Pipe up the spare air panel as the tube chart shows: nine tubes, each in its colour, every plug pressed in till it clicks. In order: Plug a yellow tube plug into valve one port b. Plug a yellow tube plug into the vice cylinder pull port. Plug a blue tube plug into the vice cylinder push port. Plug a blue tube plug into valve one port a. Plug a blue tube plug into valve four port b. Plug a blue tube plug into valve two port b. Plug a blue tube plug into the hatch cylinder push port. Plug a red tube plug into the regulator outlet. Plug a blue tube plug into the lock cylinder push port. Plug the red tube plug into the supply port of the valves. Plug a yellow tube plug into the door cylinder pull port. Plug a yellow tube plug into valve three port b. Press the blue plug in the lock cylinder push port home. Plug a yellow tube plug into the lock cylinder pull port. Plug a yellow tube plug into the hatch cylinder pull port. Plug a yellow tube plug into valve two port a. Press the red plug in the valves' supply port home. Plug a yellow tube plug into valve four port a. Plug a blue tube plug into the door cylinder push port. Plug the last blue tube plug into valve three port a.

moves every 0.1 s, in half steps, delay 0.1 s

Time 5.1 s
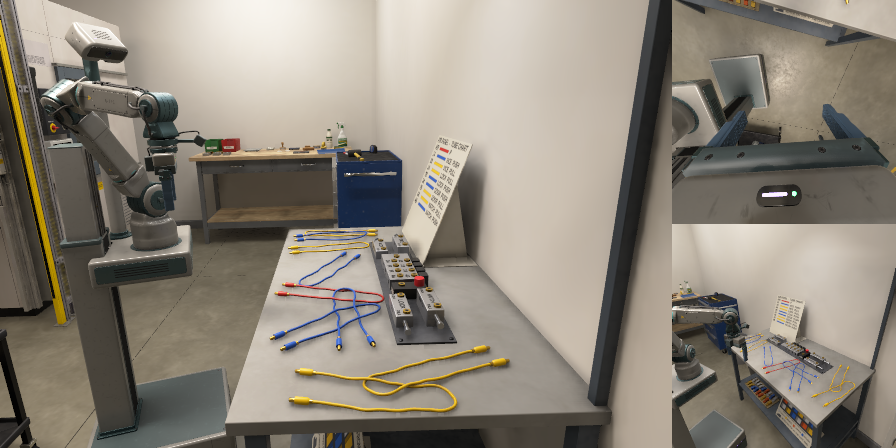C515 R395555511500600500531500405110e318491552

hold
R500494500
R500482500e500482500
R500466500e500464500
R500454500e500454500
R500446500e501454502
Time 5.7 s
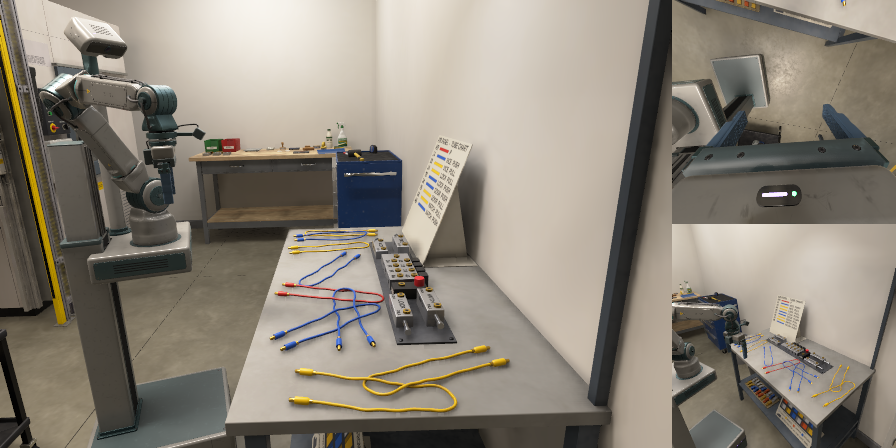C515 R395550511500600500531500405110e318488552

R500448500e501456502
R500456500e501458502
R500460500e500460500
R500462500e500460500
R500464500e499460498
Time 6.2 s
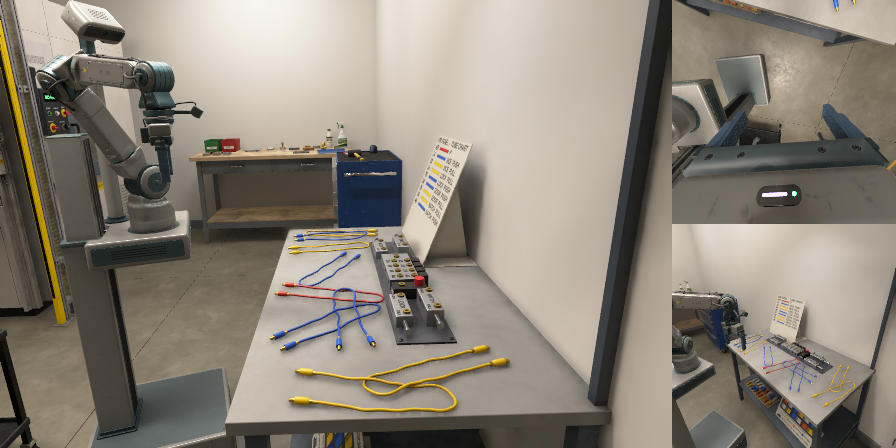C515 R395536511500600500531500405110e318474553

R500472500e499460496
hold
hold
hold
hold
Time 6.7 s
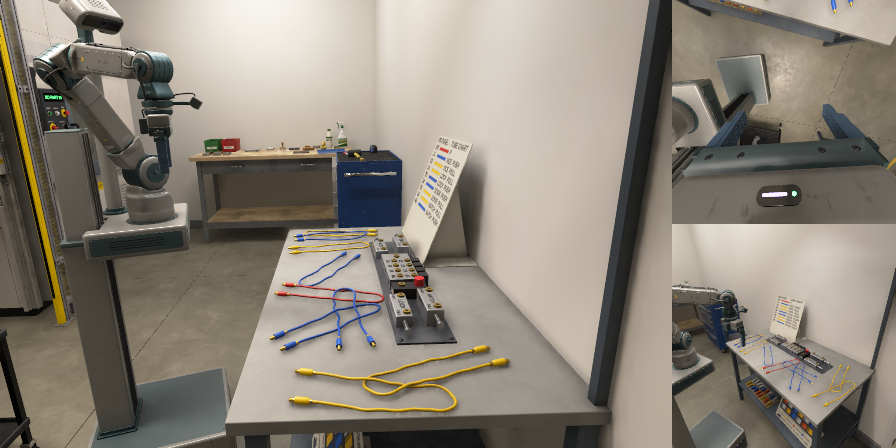C515 R395533511500600500531500405110e318469552

hold
hold
B500500496
B500500490
B500500481
B500500472
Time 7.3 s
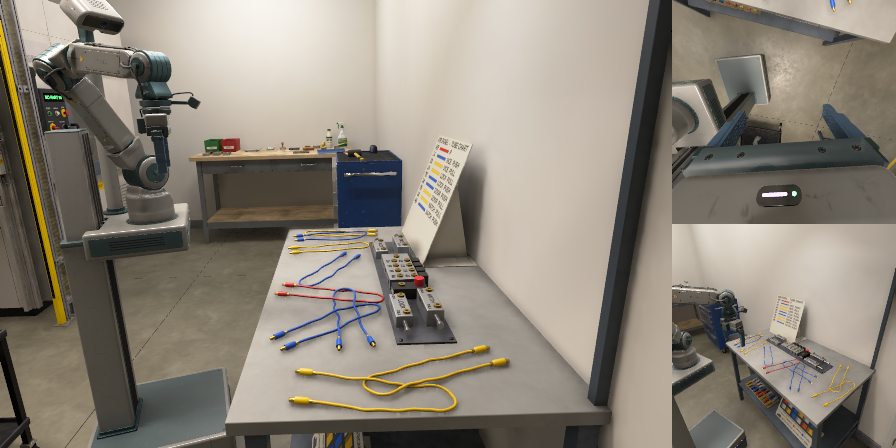C515 R393533509500600500528500404110e317469552

B500500465
B500500459
B500500453
R497500500 B500500446
B500500440
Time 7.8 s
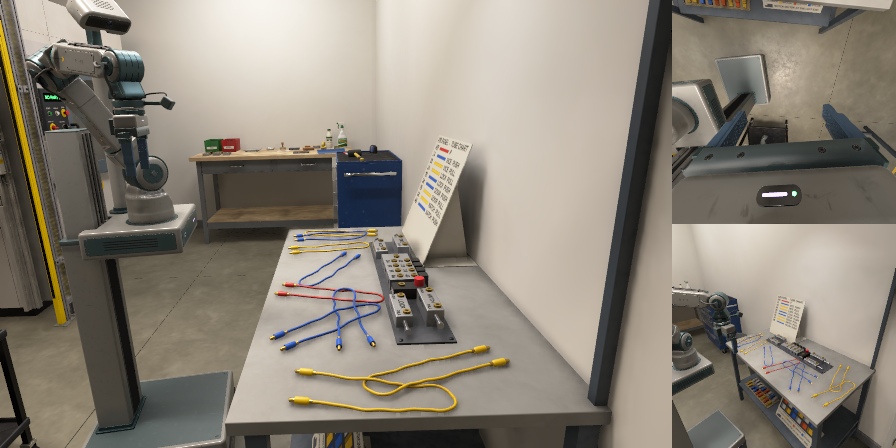C515 R378533500500600500513500401110e310469555

B500500435
B500500430
B500500425
B500500422
B500500419
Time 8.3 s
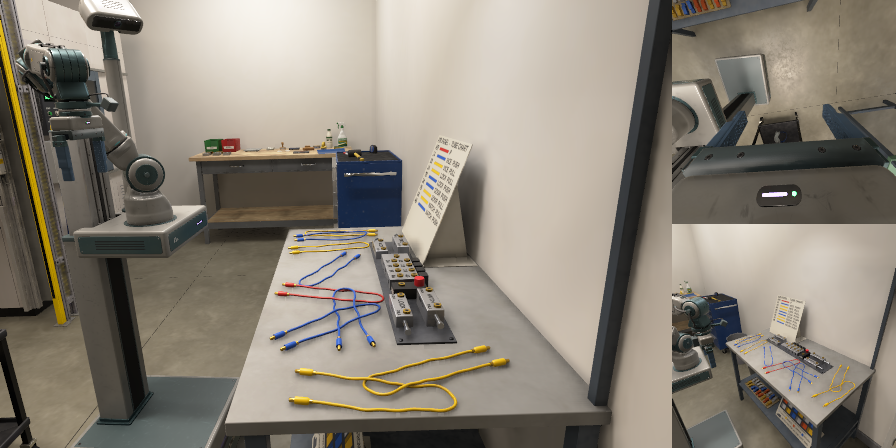C515 R351533490500600500487500401110e299469561

B500500416
B500500414
B500500413
B500500414
B500500414
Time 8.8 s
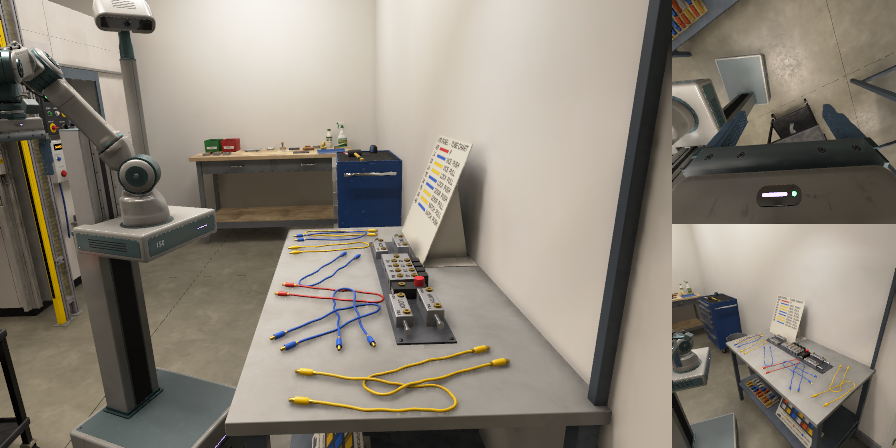C515 R321533488500600500460500409110e291469569

B500500415
B500500416
B500500419
B500500423
B500500427
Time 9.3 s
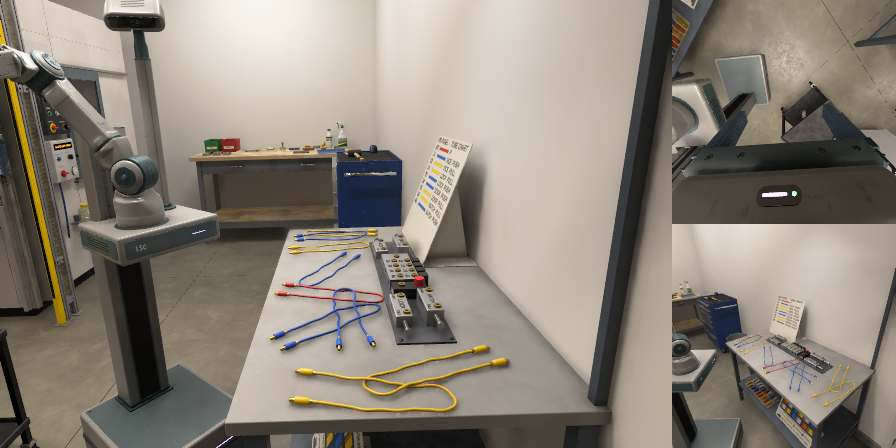C515 R285533497500600500432500427110e284469584

B500500432
B500500437
B500500443
B500500448
B500500455
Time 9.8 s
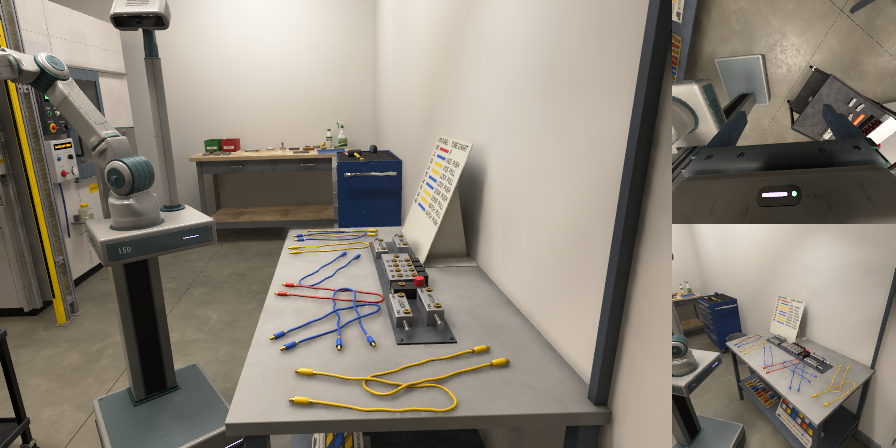C515 R264533509500600500417500444110e282469595

B500500462
R502498499 B500500470
B500500477
R502500499 B500500485
B500500492
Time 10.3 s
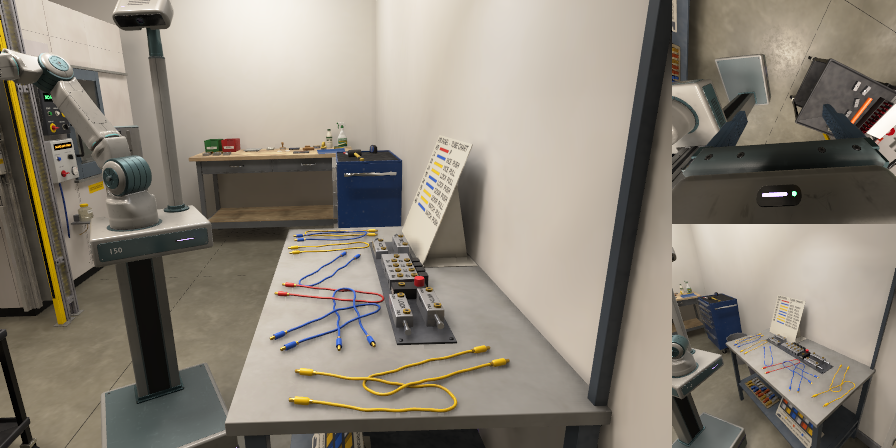C515 R255533516500600500412500453110e282469599

B501500500
B505500509
B511500520
B517500530
R503500495 B522501538
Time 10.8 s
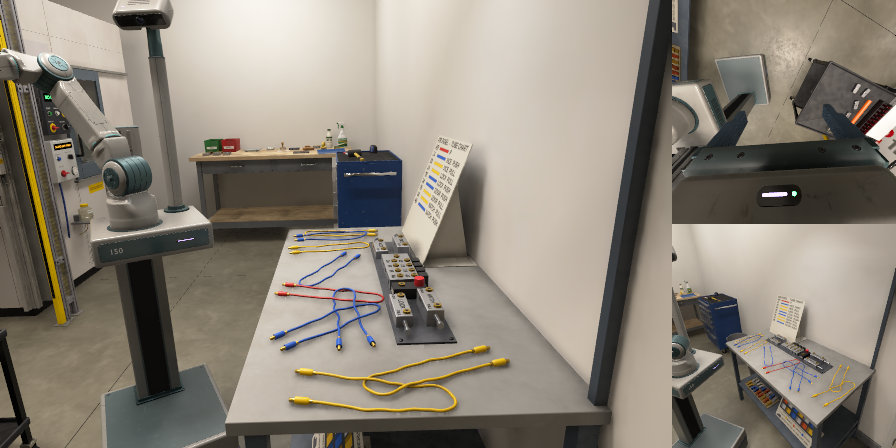C515 R260533509500600500414500450110e284469594

R503500497 B527501546
B531502553
B536502559
B539502566
B542503570
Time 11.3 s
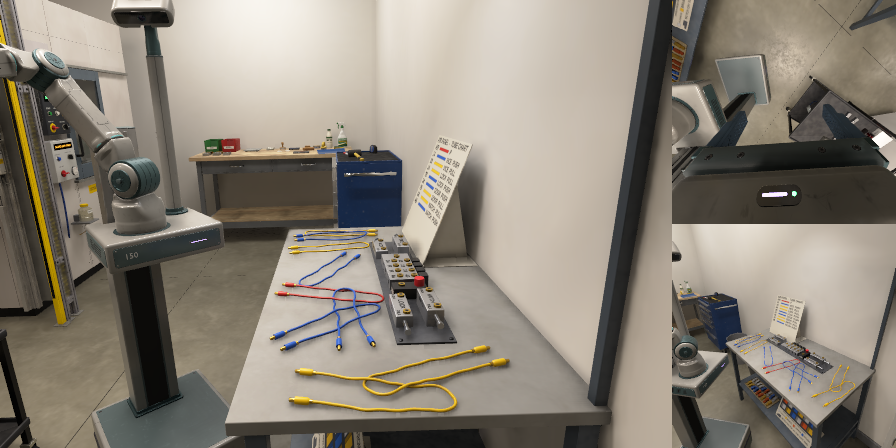C515 R289533483500600500426500433110e295469570

B545503576
R503500500 B548504579
B549504581
B549504583
R500498500 B549504581
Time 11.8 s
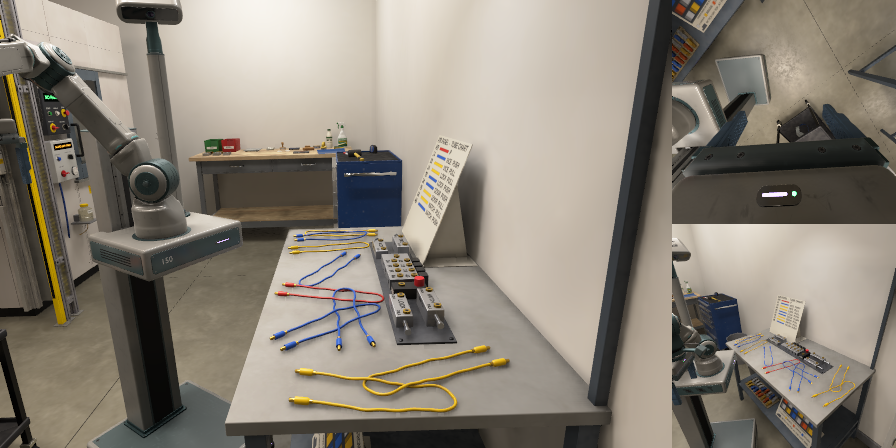C515 R340533456500600500448500414110e319469541

B549504581
B549504580
B547504577
B544504573
B541503568
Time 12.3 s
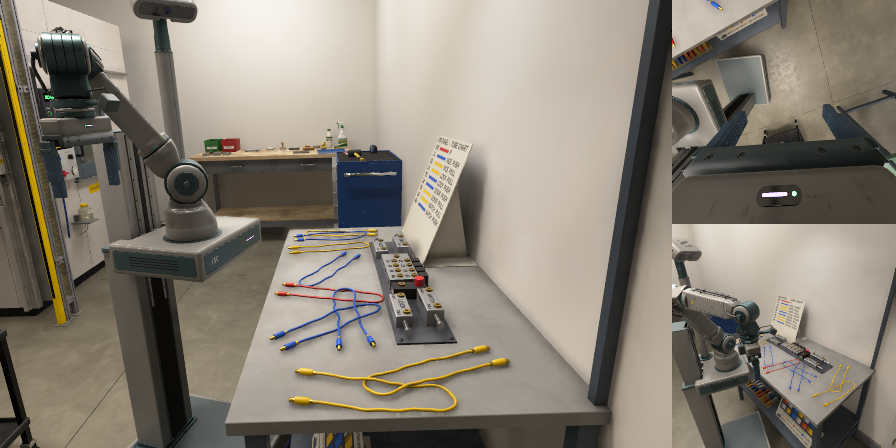C515 R396533445500600500476500403110e351469520

B538503561
R498500501 B535502555
B530502549
B525502541
B520501534
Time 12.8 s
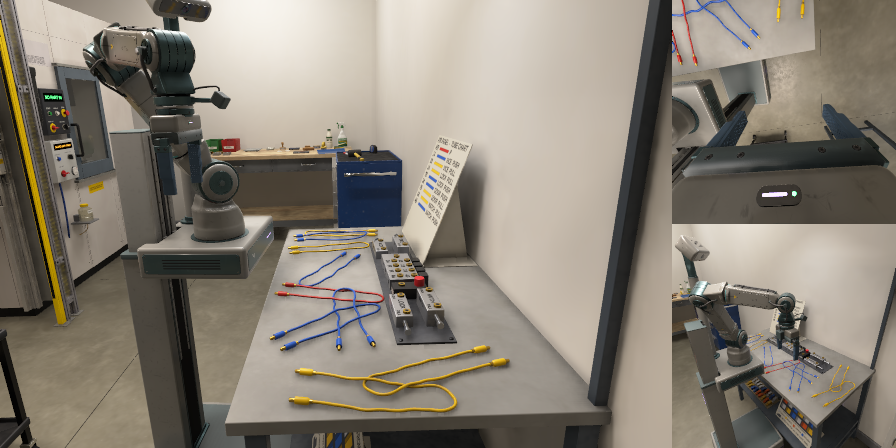C515 R435533447500600500496500400110e376469512

R497500500 B515501524
B509501516
B504501508
hold
R497500500
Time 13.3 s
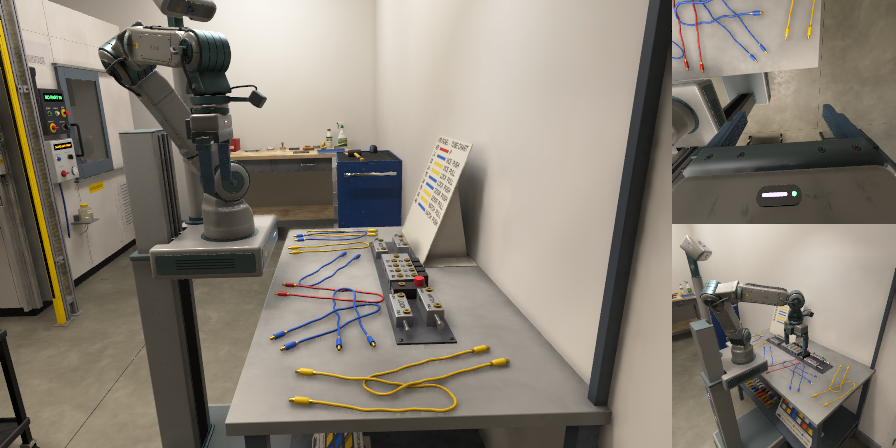C515 R444533449500600500501500400110e382469511

hold
hold
hold
R515496505 B500500500
R531492515500500503500
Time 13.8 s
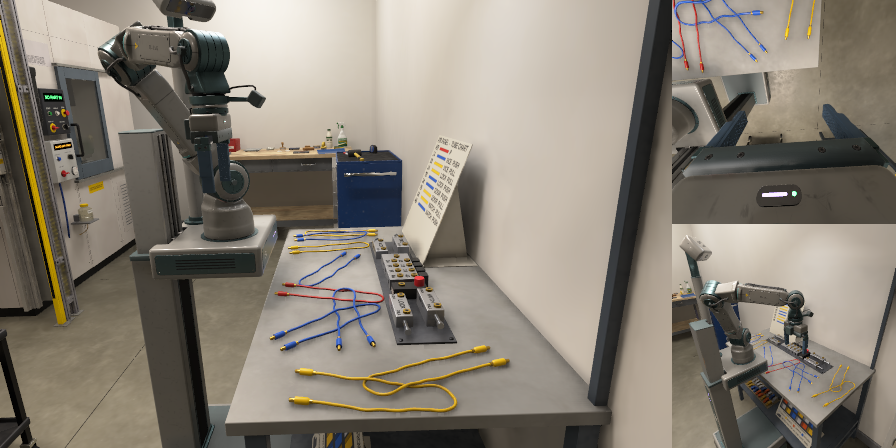C515 R444533449500600500501500400110e382469511

R550494539499498508500
R559498565498496513500
R560508588497494515500
R553518602497494518500
R545528607497494518500
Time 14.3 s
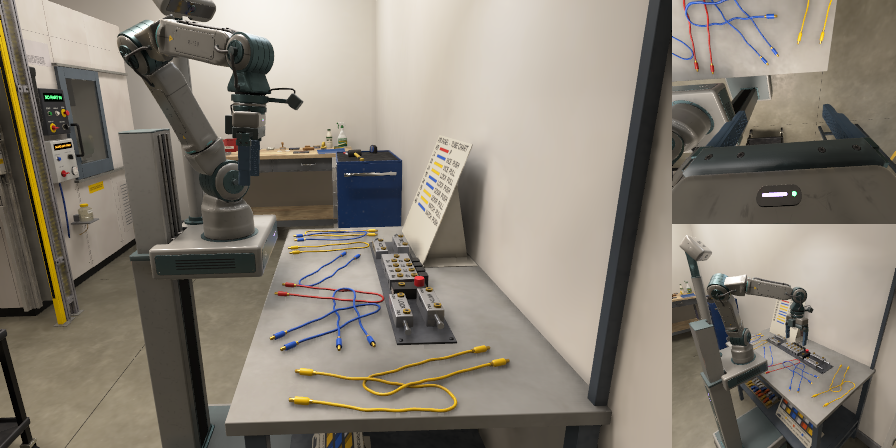C515 R459534467488599498504498400110e394461517

R539534609499494517460e541476536
R533538612499496517460e539482530
R530538611500496516460
R529538610499496514460
R527536608499496514475
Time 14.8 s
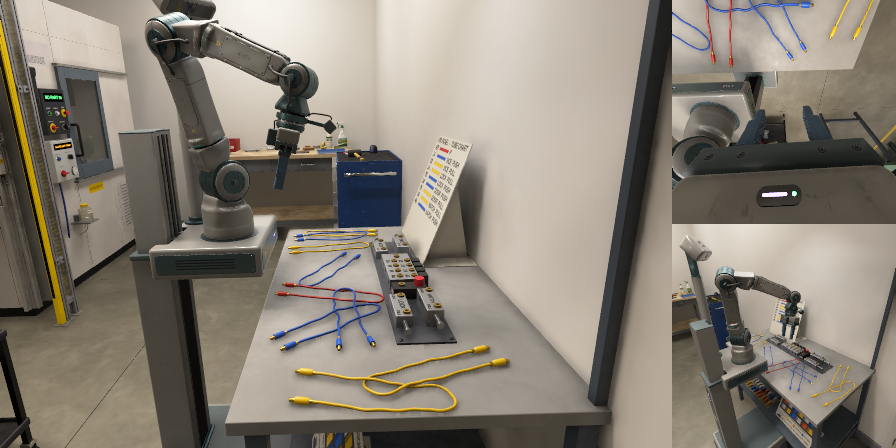C515 R468544496473596495509497400029e406455527

R524534611500496513500
R523532612500496513500
R517536609499496511500
R516540608499496511500
R516546605500496513500
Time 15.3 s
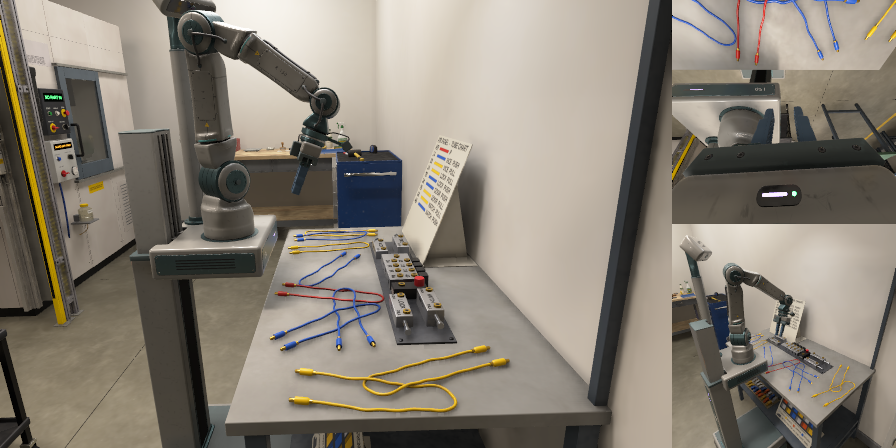C515 R473554526462592492513497401028e423452541

R518548603500496513500
R516550605499496511500e575512612
R513548605499496511500e567520611
R512546606499496511500
R513546607499498511500
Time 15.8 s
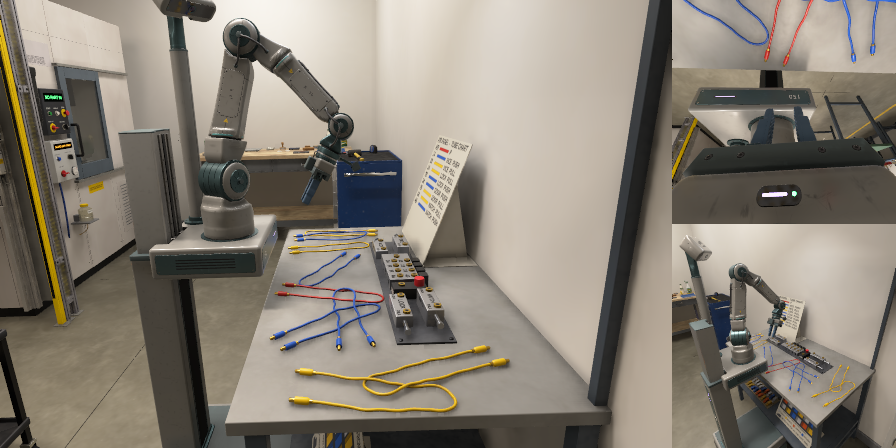C515 R477567553451586488518497402028e442456570

R512550609502498511500
R509552611502496511500
R506552611500496513500e539552591
R503552611500496513500
R502554612500496513500
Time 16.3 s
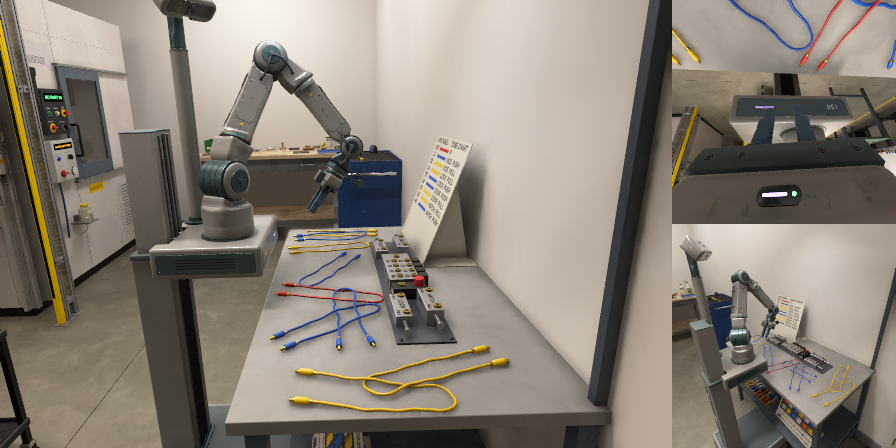C515 R478581582441580486521498402028e454469594

R499556609500496513500
R496560606500496513500
R494562603499496511500e523570570
R488566600501498510500e515570566
R484568595501498507500e513570558
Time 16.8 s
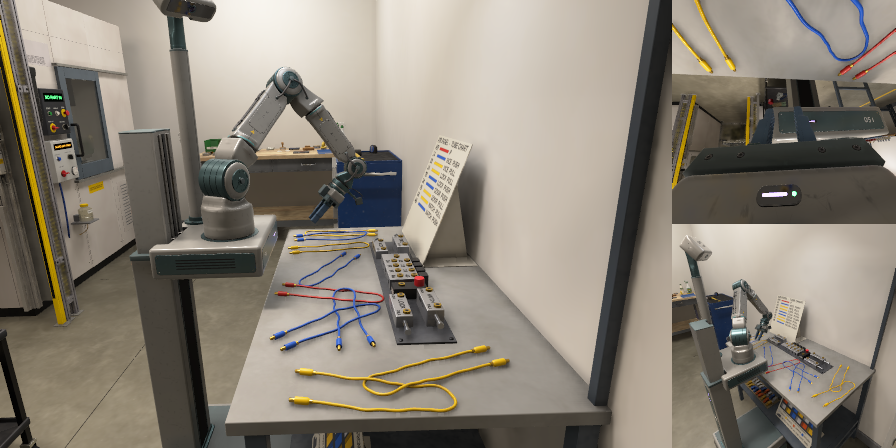C515 R476597610433572482525499403028e460486613

R482574589501498504500e510568552
R478576582e505566549
R475572569503500500500e501558541
R475562551e498546531
R478544530
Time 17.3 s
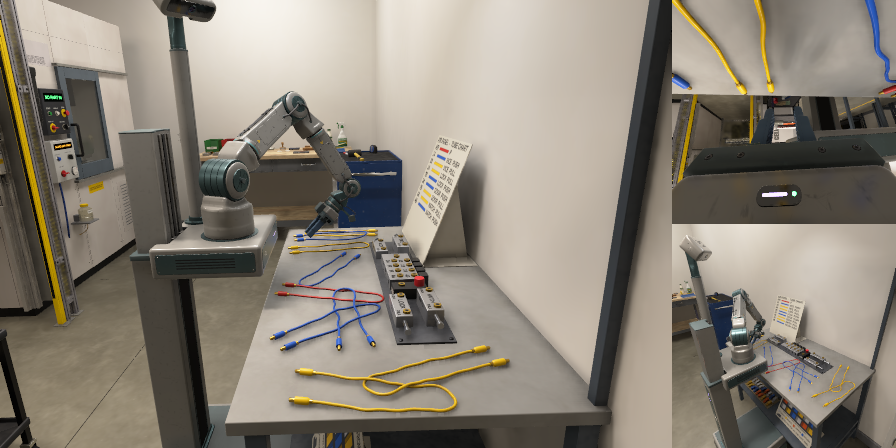C515 R470616629431570481526499403028e461503625

R483526514
R493512504
hold
hold
hold
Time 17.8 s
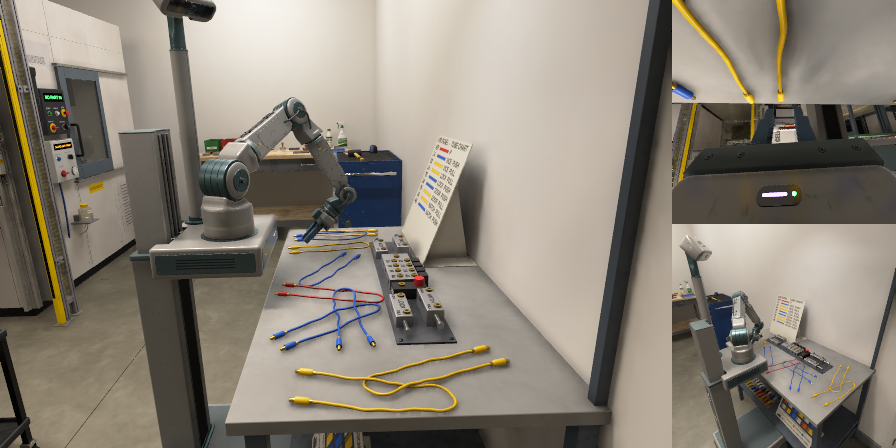C515 R468620631431570482526500403028e461505626

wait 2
R490506498500502500500
R479514497500504500500
R468526496500508500500
R463534497500508500500
R469534498500506500500
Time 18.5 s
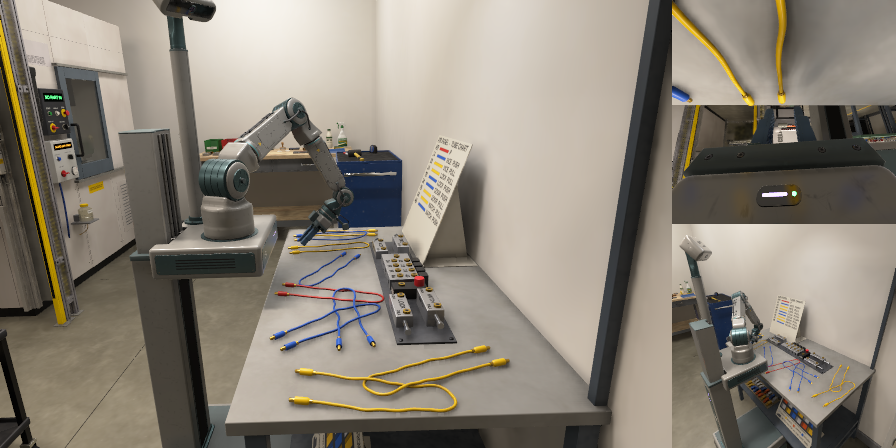C515 R463624631431570485521500402028e461507627

R482532497500504500500
R490526498
R494518500
R497508500
hold
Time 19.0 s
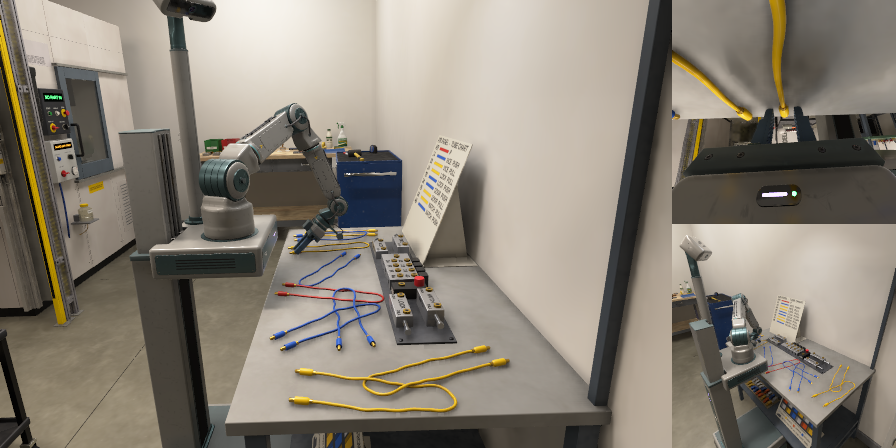C515 R459631630430570486519500402028e462510629

hold
R502500499500500500472
hold
hold
hold
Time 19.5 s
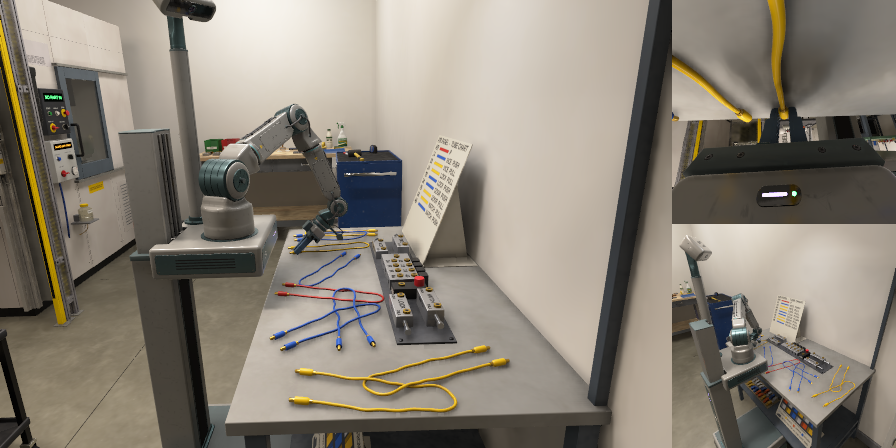C515 R459631630430570486519500402012e462510628

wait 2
R500486500e490490501
R501470502
R503444500502500499500
R507422496503498497500
R519414489506494492500
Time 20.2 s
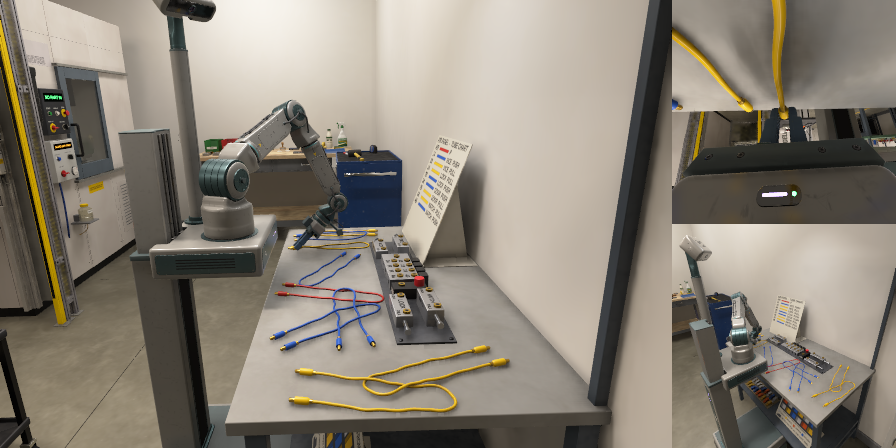C515 R459622630431571487519501402012e459501625

R534416478514488485500e472420458
R550428470523482478500
R562442462528478471500
R573458456529476467500
R580468452531476465500
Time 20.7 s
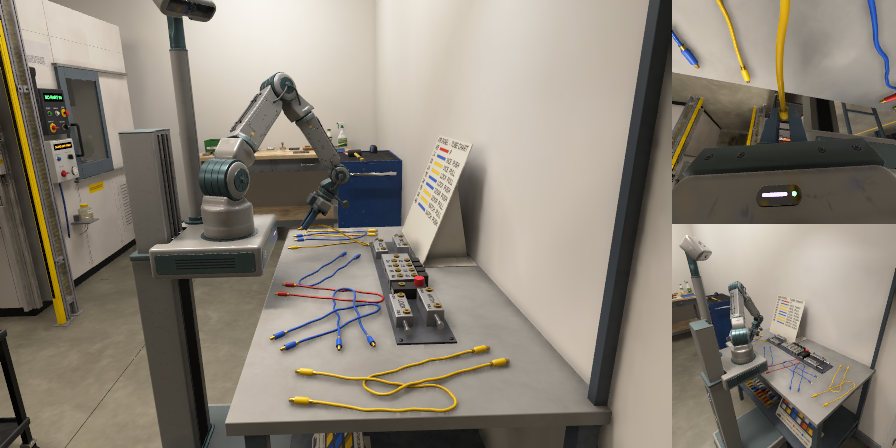C515 R472603623448585493534513407012e453480611

R583476449531476465500
R585480448531476465500e510460436
R590484449531474465500e518468435
R594486450531476465500e528474431
R600492448532476467500e541482428
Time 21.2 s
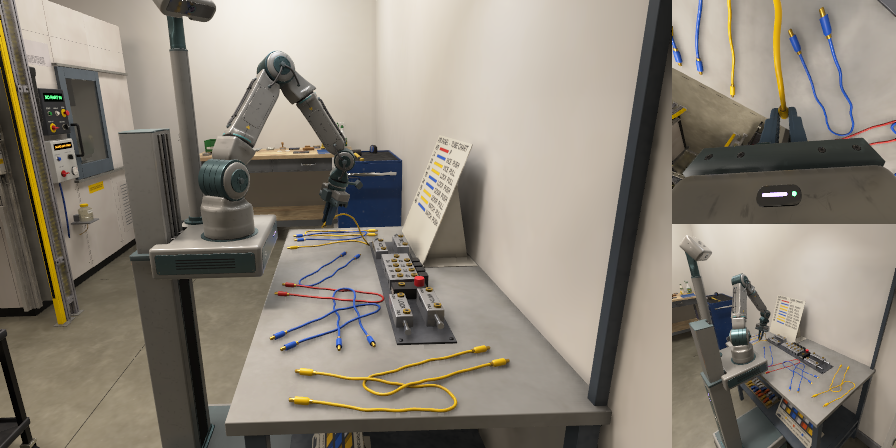C515 R494598609476597511560523424012e458470592

R602496447532476467500e551490427
R600498448531476465500e555498423
R596500449531476465500e557504419
R591502453531476465500e560514419
R593504457534476466500e564522421
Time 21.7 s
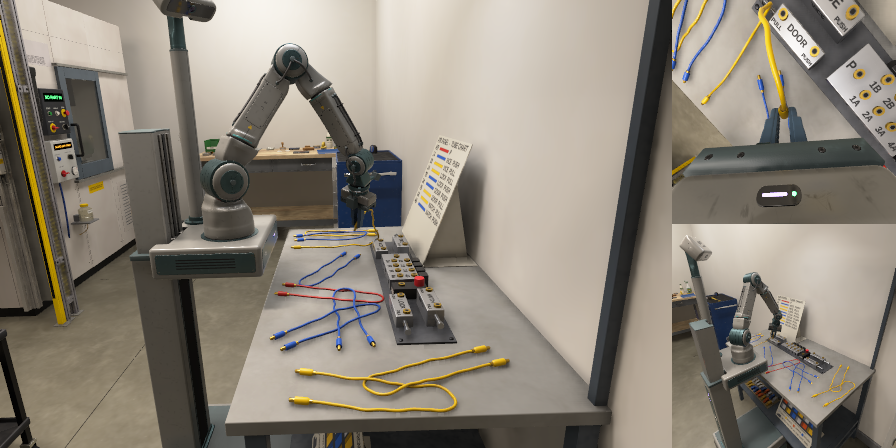C515 R520597595501593536582520446012e472470572

R589506460534474466500
R584512459534476466500
R581520456531478468500
R578528456526480472500
R567540461518486482500
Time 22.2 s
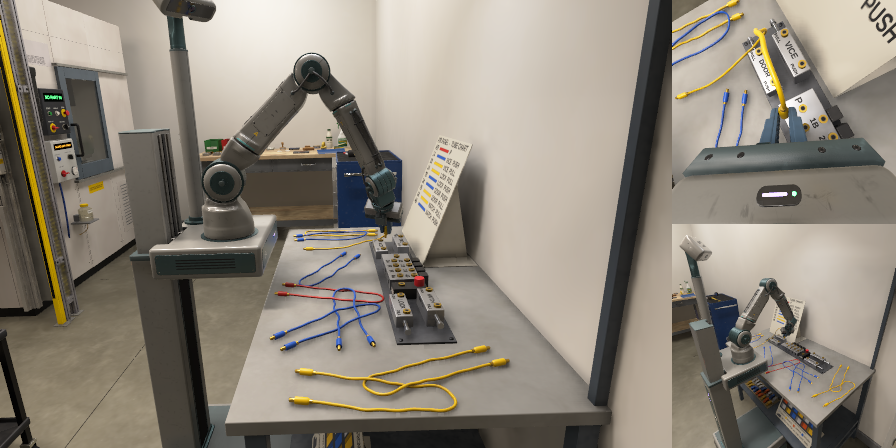C515 R543600584516577562595506469012e490482552

R552546468511492488500
R533538480
R518526490
R506512498
R500504500
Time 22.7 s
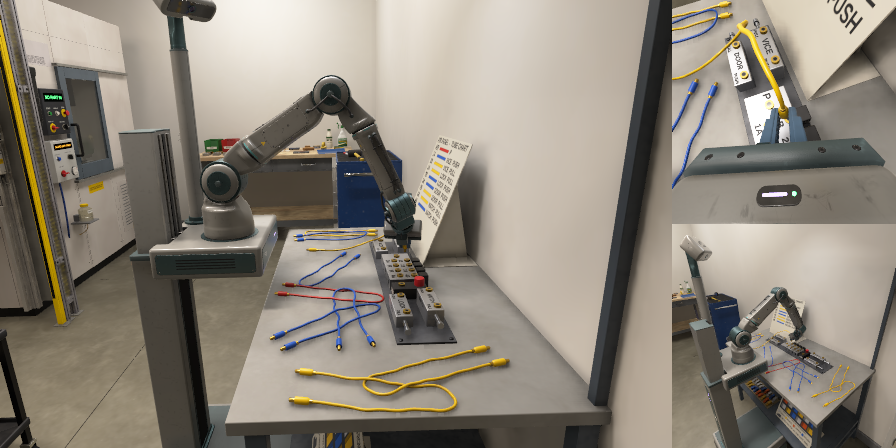C515 R554610577518571568597500474012e499493547

hold
hold
hold
hold
hold
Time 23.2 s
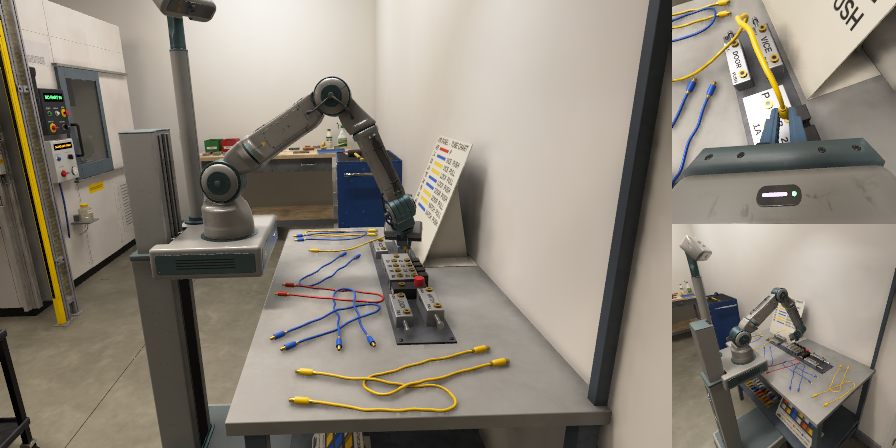C515 R553610577518571568597500474012e499493547

hold
hold
hold
hold
hold
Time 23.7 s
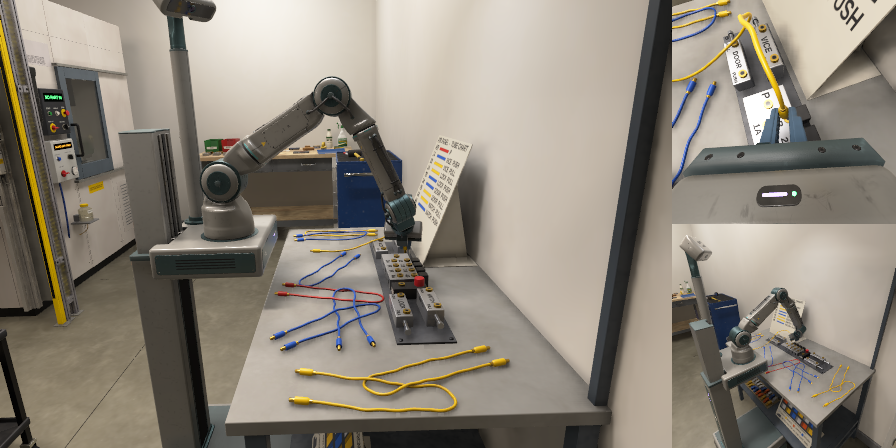C515 R553610578518571568597500474012e499493547

R503504500504500499500
R503510500506500498500
R504516502507500499500e513520494
R505520503509500498500e516524494
R504522502
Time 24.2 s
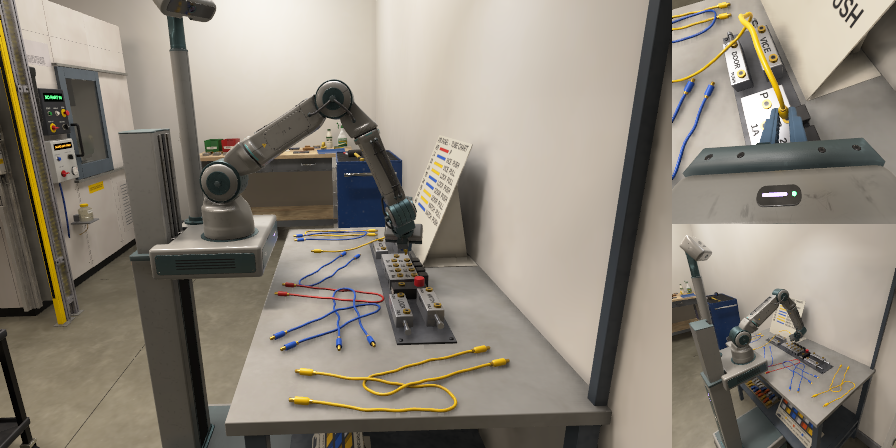C515 R554612578518568571597500474012e501497545

R502520499
R499516498
R500512500
hold
hold
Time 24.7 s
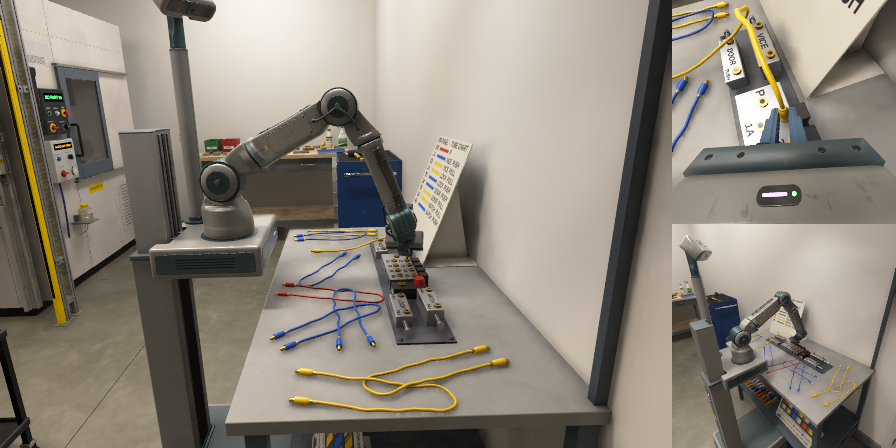C515 R555616578519567572597500474012e503500544

hold
hold
hold
R496510498
R496514498
R497518497
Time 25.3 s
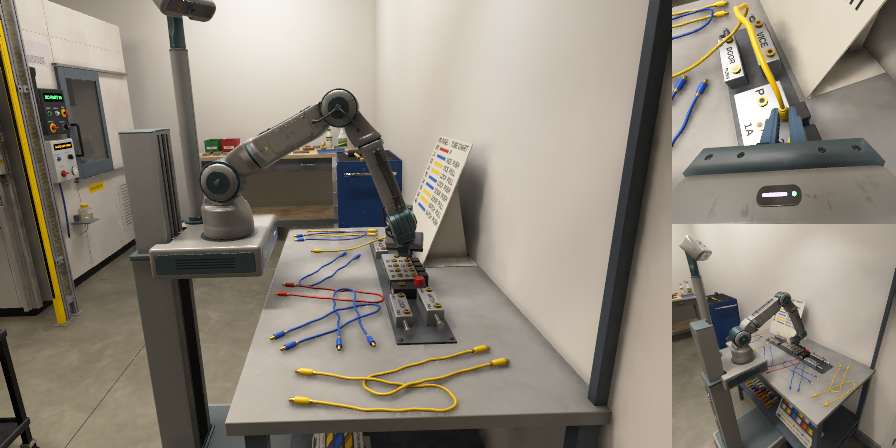C515 R555617578520566572597499474012e503501544

R497520497
hold
hold
R496504498
R496496498498500501500
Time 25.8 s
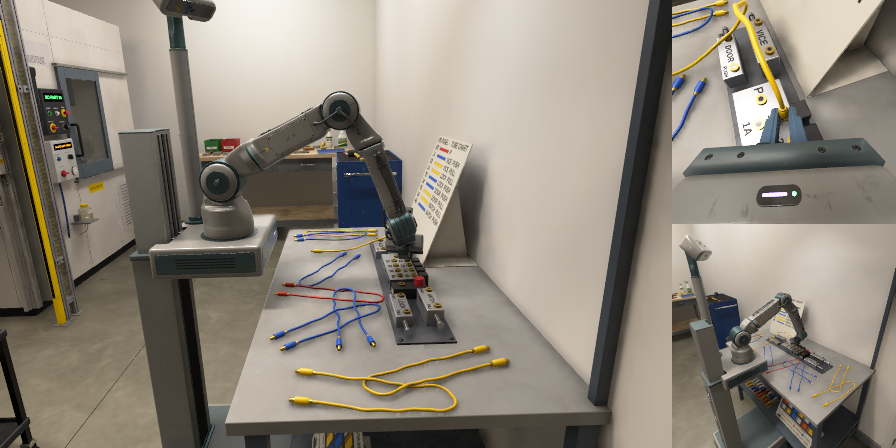C515 R555618578520566572597500474012e504502544

hold
hold
hold
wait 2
R496496498501500502514
R495496497501500502512
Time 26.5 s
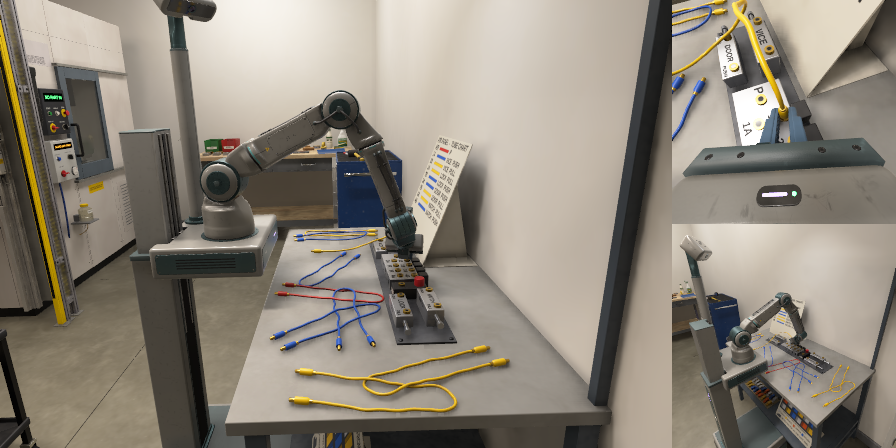C515 R555618578520566572597500474020e504501544

R495492491
R495482485498500501500
R490458479497502503500
R483434477497504505500
R478420490492510515500
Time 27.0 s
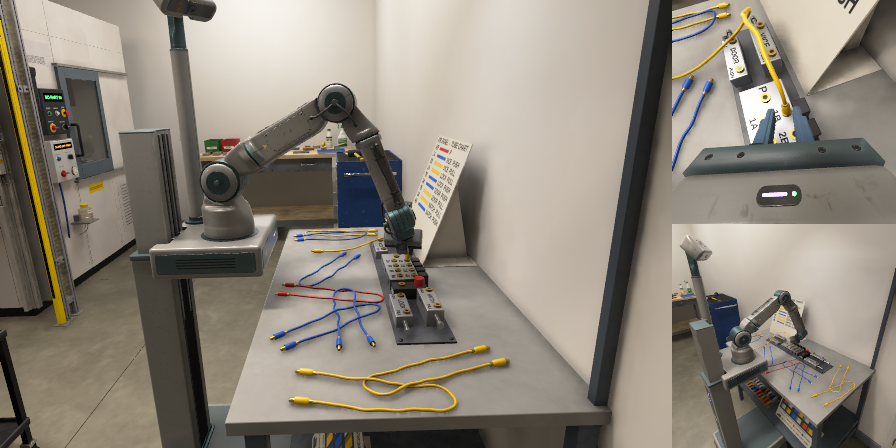C515 R552610574519568571596502472024e499494543

R474418507486516523500
R466430519481524533500
R459446522477528538500
R454462529476528539500e443452575
R451470535476528539504e446464575
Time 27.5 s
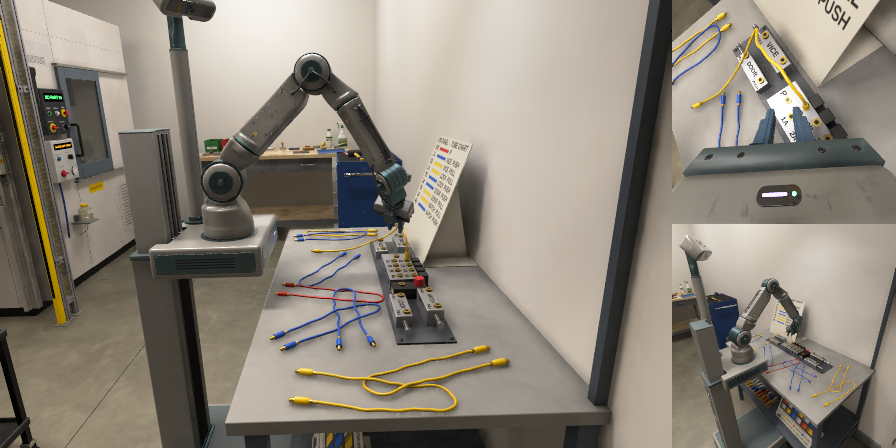C515 R543593578511583555584521451024e483475558

R449474542476530539500
R446476544476530539500
R443482547476530539500
R441488551476528539500
R439494555476528539500
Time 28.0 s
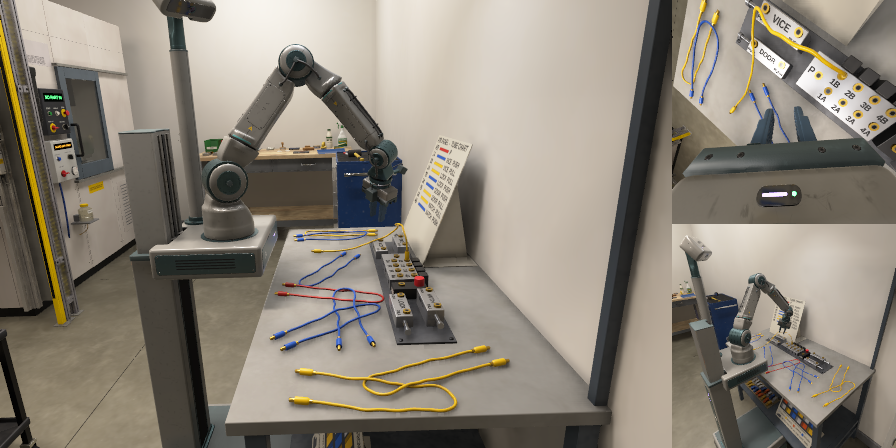C515 R528587590491593535557533425028e471470575

R438498556476530539500
R439502558477530541500
R437508559477530541500e494524563
R439514558476530539500
R442518558476530539500
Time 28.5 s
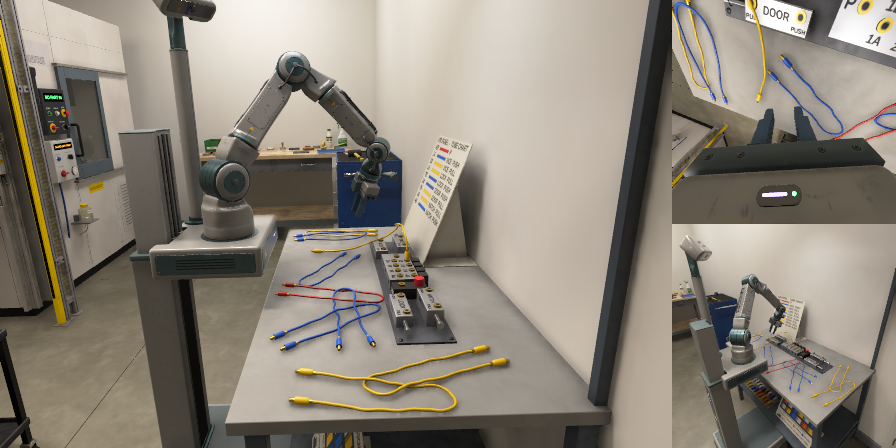C515 R514588604467592521525530408028e468473588

R443522557479530540500
R446528554479528540500
R448534553477528538500
R448544550477528538500
R448558547482524531500
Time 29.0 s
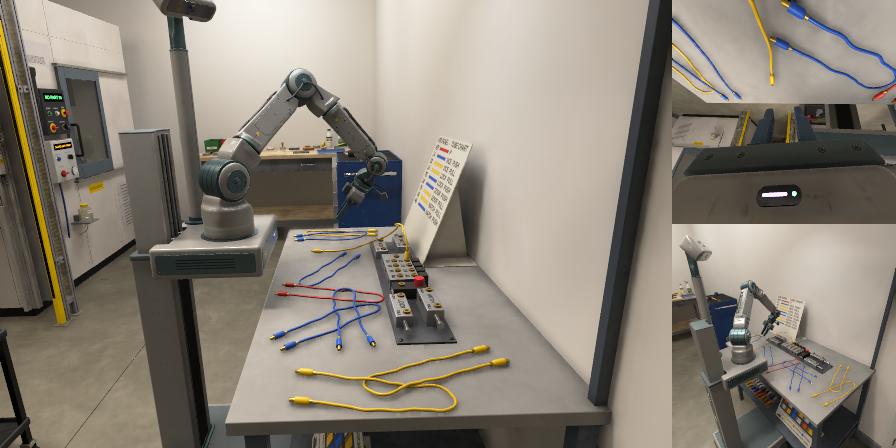C515 R498597620439577515488510401028e473488604

R451570545487520525500e519566547
R462578538492512515500
R474580531
R487562516498502501500
R497538505
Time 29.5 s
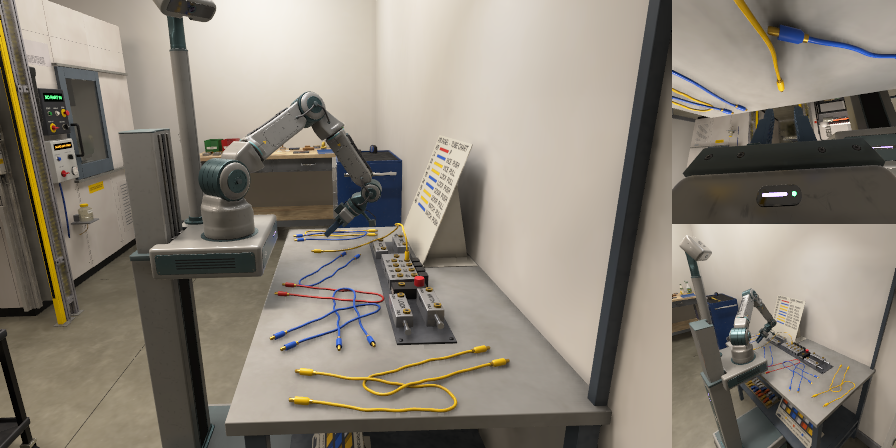C515 R489616629430570515478500402028e478503613

R501516502
R500506500502500499500
hold
hold
hold
R490508503
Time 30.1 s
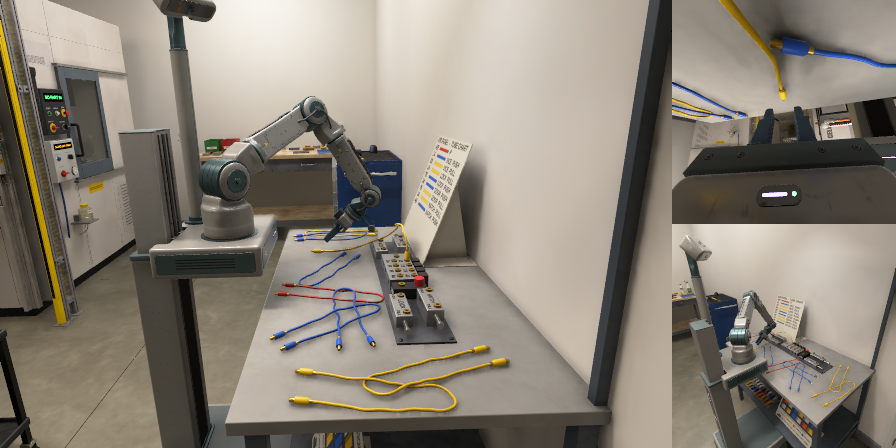C515 R489618629431570516478501402028e479505614

R480518507500498500500
R469530510500496500500
R464536510500494500500
R468538506
R477534504500498500500e494524518
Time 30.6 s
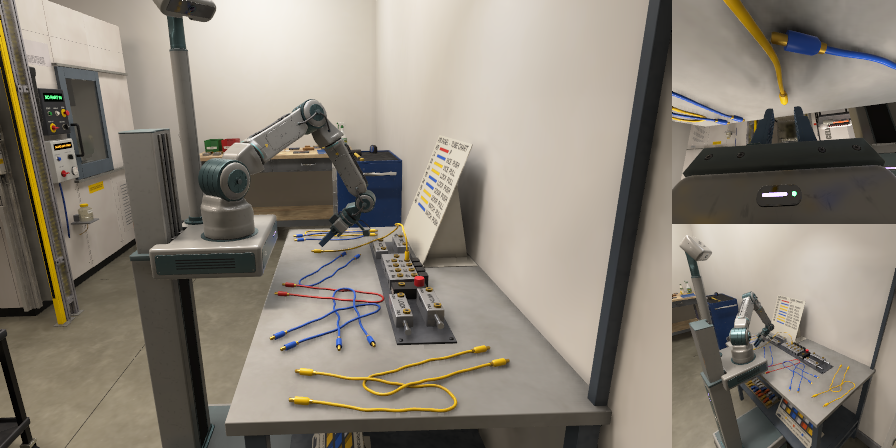C515 R482625632430570514481501402028e478509617

R489526502e496520514
R493520501e501514507
hold
hold
hold
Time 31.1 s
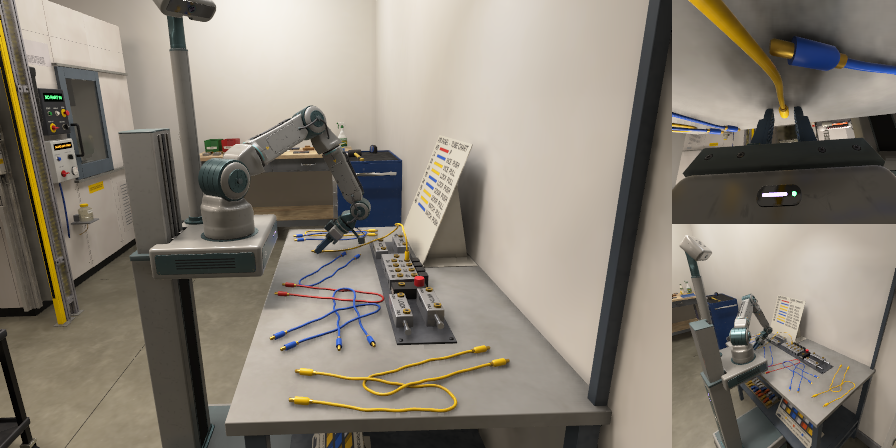C515 R480630632430570514482501402028e477512619

R500500500500500500472
hold
hold
hold
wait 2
R500488500
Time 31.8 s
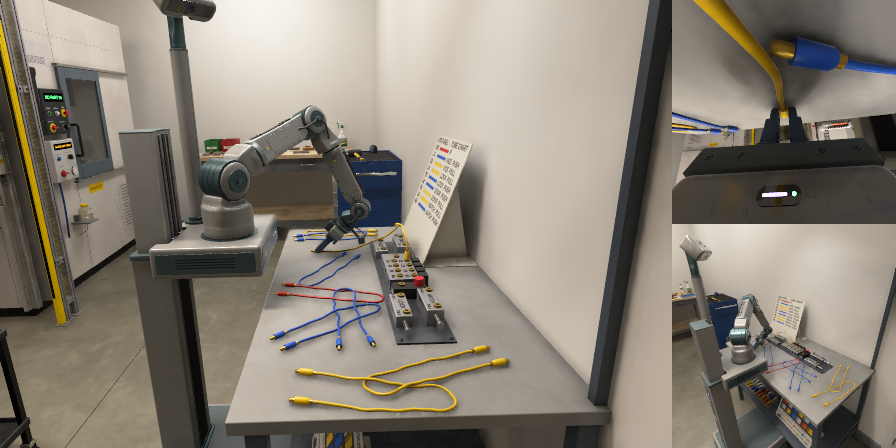C515 R480630632430570514482501402012e477512619

R500472500
R502446499
R504426499499498498500
R514408501499498493500
R524402503500496484500e452420478
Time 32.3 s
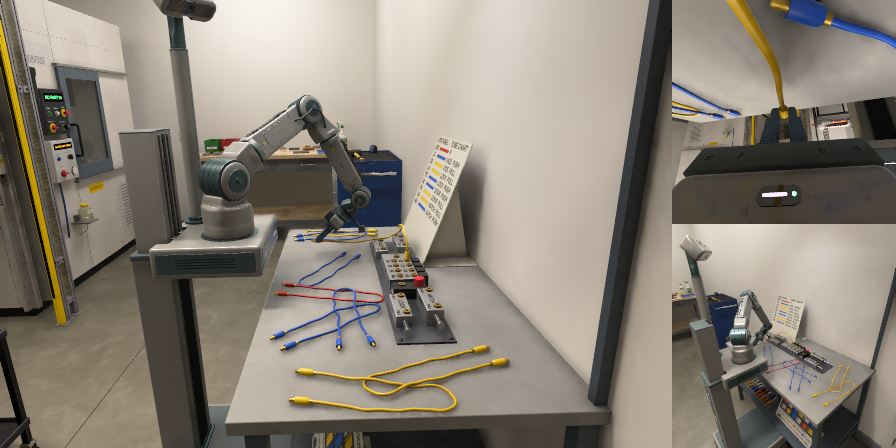C515 R481615632432572513482501402012e472499615

R541410502502494472500e441420477
R554426501503490461500
R564440500502488453500
R572452501502488451500
R579464500501490449500
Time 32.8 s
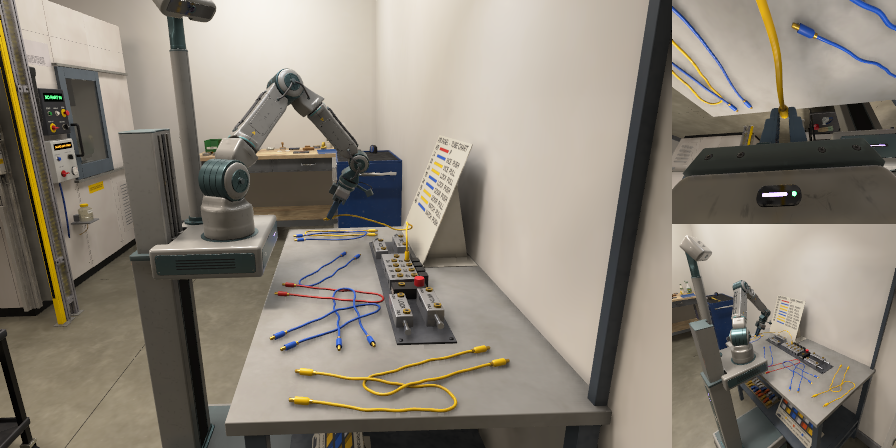C515 R494597632457590510491507401012e460484610

R588472501501490449500
R592480503501490449500
R592486503502488448500e477490501
R592492503502488448500e481496506
R592494503502488448500e490500506
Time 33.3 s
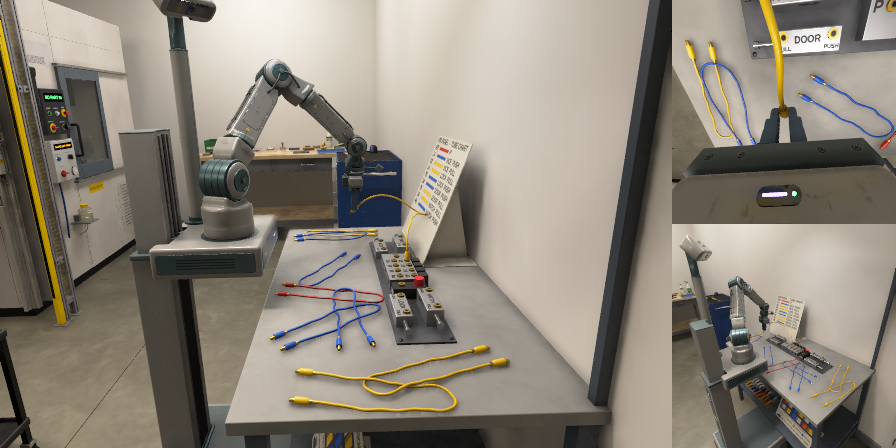C515 R519591633505599510506510401012e451477607

R595500503502490448500
R595508503504490449500
R592514505504490449500
R589518505501488449500
R583528505501490452500
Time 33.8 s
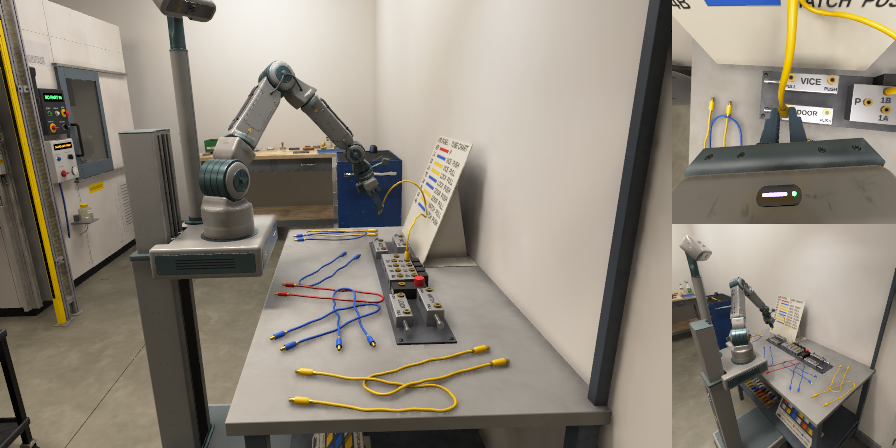C515 R544592634548587515520505402012e457479607

R575540504502492459500
R559552504503494473500
R544556505503496485500
R523548502
R508534501
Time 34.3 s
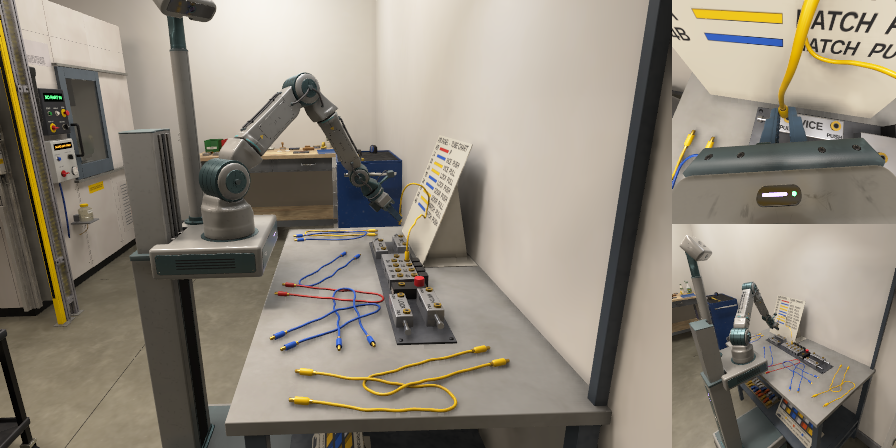C515 R558604635565574518525501403012e475488602

R502518499
hold
hold
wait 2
R500506497500500497500
R499512496502500496500
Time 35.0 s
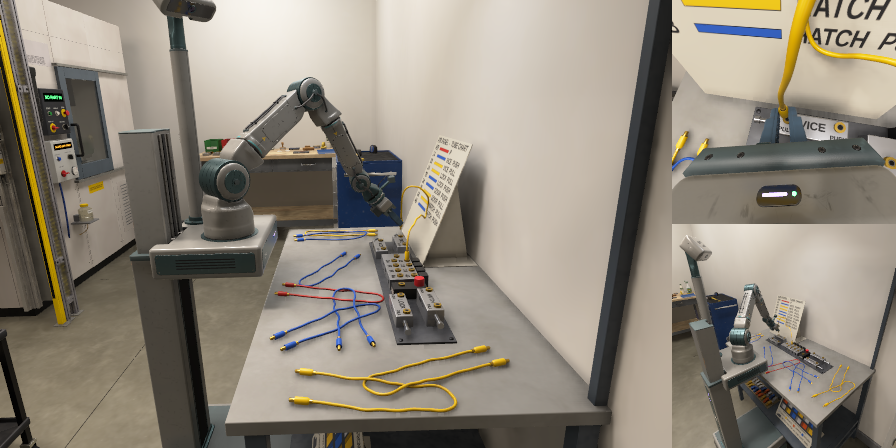C515 R558607635565573518525501403012e477490602

R500520494502500496500
R503522495502500493500
R502522496
R502518496
R502512496
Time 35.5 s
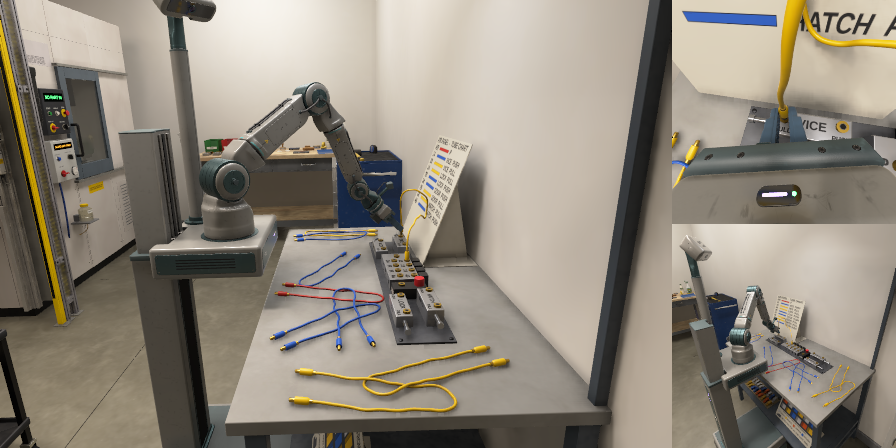C515 R559612634568571519525501403012e481494601

R502510499
hold
hold
R500510500
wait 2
R500506500
R498500501
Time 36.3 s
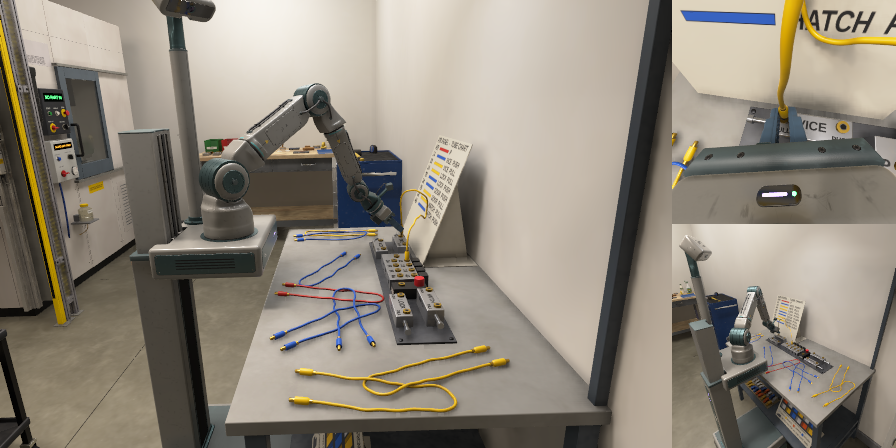C515 R559612634569570519525502403012e482494601

R498492501
R498484501
R500480500
R500486500
R500494500
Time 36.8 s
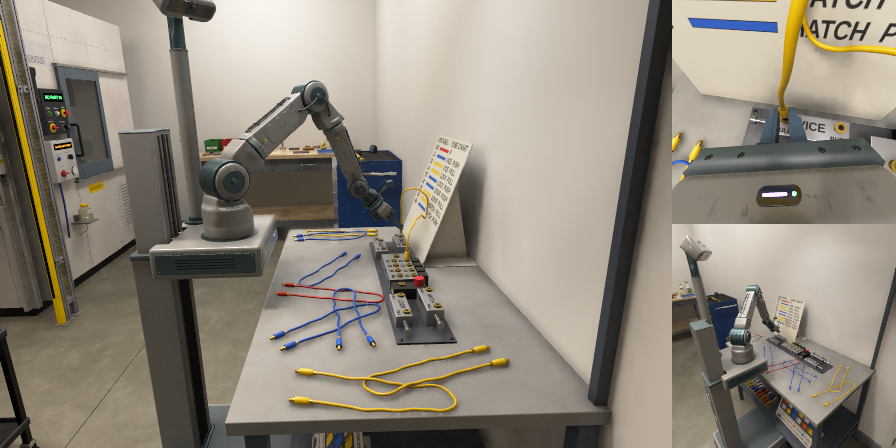C515 R559609634568571519525502403012e480492601

hold
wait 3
R498506501
R497514503
R498518504
R498516501
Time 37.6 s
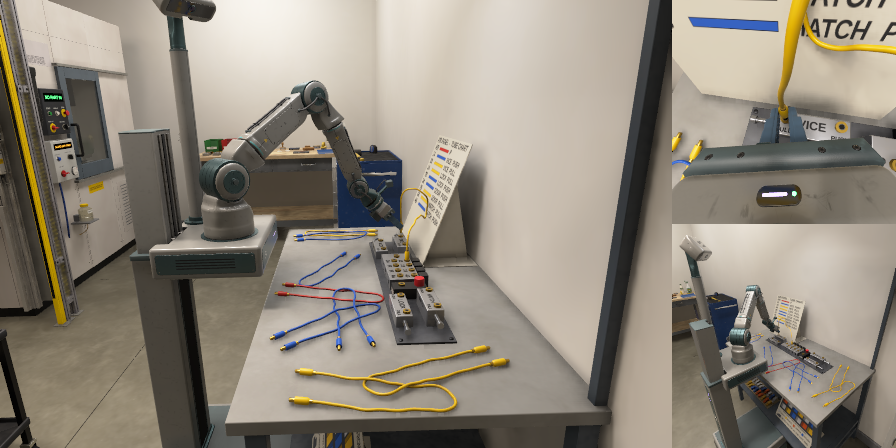C515 R558611635568571519525501403012e480493602

R500512500
R500508500
R500510500
hold
hold
hold
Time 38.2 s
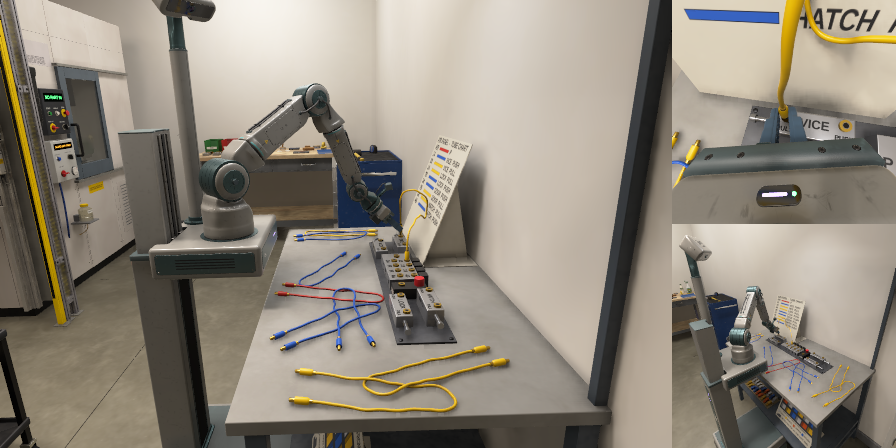C515 R558612635569570519525502403012e481494602

hold
R500504500
R500500500
R500490500
R499480498
R499480498
R502486499
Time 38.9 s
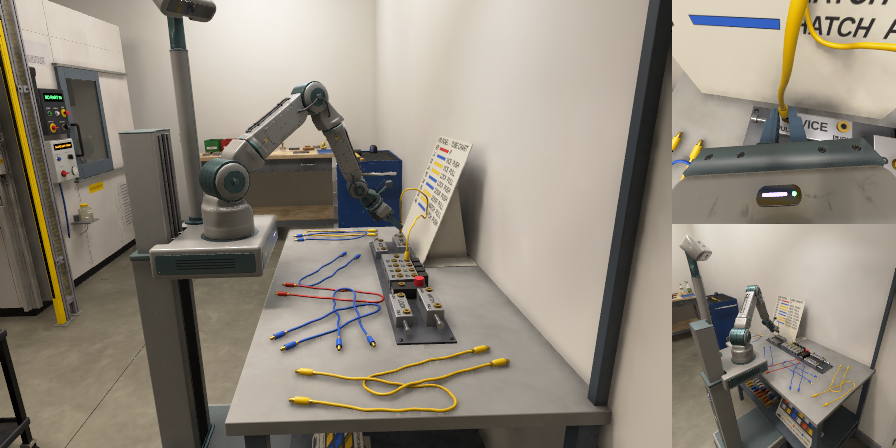C515 R558610635568571519525502403012e480493602

hold
hold
hold
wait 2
R499506498
R500514497
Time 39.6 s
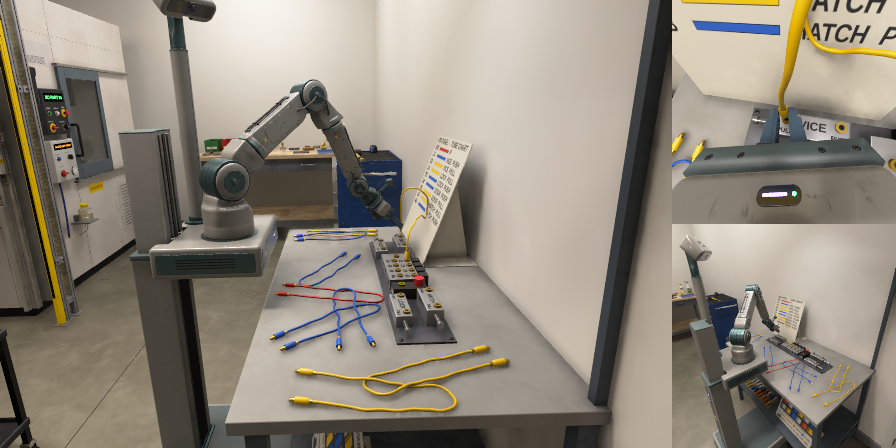C515 R558609635568571519525501403012e479492601

R500522497
R502522499
R500518497
R500512497
hold
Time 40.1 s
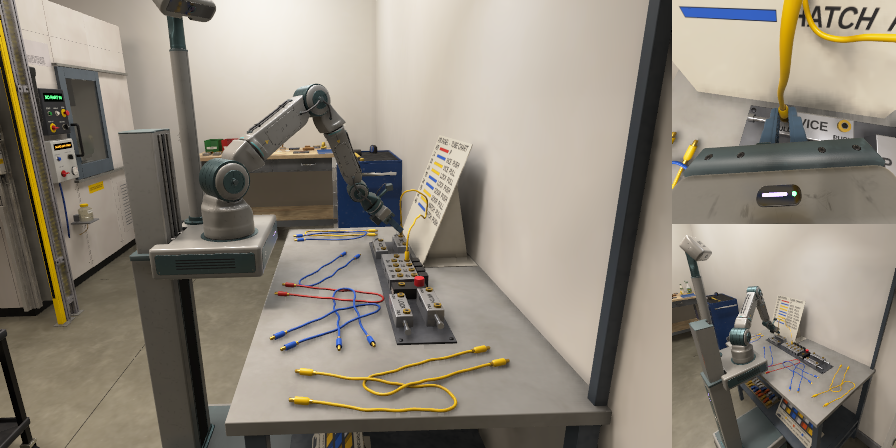C515 R558613634568570519525502403012e482495602

hold
R500504500
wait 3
R500508500
R498514501
R498520501
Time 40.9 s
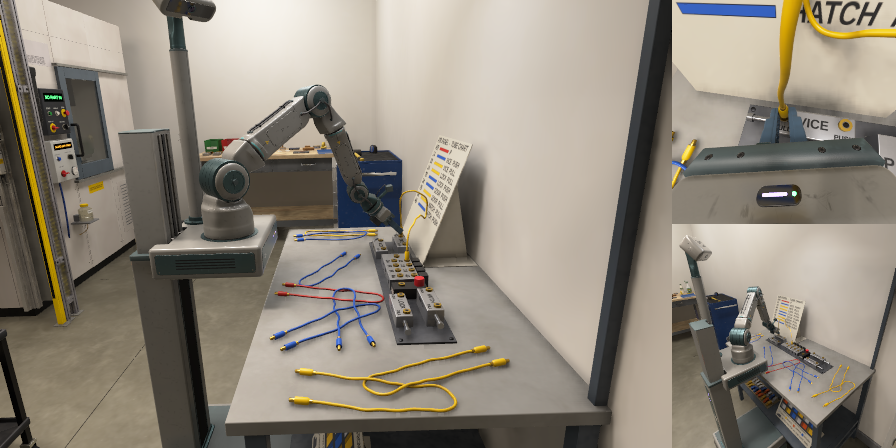C515 R558614634569570519525502403012e482495602

R497524500
hold
hold
R497506500
R498500501
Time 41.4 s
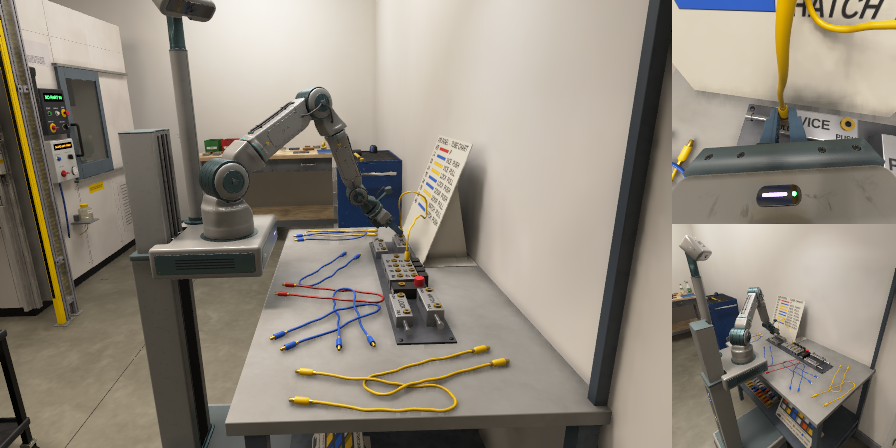C515 R558615634569569519525501403012e483497602

hold
R498498501
hold
hold
hold
R500502500500500500514
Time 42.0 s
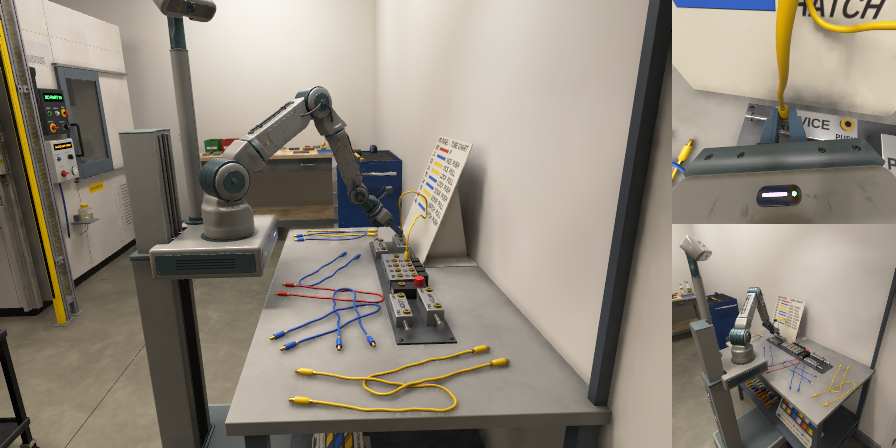C515 R558615634568571519525501403012e482496602

R497502500500500500512
R492494497
R483480493
R471456494503500503500
R459436498502498509500
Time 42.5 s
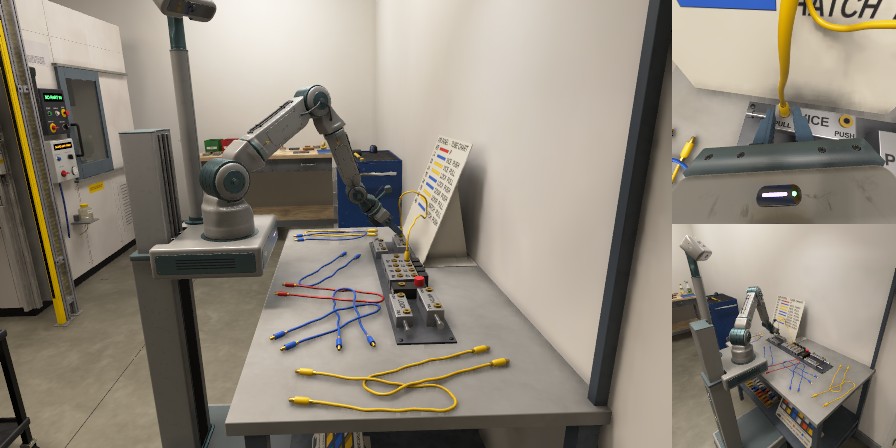C515 R556613634568571519525501403024e480492601

R447422512506498519500
R436422524509498532500
R429434534508496543500
R423448540508494552504
R417460548507494554500
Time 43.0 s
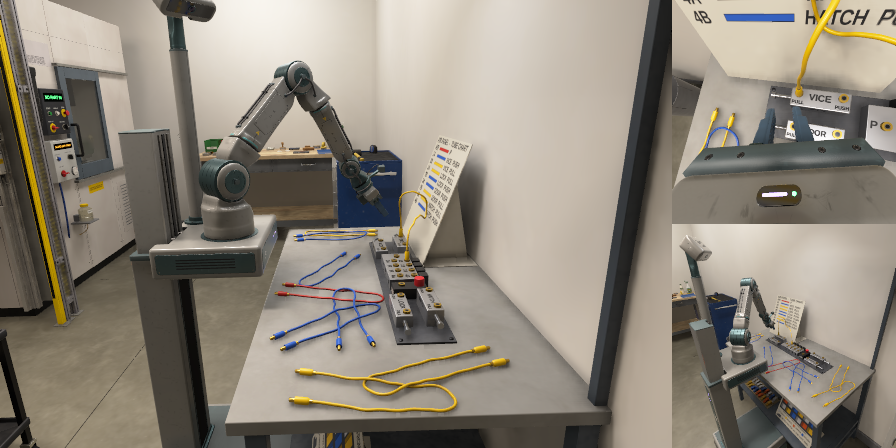C515 R540594639547584525526514404024e463475596

R412468552503494556500
R409476560497494555500
R406484568494494555500
R400492568492492555500
R397498565488492553500
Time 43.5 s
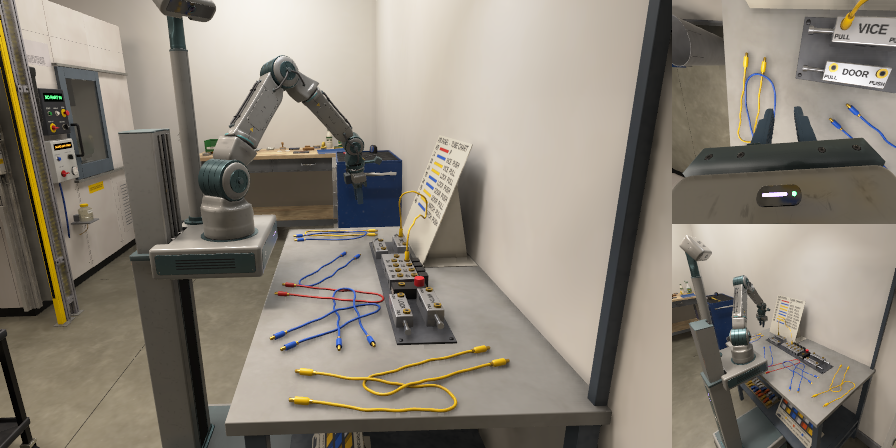C515 R518587653505596527521526406028e457475601

R398506562483492551500
R399514561481490551500
R408522556476488549500e518574564
R417530553474488546500
R420542551470488542500
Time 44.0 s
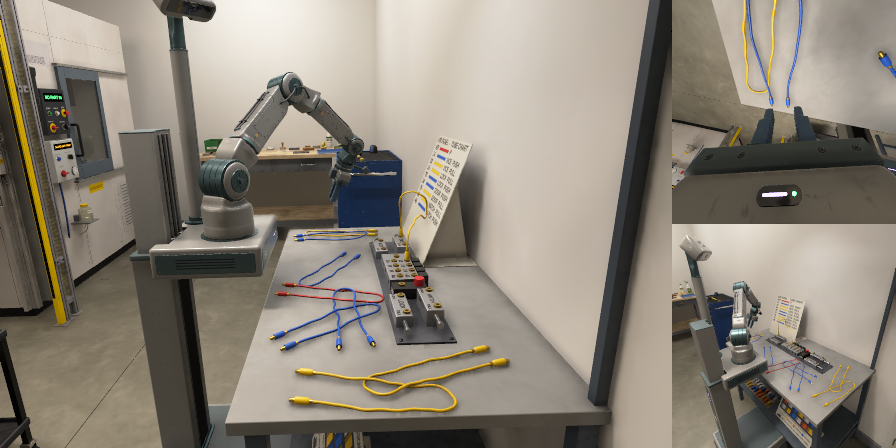C515 R490590670456589508518518403028e462493618

R423552548470486539500
R427568547473488533500
R436582545478490524500
R451586535488494513500
R467580523
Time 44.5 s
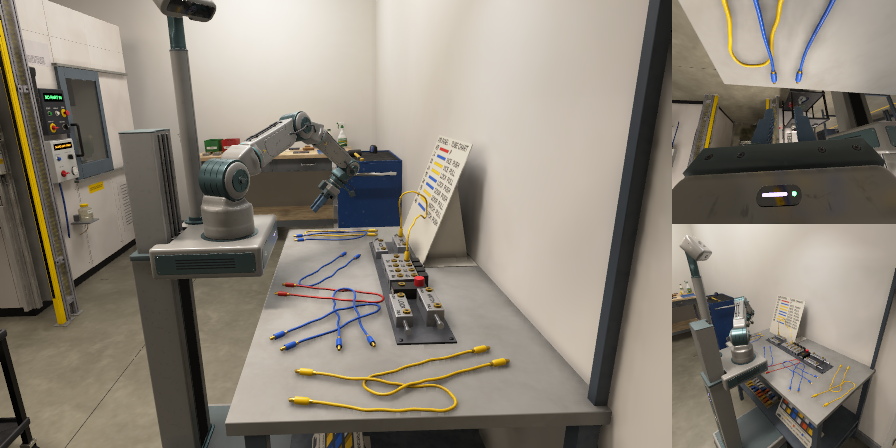C515 R471608683432572482526500403028e465525632

R482560510
R493538504500500500500
R498518501
hold
hold
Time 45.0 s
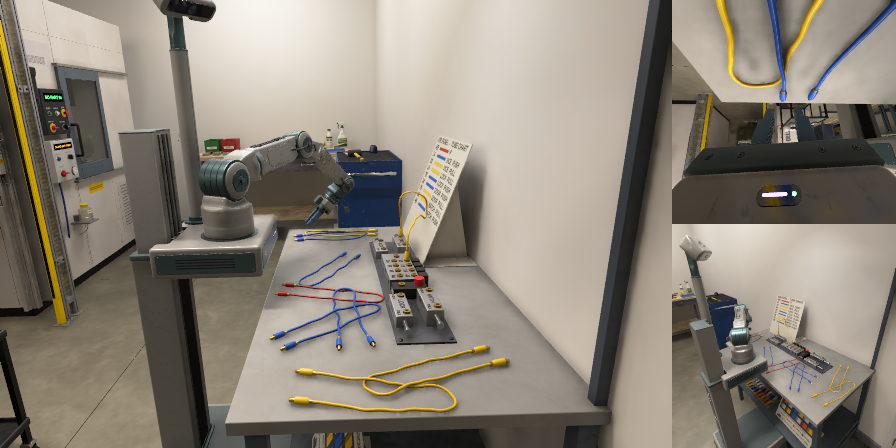C515 R468619685432571481527499404028e465532634

R500498500
hold
hold
hold
R490508495500504500500
R479518491500508500500
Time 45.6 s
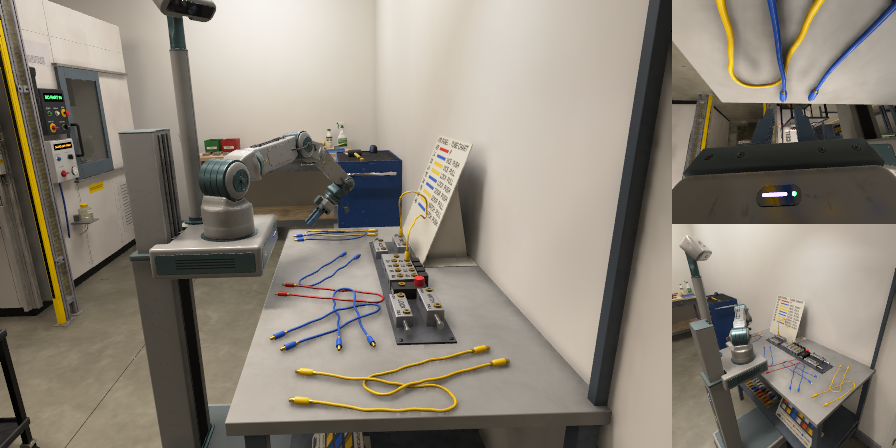C515 R467620685432571482525500403028e465532634

R467526492501512502500
R462532493501514502500
R467534492500512500500e485490505
R478532493e487502506
R488526495
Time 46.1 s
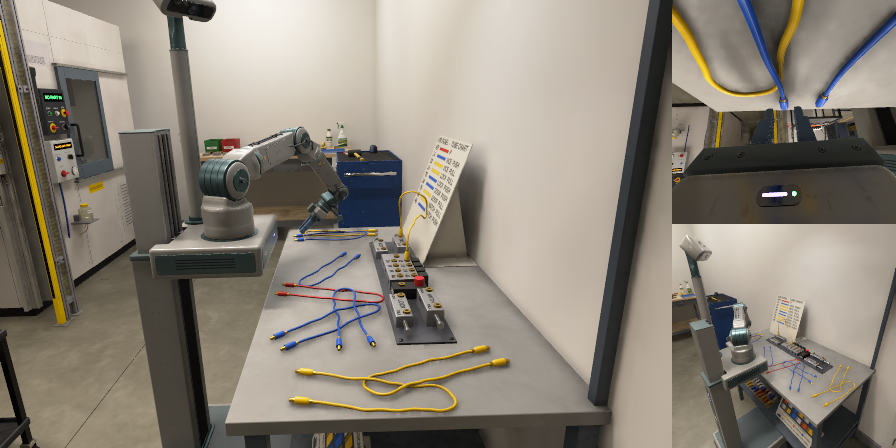C515 R459627683430570489516500401028e463528634

R496518495
R497508497
R499502498
hold
R502500499500502500472
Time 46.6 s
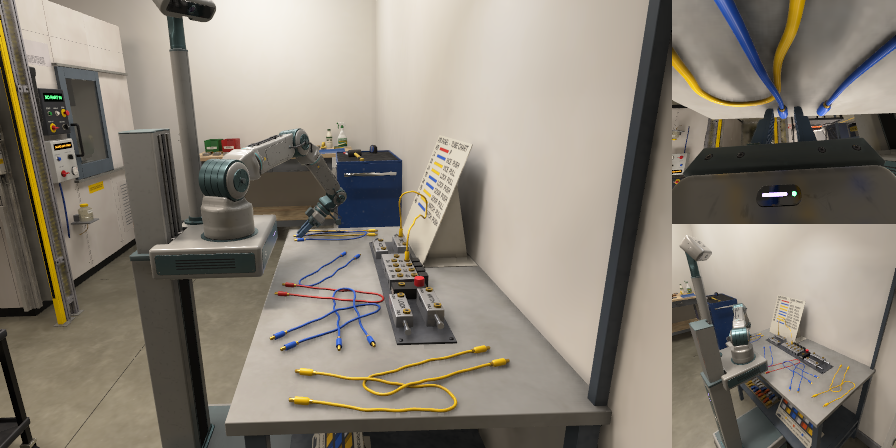C515 R458630683430570489516500401028e462530635

hold
R500498500500500500500
hold
hold
hold
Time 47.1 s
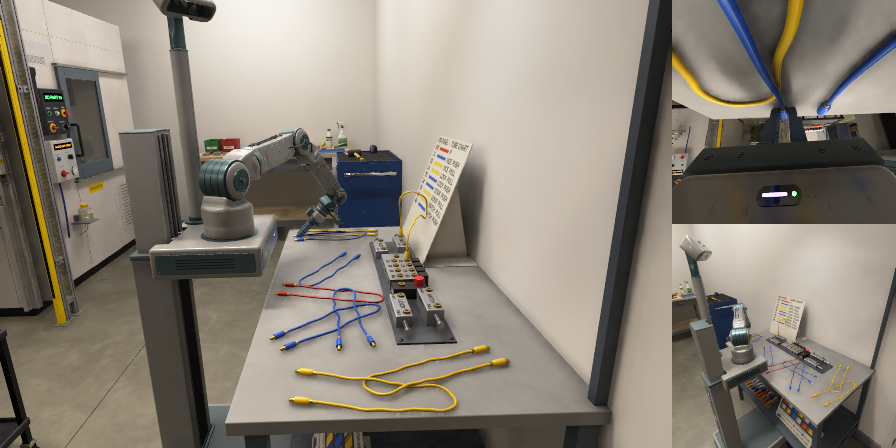C515 R458630683430570489516500401012e462530635

R500488500
R500472500
R502444499
R502422496502500499500
R515408487502500493500
R532408475503498485500
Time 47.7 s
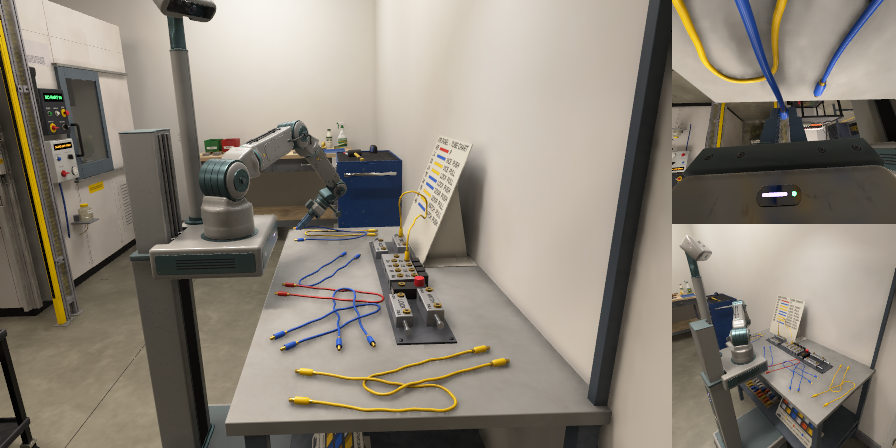C515 R459617682431571490515501401012e461516632

R554418464505496472500e473404468
R567430455507496462500e463402463
R579442448509496455500e462406459
R589452441509496452500e464414455
R597462435511496451500e466424455
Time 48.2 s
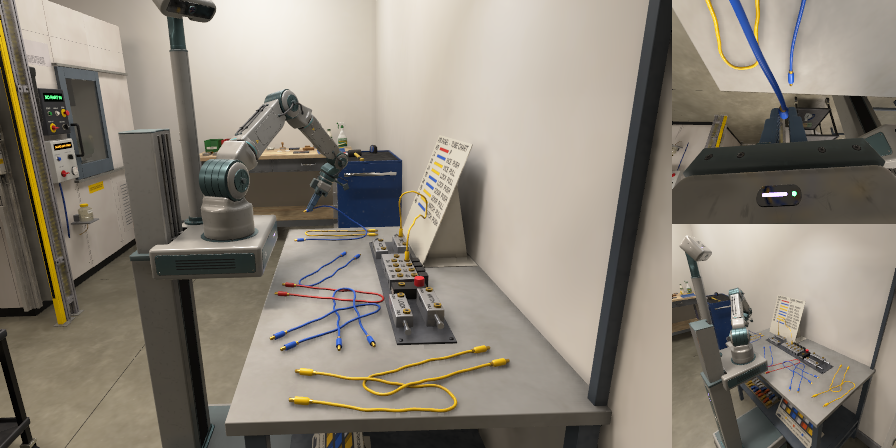C515 R475598671456590494518502402012e452491621

R602468431511496451500
R603474427509496452500
R604482424508496454500
R605490426508498454500
R608494426509498455500
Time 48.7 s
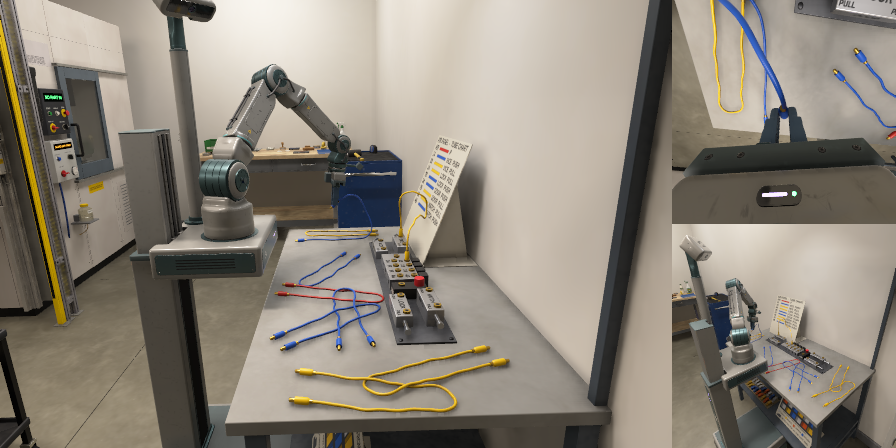C515 R502591652497600502522502403012e448477610

R608500426511496454500
R606506424511496454500
R605508428509498452500
R603512433509498452500
R602516431511496451500
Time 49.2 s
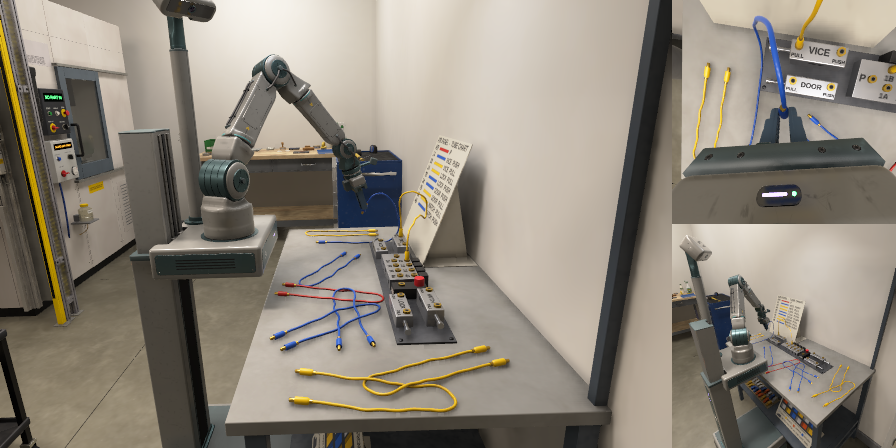C515 R530592633538592511526501403012e454474602

R602518428509496452500
R597524429509498458500
R586534437508498467500
R563546448506498479500
R544554459504498489500
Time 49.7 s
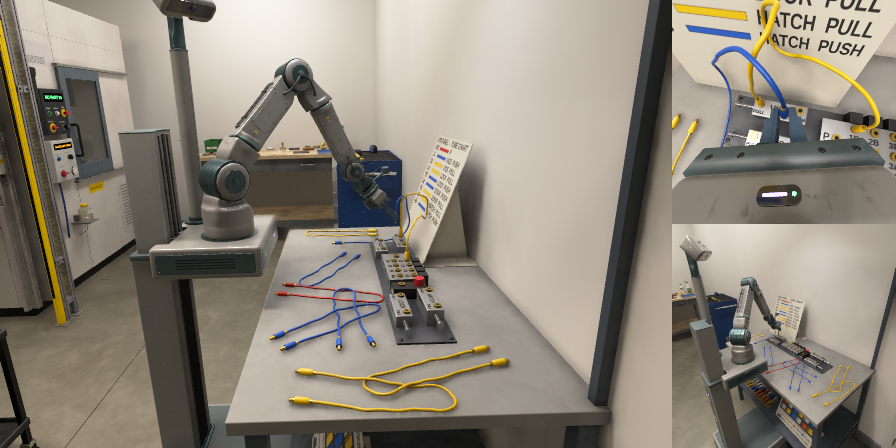C515 R553597616566573518528498404012e471478593

R524546476
R511530488
R503514497
hold
hold
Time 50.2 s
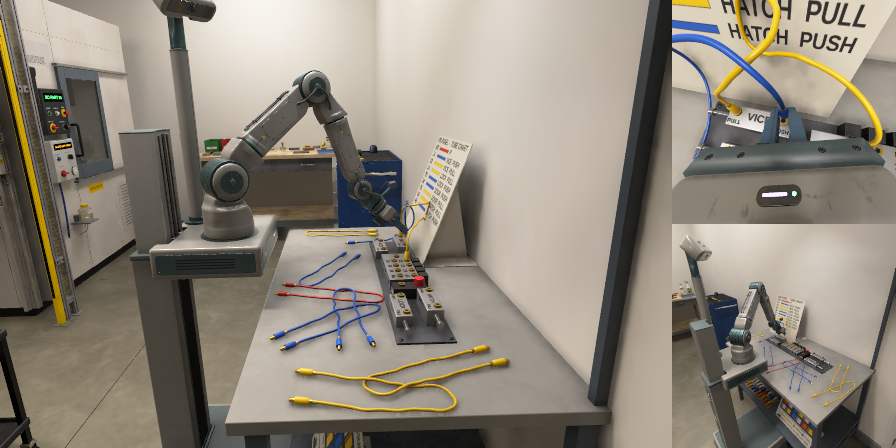C515 R559607610569570519529498404012e482486590

hold
hold
R498508501
R497518503
R498526504
R500528503
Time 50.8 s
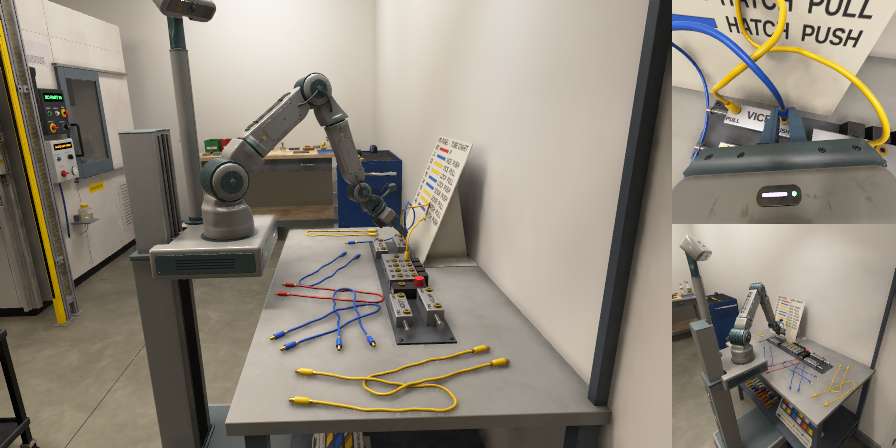C515 R559610611569570519529498404012e484489592

R500528500
R499528498
R499524498
R499522498
R500522497497500503500
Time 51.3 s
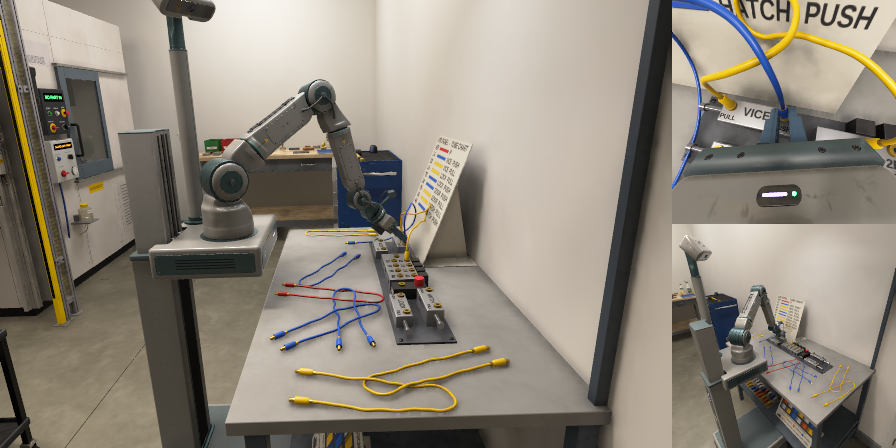C515 R559614611570568520529498404012e486492593

R499514498
R499506498
R499498498
hold
R497496497
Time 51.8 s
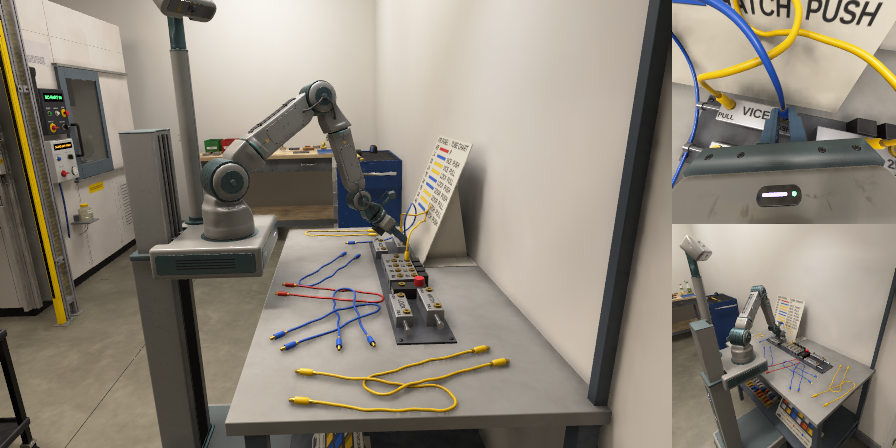C515 R559615611569569519529498404012e486493593

hold
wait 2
R497498497500502500514
R497498497500502500511
R492492497
R486482496
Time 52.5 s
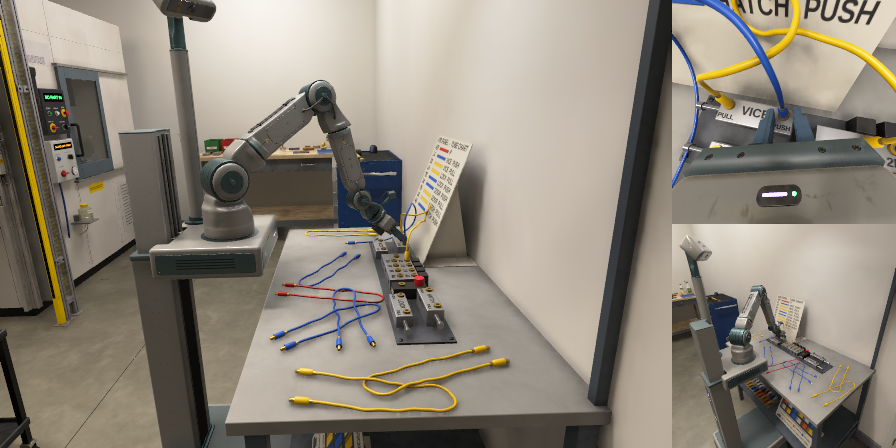C515 R558615611569570519528498404023e485492593

R475460495500500503500
R469438498500502506500
R466422506499506517500
R465418514498508528500
R466428524499512538500
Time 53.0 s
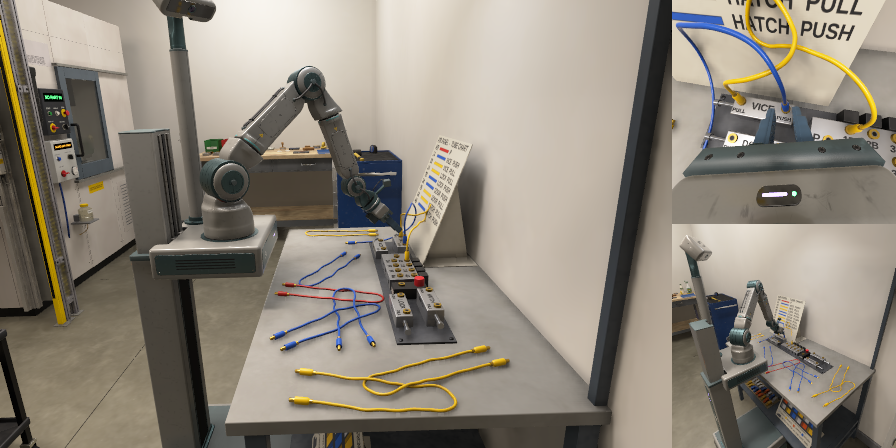C515 R552603610566574517526499403023e476481590

R467444529499514545504
R465458538499516551500
R466466543498516552500
R467478547499516551500
R467490547499516551500
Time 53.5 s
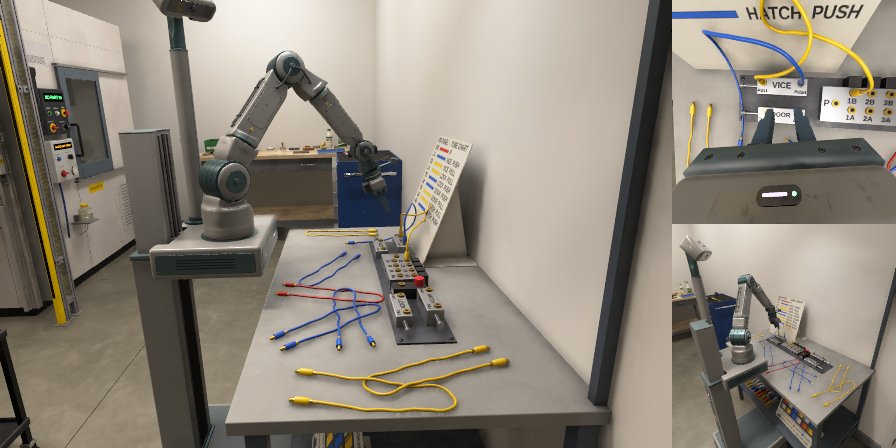C515 R543588619533594510513507401027e463472592

R468500549499516551500
R468508551498516549500
R471516552498516549500
R474524549499516551500
R475536548499516551500
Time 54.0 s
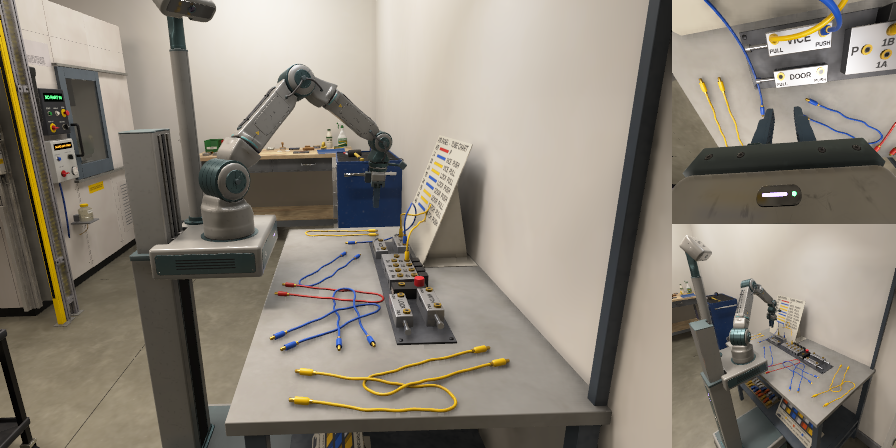C515 R533589634485599507492506400027e475487600

R474546546499514548500
R475564545501512541500
R480578538502510533500
R488584526500508521500
R492580518
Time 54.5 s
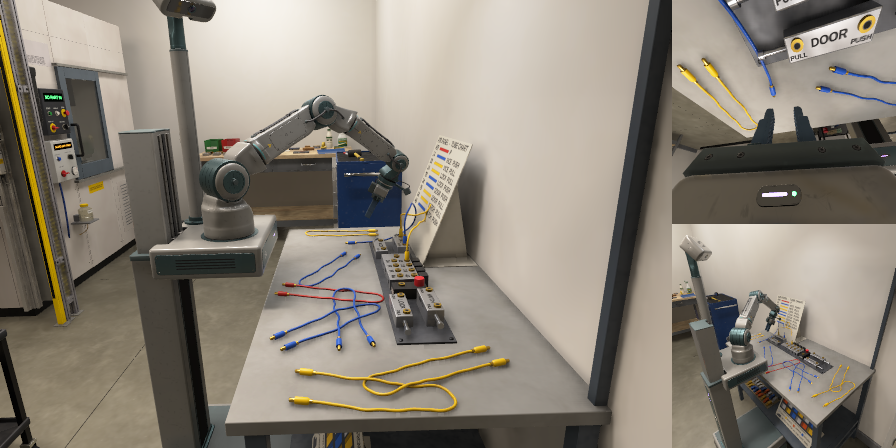C515 R528605645450586511480500402027e490511605

R495560510
R500538506
R501516502
R500506500500500500500
hold
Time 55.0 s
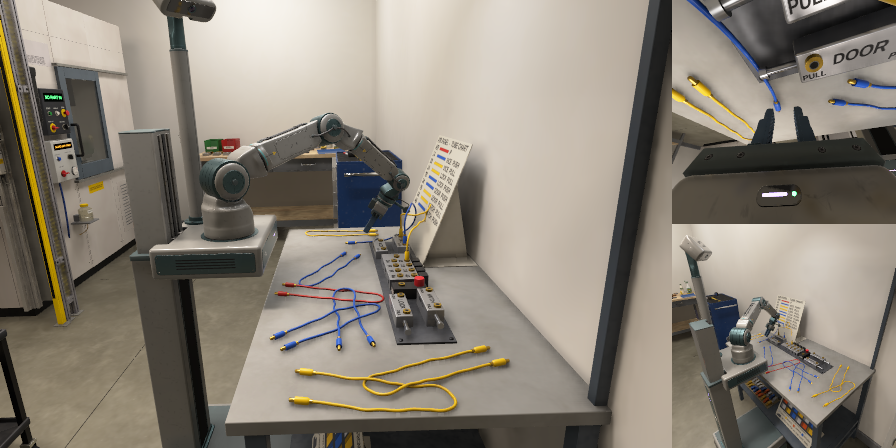C515 R527617647449585511479500402027e492517606

hold
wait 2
R487508506501500507500
R471518515503498516500
R451532523505496525500
R443540528507496526500
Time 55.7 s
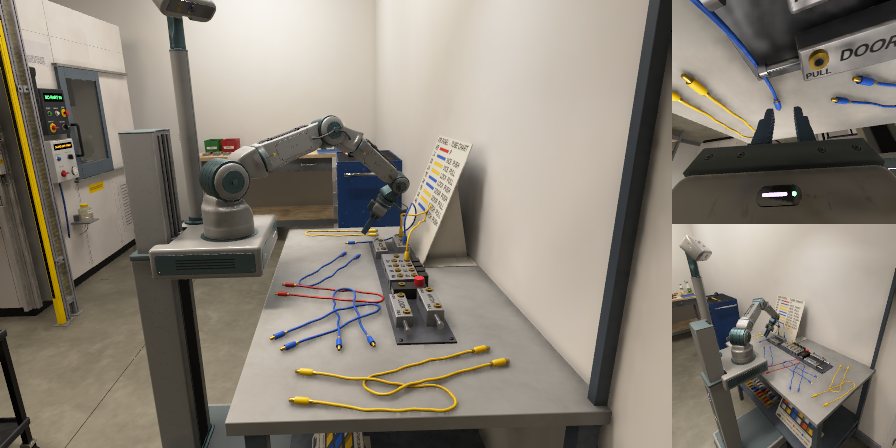C515 R523619649443581512480500402027e493523607

R448544526505496525500
R463540519504498517500
R478534508502500509500
R491524502
R497512503
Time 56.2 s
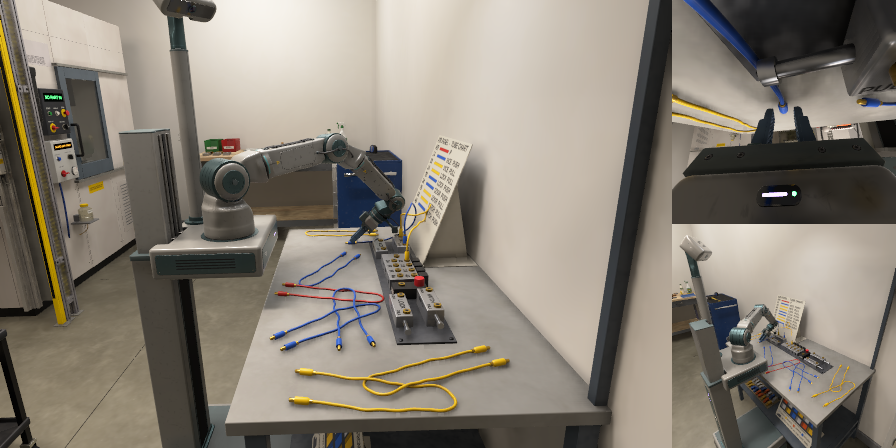C515 R513629654430571513482500402027e495534608

hold
R500500500
R500500497500500500472
hold
R500500500
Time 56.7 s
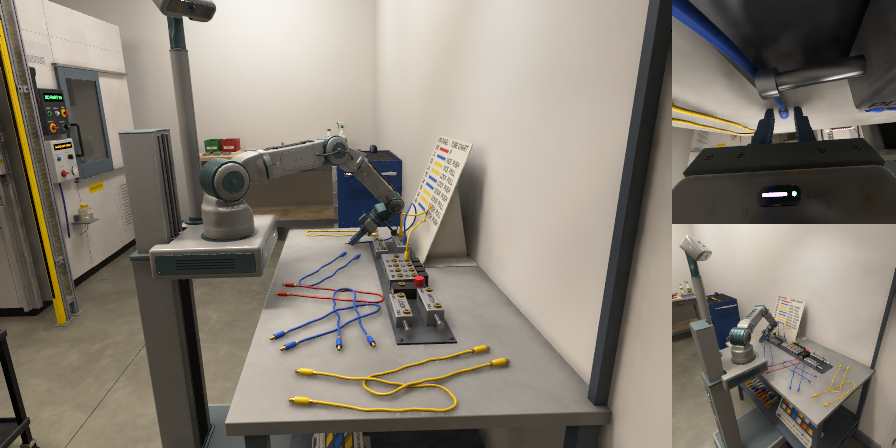C515 R513631654430571513482500402013e495535608

hold
hold
hold
R500486500
R500468500e493474504
R500444497e489454502
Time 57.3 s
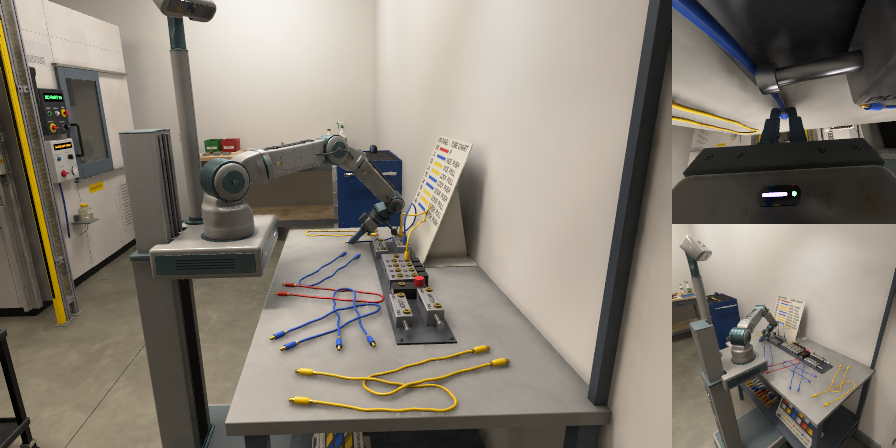C515 R513628654430571513482500402012e495532609

R503424492502498499500
R508408482506492495500
R510404475509486489500
R515414469516480481500
R518430463520474475500
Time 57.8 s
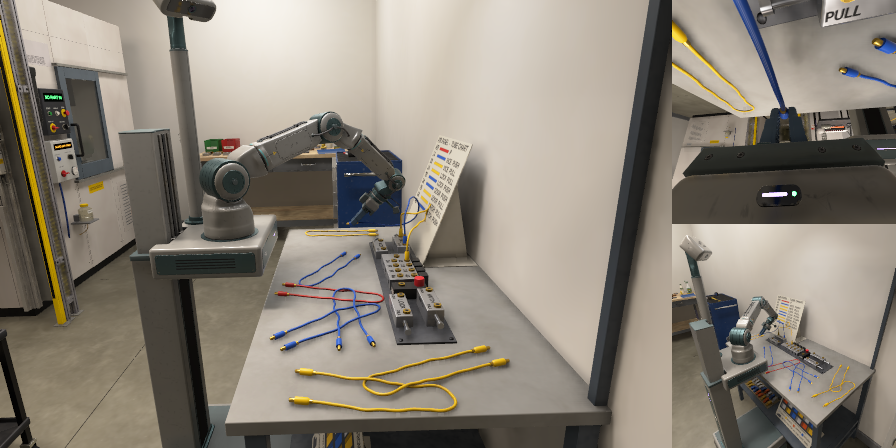C515 R515605649436575512491509401012e490511604

R520448456525468471500
R520460453526466469500
R525466447526468469500
R531470441525468468500
R532474439525468468500
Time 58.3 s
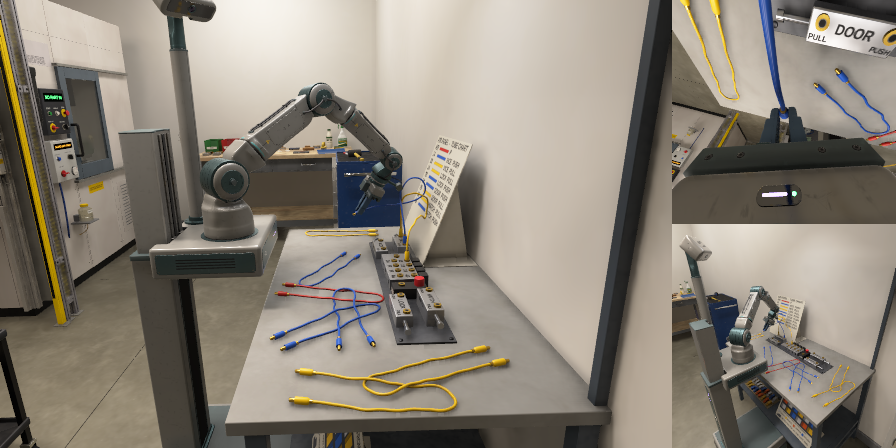C515 R521594636455588516526530408012e485491593

R529476438526468469500
R527482437526468469500e483452446
R529486436525468468500
R529490436525466468500
R529492436526466469500
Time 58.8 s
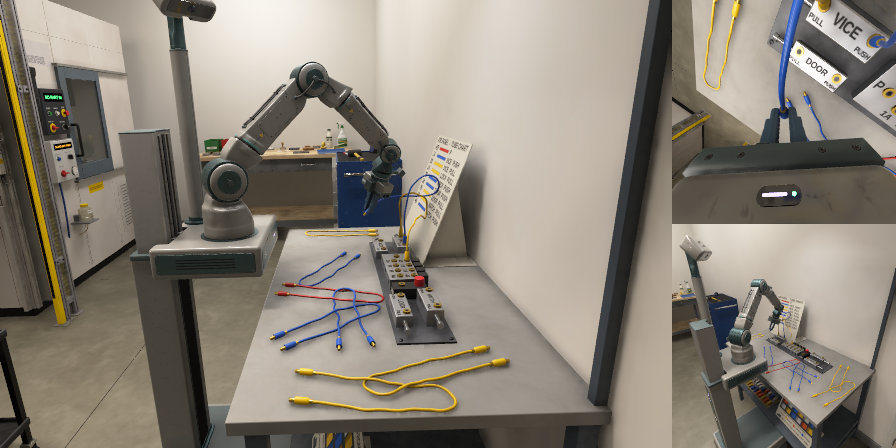C515 R529590619476593527561537429012e481478578

R529496433526468469500
R529500433526468469500
R529504436526468469500
R529506438528468468500
R526508441528468468500
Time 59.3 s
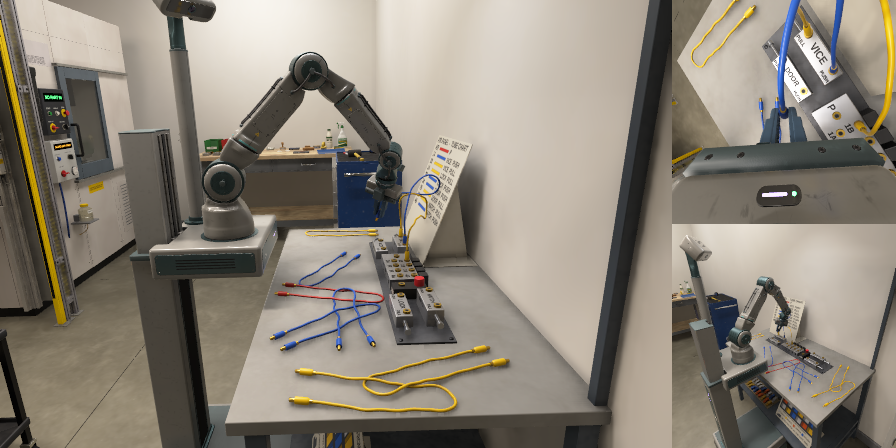C515 R536590602491589545587529460012e483475557

R523512444525468468500
R521518445525468468500
R521526445526468469500
R523536444526470472500
R521546445522474476500
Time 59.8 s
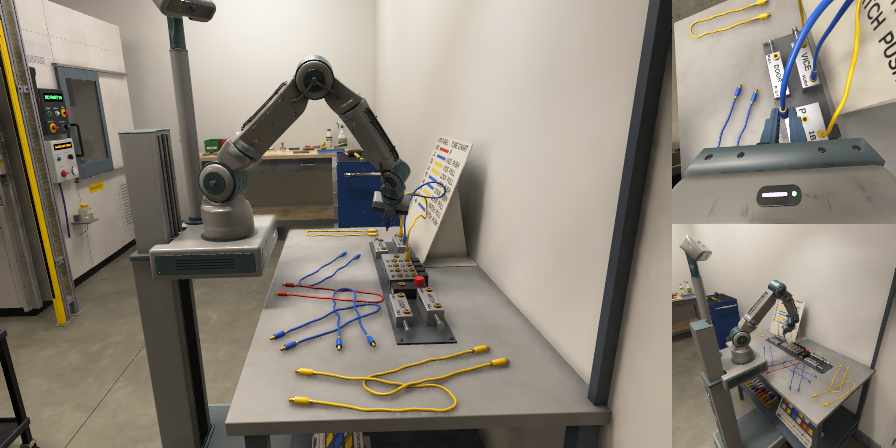C515 R542596587499577563599508492012e489484532

R518554450514484483500e530558440
R516556460508492491500e527552461
R508546475
R500532487
R499514496
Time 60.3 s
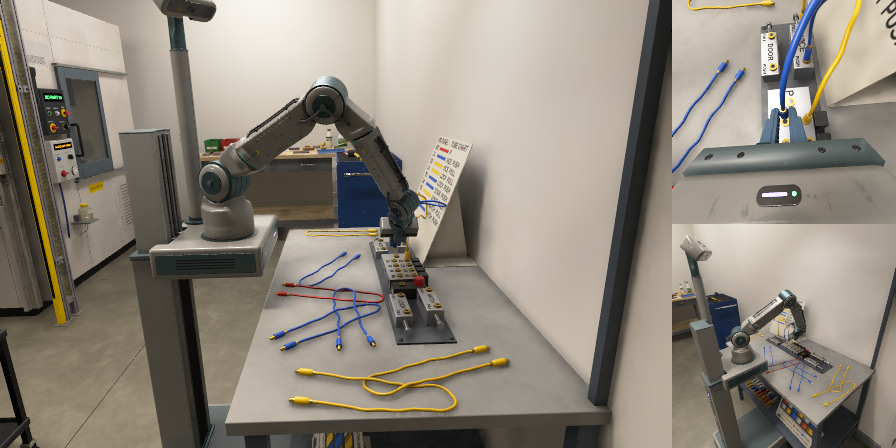C515 R545609578500573569600500500012e495496521

hold
hold
R500500500
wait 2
R500508500
R498516501502500499500
R497524500
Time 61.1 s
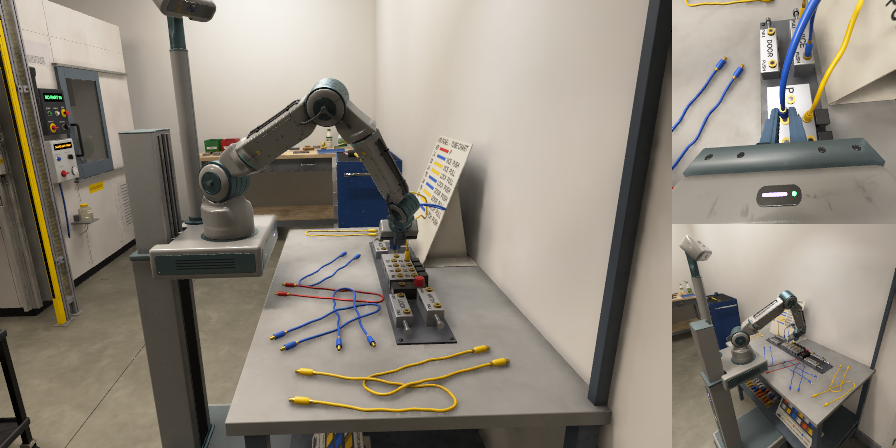C515 R545610578500573569600500500012e496497521

R499528498503500497500
R500526500
R500522500
R500522500
R500524500
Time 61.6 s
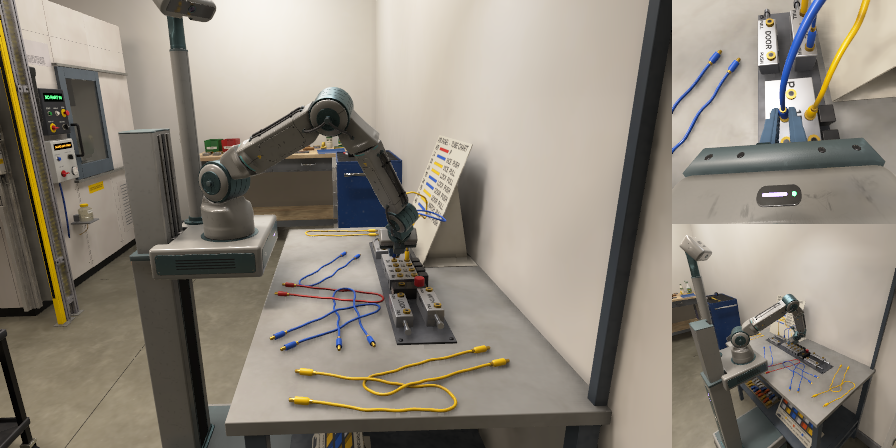C515 R545616578501571570600499500012e498503518

R500524500
R500522500497500500500
hold
hold
R499510498
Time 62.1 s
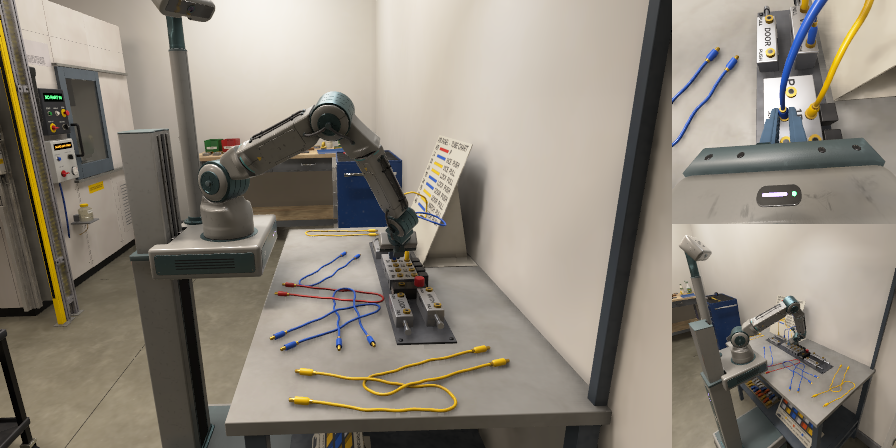C515 R545618578501571571600498501012e499504517

R499502498
hold
R497500497
hold
hold
hold
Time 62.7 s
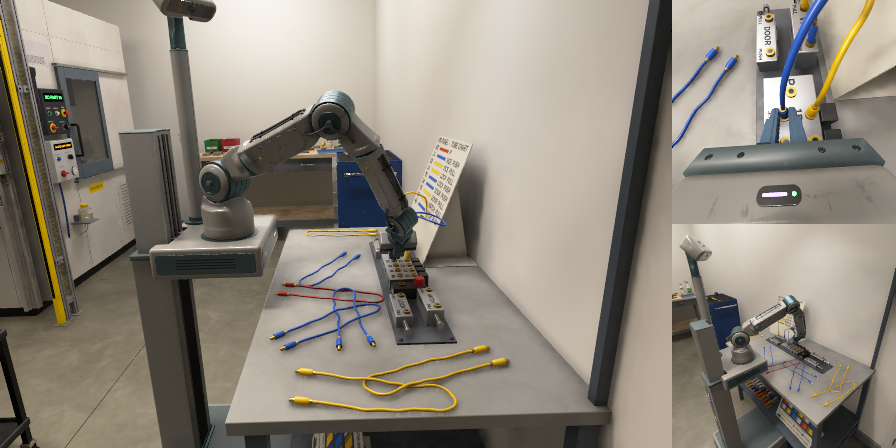C515 R545618578501572570600498500012e498504518

R499504498498500501514
R497504497498500501512
R499494493
R500480484
R498450473
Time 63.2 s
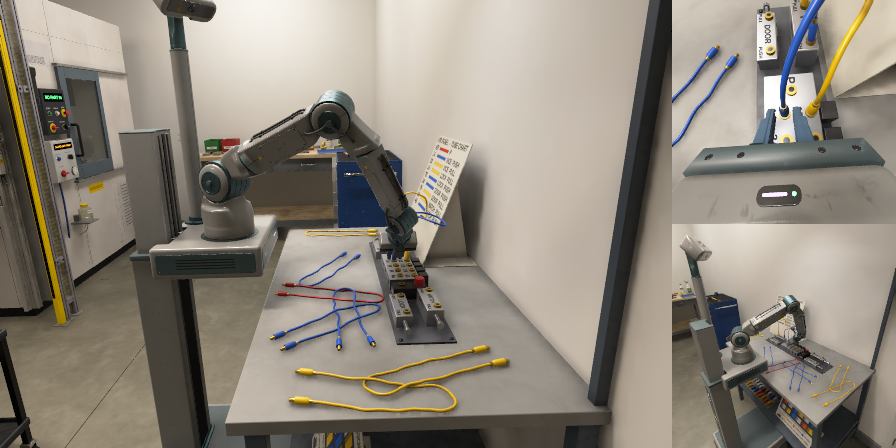C515 R544617576501572569600499500024e497502517

R496424464494500500500
R491410455482500500500
R481410450469500501500
R472424443459498501500
R464444433450500501504
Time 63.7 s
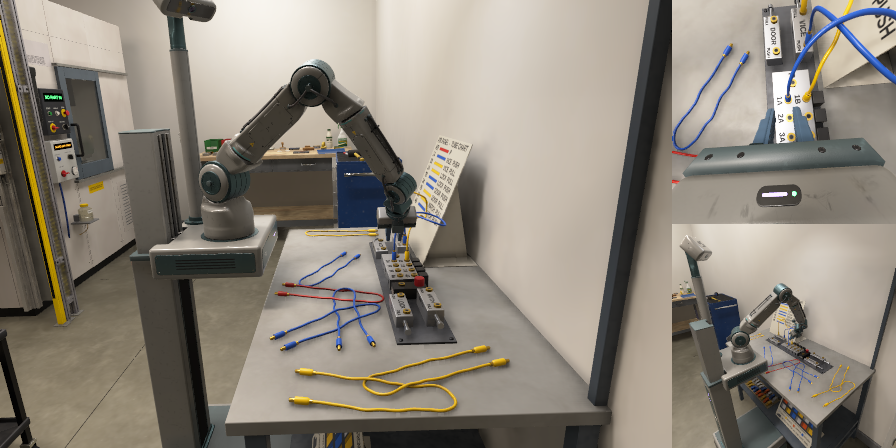C515 R540596564501585553600499501024e483479527

R459460427446500502500
R455470423443500501500
R446480419443500501500
R441488416445500500500
R441498416443500501500e465476570
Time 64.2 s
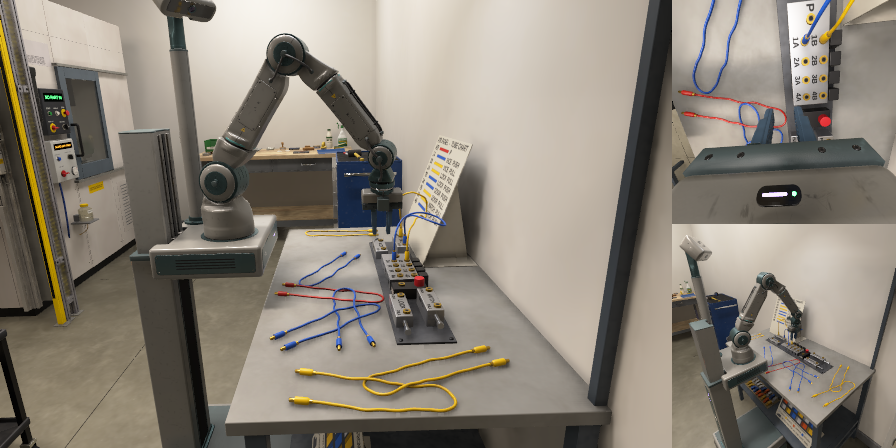C515 R529588545501599512600499500028e471466542

R445508418443500501500e482488574
R449516422443500501500
R450520424443500501500
R451528428445500500500
R455538436446500499500
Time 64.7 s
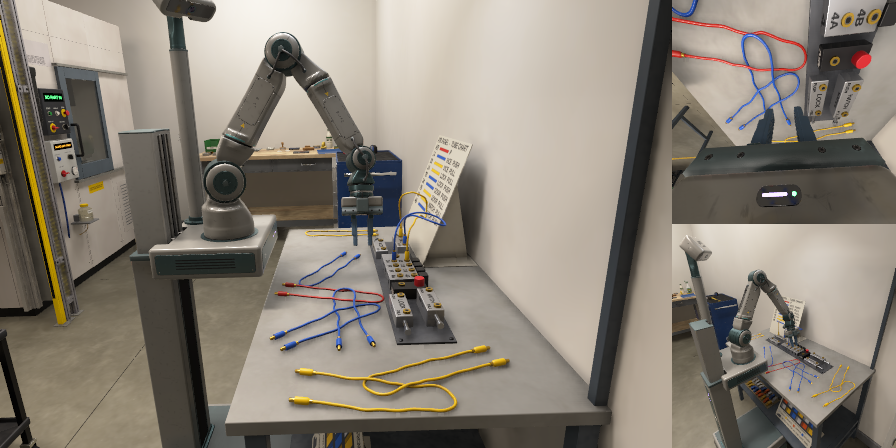C515 R513592523500591458600500500028e468466566

R460554442457500500500
R464564449469500501500
R474560464482500500500
R488546484
R495524497
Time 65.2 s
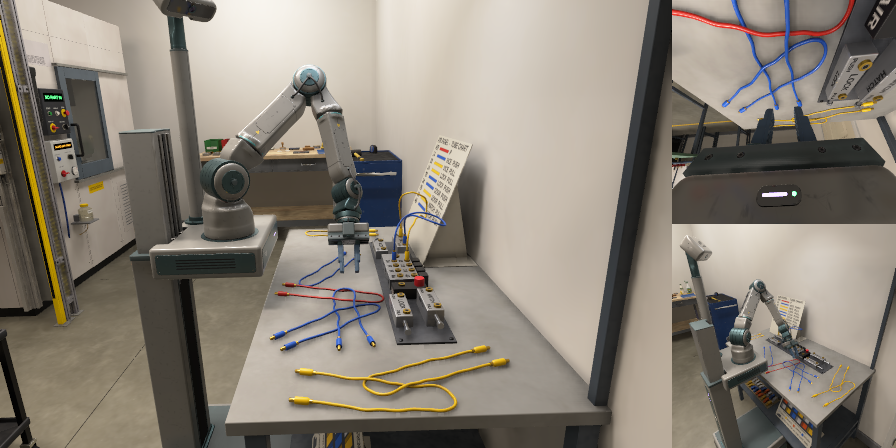C515 R506607512500579438600500499028e483486589

R499508498
hold
hold
R500484497
R498462491
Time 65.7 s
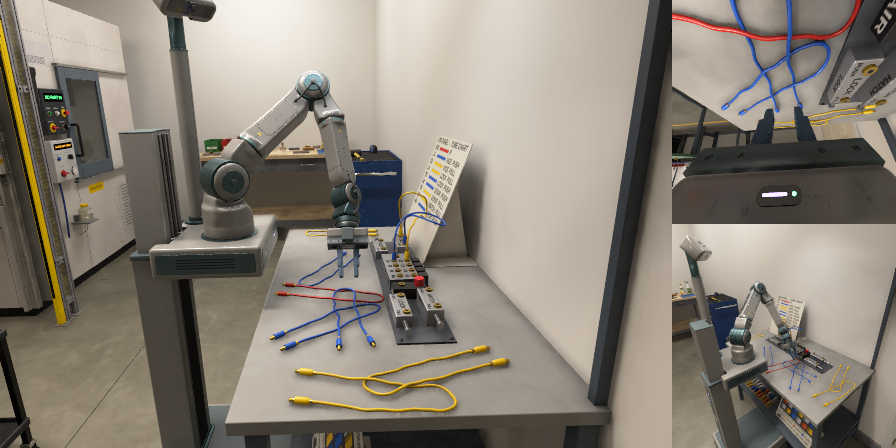C515 R506606512500578438600500500028e483486590

R492438475
R488428455
R484436429
R482456412
R482498402
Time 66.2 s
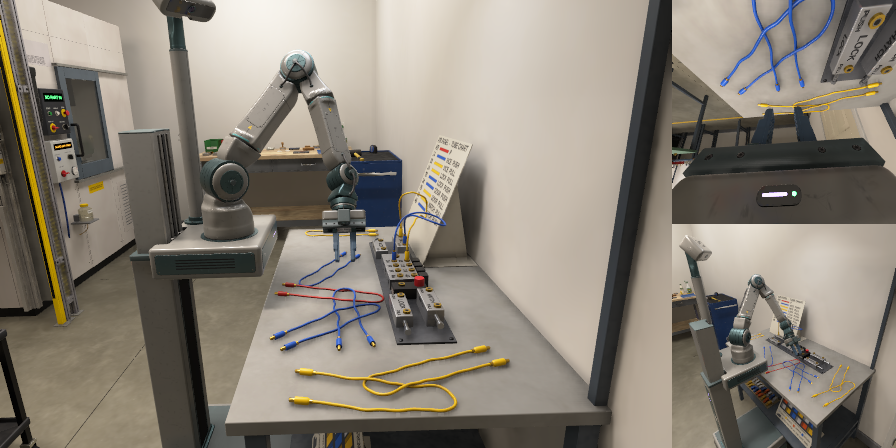C515 R502591498500579438600500499028e475473576

R482540402
R486576420
R490596443500498500500
R493600464
R494592481
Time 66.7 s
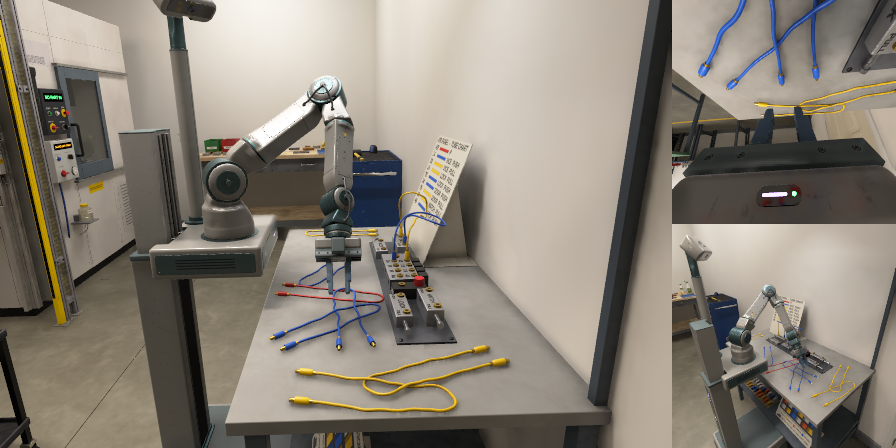C515 R498610479500579438600500500028e499500576

R498566491
R500538497500500500500
R501516502
R501506502
hold
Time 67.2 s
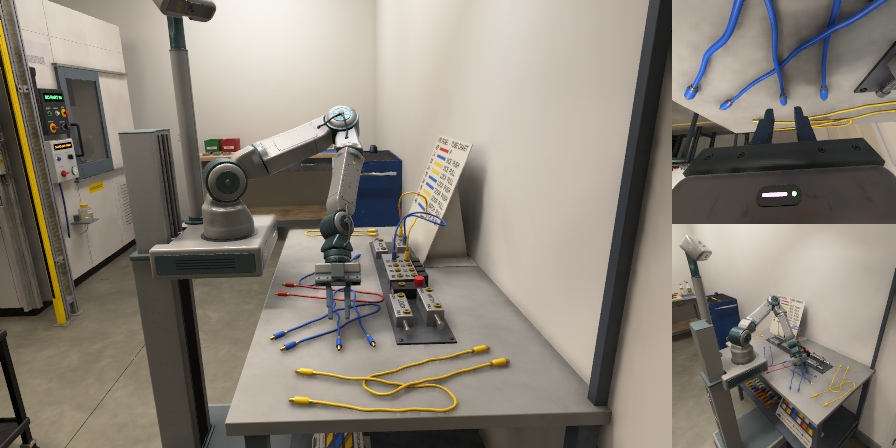C515 R498620478500579438600500500028e505513578

hold
hold
R498506491e505502488
R498514483e511516482
R498526470500502500500
R497534466
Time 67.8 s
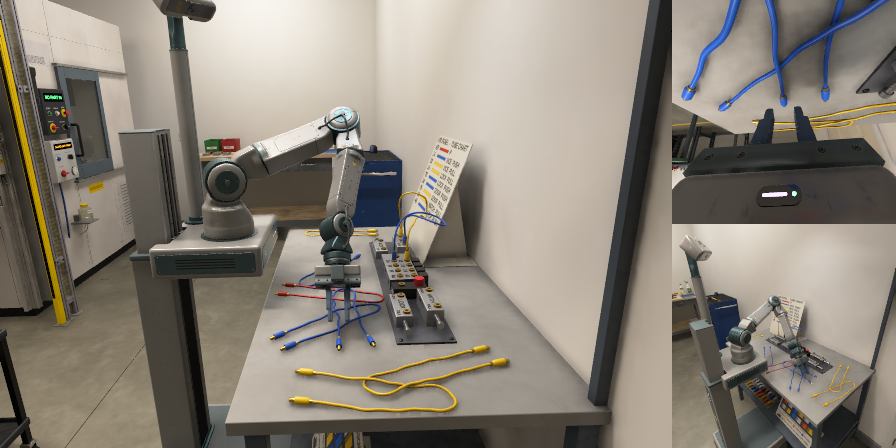C515 R498622475500579438600500500028e507517574

R499536472
R501534483
R502526493
R500516497
R500508497
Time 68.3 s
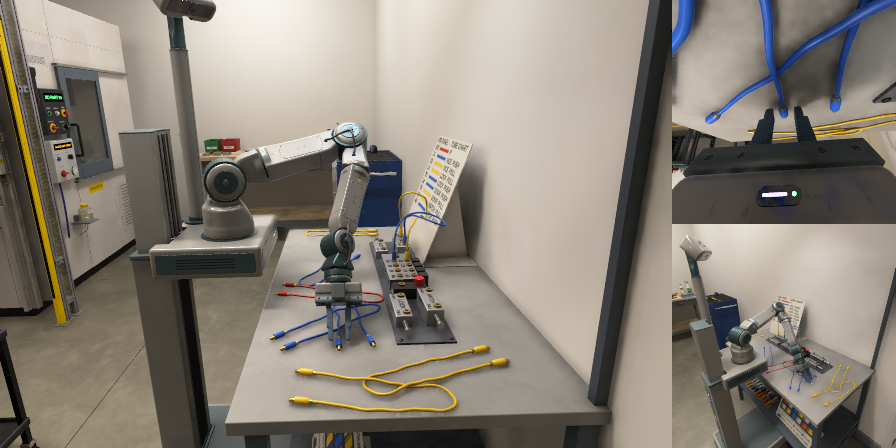C515 R498630470499579438600500499028e511526571

hold
R500500500
R500500500500500500472
hold
R500500500
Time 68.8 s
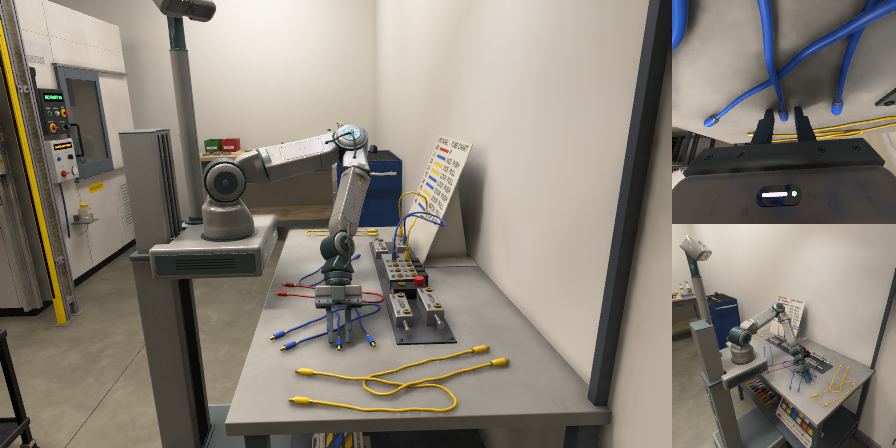C515 R498631470499579438600500499013e511527571

hold
hold
hold
R500486500500502500500
R497474500500504500500
R483472502500512500500
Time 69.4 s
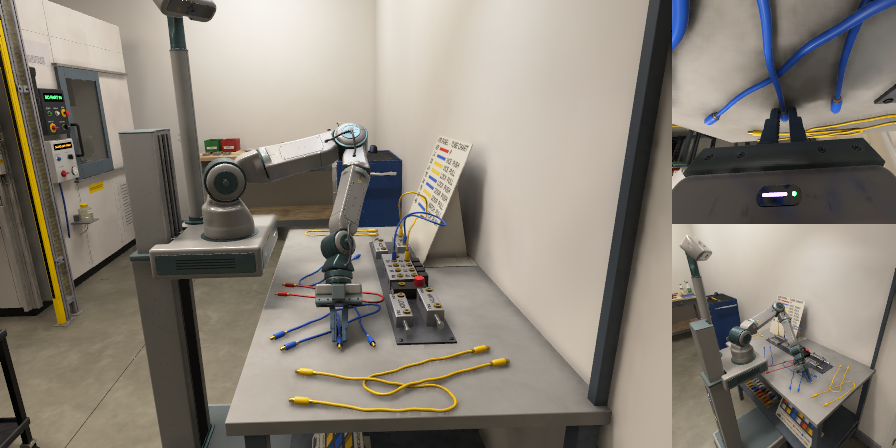C515 R498629470499579438600500498013e511525571

R469478503500524500500
R458486507500532500500
R454494511500536500500
R456498517500536500500
R459500520501536502500
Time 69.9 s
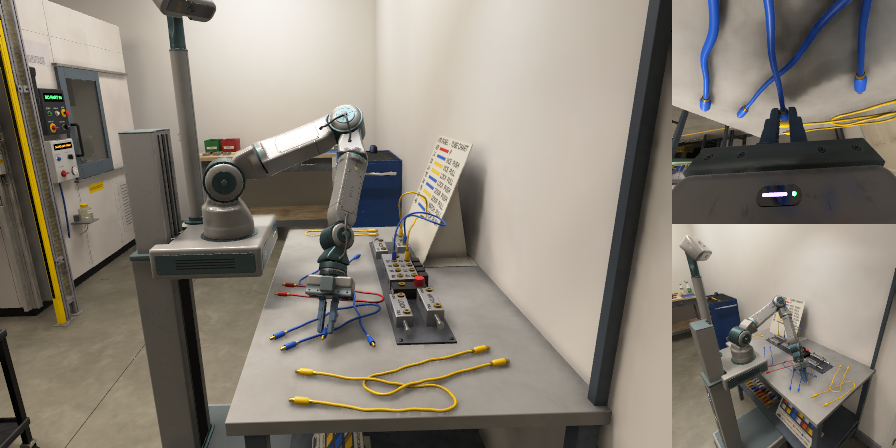C515 R488625472482579441596500471013e508511562

R459502522501538502500
R461502525500538500500
R465504527500536500500
R468506527501536502500
R474516525501532502500
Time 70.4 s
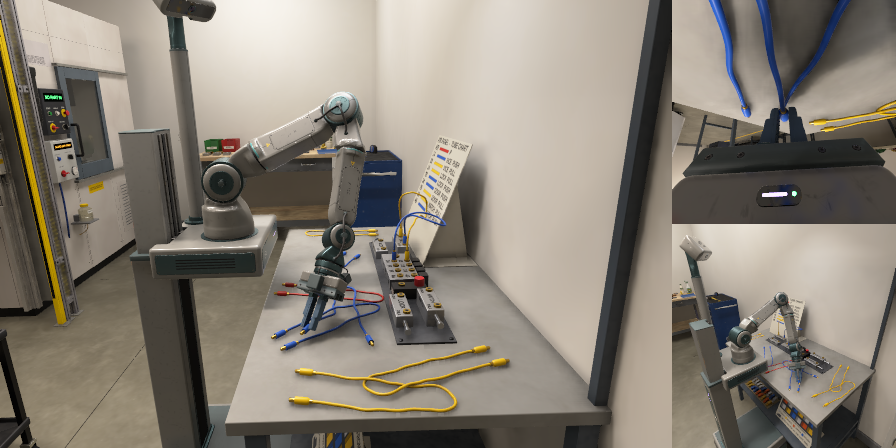C515 R478626479463578450580500440013e505503551

R477524522500524500500
R485524516502514499500
R492520507
R497512500
R500506500500500500500
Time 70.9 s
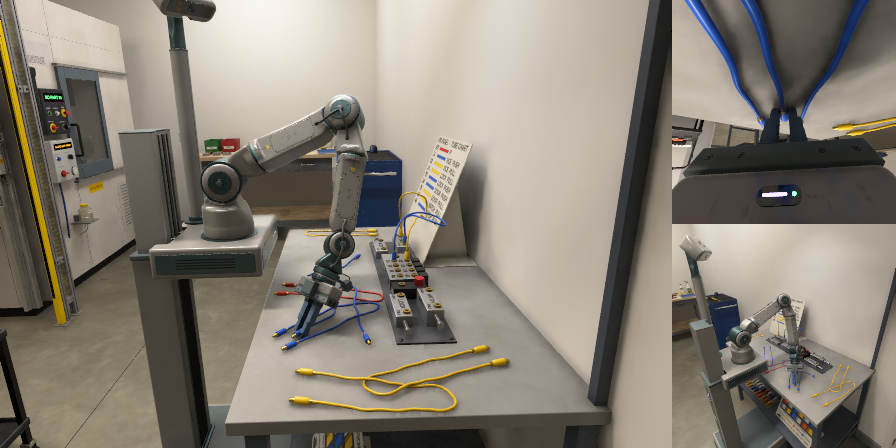C515 R474631482457579456572501431013e506506548

hold
hold
R501502502500500500515
R501502502500500500509
hold
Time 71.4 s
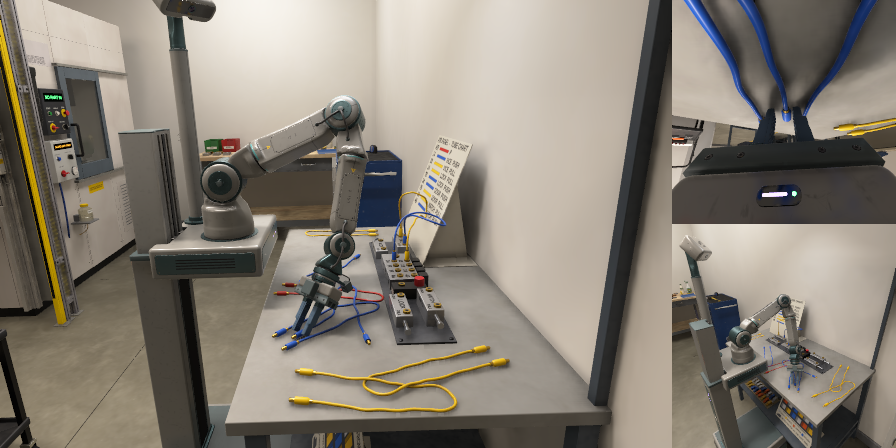C515 R475631483457578455572500431022e507507548

hold
R501498502
R504488505
R509470508
R513448512
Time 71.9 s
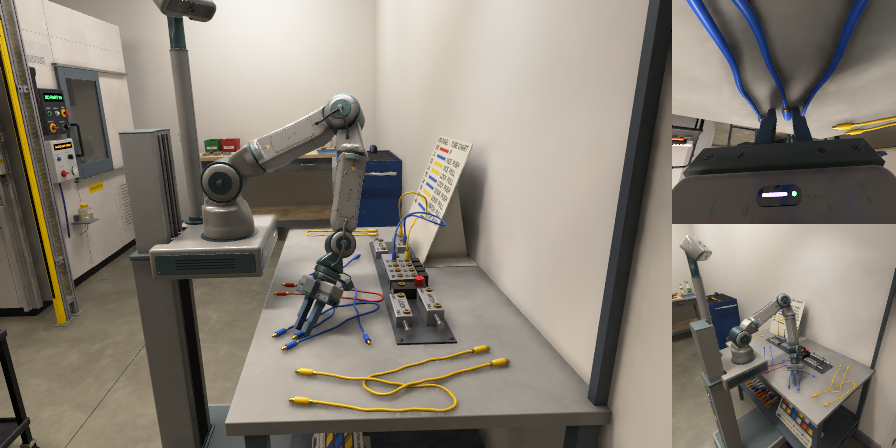C515 R476628483457578455572500431022e505503549

R515426514
R515408511498502501500
R512404495495506504506
R508414475492510509500
R501454462491512511500
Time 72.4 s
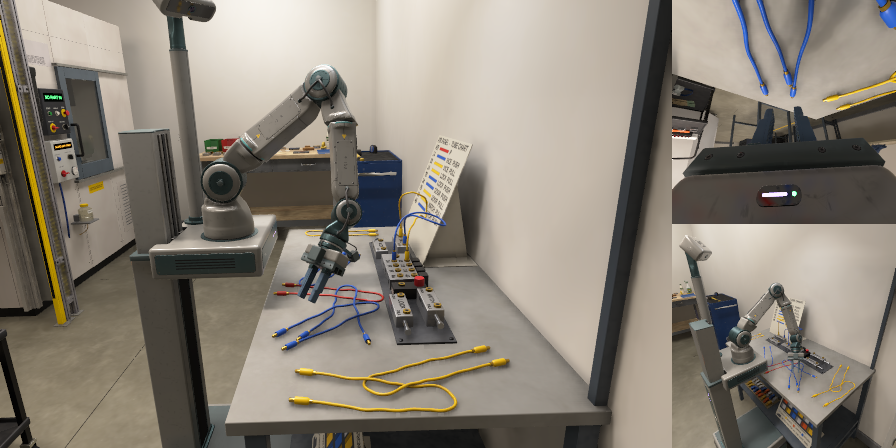C515 R479606483453576455570500428028e492484550

R495508457489512512500
R491548462491510511500
R496566474
R498560486498502501500
R498542494
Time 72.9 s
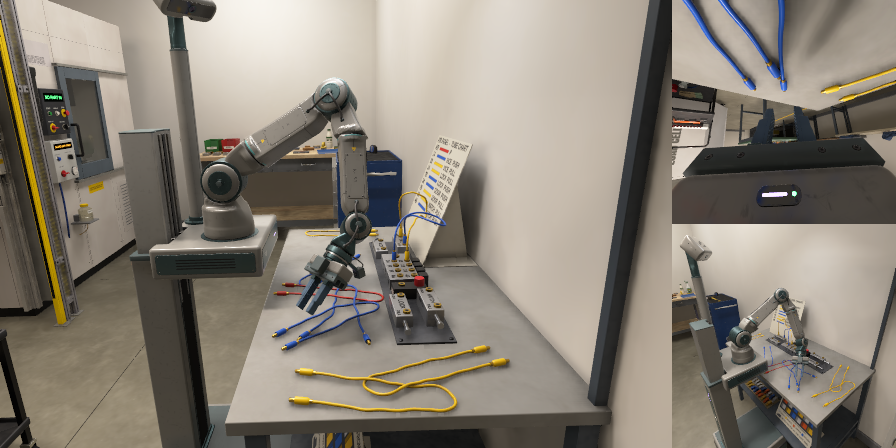C515 R478616475445570454564501424028e502498545

R499522498
R499508498
hold
hold
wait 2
R490508495
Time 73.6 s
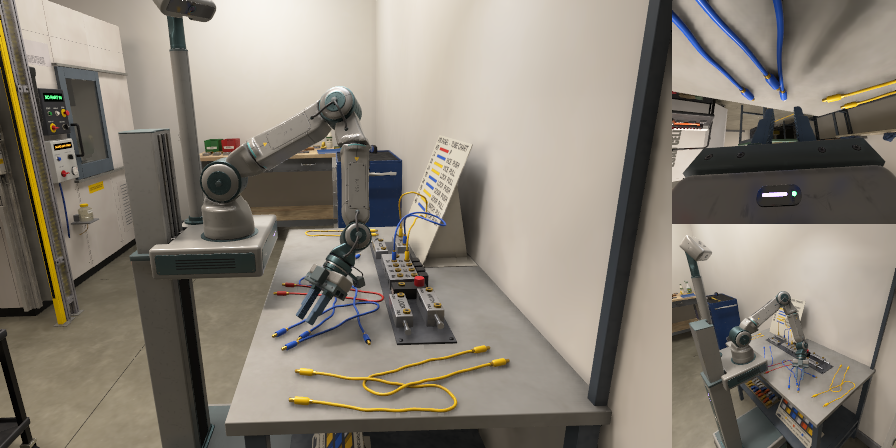C515 R478619475445570454565500424028e503501545

R481518487
R472528477
R468534472
R473536478500500497500
R483534486
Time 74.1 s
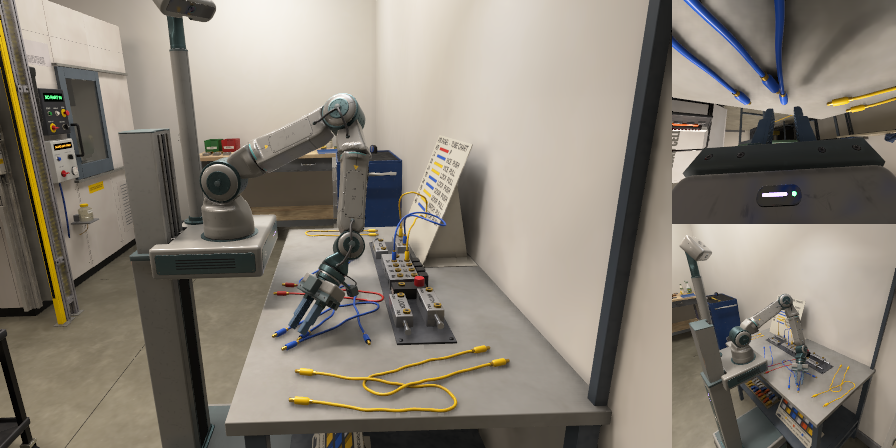C515 R472625470445570454564500423028e507508540

R491528492
R496522495500500500500
hold
hold
hold
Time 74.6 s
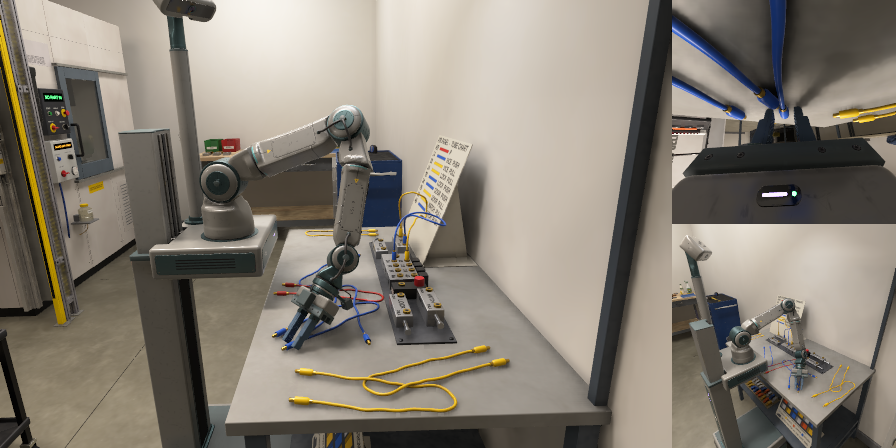C515 R470630469446570454564500423028e508513539

R500500500500500500472
hold
hold
hold
hold
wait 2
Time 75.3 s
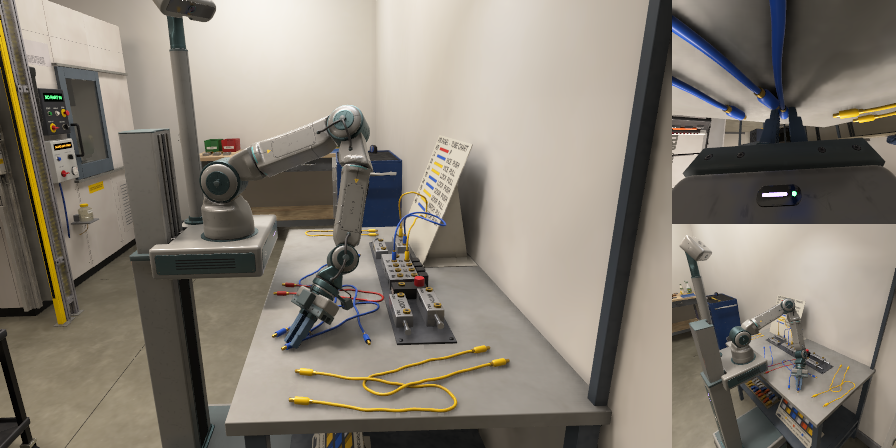C515 R470631469446571454564500423012e508513539

R500486500
R500468500
R501442502
R505420503502500499500
R516406513507498496500
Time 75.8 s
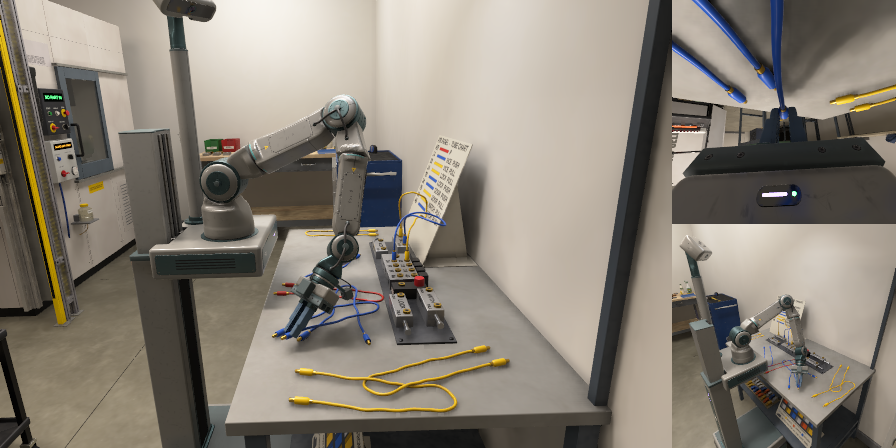C515 R470619469446571455564500424012e503501540

R527404525515494495500
R541414539525488489500
R553428549535484486500
R564446556541482483500
R572460562544480481500
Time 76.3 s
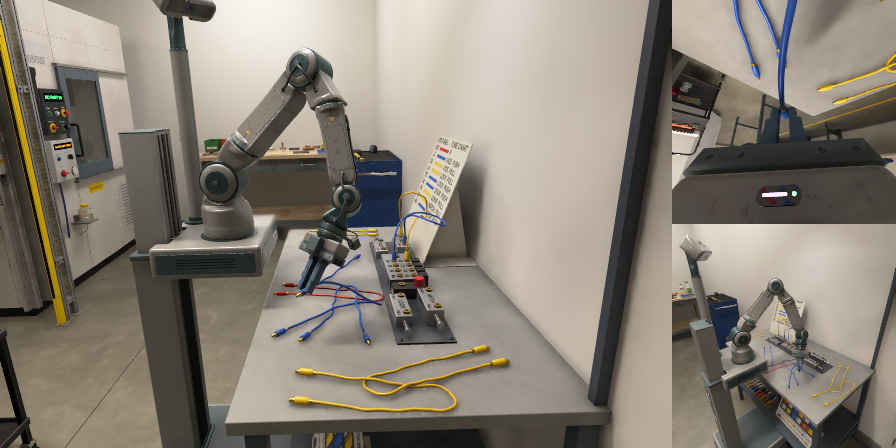C515 R480599478457584466572509431012e484477538

R580468568546480479500
R585472574546480479500
R592480579546480479500
R599488584546480479500
R597494588547480478500e502510472
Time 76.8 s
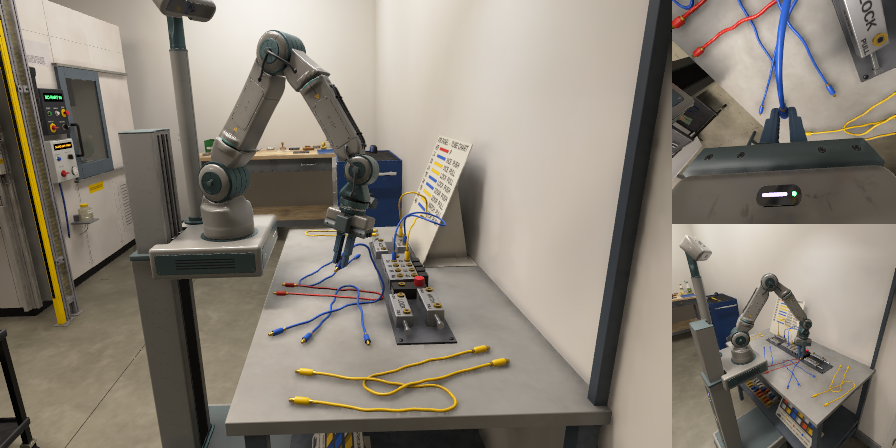C515 R505591499479598500587518454012e468467528

R592498592547480478500
R591502590546480479500
R593504586546480479500
R592512585547480478500
R587518583547480478500
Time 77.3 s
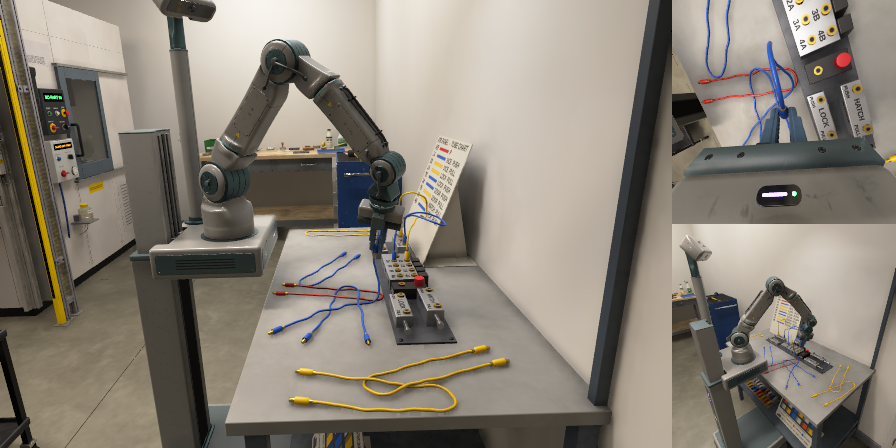C515 R529591522494593537597515480012e473475518

R585522580546482479500
R582526577544482481500
R578536575540484482500
R570548569532488485500
R557560554521494490500
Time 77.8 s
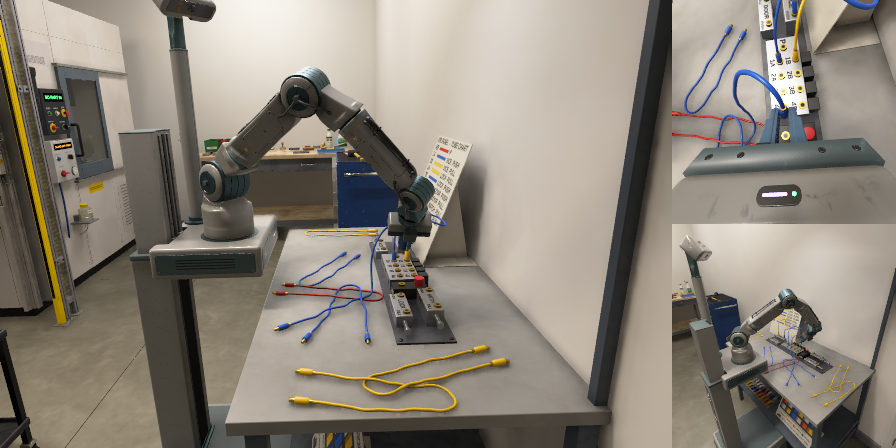C515 R548597540499576564600503498012e483490507

R541564539509498495500
R522552523504500499500
R509532511
R503516503
hold
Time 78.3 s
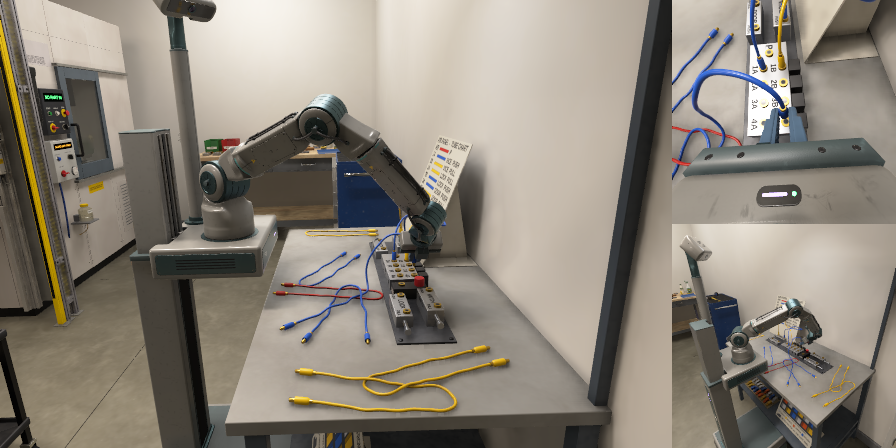C515 R555609547499572570600500500012e493506504

hold
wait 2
R499506498
R500514497503500500500
R502524496
R502528496503500500500
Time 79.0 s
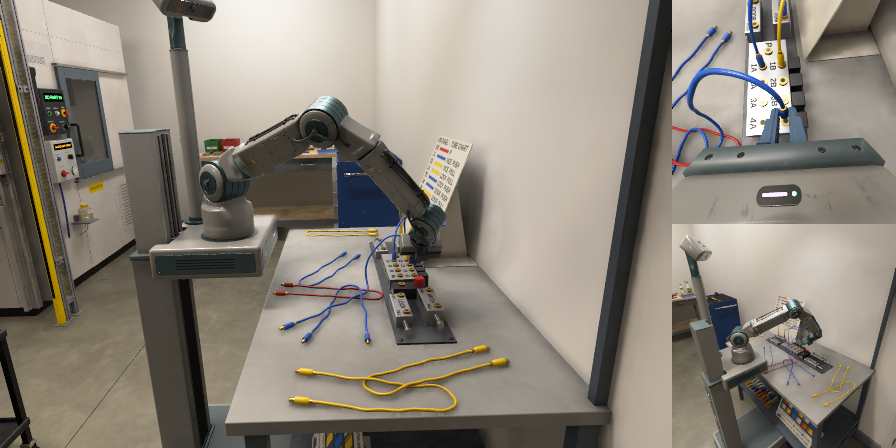C515 R555612547499571571600500500012e494509503

R502526499
R501524502
R501522502
R503524500
R502524499
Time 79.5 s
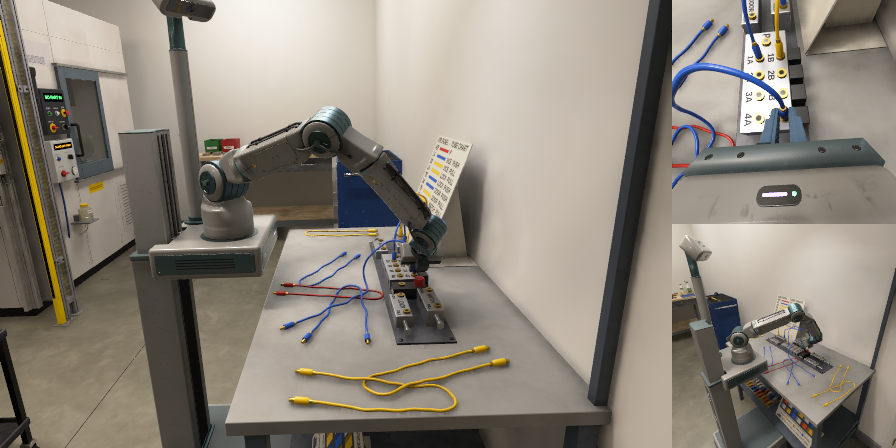C515 R555617546499570572600501501012e495514502

R502522499
R502520499
R502518499
R502510499
R500504497
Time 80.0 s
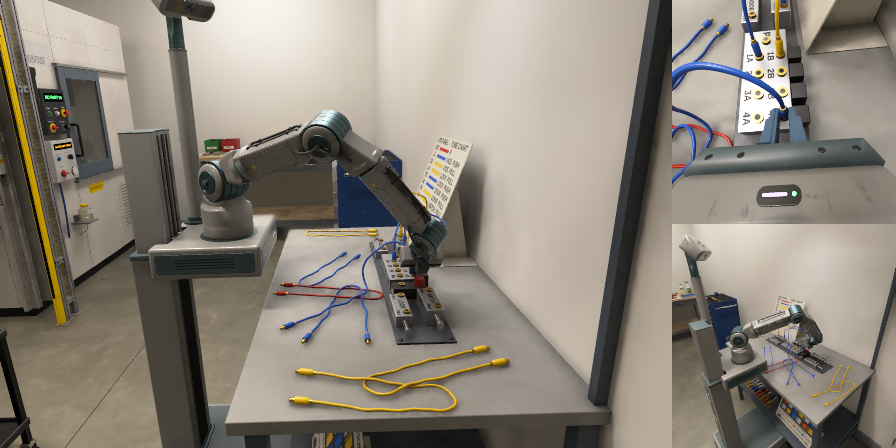C515 R555618546499569572600500501012e495515501

R499502498
hold
R500502497
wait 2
R500504497500502500515
R500504497500502500511
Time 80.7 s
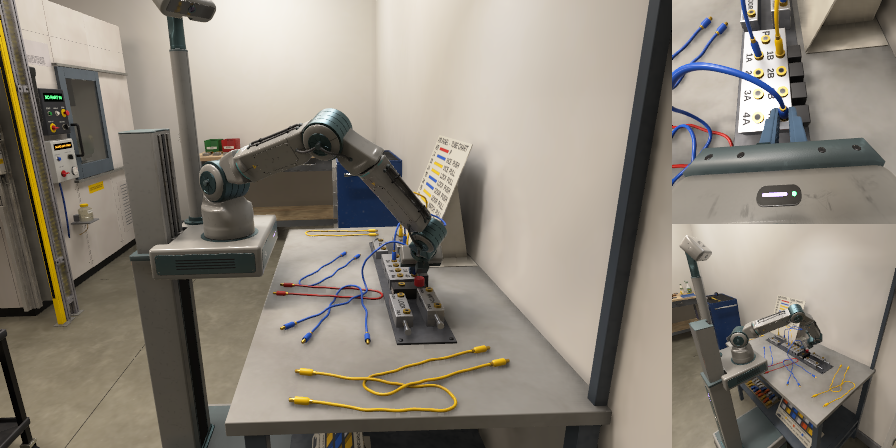C515 R555618546499570572600500501012e495514501

R501496492
R501482489
R499456477
R497432466497498500500e480450507
R494410460494498500500
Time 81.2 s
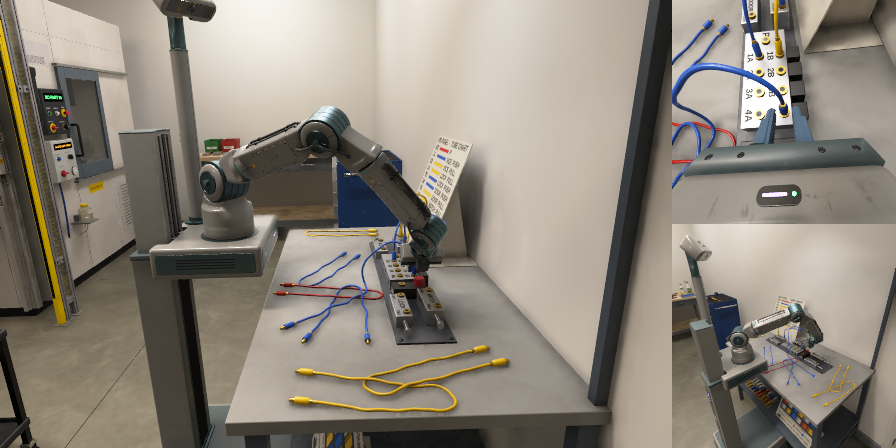C515 R555612542500570571600500500023e492508501

R491398462489498499500
R482396455479498497500
R476398447469496498500
R472406443459494496500
R469418442452494494505
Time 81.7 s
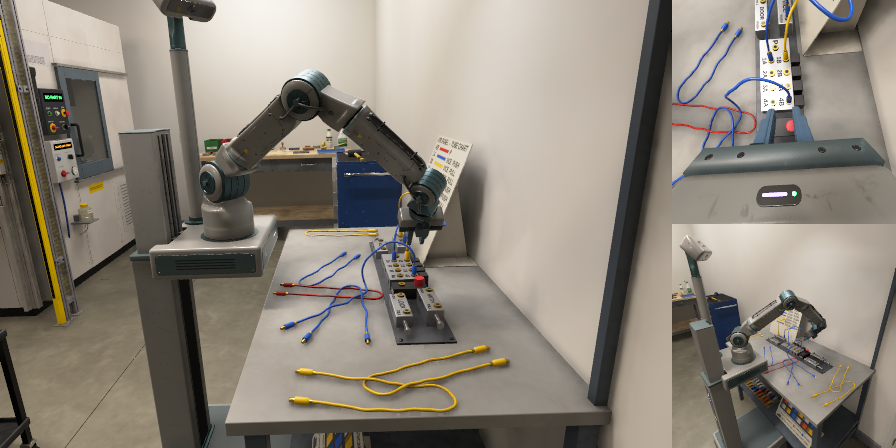C515 R551586530500582557600498502023e479484510

R463436439449494493500
R459452435448494495500
R457468434448492495500
R452478435448492495500
R450492435445494494500
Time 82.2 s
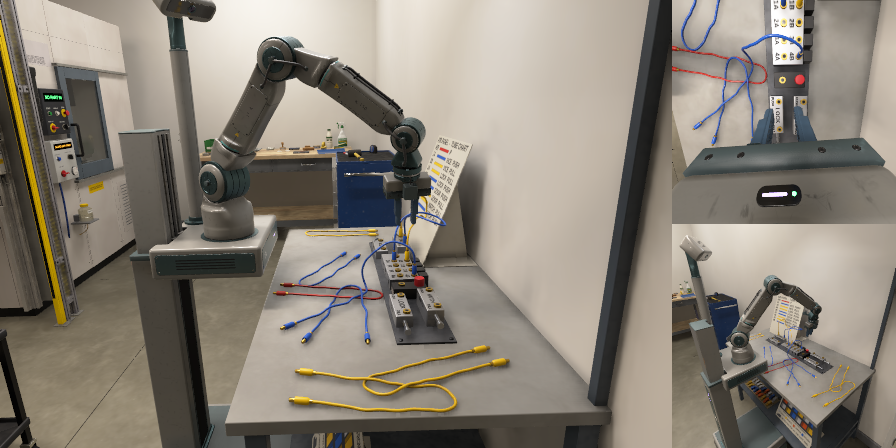C515 R542572515503598519599495509028e468469523

R448506434445494494500
R449518438448494495500
R452526441448494495500
R454536447449494493500
R458544454454494495500
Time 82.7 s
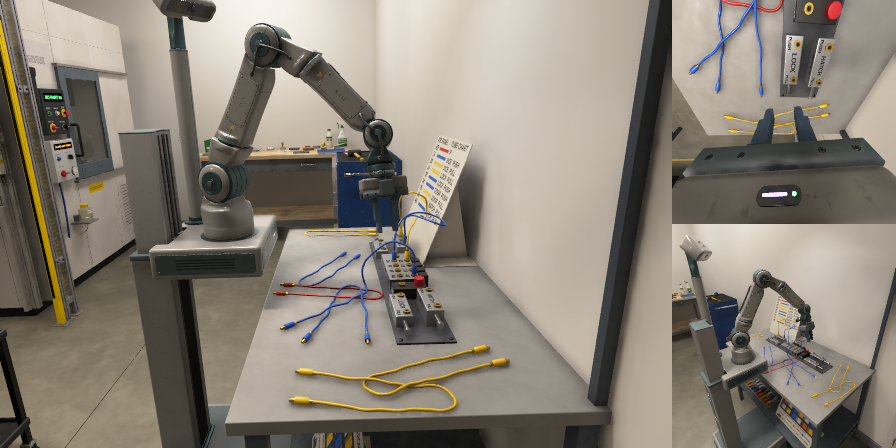C515 R527575496509594467598496517028e460461539

R463546463459494496500
R470546471465496496500
R476546478469496495500e568538582
R479548481473496497500
R478554484477496498500
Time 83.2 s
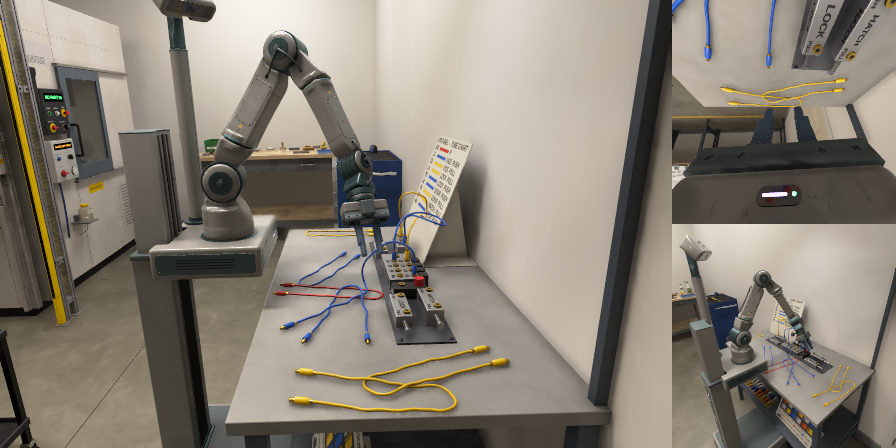C515 R518587488515578439598498522028e474469557

R477562483482498500500
R479580481487500498500
R482594482493500498500
R485594486
R492584494
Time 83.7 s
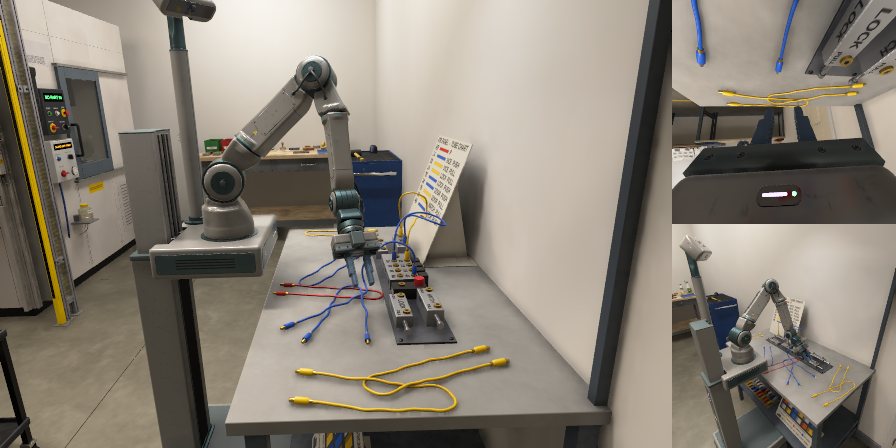C515 R513607483516570430597500523028e493485553

R496562498
R499540498
R499518498
hold
hold
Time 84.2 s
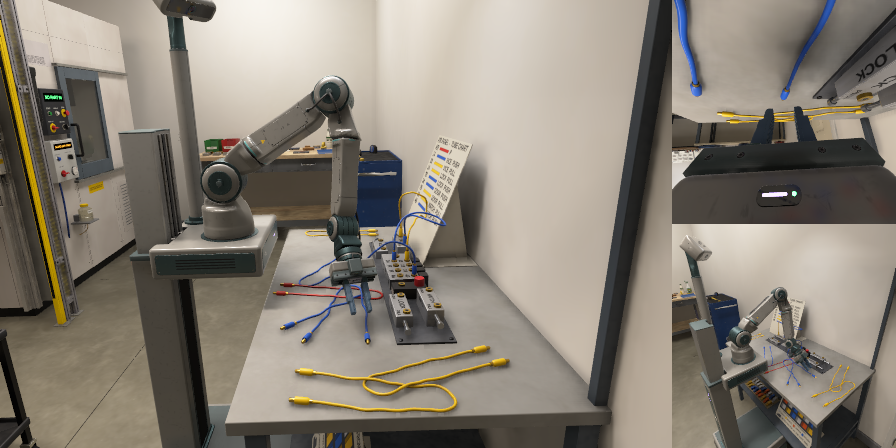C515 R512619482517570430597500523028e499493549

hold
hold
R503508492500508500500
R508518482500518500500
R512530471500528500500
R514538467500532500500e535562531
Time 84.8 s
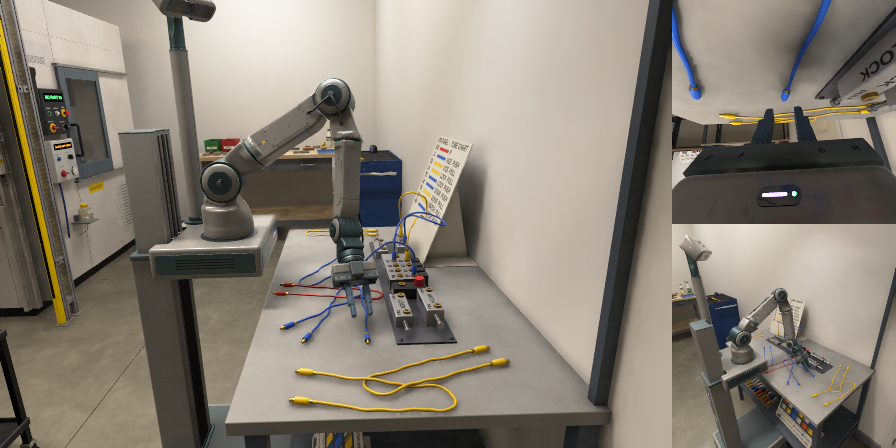C515 R513621480510570429599500515028e502499551

R510540475502526499500
R507534486502516499500
R499524490
R500516494
R502508499
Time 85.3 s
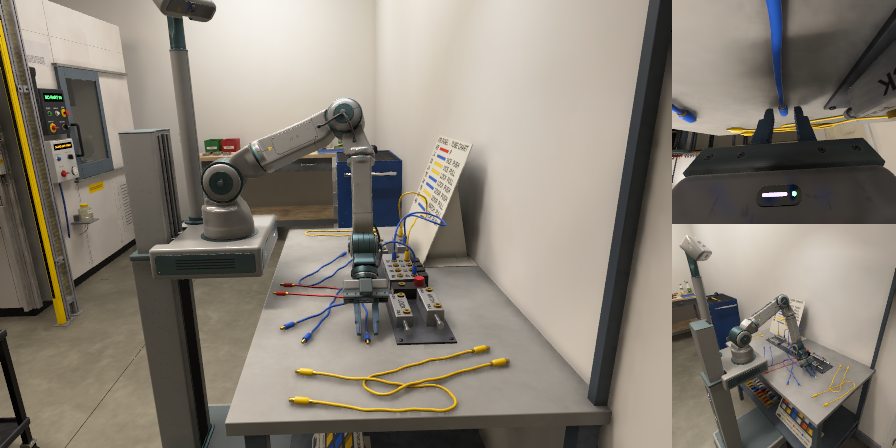C515 R515630475499571429600500498028e508509552

hold
hold
R500500500500500500471
hold
hold
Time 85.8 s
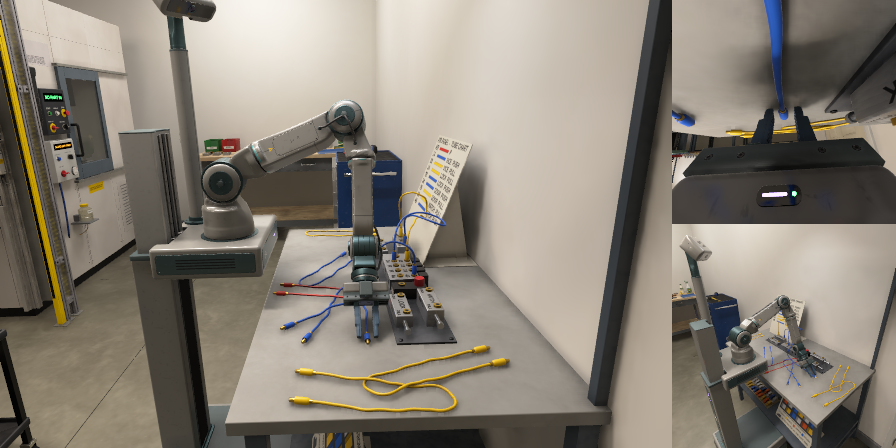C515 R515631475499570429600499498015e508509552

hold
hold
hold
R500486500
R500468500
R500442503
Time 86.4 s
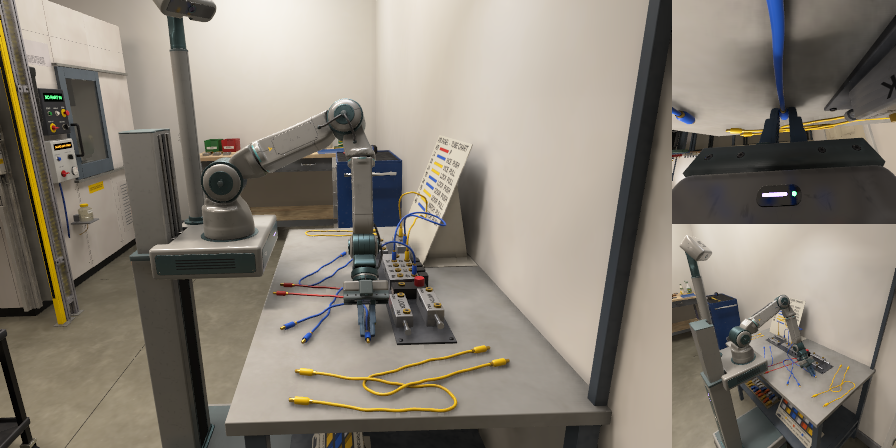C515 R515628475499570429600499498013e506506553

R498420504501500502500
R501404504503498503500
R505398509507498505500
R511402522514494507500
R513414536522492510500
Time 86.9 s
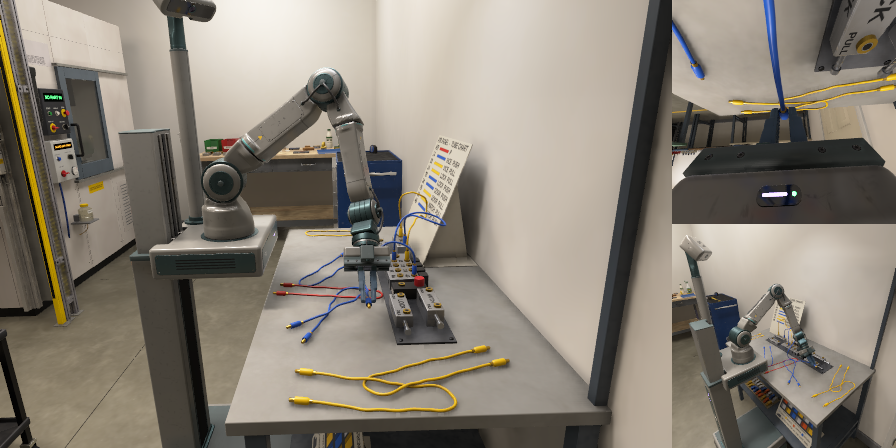C515 R516606477499573432600502500013e495488552

R518428545529488512500
R526438554533486514500
R532442568540484516500
R535444581544482517500
R540450589545480519500
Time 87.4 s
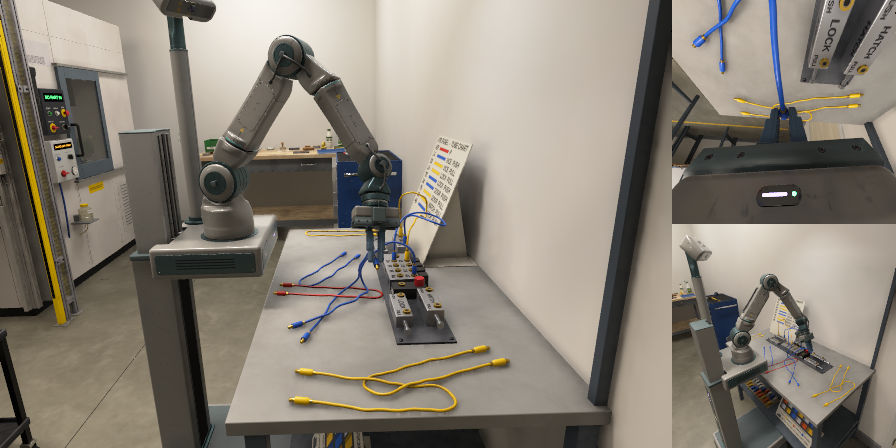C515 R522587492496589455598511514013e473468538

R543460595547480520500
R545468601548480519500
R545476604548480519500
R543486605550480521500
R542496607550480521500
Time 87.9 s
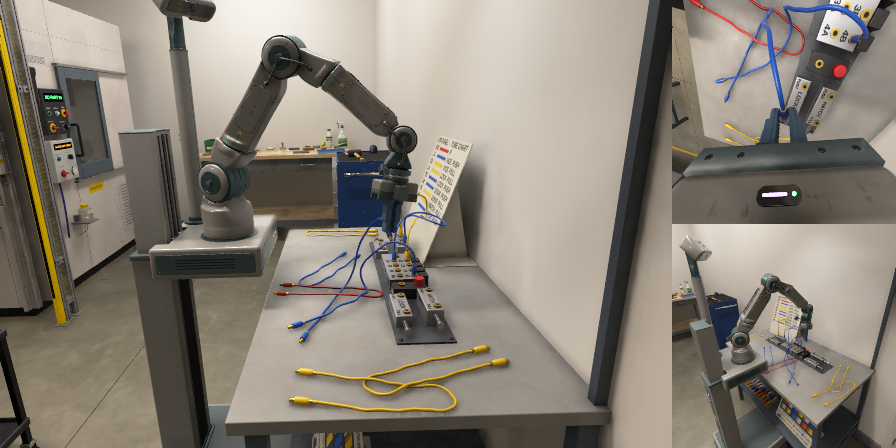C515 R534577520483598498590517541013e472470528

R540506605548482519500
R540514605547482520500
R542522604547480520500
R545530601548480519500
R541544594545482519500
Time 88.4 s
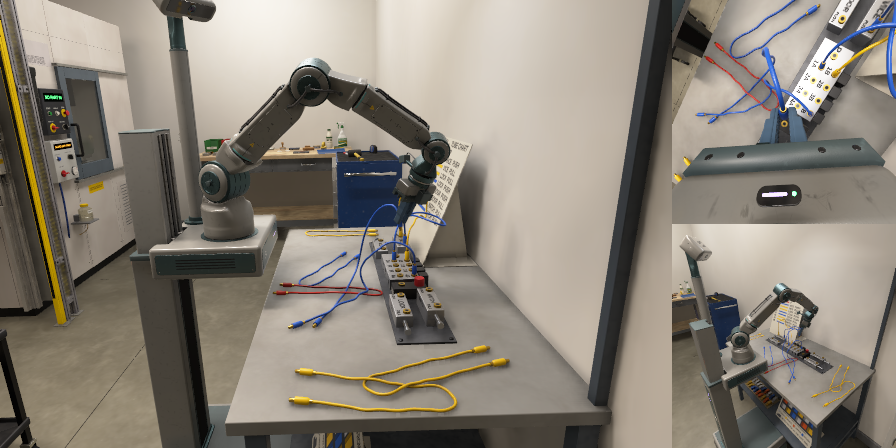C515 R546581548463587533578510562013e490489522

R538560584541484517500
R539576572533488514500
R535586559523492509500
R525588544
R514582528504500502500
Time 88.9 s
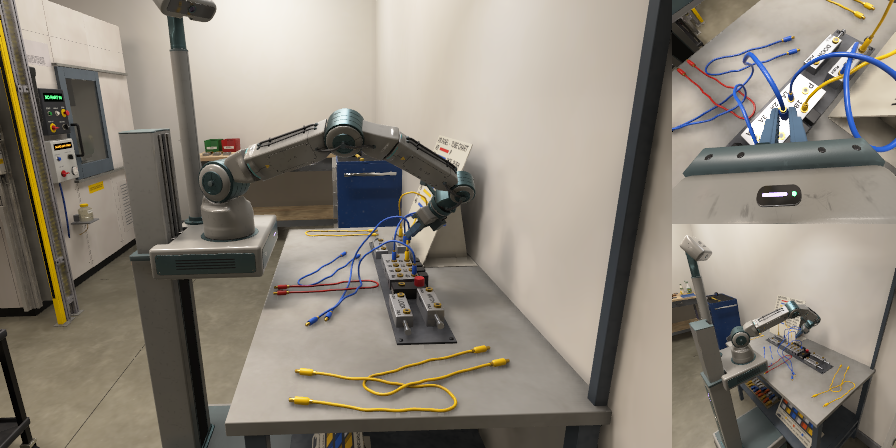C515 R555601566449571549570500571013e507519524

R506560513
R501538504
R498516501
hold
hold
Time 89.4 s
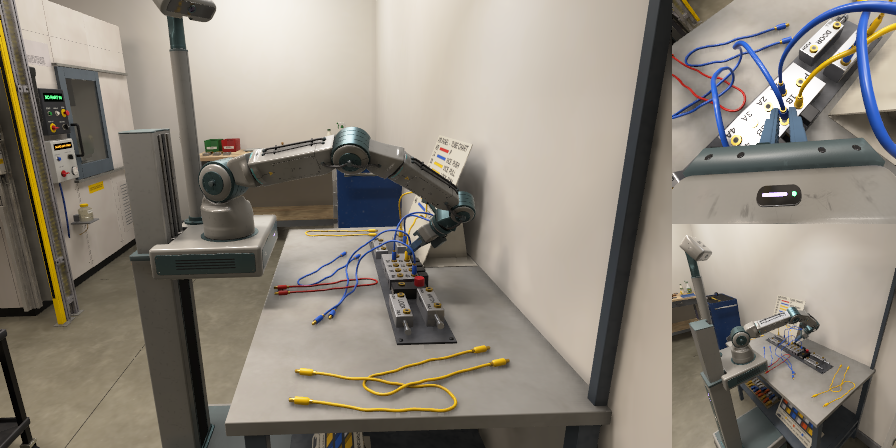C515 R556610568450570550570500571013e510526525

hold
hold
R497508500503500503500
R497516500508500506500
R497524500508500506500
R499526498505500506500
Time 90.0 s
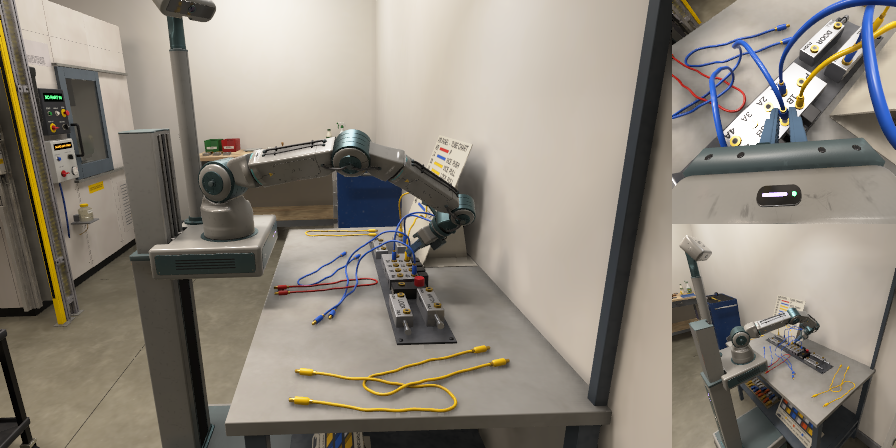C515 R555612567448567552570499571013e510531525

R498526501503500503500
R498524501
R498522501
R498522504
R498520504
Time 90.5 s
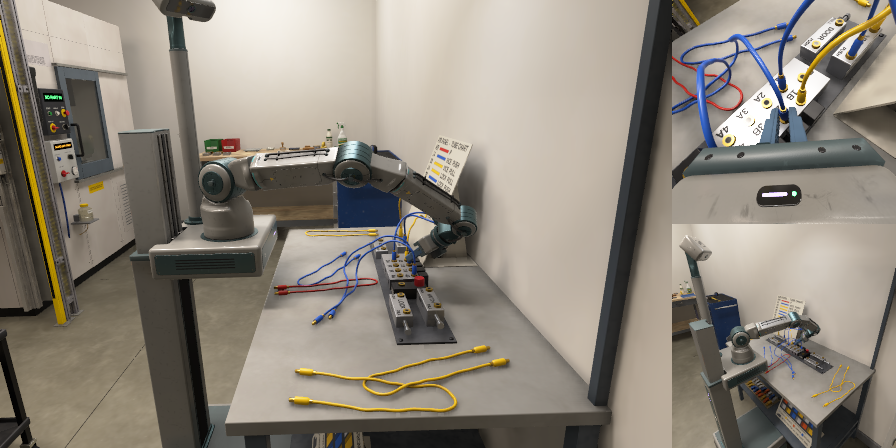C515 R555617567446565554570499571013e511536525

hold
R498504504
R498496504
hold
hold
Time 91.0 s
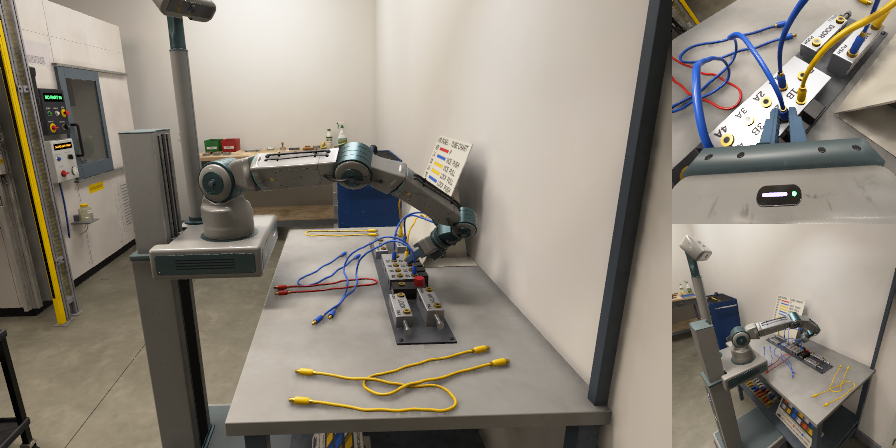C515 R555617567446565553570500571013e511535525

R498494504
hold
hold
R497496503503500500514
R497496503503500500511
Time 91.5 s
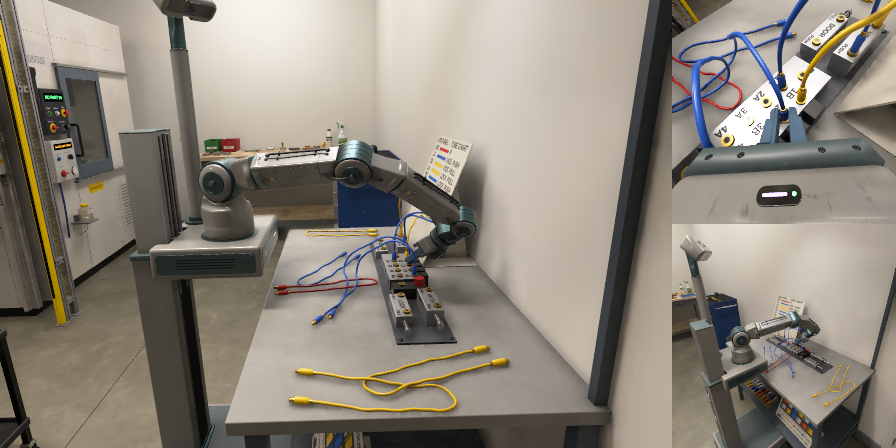C515 R555617567447566553570500571013e511535525

R503492495
R511484488
R513460478498502501500
R508436469494504500507
R499420459483508499500
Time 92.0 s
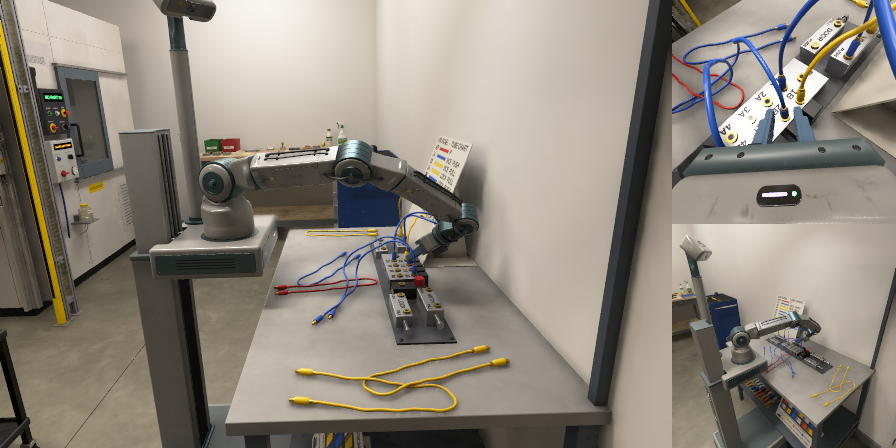C515 R557611565447566553571500571024e510530524

R489420457473514497500
R476430460464520494500
R466446461458524494500
R459458461455526494500
R455466457455526494504
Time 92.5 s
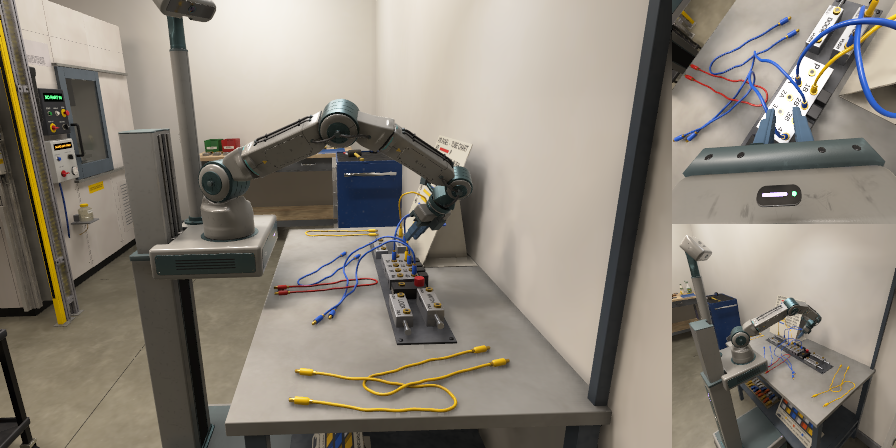C515 R551593554458582539582516555024e498500523

R448472452455526494500
R443476449454526495500
R442482447455526497500
R440486446456524495500
R436494444455524494500
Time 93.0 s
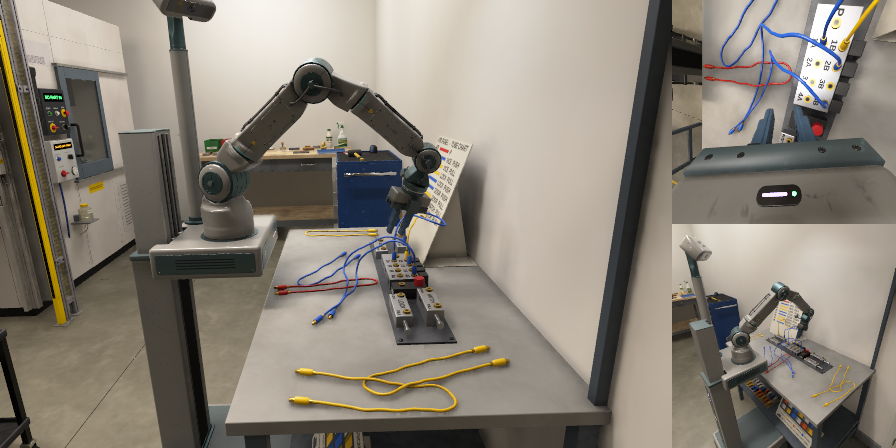C515 R538587542468594514592527527028e486481530

R432500448454526495500
R432504448454526495500
R433506444454524495500
R435512445454524495500
R436518450454526495500
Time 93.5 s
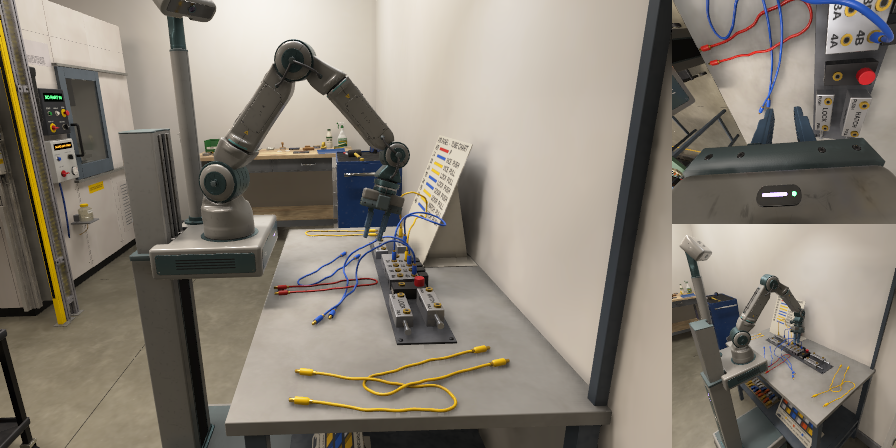C515 R518588526473594478596525490028e474469543

R435526453454526495500
R434530454454526495500
R435536455455526494500e531524555
R438542459456524495500
R440558462463520497500
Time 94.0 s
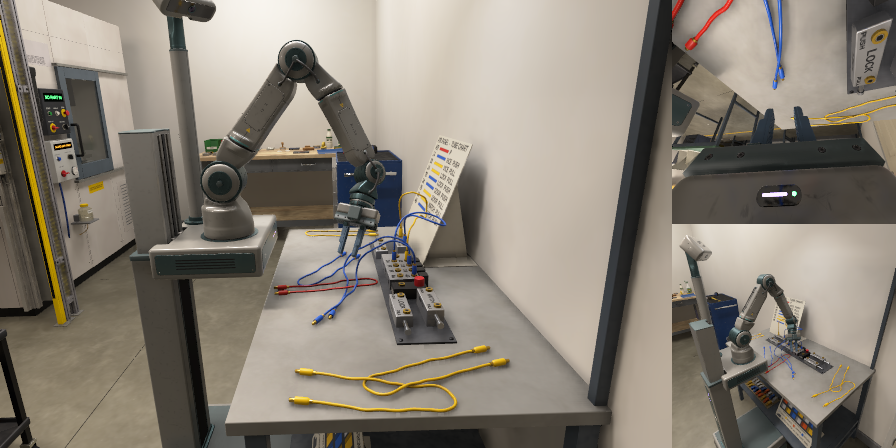C515 R503595515469582451591511461028e477471553

R443576465472514498500
R457584471483508499500
R472582482
R487562490
R493538495
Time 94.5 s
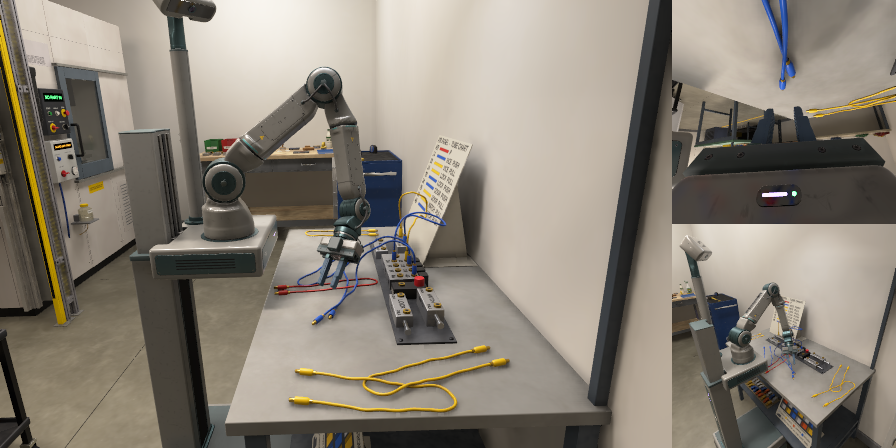C515 R489616507464570439586500450028e496491564

R499518498
hold
R501500502
hold
hold
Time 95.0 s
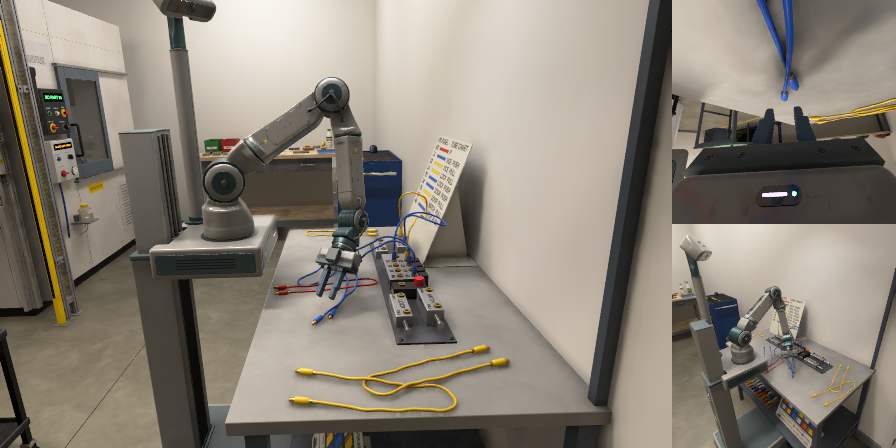C515 R489619507464571439587500450028e498493564

hold
R497506490500504500500
R490516479500508500500
R484528466500510500500
R480536462500512500500
R484536469
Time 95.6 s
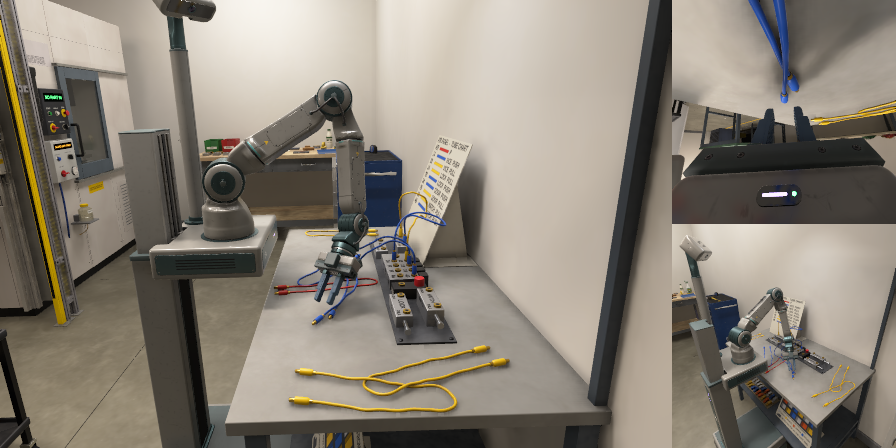C515 R487622503461570440584500446028e500497561

R491532481500504500500
R495526491
R497518497
R499510498
hold
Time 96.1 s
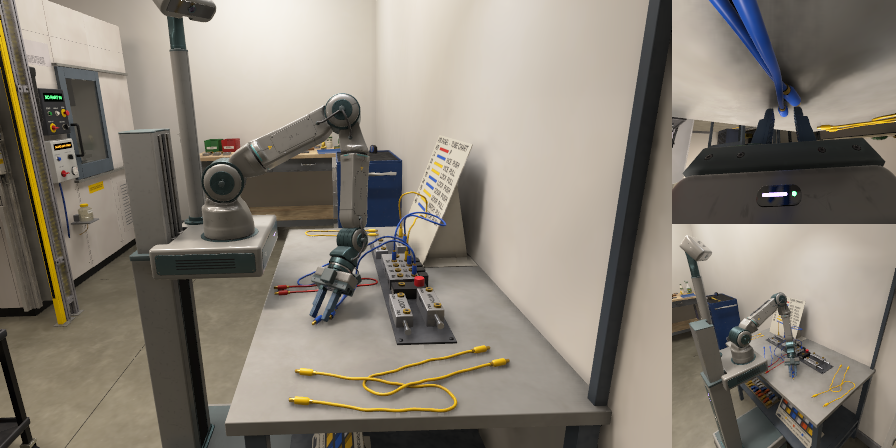C515 R485630498459570442582500442028e506505558

hold
R500500500500500500472
hold
hold
hold
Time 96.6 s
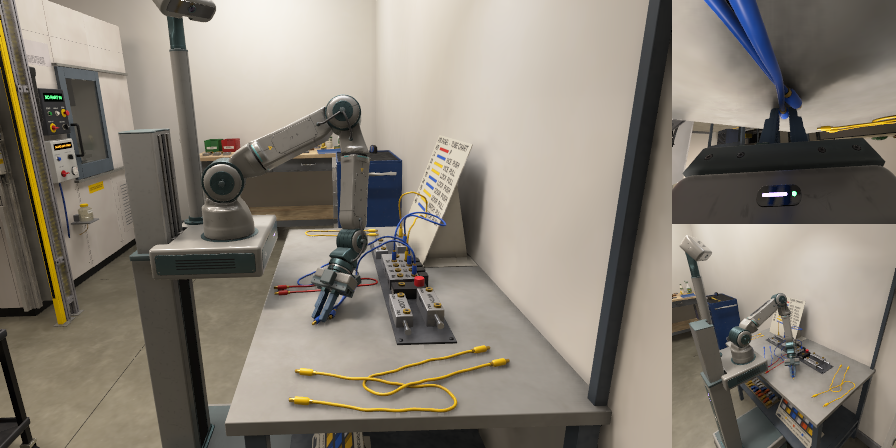C515 R485631498459570442582500442013e506505558

hold
hold
R501486502
R501468502
R499442498
R499420496502500499500
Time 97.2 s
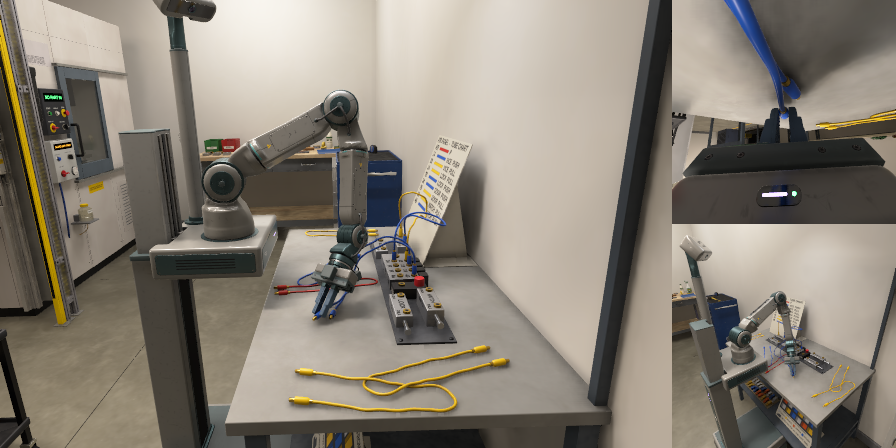C515 R485624498459570442582500442013e502499558

R511406498507496499500
R523404502516492500500
R539414506527486501500
R552428508537480500500
R559446510544476499500
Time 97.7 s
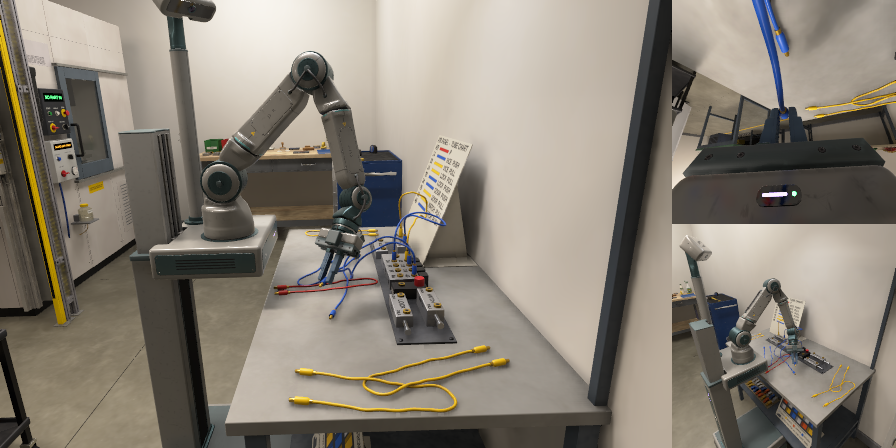C515 R493601499465581453587509452013e481474546

R563460512546476498500
R567468514546474498500
R571470518547474496500
R575476520547474496500
R578482517546474498500
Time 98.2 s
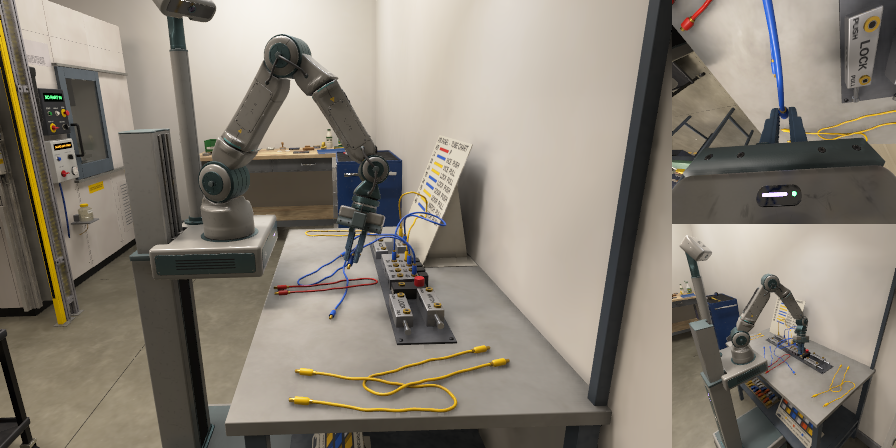C515 R511591503475595483596522481013e471469530

R578490514546474498500
R577496516548476498500
R577500516548476498500
R577504516546474498500
R575510517546474498500
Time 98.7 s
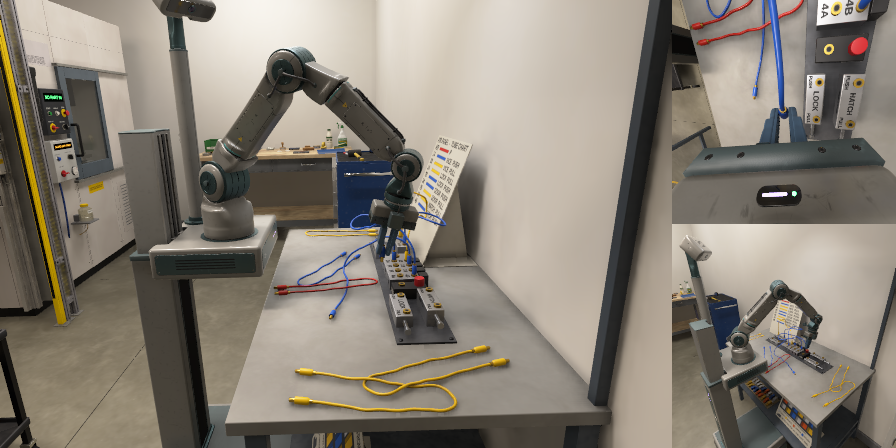C515 R531590507476596518597521514013e477481513

R572514517546476498500
R570518514546476498500
R568520515546476498500
R570530517543478498500
R567540516536480498500
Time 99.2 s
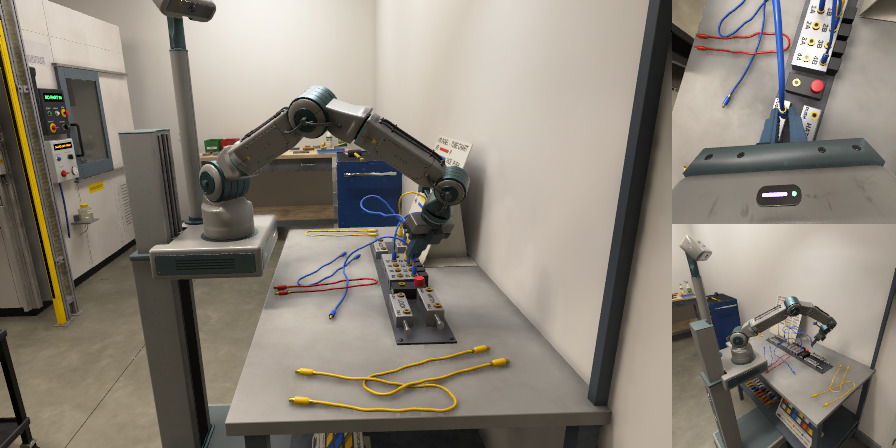C515 R548593510471584546591510539013e488501501

R556552513526486499500
R541556507514494498500
R522544505504498499500
R508528503
R503514503500500500500
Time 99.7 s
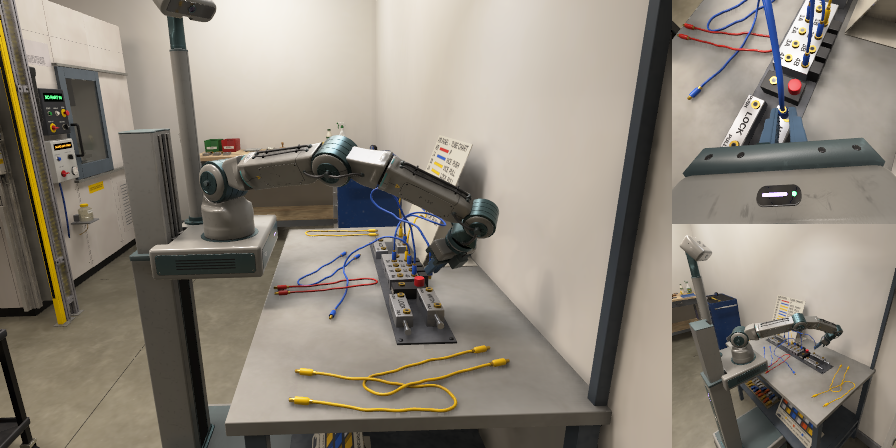C515 R559606512467576557587502549013e500530501

hold
hold
hold
hold
hold
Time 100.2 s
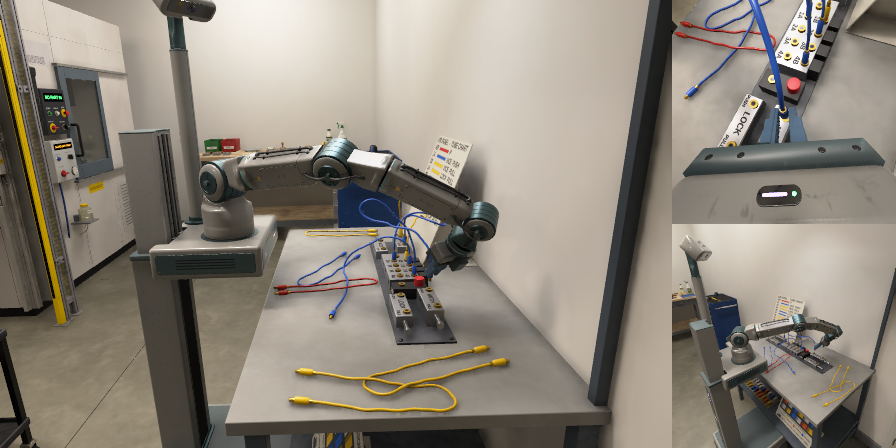C515 R560607512467575557587501548013e500531501

hold
hold
R498506501
R498514501501500502500
R498522504503500503500
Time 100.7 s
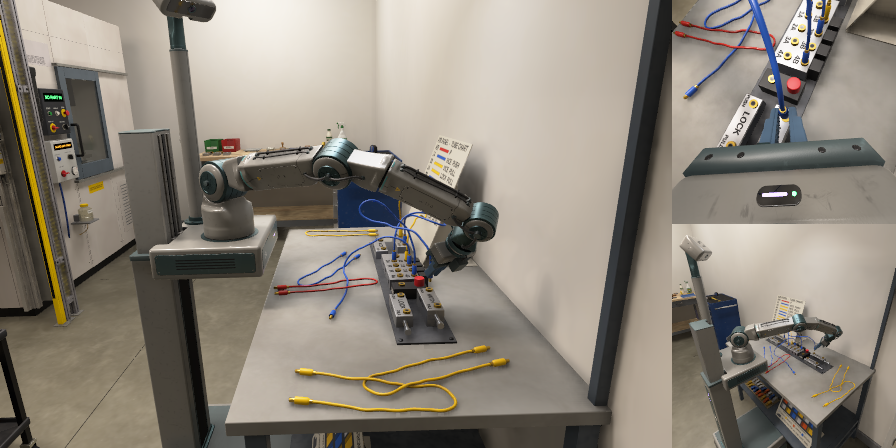C515 R559608513467575557587502548013e500532501

R498526504504500502500
R498524504
R498520501
R498520501
R498522501
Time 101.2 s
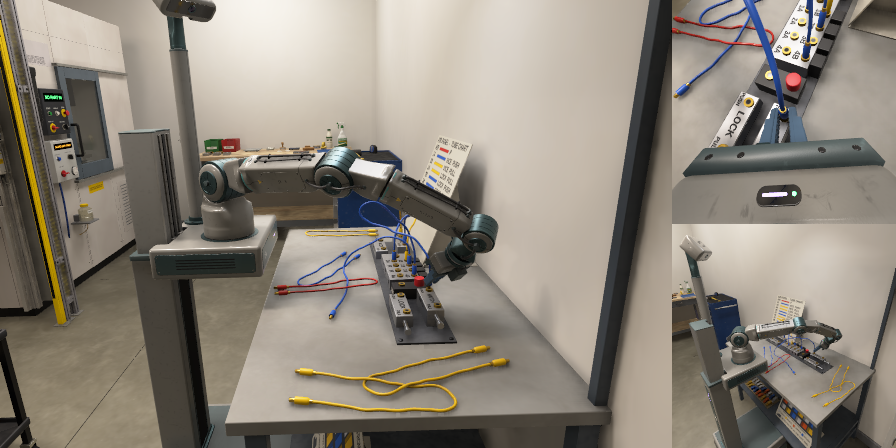C515 R559614513467574559588501548013e501537501

R498522501
R498520501
R498518501
hold
R498504501
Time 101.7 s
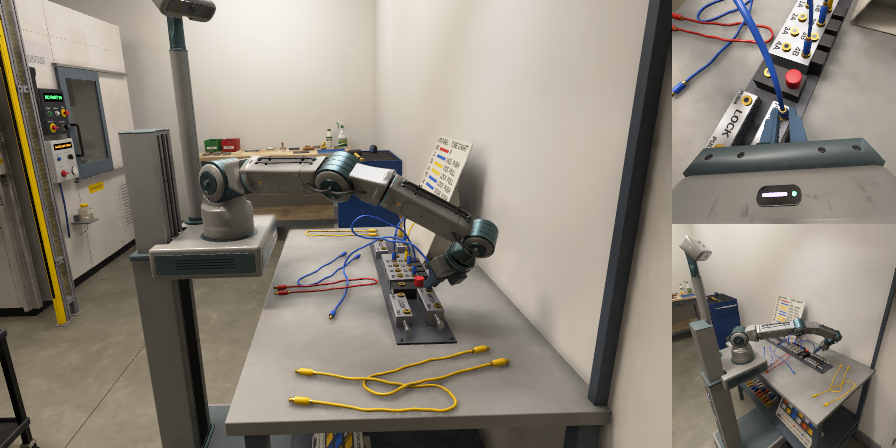C515 R559615513467574559588501548013e501539502

R497496503
hold
hold
hold
hold
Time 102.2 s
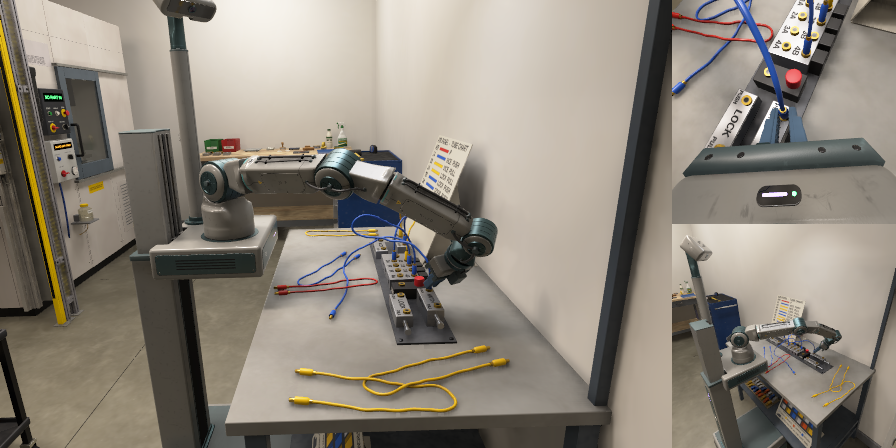C515 R559615513467574558588501548013e501537501

hold
hold
hold
R497494503
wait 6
R495496504501500502514
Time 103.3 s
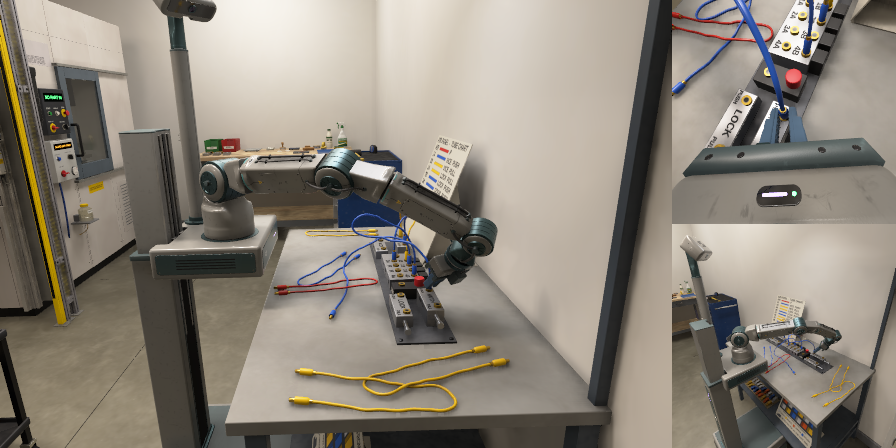C515 R559615513467575558588501548013e501537501

R495496504501500502511
R500490497
R506480489
R511456480
R513430475
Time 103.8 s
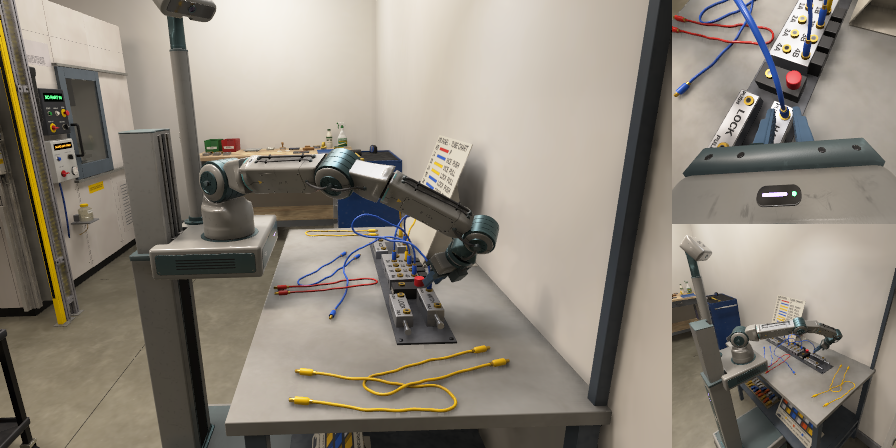C515 R560612512467574558588502548024e501537502

R507406478498502501500
R500394484497504503500
R492386488491508505500
R488386489487514509500
R482390494479520513500
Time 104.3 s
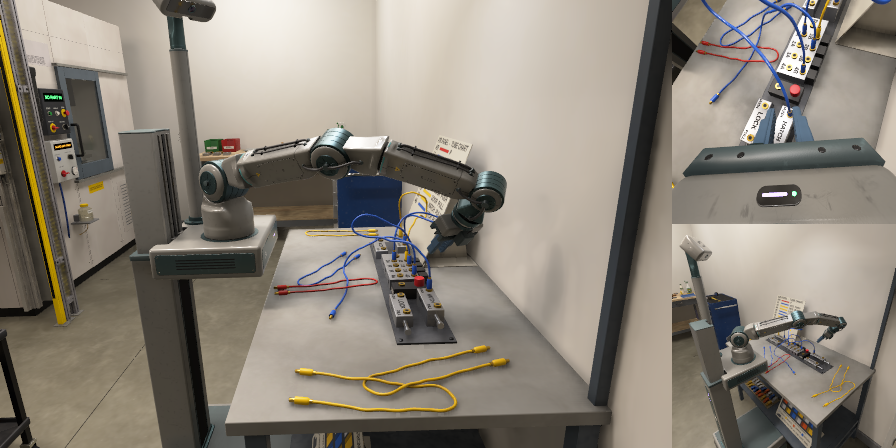C515 R560583507468576556590507542024e498521502

R473398499473526515500
R466406503470532518500
R460416506468534517500
R453428509466534519500
R444438514466532519504
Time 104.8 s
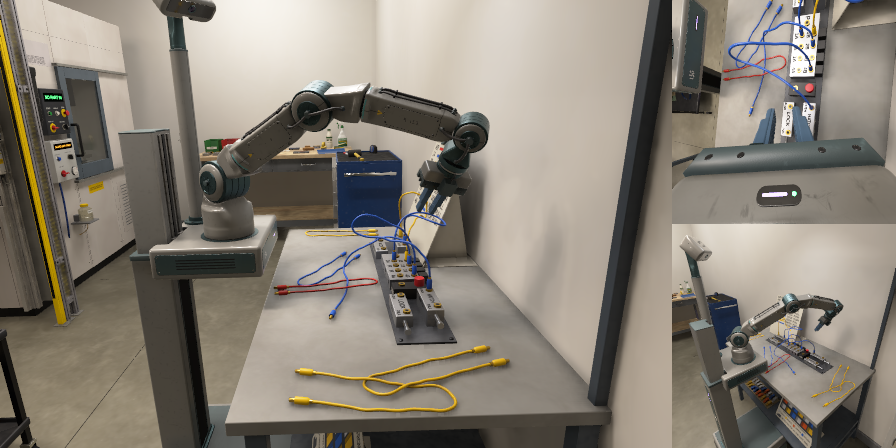C515 R552561508469585544595527514024e489498506

R435448516466532519500
R431456518466534519500
R426464521467534520500
R424472526467534520500
R424484526466534519500
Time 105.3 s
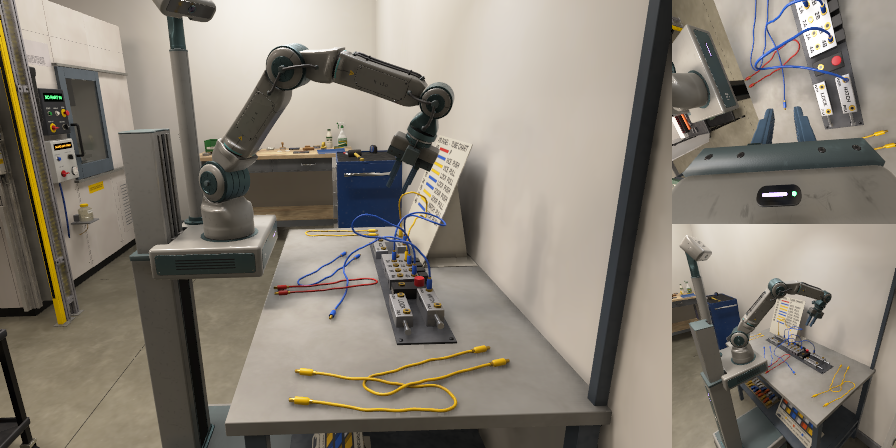C515 R532548514464590525585542469028e471472522

R423496527466532519500
R421506528466532519500
R422512533467534520500
R422518533467534520500
R424526528466534519500
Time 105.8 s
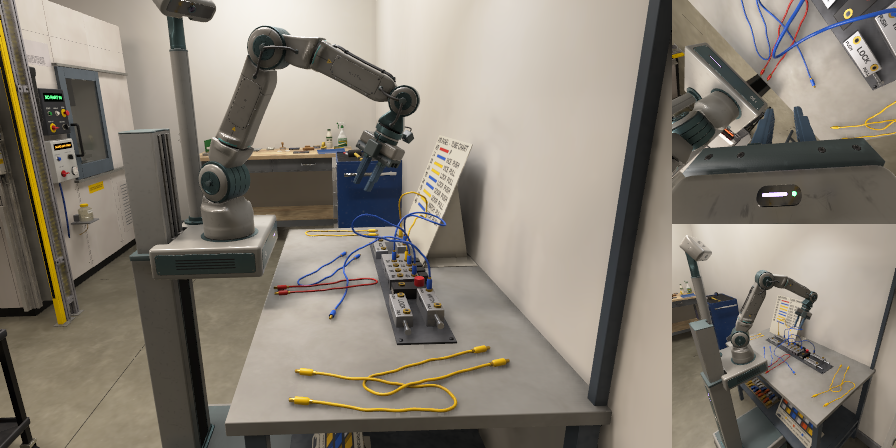C515 R511550522454588510562540433028e460462534

R423536530466534519500
R422544533466534519500
R424552534466532519500
R425558536469534519500
R427562531469534519500
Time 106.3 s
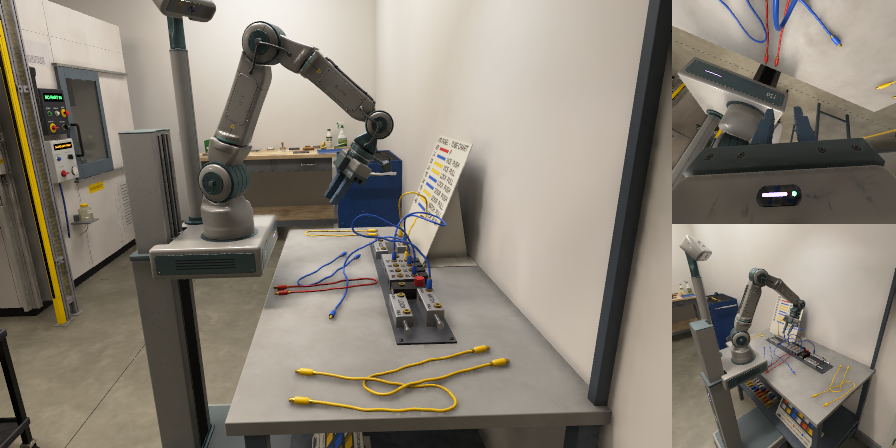C515 R490563531441581500531523408028e458460540

R428568527468532517500
R434580528471528515500
R444590530476524512500
R451600529484518509500
R457606524491510505500
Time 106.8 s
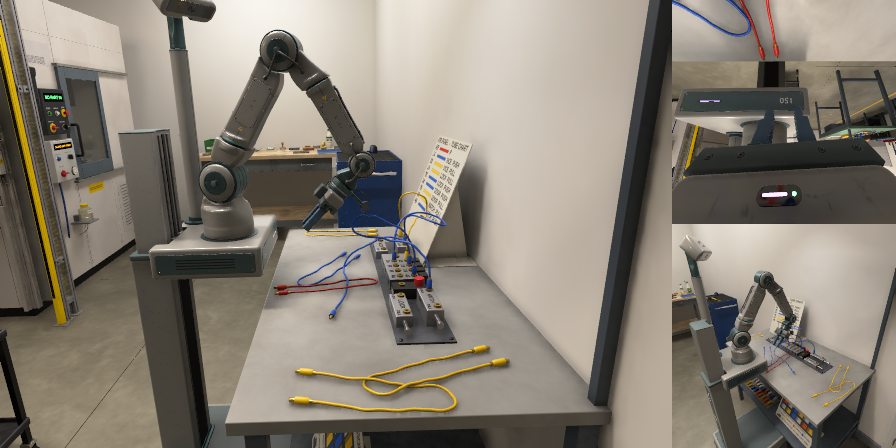C515 R474585539430571497506502400028e471467542

R463608516497504503500
R474610509
R484604509
R491590511
R497566508
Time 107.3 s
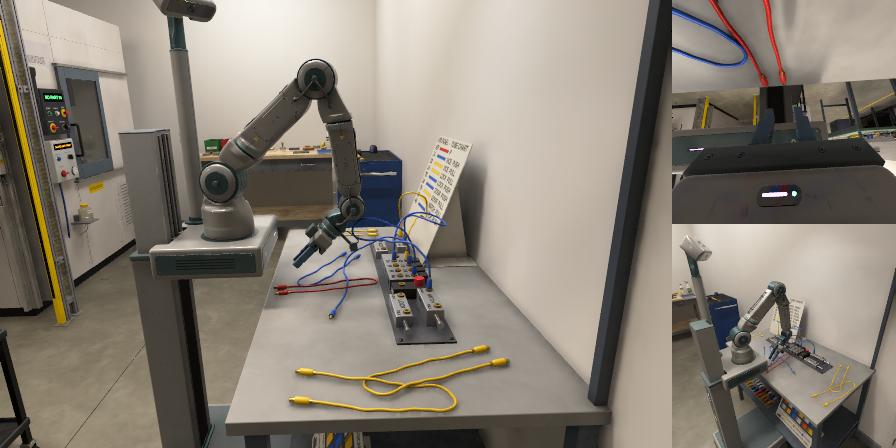C515 R467613542429570497504500400028e492485541

R500542503
R500520500
R500506500499500498500
hold
hold
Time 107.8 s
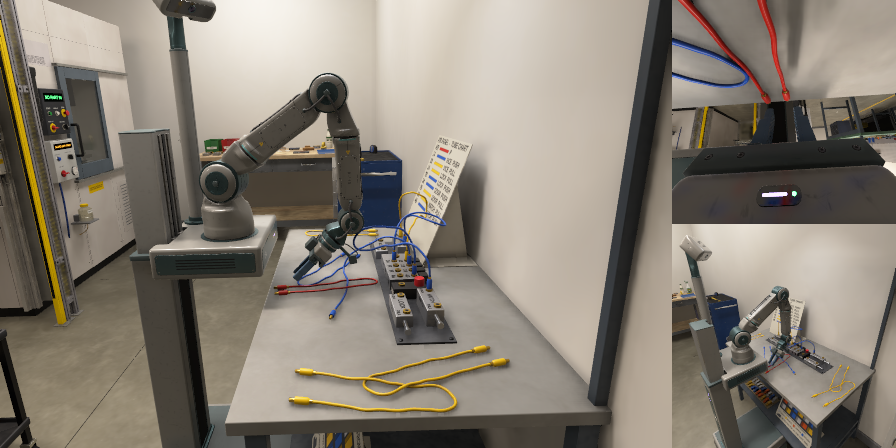C515 R467619543429571497504500400028e496490542

hold
R490506495500498500500
R479516494500496500500
R465528493500494500500
R459538493500492500500
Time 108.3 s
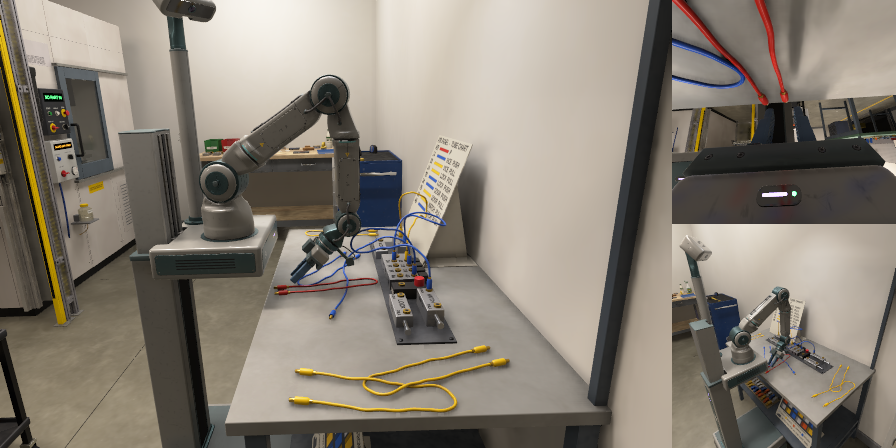C515 R463622541429571495507500400028e498493542

R466540495500492500500
R479534497
R490526498502498499500
R495518497
R499510498
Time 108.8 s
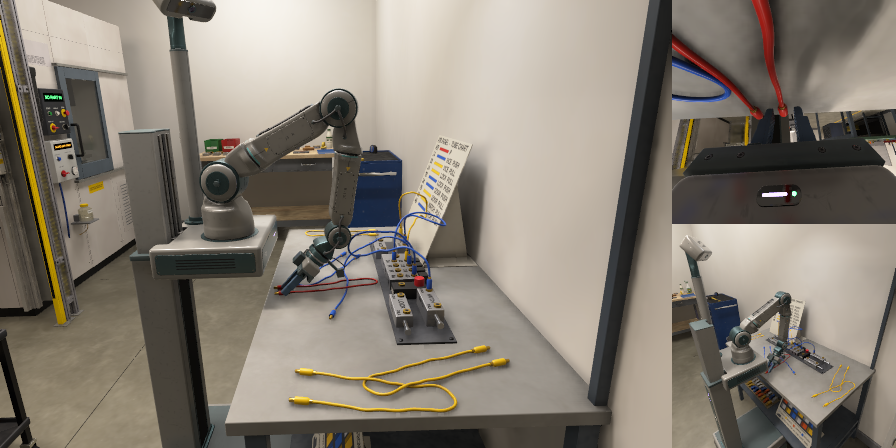C515 R458630540430571493511500401028e503501543

hold
hold
R498500501500500500472
hold
hold
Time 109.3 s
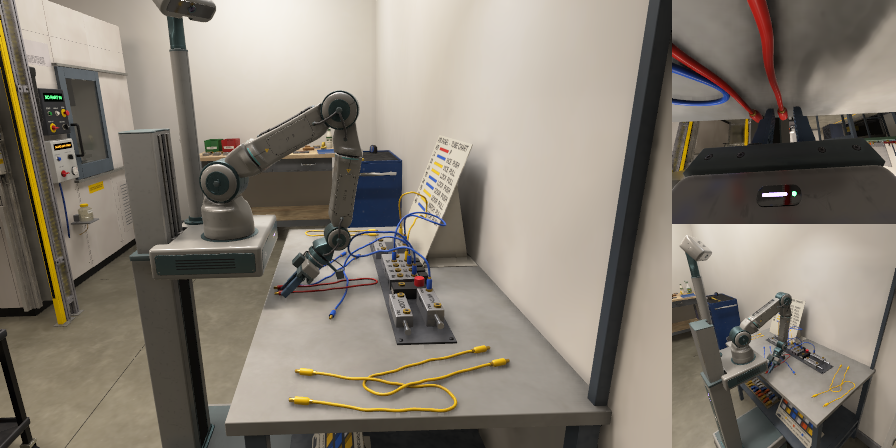C515 R458631541430571493511500401013e503501543

hold
hold
hold
R502486499
R502468499
R502442499
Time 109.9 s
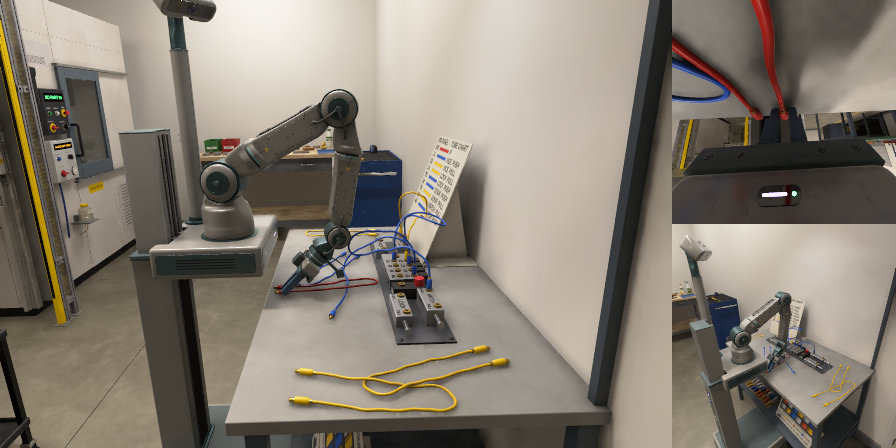C515 R458628540430571493511500401013e501498543

R506422498506500500500
R515418495517502498500
R525428492529504496500
R536444487539506493500
R545460485546506486500
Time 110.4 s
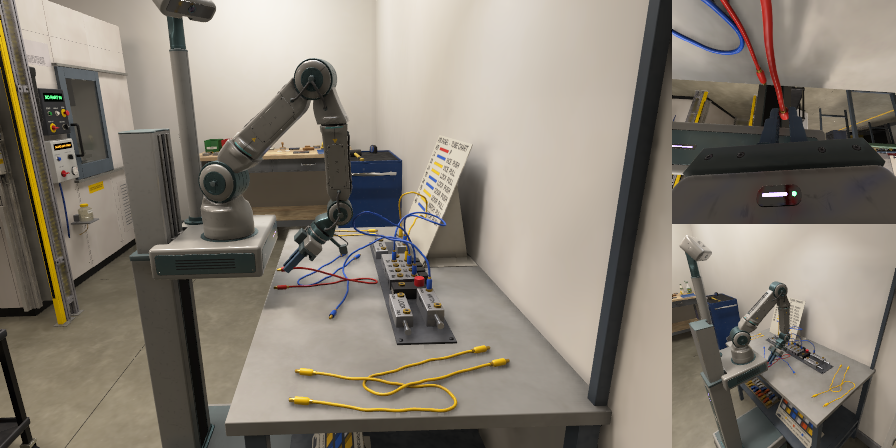C515 R463609539432573508509519402013e485479531

R551470483548504479500
R552476481547504475500
R558480482543504471500
R564484482539502466500
R567490479534502460500
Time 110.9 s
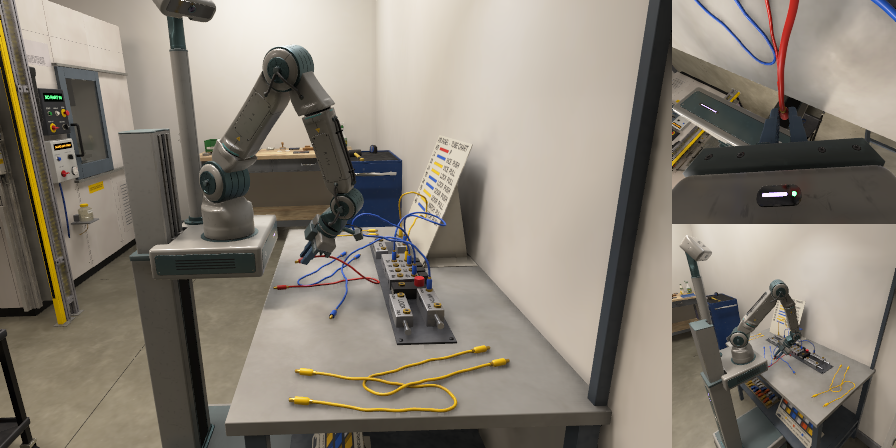C515 R478602534452577541516554417013e471476512

R564494476532502457500
R564496474527502455500
R564496474522502452500
R566496475517500449500
R566496475512500447500
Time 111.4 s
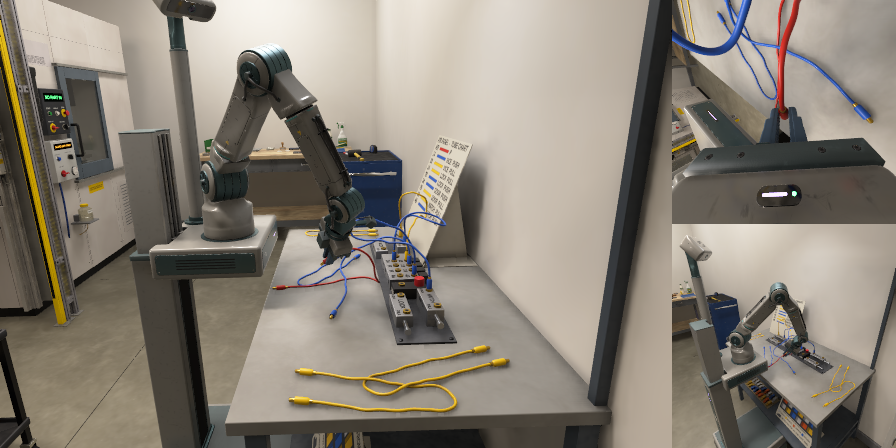C515 R495601527486579559541559430013e459479496

R567498477508500448500
R567498479502502448500
R564500479498502446500
R561500476494502447500
R561502476487502448500
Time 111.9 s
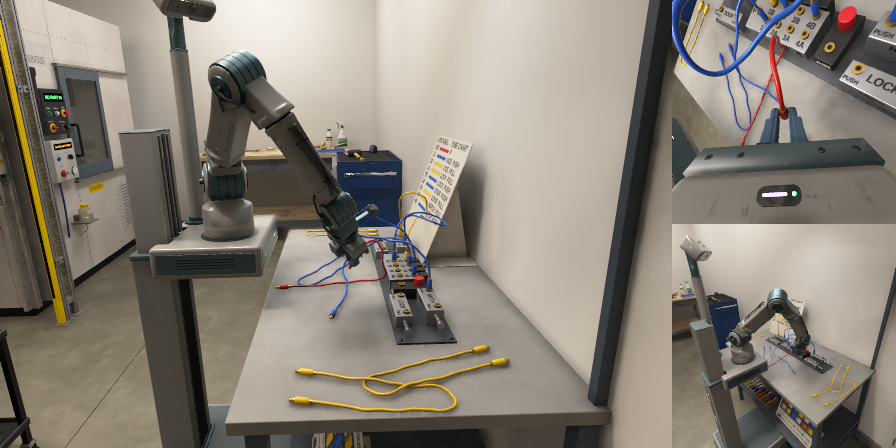C515 R512600521524576560564534431013e446485483

R565506481484502451500
R575510489485502458500
R584516496487502469500
R584524520493502482500
R576528543496502493500
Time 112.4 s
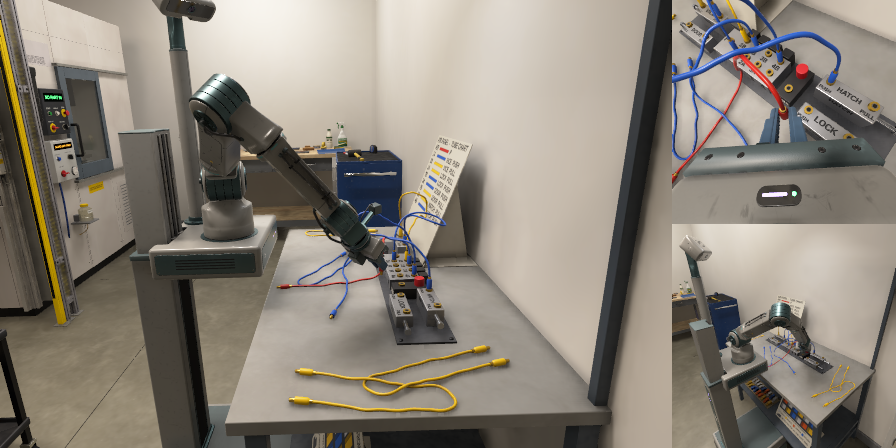C515 R532604519549571551569504428013e445499472

R560528551
R545524549
R529516536
R515508521
hold
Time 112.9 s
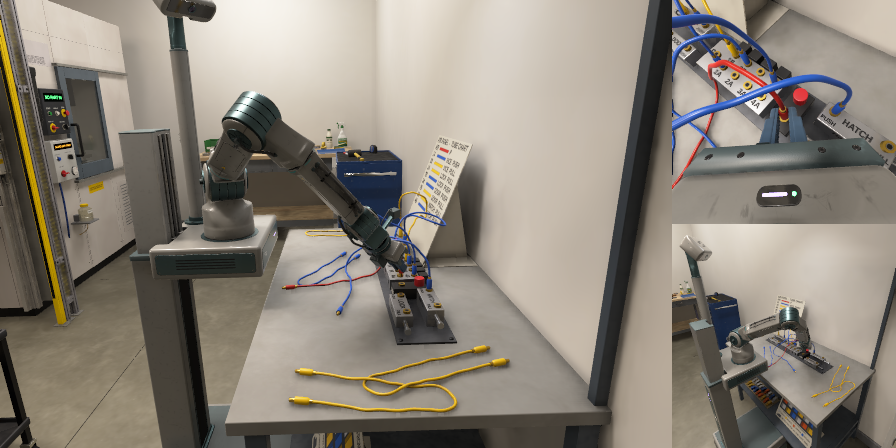C515 R543609529550571550569502428013e457505474

R500500503
hold
hold
hold
R500506503502500499500
R500514503
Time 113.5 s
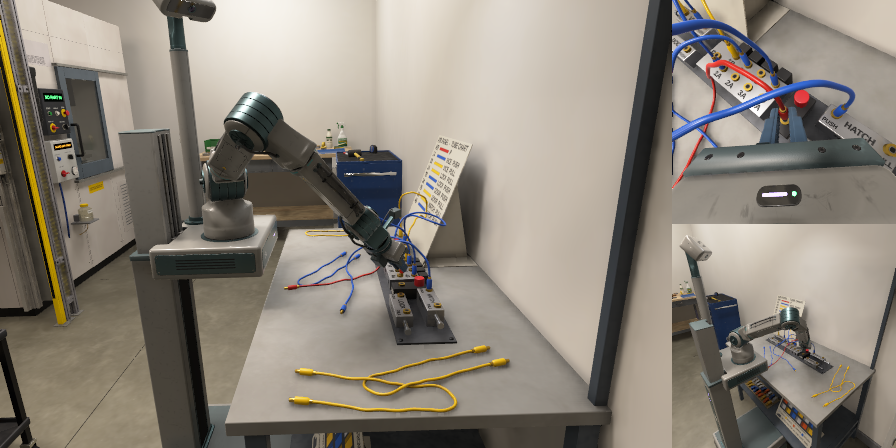C515 R543609530550571550569502428013e458506473

R501522502504500499500
R503526503
R503526503
R501522502
R501520502
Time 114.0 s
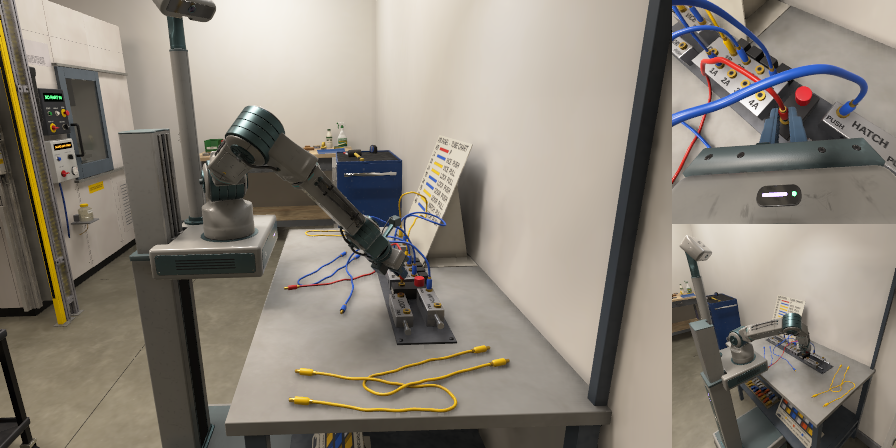C515 R544615530550570551569503428013e459513470

R501524502
R500520503
R500520503
R500516503
R500514503
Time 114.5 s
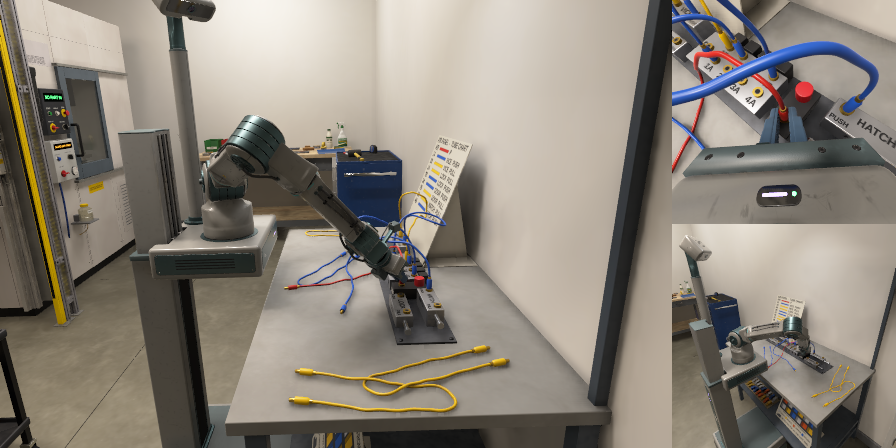C515 R544618530551569551569503428013e459517469

R500506503
R498498501
R498496501
hold
hold
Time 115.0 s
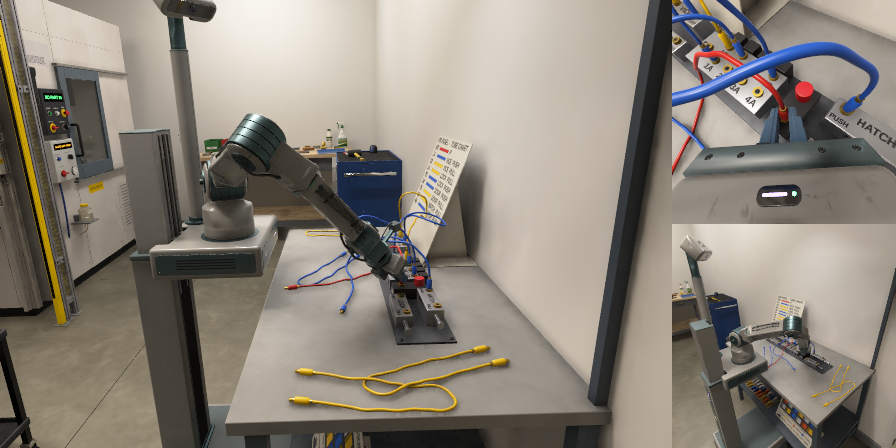C515 R544618530550570551569503428013e459515470

hold
hold
R498498501502500499514
R498500501502500499511
R495496494
R490490488
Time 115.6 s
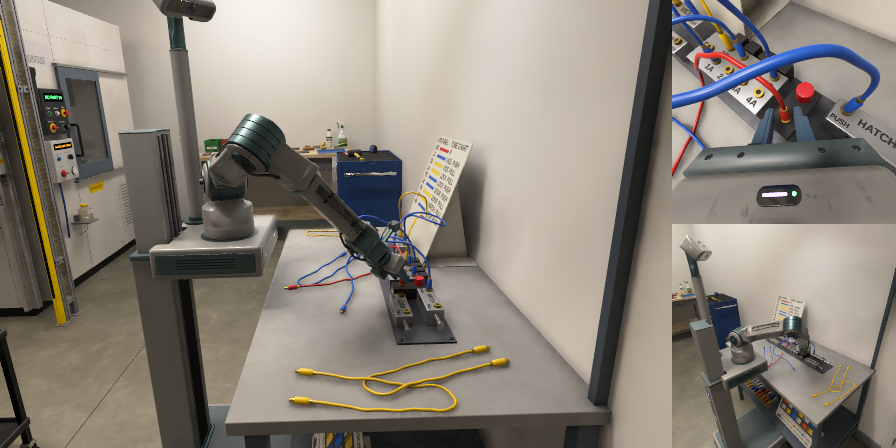C515 R544617531551569551569503428024e459515469

R470484481498500501500
R454484477497502500500
R443494489496506498500
R440504507496512498500
R449510533497518500500
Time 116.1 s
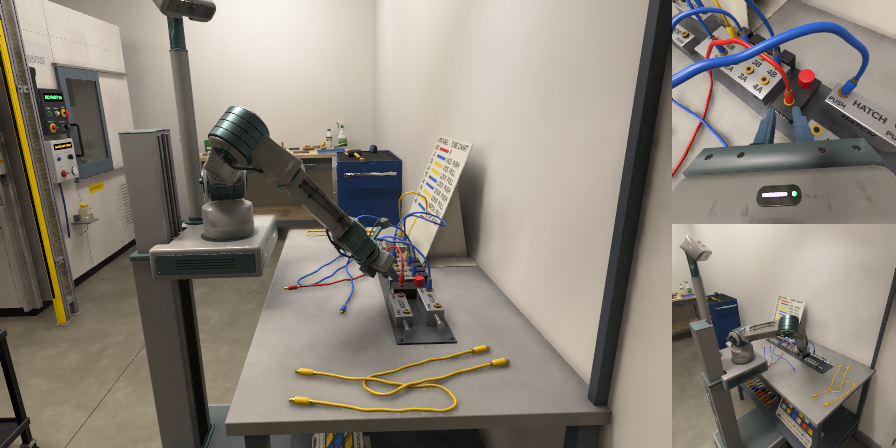C515 R533615527553570548567501425024e447512466

R462508551497524500500
R480496557500526500500e498538486
R494478548500522500500e510520497
R510452531500518500500e513476512
R527430513500514500500e514436528
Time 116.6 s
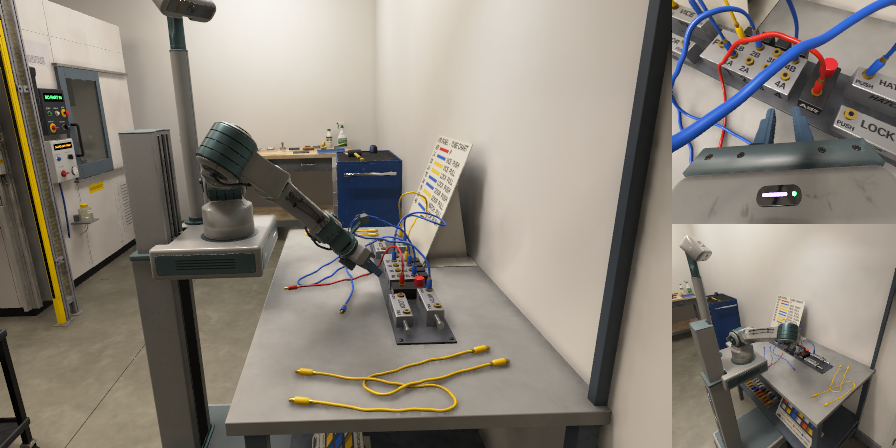C515 R526614538561571536551500414024e446518463

R537422503500512500500e510416539
R544422499500512500500e509414545
R561430495500514500500e519426550
R577440489500516500500
R586450487500518500500
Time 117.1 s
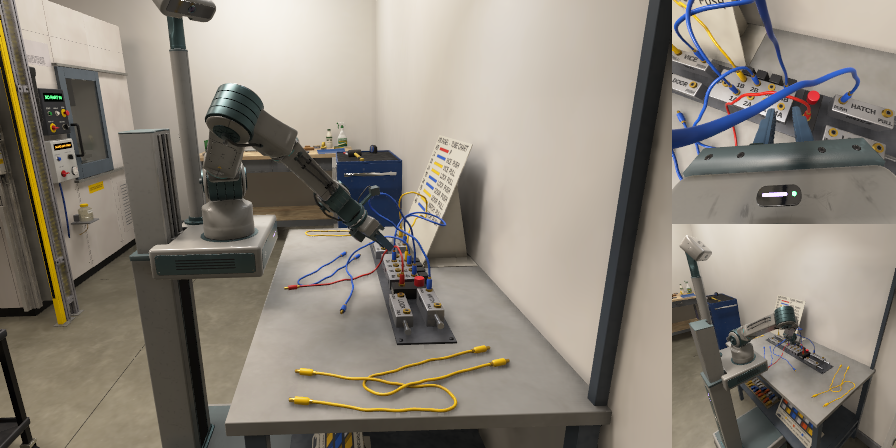C515 R537595539565571528540500408024e450499474

R586456484500518500500
R588464485500516500500e547464555
R590474485498516501500e552472558
R589488487500514503500e559480563
R587496488498512504500e564482571
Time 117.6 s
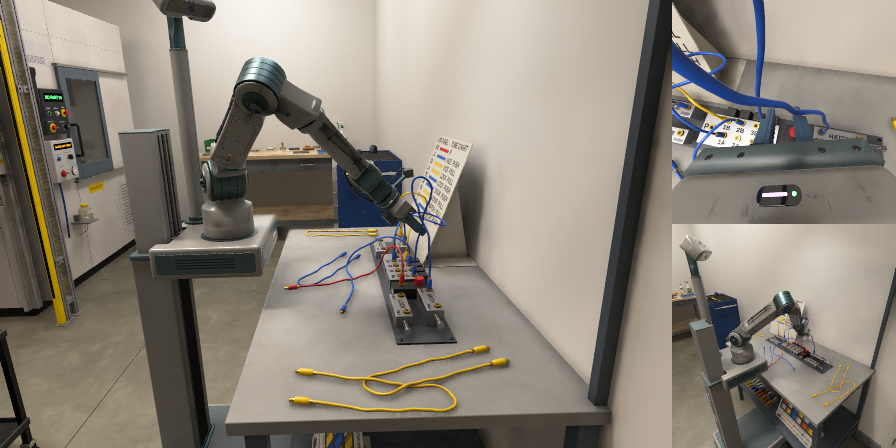C515 R560584535568572518525500403024e462487489

R585498488498512504500e565482581
R579498490498510504500e560480594
R560496493498508504500e547482589
R539492496498506501500e530482575
R516494497e514488544
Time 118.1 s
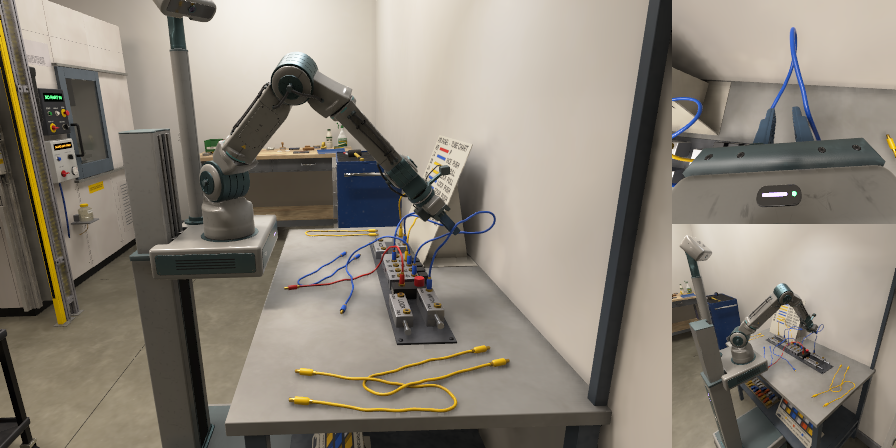C515 R583583533566574511515500401024e479481515

R504498499e505496515
hold
hold
hold
hold
R499500498
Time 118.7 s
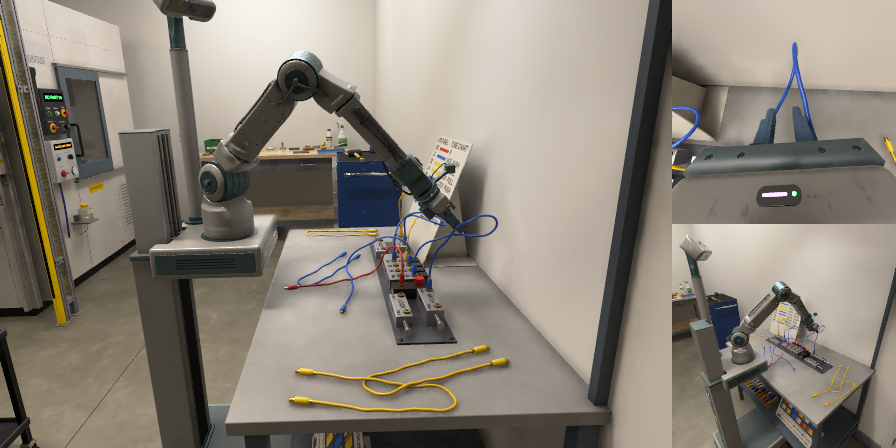C515 R584583532566574510515500401024e480481517

R497500500
R490502501500494503500
R483498502500488506500e505474570
R471494506499478508500e502470585
R456494504499468514500e499478569
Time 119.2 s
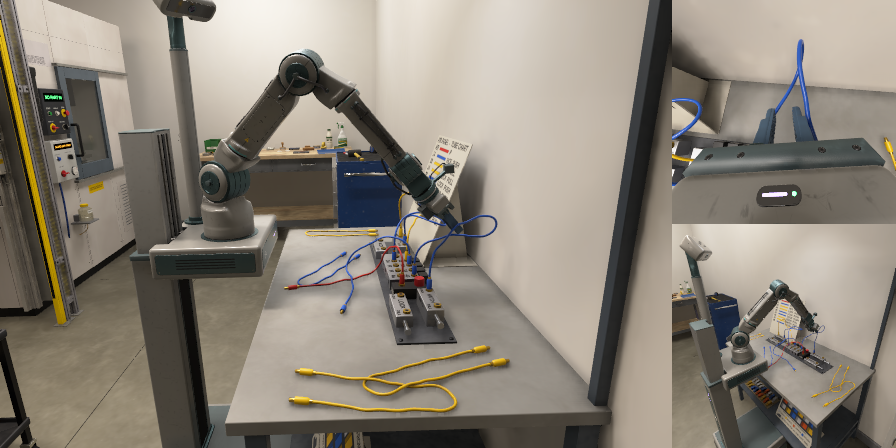C515 R581583533564576514521500402024e480478523

R446500502497460521500
R440504501495456528500
R436506502493458532500
R431508499490460535504
R425510496486462536500
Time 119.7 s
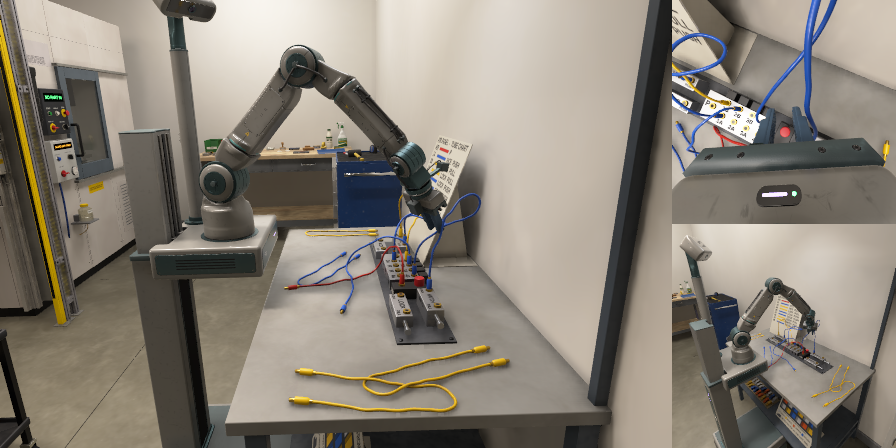C515 R564583533533590530557506418028e480474537

R424510494483464538500
R421510494480466538500
R421514491476466537500
R423516490472468535500
R426518490468470533500
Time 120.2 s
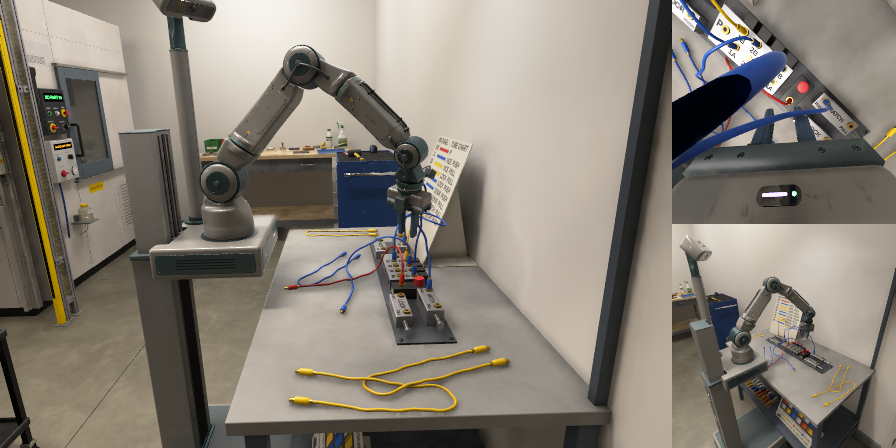C515 R543586531494599515576515436028e481474546

R426520490464470529500e504502560
R424522489463470527500e501502565
R429520488459470522500
R436522487458470518500
R441524487456470514500
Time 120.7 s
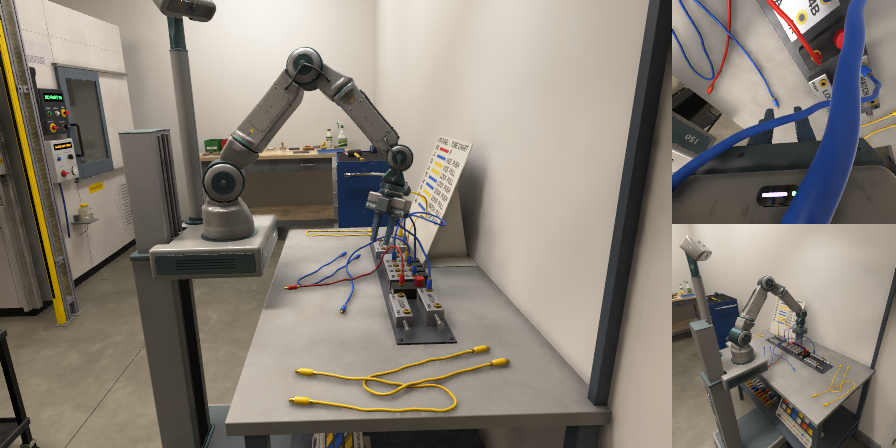C515 R524591527473593476587513453028e481474562

R444526485455468509500
R447532485457466505500
R451540486459468501500
R454556489463470497500
R455572494470474496500
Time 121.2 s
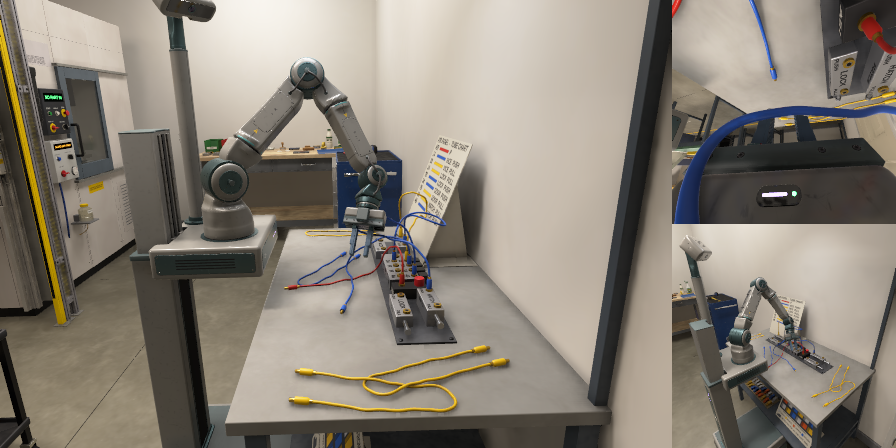C515 R510600523482576437597503476028e481482586

R461584497483484499500
R469586501493492498500e528590569
R482566500e521568543
R490540501
R497518503
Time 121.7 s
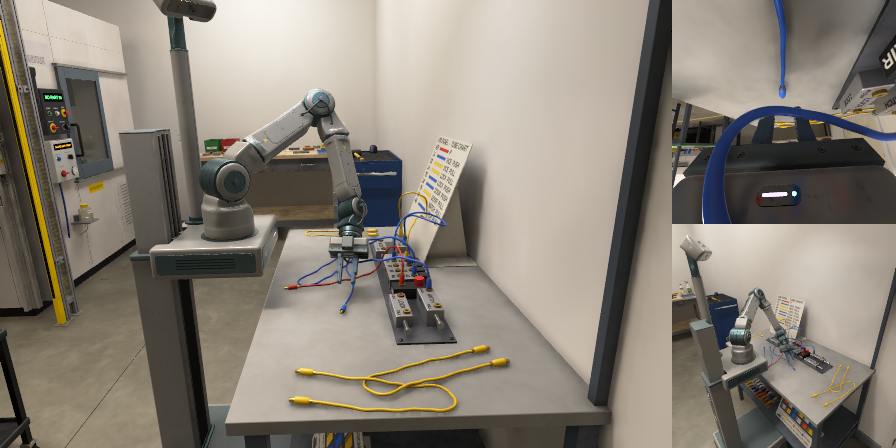C515 R503618523488570430599500483028e486501602

hold
hold
hold
hold
R498508489500502500500
R495516475498506501500
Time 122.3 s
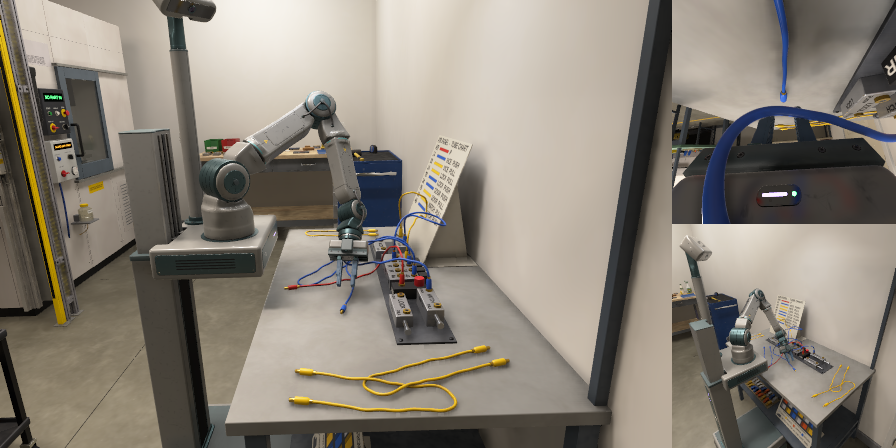C515 R503619522488571430598500482028e487502602

R493528461498510501500
R493534456500510500500
R494536463500508500500
R496536477500506500500
R497530487
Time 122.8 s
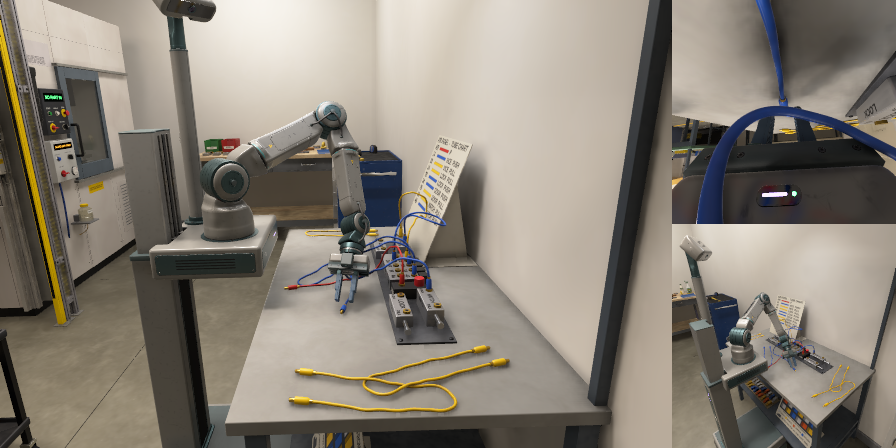C515 R501628513482570431597500474028e496512596

R498520494
R497510497
hold
R500500500
R500500500500500500472
hold
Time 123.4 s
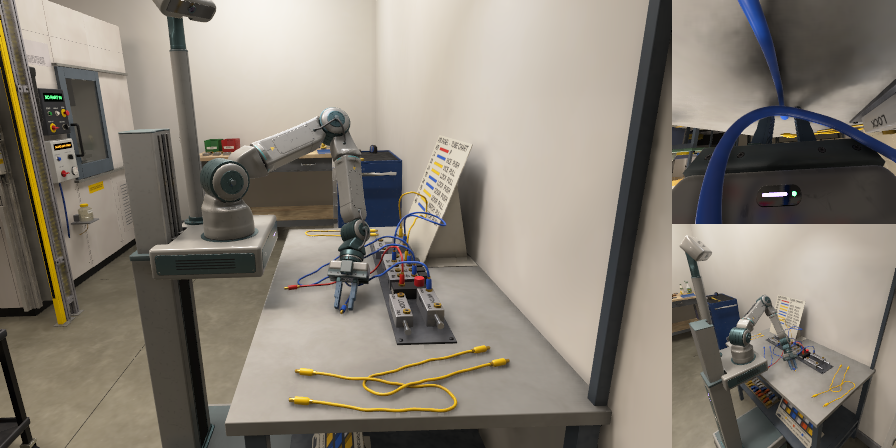C515 R501631512482570431597500474028e497514596

hold
hold
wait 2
R499486498
R499470498
R498442501
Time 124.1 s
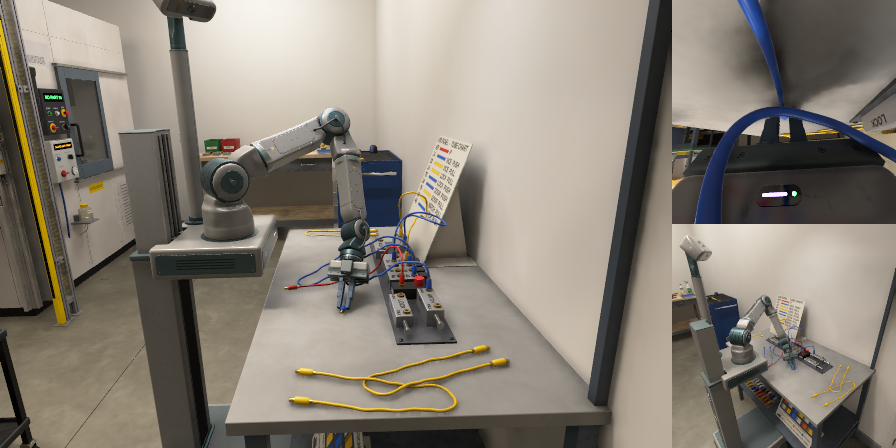C515 R501629512481570431597500474013e496511596

R501418502503498500500
R504402502510498499500
R511402501520496501500
R523416499531492502500
R531430499541490502500
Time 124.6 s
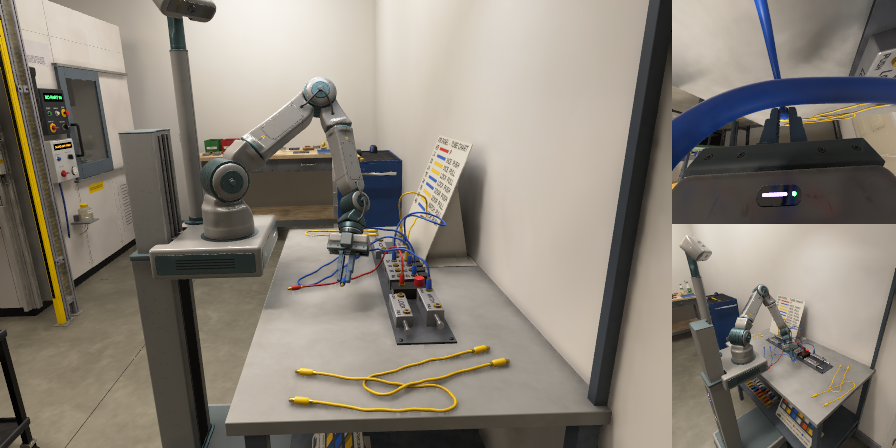C515 R503606513483577439597503477013e484482580

R537444500548490501500
R537452500552488500500
R541462499552488500500
R545472501552488500500
R548482504554488501500
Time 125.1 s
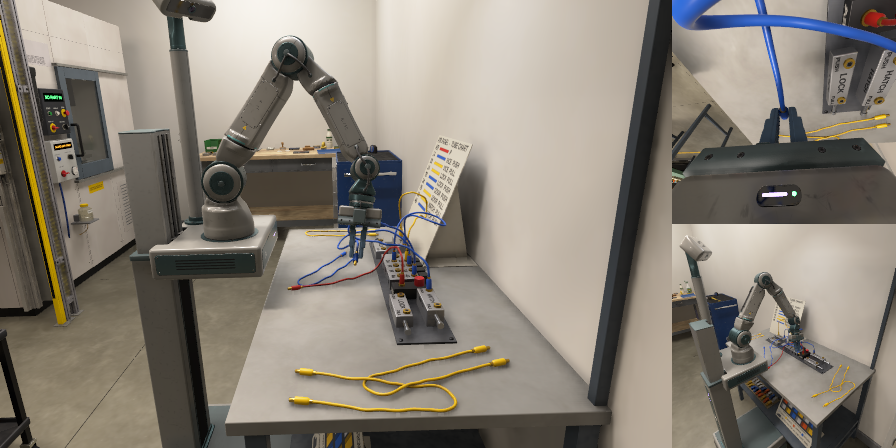C515 R512593513487596476599511491013e471466545

R548488504554488501500
R548496501554488498500e518528416
R549502502554488498500
R548506504554488498500
R544510502554488501500
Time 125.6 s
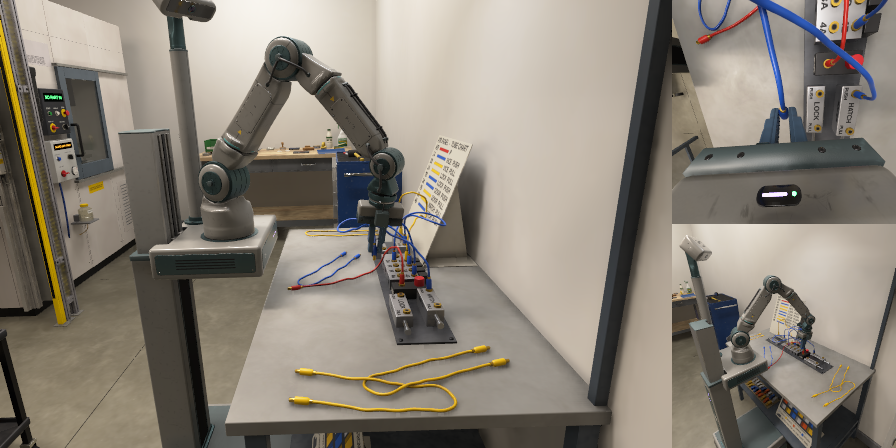C515 R525590513488597521599511508013e475474522

R541516502554488501500
R541526504552488500500
R541538504548490501500
R539550503543492500500
R534562500528494499500
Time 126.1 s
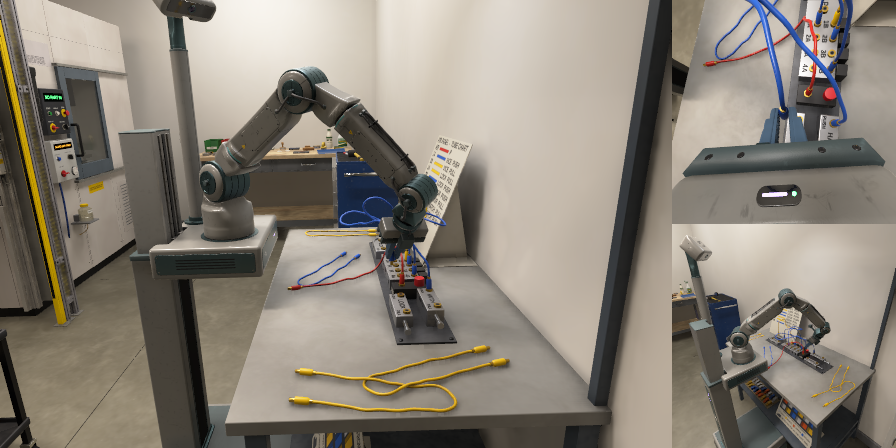C515 R536597513482578561597504523013e485498502

R525568495516496500500
R513554497
R506534500
R501514502
hold
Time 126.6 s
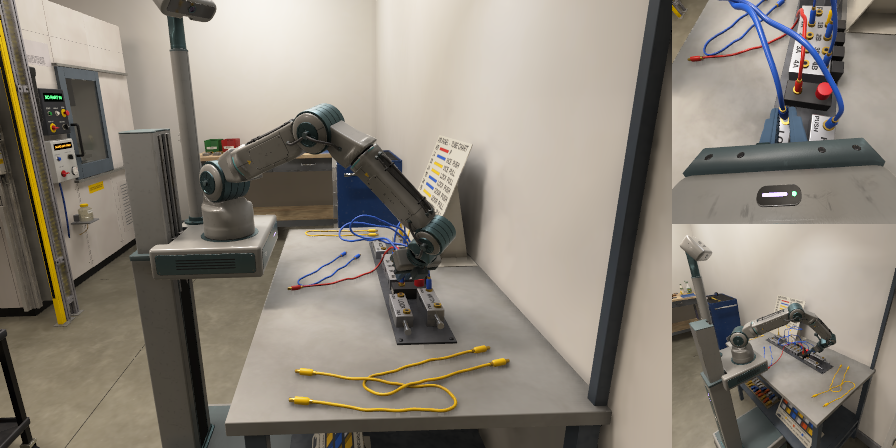C515 R541610513481571568597502526013e490511497

hold
hold
hold
hold
hold
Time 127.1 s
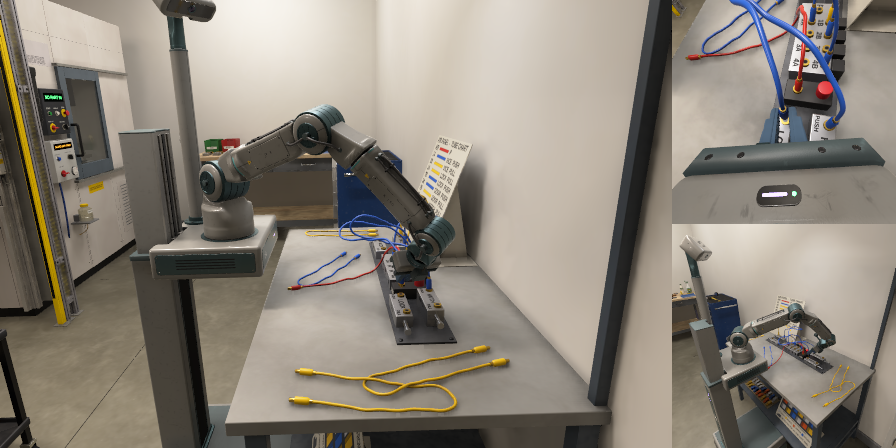C515 R541610513481571568597502526013e490511497

hold
R498510501503500500500
R497522503504500502500
R497528503504500502500
R497528503
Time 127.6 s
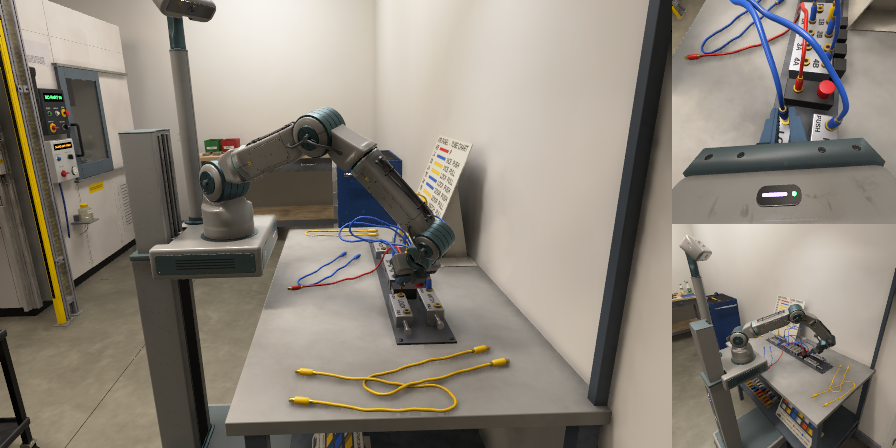C515 R540612513480570569597502526013e491513497

R498528501
R499526498
R497524500
R498522501
R498518501498500501500
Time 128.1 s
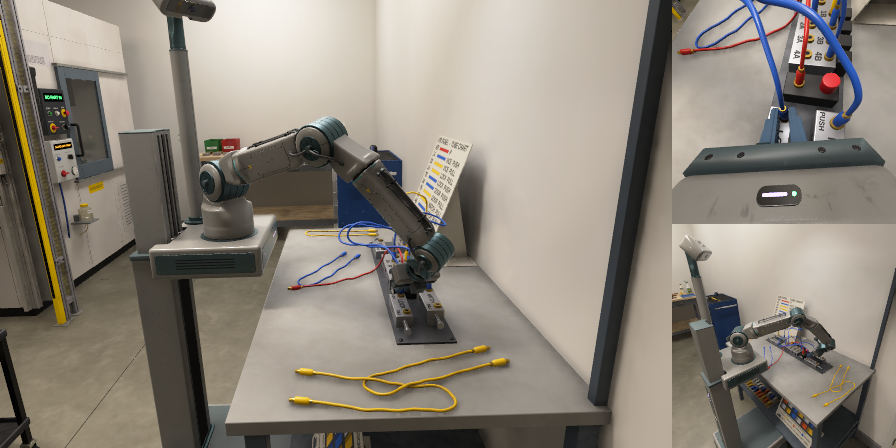C515 R540618513481569570597501526013e492518495

hold
R497506503
R497500503
R497498503
hold
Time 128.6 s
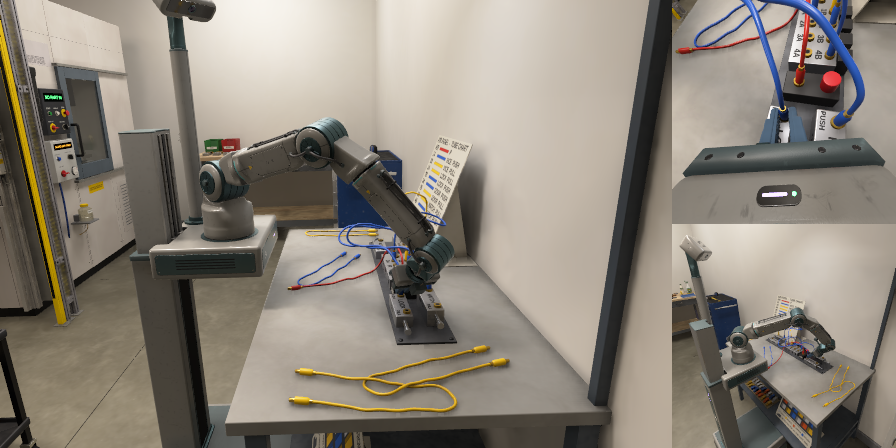C515 R540618513481569570597501525013e492518495

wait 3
R497500503501500502515
R496500501501500502511
R499494496
R501482489
R503454476e494478505
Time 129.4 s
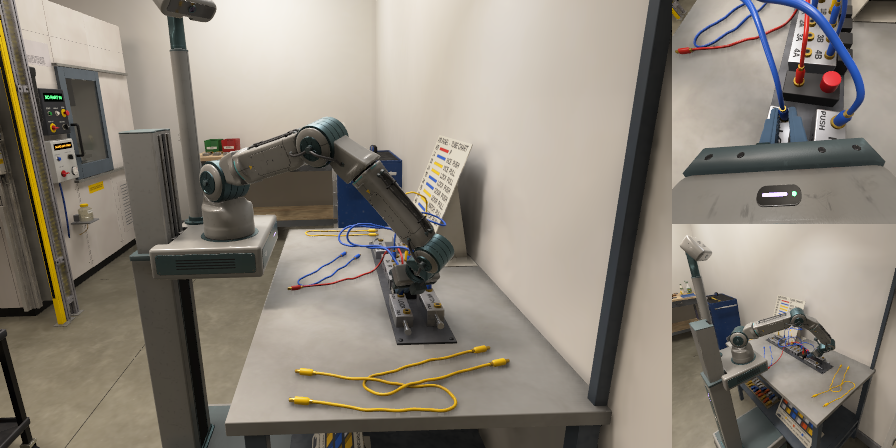C515 R540618513480569570597502525013e492518495

R504424468498500501500
R498404473494504502500
R490398485491510505500
R479396494484516512500
R476406502477522517500
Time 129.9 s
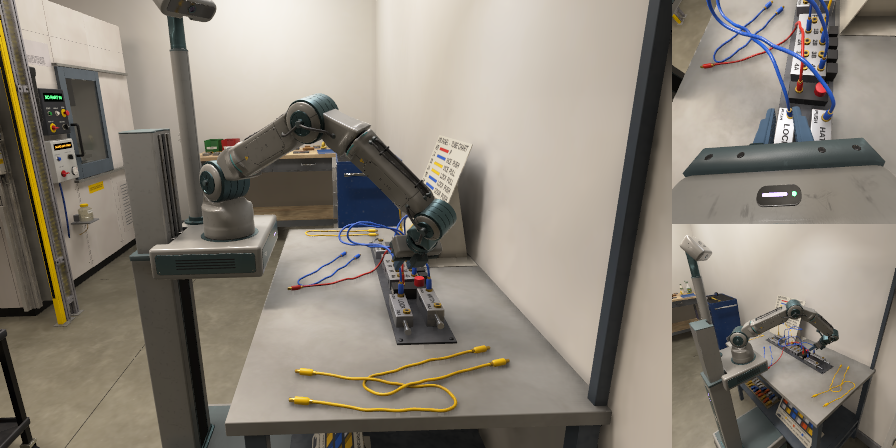C515 R538594507482573566598507518024e485499499

R474418509472528519500
R469432513469530522500
R461442515467532523500
R454452521467532523504
R451460526466532522500
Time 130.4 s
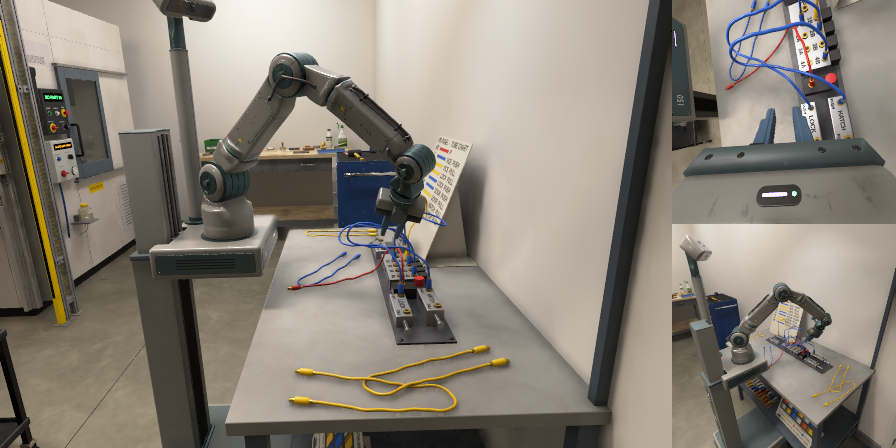C515 R529576511483586548595527485028e474476516

R447468530466532522500
R444476533467532523500
R441484535469530522500
R440492538467530523500
R440498541467532523500
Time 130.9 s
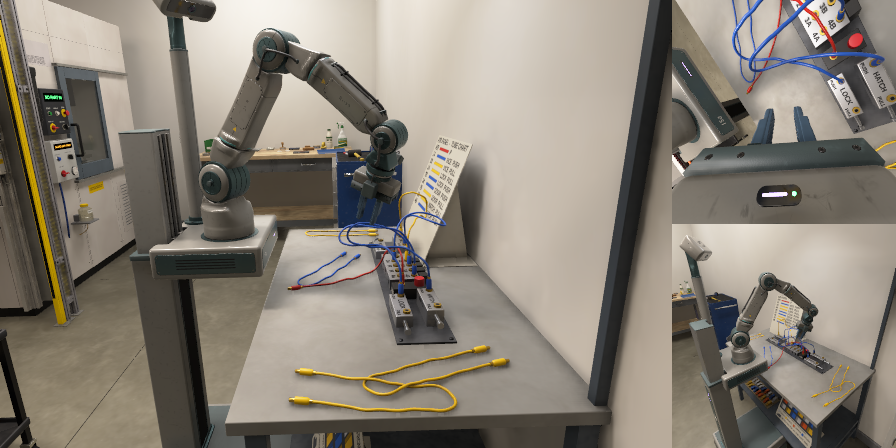C515 R516570519477593528581534453028e465465531

R440504544466532522500
R436510545466532522500
R436518545467532523500
R436526545467532523500
R442536542467532523500
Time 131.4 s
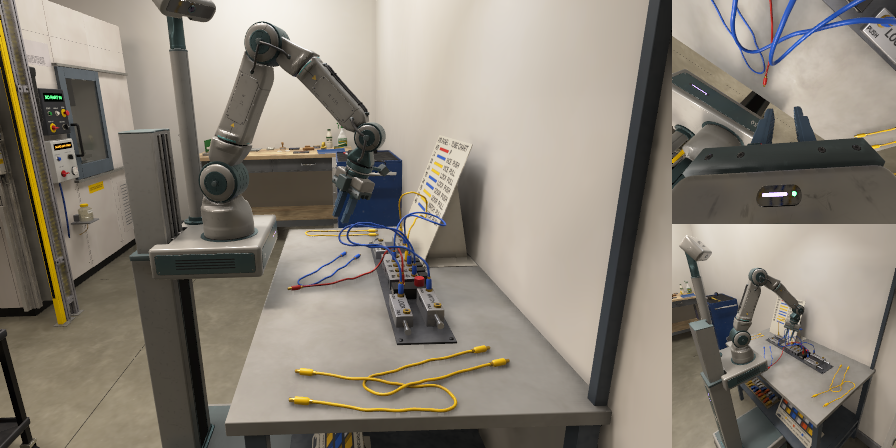C515 R497574533462592506553527419028e458460545

R443540541466534522500
R443548541466534522500
R443554544469532522500
R446570541472528519500e563536543
R449586539475524517500
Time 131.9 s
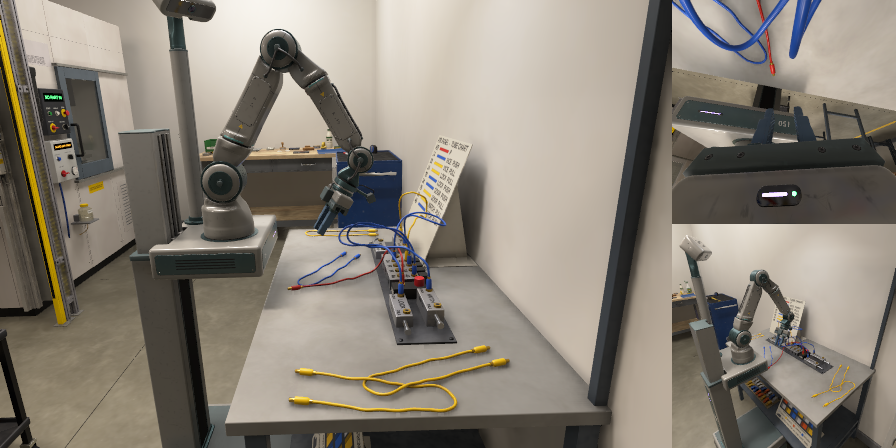C515 R482588544444583493523508403028e469465554

R458600537484516512500
R466604532492510507500
R477596520
R485582510
R493558504
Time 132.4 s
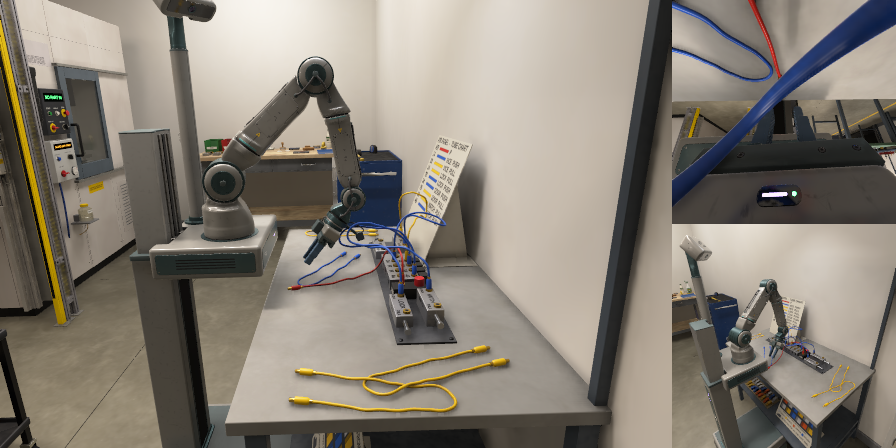C515 R474614551438578492514500401028e490482561

R498536501
R500516500
R500504500
hold
hold
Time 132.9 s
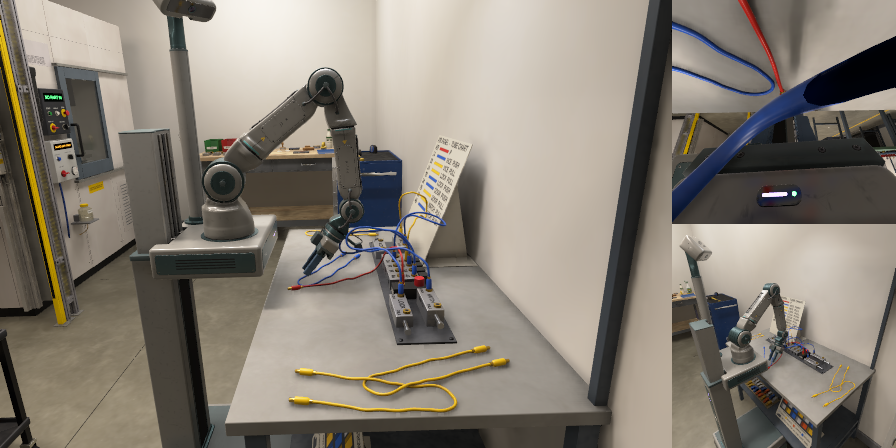C515 R474619551439579492514501401028e493486561

hold
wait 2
R492508499500496500500
R482518497499490498500
R472532495497484500500
R467540492498480501500
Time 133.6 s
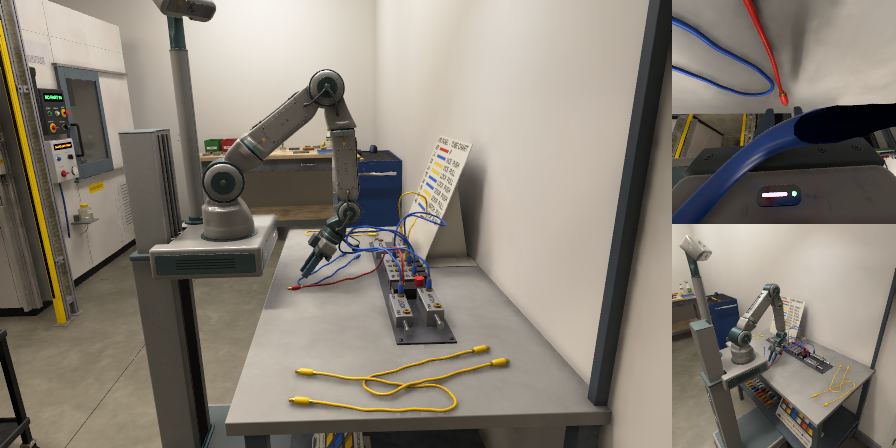C515 R470622550440579487521500402028e495489564

R474542494500484500500
R480536496500492500500
R490526498
R497518500
hold
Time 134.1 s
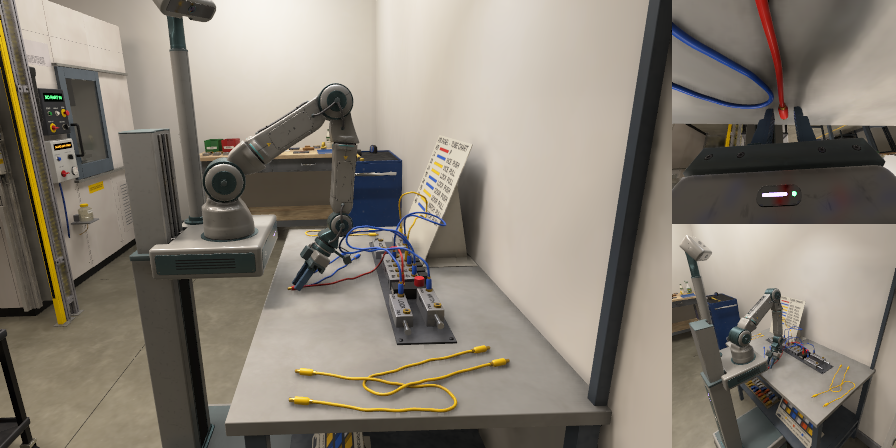C515 R466631549441578482528500404028e500497567

hold
R500502500500500500472
hold
hold
hold
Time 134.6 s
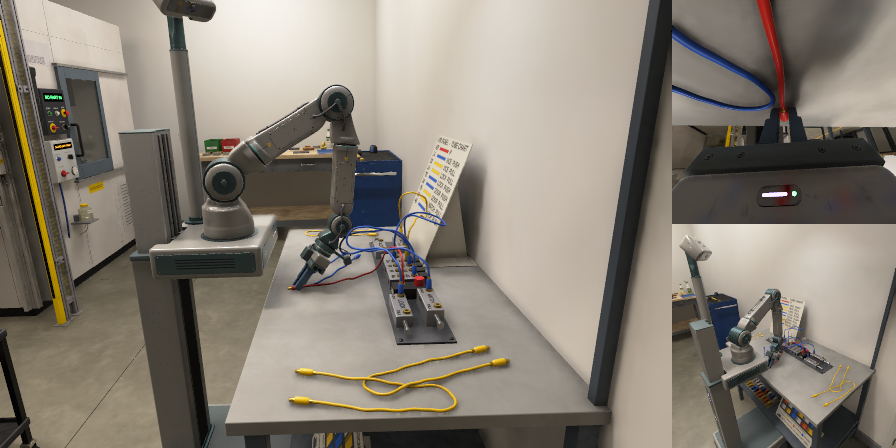C515 R466631550440578483528500404013e500497567

hold
hold
R499488498
R499470498
R500440503
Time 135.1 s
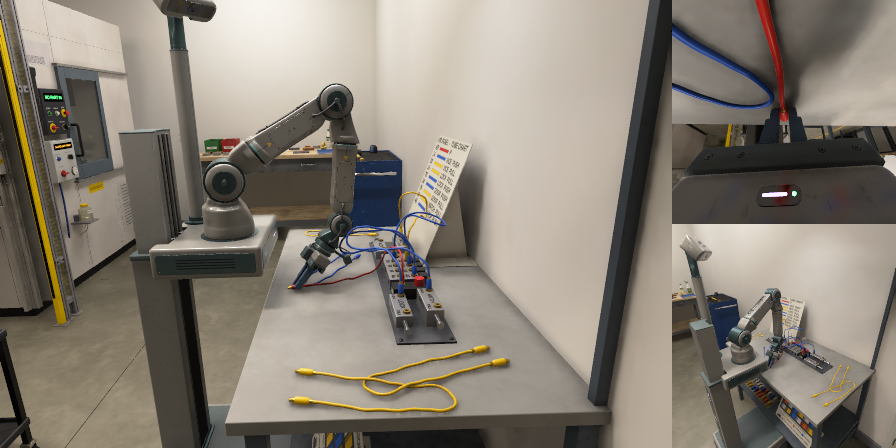C515 R466628549441579483528500404013e498494567

R502414506499500498500
R509396511499502496500
R516390515496506493500
R524396524493512482500
R533406535488518474500
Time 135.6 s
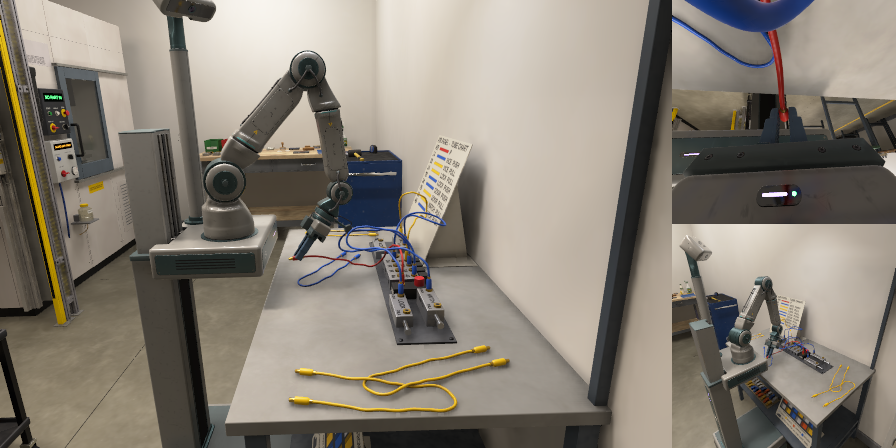C515 R470602553446583483524495403013e475470566

R538420541486524465500
R545434546485528461500
R547444549483528459500
R551450553483528459500
R557460560485528458500
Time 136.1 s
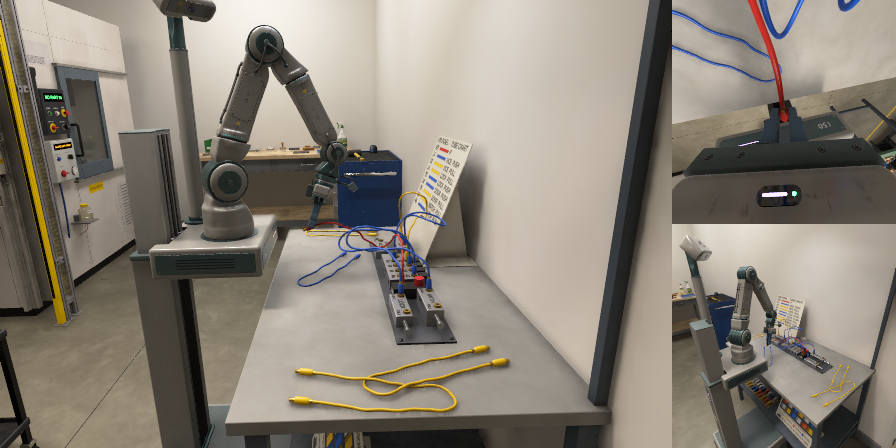C515 R482585565473594479495477403013e449457566

R562468566485528458500
R564476569485528458500
R566480570485528458500
R566488567483528456500
R567494566483528456500
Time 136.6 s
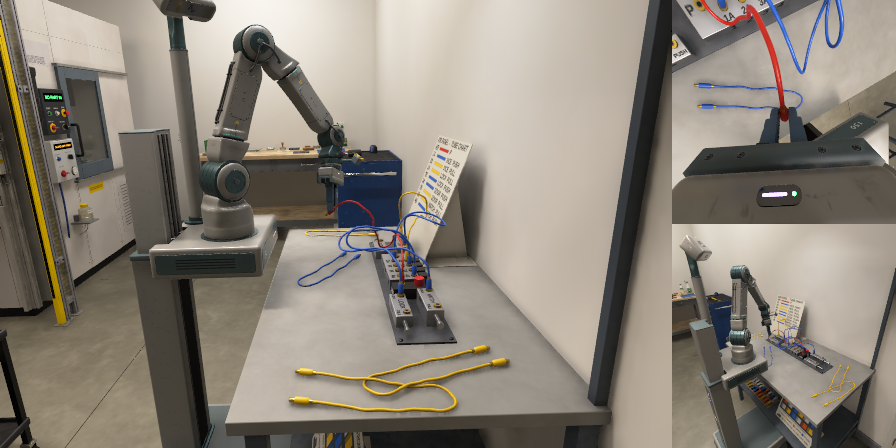C515 R499579583504594467460471413013e445457574

R570500566483526456500
R572504565483526456500
R567508559483528456500
R561512553485528458500
R559518547483526456500
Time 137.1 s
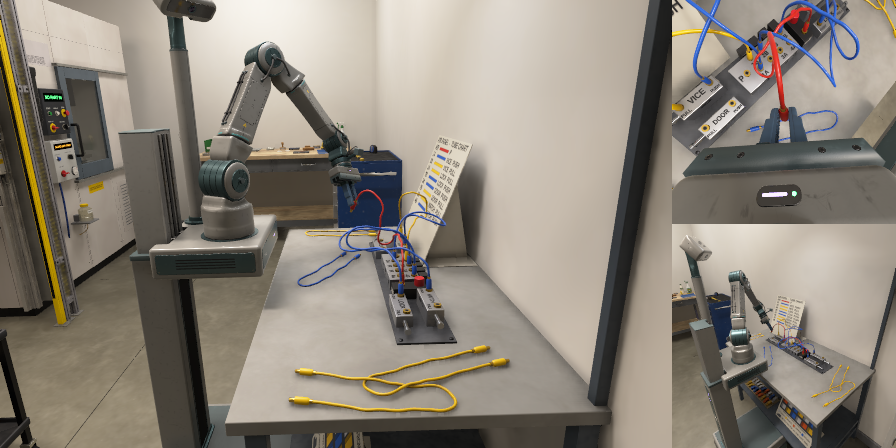C515 R517580599528582449430481431013e448468597

R559528541483526456500e503580608
R559544541486524462500e509594606
R558558540488520468500e520604596
R553574525492514478500e530602575
R548584509495508488500e539592551
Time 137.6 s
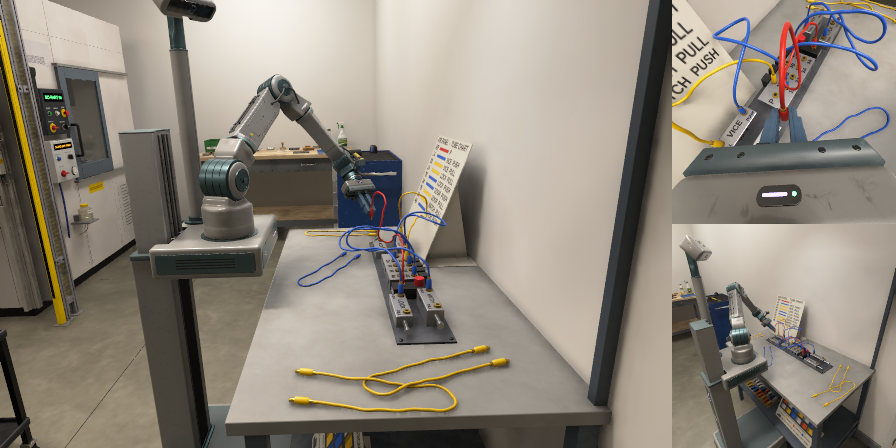C515 R532593610539564433415497448013e453493622

R544574478e541566526
R540558452500500497500e538540507
R539540435e536524496
R541530431
R538524433
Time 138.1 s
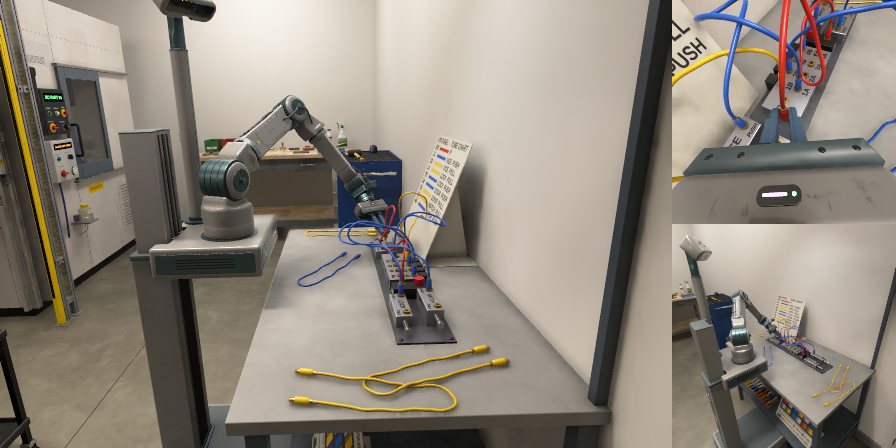C515 R543607598540562432414499449013e463505625

R531520441
R522510458
R512504477
R506500489
R502500496
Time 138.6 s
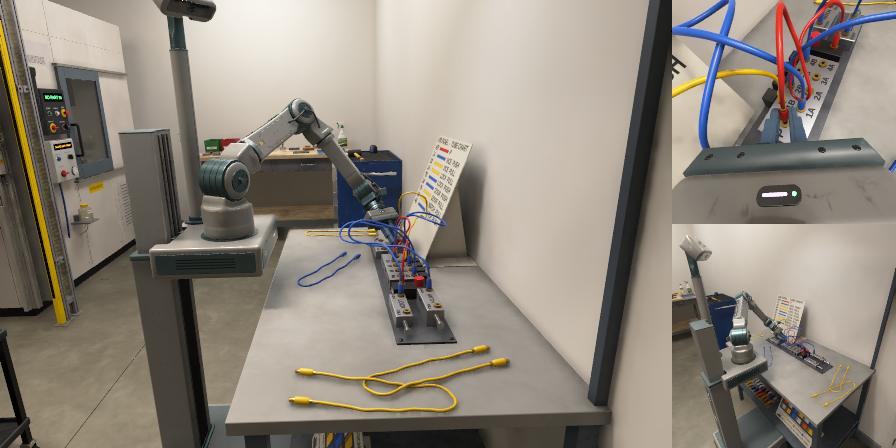C515 R549610588540562432414499449013e468507623

hold
hold
hold
hold
hold
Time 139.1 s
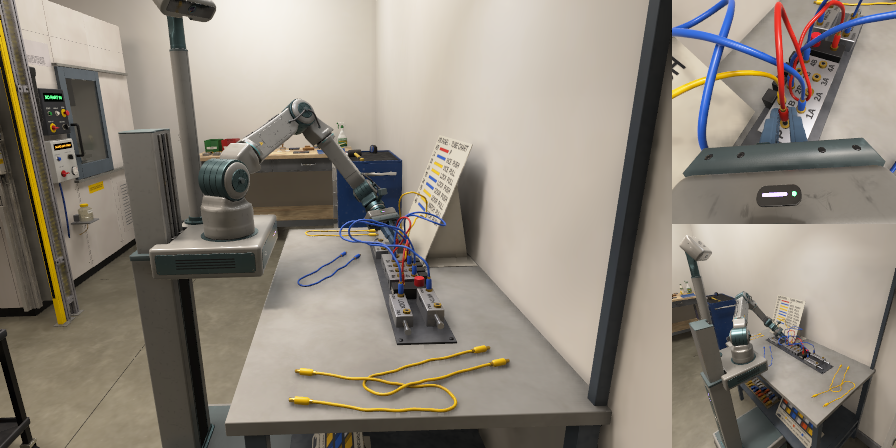C515 R549610588540562432414499449013e468507623

R502506499
R503514497
R503522497497500500500
R500526497
R499526498
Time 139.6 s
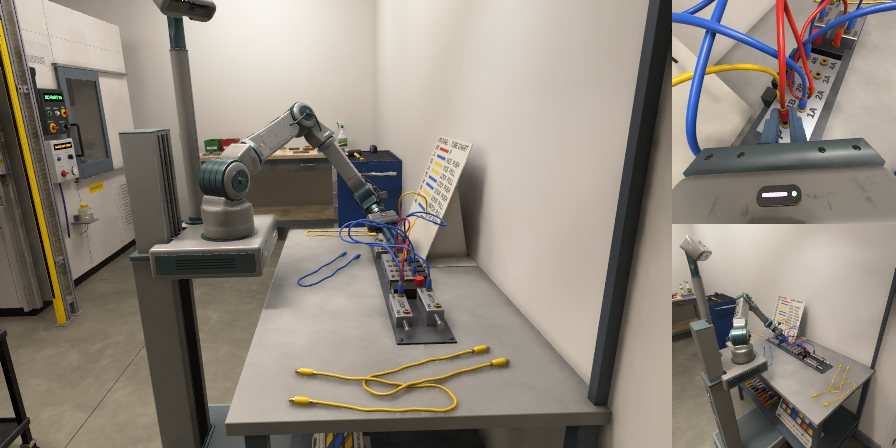C515 R549614588540561431414499449013e469511625

R502522499
R502522499
R502520499
hold
hold
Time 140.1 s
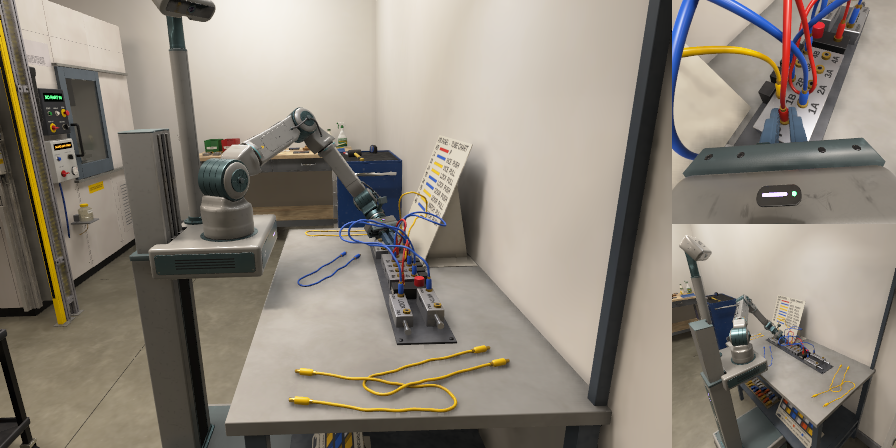C515 R549618588540560431414499449013e469514626

R502500499
R502492499
R502490499
hold
hold
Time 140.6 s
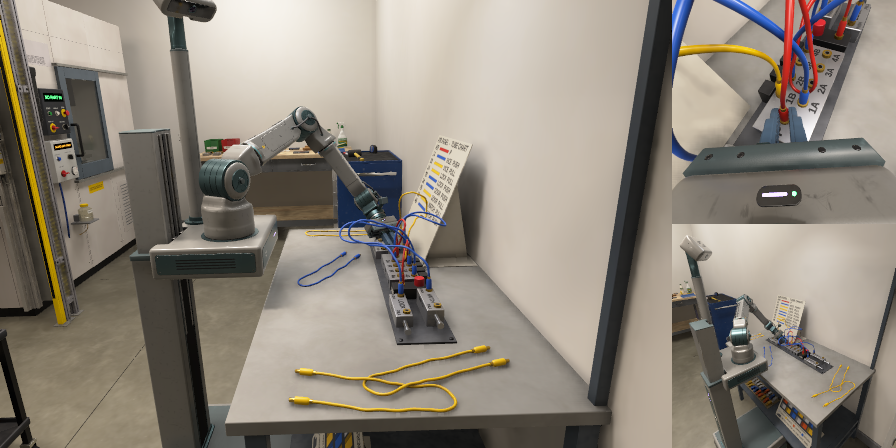C515 R549617588539562432414499449013e470513625

hold
hold
R500494500499500498514
R501496502499500498511
R497494508
R490486516
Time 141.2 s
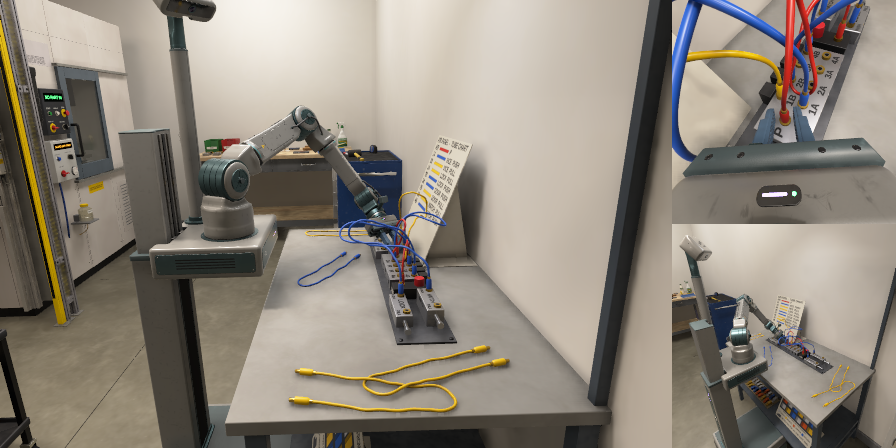C515 R549616588539561432414499449024e469513625

R482462528498496501500
R476440537497492505500
R477428541492484512500
R481428540489476520500
R489440536484470527500
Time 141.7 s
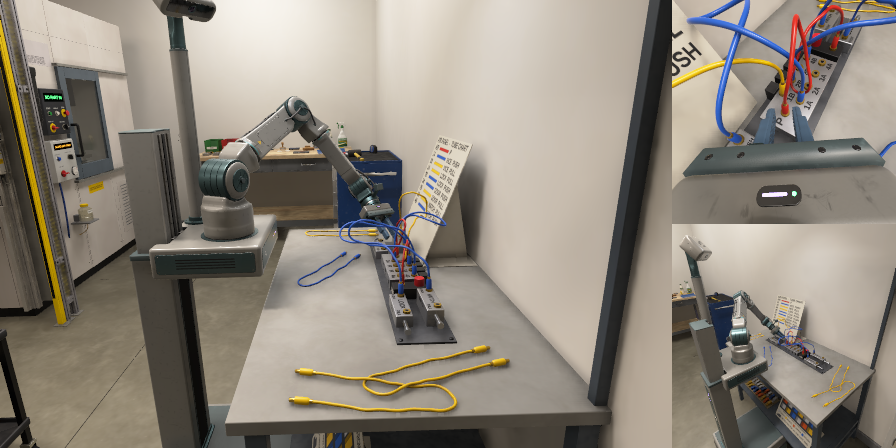C515 R544603597542561433419491442024e462500623

R495456531482464531500
R496470530482462531500
R494474529481462530500
R493476532479462531500
R493480535479462531500
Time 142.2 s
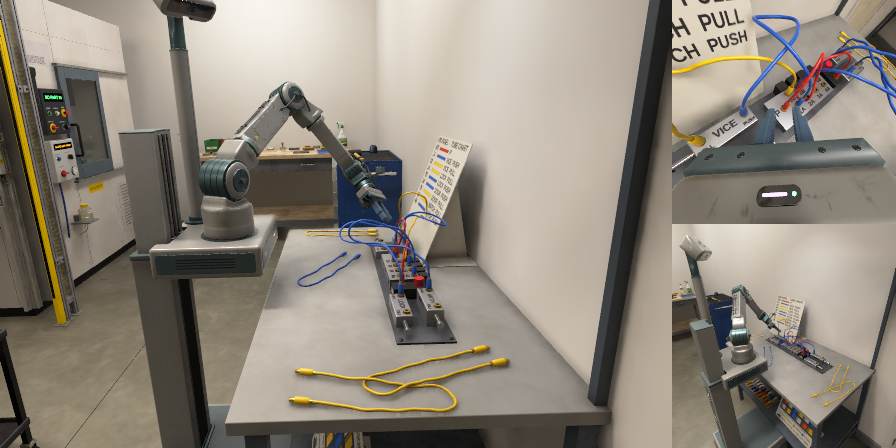C515 R542593606546563437449461423024e460491618

R492482536479462528500
R490482538479462528500
R489482539479462528500
R491484539478462527504
R491486542478460527500
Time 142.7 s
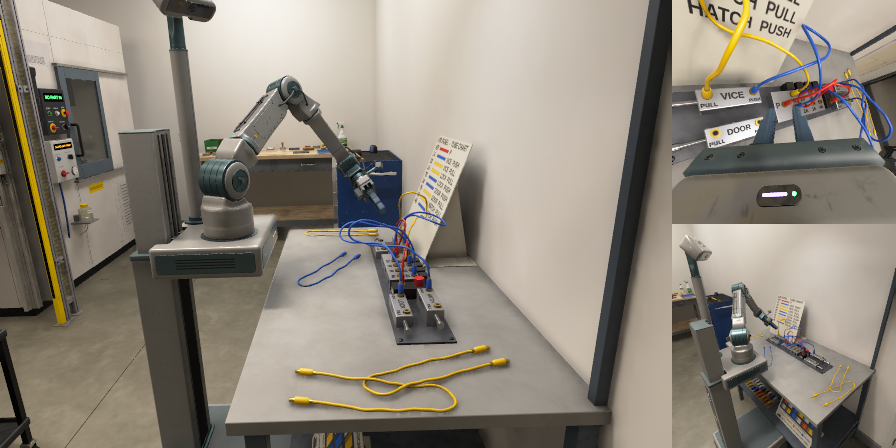C515 R540588616550564442491437422024e459487615

R494488545478460527500
R495490544478460527500
R494492539477460525500
R491494539477460525500
R490496540477460525500
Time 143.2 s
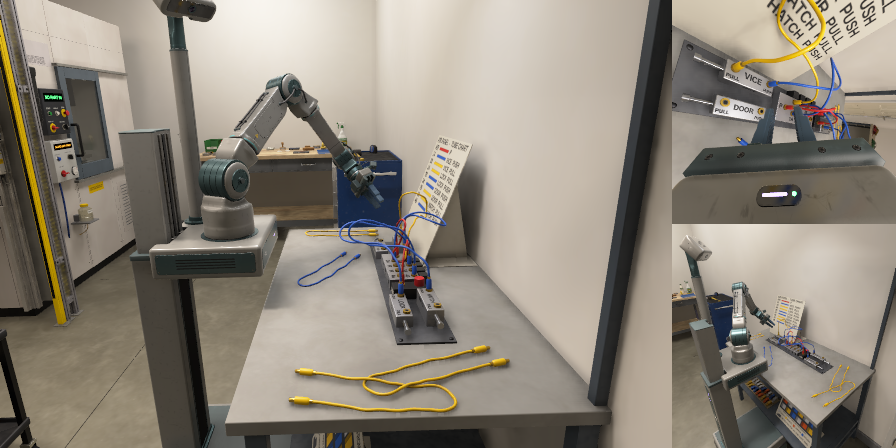C515 R538586627555566448534426442028e459486613

R491496542477460522500
R494496539477462520500
R495498525485476513500
hold
hold
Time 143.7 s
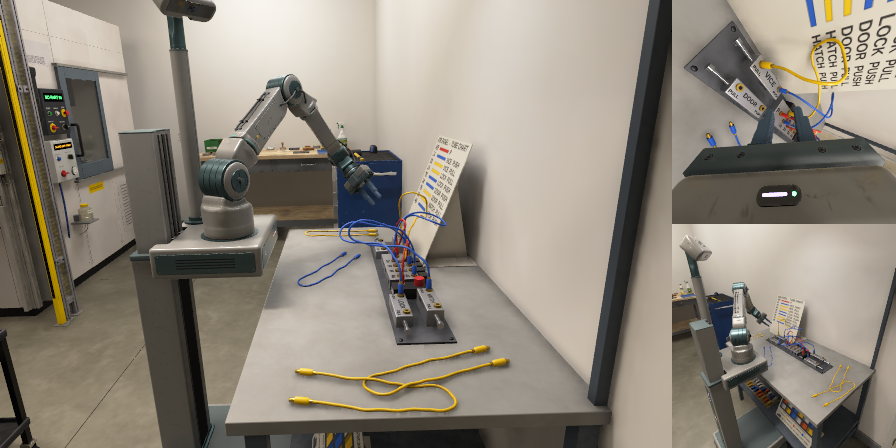C515 R536585636558567453560426469028e459486614

hold
hold
hold
R497500518489484509500
R493502538480466517500
R491504548476458521500
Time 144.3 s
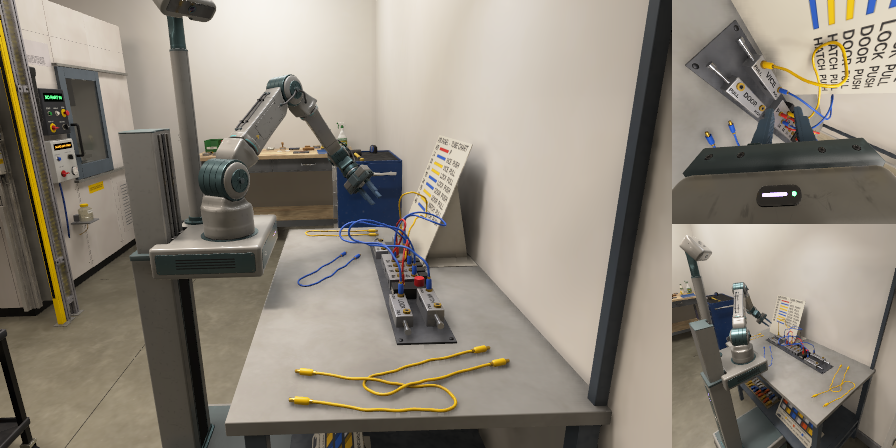C515 R536585638559567455566428478028e459487614

R489506546474458522500
R489506546473458521500
R489506546474458519500
R489508546475460517500
R490510543475458517500
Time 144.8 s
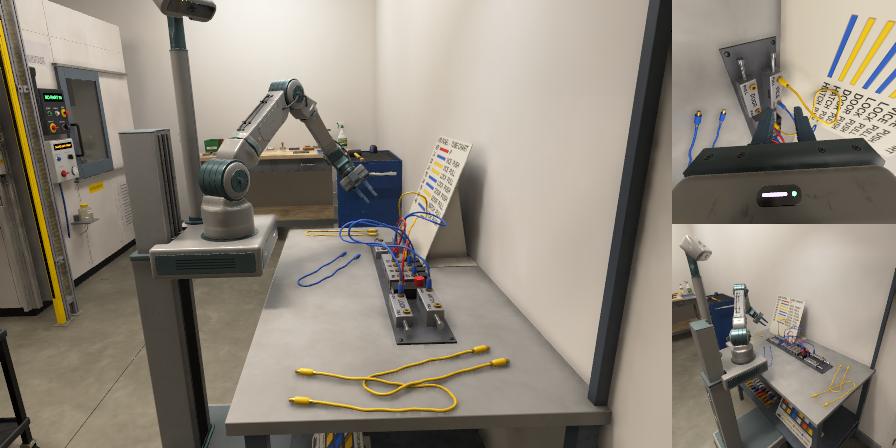C515 R533586651562569462578442522028e461490616

R490514543473458518500
R491514545473458518500
R491516545473458515500
R491516542472458514500
R490516540472458514500
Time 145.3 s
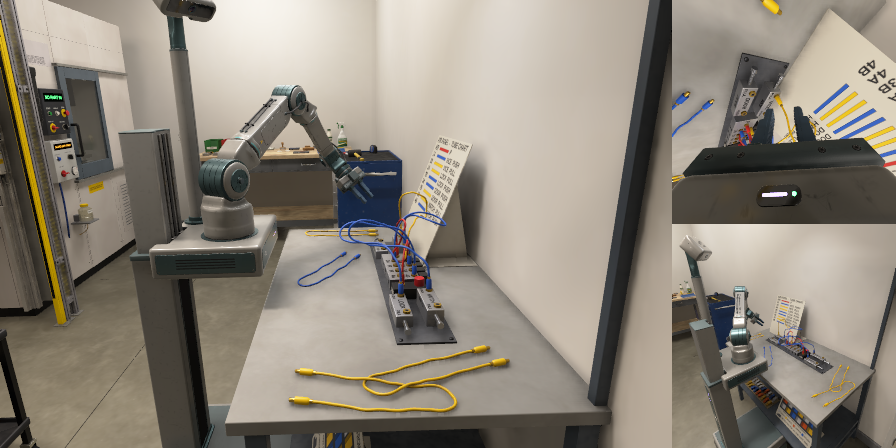C515 R530590662565570469569465563028e462495619

R490520538472456514500
R491526539474456512500
R491534539474458512500
R489554546477464510500
R488572547480470507500
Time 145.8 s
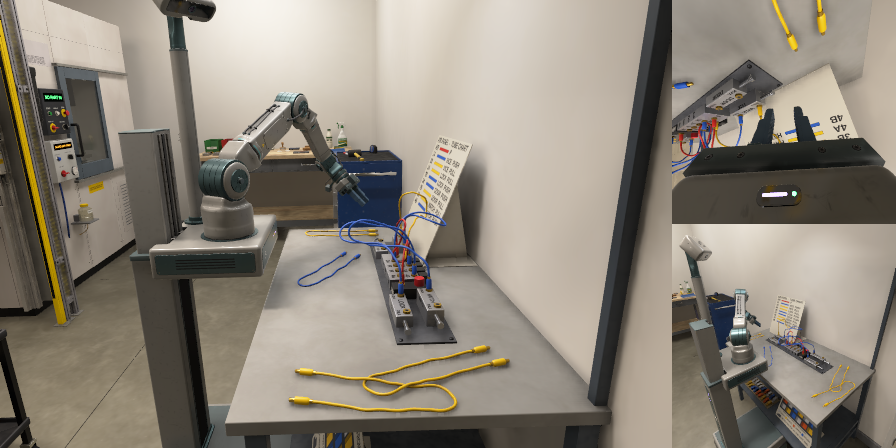C515 R528597673567571477541492591028e464503624

R490584540488480505500
R495580528496490501500
R499562514
R498538507500500500500
R500516503
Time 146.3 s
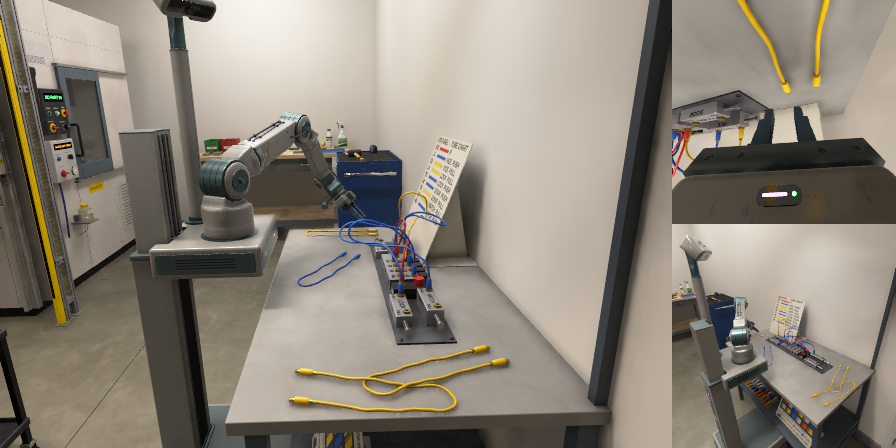C515 R526616681568571479529500596028e464518631

hold
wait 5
R502500499
hold
hold
hold
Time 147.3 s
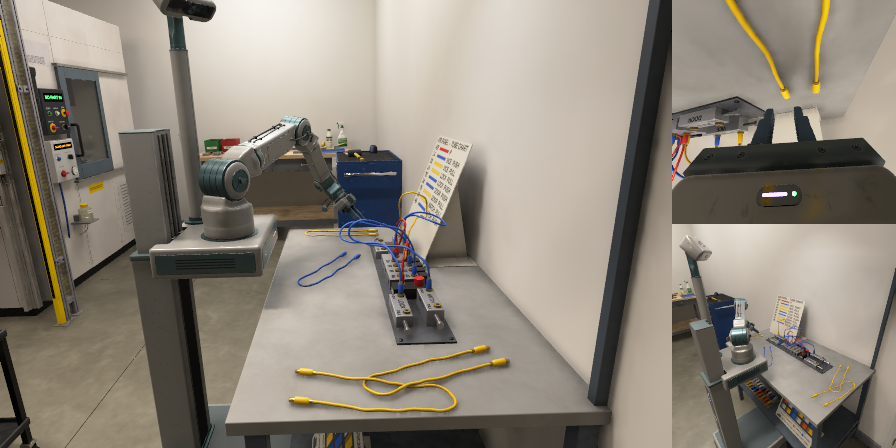C515 R527618681567571479530500596028e464519631

R509510498500494500500
R519522494500488500500
R532534491500480500500e522508489
R539540490500476500500
R536540493500480500500
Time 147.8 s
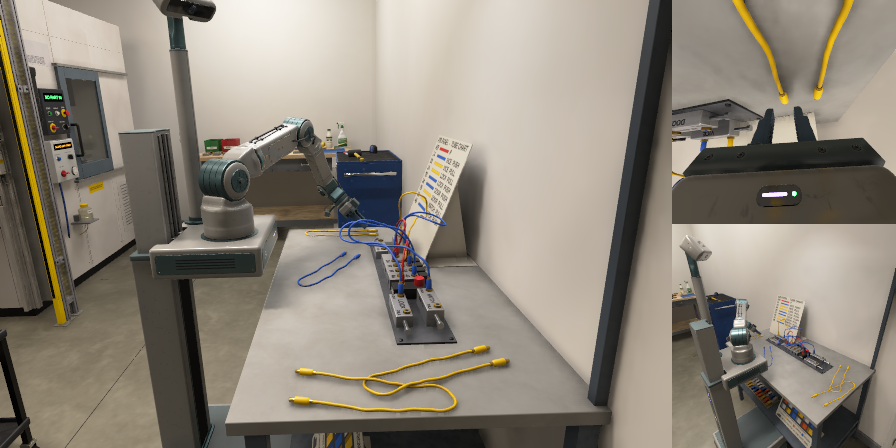C515 R533624680570571488517500599028e468521629

R523536496500488500500
R513530500500494500500
R507520499
R503510500
hold
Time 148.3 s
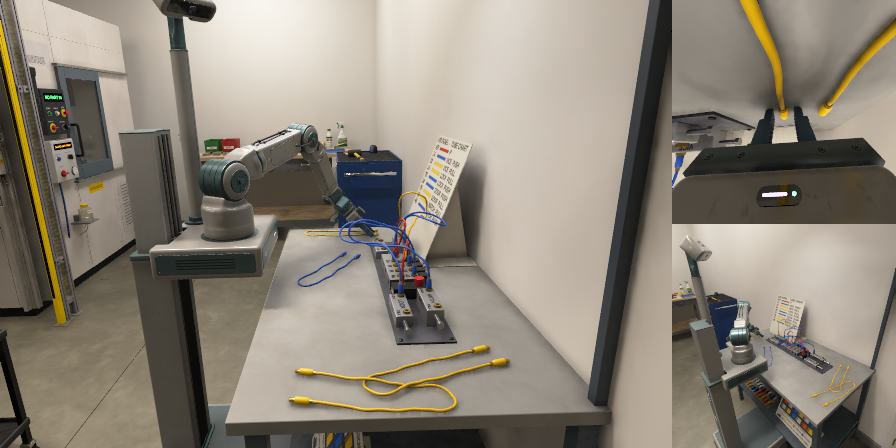C515 R536631679570571492511501599028e470526629

hold
R500502500500500500472
hold
hold
hold
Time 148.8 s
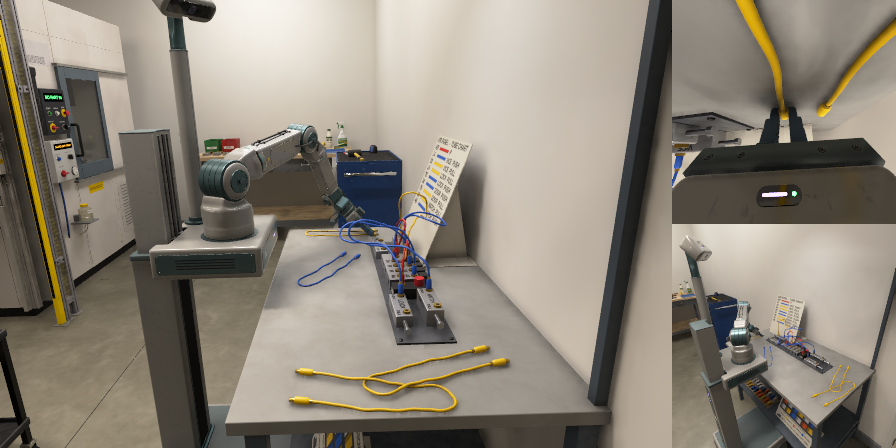C515 R536631680571570492511500599012e470526630

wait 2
R500488497
R500472497
R500446497
R499426493501502502500
R502410487508506503500
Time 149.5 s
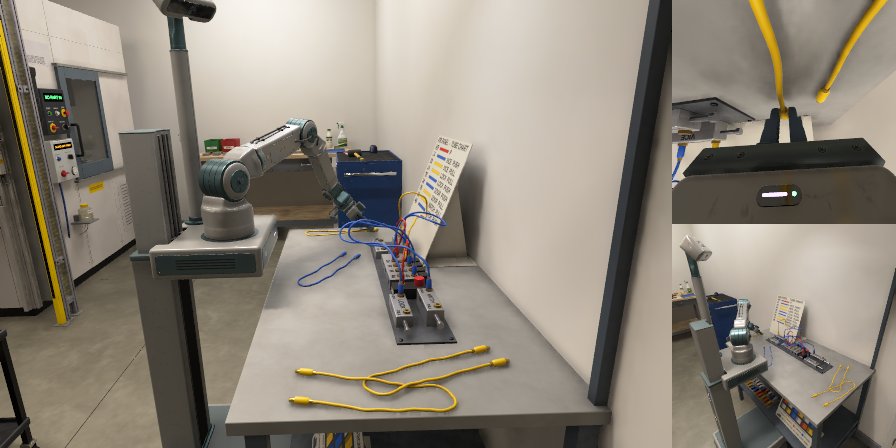C515 R536621679570571492512500599012e469517627

R503406482514512507500
R500416479520522511500
R499432477529528515500
R499450477533532517500
R499460474534534518500
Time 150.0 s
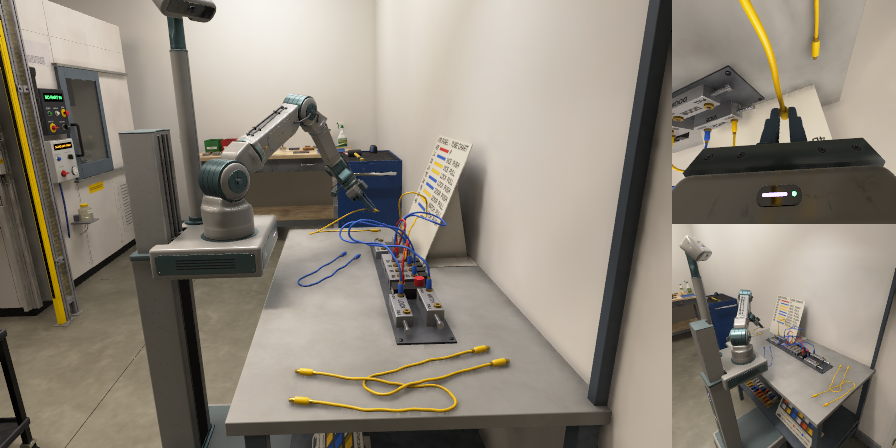C515 R536601673561579495532481593012e471498615

R499468474535534520500
R499472474535532520500
R499476472534532518500
R501478470534534518500
R501480467534534518500
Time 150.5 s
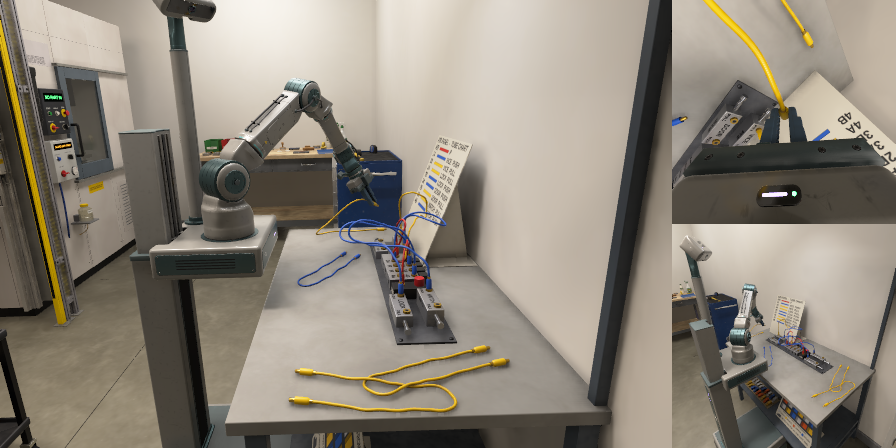C515 R536594666547588505562462568012e474488602

R503482466535534520500
R503486463535532520500
R503490463534532518500
R501494465534534518500
R503498466535534520500
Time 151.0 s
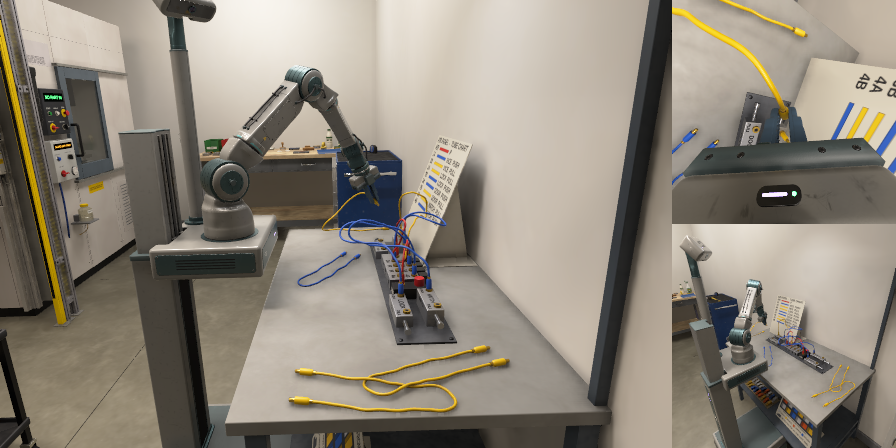C515 R536590657536591522585458532012e477481589

R504500465535532520500
R504502462534532518500
R504504465534532518500
R503508466534534518500
R504512468535534520500
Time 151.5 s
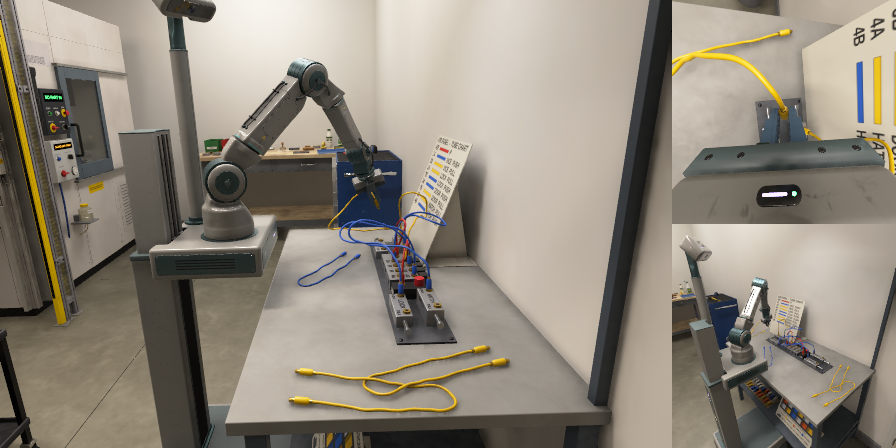C515 R537591648531586540595470492012e481478575

R507512468536532517500
R507516468536532517500
R505520469534532518500
R504534468533530517500
R503546466529526515500
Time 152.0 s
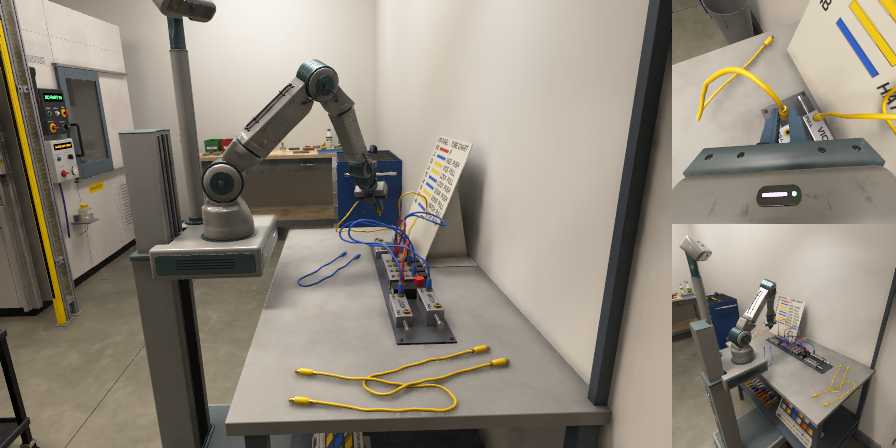C515 R539596640533576556590493457012e490483561

R501558470519518510500
R500562479510510505500
R501552489504504502500
R500532494
R499514496
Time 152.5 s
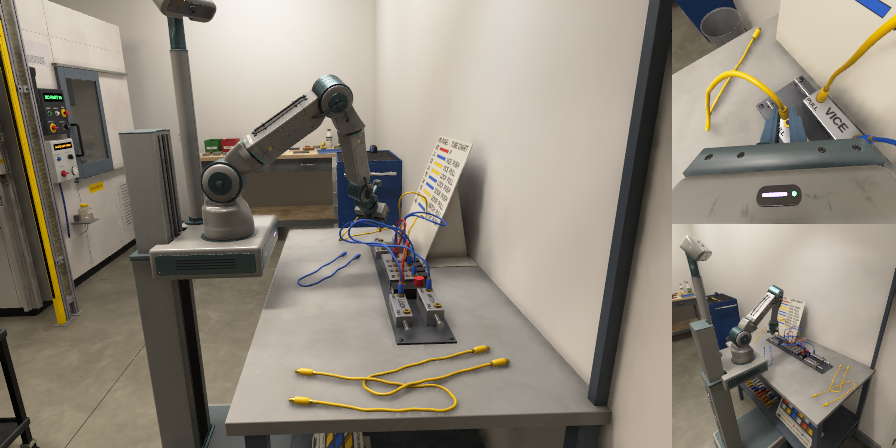C515 R539610635534572561586502449012e498493557

R499504498
hold
hold
hold
hold
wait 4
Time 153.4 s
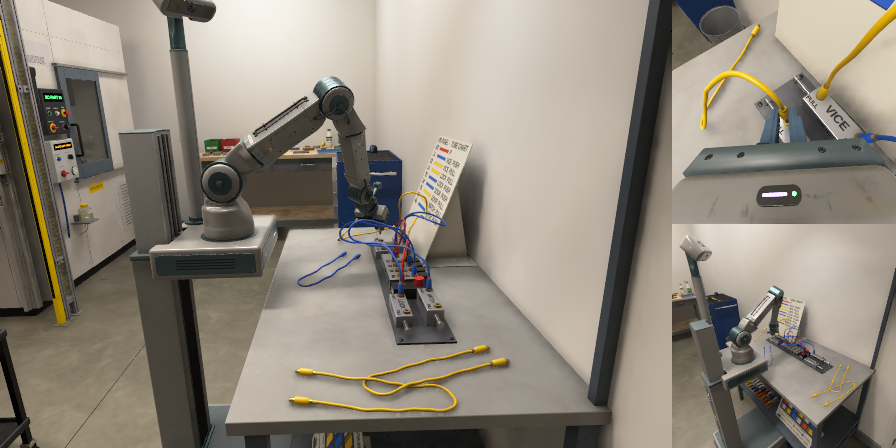C515 R539610635534572561586502449012e499493558

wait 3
R502508499503500497500
R502518496506500498500
R503526495506500498500
R505528496506500498500
R502526499
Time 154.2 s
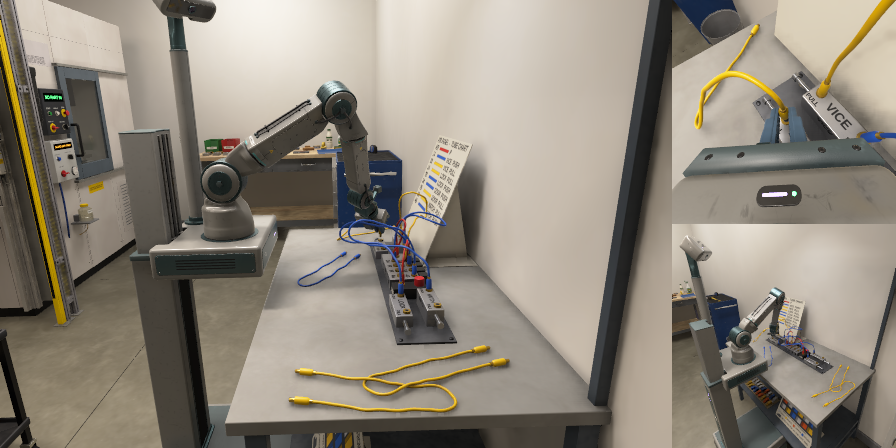C515 R540614634536569563586502449012e502499556

R500524497
R500522497
R500522497
hold
hold
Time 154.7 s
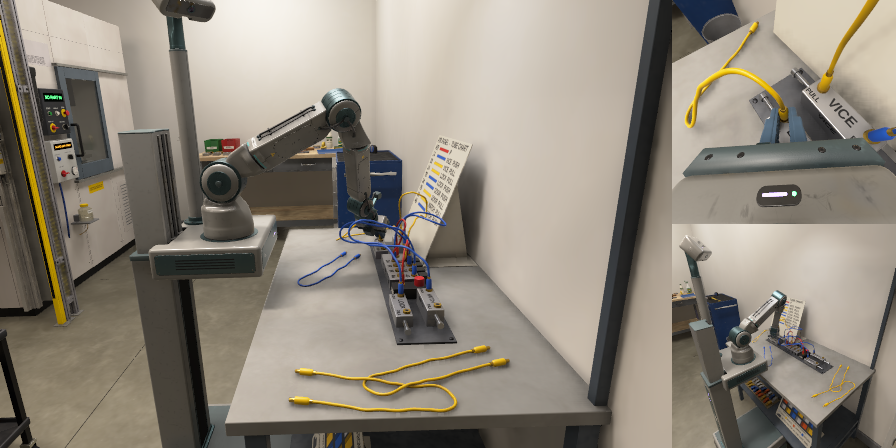C515 R540618634536567565586502449012e504502556

R499504498
R499498498
hold
hold
hold
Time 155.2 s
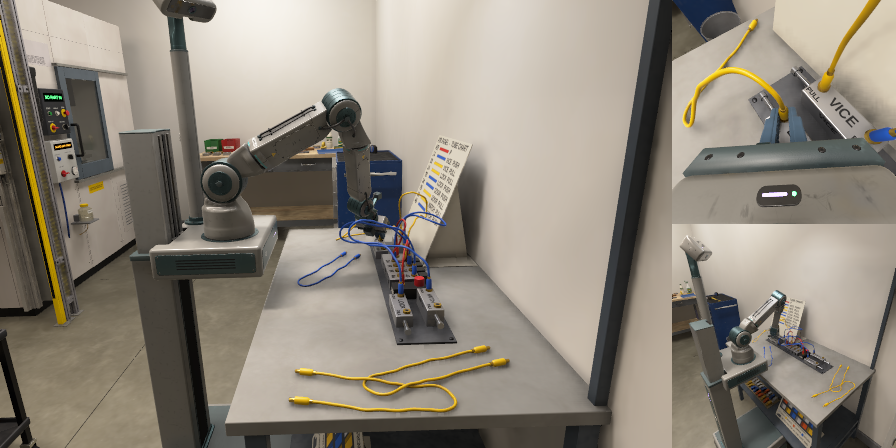C515 R540618634536568564586502449012e504501557

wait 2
R499498496500500500515
R499498496500500500512
R496492493
R492482488
R491458481497498500500
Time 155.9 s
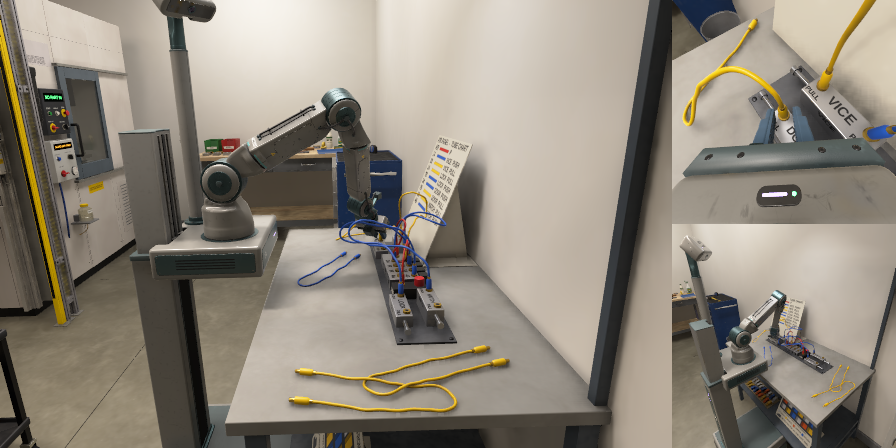C515 R539617633536568564586502449024e503499555

R490436479495494497500
R491422492491486489500
R494422508484478485500
R499434520479472479500
R500450524475468474500
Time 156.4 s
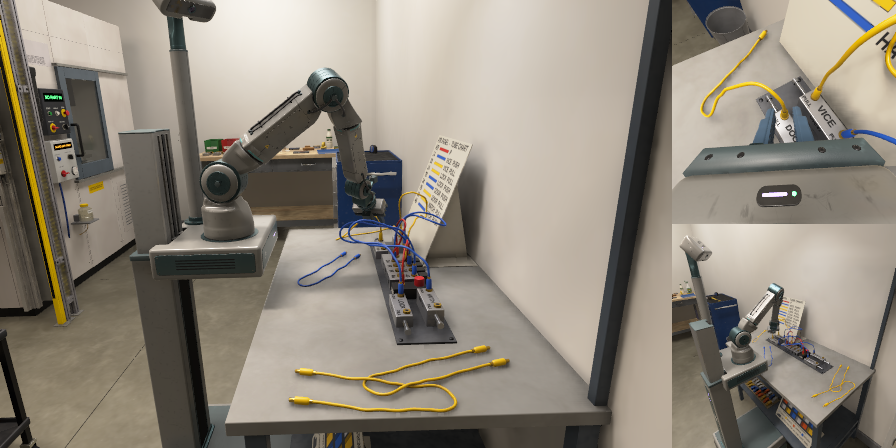C515 R537600631535571561591490460024e491483554

R499464527472466474500
R501470531472464474500
R505474533472464474500
R510474533474464473504
R509478535474466473500
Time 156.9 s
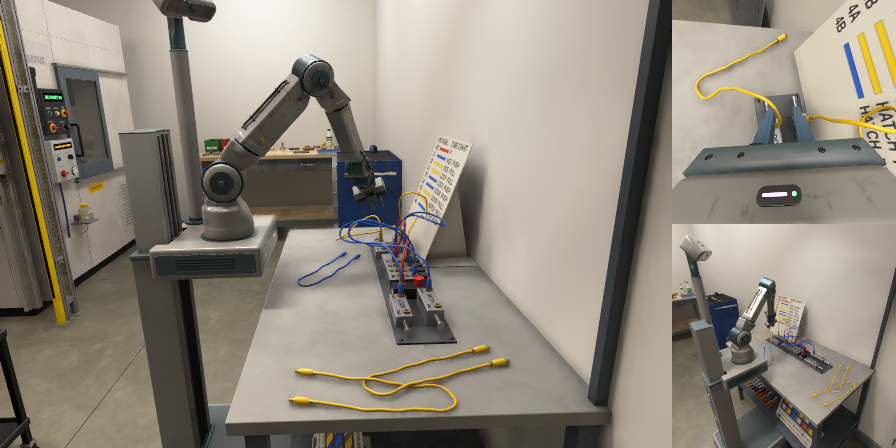C515 R538591639534577554592462497024e483477565

R507480539473466475500
R508482543473466475500
R512486545474466473500
R509490545474466473500
R507494544474464473500
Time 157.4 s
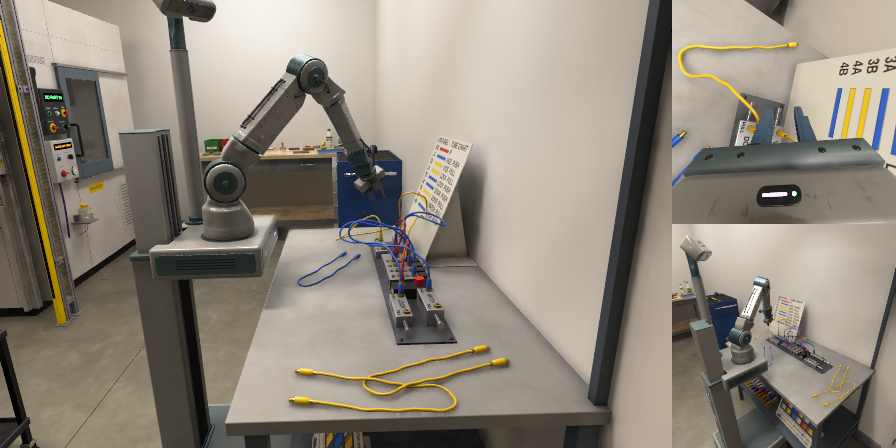C515 R540586650537581546575445536028e479476576

R509498545472464474500
R509500547472466474500
R511500549474466473500
R509502547474466473500
R512506548475466474500
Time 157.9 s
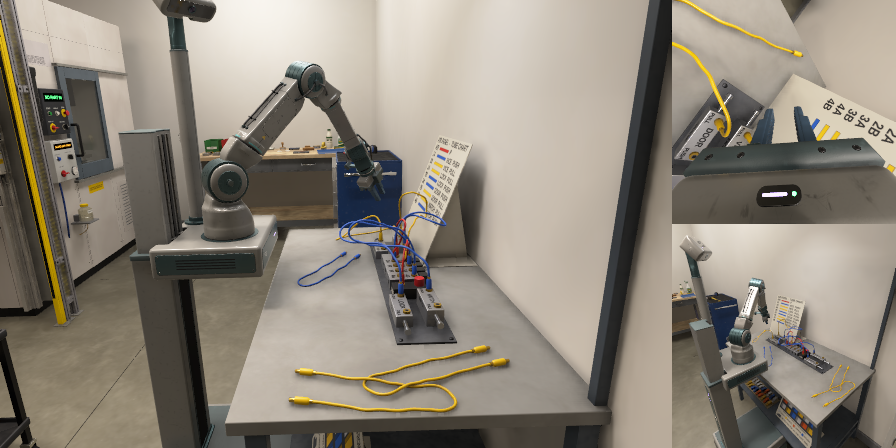C515 R543586662543582538543444571028e478481588

R511512549475466474500
R511514549474464473500
R511514549474464473500
R512516548474466473500
R512520548474466473500
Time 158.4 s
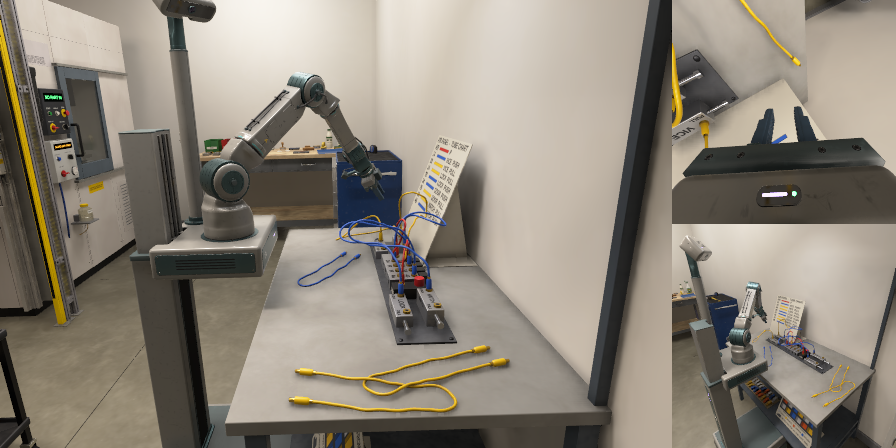C515 R546590675551579534504458591028e478489600

R511524546474466473500
R512528545475466474500
R512532545475466474500e504546539
R512540548475466474500
R512556551478470477500
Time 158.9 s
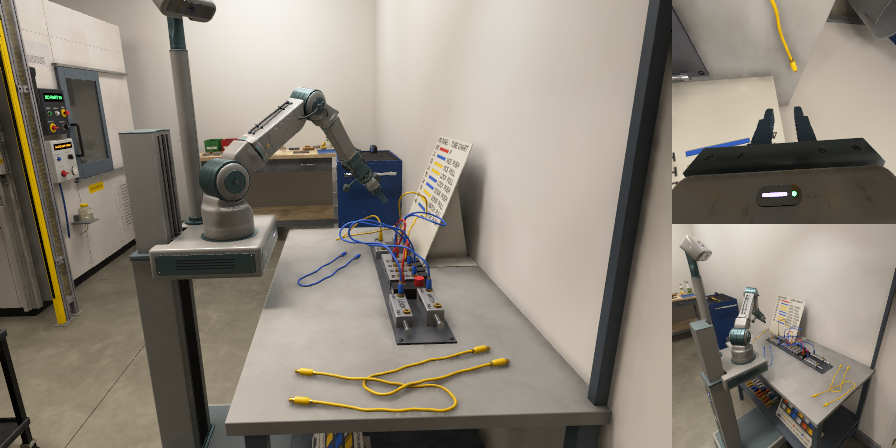C515 R550597687559574533467485593028e478501611

R512570548483476483500
R509578538491486489500
R504576526
R499558517
R501534507500500500500
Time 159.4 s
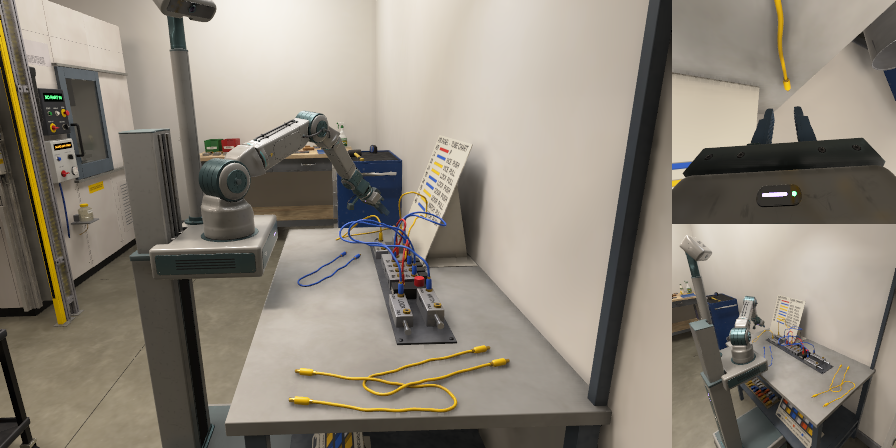C515 R552616698562571534452500588028e479519621

R501514502
R500504500
hold
hold
hold
R508508503500498500500
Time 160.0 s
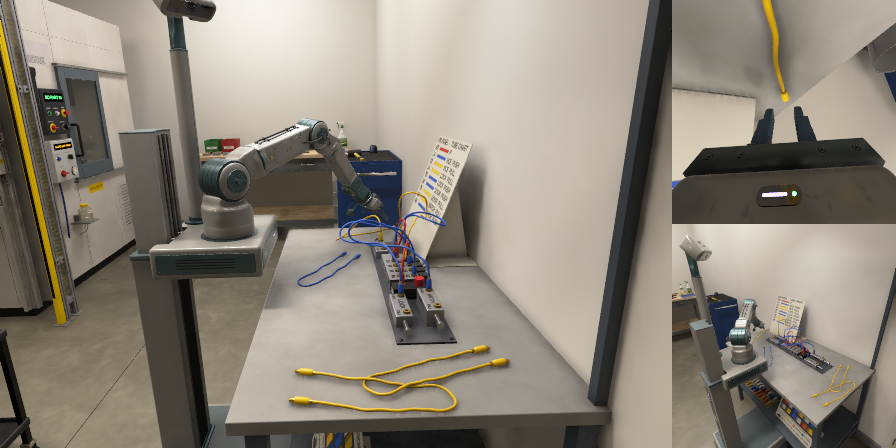C515 R552619698562571534452500588028e479521621

R518518508500496500500
R530530516500494500500
R538534523502492499500
R533538519502494499500
R522534513500496500500
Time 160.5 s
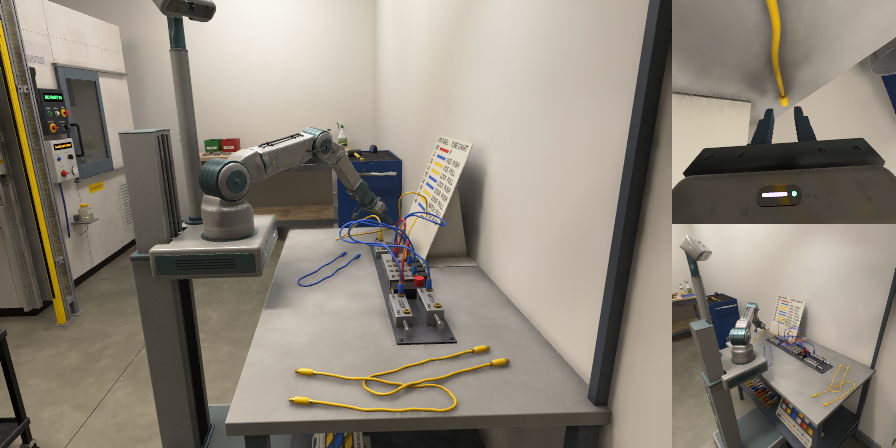C515 R558626702561571537448500586028e484535621

R511526509
R508516503
R503508503
hold
hold
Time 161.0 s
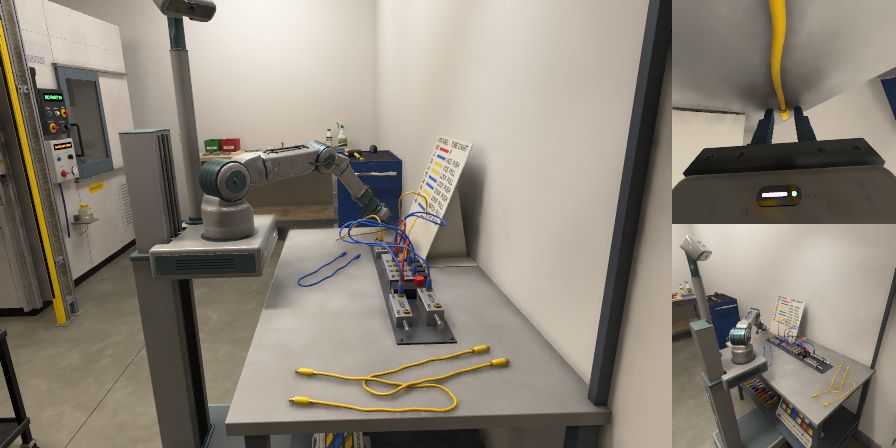C515 R561631704560571537447500585028e485541620

R500500500502498499472
hold
R500500500500500500500
hold
hold
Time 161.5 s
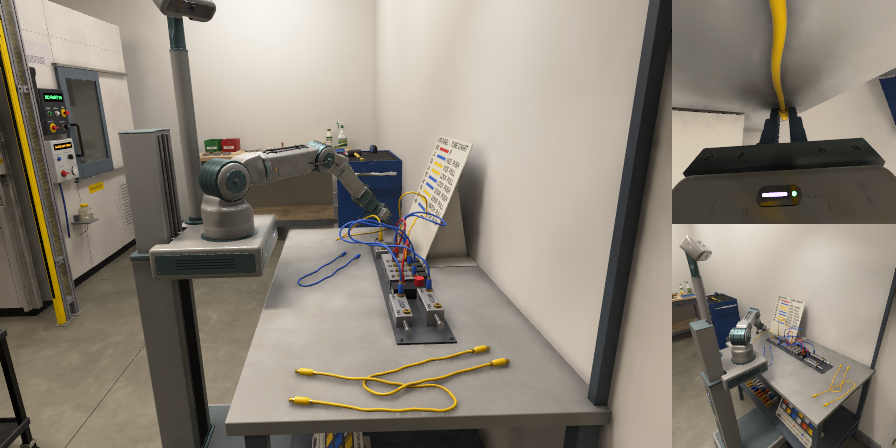C515 R561631704560570538447500585013e485541621

hold
R500484500
R499466498
R495438494
R490418488
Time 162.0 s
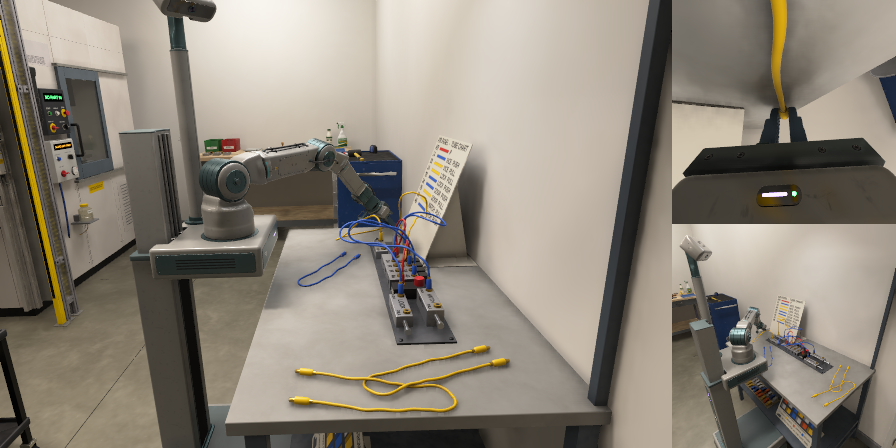C515 R561626704560570538447500585013e485534620

R480400480
R473396468497504500500
R466398455496510501500e480390467
R468404441493518504500
R470410423488526505500
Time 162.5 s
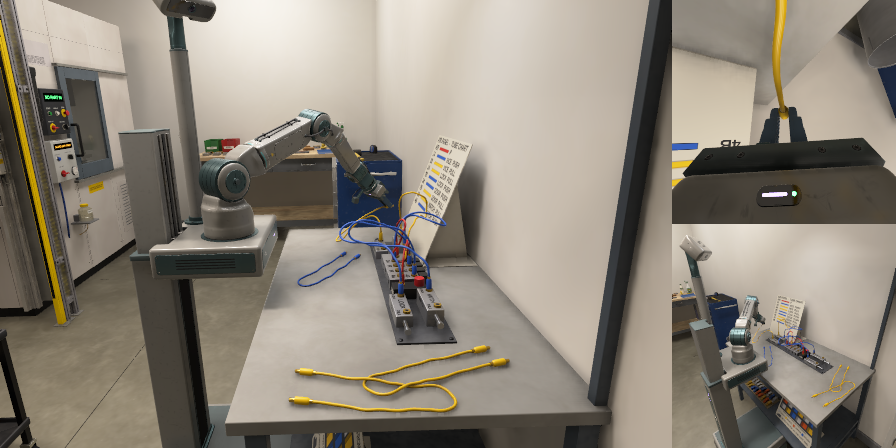C515 R554600696562571534451501587013e480506613

R474416409482534507500
R475422397481538511500
R478430392479542515500
R480436385479542521500
R480444382480540525500
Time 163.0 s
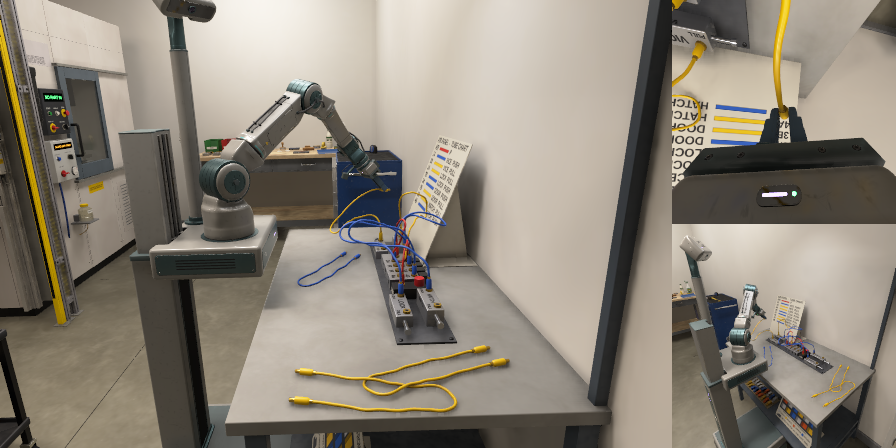C515 R548579670561579503480512597013e475487601

R485452378481538527500
R491458376484536530500
R494464373486534533500
R494470371490532535500
R493476369493528538500
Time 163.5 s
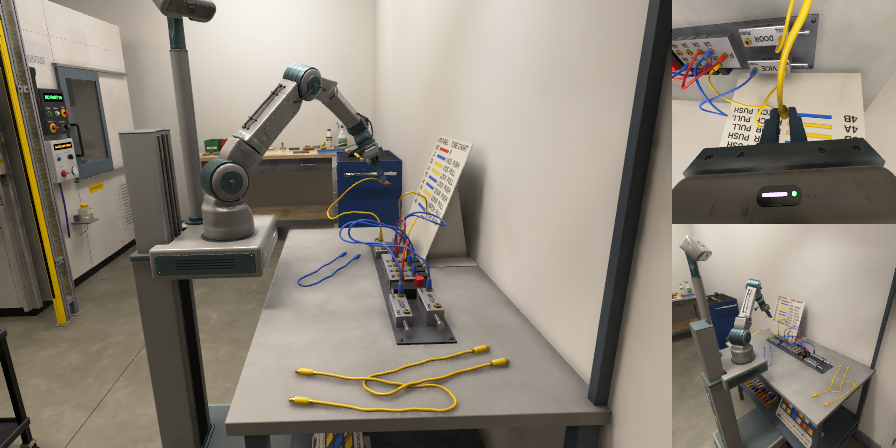C515 R544567638535590475507524597013e477479586

R491482370496526541500
R497492371500524543500
R502500374502524543500
R502506374507522544500
R503510378512520545500
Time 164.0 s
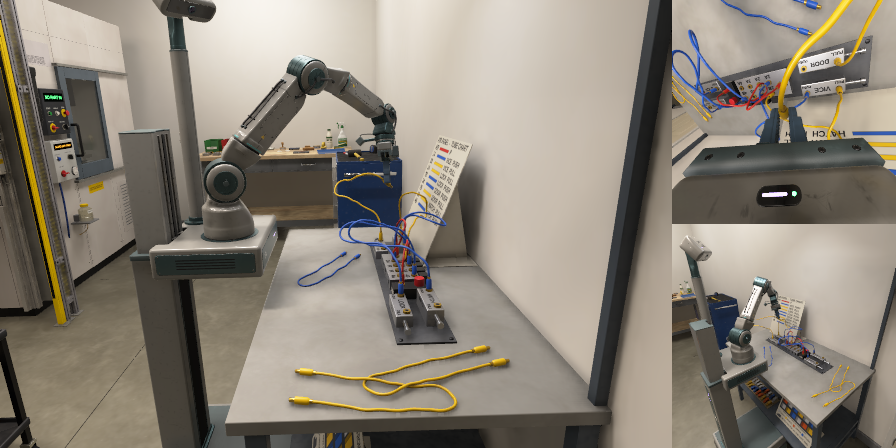C515 R543564604494595471519530593013e484478568

R506512384518518545500
R509512392521516546500
R513516396527512543500
R516522402530510540500
R521530411533510538500
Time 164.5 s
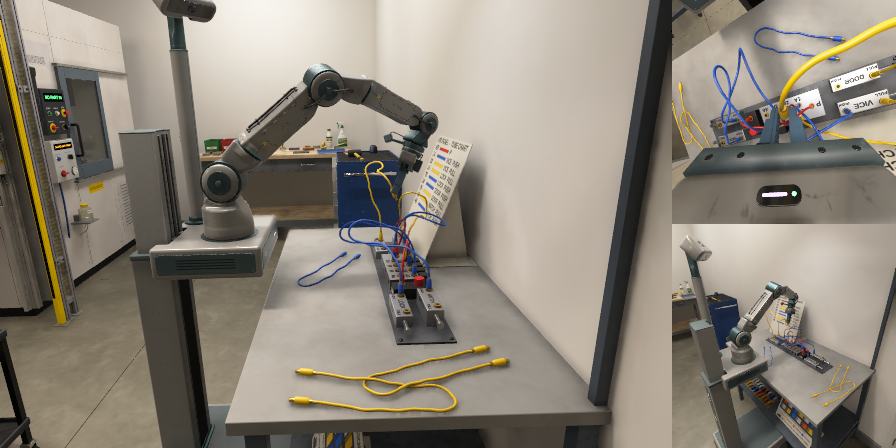C515 R545568575454588493522520596013e496490547

R529538420534508534500
R538554430529506525500
R543568442521504519500
R542584469512502511500
R537596494
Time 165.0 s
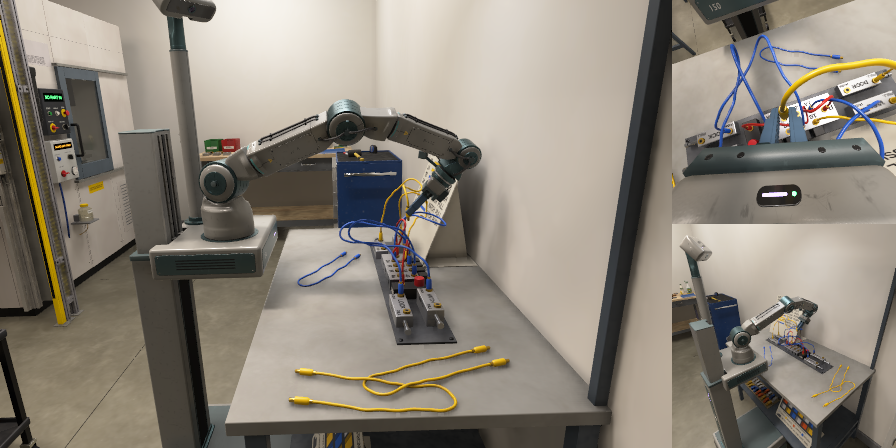C515 R554581556434573517525500597013e510519537

R521596506
R505590506
R495580504
R490568503
R490546503
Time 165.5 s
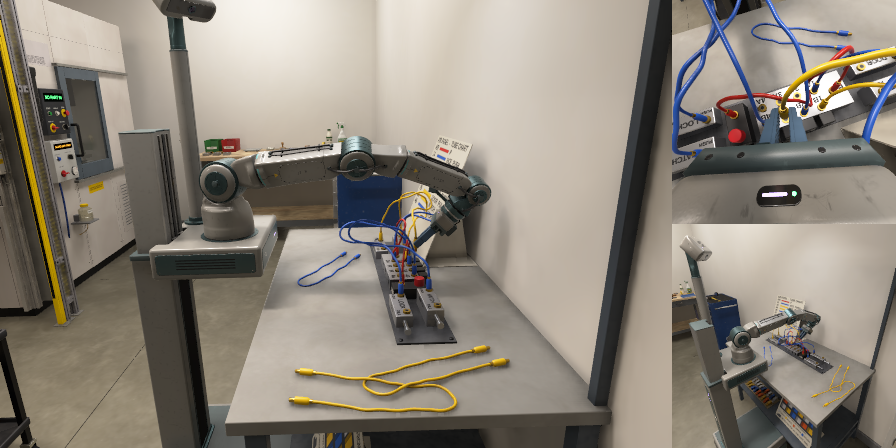C515 R557605556433572517525500597013e514535539

R494526502
R497512500
hold
hold
hold
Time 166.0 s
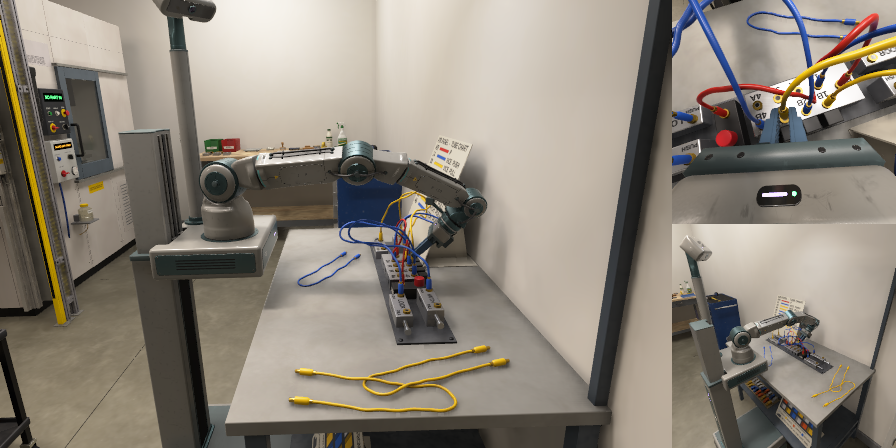C515 R556610557434573517525500597013e514536538

hold
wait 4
R497508500503500503500
R494516500502500506500
R493524501502500506500
R496526501501500504500
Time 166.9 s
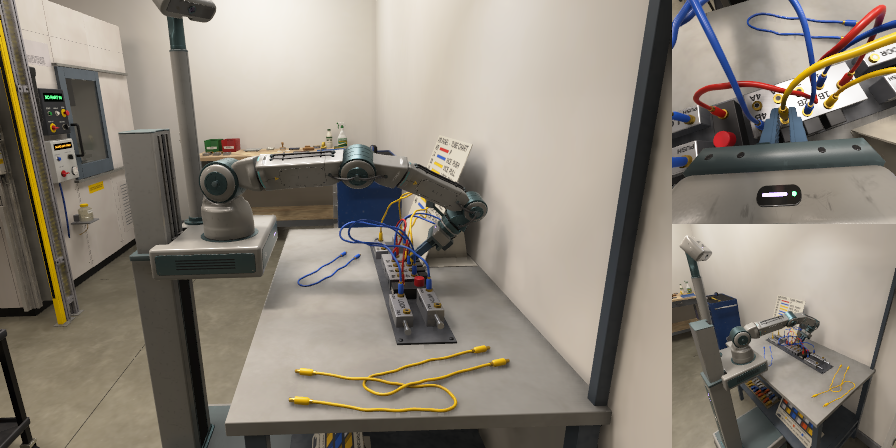C515 R555613557431570518525500597013e514540539

R497528500
R500526500501500502500
R498522501
R498520501
R498518501
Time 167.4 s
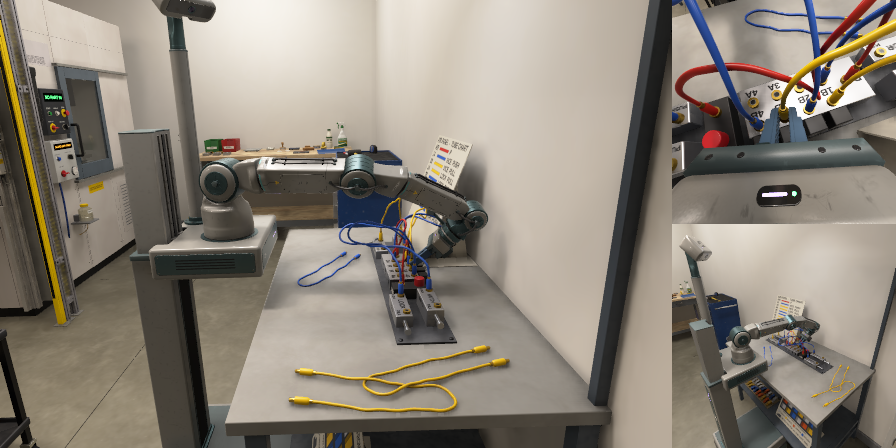C515 R555618557430569519526499597013e515546540

hold
R498502501
R497494500
hold
hold
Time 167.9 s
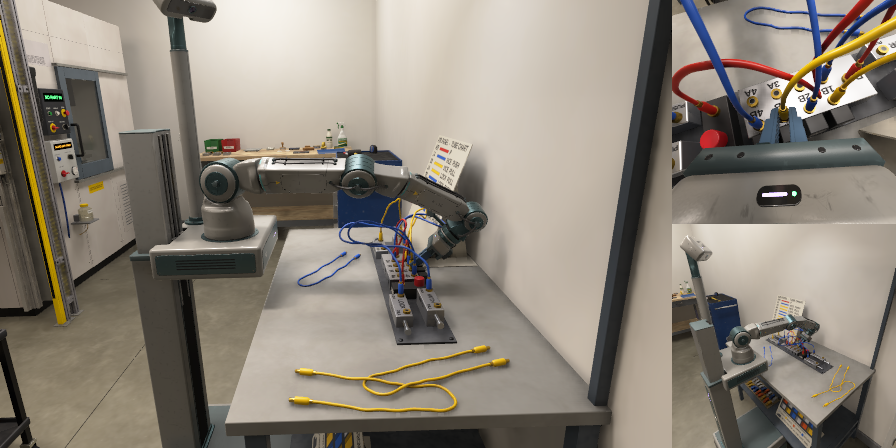C515 R555618557431570519526499597013e515544539

hold
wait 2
R499494498500500500514
R502496499501500502511
R509492498
R513484497
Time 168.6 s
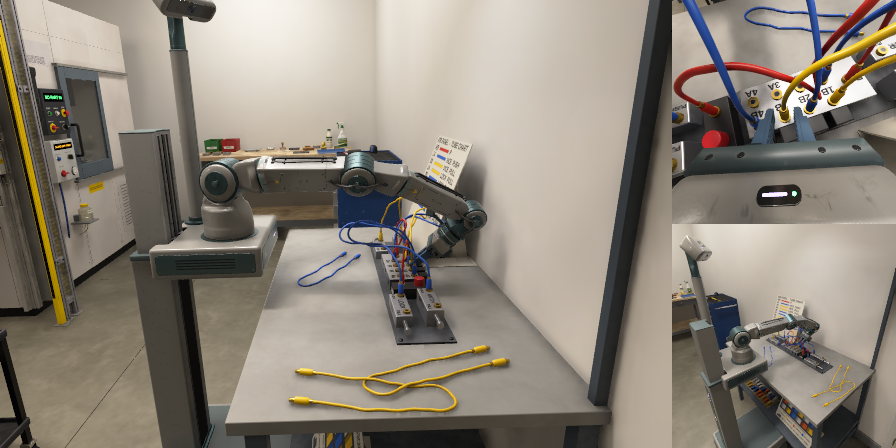C515 R556618556431570519526499597024e515546540

R513462494
R509442489
R505418485499506498500
R500404479500514497500
R499396469503526495500
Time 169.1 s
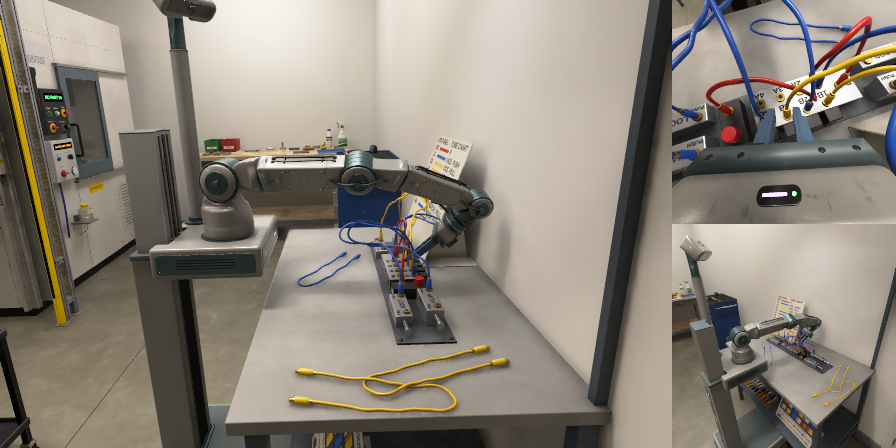C515 R558603554432570521528499596024e514535537

R503400461505536493500
R498410452505544493500
R490424445505548493503
R483438438505550496500
R481450432503550497497
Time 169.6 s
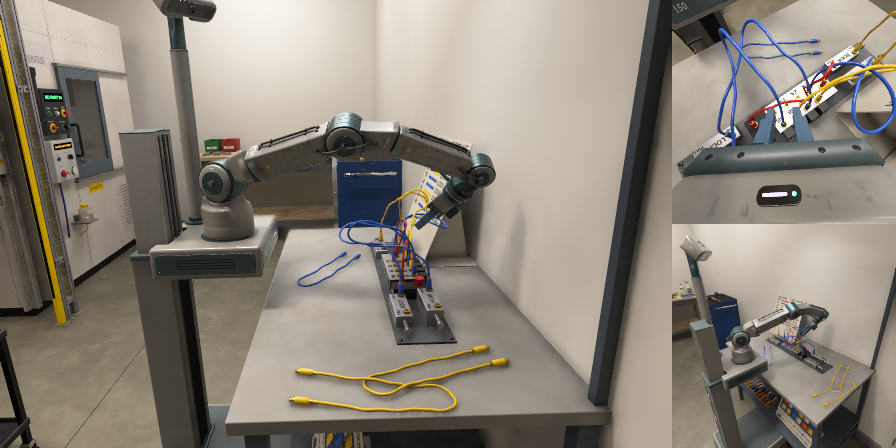C515 R557579542449573546561493579027e501510517

R476464429503550497500
R470474428503550497500
R468484430503550500500
R471492433503550503500
R473502438501550504500
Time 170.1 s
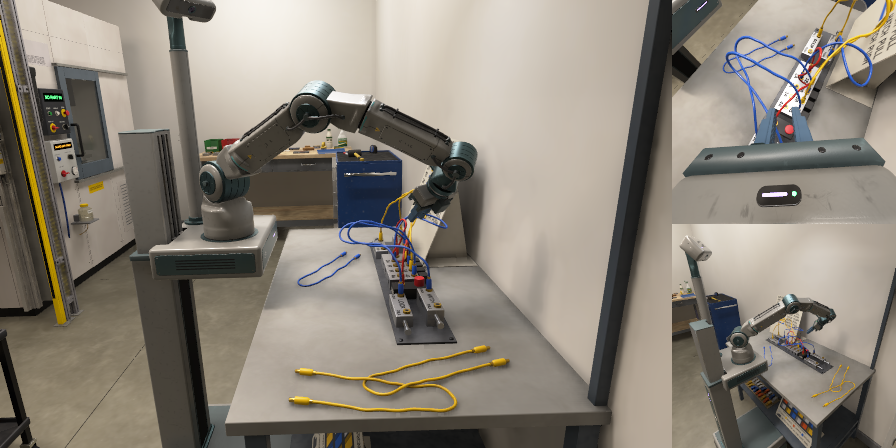C515 R549572523476572566590491543022e483495501

R472510443501550504500
R470522444501550504500
R471534445501550507500
R475548453501548507500
R479562460501544507500
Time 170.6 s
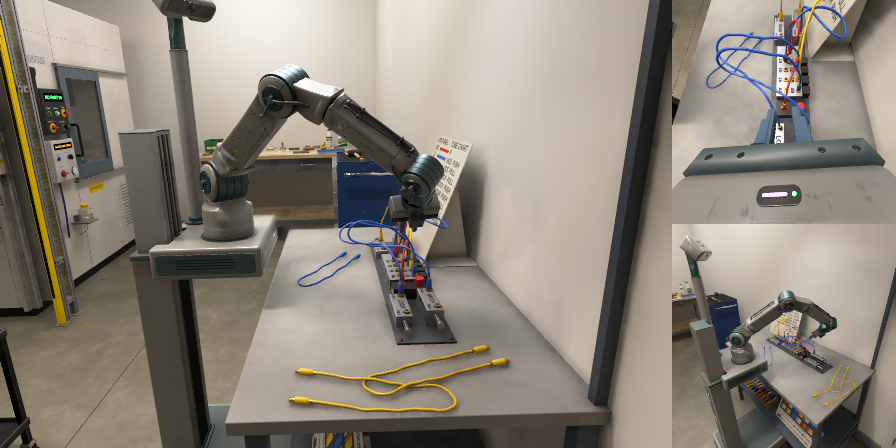C515 R542578509505570571600496498022e470489494

R484580466501534507500
R489594475500522506500e511536472
R492594488500512503500e519544476
R490584498
R491562502
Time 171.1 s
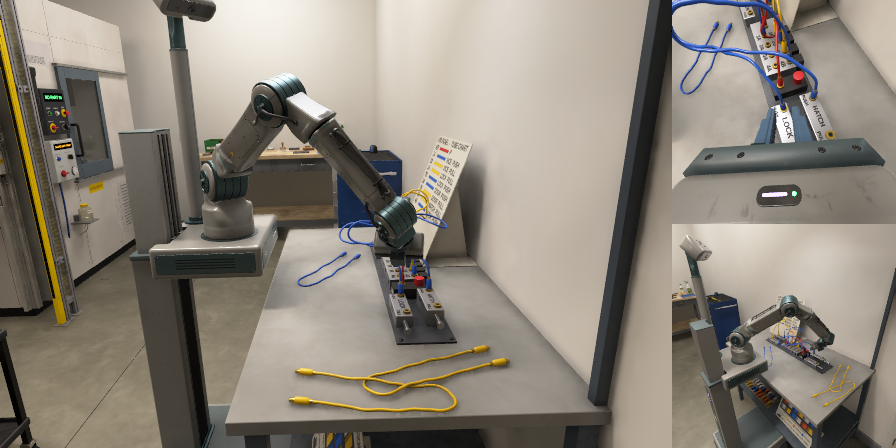C515 R538600502518570569597500475022e471498486

R495538504
R500518506
R500506503
hold
hold
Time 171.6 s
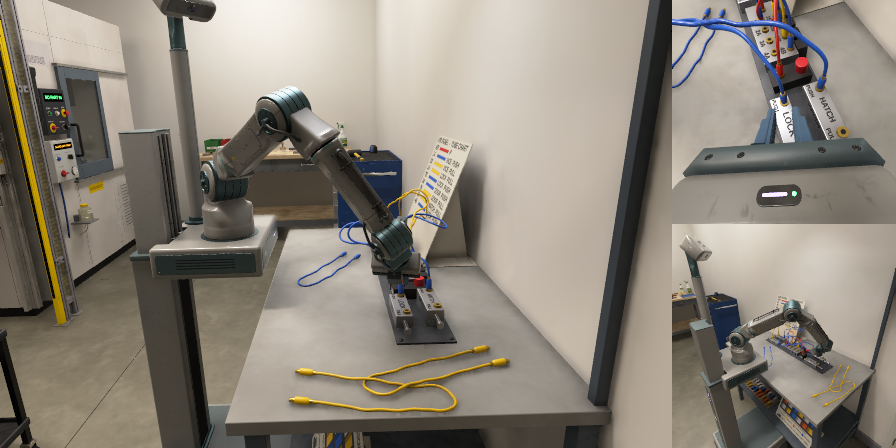C515 R537607503518570569597500475022e472501485

hold
R503506510
R505514522
R507524533
R509530535
R509530532
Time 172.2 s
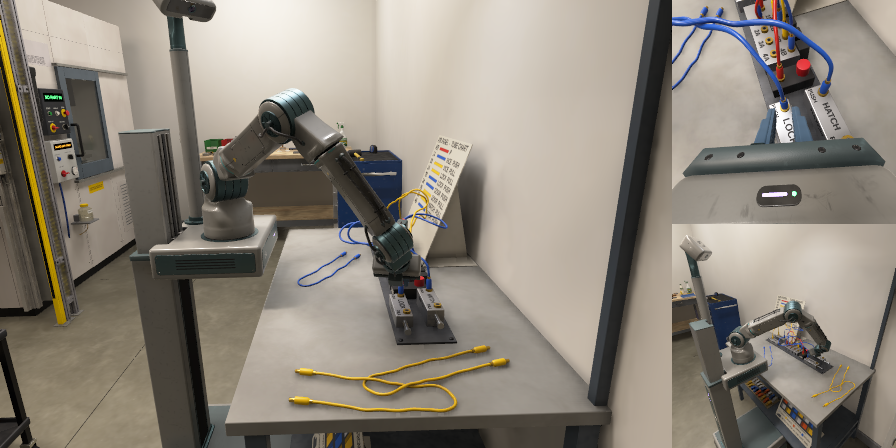C515 R539612509518570569597500475022e475504485

R508526528
R505520522
R502514514
hold
hold
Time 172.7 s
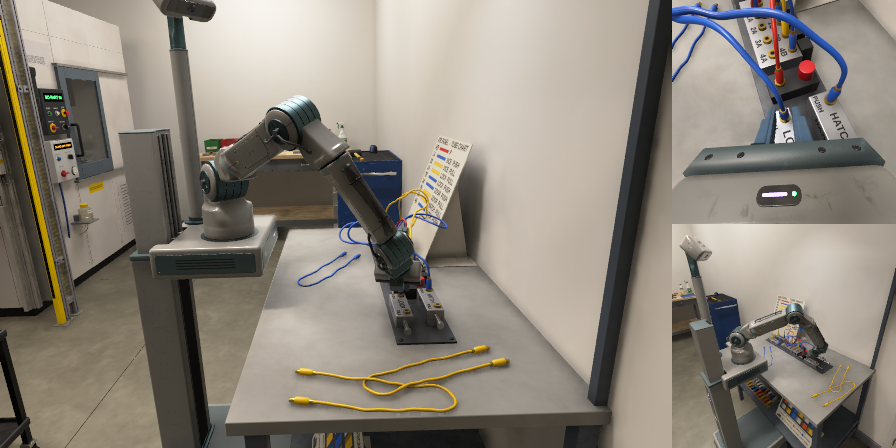C515 R540617514518570569597500475022e477507486

R500500500
R500500500500500500478
hold
hold
hold
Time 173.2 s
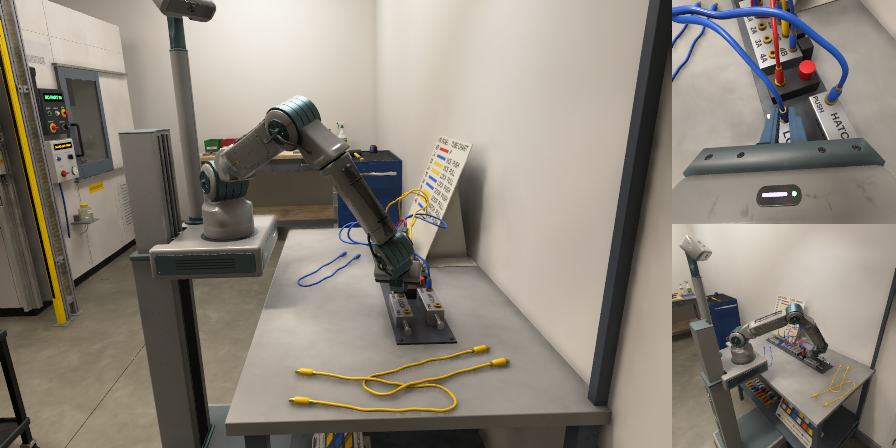C515 R540617514518570569597500475012e477507486

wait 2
R500504500
R502510499
R502514499
R500518500
R500516500
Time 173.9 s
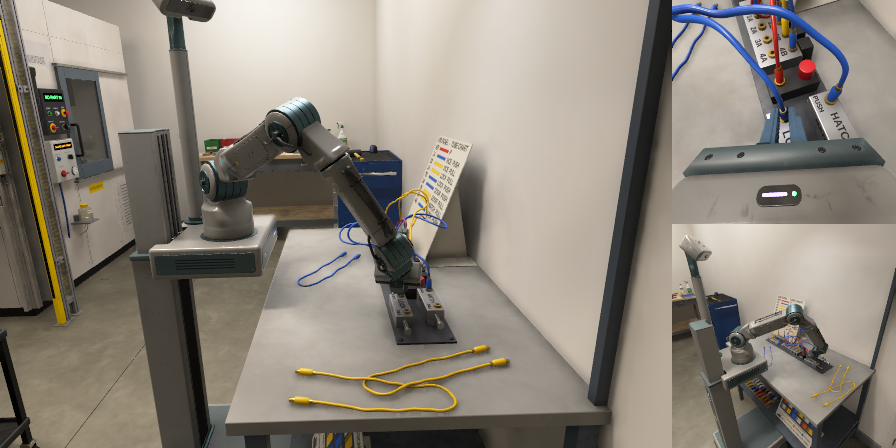C515 R540618514518570570597500475012e477508485

hold
R500506500
R502498499
hold
hold
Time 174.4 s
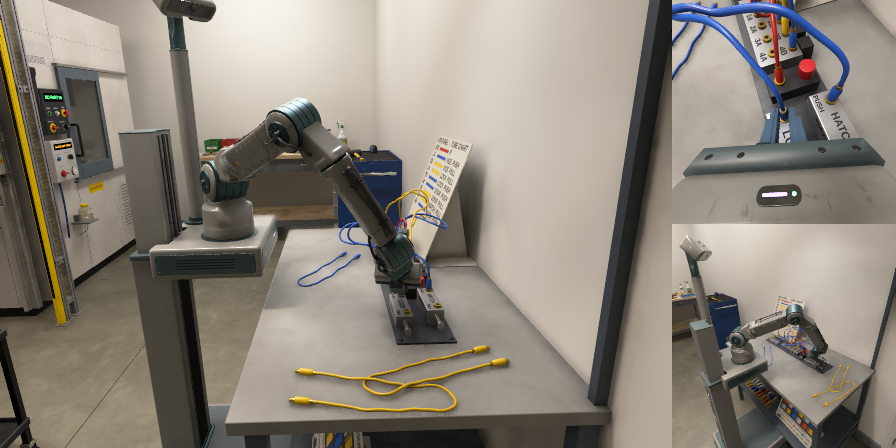C515 R540618514518570569597500475012e477507485

hold
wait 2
R500498497499500498514
R500498497499500498511
R498492491
R494482487501502502500
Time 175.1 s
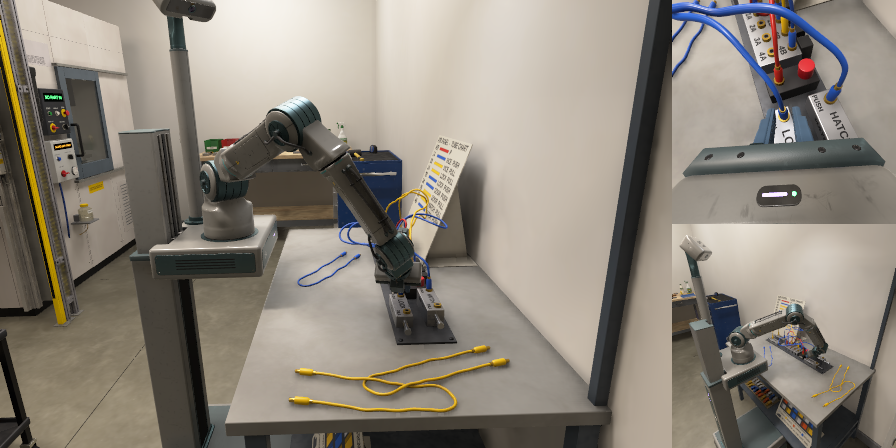C515 R540617513518571568597500475023e477507485

R493460477501504504500
R495438467502508506500
R498426464505518512500
R501428467509530519500
R503442473511538525500
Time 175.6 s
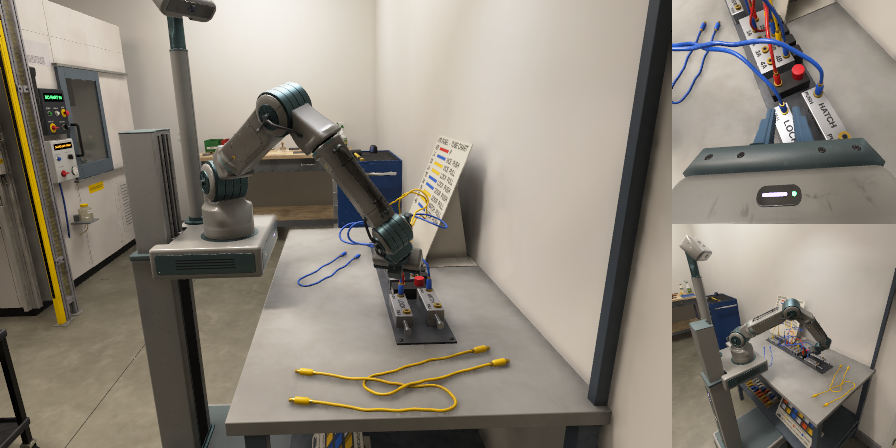C515 R539601505521570568592509462023e471497488

R506458479512542526500
R508470482514542528500
R508474482514542528500
R513476481514544528500
R514478483515544527500
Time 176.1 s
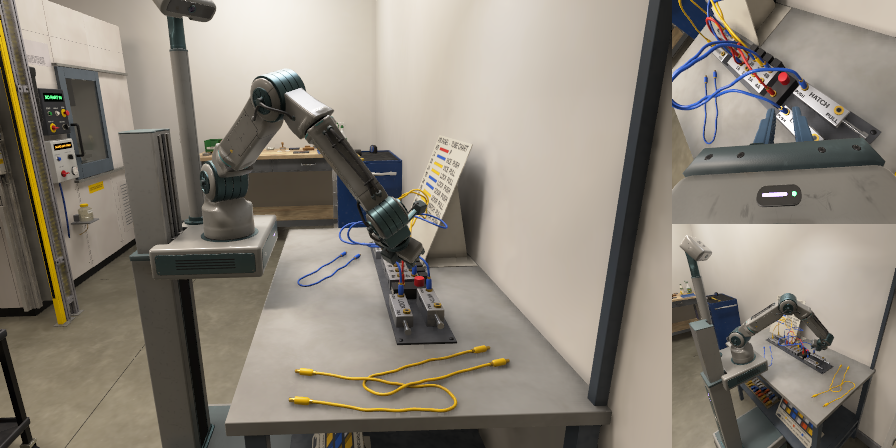C515 R542592500530568566565536433023e469491491

R514478483515542527500e505488515
R513478481518542527500e505488515
R513480481518542527500
R513484478517542525505
R513486478517542525500
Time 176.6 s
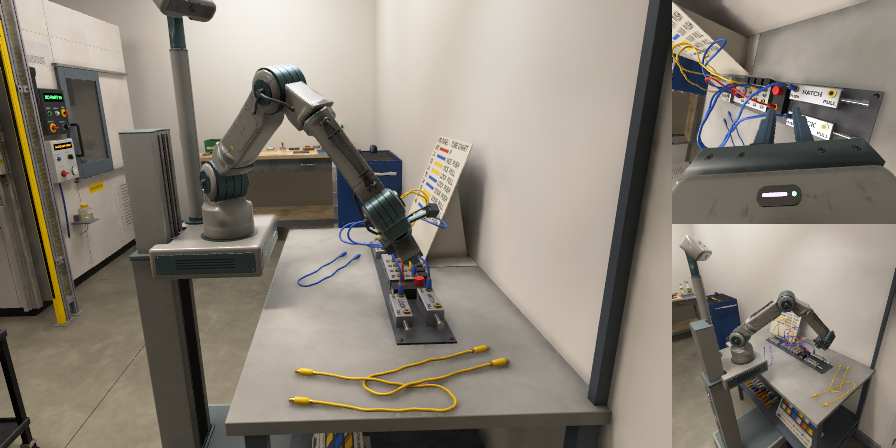C515 R545587495538567564528557423023e470489494

R513486481519542526500
R514488480521542524500
R514490477521544524500
R513494475521544524500
R514494477521542524500
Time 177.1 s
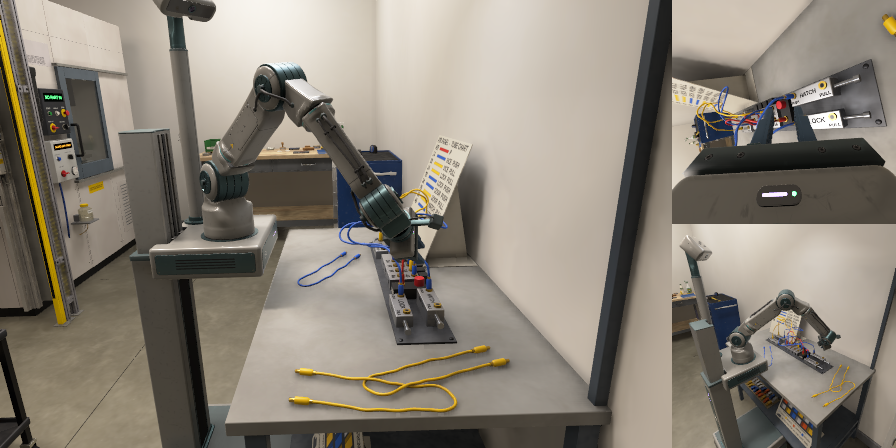C515 R549584489548565558479573435028e470487496

R514496477522542523500
R514496477524542522500
R513498475524542522500
R514500477521538519500
R510500487513524512500
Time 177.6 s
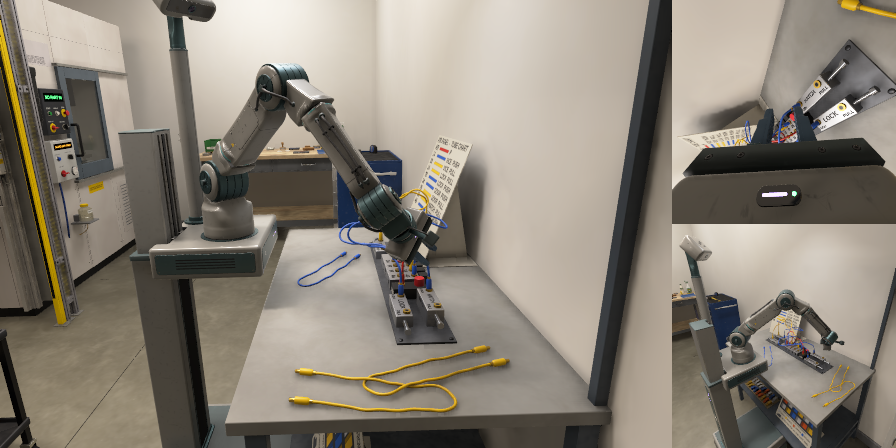C515 R553583482556564552444576466028e471488496

hold
hold
hold
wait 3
R498502501
hold
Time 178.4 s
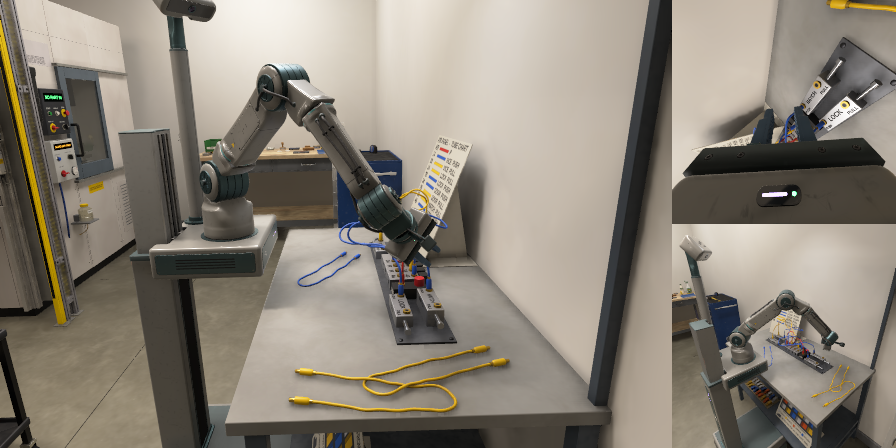C515 R554583482557564551442575470028e471488496

hold
hold
R506500489511518509500
R514502480522536516500
R516506476527542519500
R513506475527542519500
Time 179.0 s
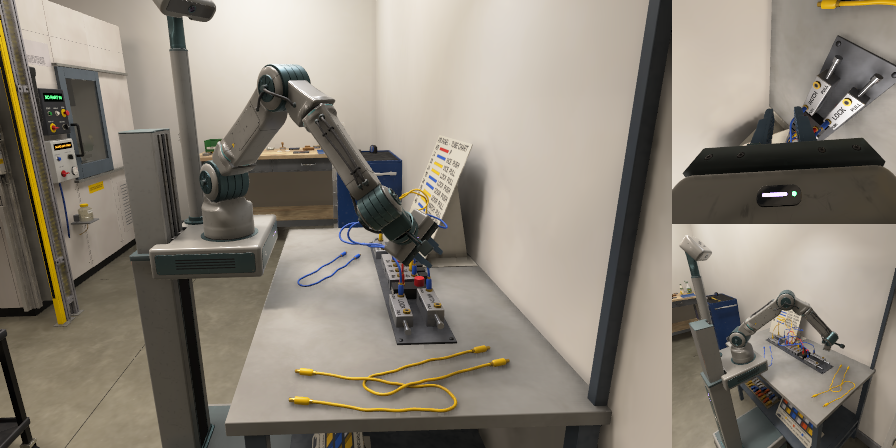C515 R555584479559564549434573484028e472488496

R513506475527542519500
R512508477527542516500
R513512478529542515500
R513514478529542515500
R513516478529542515500
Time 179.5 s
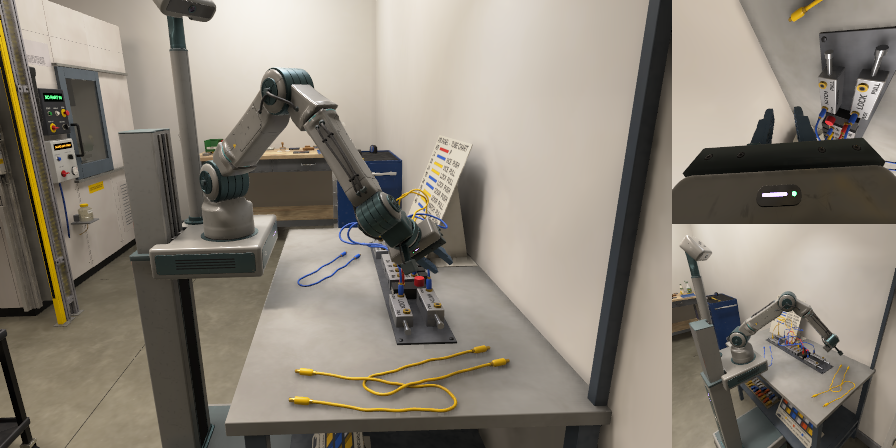C515 R559587472567562540426558534028e474491496

R513516478529542515500
R512516477530542514500
R513518478532540512500
R511520480532540512500
R513520481530540511500
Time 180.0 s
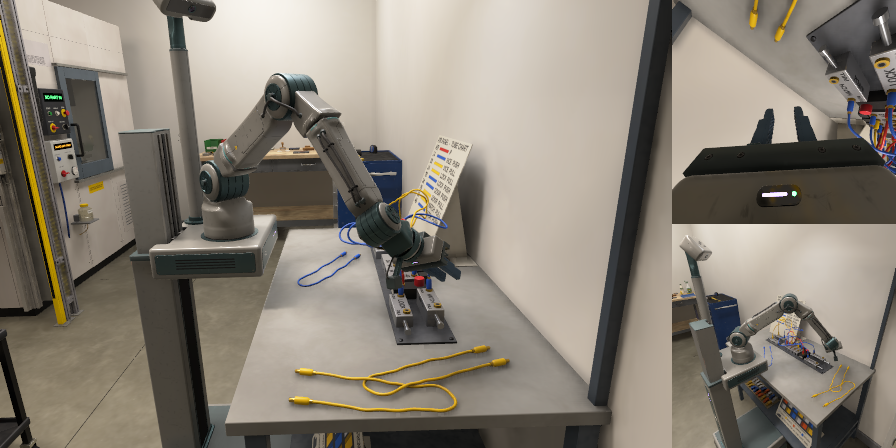C515 R562591466573561531441533573028e476494494

R513524481532542509500
R513534478531540508500
R516552473528536508500
R519568473524530506500
R517580480515520503500
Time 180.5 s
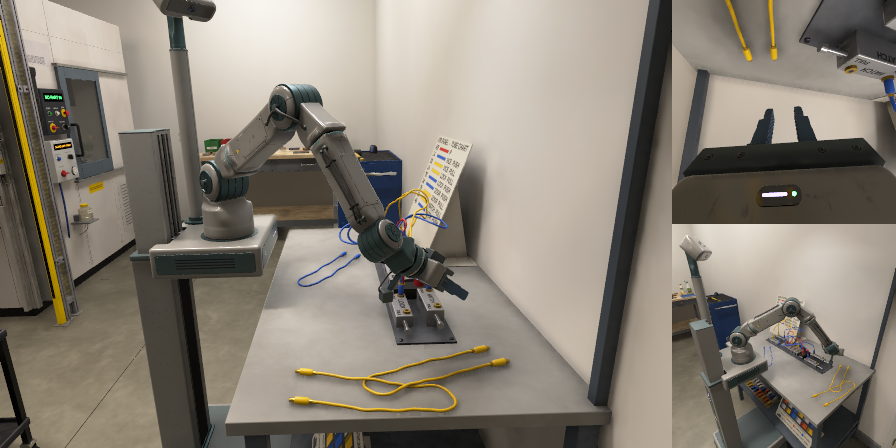C515 R566602460577560521469505595028e480503490

R512580487506510500500
R503564492
R497540497500500500500
R497518500
hold
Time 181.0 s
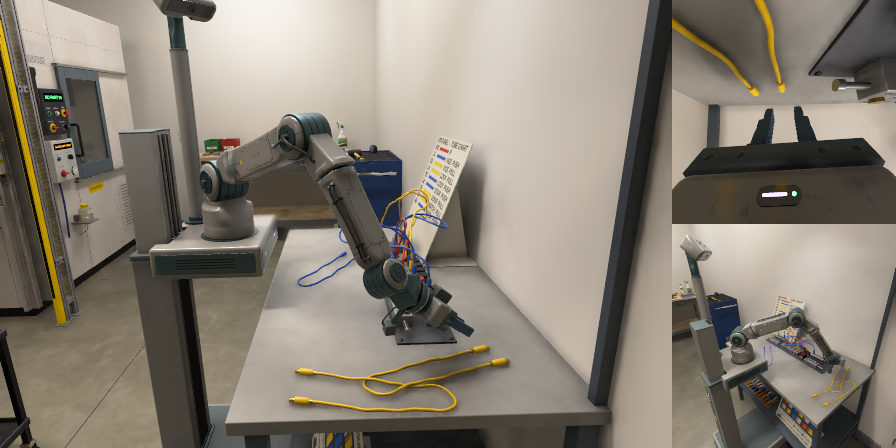C515 R567618457578560519476500597028e482515486

hold
hold
hold
R508508501498500504500
R520520501498498510500
R532534504496496514500
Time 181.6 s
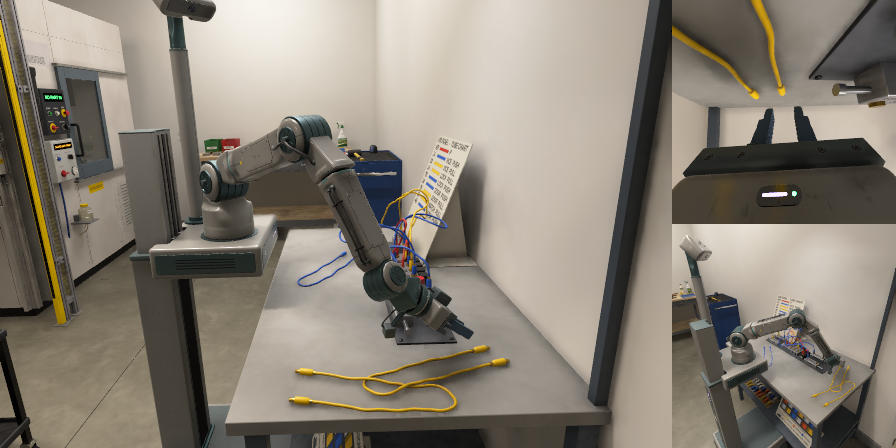C515 R569619457576562519475500597028e484516487

R537542503496496517500
R531542505496498514500
R520540504497498508500
R510530502
R504520499
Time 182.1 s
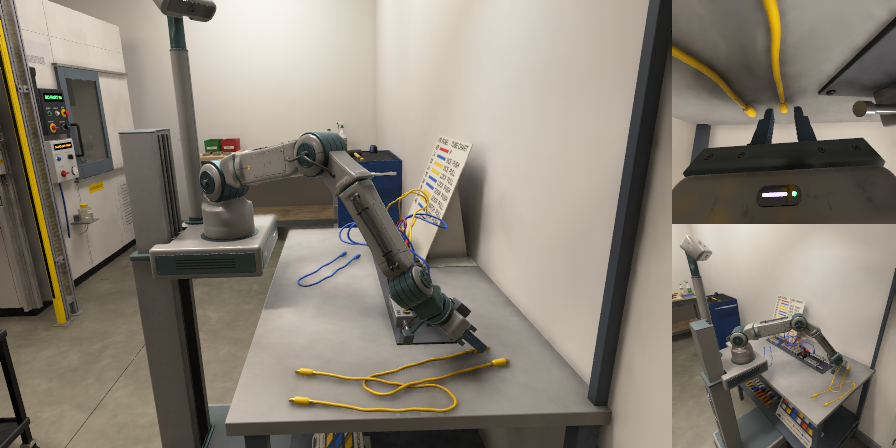C515 R576629458569570520472500596028e491525491

R503508500
hold
hold
R500506500501500502471
hold
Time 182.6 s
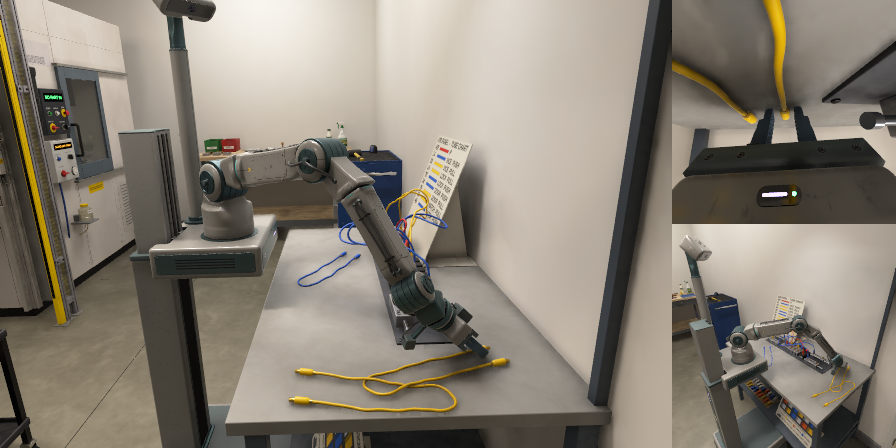C515 R576631458569570520472500596027e492528491

hold
hold
hold
hold
R501490502
R503472500
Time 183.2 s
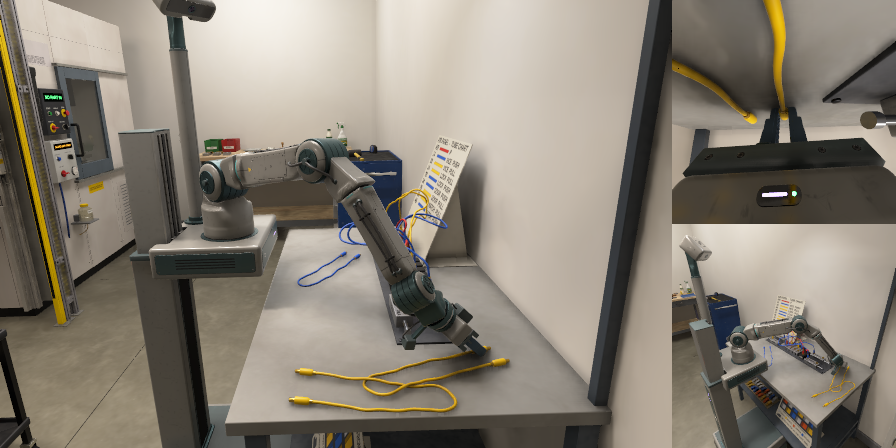C515 R576631458568570520472500596012e492528491

R503442500e499454520
R498418501498500501500
R495404504497500508500
R491402511496500517500
R482412518494500529500
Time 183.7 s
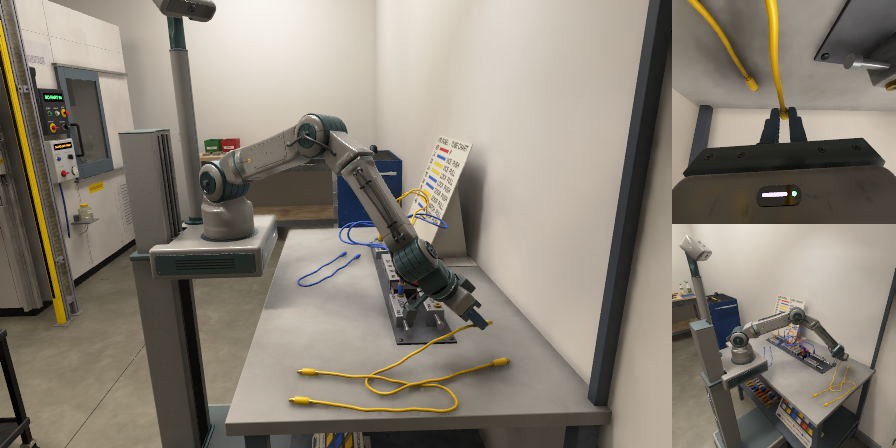C515 R576610459564575518473500596012e491510499

R473426526489498539500
R467442529485498547500
R462454530485500550500
R460464530486500551500
R458472531486500551500
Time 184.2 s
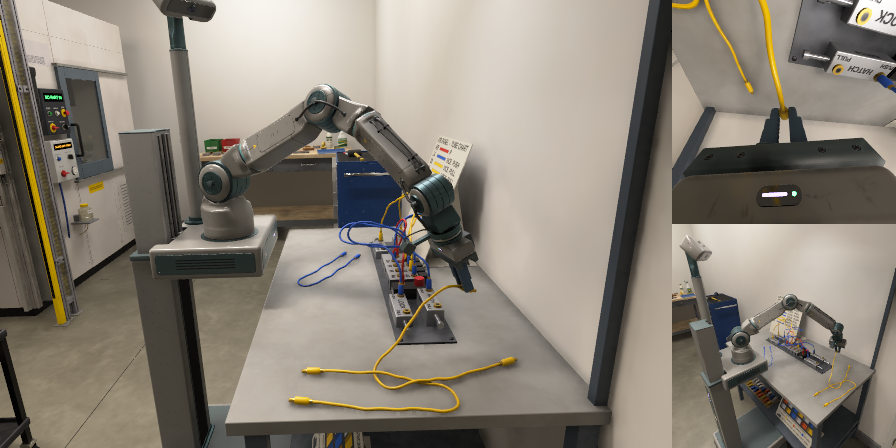C515 R567594466530595509472500596012e497499520

R456480535485500553500
R456484538485500553500
R456492538485500553500
R455500536485500553500
R458504537485500553500
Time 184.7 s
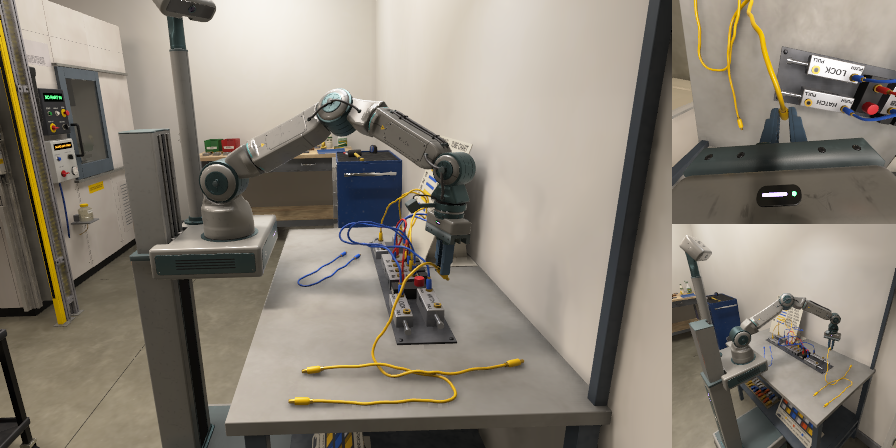C515 R555591476484599496472499596012e504505536

R459508535486500551500
R461516534486500551500
R461524531486498551500
R462538533487498546500
R463550534489500539500
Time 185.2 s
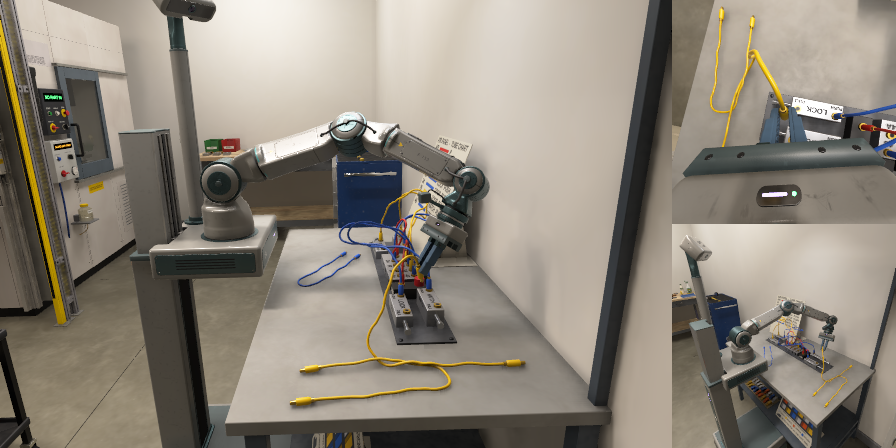C515 R545596485443581484472499596012e512521545

R472560529492500525500
R484564519496500514500
R492550509
R495532504
R498514501
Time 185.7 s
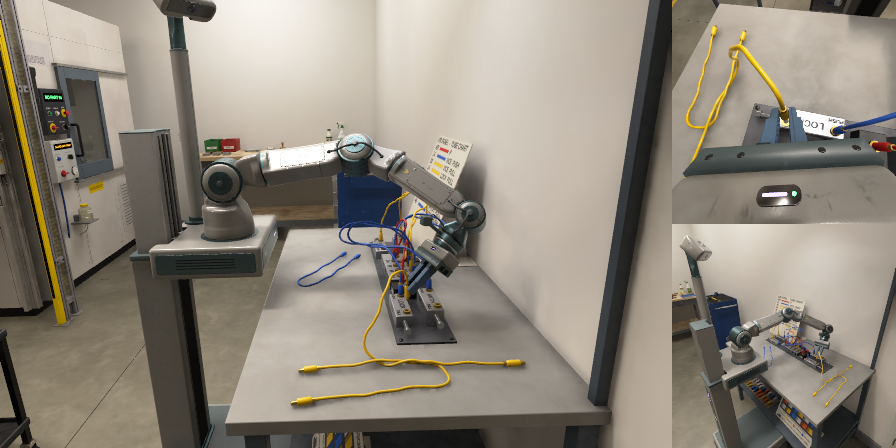C515 R541609489433572481472499596012e514532547

hold
hold
hold
hold
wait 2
R498508501497500505500
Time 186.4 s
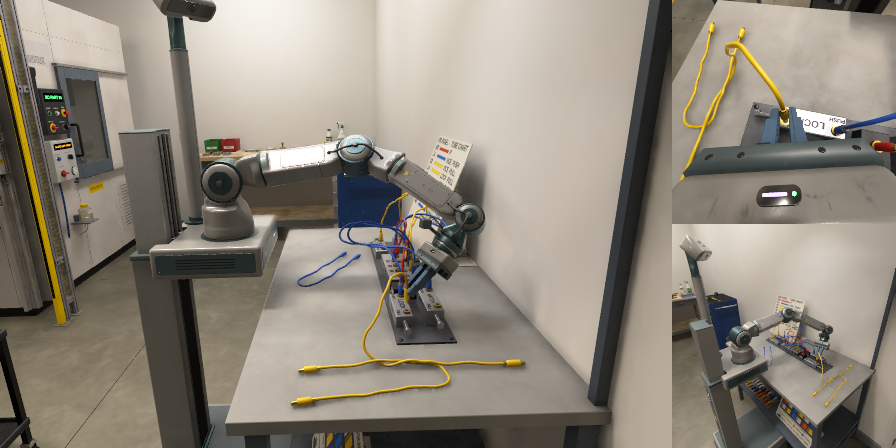C515 R541610489433572482472499596012e514532547

R498516501495500510500
R500524500498500510500
R500526500498500507500
R499526498
R499524498
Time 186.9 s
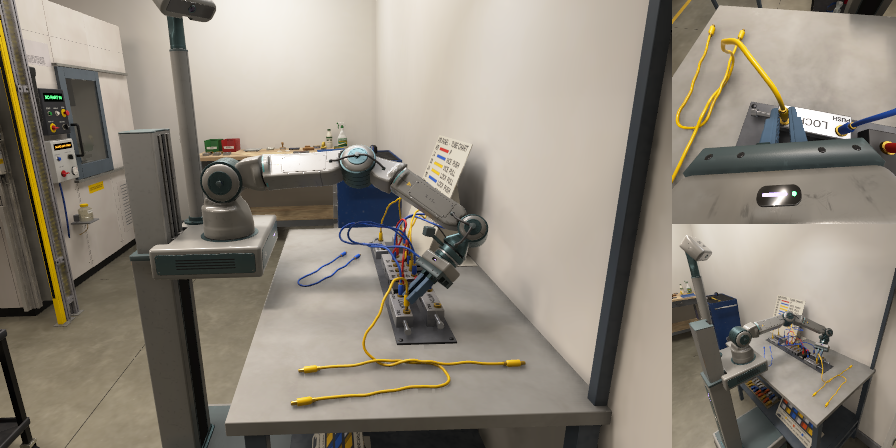C515 R541616490428567480472499596012e515541545

R499522498
R499520498
R497518500
R497512500
R497500500
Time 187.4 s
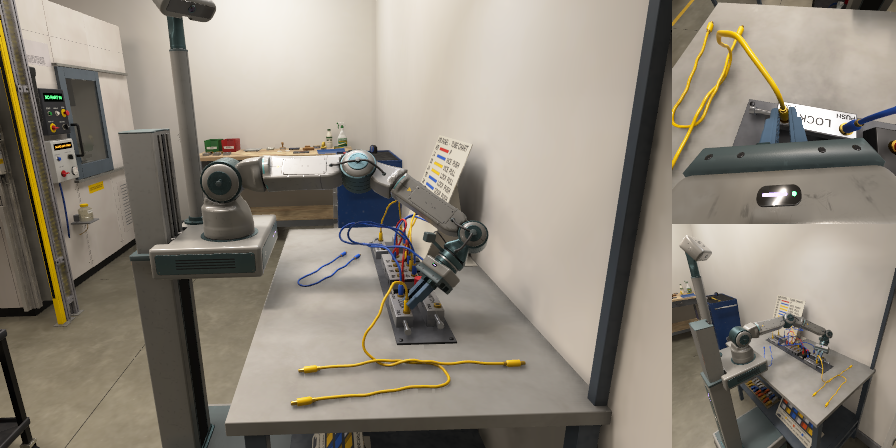C515 R541618490428566479472500596012e515543545

R496492498
R496490498
hold
hold
R497490500
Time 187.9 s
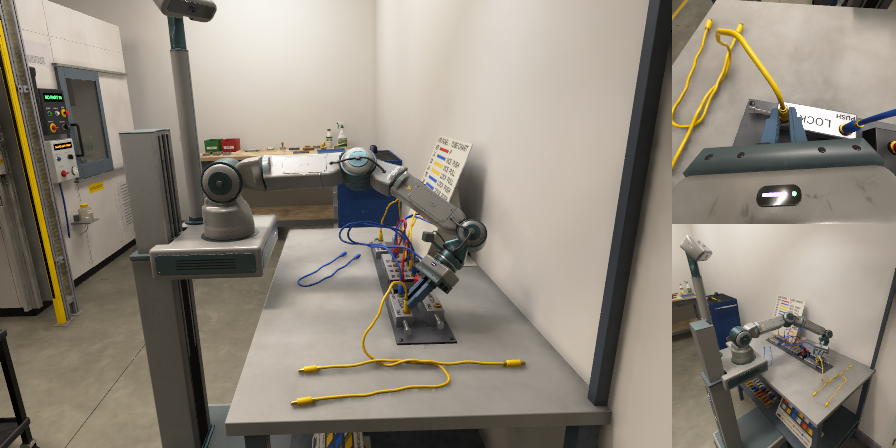C515 R541618489429568480472499596012e515541546

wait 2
R497494500500502503514
R497494500500502503512
R505492503498500501500
R515484505
R520462504503498500500
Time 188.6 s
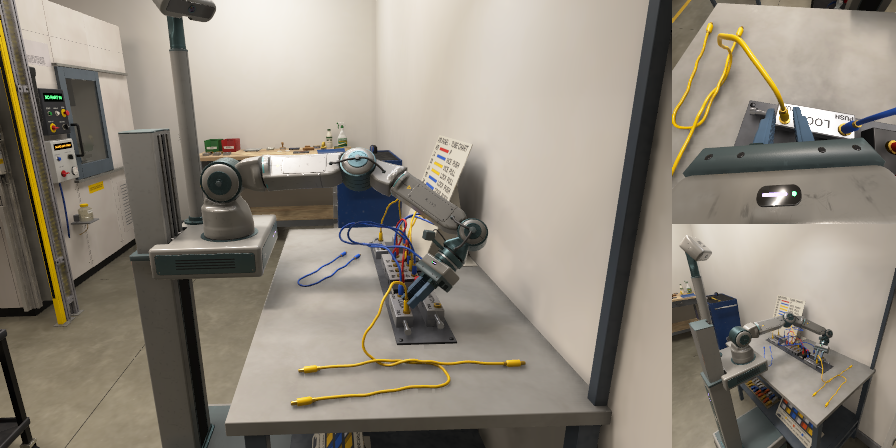C515 R542616490429567480472500596024e515541545

R518440500507494502500
R513426494514486504500
R503426492524478506500
R494436487532470507500
R487452485535466507500
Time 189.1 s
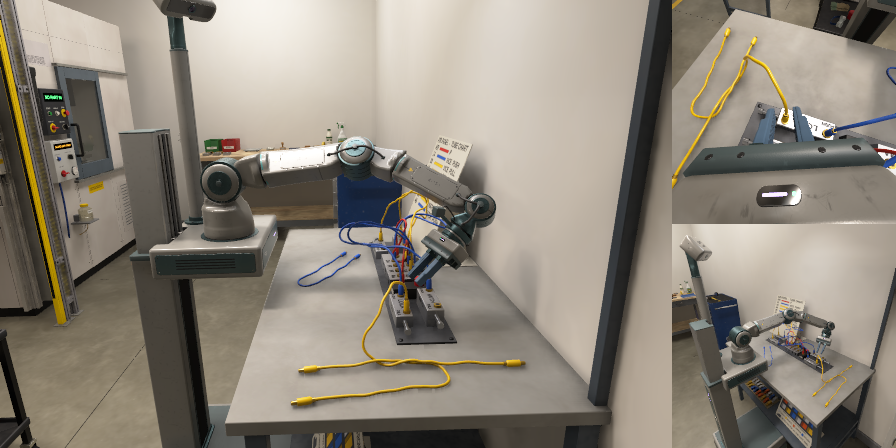C515 R544598488430568480458483589024e514531543

R484462485536466508500
R483468486538464507500e490458501
R480472483538464507500
R476474481536464508500
R475478477536466508500
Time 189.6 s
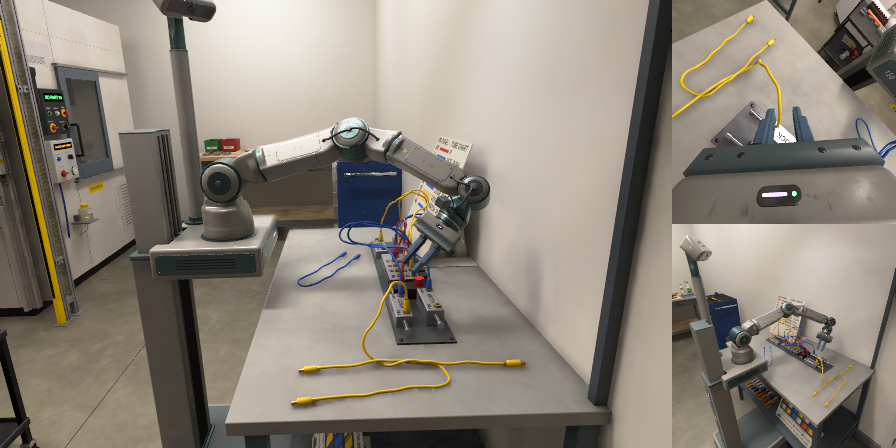C515 R539590484432570481435453560024e511519543

R472482474538466507504
R471482472538464507500
R468484472538464507500
R468486475536464508500
R469488476536464508500
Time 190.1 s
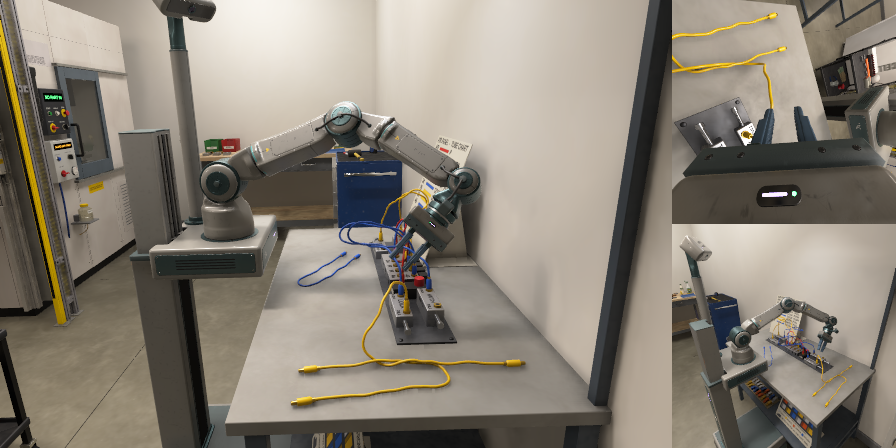C515 R531586477433572483426435516028e506509537

R471492475538464507500
R467496471538466507500
R464500470536466508500
R464500470536466508500
R464502470538464507500
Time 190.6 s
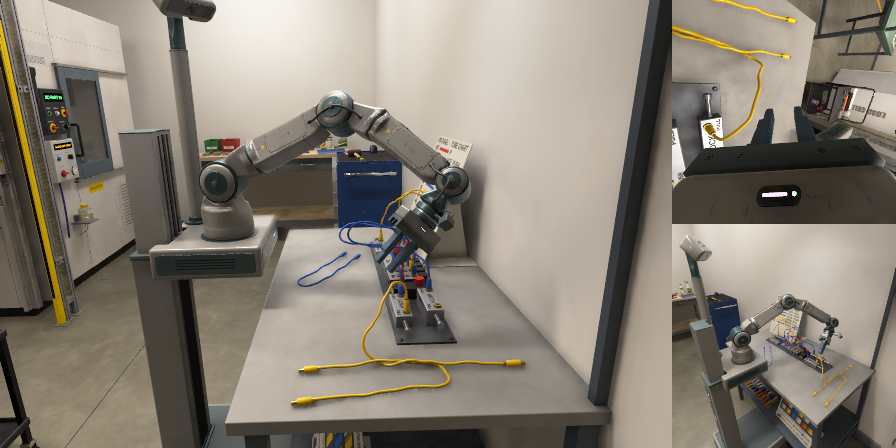C515 R523585471433572486432432474028e503504531

R463504469538464507500
R461508470538464507500
R463510469538464507500
R463512469536466508500
R465516469536466508500
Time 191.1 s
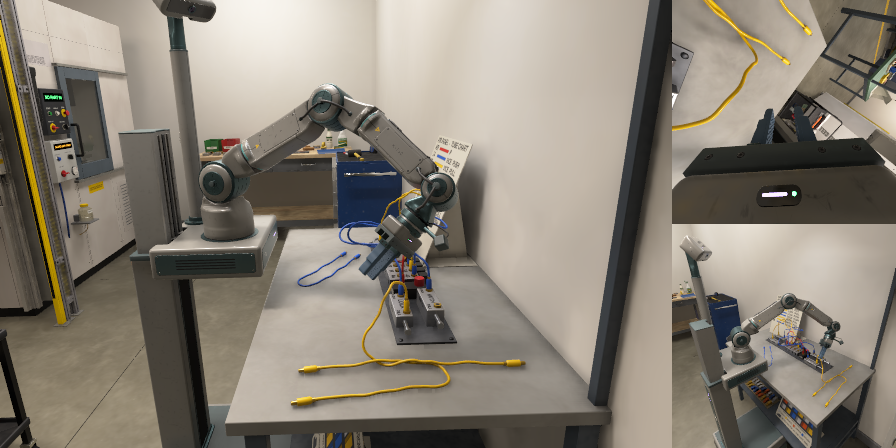C515 R512587462432572489455447429028e497499521

R467520473538464507500
R466522476536464506500
R466522476536464506500
R465524475536464508500
R465530475536466508500
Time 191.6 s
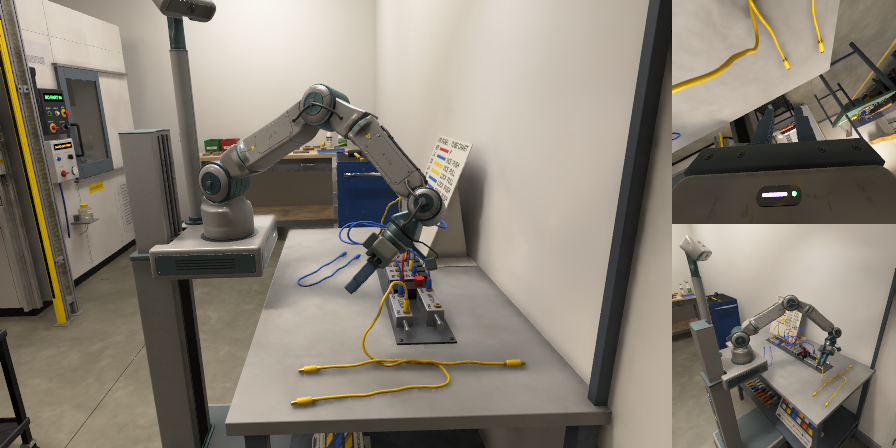C515 R503593455430571491486474404028e493500512

R465538475535466507500
R464554473531470505500
R462572472525476505500
R471584475517486504500
R482582482507494502500
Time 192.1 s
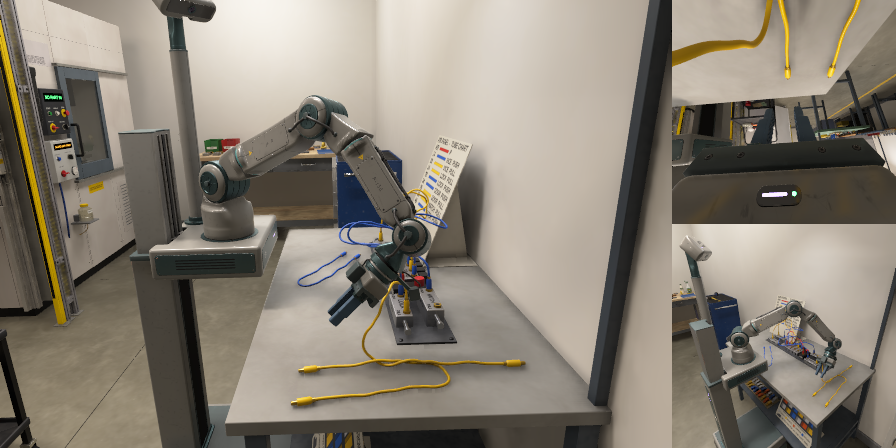C515 R493609448429570493510500400028e492509502

R491562489
R496538495
R499518498
hold
R500500500
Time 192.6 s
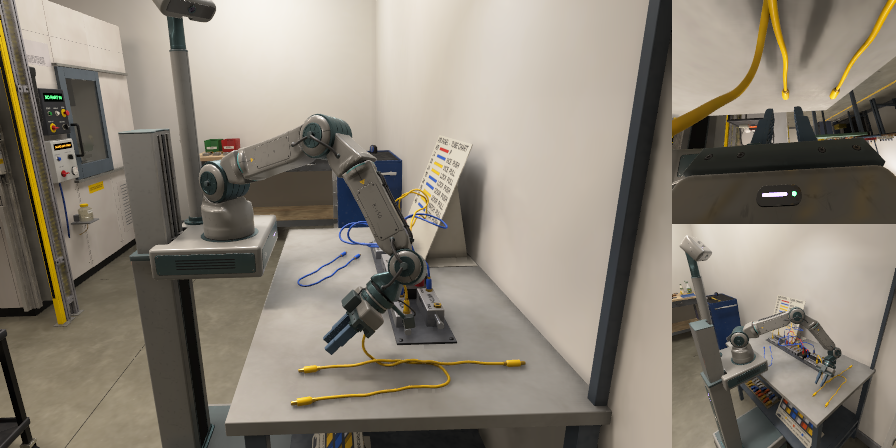C515 R492619447429570492511500401028e494516499

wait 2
R490508498
R478516495502502499500
R465526490502504499500
R461534489500504497500
R467538492499504498500
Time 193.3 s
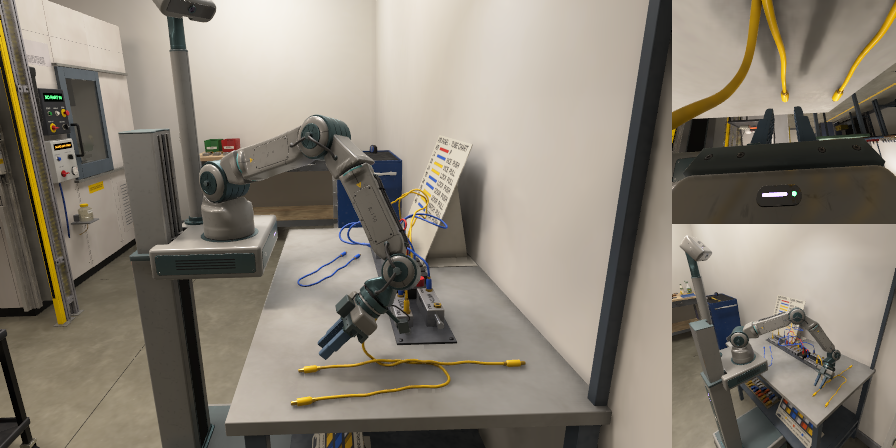C515 R487623445429570494509501400028e492517496

R479536494
R490528495
R495518497
R497508500
hold
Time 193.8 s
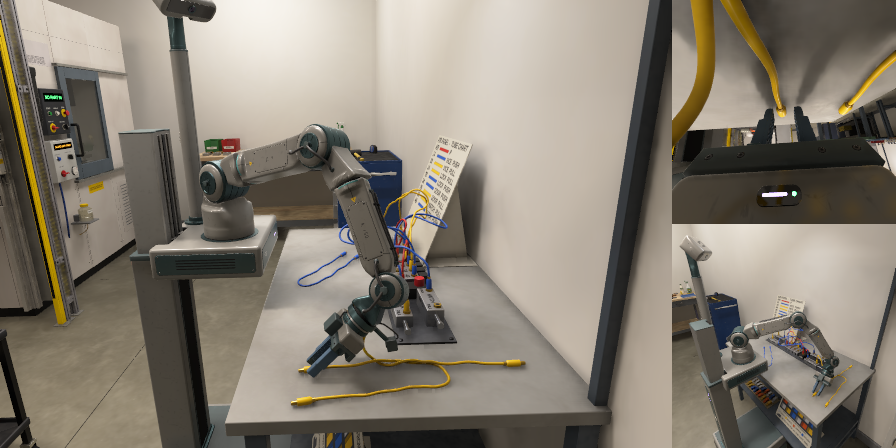C515 R483630444429571495507500400028e492521494

hold
R500500500500500500472
hold
hold
hold
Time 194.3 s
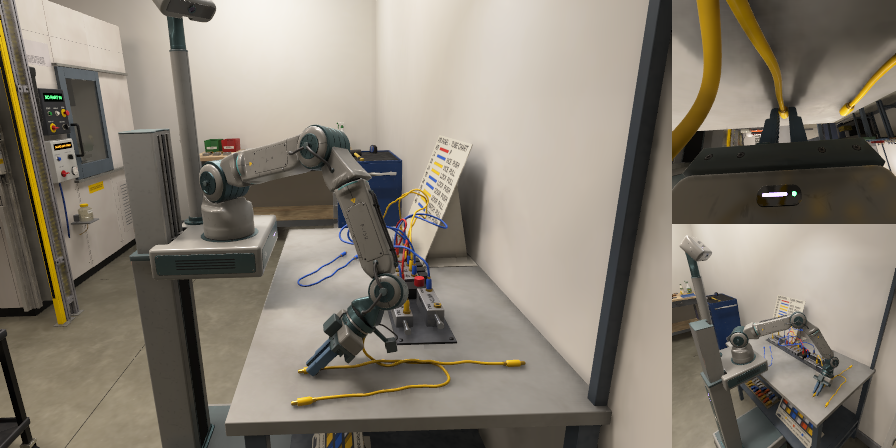C515 R482630444429571495507500400013e493521494

hold
hold
R500486500
R498468501
R500440503
R504416505499502498500
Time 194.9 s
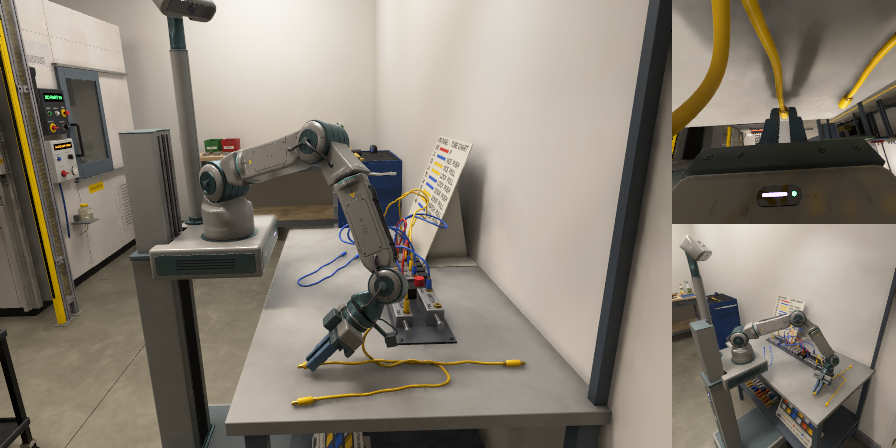C515 R482624444429571495508500400013e491516496

R512400505495508497500
R519398507488514495500
R526414515479524491500
R534430521471532488500
R538448523469536485500
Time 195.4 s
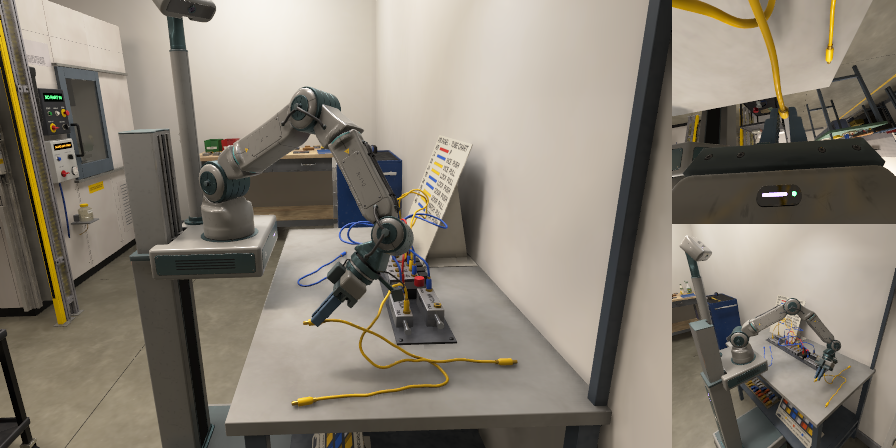C515 R487602447433574495494488401013e488501502

R539460524467538483500
R541468526466538485500
R545470527466536485500
R550472531466536485500
R553472531467538483500
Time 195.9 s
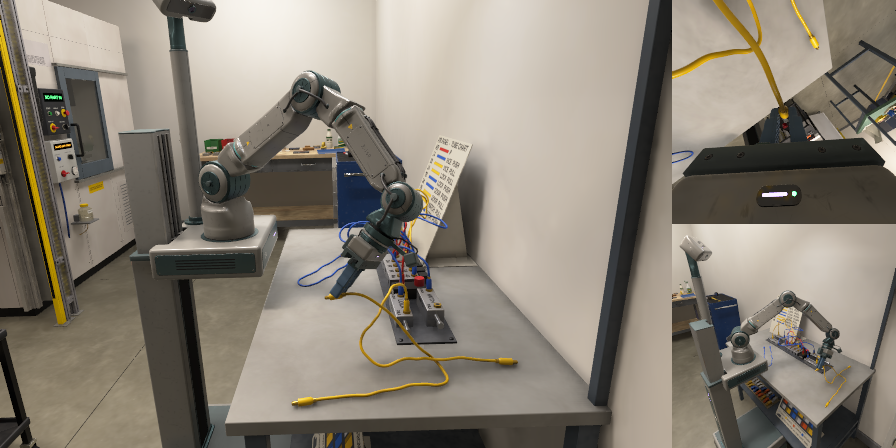C515 R500591454443582491455460420013e489491515

R554476532467538483500
R554478532466538485500
R554484532466538485500
R554488532464536483500
R556492534464536483500
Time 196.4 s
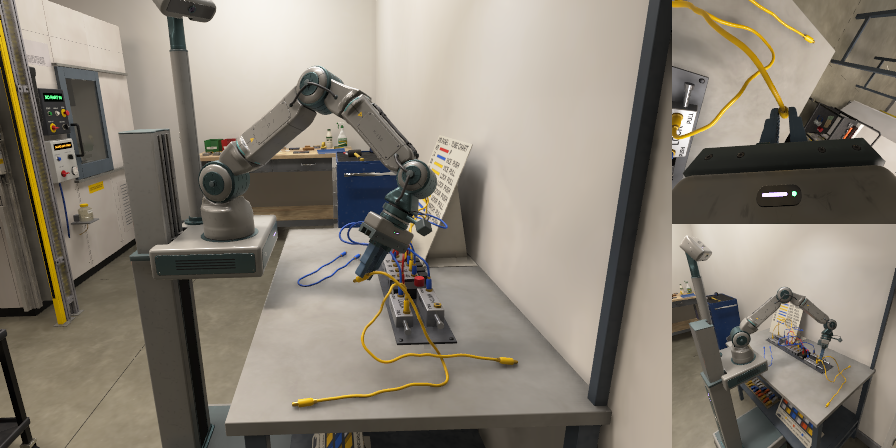C515 R515586463451586483426449456013e492489527

R558496537466536485500
R558500534467538483500
R557500533466538482500
R554500532464538483500
R556502534466536485500
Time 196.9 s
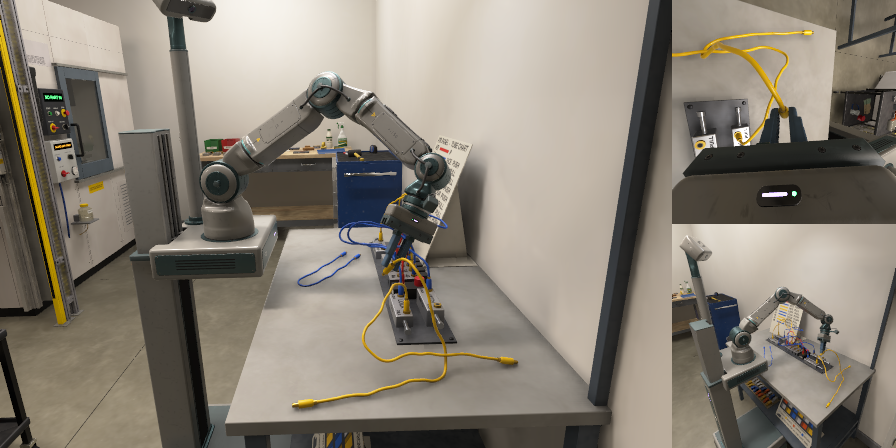C515 R530585472456585472411455501013e498493541

R554506532466536485500
R552508529464536483500
R552510529464538483500
R552512529466538485500
R549518526466536485500
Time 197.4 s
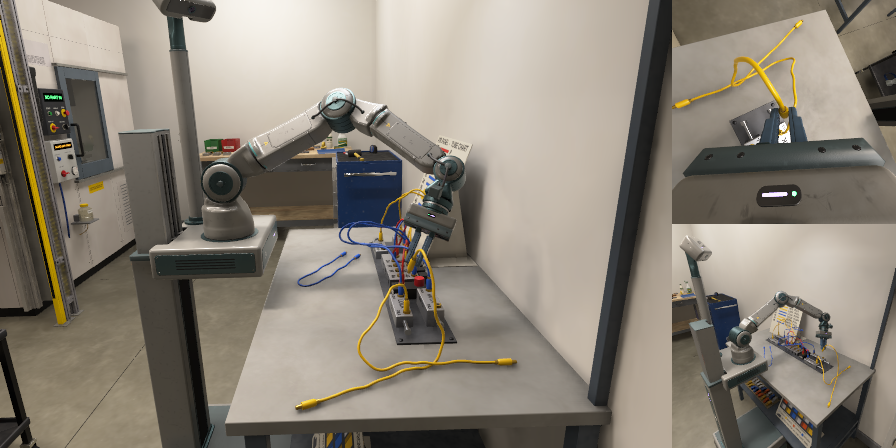C515 R544588480456581460414475544013e506505552

R548524528466536485500
R550534534469534485500
R553546537473528487500
R546554532481520490500
R534558524490510495500
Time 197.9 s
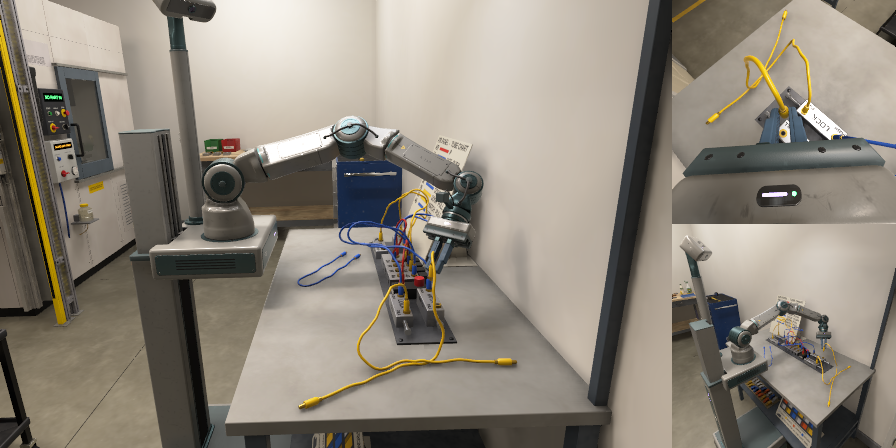C515 R558598488453574452428500570013e512524557

R519548513496504498500
R510534505
R504516502
hold
hold
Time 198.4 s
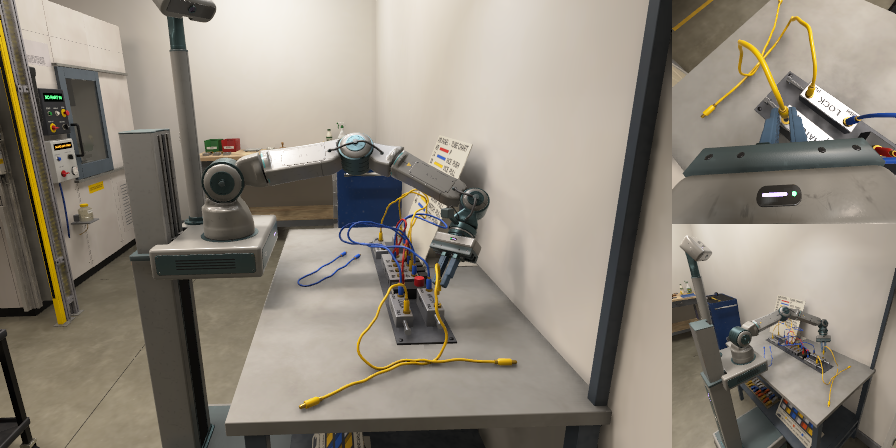C515 R560605490453574452429501571013e514532556

hold
hold
R500508500
R500516500498500501500
R500524500
R498528501498500504500
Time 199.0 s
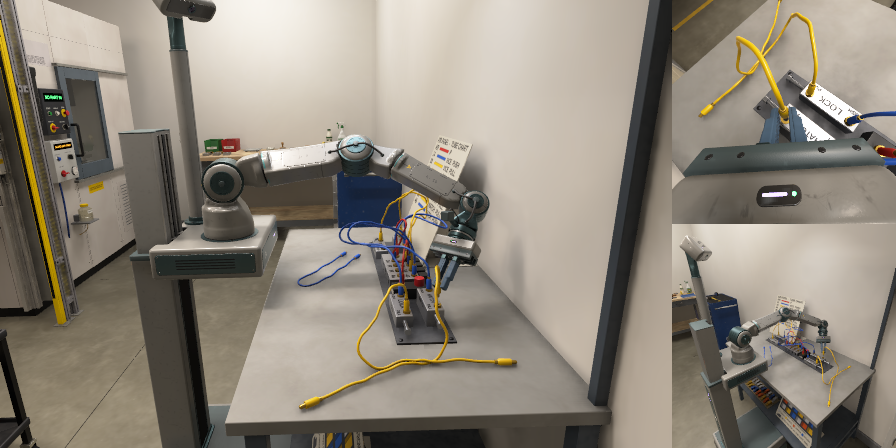C515 R560608490453573451429501571013e514534556

R497528500
R499522498
R499514498
R499510498
R499508498
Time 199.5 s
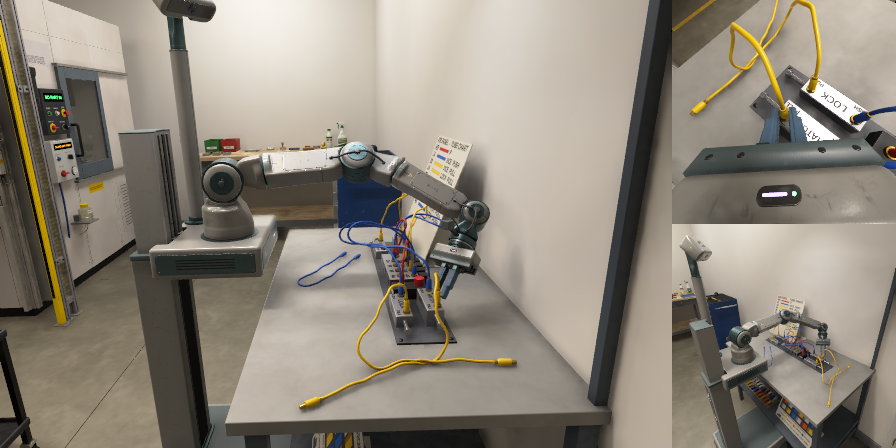C515 R560613490452572451429501571013e515538555

hold
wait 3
R500510500
R500516500
R500522500
R499524498
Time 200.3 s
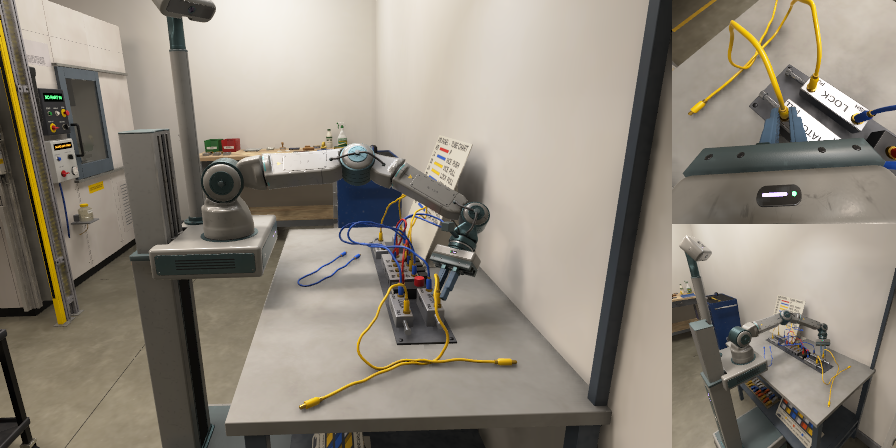C515 R560614490451572450429501571013e515540554

R500522497
R499516498
R499508498
R500502500
R500500500
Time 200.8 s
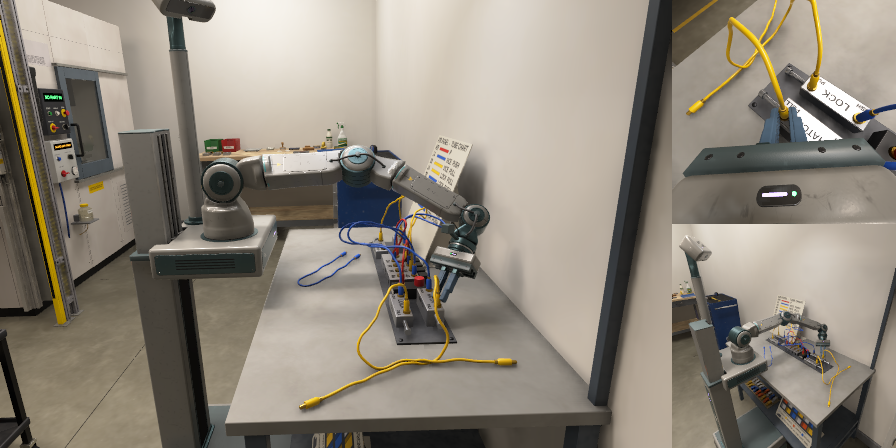C515 R560615490451572450429501571013e515540554

hold
hold
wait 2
R500502500500500500515
R500502500500500500511
R504496505
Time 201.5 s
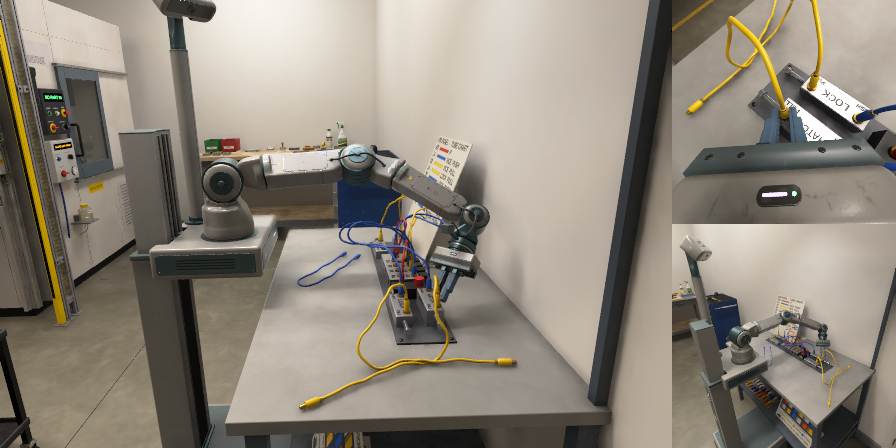C515 R560615490451572451429501571026e515540554

R509482508
R516458513500502497500
R522440510502504493500
R525428505507506483500
R526428493510510475500
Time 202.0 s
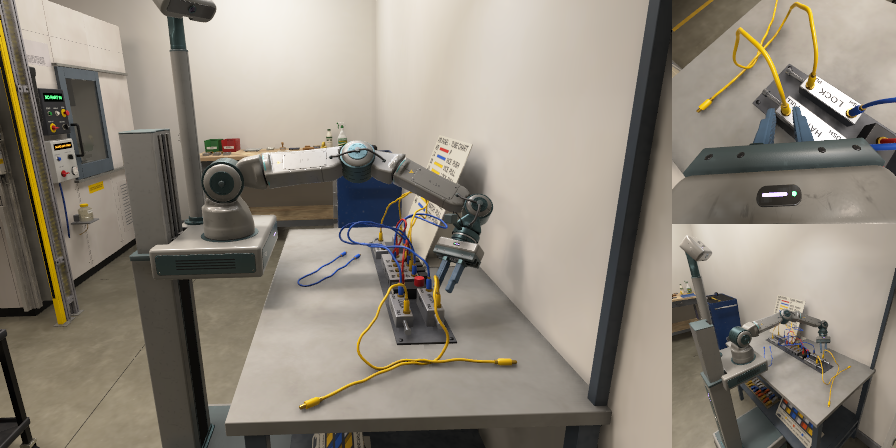C515 R564606492453575453431502572024e514533554

R527438485512516465500
R527452474516520460500
R526464469516520457500
R527470464517520456504
R527478461517520456500
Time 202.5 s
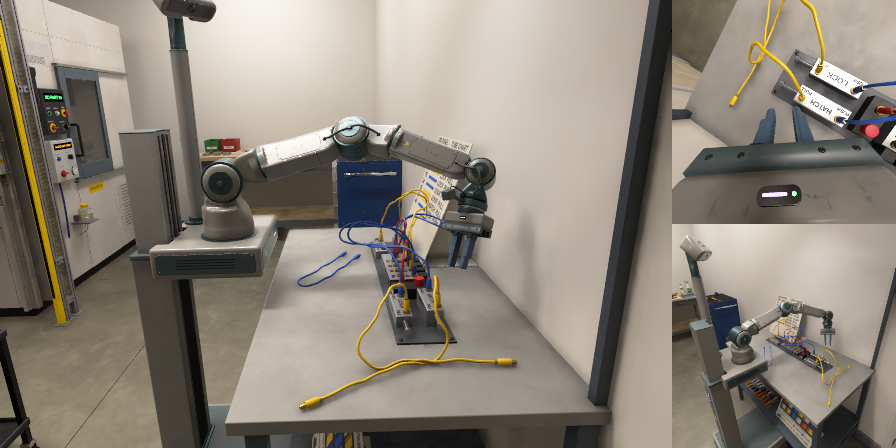C515 R571593487473590467444513582024e511519548

R529484454515520456500
R529488448515520456500
R531492447517518456500
R530498445517518456500
R529504448517520456500
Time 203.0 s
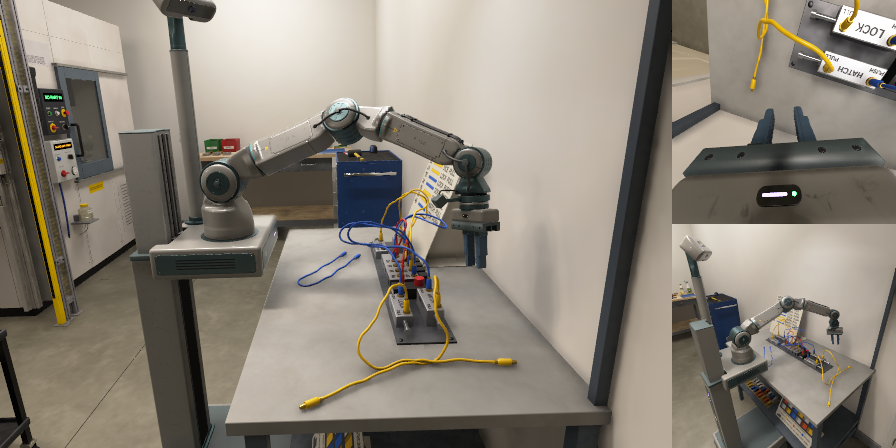C515 R579588473511598485469518593028e505507533

R529506448516520454500
R531508447515520456500
R530512445515520456500
R528518447517518456500
R525526447517518456500
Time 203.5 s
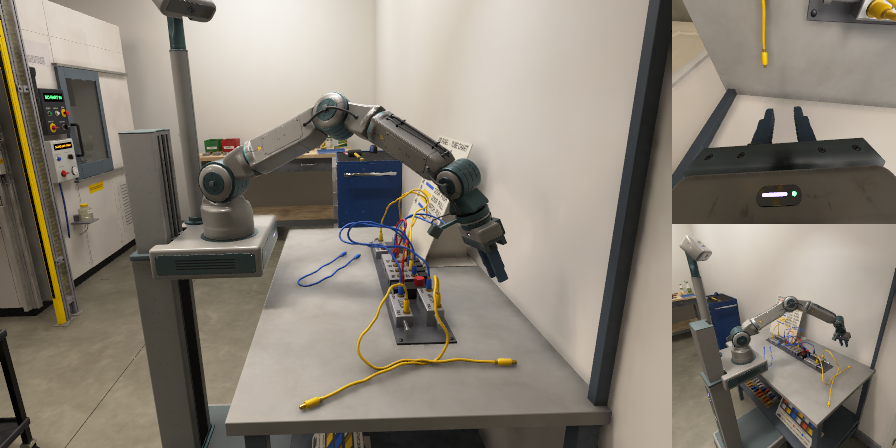C515 R586590461544590493491512599028e500505520

R522536446514518459500
R519552449511514467500
R516562454509510477500
R511556470
R507540486500502494500
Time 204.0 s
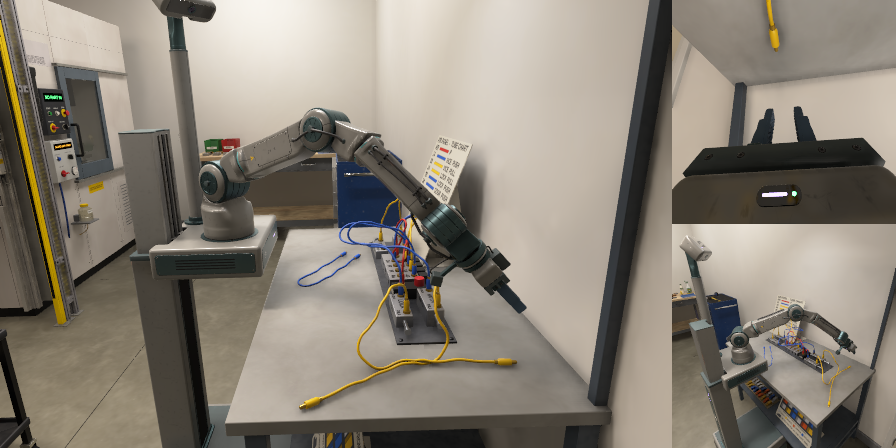C515 R592603446570572494508500600028e494517499

R504520499
hold
hold
hold
B499500500
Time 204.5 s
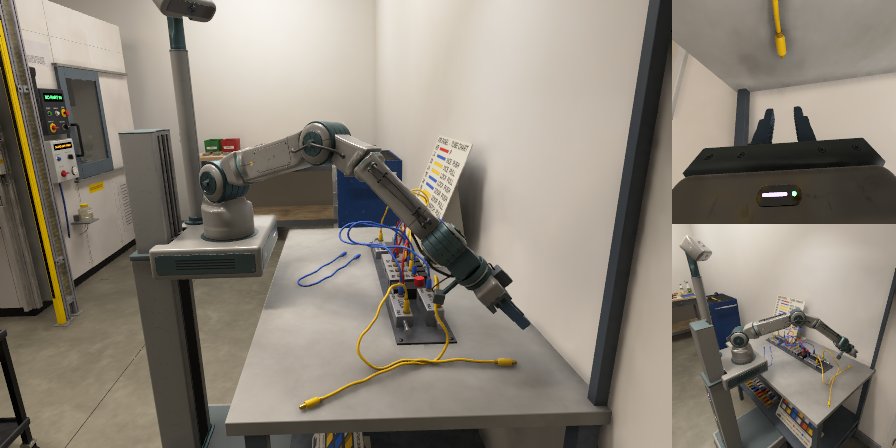C515 R593606445571570494509500600028e494519497

B490500500
B475500499
B463500499
B460500499
B468500500
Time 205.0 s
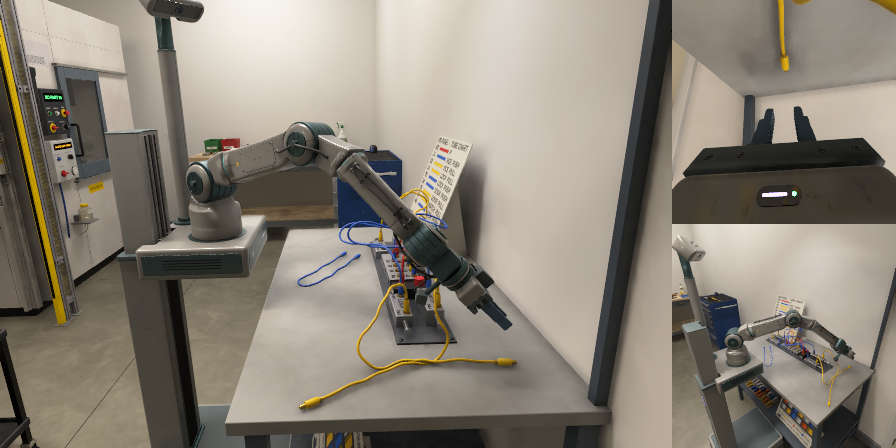C515 R581606445571570494509500600028e485519497

B484500500
hold
hold
hold
hold
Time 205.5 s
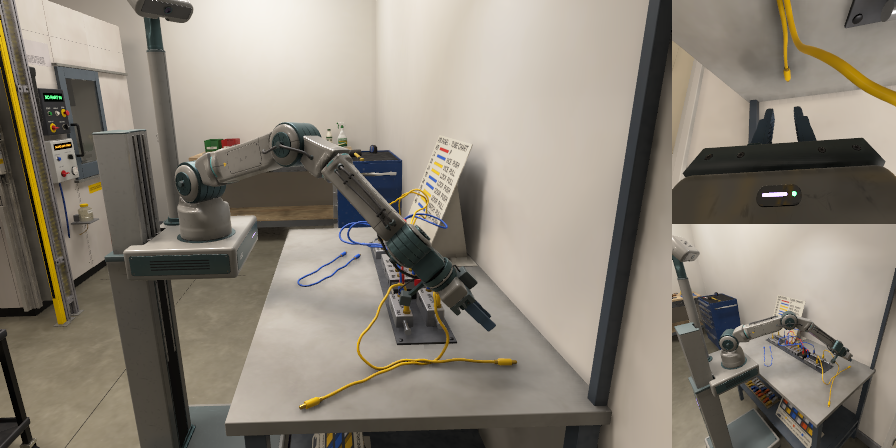C515 R575607445571570494509500600028e476519497

hold
hold
R501496502
R501494504500498500500
R503508510500494500500
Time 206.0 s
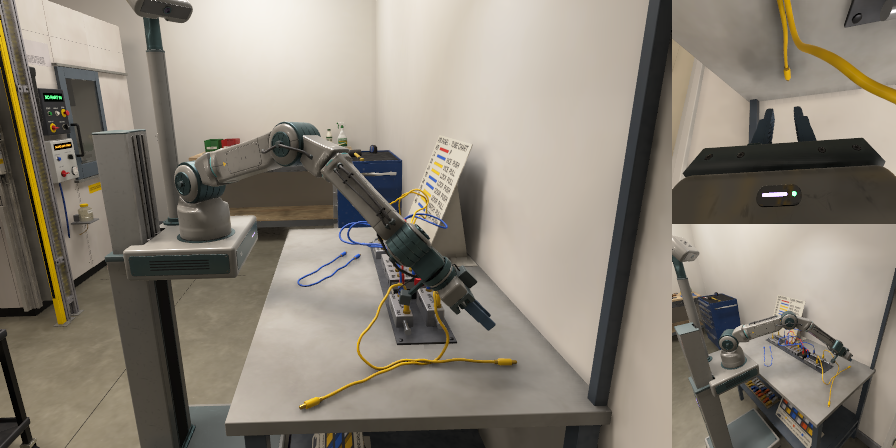C515 R575606445571570494508500600028e476518497

R505528512501494502500
R504550507500496503500
R504558505
R501546502
R500526500
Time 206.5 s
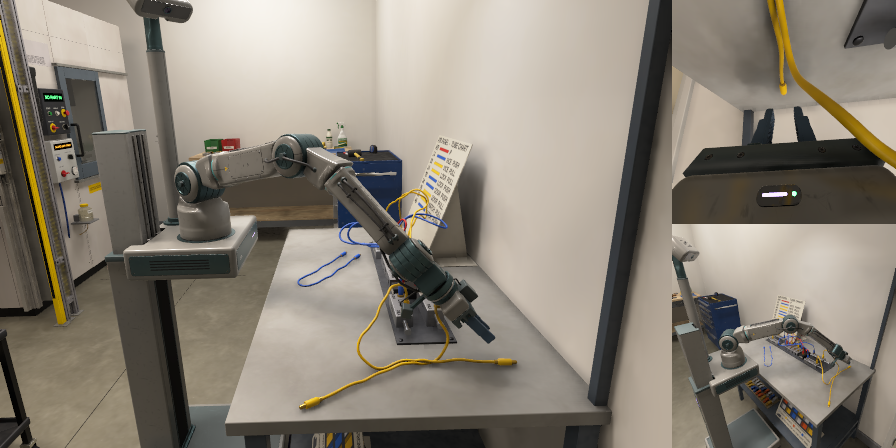C515 R576617447570571496505500600028e478527496

R500510500
hold
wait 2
R498500501
hold
R500500500
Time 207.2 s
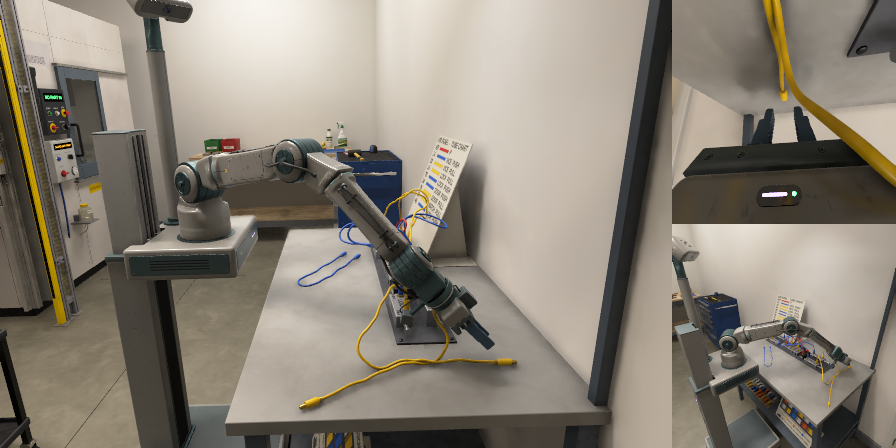C515 R576619447570571496505500600028e478528495

hold
R503502500
R510508499
R520518499
R531530497500500497500
R537536494
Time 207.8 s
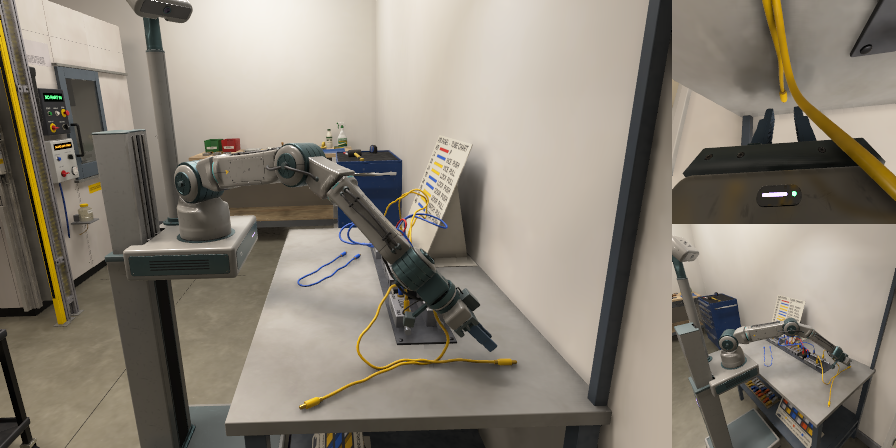C515 R579621447570571496505500600028e480535496

R531540497
R523536499
R511526501
R506518500
hold
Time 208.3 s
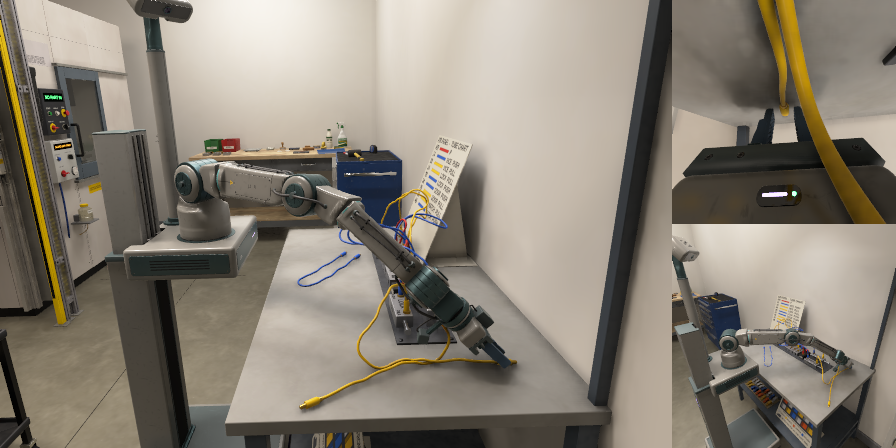C515 R585630446571571496505500600028e482550497

hold
hold
R500500500500502500472
hold
hold
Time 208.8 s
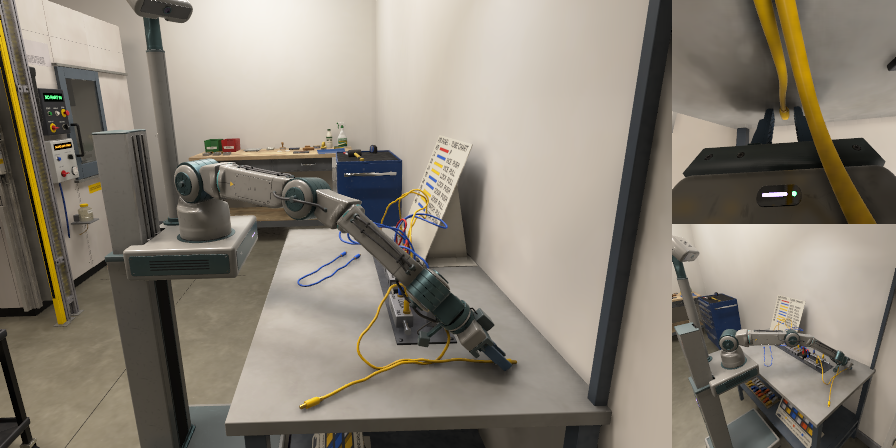C515 R586631446571571496506500600013e482550498

hold
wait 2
R500486500
R500468500
R501440502
R504420505500498500500
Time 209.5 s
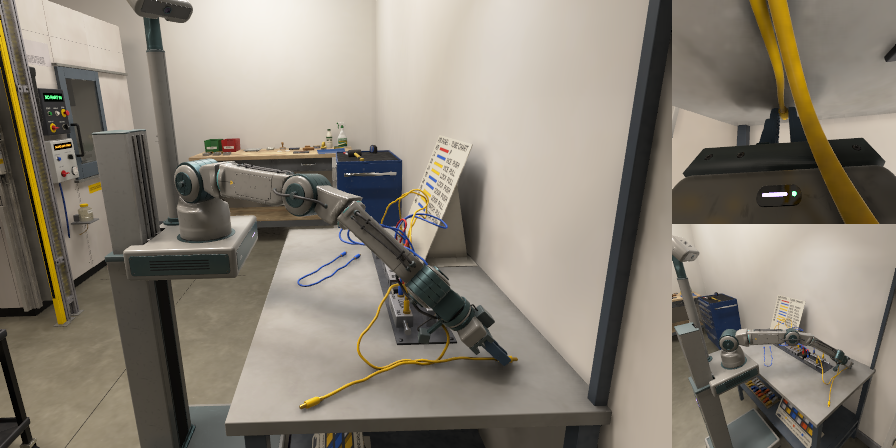C515 R586626446571570496506500600013e482544498

R513402512496494501500
R520396523491490502500
R525402532481482503500
R521414537473474505500
R512432545467466505500
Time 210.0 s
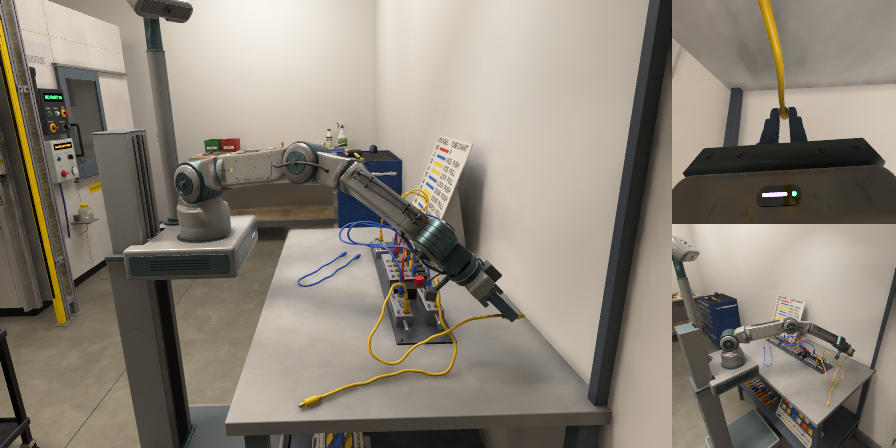C515 R590601451570571496495510599013e484526505

R502444551464464504500
R492454555463464506500
R487456561464462507500
R482462565464462507500
R482466568464462507500
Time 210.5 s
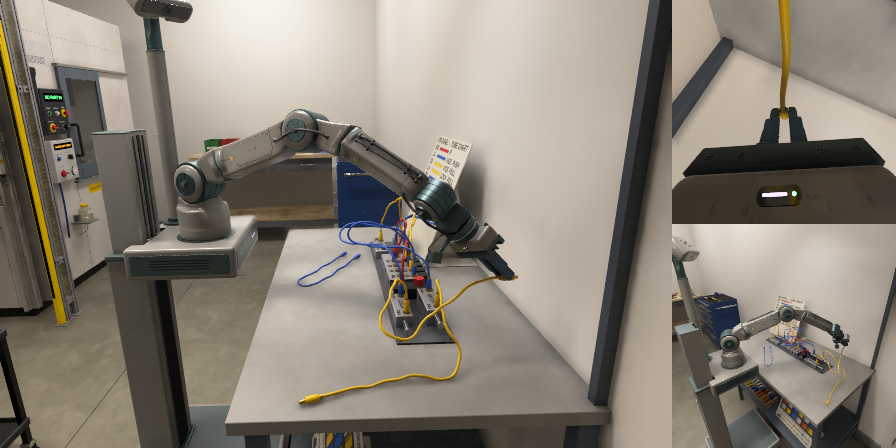C515 R590588464568573495466538586013e482511512

R476472573464464507500
R470474579463464506500
R466476580463462506500
R466478580464462507500
R467482581464464507500
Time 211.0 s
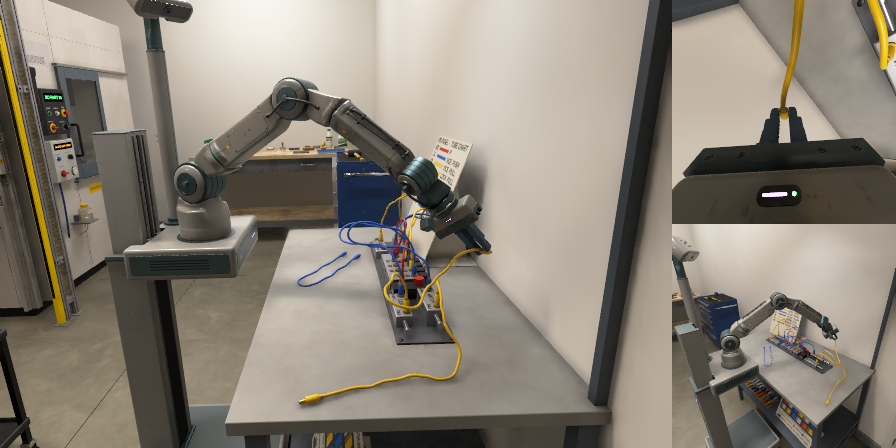C515 R582580486566575493437561548013e474489524

R464484584464464507500
R461490589464462507500
R461494592464462507500
R459500593464464504500
R456500593464464504500
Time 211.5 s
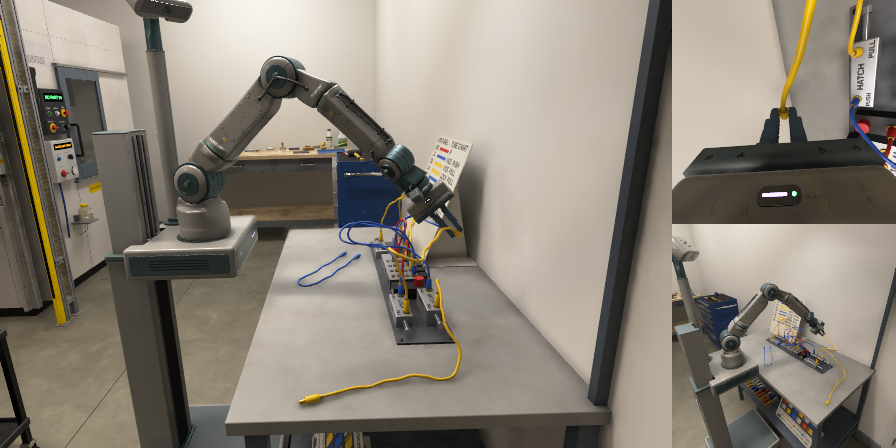C515 R573577510565575490424565501013e466477535

R453500593464464507500
R457500588466466506500
R475500556477478504500
R492500518
hold
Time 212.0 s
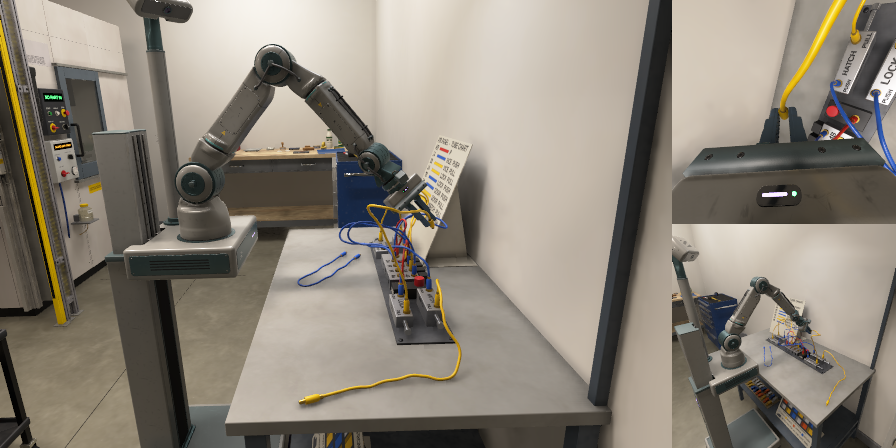C515 R563577530565575487427558464013e462472548

hold
hold
hold
hold
R476502537486484502500
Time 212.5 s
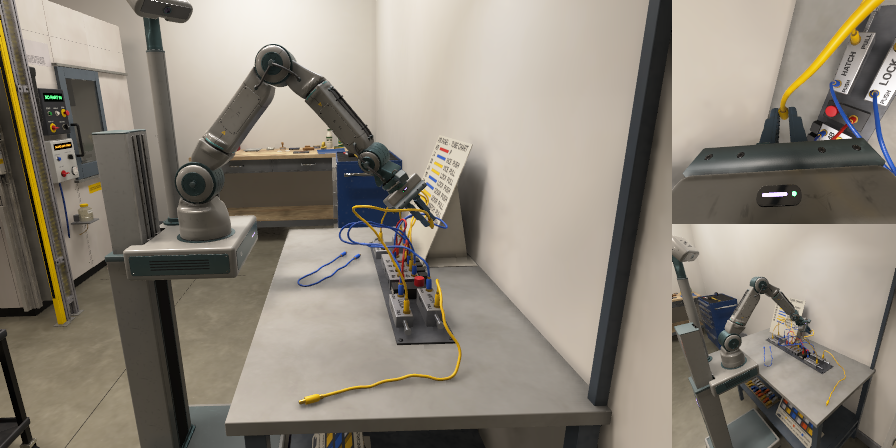C515 R563577530565575487426558465013e462472548

R456506575470470505500
R446510591463464506500
R451514587463462506500
R454518579463462506500
R453520577463464506500
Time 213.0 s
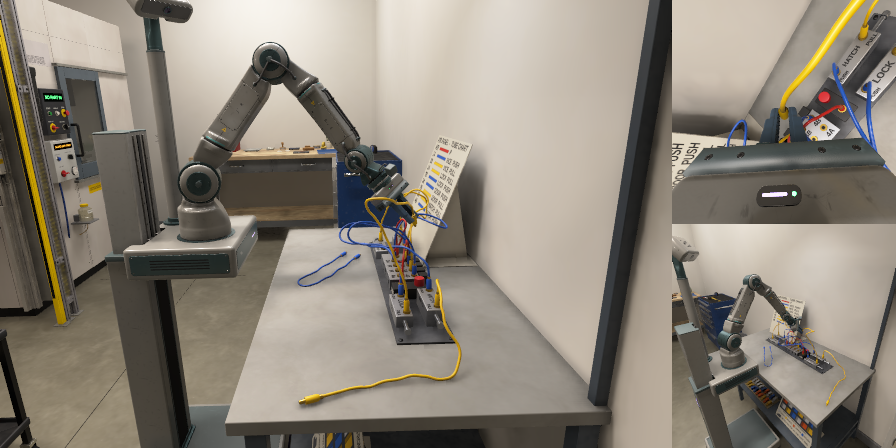C515 R552579549566574485439540431013e456469567

R453524580463464506500
R453528580463464506500
R447536577464466507500
R442542577468470506500
R435554575477476504500
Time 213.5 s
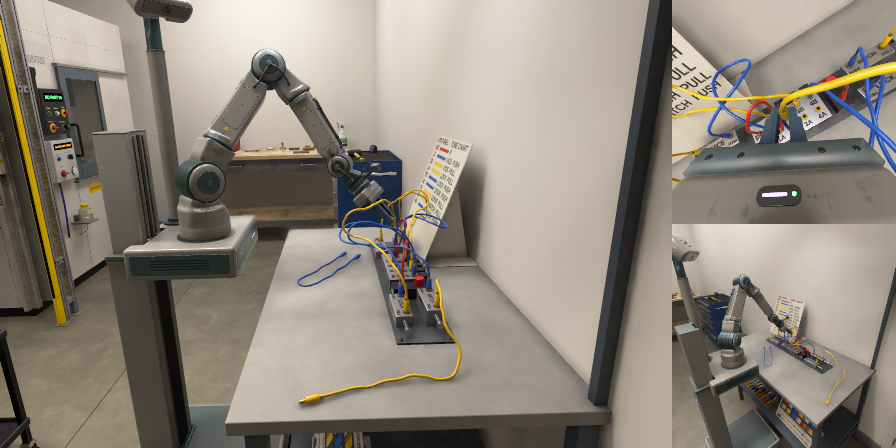C515 R539587570567572483465510407013e449474591

R431562570486484502500
R442568550493492501500
R465568527
R505554493
R539534469
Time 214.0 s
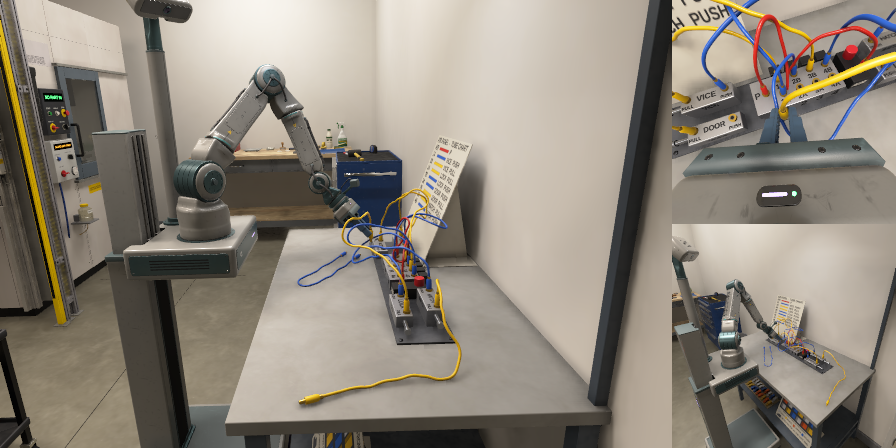C515 R526604583568571482475500403013e450484604

R559520452
R565514447
R563510451
R553508460
R536504471
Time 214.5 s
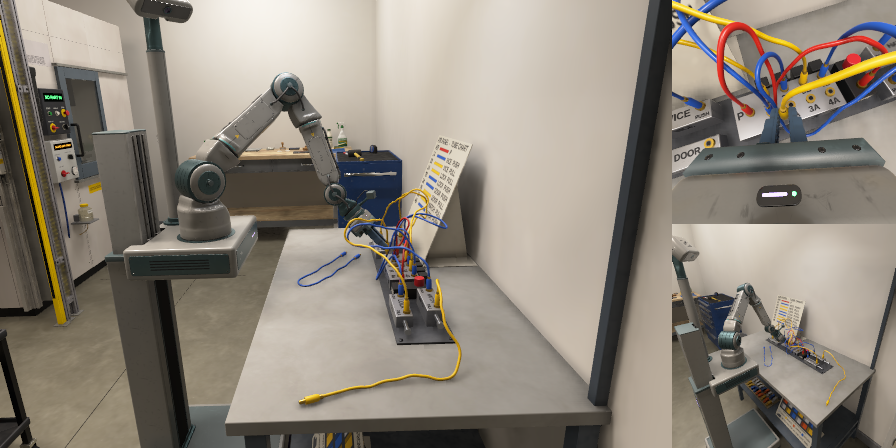C515 R540609572568572483475500403013e463488595

R523502483
R509500492
hold
hold
hold
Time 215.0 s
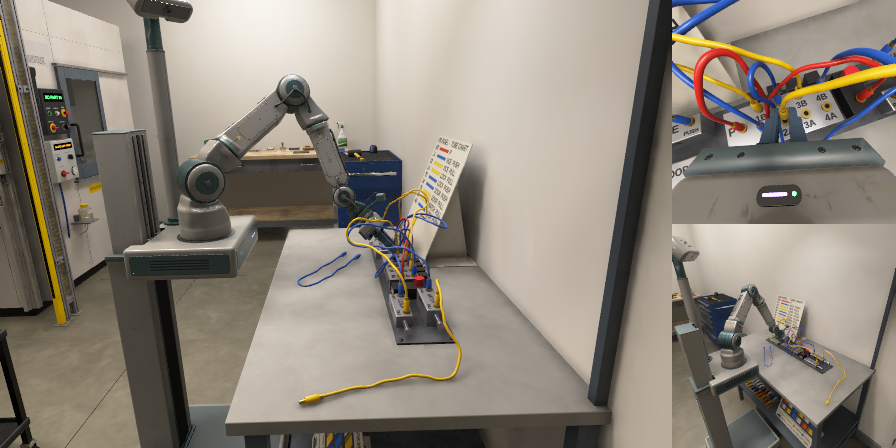C515 R545609568568572483475501403013e467489591

hold
R500508500499500498500
R500514500497500497500
R501522502499500496500
R503526503500500494500
R501528502499500496500
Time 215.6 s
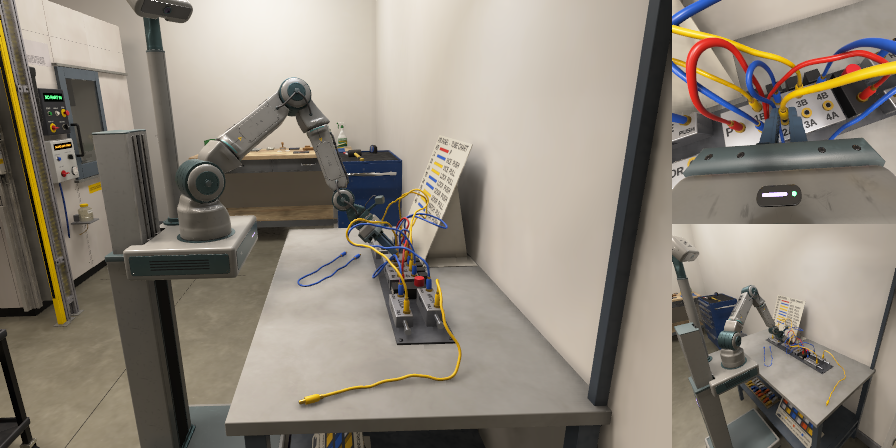C515 R545612568569570482475500403013e469493593

R500524500
R500522500
R501528502
R503524500
R503522500
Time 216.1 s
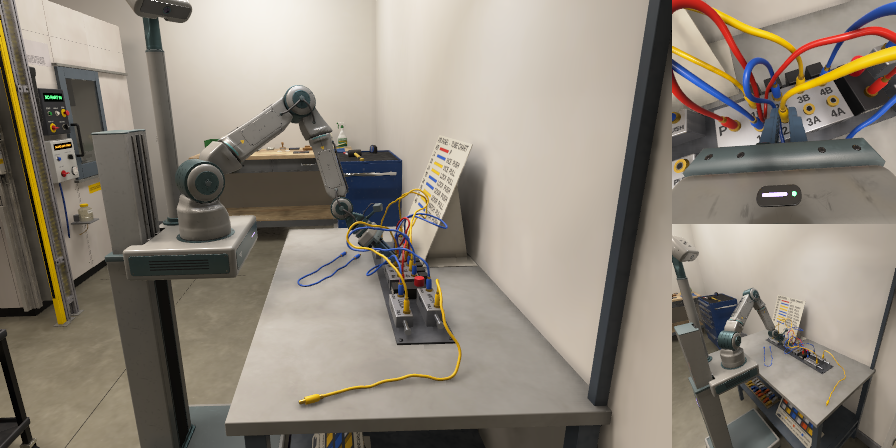C515 R545617568571568481475500403013e472498595

hold
hold
R503508500
R503500500
hold
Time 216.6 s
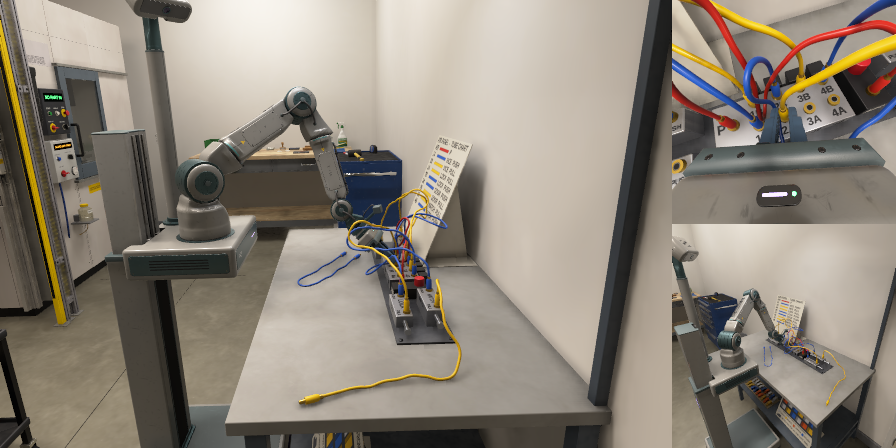C515 R545618568571568482475500403013e471498595

hold
hold
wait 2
R503502500500500500515
R502502499500500500511
R493496501
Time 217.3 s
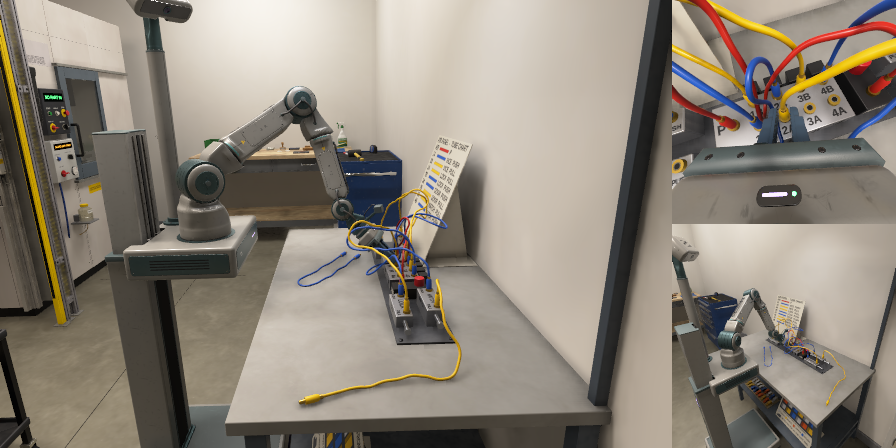C515 R545618568571569482475500403028e472498595

R481484503
R467464507
R452448512
R443428517
R440414520
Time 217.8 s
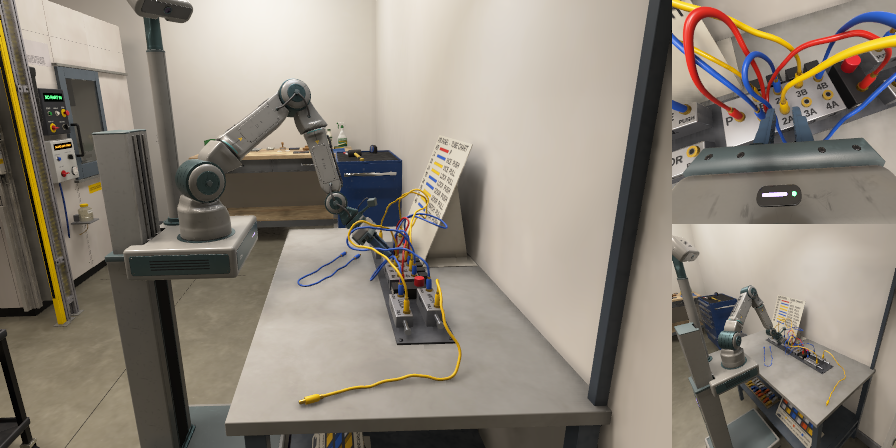C515 R537609570570569482475500403024e461486595

R444404524
R453404528
R466420540
R480446557500500503500
R502486572500500506500
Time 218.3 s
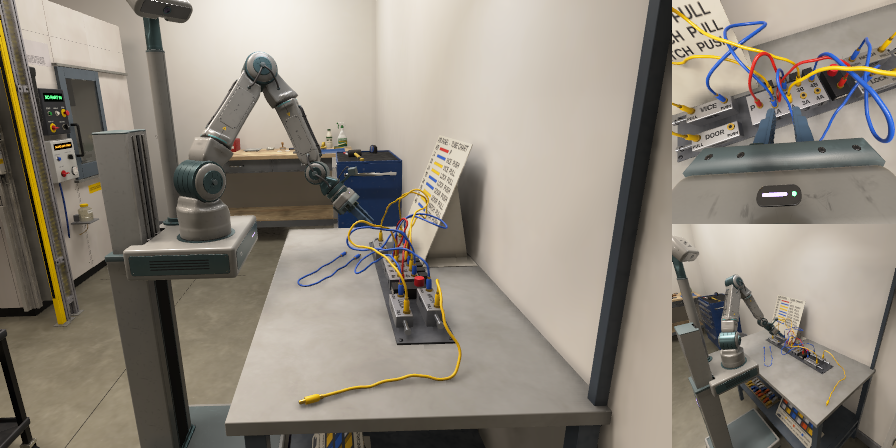C515 R525588577571569482475500403024e440472596

R521522574
R536554548
R543570519
R545574503
R539572503501500502500
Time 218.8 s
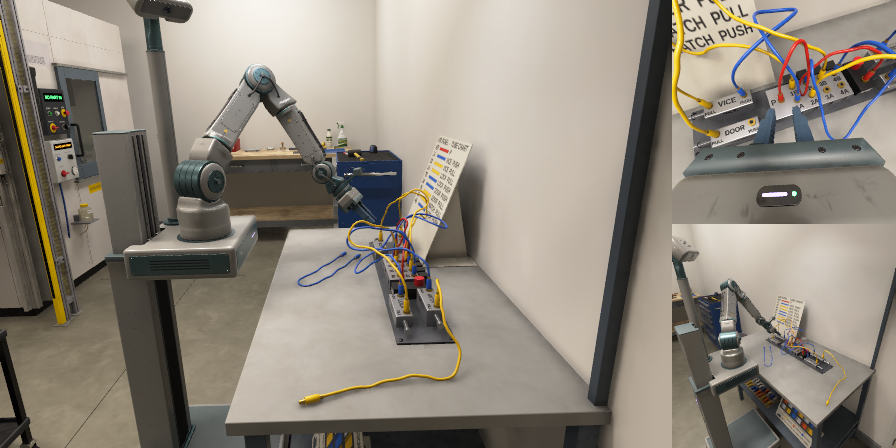C515 R532596591569570482475499403024e444484609

R530554504
R520534501
R510516499
hold
hold
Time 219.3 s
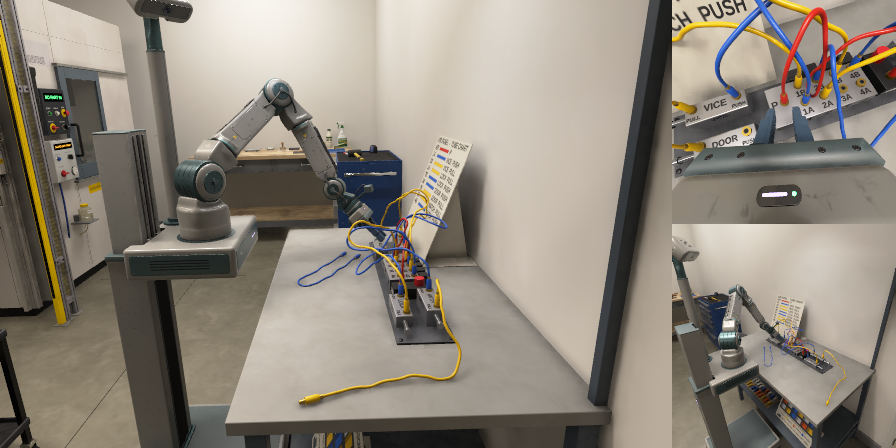C515 R538607591568571482475500403024e452491610

hold
hold
hold
R509508495
R519518491
R529526491
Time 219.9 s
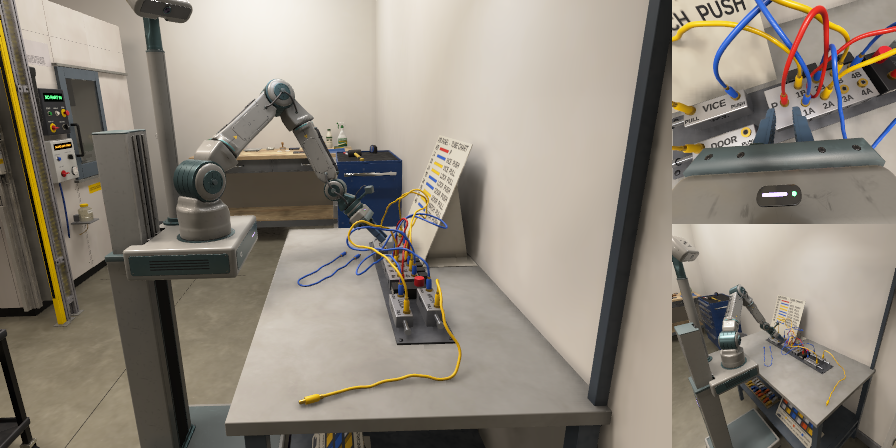C515 R540609590568571482475500403024e455492609

R533530493
R532530491
R528526492
R520520496
R513512500
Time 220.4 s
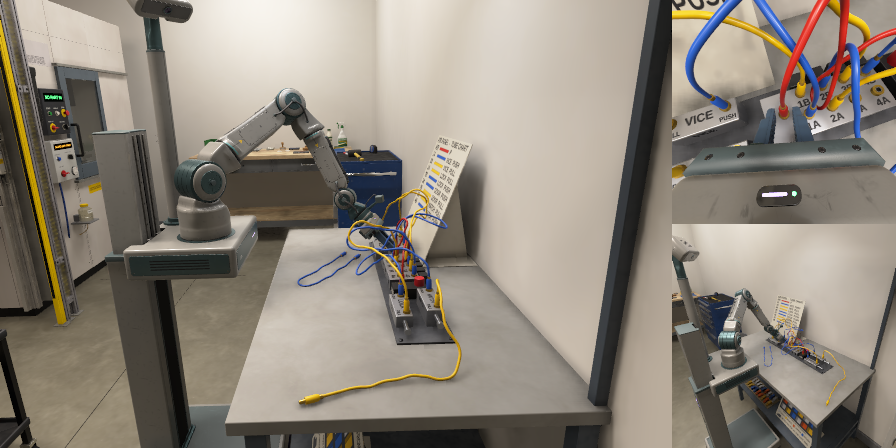C515 R548616589568571482475500403024e462499608

R506508500
R503502500
hold
R499498498500500500476
hold
hold
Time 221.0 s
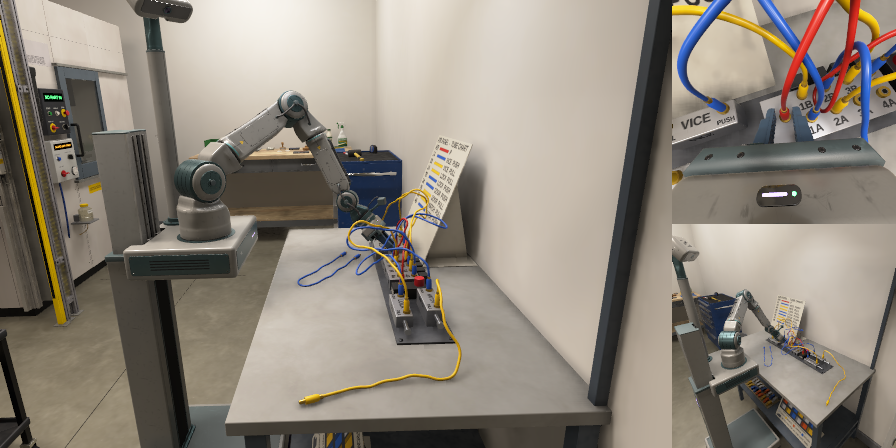C515 R549617588568571482475500403024e463500608

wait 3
R500504500
R500508500
R502512499
R500516497
R499516498
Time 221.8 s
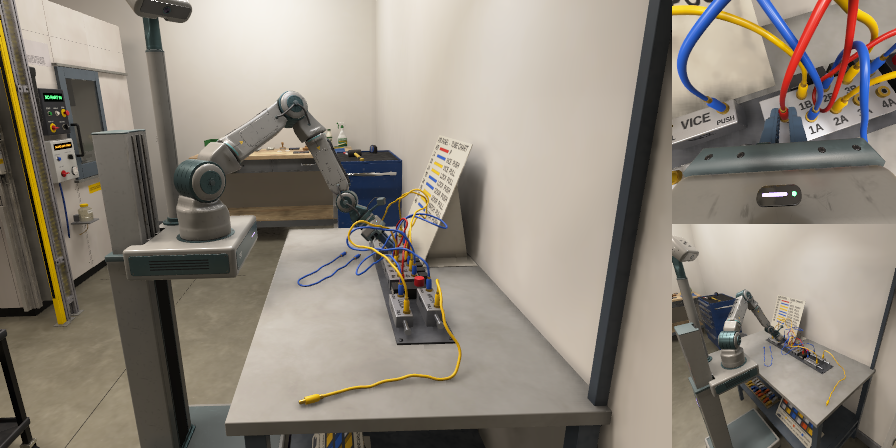C515 R549617588569570482475500403012e464501608

hold
R499506498
R500498497
R500496497
hold
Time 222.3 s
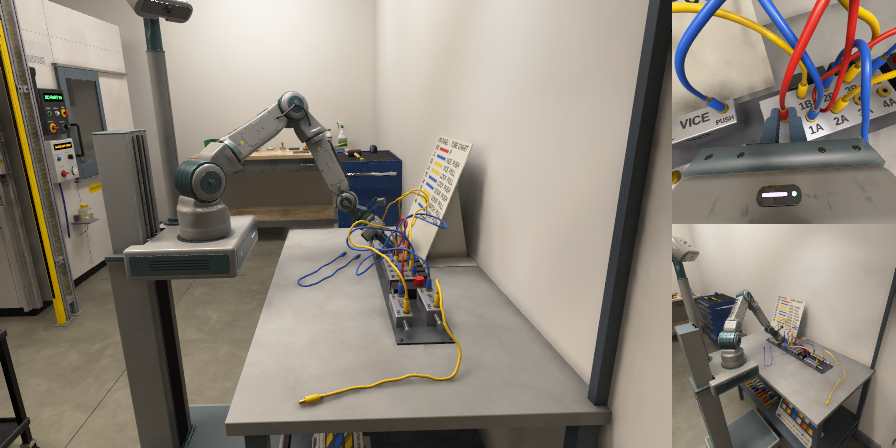C515 R549617588568571482475500403012e464500608

hold
hold
R500496497499500498500
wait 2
R500498497499500498515
R500498497499500498512
R493492498
R481484503
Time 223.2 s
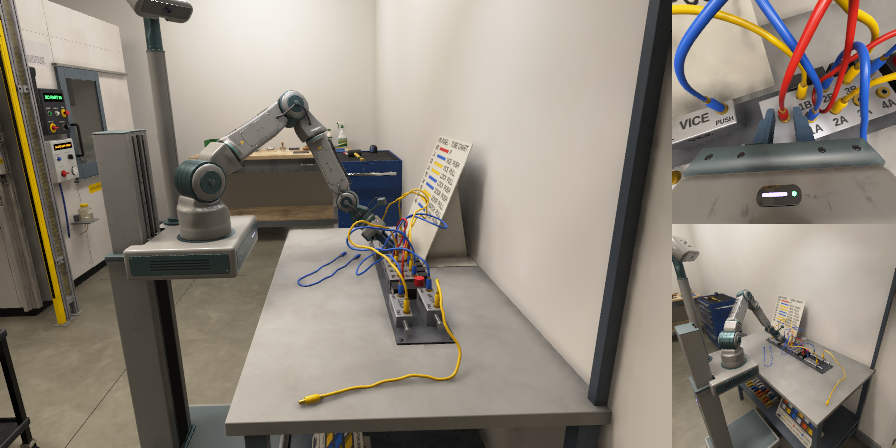C515 R549617588568571482475499403024e463500608

R473458505
R467434499500500503500
R470412486500500506500
R474400470499498508500
R471402451499494517500
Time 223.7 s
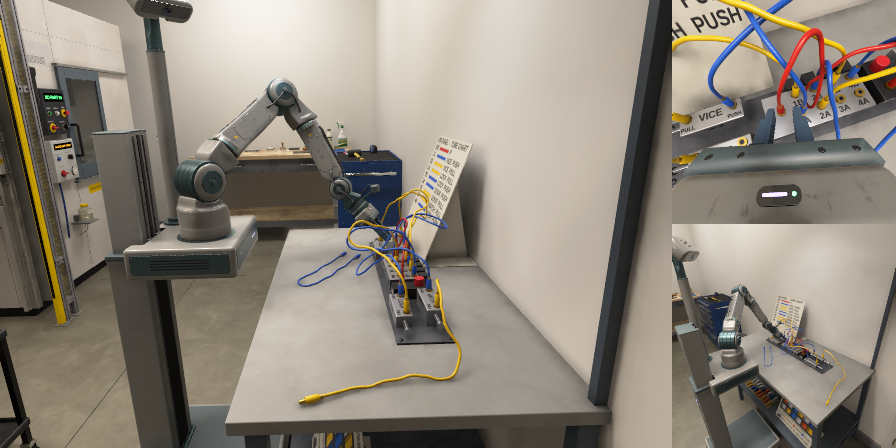C515 R542604587567572482475499403024e454489606

R465412435499492527500
R462422422497490534500
R460432413497490537500
R457444405497490539500
R458454393497490539504
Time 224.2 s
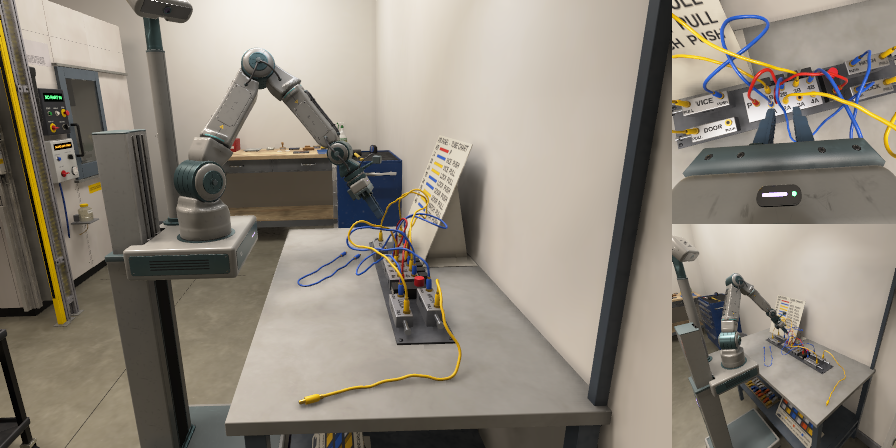C515 R531580568547587486485492401024e441467586

R460462384497490537500
R462470379497490537500
R467476376497490537500e528500452
R468482374497490534500e537508460
R468488377497490534500
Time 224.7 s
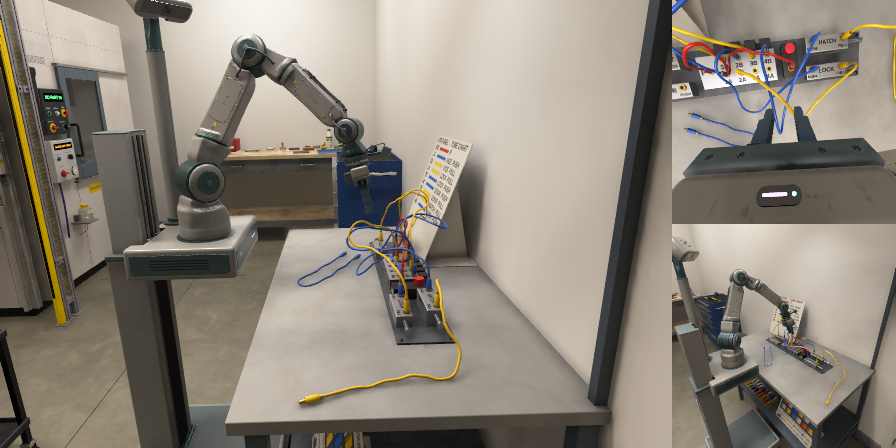C515 R521571537517598487498488401028e445464571

R465492380496492532500
R466498381496492532500
R469502381498490531500
R469506381498490531500
R468510383498492531500e567546458
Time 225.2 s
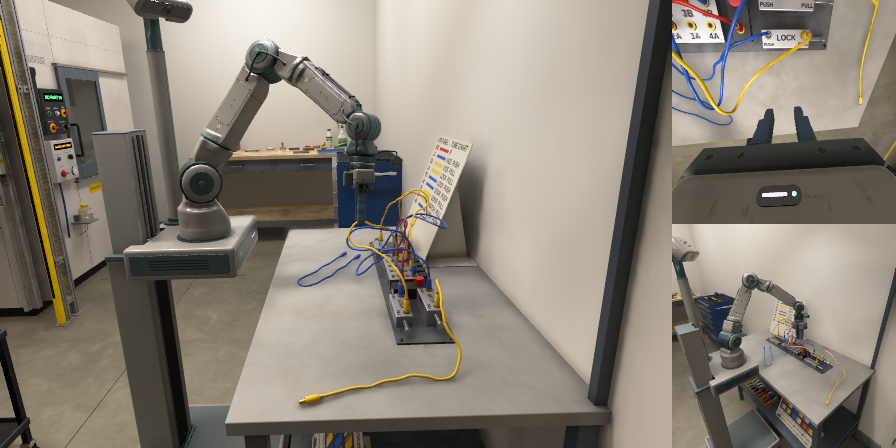C515 R513570508492599486510487401028e456469561

R470516383498492531500
R475524382496490532500
R473528380496490532500
R470530383499490533500
R472534384497490534500
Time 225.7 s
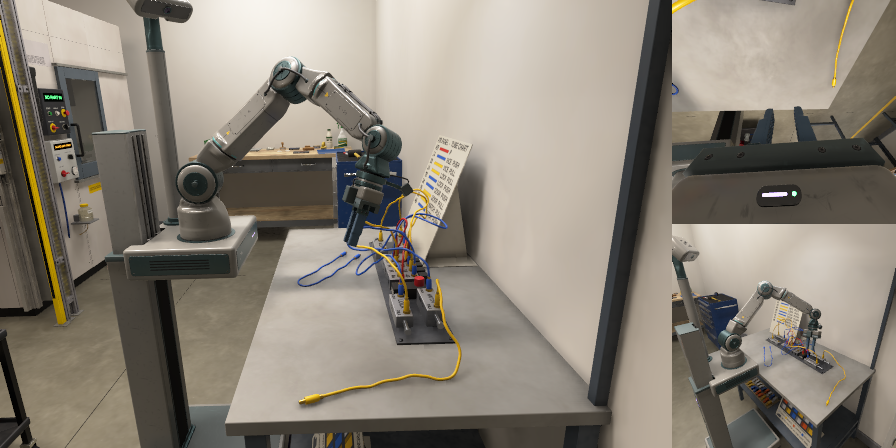C515 R504575473462591482523491403028e477487543

R475540385496490532500e553592430
R478548389496490532500e548600430
R478556395498490531500e537604426
R479568402498492525500e525604425
R481578411497494518500e515604429
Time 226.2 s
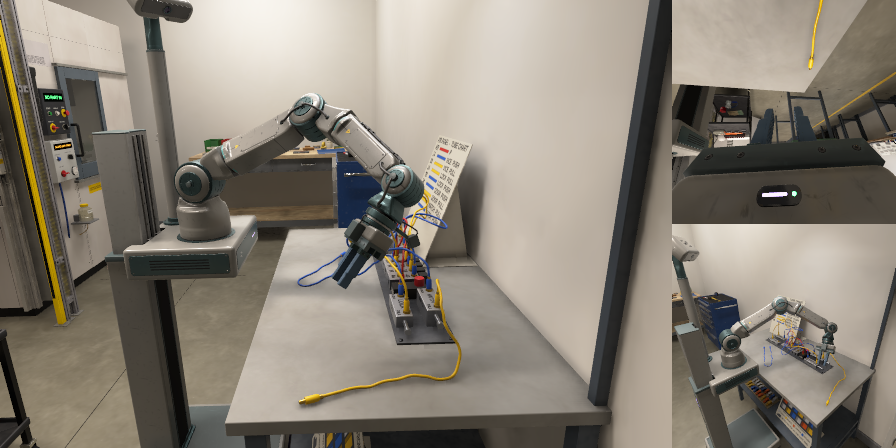C515 R497588444438575477533498406028e488514522

R486586425498496513500
R490594440498496507500
R496592453498498501500
R498582464
R499558477
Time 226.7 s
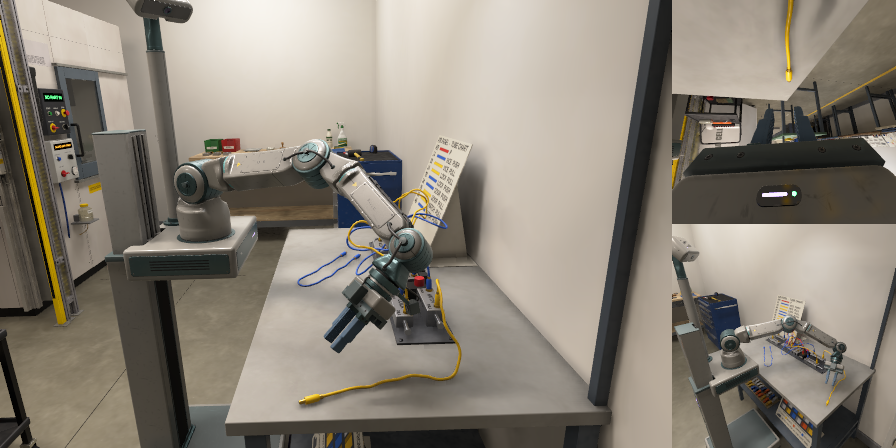C515 R494611427433569475535500406028e487538506

R498536489
R499516496
hold
hold
hold
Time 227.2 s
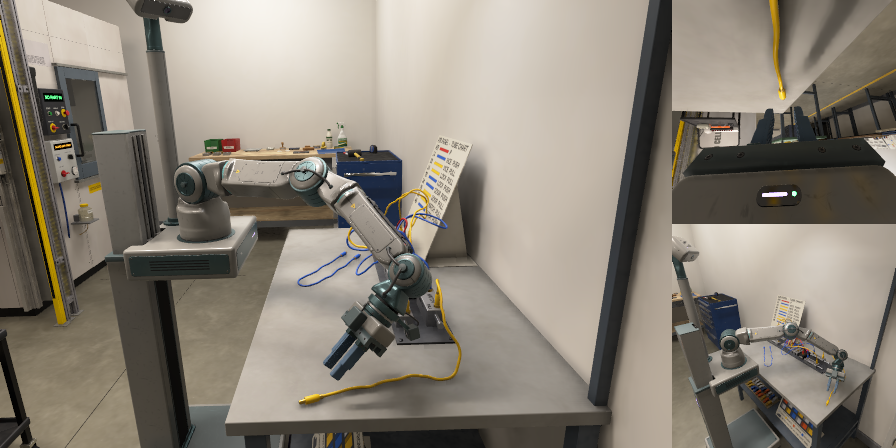C515 R494618424433570475535500406028e486542504

hold
hold
R490508498
R478520495
R465532493502502499500
R461538491
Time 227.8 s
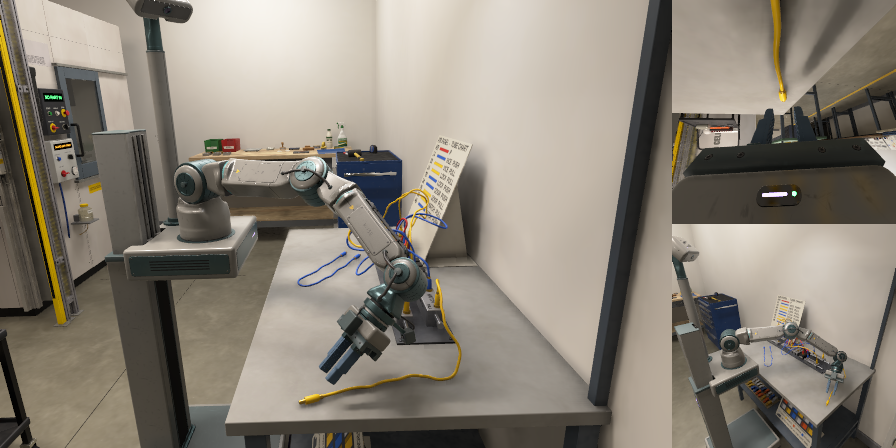C515 R490622423433570475535500406028e486542504

R468540491
R478536493
R488528495
R495520497
hold
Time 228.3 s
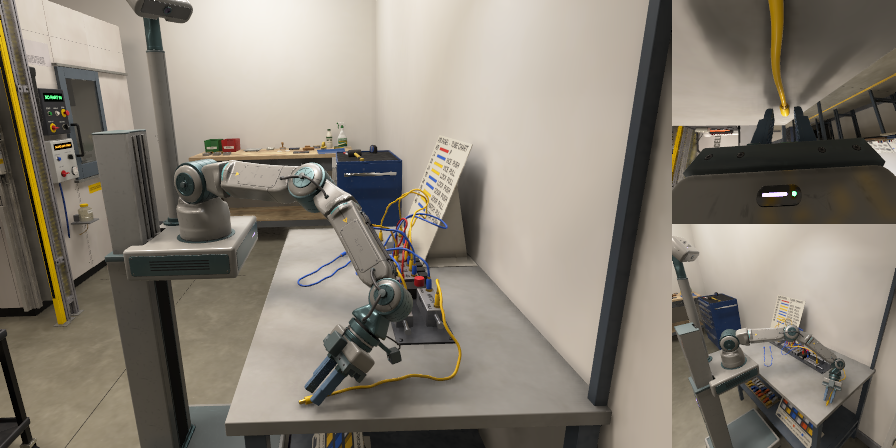C515 R484630422433570475535500406028e485545502

hold
R500500500500502500472
hold
hold
hold
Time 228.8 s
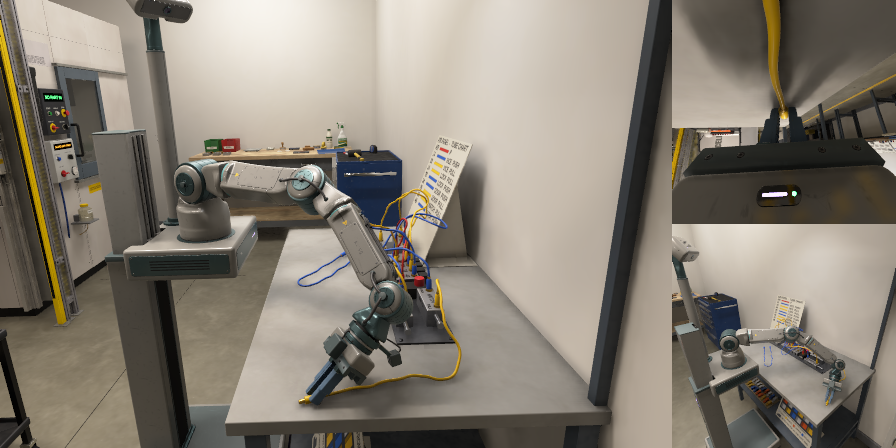C515 R484631422433570476534500406013e485547502

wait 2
R501486502
R503468503
R503440503
R501416504e505438522
R503396513497500497500e509418535
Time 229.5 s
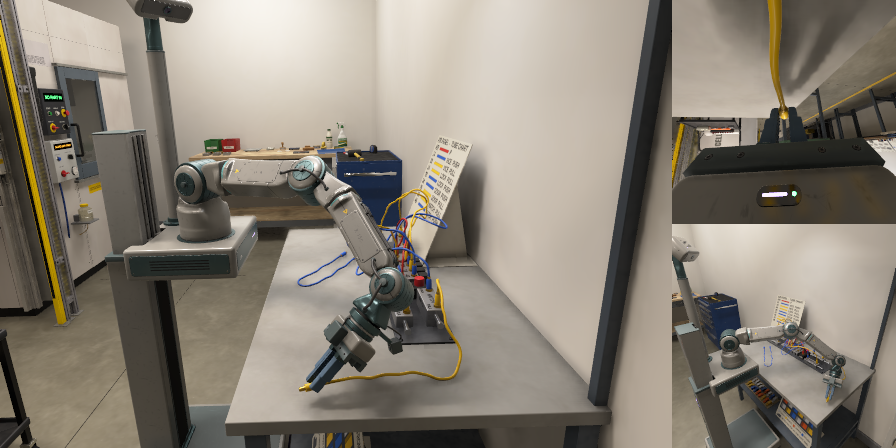C515 R485619422433571476534500406013e486537504

R505388525496500493500e505400549
R509392545491498484500e505384573
R513402560486500475500
R517414581481502466500
R517424593482502460500
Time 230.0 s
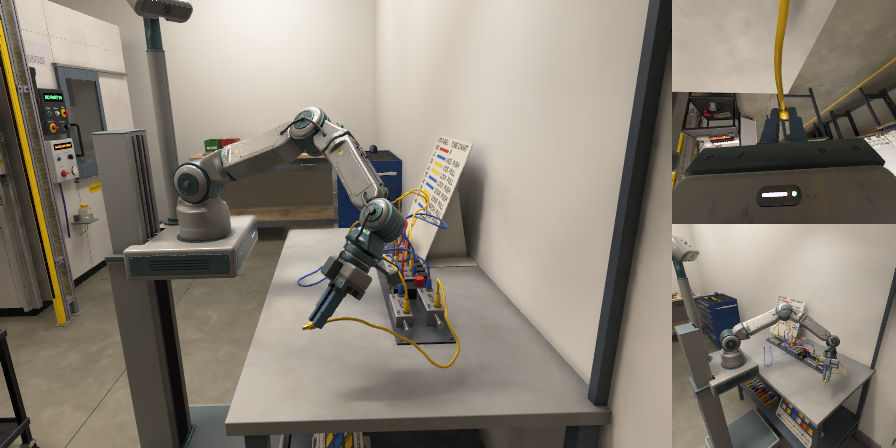C515 R488592435448579468533484407013e485506525

R519434602483504456500
R522440608486506456500
R524452611489506457500
R526462613493508458500e431424594
R523468615494510460500
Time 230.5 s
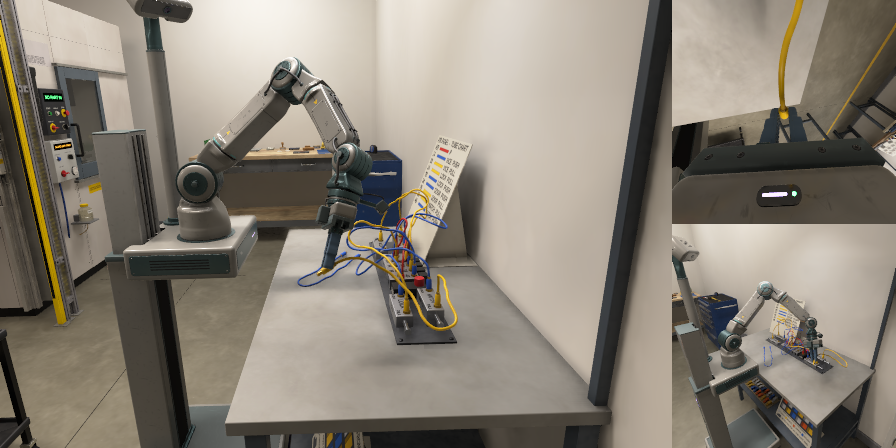C515 R494578464480589459517461409013e469478553

R521470619496510461500
R522472624499510462500
R523474625501510462500
R525478621503512463500
R524480619504512462500e421476565
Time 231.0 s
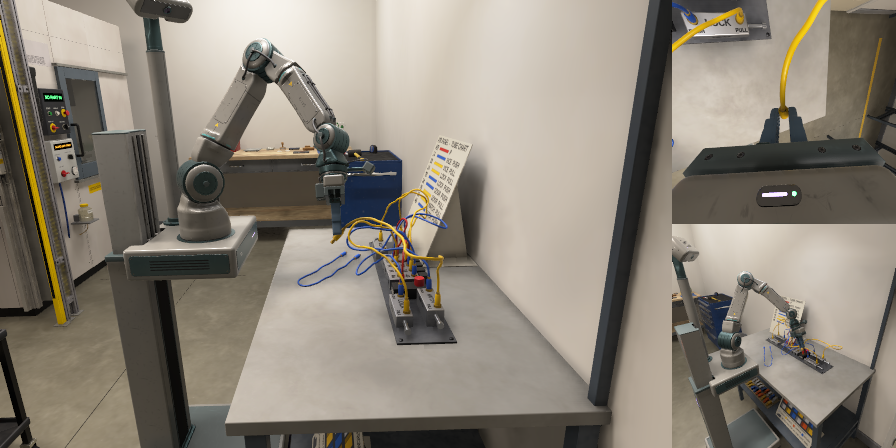C515 R500571497509590458493458409013e447465573

R525484624506512464500
R523492628508512464500
R524498629508512464500
R524502629510514462500
R526512628511514461500
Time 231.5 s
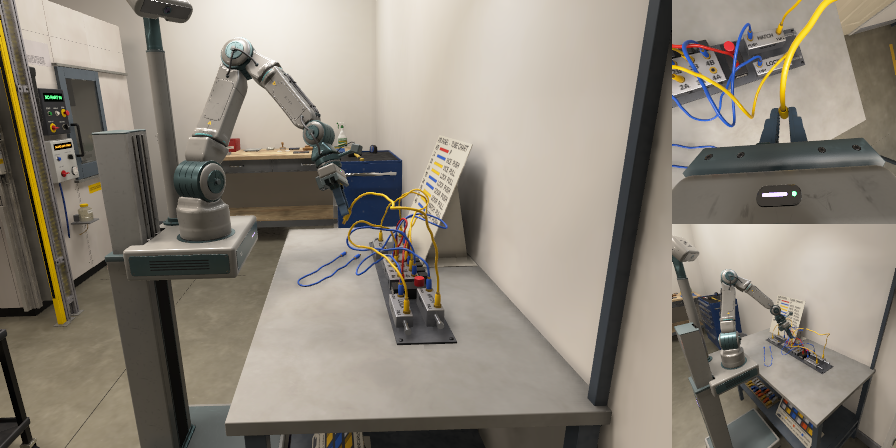C515 R507568530534585461469471410013e428464591

R528524621514514461500
R530540611516512463500
R532554604515512466500
R530568593512508474500
R528580581508506482500
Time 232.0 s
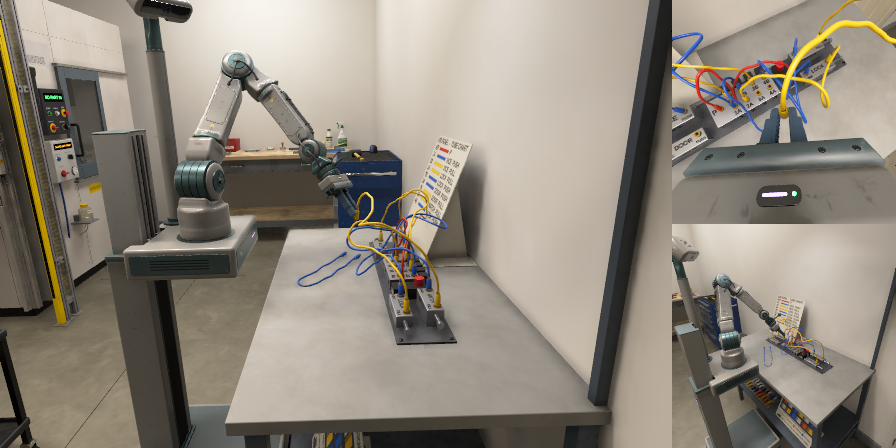C515 R515580559555575465452494412013e427473606

R531592566506502489500
R532598549503500495500
R537590518
R543574489
R553548460
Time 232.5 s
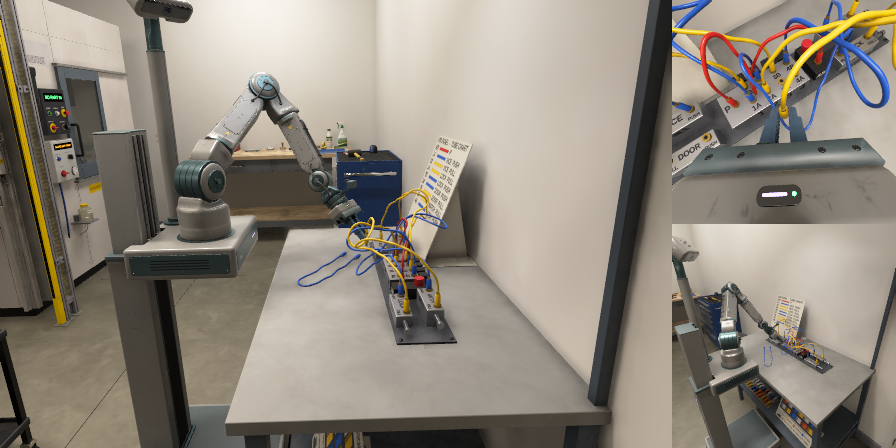C515 R524603569559573466451499413013e446488612

R561526442
R563514432
R560512432
R554510440
R546508452
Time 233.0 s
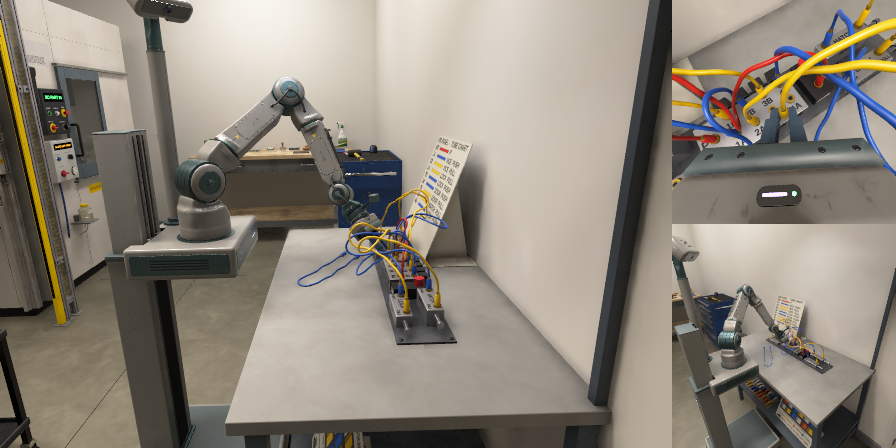C515 R540609552559573466451499413013e465491596

R532504467
R519502479
R508500488
hold
R500500500
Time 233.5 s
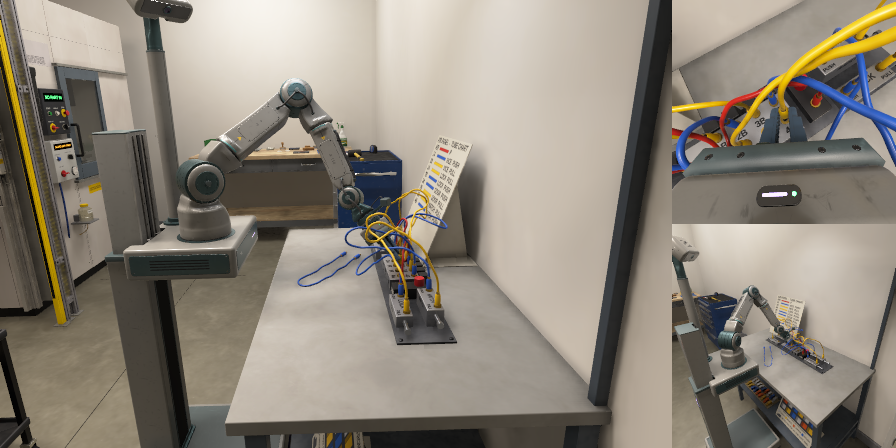C515 R545609547559573466451499413013e469492591

hold
hold
hold
hold
hold
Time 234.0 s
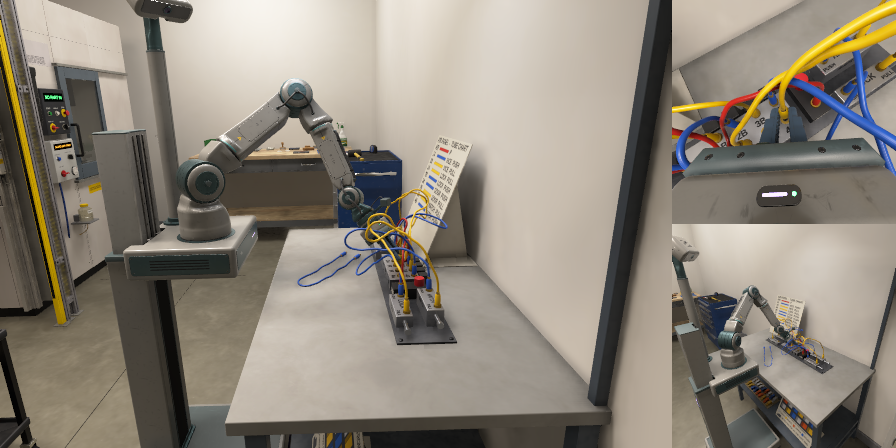C515 R545609547559573466451499413013e469492592

hold
R502506499500500497500
R502512499498500494500
R500520500498500491500
R500526500498500491500
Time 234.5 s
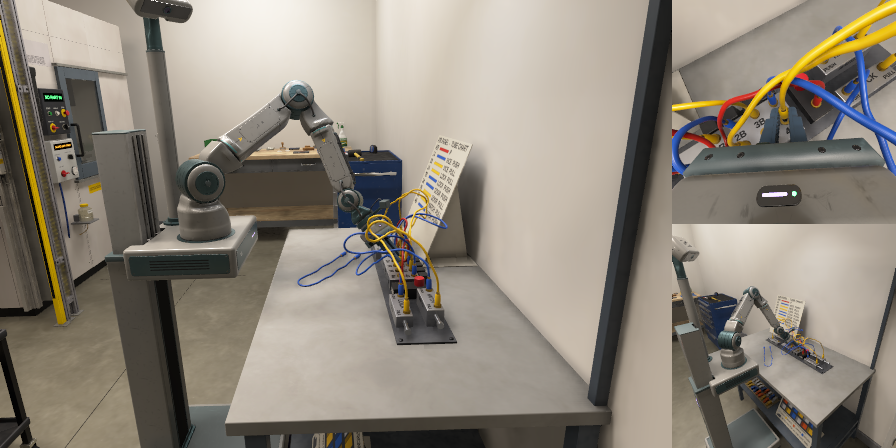C515 R545612547562571465451500413013e471495592

R500528500
R500526500
R500522500
R500522500
R500522500
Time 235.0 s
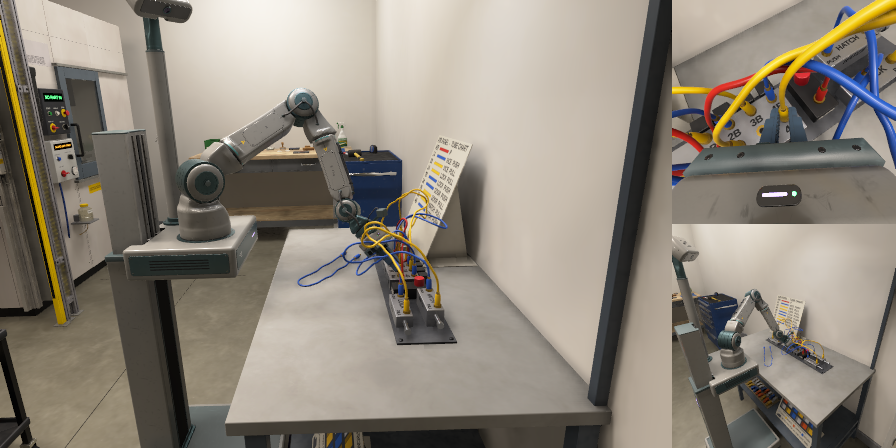C515 R545617547564568465451501413013e474500593

R500522500
hold
R500512500
R500504500
R499498498
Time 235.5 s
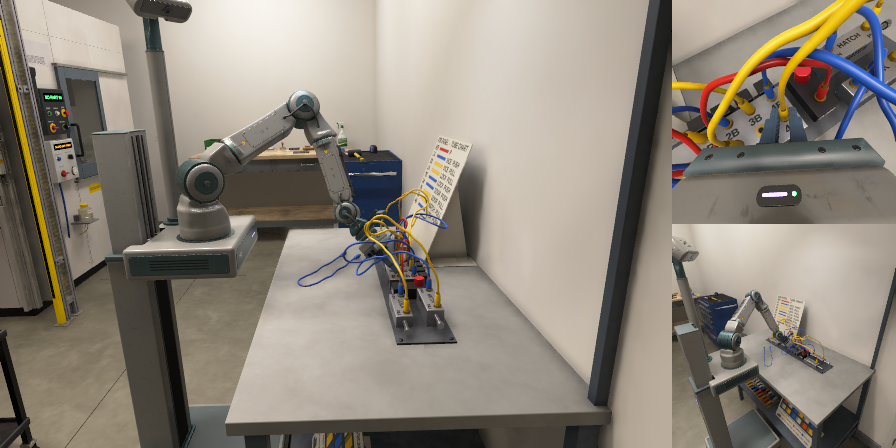C515 R545618547564568465451501413013e474501594

R497496500
hold
hold
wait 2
R499498498500500500514
R497498500500500500511
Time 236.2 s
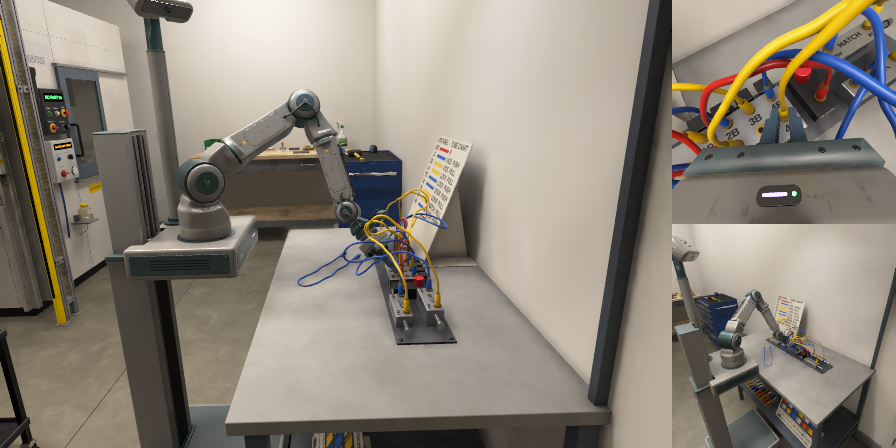C515 R545618547563569465451501413013e474500593

R491492502
R485484507
R474468519
R462458533
R448458550
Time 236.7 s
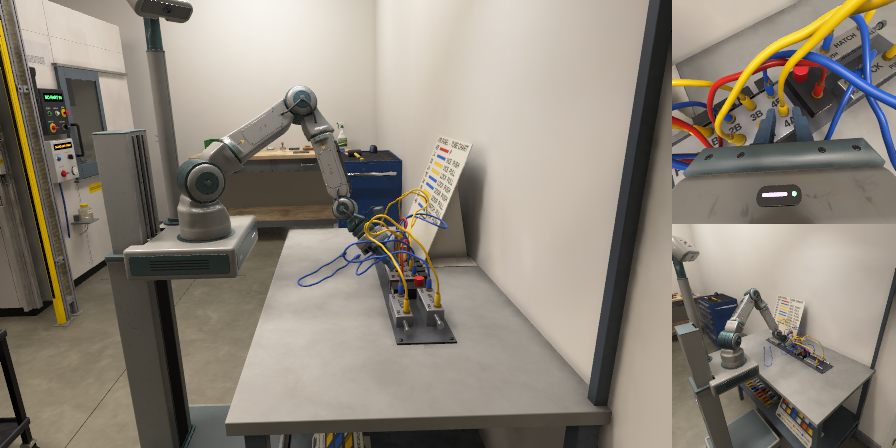C515 R541613550563569465451501413024e468494596

R439466561
R438468566500502500500
R443464562504504502500
R456452553514512504500
R469446540525520508500
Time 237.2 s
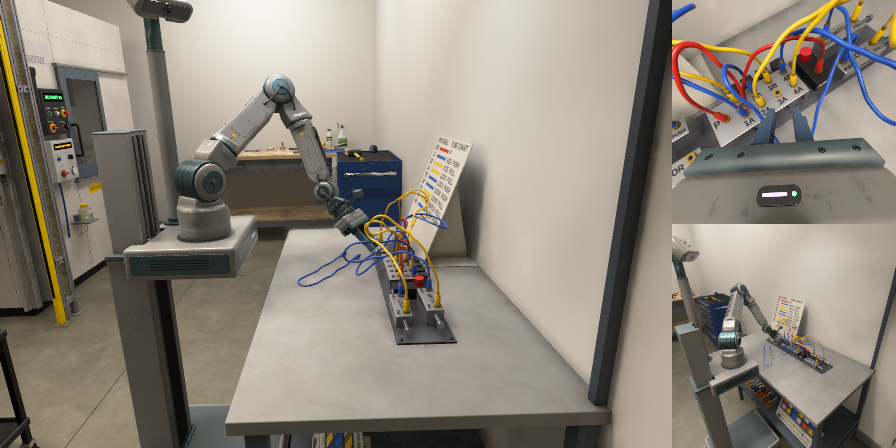C515 R526603566562571466449503414024e447485608

R478454535535526510500
R483468533539528511500
R485476531542530512500
R484478530542530512504
R485482531542530512500
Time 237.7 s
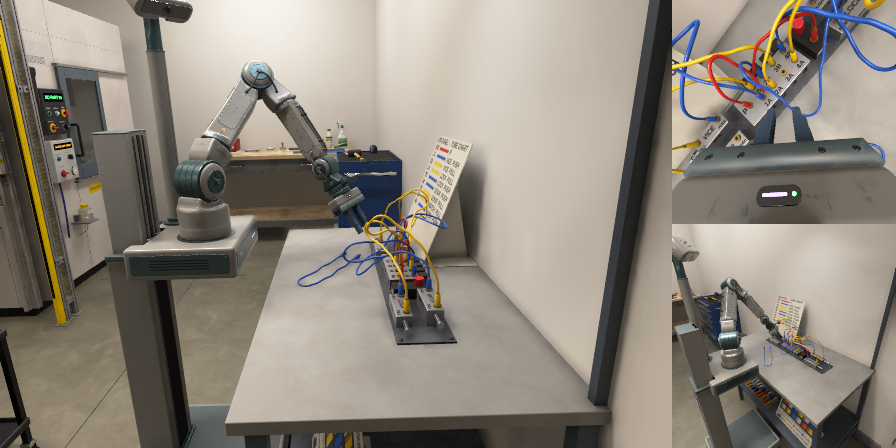C515 R520593575548585479429523434024e437475604

R486486533542530512500
R488488532540532513500
R489490533541530514500
R490494535543530513500
R492496533542530512500
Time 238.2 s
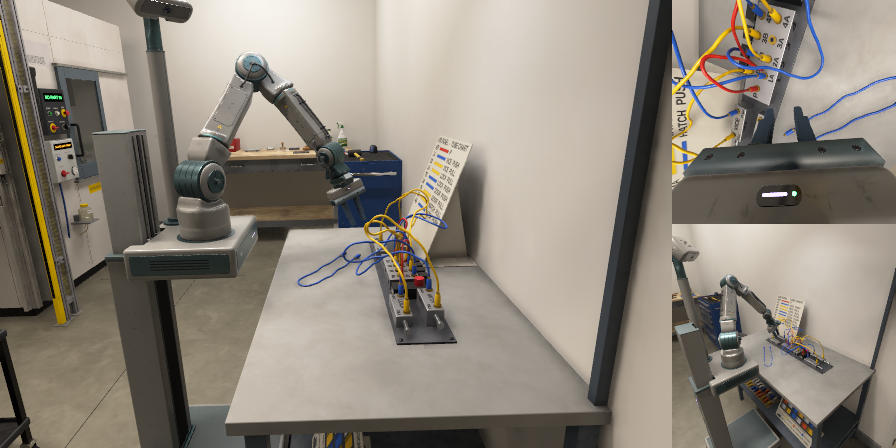C515 R517589584534594502411533468028e437470596

R491500532542530512500
R489504533542530512500
R491510532542530512500
R492514533542530512500e530506482
R492516533542530512500e532512491
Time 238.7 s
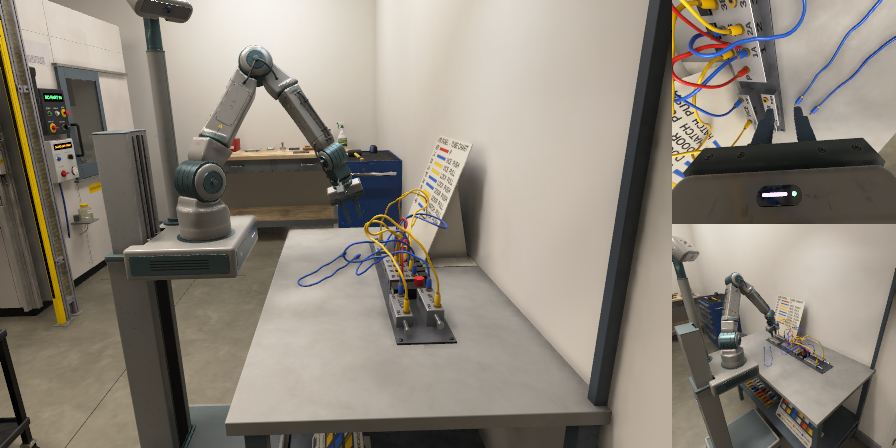C515 R514591593529591529404528507028e443469588

R491518532542530512500e534516494
R491526529542530512500
R494536526542530512500
R497554527538526510500
R497570524531522508500
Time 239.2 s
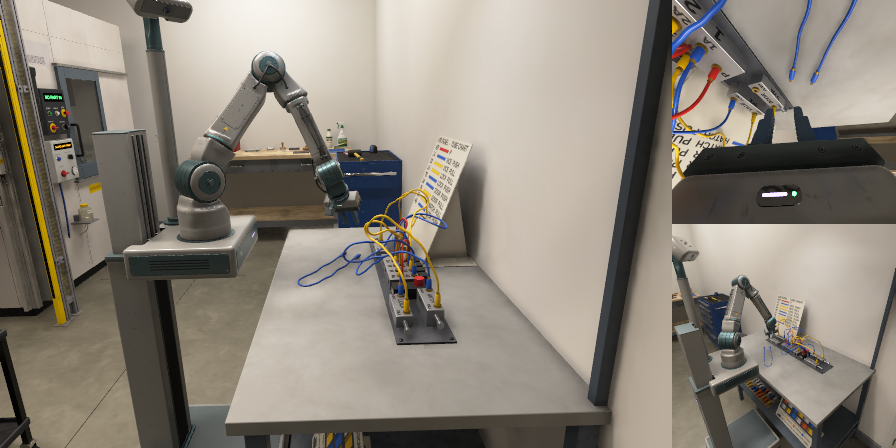C515 R512598601531579553409509541028e456477589

R497582515520514504500
R497584508510508502500e558582534
R498566504
R498540504
R498516501
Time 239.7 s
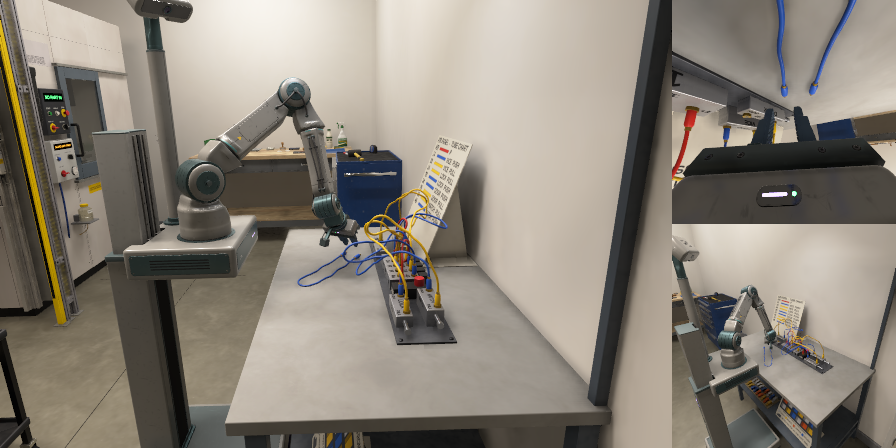C515 R512617604534573560413500550028e469494595

hold
R500500500
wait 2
R505510509
R510520521502502499500
R516530534504502499500
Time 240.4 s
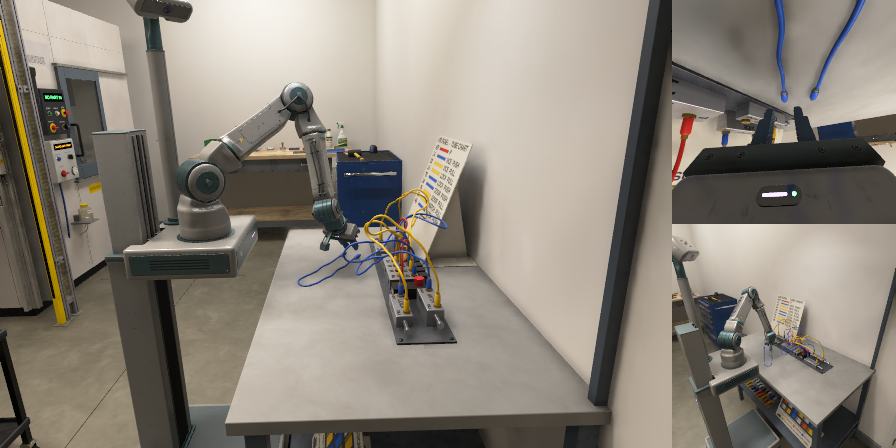C515 R512620606535572560413500550028e470497597

R520534538504502499500
R517536532502502499500
R510536521502502499500
R505528512
R505518503
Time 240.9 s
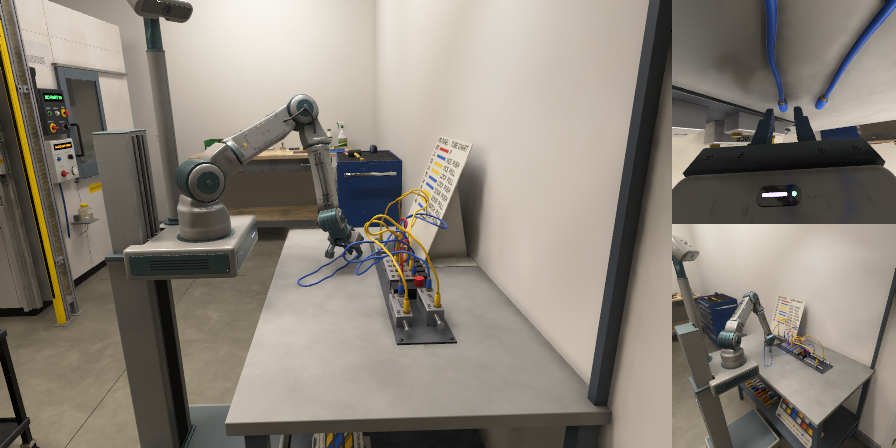C515 R516629613536571561414500551028e473506600

R501508502
hold
hold
R500500500500500500472
hold
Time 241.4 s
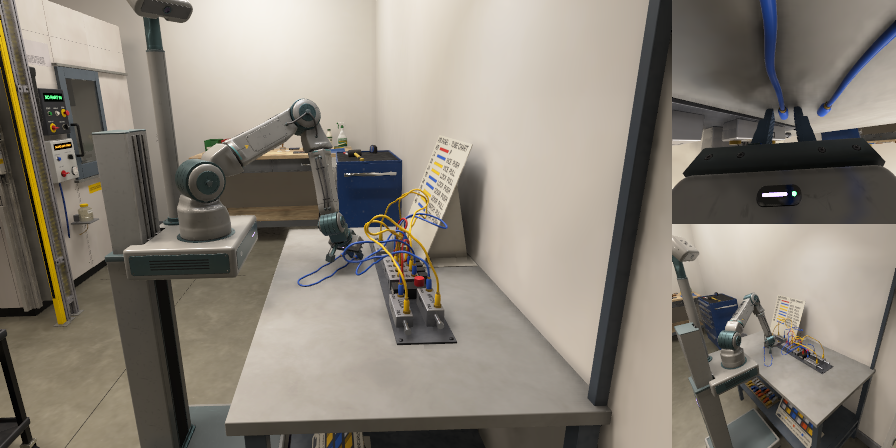C515 R517631614537570561414500552028e474507601

hold
hold
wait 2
R500486497
R500468497e483472499
R499442498
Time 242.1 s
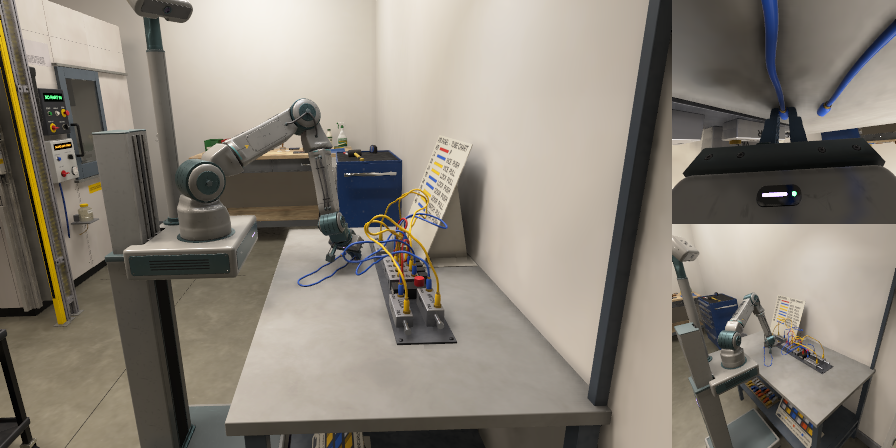C515 R517630614537570561414500552012e473506600

R498422501497498500500
R498408504490496495500
R497406508484492490500
R496418511471488485500
R499436511463484482500
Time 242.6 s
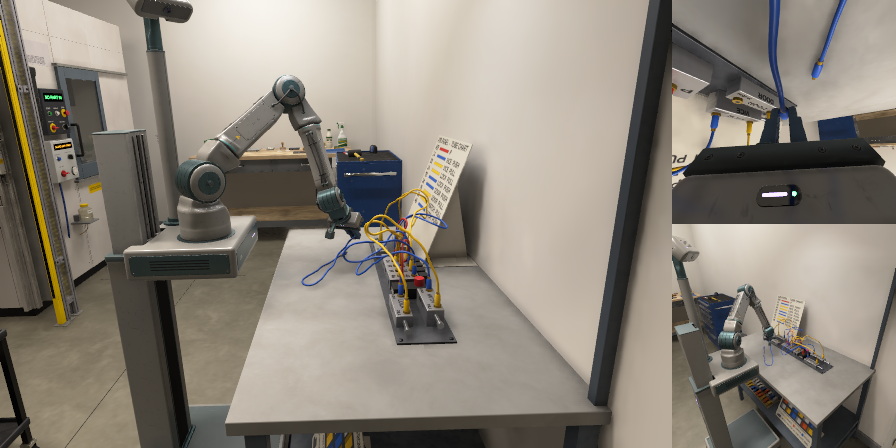C515 R516607615538574556412509547012e456483597

R502452511459482480500
R505462512458480478500
R505470512456480480500e440478522
R503474513456480483500e447484522
R500478516454480484500e459486511
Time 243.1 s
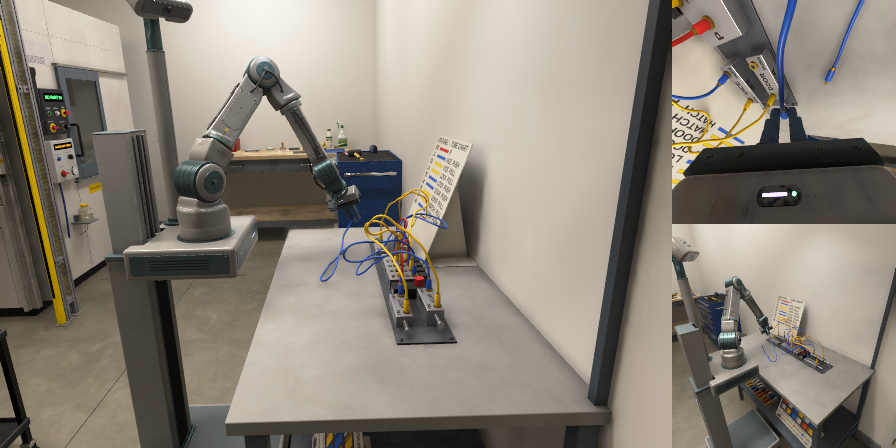C515 R517596618544584533410539522012e439474601

R499482514456480485500e478484490
R498486513461482489500
R500484513467486492500
R502484511467486492500
R503484513462484493500
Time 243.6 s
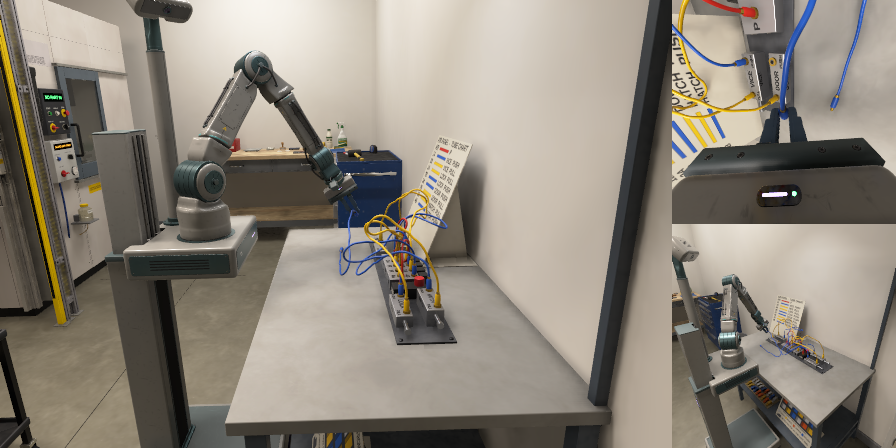C515 R517591622550586509414551491012e442470591

R499488520456480495500
R497492521452480496500
R500498518452482499500
R500502518452482502500
R502506517451482505500
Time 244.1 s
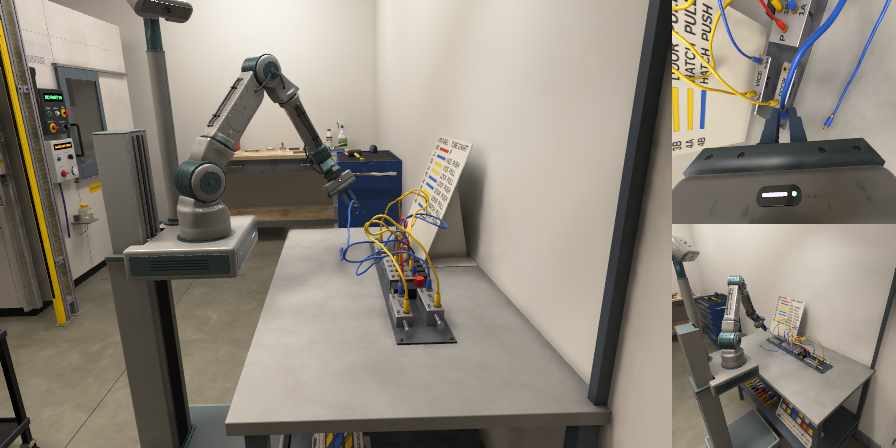C515 R517589627553583483420542456012e446475595

R503510516453482506500
R505516515454482508500
R508524512455484512500
R512536505461486513500
R523550493471490509500
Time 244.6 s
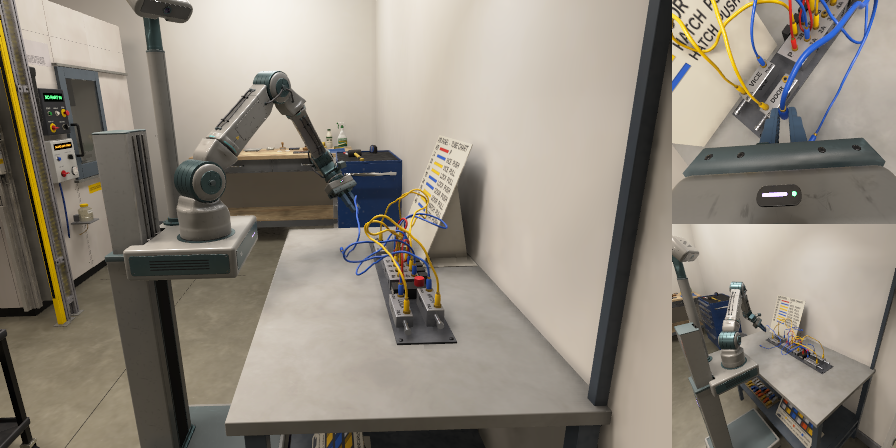C515 R518593631551575458427511432012e453488606

R536556477481494506500
R548548461
R556536449498498501500
R555526442e527514485
R552522444
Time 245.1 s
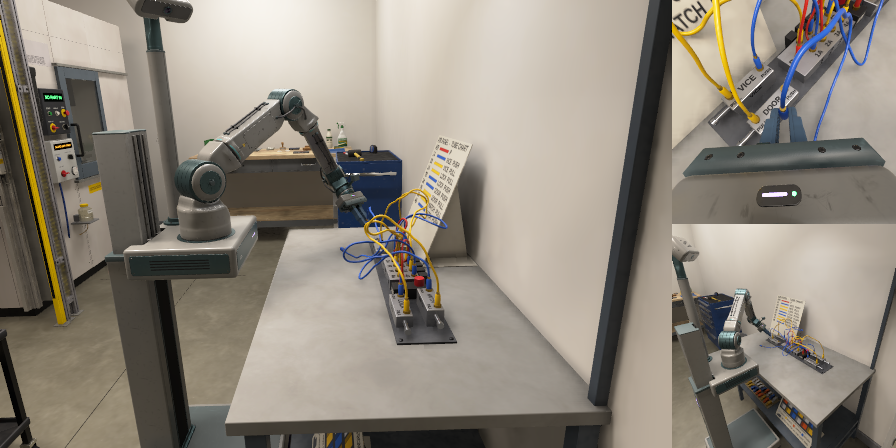C515 R530606622550572451430500429012e462498607

R548518451
R540514460
R527508474
R514504485
R506502495
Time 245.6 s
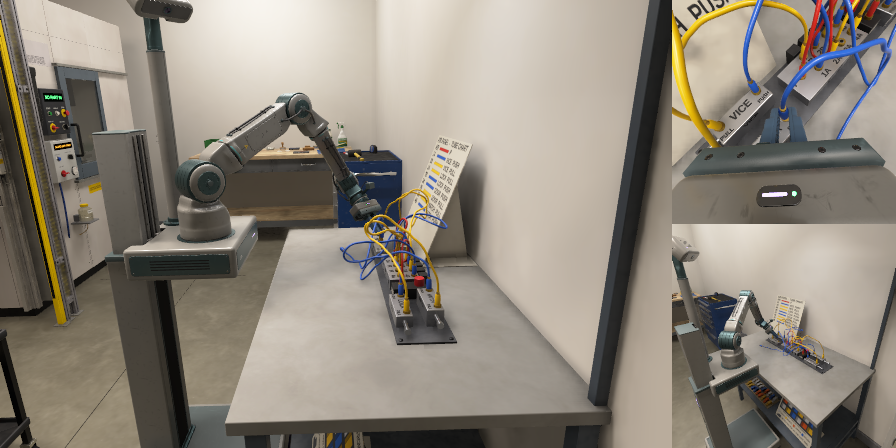C515 R540610611550572451430500428012e467500603

hold
hold
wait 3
R499506498
R499514498497500500500
R502522499
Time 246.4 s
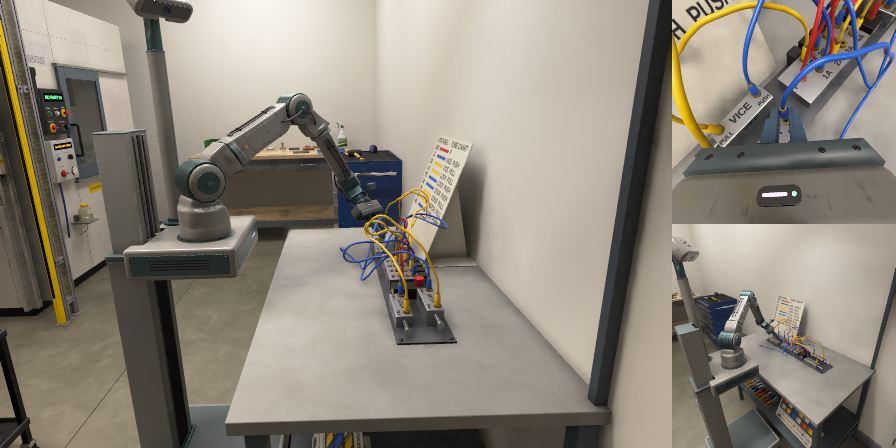C515 R540610611550572451430500428012e467501604

R502526499496500498500
R500526497
R500524500
R500520500
R500522500
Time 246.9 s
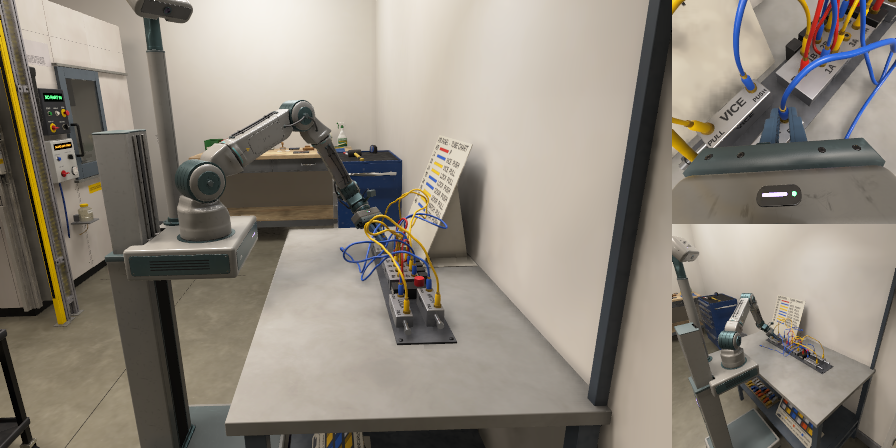C515 R540617611550570449430499429012e469507607

R500520500
R500522500
hold
R500512500
R500504500
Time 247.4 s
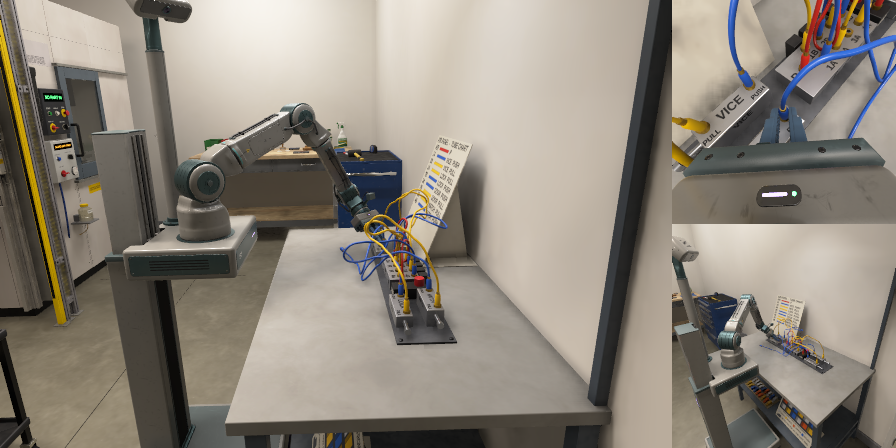C515 R540619611551569449430499429012e469508607

R500496500
hold
R500494500
hold
hold
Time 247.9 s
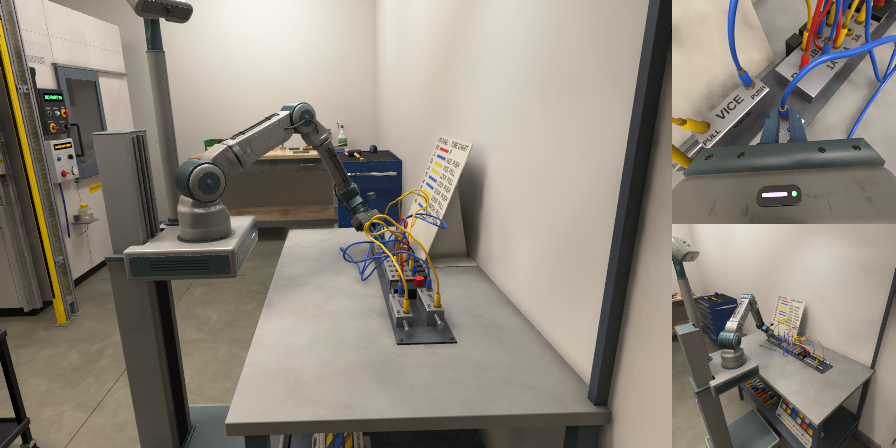C515 R540619611550570450430498428012e469507606

hold
R500496500500500500514
R500496500500500500512
R495492507
R489484512
R480458517502500499500
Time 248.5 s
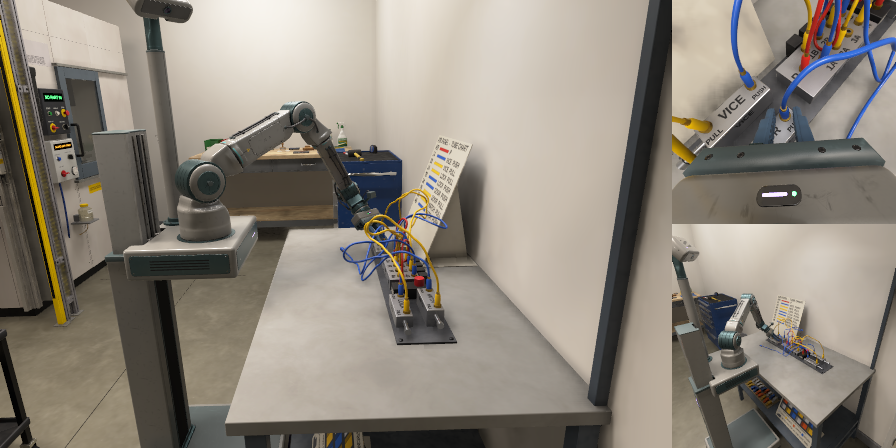C515 R540617612550570450430498428024e468506606

R474430519506500498500e467442492
R474416519517500496500e461420476
R476416518530500495500e459410459
R479428515540498497500
R479442513547498499500
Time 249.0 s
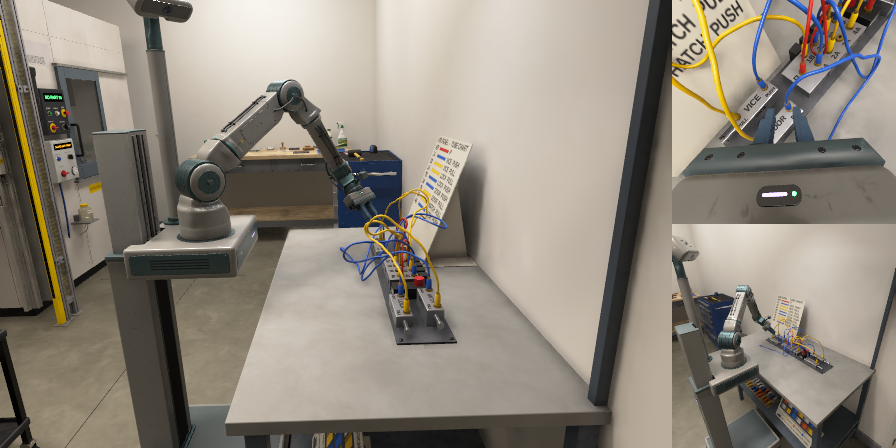C515 R533597617553577465431516429024e459486598

R478456511552500502500
R475466514553502507504
R474476512550504512500
R474482512548504516500
R474488512548502519500
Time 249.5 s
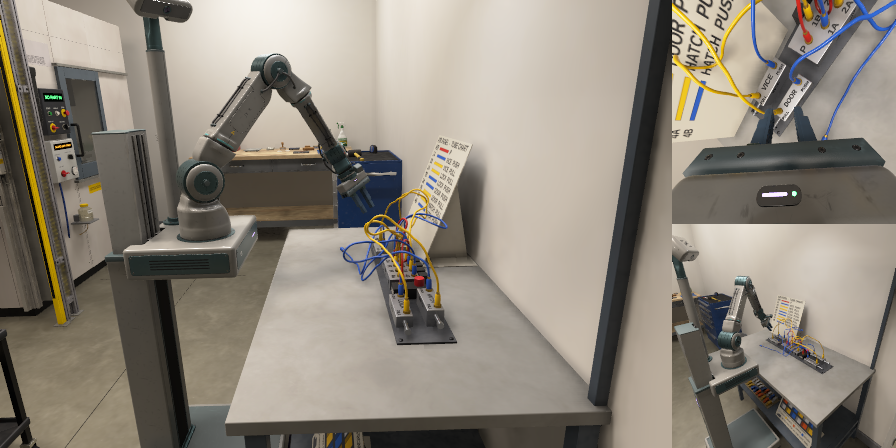C515 R527588620548588499428539443028e453473584

R472494511548502522500
R472502511545502527500
R472508511542502530500
R471514509542502533500
R468516509540502537500
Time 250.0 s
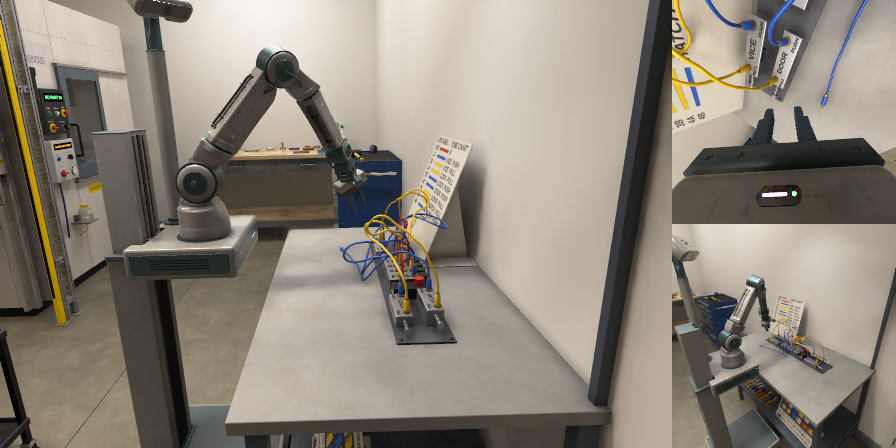C515 R520588623529589535418542462028e461472559

R471520506537500540500e584608343
R473524505534498542500e579636347
R473530502531498545500e571658365
R472538501526496546500e558664392
R472558501520496541500e545656430
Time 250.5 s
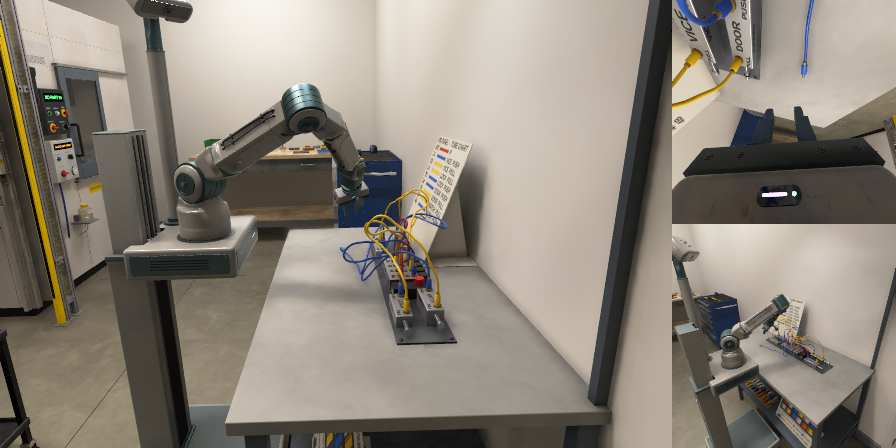C515 R511596625493578562405515471028e483508517

R473578502516496534500e533650456
R480586501510496521500e522624473
R487584498503498510500e515586493
R493564498e508548501
R497540500e507526508
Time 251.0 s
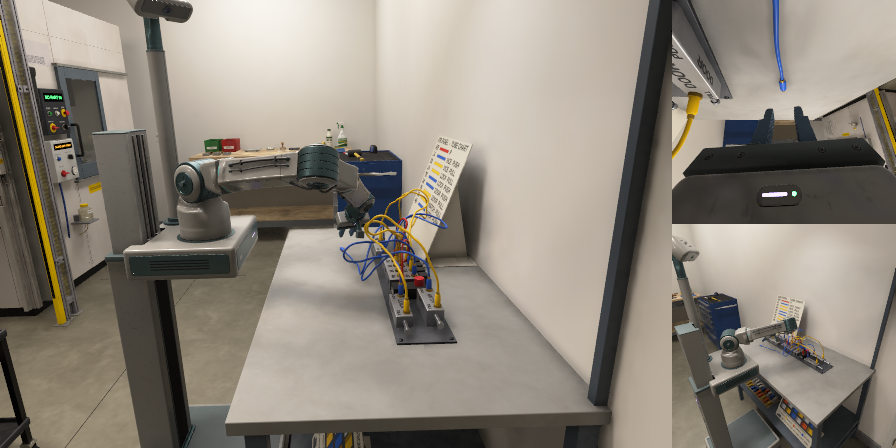C515 R506616625479571568405500470028e489536511

R500518500500500500500e503510503
hold
hold
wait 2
R498510507
R496520520
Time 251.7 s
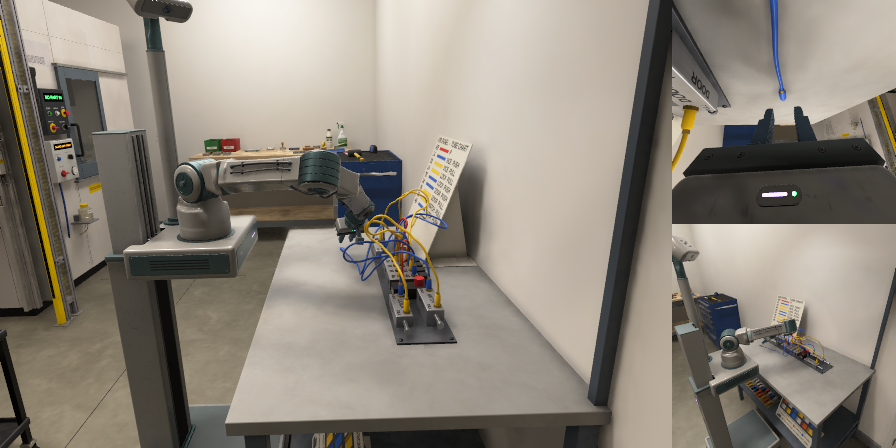C515 R506618625479570568405500470028e489537512

R493530532
R493534538
R493538532
R496538520500502500500
R498528510
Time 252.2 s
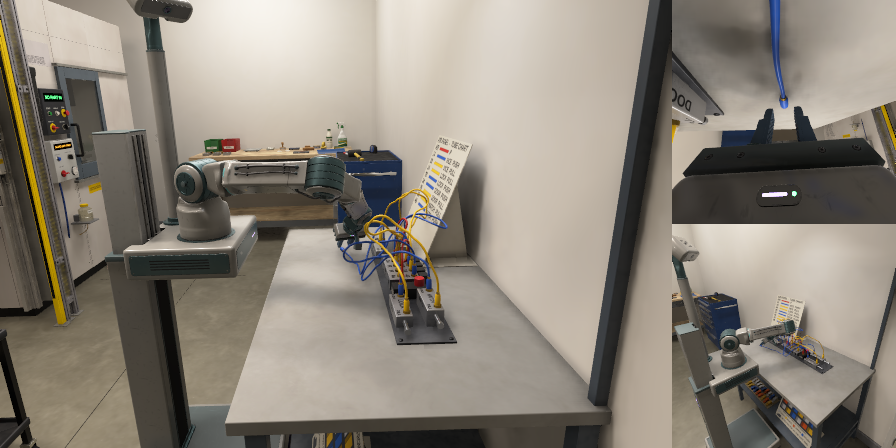C515 R505627633478570568405500469028e493544520

R497518505
R497510503
hold
hold
R500500500500500500472
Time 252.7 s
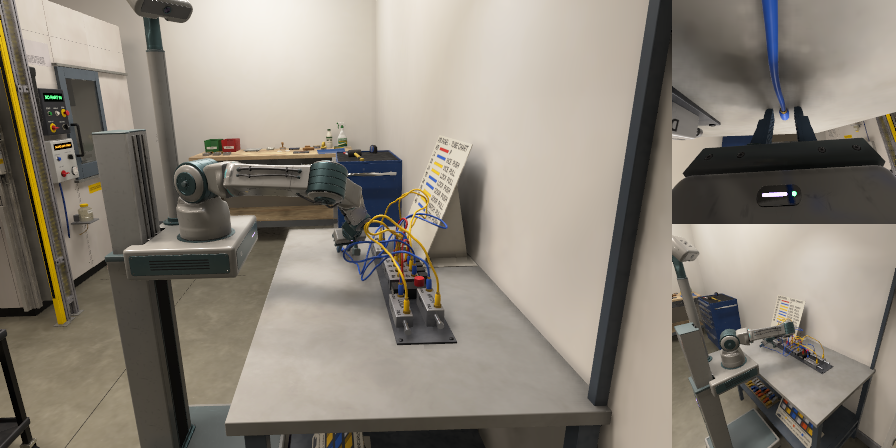C515 R504631634479570568405500470028e493546521

hold
hold
hold
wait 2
R500488500
R500472503
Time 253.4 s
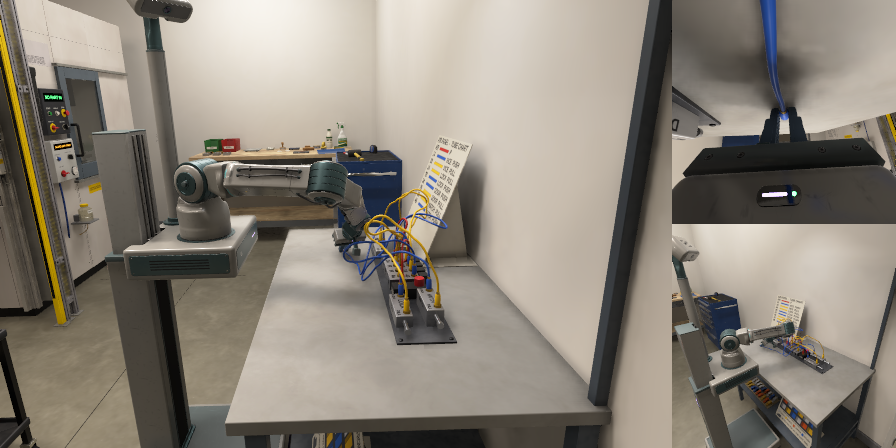C515 R504631634479570568405500470012e493546521

R498444504
R497422505e494436500
R497402503497498497500e490420501
R494394500493494495500e484412500
R492388494488490489500e477394507
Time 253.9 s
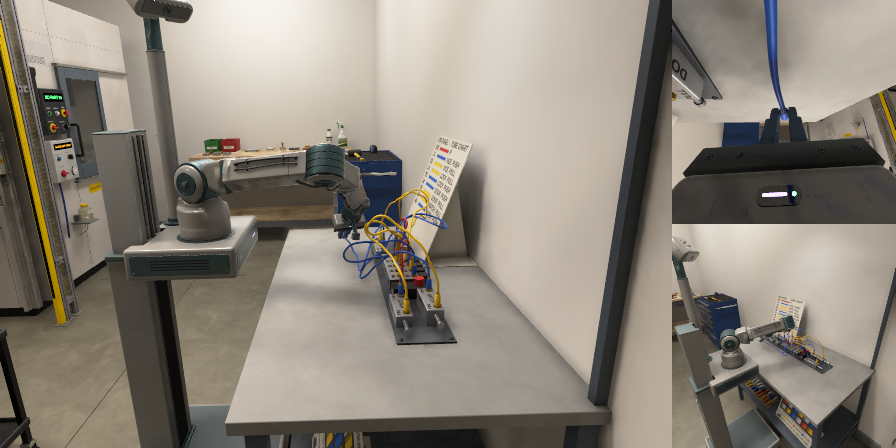C515 R504612635480572567405501469012e491527520

R491388487483488483500
R490392479476482476500
R491398474471478469500
R494404466468478466500
R496412459468478466500e433390523
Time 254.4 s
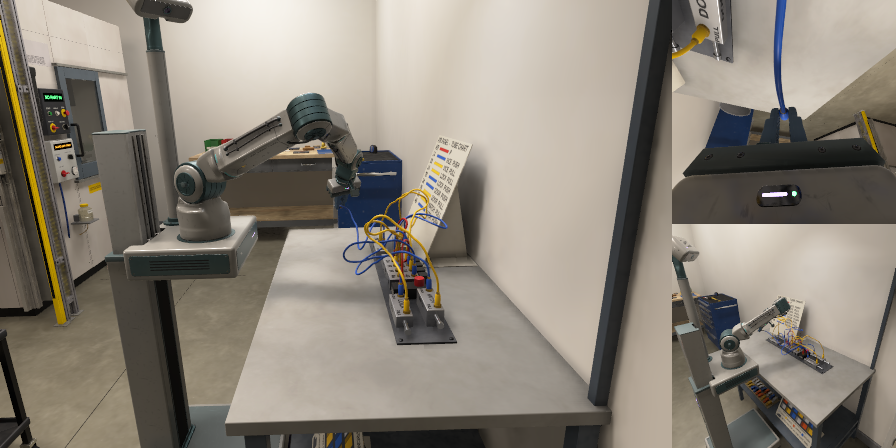C515 R502586630486585551411511456012e482501524

R499426450467476468500e432406519
R503442445467476468500
R506462439468478466500
R509480434468478466500
R511500430468478466500
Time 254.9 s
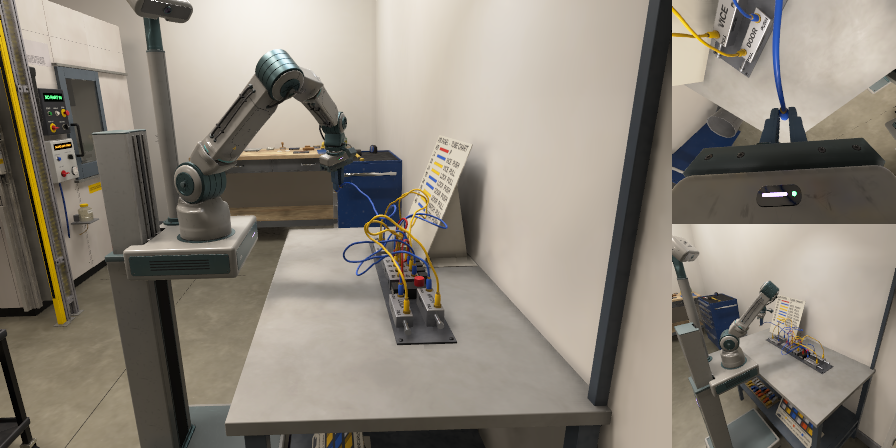C515 R502568617507597523427521434012e464478529

R515516426467478468500
R520534422467478468500
R523548419468478466500
R529558420468476466500
R531562423467476465500
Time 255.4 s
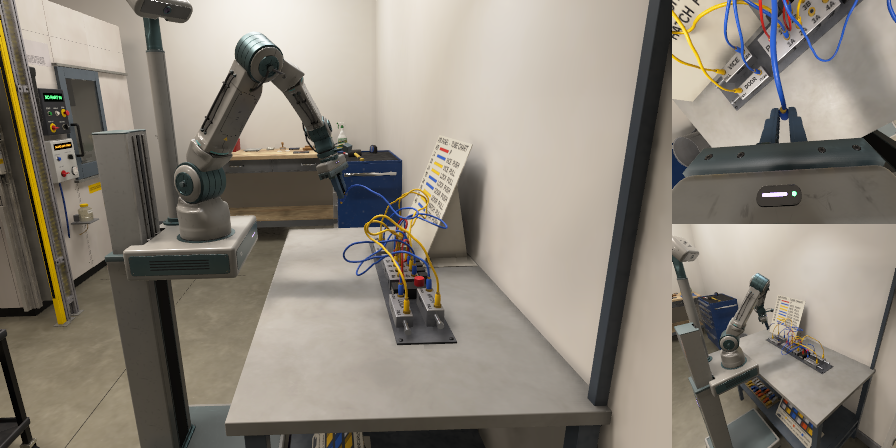C515 R507575595537593496452516414012e453467535

R531566426468478466500e535520522
R530568427470480468500e559540504
R530574427475482471500e576560490
R531580431480484477500e582576479
R537578445488490486500e575580470
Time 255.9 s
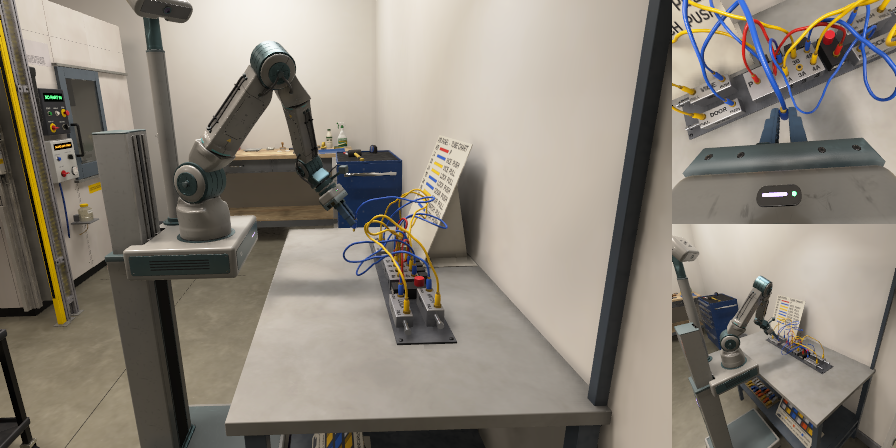C515 R515594575563576484472502404012e468478536

R546570455493496492500
R560548462
R573528466
R578516465e509522474
R576512466e508522475
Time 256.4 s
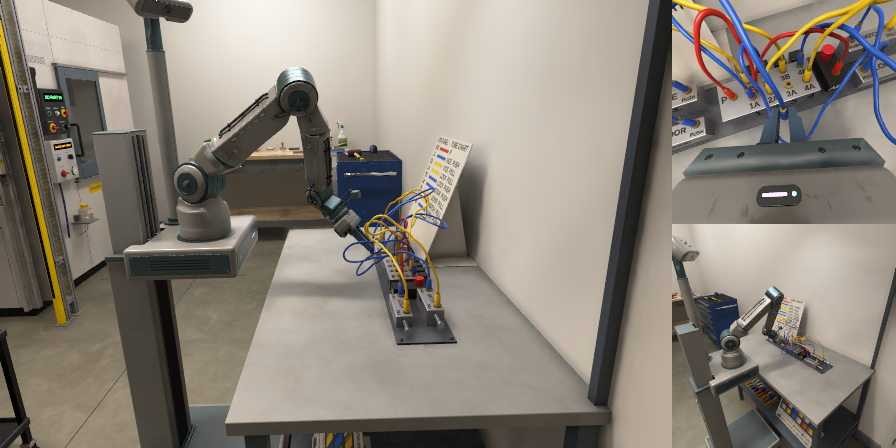C515 R530607564567572482475499403012e477491529

R569508472e508518482
R557504480
R538502486
R522500492
R509500495
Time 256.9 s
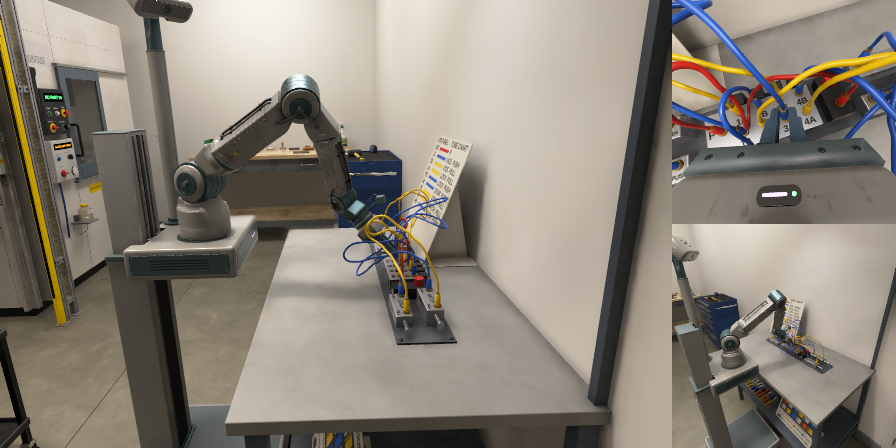C515 R545609558567572482475499403012e478494526

R503500497
hold
hold
hold
hold
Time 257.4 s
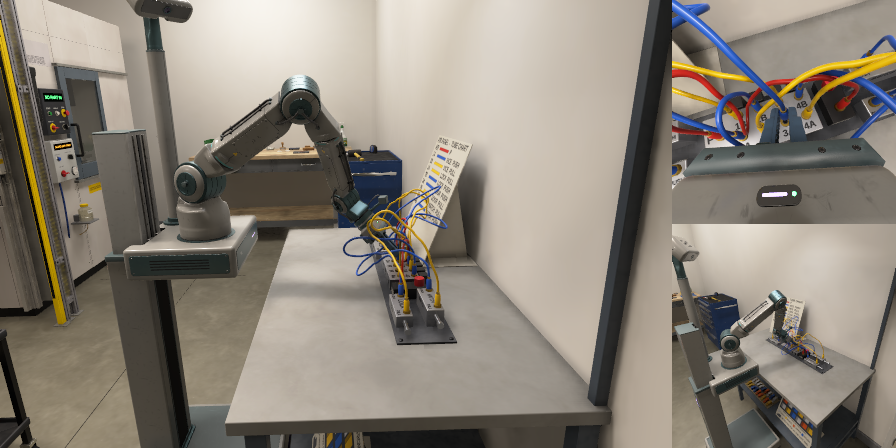C515 R546609557567572482475499403012e478494526

hold
hold
hold
hold
hold
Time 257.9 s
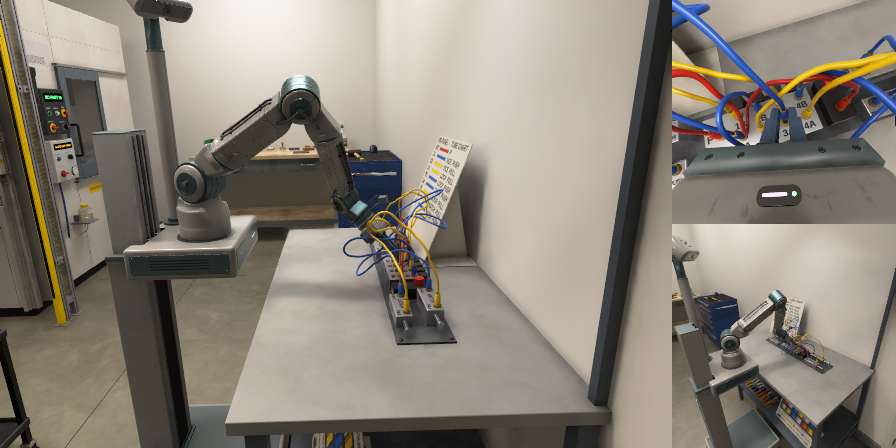C515 R546609557567572482475499403012e478494526

hold
hold
R498508501500500497500
R498516501499500493500
R498524501499500493500
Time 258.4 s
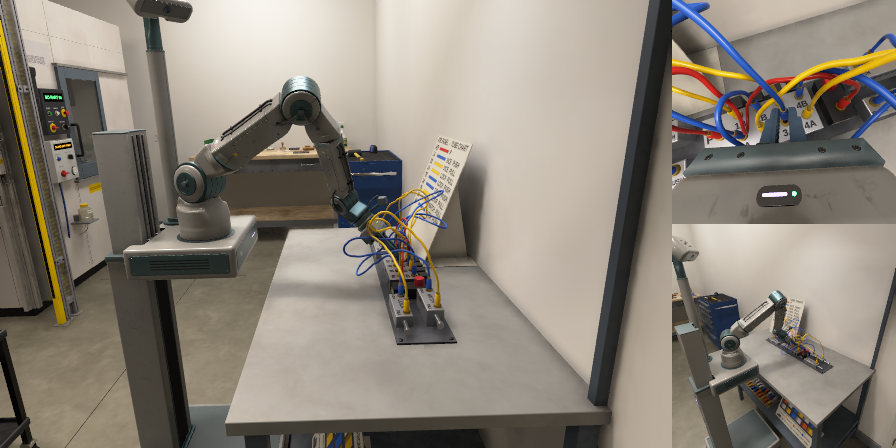C515 R545611557569570482475499403012e480496526

R498528501500500494500
R498528501
R498528501
R501522502
R501520502
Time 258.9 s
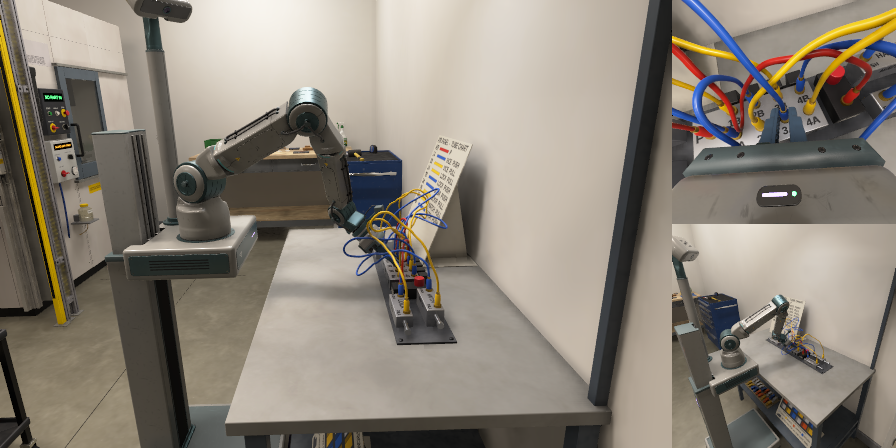C515 R545616557571568482475500403012e483502525

R500518500e505516493
Re502510493
R500504503
R500496503
R500494503
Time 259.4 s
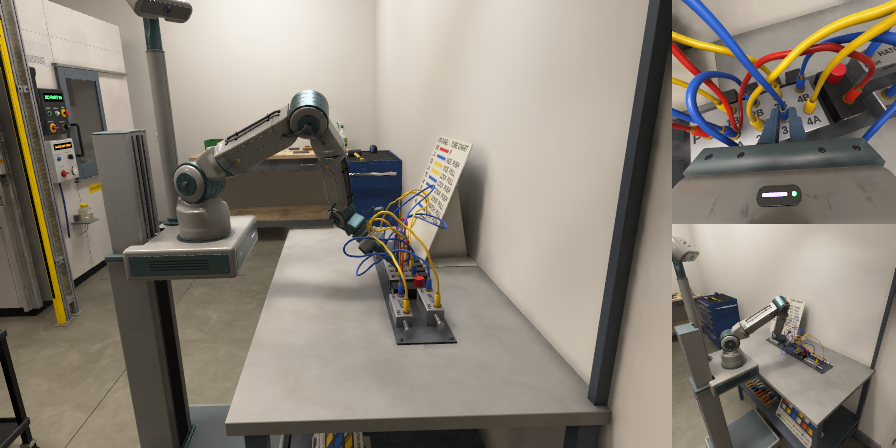C515 R545617557571568482475500403012e483503525

hold
hold
hold
hold
hold
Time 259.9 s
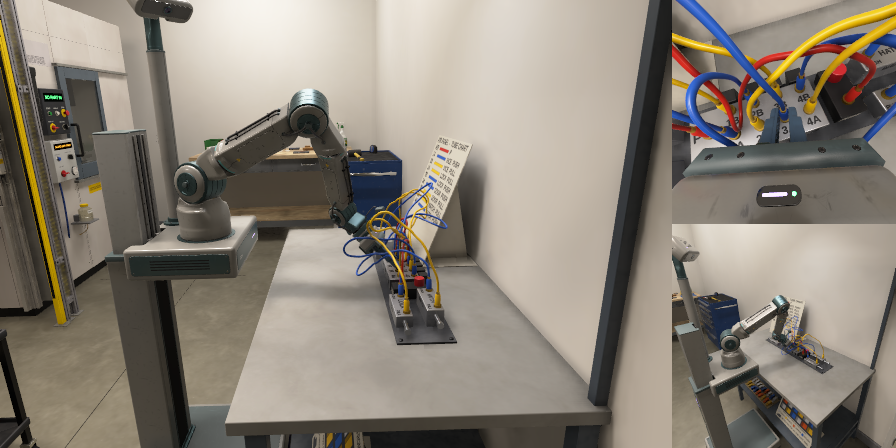C515 R545617557570569482475500403012e483502525

hold
hold
hold
hold
hold
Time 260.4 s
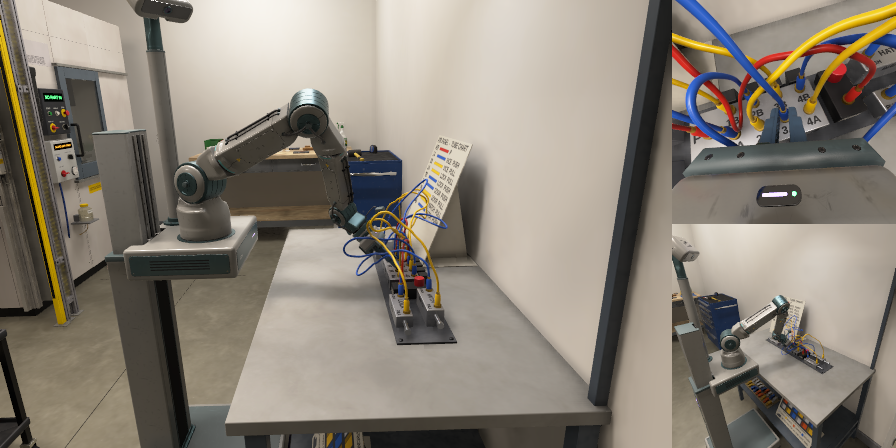C515 R545617557570569482475500403012e483502525

R500496503499500498514
R500498503499500498511
R498502501
R492498499
R481486503
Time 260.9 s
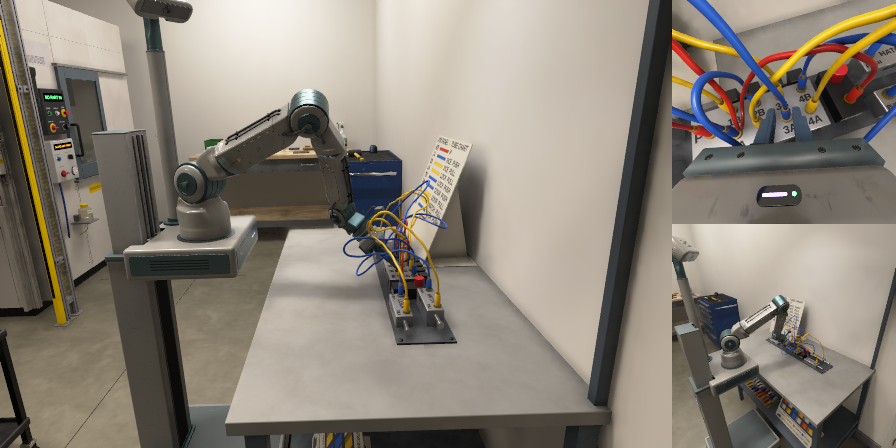C515 R545617558571568481475499403023e483502526

R462466509
R445456516e474456501
R438452532
R440456549
R448462571
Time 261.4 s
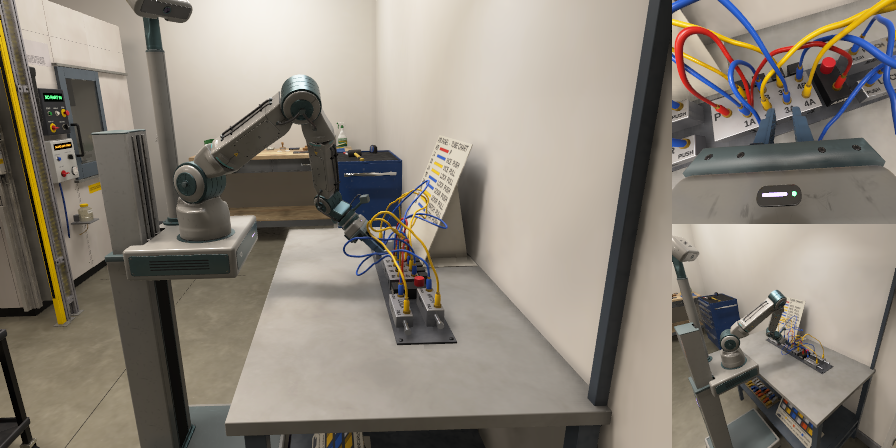C515 R531606565571568482475500403023e478492530

R457468579e496478554
R468476564
R480482541
R490490519
hold
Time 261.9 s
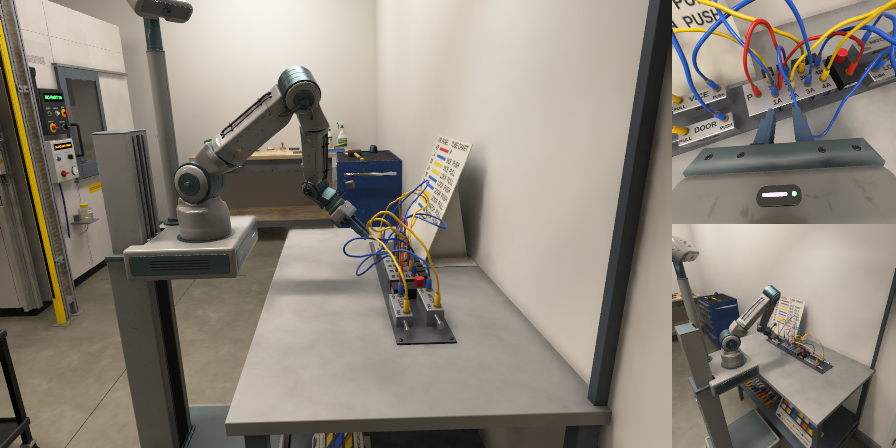C515 R524600579571568481475499403023e477488540

R500500500
R500500500
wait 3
R490488501
R477472504500500500536
R462444509
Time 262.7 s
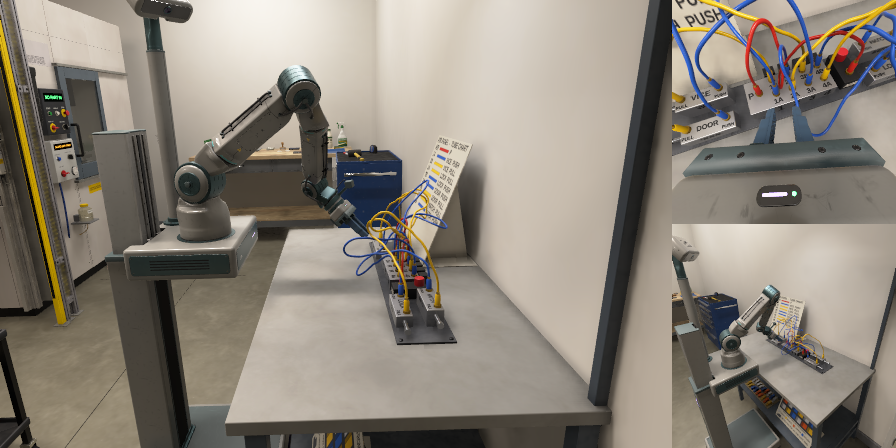C515 R522599579571568481475499403023e474485540

R451424513e431430506
R450406519e412418508
R459404522
R473424521
R482452516
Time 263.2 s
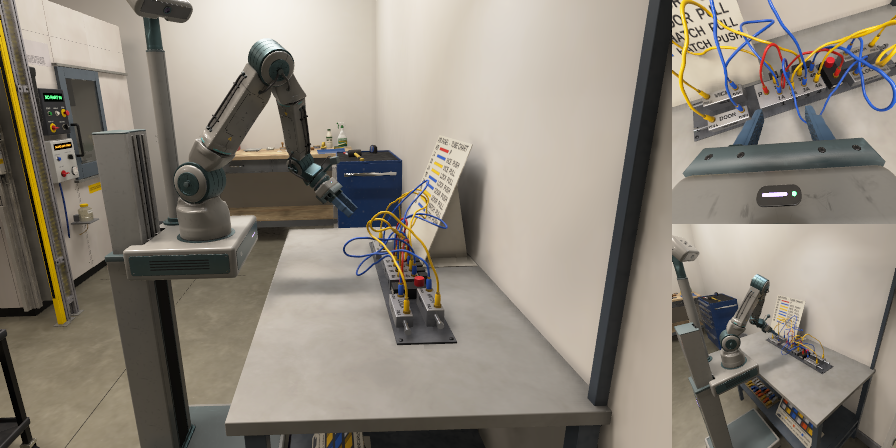C515 R511577584571568481475500403059e452466544

R492478507
hold
hold
R502500499
hold
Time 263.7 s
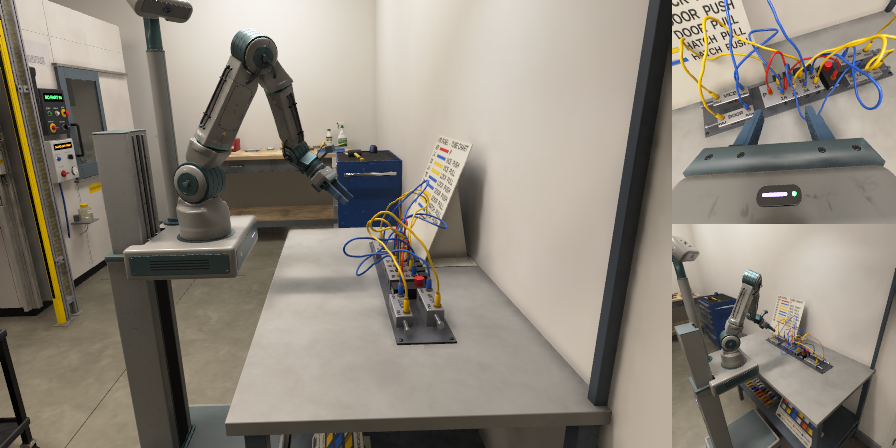C515 R509573585571568481475499403059e449463545

hold
hold
hold
hold
hold
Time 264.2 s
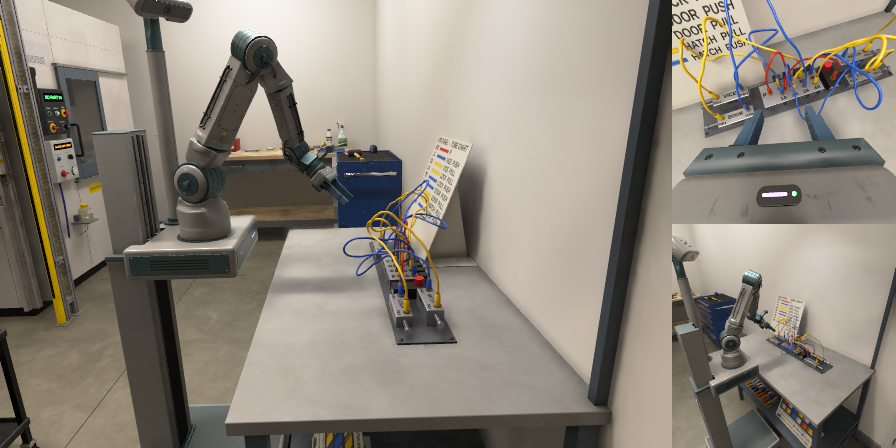C515 R509573585571568481475499403059e449463545

hold
hold
hold
hold
hold
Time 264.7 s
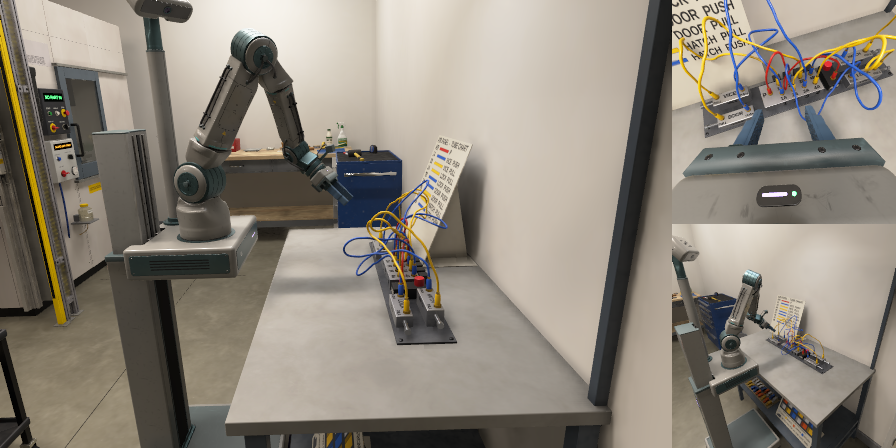C515 R509573585571568481475499403059e449463545

done
